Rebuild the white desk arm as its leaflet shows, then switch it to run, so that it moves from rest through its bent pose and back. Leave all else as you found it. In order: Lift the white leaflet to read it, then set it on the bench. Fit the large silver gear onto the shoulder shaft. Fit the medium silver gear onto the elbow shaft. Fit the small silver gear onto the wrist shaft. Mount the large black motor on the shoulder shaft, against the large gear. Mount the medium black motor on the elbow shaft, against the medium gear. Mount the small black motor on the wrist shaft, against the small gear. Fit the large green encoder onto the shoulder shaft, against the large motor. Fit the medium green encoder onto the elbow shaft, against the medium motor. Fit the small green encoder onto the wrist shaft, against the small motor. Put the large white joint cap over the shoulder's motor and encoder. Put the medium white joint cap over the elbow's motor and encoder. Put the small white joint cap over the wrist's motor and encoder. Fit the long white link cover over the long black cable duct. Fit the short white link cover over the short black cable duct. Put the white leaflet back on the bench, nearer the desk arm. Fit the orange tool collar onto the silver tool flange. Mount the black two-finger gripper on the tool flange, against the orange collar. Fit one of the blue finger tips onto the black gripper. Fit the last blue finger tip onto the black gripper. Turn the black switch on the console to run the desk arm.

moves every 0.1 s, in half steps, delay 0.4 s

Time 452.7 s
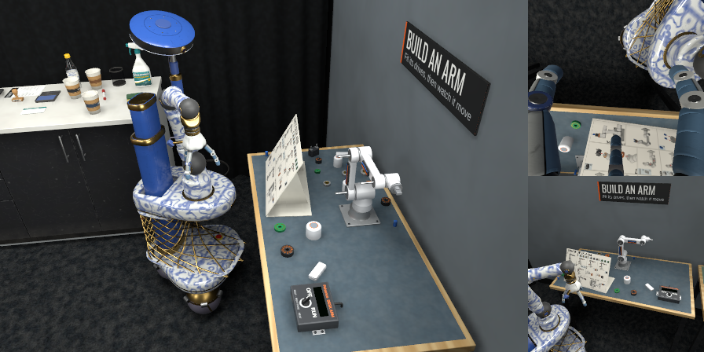C534 R423737626500600500533500594142t500418647i571541647m429541647e391696696

hold
R500498500
R500492500e500492500
R500482500e500482500
R500474500e500472500
R500468500e500466500
R500460500e500460500
R500454500e502458499
R500446500e503458497
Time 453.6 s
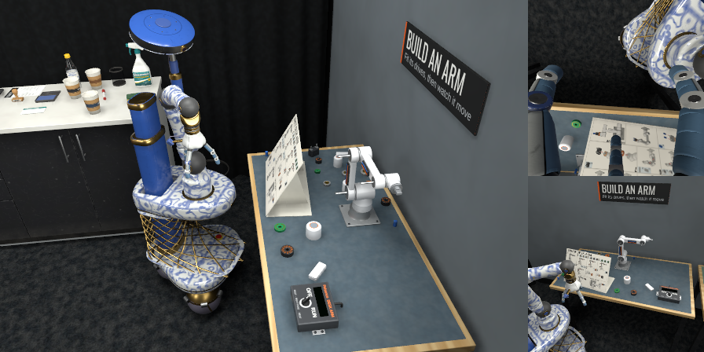C534 R423735626500600500533500594142t500418647i571541647m429541647e391695696

R500450500e503458497
R500458500e500458500
R500458500e500458500
R500460500e500458500
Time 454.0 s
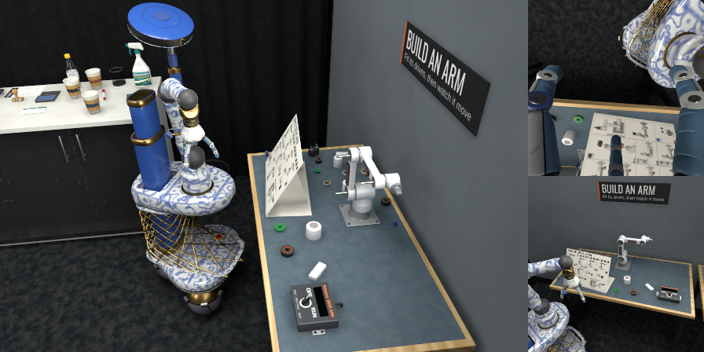C534 R423727626500600500533500594142t500418647i571541647m429541647e391687696

R500460500e500458500
R500456500e500458500
R500458500e500458500
R500458500e500458500
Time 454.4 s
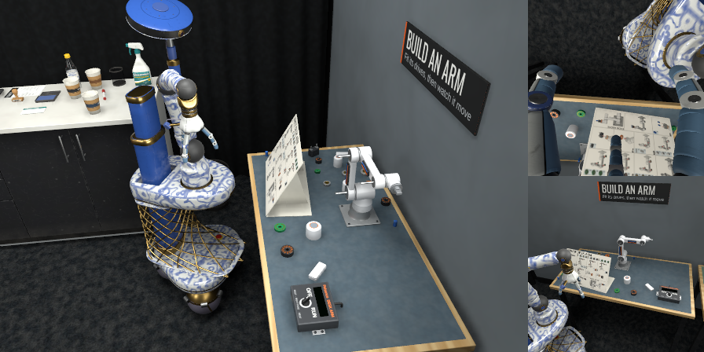C534 R423717626500600500533500594142t500418647i571541647m429541647e392678696

R500458500e500458500
R500460500e500458500
R500458500e500458500
R500456500e500458500
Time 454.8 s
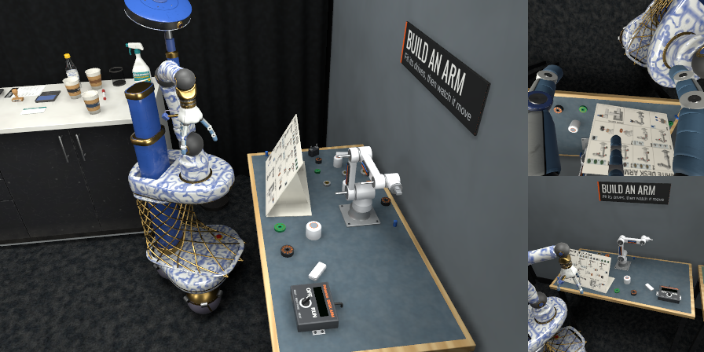C534 R423708626500600500533500594142t500418647i571541647m429541647e392669696

R500460500e500458500
R500458500e500458500
R500456500e500458500
R500458500e500458500
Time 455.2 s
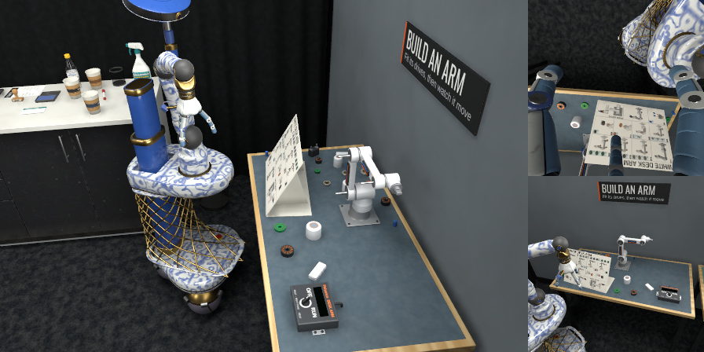C534 R423699626500600500533500594142t500418647i571541647m429541647e392660696

R502460499e500458500
R500458500e500458500
R500458500e500458500
R500456500e500458500
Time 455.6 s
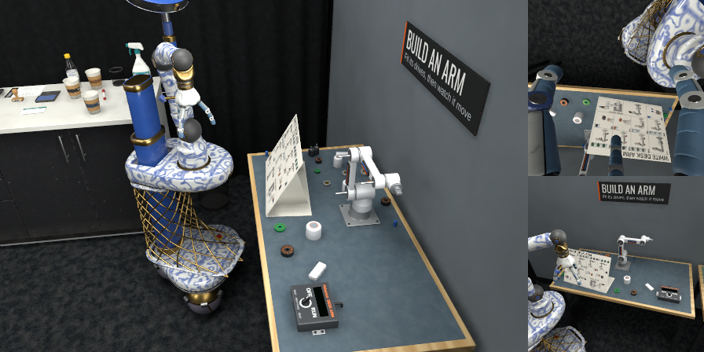C534 R423690626500600500533500594142t500418647i571541647m429541647e392651696

R500458500e500458500
R500460500e500458500
R500460500e500458500
R500458500e500458500
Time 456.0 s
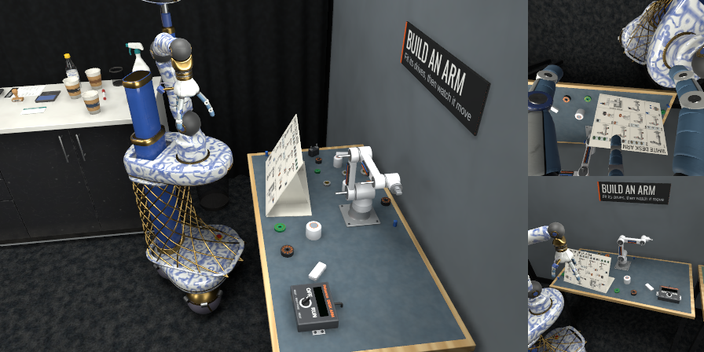C534 R423681626500600500533500594142t500418647i571541647m429541647e392642696

R500456500e500458500
R500460500e497458500
R500470500e496458501
R500478500e497468503
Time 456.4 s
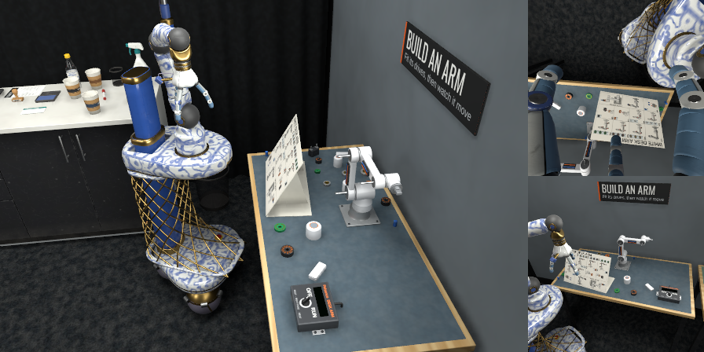C534 R423672626500600500533500594142t500418647i571541647m429541647e392633696

R500486500e500482500
hold
hold
hold
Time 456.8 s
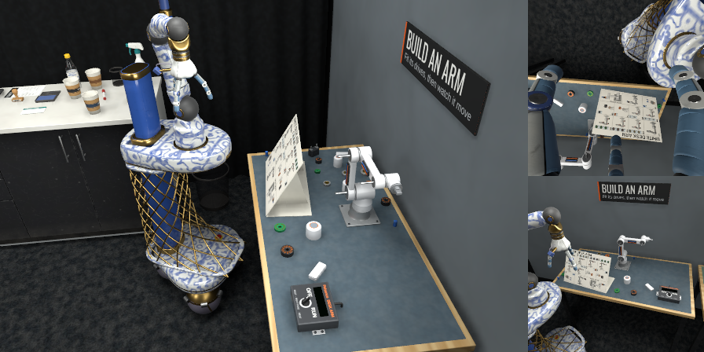C534 R423664626500600500533500594142t500418647i571541647m429541647e391624696

E505510
E517535
E531567
E543592
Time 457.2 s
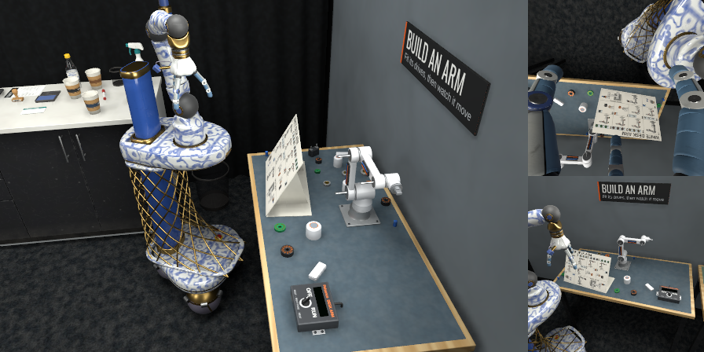C534 R423663626500600500533500594142t500418647i571541647m429541647e391621697

E546598
E538582
E524551
hold
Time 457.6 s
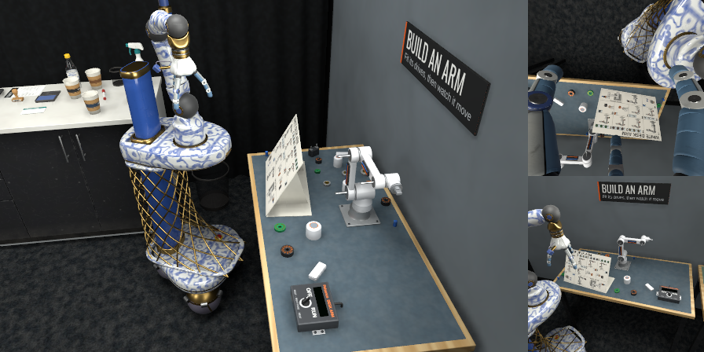C534 R423662626500600500533500594142t500418647i571541647m429541647e391621697

hold
hold
hold
hold
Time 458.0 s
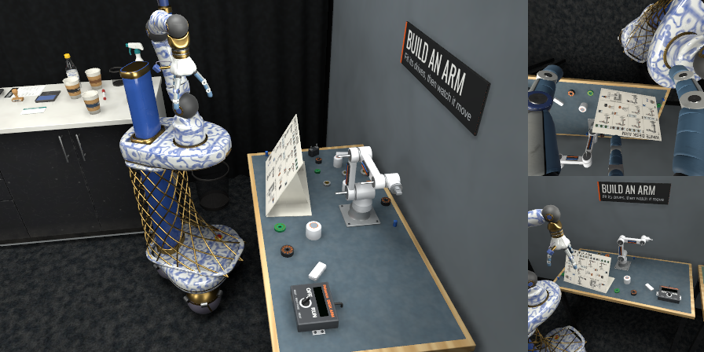C534 R423662626500600500533500594142t500418647i571541647m429541647e391621697

hold
R525508510498508501500t500504500i497498500m503498500
R552518518497518504500t500509500i492495500m508495500
R574532527498526505500t500512500i490494500m510494500
R586546532497530504500t500510500i491495500m509495500
R592550536496532505500t500508500i491495500m509495500
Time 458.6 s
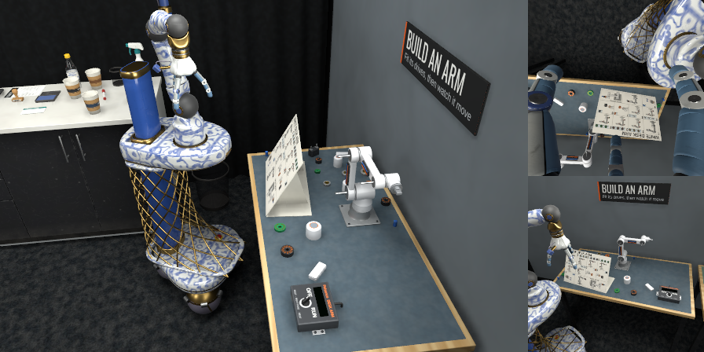C534 R423662626500600500533500594142t500418647i571541647m429541647e391621697

R593550538496532505500t500506500i491495500m509495500
R595552537497532504500t500505500i491495500m509495500
R594552535497532504500t500506500i491495500m509495500
R594552535496532505500t500507500i491495500m509495500
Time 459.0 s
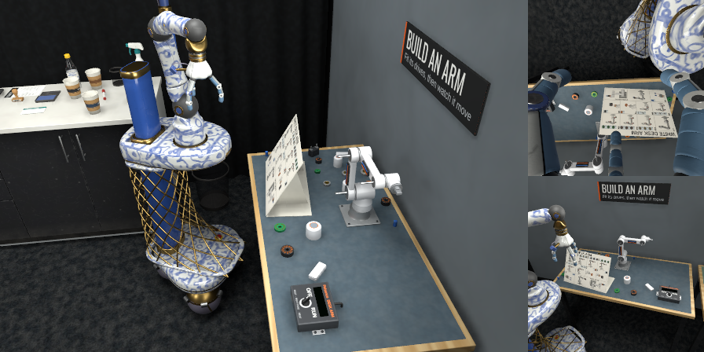C534 R438669630496600498549503587124t500430647i561535647m439535647e394621697

R594552535496534505500t500508500i490495500m509495500
R594552535497534504500t500508500i490494500m510494500
R594552535497532504500t500508500i490494500m510494500
R594552535496532505500t500508500i490494500m510494500
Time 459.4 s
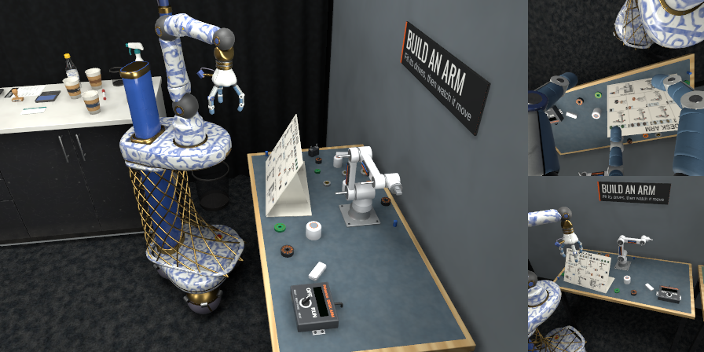C534 R458680638491600496568509573103t500437647i550529647m450529647e403620694

R594550535496532505500t500508500i489494500m511494500
R594552535496532502500t500510500i495497500m505497500
R594552535496532502500t500512500i495497500m505497500
R594552535496532505500t500512500m503498500
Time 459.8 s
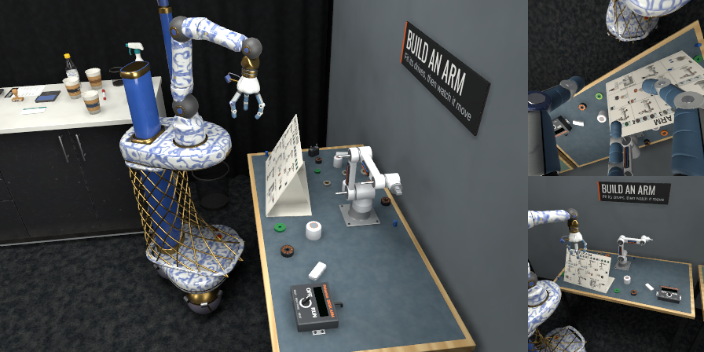C534 R478691645486599496583514553079t500447647i539523647m461523647e418621690

R594552535496532505500t500504499i492495498m508496498
R593552533496532505500t500515495i479488491m521488491
R588548532496532502500t500503499i497498499m503498499
R574540525496526502500t500501501i505503502m495503502
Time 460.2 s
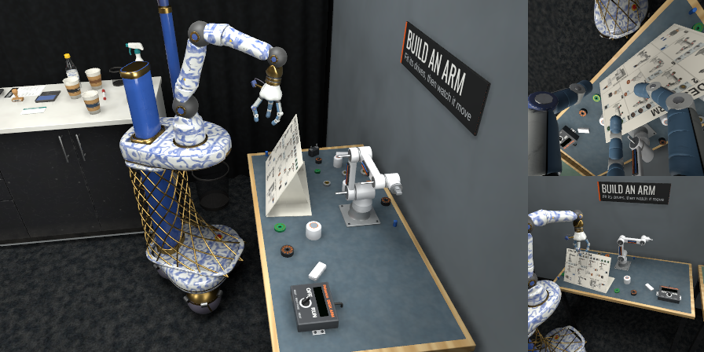C534 R498702653481598497593519532059t500459647i531518647m469518647e436626686

R552530518498518501500
R528516511t500498501
R510504502
hold
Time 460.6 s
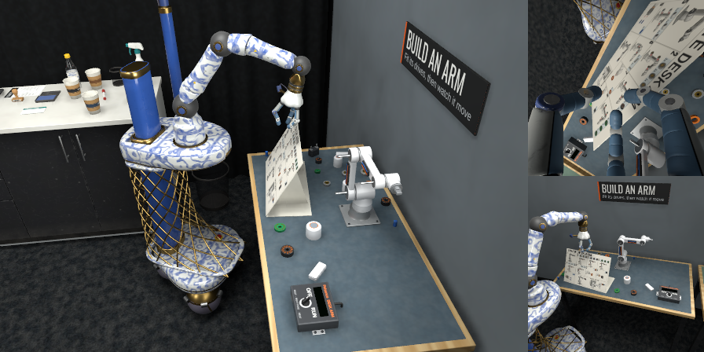C534 R517713660476597499597524508028t500472644i516509642m483510642e456637686

hold
R500500500
R500500500500502500500
R508508498
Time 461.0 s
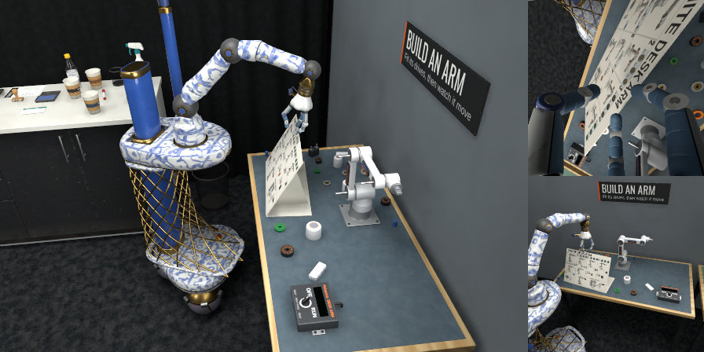C534 R524717663475597500597525500047t500468647i527516647m473516647e463642686

R526524494
R532538493
R528546493
R513544495
R498538496
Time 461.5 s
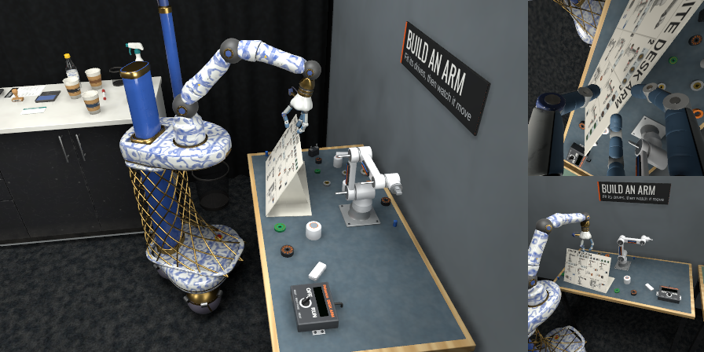C534 R525717662476597500597524499047t500468646i527516647m473516647e464643685

R488534499
R485532501
R489524501
hold
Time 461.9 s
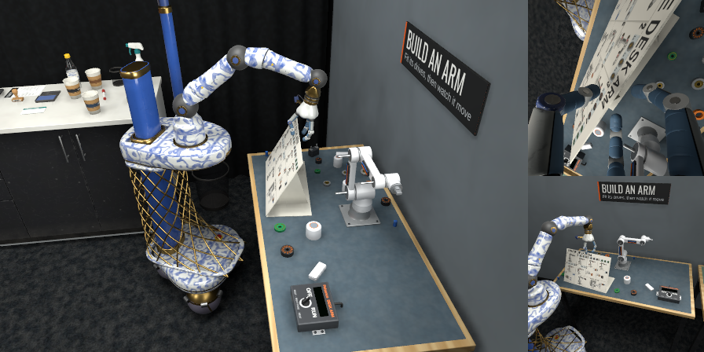C534 R530726661475597500597525499047t500468646i527516647m473516647e470649684

hold
hold
R491496500t500505500i495497500m505497500
R484494499
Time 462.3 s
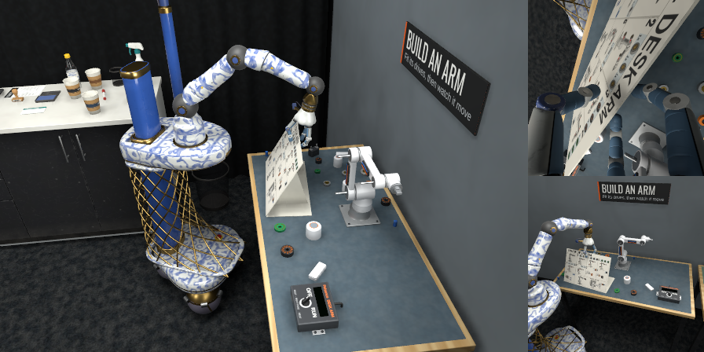C534 R528733661475597500597525499047t500468646i527516647m473516647e470649684

R479490499499502498500t500505500i495497500
R482488500t500505500i495497500m505497500
R479488502t500505500i495497500m505497500
R476488501t500505500i495497499
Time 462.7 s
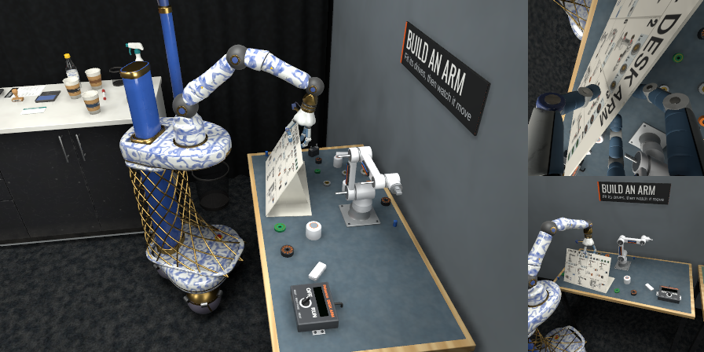C534 R527733661476597500597524499046t500469646i527515647m473516647e469648684

R473488500501500497500t500505500i494497499m505497499
R473488500t500505500i495497499m505497499
R475488499t500505500i496497500m505497500
R475488499500500500500t500505500i496497500m504497500
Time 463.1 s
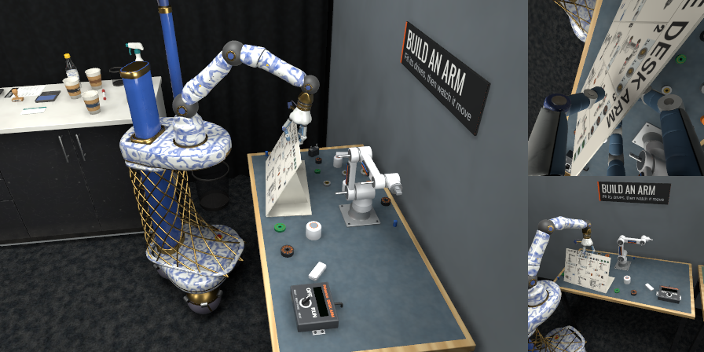C534 R523731661477597500597523498033t500476646i521512647m479512647e465644685

R477490498t500505500i496497500m504497500
R479492499t500505500i495497500m505497500
R484494499500500500500t500505500i495497500m505497500
R488494499t500505500i495497500m505497500
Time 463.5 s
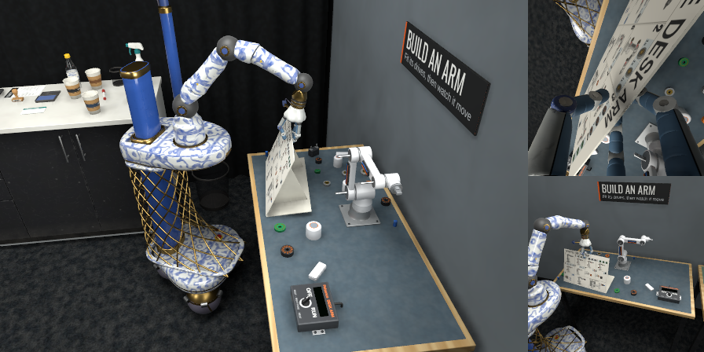C534 R518729661478598500598522499021t500482646i516509647m484510647e460639685

R489496501t500505500i495497499m506496499
R493498499500500500500t500500499i499499499m506496499
R496498500t500501500i498498499m504497499
Rt500513493i485490490m515490490
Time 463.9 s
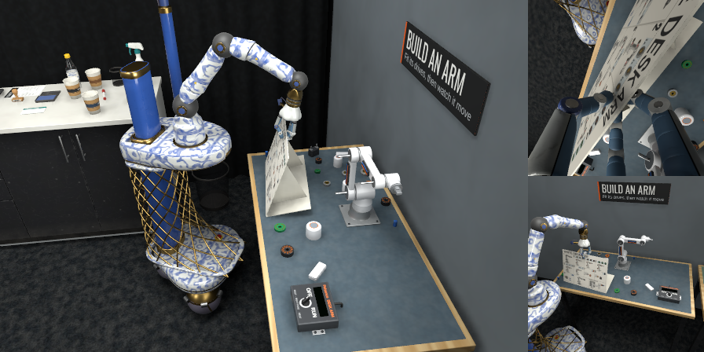C534 R514727661479598500598521499010t500488647i511507647m488507647e456636686

Rt500524485i472483478m526484477
R500496500t500531477i466479466m533479465
R494478501i468480468m532479467
R486458498t500529479i467480467m532480466
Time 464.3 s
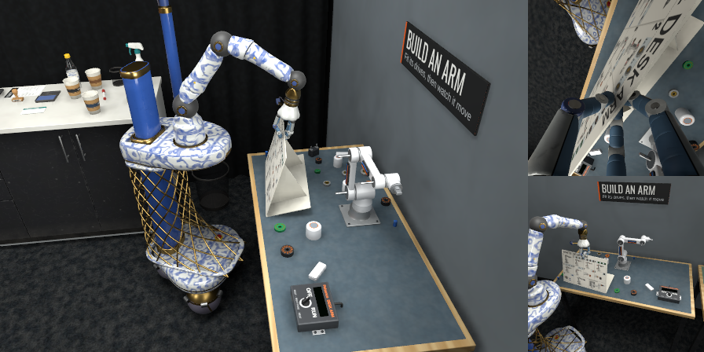C534 R512727661479598500598521499004t500489647i509506647m493505648e454635686

R483444493
R485434483500498500500
R489432461
R492432441500496500500m532480467
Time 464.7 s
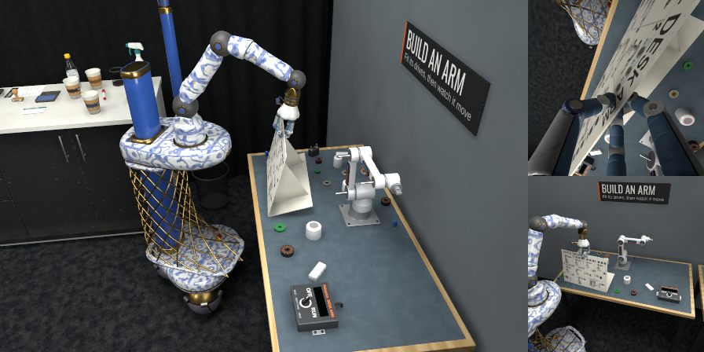C534 R511725661479598500598521499000t500492646i505504645m495504646e453634686

R494436431500496500500
R492444432500494500500
R487458444500494500500
R484472456498494501500
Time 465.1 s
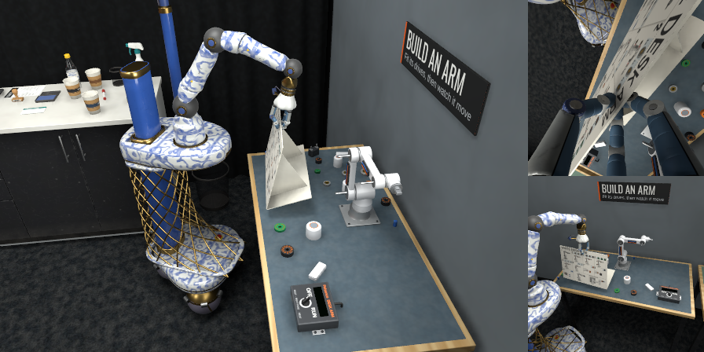C534 R508712657479598500598521499000t500492646i505504645m495504646e448631686

R490486476
hold
hold
hold
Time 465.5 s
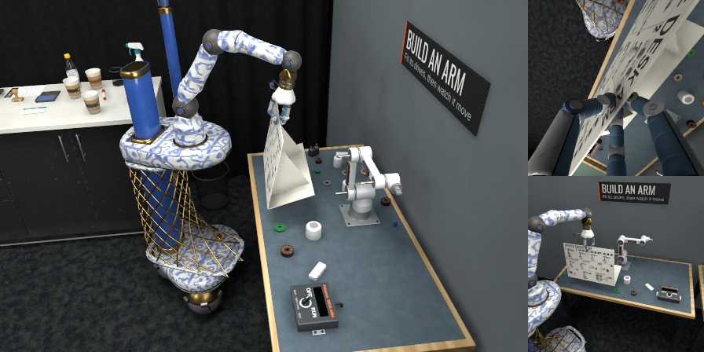C534 R506701643480598500598520503000t500492646i505504645m495504646e448632681

hold
B501497501
B502491504
B503484506
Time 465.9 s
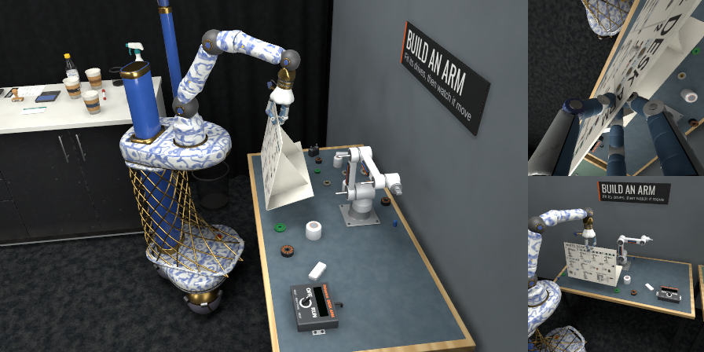C534 R505699640479598499598521505000t500492646i505504645m495504646e447632680

B505477508
B507471511
B508465514
B509459516
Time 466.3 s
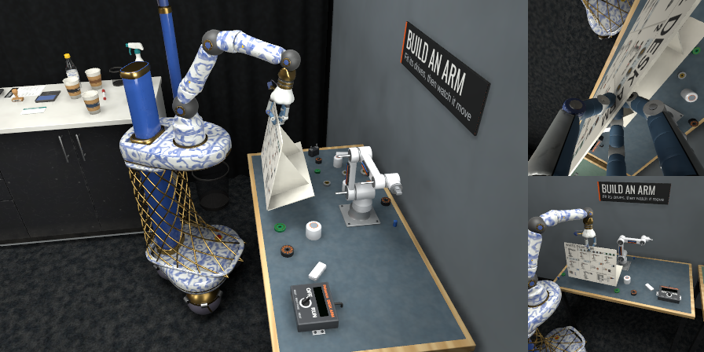C534 R505699639479598498598521505000t500492646i505504645m495504646e447632679

B511454518
B512448520
B513444522
B514440524
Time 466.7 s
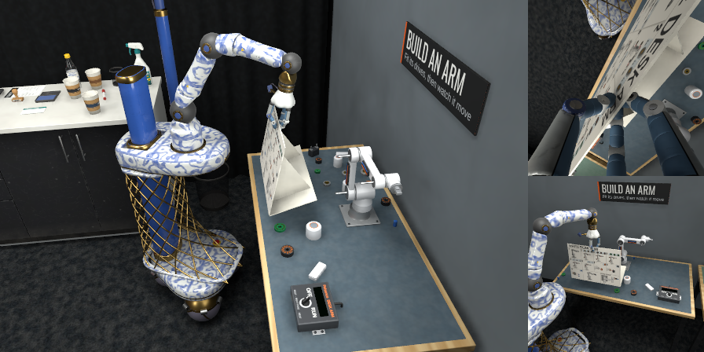C534 R506699631479598498597521508000t500492646i505504645m495504646e446632668

B515437524
B516434525
B516432526
B517430528
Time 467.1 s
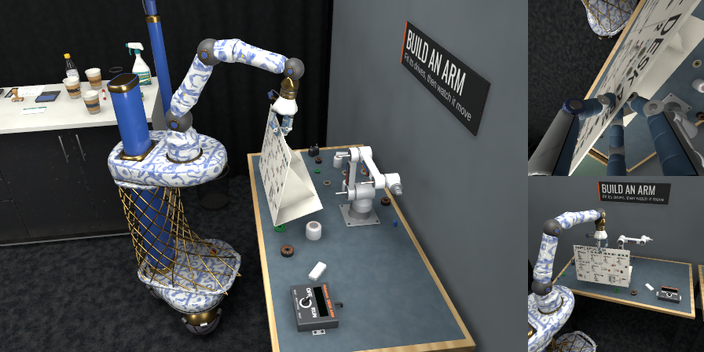C534 R507699615479598496597521514000t500492646i505504645m495504646e446632650

B517430528
B517430527
B517429527
B516431527
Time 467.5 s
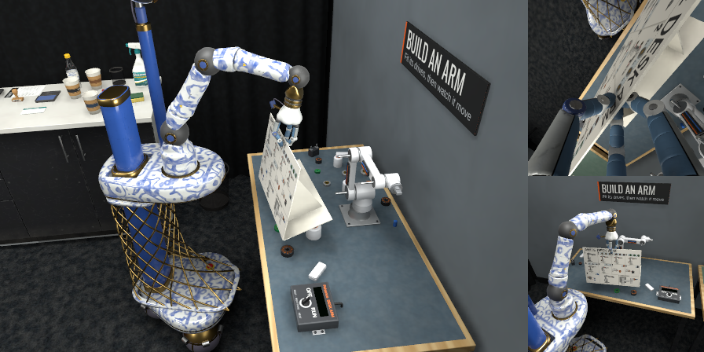C534 R511699596480598495596521521000t500492646i505504645m495504646e447632625

B516433526
B515435525
B515438524
B514441523
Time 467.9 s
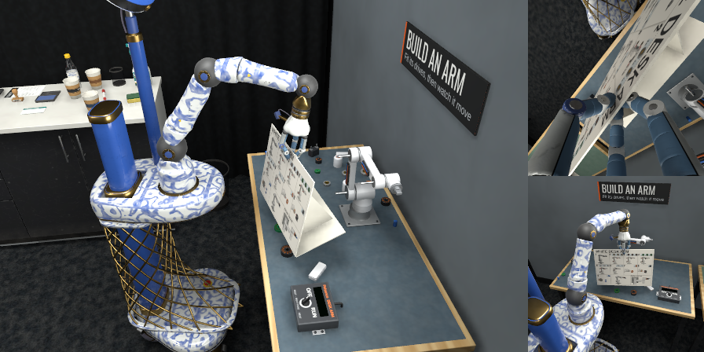C534 R516699575480598493593521529000t500492646i505504645m495504646e450632599

B513446521
B511450519
B510455517
B509461516
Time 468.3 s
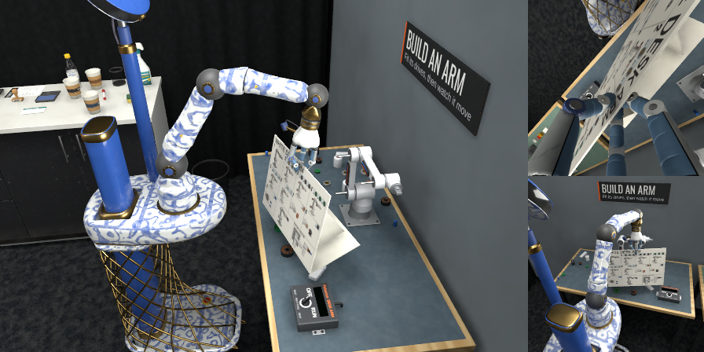C534 R523699556481598492591521536000t500492646i505504645m495504646e455632575

B508467513
B506473510
B504479508
B503486506
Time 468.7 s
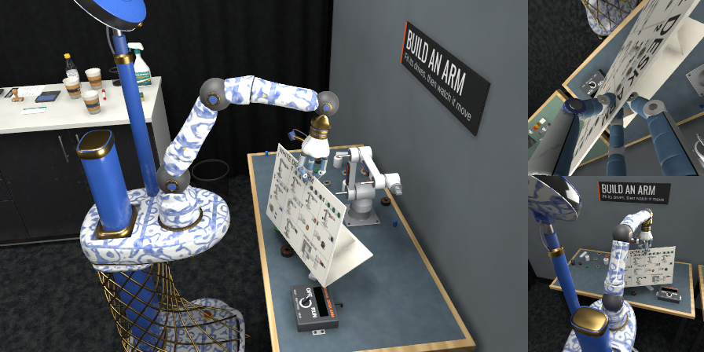C534 R529699541481598491589521541000t500492646i505504645m495504646e460632557

B502493503
B502498501
B505500500
B511500500
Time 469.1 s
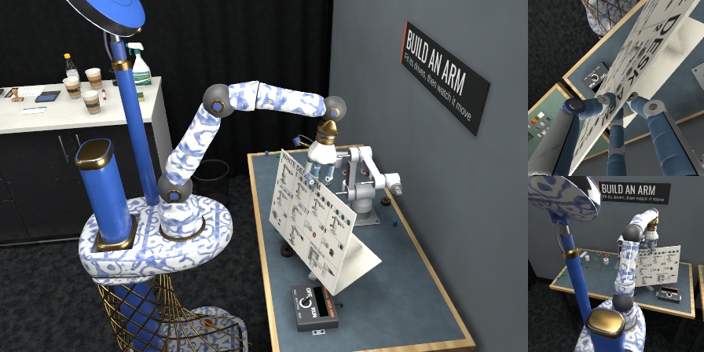C534 R533699533482598490587521544000t500492646i505504645m495504646e464632547

B517500500
B522500500
B527501500
B531501501
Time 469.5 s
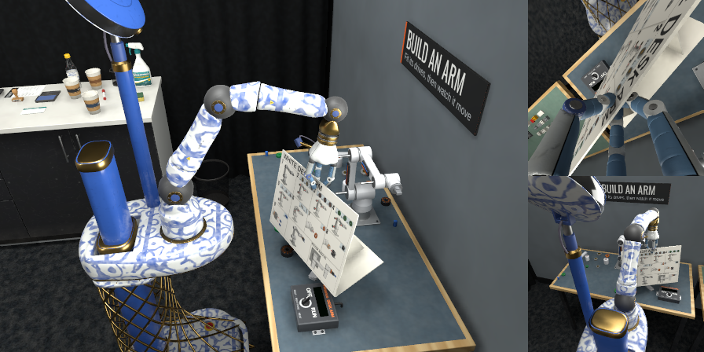C534 R534699533482598490587521544000t500492646i505504645m495504646e465632546

B535500501
B539500501
B542500500
B543500500
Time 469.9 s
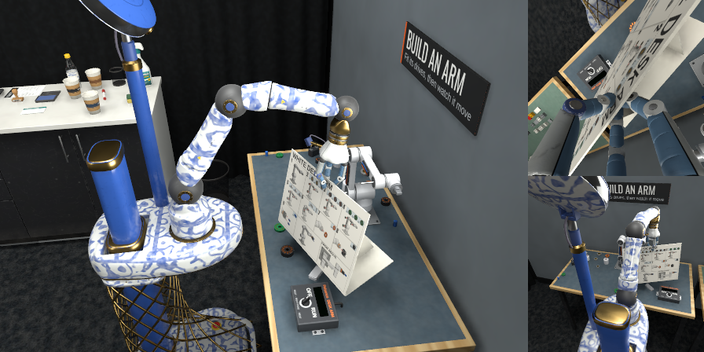C534 R543699534482598490587521544000t500492646i505504645m495504646e474632546

B545500501
B545500501
B546500501
B544500501
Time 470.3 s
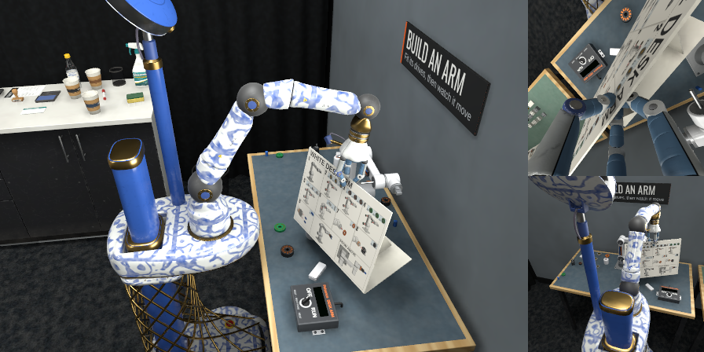C534 R559699535482598490587521545000t500492646i505504645m495504646e490632548

B542500501
B540500500
B537500500
B533500501
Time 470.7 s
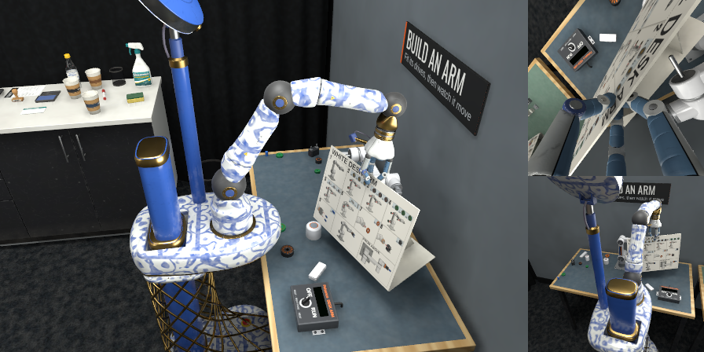C534 R579699537482598490587521545000t500492646i505504645m495504646e509632550

B529500501
B525500500
B519500500
Rm531478467 B513500500
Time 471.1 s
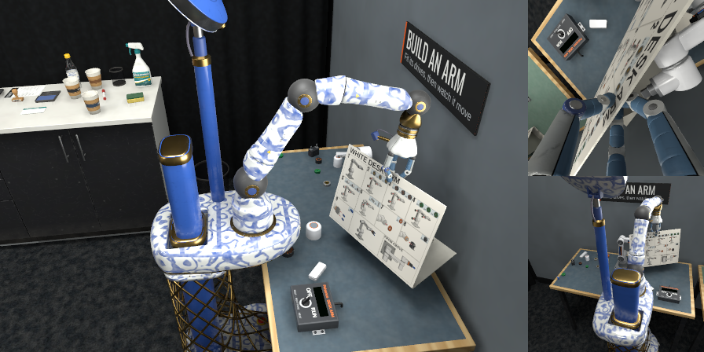C534 R596699539482598490587521545000t500492646i505504645m496505646e526632551

R504496496500500498500 B508500500
Rm529477468
hold
hold
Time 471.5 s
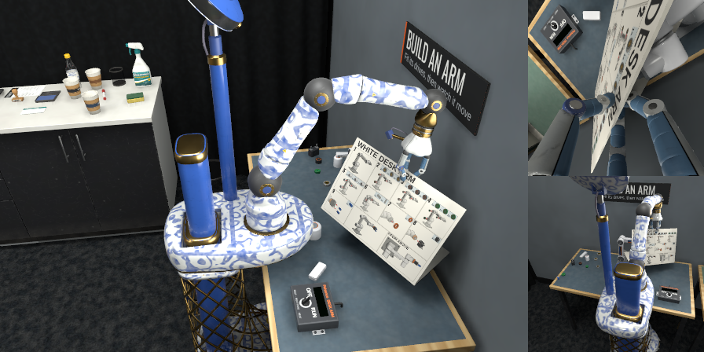C534 R606699541481598490586522546000t500492646i506503645m497506645e537632553

hold
R508494494
hold
Rm528476468
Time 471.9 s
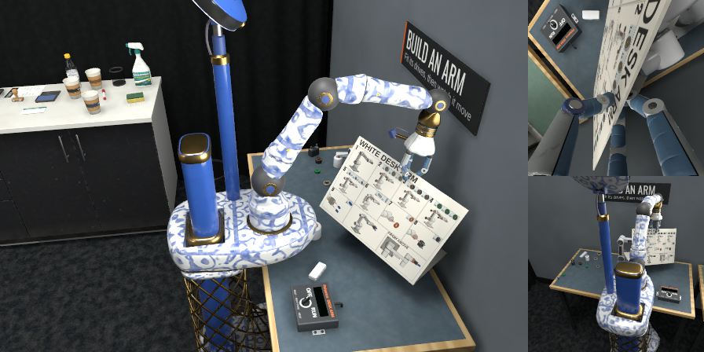C534 R607700542480597490586522546000t500491646i507502646m498506645e540632553

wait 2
R505504476500504500500
R506512452500510500500t501529479
R513518423500514496500t501529479i466482467
R516520405500518494500t501529479
R518522397500520496500t501530479m526475469
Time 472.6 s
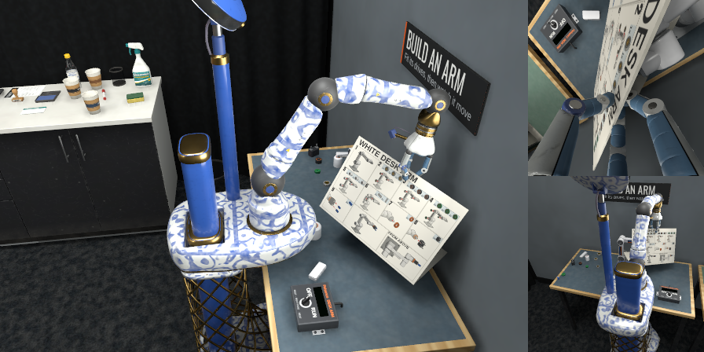C534 R607699541480597490586522546000t500491646i507502646m498506645e540632553

R516524399498520496500t501530479m523475472
R514524399498520496500t501530478i463486466m519476476
R512526399498520496500t501531478m518476477
R510526402498518496500t501531478m514475480
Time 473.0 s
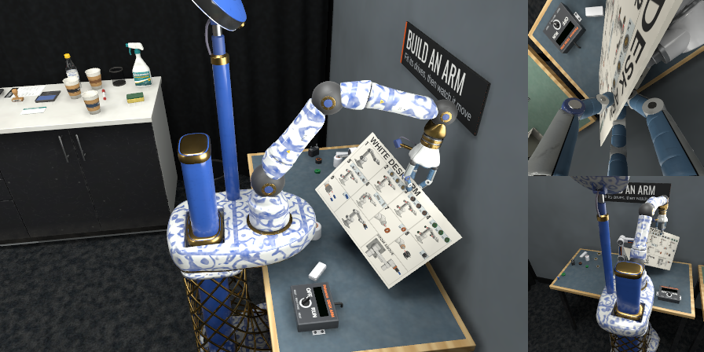C534 R608703528478597492589523539000t500490646i508500645m500506643e543634549

R510528404500518496500t501532477i461491467m510474482
R514534389498520498500t500529479i456493467m512485483
R516536383498518498500i450496466m504493494
R511530412498512498500t500522483i459490467m500500502
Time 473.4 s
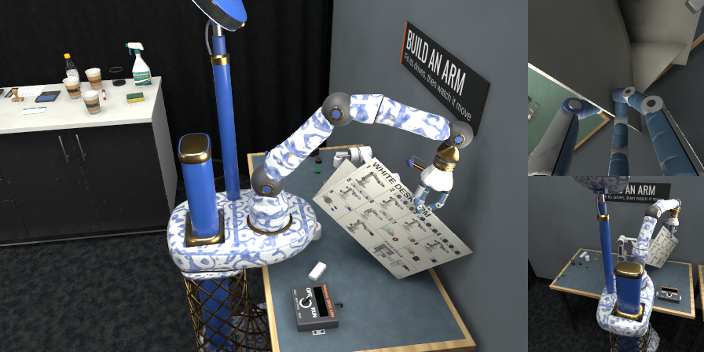C534 R611708508478597495594522526005t500489647i510496645m507506640e550639540

R504514452498508498500t500515489i466492471m497498505
R501506478t500514490i465490470m498497504
R502504488t500493507i490502498m480508520
Rt500487510i498506503m474511522
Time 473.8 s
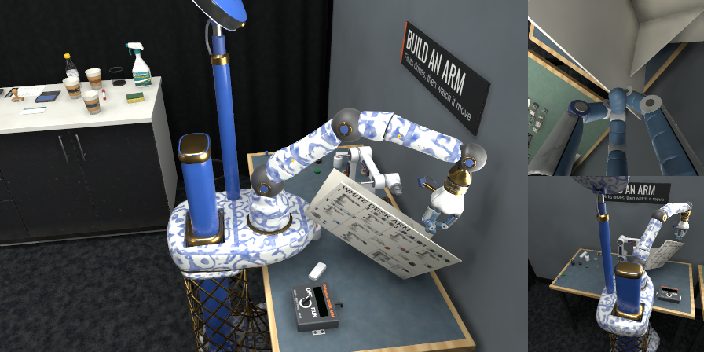C534 R613714488478598499597522512010t500504639i507493642m523490622e556648530

hold
Rm476511518
hold
hold
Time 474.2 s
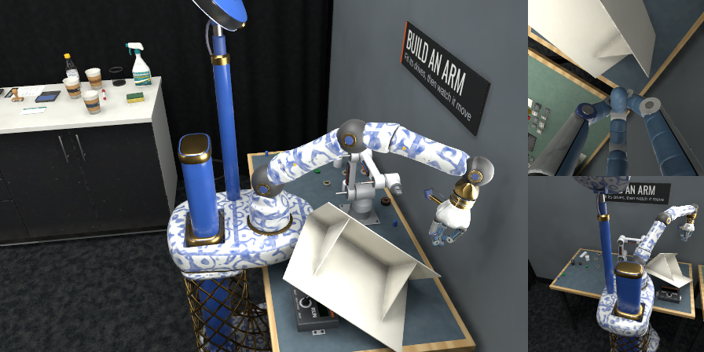C534 R613716481479598499597521509010t500508638i507497645m522491626e558652525

hold
Ri492500497
hold
hold
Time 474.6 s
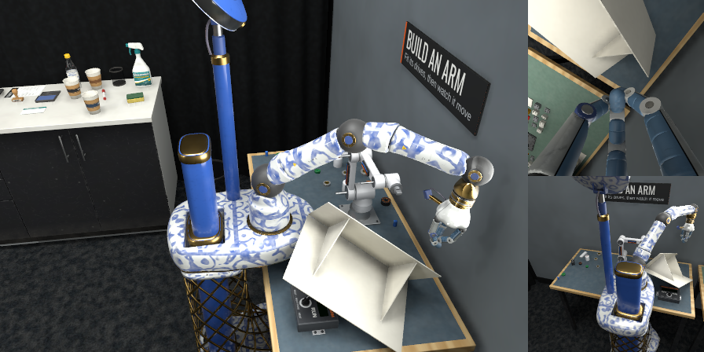C534 R613716481479598498597521509006t500502643i512499649m517492631e558652526

hold
Rt500503499i493495497m486506510
Rt500504498i493495496
hold
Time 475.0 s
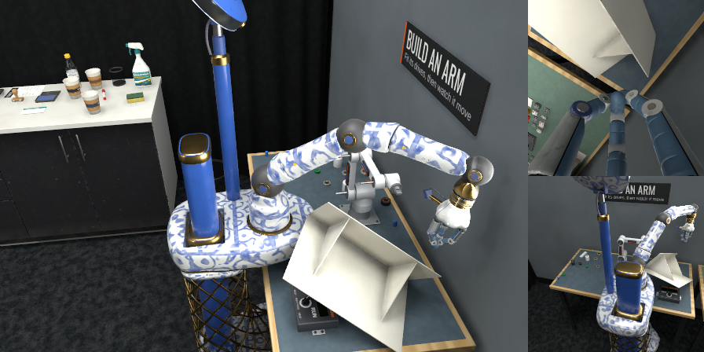C534 R613716481479598498597521509003t500495647i509505650m512495636e558652526

Rt500503498
hold
Rt500503498
Rt500504498i494494496m487505509
hold
hold
Ri494494496
hold
hold
hold
hold
hold
Rt500503499
hold
hold
Rm487506509
Ri495494497
hold
hold
Rm486506509
Rt500502499i495494497
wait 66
Rm487507508
hold
hold
Ri494494496m488506509
hold
hold
hold
hold
hold
hold
hold
hold
hold
hold
hold
hold
hold
hold
hold
hold
hold
hold
hold
hold
hold
hold
hold
hold
hold
hold
Rt500503499
Rm488505509
hold
Rt500502499m487506509
Ri495494497
hold
hold
R479504479504498496500t500501499i496494496m486506509
R458510456510498490500t500492501i504499498m478510511
R437516434515498485500t500479501i515505499m467517511
R427520425517496483500t500476500i521508499m463520510
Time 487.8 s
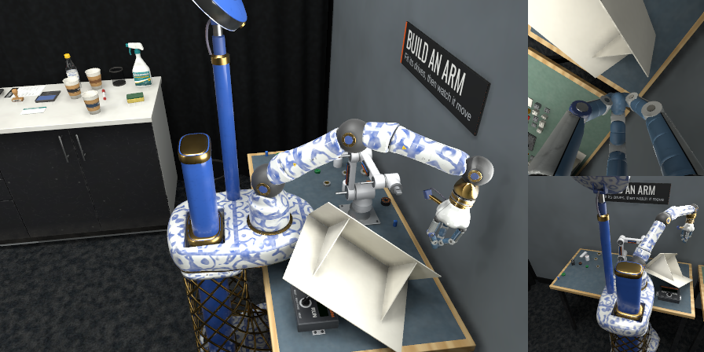C534 R613716481479598498597521509002t500495648i506507649m512496636e558652526

R421520421519494481500t500481498i517507498m473516504
R419520421519494479500m486508501
R417526423521494477500t500496499
R419532433523494475500t500500499m497500501
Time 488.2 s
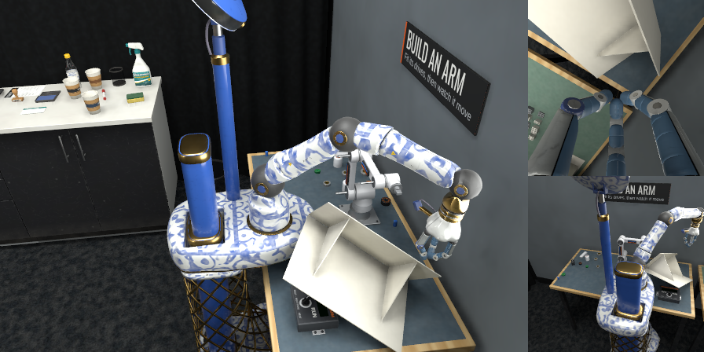C534 R604719471487599506598513512013t500481649i514509648m492505644e552648521

R420538445527494475500
R424542459527494475500
R431544471527494473500
R437544478527492471500
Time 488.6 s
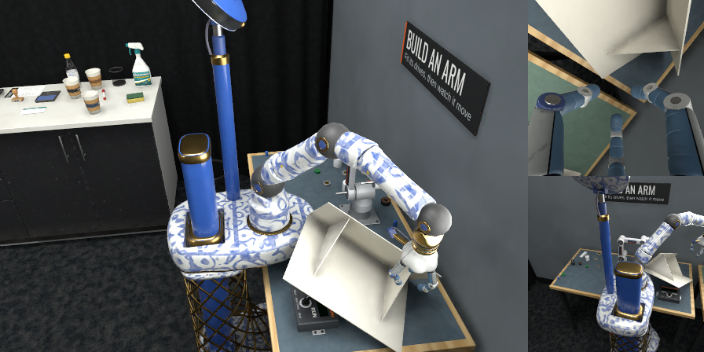C534 R587724456502598521598495517048t500467647i527516646m473516646e541645509

R441544486527492473500
R444546494527494473500
R448546500527494473500
R450546506527492473500
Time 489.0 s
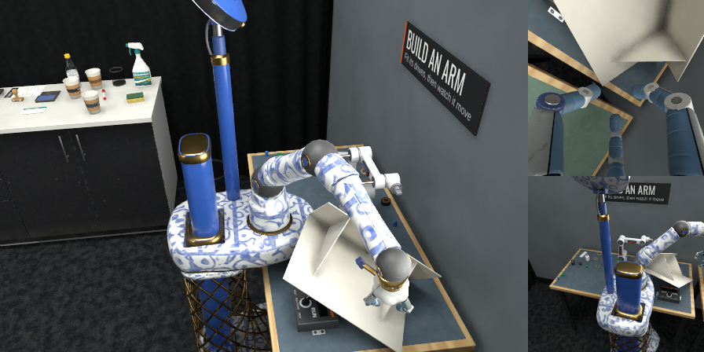C534 R572733448519590540594472519048t500468646i528516646m472516647e531650495

R452548510529492473500
R454550512529494473500
R456550514527494473500
R457550516527492473500
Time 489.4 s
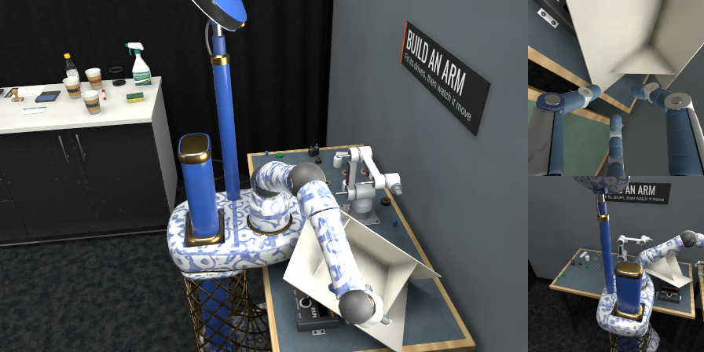C534 R560743448533575558585450516048t500468646i528516646m472516647e521659483

R457550516527492473500
R456550514527494473500
R461548515525494475500
R464540513521494479500
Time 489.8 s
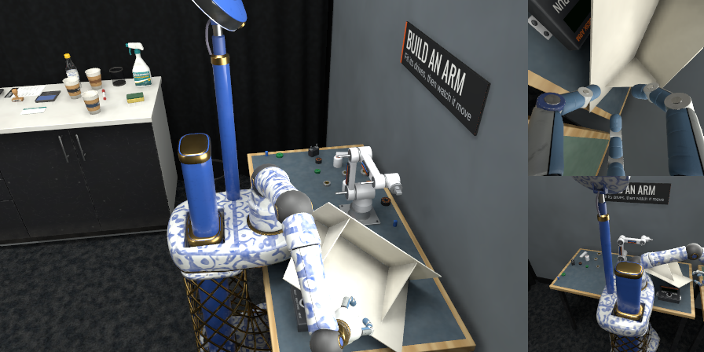C534 R551753451542553573572432508048t500468646i528516646m472516647e512673473

R480524509514496487500
hold
R500500502
hold
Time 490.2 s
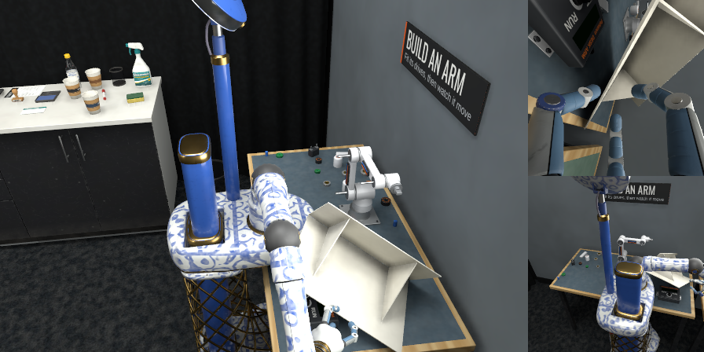C534 R542762455546530584558419497048t500468646i528516646m472516647e505692466

R500500502
R508502512
R517506523
R521506529
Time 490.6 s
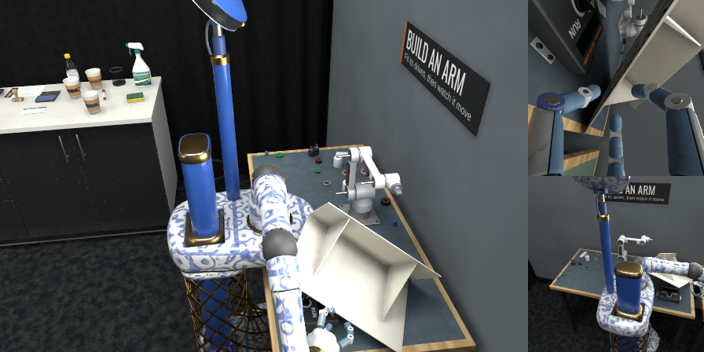C534 R541764455546525585555417495048t500468646i528516646m472516647e503699465

R521506529e516480503
R519506529e518482503
R519506529
R513508528
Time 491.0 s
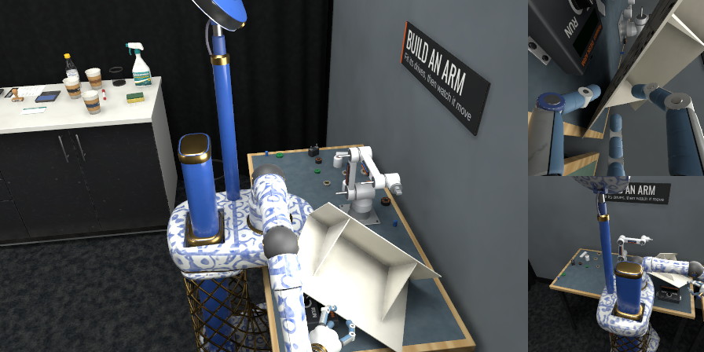C534 R543765459546525585555417494048t500468646i528516646m472516647e504697465

R509510524
R503510520
R501508516
hold
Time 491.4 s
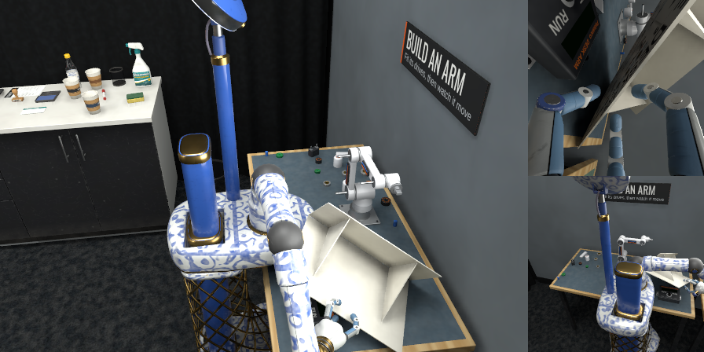C534 R547767465546525585555417494048t500468646i528516646m472516647e507693466

R500502502
hold
hold
Rt500509501i499499501m502499500
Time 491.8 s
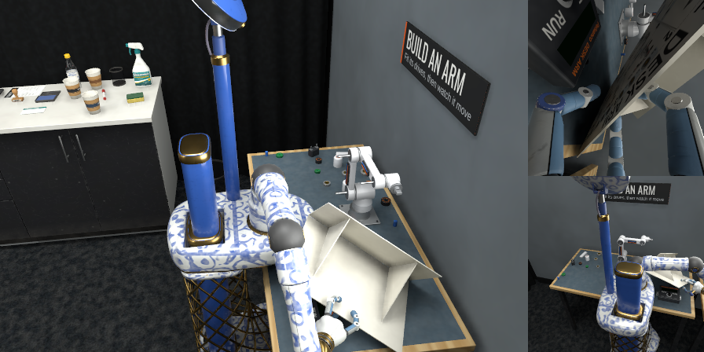C534 R548769469546525585555417495048t500468646i528516646m472516647e507691467

Rt500515501
Rt500524492
Rt500528486i499500500m501500500
Rt500527483
Rt500521486
Rt500519486
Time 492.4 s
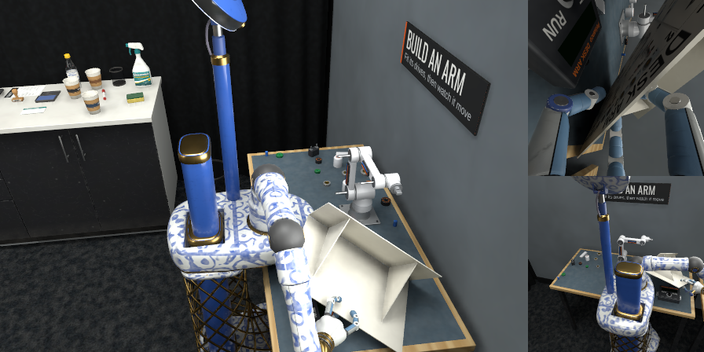C534 R548769469546525585555417495039t500479647i527515647m473515647e507691467

Rt500519486i499496499m500494499
Rt500518486i499492499m500489499
Rt500520477i499487498m500482498
Rt500521477i498482496m503481497
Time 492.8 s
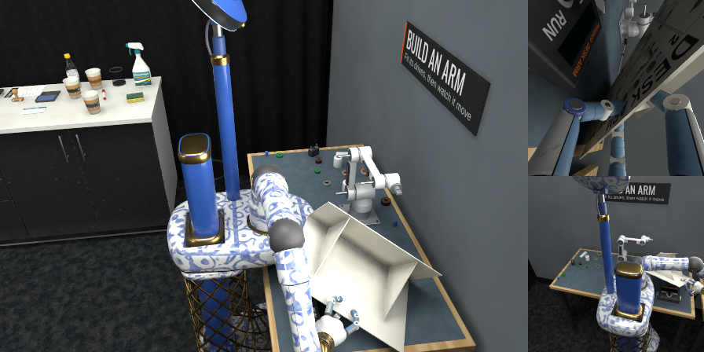C534 R548769469546525585555417495029t500503635i526518647m474519647e507691467

Rt500521480i496481496m505479497
hold
R502494498
R506488496498500502500
R510480492496500502500
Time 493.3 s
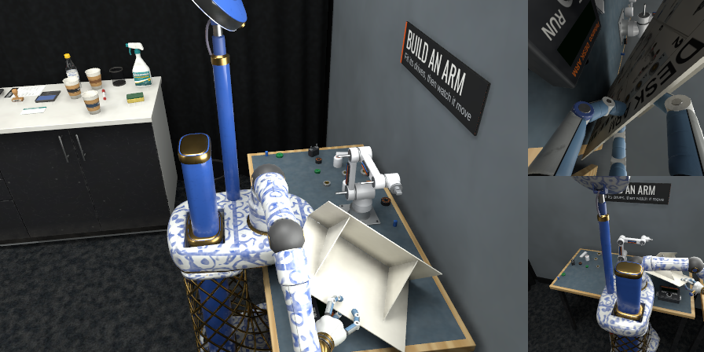C534 R548769469547524585555416494033t500507635i526520647m474522647e507692466

R516472489494500504500
R522462487492500506500
R525456485492500506500
R525454483492500504500
R527454483490500504500
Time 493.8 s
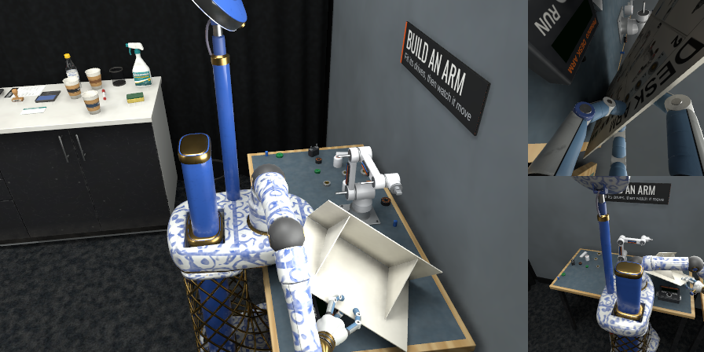C534 R549767468547525585555417494033t500507636i527519647m474522648e507690467

R527454483490500506500
R527454483490500506500
R529454483490500506500
R531452485488498506500
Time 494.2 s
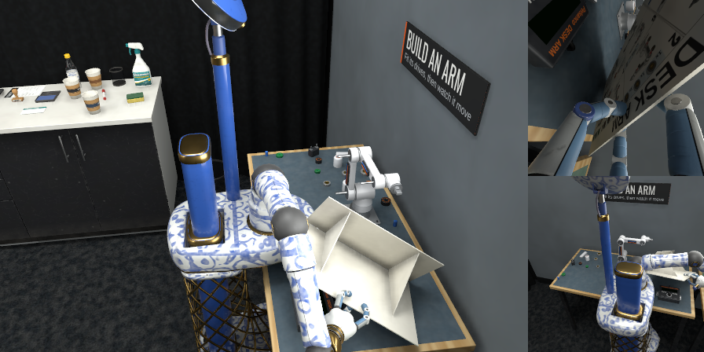C534 R554758465546531583557418499034t500508636i527518647m475524648e510682469

R530452487488496504500
R528454489488496504500
R528454489488496504500
R526454491488494504500
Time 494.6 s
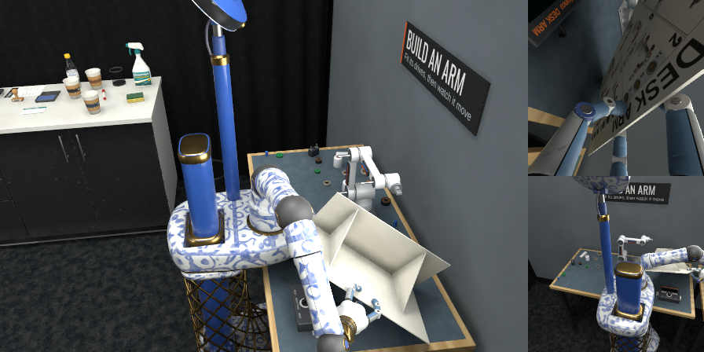C534 R560749461544539581560420505033t500508636i527517647m475523648e513675472

R524454493486492505500
R522456495486492505500
R522456497486492505500
R522456499486492505500
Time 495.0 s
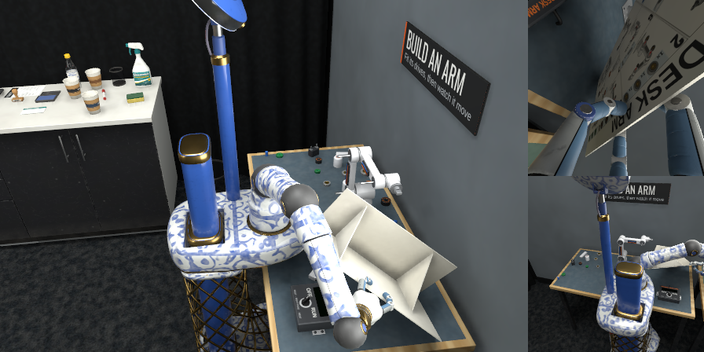C534 R566739459540548578562423515033t500508636i527518647m475523648e517669475

R522460501486492507500
R518468501488492504500i499495499
R514478501494494502500
R508486502498496502500
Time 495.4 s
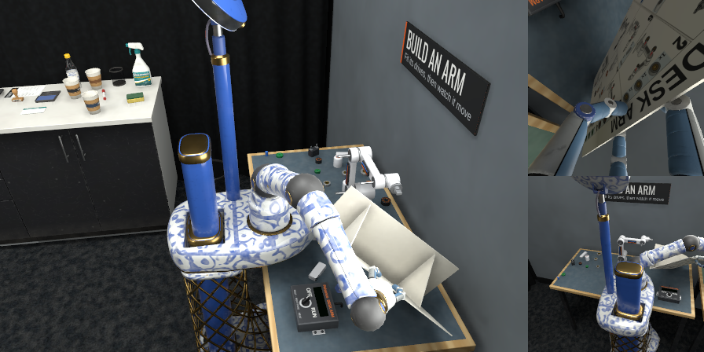C534 R571730457534557575563427527034t500509636i527519647m475522648e520664479

R504492502i499492499m504481496
hold
Ri499492499
hold
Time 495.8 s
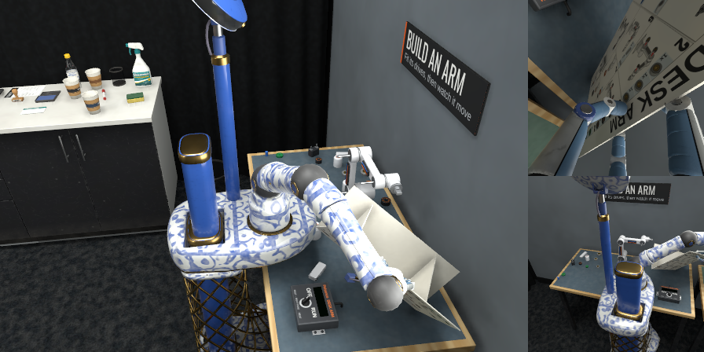C534 R574724457528565571564433537034t500508636i527521647m475521648e523660483

R500498500
R502494500500500498500
R506488502498498500500
R514480503494496502500
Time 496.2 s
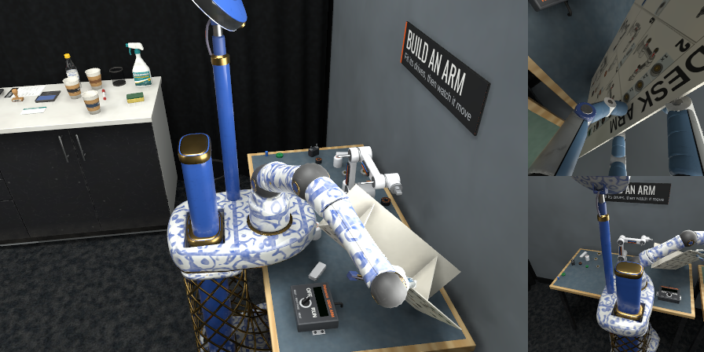C534 R575723457526566570564434539034t500508636i527521647m475521648e524660483

R520474503490494504500
R524470503486492505500
R526464503484492507500
R528464505482492507500
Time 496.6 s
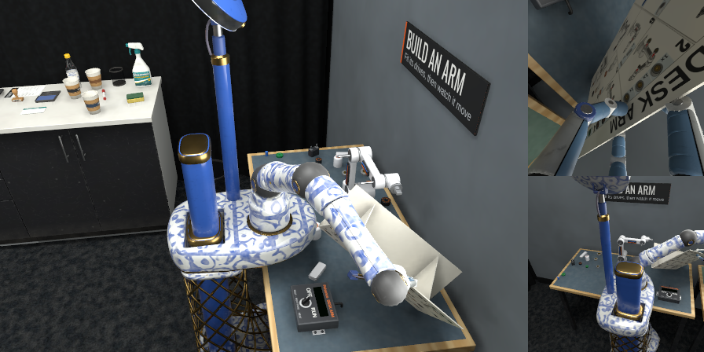C534 R576722457526567569564434540035t500509636i527521647m474521648e524659484

R528466507480492507500
R524470507480492507500
R522472509480494507500
R520476511480496507500
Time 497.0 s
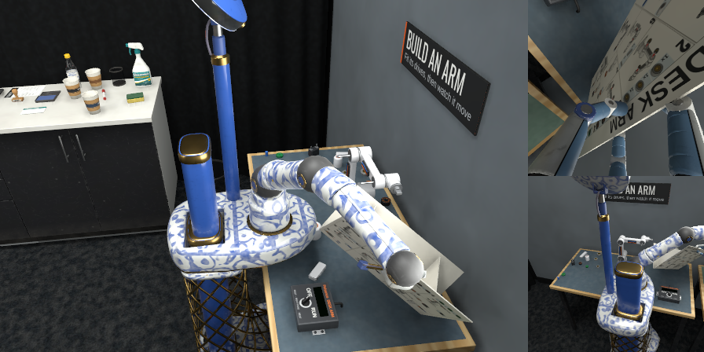C534 R580716457520576562564442550035t500509636i527521647m474521648e528656488

R519480513480498507500
R515482513480500507500
R513482514480502507500
R513484516480506509500
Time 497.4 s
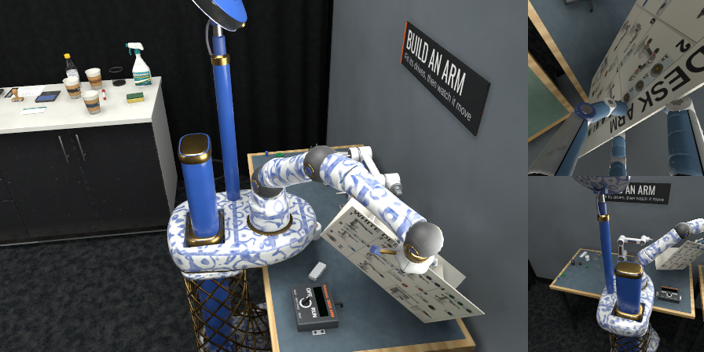C534 R586710458512586550564454562035t500509636i527521647m474521648e532652494

R515486515478510509500
R517490517478514509500
R517492517480516509500
R519494517482516507500
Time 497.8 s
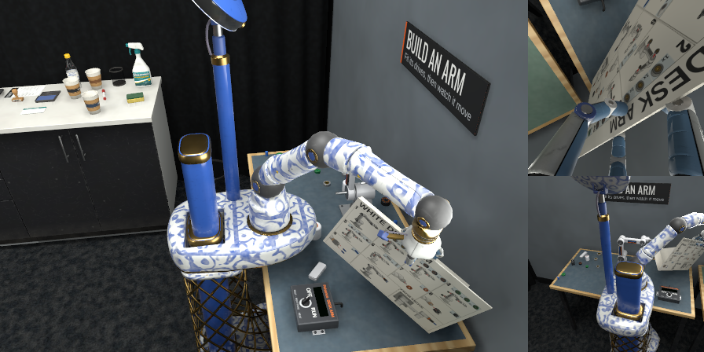C534 R589706461508593536566468569035t500509636i527522647m474521648e534646501

R521498517482516507500
R523502519484518507500
R523504519486518505500
R521506521488518502500
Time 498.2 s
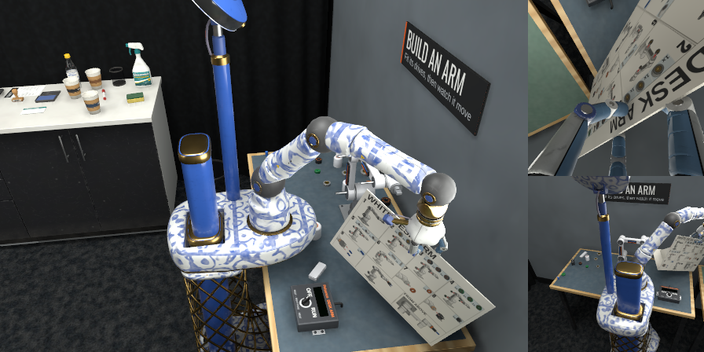C534 R592705464504598520574484566036t500510636i527522647m474521648e535640510

R519508523488518502500
R521510523486518503500
R525512523486518503500
R527516525486518503500
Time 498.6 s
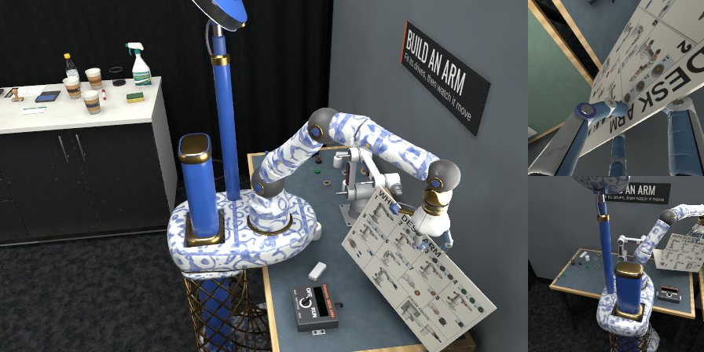C534 R597705467501600507582495557035t500509636i527522647m474521648e536638517

R527516525486518503500
R529518525486520503500
R531520525486520503500
R531520523488518500500
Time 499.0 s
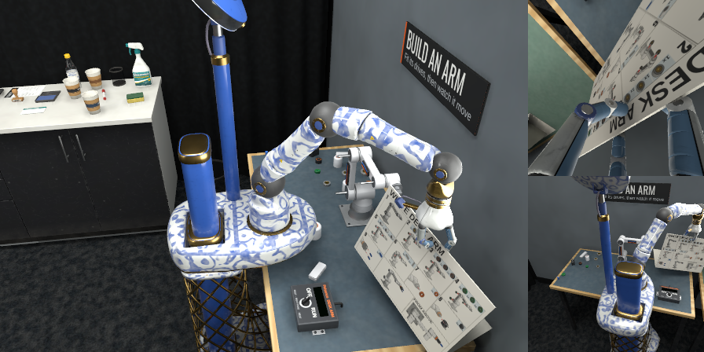C534 R602708471500600496589502545036t500510636i527522647m474521648e538636523

R529518523488516500500
R525518521488516500500
R525518519490514500500
R521514515492512500500
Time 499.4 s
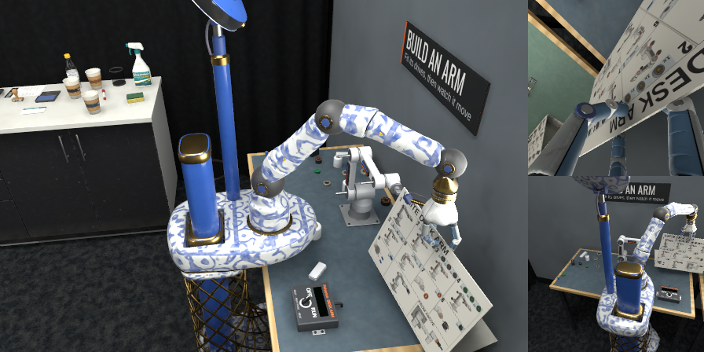C534 R608712476496599486595508531037t500510635i527523647m474521648e543638528

R514510511492510498500
R506504508494504498500
R502500504
R500498500
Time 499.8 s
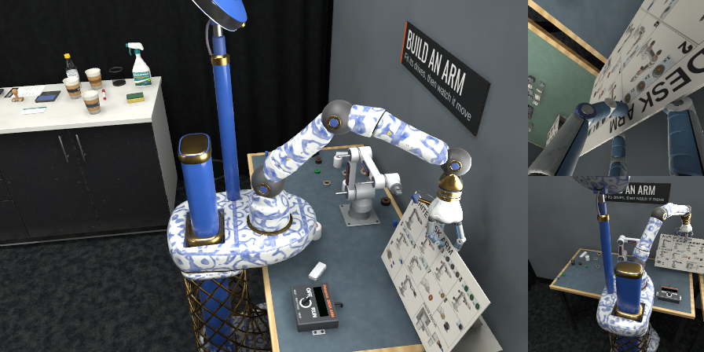C534 R614717480494597478598511519036t500510635i527523647m474521648e548640532

R500498500500500500500
R498500500
R488510498
R478522497498500500500
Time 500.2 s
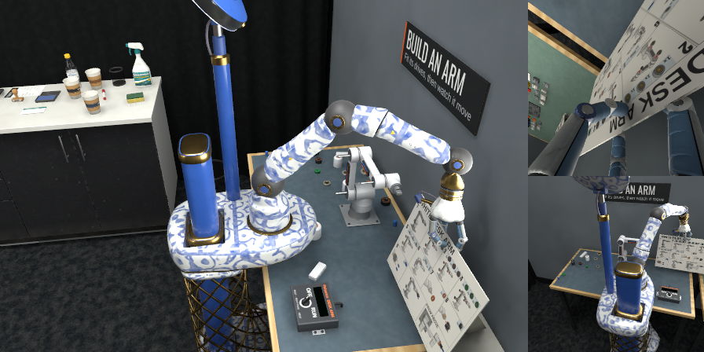C534 R616718482493596474598511515036t500510635i527523647m474521648e550641534

R474528495
R478528497498500500500
R486524499
R496520500
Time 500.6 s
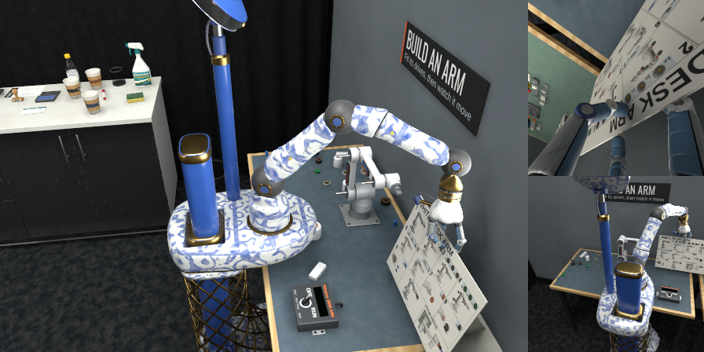C534 R615720481493596474598511515037t500511635i527523647m474521648e549641534

R506518502500500504500
R516514501500500508500
R524516503498500508500
R528518503498500508500
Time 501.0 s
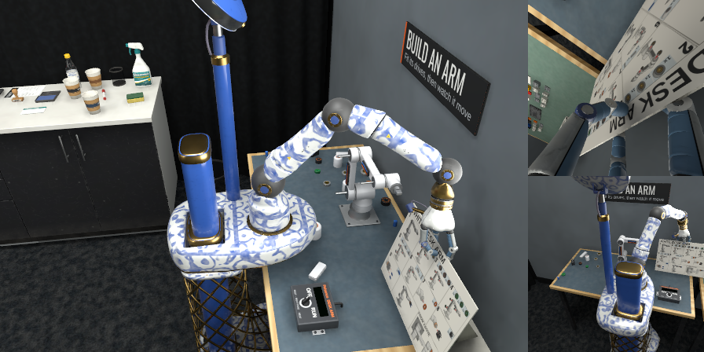C534 R611726481493596473598512515036t500510635i527523647m474521648e548640534

R528520503500500504500
R526520503
R516516501
hold
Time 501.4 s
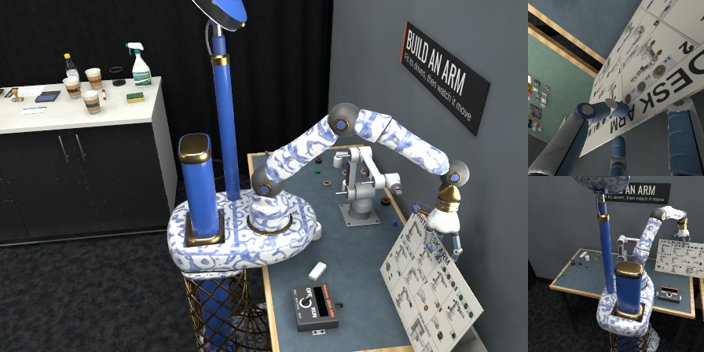C534 R615728481489595472598516514037t500510635i527523647m474522648e552643534

hold
R498510500
Rt500501500i503493500m494492498
Rt500471516m490488496
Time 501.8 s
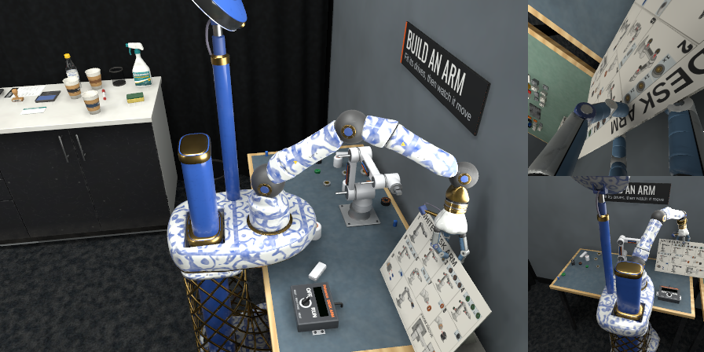C534 R620730482487595472598517513037t500510634i527524647m475522648e557649533

Rt500481510m488489497
R498506498500498498500t500487503i502495500m490489496
R498500500t500486502m495495499
Rt500487501m503501502
R500500500t500482504m512507504
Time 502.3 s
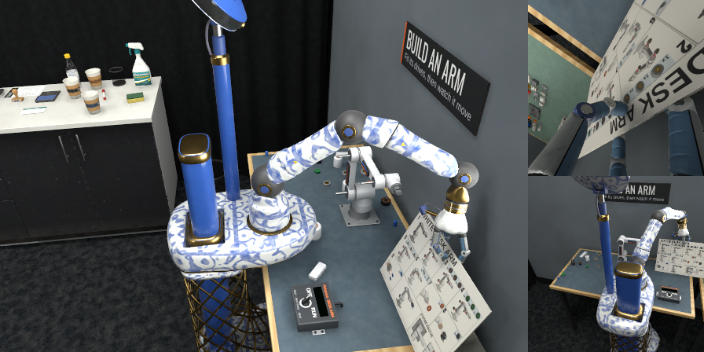C534 R620730482487595473598517514033t500505638i528521647m472519646e558649533

Rt500476503m516509503
Rt500474503m516509502
R500500500i500498500m506504500
Ri501497500m496499500
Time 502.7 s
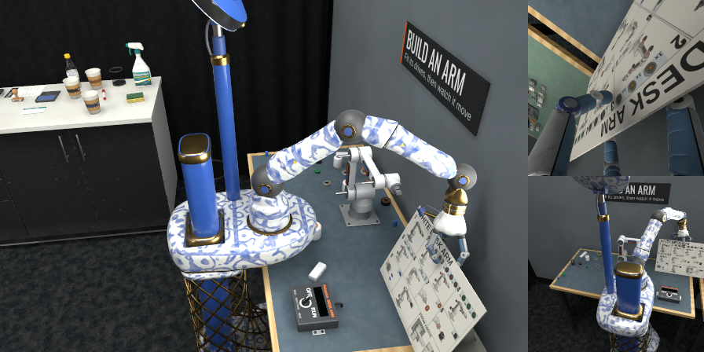C534 R619731482488595473598516514044t500482647i530516647m463510644e557648533

Ri502496500m492496499
hold
R500500500m496498499
R508500502502498498500i501498500
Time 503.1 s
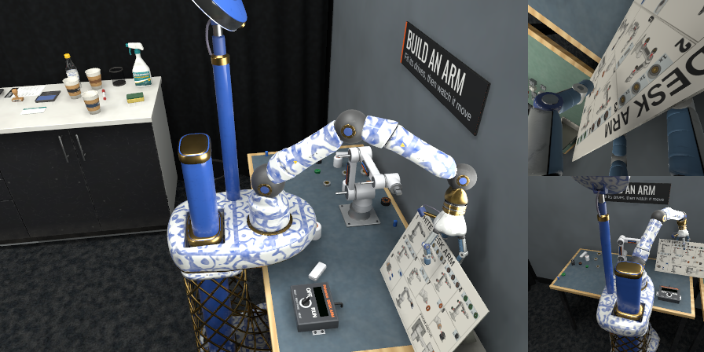C534 R619731482488595473598516514056t500455650i530516647m479522648e557648533

R516502503502498496500i501497500
R520502503502498496500i501496499
R522502503502498496500i501496499
R522500501502496494500i502496499
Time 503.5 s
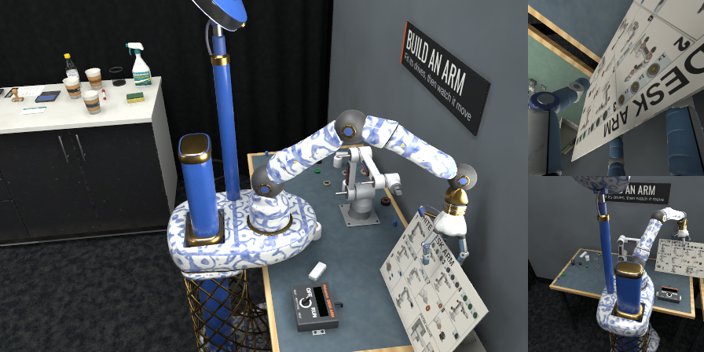C534 R619731482488595473598516514061t500452650i532513647m472517647e557648533

R520500501502496494500
R518500503502498494500i501498500
R520502503504498494500
R520502503
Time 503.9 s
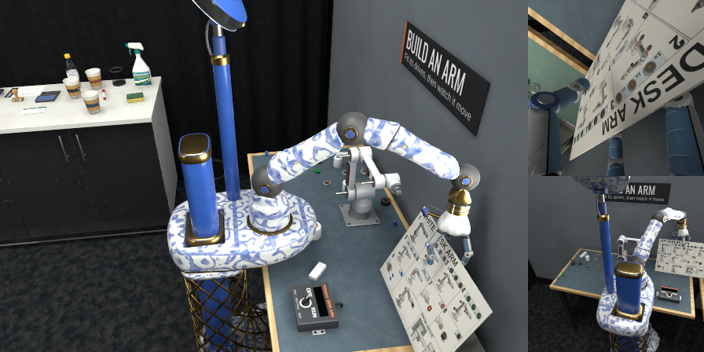C534 R624732482491596474598514516061t500452650i533510646m471517646e559650532

R520502503502496496500
R522500505502496494500
R524494503504496492500
R520482501
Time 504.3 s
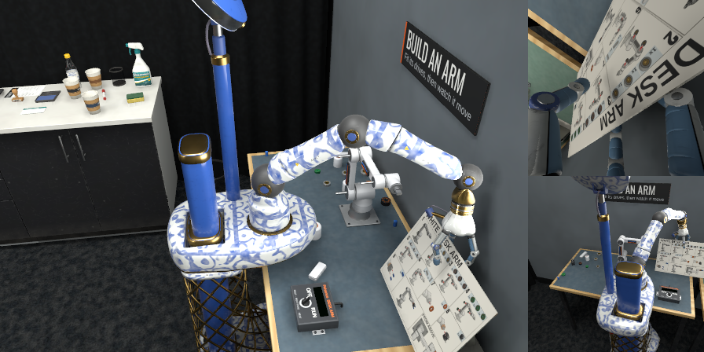C534 R628732483495597475598509518062t500452650i535508646m471517646e560652531

R516468501502498494500
R514460501502498492500
R510454502502498492500
R498450500502498492500
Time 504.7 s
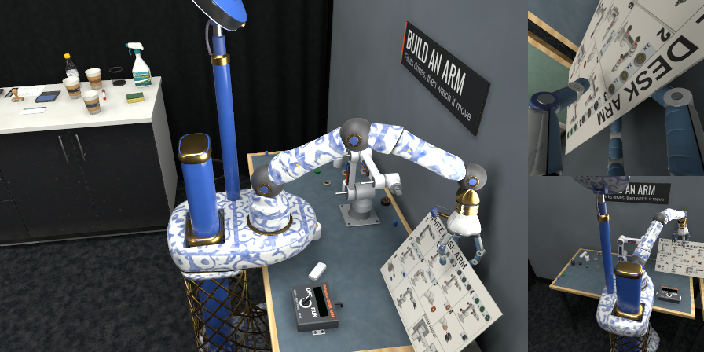C534 R633732484499597477598505521062t500452650i534508646m471517646e561654530

R486446499504498490500t500501500
R476448497504498488500t500504499
R474456497502496488500t500506498
R484474499502498494500t500506498
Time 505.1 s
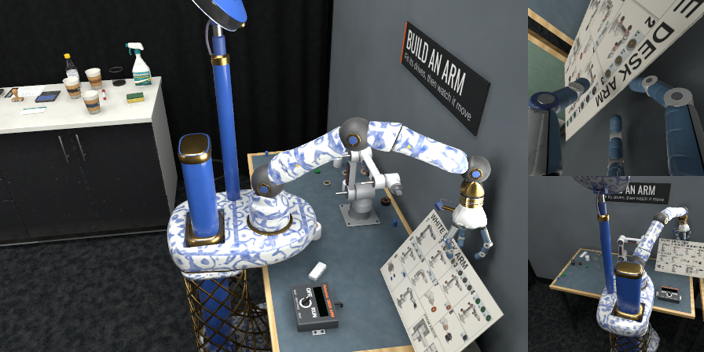C534 R636724484504597478598501522062t500452650i535508646m471517646e560653530

Rt500504498
hold
Rt500501499
R498496502i500511500m495503500
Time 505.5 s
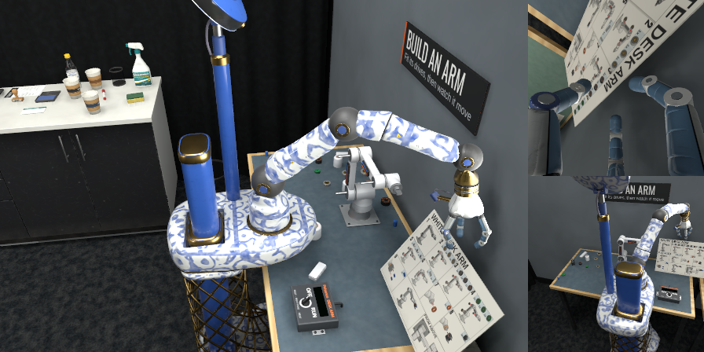C534 R632714483513597480597492524059t500456649i535507646m471517646e551643530

R504476512502508500500t500497500i503513501m492505500
R509454524506514502500i503513500
R511450530506518502500
R509458528506516502500i501503500
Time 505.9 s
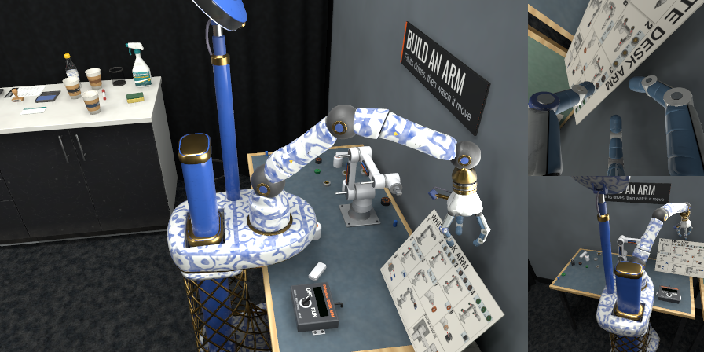C534 R632713484513597480597491524057t500460647i535507646m471517646e551643530

R505476516504510502500
R502492506
hold
R500500500
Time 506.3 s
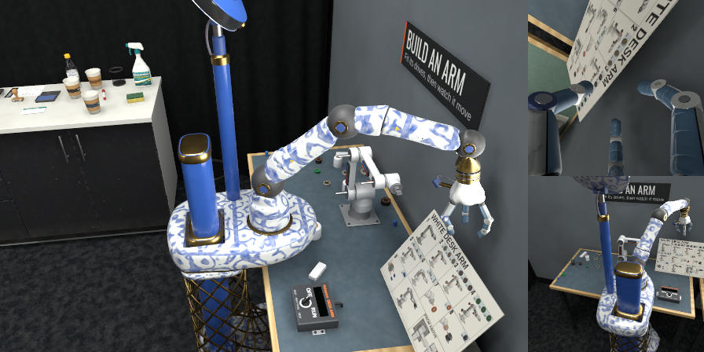C534 R633705488511598482598491515068t500457647i537521646m464521646e552644531

hold
B499503500
B498508500
B497515500
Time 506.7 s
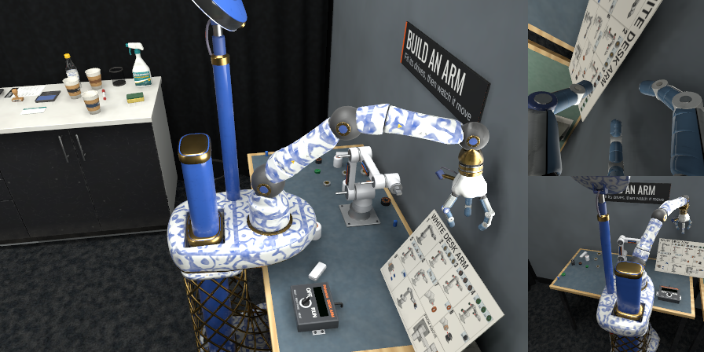C534 R634702490510598483599492511070t500457647i537522647m463522646e553645532

B496521500
B494526499
B492531500
B491536500
B491541500
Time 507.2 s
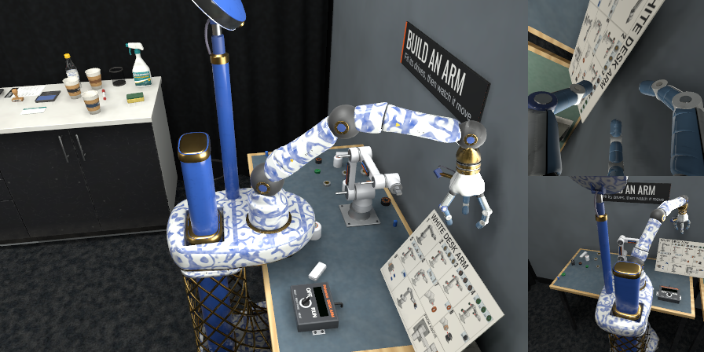C534 R633702493510598484599492511070t500457647i537522647m463522646e552645535

B490544499
B489547499
B489549500
B489552500
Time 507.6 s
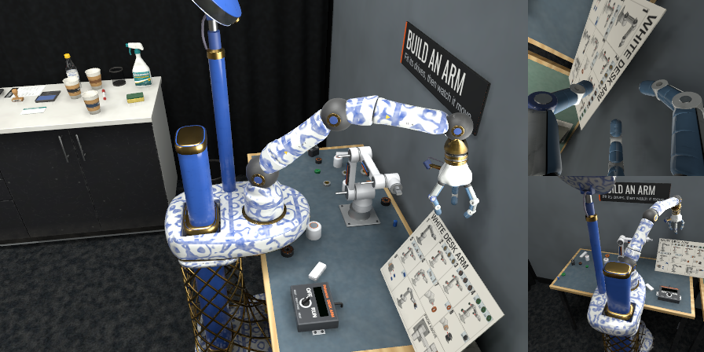C534 R628702505510598484599492511070t500457647i537522647m463522646e548645547

B488553500
B488552499
B488551500
B489550500
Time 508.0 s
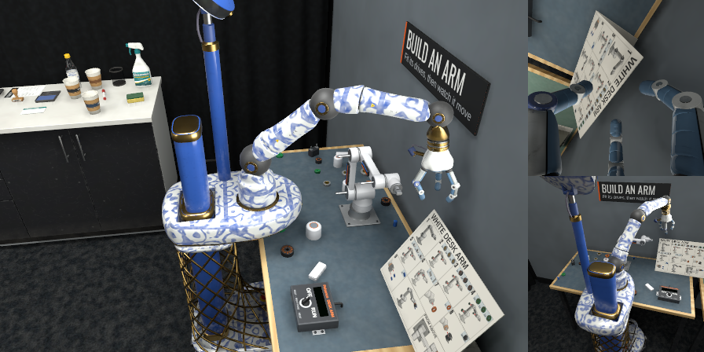C534 R622702524510598483599492510070t500457647i537522647m463522646e541645567

B489548500
B490545499
B490542499
B491537500
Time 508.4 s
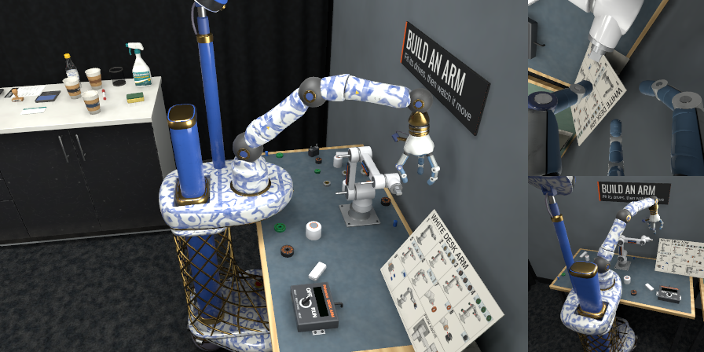C534 R615702546510598483599492510070t500457647i537522647m463522646e534645588

B492532500
B494527500
B495522500
B497516500
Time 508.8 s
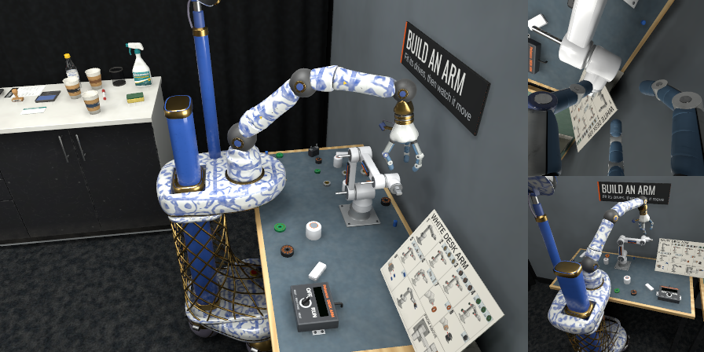C534 R609702565510598483599492510070t500457647i537522647m463522646e528645607

B498510500
hold
hold
hold
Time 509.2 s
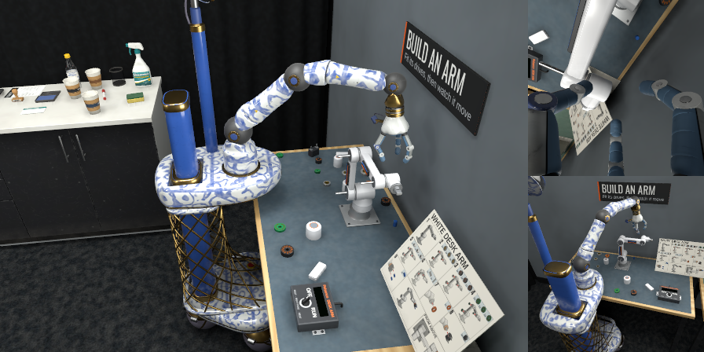C534 R605702577510598483599492510070t500457647i537522647m463522646e524645619

hold
R502502504
R513512519500502500500
R528524541502506500500
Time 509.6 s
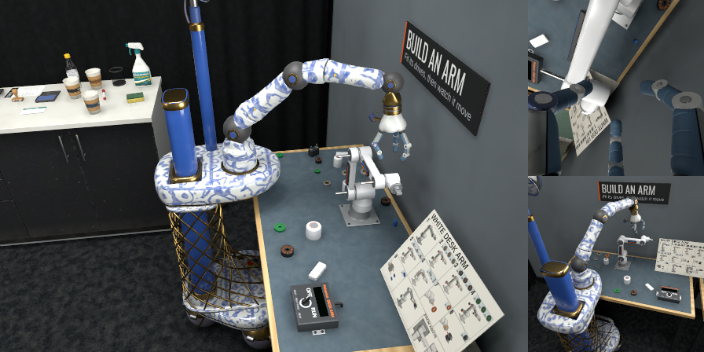C534 R604702579510598483599492510070t500457647i537522647m463522646e523645621

R539538562502508502500
R541550578504508502500
R538556585504510500500
R532558589504512500500
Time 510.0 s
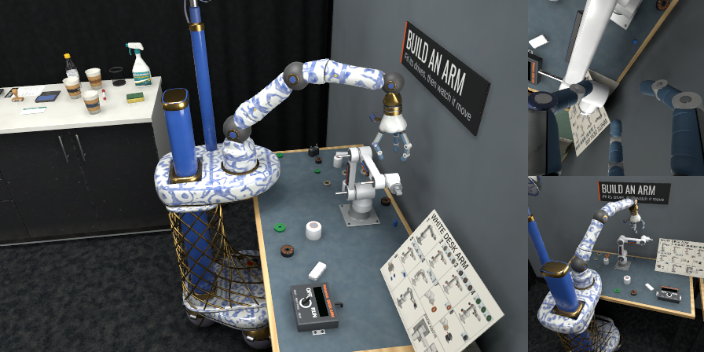C534 R605703581510598483599492510070t500457647i537522647m463522646e524645622

R524560589504512500500
R518562589504512500500
R508564590506514502500
R502562590506514502500
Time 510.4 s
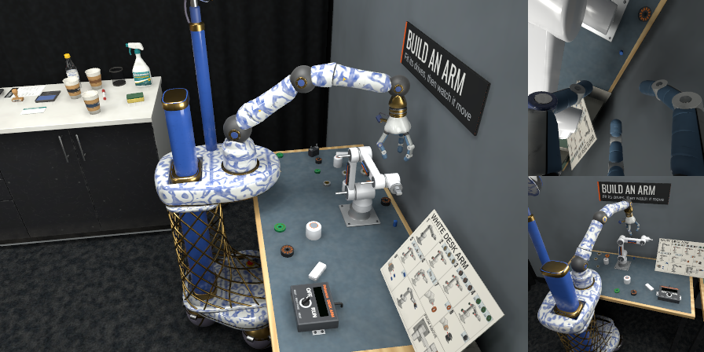C534 R614713596508599485600493503070t500457647i537522647m463522646e531651628

R496564588506512502500
R492566588506512502500
R490564589506514500500
R490564589504514500500
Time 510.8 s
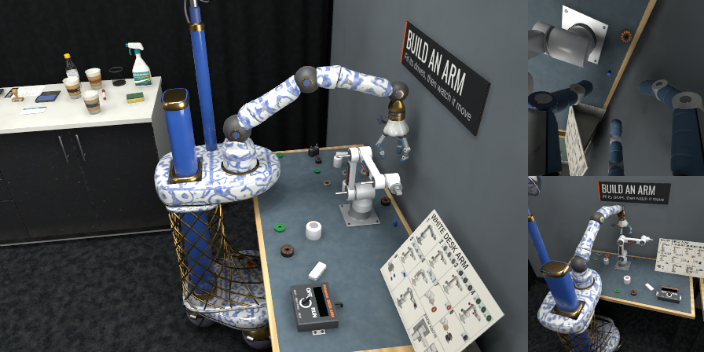C534 R618726615506599487600493493070t500457647i537522647m463522646e535655636

R490564589504514502500
R492566588506514502500
R492566586506514502500
R490564587506512502500
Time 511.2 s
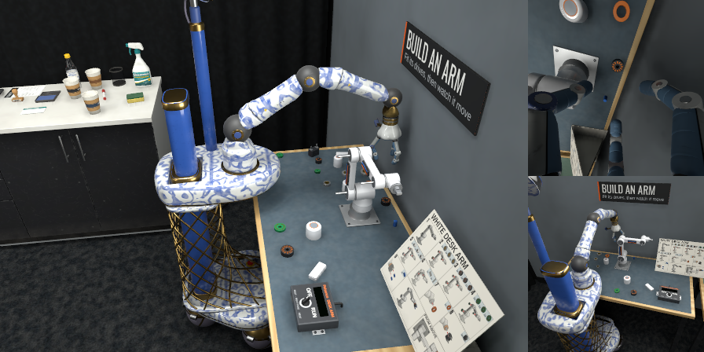C534 R617741634504600491598495483070t500457647i537522647m463522646e536657644

R490564589506512500500
R490566589506514500500
R492564586506514502500
R493560580506512502500
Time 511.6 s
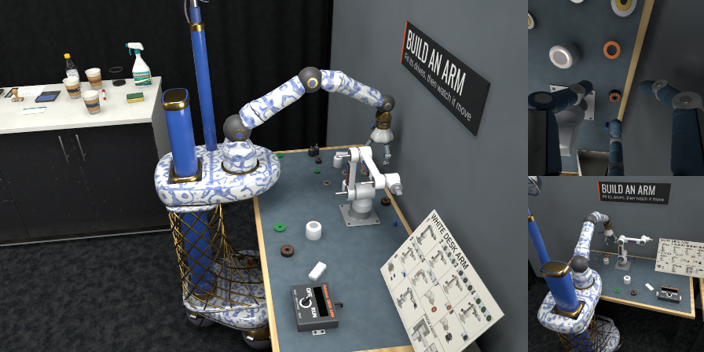C534 R615755653502600494596497472070t500457647i537522647m463522646e539662653

R493550566504510500500
R494536548502508500500
R497518526502504500500
hold
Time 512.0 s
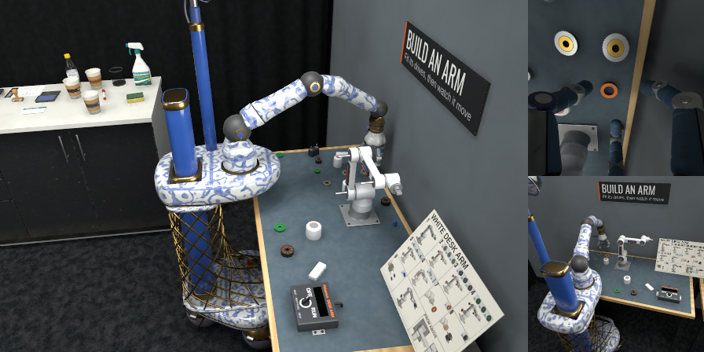C534 R613769672500600498593499463070t500457647i537522647m463522646e541671662

hold
hold
R496522502
R494542504
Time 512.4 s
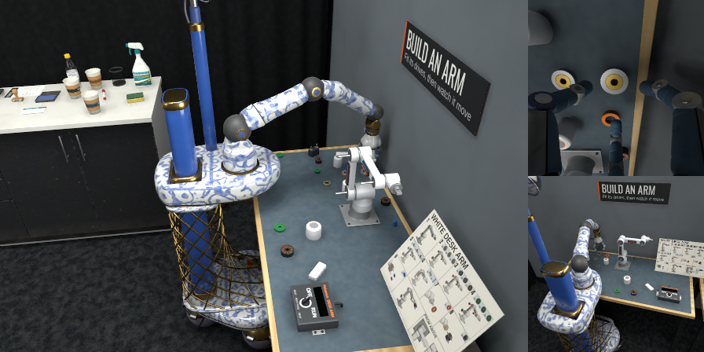C534 R612777683499600499590500457070t500457647i537522647m463522646e542678667

R494552506
R496548504
R498542502
R498532500
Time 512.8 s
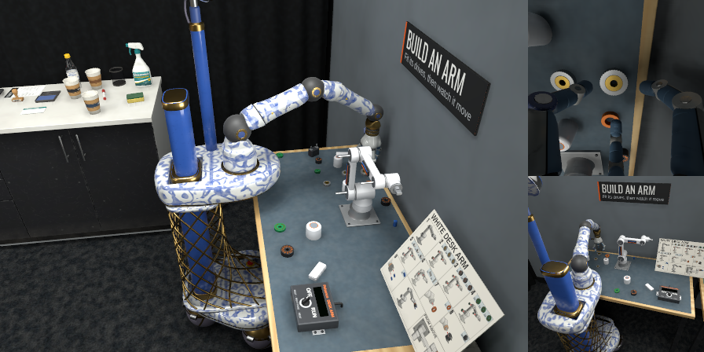C534 R612779683500600500590500457070t500457647i537522647m463522646e542678667

R500518500
hold
hold
Rt500503500i498499500m502499500
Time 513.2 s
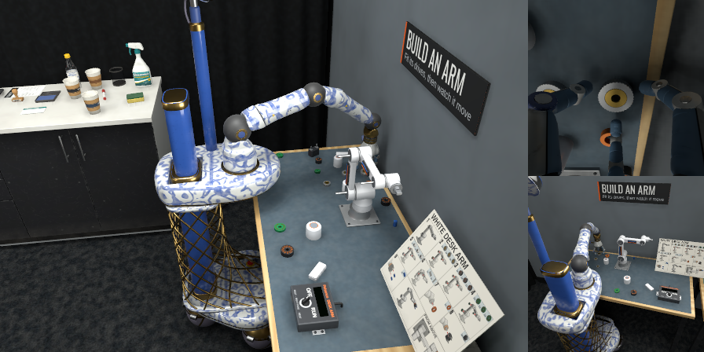C534 R611789684499600500591500457070t500457647i537522647m463522646e544685668

R498502500500500500500t500505500i496498500m504498500
Rt500505500
Rt500505500i496498500m504498500
Rt500505500i496498500m504498500
Rt500505500i496498500m504498500
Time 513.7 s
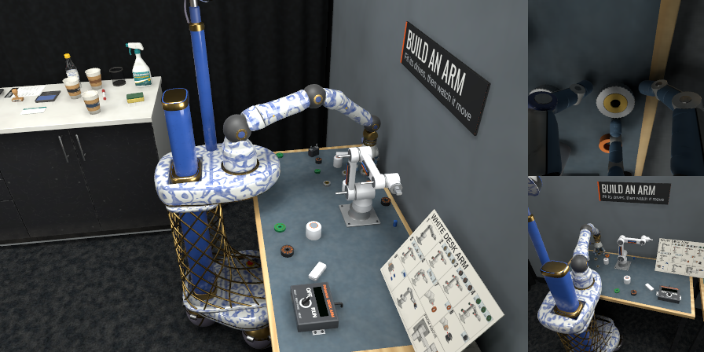C534 R611791684500600500590500457069t500457647i537521646m463521646e544686668

Rt500505500i496498500m504498500
Rt500505500i496497500m504498500
Rt500505500i496497500m504498500
Rt500500499i496497500m504498500
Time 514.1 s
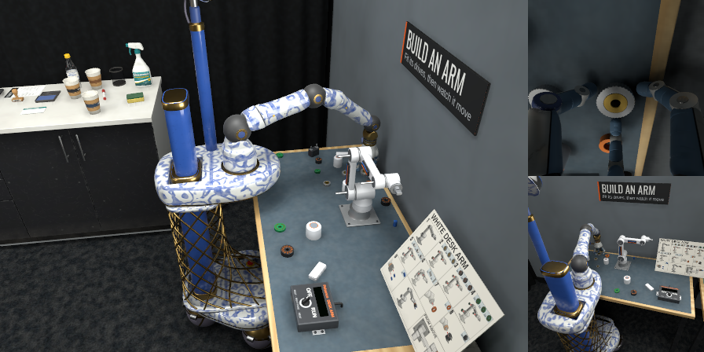C534 R611791684500600500590500457060t500464647i533519646m465520646e544686668

Rt500499500i496498500m504498500
Rt500498500i496498500m504498500
Ri499500500m501499500
Rt500514495i483490493m517490494
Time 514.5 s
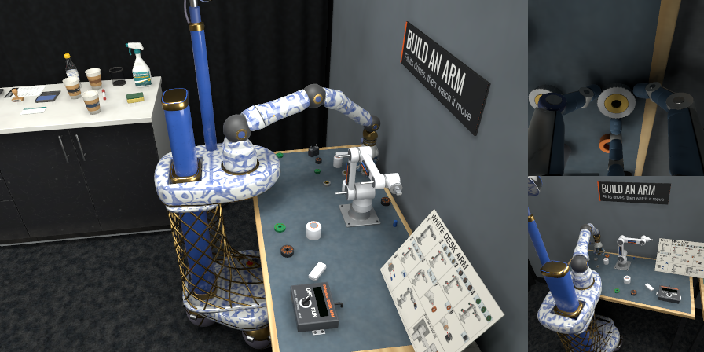C534 R611791684500600500590500457051t500469647i529517646m468518646e544686668

Rt500527488i467481481m533481482
Rt500536480i458476468m543476469
R500498500t500534481i459477469m542476470
R500476500i459477470m541476471
R500452498
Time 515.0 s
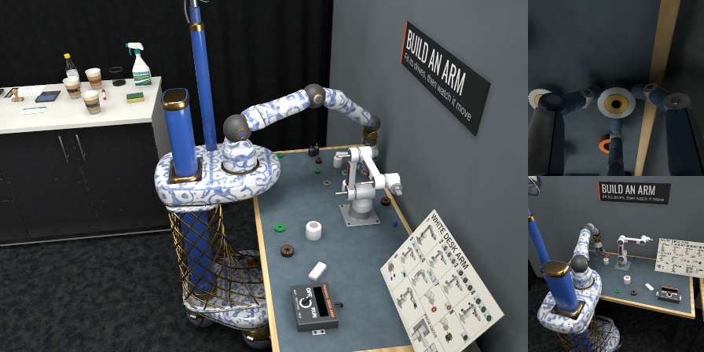C534 R611791684500600500591500457045t500471646i526515646m472516646e544686668

R496436488500500494500
R491434472499498488500t500532482i460476470
R482446445499496480500
R475462419499496470500
R470470407498496464500
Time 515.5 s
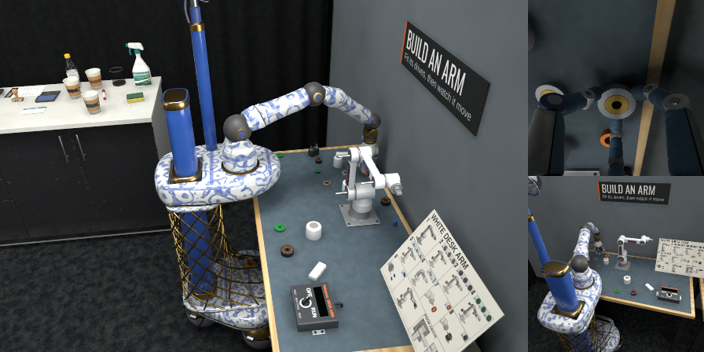C534 R611787684500600500590500457043t500472645i525515645m472516646e543682668

R468470405496496464500
R468470407496496464500
R470474411499496466500
R475478425499496472500
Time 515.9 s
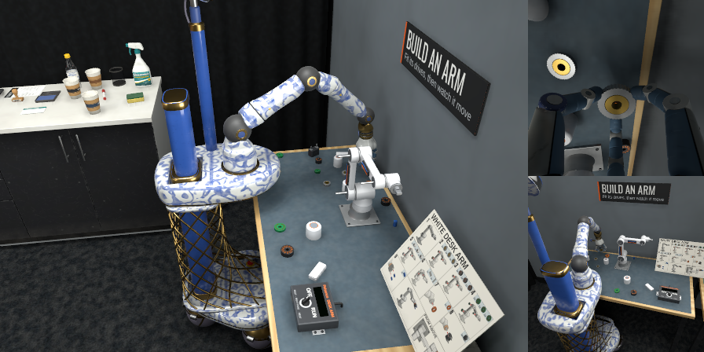C534 R608776674515599500590486459043t500472645i525515645m472516645e536663664

R484484445497498480500
R491492470498500490500
Rm542477471
R500500498500500500500
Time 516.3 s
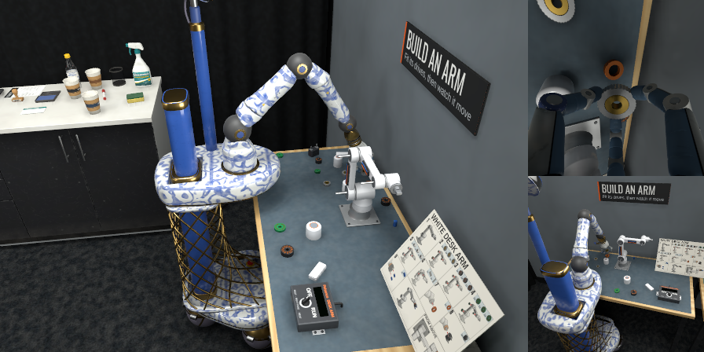C534 R602769654541591500584461463043t500472645i525515645m472516645e527647653

hold
hold
B499500500
B491500500
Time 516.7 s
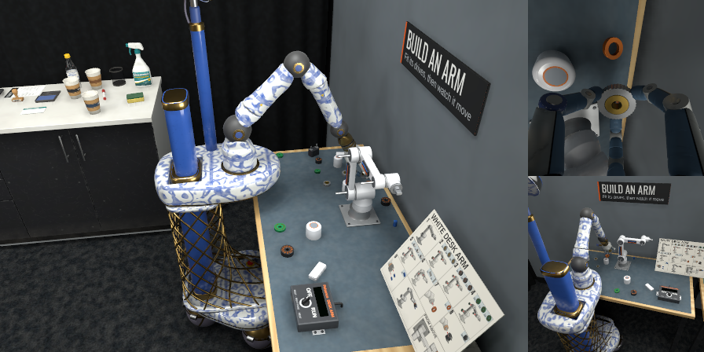C534 R599767646550587499581453464043t500472645i525515645m472516645e525644648

B476500500
B461501500
R494494500 B452501500
B448500499
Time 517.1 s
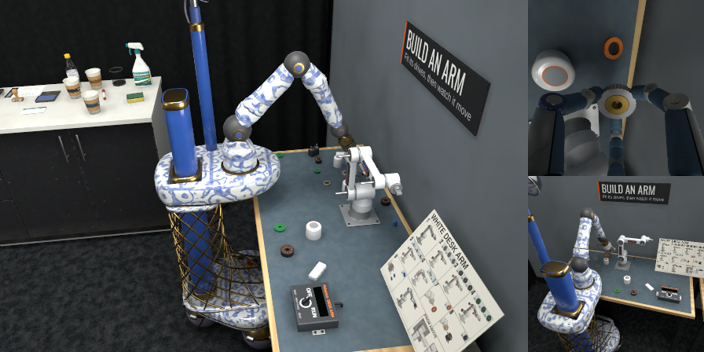C534 R599767646550587499581453464043t500472645i526515645m473516645e525644647

B451500499
B460501500
B475501500
B490502500
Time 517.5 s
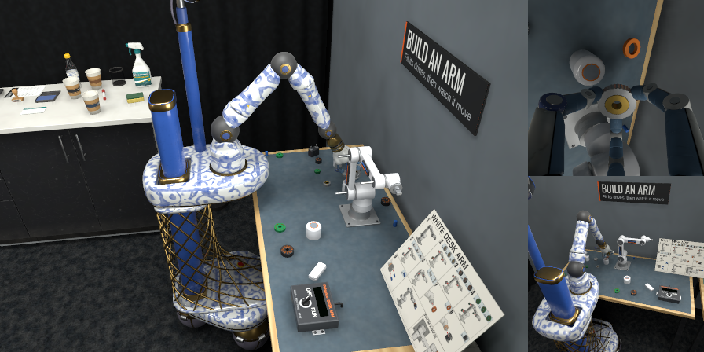C534 R585767645550587499581453464043t500472645i526515645m473516645e510644646

B498509500
B500521500
B501532500
B501539501
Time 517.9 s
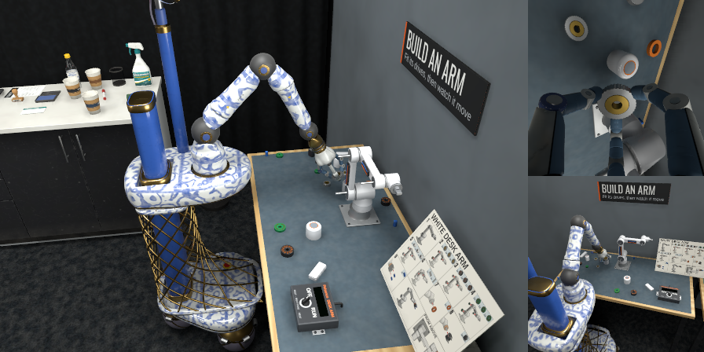C534 R568767644550587499581453464043t500472645i526515645m473516645e494644645

B501543501
B501544500
B500539500
B500530501
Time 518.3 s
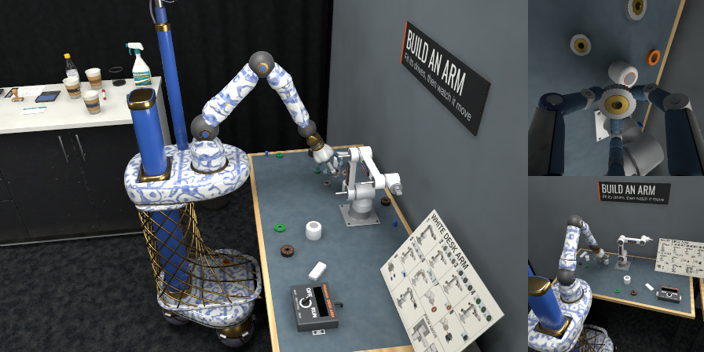C534 R567767652550587499581453464043t500472645i526515645m473516645e493644653

B500519501
hold
hold
hold
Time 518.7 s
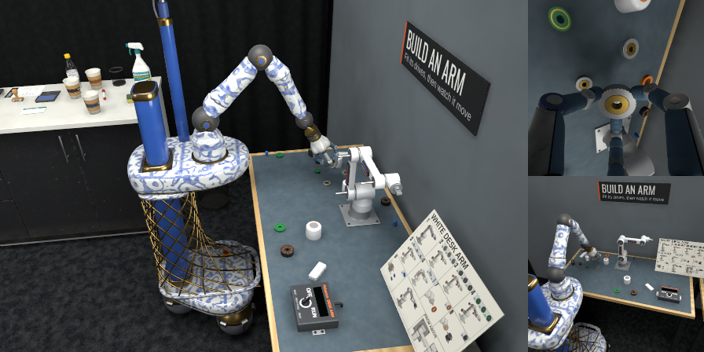C534 R566767670550587499581453464043t500472645i526515645m473516645e491644671

hold
R493496472500498490500
R488494440499498480500
R482492413499496470500
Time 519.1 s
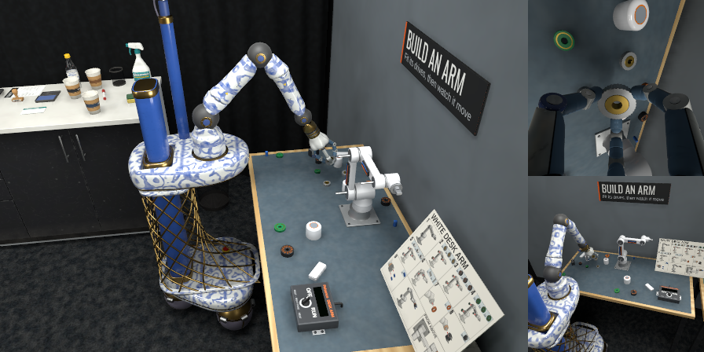C534 R565767675550587499581453464043t500472645i526515645m473516645e491644676

R478492401499494464500
R476492395498494462500
R476494399500496460500
R478496405500496460500t500532483i459477470m542477470
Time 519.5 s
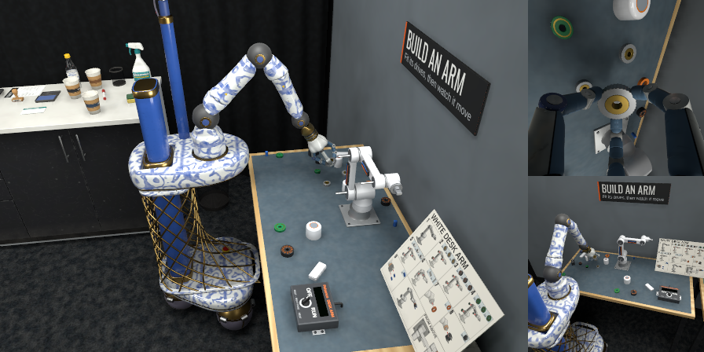C534 R564767669556583499578448465043t500472645i526515645m473516645e490643671

R478498407498494460500
R478498409498494460500e517558417
R478500411498494460500
R478502413498496460500
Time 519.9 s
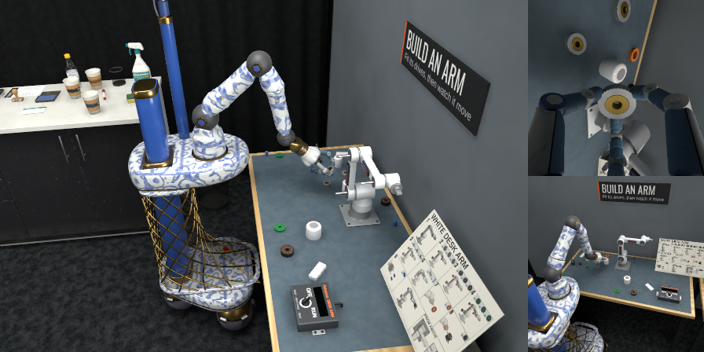C534 R560765648576565501562428468043t500472645i526515645m473516645e491646652

R481502415498496460500
R481504419498494460500
R481504421498494460500
R483504431499496464500
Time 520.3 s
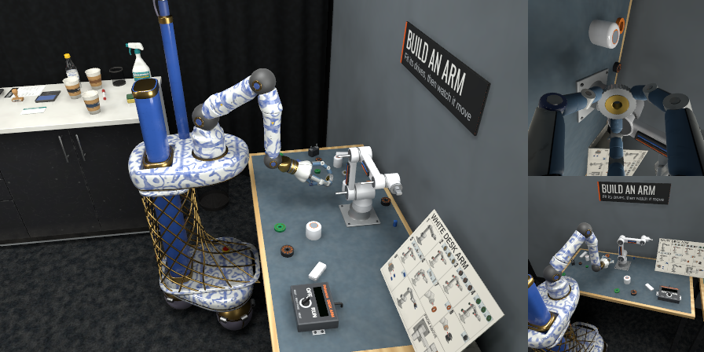C534 R556763629591541504540413471043t500472645i526515645m473516645e494657634

R484504443497498470500
R491502468497498482500
R498500488
hold
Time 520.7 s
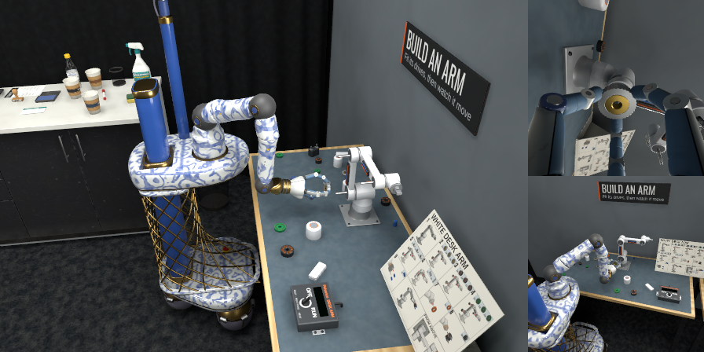C534 R552763612599514507515405473043t500472645i526515645m473516645e492674616

R500500500500502500500
hold
R502500502
R520502509
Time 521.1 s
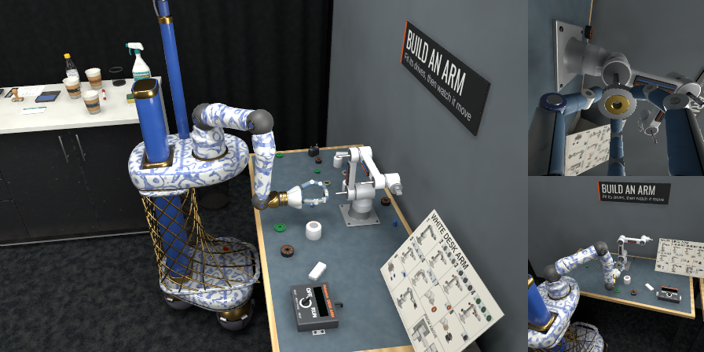C534 R550763604600500509502403475043t500472645i526515645m473516645e490683609

R539504514500498500500
R541502514
R532500509
R526498503
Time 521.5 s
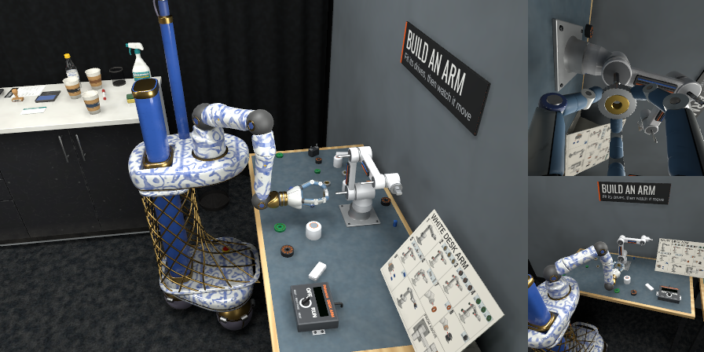C534 R550763604600500508502403475043t500472645i526515645m473516645e490683610

R526498503
R530498503
R534500505
R534500505
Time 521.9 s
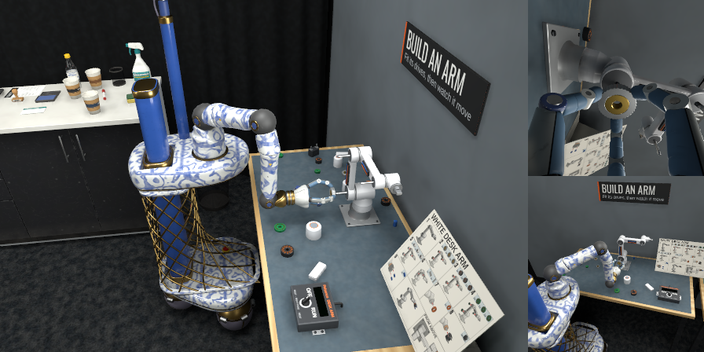C534 R557764606600500509502403475043t500472645i526515645m473516645e493684612

R532498503i458478470
R528498503
R522500503
R520498501
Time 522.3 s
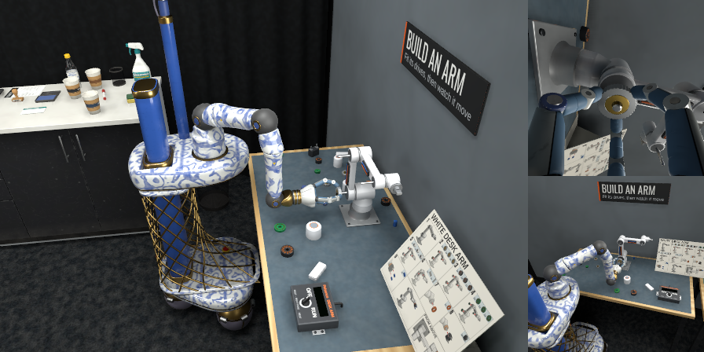C534 R564764607600500510502403475043t500472645i526515645m473516645e494684614

R526498503
R526498503t500532482i460476471m540476472
R524500501
R516500501
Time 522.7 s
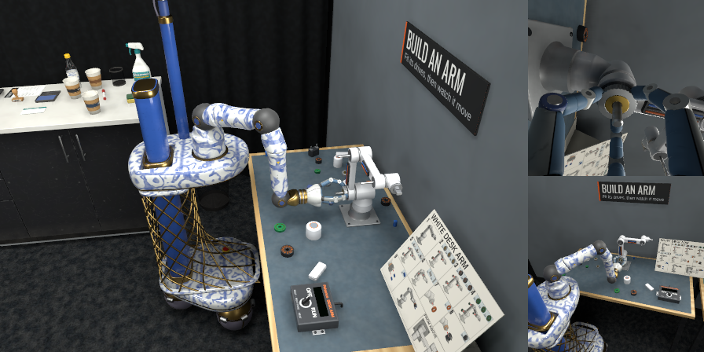C534 R569764607600500509502403475043t500473645i525516645m473516645e496685615

R508500500500500500500
R498500500
R492500498
hold
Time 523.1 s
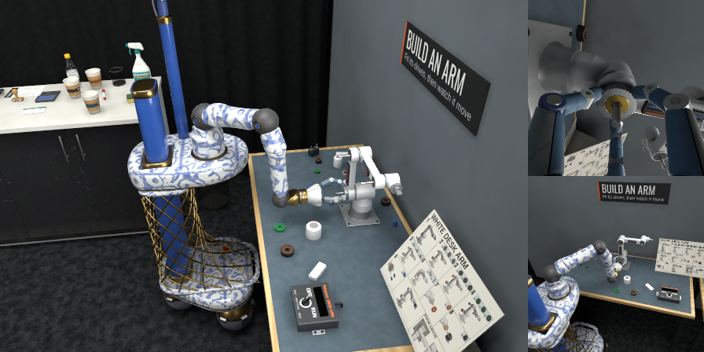C534 R569764607600500509502403475043t500472645i525515645m473516645e496685615

R494500500
hold
hold
Rt500518493i477487489m523487490
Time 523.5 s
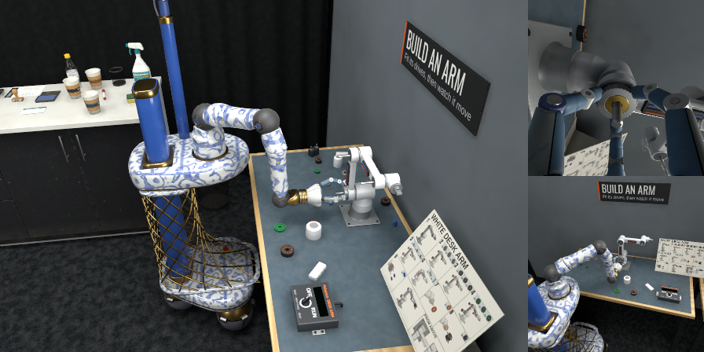C534 R569764607600500509502403475043t500472645i525515645m473516645e496685615

R496500500t500501500i499500500m501500500
Rt500499500i501500500m499500500
R494500498t500498500i501500500m499500500
R476500497i501500500m499500500
R454500496t500498500i501501500m499501500
R440500494t500494500i505503500m496502500
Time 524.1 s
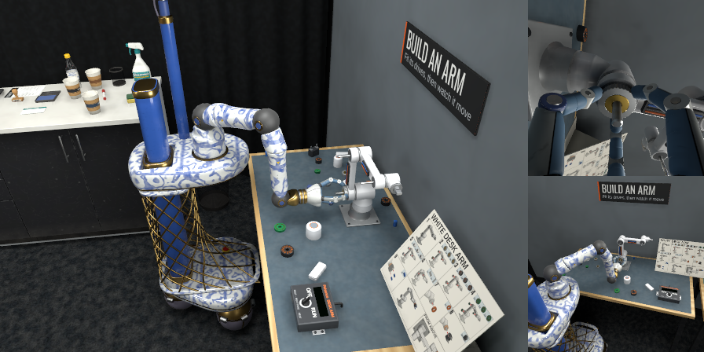C534 R569764607600500509502403475046t500471646i527516646m471517646e496685615

R438498495t500493501m497502500
R440498502502500506500t500494501
R448498510502502512500
R477494527503504522500i501500500m499501500
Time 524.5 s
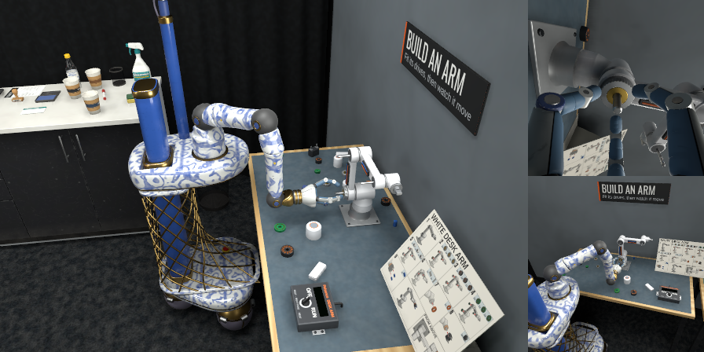C534 R562764607600500509502403475050t500469645i528517646m470517646e494684613

R506492540503506532500t500499500
R520492545505508536500
R520492547505508536500
R520492547505508536500
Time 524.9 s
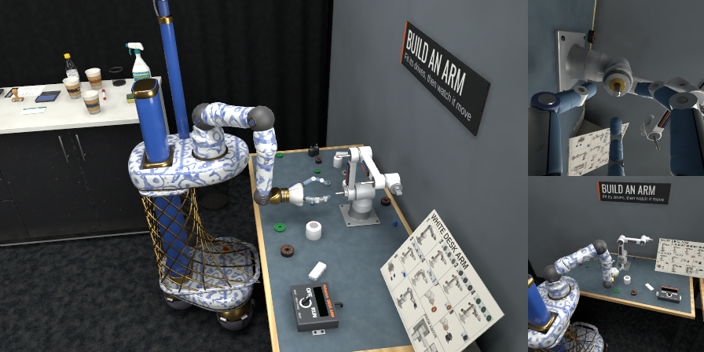C534 R550764608600506507508404473060t500462646i533519646m467519646e491681611

R522492547506508538500
R522492549506508538500
R522494551505508536500
R524496551503510536500
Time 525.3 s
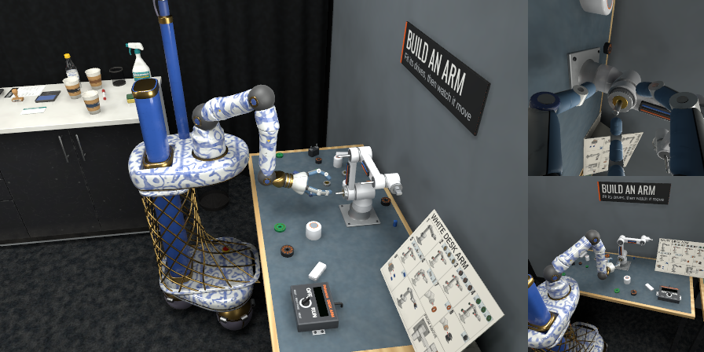C534 R554763617595531503530410469061t500461646i533519646m466520646e492665622

R526498553504508538500
R528500557506508538500
R528502557506508538500
R528504561506508538500
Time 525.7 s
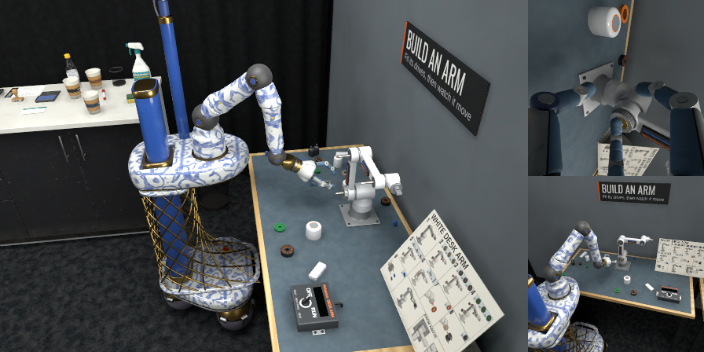C534 R558763627584554499550422463061t500461646i533519646m466520646e490651637

R529506563504510538500
R533508565503510536500
R533512569505508536500
R533516571506508538500
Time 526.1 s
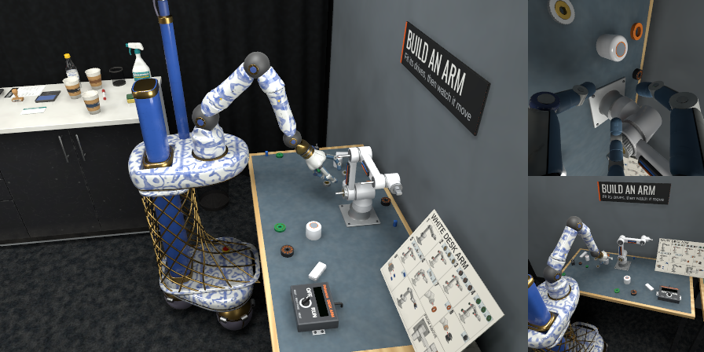C534 R564764639567575497566439457061t500461646i533519646m466520646e489644649

R535520575506508538500
R539526578505508536500
R541530582505508536500e555574530
R541532584505508536500e559590532
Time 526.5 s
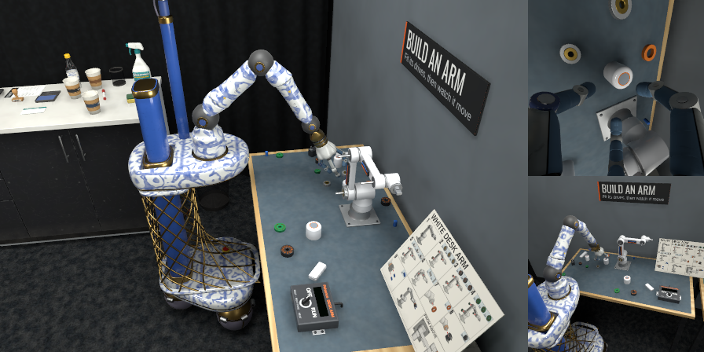C534 R571766653544589496577460450061t500461646i533519646m466520646e492646658

R541532580503508534500e555602534
R535526569503506526500e545596532
R526518549503504518500
R513508525502502510500
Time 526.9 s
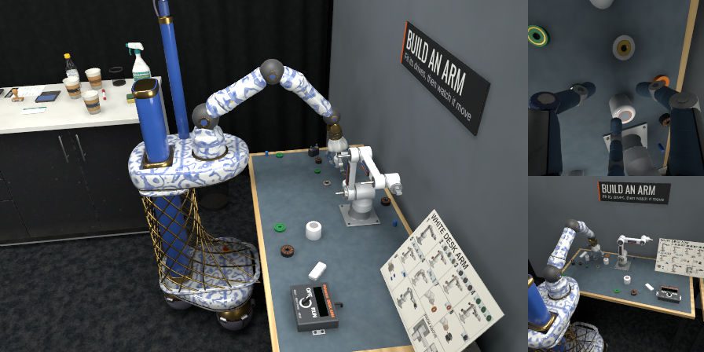C534 R579772670519598498581483444061t500461646i533519646m466520646e502657666

R504504508
hold
hold
R506518496t500502500i498499500m502499500
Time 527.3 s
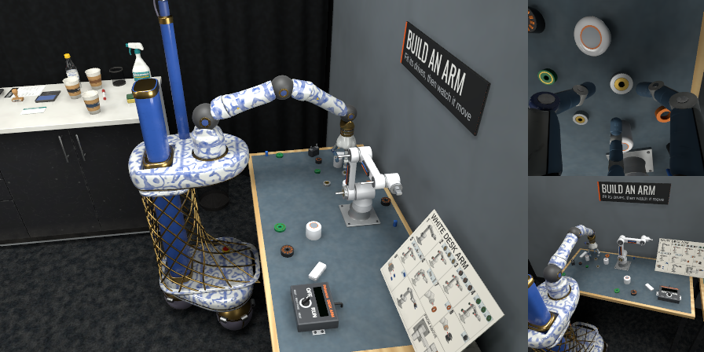C534 R585777683500600499580499440061t500461646i533519646m466520646e512677672

R510540494t500504499i495497499m504497499
R512548494t500516496i481489494m519489494
R510546496t500501500i499500500m501499500
R504538498t500512497i486492496m514492496
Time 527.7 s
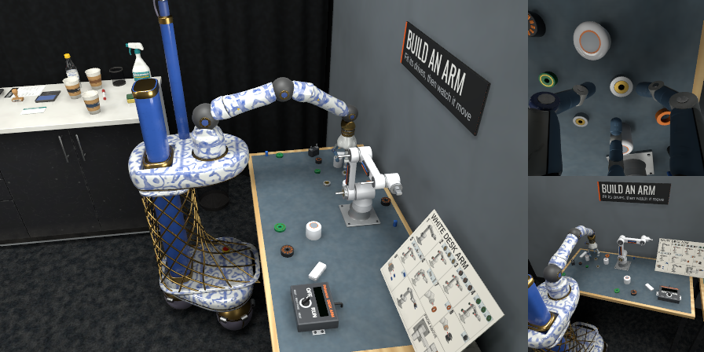C534 R585778684500600500580500440061t500461646i533519646m466520646e513680673

R500532500t500493502i509505503m492505503
R500516500
Ri511506503m490506503
hold
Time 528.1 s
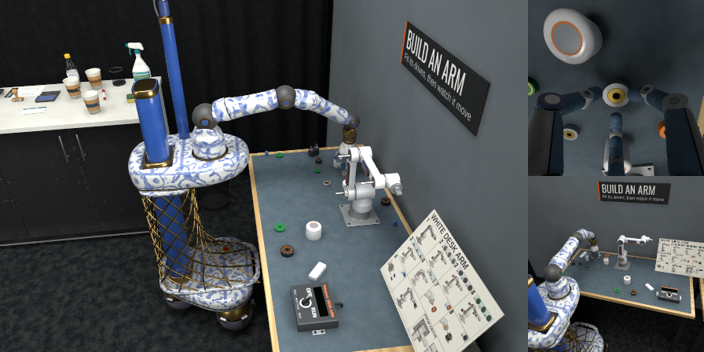C534 R587788683500600500580500440041t500470645i524514644m476514644e515688673

Ri502501501m498501501
hold
Ri499500500
Rt500504501i495497500m505497500
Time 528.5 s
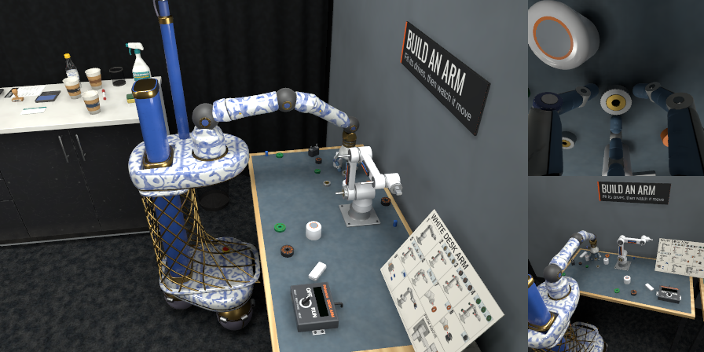C534 R587791683500600500580500440054t500465646i530517646m470518646e516691673

hold
Rt500505500i495497500m505497500
Rt500506500i495497500m505497500
Rt500506500i495497500m505497500
Rt500506500i495497500m505497500
Rt500501500i499500500m502498500
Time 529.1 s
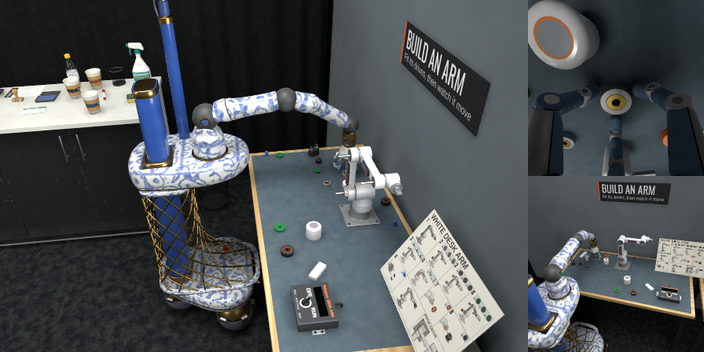C534 R587791683500600500580500440050t500467647i528516647m472517647e516691673

Rt500514494i483490492m518490492
Rt500527485i467481478m533481478
Rt500537477i458476465m542476464
R500486500t500535479m541476466
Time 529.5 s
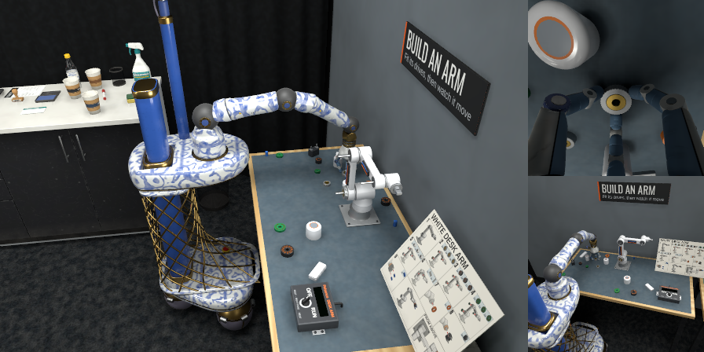C534 R587791683500600500580500440039t500473647i524514647m476514648e516691673

R500462500
R498440494500500498500t500533480
R491428484502500492500
R485430467503500482500
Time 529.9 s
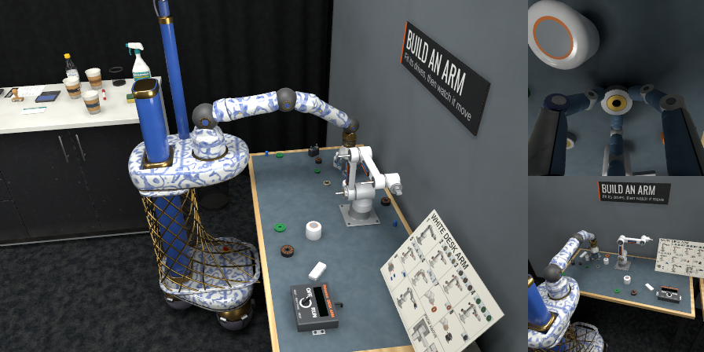C534 R587791683500600500580500440035t500476646i523513646m479514646e516691673

R474438445503500472500
R465444433503500466500
R461446430503500464500
R461448430505500464500
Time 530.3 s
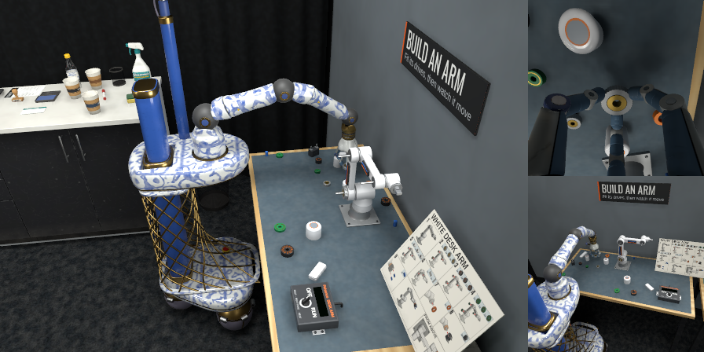C534 R586778680505600501580496440035t500476645i523513646m479514646e513680672

R463450431505500464500
R463452431505500464500
R465452431502500462500
R465450429502500462500m539474467
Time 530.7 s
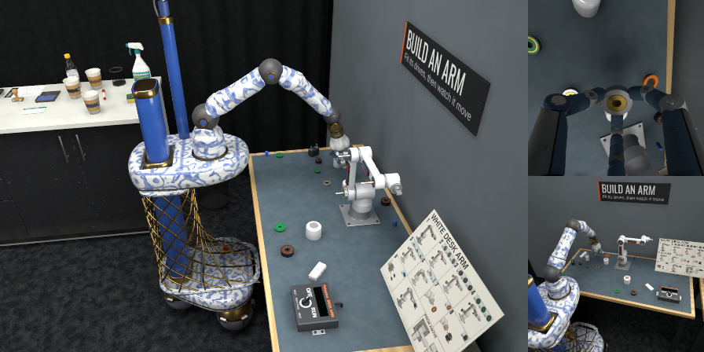C534 R580766666531595503577477440035t500476645i523513646m479514646e501656663

R465452431504500462500
R467452431504500462500e430488409
R467452431504500462500e431496417
R467452431506500462500e431502421
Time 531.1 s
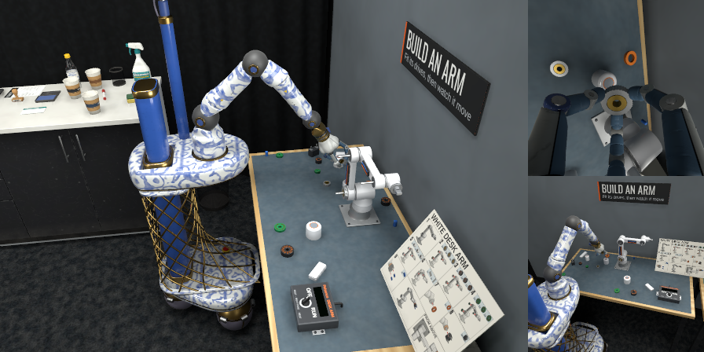C534 R573755652556583505567458439035t500476645i523513646m479514646e487643650

R467454431506500462500e433510425
R469454433504500460500
R469454433504500460500
R469456433504498460500
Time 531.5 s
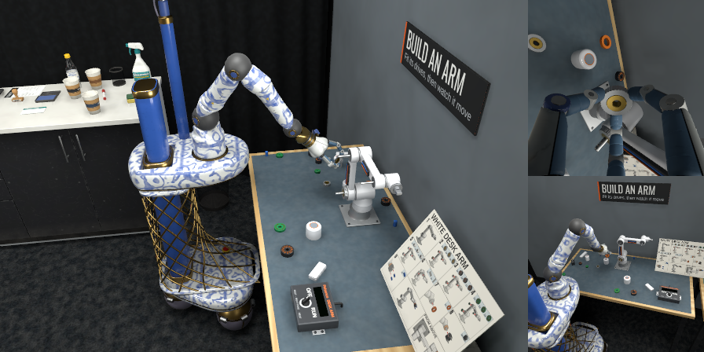C534 R565745638576564506554442438035t500476646i522513646m478513646e472639632

R469456431504498460500
R469458433504500460500i460476467m541476466
R469458433504500460500
R472460439505500464500
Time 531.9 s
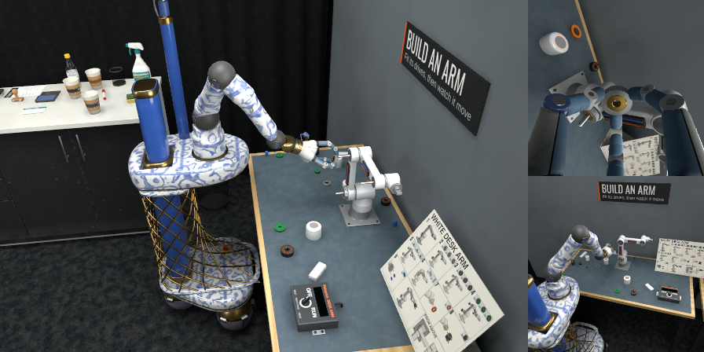C534 R559734624591540507535432436035t500475646i522513646m478513646e458641619

R476466447503500468500
R484478463501500478500
R493492480502500490500
hold
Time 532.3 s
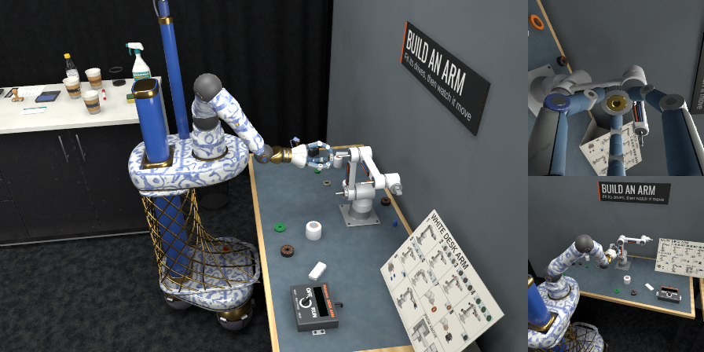C534 R552724610599513509516426434035t500476646i522513646m478513646e447647607

R502500500500500498500
hold
hold
R520504509
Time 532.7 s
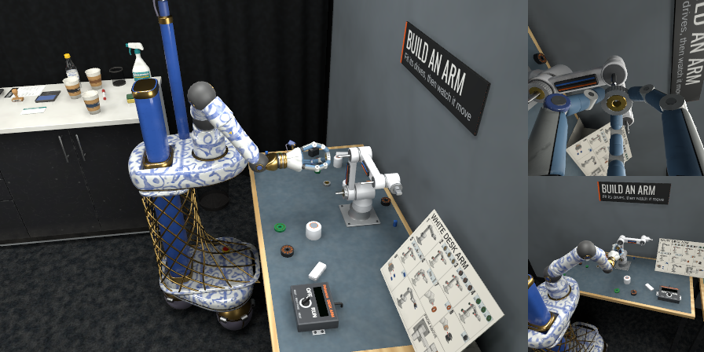C534 R549719604600501509506426433035t500476646i522513646m478513646e442652602

R539506516500498500500
R541506514
R532502507
R526498503
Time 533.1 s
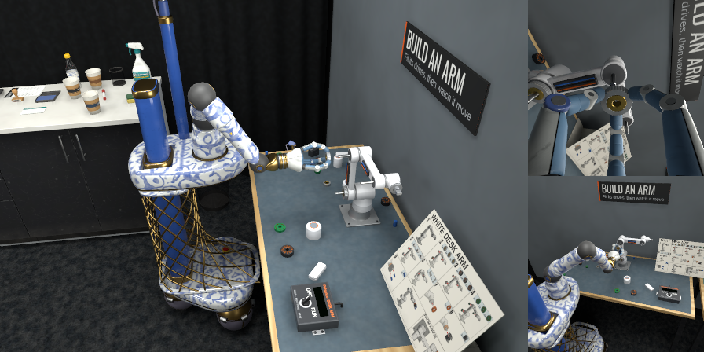C534 R550720604600500509506425434035t500476646i522513646m478513646e442652602

R526500503
R530500505
R534500505
R536498505
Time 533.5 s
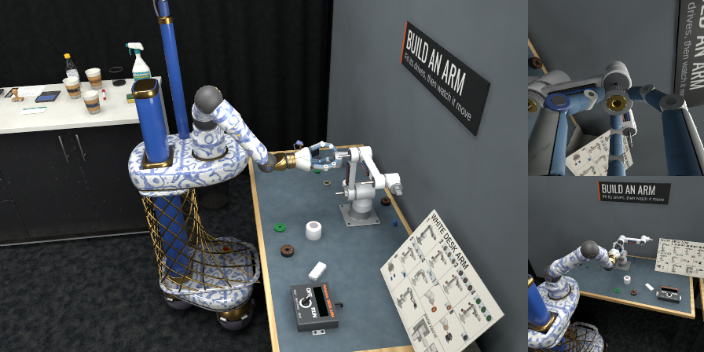C534 R558720607600500510506425434035t500476646i522513646m478513646e448655601

R534498505
R528500505
R522500503
R520498503
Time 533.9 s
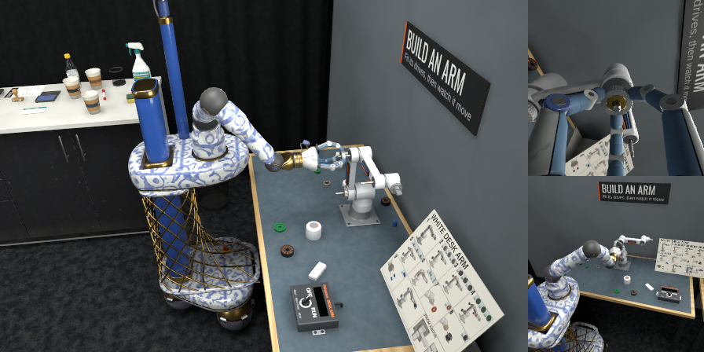C534 R564721607600500510506425434035t500476646i522513646m478513646e452657600

R526500503
R526500503i460477468m540476468
R522500503
R514500503
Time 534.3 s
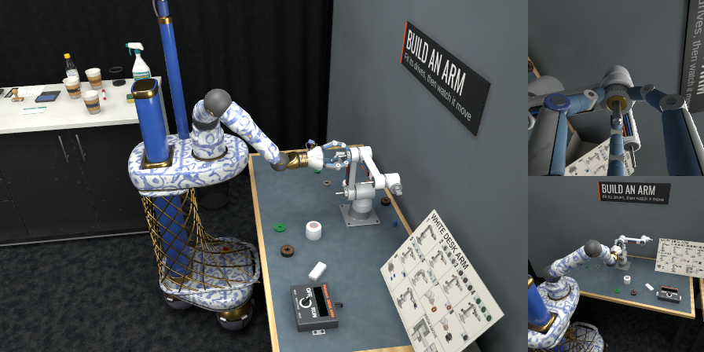C534 R569720608600500510506425434034t500476645i522513645m478513646e455658601

R506500502
R498500502
R492500502
R492500502
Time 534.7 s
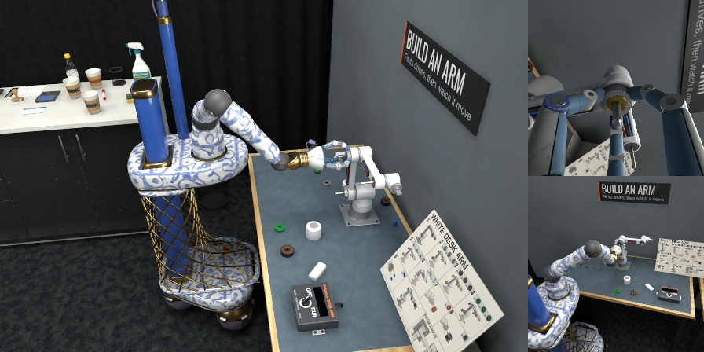C534 R569720607600500509506425434034t500475645i523513645m479513645e456659601

hold
hold
Rt500518492i477486488m524486487
R496500502t500501500i499500500m501500500
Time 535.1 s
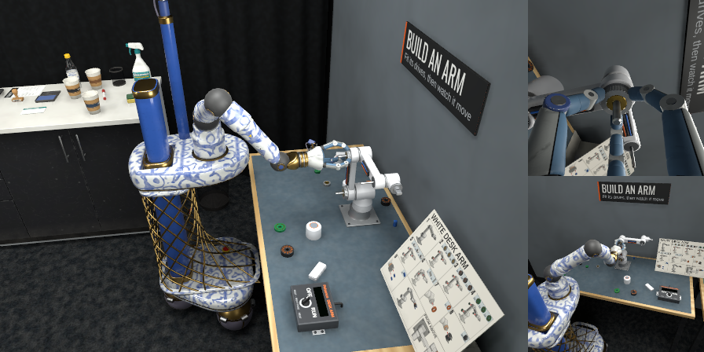C534 R569720608600500510506425434035t500476645i522513646m478514646e455658601

Rt500499500i501500500m499500500
R494500502t500498500i501500500m499500500
R474500499t500498499i501500499m499500499
R452500496t500498499i501501499m499500499
R438498492t500495501i505503500m495502500
R436500495t500494501e454486498
R438508500500498506500
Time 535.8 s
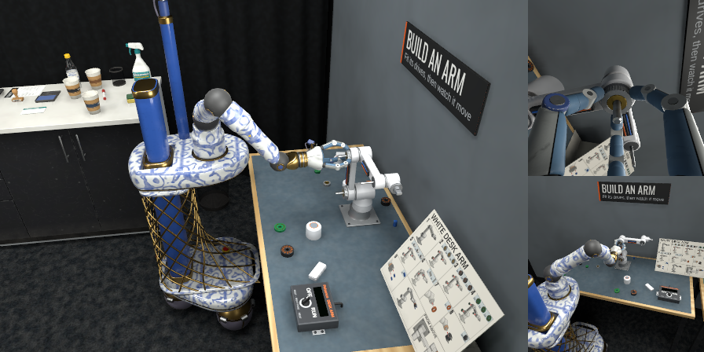C534 R568720608600500510506425434040t500474646i524515646m475515647e455658601

R446514510499498514500
R471524525497500526500t500498500
R495534536497500534500
R508538542496500538500
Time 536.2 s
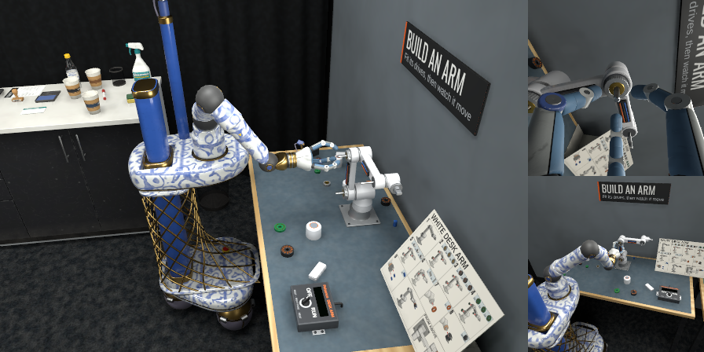C534 R556721607600500509506425434048t500469646i528516646m472516646e447655601

R508538542496500538500
R508538544496500540500
R510540544498500540500
R510540546498500540500
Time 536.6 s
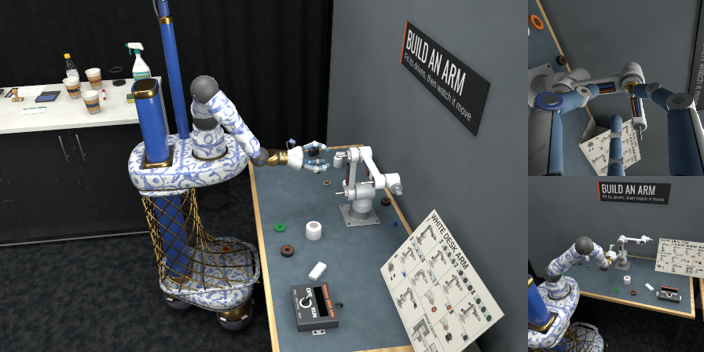C534 R549726611598517510519427435052t500466646i529517646m471517647e445647607

R512540546496500540500
R512542548496500540500
R512542548496500538500
R512544550496500538500
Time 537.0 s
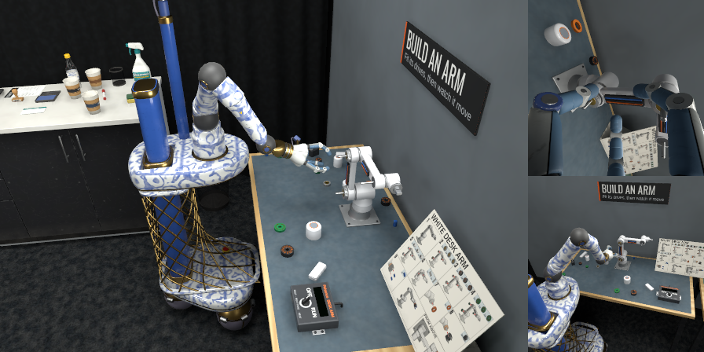C534 R551735620590544509539433437052t500465646i529517646m471517647e452640617

R512544552496500540500
R512546554496500540500
R514546553496500540500
R514548555496500540500
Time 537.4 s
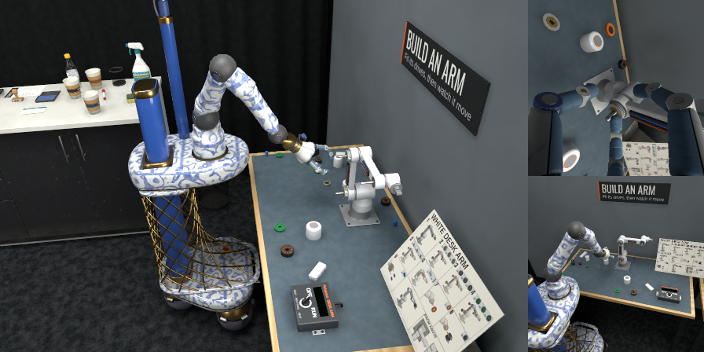C534 R553745630574567507556445438052t500465646i529517646m471517647e461637626

R514548555496500538500
R514550557496500538500
R516552559496500538500
R516554559496500538500
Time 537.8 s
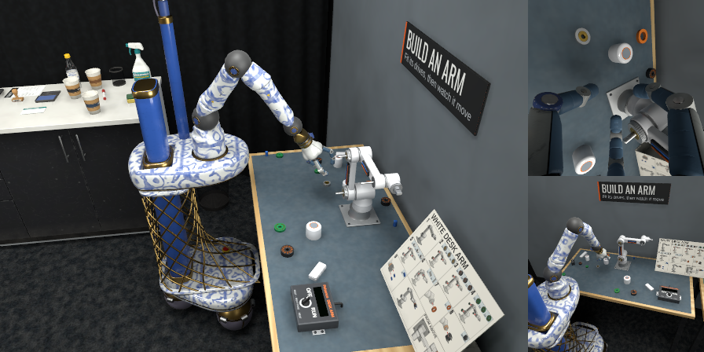C534 R555756641552585505570461440052t500465646i529517646m471517647e474638637

R516554559496502538500
R514548553495502532500
R510538542497500526500
R505520522499500514500
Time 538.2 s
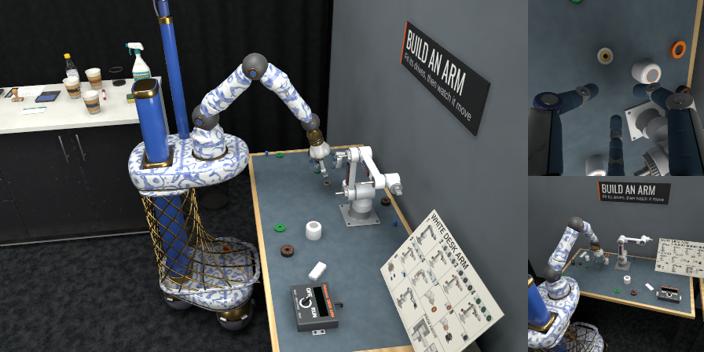C534 R558767653526596503578481441052t500465646i529517646m471517647e489645646

R502506508
hold
hold
R502520496t500502500i498499500m503498500e508516490
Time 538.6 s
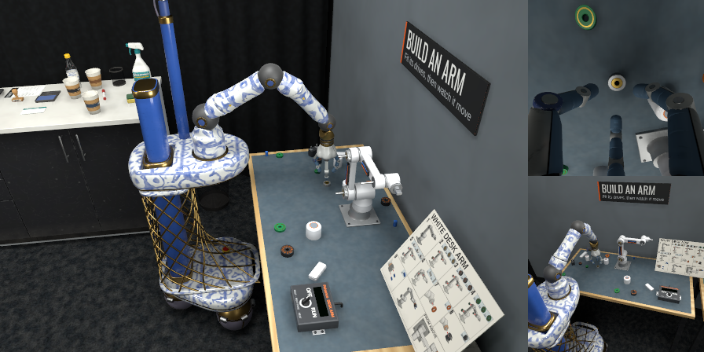C534 R561777664502600500580499440052t500465646i529517646m471517647e502659654

R504540492t500503500i496497499m505497499
R504548492t500514496i482489493m519489492
R504542496t500502500i499499500m501500500
R500536498t500510497i488493496m512493495
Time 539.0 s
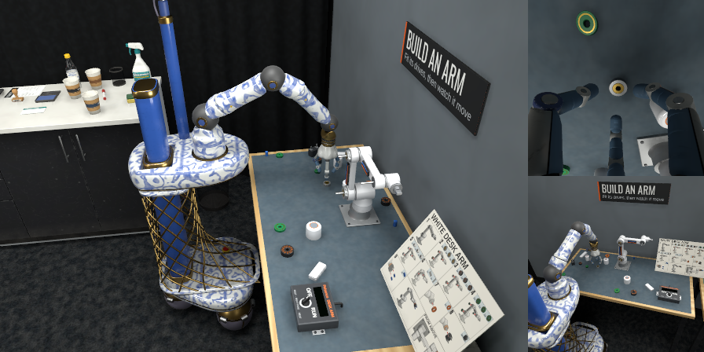C534 R561778665500600500580500440052t500465646i529517646m471517647e503660654

R500530498t500495503i508505504m491505504
R500516500t500496502
Ri509505503m490506503
R500502500m495503501
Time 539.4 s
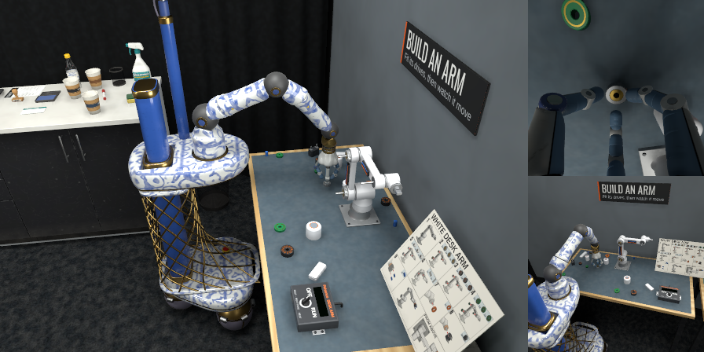C534 R562787664500600500580500440029t500474644i519511643m482510643e506666653

Rm498501500
Rt500503500i498499500m502499500
Rt500505500i496498500m504498500
Rt500505500
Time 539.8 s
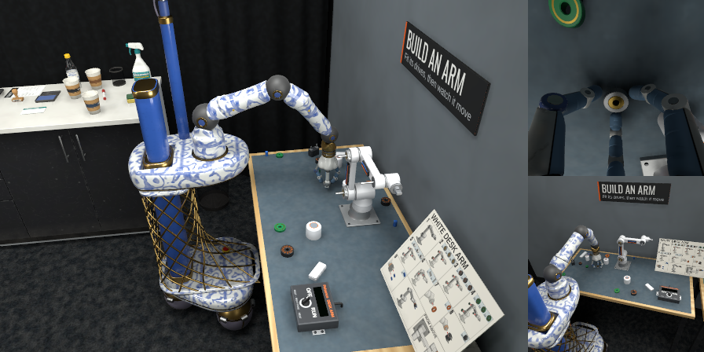C534 R562791664500600500580500440043t500470647i525515646m474515646e508669653

Rt500505500i496498500m504498500
Rt500505500i496498500m504498500
Rt500505500i496498500
Rt500506500i496498500m504498500
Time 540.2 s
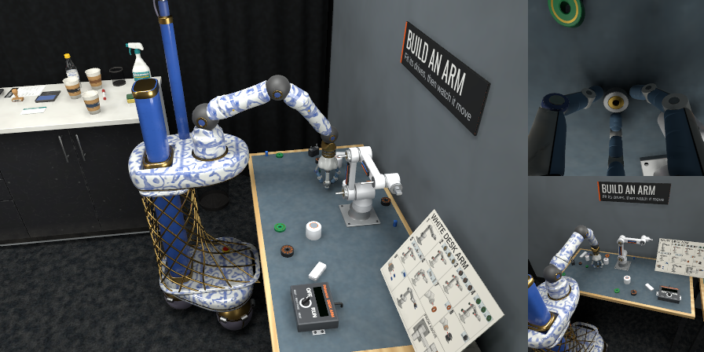C534 R562791663500600500580500440040t500473647i525514646m475514646e508669653

Rt500500499i501500500m504498500
R500500500t500507497i492495497m507496497
Rt500521489i475485485m523486486
Rt500528485i467481478m530482479
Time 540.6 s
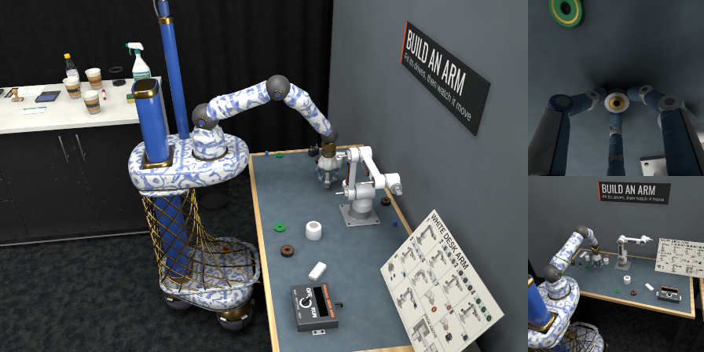C534 R561791663500600500580500440031t500478647i521513647m479512646e508669653

Rt500526486
R500496500i469482479
R500476500
R500452498
R498434490498498496500
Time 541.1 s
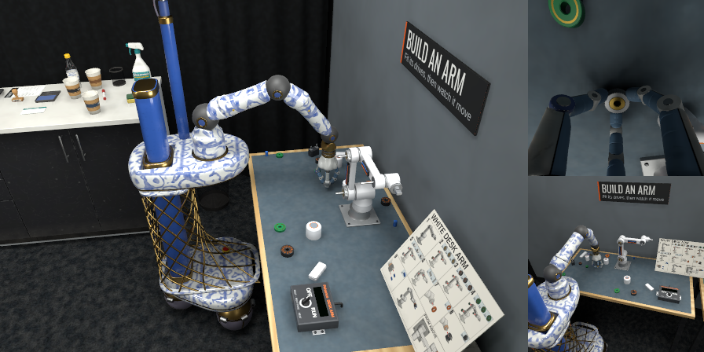C534 R562791663500600500580500440027t500480646i520512646m481511646e508669653

R495430480498496490500
R490436458497494480500t500526485i468480477m531482478
R488446438495492470500t500524486i470481479m529483480
R485452431495492464500
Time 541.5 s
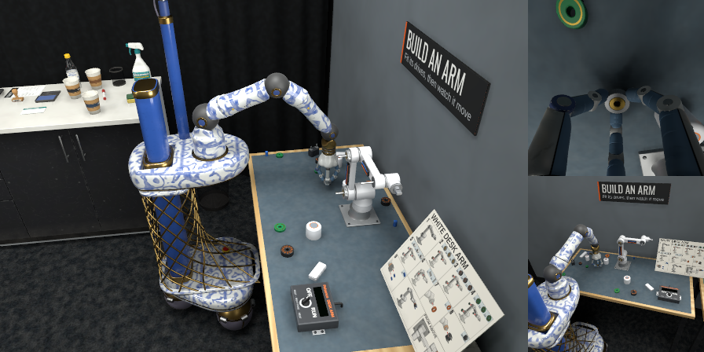C534 R562786663501600500580500440027t500480646i519512646m481511646e506665653

R485452431495490464500
R487452430495490466500
R487452428493492466500
R487454426493492464500
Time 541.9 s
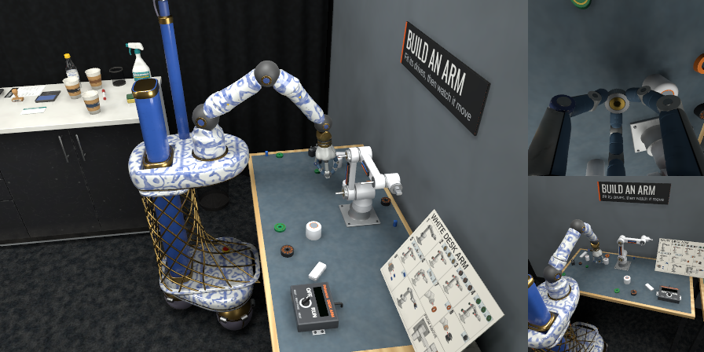C534 R560773655515599498581486444027t500480646i519512646m481511646e496652651

R489454426495490464500
R491454422495490464500
R493454422495492464500t500526486i467481477m530481478e461486466
R495456422495492464500t500529483i464479472m534479474
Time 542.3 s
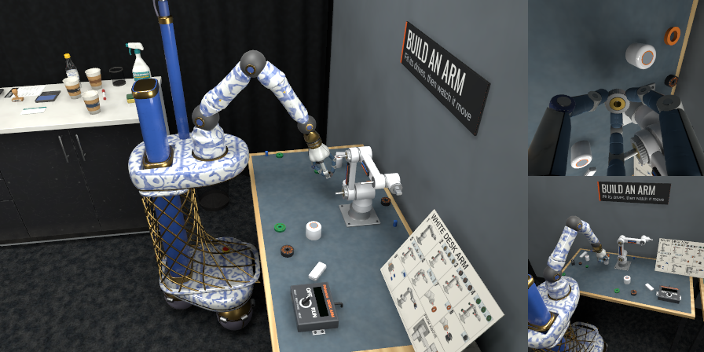C534 R558763640540591495579463450027t500481646i519512646m482512646e484641647

R497456420494490462500t500531480i461477467m537477469
R497458416494490462500t500533478i460476465m538477466
R499456416493490464500t500533479m538477467
R501456414493492464500
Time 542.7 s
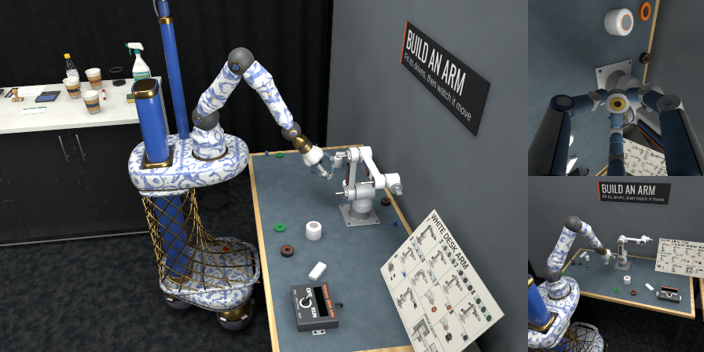C534 R556752624563578495569441458026t500481646i519512646m482512645e474636640

R502458410494492462500
R504458408494490462500
R506458406494490462500
R508458404494492462500
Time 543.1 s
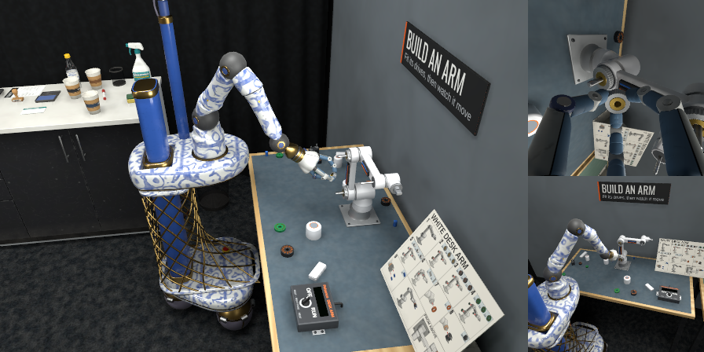C534 R556742607581558497554423466026t500481646i519512646m482511645e467638630

R510458402494492462500
R512458403495492464500
R512460407495492466500
R511468423495494470500
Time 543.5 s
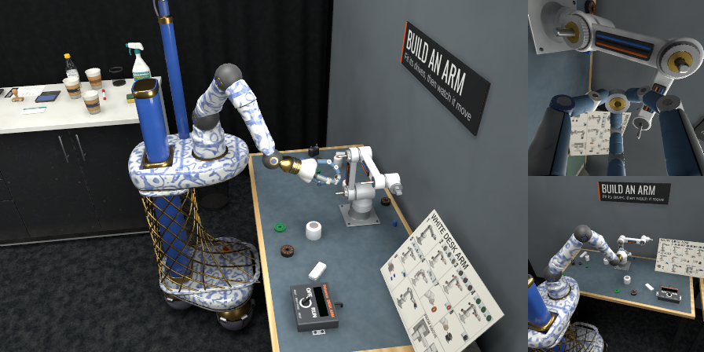C534 R557733588594535502534410472026t500481646i519512646m482511645e464644617

R508478446497496478500
R503488472498500488500
R502494490
R502498500500500498500
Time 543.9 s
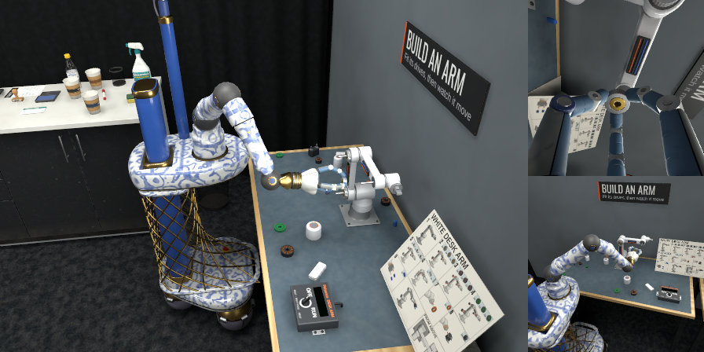C534 R560723568599511507512403478026t500481646i519512646m482511645e463656605

R502500502500500498500
R500500500
hold
R502500500
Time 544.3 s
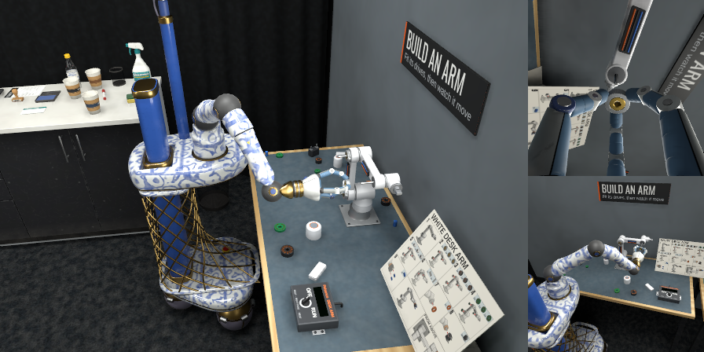C534 R561720560600501509503402480026t500481646i519512646m482511645e463663600

R522502505
R542504510500498500500
R546504510
R538502506500498500500
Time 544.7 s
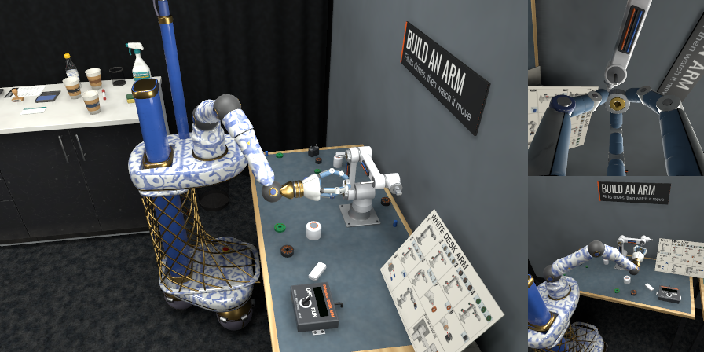C534 R561720560600500509502402480026t500481646i519512646m482511645e463663600

R528500505
R526500505t500528483i465479472m534480474
R530498505t500523488i470482479m529483481
R534500505
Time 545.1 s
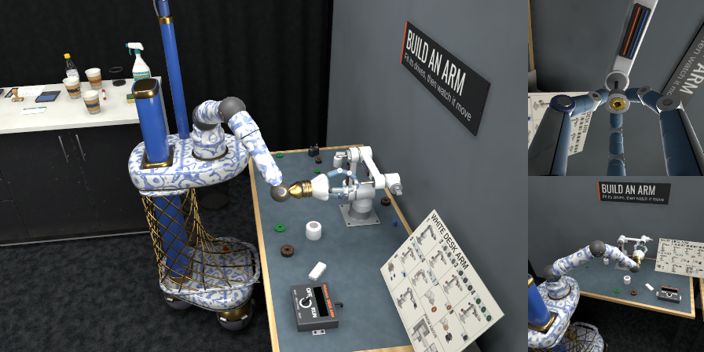C534 R569720562599500511502402480026t500481646i519512646m482511645e466666600

R536500505t500527485i466480474m532481476
R536500505t500530482i463478470m536479472
R530500505t500533479i460476465m538477467
R524498503
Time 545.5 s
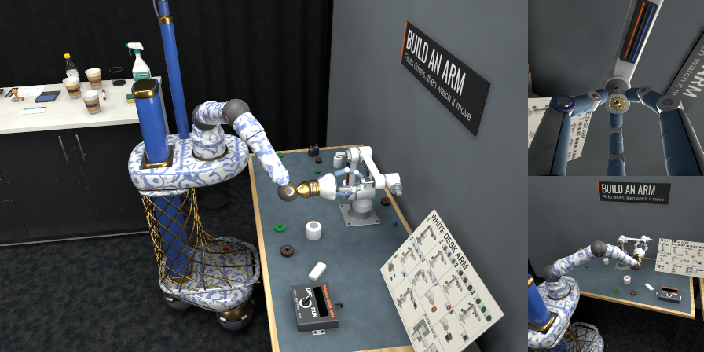C534 R575720563599500511502402480026t500480646i519512646m481511645e470668601

R520498503
R524500503
R524500503
R520500503t500533478i461477467m538478468
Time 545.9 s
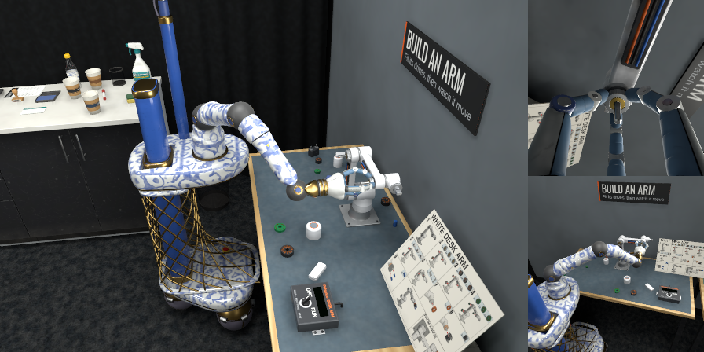C534 R582721563599500511502402480026t500481646i519512646m482511645e474671602

R514500501
R504500502
R496500502
R492500500
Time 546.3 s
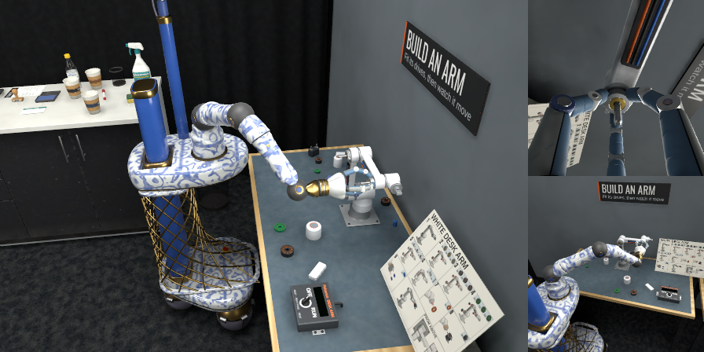C534 R582720563599500511502402480026t500480646i519511645m482511645e474672602

R492498502
R492498502
hold
hold
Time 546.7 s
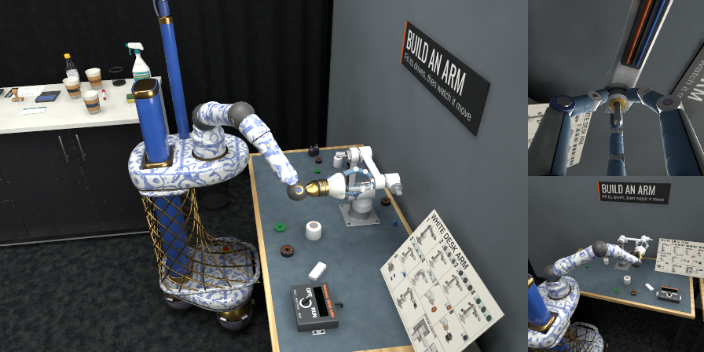C534 R582721563599500511502402480026t500481645i519512645m482511645e474671602

R494500502t500518491i477486487m523487487
Rt500501500i499500500m501500500
R496500502t500499500i501500500m499500500
R492498500t500498500i501500500m499500500
R474498497t500498499i501500499m500500499
R452500494t500498499i502501499m500500499
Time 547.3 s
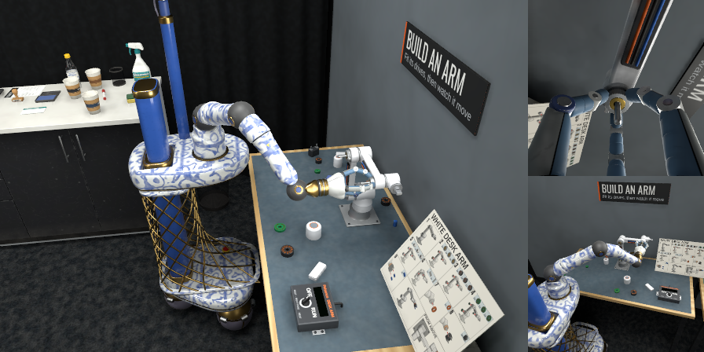C534 R582721563599500511502402480026t500481646i519512646m481512645e474671602

R438500494t500491500i507504500m493504500
R434500493500500502500t500485501i512507501m487507501
R435510489500500506500t500486501m489506501
R439524482499500514500
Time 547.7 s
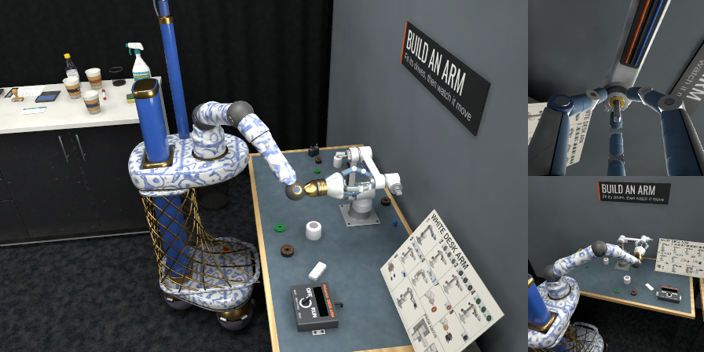C534 R579721563599500511502402480031t500478646i521513646m479513646e473670602

R459546476499500524500i504501500
R481562471499500534500m498501500
R491570472498500538500t500499500i501500500
R489568472498502538500
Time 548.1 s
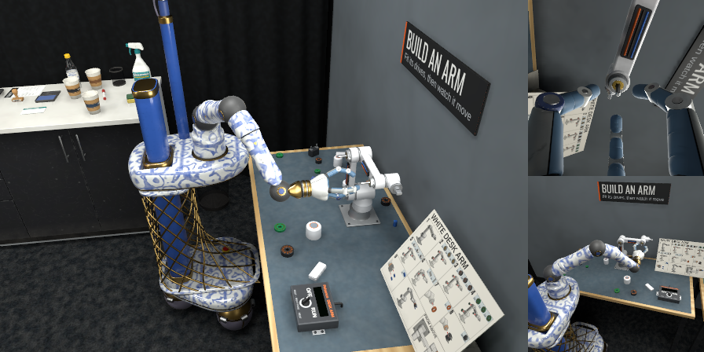C534 R566721562599502510504402479054t500465646i530518647m470518647e466665601

R485564477498504538500
R479560481498504540500
R473554485498502540500
R470550489498502540500
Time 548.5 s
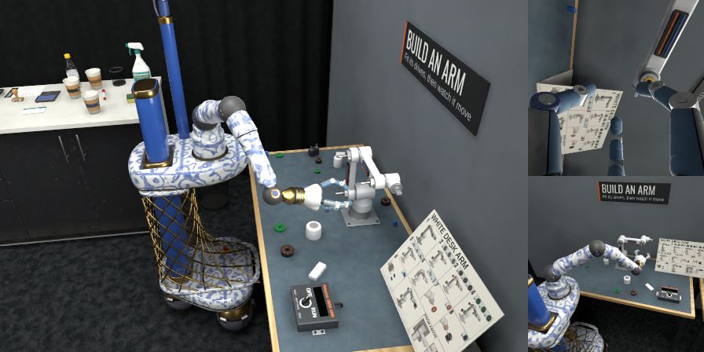C534 R560734556597523510525405480061t500462646i534519647m467519647e467665601

R466546493498504538500
R462544496498502538500
R458542500498502540500
R456540502498502540500
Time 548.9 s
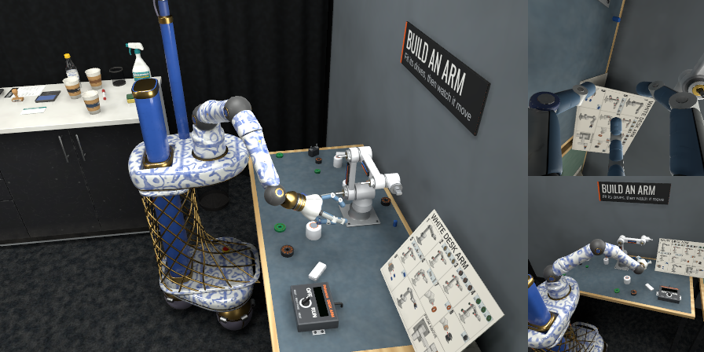C534 R555748552587550508550416481062t500461646i534519647m466520647e472666603

R454538504498502540500e525496523
R450536508498502540500
R444532510498502538500
R442528512498502538500
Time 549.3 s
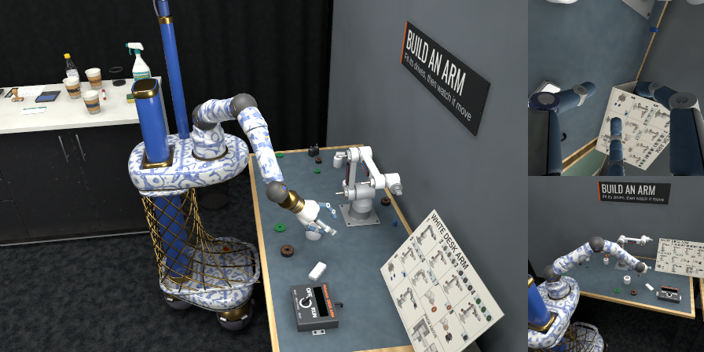C534 R546758550570572506571432481062t500461646i534519647m466520647e477666607

R439526514498502540500
R437528517498502540500
R437528519498502540500
R437526519498502540500
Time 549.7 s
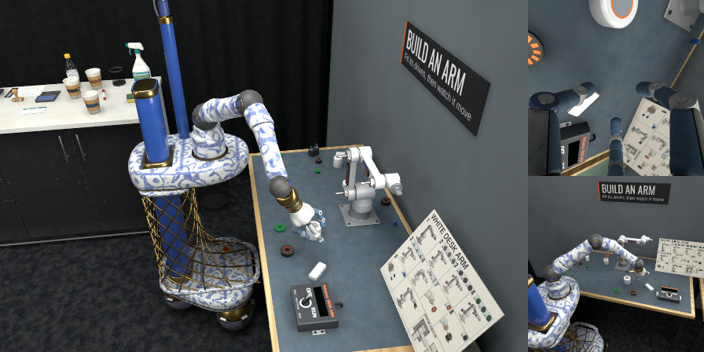C534 R534766551547588503587454481062t500461646i534519647m466520647e482665612

R445524516499502536500
R455520514499502530500
R472514509501500518500
R490504504500500508500
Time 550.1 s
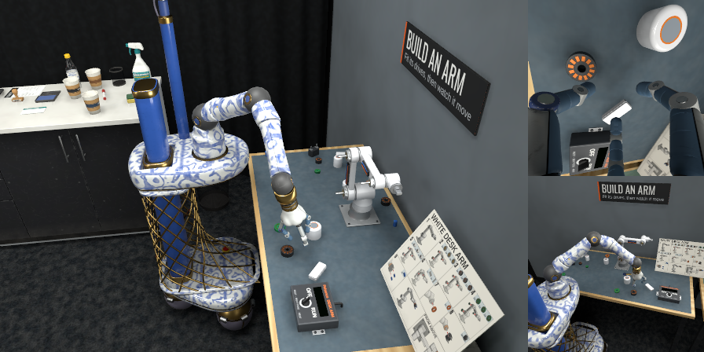C534 R520772554521598501596479479062t500461646i534519647m466520647e489665619

hold
hold
hold
hold
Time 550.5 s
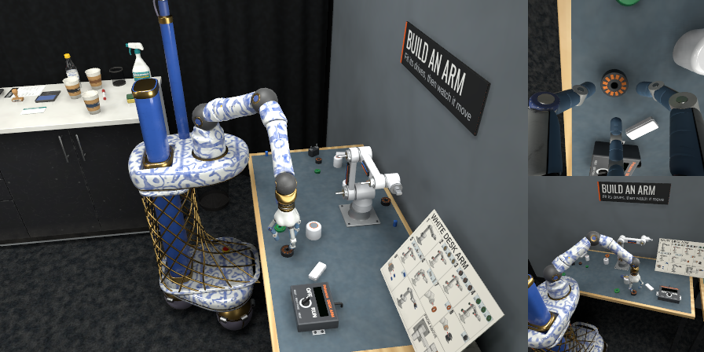C534 R510776557501600500598499478062t500461646i534519647m466520647e495669623

R500522502
R500542502e501522486
R500548500e499524484
R498542498
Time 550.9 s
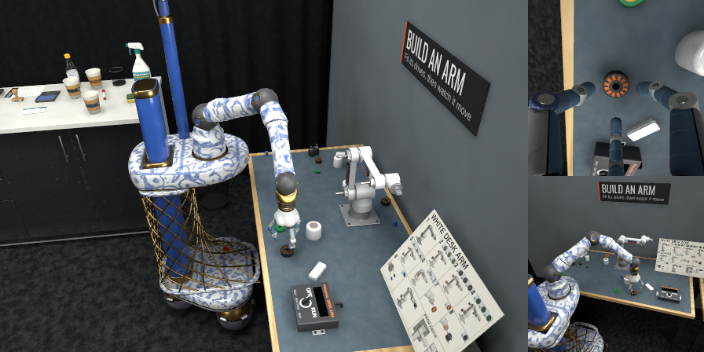C534 R510776557500600500598500478062t500461646i534519647m466520647e495669623

R500536500
R500528500
R500518500
hold
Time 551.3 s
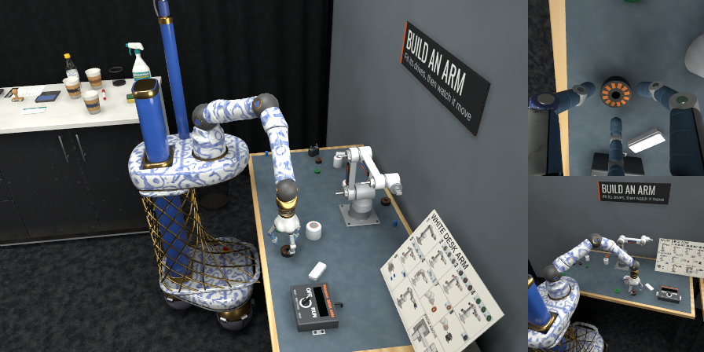C534 R510785557500600501598500478062t500461646i534519647m466520647e495673621

hold
hold
Rt500505500i496498500m504497500
hold
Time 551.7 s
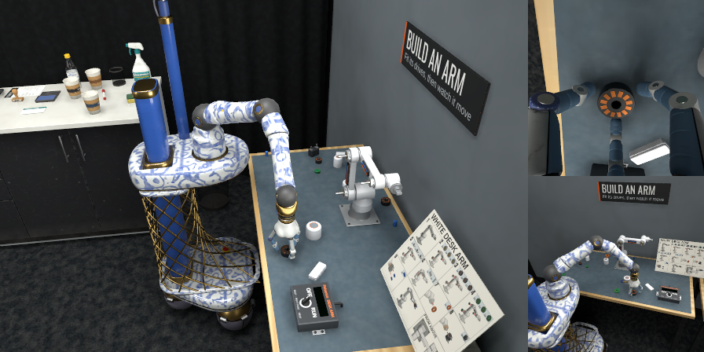C534 R510790557500600500598500478062t500461646i534519647m466520647e496677619

Rt500505500i496497500m504497500
Rt500505500i496497500m504498500
Rt500505500i496497500m504498500
Rt500505500i495498500m504498500
Rt500505500i495498500m501500500
Rt500506498i492496497m508496497
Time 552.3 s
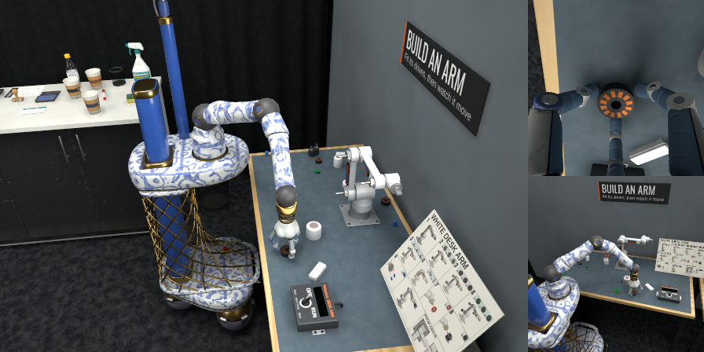C534 R510790557500600500598500478053t500466646i530517647m470517647e496677619

Rt500519491i475486487m526485487
Rt500531483i462478473m539477473
R500486500t500535480i459476468m543475468
R500462500t500534481m542476469
R502442504500500496500t500533481
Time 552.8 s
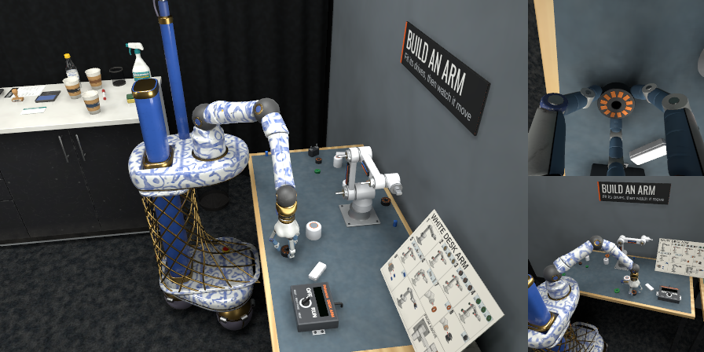C534 R510790557500600500598500478044t500471647i526515647m472516646e496677619

R506432512500500490500
R511442524501500480500
R517460533503498472500
R522474537503498466500e448440490
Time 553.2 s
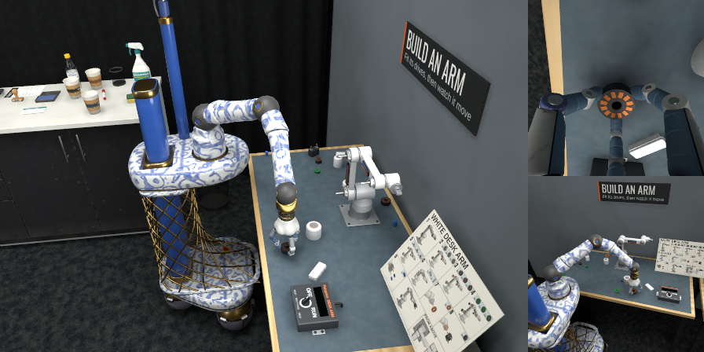C534 R510785557500600500598500478041t500473645i525514646m474516646e496675620

R524480541502498462500
R524480541502498462500
R524480543502498462500
R524484543504498462500
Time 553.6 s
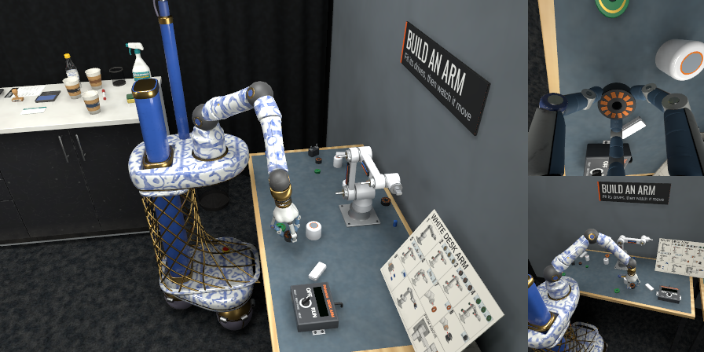C534 R514775563517599501596484479041t500473645i525514646m474516646e491662623

R524486541504498462500
R526486539502498462500
R526488541502498460500
R526488539502498460500
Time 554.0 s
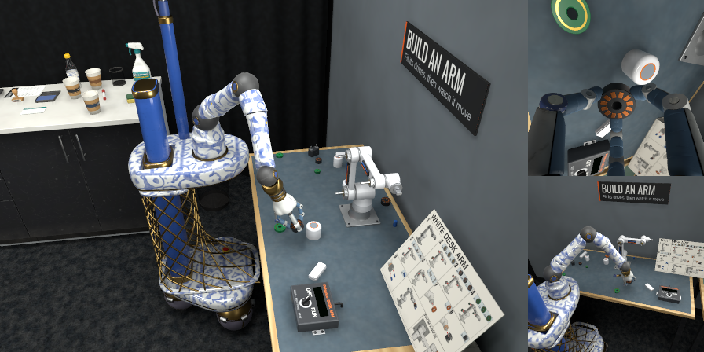C534 R520771572543590502589458480041t500473645i525514646m474516646e478652620

R526490539502498460500i459477469m540474470
R528492539504498460500
R530492539504498460500
R530494539502498462500
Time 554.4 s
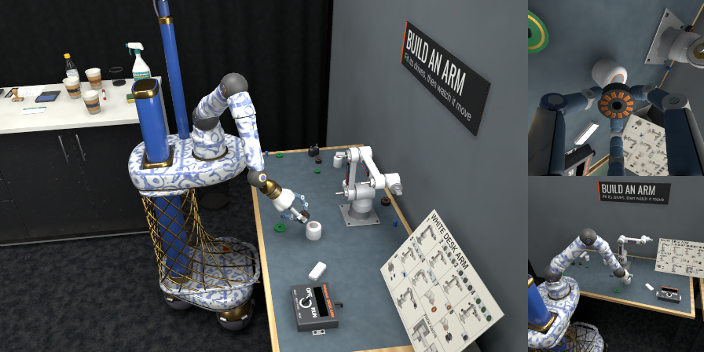C534 R526768581566575504574436480041t500473645i525514646m474516646e469650614

R528496537500498462500
R530496537502498460500
R530496537502498460500
R530496539502498462500
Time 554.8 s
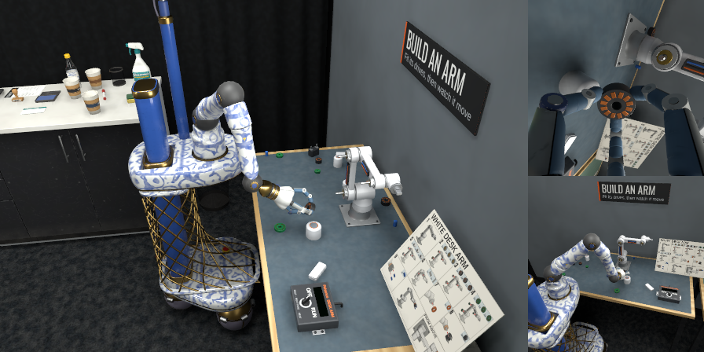C534 R533766589584554506554418480041t500473645i524515646m474515646e465655608

R530498539502498462500
R530498537502498462500t500533482
R525498533503498466500
R519498523501498476500m542476470
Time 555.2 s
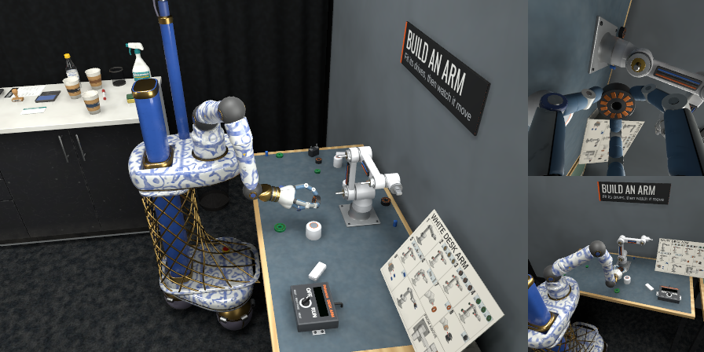C534 R540764597596528508529407480041t500473645i524515646m473515646e466666600

R508500512500500488500
hold
hold
hold
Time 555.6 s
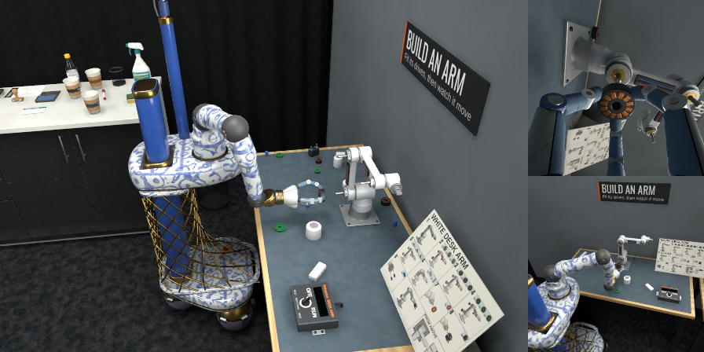C534 R546763604599503510505402479041t500473645i524515645m473515646e468680595

R520500503
R538502506500500498500
R544502506
R540502504500502500500
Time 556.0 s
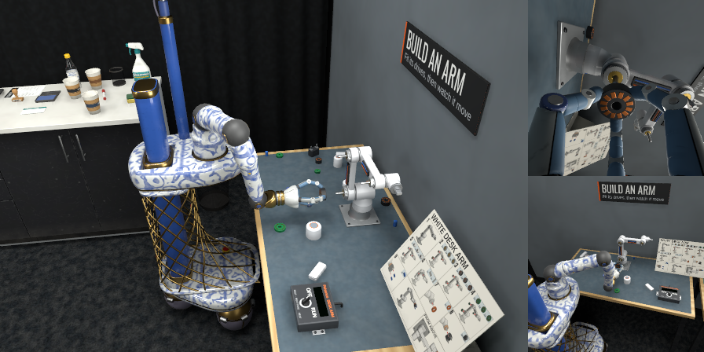C534 R546763605600500509502402479041t500473645i525514645m474515646e469684594

R528500505
R522498503
R524498503
R528500503
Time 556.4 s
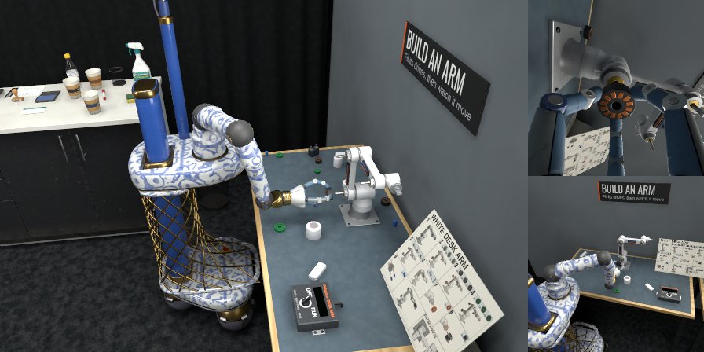C534 R554764606600499509501402479041t500473645i525514645m474515646e472686595

R530500503
R528498503
R524498503
R520498503
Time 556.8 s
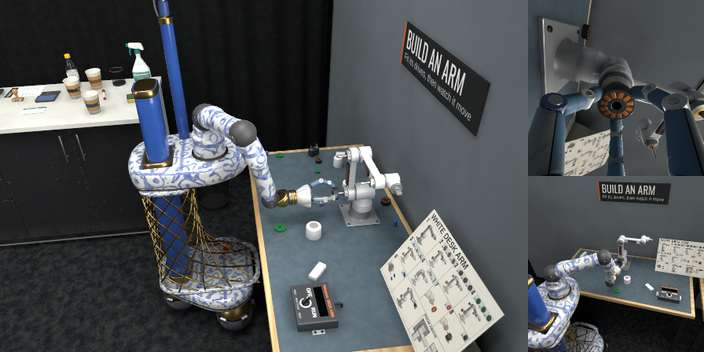C534 R560764607600499509501402479041t500473645i525514645m474515646e475686597

R520498503
R526498503
hold
hold
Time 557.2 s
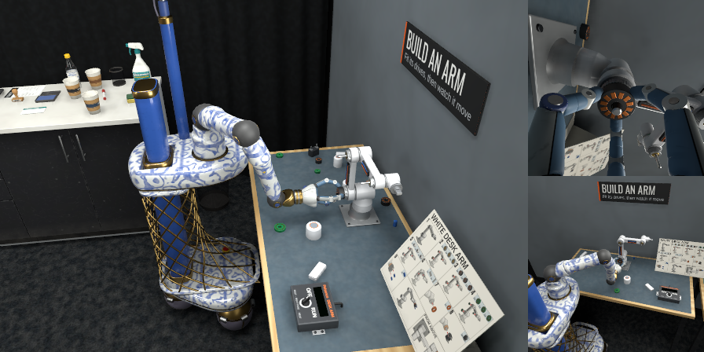C534 R564764607600500509501402479041t500473645i525514645m474515646e478687598

R514498501
R506498500
R498500500
R492500500
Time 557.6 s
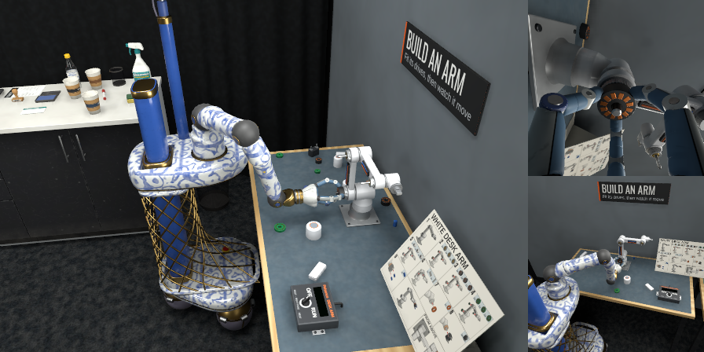C534 R565764607600500508502402479041t500473645i524515645m474515645e478688598

hold
R494498500
hold
hold
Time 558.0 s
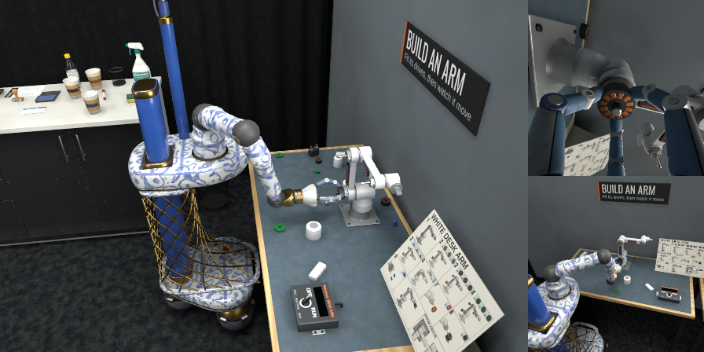C534 R565764607600500509501402479041t500473645i524515645m474515646e478687598

R494500500t500518493i477486489m524486489
R496500500t500501500i499500500m501500500
Rt500499500i501500500m499500500
R494500500t500499500i501501500m499500500
R476500497t500499499i501500499m499500499
R454500496t500498499i501501499m499501499e471496483
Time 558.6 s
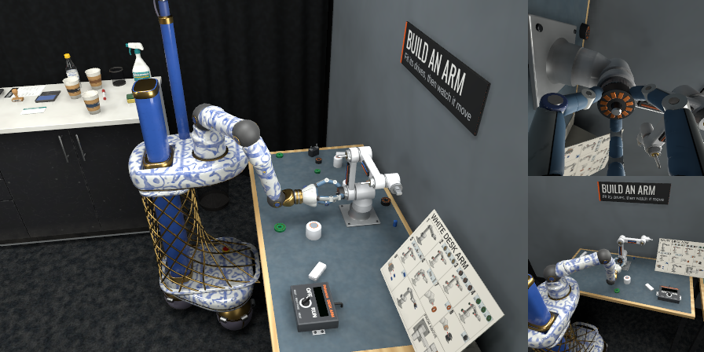C534 R564764607600500509501402479042t500472645i525515646m473515646e478687598

R440498494t500493500i505503500m496503500e463494479
R438498497t500493501m496502501e473490487
R449494516498496506500i505502501m497502501e484472499
R464486539495494514500
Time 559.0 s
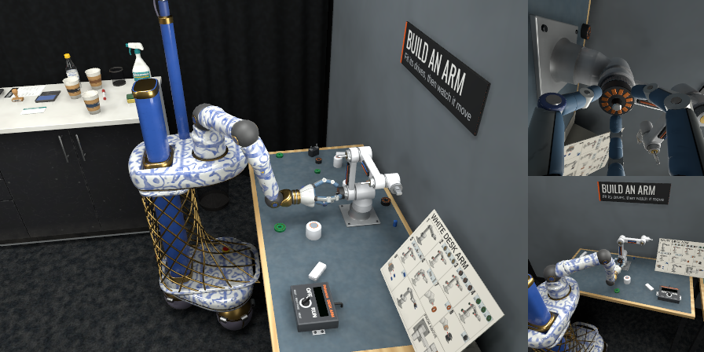C534 R561764607600500508502402479047t500470645i527516646m471516646e477687598

R491476564491492524500
R515470585489490530500t500499500
R526472595487490533500
R524474593487490533500
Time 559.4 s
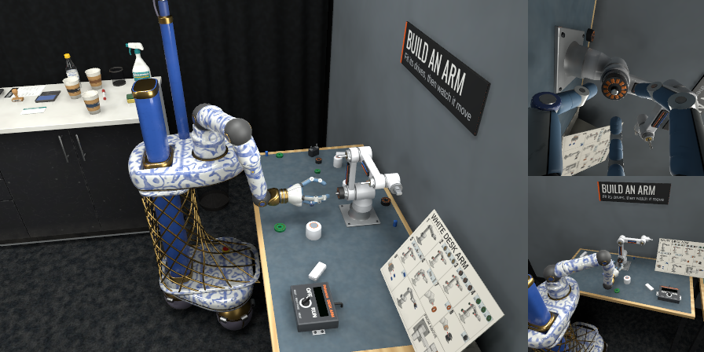C534 R549763609599503510505402480058t500463646i532518646m467519647e471684595

R519482583487490535500
R515488573487490535500
R511496566487490535500
R506502560487490535500
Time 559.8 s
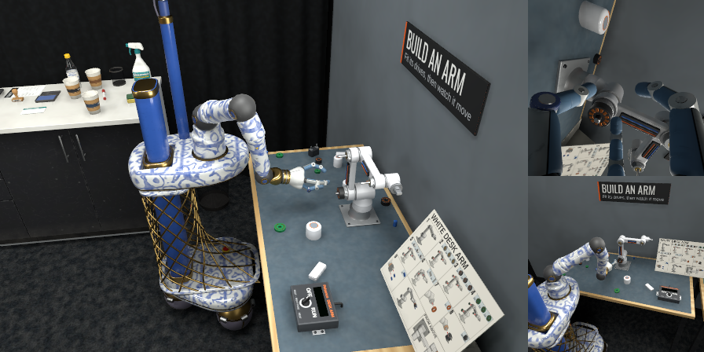C534 R552758626596525514527404489059t500462646i532518646m467519647e475666606

R506508554487490535500
R504512548487490535500
R500516544487490535500
R498518542487490535500
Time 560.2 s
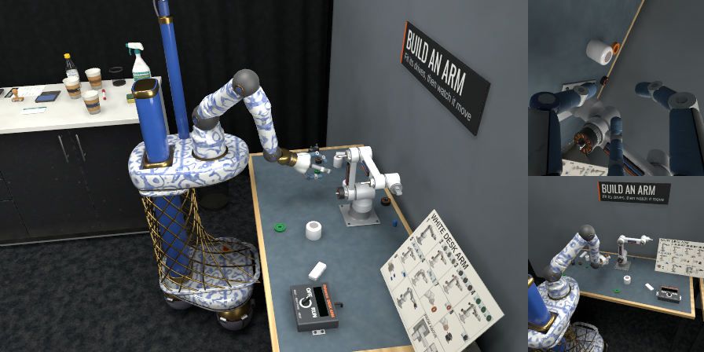C534 R554757642585549517550413500059t500462646i533518646m467519647e479650622

R498520540487490535500
R498522538487492535500
R498522538487492535500
R496522538487490535500
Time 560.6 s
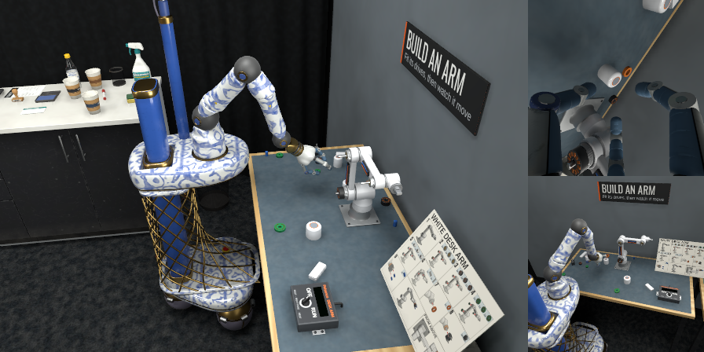C534 R554761652569570518569429512059t500462646i533518646m467519647e480643635

R496524538487490535500
R497524536487490533500
R497522534489492530500
R497518530491494526500
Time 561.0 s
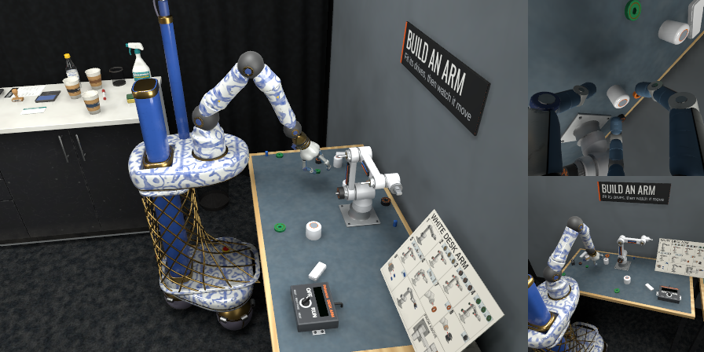C534 R553766660549586514583449522059t500462646i533518646m467519647e483641643

R497510518493496516500
hold
hold
hold
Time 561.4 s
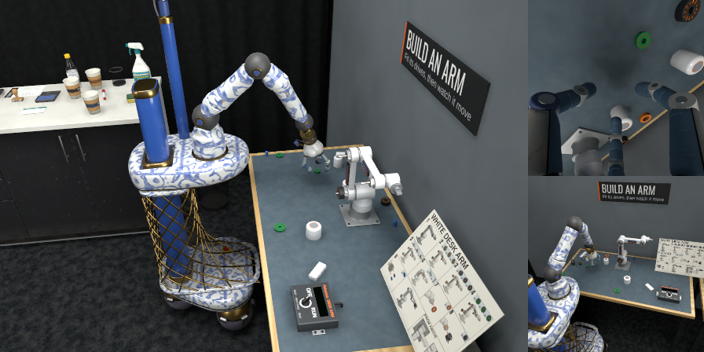C534 R552772667527596509591472531059t500462646i533518646m467519647e489645649

hold
R500500500 B500493500
B500481500
B500469500
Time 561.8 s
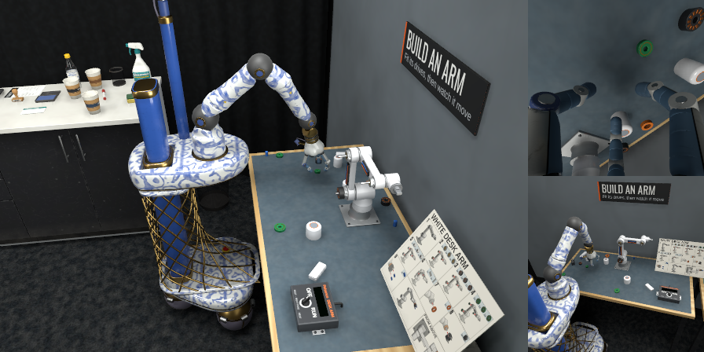C534 R551772668522597507591477533059t500462646i533518646m467519647e491646651

B500459500
B500455500
B500454501
B500458500
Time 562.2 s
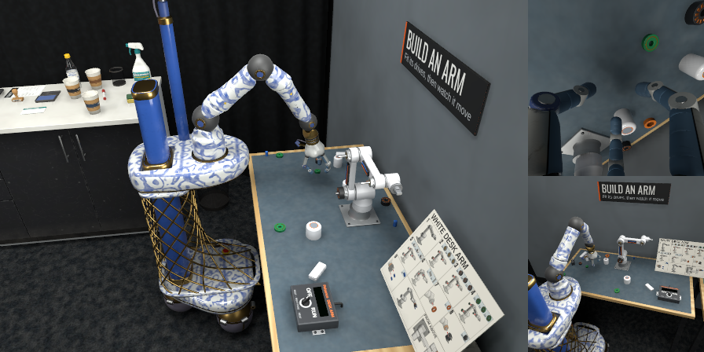C534 R552772663522597507591477533059t500462646i533518646m467519647e492646648

B500465500
B500477500
B501490500
B504498500
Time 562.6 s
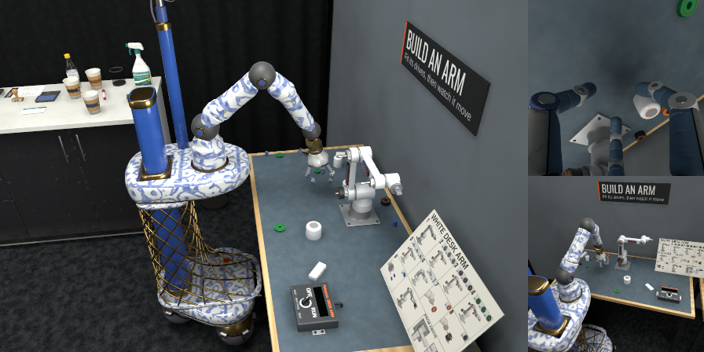C534 R554772645522597507591477533059t500462646i533518646m467519647e493646629

B510500500
B517500500
B524500500
B530501500
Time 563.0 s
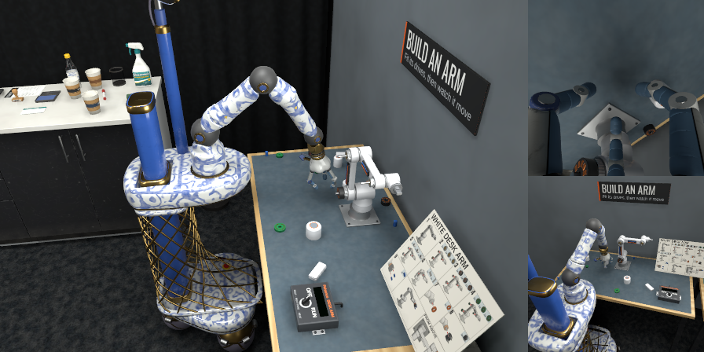C534 R555772637522597507591477533059t500462646i533518646m467519647e494646619

B534501500
B538501500
B541500500
B543500500
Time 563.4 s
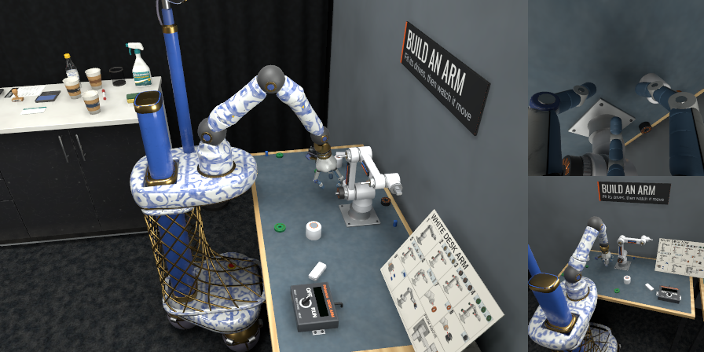C534 R563772637522597507591477533059t500462646i533518646m467519647e501646620

B543500500
B543500500
B540500500
B537500500
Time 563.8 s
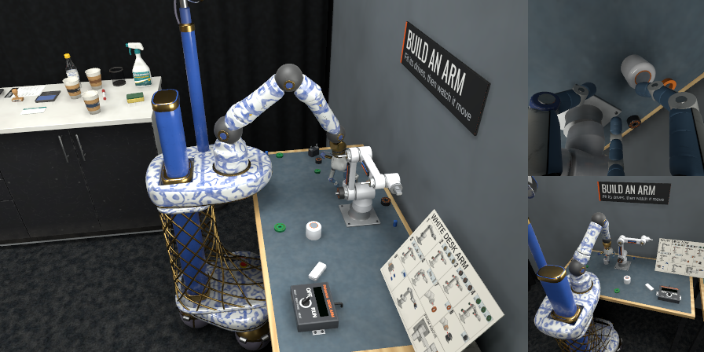C534 R579772639522597507591477533059t500462646i533518646m467519647e517646621

B532500500
B527500500
B522500500
B515500500
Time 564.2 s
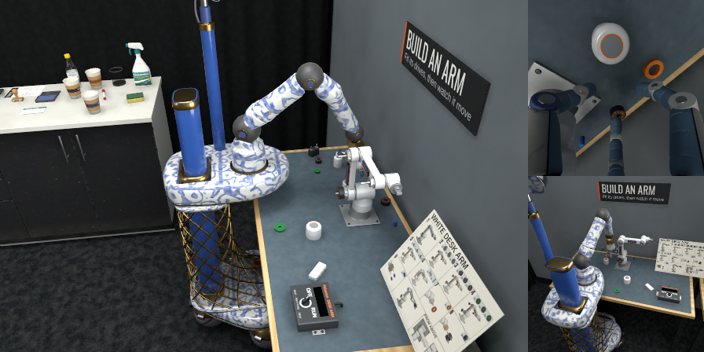C534 R597773641522597507591477533059t500462646i533518646m467519647e535646623

B508500500
hold
hold
R502500498m501499500
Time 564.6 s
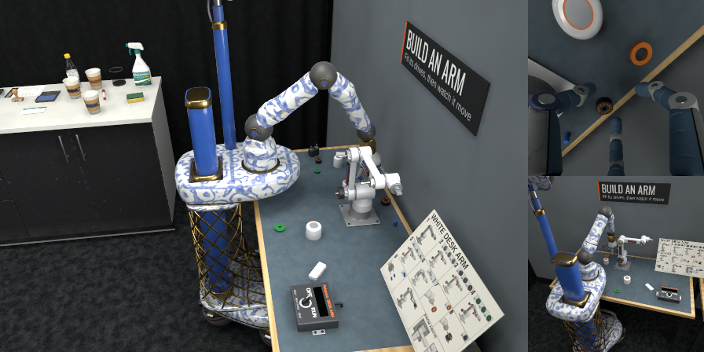C534 R608773642522597507591477533059t500462646i533518646m467519647e547646624

R513504483498498508500i499500500
R527508467495496514500t500509498i488493497m513492496
R540512452493494520500t500501500i498499500m502499500
R544514446491492524500t500506499i492496498m508495498
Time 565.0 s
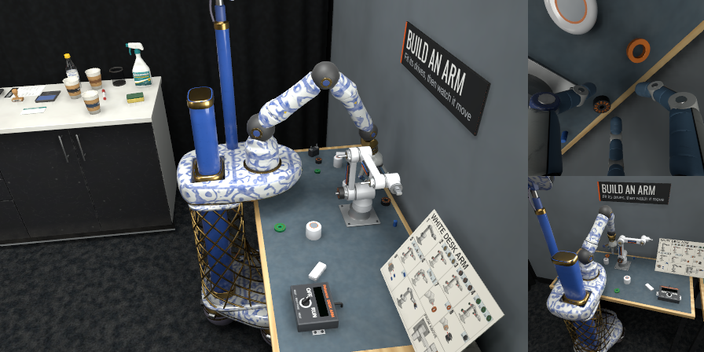C534 R609772642522597507591477533059t500462646i533518646m467519647e549646624

R538514450491494522500t500498501i504502501m496503501
R529510465493496516500i503502501m497502501
R515506483t500498501
R506502494
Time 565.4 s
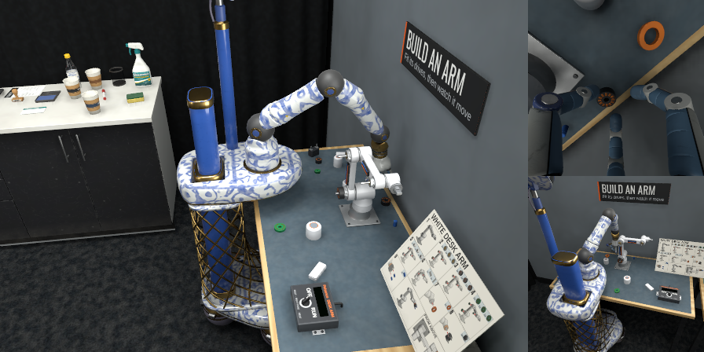C534 R615774634510599504592489537047t500466645i527515645m474515645e553652620

hold
hold
R500520498
R502542496
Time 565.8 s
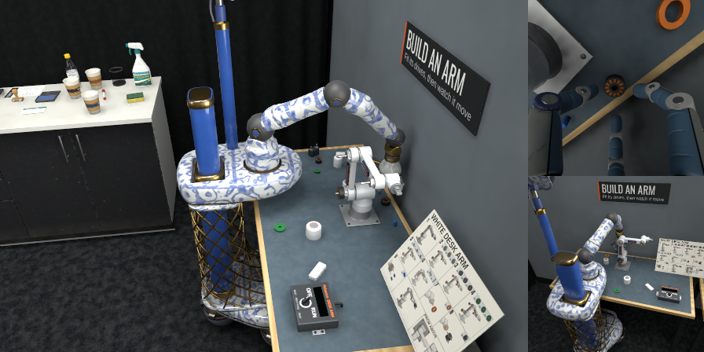C534 R620776628500600500592500540052t500465646i529517646m471517646e559662617

R502548496
R500544496
R500536498
R500530500
R500518502
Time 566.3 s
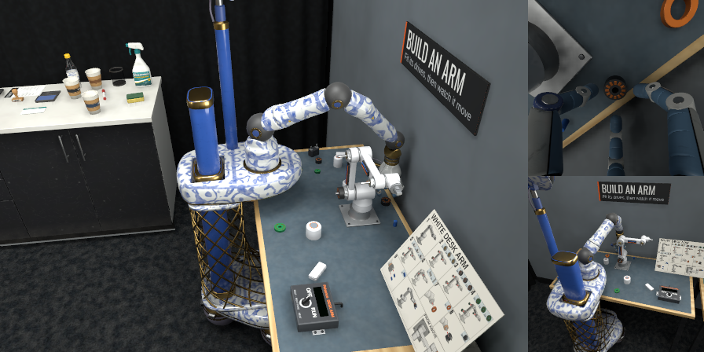C534 R620781627500600500592500540053t500465646i530517646m471517647e560664617

hold
hold
hold
Rt500505500i496498500m504497500
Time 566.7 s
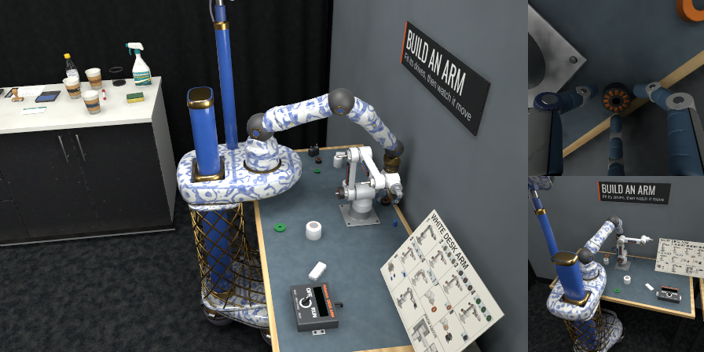C534 R620789627500600500592500540053t500465646i530517646m471517647e563670617

hold
Ri496498500m504497500
Rt500505500i496497500m504498500
Ri496498500m504498500
Rt500504500i496498500m505498500
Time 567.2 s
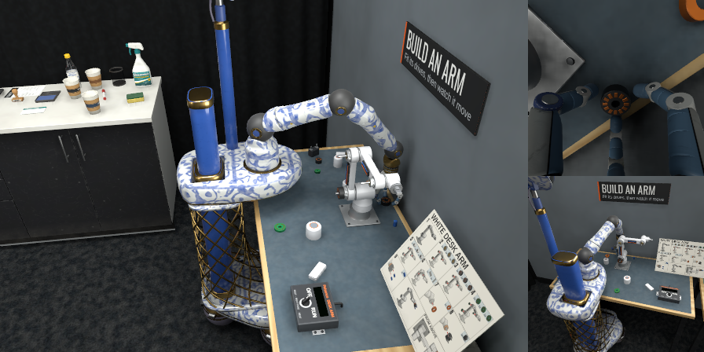C534 R620790627500600500592500540051t500466646i529517646m471517647e563670618

Rt500499500i496498500m500500499
Rt500506498i492495497m509495497
Rt500520491i476486487m526485486
Rt500527487i469482480m533481479
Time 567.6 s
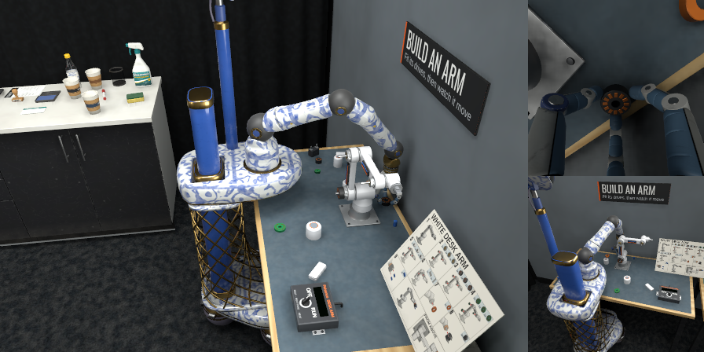C534 R620790627500600500592500540040t500472646i524514646m475514647e563670618

R500488500
R500470500
R500452500i471483481
R498442502
R498434510502500492500t500528485i467481477m535480476
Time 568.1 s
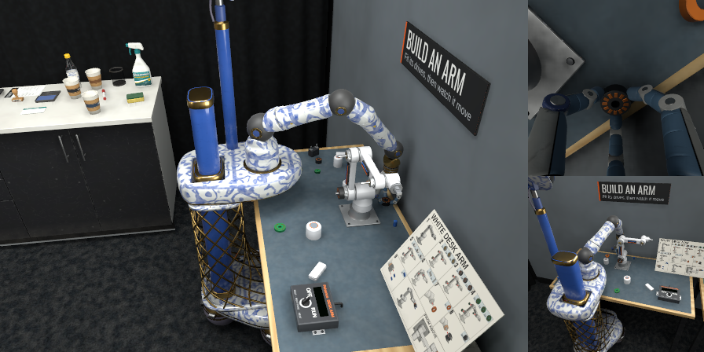C534 R620790627500600500592500540035t500474646i521512646m477513646e563670618

R497430524503500482500t500531482i464479472m538478471
R493428536503500476500t500534480i461477468m541476467
R494432542503500472500
R496442538503500474500
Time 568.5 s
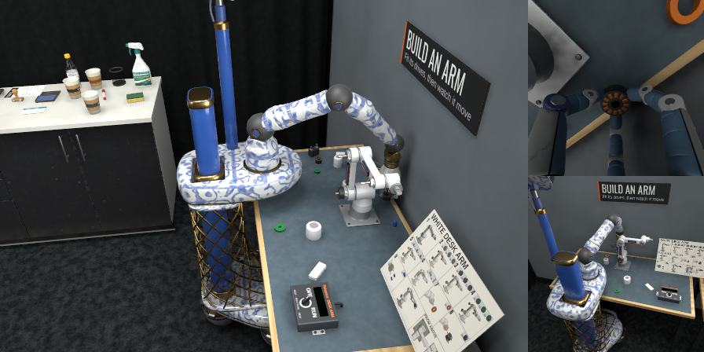C534 R620781627501600500592500540034t500475646i521512646m477513646e560664618

R495452530503500480500i463476469
R497468520502500488500
hold
hold
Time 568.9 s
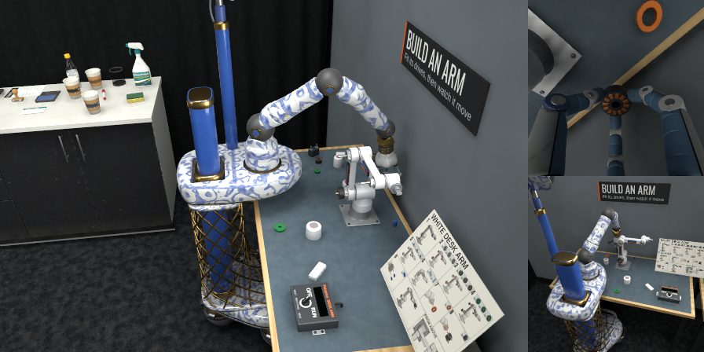C534 R619766634518598502590483540034t500476645i520513645m477512646e551649621

hold
hold
hold
B493500500
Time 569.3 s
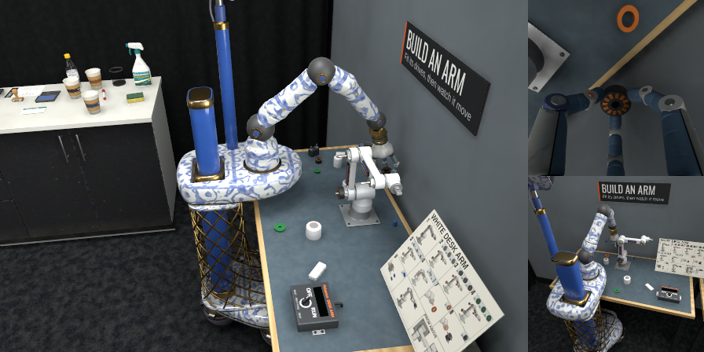C534 R619760639528596503588474539034t500476645i520513645m477512646e545643625

B480500500
B467500500
Ri463475469m542478467 B455500500
B446500500
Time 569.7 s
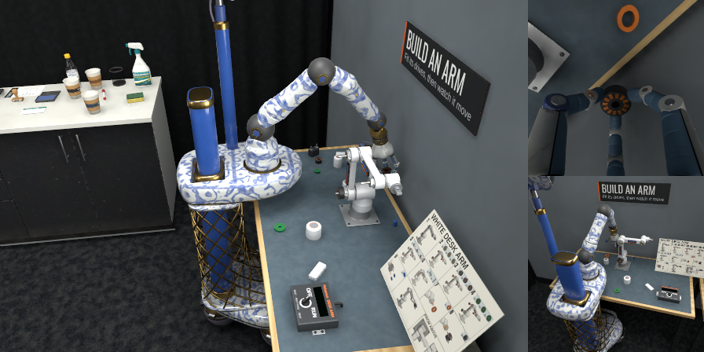C534 R619760638527596503588474539034t500476645i520513645m477512646e545643625

B440500500
B437500500
B439500500
B444500500
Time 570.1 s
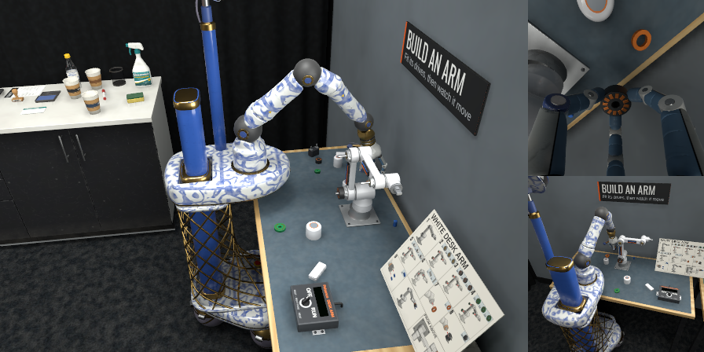C534 R604760637527596503588474539034t500475645i520513645m477512646e532643623

B452500499
B463500499
B477500500
B490501500
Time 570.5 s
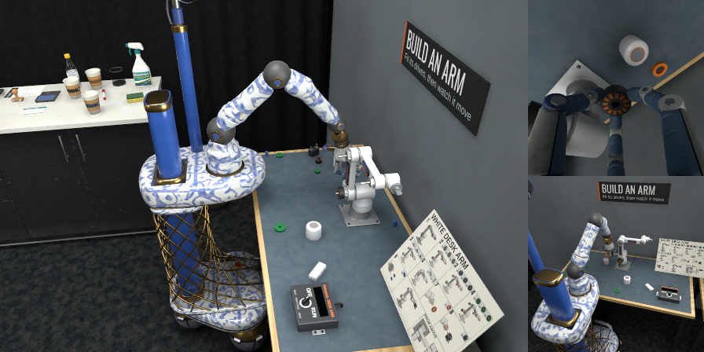C534 R577760634527596503588474539034t500475645i521513645m478513646e507643621

B498507500
B500517500
B500529500
B500538500
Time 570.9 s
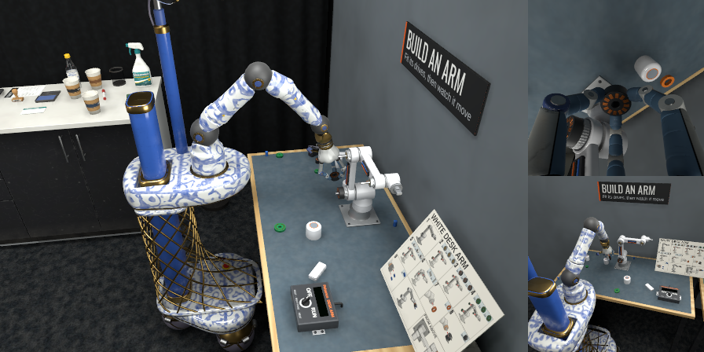C534 R564759633528596503588474539033t500475645i521513645m478513646e491643619

R500498502 B501544500
B501546500
B500546500
B500542500
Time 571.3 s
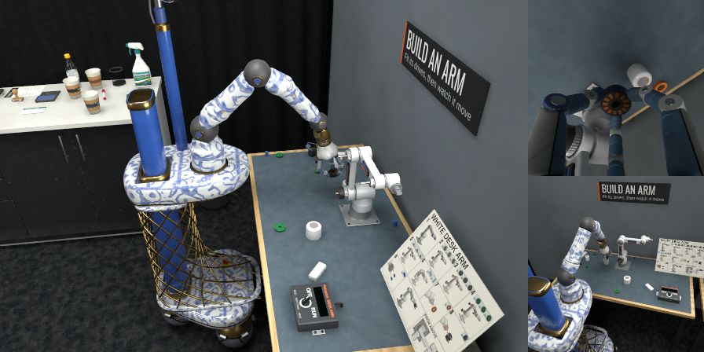C534 R563760642527596503588474539033t500475645i521513645m478513646e489643626

B500534500
B500523500
B500512499
hold
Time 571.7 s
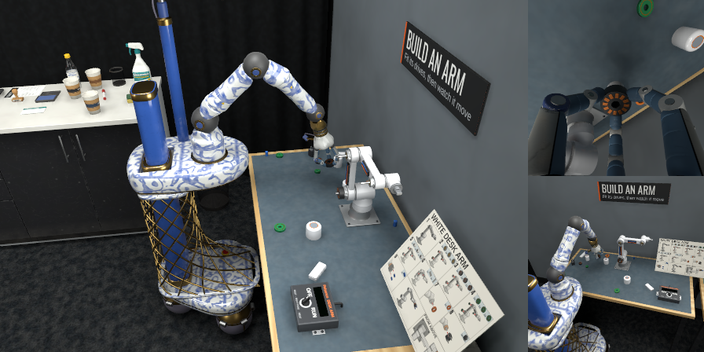C534 R561760661527596503588474539033t500475645i521513645m478513646e488643645

hold
hold
hold
R495484480501500488500
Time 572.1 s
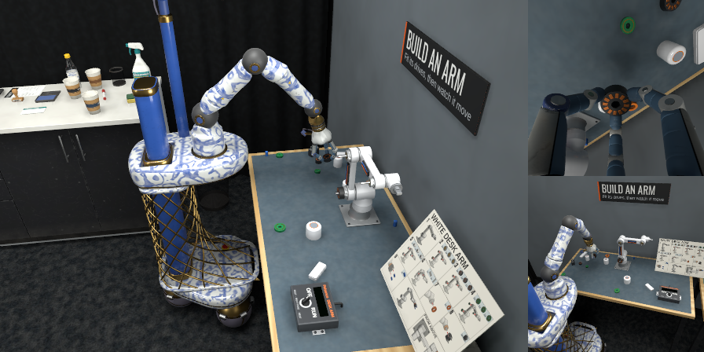C534 R561760669527596503588474539033t500475645i521513645m478513646e487643656

R492468458503500476500
R486458443505500468500
R487458438504500464500
R487458436504500464500
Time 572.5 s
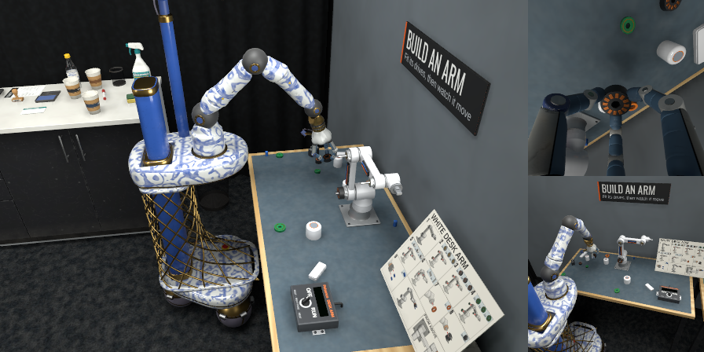C534 R561759669528596503588473539033t500475645i521512645m478513646e487643656

R485460437504500464500
R485462437504502464500
R485462437504502464500
R483462437504500464500
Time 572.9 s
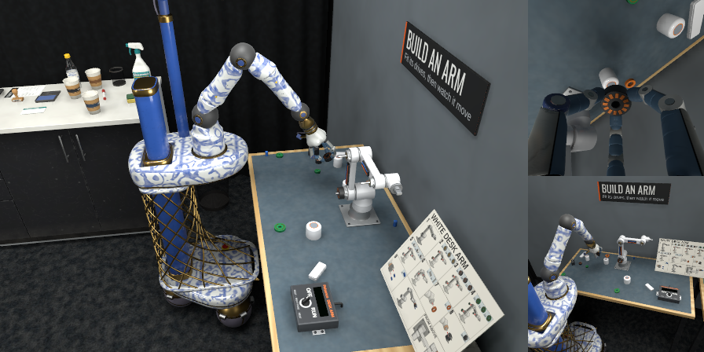C534 R559751657551586505579451538033t500475645i521512645m478513646e476636651

R483464435504500462500
R483466435504500462500e470508459
R483466435504500464500
R483468437504500464500
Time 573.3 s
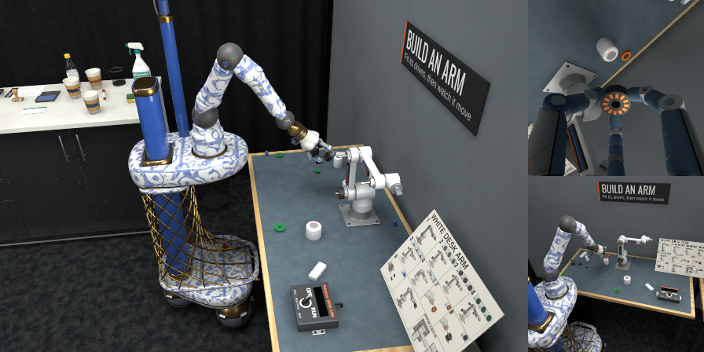C534 R556742644571570507563431536033t500475645i521512645m478513646e465633642

R481468435504502462500
R483466435504500462500
R483466435502500462500
R483468435504502462500
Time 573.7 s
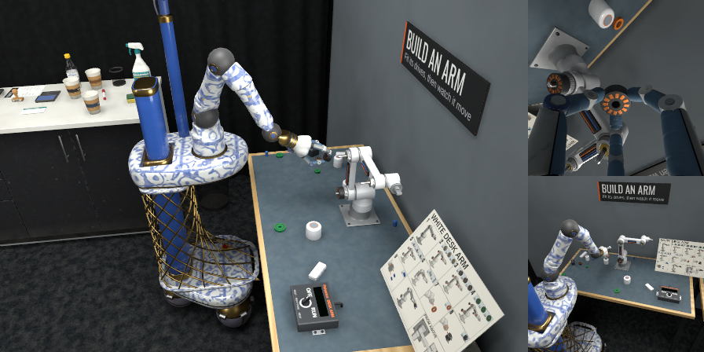C534 R553734630587548509543416534033t500475645i521512645m478513646e457634633

R485470437504502464500
R488472442503500468500
R490478454503500474500
R493486474501500484500
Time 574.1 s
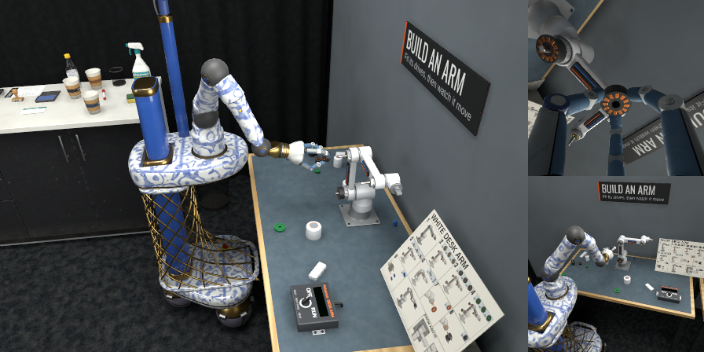C534 R549726616597522509518407531033t500475645i521512645m478513646e452640622

hold
R500498500500500498500
hold
R504500500
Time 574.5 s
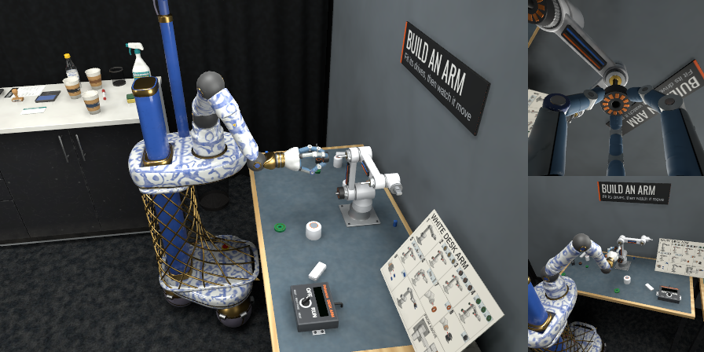C534 R547720606600501510499404529033t500475645i521512645m478513646e449647613

R524502505500502498500
R542504508500504496500
R546504506
R538502504
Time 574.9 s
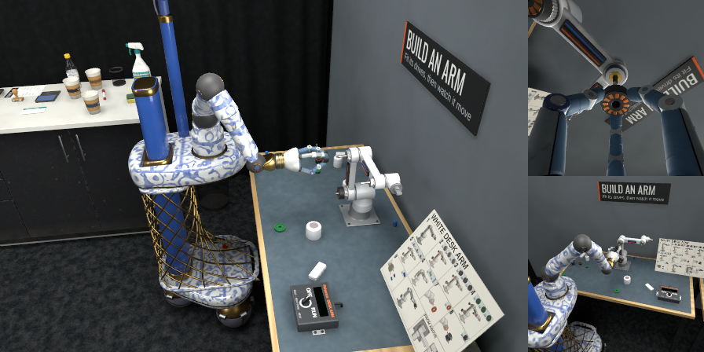C534 R547720605600500510497404529033t500475645i521512645m478513646e448648611

R530498503e512510495
R528500505
R530500503
R534500505t499532481i462477468m540476466
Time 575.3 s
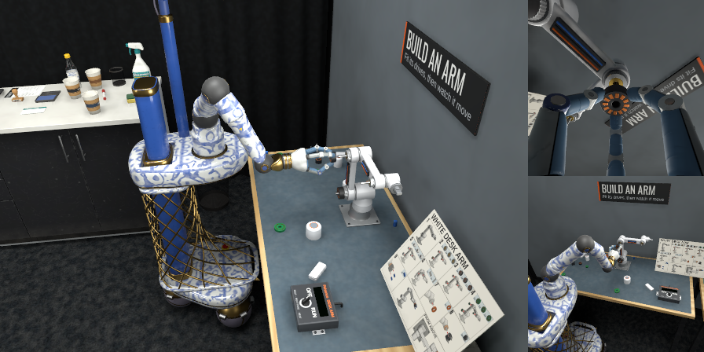C534 R555720606600498508496404529033t500475645i521512645m478513646e453651610

R532500505
R524500503
R522500503
R528500505
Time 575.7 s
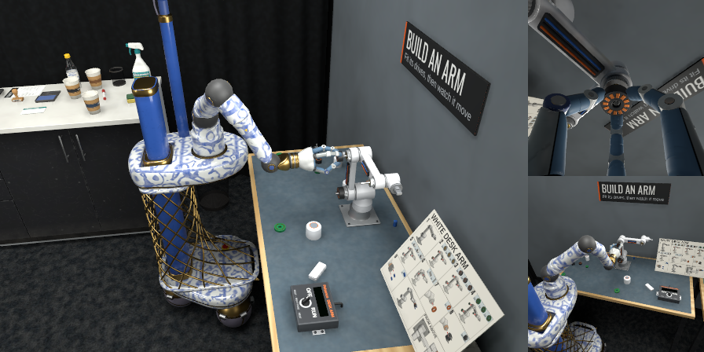C534 R561720607600498508496404529033t500476645i522511645m479513646e456653609

Rt500533481i460479469m539476468
hold
R514500503
R506500502
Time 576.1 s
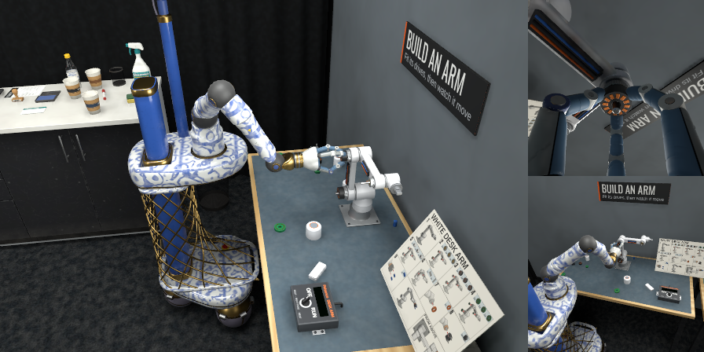C534 R564720607600498508496404529033t500476645i522511645m479513645e458654610

R498500502
R492500502
R494500502502500500500
R494500502
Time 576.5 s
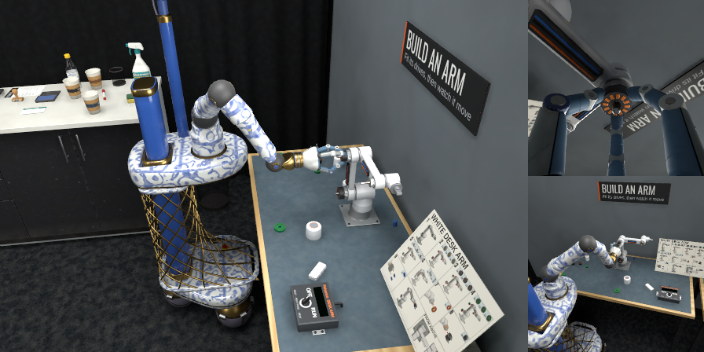C534 R564720607600498508496404529033t500476645i522511645m479513645e459654610

hold
hold
R496500502t500518492i477488488m523486487
Rt500499500i499500500m501500500
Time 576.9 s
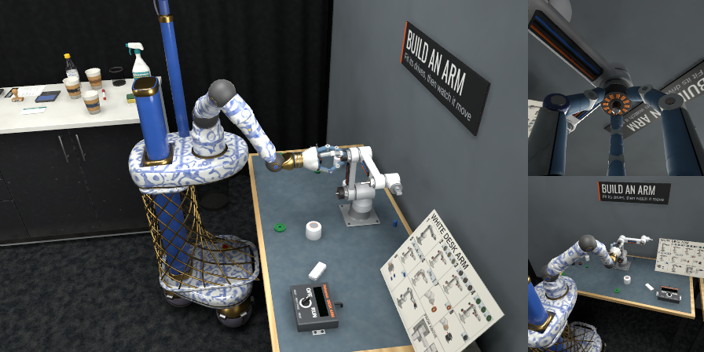C534 R564720607600498508496404529033t500476645i521511645m479513646e458654610

Ri501500500m499500500
R494500500t500499500i501500500m499500500
R476500499t500499499i501500499m500500499
R452500496t500498499i502501499m499501499
R436500493t500495500i505503500m496502499
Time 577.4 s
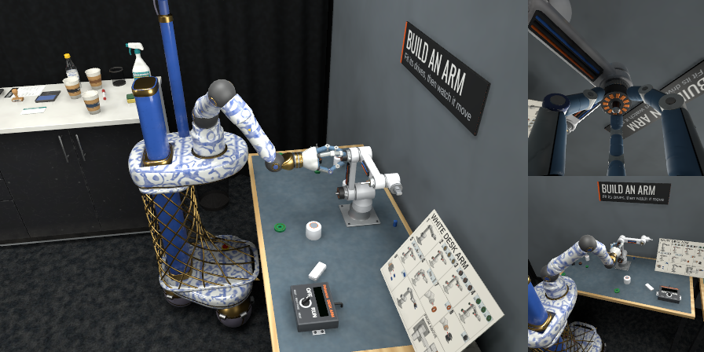C534 R564720607600498508496404529036t500474646i523512646m477514646e458654610

R436502497500500502500t500495501i505504501m495502500
R447514516498500510500
R462526542499500518500t500498501m498501501
R485542569499502528500t500498501i501501501
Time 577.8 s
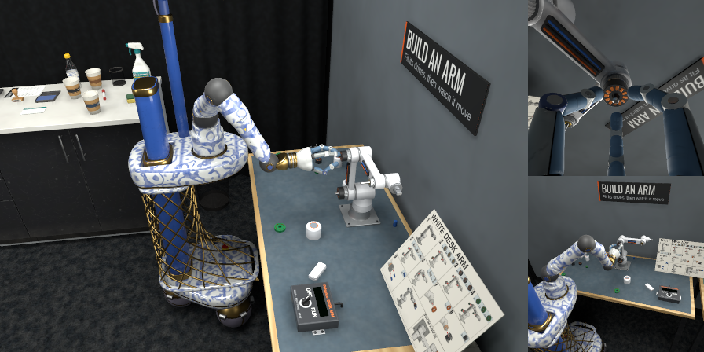C534 R557720607600498508496404528039t500472645i524512645m476515646e455652610

R508552586502502536500
R516554593502502538500e538472546
R516552593500502538500e540474552
R516552595500502540500e547474562
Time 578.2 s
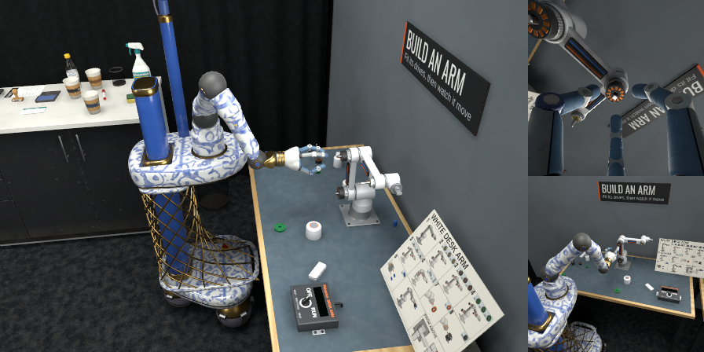C534 R547725612599508507505404529049t500468646i528516646m471517646e451647613

R518550597500504540500e549476568
R518546597500504540500e549478574
R518544595500502540500
R518542595500502542500
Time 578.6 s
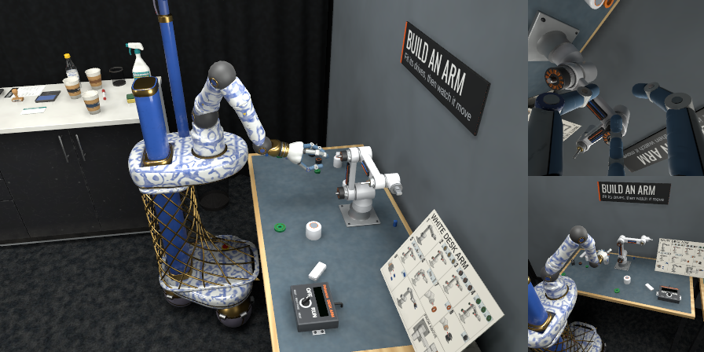C534 R550737631594534505531409528051t500466647i529516647m471517647e458642622

R516540595500504542500
R514538597500504540500
R514538595500504540500
R512540592500504540500
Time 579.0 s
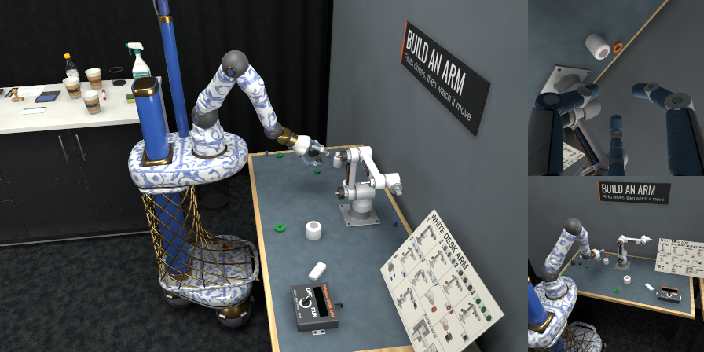C534 R554748651581559503556422527051t500466647i529516647m471517647e469638637

R508538590500504540500
R506536586500504538500
R505532580499502534500
R503532578499502534500
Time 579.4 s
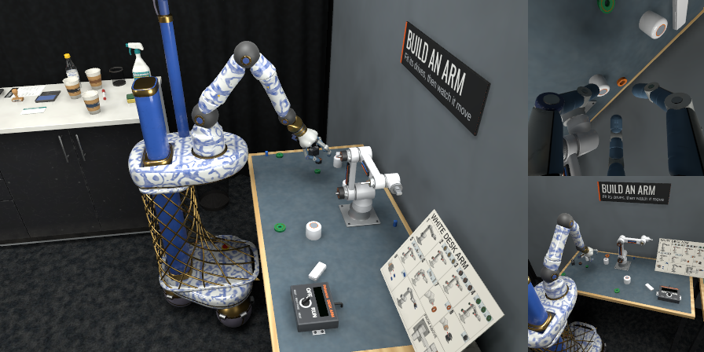C534 R557757671561580501577441525051t500466647i529516647m471517647e479637657

R499536580498502536500
R500538582498504538500
R499540580498504538500
R499536570499502534500
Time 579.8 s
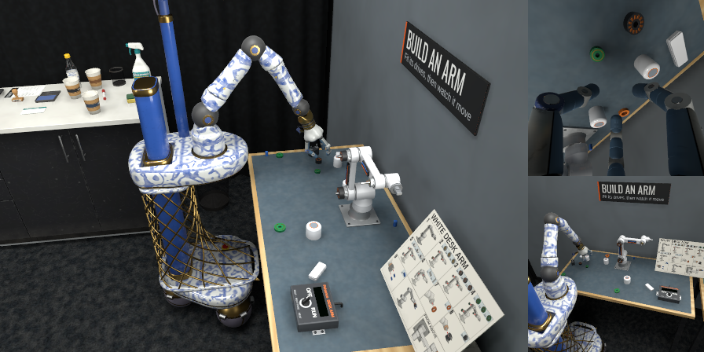C534 R557765689537593501590463523051t500466647i529516647m471517647e485641689

R498530558501502528500
R498520536501502518500
hold
hold
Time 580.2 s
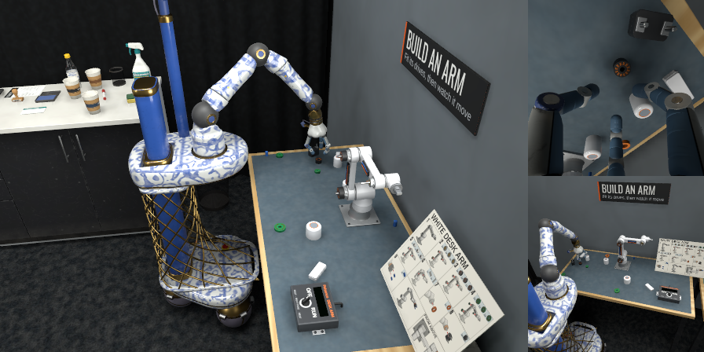C534 R557773706511599500597489521051t500466647i529516647m471517647e489656710

hold
R504520496t500501500i498500500m501499500
R506540492t500504499i495498499m504497499
R504546492t500515495i482490493m518489493
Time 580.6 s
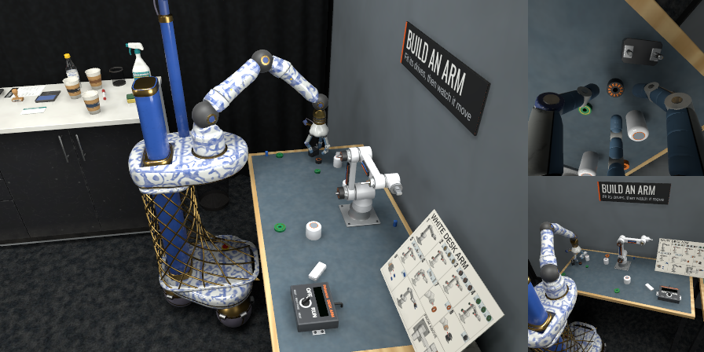C534 R557777713500600499598500520051t500466647i529516647m471517647e492664714

R502542494t500502499i497498499m503498499
R502536496t500511496i485491494m514492494
R502530500t500494503i508504504m492504504
R498518500i507504503m493504503
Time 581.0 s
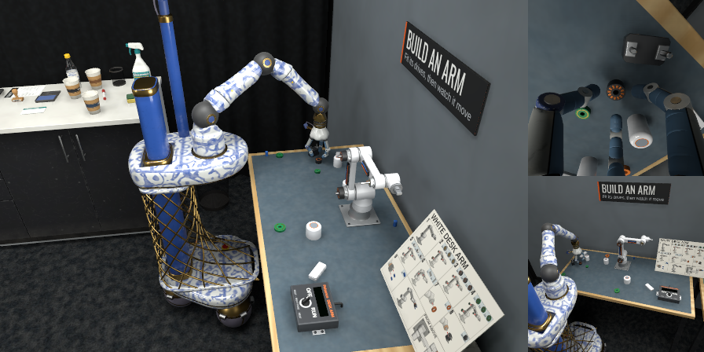C534 R557782711500600500598500520046t500469646i526515646m473516646e494667713

Rt500492503i511507504m490506504
Rt500497501
Ri502501500m499501500
hold
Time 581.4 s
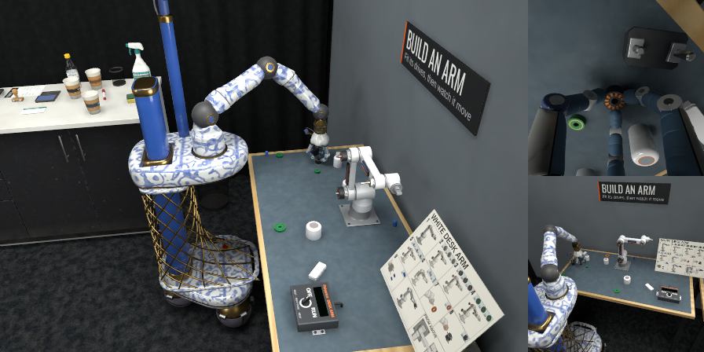C534 R558789711500600500598500520030t500475645i519511644m480511644e497672713

hold
Rt500505500i496498500m504498500
hold
Rt500505500i496498500m504498500
Rt500505500i496498500m504498500
Rt500505500i496498500m504498500
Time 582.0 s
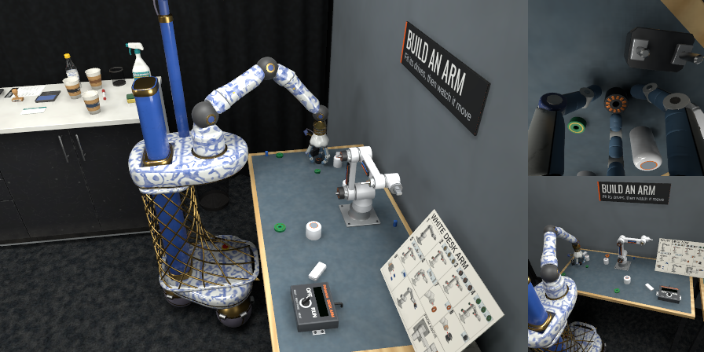C534 R557790711500600500598500520045t500470647i527515647m474515646e497672713

Rt500505500i496498500m504498500
Rt500501500i496497500m504497500
Ri498499500m500499500
Rt500514493i484490491m516490491
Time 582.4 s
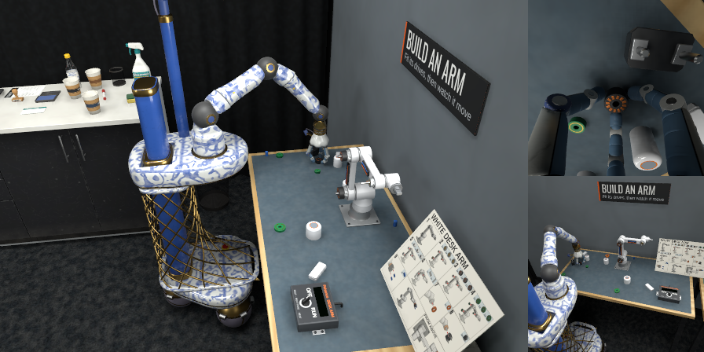C534 R557790711500600500598500520035t500476647i523513647m478513646e497672713

R500500500t500528485i469482478m531482478
Rt500536476i460477464m540477464
Rt500534477i461477466m539478465
R500486500t500533478i462477467e494494506
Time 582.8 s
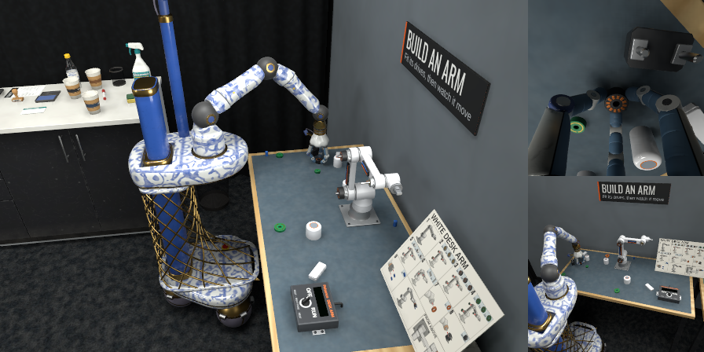C534 R558790711500600500598500520029t500478647i520511647m480511647e497672713

R500462500m539477466e486478505
R500444494500498498500t500532479e482464499
R499434478498496494500
R498438454495494488500
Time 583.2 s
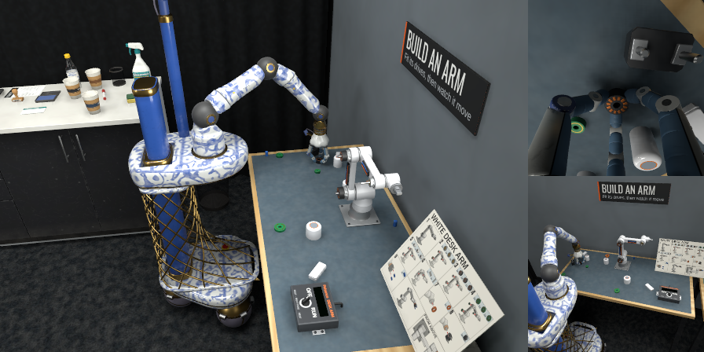C534 R557790711500600500598500520024t500482645i517511645m482511645e497672713

R497452422493492480500
R496462400491490474500
R496466396489488472500
R494468396489488472500
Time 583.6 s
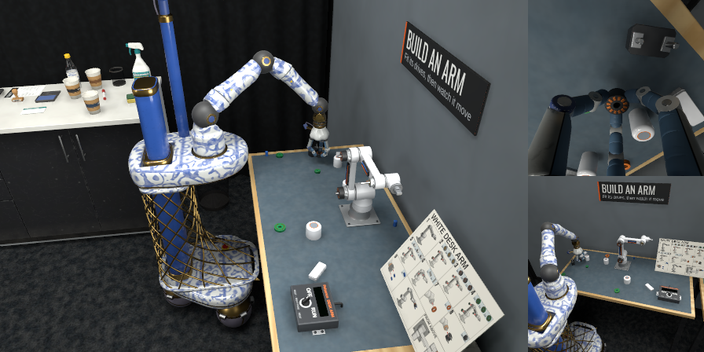C534 R558778708504600499598496522024t500482645i517511645m482511645e494665713

R493468394489488472500
R495466394491488472500
R496466396491488472500
R496468396489488470500
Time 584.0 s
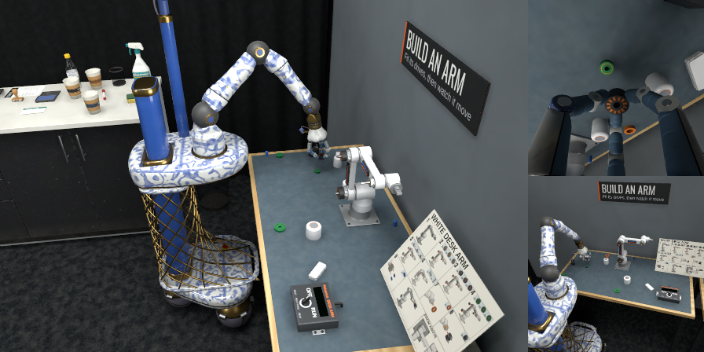C534 R557770687523597494593480530024t500482645i517511645m482511645e488652704

R496466396489488470500
R498464396491486470500
R499462394491486470500
R501460394491488470500
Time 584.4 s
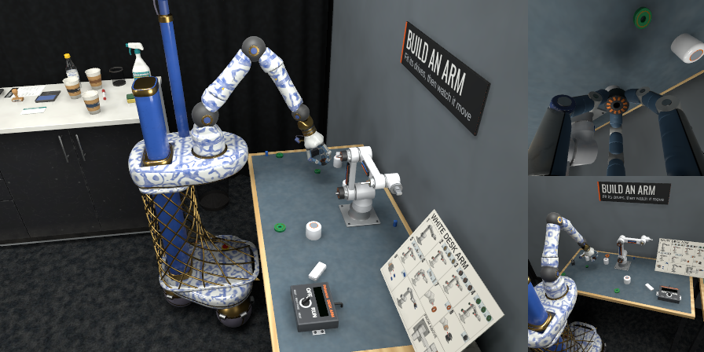C534 R556763665543590490584464540024t500482645i517511645m482511645e485641684

R500462396491488468500
R499462394491486468500
R499462394493486468500
R501462394491488468500e440528400
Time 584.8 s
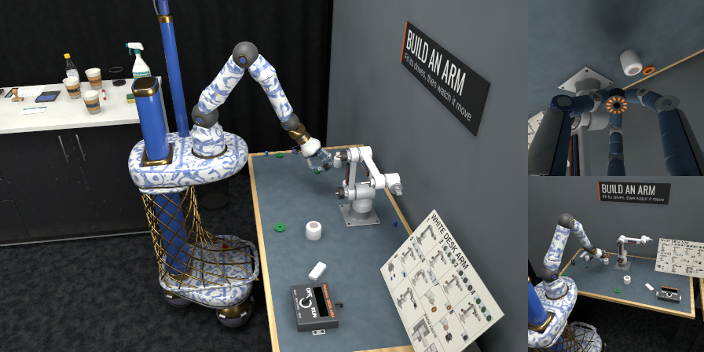C534 R556755642562578488571452552024t500482645i517511645m482511645e478636655

R501464394491488468500i463476466m540478466e440534404
R501462394491486468500e440540410
R503462394491486468500e440546416
R503462394491486468500
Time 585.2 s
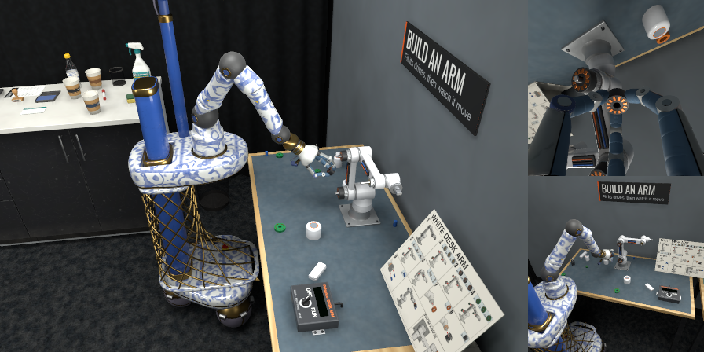C534 R557746621579561490553442562024t500482645i517511645m482511645e467638634

R505462394491486468500
R505460394489488466500
R506460396489488466500
R506460398491488468500
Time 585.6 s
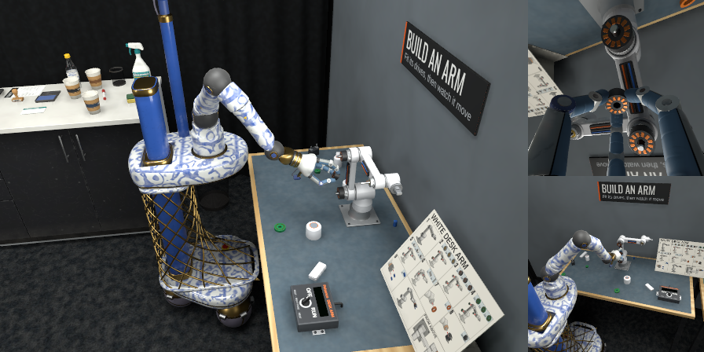C534 R558737599591541495532437571024t500482645i518511645m483511645e454646616

R506462400491488470500
R506466412491488472500
R505474432493492478500
R502484458495496484500
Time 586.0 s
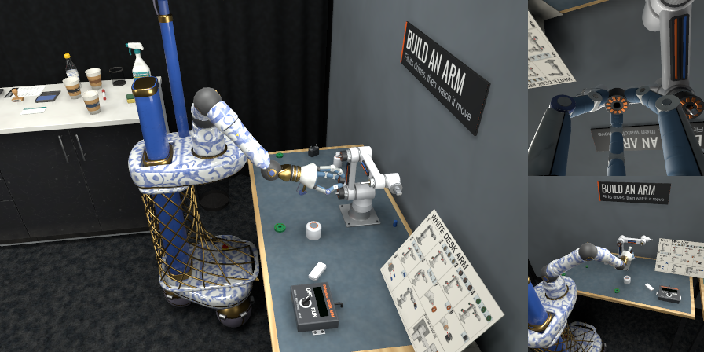C534 R559727578598519502510439578024t500481645i518511645m483511645e446658603

R501492482
hold
hold
R500498502
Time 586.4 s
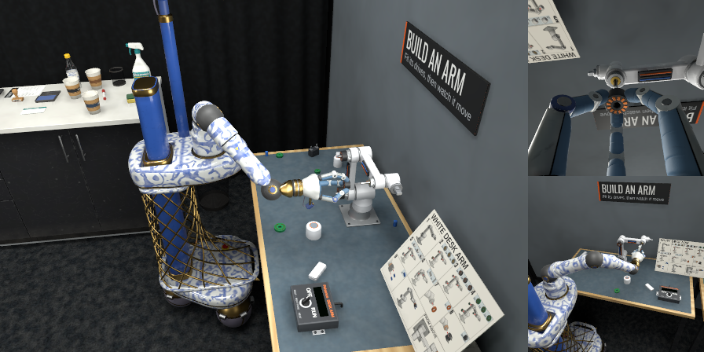C534 R560720561600502510493443582024t500481645i518510645m483511645e447670596

R512500505
R533502513500502498500e512514497
R545504516500504498500
R538502510i461477466m538476466
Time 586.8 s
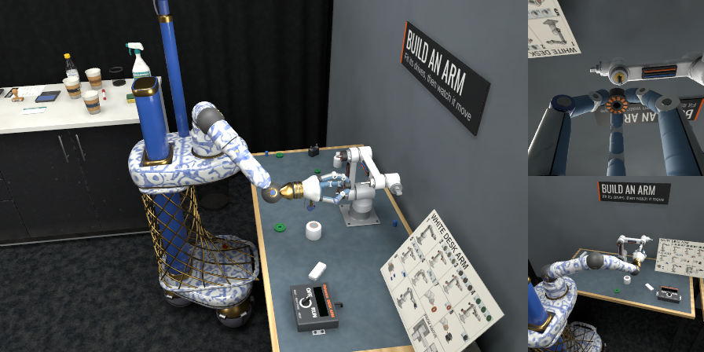C534 R560720560600500510492443582024t500481645i518510645m483511645e448673595

R532500507
R530500505
R530500503
R534498505
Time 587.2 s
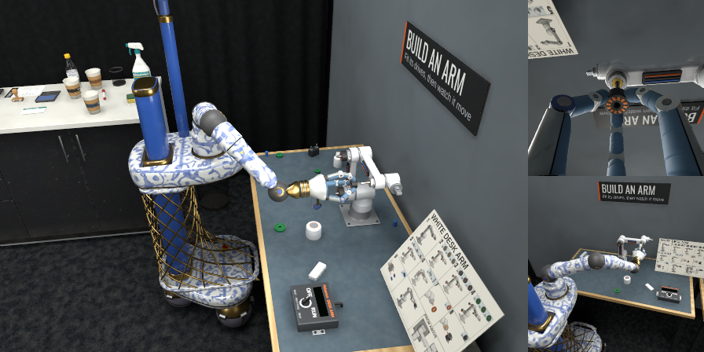C534 R567720562600499508492443582024t500481645i518510645m483511645e450675595

R532500505
R526500505
R522498503
R524498505
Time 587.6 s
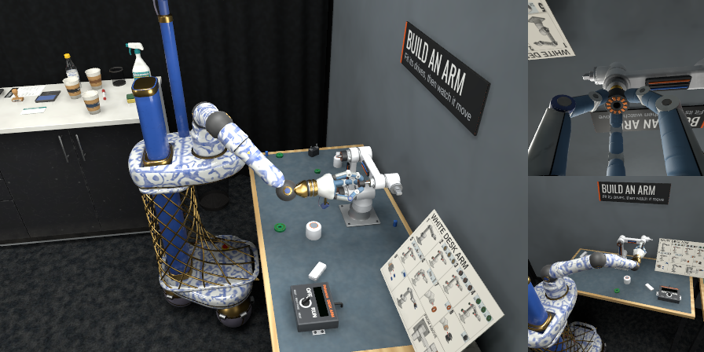C534 R574720563600499508493444582024t500481645i518511645m482511645e455677596

R526500505
R524500503
R518500503
R510500502
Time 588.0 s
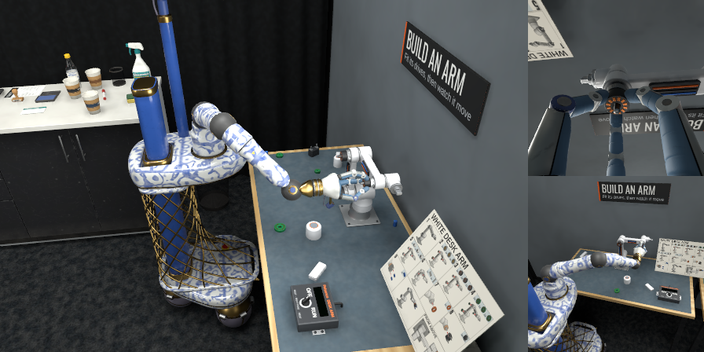C534 R578720563600499508493444582024t500482645i518511645m482511645e459679596

R502498502
R496498502
R494500502
R494500502t500533478i462478467m539478466
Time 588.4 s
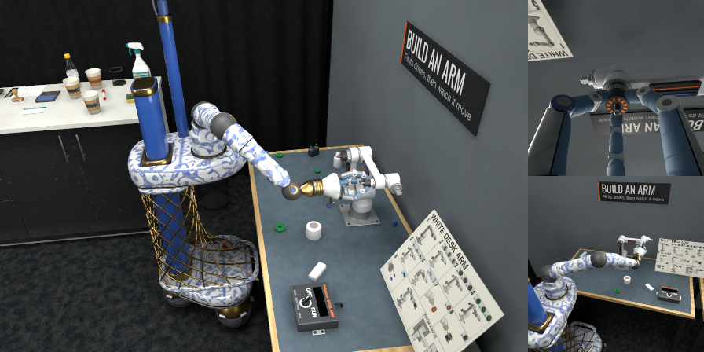C534 R578720563600499508493444582024t500482645i518511645m482511645e459679596

hold
hold
R496500502t500518491i478487487m523487487
R498500502t500499500i500499500m500499500
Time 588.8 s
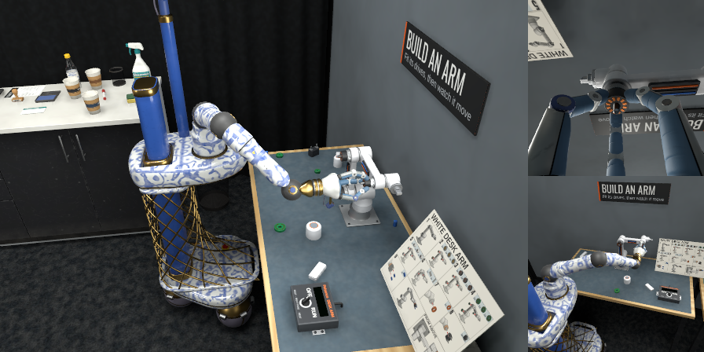C534 R578720563600499508493444582024t500481645i517511645m482511645e458678596

Ri501500500m499500500
R494500500t500499500
R476500499t500499499i501501499m500501499
R454498496t500498499i502501499m499501499e462484494
R438498493t500490500i508505501m493504500e454482492
R434502495t500485501i512507501m488507501e454480496
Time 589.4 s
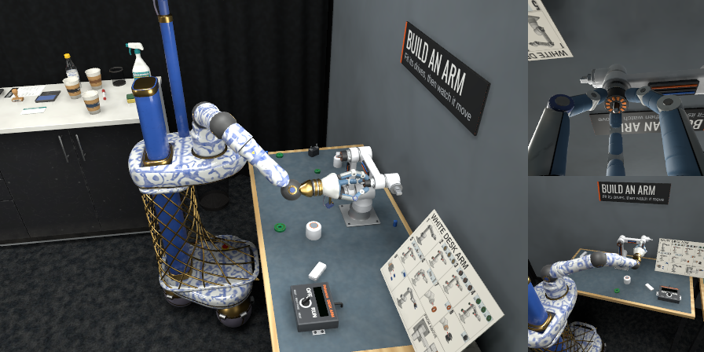C534 R577720563600499508493444582029t500478646i519512646m480511646e458678596

R432514507500500506500e454472502
R435526523503502512500e454466506
R442544543505506520500
R450562558507508528500i502501500
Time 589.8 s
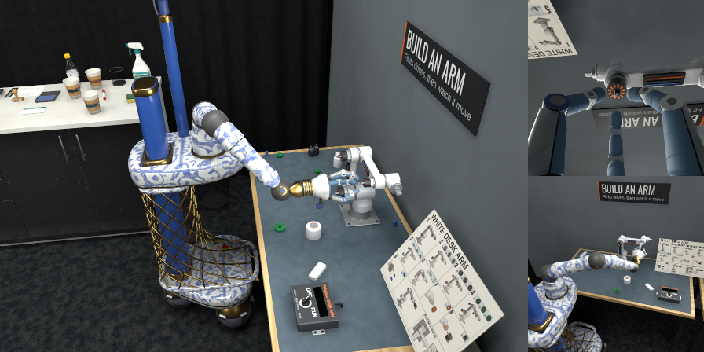C534 R567720562600499507493444582038t500473646i523514645m476514646e452675595

R455570568507508532500i501500501
R455570566507508534500
R454566558510508536500
R458558550510508536500
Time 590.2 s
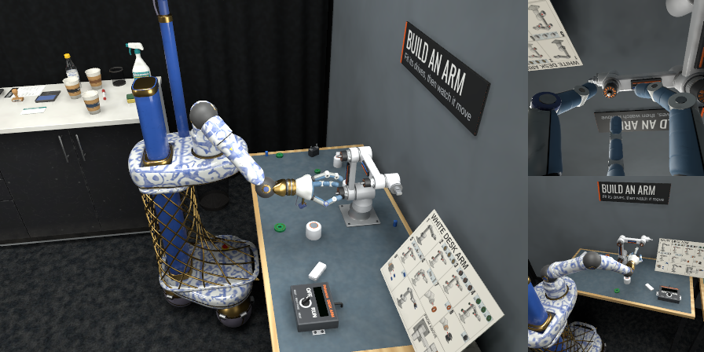C534 R554728568599509504503441581058t500463646i531519646m468518647e442668596

R462550542510510538500
R463544532508510538500
R465538526508510538500
R467534521510510536500
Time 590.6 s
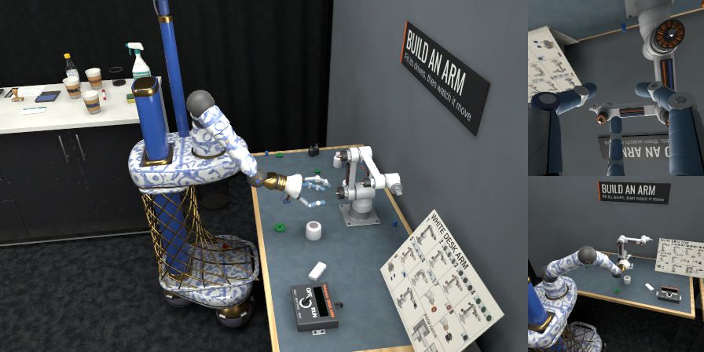C534 R544743581595533498523439576058t500463646i532519647m468519647e440659601

R467534517510510538500
R467534515510510538500e507480518
R467532513508512536500e501488512
R464532512508510536500e488500499
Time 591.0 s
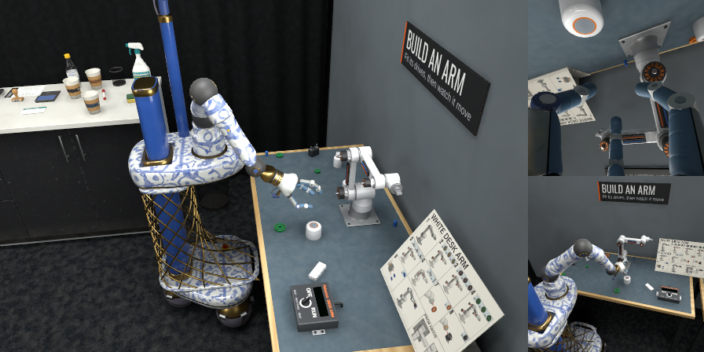C534 R536753587582556494544443570058t500463646i532519647m468519647e443651608

R464530510510510536500e469516479
R462528502508512536500e461530466
R462528502508512536500e473532469
R462528502510510536500e491526476
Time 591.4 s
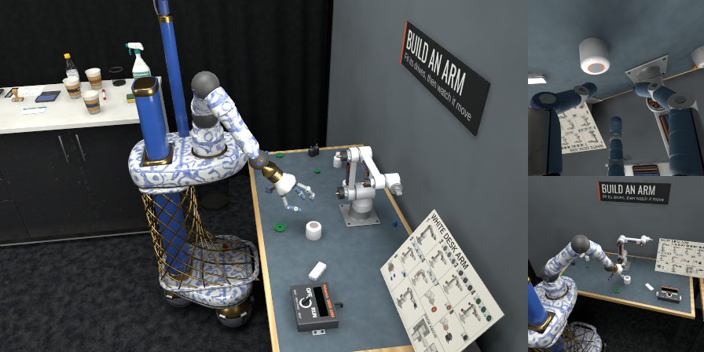C534 R528761590565576492563453562058t500463646i532519647m468519647e445647612

R462530506510510536500e509522484
R462530504510510538500e519520487
R462532502510510538500
R464530502510510536500
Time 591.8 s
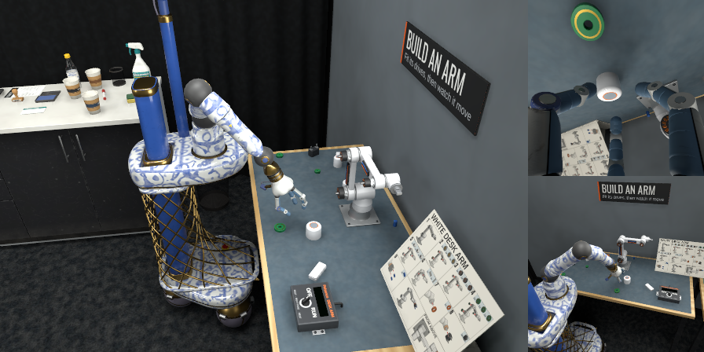C534 R519767591542590492578468553058t500463646i532519647m468519647e438651607

R466528501507510532500
R470524501505508528500
R482514501503506518500
hold
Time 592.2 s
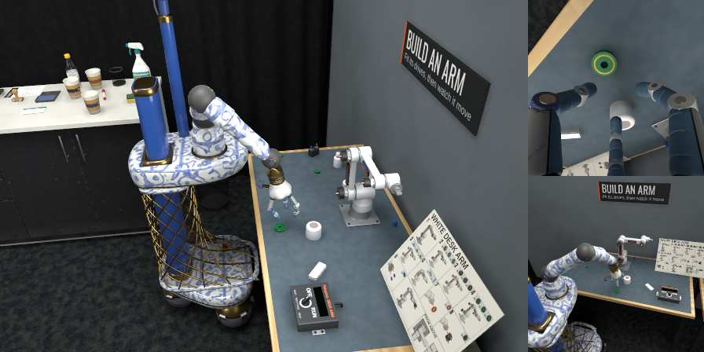C534 R510774592517599497588486545058t500463646i532519647m468519647e441656604

R500500500500500502500
hold
hold
R500520498
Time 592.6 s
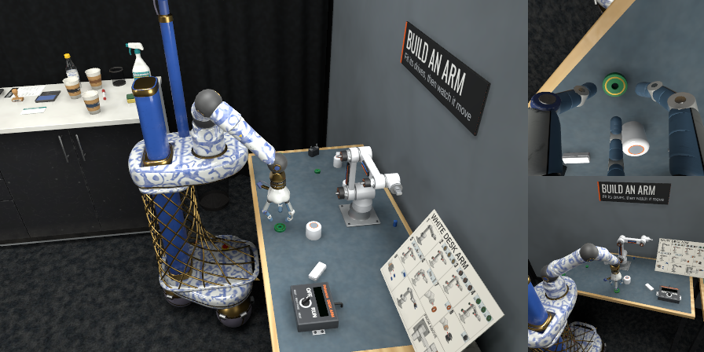C534 R504778592501600500592499540058t500463646i532519647m468519647e447659602

R500540498
R502548498
R502544498e513530485
R500536498e509526488
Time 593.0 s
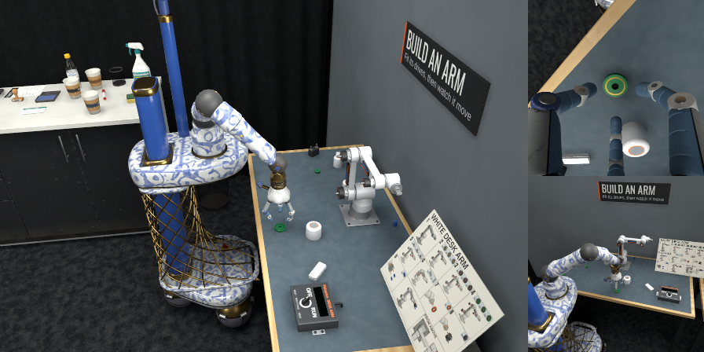C534 R504779592500600500592500540058t500463646i532519647m468519647e447659602

R498530500
R500518502
hold
hold
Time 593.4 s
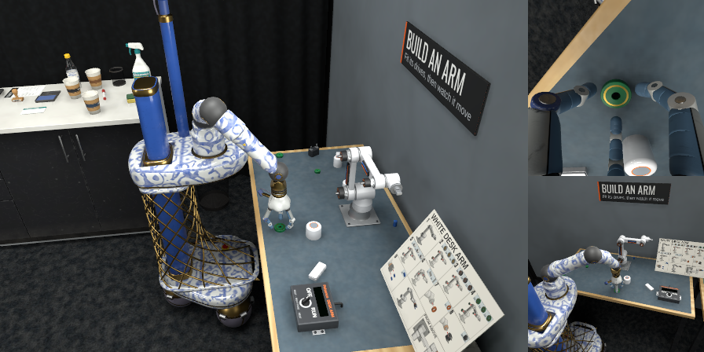C534 R505788591500600501592500540058t500463646i532519647m468519647e450665599

Rt500502500i497499499m502499500
Rt500504500i495497500m504498500
Rt500504500
Rt500504500i496498500m504498500
Rt500504500i496498500m504498500
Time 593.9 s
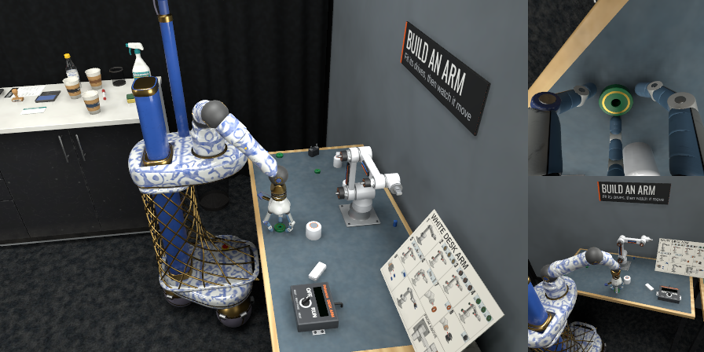C534 R505791591500600500592500540058t500463646i532518647m468518646e452668598

Rt500504500i495497500m504498500
Rt500504500m504498500
Rt500499500i499500500m501500500
Rt500511496i485491493m515492494
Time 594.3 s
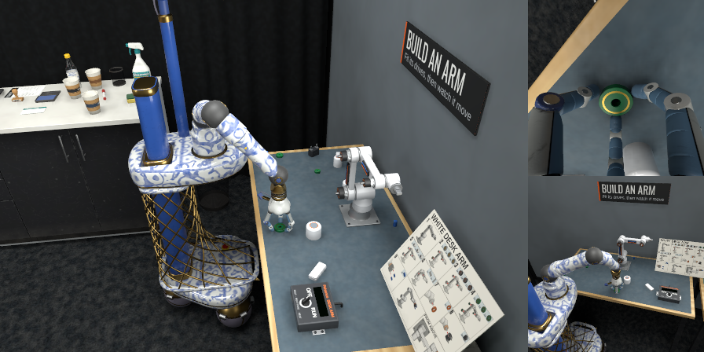C534 R505791591500600500592500540048t500468646i528516647m472516646e452668598

Rt500523490i471483483m529484484
R500496500t500531484i462478473m537479474
R500474500i464480475m537479475
R502452500
R512440507500500494500i465481476
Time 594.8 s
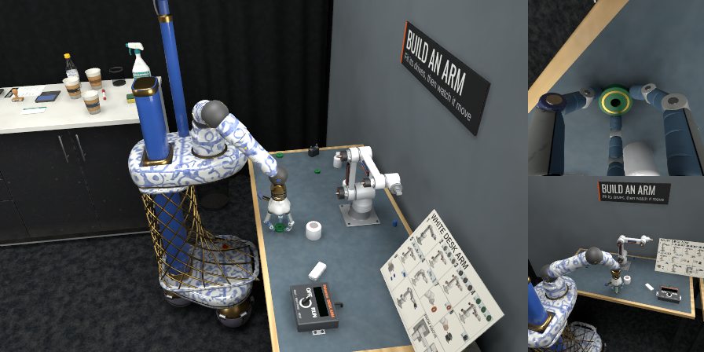C534 R504791591500600500592500540042t500471646i524514646m474515646e452668598

R527440517499498486500m536478475
R547454530499496476500e481474513
R564472539501496466500e490486508
R568484539500496462500e498486510
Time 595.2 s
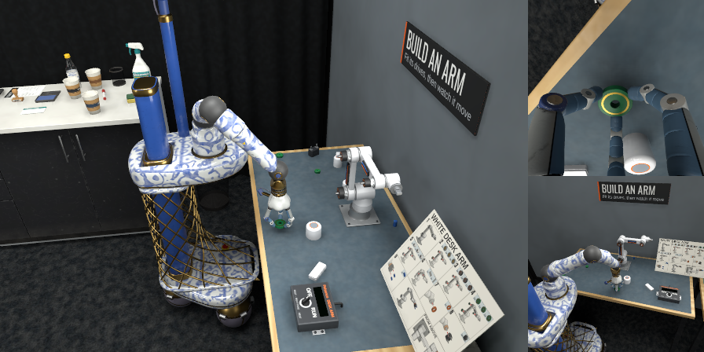C534 R505785591501600500592499540039t500472645i523513645m475515646e450664600

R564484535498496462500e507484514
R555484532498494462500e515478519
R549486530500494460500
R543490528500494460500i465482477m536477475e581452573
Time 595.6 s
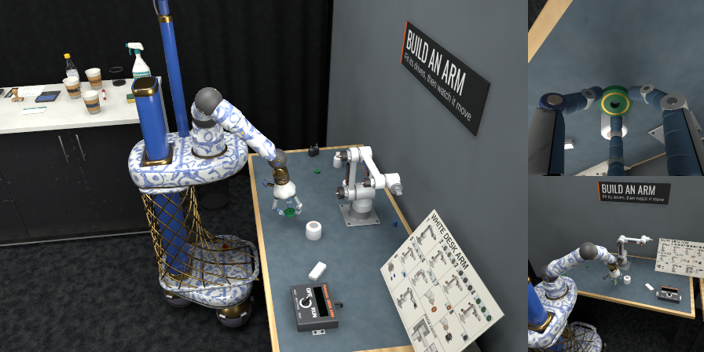C534 R516776598520598500589482542039t500472645i523513645m475515646e447658603

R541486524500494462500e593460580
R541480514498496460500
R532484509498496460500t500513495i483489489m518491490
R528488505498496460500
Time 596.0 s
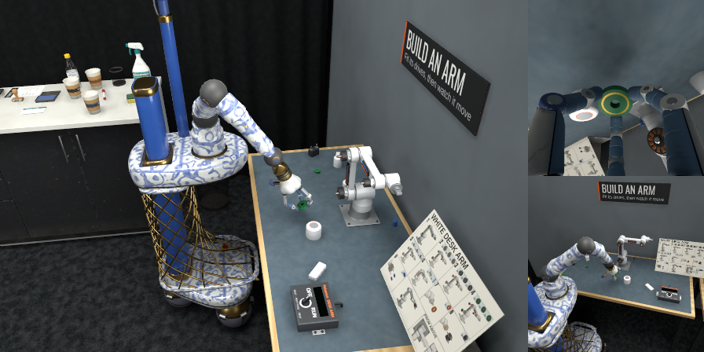C534 R529773605546589500579459546039t500472645i523513645m475515646e451653608

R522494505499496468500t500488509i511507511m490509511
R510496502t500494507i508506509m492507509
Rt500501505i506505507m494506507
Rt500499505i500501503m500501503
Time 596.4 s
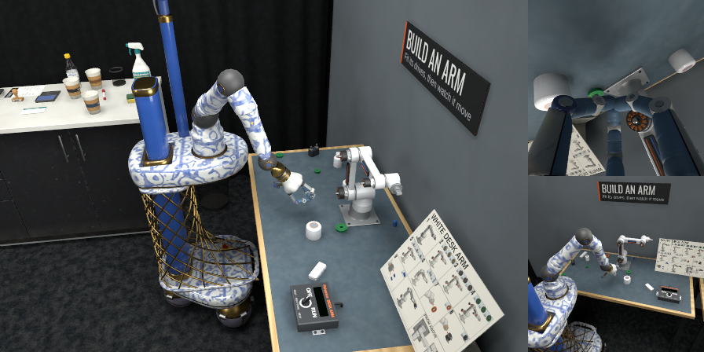C534 R537769608569572502562439549000t500491639i504502637m494501637e466648619

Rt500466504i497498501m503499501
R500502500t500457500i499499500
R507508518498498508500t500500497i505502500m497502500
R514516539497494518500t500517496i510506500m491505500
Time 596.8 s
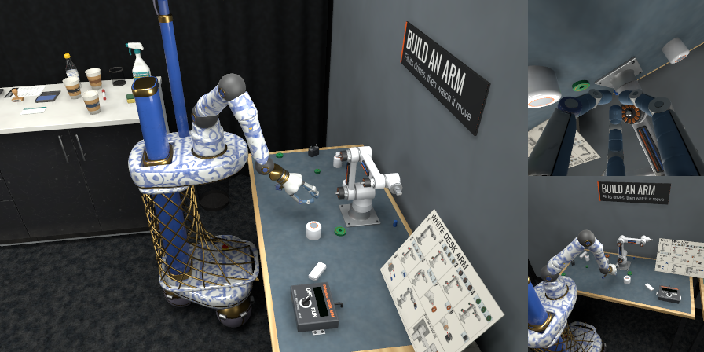C534 R539768609576564502555433550011t500487647i511507646m487507646e467651617

R518524549495490528500t500516497i514509500m486508500
R520530543493490534500t500496498i516510500m484509500
R517522515495490532500t500488499i515509500m485509500
R511508482497490530500
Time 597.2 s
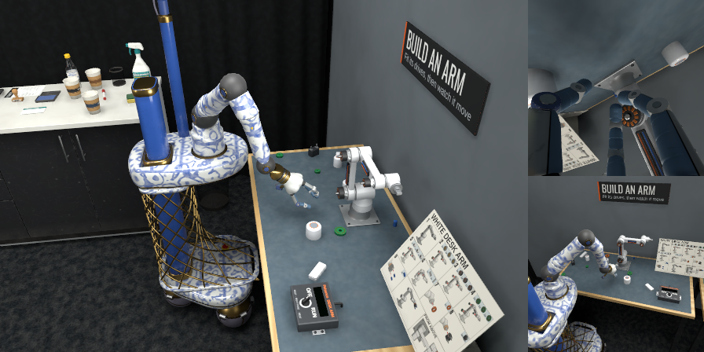C534 R540770611574567503557436551026t500463649i512506647m488507647e468651617

R508498452495492526500e407560388
R521490427491492526500e409594380
R535490420493490532500e456602414
R547498426494488536500e520590461
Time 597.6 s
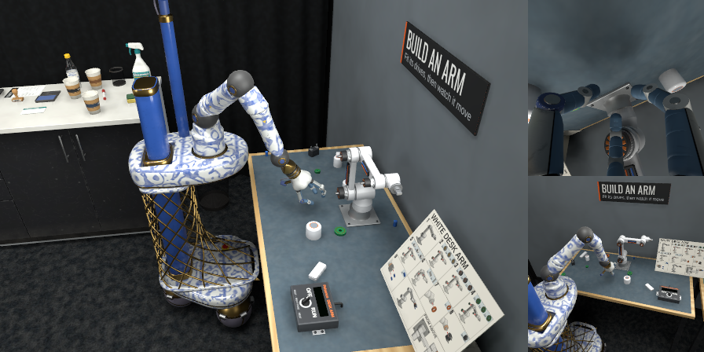C534 R544775617556582506565451558051t500465647i529517647m471516647e474651622

R555508436494488536500
R559512439494488536500
R561512439492488536500
R556512446491490532500
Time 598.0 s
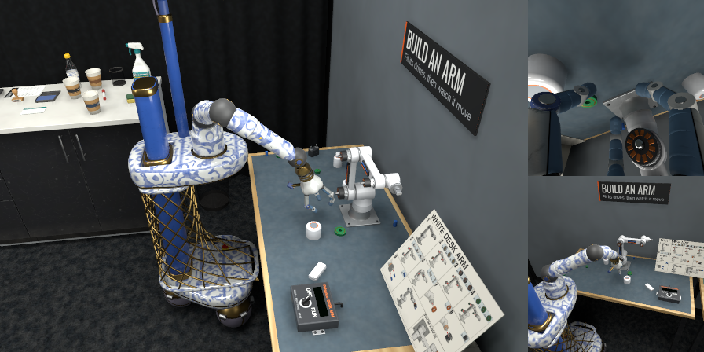C534 R548774602536593504570470564059t500462646i532519647m468519647e459667601

R546510456491492528500
R527506477495494518500
R512502493
R504500500
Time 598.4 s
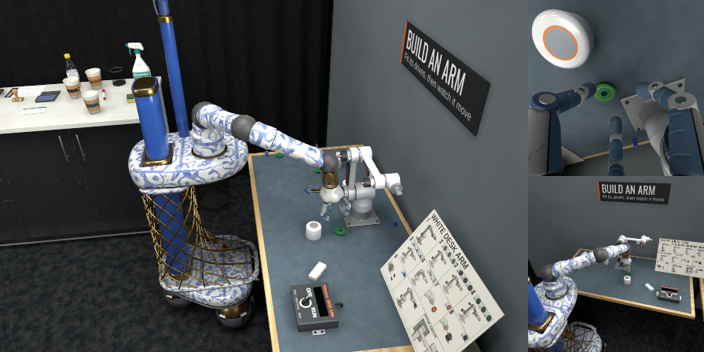C534 R560776588511599503569491571059t500462646i532519647m467519647e476685603

hold
hold
R502516500
R504536498498500500500
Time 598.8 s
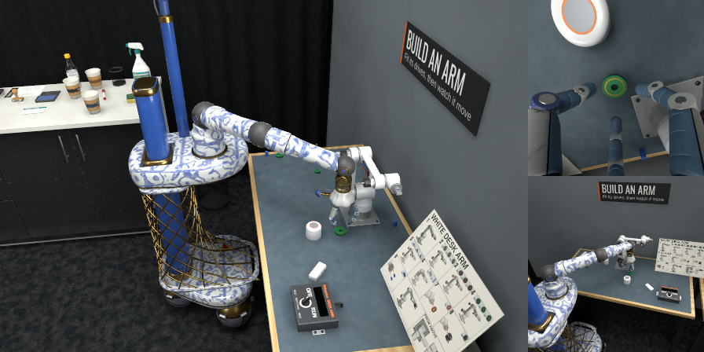C534 R564778583500600501568499574059t500462646i532519647m467519647e491697612

R506546498
R504546500
R502540498
R500534500
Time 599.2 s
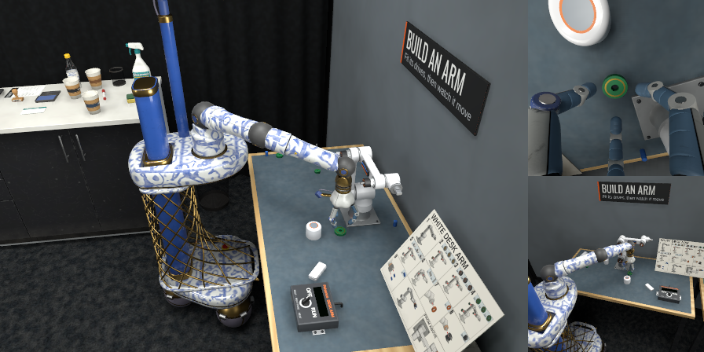C534 R564780583500600500568500574059t500462646i532519647m467519647e491698613

R500522500
hold
hold
Rt500501500i498499500m501499500
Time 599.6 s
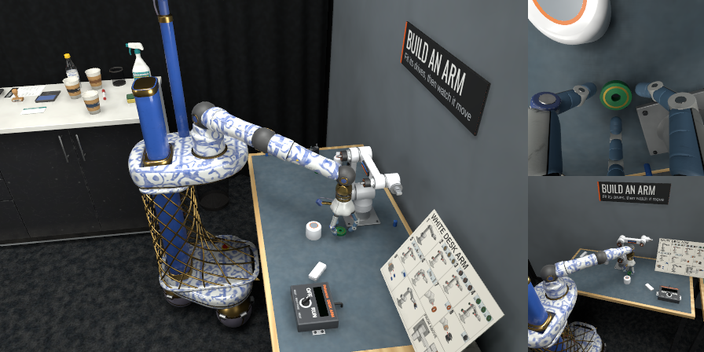C534 R565789583500600500568500574059t500462646i532519647m467519647e494705615

Rt500505500i495497500m504497500
hold
Rt500504500i495497500m504498500
Rt500504500i495497500m504498500
Rt500504500i495497500m504498500
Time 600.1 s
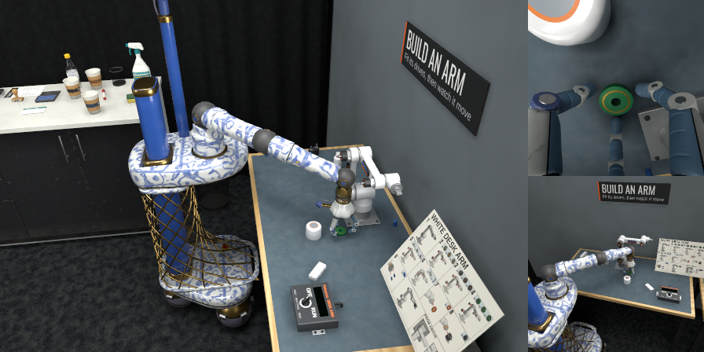C534 R565791583500600500567500574058t500463646i532519647m468519646e494706615

Rt500504500i495497500m504498500
Rt500499500i499499500m504498500
Rt500509497i488493495m511493496
Rt500521491i474484485m525485486
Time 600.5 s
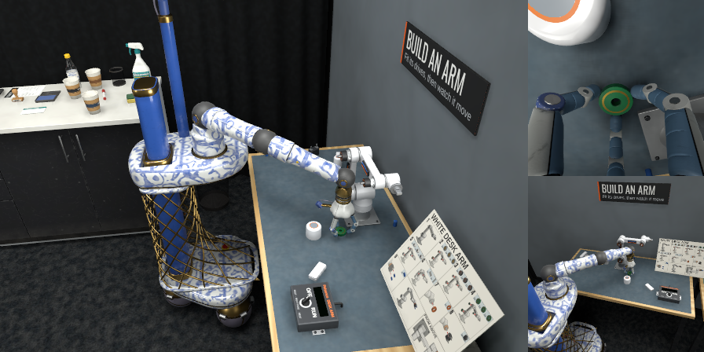C534 R565791583500600500568500574046t500469646i526515647m473516646e494707615

R500498500t500532484i463478473m536479475
R500480500t500531484i463479474m536480475
R500456500i464479475
R494436506500500494500
R485428515499498488500e442416452
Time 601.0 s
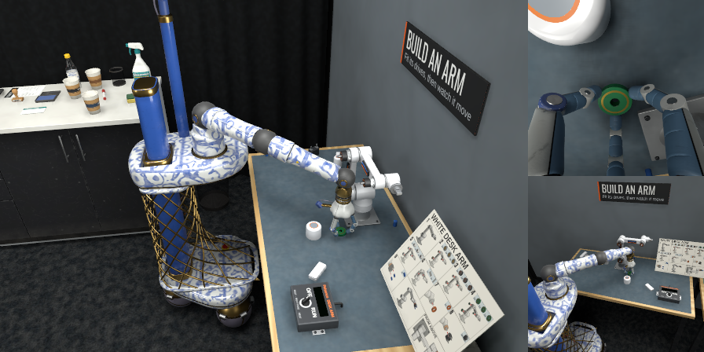C534 R565791583500600500568500574040t500471646i523514646m475514646e494707615

R467434523499498478500
R455446536501496470500
R448456544500494464500
R450462544500494462500
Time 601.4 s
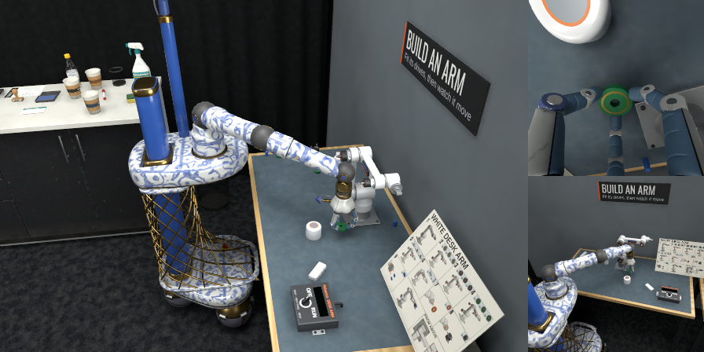C534 R565783583501600499567499574039t500472645i522514646m476513646e491699613

R458468542502496462500
R468474537502494462500
R477484531500494462500
R485490529500494462500
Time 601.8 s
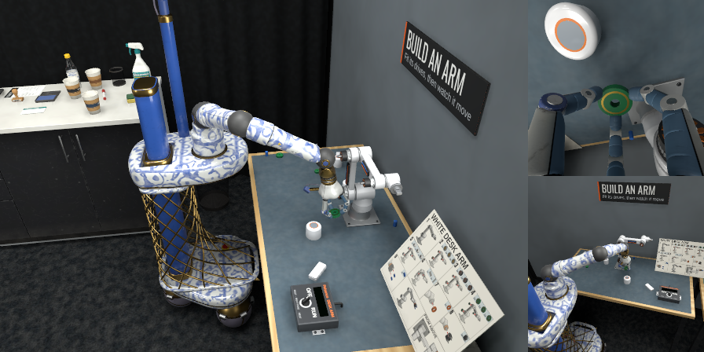C534 R557772590522598498564488576039t500472645i522514646m476513646e470678602

R491498526503494466500
R493504524503494470500
R493500518501496470500i465477475
R497490512499496466500
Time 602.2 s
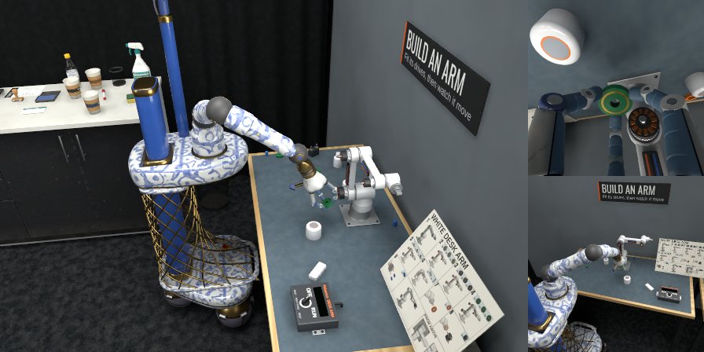C534 R550766598548588498555471578039t500472645i522514646m476513646e455664601

R494496504498496464500
R496500504498496462500
R496500506498496462500
R494500502498496462500
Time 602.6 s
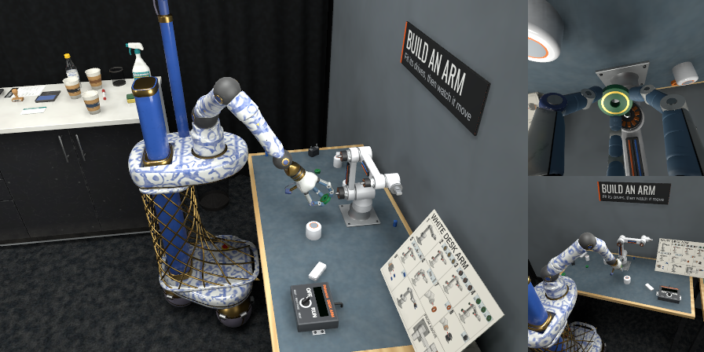C534 R550766603567574502543459580039t500472645i522514646m476513646e464652615

R496502498498496462500
R498502498500496460500
R496502498500494460500
R496502498498494460500e480580451
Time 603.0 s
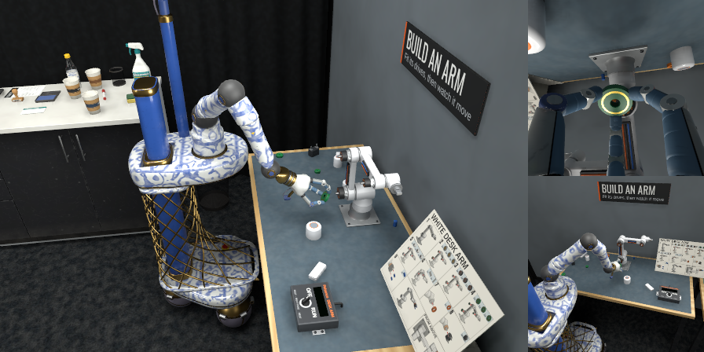C534 R549764605584553503529450582039t500472645i523513646m476514646e466656612

R498502498498494462500
R498502500500496464500
R498502500501496468500
R498500500499498480500
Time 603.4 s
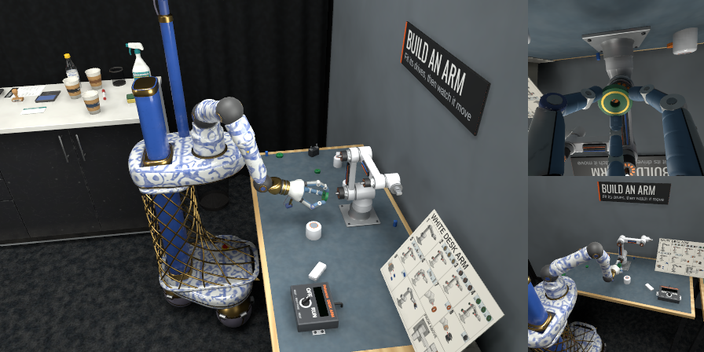C534 R548764604596528506511445583039t500472645i523513646m476514646e464669602

hold
hold
hold
R518502505
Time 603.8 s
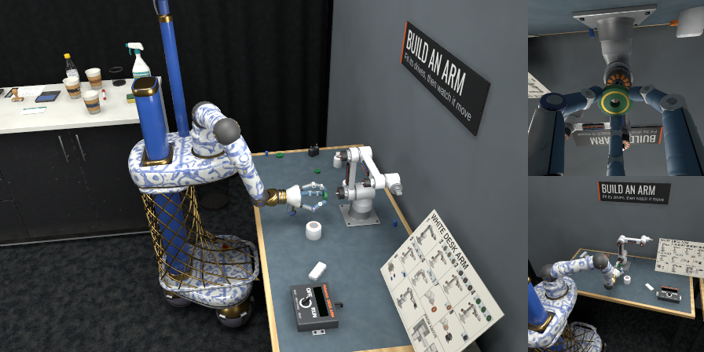C534 R548763604600503509494445583039t500472645i523513646m476514646e461685595

R536502510500498502500
R543502512
R538500508
R528500507
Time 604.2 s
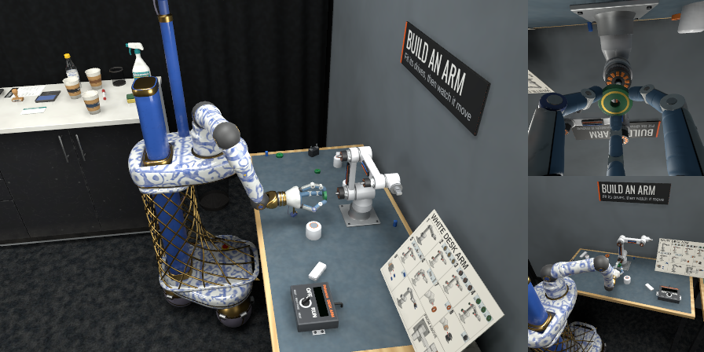C534 R548763604600500509492446584039t500472645i523513646m476514646e460687594

R520500501
R516500501
R516500503
R518500503
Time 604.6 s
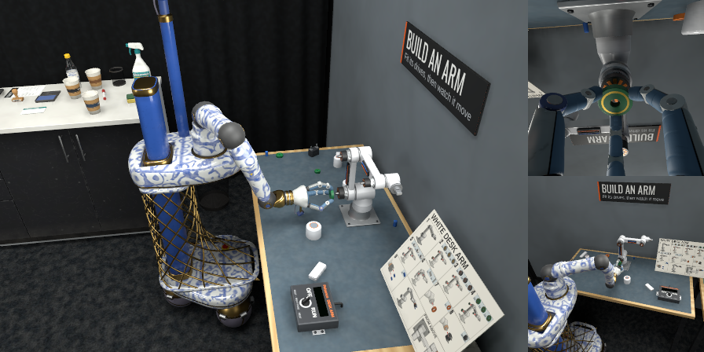C534 R556764606599500511491446583039t500472645i523513646m476514646e465688596

R518498501
R522498501
R526500503
R526500503i464479475
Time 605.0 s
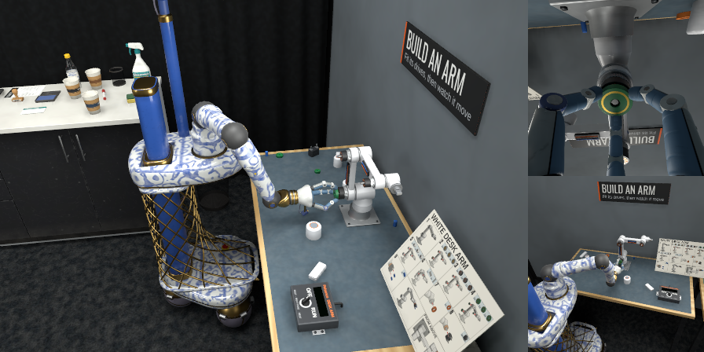C534 R560764607599500510491445583039t500472645i523513646m476514646e468689597

R522500503
R514498501
R506498502
R498498500
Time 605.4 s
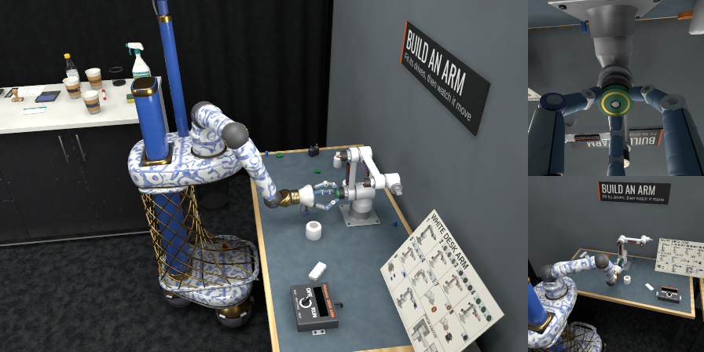C534 R561764607599501510492445583038t500473645i523514645m476514645e468689597

R494498500
R494500500
hold
hold
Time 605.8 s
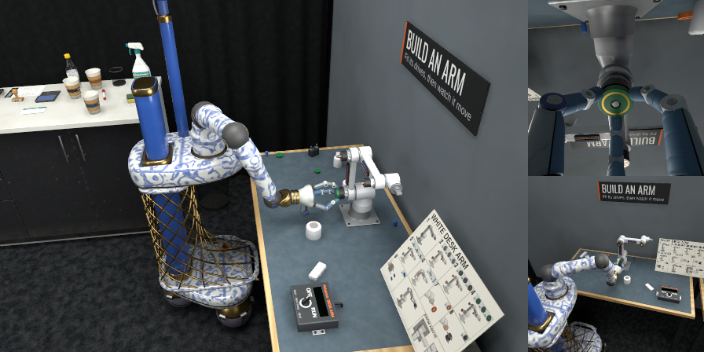C534 R561764607599501510492446583038t500473645i523514645m476514645e468689597

Rt500516494i480488490m520489491
R496500500t500499500i499500500m501500500
R498500500i501500500m499500500
R494500500t500499500i501500500m499501500
R476500497t500499500i501500500m499501500e482496493
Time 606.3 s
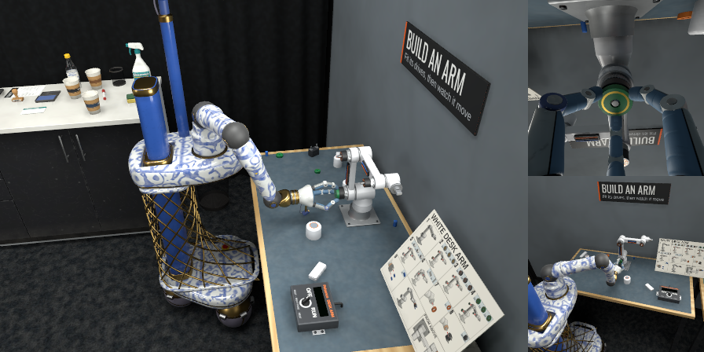C534 R561764607599500510492446584038t500472645i523514646m476514645e468689597

R452500496t500498500i502501500m499501500e469494487
R436498499500498502500t500495500i506503500m496502500e463484488
R436500509498498506500i506503500m496502500
R460506546495496516500m496502500
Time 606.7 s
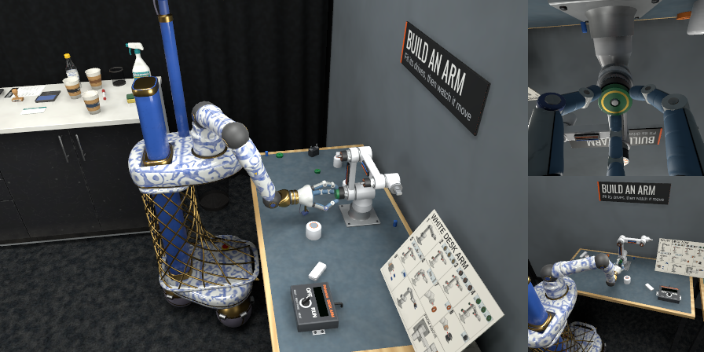C534 R560764607599500510492446583044t500469646i525515646m473515646e468689597

R486510583491494528500t500498501
R502512604489492534500i502501500
R507512608490492536500
R505512608490492536500
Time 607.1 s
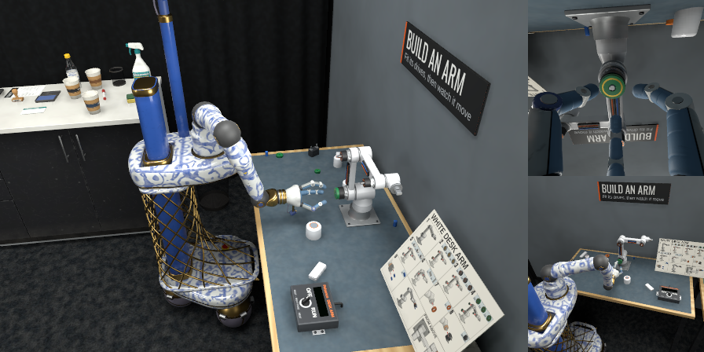C534 R547764608599504510494446584053t500465646i529517646m470517646e461685595

R501512606490492536500
R497510606490492538500
R491510606490492538500e550440584
R487510607490492536500e546444592
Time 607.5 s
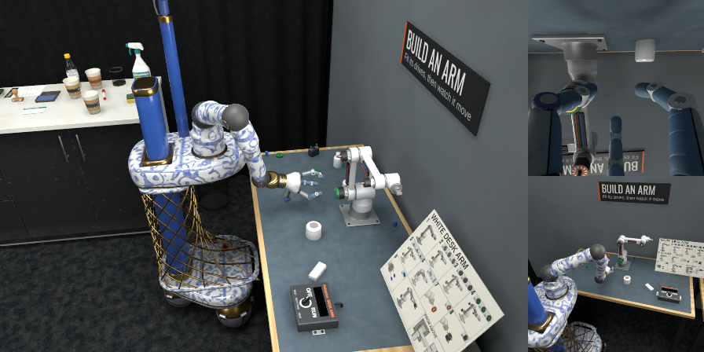C534 R547768629595529514502452588056t500464647i532518646m469518646e469674603

R482510605490492536500e542444602
R478508605490494538500e535444613
R472506605490494538500e525446619
R466508606488492537500e517452623
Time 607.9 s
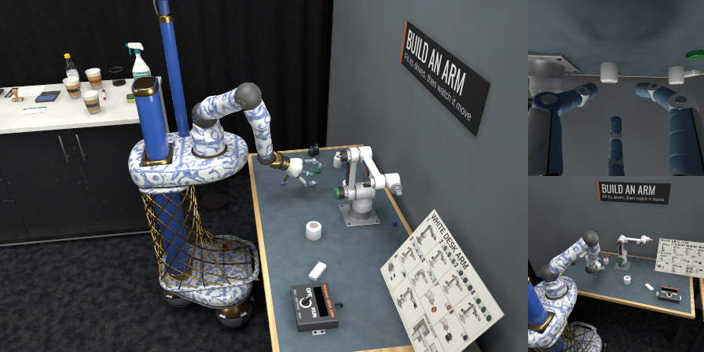C534 R545771652583554516509460591057t500464647i532518646m469518646e480661618

R464508604488492537500e507458628
R460508602488494539500e498462632
R456506600490494538500e488466637
R450504598490494536500e476474643
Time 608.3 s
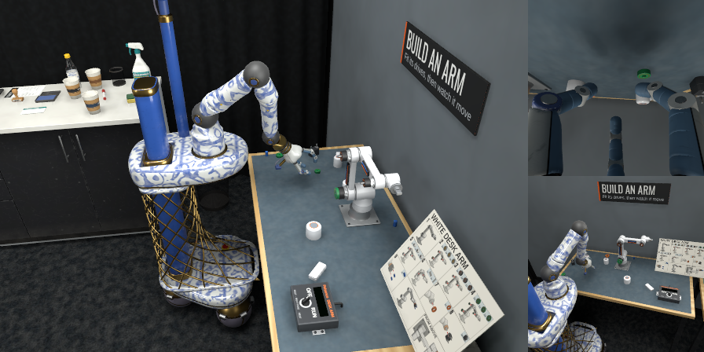C534 R540773674564575514514470595057t500464647i532518646m469518646e488650641

R446506596489494534500
R448506588489494532500
R453504582491494528500
R453502582491494528500
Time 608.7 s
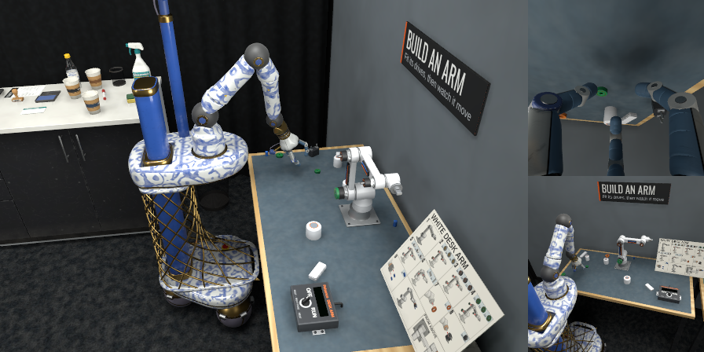C534 R530776695541591510515482597057t500464647i532518646m469518646e488642668

R449502582489494530500
R451502576489494526500
R460504558491496520500
R475504535495498514500
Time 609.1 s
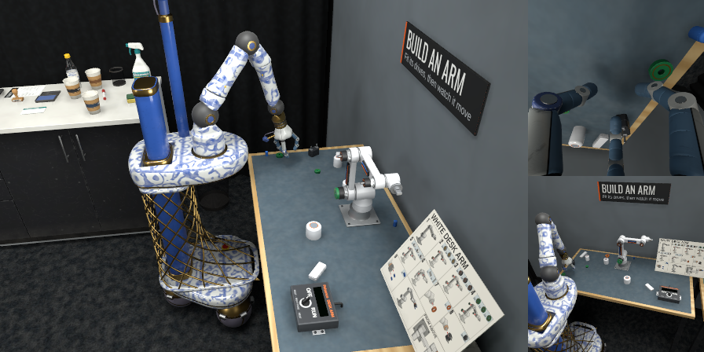C534 R518777714519598506514491599057t500464647i532518646m469518646e478640700

R491502514
hold
hold
R504520500t500503500i497499500m502499500
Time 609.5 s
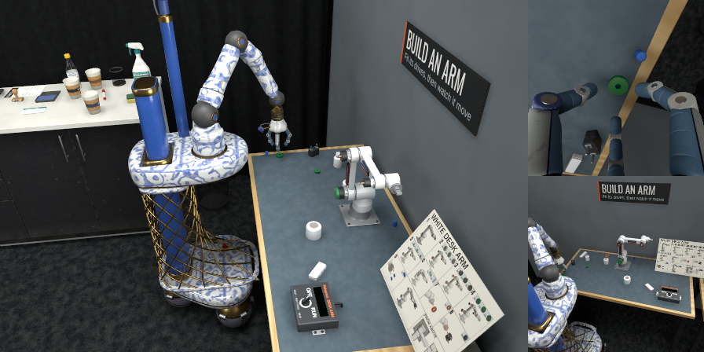C534 R509778728502600500512500599057t500464647i532518646m469518646e466646721

R508540498t500504499i495497499m504498499
R510548496t500514495i483490494m517490494
R508544498t500501500i499499500m501500500
R504538500t500510498i488493497m511494497
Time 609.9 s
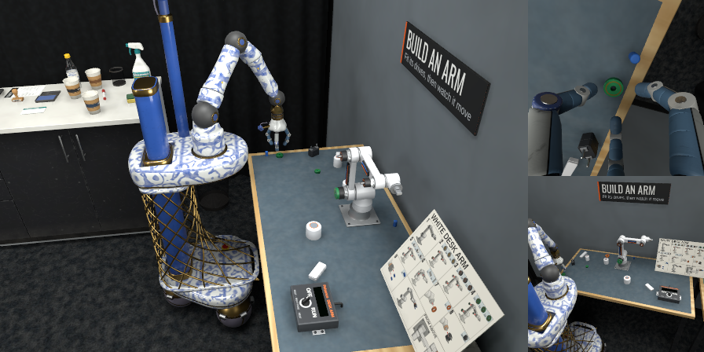C534 R508778729500600500511500599057t500464647i532518646m469518646e465646723

R500530500t500494502i507504503m493504503e518520505
R500516500t500495501e508510504
Rt500493502i509505503e502504500
hold
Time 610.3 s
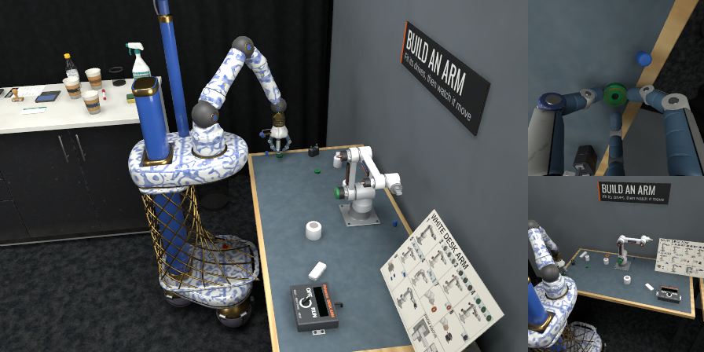C534 R510788729500600499511501599038t500472645i523513644m477513644e472653725

Rm498501501
Rt500502500i498499500m502499500
Rt500505500i495497500m504498500
Rt500505500
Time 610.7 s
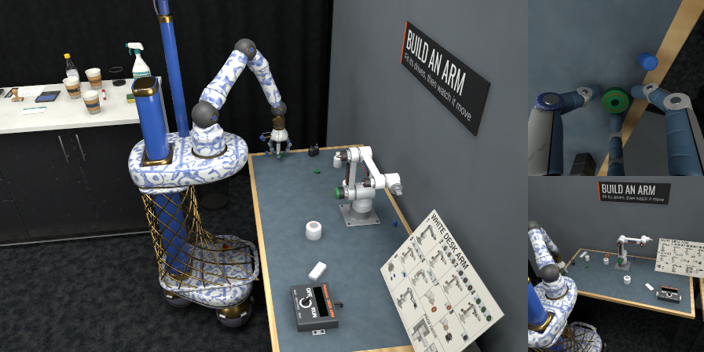C534 R510791729500600500511500599048t500467646i527516646m473516646e474656725

Rt500505500i495497500m504498500
Rt500505500i495497500m504498500
Rt500505500i495497500m504498500
Rt500505500i495497500m504498500
Rt500505498i493496497m506496498
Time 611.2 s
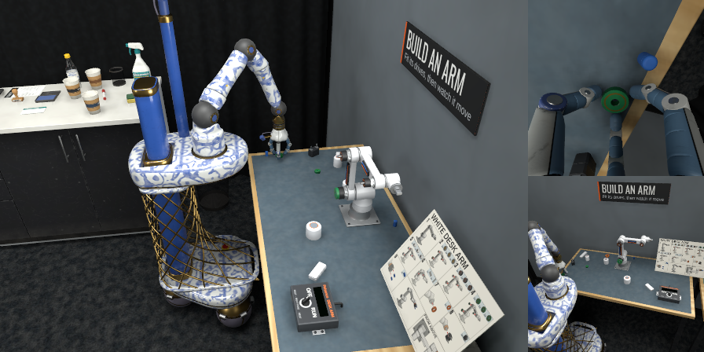C534 R510791729500600500511500599042t500471647i525514647m475515646e474656725

Rt500517492i478487488m521487489
Rt500527484i466480475m533480476
R500496500t500530482i464479471m536479472
R500476500t500529483i465479472m536480473
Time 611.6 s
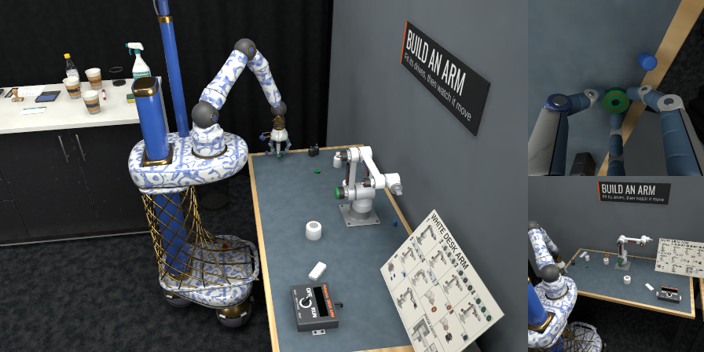C534 R510791729500600500511500599034t500475647i521512647m477513647e474655725

R502452498m536480474
R507438488502500496500t500528484i466479473
R515438475502500492500e471454473
R534448451503502482500e486456459
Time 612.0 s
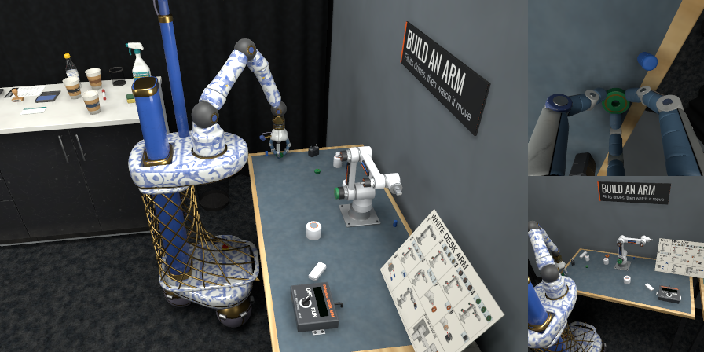C534 R510791729500600500511500599030t500478645i519512646m479512646e474655725

R549460428505504474500e511456433
R558468413507504472500e528458411
R558470413507504472500
R554470416507504472500
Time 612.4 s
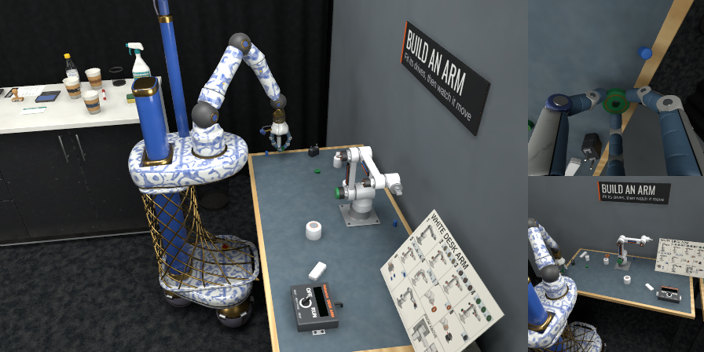C534 R512779726503600501511499599030t500478645i519512646m479512646e468647721

R552470416507504470500
R550468414507506470500e523486347
R550464412509506468500e506492358
R548462412509504468500e494498368
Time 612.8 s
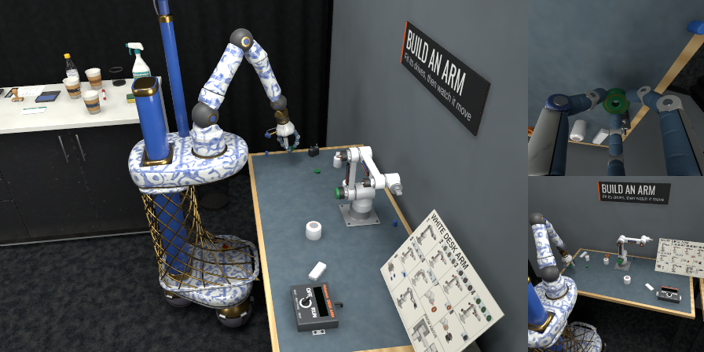C534 R523772710523597505513492599030t500478645i519512646m479512646e473638703

R546460408511504468500i466478473m537481473e485502377
R540460406511506468500e475506385
R536460404509506466500
R532460403509504466500
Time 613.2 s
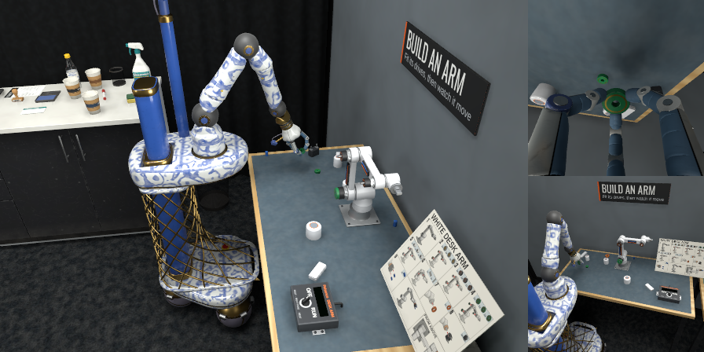C534 R535765692544589508514485598030t500478645i519512646m479512646e478634672

R528460403509504466500
R524458401509506466500
R520458401510506464500
R514456401510506464500e442534406
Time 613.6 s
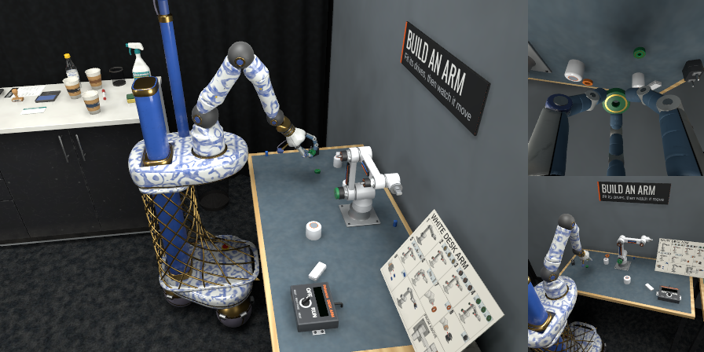C534 R544756672564576511512476596030t500478645i519511646m479513646e473635648

R510456401509504466500e436538413
R506454400509504466500
R502454400509506466500
R496454400509506466500
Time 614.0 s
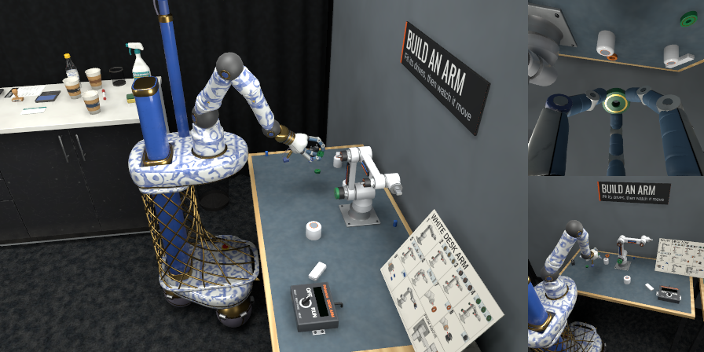C534 R550746652581557513508468594030t500478645i519511646m479513646e463639629

R494452404509504466500
R492454404509504466500
R492456408509506468500e450548456
R493466424507506474500
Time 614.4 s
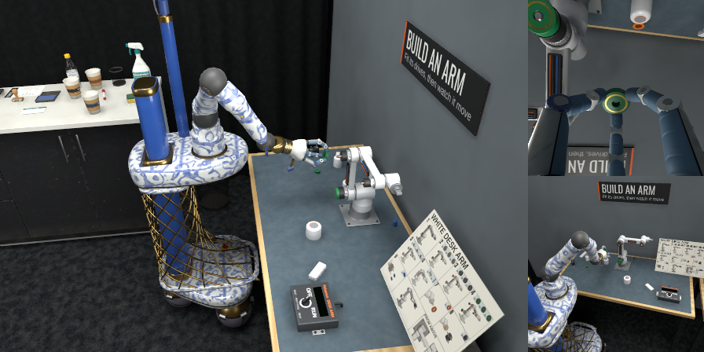C534 R551735632593534513502461592030t500478645i519511646m479513646e450646614

R496474442505504480500
R499488468503502488500
R499498488
hold
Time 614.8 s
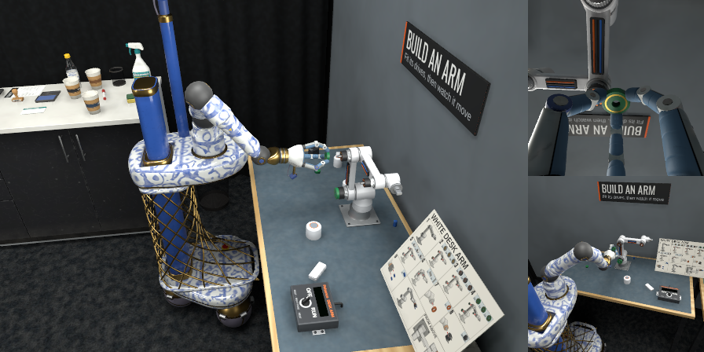C534 R550723612599510511494456590030t500478645i519511646m479513645e437654604

R500500500
R502500500
R520504505
R541506512
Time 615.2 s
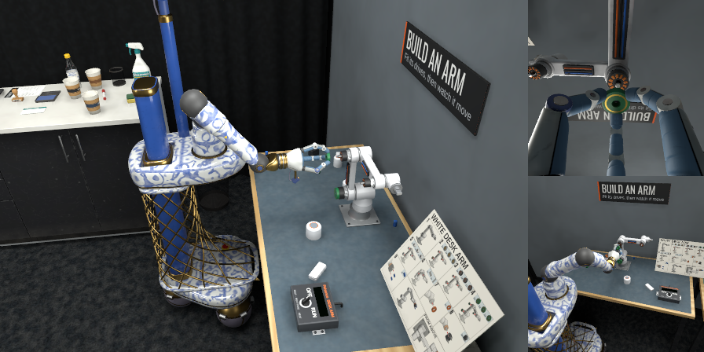C534 R549720605600500510491454589030t500478645i519511646m479513645e434658601

R544506510
R534504507i465480473m535480473
R524500503
R520500503
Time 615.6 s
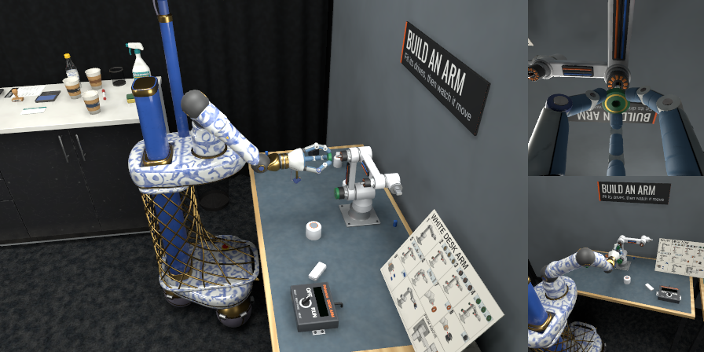C534 R552720605600500510491455589030t500478645i519511646m479513645e436659601

R520500503
R520500503
R522500503
R528500503
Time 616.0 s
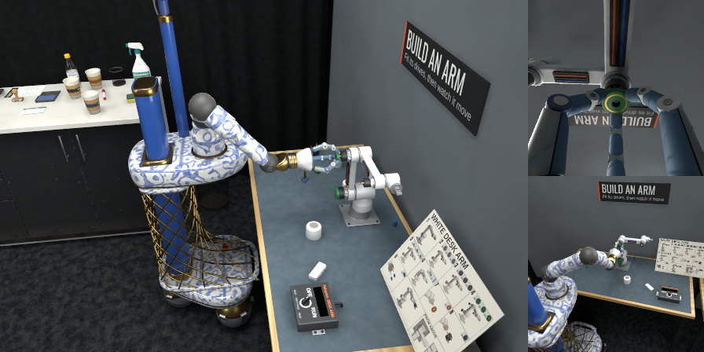C534 R559721606600500510491455589030t500478645i519512646m479512645e442661600

R526500503m535479475
hold
R516500503e502506496
R508500502
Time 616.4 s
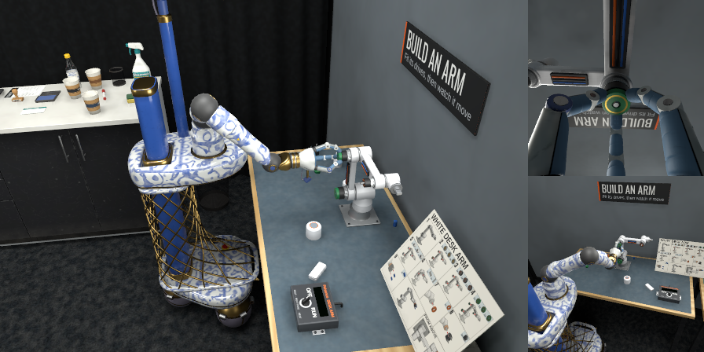C534 R561721607600500510491455589030t500478645i519512645m479513645e444662600

R500500502
R494500500
R494500500
hold
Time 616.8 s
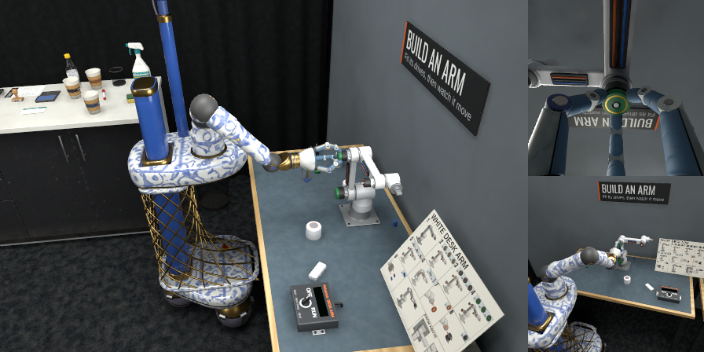C534 R561721607600500509492454589030t500478645i519512645m479513645e444662600

hold
R498500502t500516492i479487488m522488488
Rt500502499i498499499m502499499
Rt500499500i501500500m499500500
R496500500t500499500i501501500m499501500
R476500497t500499500i501501500m499501500
R450500496t500498500i501501500m499501500
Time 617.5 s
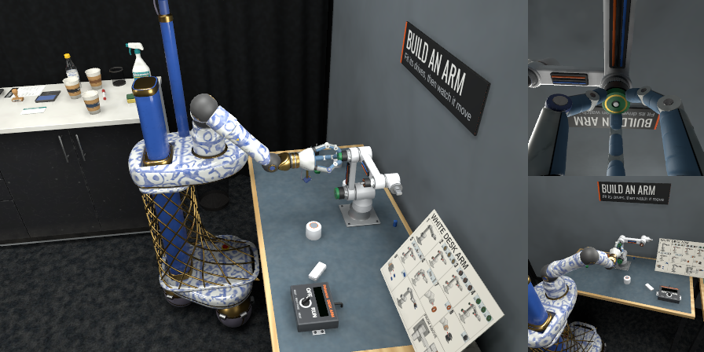C534 R561721607600500510491455589030t500477645i519512645m479512645e443662600

R434502499500500502500t500495500i505503500m497502500
R438508509498498508500t500495501i506503501
R461522534497498520500t500496501m497502501
R487538561495498532500t500497501e514456535
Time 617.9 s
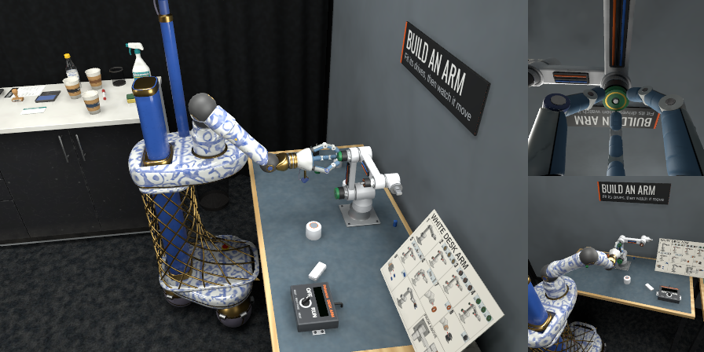C534 R557721606600500510492455589035t500475646i521513646m476514646e441661600

R503546574496498538500i502500500
R507546576496498538500
R507546576496498540500
R507546576496498540500
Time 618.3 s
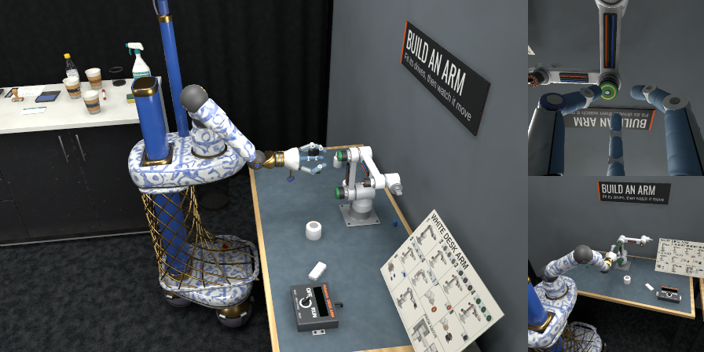C534 R546725611599511510496455589045t500470646i526516647m473515646e435655603

R507544576494498540500
R509544576494498540500
R507546578496500540500
R507546578496500540500
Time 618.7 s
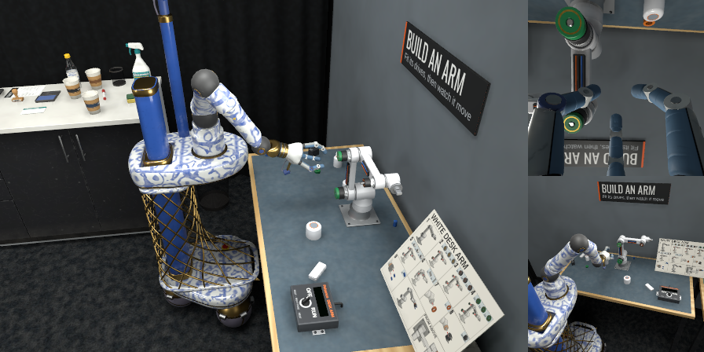C534 R547736627592538510507458591047t500468647i528516647m473516647e444645613

R509546576494498540500
R509546576494498540500
R507546576494500542500
R507546578494500542500
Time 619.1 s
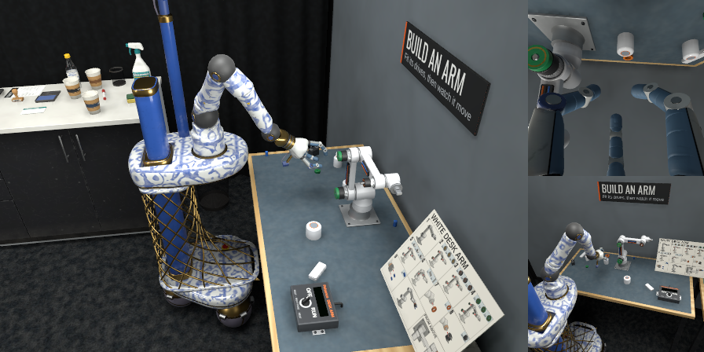C534 R549746643578562509518465592047t500468647i528516646m473516647e458638627

R509546578494498540500
R509546576494498540500
R509546576494500540500
R509548578494500538500
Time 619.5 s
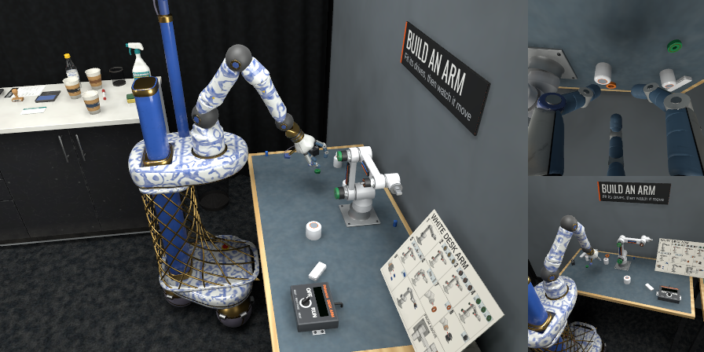C534 R550757659556583507526475593047t500468647i528516646m473516647e472636646

R509548578494498538500
R507546574494498538500
R507542564493498534500
R504534552495498526500e534552549
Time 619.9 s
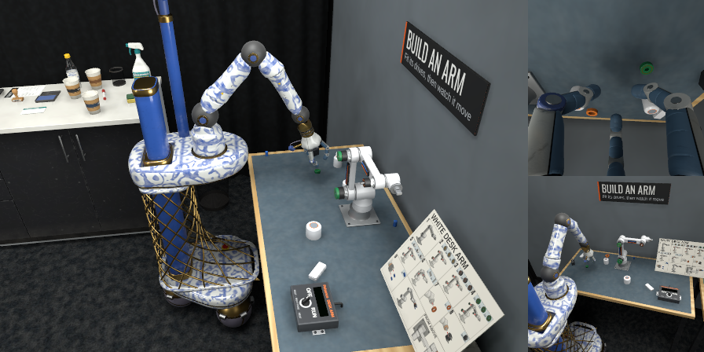C534 R552767675530595504531486594047t500468647i528516646m473516647e485640668

R501518528499500514500
R500506510
R500500500
hold
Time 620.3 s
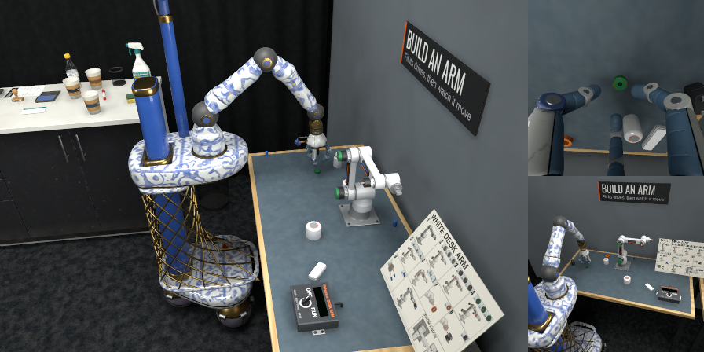C534 R553777689504600500531499595047t500468647i528516646m473516647e496652683

R500502498t500503500i498499500m503498500
R502518496t500505499i495497499m506497499
R504536492t500514495i483490493m518490493
R504544492t500502499i498499499m503498499
R504542494t500497501i503502501m496502501
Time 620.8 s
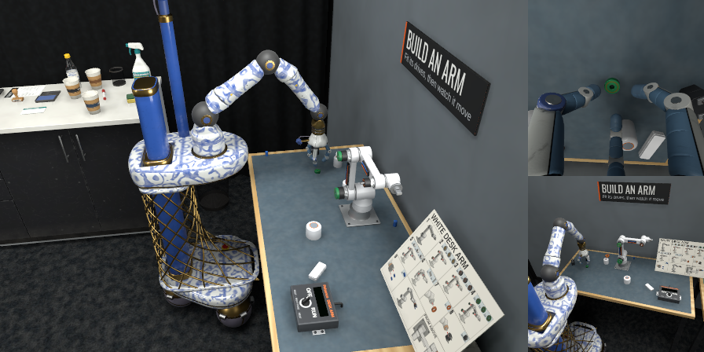C534 R553778691500600500532500595047t500468647i528516646m473516647e499656687

R502536496
R500528498
R498516500i501501501
hold
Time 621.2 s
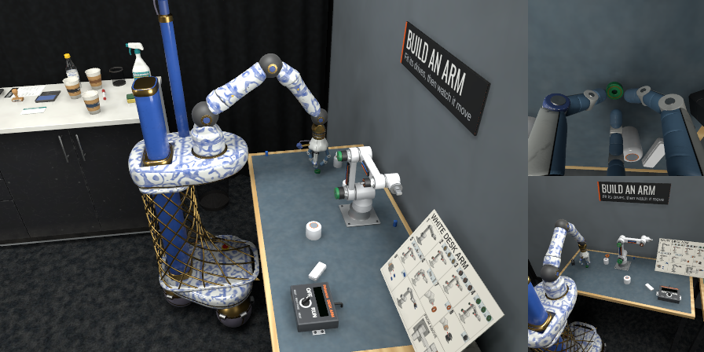C534 R553785690500600500532500595024t500478644i517510643m484510643e502660686

R500500500
hold
Rt500502500i498499500m502499500
Rt500504500i496498500m504498500
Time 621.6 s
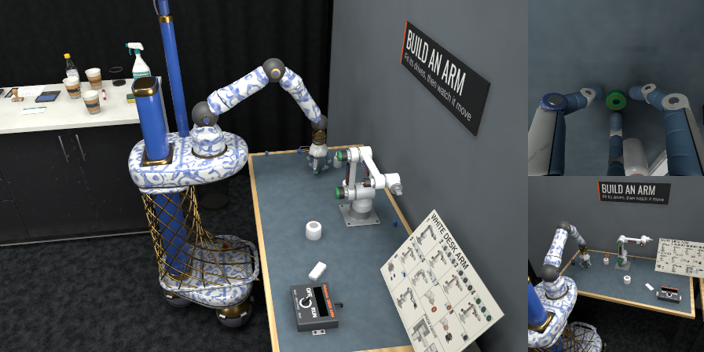C534 R554791690500600500532500595041t500471646i525514646m476514646e504664686

Rt500504500
Rt500504500i496497500m504498500
Rt500504500i496497500m504498500
Rt500504500i496497500m504498500
Rt500504500i496498500m504497500
Rt500504500i496498500m504497500
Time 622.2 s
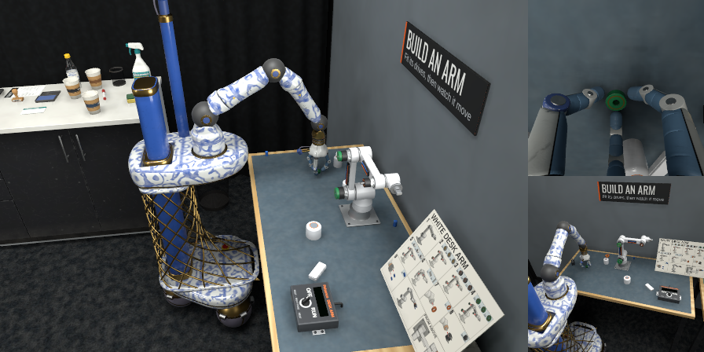C534 R554791690500600500532500595035t500475646i522513647m478513646e504664686

Rt500504498i493496497m506496497
Rt500516492i479488487m520488488
Rt500526484i467481474m532481475
Rt500529481i465480470m535480471
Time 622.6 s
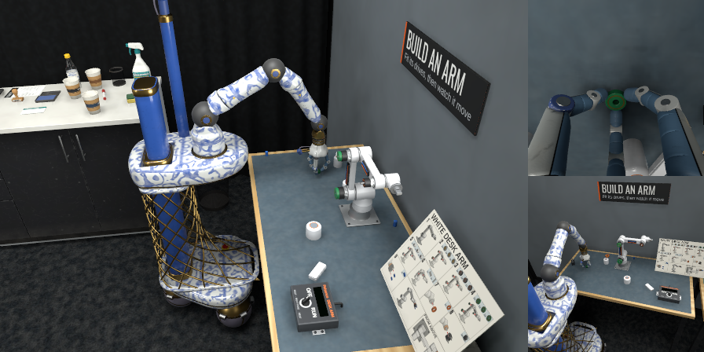C534 R554791690500600500532500595026t500479647i518510647m482511647e504664686

R500494500t500528482i466480472
R500474500t500528483
R500450496
R495436484500498496500t500527484
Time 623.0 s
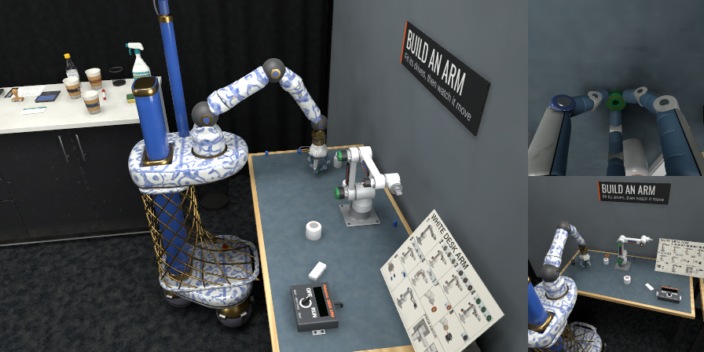C534 R554791690500600500532500595021t500481645i516509645m483509646e504664686

R492434464497496488500
R487442434495494478500
R482452409495494472500
R478458399495492468500
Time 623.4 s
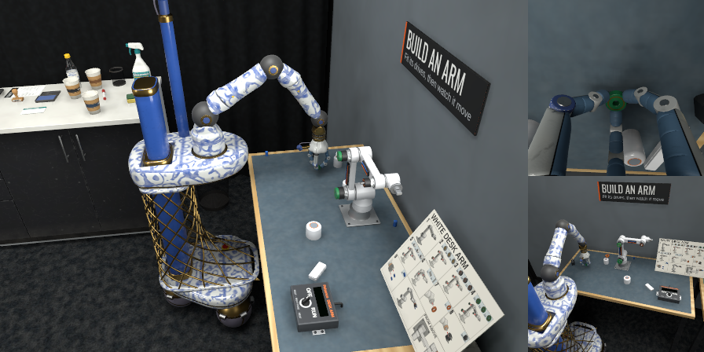C534 R554784689501600500532500595021t500482645i516509645m484510645e502660686

R479460395495490466500
R483458395495490466500
R487458394494492464500
R491458394494492464500
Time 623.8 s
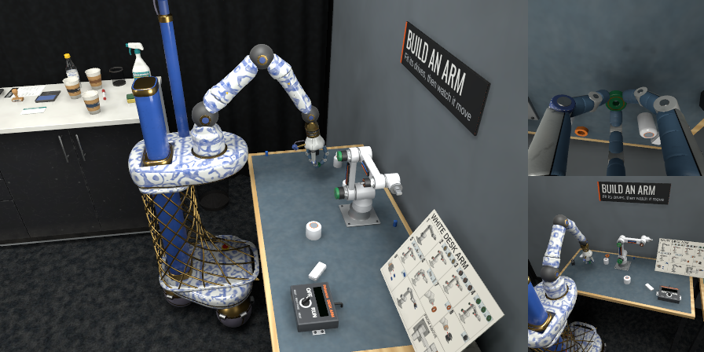C534 R551772674518598498527497596021t500482645i516509645m484510645e493647679

R497458394494492464500
R503456394494490462500
R505456394494490462500
R507456394494490462500e433514393
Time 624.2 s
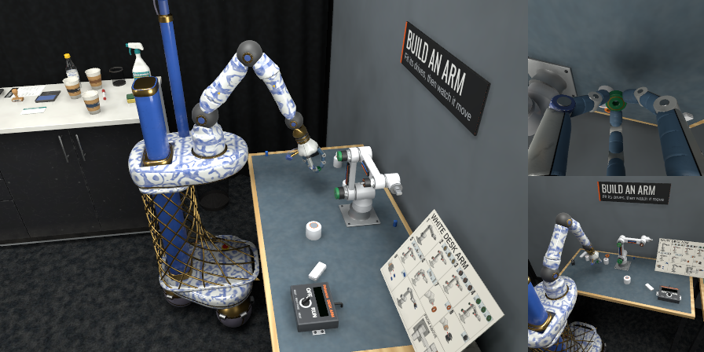C534 R548763652543590496519495598021t500482645i516509645m484510645e482638662

R510456395494492462500e432524397
R512454395496492462500e432532403
R514454395496490462500e432542409
R515454393494490462500e434550413
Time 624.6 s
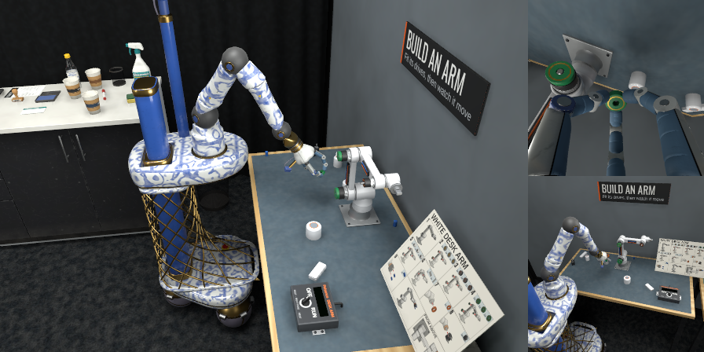C534 R549753629565576495511496599021t500482645i516509645m484510645e469636640

R517454393494492460500e440558418
R520454395494492462500
R520456395496490462500m535481472
R520456397496490462500
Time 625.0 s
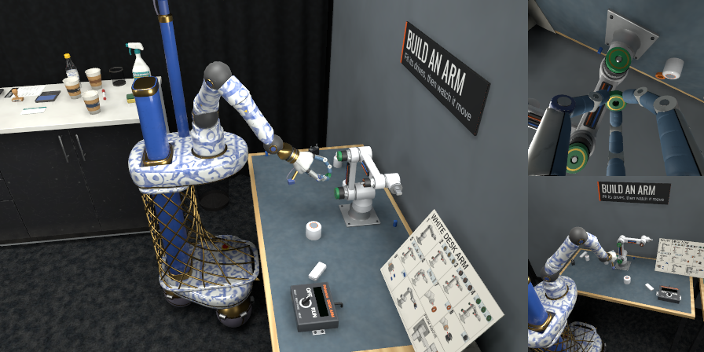C534 R552743608583556498503499600021t500482645i516509645m484510645e455642620

R518456395494492462500
R520458399494492464500
R520460403495494466500
R517468419497496472500
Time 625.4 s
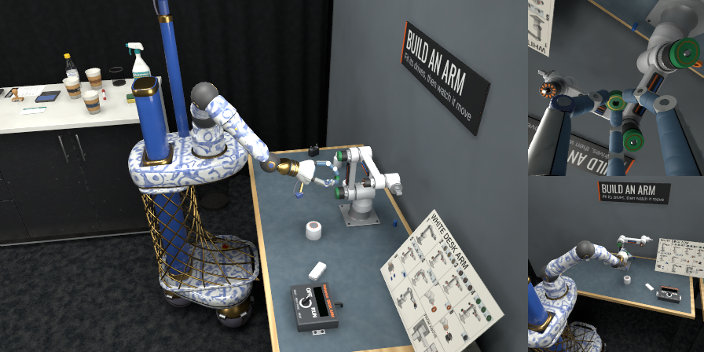C534 R556732586595531503496503600021t500482645i516509645m484510645e444654605

R514478441497496478500
R509488468
hold
hold
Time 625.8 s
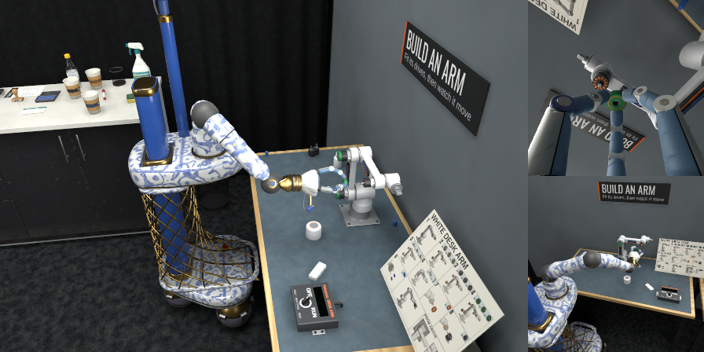C534 R560722566599507508491509599021t500482645i517508645m484511645e444667597

Rt500526484i465482472
R504502502
R522504507500498498500
R541506514
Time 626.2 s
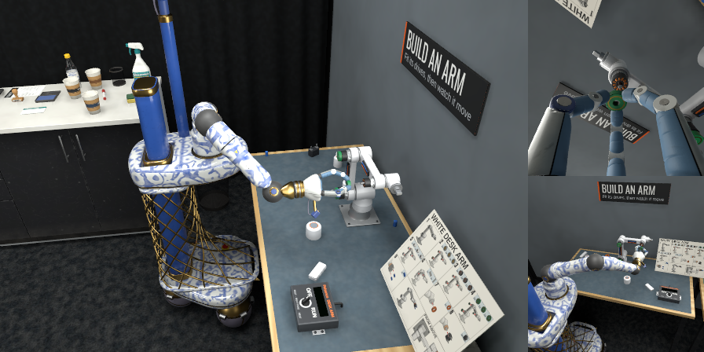C534 R561719560599500510490511599021t500482645i517508645m484511645e446674594

R545506512e526520499
R536502508502500500500e522516499
R526500503t500524486i464483472m535480471e518510501
R522498503500500500500e516508501
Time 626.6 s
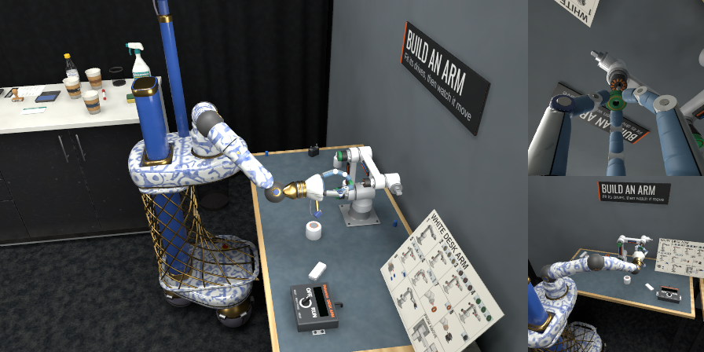C534 R564720561599500511489511599020t500483644i516508645m484510645e447675594

R520500503
R520500503
R522500503
R526500503
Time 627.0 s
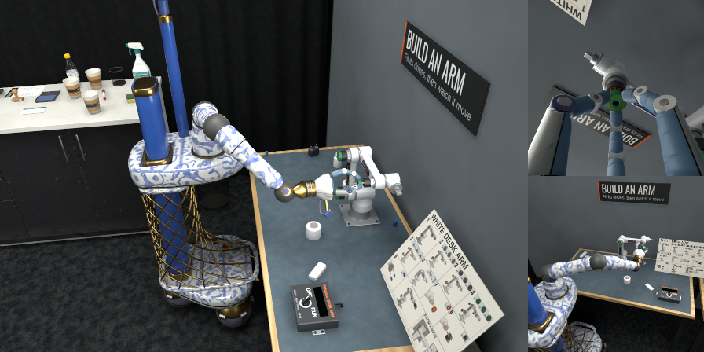C534 R572720562599499511489510599020t500483644i516509645m484510645e453678594

R526500503t500526484i466480472m534480472
R522502503
R514502501
R506500502
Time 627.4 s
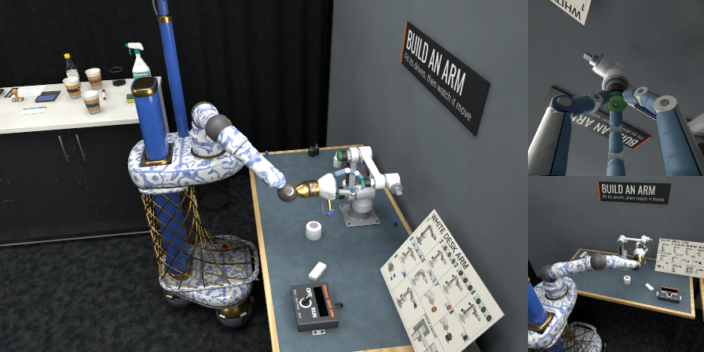C534 R574720563599499511489510599020t500483644i516509645m483510645e455680595

R498500502
R494500502
R494500502
hold
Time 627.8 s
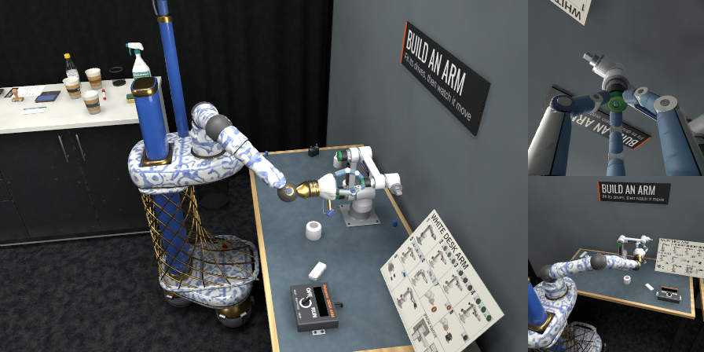C534 R574720562599499511489510599021t500483644i516510645m483510645e455680595

hold
Rt500515493i481489489m519489489
R498500500t500500499i499500500m501500500
R498500500t500499500i501500500m499500500
R496500500t500499500i501501500m499501500
R476500497t500499499i501501499m499501499
R452500496t500498499i501501499m499501499
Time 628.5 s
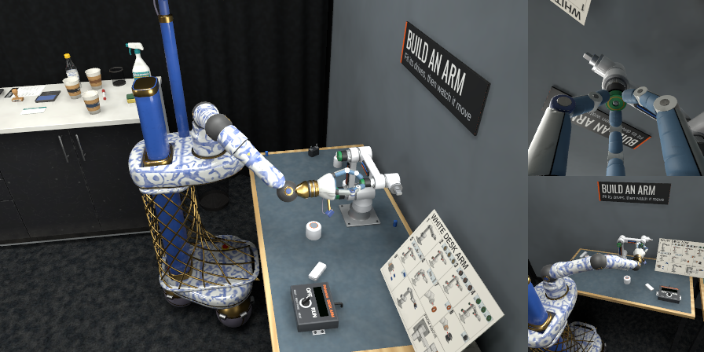C534 R574720563599499511489510599021t500482645i516509645m483509645e454679595

R436500495500500502500t500491500i508505500m493504500
R434506499502500504500t500485501i513508501m488507501e452476498
R440524511505506514500t500481502i517510502m484510501e452468504
R447540524509510524500t500485501i514508501m487508501
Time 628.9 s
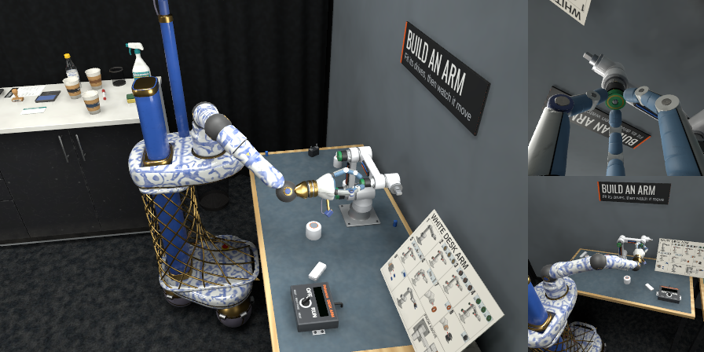C534 R572721562599499511489510599026t500479645i518510645m481511646e453678595

R455550534511512532500
R461554534511514534500
R463554534511514534500m498501500
R463554536511514534500
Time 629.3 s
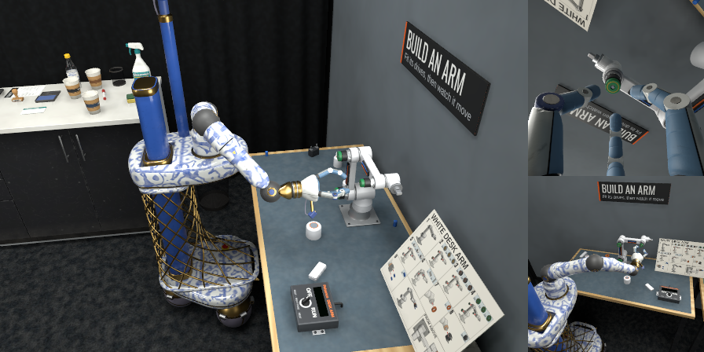C534 R558723562600504509491508599052t500465646i529517646m471517646e443672595

R465554535511514534500
R469552531513514533500
R473548527513516533500e511472522
R477546527511516534500
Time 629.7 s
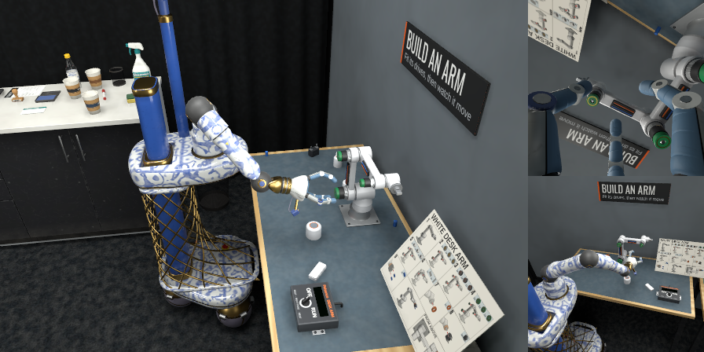C534 R549735569597526499501498600070t500456646i537521647m463521647e439662599

R481546525511514534500
R487544523511514534500
R489542518513516533500
R493538518511516534500
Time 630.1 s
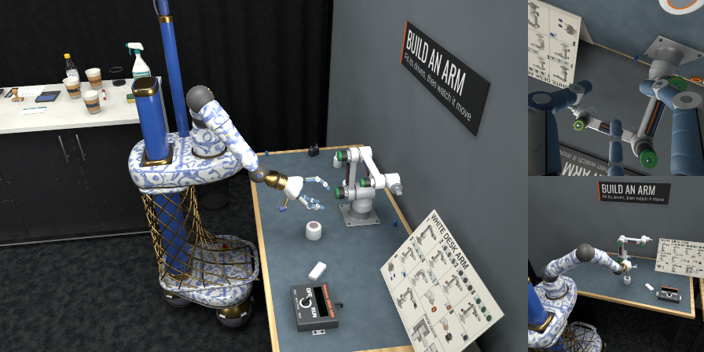C534 R542747575587548492514491599071t500456646i538522646m462522647e440655604

R495536514511514534500
R497534512511514534500
R498530506511516532500
R500528508511516534500
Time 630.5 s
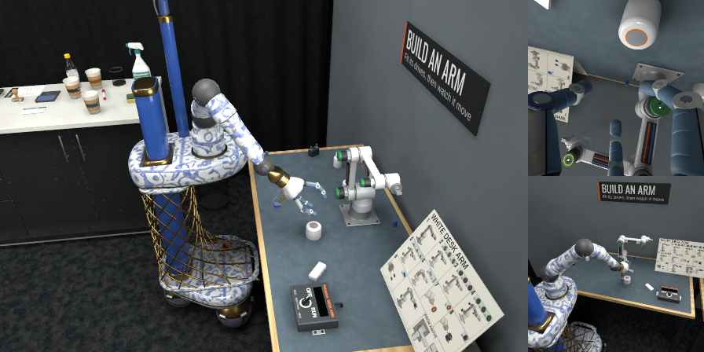C534 R538757580572568488528487595071t500456646i538522646m462522647e446652608

R502522506513516533500
R502518502513516533500
R502516498511516532500
R504514496511514532500
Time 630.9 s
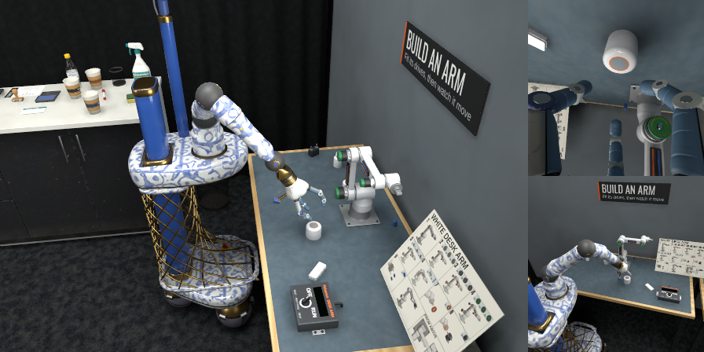C534 R536765582553584488542487590071t500456646i538522646m462522647e448655606

R506508494511514534500
R508506492511516534500
R506504492511514530500
R504504494509512526500
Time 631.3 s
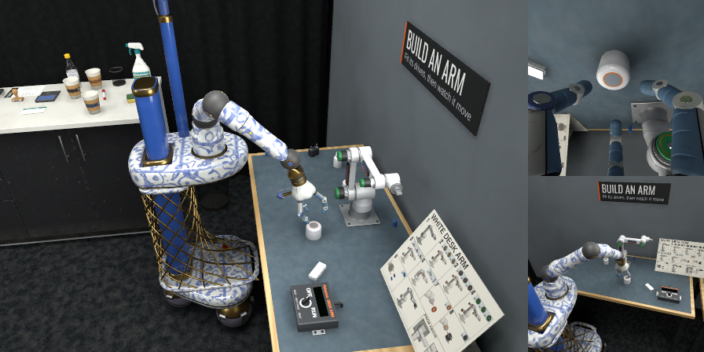C534 R536769583530595491555490583071t500456646i538522646m462522647e454661603

R502502496505508516500
hold
hold
hold
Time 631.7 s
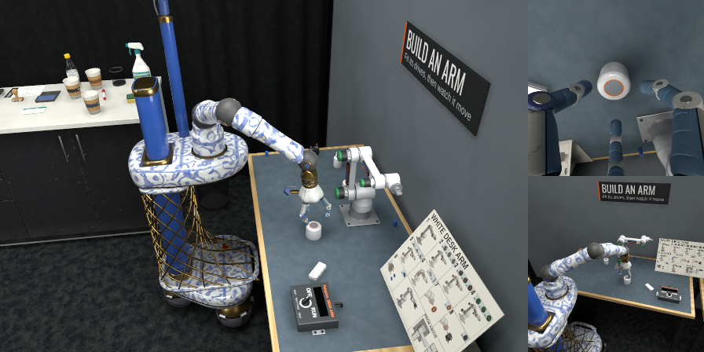C534 R537771581507600498565497576071t500456646i538522646m462522647e465669603

R502520498
R504540496
R504544496
R502538498
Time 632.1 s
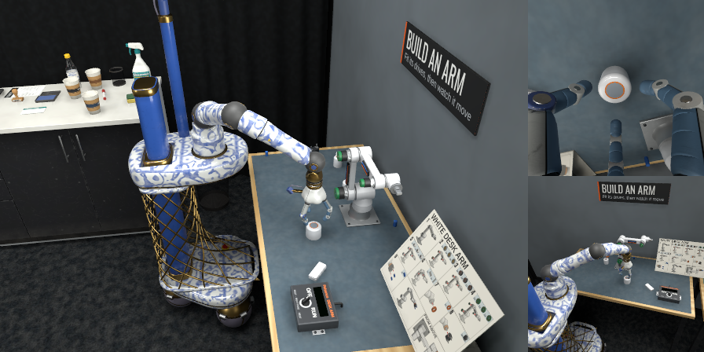C534 R537771581500600500568500574071t500456646i538522646m462522647e468672603

R500534500
R500530500
R500518500
hold
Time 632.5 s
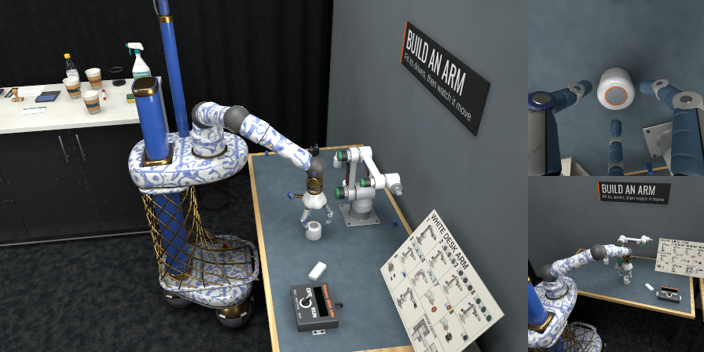C534 R537778580500600500568500574071t500456646i538522646m462522647e470676603

hold
hold
Rt500505500i496498500m505497500
hold
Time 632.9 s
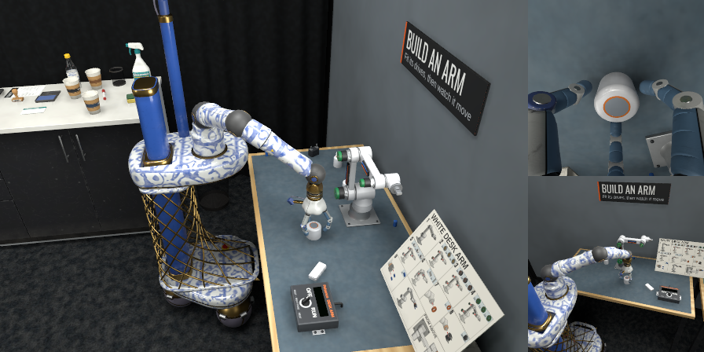C534 R537784580500600500568500574071t500456646i538522646m462522647e472680602

Ri496498500
Rt500505500i496498500m505497500
Ri496498500m505497500
Rt500505500i496497500m505497500
Rt500505500i500499500m501500500
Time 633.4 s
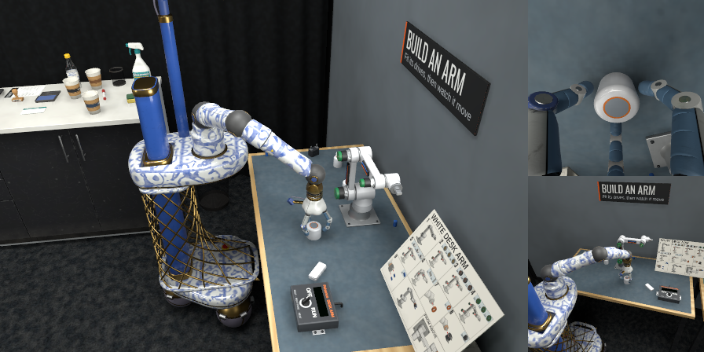C534 R537784580500600500568500574065t500460646i535520647m465520647e472679602

Rt500507498i490495497m510494496
Rt500521492i473485488m528484487
Rt500533484i458476474m541476473
R500486500t500535482i456475471m543475470
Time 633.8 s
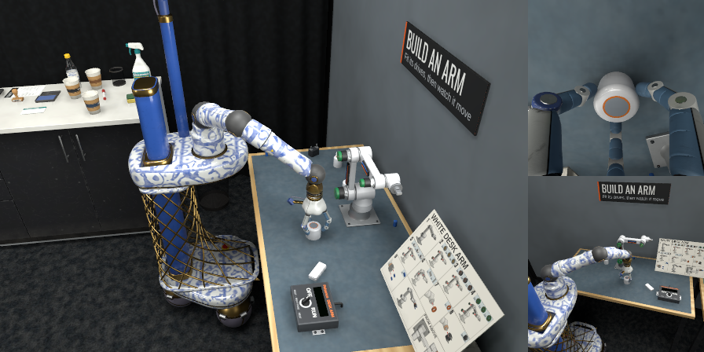C534 R537784580500600500568500574057t500464647i532519647m469518647e472679602

R500462500
R502440506500498496500
R509430518498496490500e472452505
R515436531497496480500i457474471
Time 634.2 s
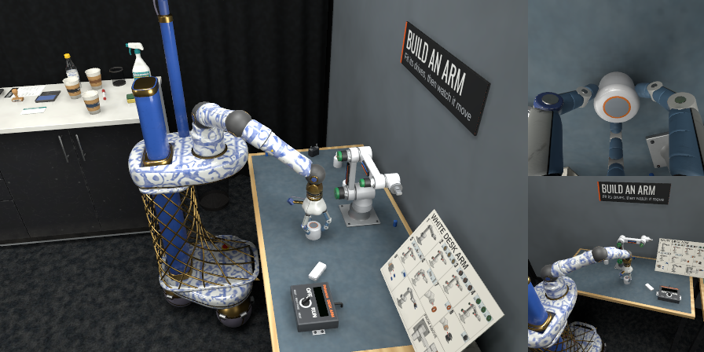C534 R537784580500600500568500574053t500467646i531518646m471517646e472679602

R520454545497492470500
R518470549494490464500
R510482544494490464500
R502490536494490462500
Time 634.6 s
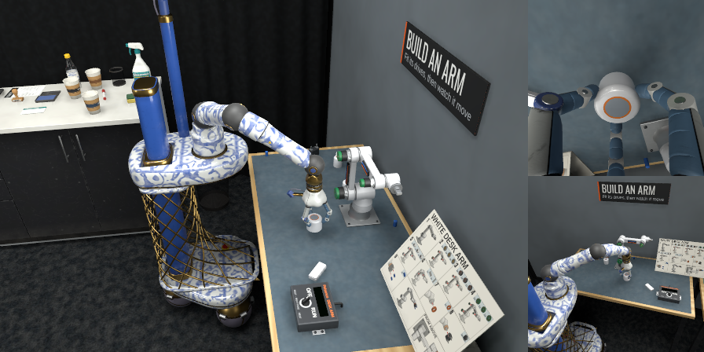C534 R538773582504600499567498575052t500467645i530519646m471517646e468672603

R495496530494490462500
R493500526496490462500
R493502526496490462500
R493504524496490462500
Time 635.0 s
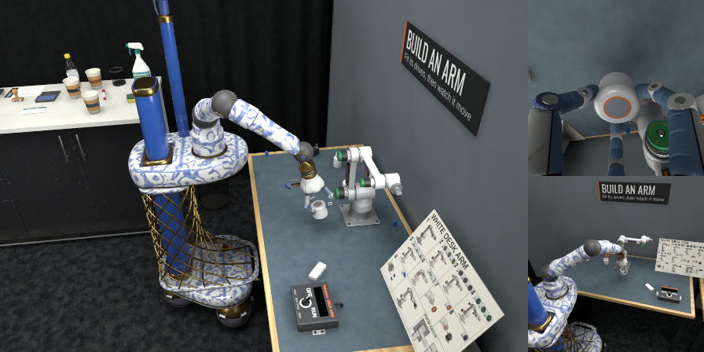C534 R542766591527596496560487579052t500467645i530519646m471517646e459661605

R493502524494490462500
R495498516494490462500
R494496508492490460500
R492500504494490460500
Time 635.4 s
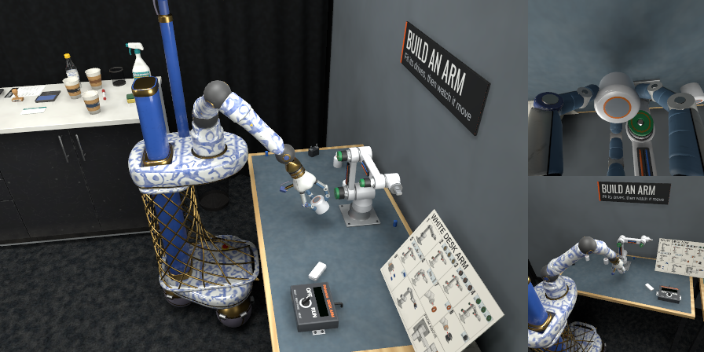C534 R542765597553585495549475584052t500467645i530519646m471517646e455653610

R496500504494492462500e490542456
R496502504494492462500
R496502504494490460500
R496502504494490460500
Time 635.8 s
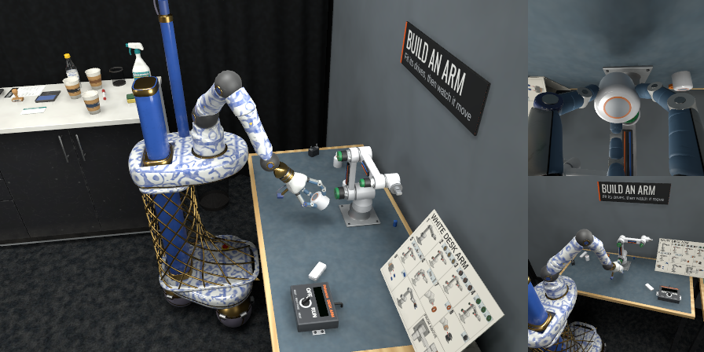C534 R541765601574567497534467588052t500467645i530519646m471517646e464649617

R498502504494490462500
R498502504494490462500
R498502504494490460500
R496502504494490462500m543476471
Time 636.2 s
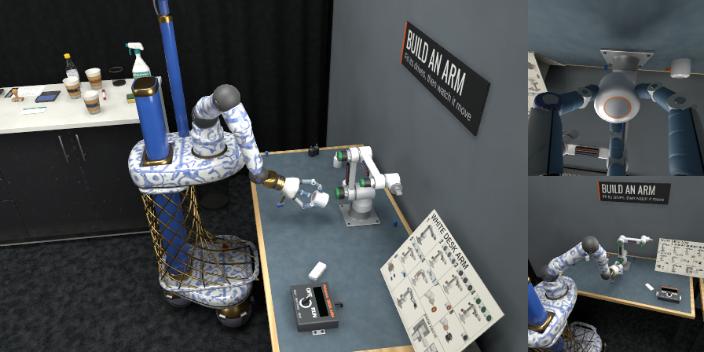C534 R541764602590544500518464591052t500467645i530519646m471517646e461659607

R498502504495492466500
R498502502495494474500
hold
hold
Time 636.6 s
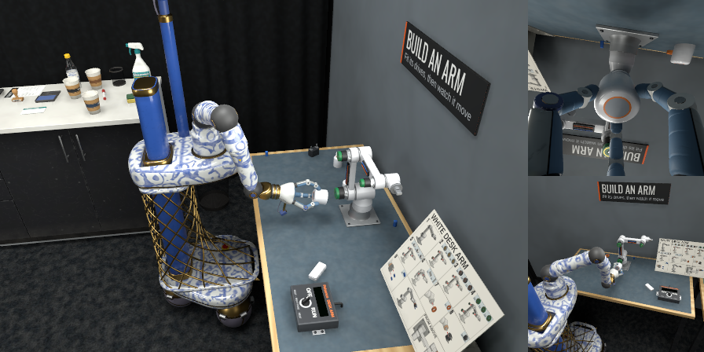C534 R541764603598517505501465594052t500467645i530519646m471517646e459674598

hold
R524500505
R544500508502498500500
R548500508
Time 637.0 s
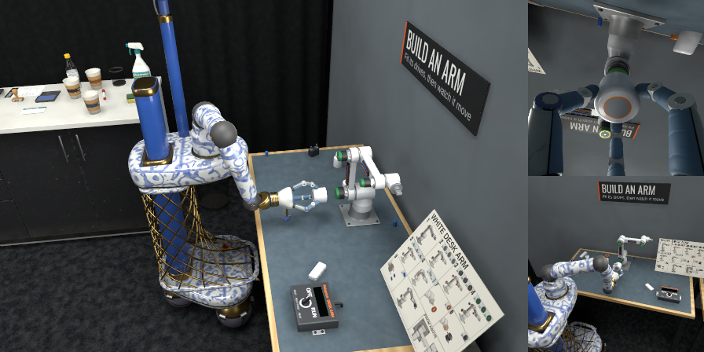C534 R540763604600500510491469595052t500468645i531519646m471517646e458685594

R540500506
R532500505e512506503
R528500503
R530498503
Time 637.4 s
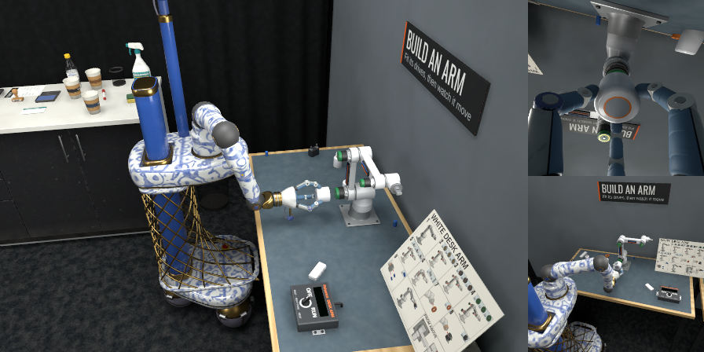C534 R545763605599500511490469594052t500468645i531519646m471517646e461686595

R534498505
R536500504
R534500505
R528498503
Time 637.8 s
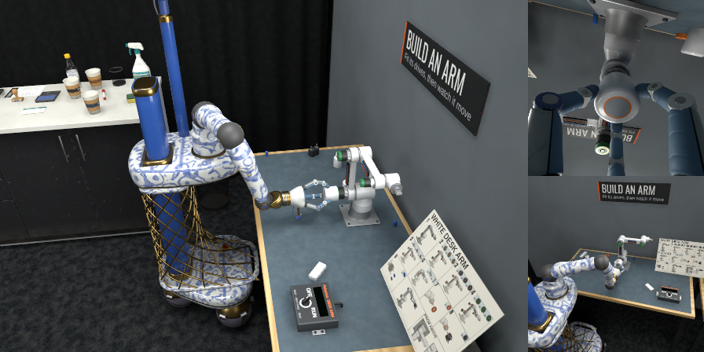C534 R553764605599499511490469594052t500468645i531519646m471517646e464688596

R522500503
R522500503
R528500505
R526498505
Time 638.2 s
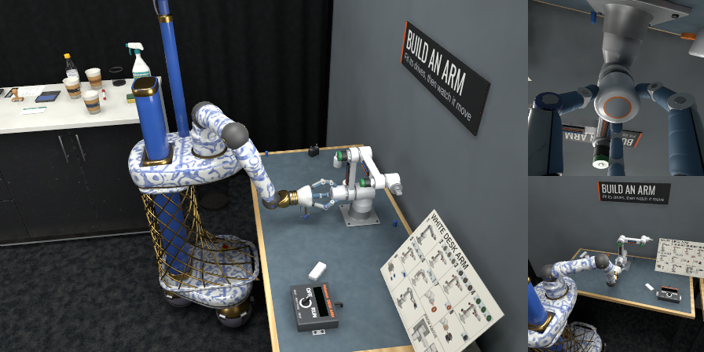C534 R560764606599499511489469594052t500468645i531519646m471517646e468689597

hold
R516500503
R508500502
R500500502
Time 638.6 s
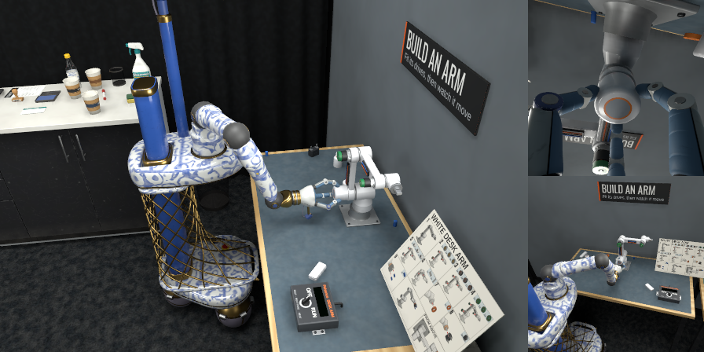C534 R562764606599500511490469594052t500468645i531519645m471518646e469689598

R494500502
R494500502
hold
Ri458475472m542475471
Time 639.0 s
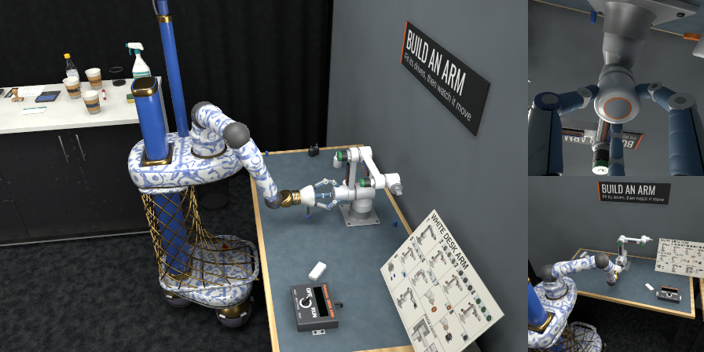C534 R562764606599500511490469594052t500468645i531519645m471518646e469689598

hold
Rt500527489i466480482m534480481
R496500502t500509497i487493496m513493496
R498500502t500499500i500500501m500500501
Rt500499500i501501500m499501500
R496500500t500499500i501501500m499501500
R478500497t500499499i501501499m499501499
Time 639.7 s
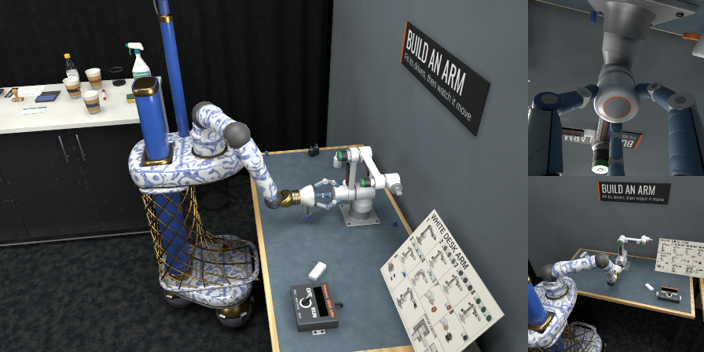C534 R562763606599500511490469594052t500467645i531518646m471517646e469689598

R454500496t500495500i504503500m495504500
R440498495t500494500i505502500m494504499e463490486
R440500497498500502500t500495501i503502500m495503500
R453504514498498510500i502501500
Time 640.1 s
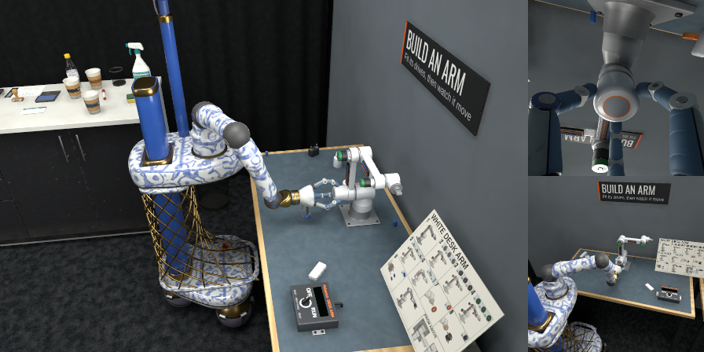C534 R561764606599500511490469594058t500464646i533519646m469518647e469689598

R471506535497498520500t500499501
R498508552495498530500
R517510561493496534500
R527510565494496536500
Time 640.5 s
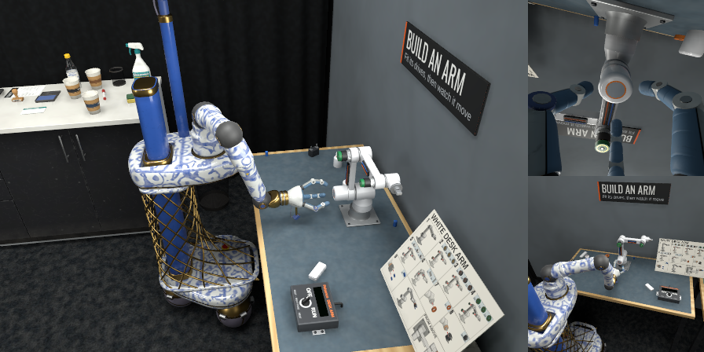C534 R549764606599502510491469595069t500458646i537521646m463522646e463686595

R529510563494498538500
R529508559496498538500
R528506555494498538500
R530504549494498538500
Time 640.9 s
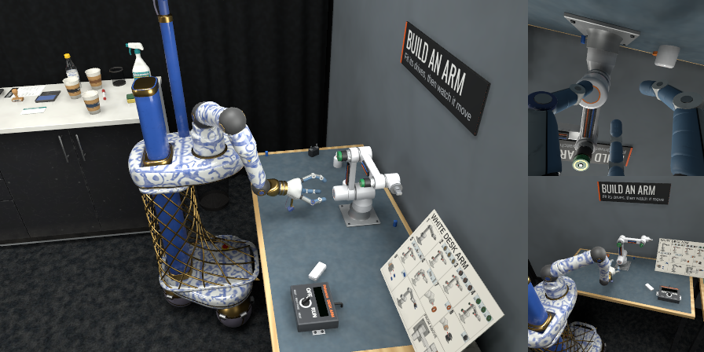C534 R549766617597523512496471596070t500457646i537522646m463522646e466676600

R532504547494498536500
R532502543494498536500
R534502541494498538500
R534500537494498538500
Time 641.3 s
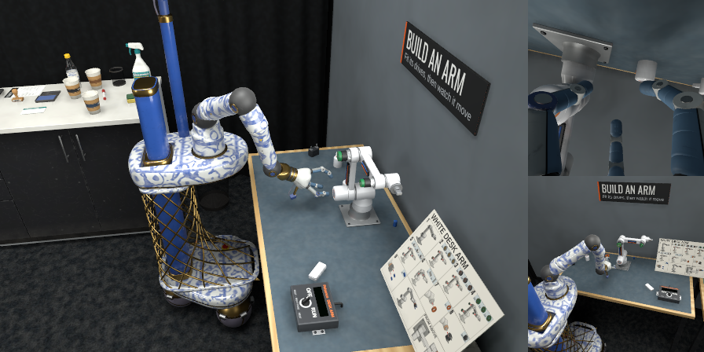C534 R555769629586549511502475597070t500457646i537522646m463522646e475663613

R536500535494498538500
R535498531494498536500
R535500529494498536500
R535500527494500538500
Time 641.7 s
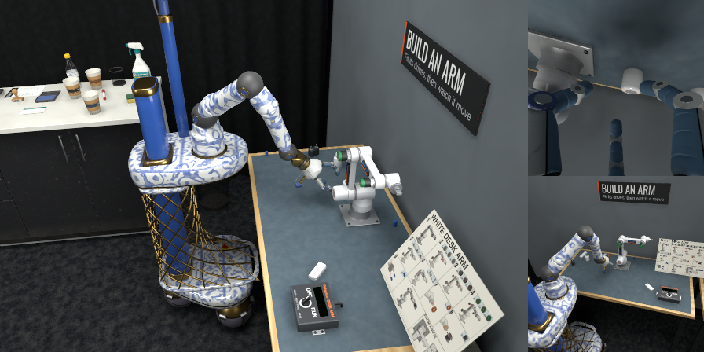C534 R562771638570571510506480598070t500457646i537522646m463522646e482654627

R537498524494498538500
R537498522494498536500
R537498520494498536500e547542532
R537498520494498536500
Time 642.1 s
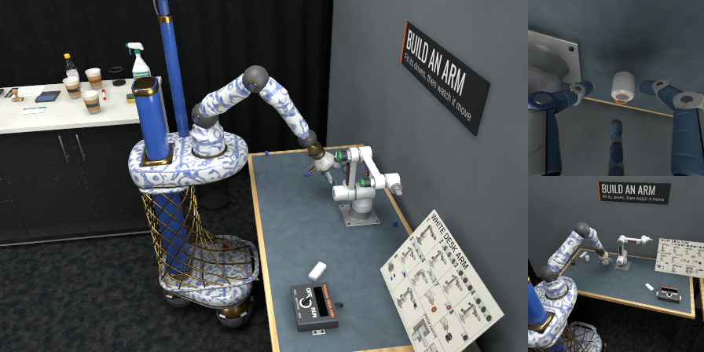C534 R569771644549587507510486599070t500457646i537522646m463522646e487652636

R537500518494498536500
R533500517493498534500
R529500515495498528500
R516500509497500516500
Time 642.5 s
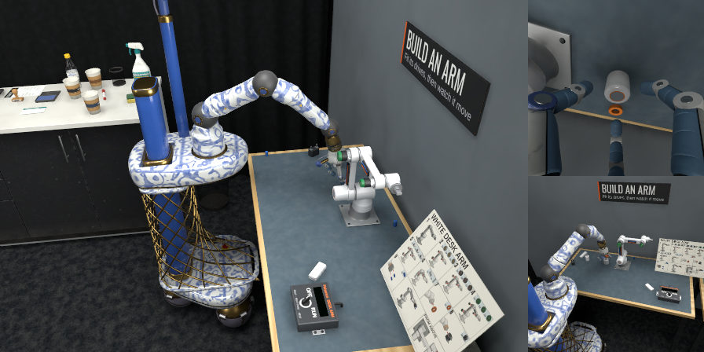C534 R576771648524597504511494599070t500457646i537522646m463522646e496659642

hold
hold
R500498500
hold
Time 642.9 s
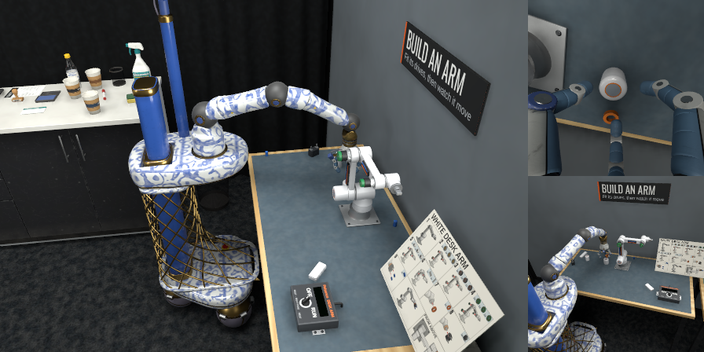C534 R582771652501600501511499599070t500457646i537522646m463522646e507674649

hold
R502520494
R506540492t500510498i488493498m512493498
R506546494t500502500i499499500m501499500
R502540498t500507499i492495499m508495499
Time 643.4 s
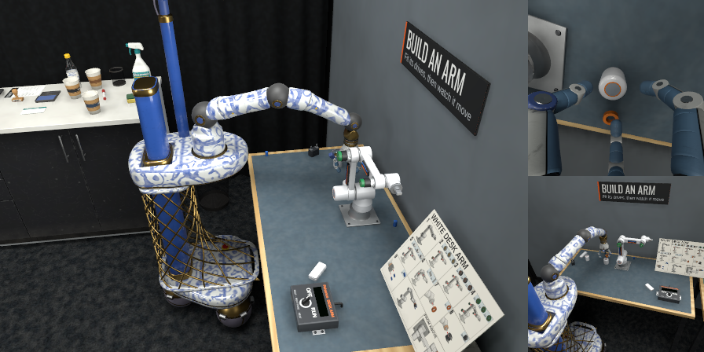C534 R582771652500600500511500599070t500457646i537522646m463522646e508676650

R500534498t500497501i503501501m497501501
R500530498t500498501i502501501
R500520500
hold
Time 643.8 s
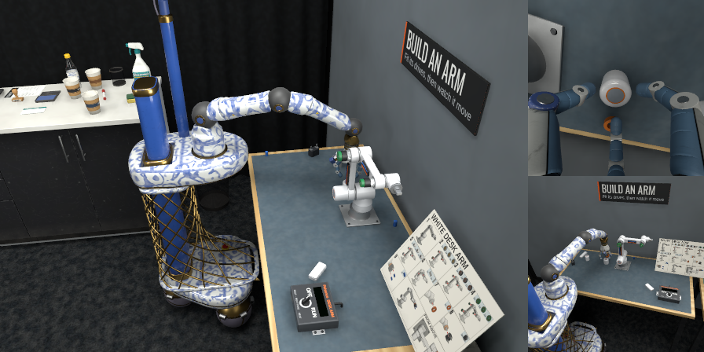C534 R583777651500600500511500599057t500463646i531518645m469519645e509681650

hold
hold
Rt500505500i496498500m504498500
hold
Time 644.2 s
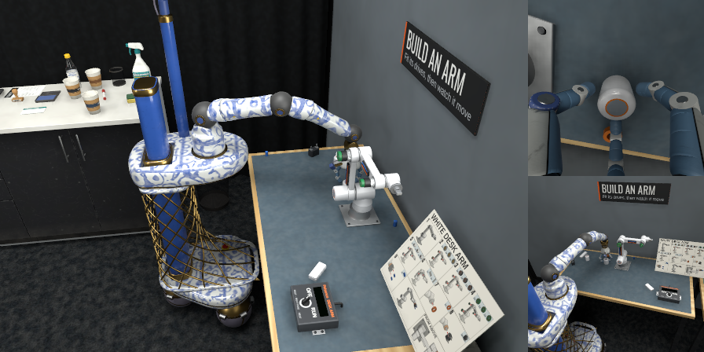C534 R583784651500600500511500599062t500461647i534519646m467519646e510685650

Rt500506500i496498500m504498500
R500500500t500506500i496498500m504498500
Rt500506500i496498500m504498500
Rt500506500i496498500m504498500
Rt500501500i496497500m501499500
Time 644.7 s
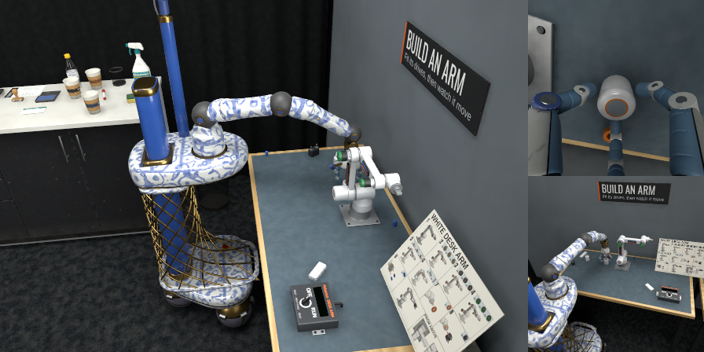C534 R583784651500600500511500599057t500464647i532518647m468518646e510685650

Rt500514495i484490494m516490494
Rt500527487i468481482m532481482
Rt500537478i458476468m543475468
R500486500t500535480m542476469
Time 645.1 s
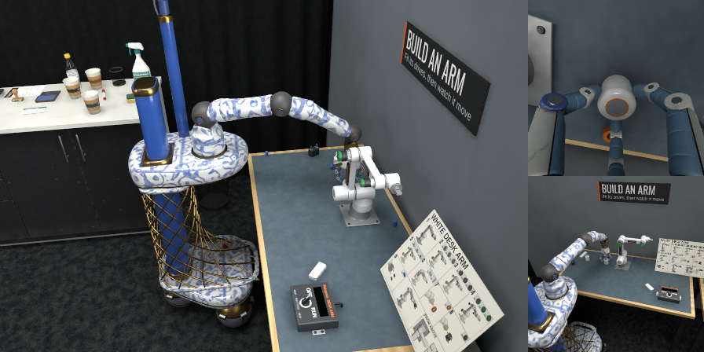C534 R583784651500600500511500599048t500470647i528517647m472517647e511685650

R500462500i459476469
R496440498500500496500
R488430493502500490500
R477434485503500482500
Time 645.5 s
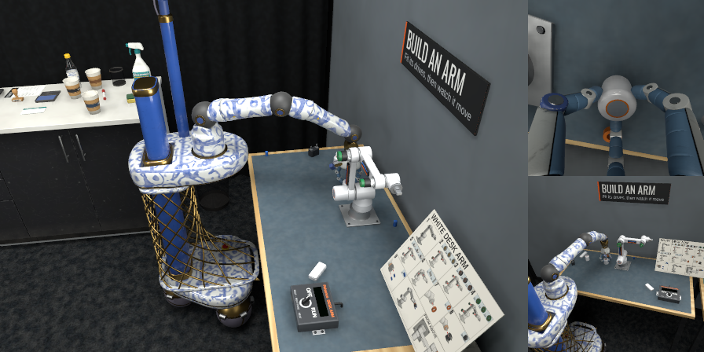C534 R583784651500600500511500599043t500473646i526516646m473515646e511685650

R467444479503500472500
R459454476504500464500
R457458474504500462500
R459462472504500462500
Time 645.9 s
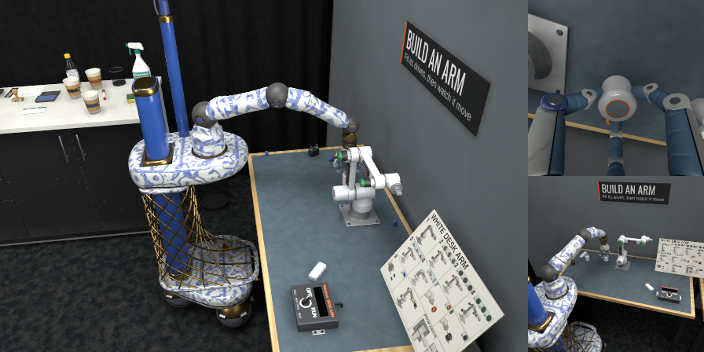C534 R582771650506600500511499599043t500473645i526516646m473516646e507675649

R461466470504500464500
R465468467504500464500
R469470467504500462500
R470474465504500462500
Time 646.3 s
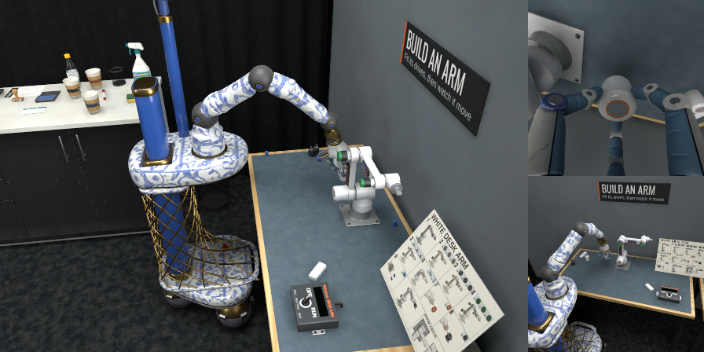C534 R574762645532595502510494599043t500473645i526516646m473516646e492654642

R472474463506500462500
R474474461506500462500
R472472459504500462500
R470468459504500462500
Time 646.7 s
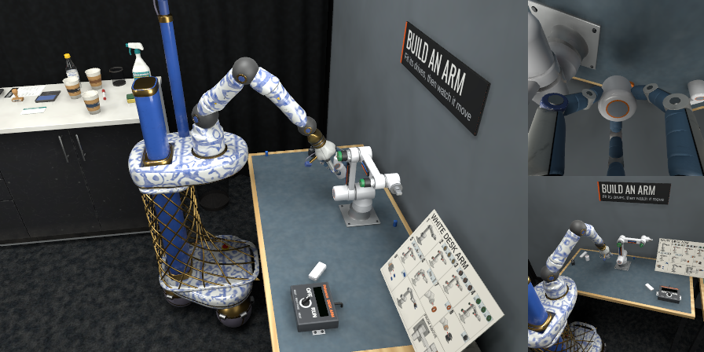C534 R567755638557582505508489599043t500473645i526516646m473516646e478644636

R468464457504498460500t500533482m543477469
R466458451504498460500
R464452447504500460500
R460448446506500460500
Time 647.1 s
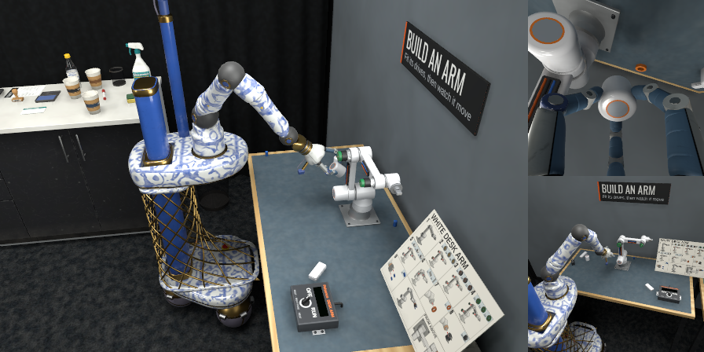C534 R562748630577563507504484599043t500473645i526516646m473516646e466644625

R458446444506500460500
R455442440504498460500
R457442442504498462500e426534463
R462448446504500464500
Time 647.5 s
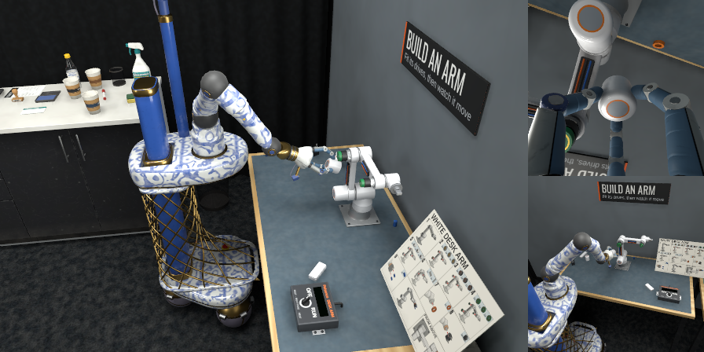C534 R554738620592539508499482598043t500473645i526515646m474516646e452647614

R468456455503500470500i458477469m542476469
R479472469501500480500
R491488486502500490500
hold
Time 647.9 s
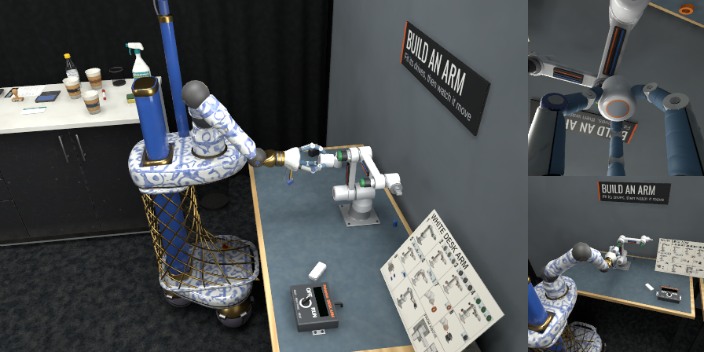C534 R545725609599512510493479598043t500473645i526515646m474516646e436652606

hold
hold
hold
R522504503500498498500
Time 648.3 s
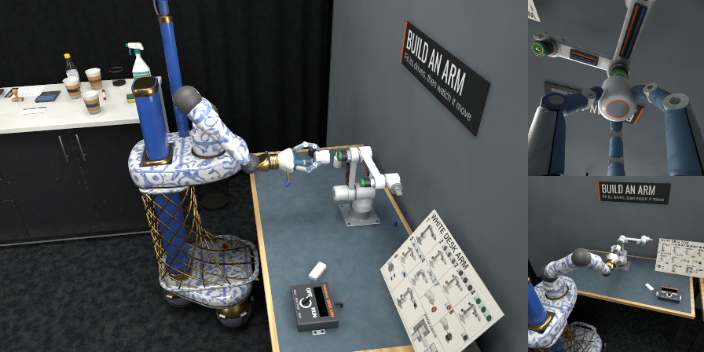C534 R541719604600500510491479597043t500473645i526516646m474516646e429656603

R542508508500496498500
R546508508500496498500
R534502507500498500500
R528500505
R528500505
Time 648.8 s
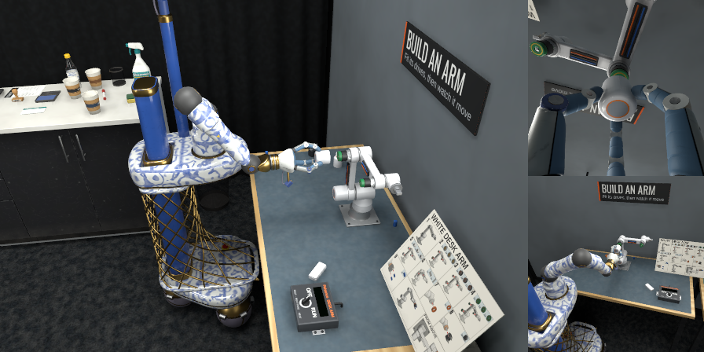C534 R543720604599499510490479597043t500473645i526516646m474516646e430657602

R530500503e518512495
R534500503e518514493
R536498502
R534498505
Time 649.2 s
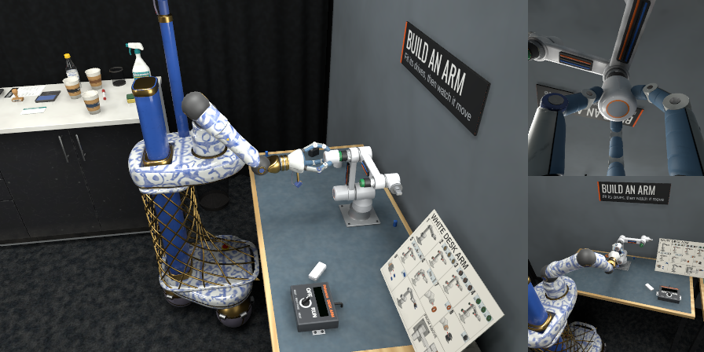C534 R551721605599499512488479597043t500473645i526516646m474516646e437660600

R526500503t500532482i458478469
R522500503
R520500503
R526500503
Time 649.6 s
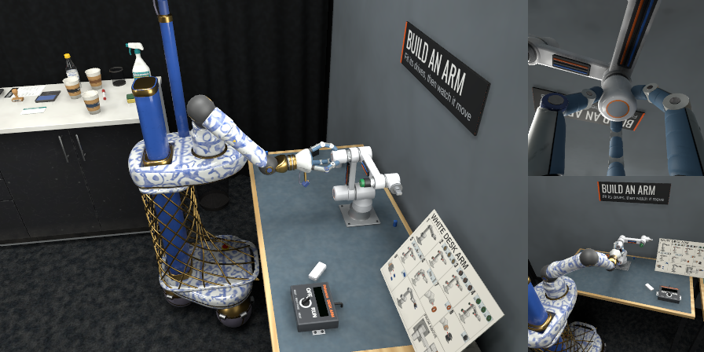C534 R559721606599499512488479597043t500473645i526516646m474516646e441663599

R526500503t500533482i460475471m541475470
R522500503
R514500501
R506500502
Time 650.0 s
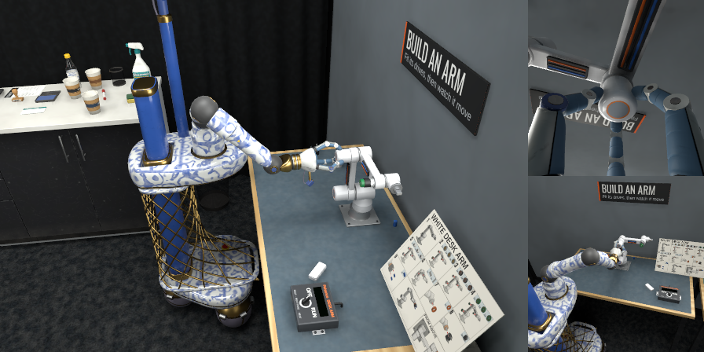C534 R562721606599499512488479597043t500474645i526516645m473516646e444664599

R498500500
R492500500
R492500500
hold
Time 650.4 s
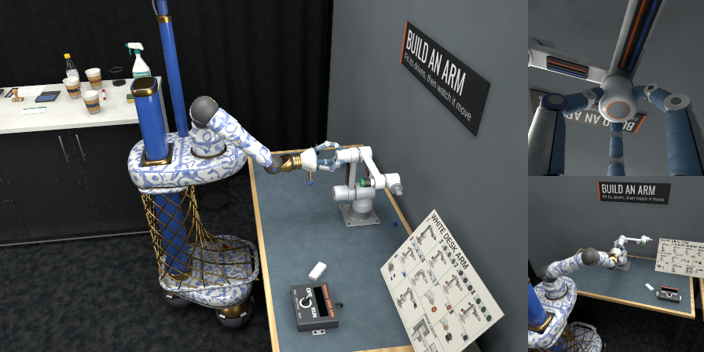C534 R562721606599499512488479597043t500474645i526516645m473516646e444664599

hold
R496500500t500518492i477486489m524487489
Rt500500499i499500500m501500500
R496500500t500499500i501500500m499500500
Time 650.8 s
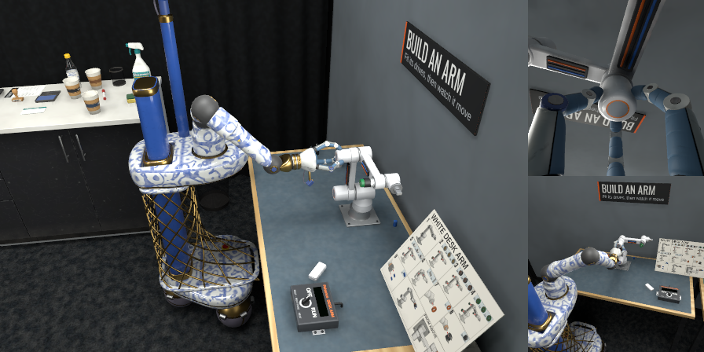C534 R562721606599499512488479597043t500473645i526516645m473515646e443663599

R494500498t500499500i501500500m499500500
R474500497t500499500i501500500m499500500
R452500494t500498500i501501500m499501500
R438498493t500492501i505503500m496503500e454488502
R438502499500500502500m497502500
R455512520499498512500
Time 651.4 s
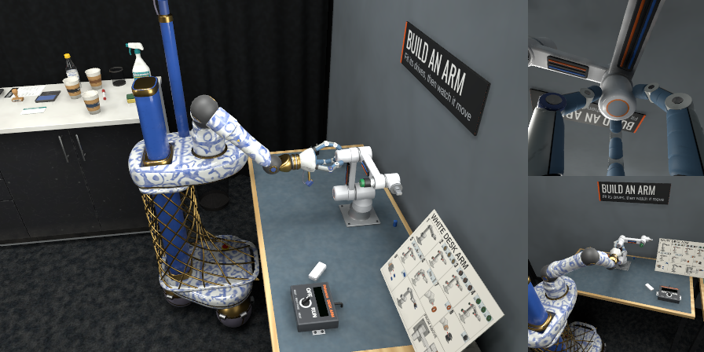C534 R561721606599499512488479597048t500471646i528517646m470517647e443663599

R478520545497498522500t500497500
R503528564495500532500
R519532573496500536500
R525534579496500538500
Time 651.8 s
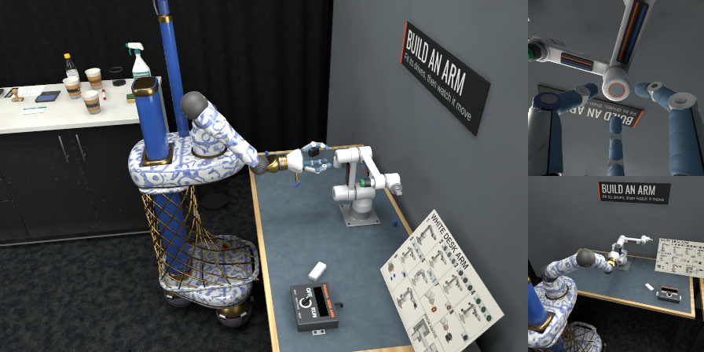C534 R548721605599501511489479597058t500464646i532519646m467519647e435660600

R527534579496500538500
R527534579496500540500
R527536581496500540500
R527536581496500540500
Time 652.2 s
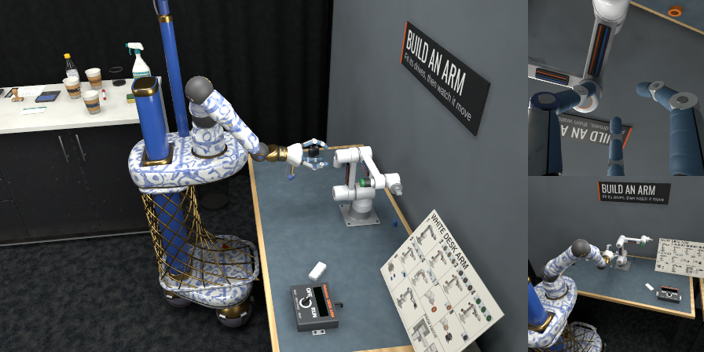C534 R549728619597523511494480598061t500462646i533520646m467519647e439649608

R529536581496500538500
R529536581496500538500
R530538583496500540500
R530538585494500540500
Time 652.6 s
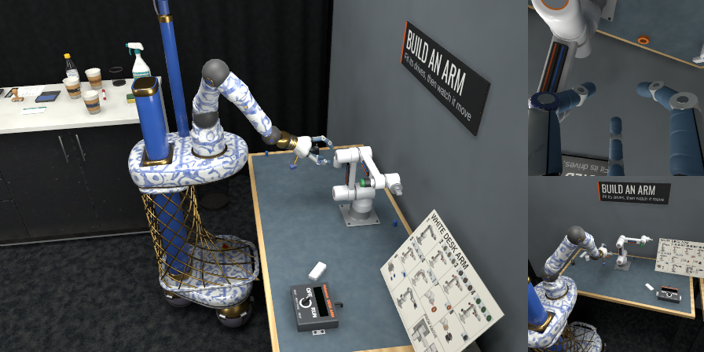C534 R555737636586550510499481598061t500461646i533520646m467519647e453640622

R530538587494500538500
R532538587494502538500
R532540589494502538500
R532540591494500538500
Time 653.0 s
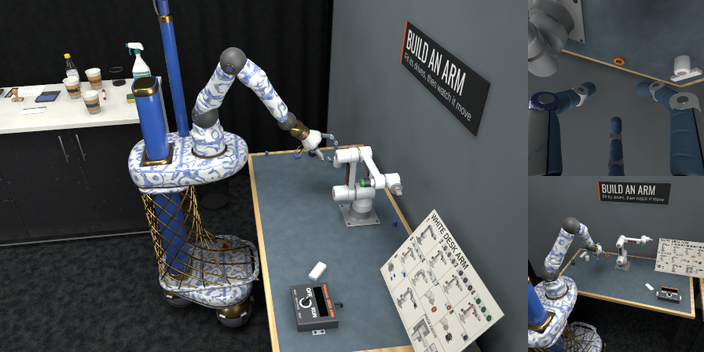C534 R561746653569572509504484599061t500461646i533520646m467519647e468636639

R532542591494500538500
R534544591494500538500
R534546593496500538500
R534546593496500536500
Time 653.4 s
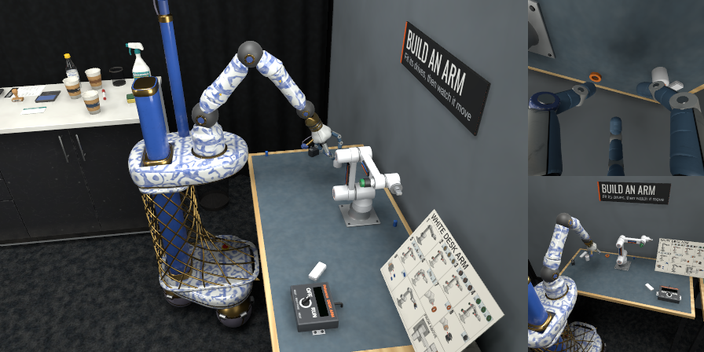C534 R567755671546588506508489599061t500461646i533520646m467519647e482638662

R532542585495500534500
R525536571497500528500
R518526553499500520500
R511512528498500510500
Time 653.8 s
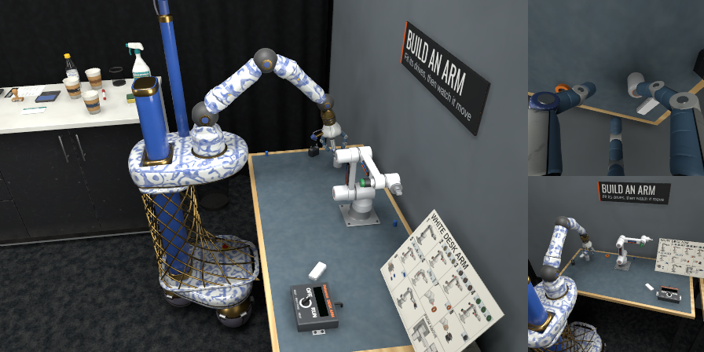C534 R574764690520598503511495599061t500461646i533520646m467519647e496651679

R504504508
hold
hold
R504518492t500502500i498499500m503499500
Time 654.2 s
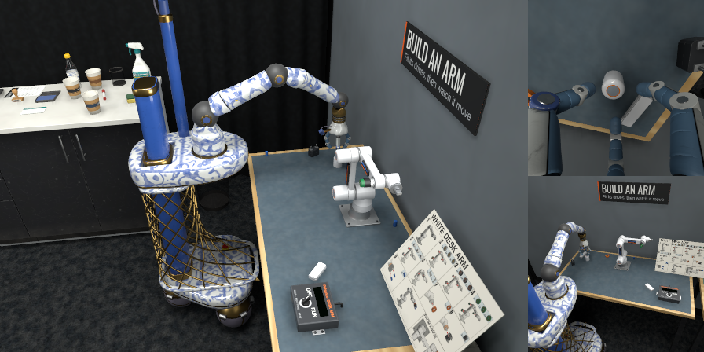C534 R578771704501600500511500599061t500461646i533520646m467519647e507671688

R507538488t500504499i495497499m505497499
R506542490t500516496i481488494m520489493
R502536496t500501500i499499500m502499500
R500532498t500511497i486492495m513492495
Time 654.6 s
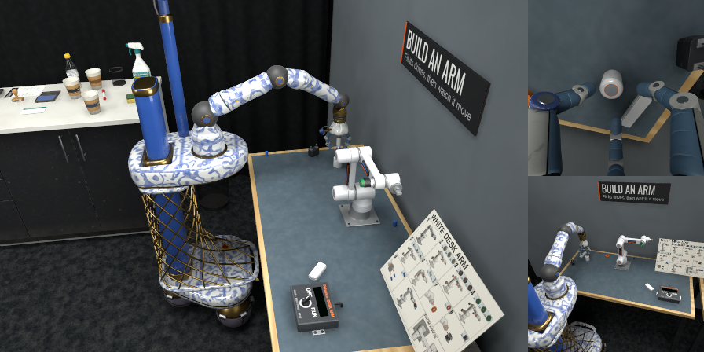C534 R579772704500600500511500599061t500461646i533520646m467519647e508673689

R500530498t500493502i508505503m491505503
R500520498m492505502
Rt500493502i508505503m489507503
Rt500497501i504502501m495503501
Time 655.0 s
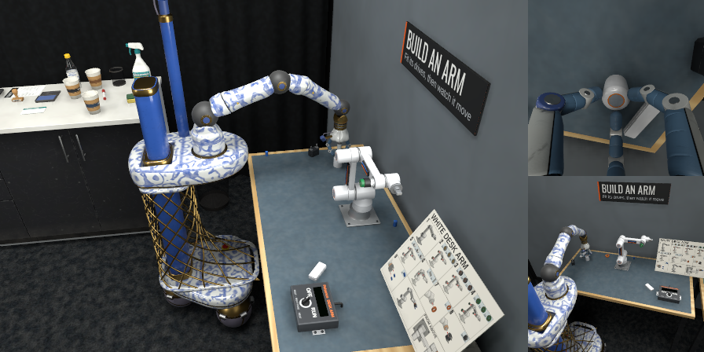C534 R580780703500600500511500599040t500470645i524514644m478513644e510678688

hold
Rm501499500
Rt500501500
Rt500505500i496498500m504498500
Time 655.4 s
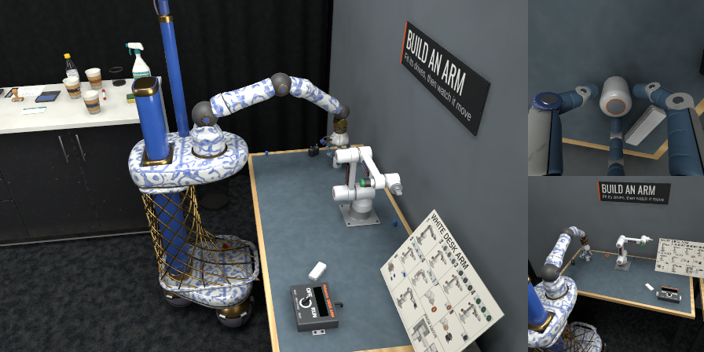C534 R580784702500600500511500599054t500465646i530517647m470518646e511681688

Rm504498500
Rt500505500i496498500m504498500
Rt500505500i496497500m504498500
Rt500505500i496497500m504498500
Rt500505500i496497500m504498500
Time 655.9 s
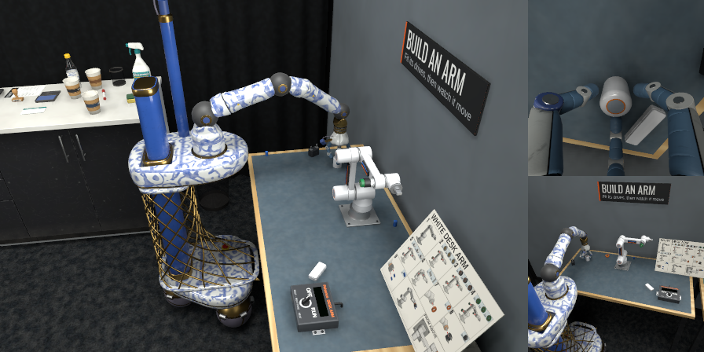C534 R580784702501600500511500599051t500467647i529517647m471517646e511681688

Rt500501500i498499500m504498500
Rt500499500i500500499m504497500
Rt500507497i491495496m508495497
Rt500522491i475485487m523487488
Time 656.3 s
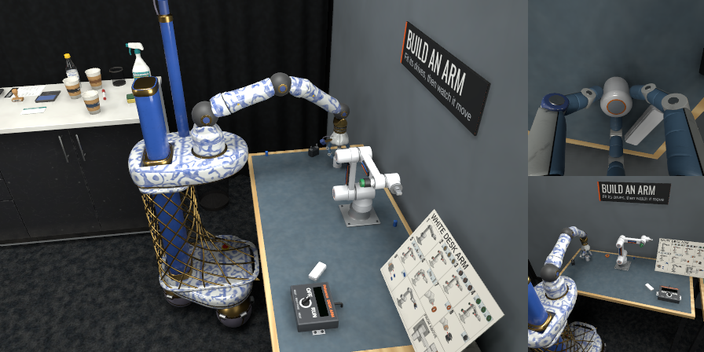C534 R580784702501600500511500599040t500473647i525514647m475515646e511680688

Rt500529486i467481480m530483480
Rt500527487
R500486500t500525487
R500464500
R496444494m530483481e484460503
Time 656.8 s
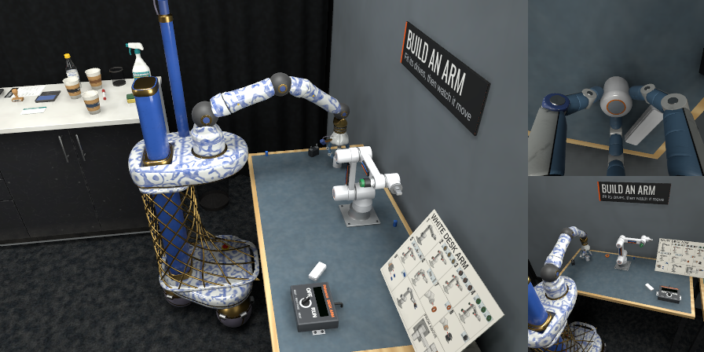C534 R580784702501600500511500599036t500474646i524514646m478513646e511680688

R491436484500498496500
R482440463499496488500
R469454431497496482500t500528485i465479476m534481476
R458466412495494476500t500524488i469481481m530483481
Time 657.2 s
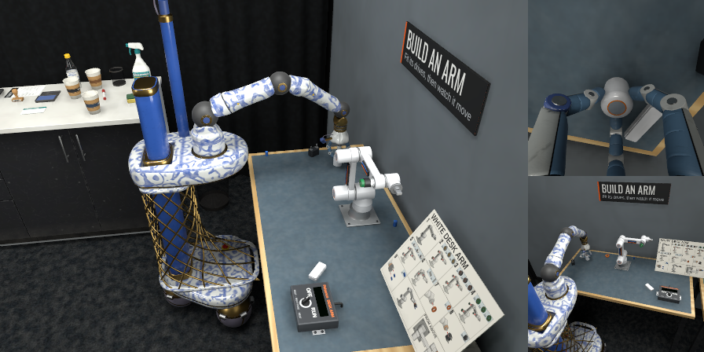C534 R580780702501600500511500599035t500476646i523514646m478513646e510678688

R454470406495494474500
R454470406495494474500t500528485i465479476m533481476
R454470406495494474500t500524488i469481481m530483481
R456470404495492474500
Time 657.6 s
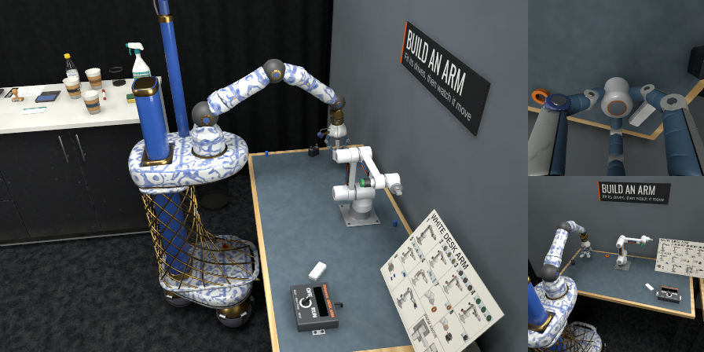C534 R576769694509600499509500600035t500476646i523514646m478513646e503662685

R458472404495492474500
R462472404495494474500
R464470403495494474500
R468468401495494472500t500526486i467480478m532482478
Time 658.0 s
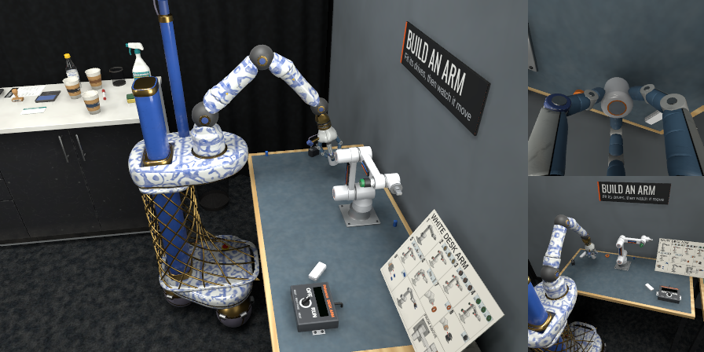C534 R567762674529596497504502600034t500476646i523513646m479513646e491645675

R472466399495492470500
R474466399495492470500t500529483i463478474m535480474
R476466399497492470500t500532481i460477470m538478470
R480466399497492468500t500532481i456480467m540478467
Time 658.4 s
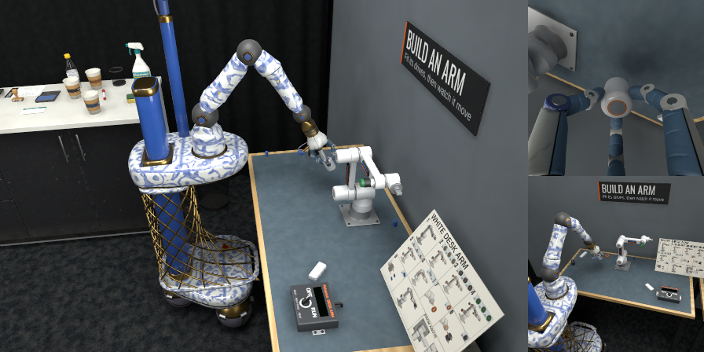C534 R559756653547588495500506600035t500476646i523513646m479513646e480636662

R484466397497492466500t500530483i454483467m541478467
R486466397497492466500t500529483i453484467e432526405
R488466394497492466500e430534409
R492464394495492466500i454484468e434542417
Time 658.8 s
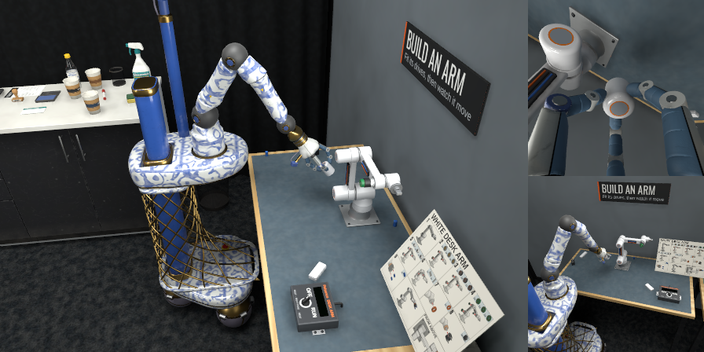C534 R553748632565576495495510599033t500479644i527508646m478512646e467634642

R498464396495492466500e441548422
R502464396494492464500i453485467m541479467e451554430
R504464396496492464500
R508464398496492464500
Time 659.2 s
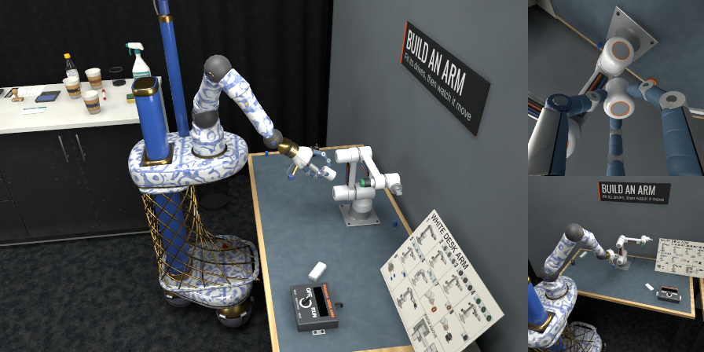C534 R550740611582558498492515599033t500479644i526509646m478512646e453639624

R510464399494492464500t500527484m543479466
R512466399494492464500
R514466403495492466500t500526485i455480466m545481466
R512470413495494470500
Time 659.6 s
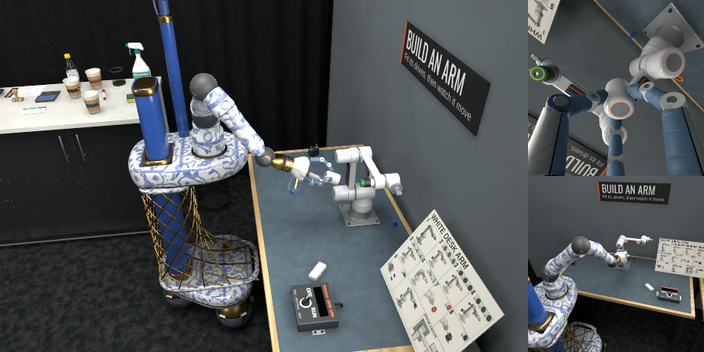C534 R551732589593536502490521597033t500480644i525512646m476512646e442649609

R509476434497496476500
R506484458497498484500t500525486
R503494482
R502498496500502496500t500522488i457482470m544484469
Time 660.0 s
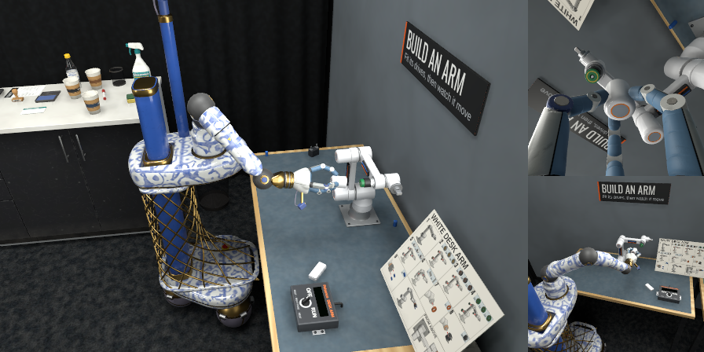C534 R553723569599512508489528595033t500481644i523514646m475511646e441663599

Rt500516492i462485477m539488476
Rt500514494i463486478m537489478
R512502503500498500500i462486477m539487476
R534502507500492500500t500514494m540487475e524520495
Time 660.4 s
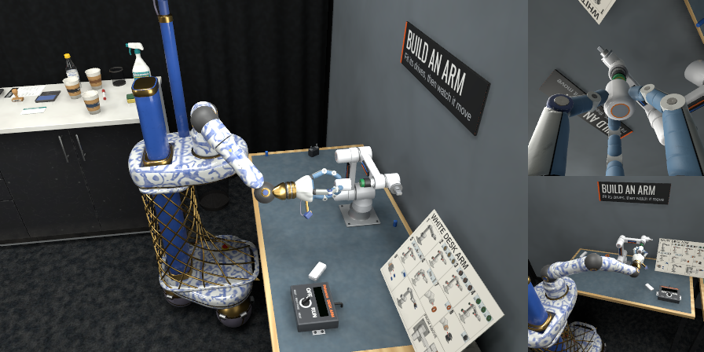C534 R554720559599501511490531595033t500481644i523514646m475511646e443671595

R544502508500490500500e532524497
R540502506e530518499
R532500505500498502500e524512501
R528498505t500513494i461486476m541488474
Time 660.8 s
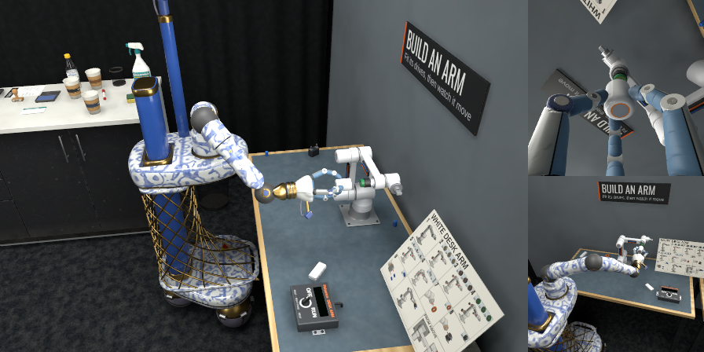C534 R555719559599500510490531595034t500480644i523514646m475512646e443672595

R528500503
R534500505
R536500504
R536500504
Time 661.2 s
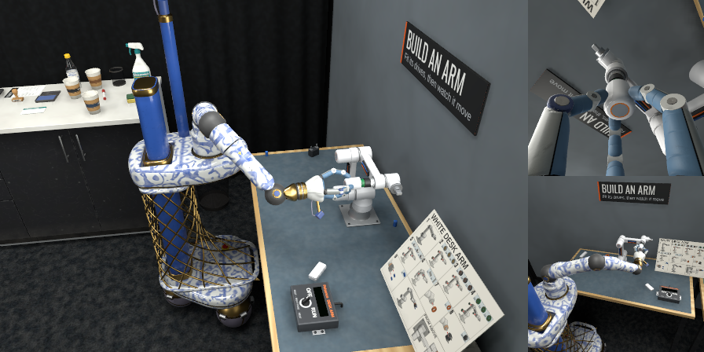C534 R564720561599500516485531594034t500480645i523514646m475512646e450676594

R530500503t500512495i460486475m542488473
R526500503t500514494i458485473m543487471
R520500503t500513494i459486473
R524500505t500515493i457484470m545486469
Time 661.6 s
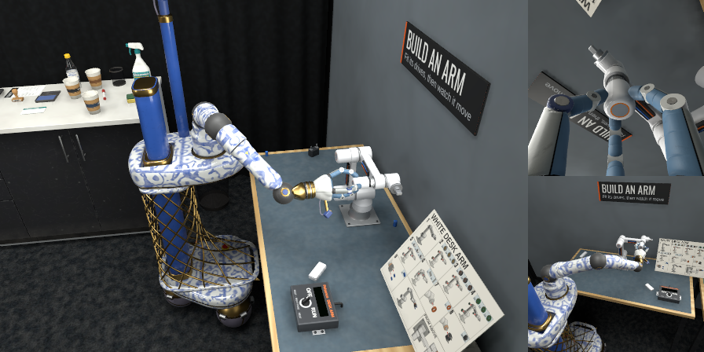C534 R571720561599501516485531594034t500480645i524513646m476513646e455678595

R526500505t500518491i455483467m546485467
R524500505t500529481i458476468m542477468
R518500503
R510500504t500528482
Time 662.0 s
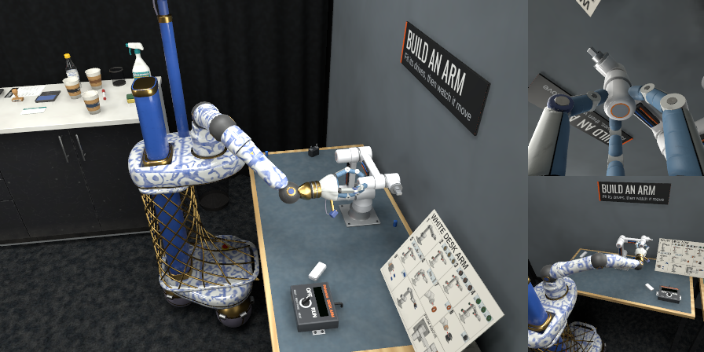C534 R575720561599501515485531594034t500480645i524513646m476513646e458680596

R502500502
R496500502
R494500502
R494500502
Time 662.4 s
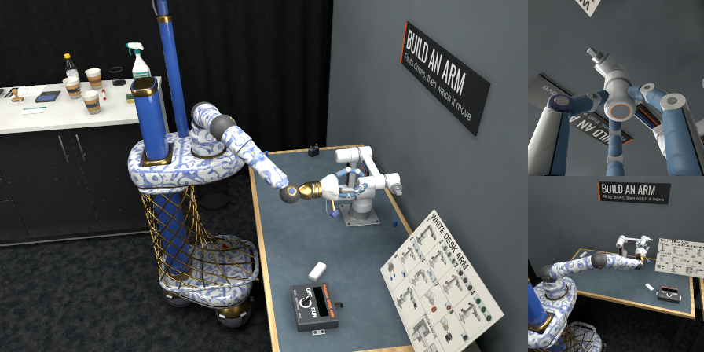C534 R575720561599501515485531594033t500481644i524513645m475512645e459680596

hold
hold
R496500502t500516492i476487488m524488488
R498500500t500499500i499500500m501500500
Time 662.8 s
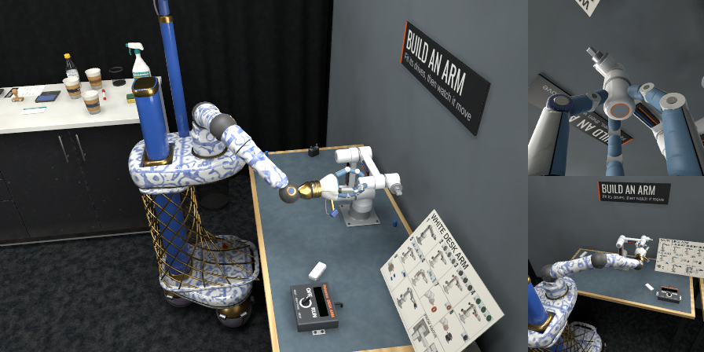C534 R575720562599501515485531594033t500480644i524512646m475512646e458679596

R498500500i501500500m499500500
R494500500t500499500i501501500m499501500
R476500497t500499500i501501500m499501500
R452500494t500498500i501501500
R436498493t500488501i506505500m494505500e452482492
R434498499t500484501i509507500m491507500
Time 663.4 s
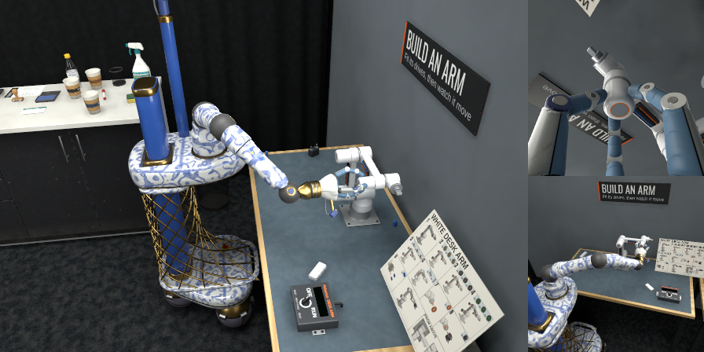C534 R575720562599501515485531594037t500478645i526512646m474512646e458679596

R437506525502500510500t500486501m493506500
R444510554503504520500t500492501
R456514584503506528500m499502500
R466518600503506534500
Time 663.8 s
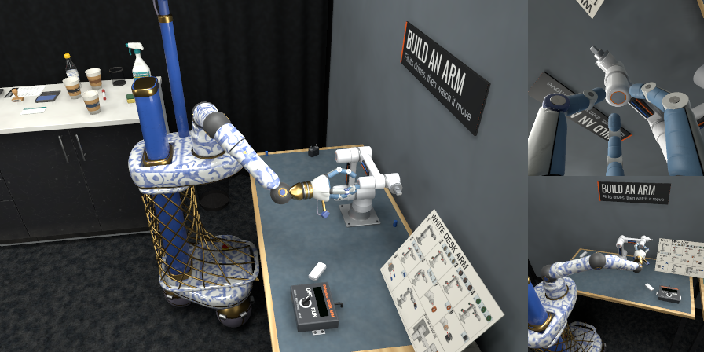C534 R566720561599501515486531594043t500474645i528514646m472514646e451676595

R473520607504506536500e484412557
R473522609504508536500
R475522609504508538500
R479522611504506538500
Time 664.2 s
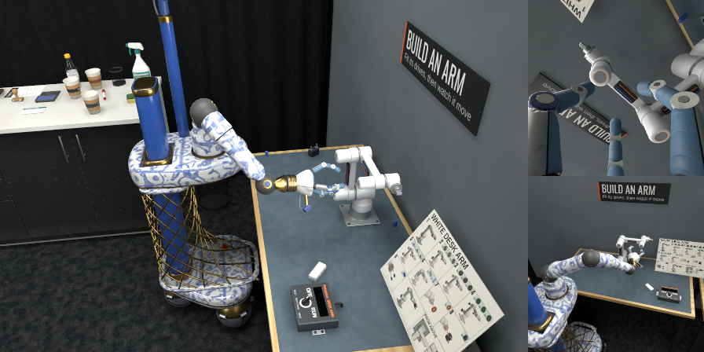C534 R554722571599512511486527595065t500460647i535520646m465520646e442663599

R485522613504506538500
R489524613506508538500
R495524614506508538500
R499522614504508538500
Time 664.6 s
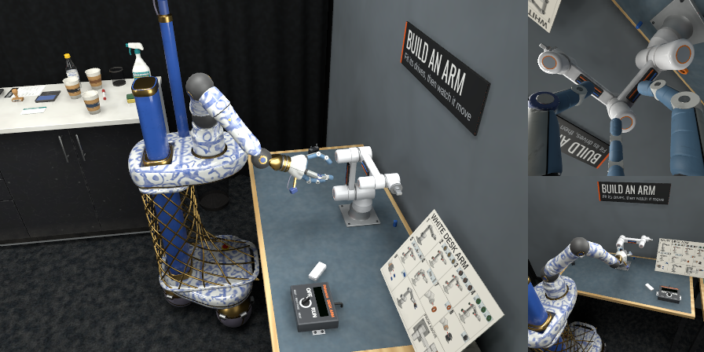C534 R548728593593536505486521597065t500460647i536520646m465520646e440645612

R505522612504508538500
R511522612504508536500
R515524611504508536500
R517522613504508536500
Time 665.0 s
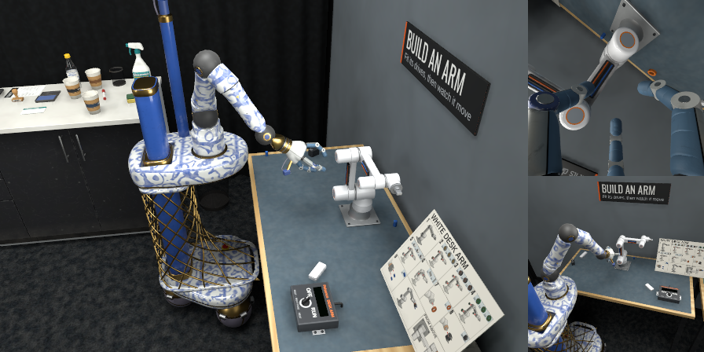C534 R545733616581559501488514598065t500460647i536520646m465520646e447633630

R517522611504508536500
R517522611504508536500
R519522607503508534500
R516520601503508532500
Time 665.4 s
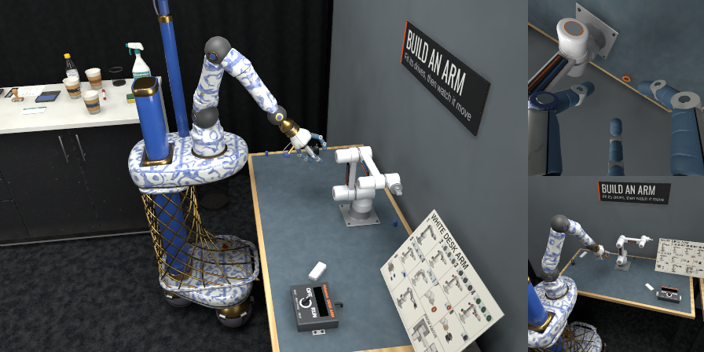C534 R546739639563578498492508599065t500460647i536520646m465520646e456627647

R514518585503506528500
R509514562503504520500
R505506532502502510500
R502502510
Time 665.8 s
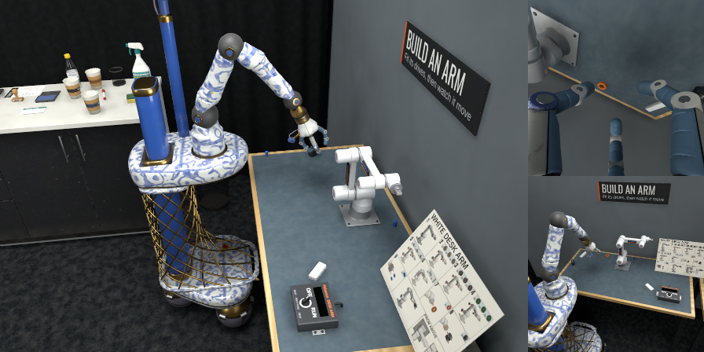C534 R550744662541591497497504600065t500460647i536520646m465520646e467629657

hold
R500500500500500500500
hold
B500499500
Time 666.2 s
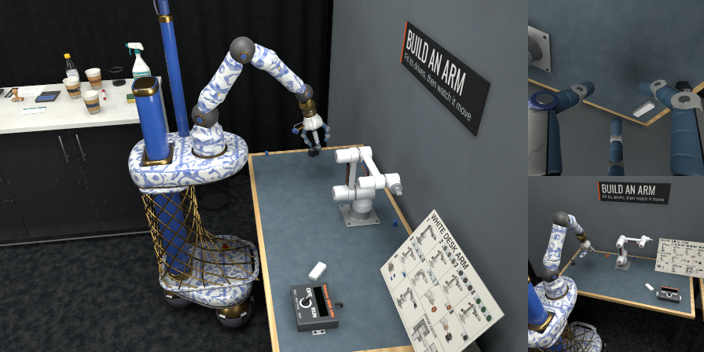C534 R552747676527596498500502600065t500460647i536520646m465520646e476634660

B500493500
B500482500
B500470500
B500460500
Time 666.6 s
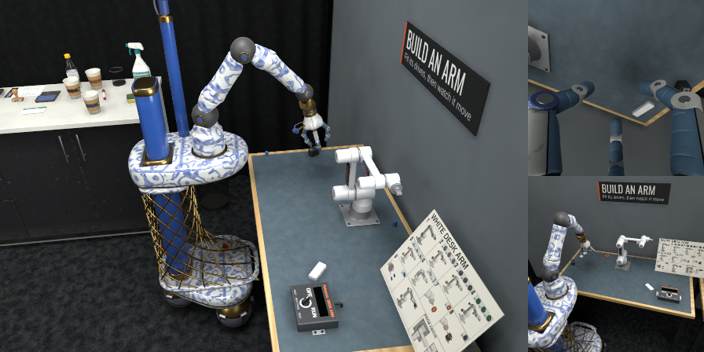C534 R552747676527596498500502600065t500460647i536520646m465520646e476634660

B501453499
B501451499
R500500498 B500453500
B500458500
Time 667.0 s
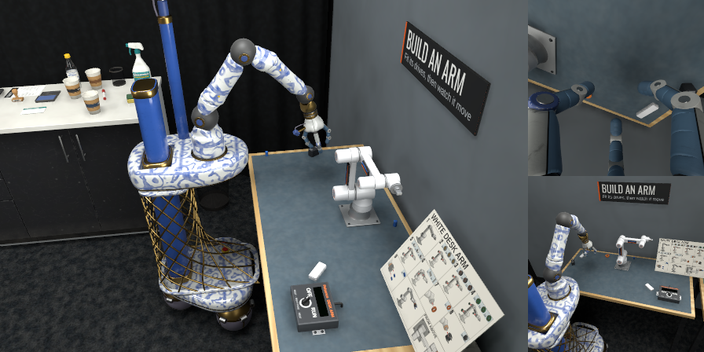C534 R552747669527596498500502600065t500460647i536520646m465520646e476634653

B500467500
B500479500
B501492500
B507499500
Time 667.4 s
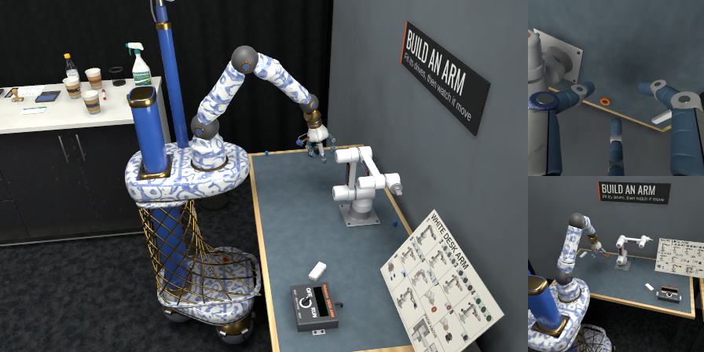C534 R554747648527596498501502600065t500460647i536520646m465520646e478634633

B516500500
B524500500
B531500500
B536501500
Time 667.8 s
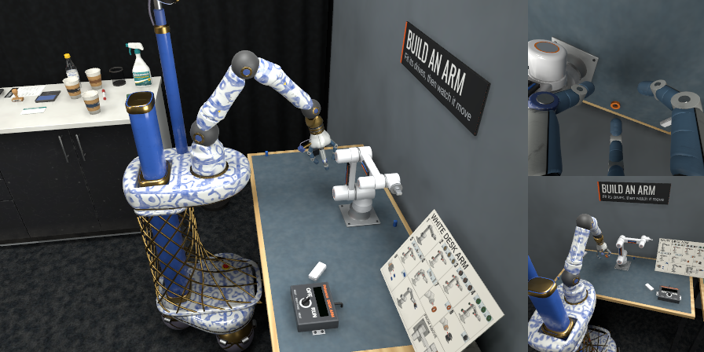C534 R555747639527596498501502600065t500460647i536520646m465520646e479634623

B538501501
B537501501
B532500500
B525500500
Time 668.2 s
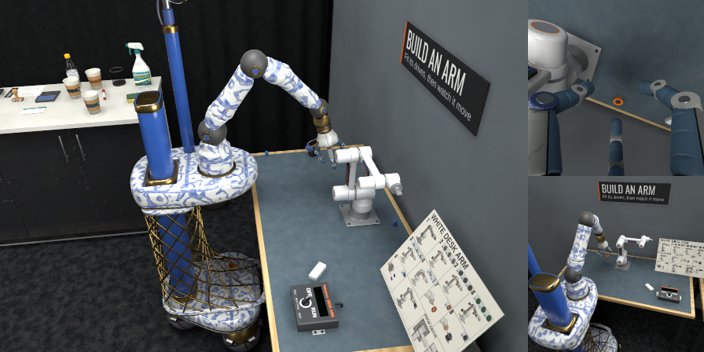C534 R564747640527596498501502600065t500460647i536520646m465520646e489634624

B518500500
hold
hold
hold
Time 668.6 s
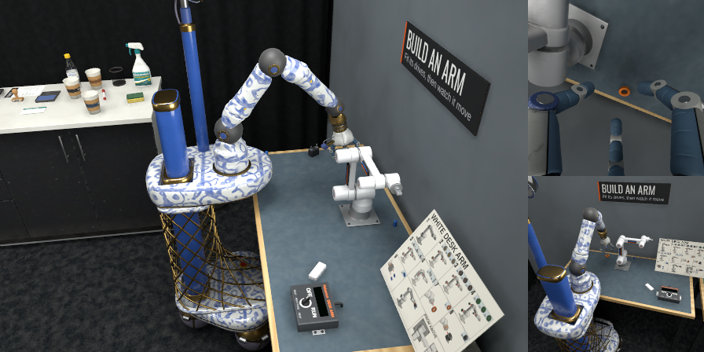C534 R580747642527596498500502600065t500460647i536520646m465520646e504634626

hold
hold
R503508524500500502500
R506518550500502504500
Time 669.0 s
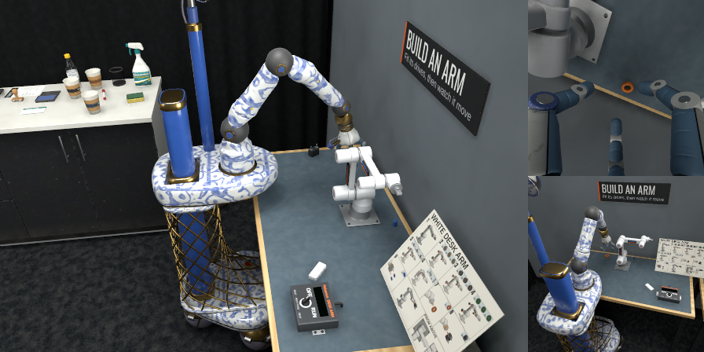C534 R584747642527596498500502600065t500460647i536520646m465520646e508634626

R509528574500502508500
R510532590500502508500
R512534596500502508500
R512536600502502508500
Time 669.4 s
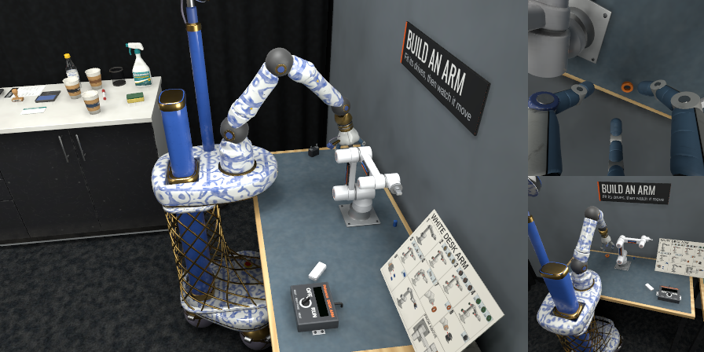C534 R584747644526596498500502600065t500460647i536520646m465520646e509634627

R512536600502502508500
R512536598502502508500
R512536598502502510500
R512536598502502508500
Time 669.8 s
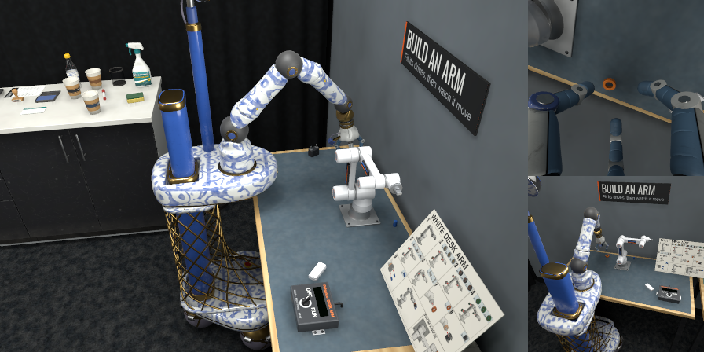C534 R587754662520598498502502600065t500460647i536520646m465520646e519640636

R512536598502504508500
R512536598502504508500
R512536598502502508500
R512536596500502508500
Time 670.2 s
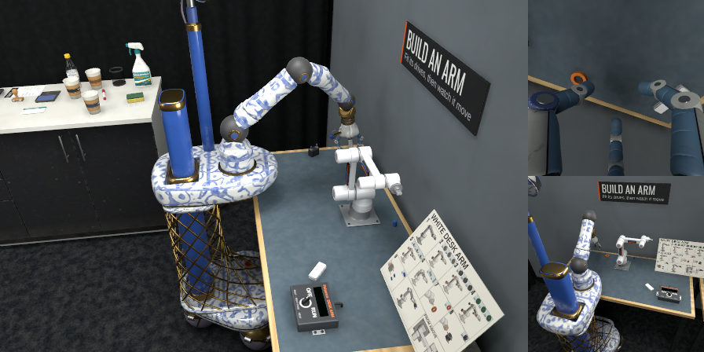C534 R589762683513599499504501600065t500460647i536520646m465520646e528651647

R512534596502502508500
R512534590502502506500
R511528572502502504500
R508520554
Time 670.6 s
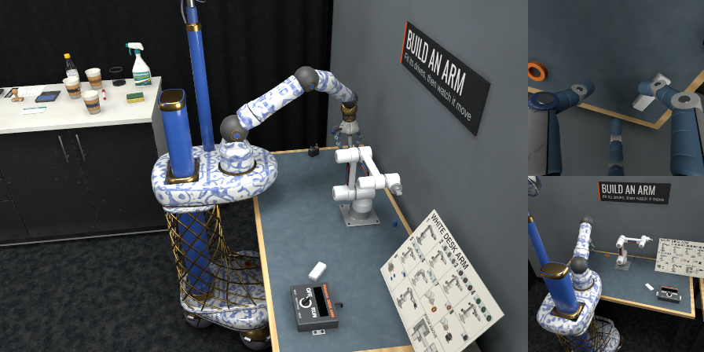C534 R592770704506600499506500600065t500460647i536520646m465520646e535665659

R503510530502500502500
hold
hold
hold
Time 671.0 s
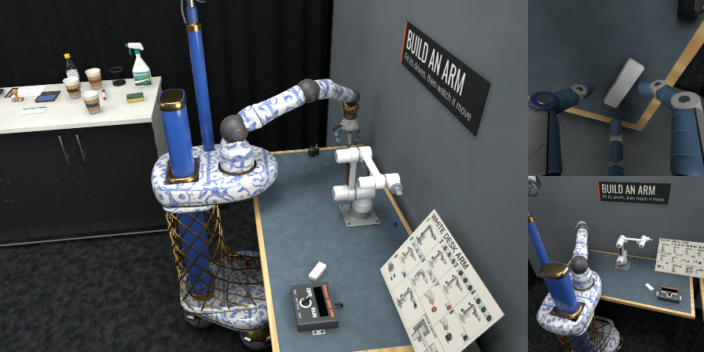C534 R595777722500600499508501600065t500460647i536520646m465520646e538684673

hold
R500518500
R498538500
R498546502
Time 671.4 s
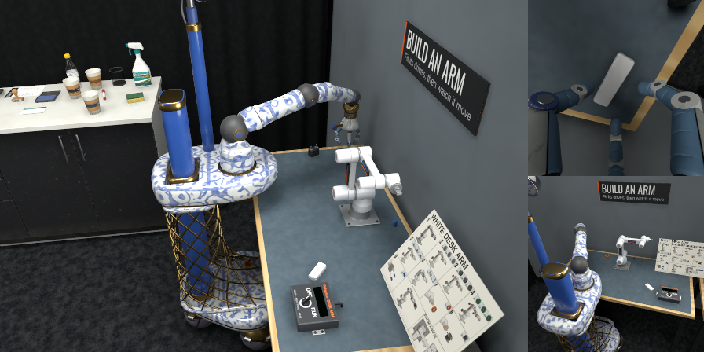C534 R595778726499600500508500600065t500460647i536520646m465520646e538688676

R498542502500498498500
R498536500
R498528498500500500500
R500516500
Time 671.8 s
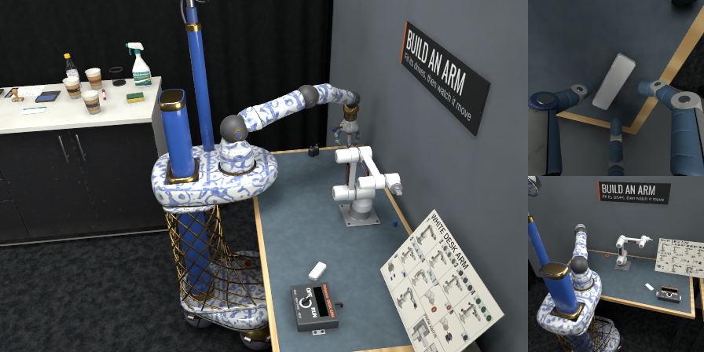C534 R595782726499600500508500600065t500460647i536520646m465520646e538691676

hold
hold
hold
hold
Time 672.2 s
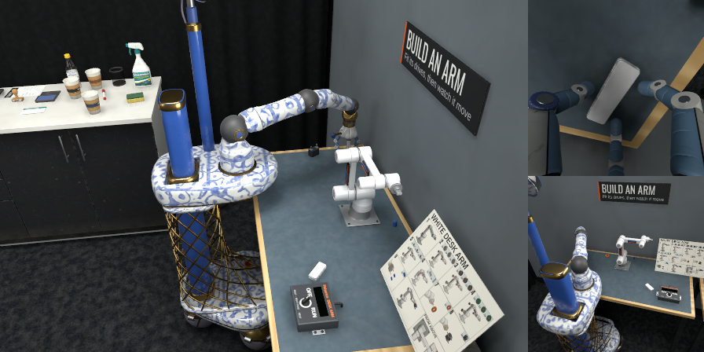C534 R595790726500600500507500600065t500460647i536520646m465520646e538696677

Rt500503500i498499500m502499500
Rt500509500i493496500m507496500
hold
Rt500504499i494497499m506496499
Rt500502500i499500500m501499500
Rt500503500i496498500m504498500
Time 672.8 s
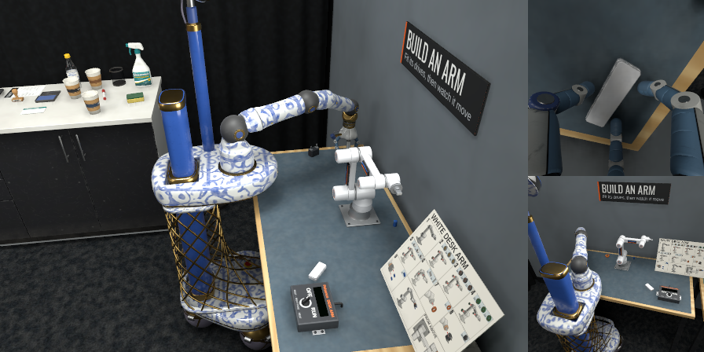C534 R595790727500600500507500600063t500461647i535520646m465520647e538696678

hold
Rt500503500
Rt500505498i495497498m505497498
Rt500511496i488493495m512492495
R500496500t500515494i483490492m517489492
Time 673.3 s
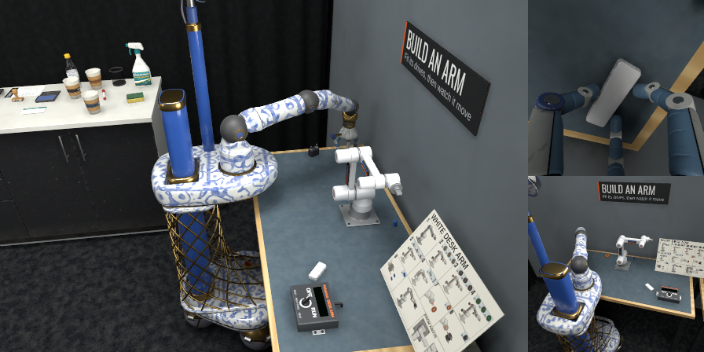C534 R595790726500600500507500600049t500468647i529517646m472516646e538696678

R502474500i486490494
R500450500t500517494i492491496m509491496
R500440498t500513496i501493500m499493500
R500446498t500510498i501496501m498495501
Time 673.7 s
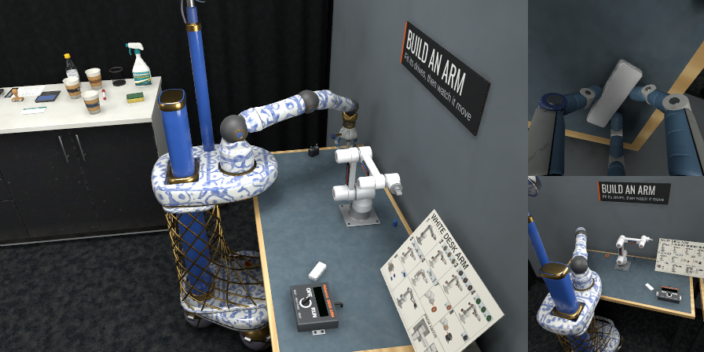C534 R595790727500600500507500600037t500471646i521514644m479514645e538696678

R500466500t500507498i504497501m496497501
Rt500506498i505498501m495498501
Rt500505499i506499502m494499502
Rt500504499i507499502m493499502
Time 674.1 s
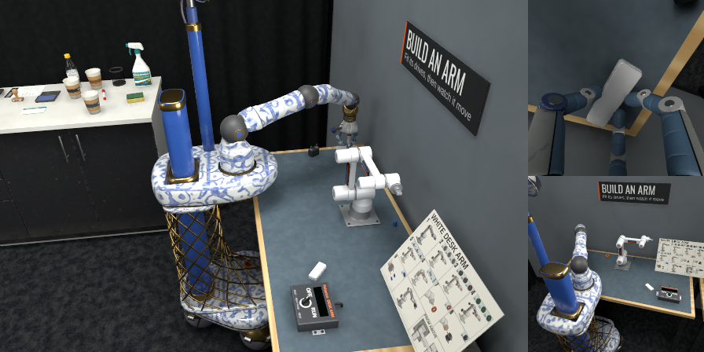C534 R595780726500600500507500600029t500471646i515513643m486513643e538690677

Rt500502499i506500501m494499501
Ri504499501m496499501 B492499500
B479496500
B464493500
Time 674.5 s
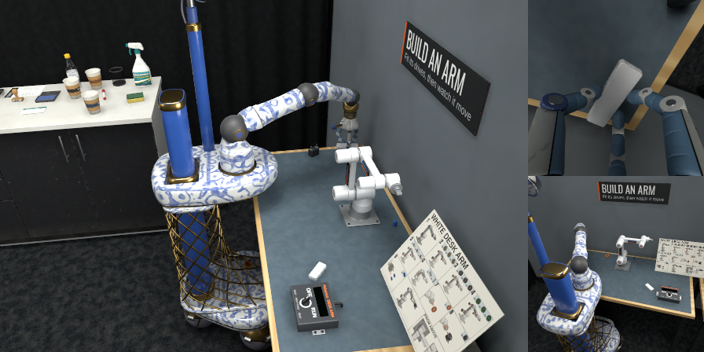C534 R595778726500600500507500600035t500471647i519515645m481515645e537688676

Rt500504499i498498499m502498499 B453492500
Ri497498499m503498499 B446491500
B443490501
B444489501
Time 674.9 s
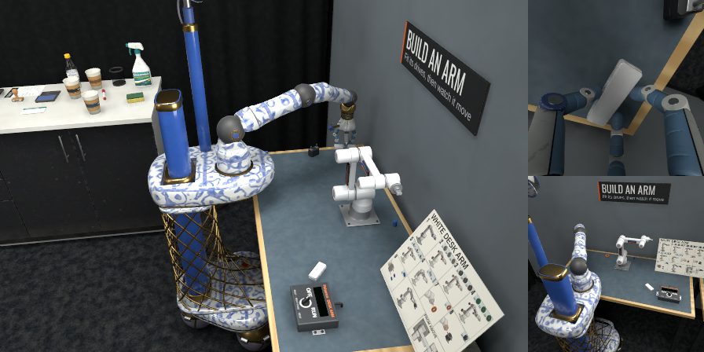C534 R589778725500600500507500600041t500471646i524515646m477515646e533688675

Rt500503500i500499500m500499500 B450491500
Rt500502500 B459493500
Ri501500500m499499500 B473495500
B488497500
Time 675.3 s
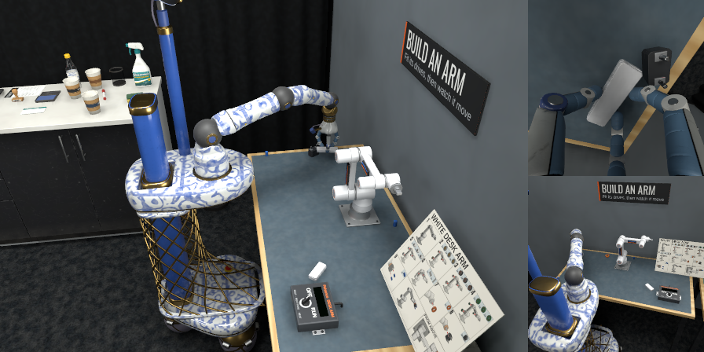C534 R566778719500600500507500600039t500471646i522515646m478515646e512688669

Ri501499500m499499500
Rt500502499i501499500m499499500
hold
Rm499499500
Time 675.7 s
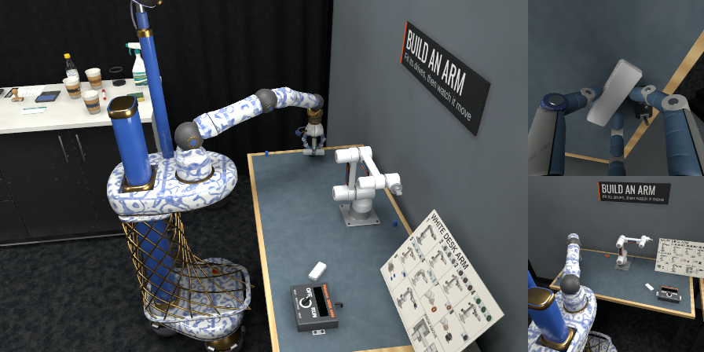C534 R551777715500600500507500600040t500471647i523516646m478515646e495688665

Ri501499500
Ri500499500m500499500
Ri499498500m501499500
Ri498498499m502498499
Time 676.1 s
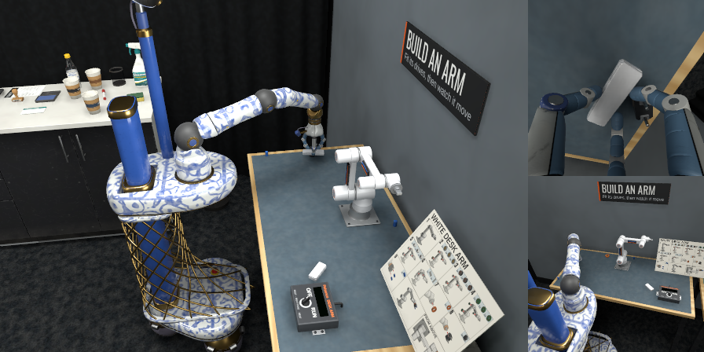C534 R551778715500600500507500600041t500471647i524516646m477515646e494688664

hold
Ri500499500m500499500
R501494486500500496500i501500500m499499500
R502486462499498486500i500499500m500499500
R503474434501498476500i501499500m499499500
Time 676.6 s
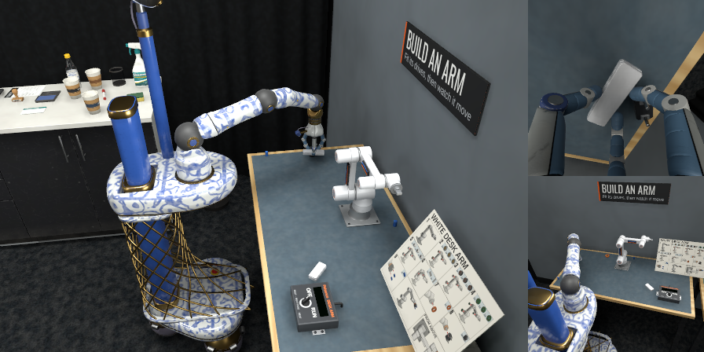C534 R552778715500600500507500600040t500471647i523516646m477515646e494688664

R504466412501498470500i499499500m501499500
R506462400501498466500
R504462396501498464500i498498499m502498499
R502462394499496464500i500499500m500499500
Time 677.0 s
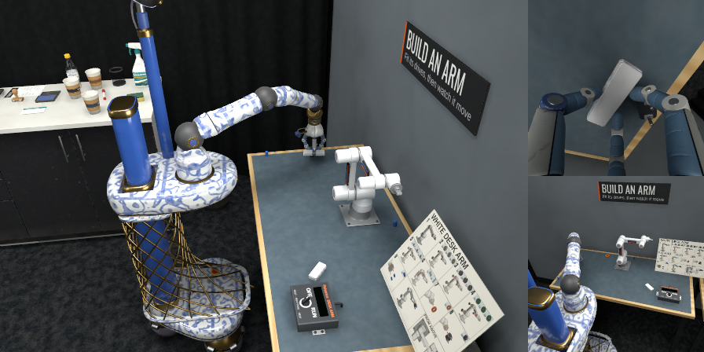C534 R552777711504600500506500600041t500471647i523516646m477515646e494682662

R500460396499496464500
R498460408499498466500i501499500m499499500
R495462422499498470500
R491468434499498476500i501499500m499499500
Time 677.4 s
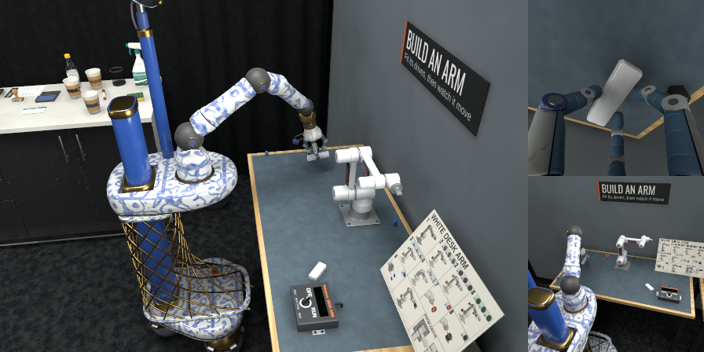C534 R554769691529596501504497600040t500471647i523516646m478515646e487658651

R487462430499498474500t500502500
R487446422499498468500i499499500m500499500e416516608
R489434418498498462500m501498500e435524585
R490442412498498460500i500499500m500499500
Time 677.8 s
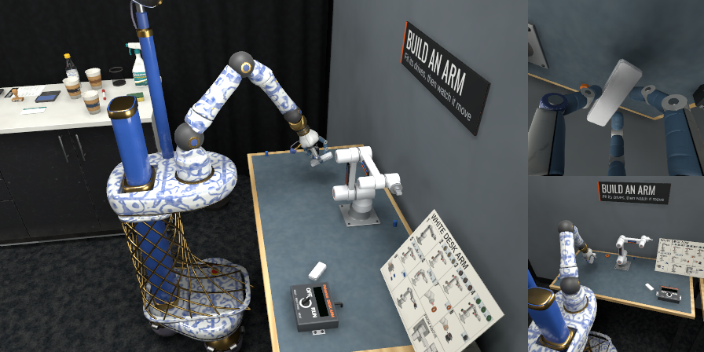C534 R554761671551586503501496600041t500471647i523516646m477515646e472644656

R496454414498498458500
R501468418498498458500i501499500m499499500
R507480420498498458500
R511488419500498460500m499499500
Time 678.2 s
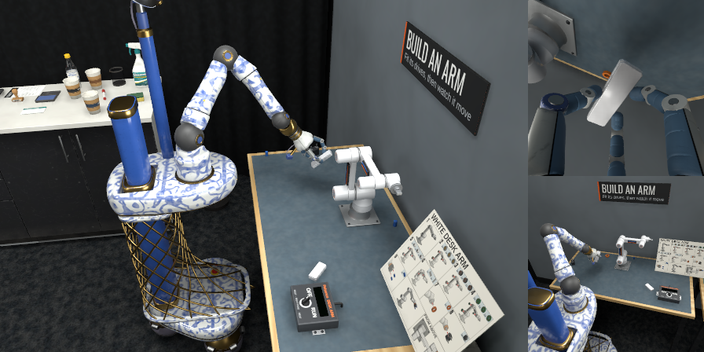C534 R551750655568573505498495600040t500471647i523516646m477515646e457646675

R513498421500498460500i501499500e588592498
R515504423498498460500
R515508425498498460500m499499500
R517510423500498460500
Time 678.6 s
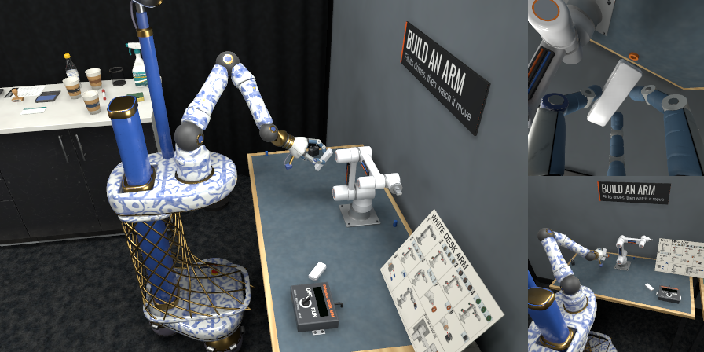C534 R550742638586551506495496600041t500470647i524516646m477515646e460656683

R515510425500498462500
R513510435501498466500
R508508454501498476500
R503506476
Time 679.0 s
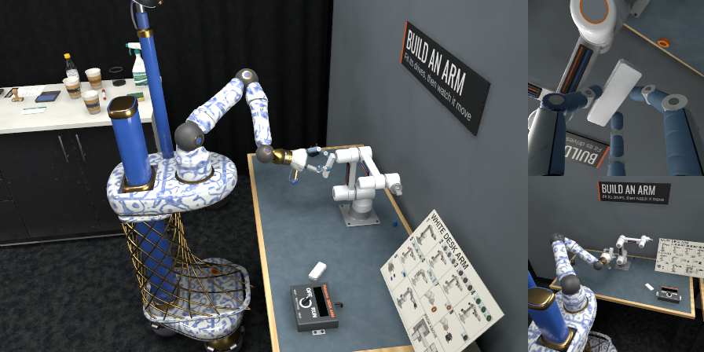C534 R553740622597525508492498600041t500471647i524516646m477515646e479675680

hold
hold
hold
R522500501498510500500
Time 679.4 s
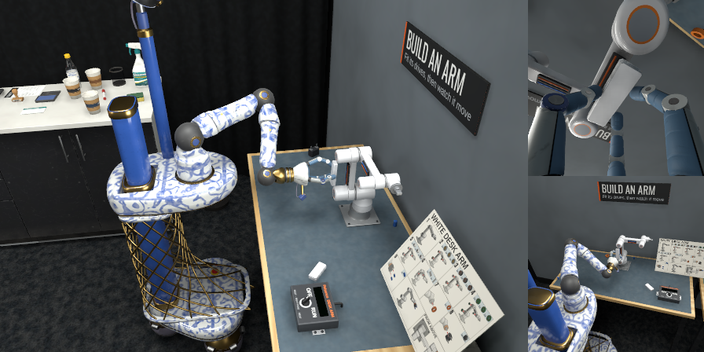C534 R556740610600502510490500600041t500471647i524515646m477516646e493690668

R540500502498518500500
R546500504498518502500
R540500504500514502500
R530500503
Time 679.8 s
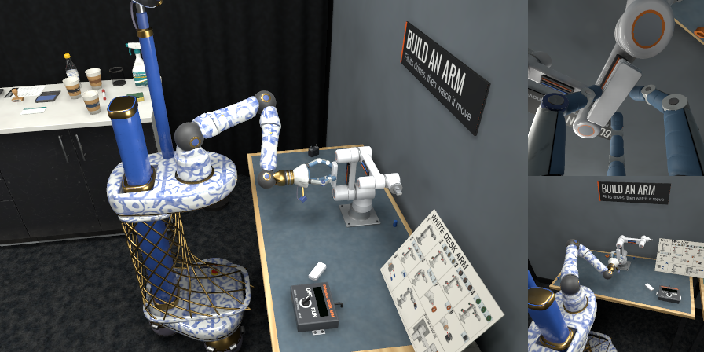C534 R556741609600500510490500600041t500471647i524515646m477516646e494691667

R522500503
R518500501
R514500501
R510500502
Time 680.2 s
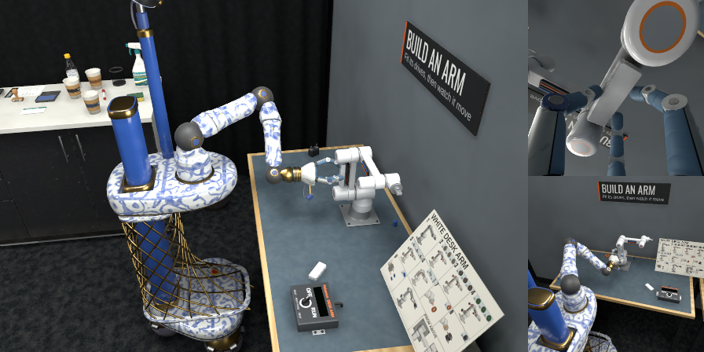C534 R565741609600501499501501600041t500471647i524515646m477516646e491687670

hold
hold
Rt500502499i502500500m498499500
R502500502t500498499i504501500m495501500
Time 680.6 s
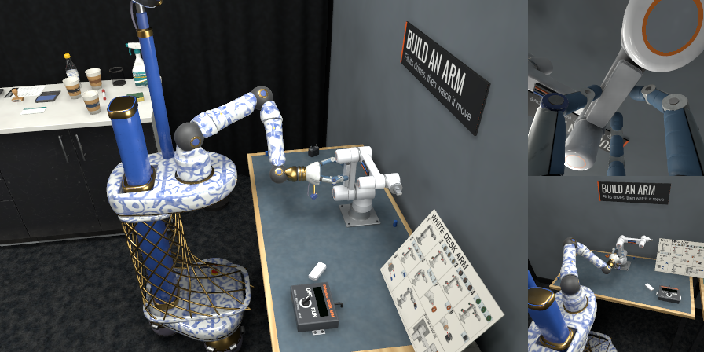C534 R569741609600501498502501600042t500470647i524515646m476515646e491687670

Rt500494499i507503500m492503500
Rt500493500i507503501m491504501
Rt500494500m492504501
Rm493504501
Rm493504501
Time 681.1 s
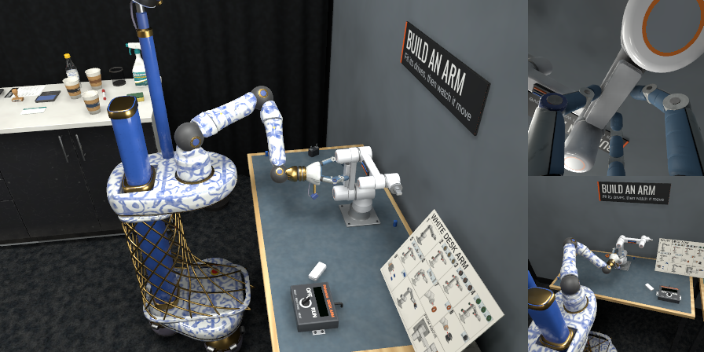C534 R569741609600501497503501600045t500469647i526516646m475515646e491687670

Rm498501500
Rm501499500
R498500500
Rm502499500
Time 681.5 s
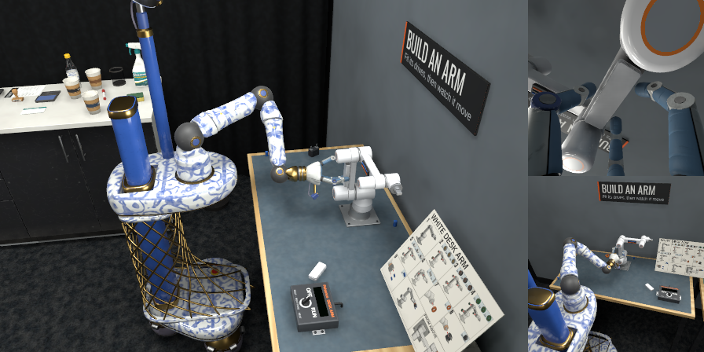C534 R570741609600501498502501600060t500462647i532519647m467519647e491687670

R498498500
R492498498
R482500499
R478500493500498500500
R483500481500492500500
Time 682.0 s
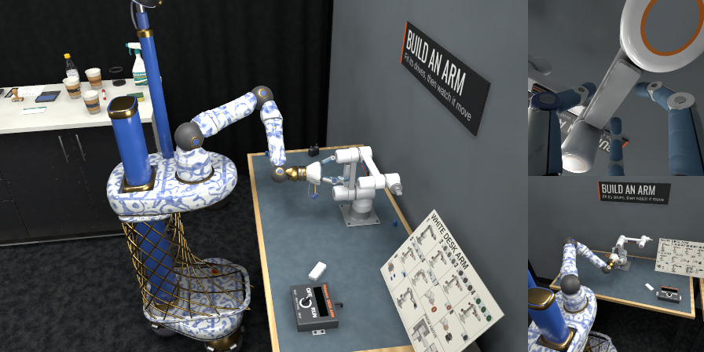C534 R569741609600501498502501600060t500462647i532519647m466519647e491687670

R493500472500486498500
R501500466502482498500
R509500472502486498500
R515500481500492500500i501500499
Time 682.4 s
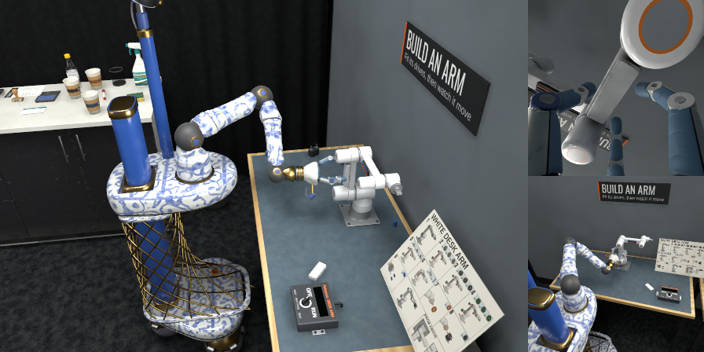C534 R566741609600501498502501600060t500462647i532519647m467519647e491687670

R522500491500498500500m502492499
R530500495m503489499
R530500495i501498501m503488499
R526500495i501497502m504486499
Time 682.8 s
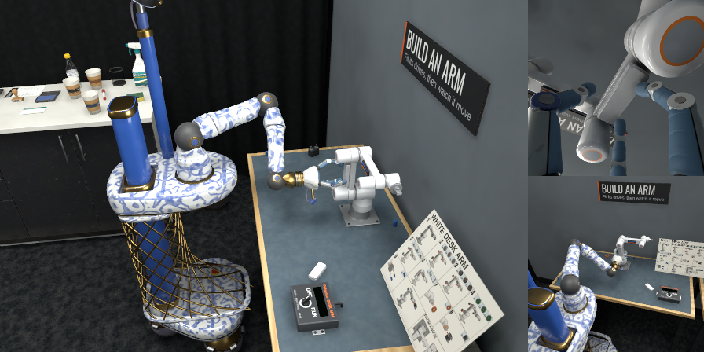C534 R566741604600500509491500600063t500462647i532519647m467528647e496691662

Ri501496503m504484499
Rm505482499
Ri501495504m505481499
Rm506480499
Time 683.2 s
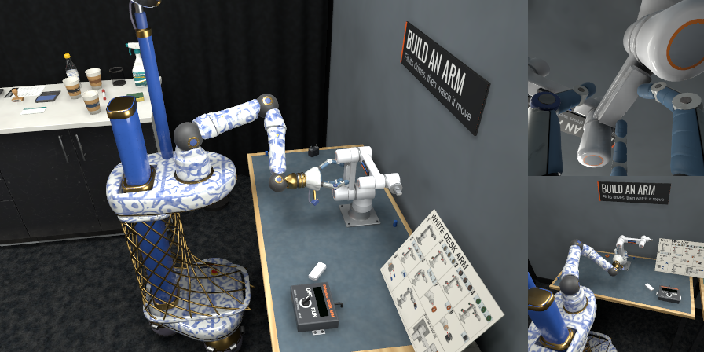C534 R567741604599501512488501599065t500462647i533521644m466530646e497692661

Ri502495505m506479499
R528500493m507478498
R532500493m507476498
R536500493i503496504m507476497
Rm507475497
Rm508474496
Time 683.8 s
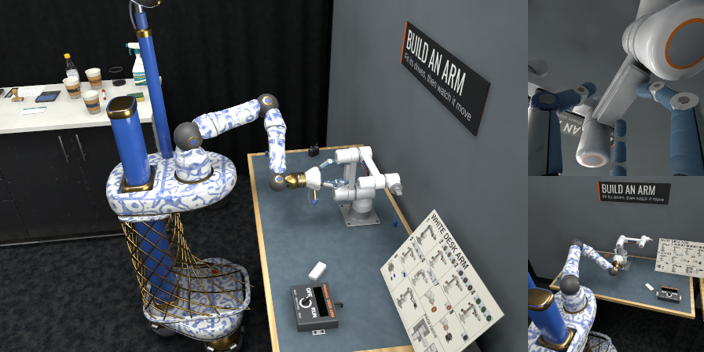C534 R567741604599502513487501599064t500462647i532520645m466528647e497692661

Ri503497504m508473496
Rm508472495
Rm508471495
Rm508470494
R521502487t500497500i507500504m505471494
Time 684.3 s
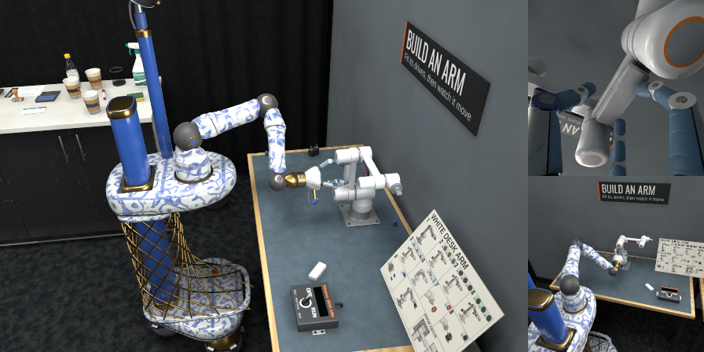C534 R567741605599502513487501599062t500462647i532518646m467526647e497692661

R499502484i508501504m505470494e500506502
R478498495500506500500i509502504m505470493
R463492518496502506500i510503503m505469493
R462486548493496514500i501502499m504476494
R484482585487490523500i497501497m497512503
R498482598483488529500i496501497m495521505
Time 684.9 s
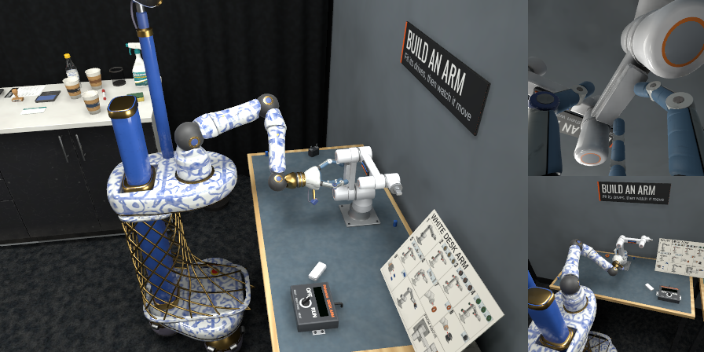C534 R566741605599503513487502599064t500459647i534517648m466525648e497692662

R500480596483486531500m495520504e423446573
R495484580483484531500i499501499m497512502
R490492558481484531500
R483500529481486531500m499503500
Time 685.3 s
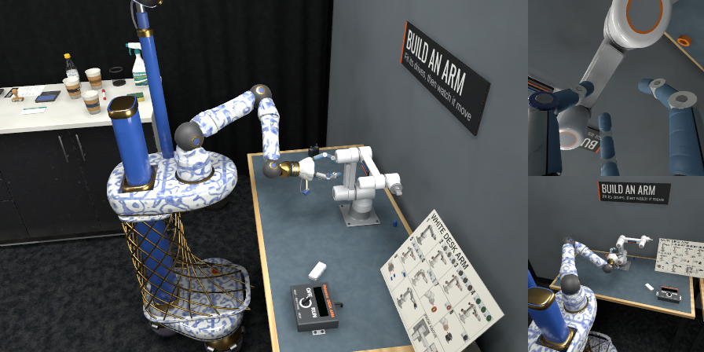C534 R560739617597517516482508598060t500459647i537520648m469503644e489686672

R474508501481486531500
R469516473481486531500
R464522447483486531500
R461528430483484533500e544510460
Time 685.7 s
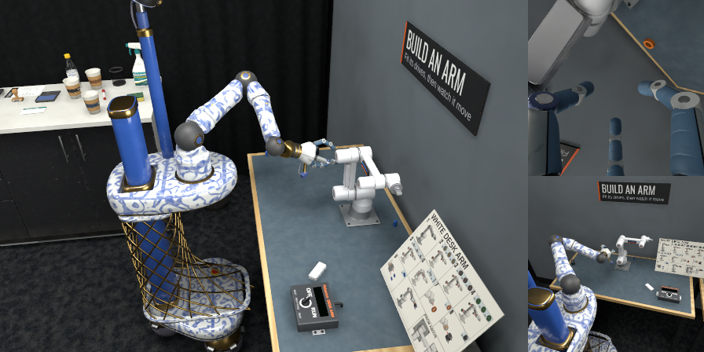C534 R559737632588541523469514594066t500459647i536521647m465520647e475676684

R461534418481484533500e554522452
R466536409481486531500e558526444
R472536403483486529500e561530433
R478536399485486527500e561536425
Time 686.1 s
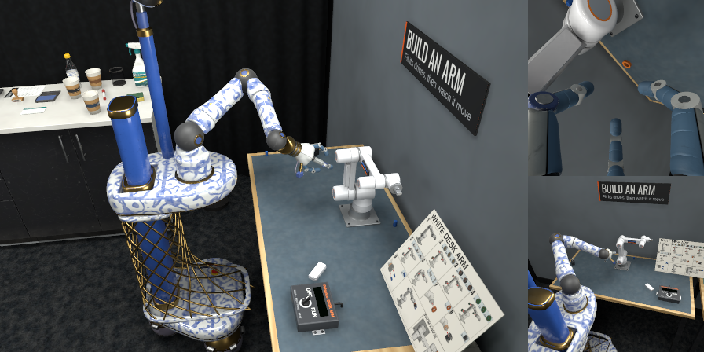C534 R551742626574562525456518588066t500459647i536521647m465520646e476672682

R486538397487488527500e557538422
R490538396487490525500e549538424
R490536396485490523500e543540422
R490536396485490523500e537542420
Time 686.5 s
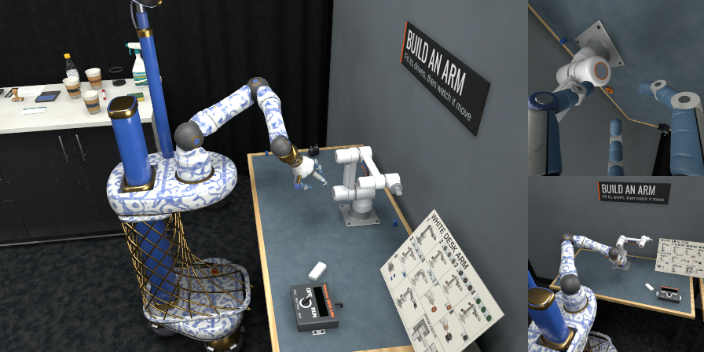C534 R543750606556580523443518580066t500459647i536521647m464520646e488677670

R492536398487490523500e531544421
R492536398487490521500e525544419
R490536398487490521500e519544419
R490538396485490521500e513546421
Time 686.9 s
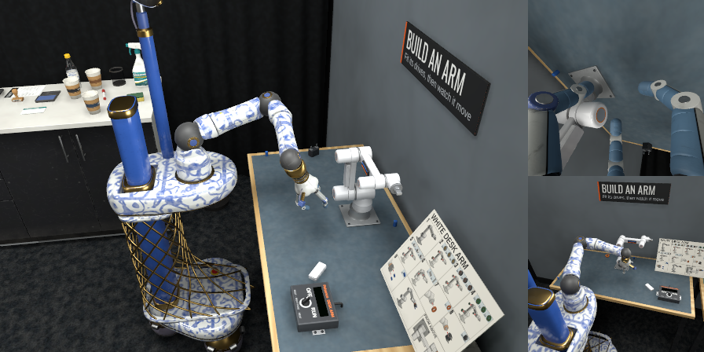C534 R540758584539590518433514573066t500459647i536521647m464520646e499686653

R492538398485490521500e507544422
R492536400487490521500e501542418
R492534402487490521500e497538416
R492532412487492517500e491536428
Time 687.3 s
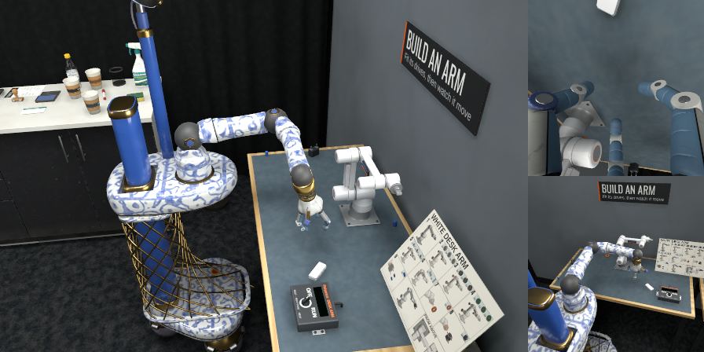C534 R538766561522597512426508567066t500459647i536521647m464520646e504695635

R495526432489494512500
R498516456492496506500
R499506482496498502500
R500500496
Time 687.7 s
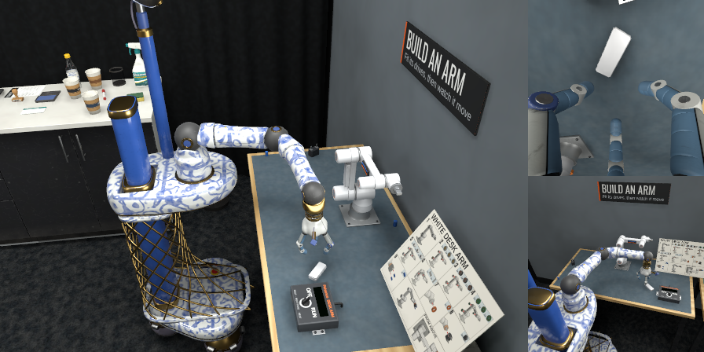C534 R535774540505600504420501560066t500459647i536521647m464520646e505704616

hold
hold
R502520500
R502540502
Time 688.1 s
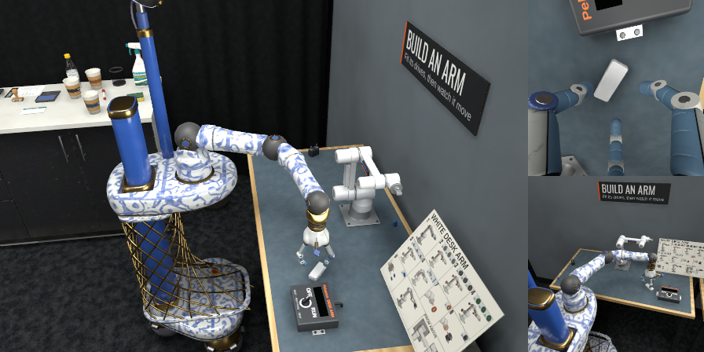C534 R534777532499600500419499558066t500459647i536521647m464520646e503708607

R502548500
R502544500
R500538500
R500530502
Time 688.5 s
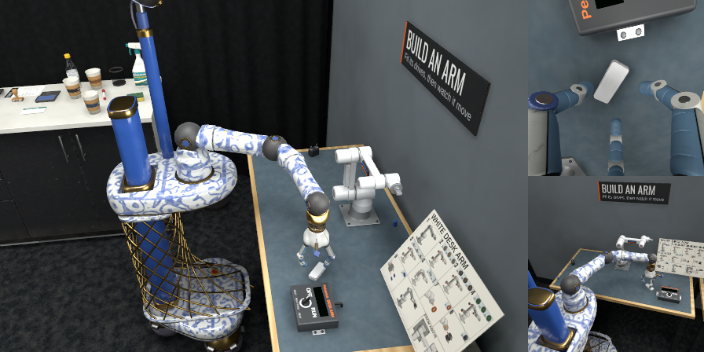C534 R534780532500600500419500558066t500459647i536521647m464520646e503709607

R500516500
hold
hold
hold
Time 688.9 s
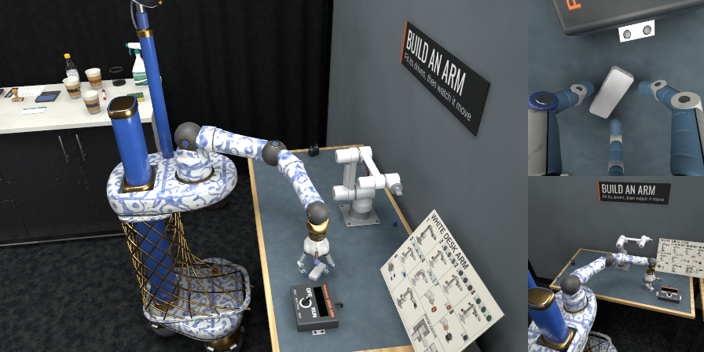C534 R535789532499600500418499558066t500459647i536521647m464520646e502714606

Rt500505500i495497500m505497500
Rt500511500i490494500m509495500
Rt500506500i496497500m504498500
Rt500505499i494496499m506496499
Rt500502500i498499500m501499500
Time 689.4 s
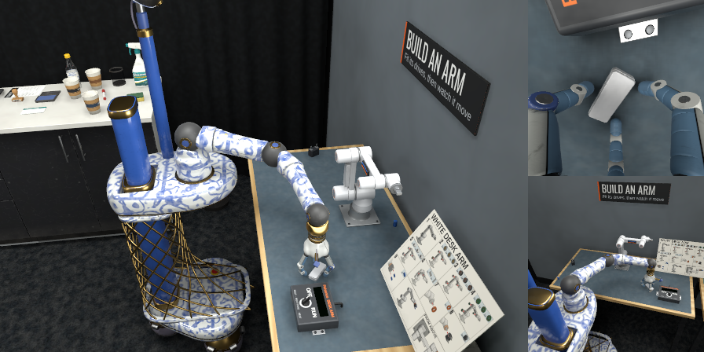C534 R535790532500600500418500558066t500459647i536521647m465520646e502715605

Rt500504500i496498500m504498500
Ri496498499m503498499
Rt500509497i489494496m511494496
Rt500514495i483490493m517490493
Rt500514495i483490493m517490493
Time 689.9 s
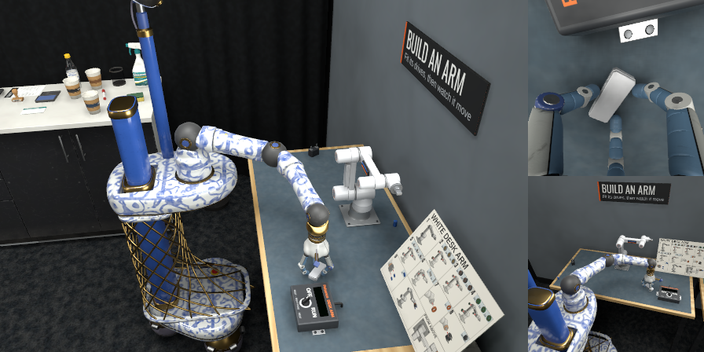C534 R535790532500600500419500558048t500468646i528516646m472516646e502715605

R500486500t500516495i487489494m513490495
R500462500t500514495i495491497m505492498
R500444502500500496500t500511496i505494501m495494501
R502434508498496490500t500509498i509495503m490495503e509468526
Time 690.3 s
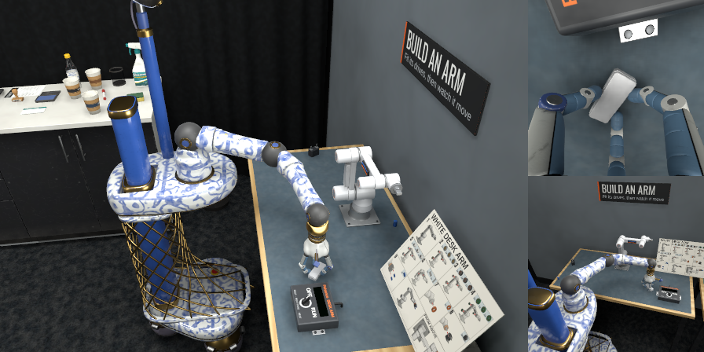C534 R535790532500600500419500558034t500471646i518514644m482513643e502715605

R505440514495492482500t500507498i510496503m490497503
R507458520493490474500t500506498i509498502m491498502
R507470524491488468500t500505498i506499501m495499501
R507474524491488466500t500504499
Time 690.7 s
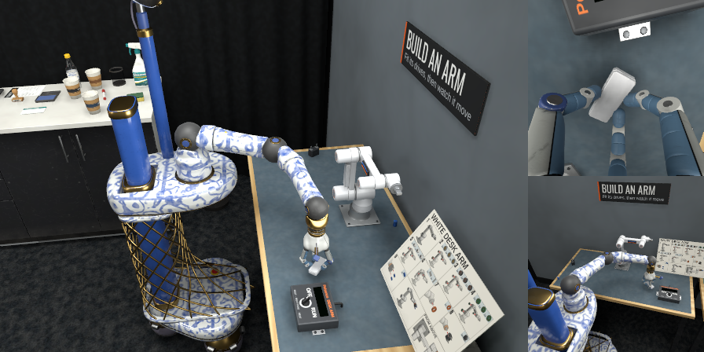C534 R535782532502600500418502558029t500470646i514513643m486513643e503711607

R507474524491488466500t500503499i502499500m498499500
R507474526493488466500e500478544
R509472528491488466500e500482538
R511470530491488466500t500505499i500498500m500498500e499484532
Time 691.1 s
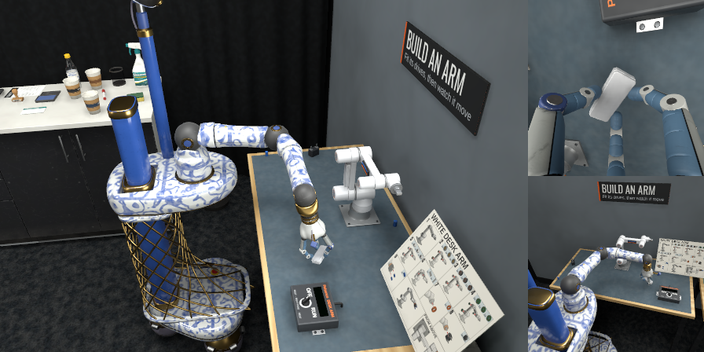C534 R537773536523597495416522550039t500470646i523514646m477514646e505704618

R515468529493488466500t500507498i497496499m503496499
R515468531493488464500i494496498m506496498
R517466535491486464500i496497498m504497498
R520462537491486466500t500505498i499498499m501498499
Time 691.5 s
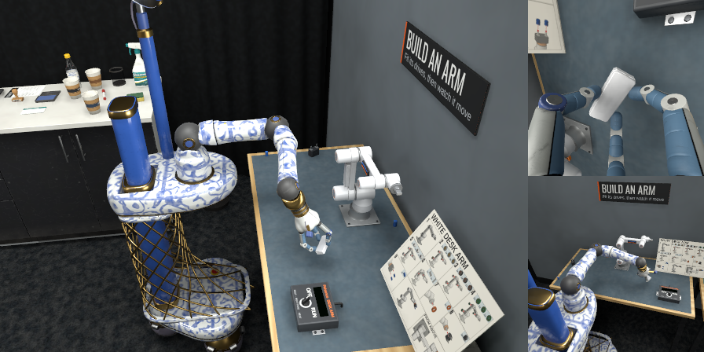C534 R539767542547588491421546541040t500470647i523514646m477514646e505699627

R524460539493488466500t500504499i501498500m499498500
R524460539493488464500t500503499i502498500m498498500
R526456541493486464500i500497500m499498500
R528454543493486464500t500504499m500497500
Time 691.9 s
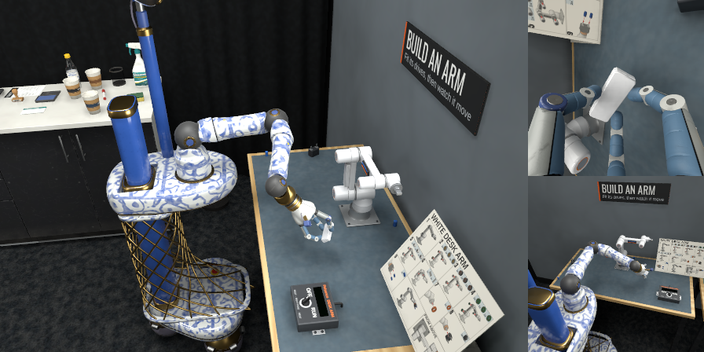C534 R544759549568572491432567529037t500470647i521514645m479514645e505695633

R532452547493486464500t500505498i498497499m502497499
R534448551491488464500m502496499e493498526
R538446552491488464500t500505499m502498499
R542442556493486464500
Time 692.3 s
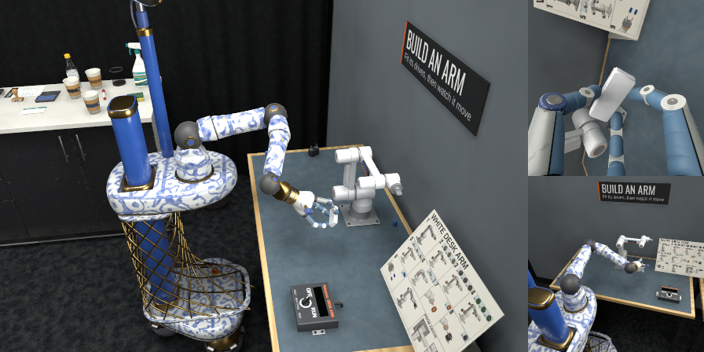C534 R550749558585552494449584519039t500470647i522514646m478514646e504691638

R542440556493486464500t500507499i497496499m504497499
R542438556493488464500t500506498i497497499m502497499
R538446550493488468500t500504499i499498500m501497500
R534456543493490474500t500503499i500498500m499498500
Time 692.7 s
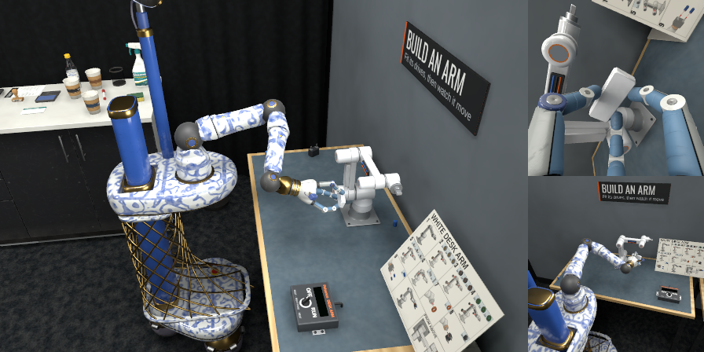C534 R558737569596529500471595509038t500470646i522514645m478514645e502690644

R521470527495494482500i501498500m498498500
R509486514t500502499i501499500
Ri502499500m498499500
hold
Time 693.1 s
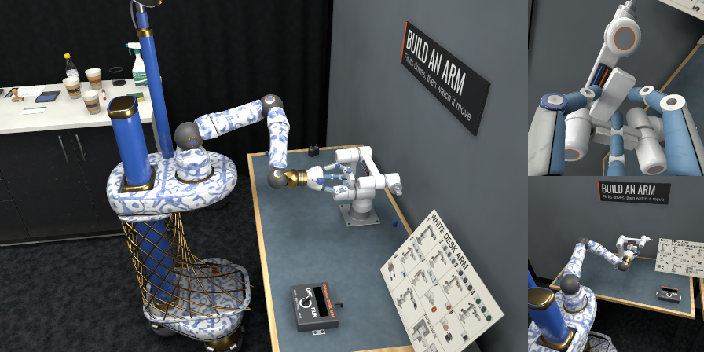C534 R567725580600506508494600501038t500470647i522514646m478514646e500687649

Rm499500500
R510500500t500504499i499497499m501498499
R528500503t500505499i497496499m504497499
R538498504498502500500t500506498i495496498m504496498
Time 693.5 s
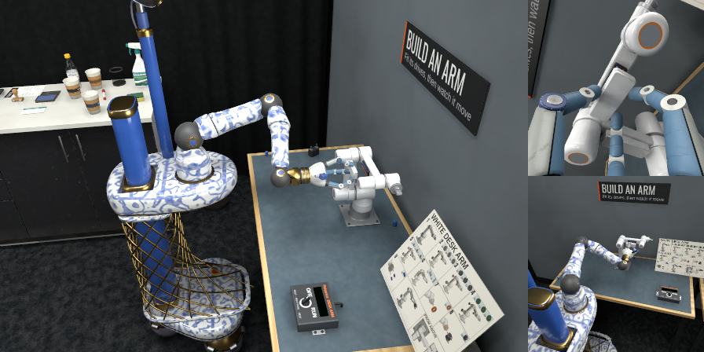C534 R569722583600500509500600500040t500470647i522515646m477514646e500687651

R536498505t500506498
R528498503i497497499m502497499
R520500501t500504499i500498500m500498500
R516500501
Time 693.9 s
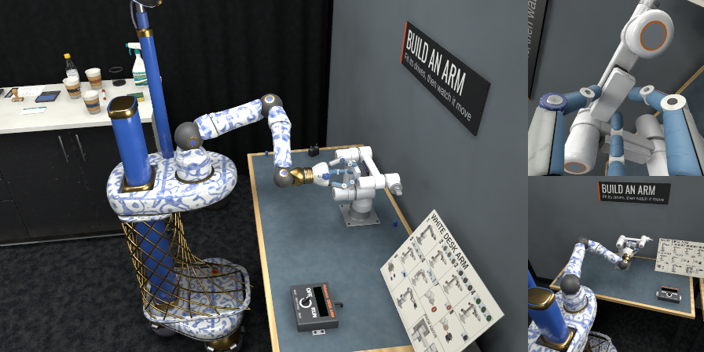C534 R573722583600500509500600500038t500470647i522514645m478514645e500687651

R514500501t500503499i501498500m499498500
R510500502m499499500
R506500500t500503499i501499500
hold
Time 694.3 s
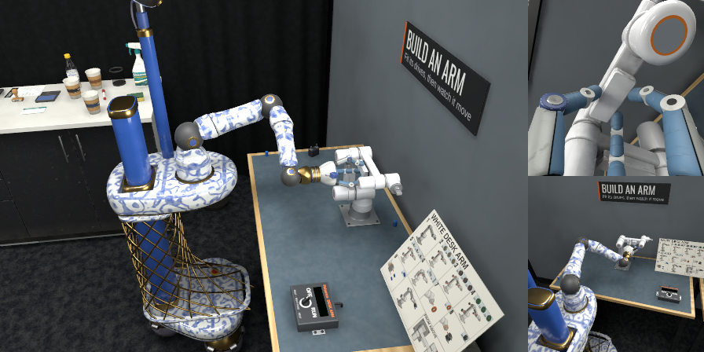C534 R578722584600500509500600499038t500471646i521514646m478514645e500687651

Rt500505499i498497499m503497499
Rt500507499i496496499m505496499
Rt500503499i498498499m502498499
Rt500499500i501500500m499500500
R502502500i502501500m498501500
Rt500498500i503501500m497501500
Rt500498499i503501500m497501500
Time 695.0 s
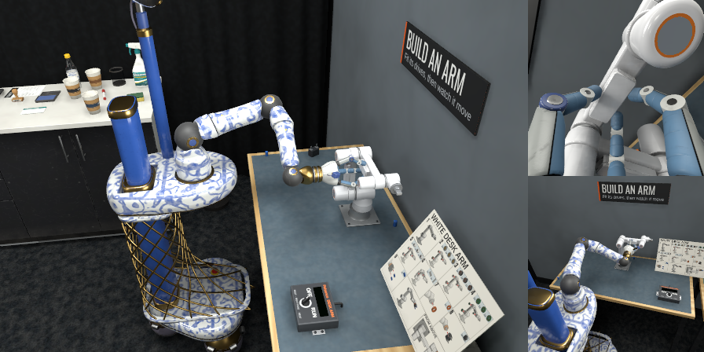C534 R580722584600500509500600499039t500469647i521515645m478515645e500688651

Rt500497499i503502500m496502500
Rt500493500i508504501m493503501
Rt500495501i508503501m493503501
Ri507502501m494502501
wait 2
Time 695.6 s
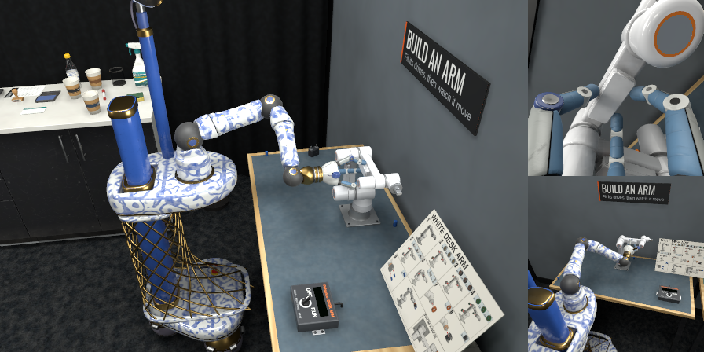C534 R580722584600500509500600499046t500466646i524516645m475516645e500688651

hold
R498500500m499500500
Ri501500500
R492500500
R482500499
R478494497
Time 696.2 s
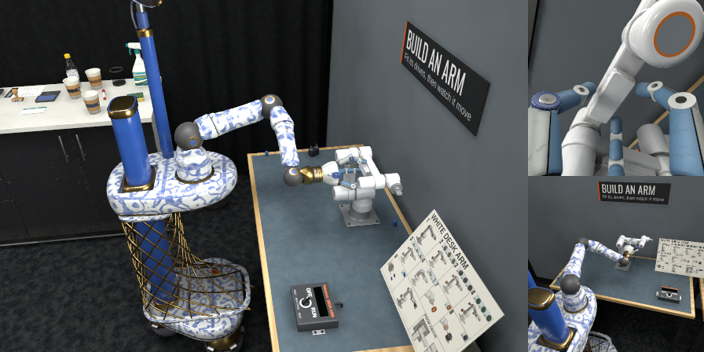C534 R580722584600500509500600499059t500462647i532519646m468519646e500688651

R482484497
R492474498502498500500
R500470500
R508474500
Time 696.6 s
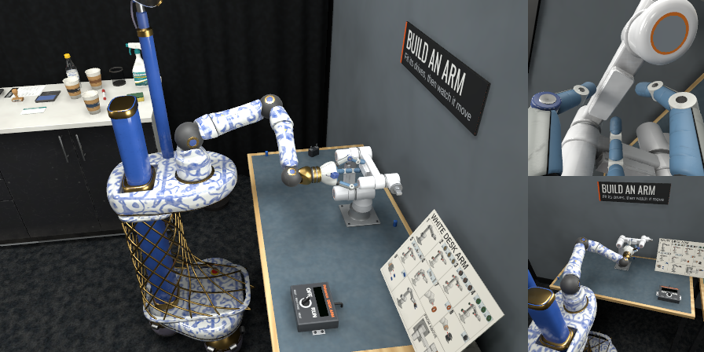C534 R578722584600501508500600499059t500462647i533519646m468519646e500688651

R516488503
R520496503
R526498505
R530500505m500500501
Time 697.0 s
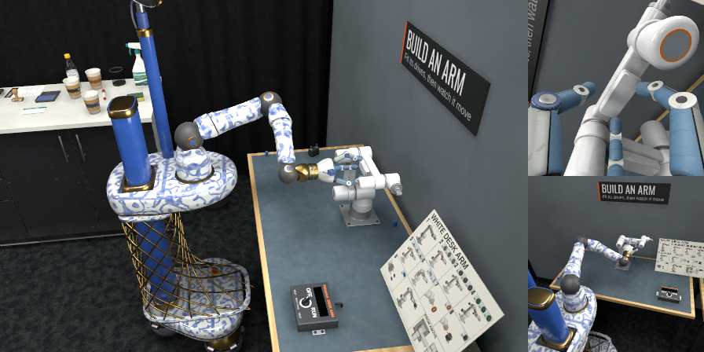C534 R576717584600500509500600500059t500462647i533519646m468519646e499684651

Ri501499502
Rm501500502
Rm501500503
Ri502500503
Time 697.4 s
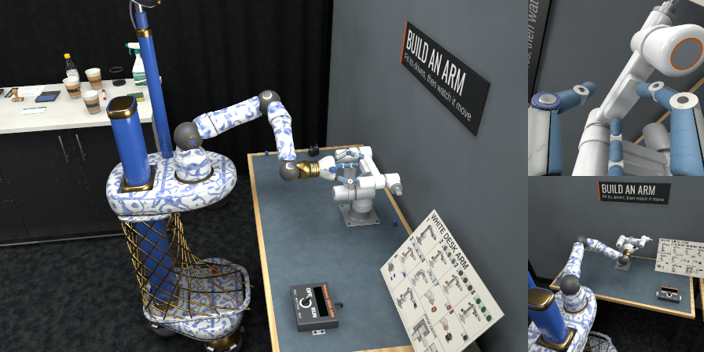C534 R577716583600501509499600500060t500462647i532520645m467519645e499684651

Rm502500503
hold
R516500505t500506499i497498501m504498501
R494500502t500506500
R472498497504502496500i496497500m504498500
R452496490510508498500t500501500i499499500m501499500
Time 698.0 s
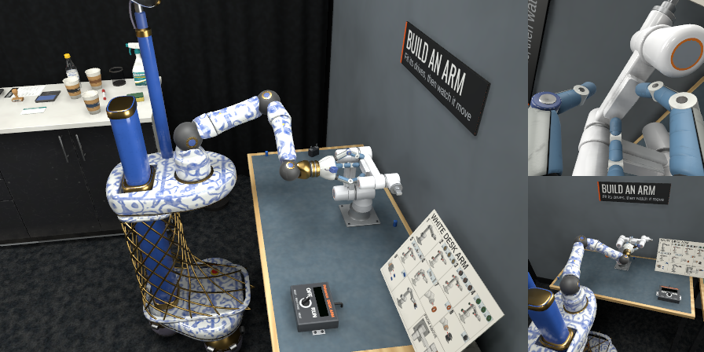C534 R577716583600502509498600500060t500462647i532519646m467519646e499684651

R451492486518514499500t500505499i494496498m507496498
R469492483522518501500t500501500i498499500m502499500
R481490483526522503500t500504499i494497499m505497499
R483490483528524503500t500498501i501501501m499501501
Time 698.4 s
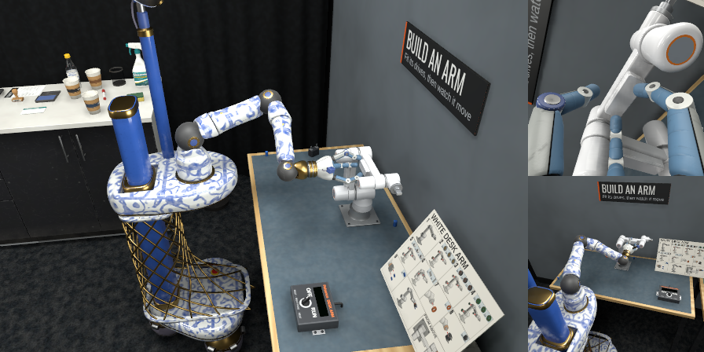C534 R573716583600501508499600502051t500468647i530517647m470517647e499683652

R483490483528522503500t500498500
R485488483526522503500
R487488483526524505500t500499500
R485488485528524505500
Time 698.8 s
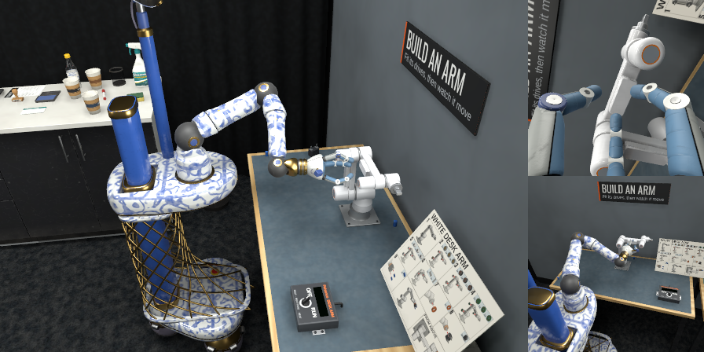C534 R566714579600501494500598519043t500470646i526515646m474515646e495676654

R485488483528524503500
R485488481526524503500
R485488483526524503500
R485488483526524503500
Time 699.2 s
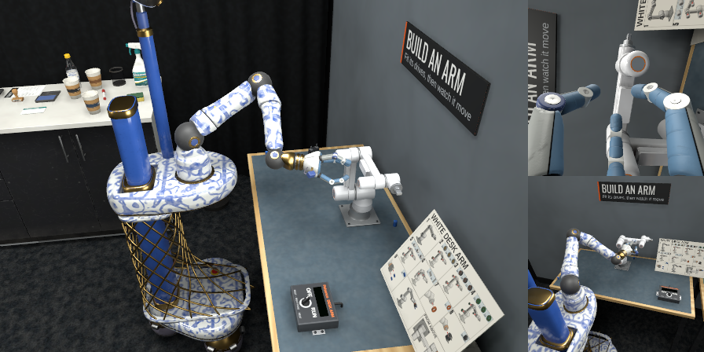C534 R563712575597506478503592538047t500468646i528516647m473516647e490667657

R487488483528522503500
R487488483528522505500
R487488485526522505500
R487490487524520503500
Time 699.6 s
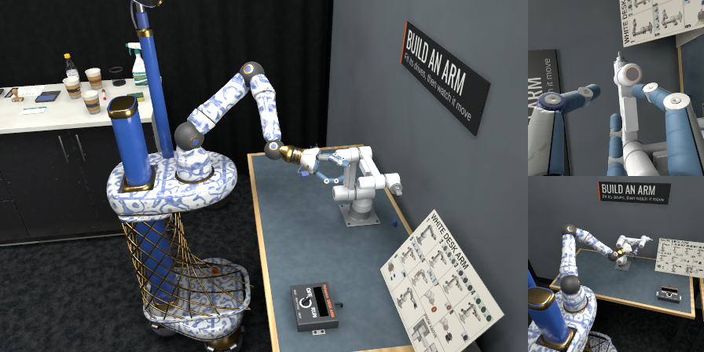C534 R560710571592514464510583555047t500468647i528516647m473516647e483657658

R492494488516514501500
R496496494508508502500
hold
hold
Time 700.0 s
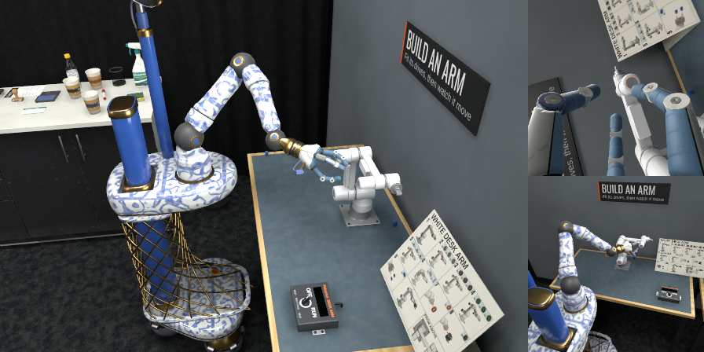C534 R557708567585524453518571569047t500468647i528516647m473516647e475647656

hold
B501498500
B505494500
B510487500
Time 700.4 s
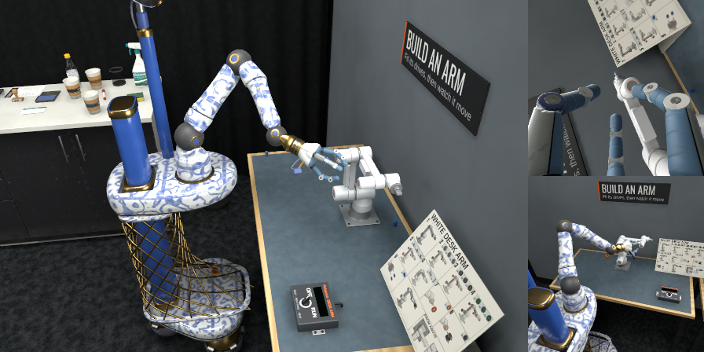C534 R556708566582528451521567572047t500468647i528516647m473516647e472644655

B516479500
B521472500
B526466499
B530460499
B534455500
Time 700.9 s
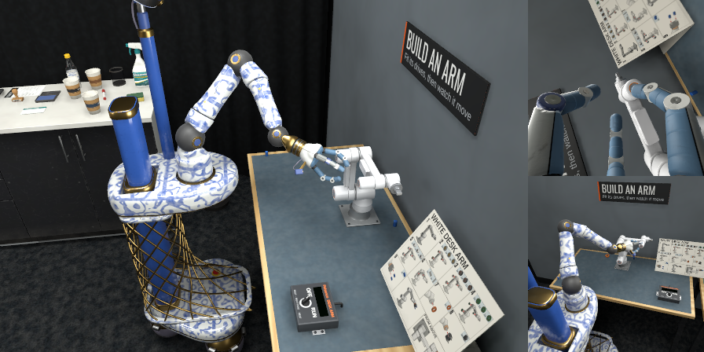C534 R558707563582527450521567571047t500468647i528516647m473516647e474644653

B538451500
B541448499
B542446499
B543444499
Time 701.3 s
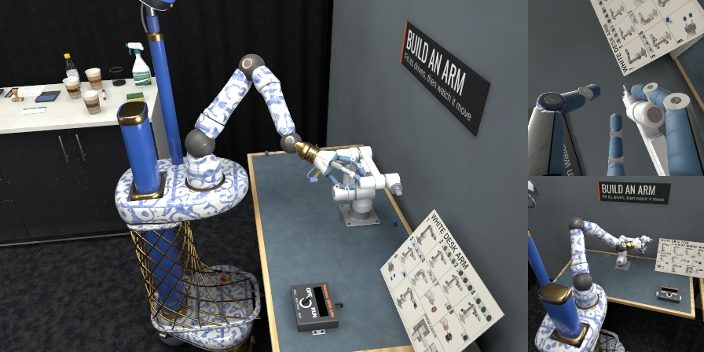C534 R570707550582527450521567571047t500468647i528516647m473516647e486644640

B544443500
B543444500
B541446499
B540448499
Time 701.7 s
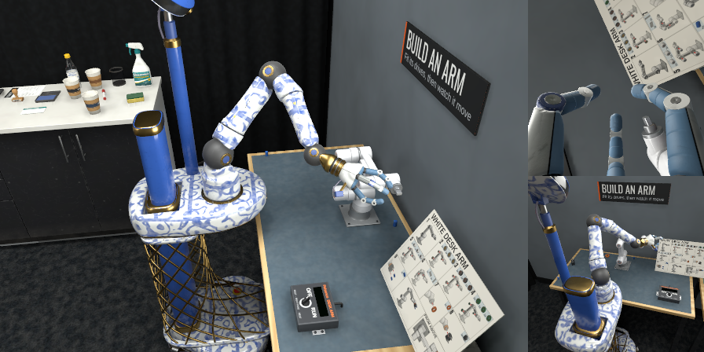C534 R589707529582527450521567571047t500468647i528516647m473516647e505644619

B537452499
B534456499
B530461500
B526466500
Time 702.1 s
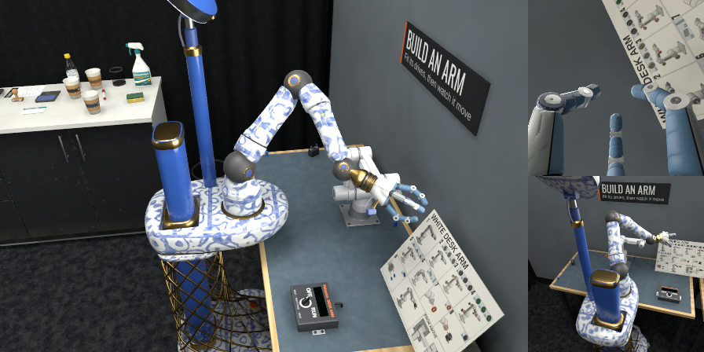C534 R609708507582528450521567571047t500468647i528516647m473516647e525644597

B520474500
B515480500
B509488500
hold
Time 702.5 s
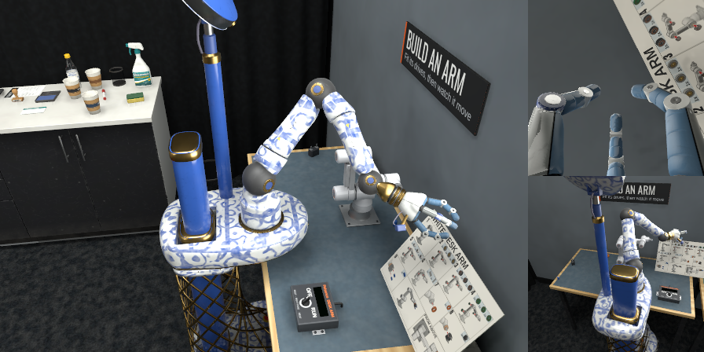C534 R625708489582528450521567571047t500468647i528516647m473516647e542644579

hold
hold
hold
hold
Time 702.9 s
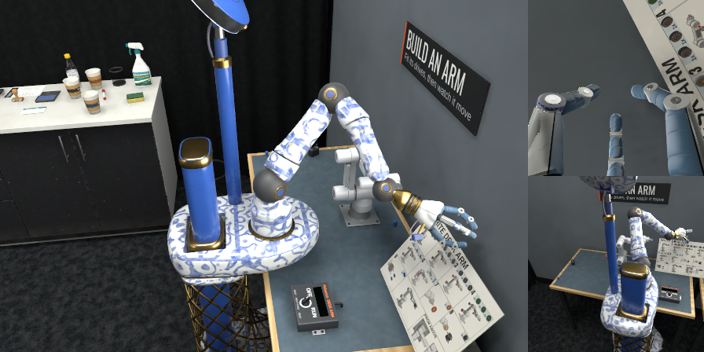C534 R633708480582528450521567571047t500468647i528516647m473516647e549644571

hold
R500500500510508502500
R502502500520518503500
R502504500526522503500
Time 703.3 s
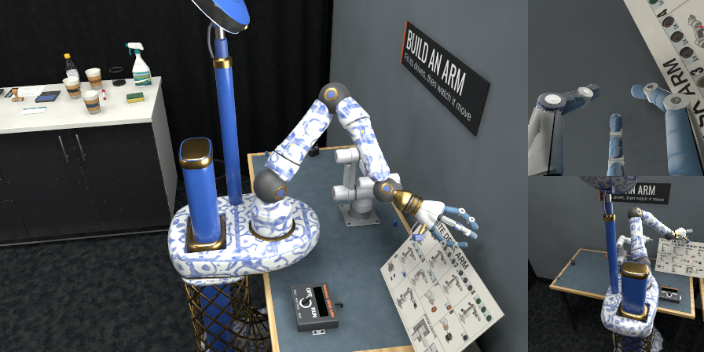C534 R633708480582528450521567571047t500468647i528516647m473516647e549644571

R502504500528522503500
R502504498530524503500
R502504498528524503500
R502504500528524505500
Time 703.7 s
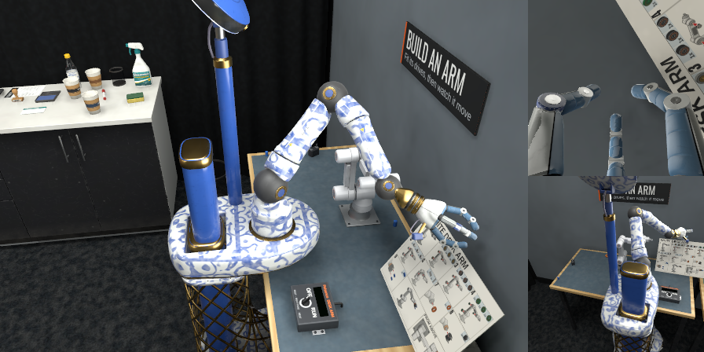C534 R633708480579532447525562575047t500468647i528516647m473516647e547642571

R502502500530524505500
R500504498530524503500
R502504498528522503500
R502502500528522505500
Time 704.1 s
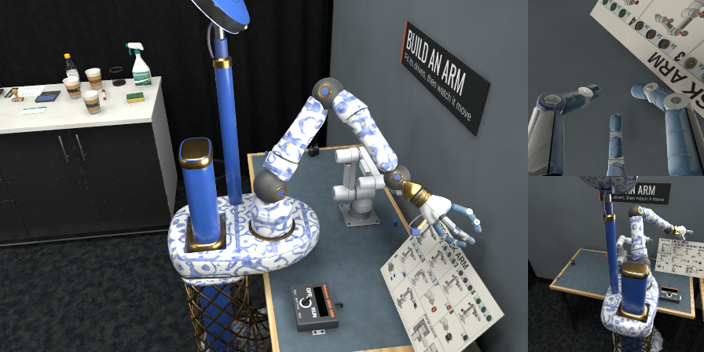C534 R633709480569544443538546581047t500468647i528516647m473516647e544638567

R502502500528524505500
R502502500528524503500
R502504500530522503500
R502502498530522503500
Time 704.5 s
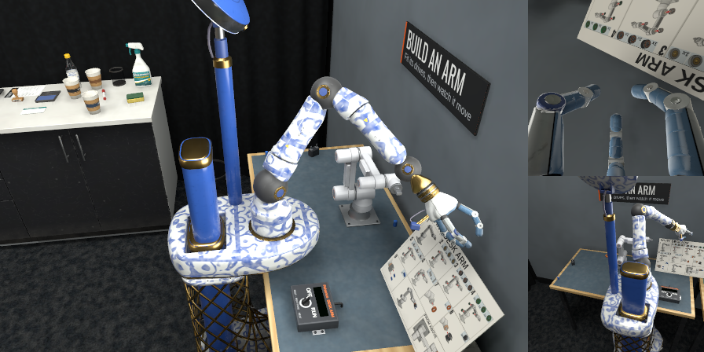C534 R633711480558558443551529581047t500468647i528516647m473516647e542635562

R502502498528524503500
R502504502528524505500
R502504502530522505500
R502502500530522503500
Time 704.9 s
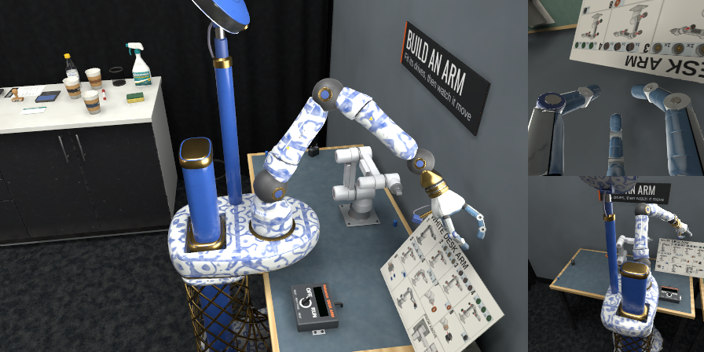C534 R633712480546571447565514575047t500468647i528516647m473516647e543634556

R502502500528522503500
R502502502528522503500
R500502500530524503500
R500502500530524503500
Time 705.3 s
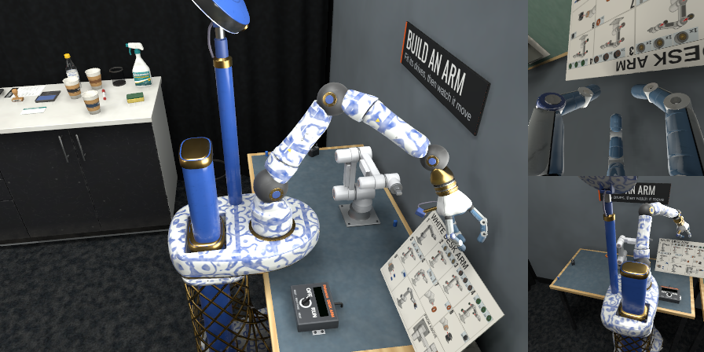C534 R633713480536582456577501564047t500468647i528516647m473516647e546635550

R502502500528522503500
R502502502528522503500
R500502500528522505500
R500502500530522503500
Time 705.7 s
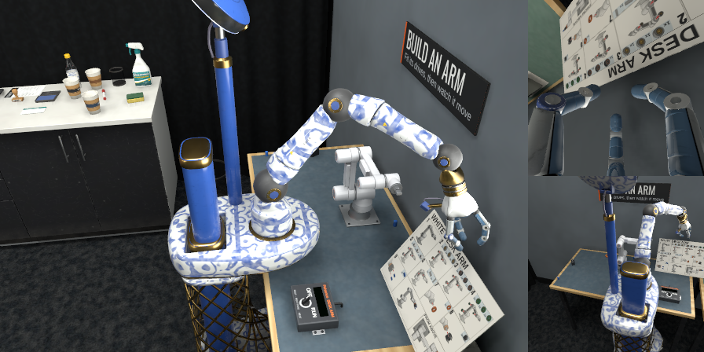C534 R633713481528591469587490548047t500468647i528516647m473516647e550638545

R502504502528522503500e521522471
R500502502526522503500
R500502502522518503500
R500500500514510501500
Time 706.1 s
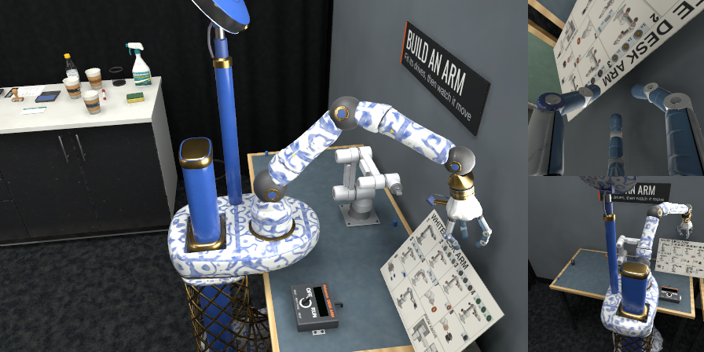C534 R633714481522596484594484530047t500468647i528516647m473516647e555642539

R500500500506504500500
R500500500
hold
hold
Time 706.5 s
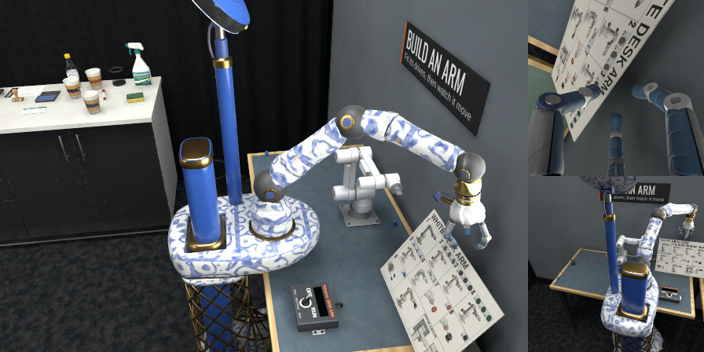C534 R633714482519598500598481512047t500468647i528516647m473516647e558646533

hold
R508516500500500506500
R518534499499500512500
R522546499499502516500
R518546499499502516500
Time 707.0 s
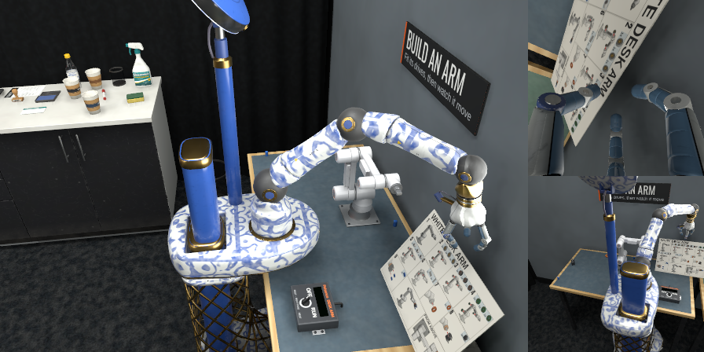C534 R633715482519598502598481509047t500468647i528516647m473516647e558646532

R506540500499502514500
R498534500498500510500
R492530500498500508500
R490528498498500508500
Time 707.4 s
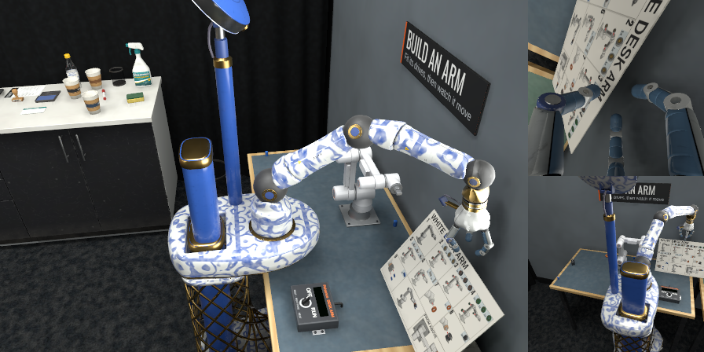C534 R636721482511599501599489509047t500468647i528516647m473516647e564653530

R490528498498500508500
R490526498500500506500
R494514500
R498504500
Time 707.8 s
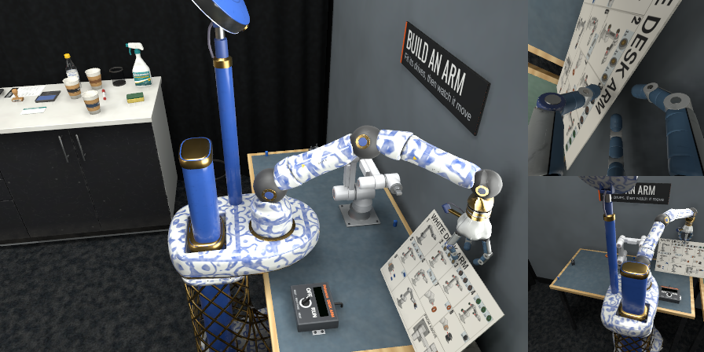C534 R636728482503600500600497508047t500468647i528516647m473516647e568659528

hold
hold
R492496498500500502500t500505500i495497500m504497500
R486494499498500504500
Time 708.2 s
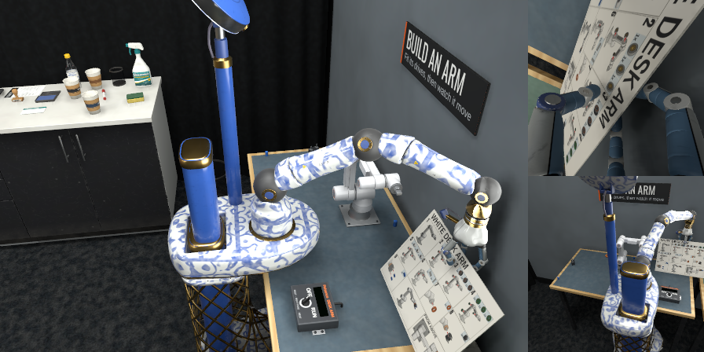C534 R634733482498600500600502508047t500468647i528516647m473516647e570661528

R482492499498500506500t500505500m505497500
R480490499500500508500t500505500i495497500m505497500
R478488497500500508500t500505500i495497500m505497500
R476488497498500508500t500505500i495497500m505497500
R474488497498500510500t500505500i495497500m505497500
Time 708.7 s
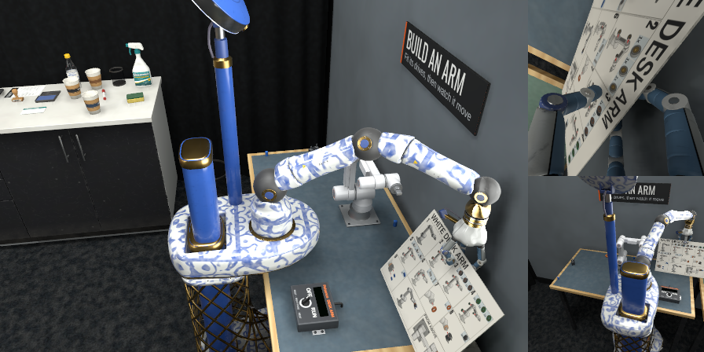C534 R633733482497600500600503508041t500472647i525514647m475514647e569660529

R476488497498500510500t500505500i495497500m505497500
R476490497500500510500t500505500i495497499m505497499e502502508
R476490499500500510500t500505500i495497499m505496499e502502508
R478492499498500508500t500505500i495497499m505497499
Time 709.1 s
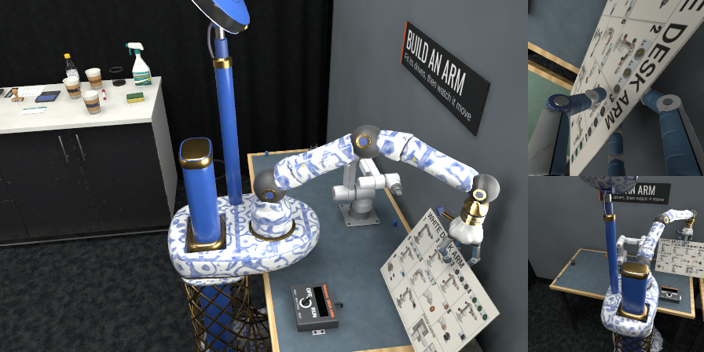C534 R628731481492600499599508508030t500477647i520511647m480512647e568659530

R482492497498500508500t500505500i496497500m504497500
R484494499t500505500i496497500m504497500
R488496499500500504500t500505500i496497500m504497500
R490496498500500504500t500505500i495497500m505497500
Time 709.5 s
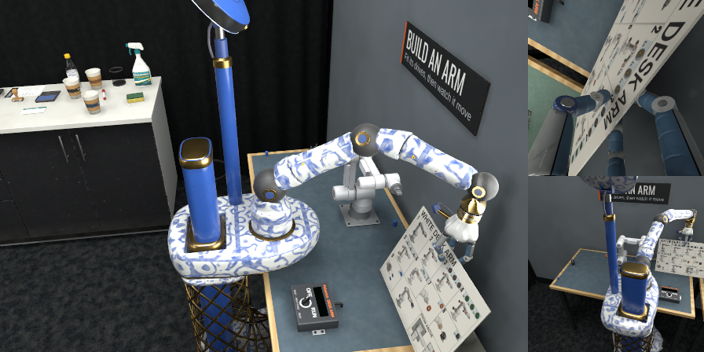C534 R623728481485599499598515508018t500483647i515509647m485509647e568658531

R492498498t500500499i500500499m505497500
Rt500499499m506496499
Rt500507497i492495496m507495496
Rt500519490i478486485m521487483
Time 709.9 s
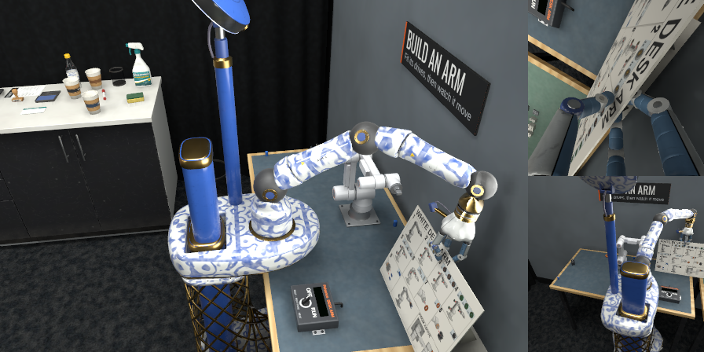C534 R619727481481598499598519508008t500489647i511506647m489506647e568657531

R498496500t500529482i467480473m531481470
R492478500t500531478i467479468m533479465
R486456499i467480467
R476440499i468480468
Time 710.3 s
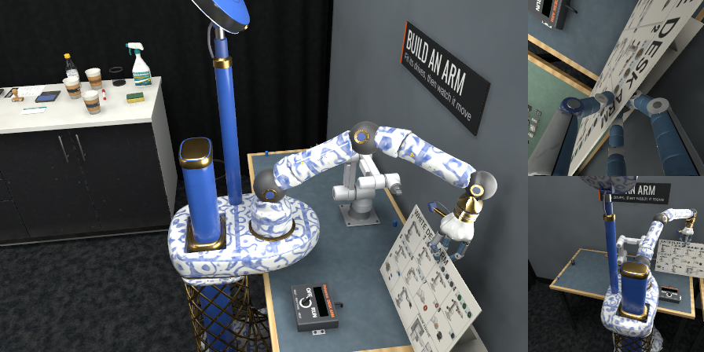C534 R618727480480598499598520508004t500489647i509506646m494505647e568657531

R464432498m532479467
R446430499
R430432499500500502500
R422436500
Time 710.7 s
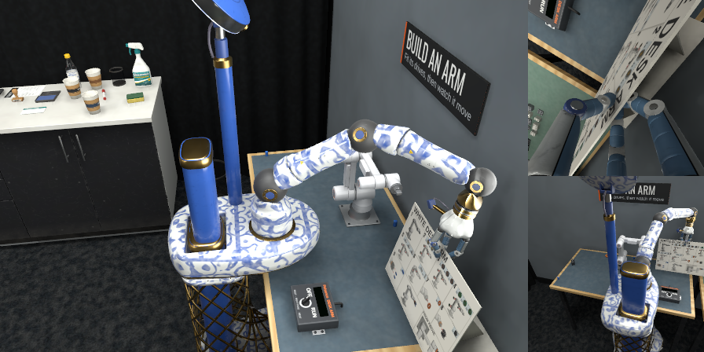C534 R617723480480598499598520508000t500492646i505505645m495505646e566655532

R426440498
R440452499
R458464500
R478480501
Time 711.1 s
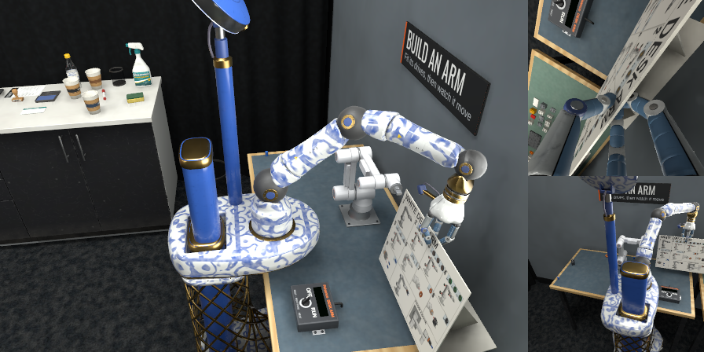C534 R606709480480598499598520508000t500492646i505505645m495505646e557644534

R492492500
hold
hold
hold
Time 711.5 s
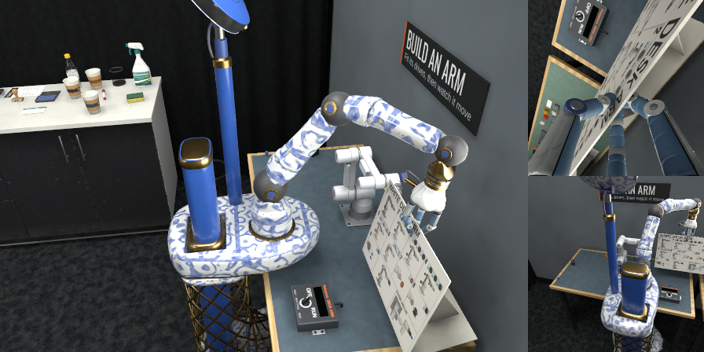C534 R593699480480598499598520508000t500492646i505505645m495505646e547635537

hold
B494500500
B482499500
B469499500
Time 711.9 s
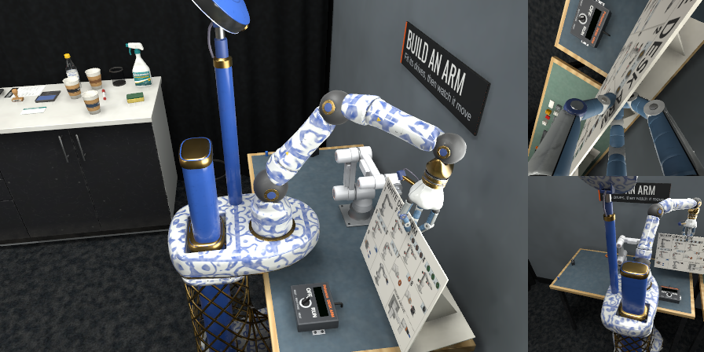C534 R592698480479598499597521508000t500492646i505505645m495505646e546635537

B458500500
B449500500
B442499501
B437499501
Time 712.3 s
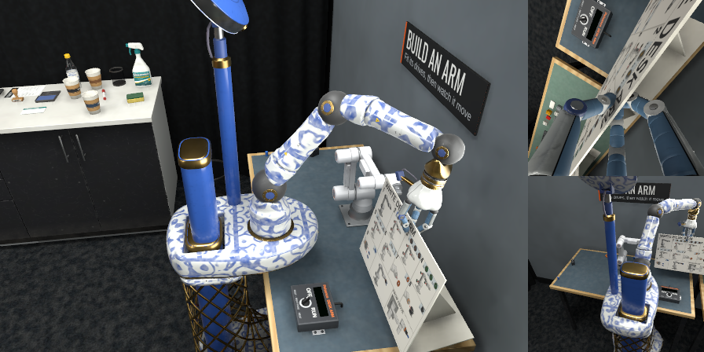C534 R589699480479598499597521508000t500492646i505505645m495505646e543635536

B435499500
B436499500
B440499501
B446500500
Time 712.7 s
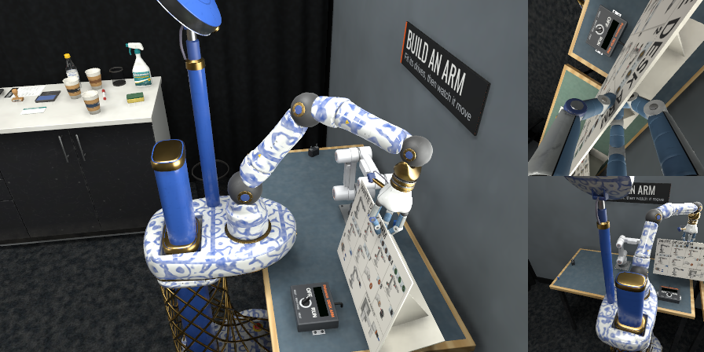C534 R568698478479598499597521508000t500492646i505505645m495505646e522635534

B455500500
B466500500
B479499500
B491501500
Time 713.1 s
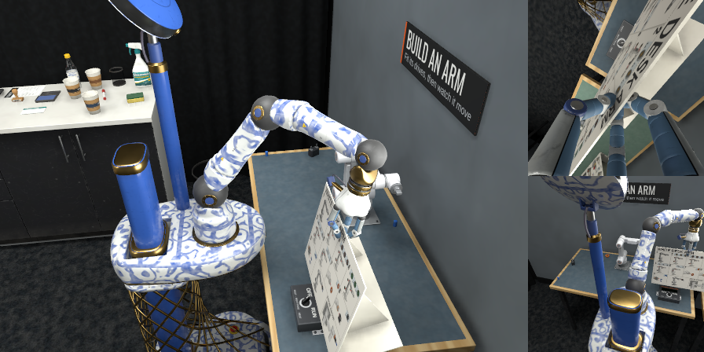C534 R541698475479598499597521508000t500492646i505505645m495505646e495635532

B498507500
B500519500
B500530500
R498496504498500500500 B500539500
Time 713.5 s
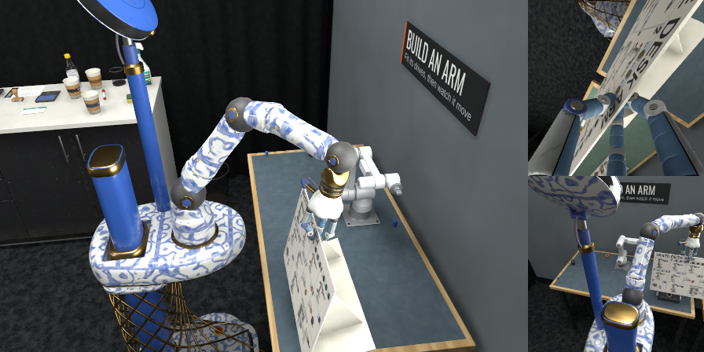C534 R526698474479598499597521508000t500492646i505505645m495505646e480635530

R500498502 B500544500
B500544500
B500541500
B500535500
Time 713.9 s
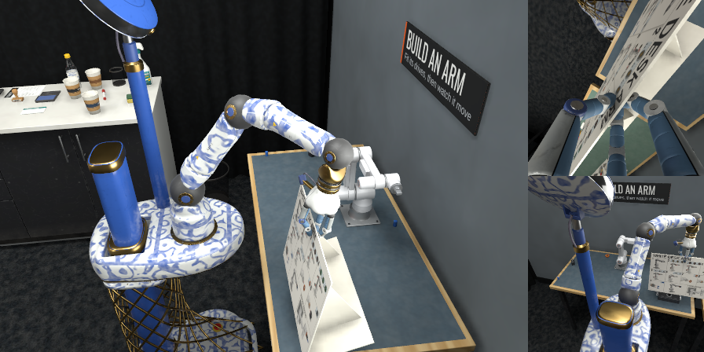C534 R525698481479598499597521508000t500492646i505505645m495505646e479635537

B500525500
B500513500
hold
hold
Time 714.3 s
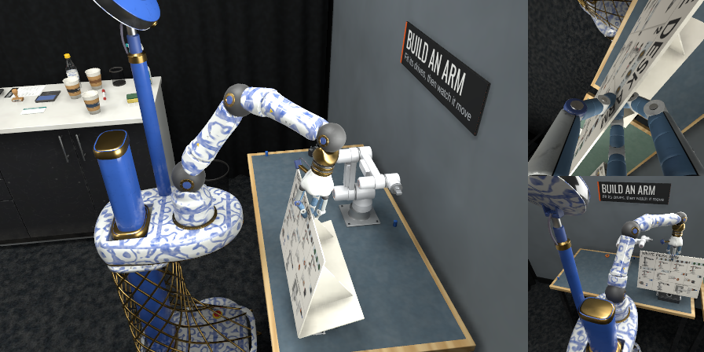C534 R523698499479598498597521508000t500492646i505505645m495505646e477635556

hold
hold
hold
hold
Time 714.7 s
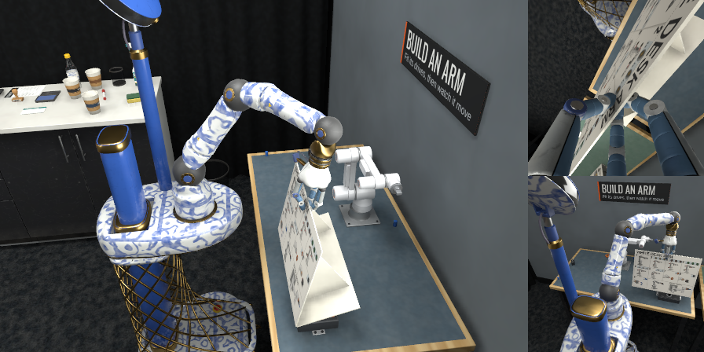C534 R523698506479598498597521508000t500492646i505505645m495505646e477635562

hold
R493498528
R485500559
R476500587500502500500
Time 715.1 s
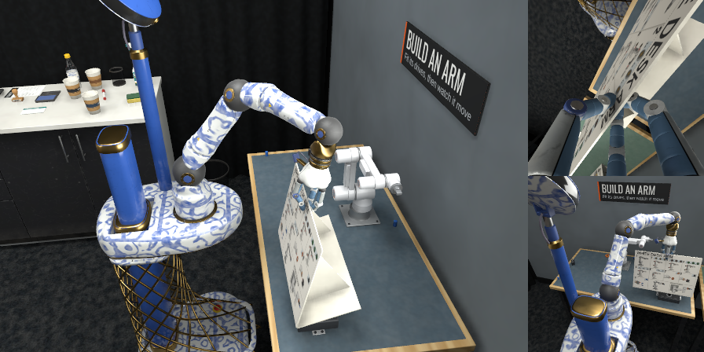C534 R523698506479598498597521508000t500492646i505505645m495505646e477635563

R473500601
R473500607
R471500609
R473500611500502500500
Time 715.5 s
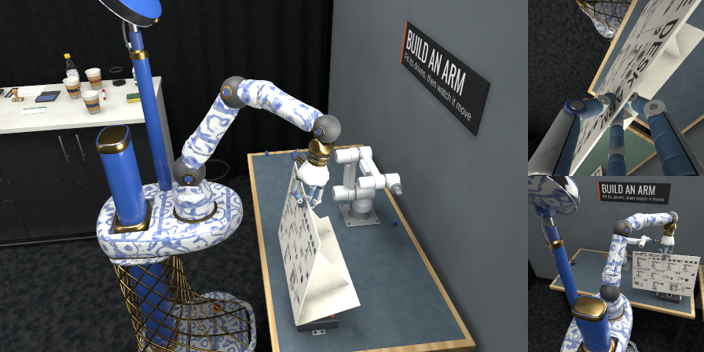C534 R521699511479598498597521508000t500492646i505505645m495505646e473632566

R473500611502504502500
R475502611502504502500
R479504611
R481506611
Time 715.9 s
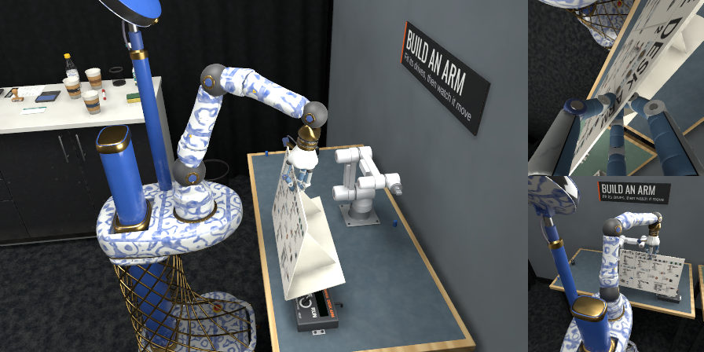C534 R516700534480598498598521507000t500492646i505505645m495505646e458625572

R483508613502502500500
R485510615
R487510615502504502500
R491512613
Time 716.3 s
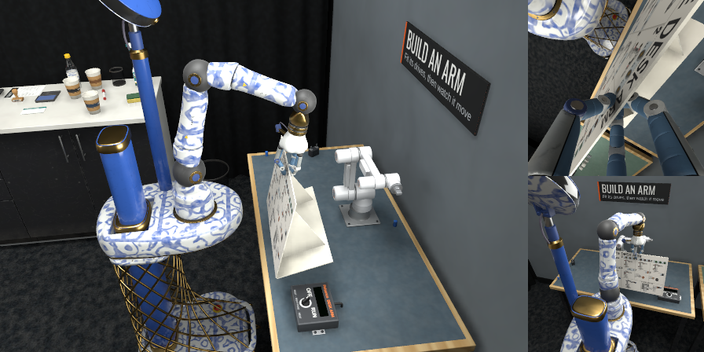C534 R511701557479598498598521505000t500492646i505505645m495505646e446622572

R493512614502502500500
R495514614502502500500
R497516614e518512551
R501518614502502500500
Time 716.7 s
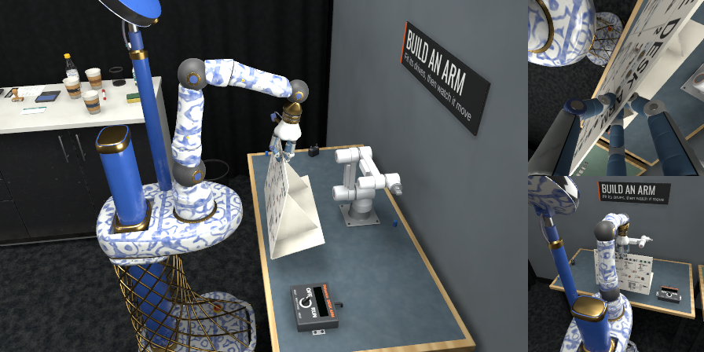C534 R508703581479598498598521504000t500492646i505505645m495505646e443621574

R501518612
R501518612502502500500
R501518612502502500500
R501518614502504500500
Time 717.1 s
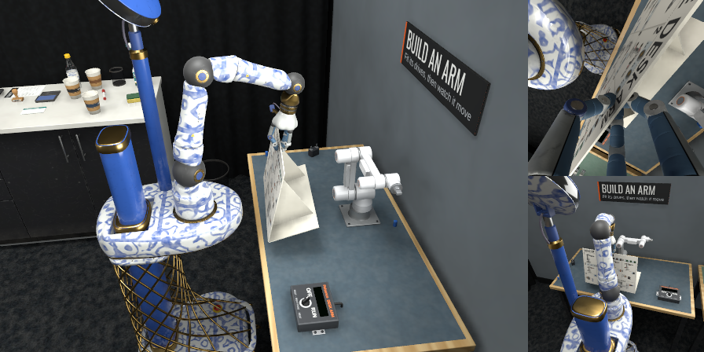C534 R507706605479598499598521503000t500492646i505505645m495505646e446623582

R501518612
R503518610
R503518606502502500500
R500514588
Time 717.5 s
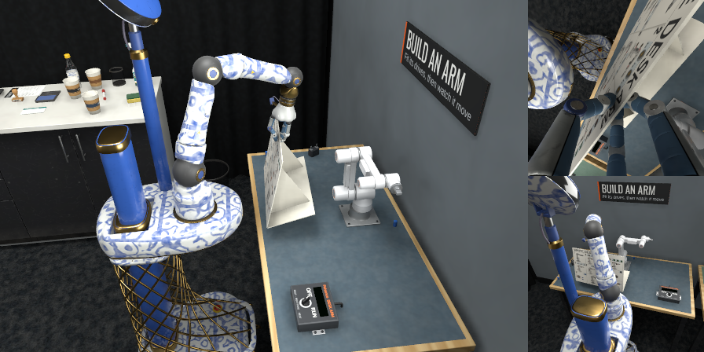C534 R507711629479598499598521502000t500492646i505505645m495505646e451627594

R501510564
R502504534
hold
hold
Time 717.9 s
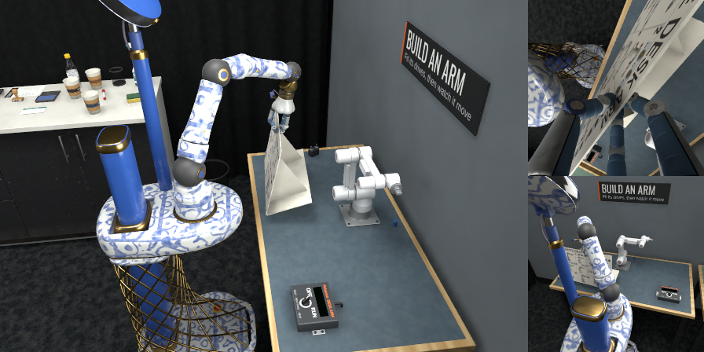C534 R508714653479598499598521500000t500492646i505505645m495505646e456635608

hold
R496514500
R494530500e494504510
R494536500
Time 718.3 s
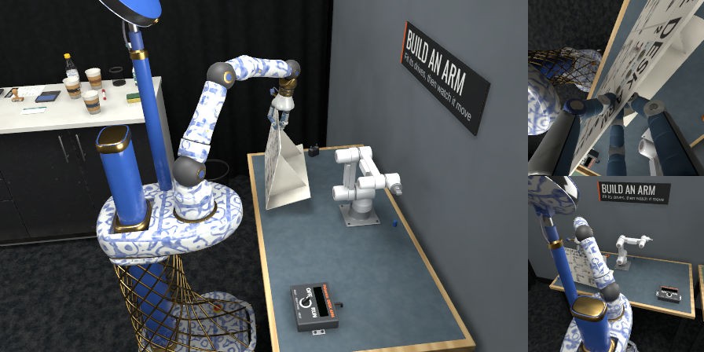C534 R508716661479598499598521500000t500492646i505505645m495505646e458639612

R496534500
R504528498
R512522497
R524514499
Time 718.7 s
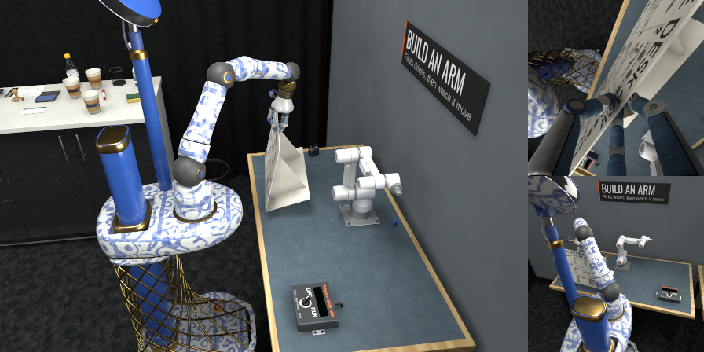C534 R507719661479598500598521500000t500492646i505505645m495505646e458640613

R536510500500500502500
R540512500
R540514500
R538514500502500502500
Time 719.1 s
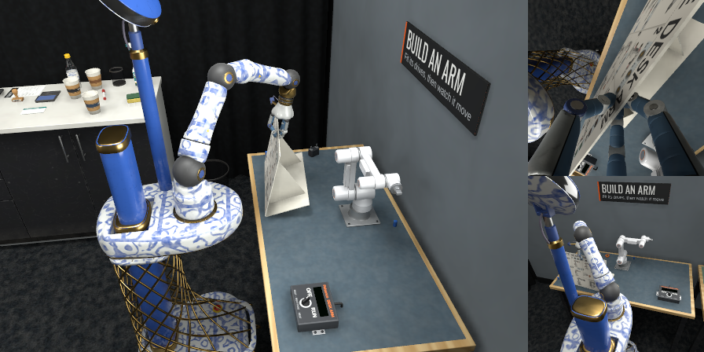C534 R508726661479598500598521500000t500492646i505505645m495505646e459641615

R538516500t500529479
R536518498
R532516499500500500500
R520510499
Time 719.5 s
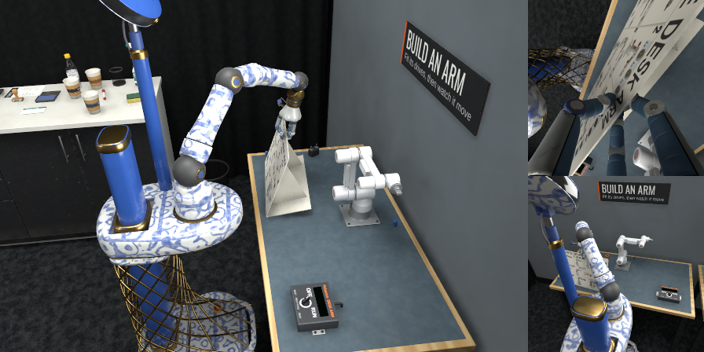C534 R516728661478597500597522500000t500493646i505505645m495505646e465647617

Rm532479466
hold
hold
R502502500t500528480m532479467
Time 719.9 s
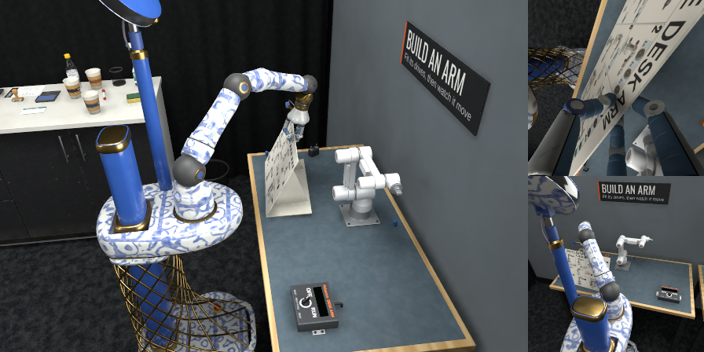C534 R524732661476597500597524500000t500493646i505506645m495505646e472653619

Rt500517487i479485480m521485479
R504502500t500494498i502499496m498499495
R506504500t500477501i521509501m480509500
R508502500500500500500t500475502i522510503m478510502
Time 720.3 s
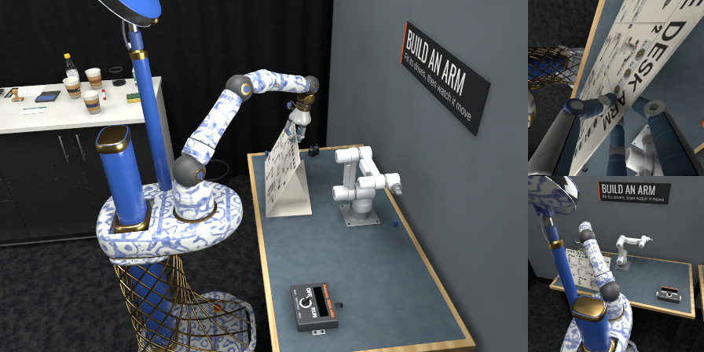C534 R525732661476597500597524500000t500493646i505506645m495505646e473654619

R508502500t500478502i520510503m479510503
R508502500t500492501i513507502m486507502
R508502500t500499500i505503500m494503500
R506502500t500502500i501500500m499501500
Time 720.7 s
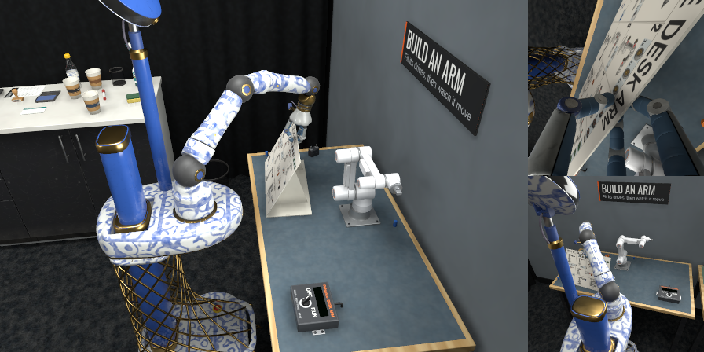C534 R526733661476597500597524500007t500486644i508506643m492506643e473654619

R504500500m502499500
R506484500
R512468499
R514460499
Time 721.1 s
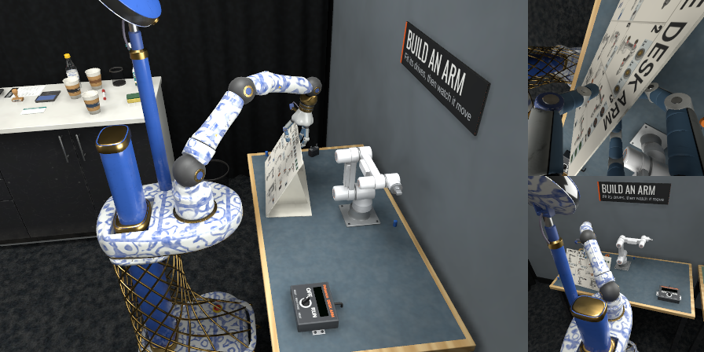C534 R527733661476597500597524500051t500466647i529517647m470517647e475656619

R512458499
R498454500
R484450499
R476450499
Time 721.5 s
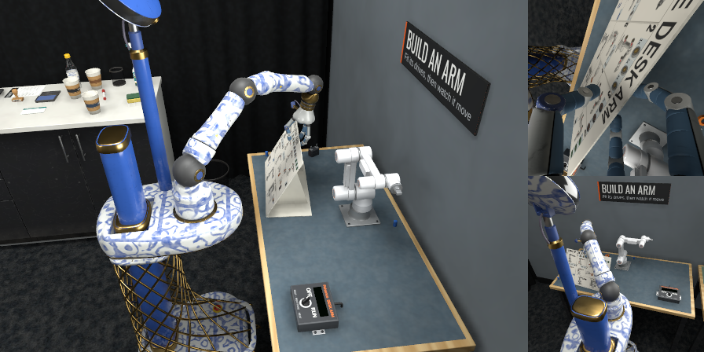C534 R529730661476597500597524500049t500468647i528516647m472516647e476657619

R476458499
R486476501
hold
hold
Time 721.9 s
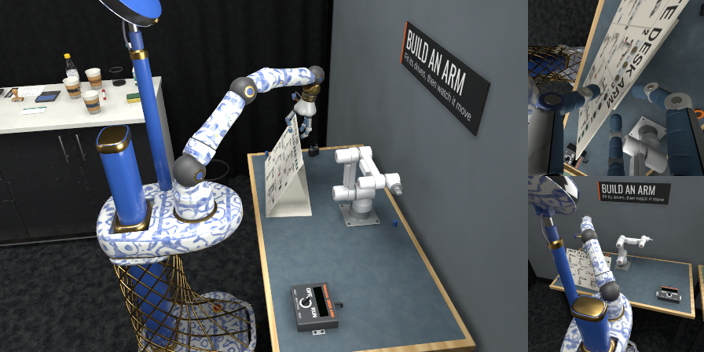C534 R529721661476597500597524500048t500468647i528516647m472516647e476655617

hold
R500494500t500497500i502501500m497502500
R500490500
hold
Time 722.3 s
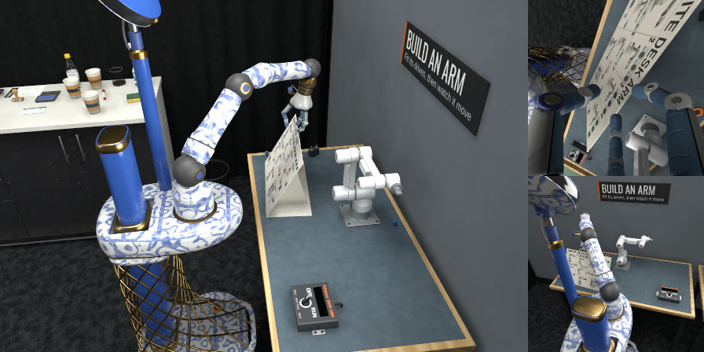C534 R526715661476597500597524500048t500468647i528516647m472516647e473651616

Ri501501500
hold
hold
B502503500
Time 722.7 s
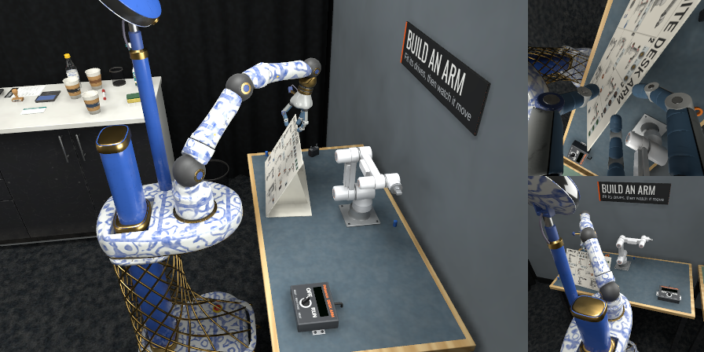C534 R526714661476597500597524500052t500466647i529517647m470517647e473652616

B506511500
B512522500
B519532500
B525541500
B528548500
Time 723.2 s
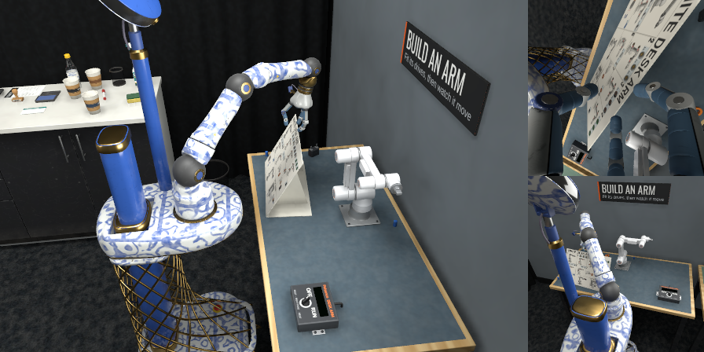C534 R526714662476597500597524500054t500465647i530517647m469518647e474652617

B531553500
B532555500
R500498498 B532554500
B529550501
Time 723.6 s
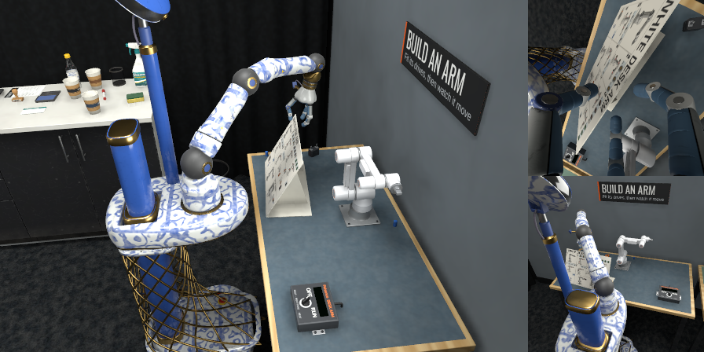C534 R532714675476597500597524500054t500465647i530517647m469518647e480651630

B526544501
B521536500
B515526500
B508515500
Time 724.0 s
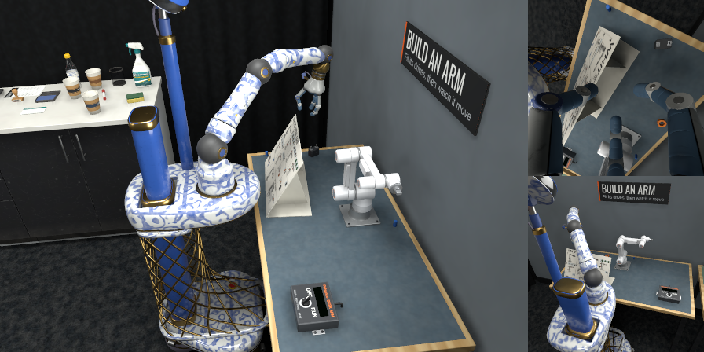C534 R544714699476597500597524500054t500465647i530517647m469518647e491651654

hold
hold
hold
hold
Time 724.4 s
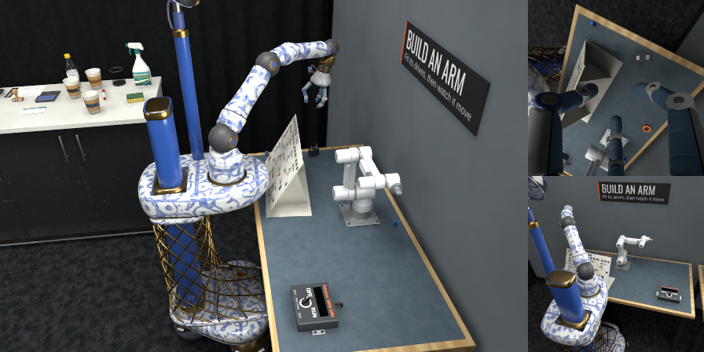C534 R551714716476597500597524500054t500465647i530517647m469518647e499651670

hold
hold
R513516485500500498500
R531532471500500496500
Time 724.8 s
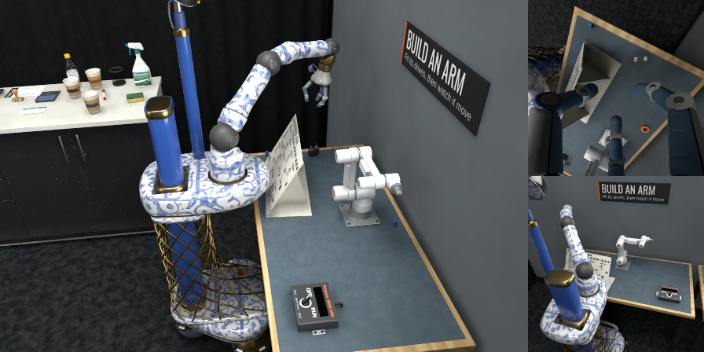C534 R552714717476597500597524500054t500465647i530517647m469518647e499651671

R546548454500500496500
R554558446500500494500
R557562441500500492500
R559562441500502492500
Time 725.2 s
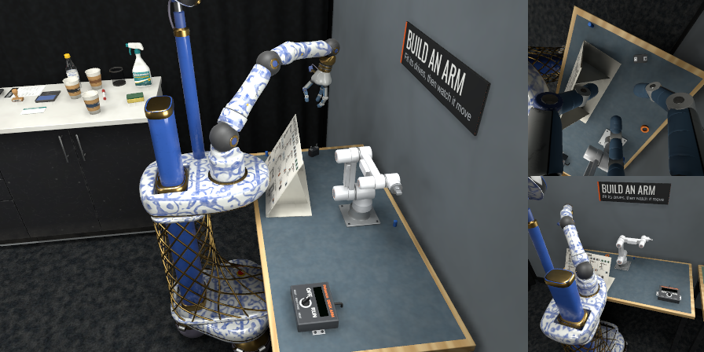C534 R552715716477597500597523500054t500465647i530517647m469518647e499651671

R559564441502502492500
R559566441502500492500
R559564441500500490500
R559564441500500490500
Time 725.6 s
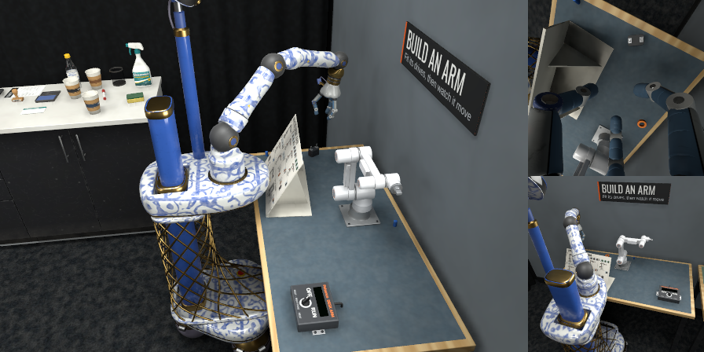C534 R563727705480598500598520500054t500465647i530517647m469518647e504653669

R557566441500500490500
R560566443500500492500
R560564443500500492500
R558566443502500490500
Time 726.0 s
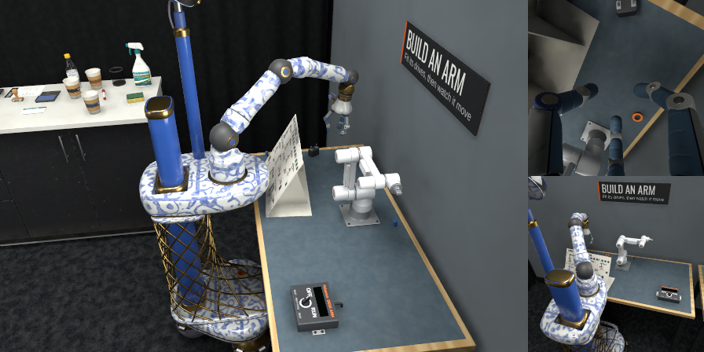C534 R576741692485599500599515499054t500465647i530517647m469518647e511658665

R558566443502500490500
R558566443500500490500
R558564445500500492500
R554560448500500492500
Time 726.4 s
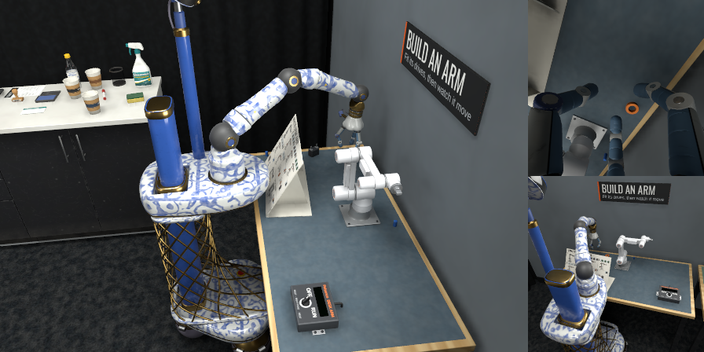C534 R589755680490600500600510499054t500465647i530517647m469518647e520667661

R544550456502500492500
R533536469
R517518485500500496500
R506506496
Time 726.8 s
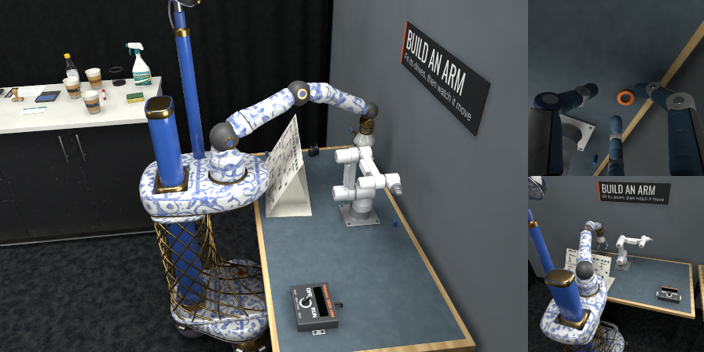C534 R601769667496600500600504499054t500465647i530517647m469518647e528679655

hold
hold
hold
hold
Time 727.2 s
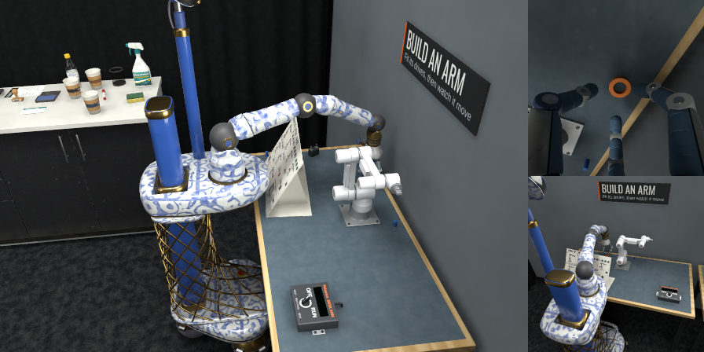C534 R608777660499600500600501500054t500465647i530517647m469518647e533688650

R500498500
R502498500
hold
hold
hold
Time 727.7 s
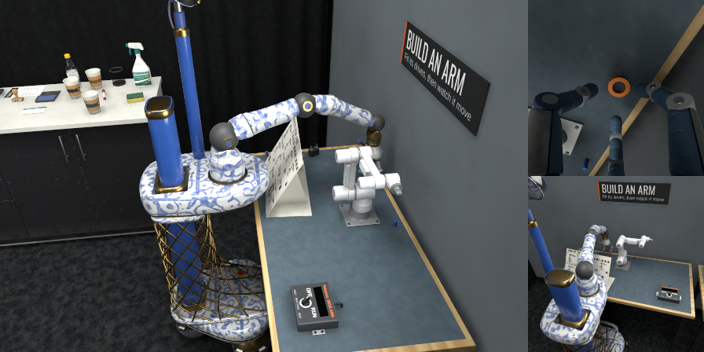C534 R609777660500600500600500500054t500465647i530517647m469518647e533687651

R502520500
R506540500
R506550498
R506548498
R502540500
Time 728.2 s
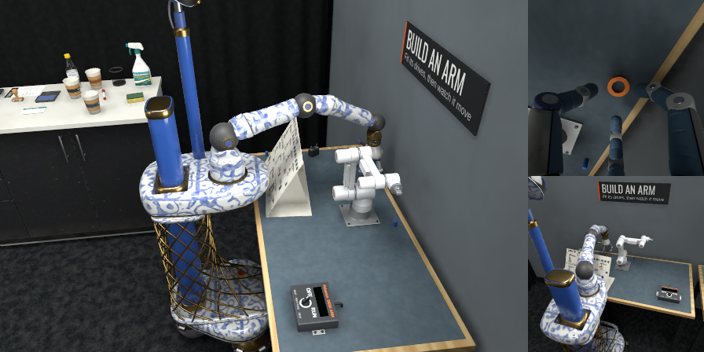C534 R609777660500600500600500500054t500465647i530517647m469518647e533688651

R500530500
R500516500
hold
hold
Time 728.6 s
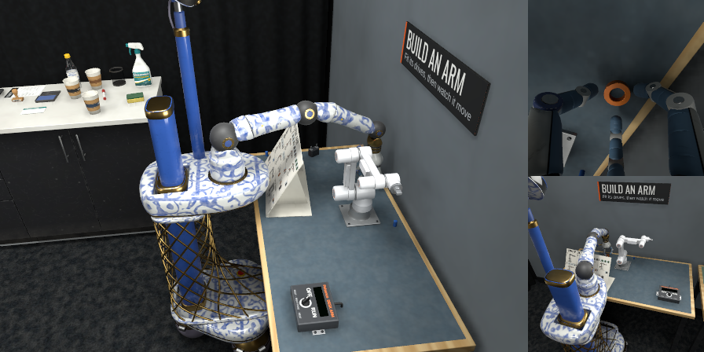C534 R610786660500600500600500500054t500465647i530517647m469518647e535696649

hold
R500500500t500505500i496497500m505497500
hold
Rt500505500i496497500
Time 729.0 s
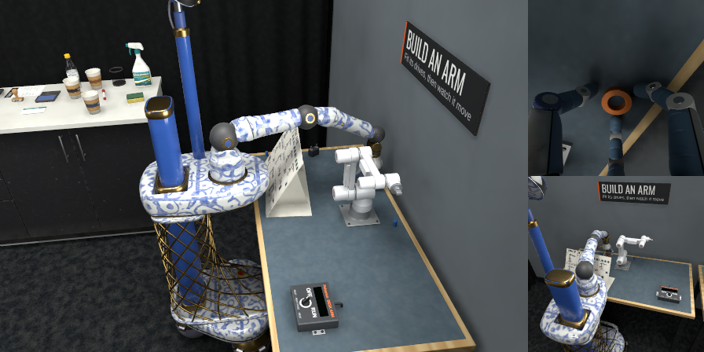C534 R610791660500600500600500500054t500465647i530517647m469518647e535699649

Rt500505500i495498500m505497500
Rt500505500i495498500m505497500
Rt500505500i495498500
Rt500502500i499500500m501500500
Rt500513495i483490492m518490492
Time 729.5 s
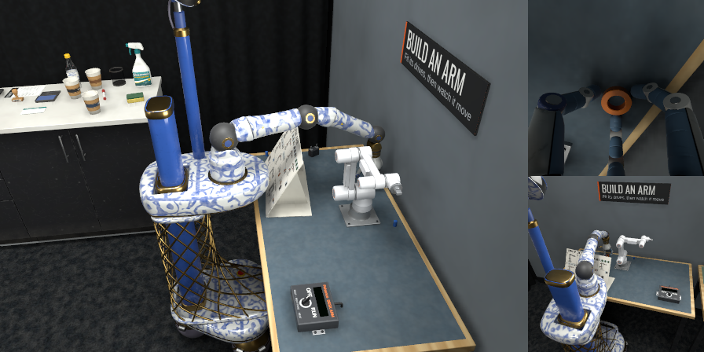C534 R610791660500600500600500500045t500470647i527515647m473515647e535699649

Rt500526487i468481479m533481479
Rt500535479i458476466m542476465
R500486500t500534479i460476467
R500462500
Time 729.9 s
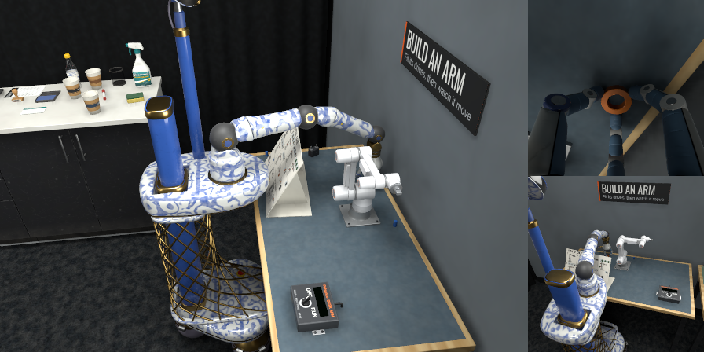C534 R610791660500600500600500500039t500473647i524514647m476514647e535699649

R498438500502498498500i461476468m541477467
R494424498508496498500m541477467e484424507
R486418495516492495500e480404495
R478418491524488491500
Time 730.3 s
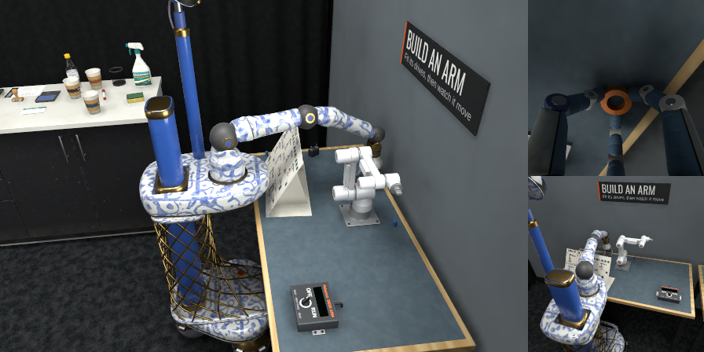C534 R610790660500600500600500500034t500476646i521513645m478512646e535699649

R469418487529484487500
R468418489531484487500
R468420489531482487500
R467420487531482487500
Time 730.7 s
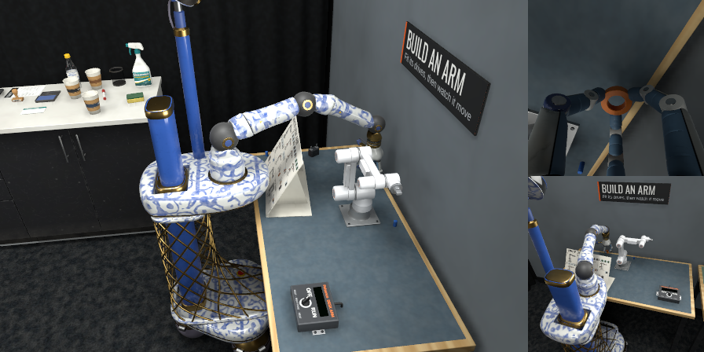C534 R609775660502600506600497503034t500476645i521513646m478513646e532683650

R469420485533482487500
R469420485534482489500
R469422483534482489500
R471422481533482487500
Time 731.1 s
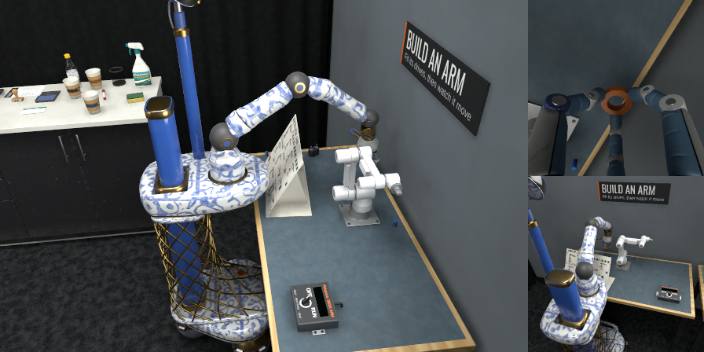C534 R602758658511595528598485513034t500476645i521513646m478513646e524659638

R471424475533482487500
R471426471533482487500
R470426465534482489500
R470428461534480489500t500532481i461475468m542478467e482492455
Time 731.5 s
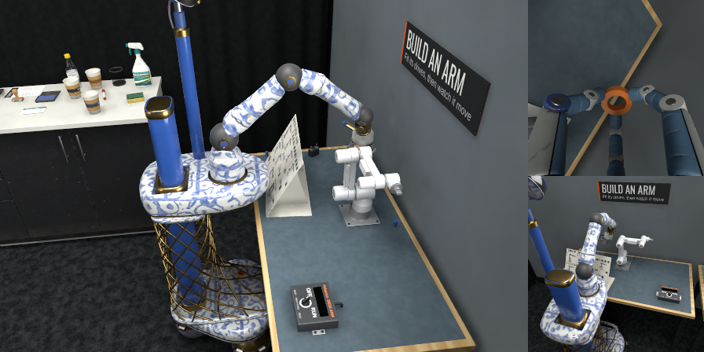C534 R595741656515585551594471520034t500476645i521513646m478513646e516646624

R472428457535480486500
R472430451535482486500
R471432443535482486500
R471432439535480486500
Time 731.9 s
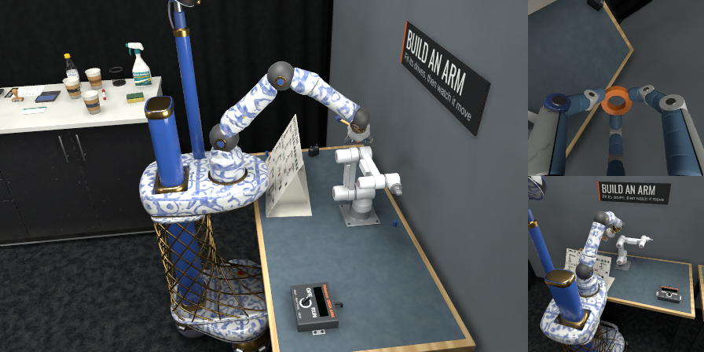C534 R589725651516569570587456523034t500476645i521514646m478512646e509641612

R471434435533480487500
R471436431533482487500
R473444433531484487500
R479456443526486489500
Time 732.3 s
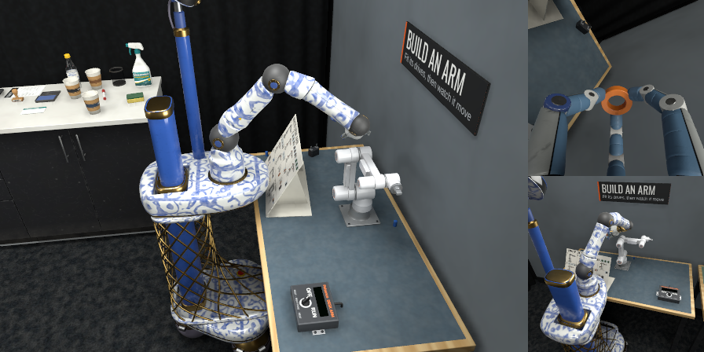C534 R582710642512549586579442522034t500476645i522513646m478513646e505640602

R486472463518488493500
R495488482510494498500
R500496494
hold
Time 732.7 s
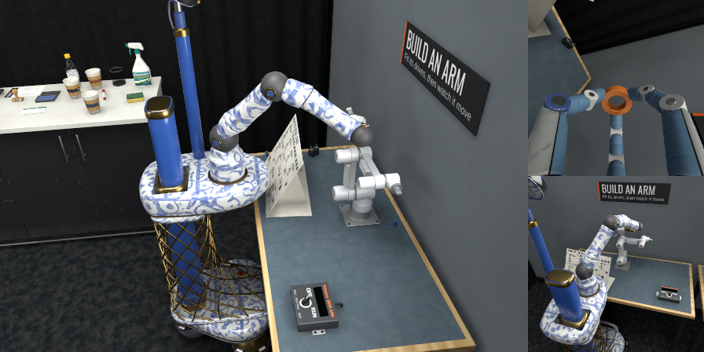C534 R575696629505528596569430517034t500476645i522513646m478513646e504643593

hold
B500499500
B500494500
B500486500
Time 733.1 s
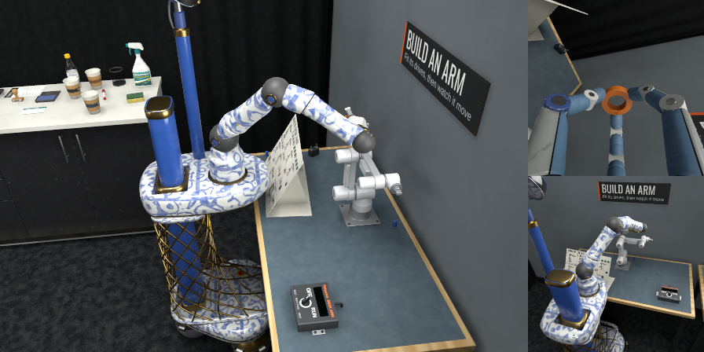C534 R574692624501520598567427514034t500476645i522513646m478513646e505645589

B501478500
B501471500
B500465500
B500459499
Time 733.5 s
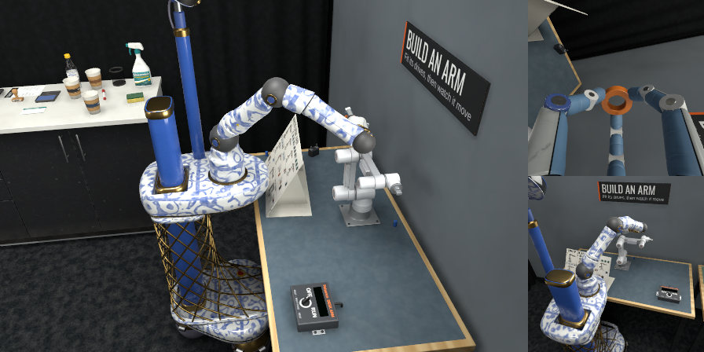C534 R574692624500520598567427514034t500476645i522513646m478513646e505645588

B500454499
B501450500
B501446500
B500444499
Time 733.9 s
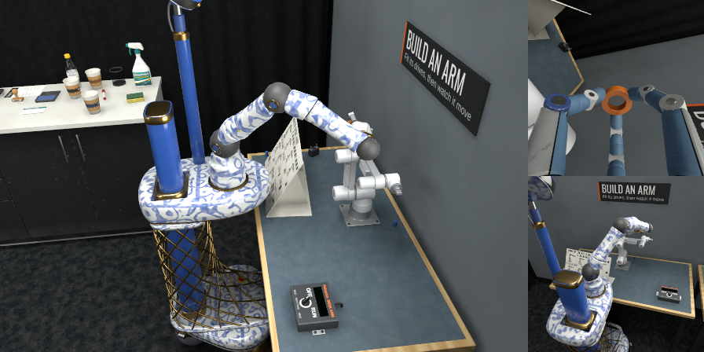C534 R575692612500520598567427514034t500476645i522513646m478513646e506645576

B500443499
B501443499
B501444500
B500446500
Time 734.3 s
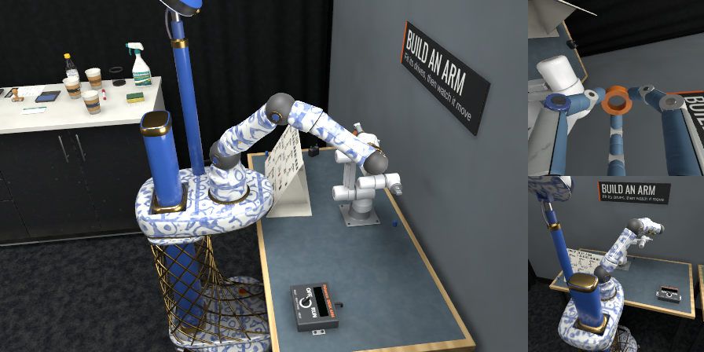C534 R577692590501520598567427514034t500476645i522513646m478513646e508645555

R498500500 B500450499
B501454499
B501459500
B500464500
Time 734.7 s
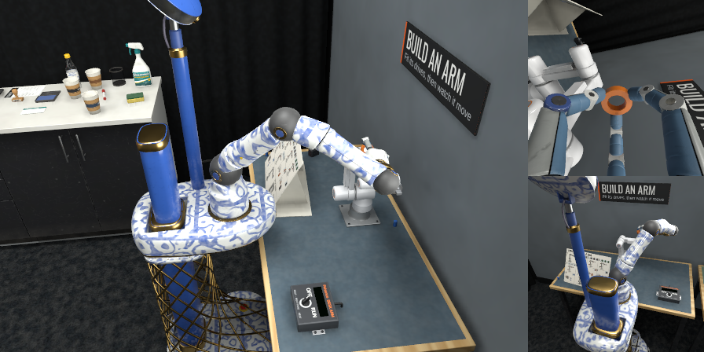C534 R580692566501520598567427514034t500476645i522513646m478513646e511645531

B500471500
B500478500
B500486500
B500493500
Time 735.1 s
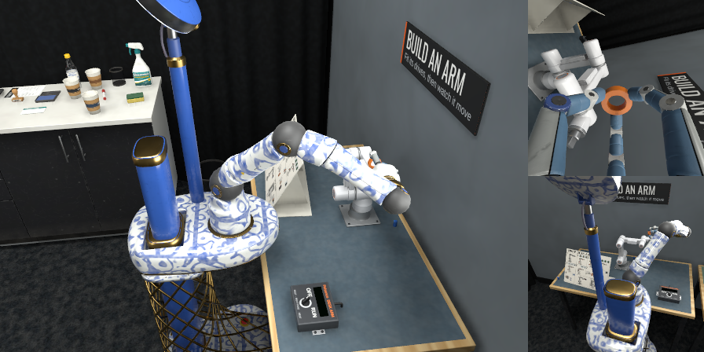C534 R581692546501520598567427514034t500476645i522513646m478513646e512645511

B504498500
B512500500
B521501500
B528501500
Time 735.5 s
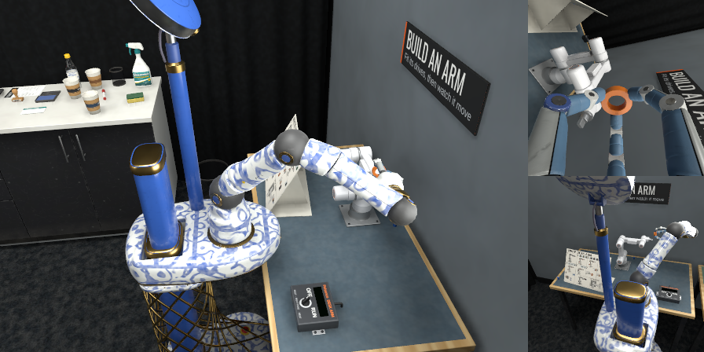C534 R582692536501520598567427514034t500476645i522513646m478513646e513645501

B533501500
B537500500
B538500500
B536501500
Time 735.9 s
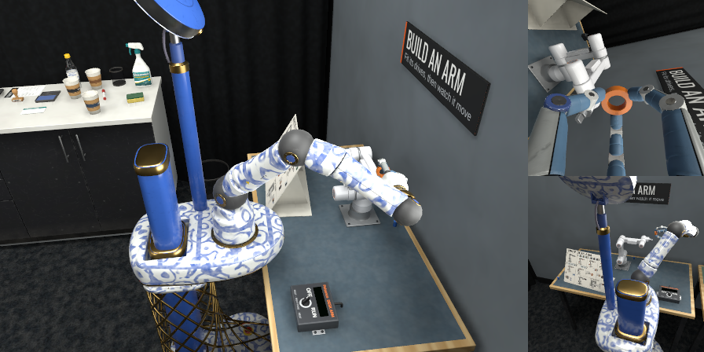C534 R587692536501520598567427514034t500476645i522513646m478513646e518645501

B532501500
B525500500
B517500500
hold
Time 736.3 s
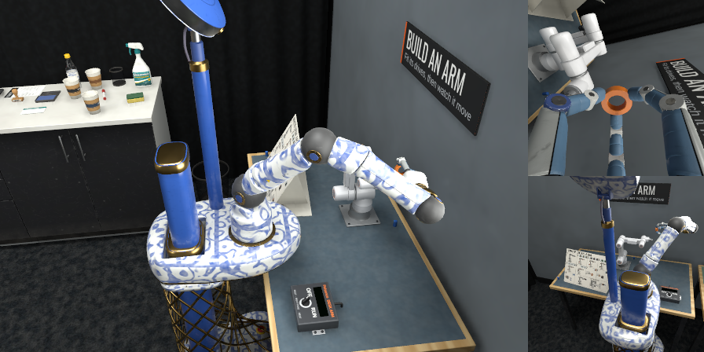C534 R602692537501520598567427514034t500476645i522513646m478513646e533645502

hold
hold
hold
hold
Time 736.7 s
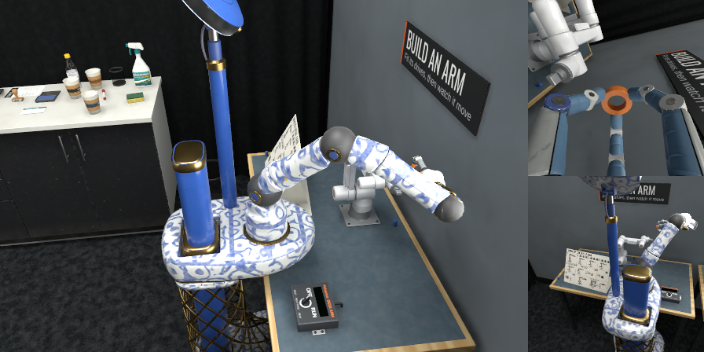C534 R613692538501520598567427514034t500476645i522513646m478513646e544645504

hold
hold
hold
R496520496504498498500
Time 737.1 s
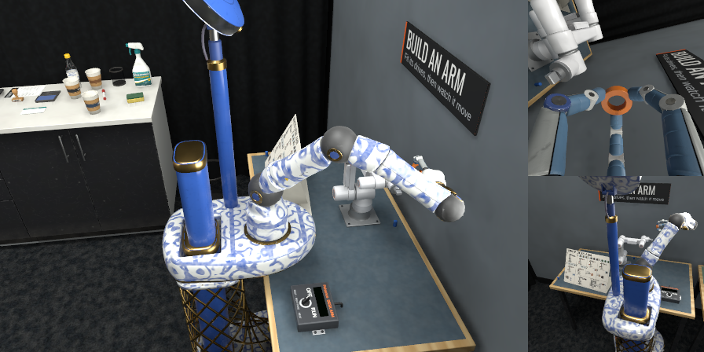C534 R613692538501520598567427514034t500476645i522513646m478513646e544645504

R492544490510494496500
R489568485514492493500
R489582483516490493500
R485586481518490493500
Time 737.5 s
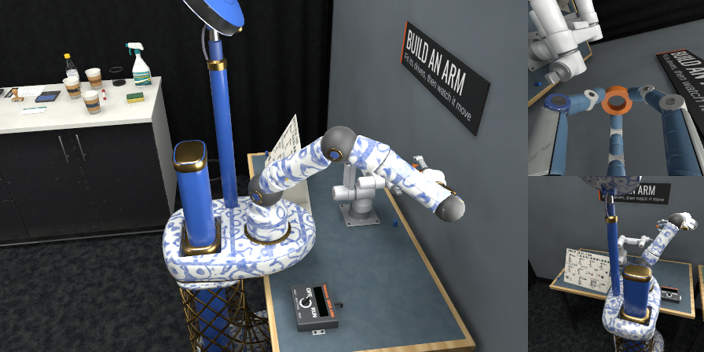C534 R613692538501520598567427514034t500476645i522513646m478513646e544645504

R485582483518490493500
R489568487512492493500
R492548490508494496500e509550470
R496526494504498498500e499528476
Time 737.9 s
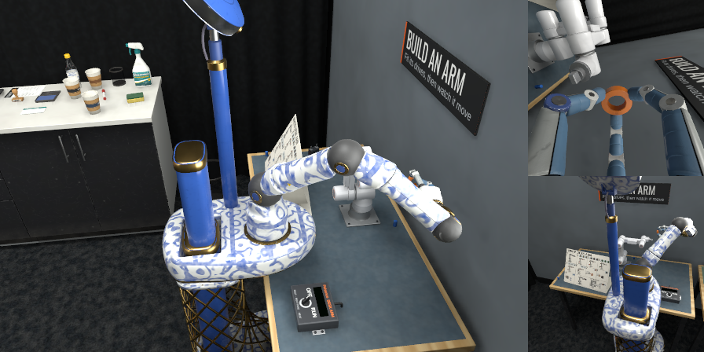C534 R611705536496511599563423511034t500476645i522513646m478513646e549654498

hold
hold
hold
R489500521
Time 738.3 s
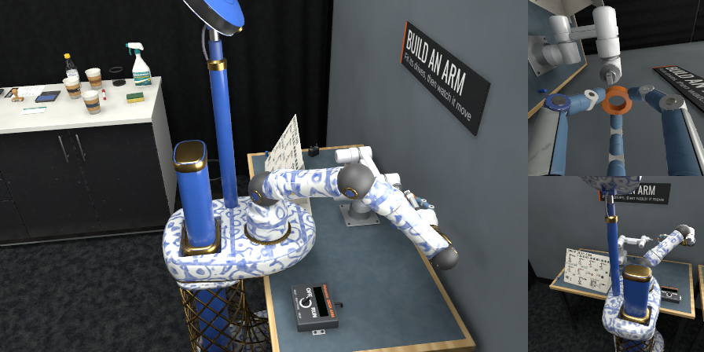C534 R608719533490501600559419506034t500476645i522513646m478513646e554668491

R478502541498500500500i460477468m541477466
R478502549
R486502545
R492502540
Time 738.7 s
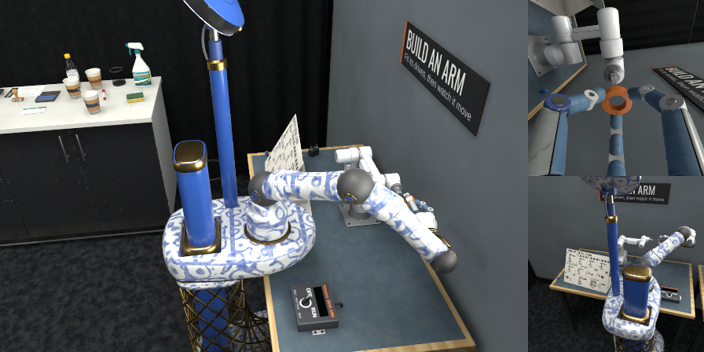C534 R608720532490500600559419506034t500476645i522513646m478513646e554669489

R496500534
R497498526
R497498522
R499500520
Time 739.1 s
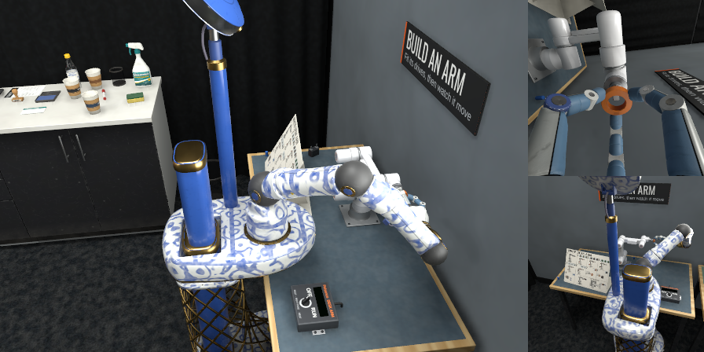C534 R604721542491501600559419506034t500476645i521514646m478513646e553664492

R497500520
R497500522
R497498528
R497498528t500532481m540476468
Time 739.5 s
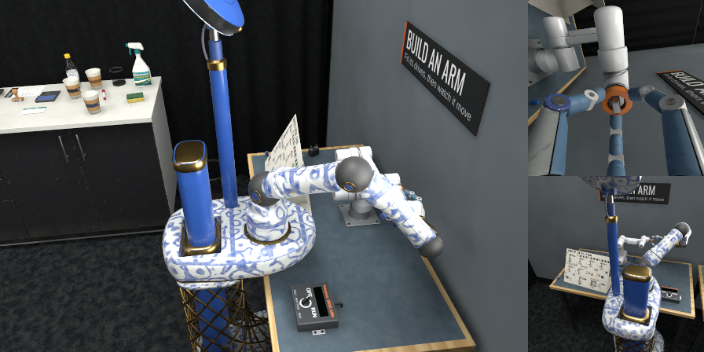C534 R603721548490501600559419506034t500476645i521514646m478513646e553662494

R497498524
R499498516
R498498508
R500498500500500500500
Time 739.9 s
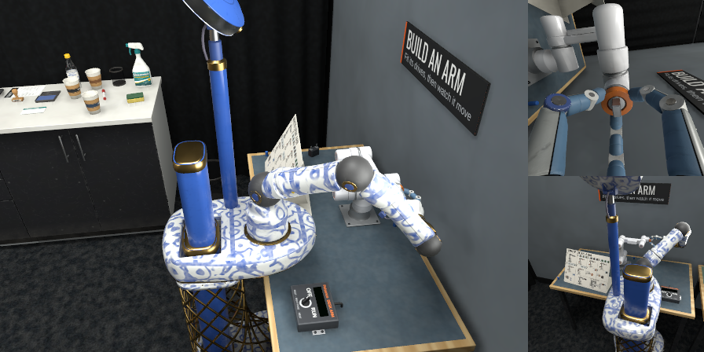C534 R603721549491501600559419506033t500476645i521514645m478513646e553662494

R500498496
R500500496
hold
hold
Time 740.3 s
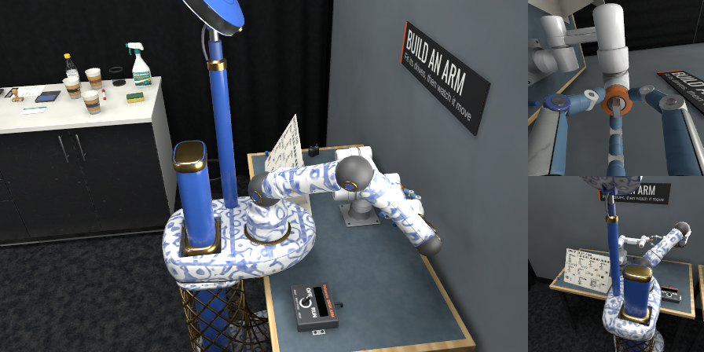C534 R603721549491501600559419506034t500476645i521514645m478512646e553662494

Rt500518492i477486488m524487487
R500498500t500499500i499500500m501500500
Ri501500500m499500500
R500500496t500499500i501500500m499500500
R503500476t500499500i501501500m500501500
R506500452t500498499i501501499m499501499
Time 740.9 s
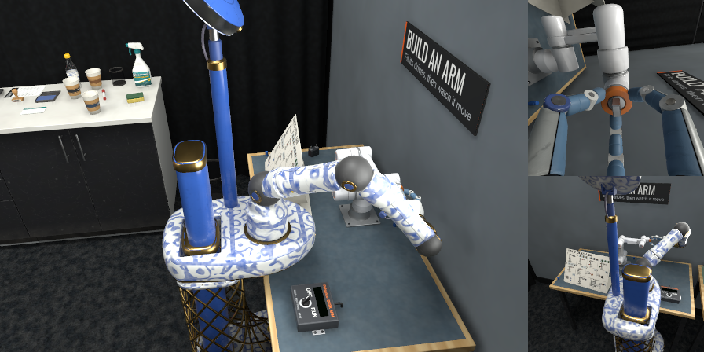C534 R603721549491501600558419506034t500476645i522514646m477513646e553662494

R507500436t500495500i505502500m496503500
R505498440498500500500t500494500
R504486464488502501500t500495501
R502472494478504501500i503501500
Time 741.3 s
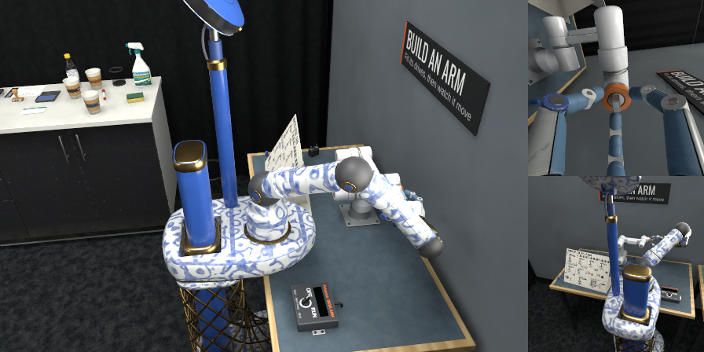C534 R604721545491501600559419506039t500473646i523515646m475514647e553663493

R496462532470506503500m499501500
R495458558464508504500i501500500
R493456570462508504500
R494454572462508504500
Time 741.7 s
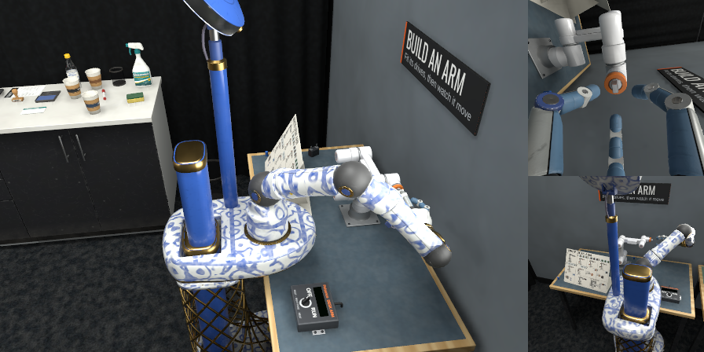C534 R605719535492507599559420510049t500467646i528516646m472516646e552664490

R493454570462508506500
R494452574462506506500
R494454574462506504500
R493456570464508504500
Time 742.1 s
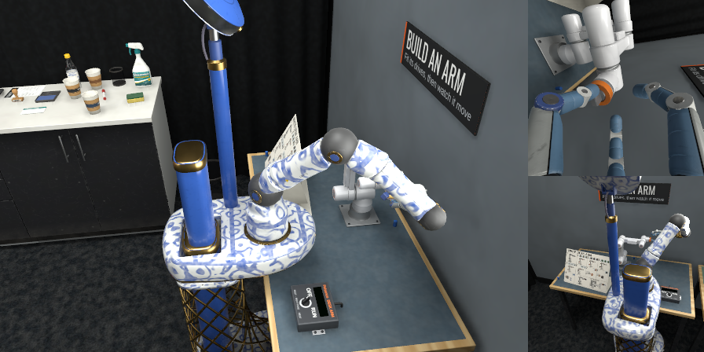C534 R604711547497532595562427527051t500467646i529517646m471517646e544646502

R493462562468508504500
R495468552472506501500
R497480528484504501500
hold
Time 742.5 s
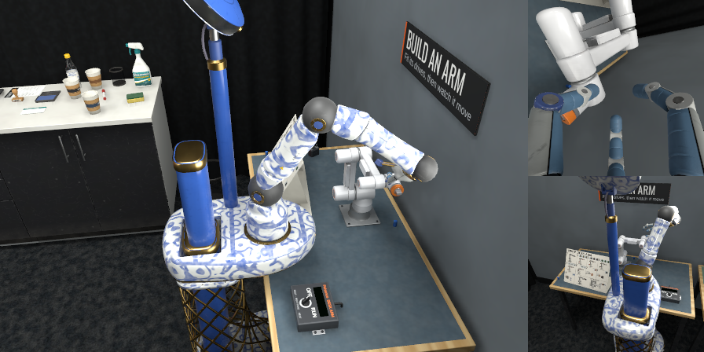C534 R603702562500557582567439542051t500466646i529517646m471517646e533631519

hold
R502500500
B499500500
B491500500
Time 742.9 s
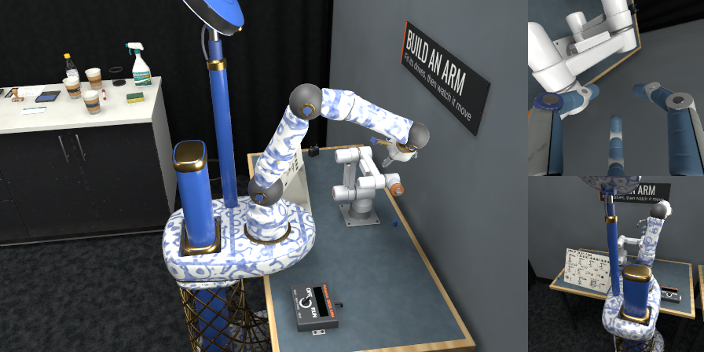C534 R602697570503569572570447549051t500466646i529517646m471517646e525626528

B477500500
B462499500
B452499499
R496498498 B449499499
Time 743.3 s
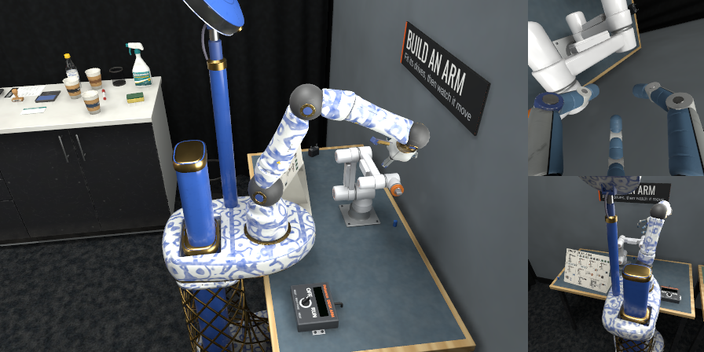C534 R602697570502569572570447549051t500466646i529517646m471517646e525626528

B453500499
B464500500
B480500500
B493501500
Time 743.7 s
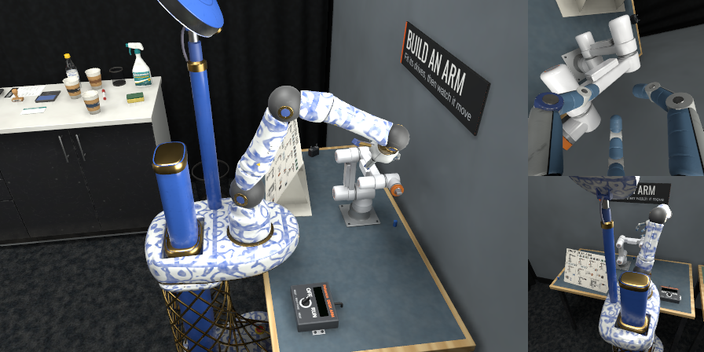C534 R585697568503569572570447548051t500466646i529517646m471517646e510626527

B499507500
B500515500
B500522500
B500529500
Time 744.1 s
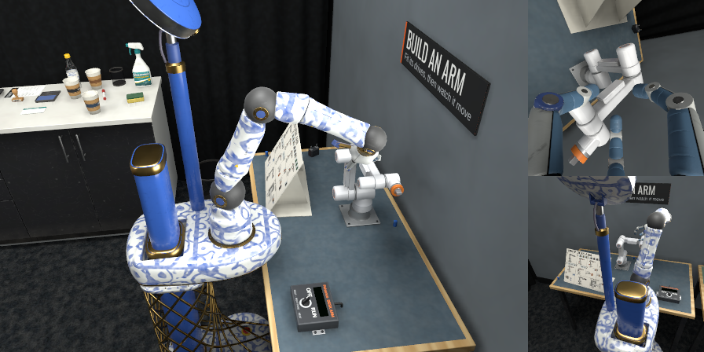C534 R572697567503569572569447548051t500466646i529517646m471517646e495626525

B500535500
B500541500
B499545501
B499548500
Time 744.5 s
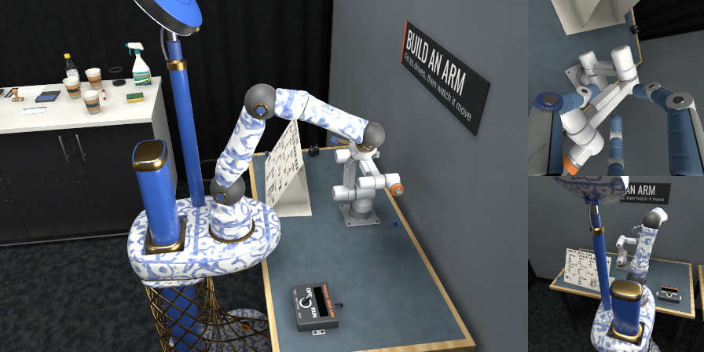C534 R572697574503569572570447548051t500466646i529517646m471517646e494626531

B500551500
B500553500
B499554500
B499553500
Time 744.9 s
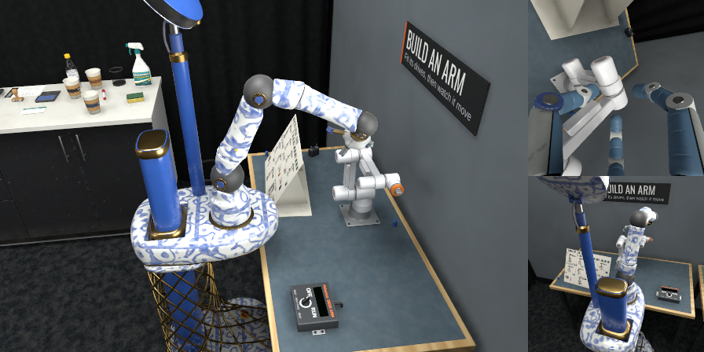C534 R570697592503569572569447548051t500466646i529517646m471517646e493626548

B499550501
B499548501
B499544500
B499540500
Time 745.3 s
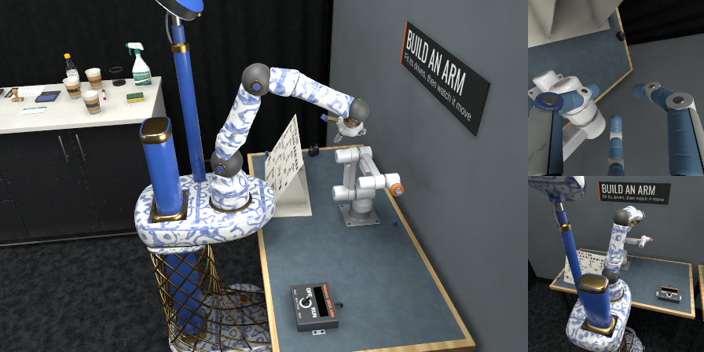C534 R568697615503569572569447548051t500466646i529517646m471517646e491626570

B500534500
B500527500
B500520500
B500513500
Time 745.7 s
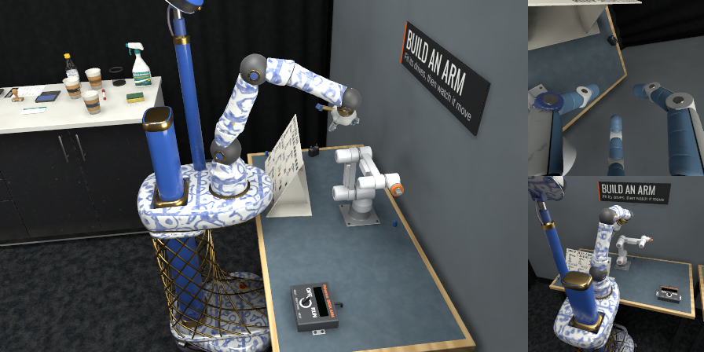C534 R566697635503569572569447549051t500466646i529517646m471517646e489626590

hold
hold
hold
hold
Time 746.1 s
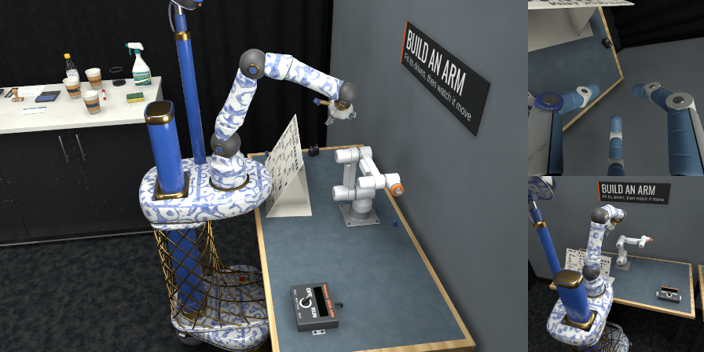C534 R565697645503569572569447549051t500466646i529517646m471517646e488626602

hold
hold
R499508526492502500500m501500500
R497520556484504503500t500503499i496498499m505497498
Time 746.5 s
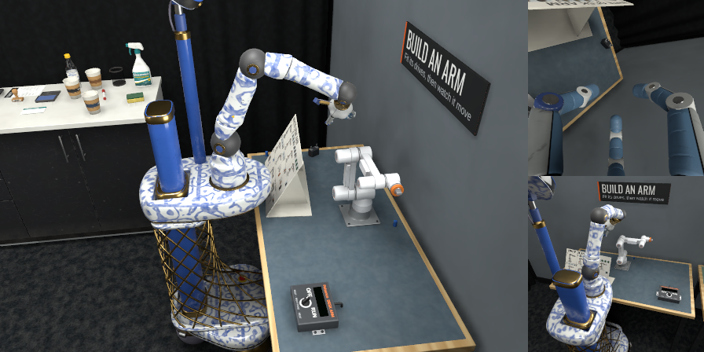C534 R565697646503569572569447549051t500466646i529517646m471517646e487626604

R496528582476504503500t500499500i500500501m501500500
R497534594472506503500t500500501m499500501
R495538604470506503500t500499501
R495538606468506504500
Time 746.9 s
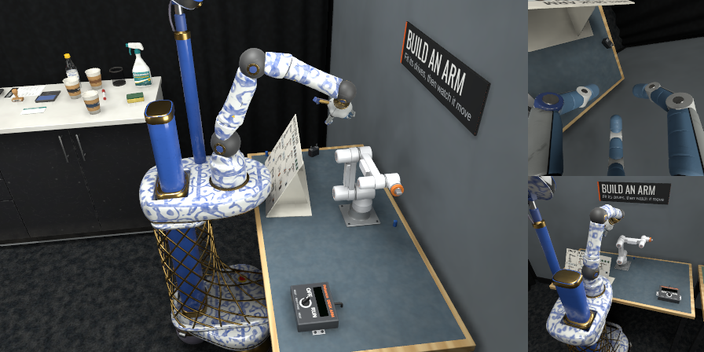C534 R565698649503572569570449550051t500466646i529517646m471517646e487626605

R495540606468508502500
R493542604470508501500
R491548601472506501500
R491556597472506501500
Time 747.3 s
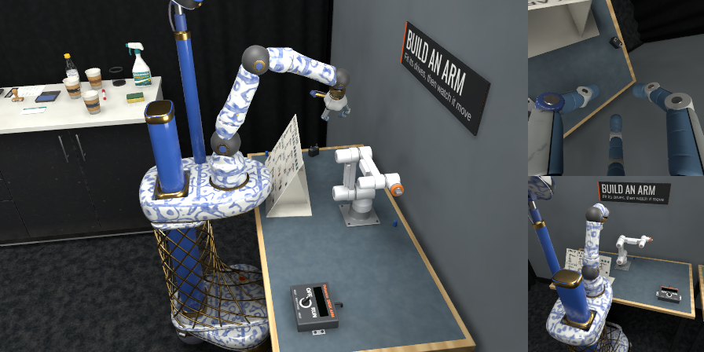C534 R564706669502584554573462557051t500467647i529517647m471516647e489626612

R489564593474506503500
R486568589476506501500
R484574581478506501500
R482580573480504501500
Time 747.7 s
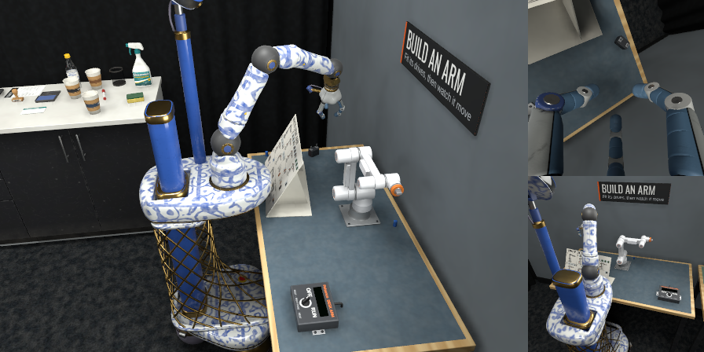C534 R563716690502594534577476560051t500467647i529517647m471516647e497631625

R479588565482504501500
R477592559484504501500
R477596553488504501500
R476598547490502500500
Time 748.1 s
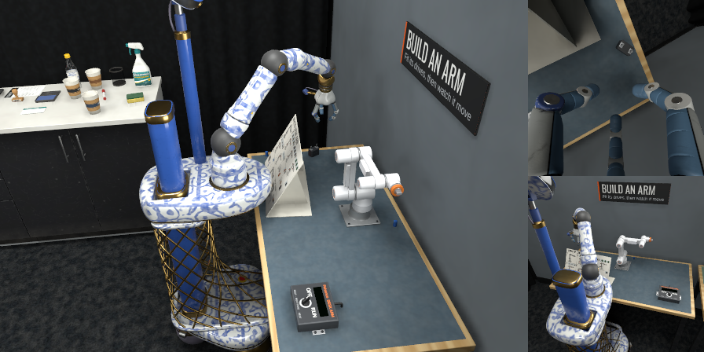C534 R560731708501599517579489560051t500467647i529517647m471516647e504641642

R476596541492502500500
R476592537492502498500
R481576529494502498500
R487556521
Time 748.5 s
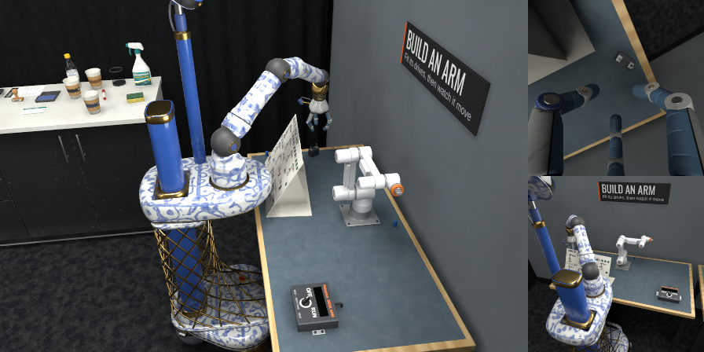C534 R556751721500600506581496558051t500467647i529517647m471516647e508654658

R493530510500500500500
hold
hold
R500498500
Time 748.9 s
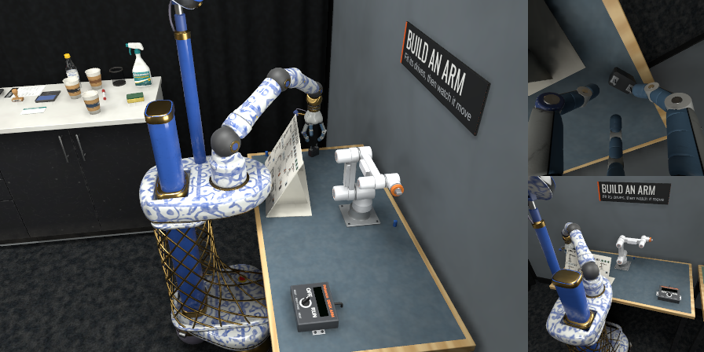C534 R552769728500600500582500558051t500467647i529517647m471516647e509668669

R500502500
R506518502
R512534503
R510538502
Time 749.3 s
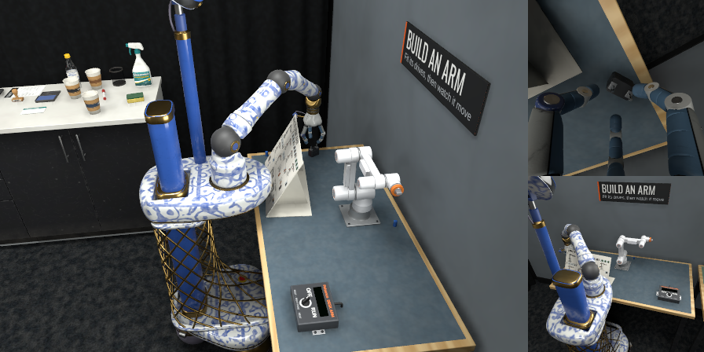C534 R551771729500600500582500558051t500467647i529517647m471516647e509671671

R504534500
R500534498
R500534500
R500534500
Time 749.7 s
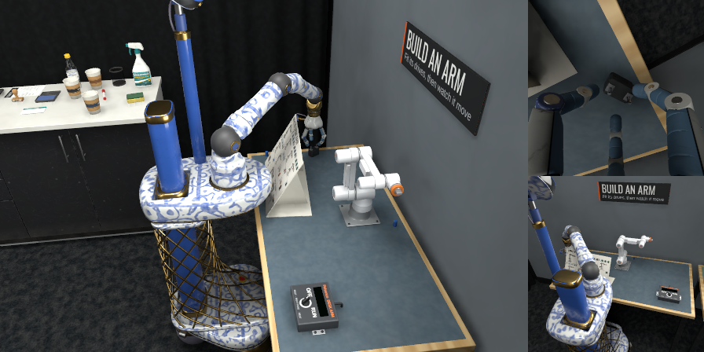C534 R552776729500600500582500558051t500467647i529517647m471516647e510674672

R500530500
R500518500
hold
hold
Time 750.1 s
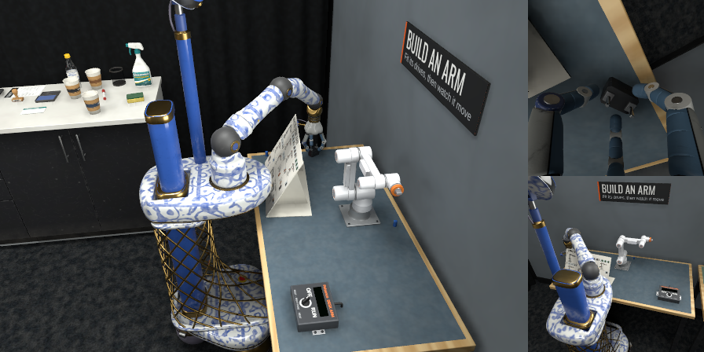C534 R553784729500600500582500558051t500467647i529517647m471516647e511679673

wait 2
Rt500505500i495497500m506497500
hold
Rt500505500i495497500
Rt500505500i495497500m506497500
Rt500505500i495497500m506497500
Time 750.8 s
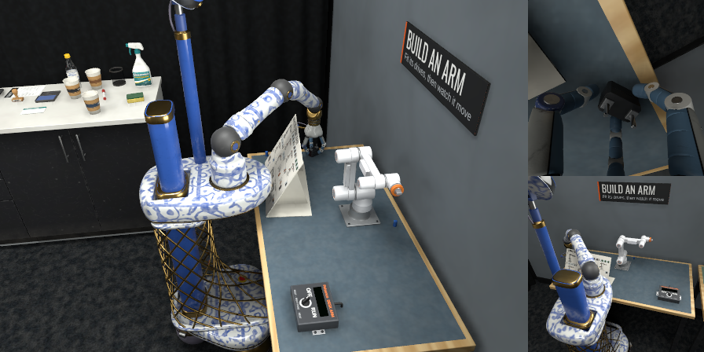C534 R553787729500600500582500558051t500467647i529517647m471516647e511682674

Rt500505500i495497500m501499499
Rt500507497i491495496m510494495
Rt500521490i474485484m527484483
Rt500526486i468482477m534480477
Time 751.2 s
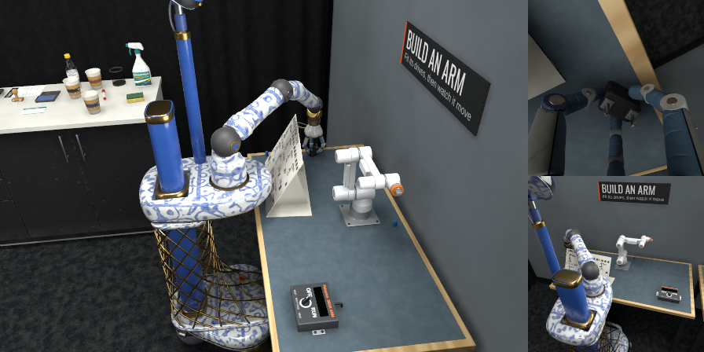C534 R553787729500600500582500558039t500472647i524514647m476514647e511682674

Ri469483479m533482478
R500486500
R500462500
R502438498t500523488
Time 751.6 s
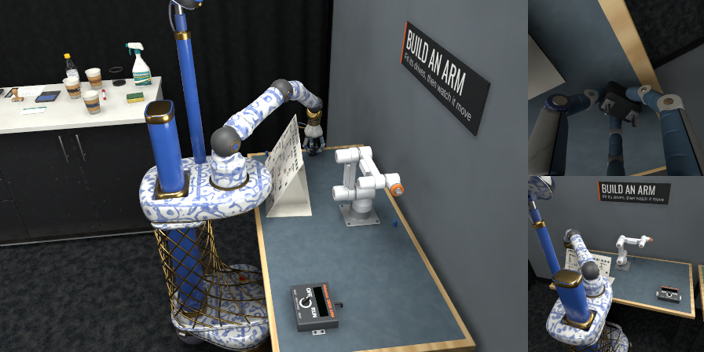C534 R553787729500600500582500558032t500476646i521511646m479512646e511682674

R504424496502500500500
R512414491506498498500t500526486i466482476m536481475
R521402487510494496500t500529483i463480471m539479470
R527396481514492493500t500532480i460478466m542477465
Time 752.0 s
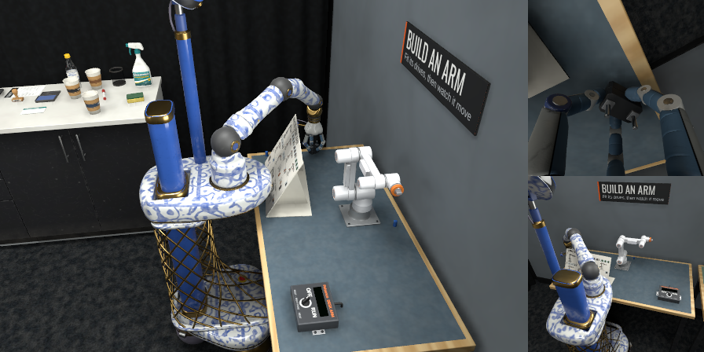C534 R553782729500600500582500558031t500477645i520511646m479511646e511679673

R531394478516492493500
R531394478516492493500
R531396474516490493500t500531481
R528400465518490493500
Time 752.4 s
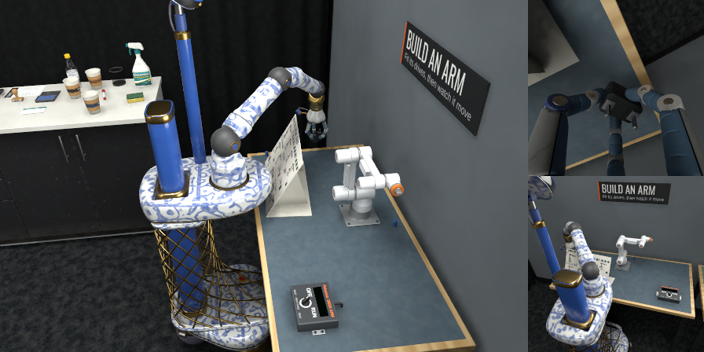C534 R556763727503600506580494560030t500477645i520511646m479511646e509667668

R526402455520488491500
R525408441524486491500
R522418427525486489500
R518430413527486489500i459479466
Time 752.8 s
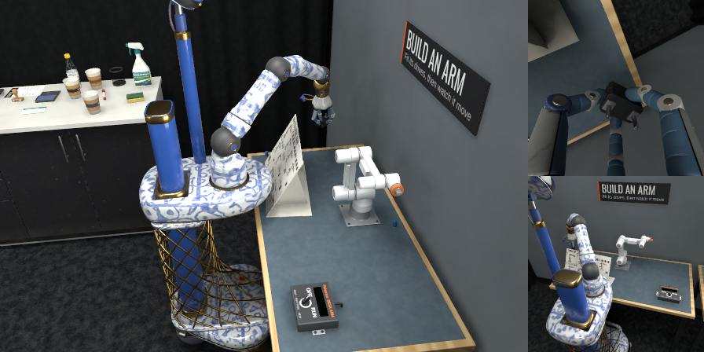C534 R563740722508598519575482564030t500478645i520511646m479512646e508652655

R513440403529484489500
R511450397529482489500
R509460393529482487500
R507466392531484486500
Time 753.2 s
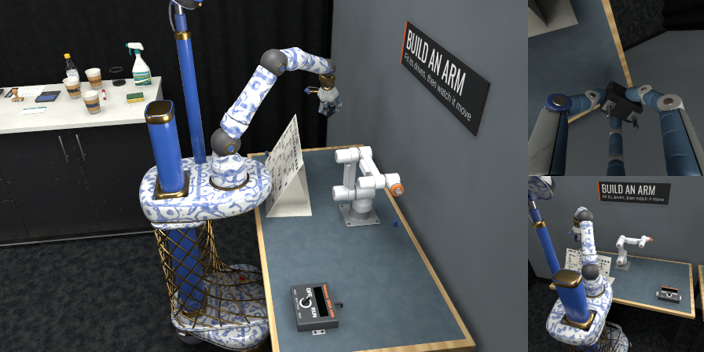C534 R568722709513592536566464566030t500478645i520511646m479512646e504638638

R507468390531484488500
R507468390531482488500m542478465
R509468389531482488500
R509468389531482486500
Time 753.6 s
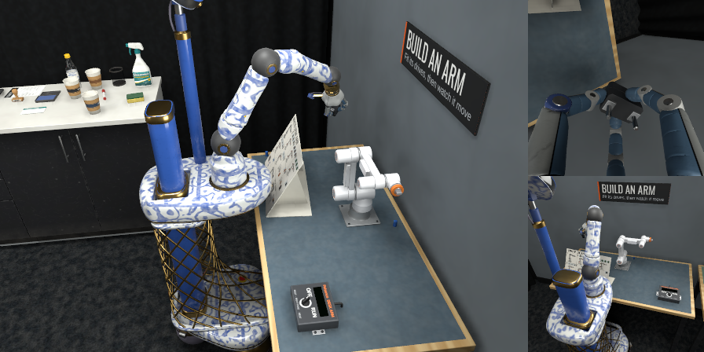C534 R569712688516581557553445564030t500478645i520511646m479511646e497630616

R507468390533482486500
R507470390533482486500
R506470388531482488500
R507470390531482488500
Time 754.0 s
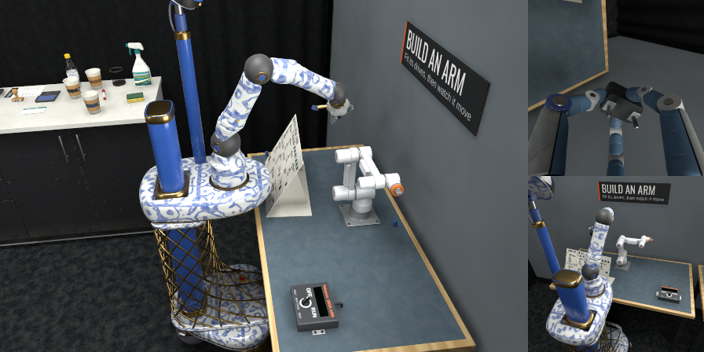C534 R570705665515565574540427556030t500478645i520511646m479512646e491629598

R507472394531482486500
R505476406527484489500
R504482426522488493500t500530482i459479466m543479465
R504488452516492495500
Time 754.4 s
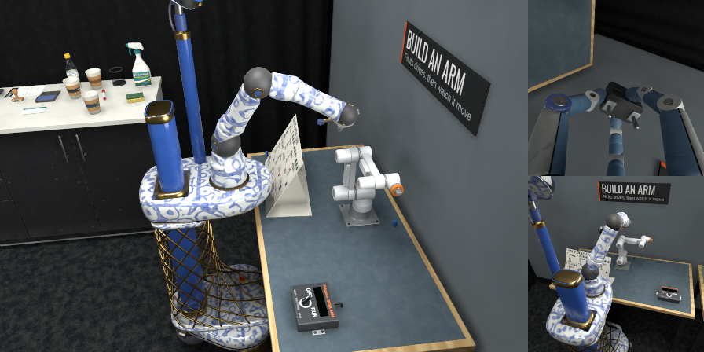C534 R571698642511546588526413542030t500478645i520511646m479512646e491633582

R501496478
hold
hold
hold
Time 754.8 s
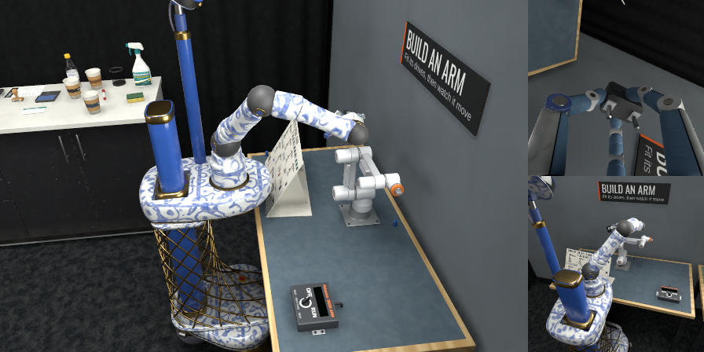C534 R571693625505529596516405528030t500478645i520512646m479512646e494643568

B500499500
B500493500
B500485500
B500477500
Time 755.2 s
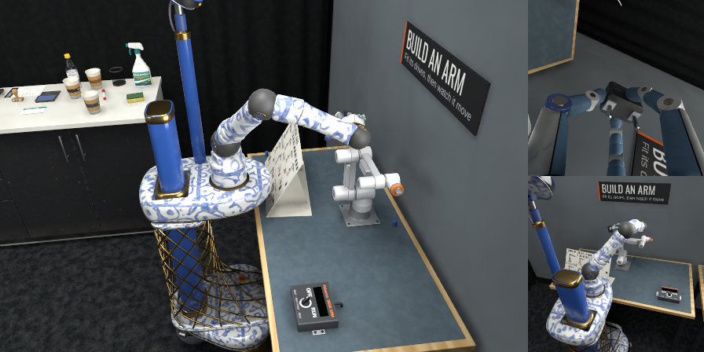C534 R571692623504527596515405526030t500478645i520512646m479512646e494645566

B501470499
Ri458480466 B501464499
B501458500
B500453500
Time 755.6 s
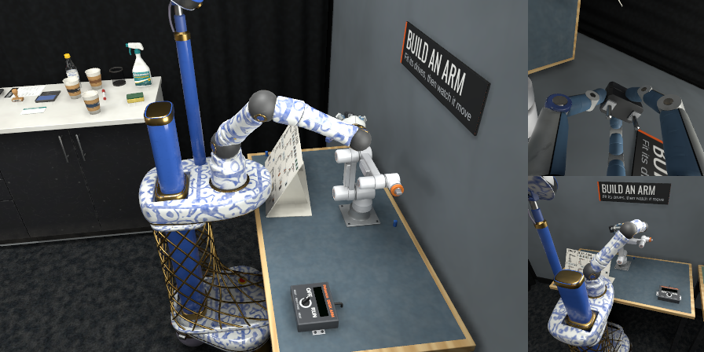C534 R572692619504527596515405526030t500478645i520512646m479512646e495645563

B500448500
B501446499
B501445499
Rt500529483i458480465m543479464 B501445499
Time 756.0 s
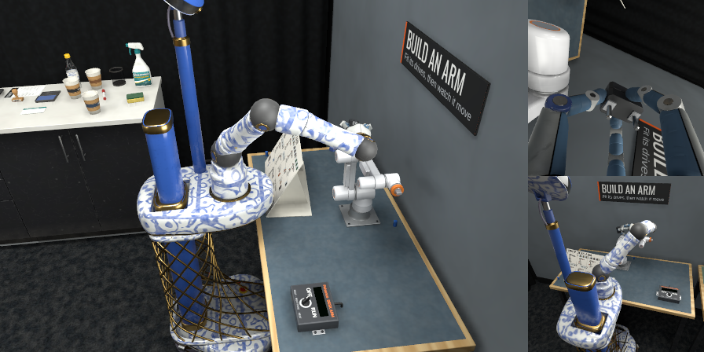C534 R574692603504527596515405526030t500478645i520512646m479512646e496645548

B501445500
B501448500
B500451499
B500455499
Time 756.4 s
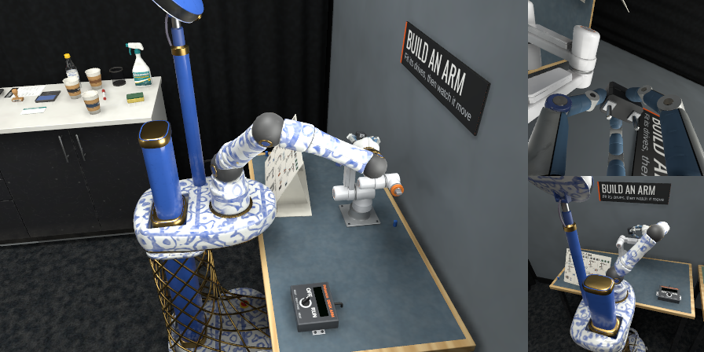C534 R576693580504527596515405526030t500478645i520512646m479512646e498645526

B501460500
B501467500
B500474499
B500482500
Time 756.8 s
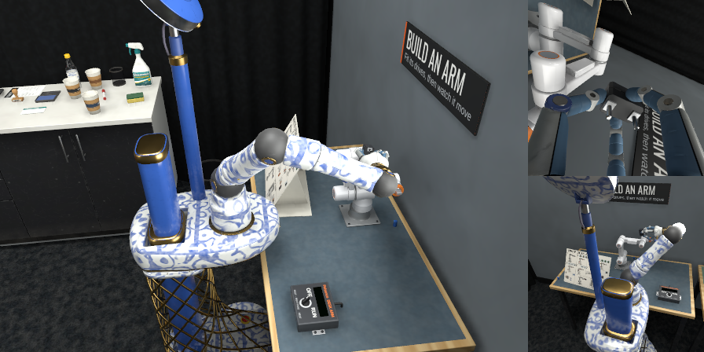C534 R578692558504527596515405526030t500478645i520512646m479512646e500645503

B500490500
B502497500
B509500500
B518500500
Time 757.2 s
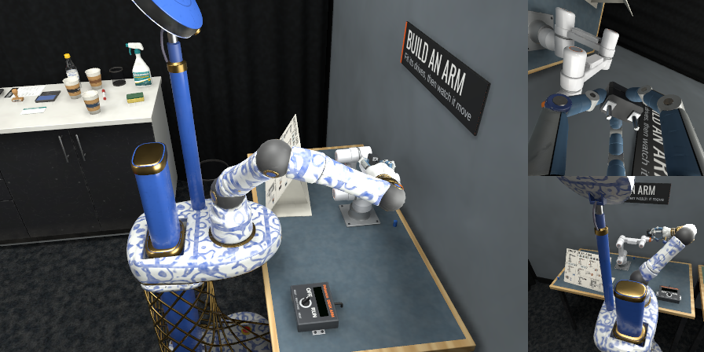C534 R579692544504527596515405526030t500478645i520512646m479512646e502645489

Rt500528484i458480464m544479463 B527500500
B533501500
B536501500
B536501500
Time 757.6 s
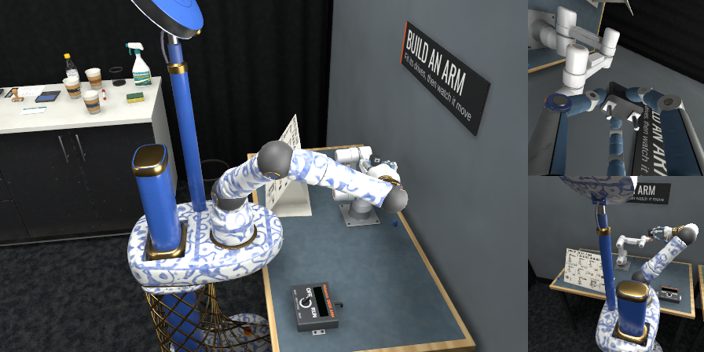C534 R581692543504527596515405526030t500478645i520512646m479512646e503645486

B534501500
B528501500
B520500500
R498498500
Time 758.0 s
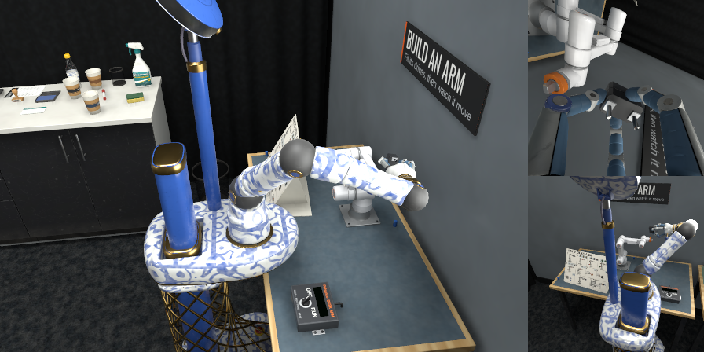C534 R596692544504527596515405526030t500478645i520512646m479512646e516645487

hold
hold
hold
hold
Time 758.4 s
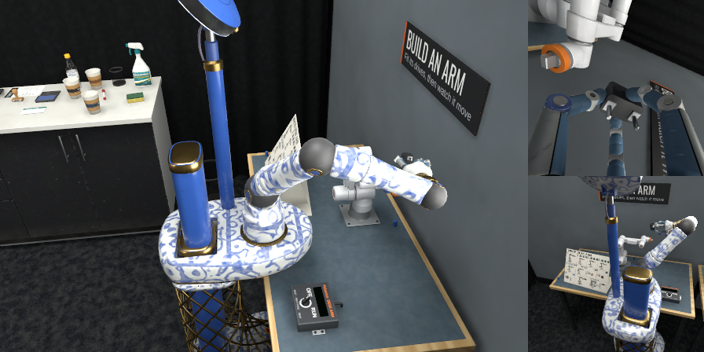C534 R606693545504527596515405526030t500478645i520512646m479512646e528645489

hold
R501520488506496498500
R507542474514492493500
R512562457520490491500
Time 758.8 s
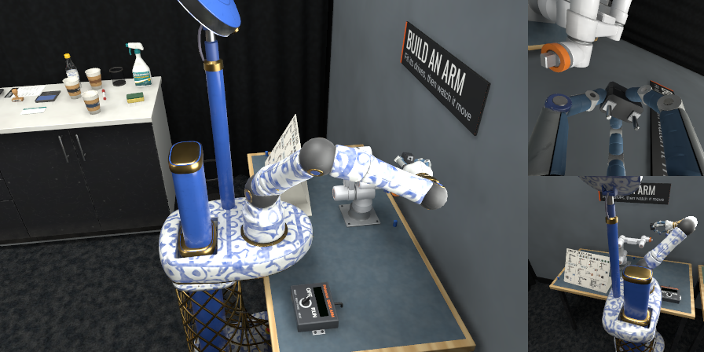C534 R606693545504527596515405526030t500478645i520512646m479512646e529645489

R511574451522488491500
R511580449523486489500
R513578451523488489500t500527485i457480464m545479462
R510562461520490491500
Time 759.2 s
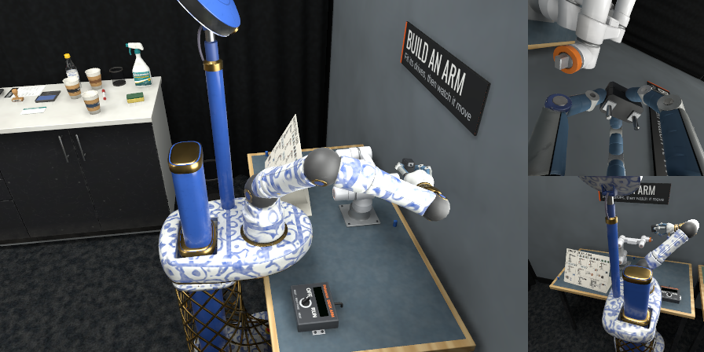C534 R607698542501521598511403520030t500478645i520512646m479512646e531650485

R505546474514492493500
R503524488
hold
hold
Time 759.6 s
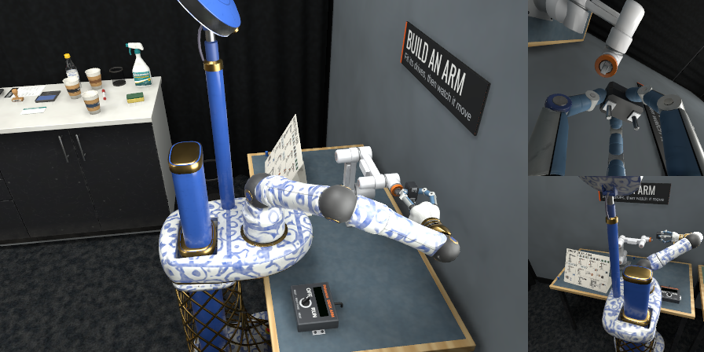C534 R609714531493504600502400504030t500478645i520512646m479512646e541672475

hold
hold
R500498498
hold
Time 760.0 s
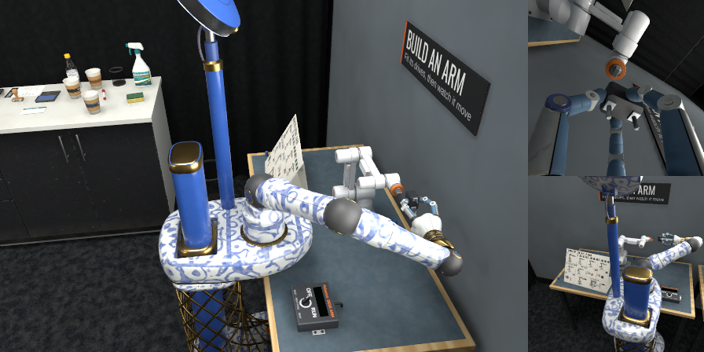C534 R610718529490500600500400500030t500478645i520512646m479512646e544681474

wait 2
R489508515502500500500
R480518531t500527486i457481463
R476522537502500502500
R478520537502500502500
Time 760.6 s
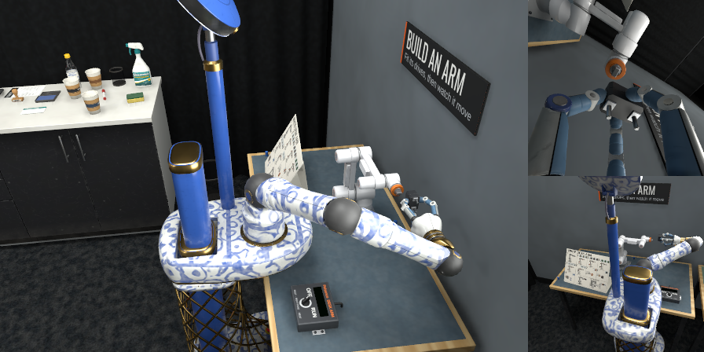C534 R610718528490500600500400500030t500478645i520512646m479512646e544681474

R486512531502500500500
R493504524
R497500522
R497498524
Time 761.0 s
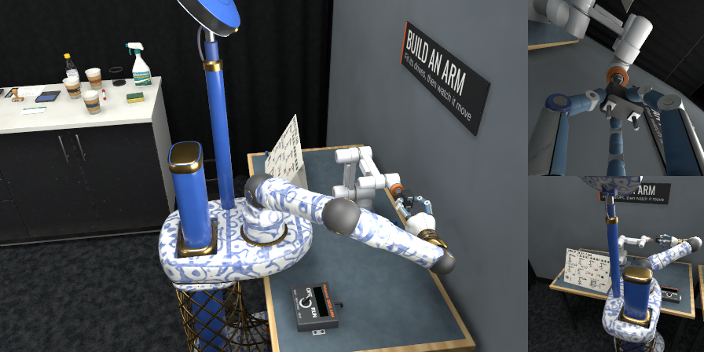C534 R606721534490499600500400499030t500478645i520512646m479512646e543681473

R497498524
R497498520
R497498520t500526486m544480464
R497498526
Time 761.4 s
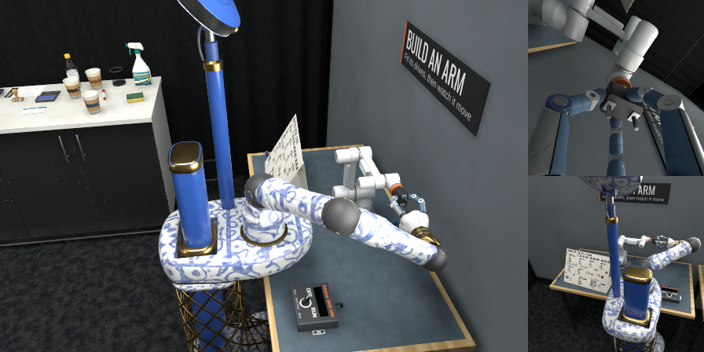C534 R604723539490498600500400498030t500478645i520512646m479512646e543680473

Ri457481465m544481465
Rt500531481i461477468m541476466
R499498514
R500498506
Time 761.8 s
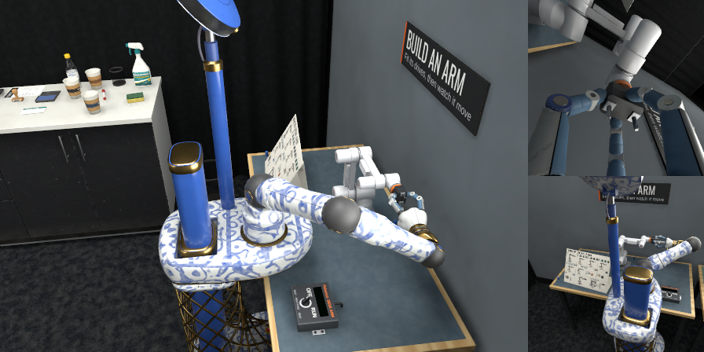C534 R604723542491498600500400498030t500478645i520512645m479512646e543679474

R500498498
R502498492
hold
hold
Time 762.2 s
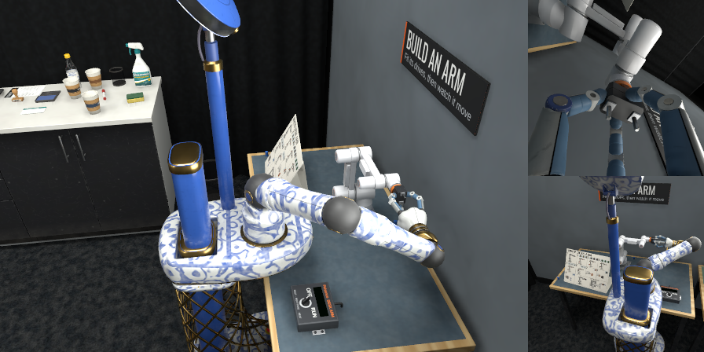C534 R604723542491498600500400498029t500478645i520511645m479512646e543679474

Rt500524487i468482478m533481477
Rt500509497i488493495m513493495
R500500498t500499500i500500501m500500501
R502500494t500499500i501500500m499500500
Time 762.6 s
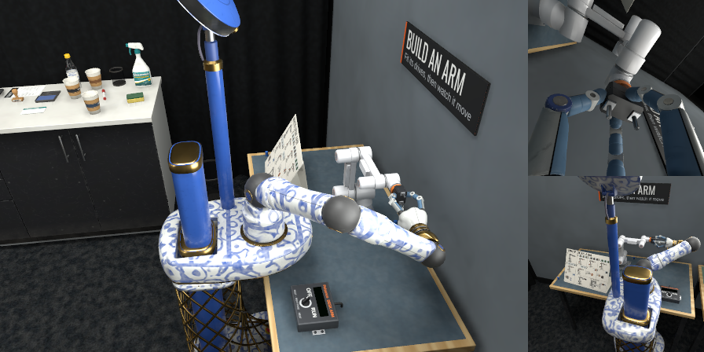C534 R604723542490498600500400498030t500478645i520511645m479511646e543680474

R503500476t500499499i501501499m499501499
R505500454t500499499i501501499m499501499
R507500438t500495500i504503499m495503499
R507502438t500494501i505504500m495503500
R511512443494498496500t500494501
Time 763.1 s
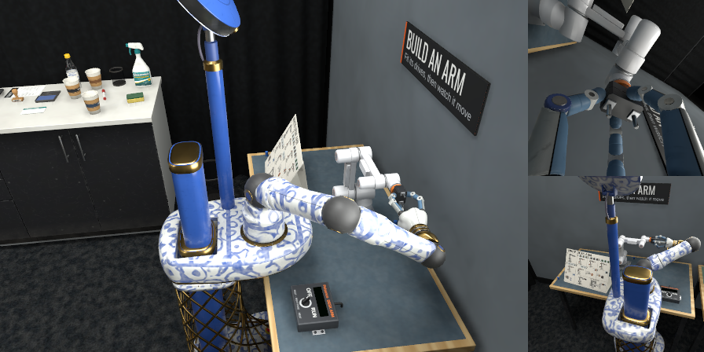C534 R604723541490498600500400498034t500476646i523512647m477512647e543680474

R517526453488496495500t500496501
R527542480479492491500i501501501
R531556510471490488500
R531564524467490486500m500501500
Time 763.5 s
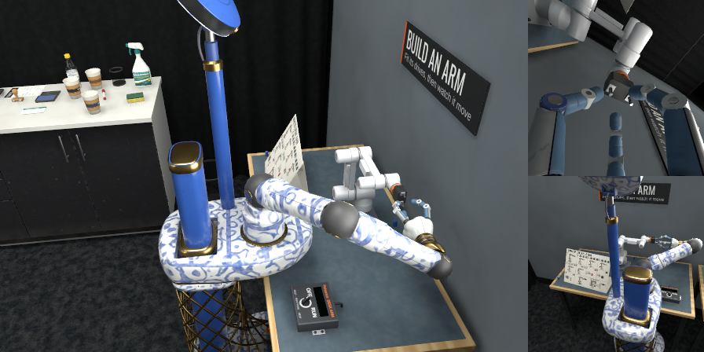C534 R605723530490498600500400498042t500472645i526514646m474514646e542683472

R531562524465490484500
R531562522465490484500
R531562522467490486500
R527554521471490488500
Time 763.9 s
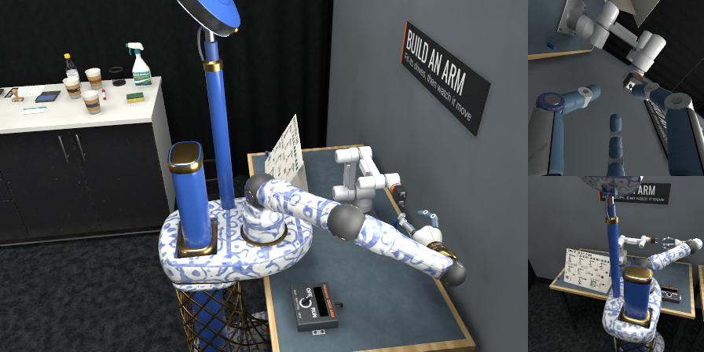C534 R610732525486513598494401512048t500468646i528516647m472515646e548687476

R523544517475494489500
R513524509484496493500
R504508504
hold
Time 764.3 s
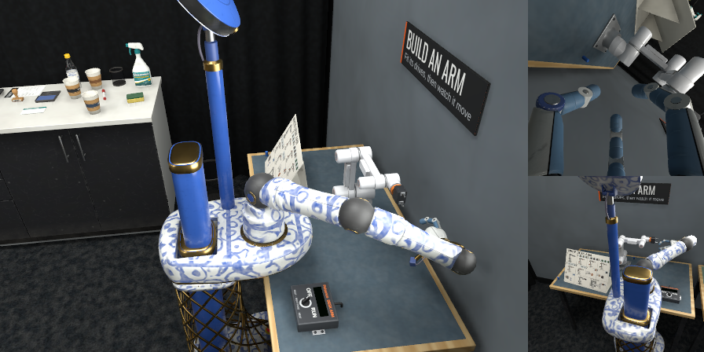C534 R617746529481538591481408534048t500468646i528516647m472516646e556689484

R500500500
B500501500
B501508500
B501521500
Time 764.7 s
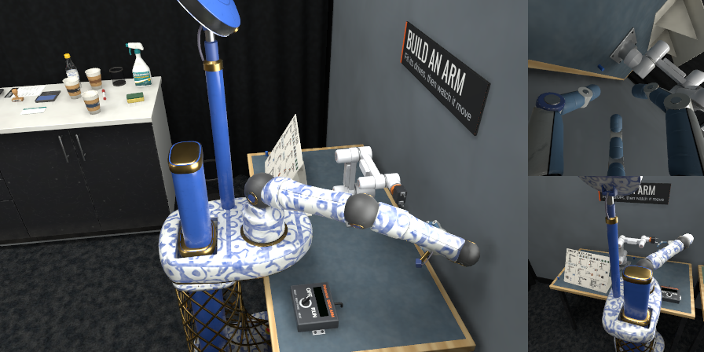C534 R620752531479549585475414544048t500468646i528516647m472516646e560689488

B501534500
B501540500
B501539500
B501531500
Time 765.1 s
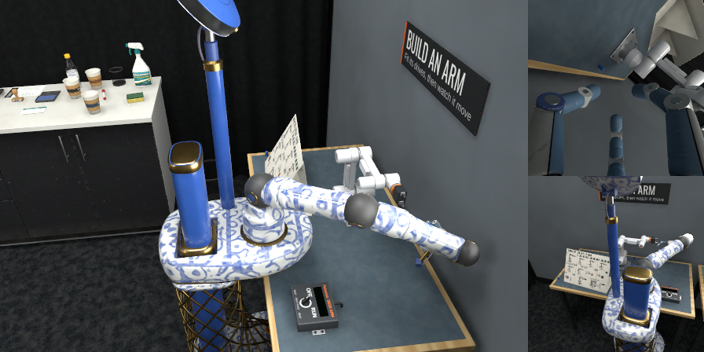C534 R620752532480549585475414544048t500468646i528516647m472516646e560689489

B501518500
hold
hold
hold
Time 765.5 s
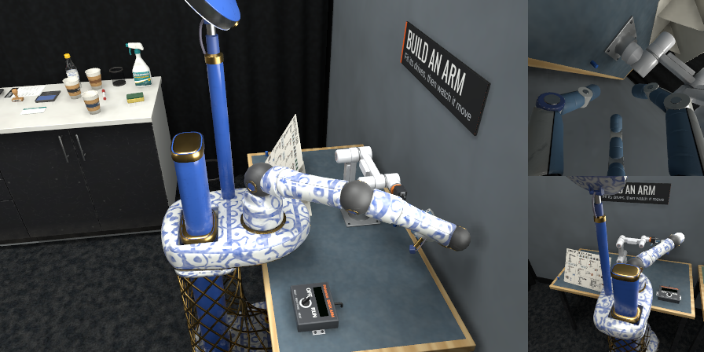C534 R619752548480549585475414544048t500468646i528516647m472516646e559689505

hold
hold
hold
R502516492488496495500t500502501i497498500m502499501
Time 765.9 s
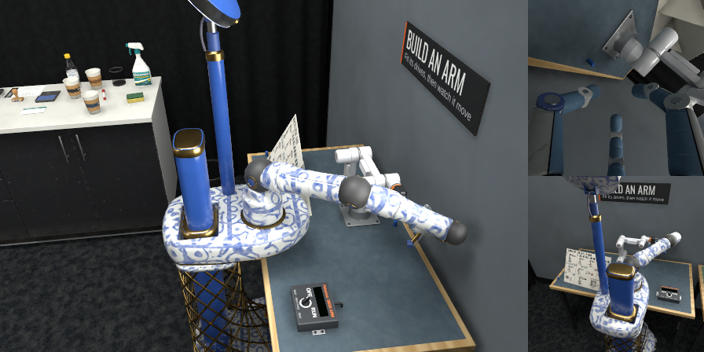C534 R619752552480549585475414544048t500468646i528516647m472516646e559689509

R503532486473492489500t500508501i492495500m507496501
R504538496467490486500t500503499i495497498m504498499
R503534512465490484500t500516494i480489491m519489491
R500528536465488484500t500504500i497498500m503498500
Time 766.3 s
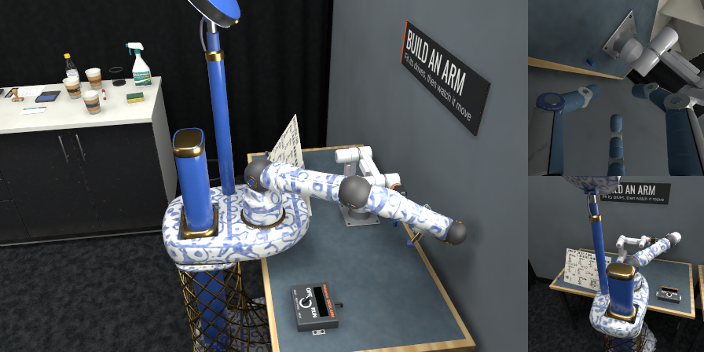C534 R619752552480549585475414544048t500468646i528516647m472516646e559689509

R501524552465488484500i499500502m501499502
R502522564465490484500t500496502i504502503m496502503
R500522566465490484500t500514494i483490491m517490491
R500522566465490484500t500501500i501500500m500500501
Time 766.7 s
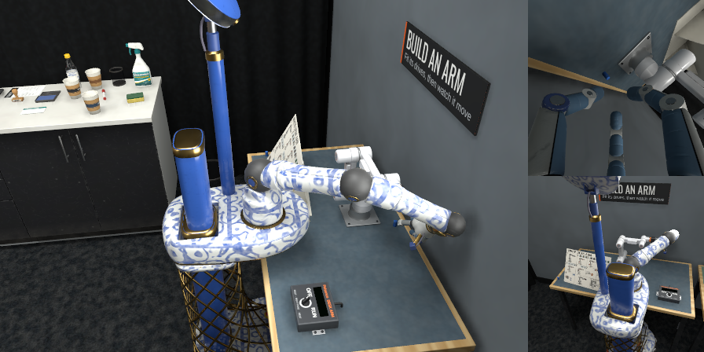C534 R620760551480568571465427559031t500475645i520511645m480512645e560683513

R500522566463488486500t500507498i492496497m508495497
R500522568463488486500t500493504i510506505m491505505
R500522568465490484500
R500522568465490484500t500495502
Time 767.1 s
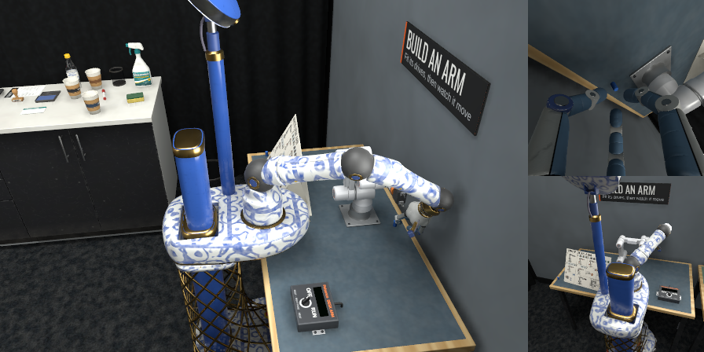C534 R620766563483585550452448571021t500480645i515509645m484509645e561672524

R500522566465488484500
R499522560467490486500
R499520552473492487500
R498510530484494493500
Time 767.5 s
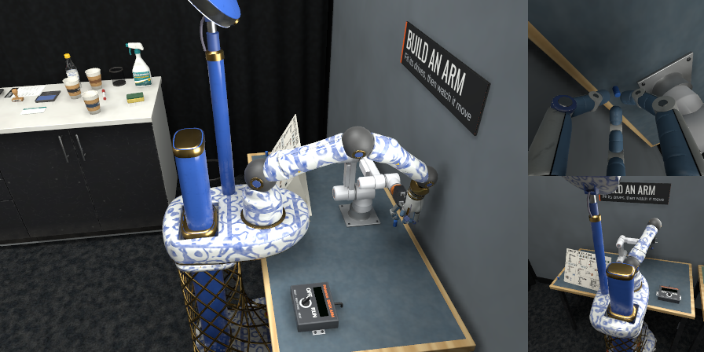C534 R621771576490596526442473577020t500481646i515509645m485509646e564665542

R499502510
hold
hold
hold
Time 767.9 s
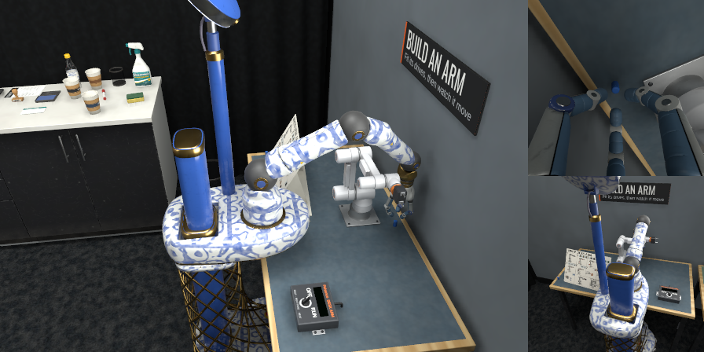C534 R621776589499600503434497575026t500479647i518511646m482510647e564663562

R500500500
hold
R498502502
hold
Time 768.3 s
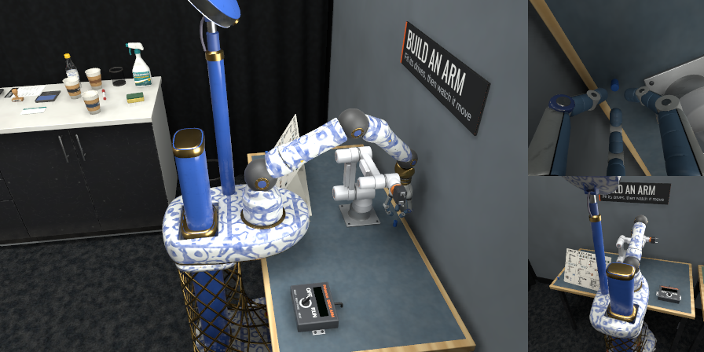C534 R621776590500600500434500575026t500479647i518511646m482510647e564663564

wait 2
R502518498
R504538496
R504542496
R502536498
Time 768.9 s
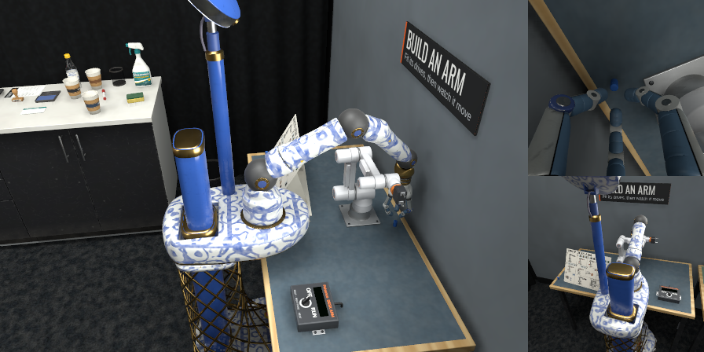C534 R621777590500600500434500575026t500479647i518511646m482510647e564663564

R500530500
R500528500
R500516500
R500506500
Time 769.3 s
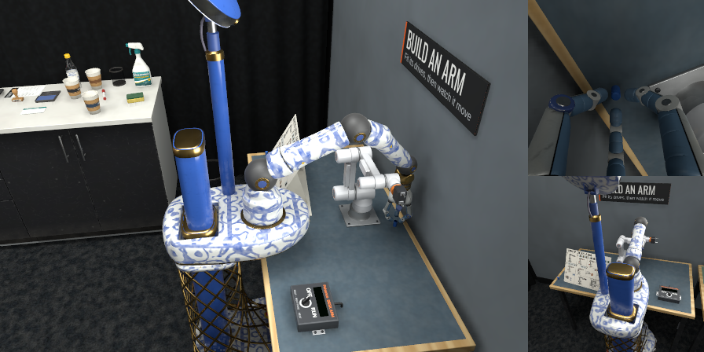C534 R622784589499600500433499575026t500479647i518511646m482510647e566667565

hold
hold
Rt500503500i498499500m503498500
Rt500505500i496497500m505497500
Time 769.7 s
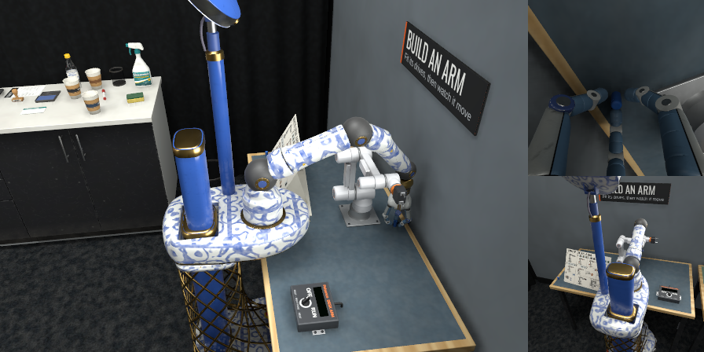C534 R622789590500600500434499575026t500479647i518511646m482510647e568671565

Rt500505500
Rt500505500i496497500m505497500
Rt500505500i496498500m505497500
Rt500505500i496498500m505497500
Rt500505500i495498500
Rt500504498i494497497m507496496
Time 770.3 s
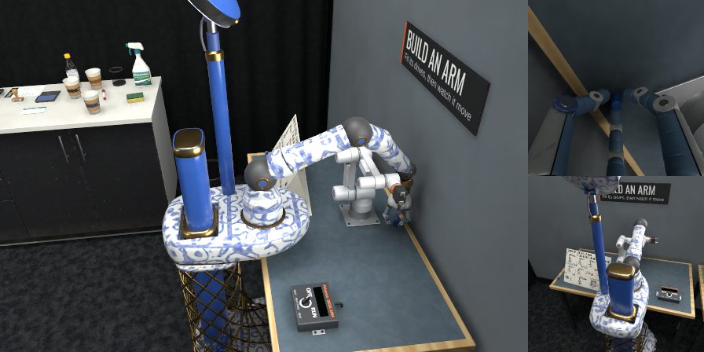C534 R622789590500600500434499575018t500483647i516509647m485508647e568671565

Rt500511493i486491490m516491489
Rt500517489i478487484m524486482
R500496500t500518489i477487484m524486482
R500478500t500512493i484492490m518490488
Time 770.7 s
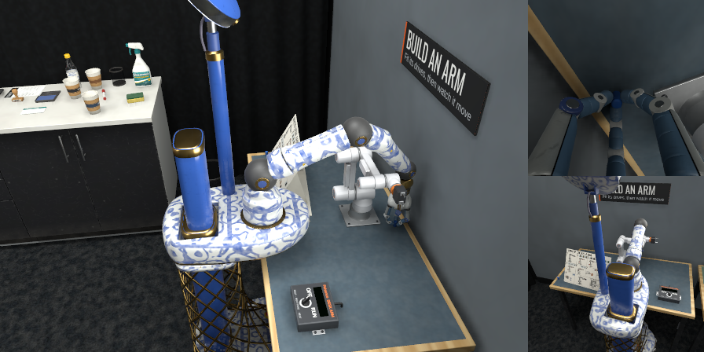C534 R622788590500600500433499575012t500487647i513508647m488507648e568671565

R500454500t500511494i485493491m517490489
R498438502
R496430508502502502500
R493420522504504504500t500513493i484492490m519490487
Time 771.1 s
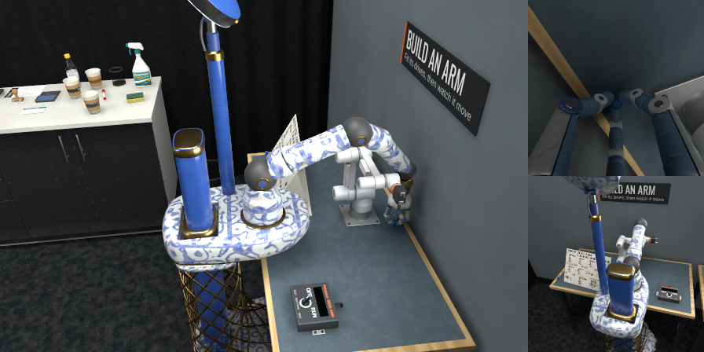C534 R622788590500600500434499575008t500489646i511505645m490506646e568671565

R490412535506504506500t500514492i481491488m521488485
R486408545508506508500t500516491i479490487m523487484
R486408545511506509500t500517490i478489485m524487482
R486408545511506509500
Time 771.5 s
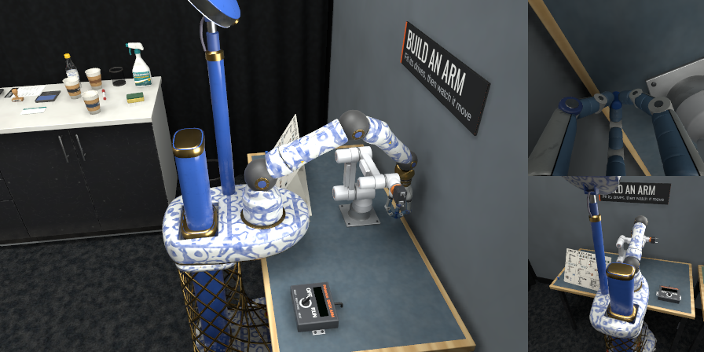C534 R621776590500600501434499575008t500488646i511506646m490506647e564663564

R486408545510506507500
R487408547510506507500
R487408547511506509500
R487408547511506509500
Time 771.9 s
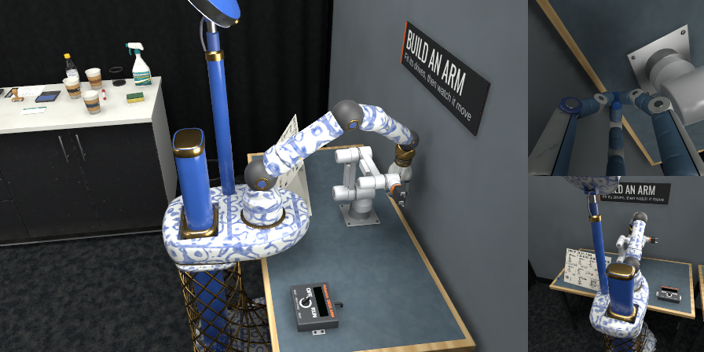C534 R619757599496600507437492577008t500489645i511506645m490506646e559655564

R486410545510504507500
R486408545510506507500
R486408545511506509500
R486412545511506509500t500516491i478490486m523486483
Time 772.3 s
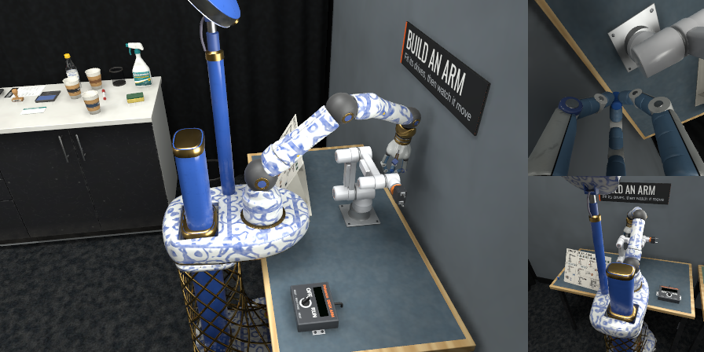C534 R616737609491599514442483579007t500489645i511505645m490506646e554649564

R488418541510504507500
R490432533508504506500
R491452525506502506500
R497476514
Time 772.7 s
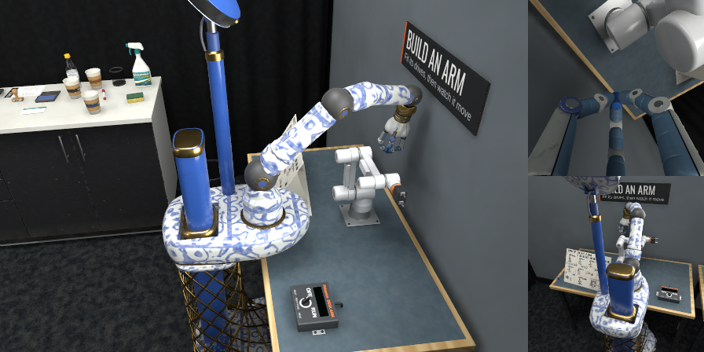C534 R612718619487597522446474580007t500489645i511505645m490506646e551646566

R500492504
Rt500511494i484494491m518490488
Ri485495492m517490489
B499500500
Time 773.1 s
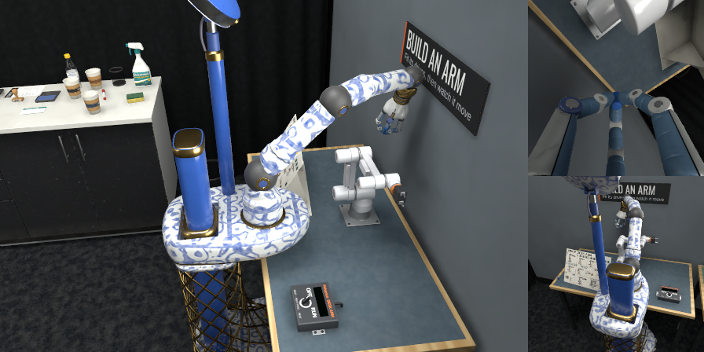C534 R610703627484595528450468580007t500489645i511506645m490505646e550646569

Rm518490488 B492500500
B479500500
B465500500
B453499500
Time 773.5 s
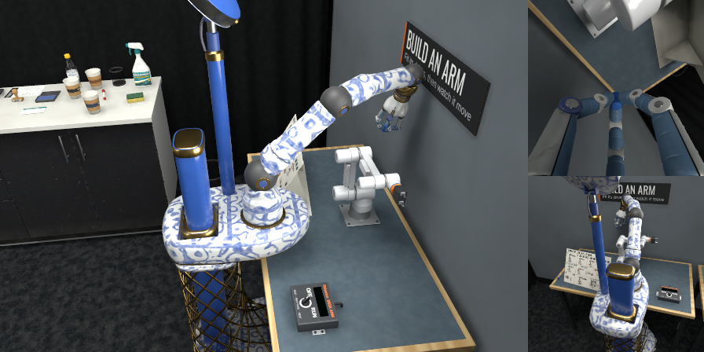C534 R610702627483594529450467580008t500489645i511506645m489505647e550646569

B445499500
B441499501
B441499501
B445498500
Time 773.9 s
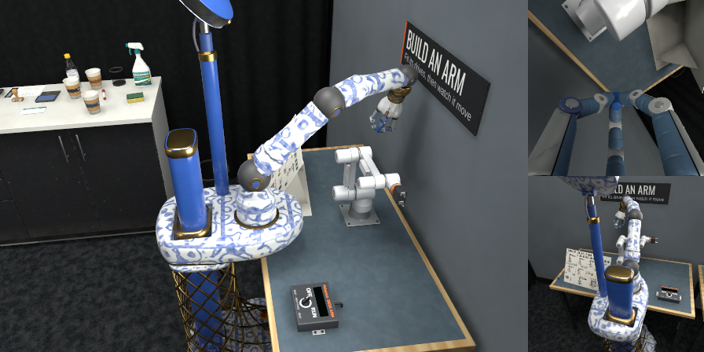C534 R602702626483594529450467580008t500489645i510507645m489505647e542646569

Rt499511495i486493492m520490488 B454499500
B466499500
B481500500
B493498500
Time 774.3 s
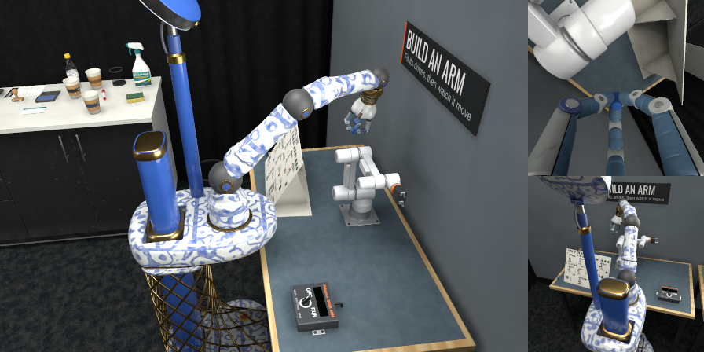C534 R577702624483594529450467580008t500489645i510507645m489505647e518646566

B499493500
B501486500
B501478500
B501471500
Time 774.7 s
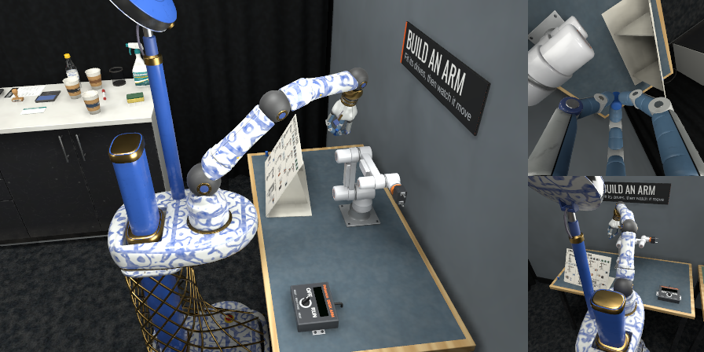C534 R562702623483594529450467580008t500488646i511506645m489506647e503646565

B501464500
B501458500
B501452500
B502446499
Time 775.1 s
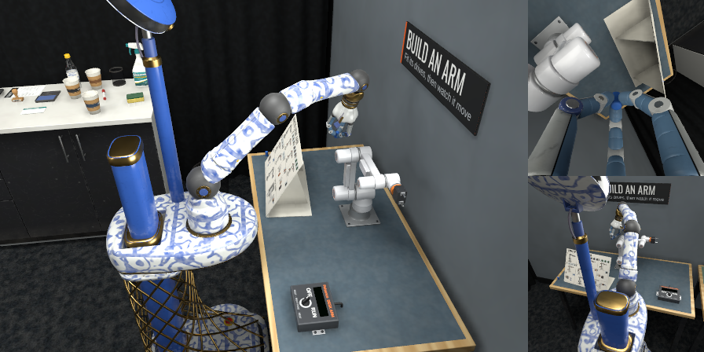C534 R563702617483594528450467580008t500488646i511506645m489506647e504646559

B502442499
B501440500
B501438500
B501436499
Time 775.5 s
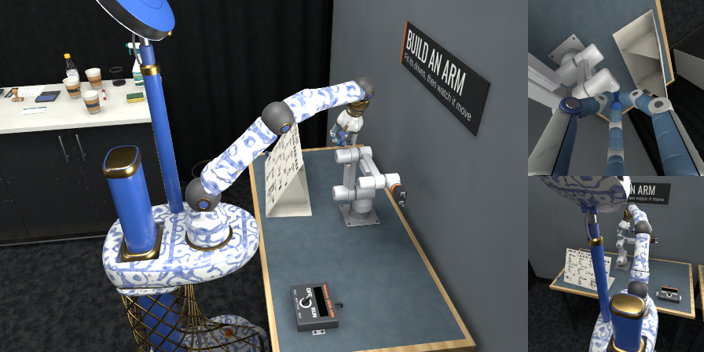C534 R565702600483594528450467580008t500489646i511506645m489506647e505646542

Rt499511494i486493492m520490487 B501435499
B501436500
B501438500
B501440499
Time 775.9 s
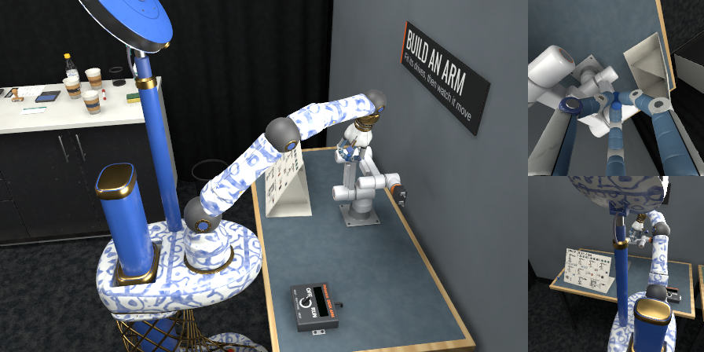C534 R567702574483594529450467580008t500488646i511506645m489506647e508646516

B501444499
B502447500
B501453500
B501458500
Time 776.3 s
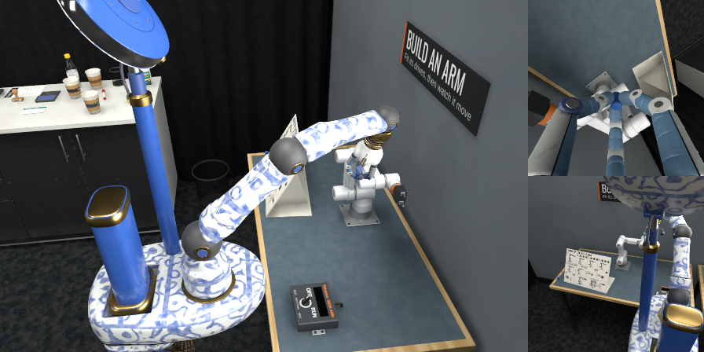C534 R570702547483594529450467580008t500489646i511506646m489506647e510646489

B501465500
B501472500
B500479499
Rt499511494 B500487500
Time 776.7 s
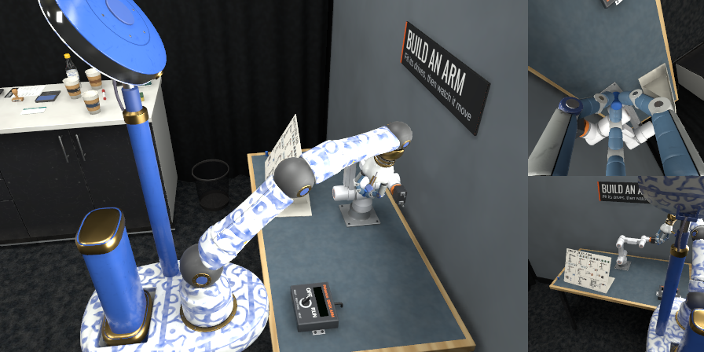C534 R573702524483594529450467580008t500489646i511506646m489506647e513646466

Rt499511494
Rt499511494
Rt499511494m521490486
Rt499511494
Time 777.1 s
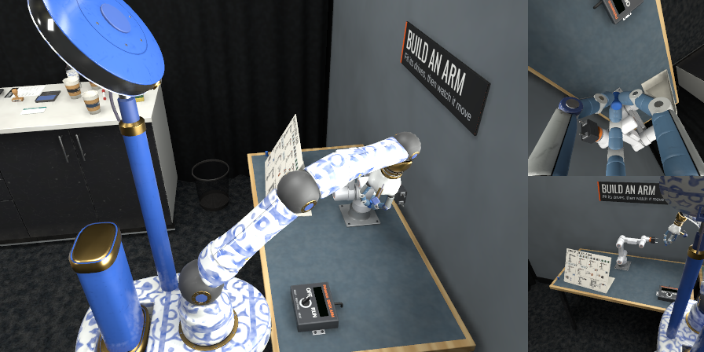C534 R574702511483594529450467580008t500489646i511506646m489506647e514646454

Rt499511494
Rt499511494i486493492
Rt499511494
Rt499511494
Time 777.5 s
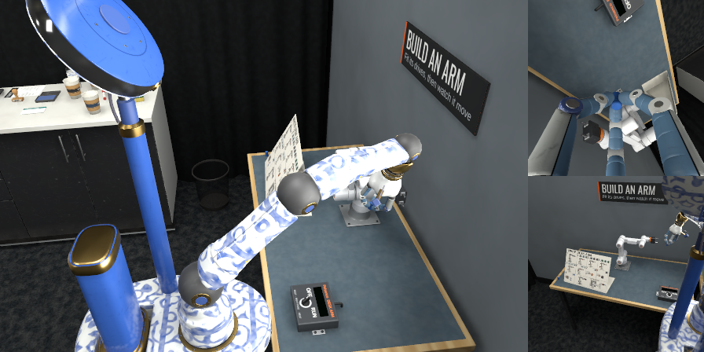C534 R574702511483594529450467580008t500489646i511506646m489506647e514646453

Rt499511494
R500500500t499511494
Rt499511494
R502492506504504504500t499511494i486494492
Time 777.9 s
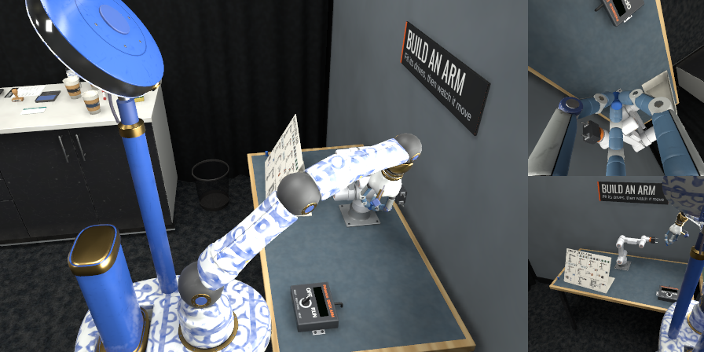C534 R574702510483594529450467580008t500489646i511506646m490506646e514646453

R509478516515508511500t499510494
R515470523523512517500t499510494
R519472525525516519500t499511494i484493491m521489485
R519476525527518518500t499513493i482492489m523487483
R519480523527516520500t499515492i480491488m525486482
R523486519529516520500t499516491i479490486m526486480
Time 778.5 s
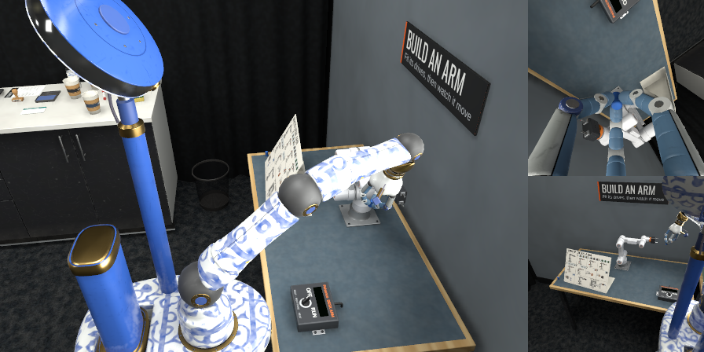C534 R574700512481592533454461580008t500489646i511506646m490506646e516648453

R525492517529516520500t499516492i479490487
R525498513527518520500t498515491m525486481
R527506512527518518500t498515491
R529512508529518518500t498515491
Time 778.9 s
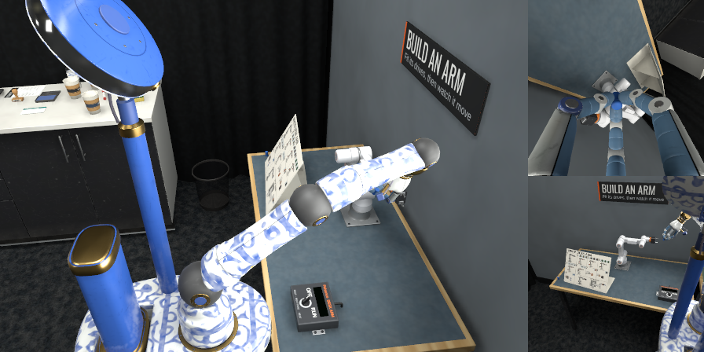C534 R578694518474581552469442575008t500489645i511506646m490506646e522655452

R530518504529516520500t498515492
R532526502527516520500t498515492i479491487
R534534500527518518500t498515492
R534542498527518518500t498513493i481492489m523487483
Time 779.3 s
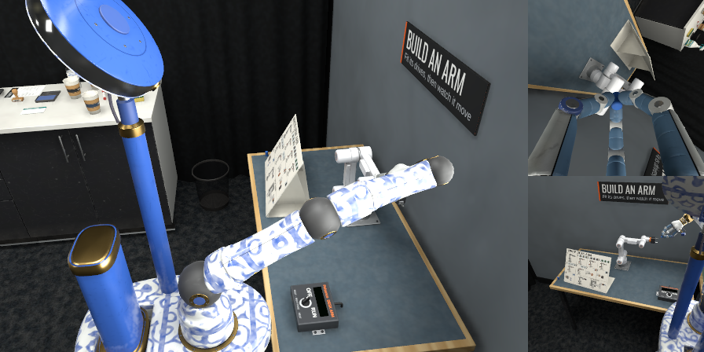C534 R584694522471565570488425564007t500489645i511506645m490506646e527662448

R536550492527516518500t498515491i479491487m525486481
R539556490527516518500t498515491
R539562490527518520500t498514493i481492489m523487483
R539564488527518520500t499510495i486495493m519489487
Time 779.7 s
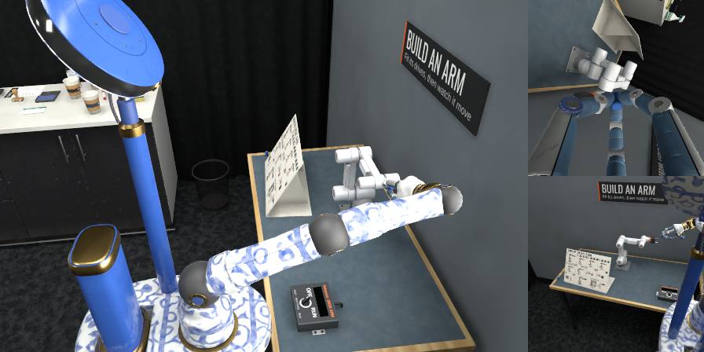C534 R590698523473545585507413548007t500489645i511506645m490506646e531670443

R539564488527518518500t499511494i483494491m521488485
R537560490525516517500t498513493i482493490m523487483
R531552490521514515500t498514492i481492489m524486482
R522536495515510511500t498516491i479491487m526485480
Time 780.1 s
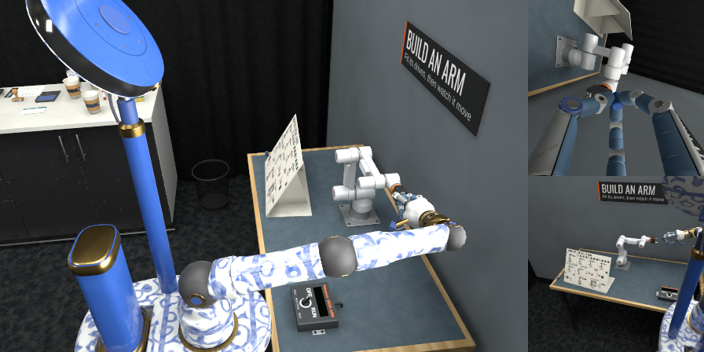C534 R598710522478523595524407528007t500489645i511506645m490506646e536683437

R510516497508506506500t498516491
R502504500t498515491m525486481
R500500500t498515491
Rt498515491
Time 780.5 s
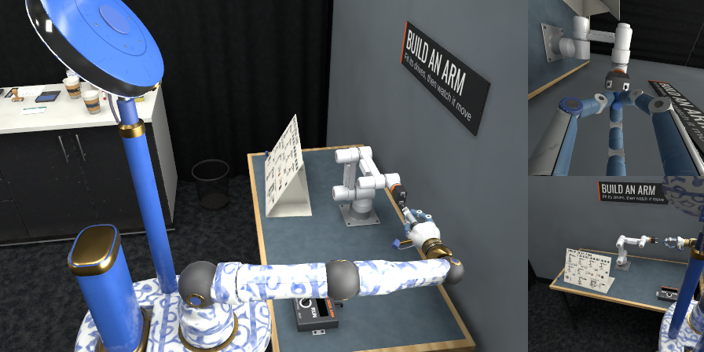C534 R606722520487504599538408508008t500489646i511506646m490506646e538700436

R499502510t498515492
R493504524500498500500t498515492
R492506537500496500500t498515492
R492506541t498515492
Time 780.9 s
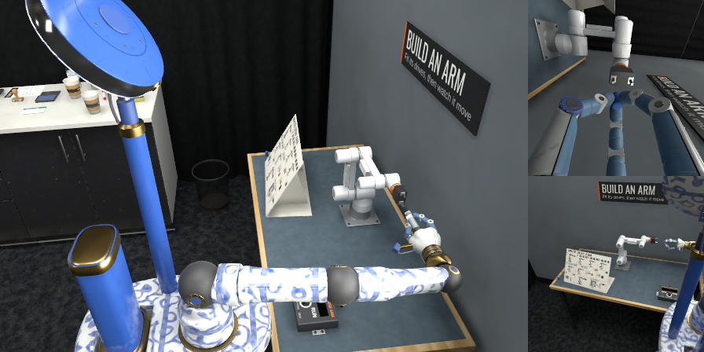C534 R608724519490500599540409504007t500489645i511506646m490506646e538703436

R494504534498498500500t498515492
R495500524t498515492
R497500518500500500500t498515491
R499500516t498515491
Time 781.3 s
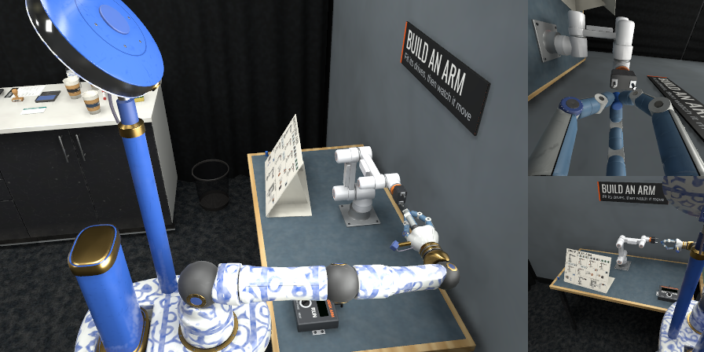C534 R607725524488500599540409504007t500489645i511506646m490506646e538704440

R499500514t498515491
Rt498515491
Rt498515492
Rt498515492
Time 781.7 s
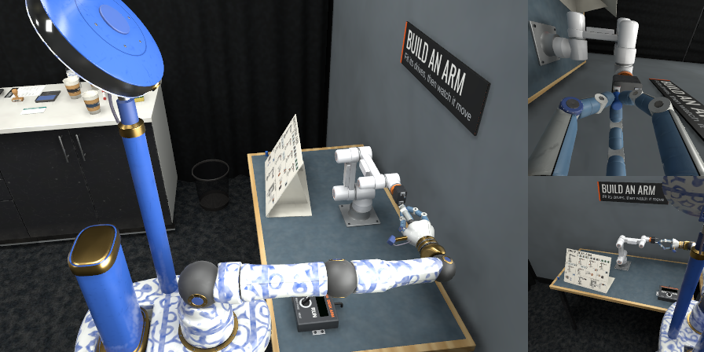C534 R606725530488500599540409505008t500489646i511506646m490506646e538706444

Rt498515492
R496500508t498515491
R497500516t498515491
R495500522t498515491
R495500524t498515492
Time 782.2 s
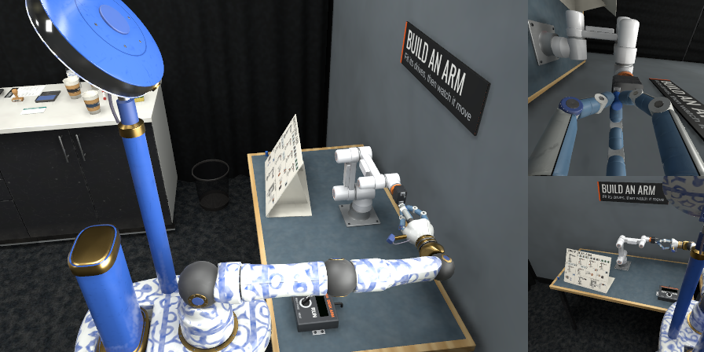C534 R606725531488500599540409505008t500489646i511506646m490506646e538706445

R495500522t498515492
R497500518t498515492i479492487
R498500508t498515491
R498500502t498515491
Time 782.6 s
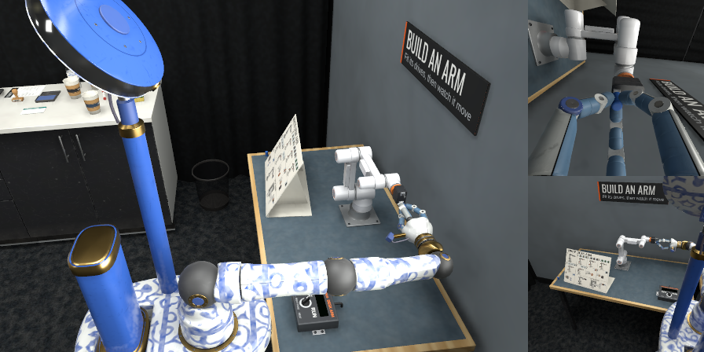C534 R606725533488500599540409505008t500489645i511506645m490506646e538706446

R498500500t498515491
Rt498515492
Rt498515492
Rt498515492
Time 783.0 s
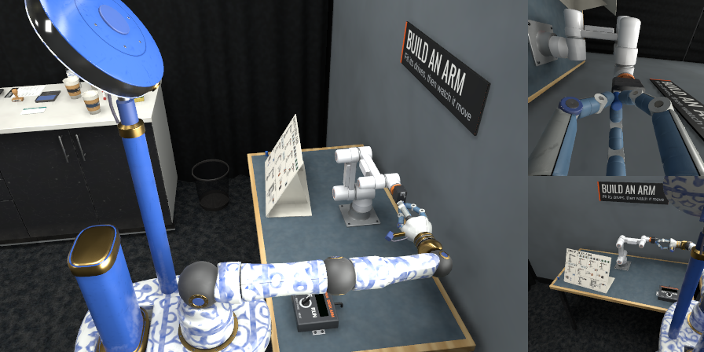C534 R606725534488500599540409505008t500489645i511506645m490506646e538707447

Rt498515492
R498500502t498515491
Rt498515491
Rt498515492
Rt498515492
Rt498515492
Rt498515492
Rt498515492
Rt499508496i489496495m514492492
R498500502t500500499i499500500m501500500
R498500504t500499500i501500500m499500500
Rt500498500i501501500m499501500
R500500492t500498500i502501499m499501499
R504500466t500497500m499501500
R507498444t500494500i505503500m495503499
R504498434t500494501i505503501m494503500
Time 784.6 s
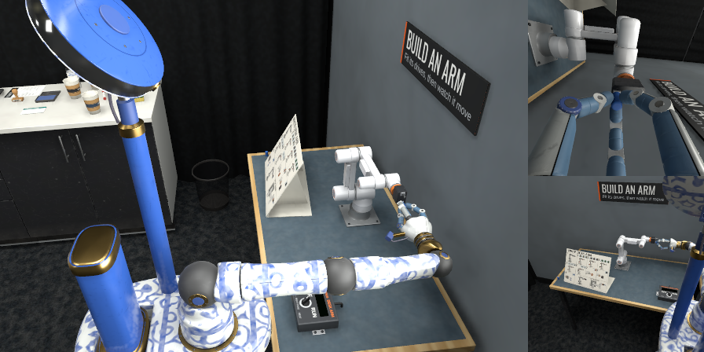C534 R606725534488500599540409505011t500487646i512507646m488507647e538706447

R489500447494500500500m495502500
R462504472486502501500
R438508494478504501500t500499500
R416510509472504502500t500499500
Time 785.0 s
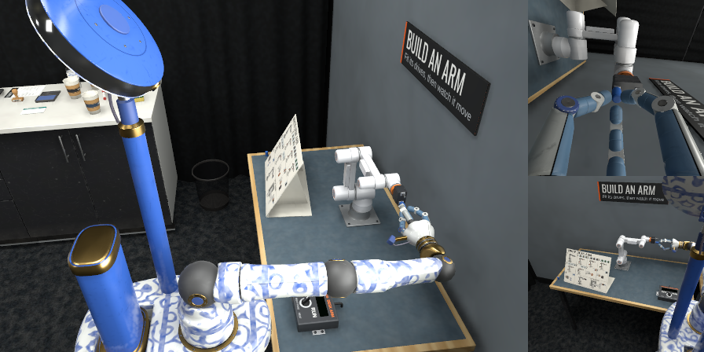C534 R606725528488500599541409505017t500484646i514508645m486508646e538705443

R403514520466506504500
R395516526462506504500
R393516528462506504500
R394514532462506504500
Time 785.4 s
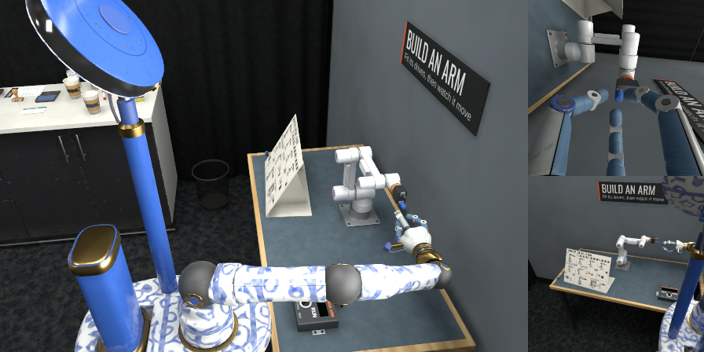C534 R599727521490509599541410512026t500479646i518510646m481510646e537692428

R394514536462506504500
R394512540460506504500
R396512544460506504500e442408576
R401510548462506504500e437414590
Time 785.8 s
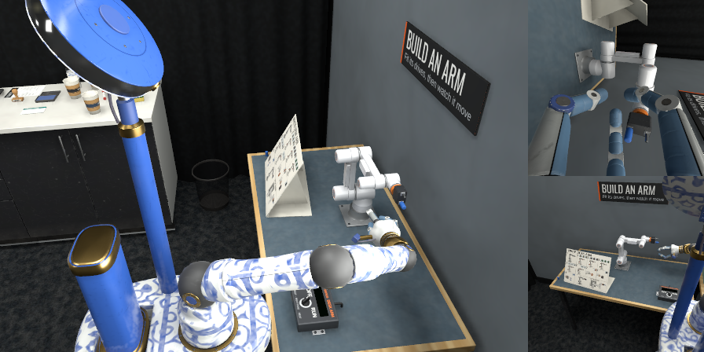C534 R578731526495532595545416531027t500479646i519510646m481510646e528669422

R401510552462506504500
R403508556462506504500
R403506560462506504500
R406506564462506502500
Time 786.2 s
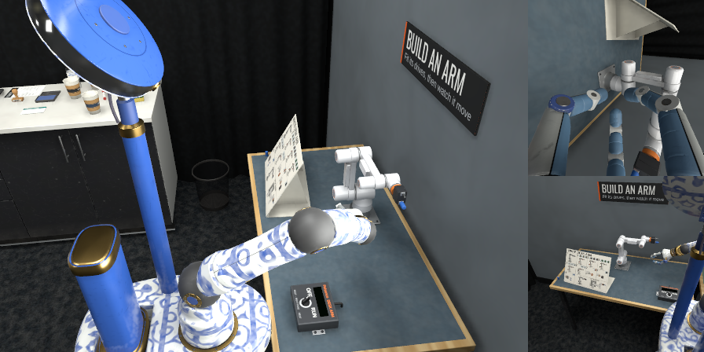C534 R556735534499557582550429550027t500479646i519510646m481510646e518650431

R408504566462506502500
R408504566462508502500
R410504563462508502500
R410504563464508502500
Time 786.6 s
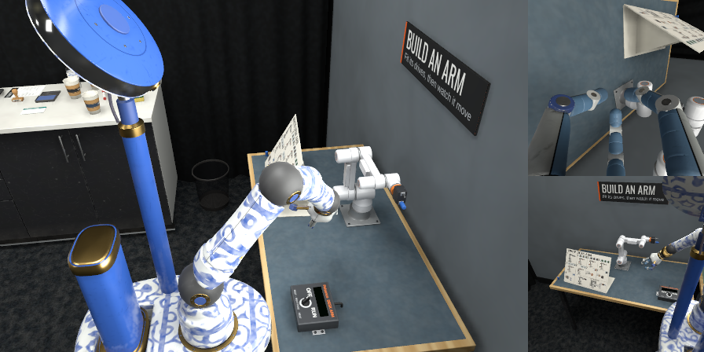C534 R536737545500576565555446564027t500479646i519510646m481510646e502636454

R413506561464508502500
R427506550470506502500
R444506537478506501500
R469502520488504501500
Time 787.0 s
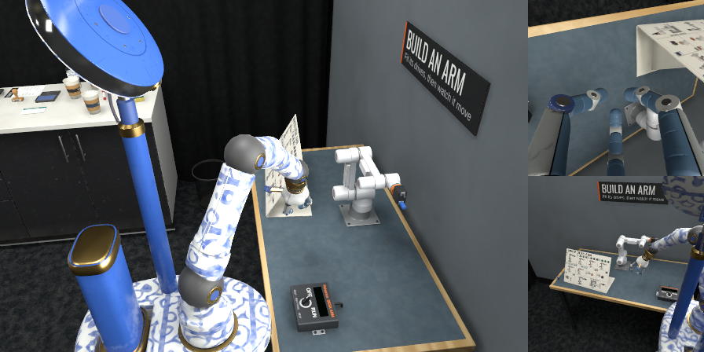C534 R517738558501590543559465573027t500479646i519510646m481510646e482633476

hold
hold
R500500500
hold
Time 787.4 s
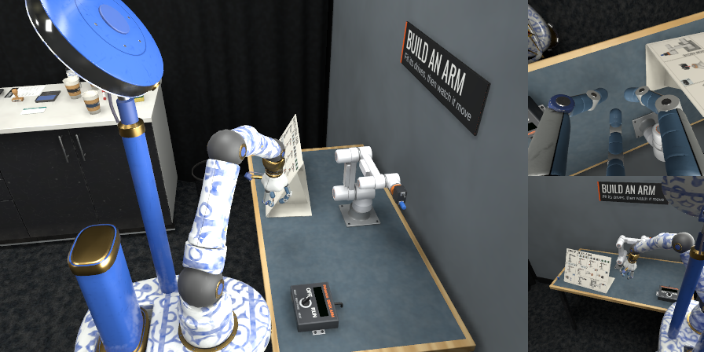C534 R502739569501597523563482575027t500479646i519510646m481510646e472638490

B500501500
B500504500
B500508500
B500511500
B500514500
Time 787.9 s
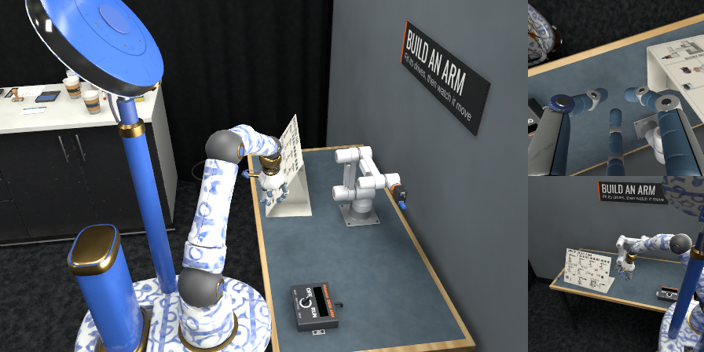C534 R500739570502598521564483575027t500479646i519510646m481510646e471639492

R500500500 B499518500
B499521500
B499524500
B500527500
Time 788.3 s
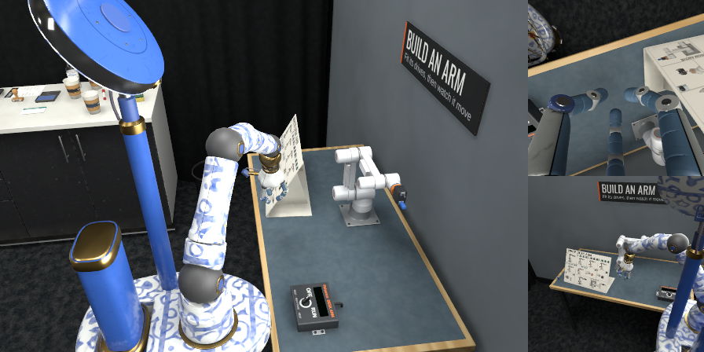C534 R500739573502598521564483575027t500479646i519510646m481510646e471639494

B500530500
B499533500
B499535500
B499537500
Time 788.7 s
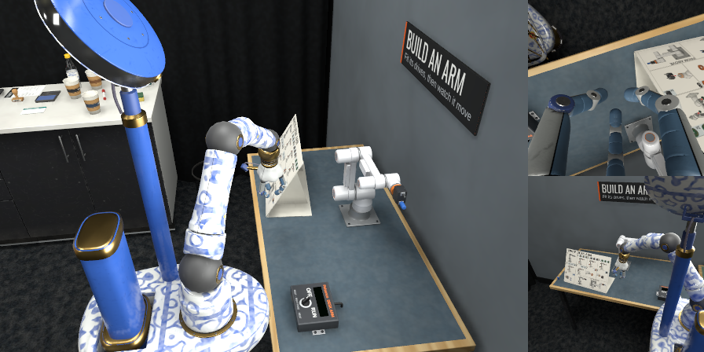C534 R499739582502598521564483575027t500479646i519510646m481510646e470639503

B499539500
B499542500
B499543500
B499544500
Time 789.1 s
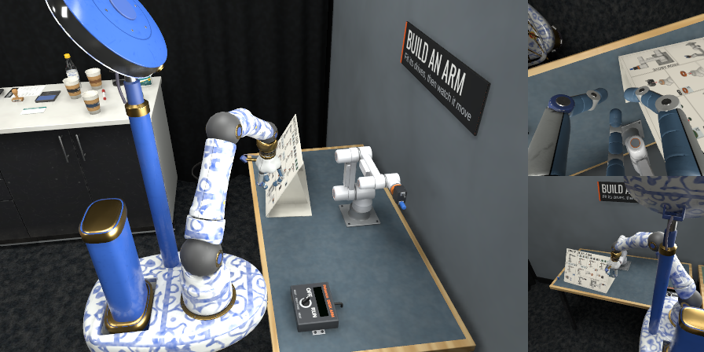C534 R498739597502598521564483575027t500479646i519510646m481510646e468639517

B499546500
B499547500
B499548500
B499549500
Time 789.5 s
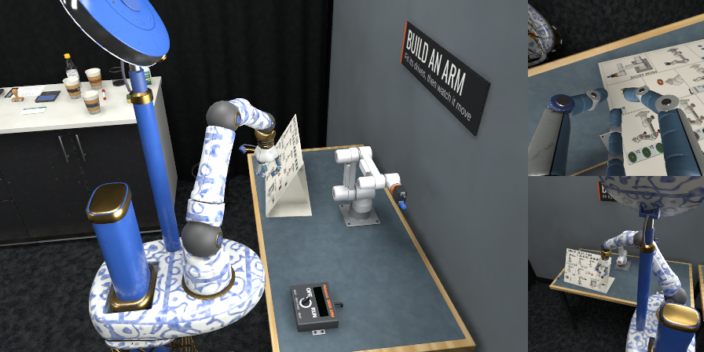C534 R496739614502598521564483575027t500479646i519510646m481510646e467639534

B499548500
B499549500
B499549501
B499548501
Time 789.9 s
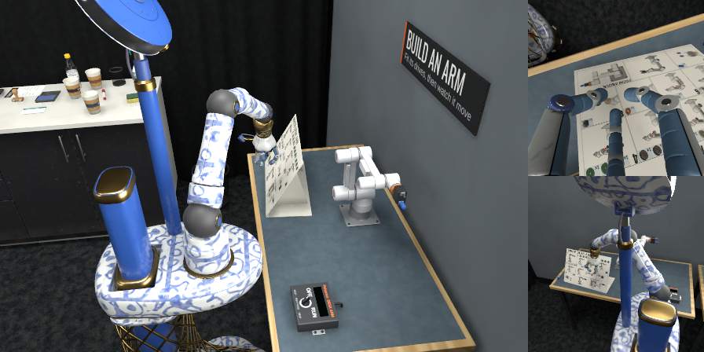C534 R494739635502598521564483575027t500479646i519510646m481510646e465639554

B499547500
B499547500
B499546500
B499544500
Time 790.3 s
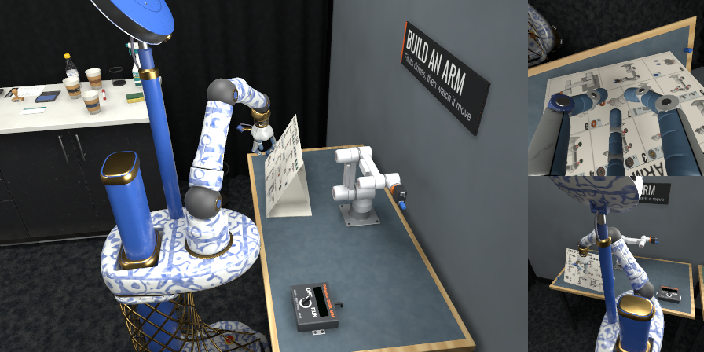C534 R492739656501598521564483575027t500479646i519510646m481510646e463639575

B499543500
B499540500
B499539500
B499537500
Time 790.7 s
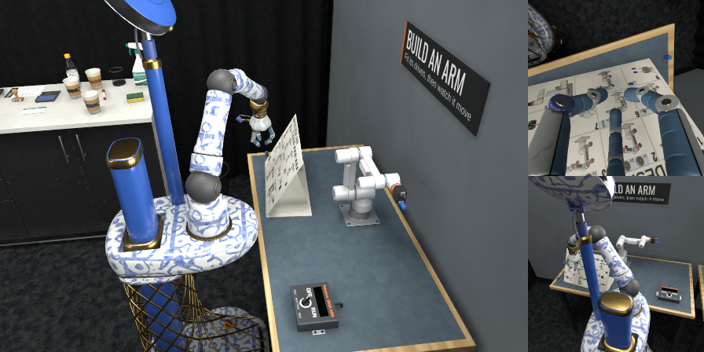C534 R490739675501598521564483575027t500479646i519510646m481510646e461639595

B499535500
B500532500
B500529500
B499526500
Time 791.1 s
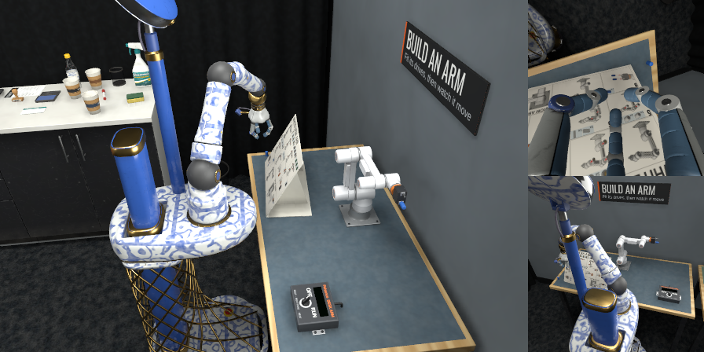C534 R488739692501598521564483575027t500479646i519510646m481510646e459639612

B499523500
B500520500
B500517500
B500514500
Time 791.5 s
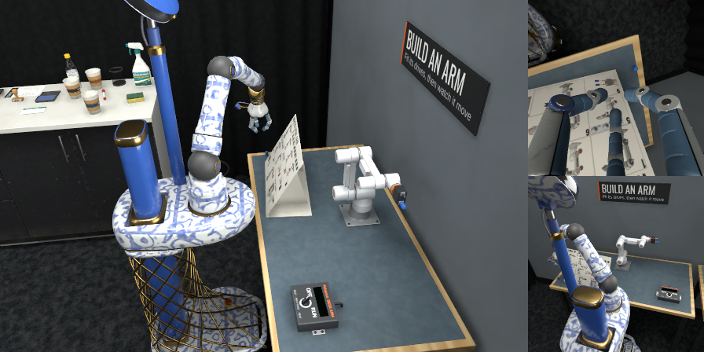C534 R487739706501598521564483575027t500479646i519510646m481510646e458639626

B499511500
B499507500
hold
hold
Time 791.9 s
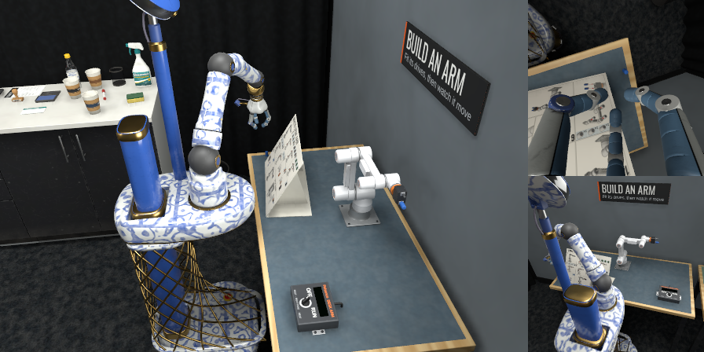C534 R486739714501598521564483575027t500479646i519510646m481510646e457639635

R502502500
R502520508496500500500
R507542518492502500500
R514564527490502501500
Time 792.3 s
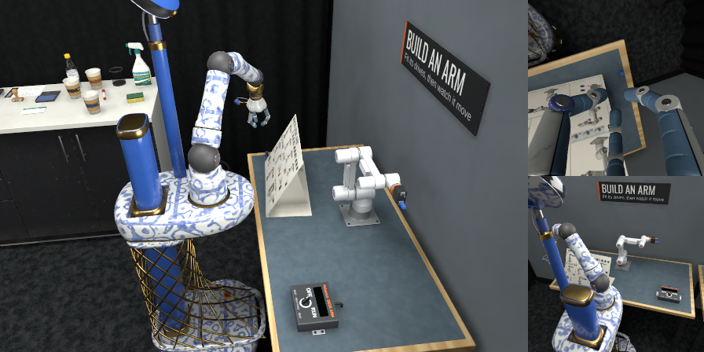C534 R486739716501598521564483575027t500479646i519510646m481510646e456639638

R516576531488502501500
R516584533488504501500
R516588535486504501500
R516586533488504501500
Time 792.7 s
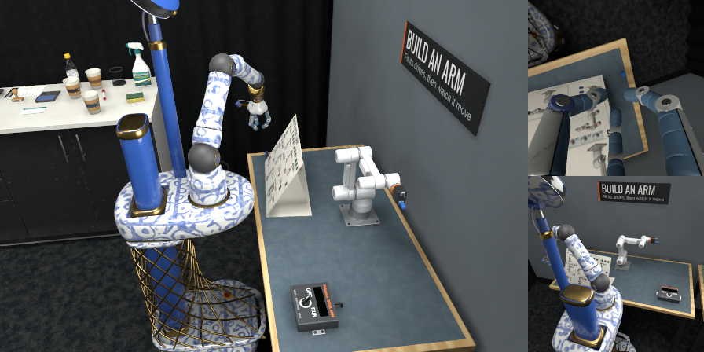C534 R487745719501599517564486575027t500479646i519510646m481510646e457642642

R516580531488502501500
R513564525492502500500
R509546518494502500500
R504524508
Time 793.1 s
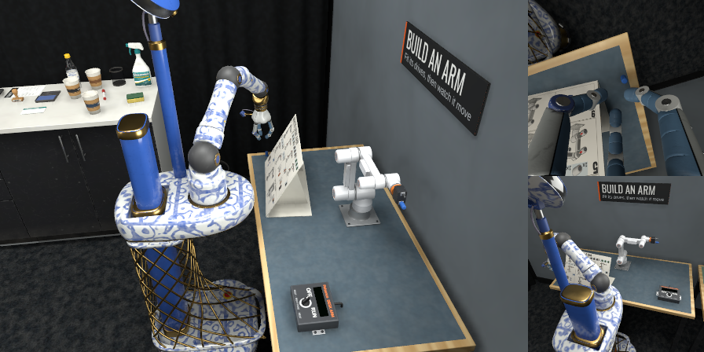C534 R490763726500600506566495575027t500479646i519510646m481510646e461659655

hold
hold
R500498500
R500502502
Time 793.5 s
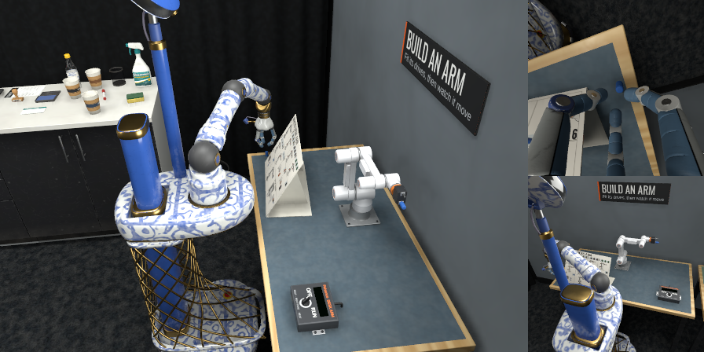C534 R493776730500600499567501574027t500479646i519510646m481510646e464676663

R506520504
R510538505
R510542505
R506538504
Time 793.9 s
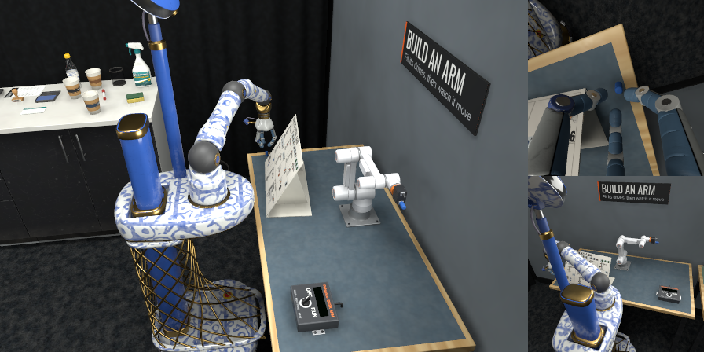C534 R493776730500600500567500574027t500479646i519510646m481510646e464678664

R502534500
R500530500
R500518500
hold
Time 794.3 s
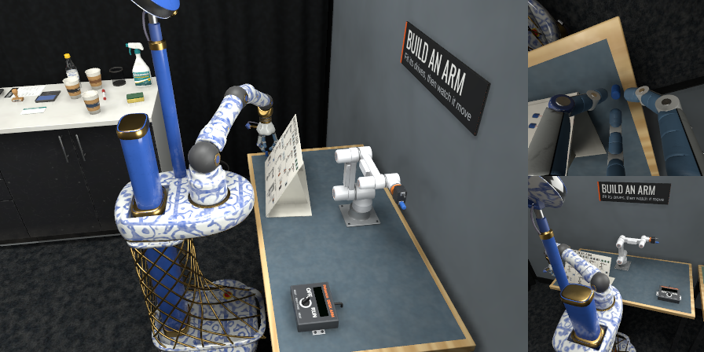C534 R495784731500600500567500574027t500479646i519510646m481510646e466684665

hold
Rt500502500i498499500m502499500
Rt500505500i496498500m504498500
hold
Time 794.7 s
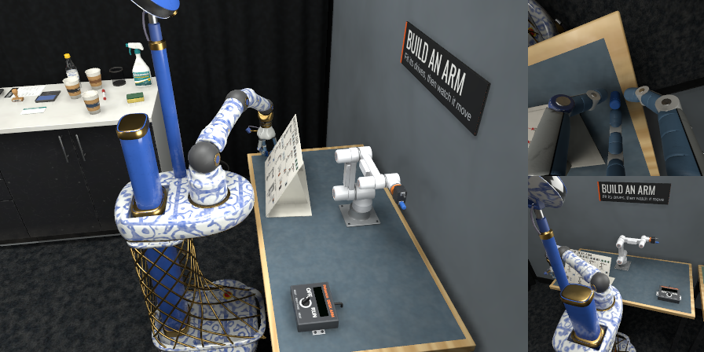C534 R495789732500600500567500574027t500479646i519510646m481510646e466688666

Rt500505500i496498500m504498500
Rt500505500i496498500m504498500
Rt500505500i496498500m504498500
Rt500505500i496498500m504498500
Rt500499500i496498500m501500500
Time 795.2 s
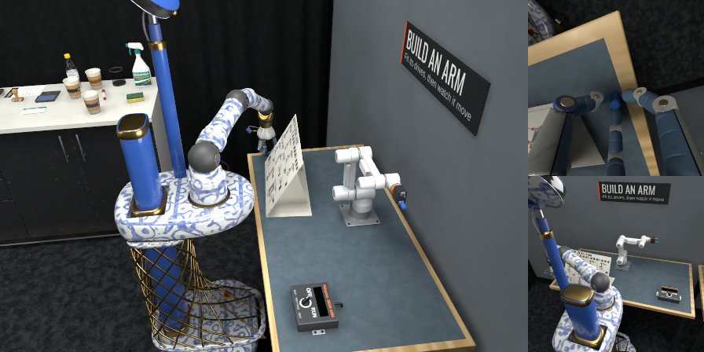C534 R495789732500600500567500574019t500483646i515509646m484509646e466688666

Rt500506496i492495495m509495495
Rt500513492i483490489m518490489
R500496498t500520489i477487483m524487483
R500476498t500518490i479488485
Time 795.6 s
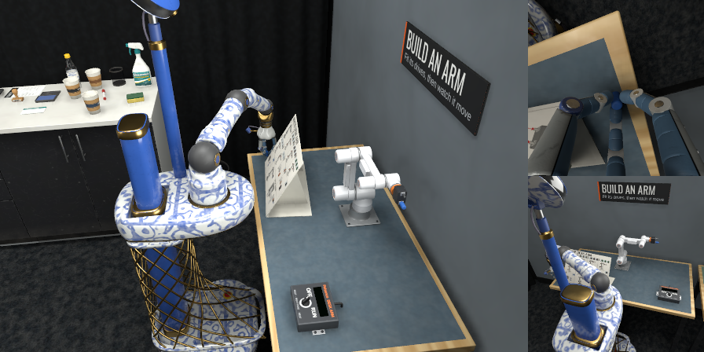C534 R495789732500600500567500574012t500488647i512507647m487507647e466688666

R500454500m523487484
R498438498t500516491
R496430494m522486484
R493418480500500500500
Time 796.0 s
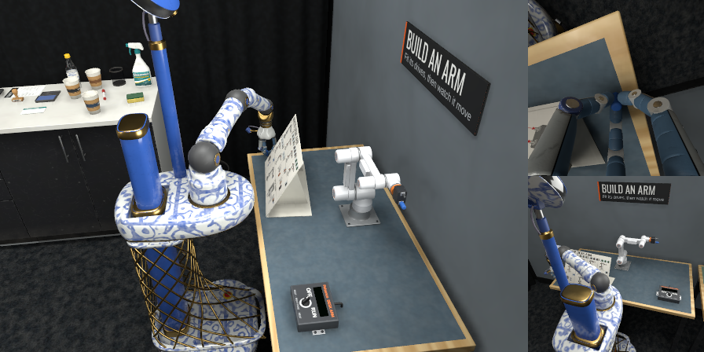C534 R495788731500600500567500574007t500490645i510505645m489507646e466688666

R490408469504500502500
R498404462512502503500
R512404461520504505500i479490486
R520404461527504508500e510402423
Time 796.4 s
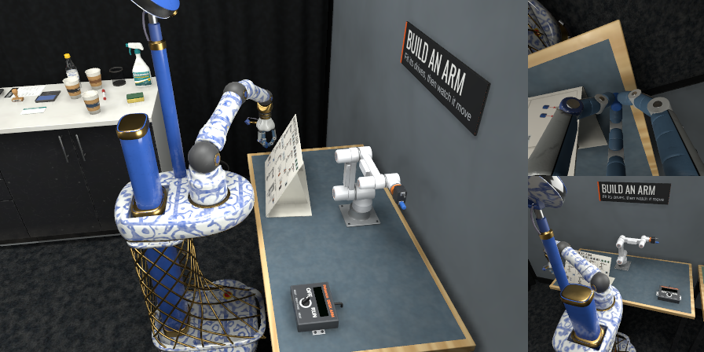C534 R494775731500600501567500574007t500490645i510505645m489507646e465679664

R524404459531504508500
R526404460533504508500
R526406460531504510500
R526410462531504510500
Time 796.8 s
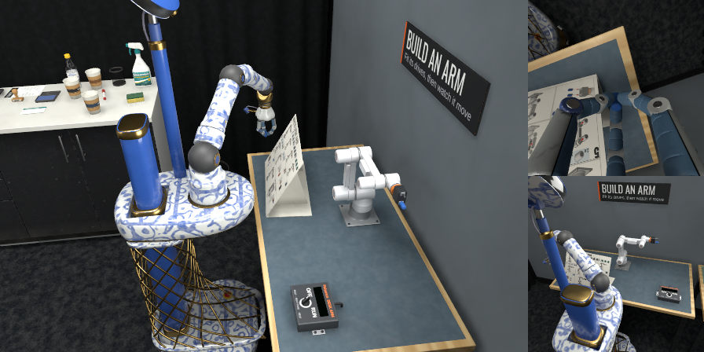C534 R495754723498599512569492572007t500490645i510505645m488506646e464657653

R524414465529504508500
R518430469522502507500
R513450477516502505500
R509474489510502503500
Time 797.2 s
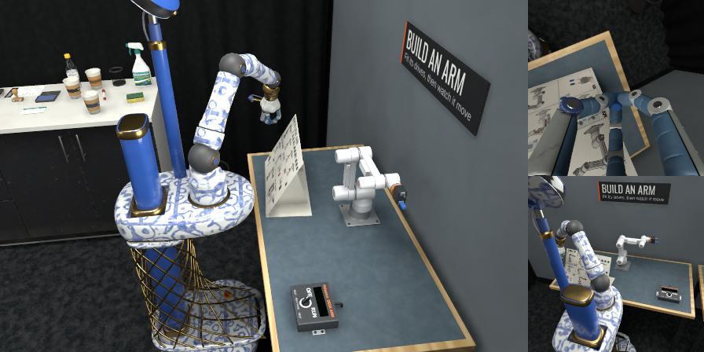C534 R500734715493593535572480567007t500490645i510506645m488506646e467639634

R504490498
hold
hold
hold
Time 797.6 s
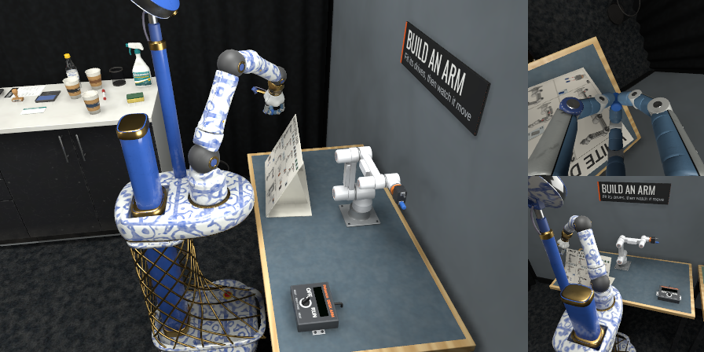C534 R503721710491586550574472561007t500490645i510506645m488506646e468631619

B500497500
B500491500
B501485500
B501478500
B501472500
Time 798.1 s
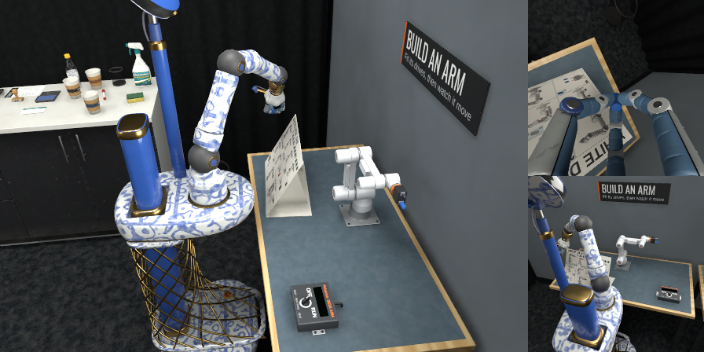C534 R503720710490586550574472561007t500490645i510506645m488506646e468631618

Rm523486483 B501465500
B502460500
B502455500
B502450500
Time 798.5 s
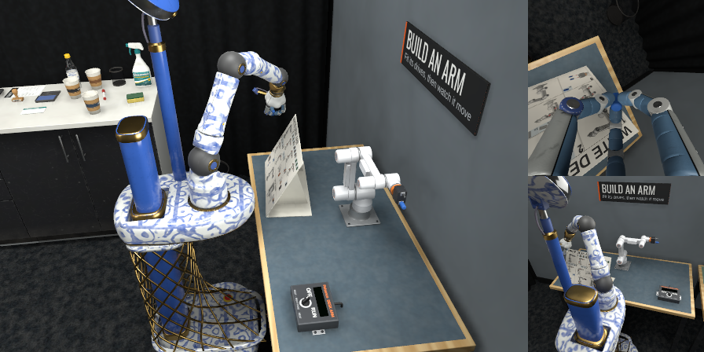C534 R504721704490586550574472561007t500490645i510506645m488506646e468631612

B502446500
B502442500
B502438500
B503436500
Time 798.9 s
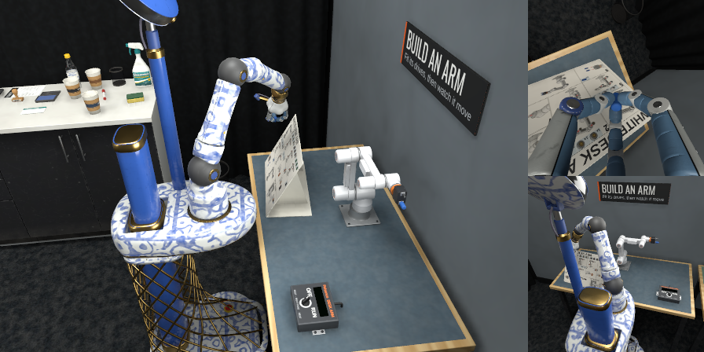C534 R506721687490586550574472561007t500490645i510506645m488506646e470631596

B503434500
B502433500
B502433500
B503432500
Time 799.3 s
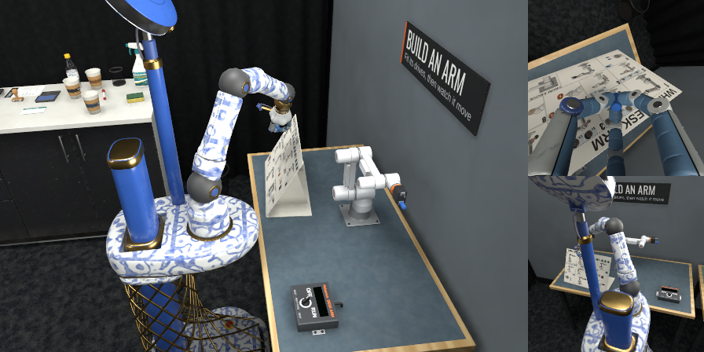C534 R509721663490586550574472561007t500490645i510506645m488506646e473631572

B503433500
B502435499
B502436500
B503439500
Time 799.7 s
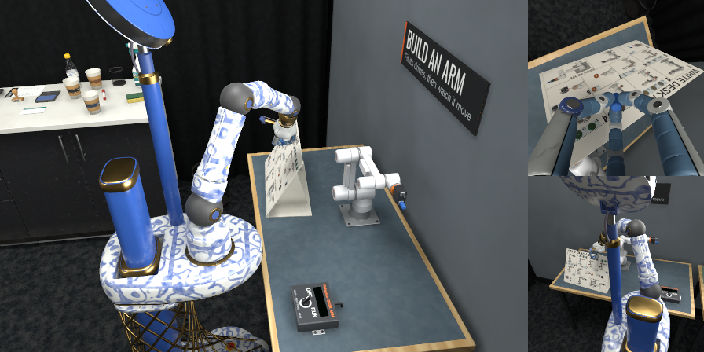C534 R512720634490586550574472561007t500490645i510506645m488506646e476631543

B503442500
B502446500
B502450500
B502455500
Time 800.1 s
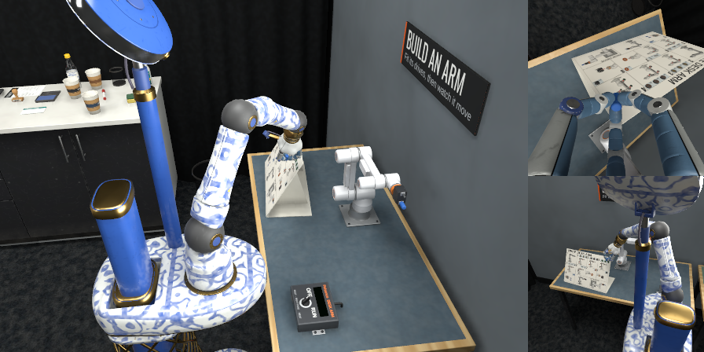C534 R515720607490586550574472561007t500490645i510506645m488506646e480631515

Rt499516491i480491486 B501460500
B501465500
B501471500
B501478500
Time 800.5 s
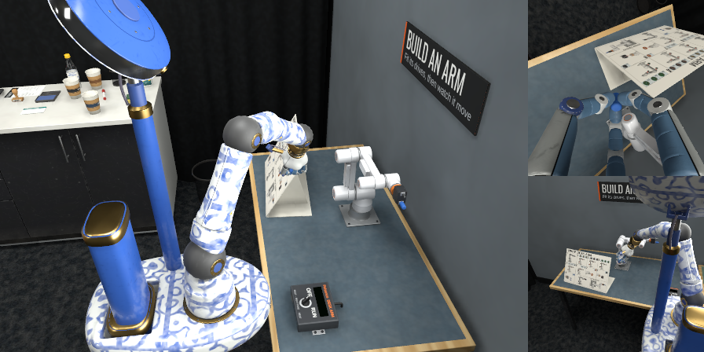C534 R518720583490586551574472561007t500490645i510506645m488506646e482631492

B501485500
Rt499516491i481490488 B500491500
Rt499516491
Rt499516491
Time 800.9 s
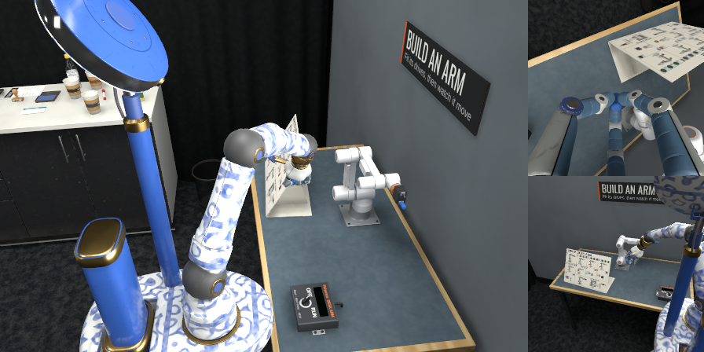C534 R519720568490586551574472561007t500490645i509506645m488506646e484631477

Rt499516491m524486482
Rt499516491
Rt499516491
Rt499516491
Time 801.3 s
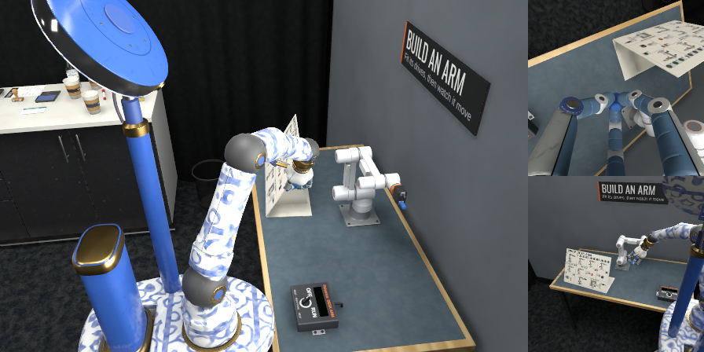C534 R520720563490586551574472561007t500490645i509506645m488506646e484631472

Rt499516491
Rt498516491m524487482
Rt498516491
Rt498516491
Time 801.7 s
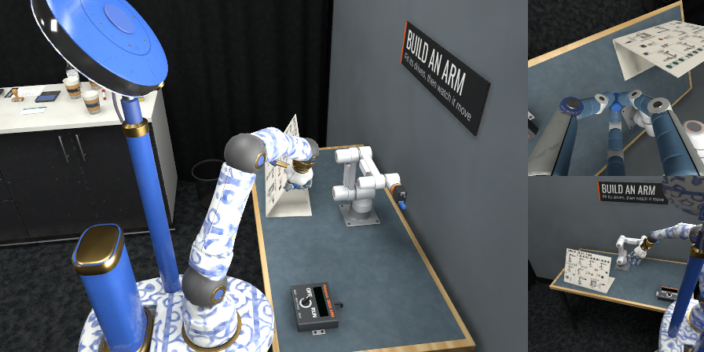C534 R520720564490586550574472561007t500490645i509506645m488506646e484631472

R502500498t498516491
R521498489506500502500t498516491
R547498475516502503500t498516491
R574496462524504507500t498516491
R593496452531504508500t498516491
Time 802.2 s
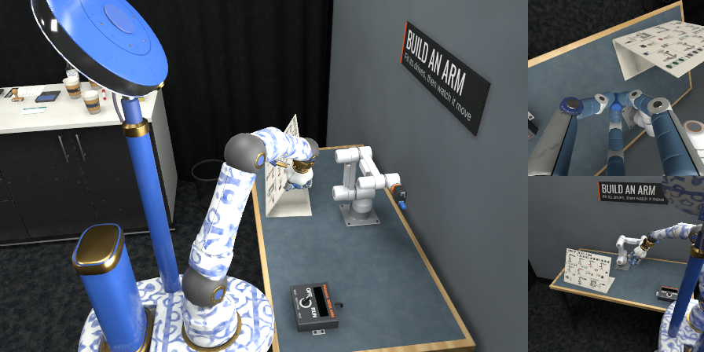C534 R520721564490586550574472561007t500490645i510506645m488506646e484631473

R603496448535504508500t498516491
R605496446535504508500t498516491
R603496446535504508500t498516491
R603496446535506508500t498516491
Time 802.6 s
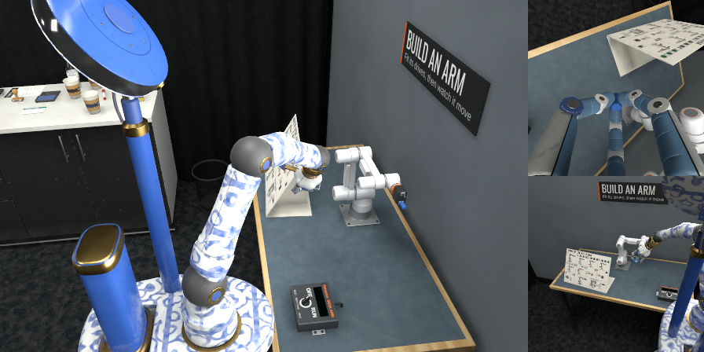C534 R529720559489580559576468557007t500490645i510506645m488506646e490631468

R603498446535506508500t498516491
R603498446537504508500t498516491e574560462
R605498446537504508500t498516491e572570462
R603498448535504508500t498516491
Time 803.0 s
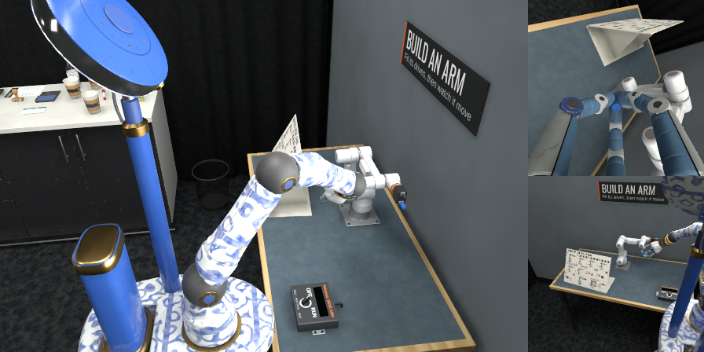C534 R550719548487563577579460546007t500490645i510506645m488506646e504637458

R601498448535504508500t498516491i481490488
R603500448535506508500t498516491
R603500448535506508500t498516491
R597500450535504508500t498516491
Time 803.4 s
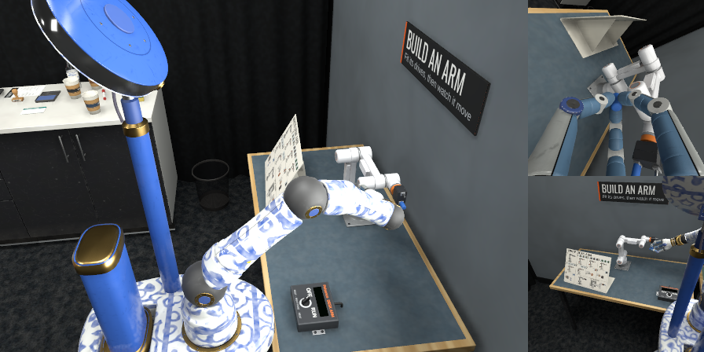C534 R572717537487541590583455533007t500490645i510506645m489506646e520649449

R582502459531504508500t498516491
R562502470522504507500t498516491
R533500484512502503500t498516491
Rt498516491
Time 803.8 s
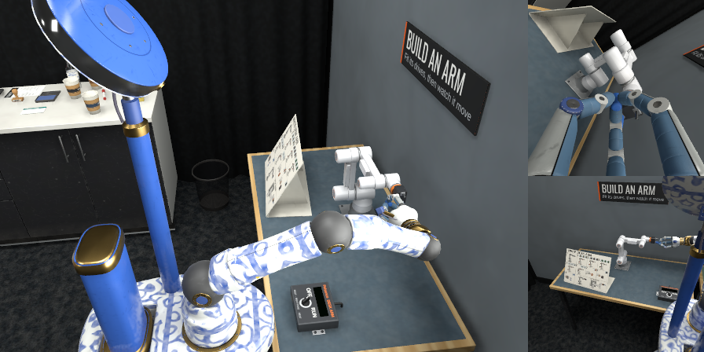C534 R594716526488517598586453519007t500490645i510505645m489506645e533669442

R500500502502502500500t498516491
Rt498516491i481491488
Rt498516491m523486482
Rt498516491
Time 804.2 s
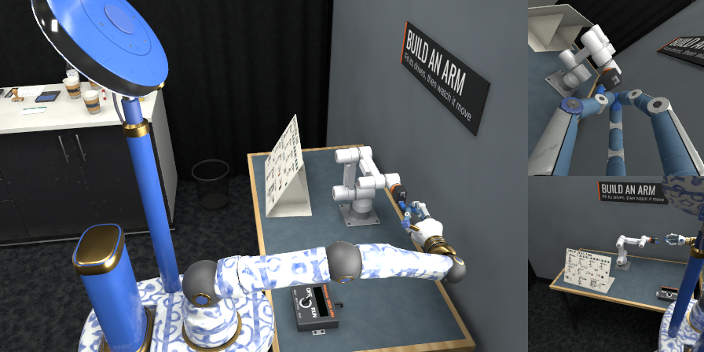C534 R608716519489501599589455510007t500490645i510505645m489506645e539689441

R495500516t498516491
R490500533502498500500t498516491
R488500541t498516491
R490500541502500502500t498516491
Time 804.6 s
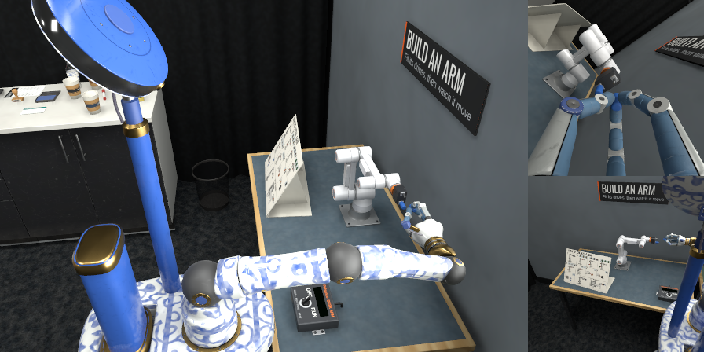C534 R608716519490500600589454509007t500490645i510505645m489506645e539689441

R492500533t498516491
R495500522t498516491
R497498516t498516491
R499498516t498516491
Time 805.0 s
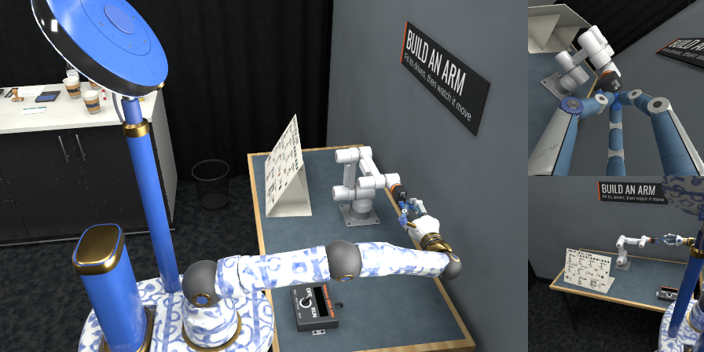C534 R607716525489499599588454509007t500489645i510505645m489506645e539689443

R499500514t498516491
R498500508t498516491m524486483
Rt498516491
Rt498516491
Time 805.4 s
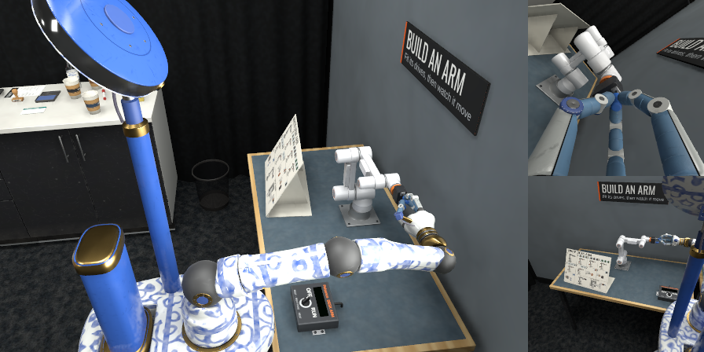C534 R606716530490498599589455509007t500489645i510505645m488506645e539689446

Rt498516491
R498500508t498516491i481491488
R497500516t498516491
R495500520t498516491
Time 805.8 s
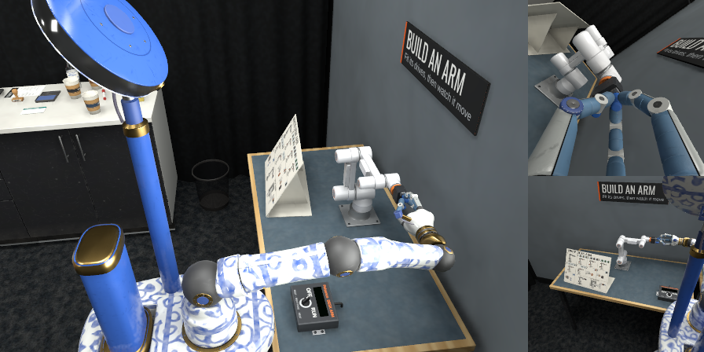C534 R606716531490498599589455509007t500489645i510506645m488506645e539689447

R495500524t498516491
R495500522t498516491
R497500516t498516491
R498500508t498516491
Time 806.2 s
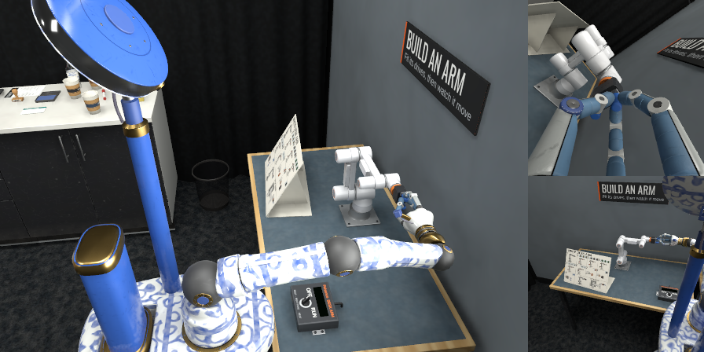C534 R606716533490498599589455508007t500489645i510506645m488506645e539690447

R498500502t498516491
R498500502t498516491
Rt498516491
Rt498516491
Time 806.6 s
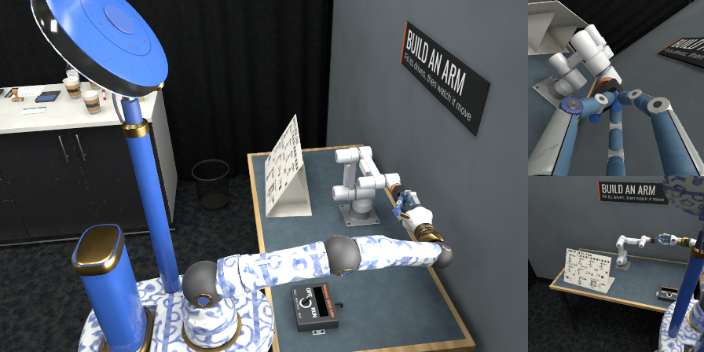C534 R605716534490498599589455508007t500489645i510505645m488506645e539690448

Rt498516491
Rt498516491
Rt498516491
R498500502t498516491
Rt498516491i481492489
Rt498516491
Rt498516491i481492488
Rt498516491
Rt498514492i484493490m520487486
Rt499506497i493497496m509494495
R498500504t500499500i500500501m500500501
Ri501500500m499500500
Rt500498500i501501500m499501500
R499500486t500498500i502501499m499501499
R504498460t500495500i504503500m497502500
R507498440t500489501i510506500m491505500
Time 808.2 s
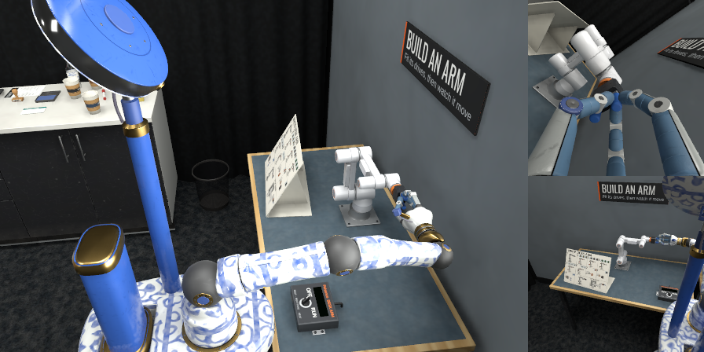C534 R605716534490498599589455509010t500488646i511506646m487507646e539690448

R504500434
R491508440492504504500i506503500m495503500
R471516450485512511500t500497500e478416459
R454522461479516515500
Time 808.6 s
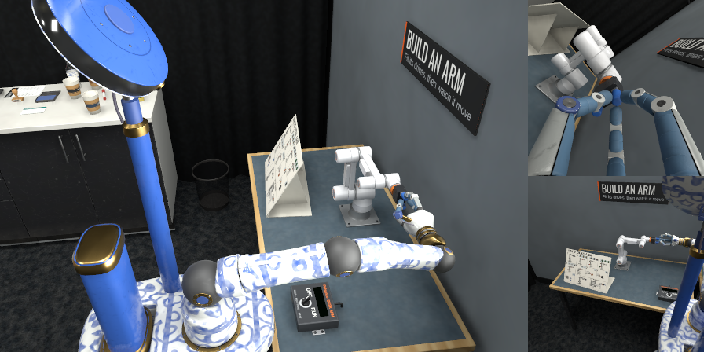C534 R606716529490498599589455509017t500484646i514508646m485509646e539689446

R444526473475518517500
R445530479471518518500
R445528479471518518500
R443528479473518520500
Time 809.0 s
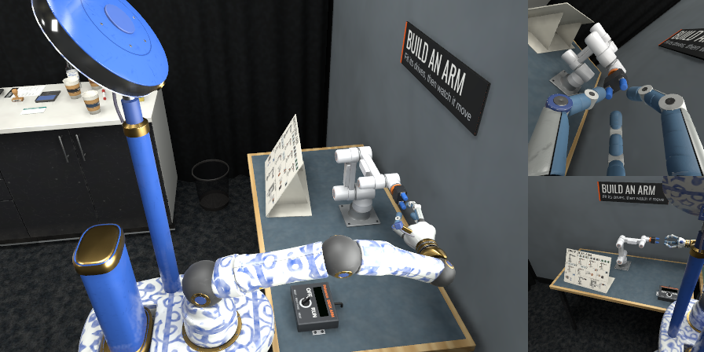C534 R602719517496505600592460506033t500476647i522512646m478513646e537680437

R443528479473518520500
R445530481473518518500
R445530483473518518500
R445528483473518520500
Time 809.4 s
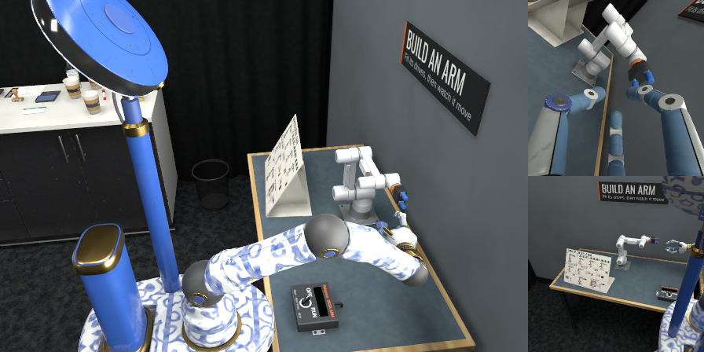C534 R591725512509524597596473498034t500475647i522512646m478513646e528660433

R447528481471518520500
R447528481471520518500
R445528483473520518500
R447528483473520520500
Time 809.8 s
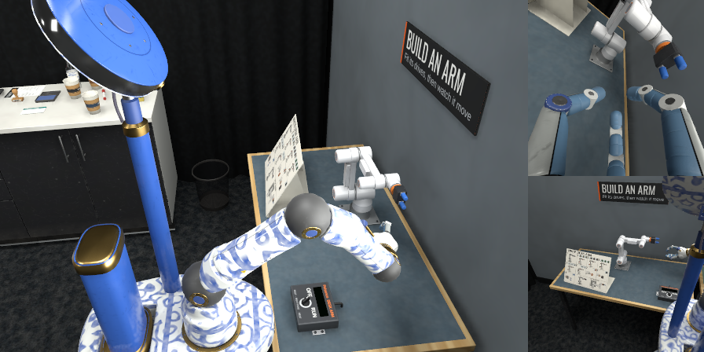C534 R579732507518543589598485487034t500475647i522512646m478513646e518647434

R447528485473518520500
R447530485473518520500
R447530483473520520500
R447530483473520518500
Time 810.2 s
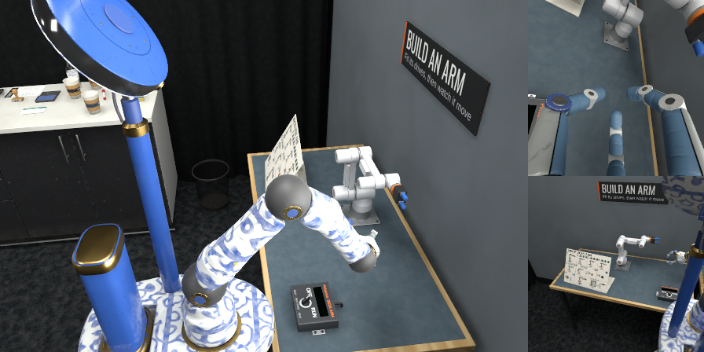C534 R568739503523562575597494474034t500475647i522512646m478513646e508637438

R447530485473518518500
R447530485473518520500
R449530485473520520500
R449530485473520520500
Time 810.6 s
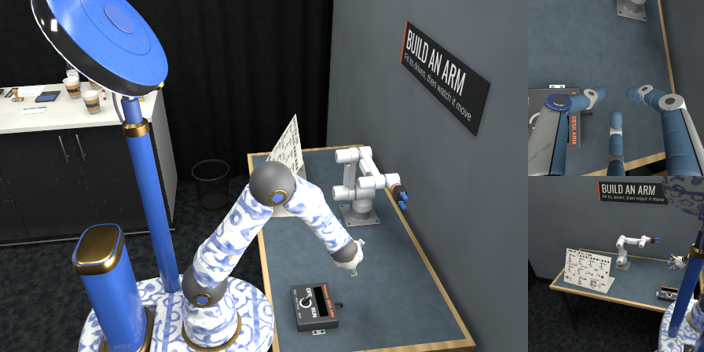C534 R556746499524578558592502461034t500475647i522512646m478513646e499632443

R447532485471520520500
R449532485471520518500
R449532485471520518500
R449532483473520520500
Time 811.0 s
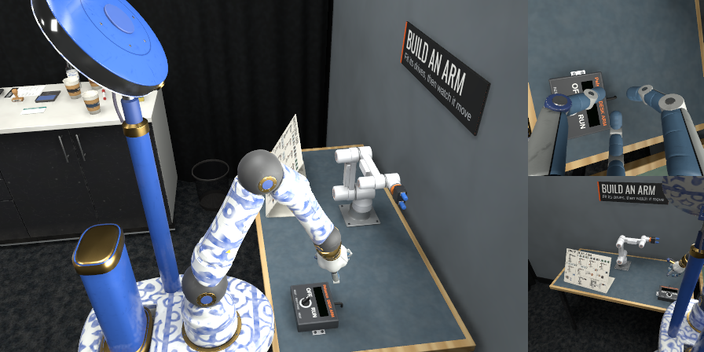C534 R545752495520590540585505447034t500475647i522512646m478513646e493629450

R449532483471520520500
R453530485473518518500
R459528486477516515500
R473518492484510509500
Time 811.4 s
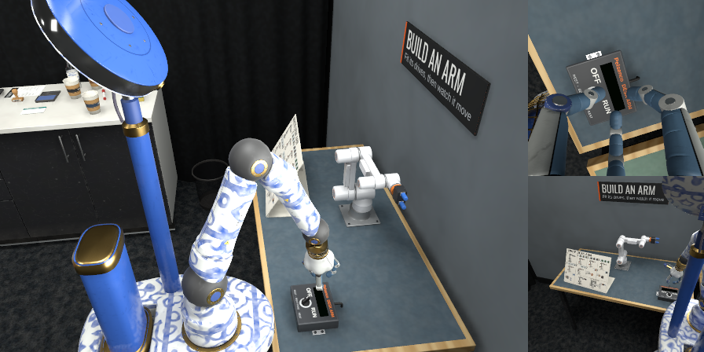C534 R534759491511597519575504434034t500475647i522512646m478513646e488629463

R490506497492504504500
hold
hold
R500524504500500500500t500502500
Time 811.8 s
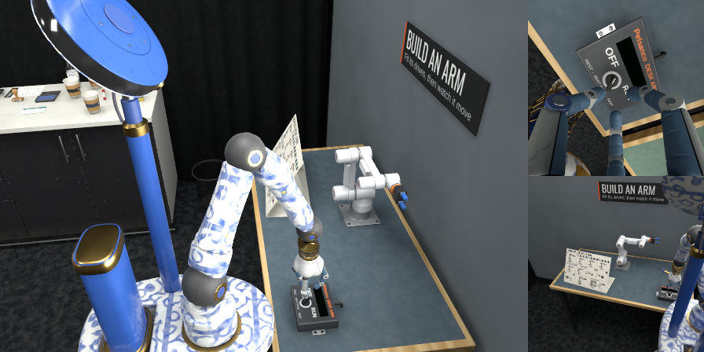C534 R525765488501600502566501425034t500475647i522512646m478513646e484632475

R500546506i498499500m502499500
R502552506t500509497i490495496m510494496
R500544504t500502500i498499500m503499500
R498538502t500507498i492496497m508495497
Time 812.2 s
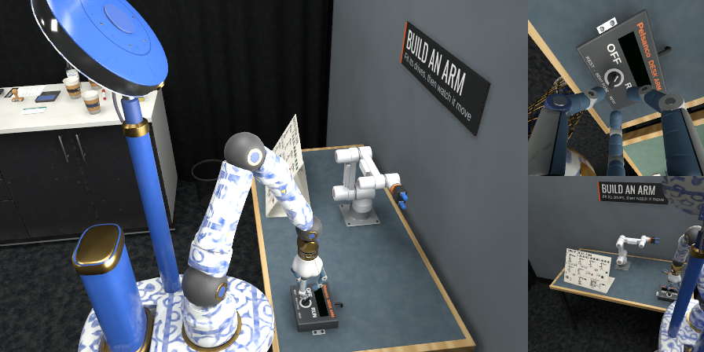C534 R524766488500600500565500424034t500475647i522512646m478513646e484633478

R500532502t500497501i503502502m497502502
R500518500t500497501
Rm495502503
hold
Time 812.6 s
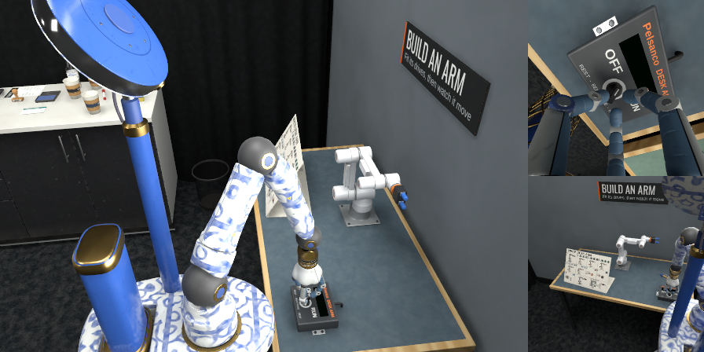C534 R524776489500600500565500424022t500481645i517510645m484510645e491639482

Ri501500501m499500501
R500500500500502500500t500502500i499499500m503499499
Rt500505500i497498500m506497499
Ri496498500
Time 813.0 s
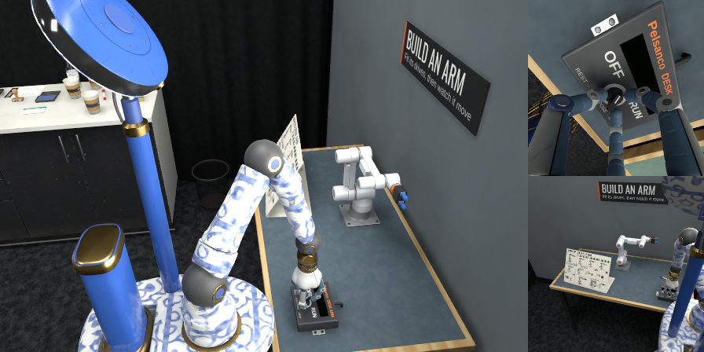C534 R524780489500600500565500424027t500478646i518511646m481511647e495642483

Rt500505500i496498500
Rt500505500i496498500m499500500
Rt500505500i496497500
Rt500505500i496497500
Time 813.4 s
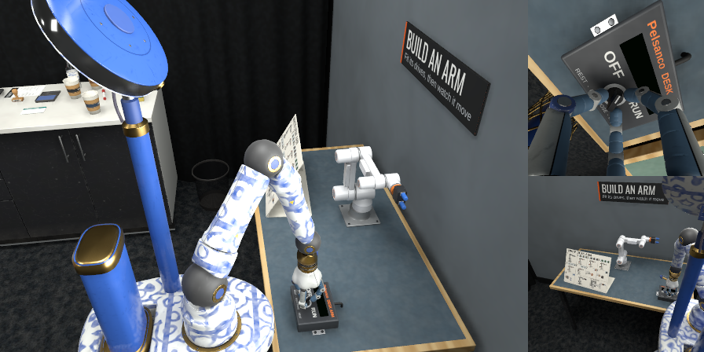C534 R524780489500600500564500423023t500481646i517510646m484510646e495642483

Rt500503499i496497498m504497498
Rt500510494i486491491m515491492
Rt500518489i478486484m524486485
R500500500500502500500t500521487i478485483m522486485
R500498500500520500500t500520488m517486487
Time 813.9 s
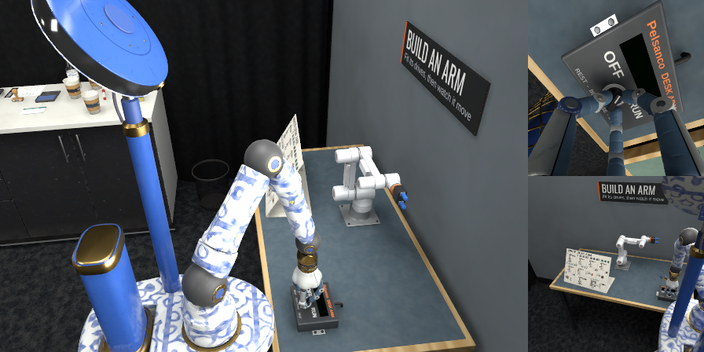C534 R524780489500600500564500423016t500486647i514509647m484510647e495642483

R500498500500540500500
R500498500500548500500t500519489
R498498500500550498500t500520489i482486486m516486487
R498498500498550498500
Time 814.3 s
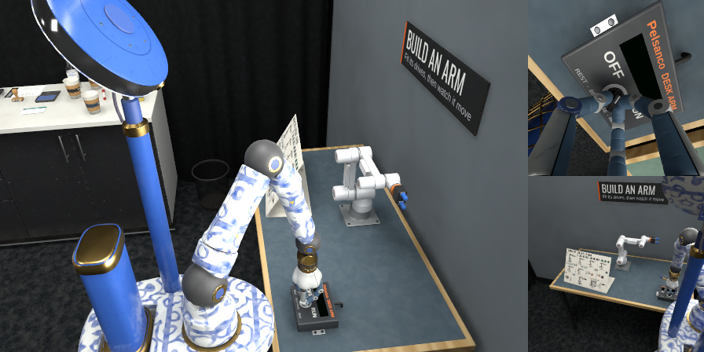C534 R524780489500600500564500423006t500487646i506507643m494508643e495642483

R498498500498550500500
R498498500500550500500
R498498500500550500500
R498498500500548500500
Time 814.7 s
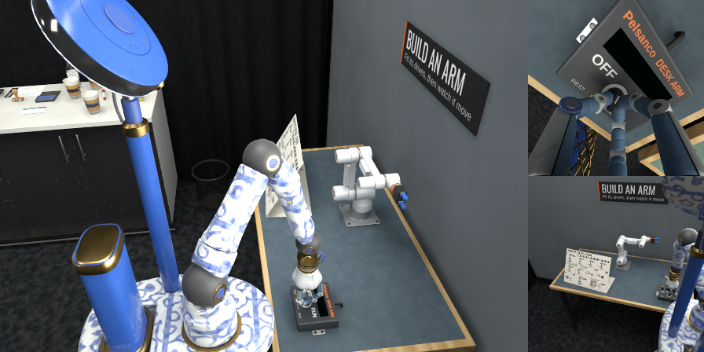C534 R524780489500600501536501407004t500488646i506507643m494508643e493642485

R498498500498548500500
R498498500498550500500
R498498500500550500500
R498498500500550500500e483508519
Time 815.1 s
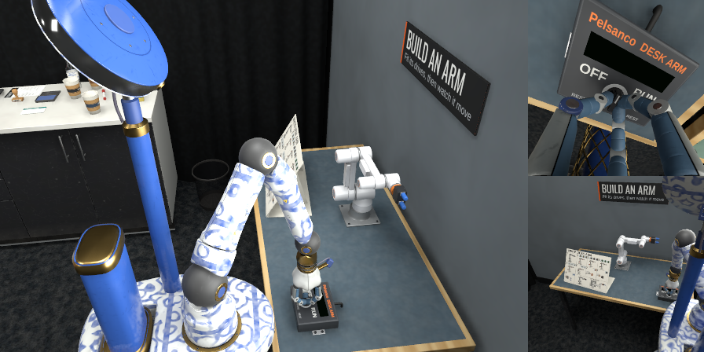C534 R524780489500600500500500400004t500488646i505507643m494508643e491643488

R498498500500546500500
R498498500498528500500
hold
R500500500500500500500
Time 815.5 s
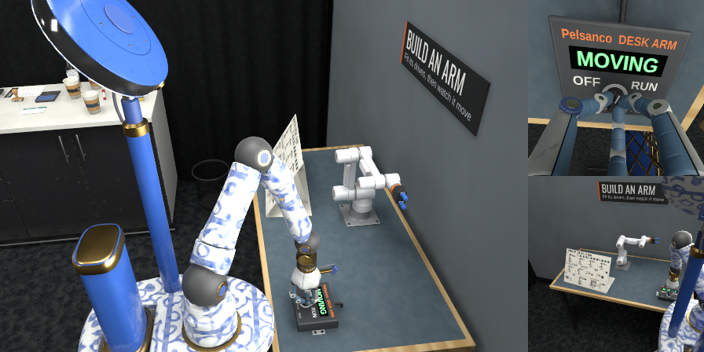C534 R524780489500600500464500407004t500488646i506507643m494508643e488644491

hold
hold
hold
hold
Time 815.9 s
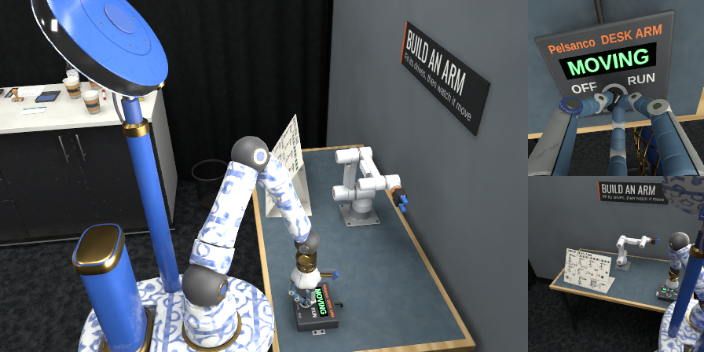C534 R523780489500600500444500417004t500488646i506507644m494508643e486645494

hold
hold
R500498500t500511494i489492493m509492494
Rt500501500i499499500m501499500
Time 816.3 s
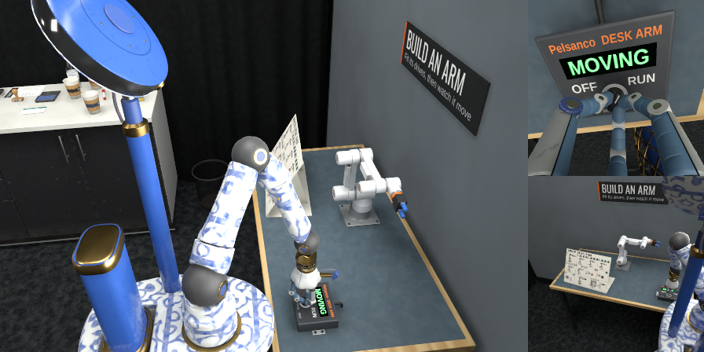C534 R523780489500600500445500417004t500488646i506507644m494508643e486645493

Rt500499500i501500500m499500500
Rt500499500i501500500m499500500
Rt500499499i501500499m498500499
Rt500498499i502501499m498501499
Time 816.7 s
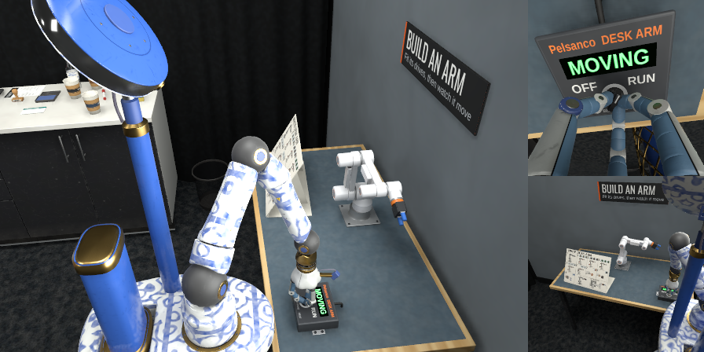C534 R523780489500600500445500417004t500488646i506507644m494508643e486645493

Rt500491499i510504500m490504501
Rt500485500i519507502m480507503
Rt500482501i521509503m475509503
Rt500484501i517508502
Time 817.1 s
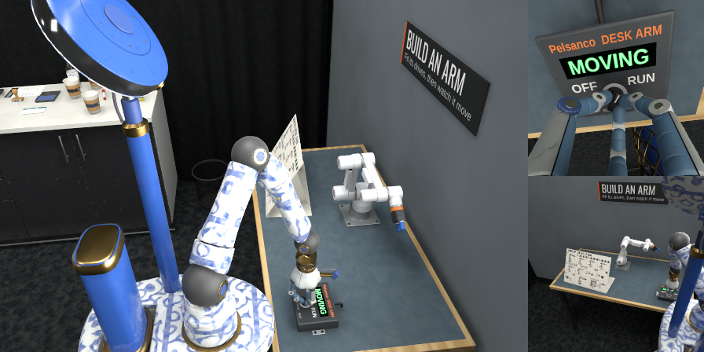C534 R523780489500600500445500417009t500486647i507509644m493509643e486645494

Ri510505501m491504501
hold
hold
hold
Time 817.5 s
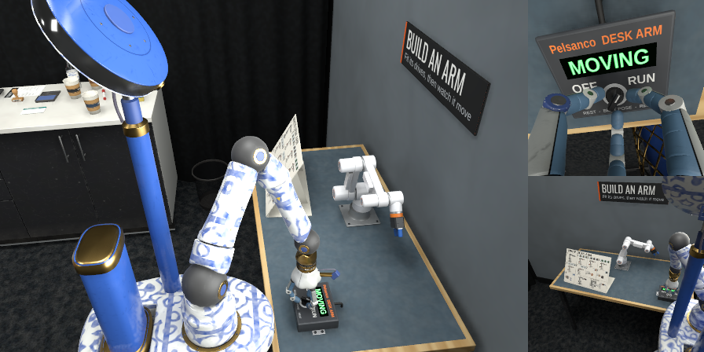C534 R524780489500600500445500417039t500472646i522514646m476515646e486645494

Ri501500500
hold
R500488500
R500470500
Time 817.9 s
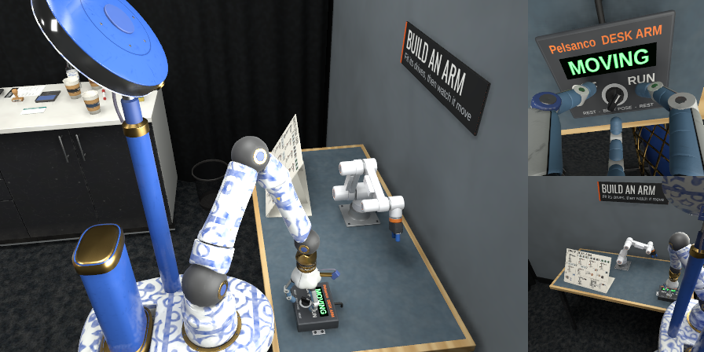C534 R524780489500600500445500417059t500462647i532519647m467519647e486645494

R500450500
R500438500
R500430500
R500420500
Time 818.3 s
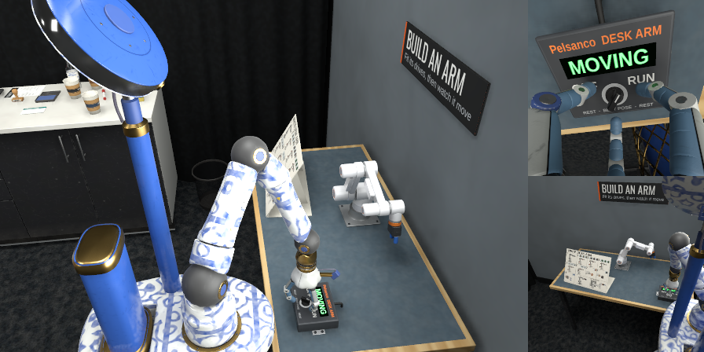C534 R524779489500600500445500417060t500462647i533519647m467519647e485644493

R500414500
R500412500498500500500
R500418500
R500432500
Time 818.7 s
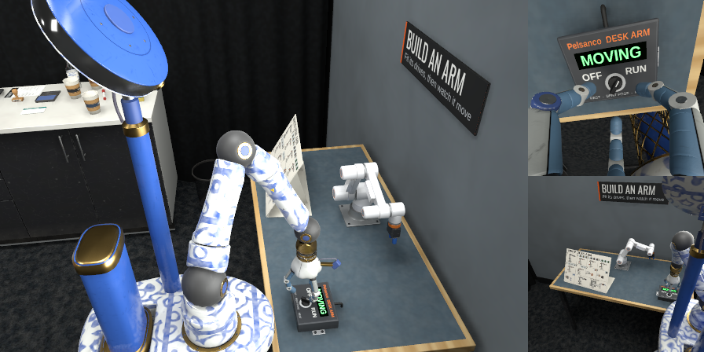C534 R523766489500600501445501417060t500462647i533519647m467519647e476637489

R500454500
R502476500
hold
hold
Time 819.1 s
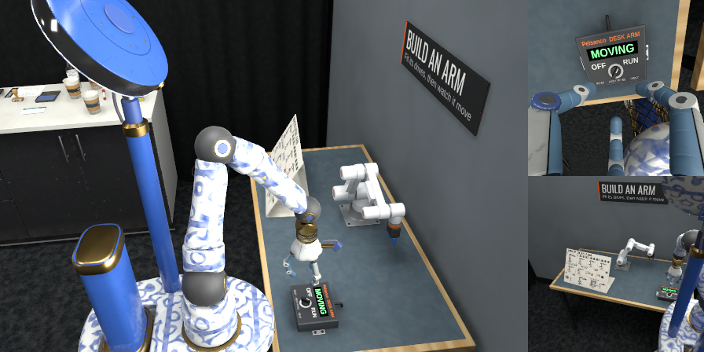C534 R523748489501600501445501417060t500462647i533519647m467519647e465629479

hold
hold
hold
hold
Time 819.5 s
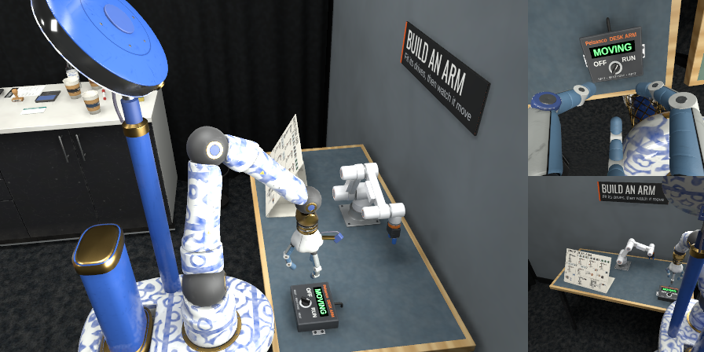C534 R523742489500600500444500417060t500462647i533519647m467519647e463627474

hold
hold
hold
hold
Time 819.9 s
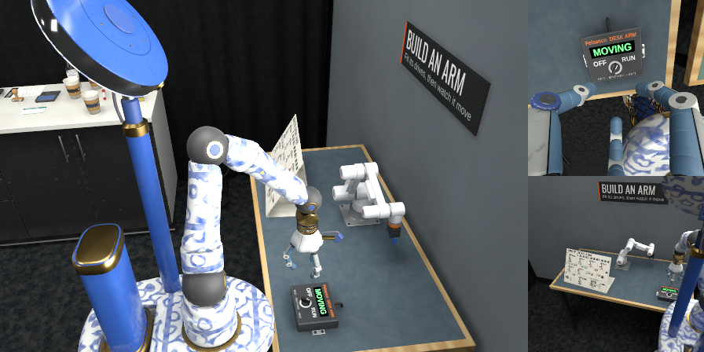C534 R523742489500600500444500417060t500462647i533519647m467519647e463627475

hold
hold
hold
hold
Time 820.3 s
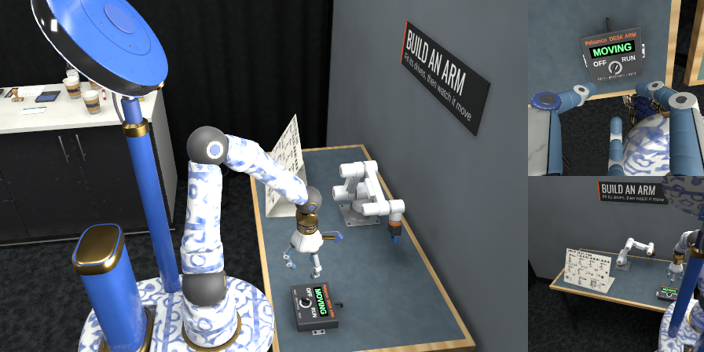C534 R523742489500600500444500417060t500462647i533519647m467519647e463627475

hold
hold
hold
hold
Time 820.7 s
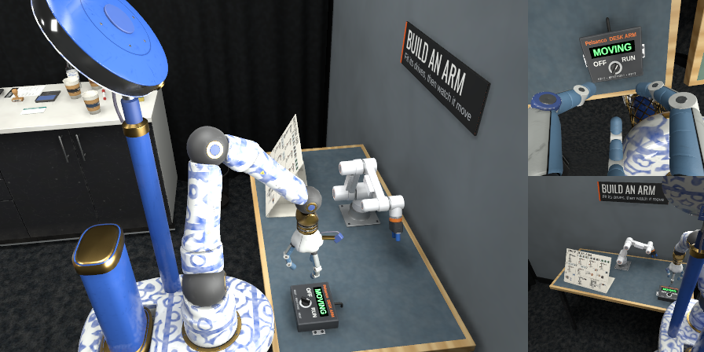C534 R523742489500600500444500417060t500462647i533519647m467519647e463627475

hold
hold
hold
hold
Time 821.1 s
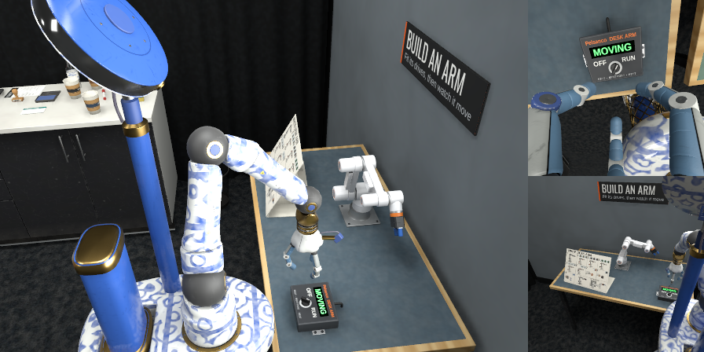C534 R523742489500600500444500417060t500462647i533519647m467519647e463627475

hold
hold
hold
hold
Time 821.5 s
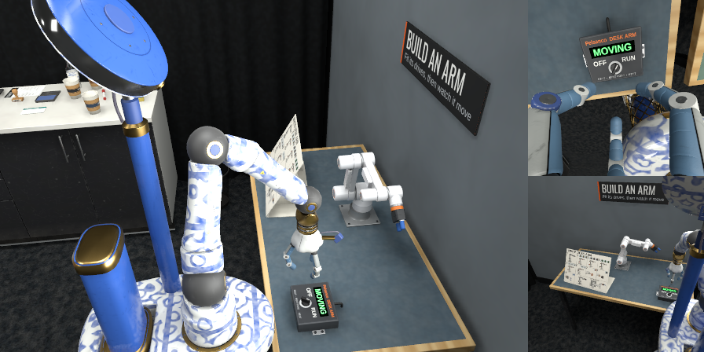C534 R523742489500600500444500417060t500462647i533519647m467519647e463627475

hold
hold
hold
hold
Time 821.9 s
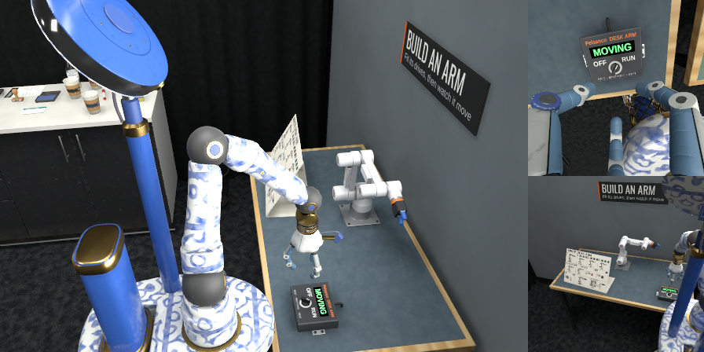C534 R523742489500600500444500417060t500462647i533519647m467519647e463627475

hold
hold
hold
hold
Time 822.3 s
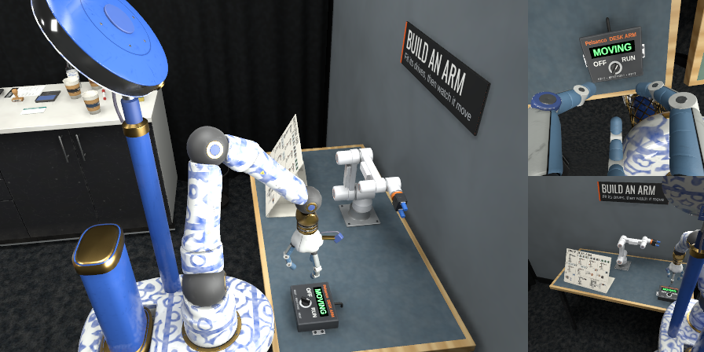C534 R523742489500600500444500417060t500462647i533519647m467519647e463627475

hold
hold
hold
hold
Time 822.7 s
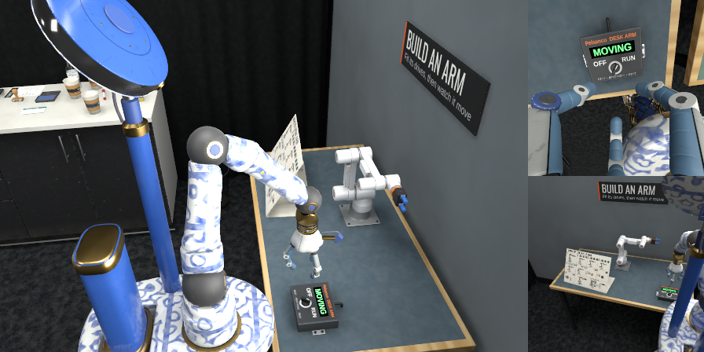C534 R523742489500600500444500417060t500462647i533519647m467519647e463627475

hold
hold
hold
hold
hold
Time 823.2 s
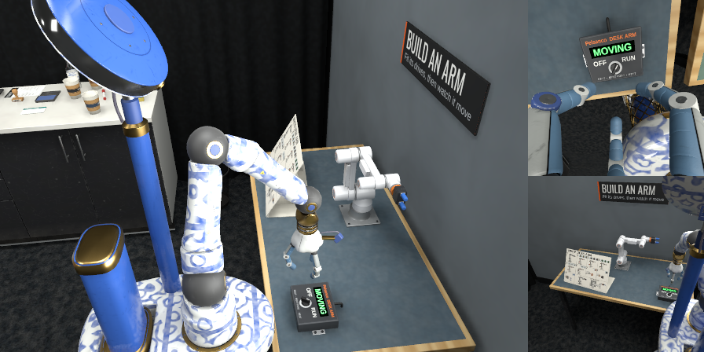C534 R523742489500600500444500417060t500462647i533519647m467519647e463627475

hold
hold
hold
hold
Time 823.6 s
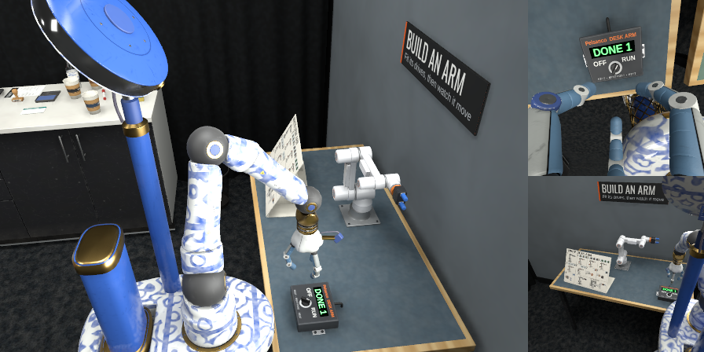C534 R523742489500600500444500417060t500462647i533519647m467519647e463627475

hold
hold
hold
hold
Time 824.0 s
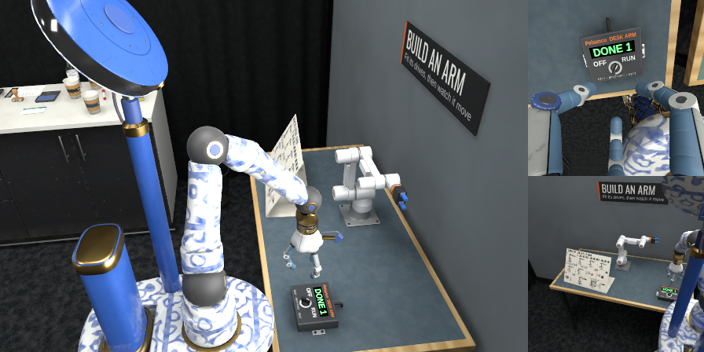C534 R523742489500600500444500417060t500462647i533519647m467519647e463627475

hold
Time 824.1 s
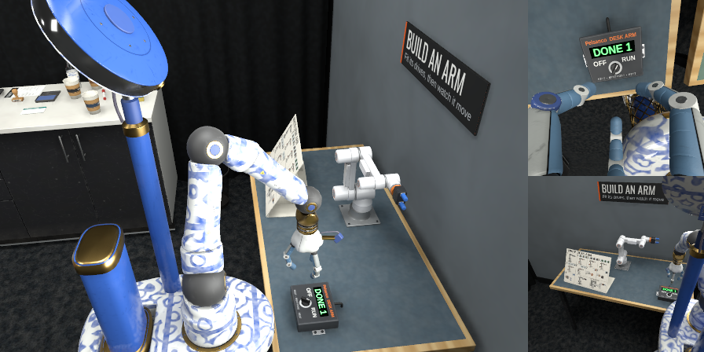C534 R523742489500600500444500417060t500462647i533519647m467519647e463627475

hold
hold
hold
hold
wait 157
done
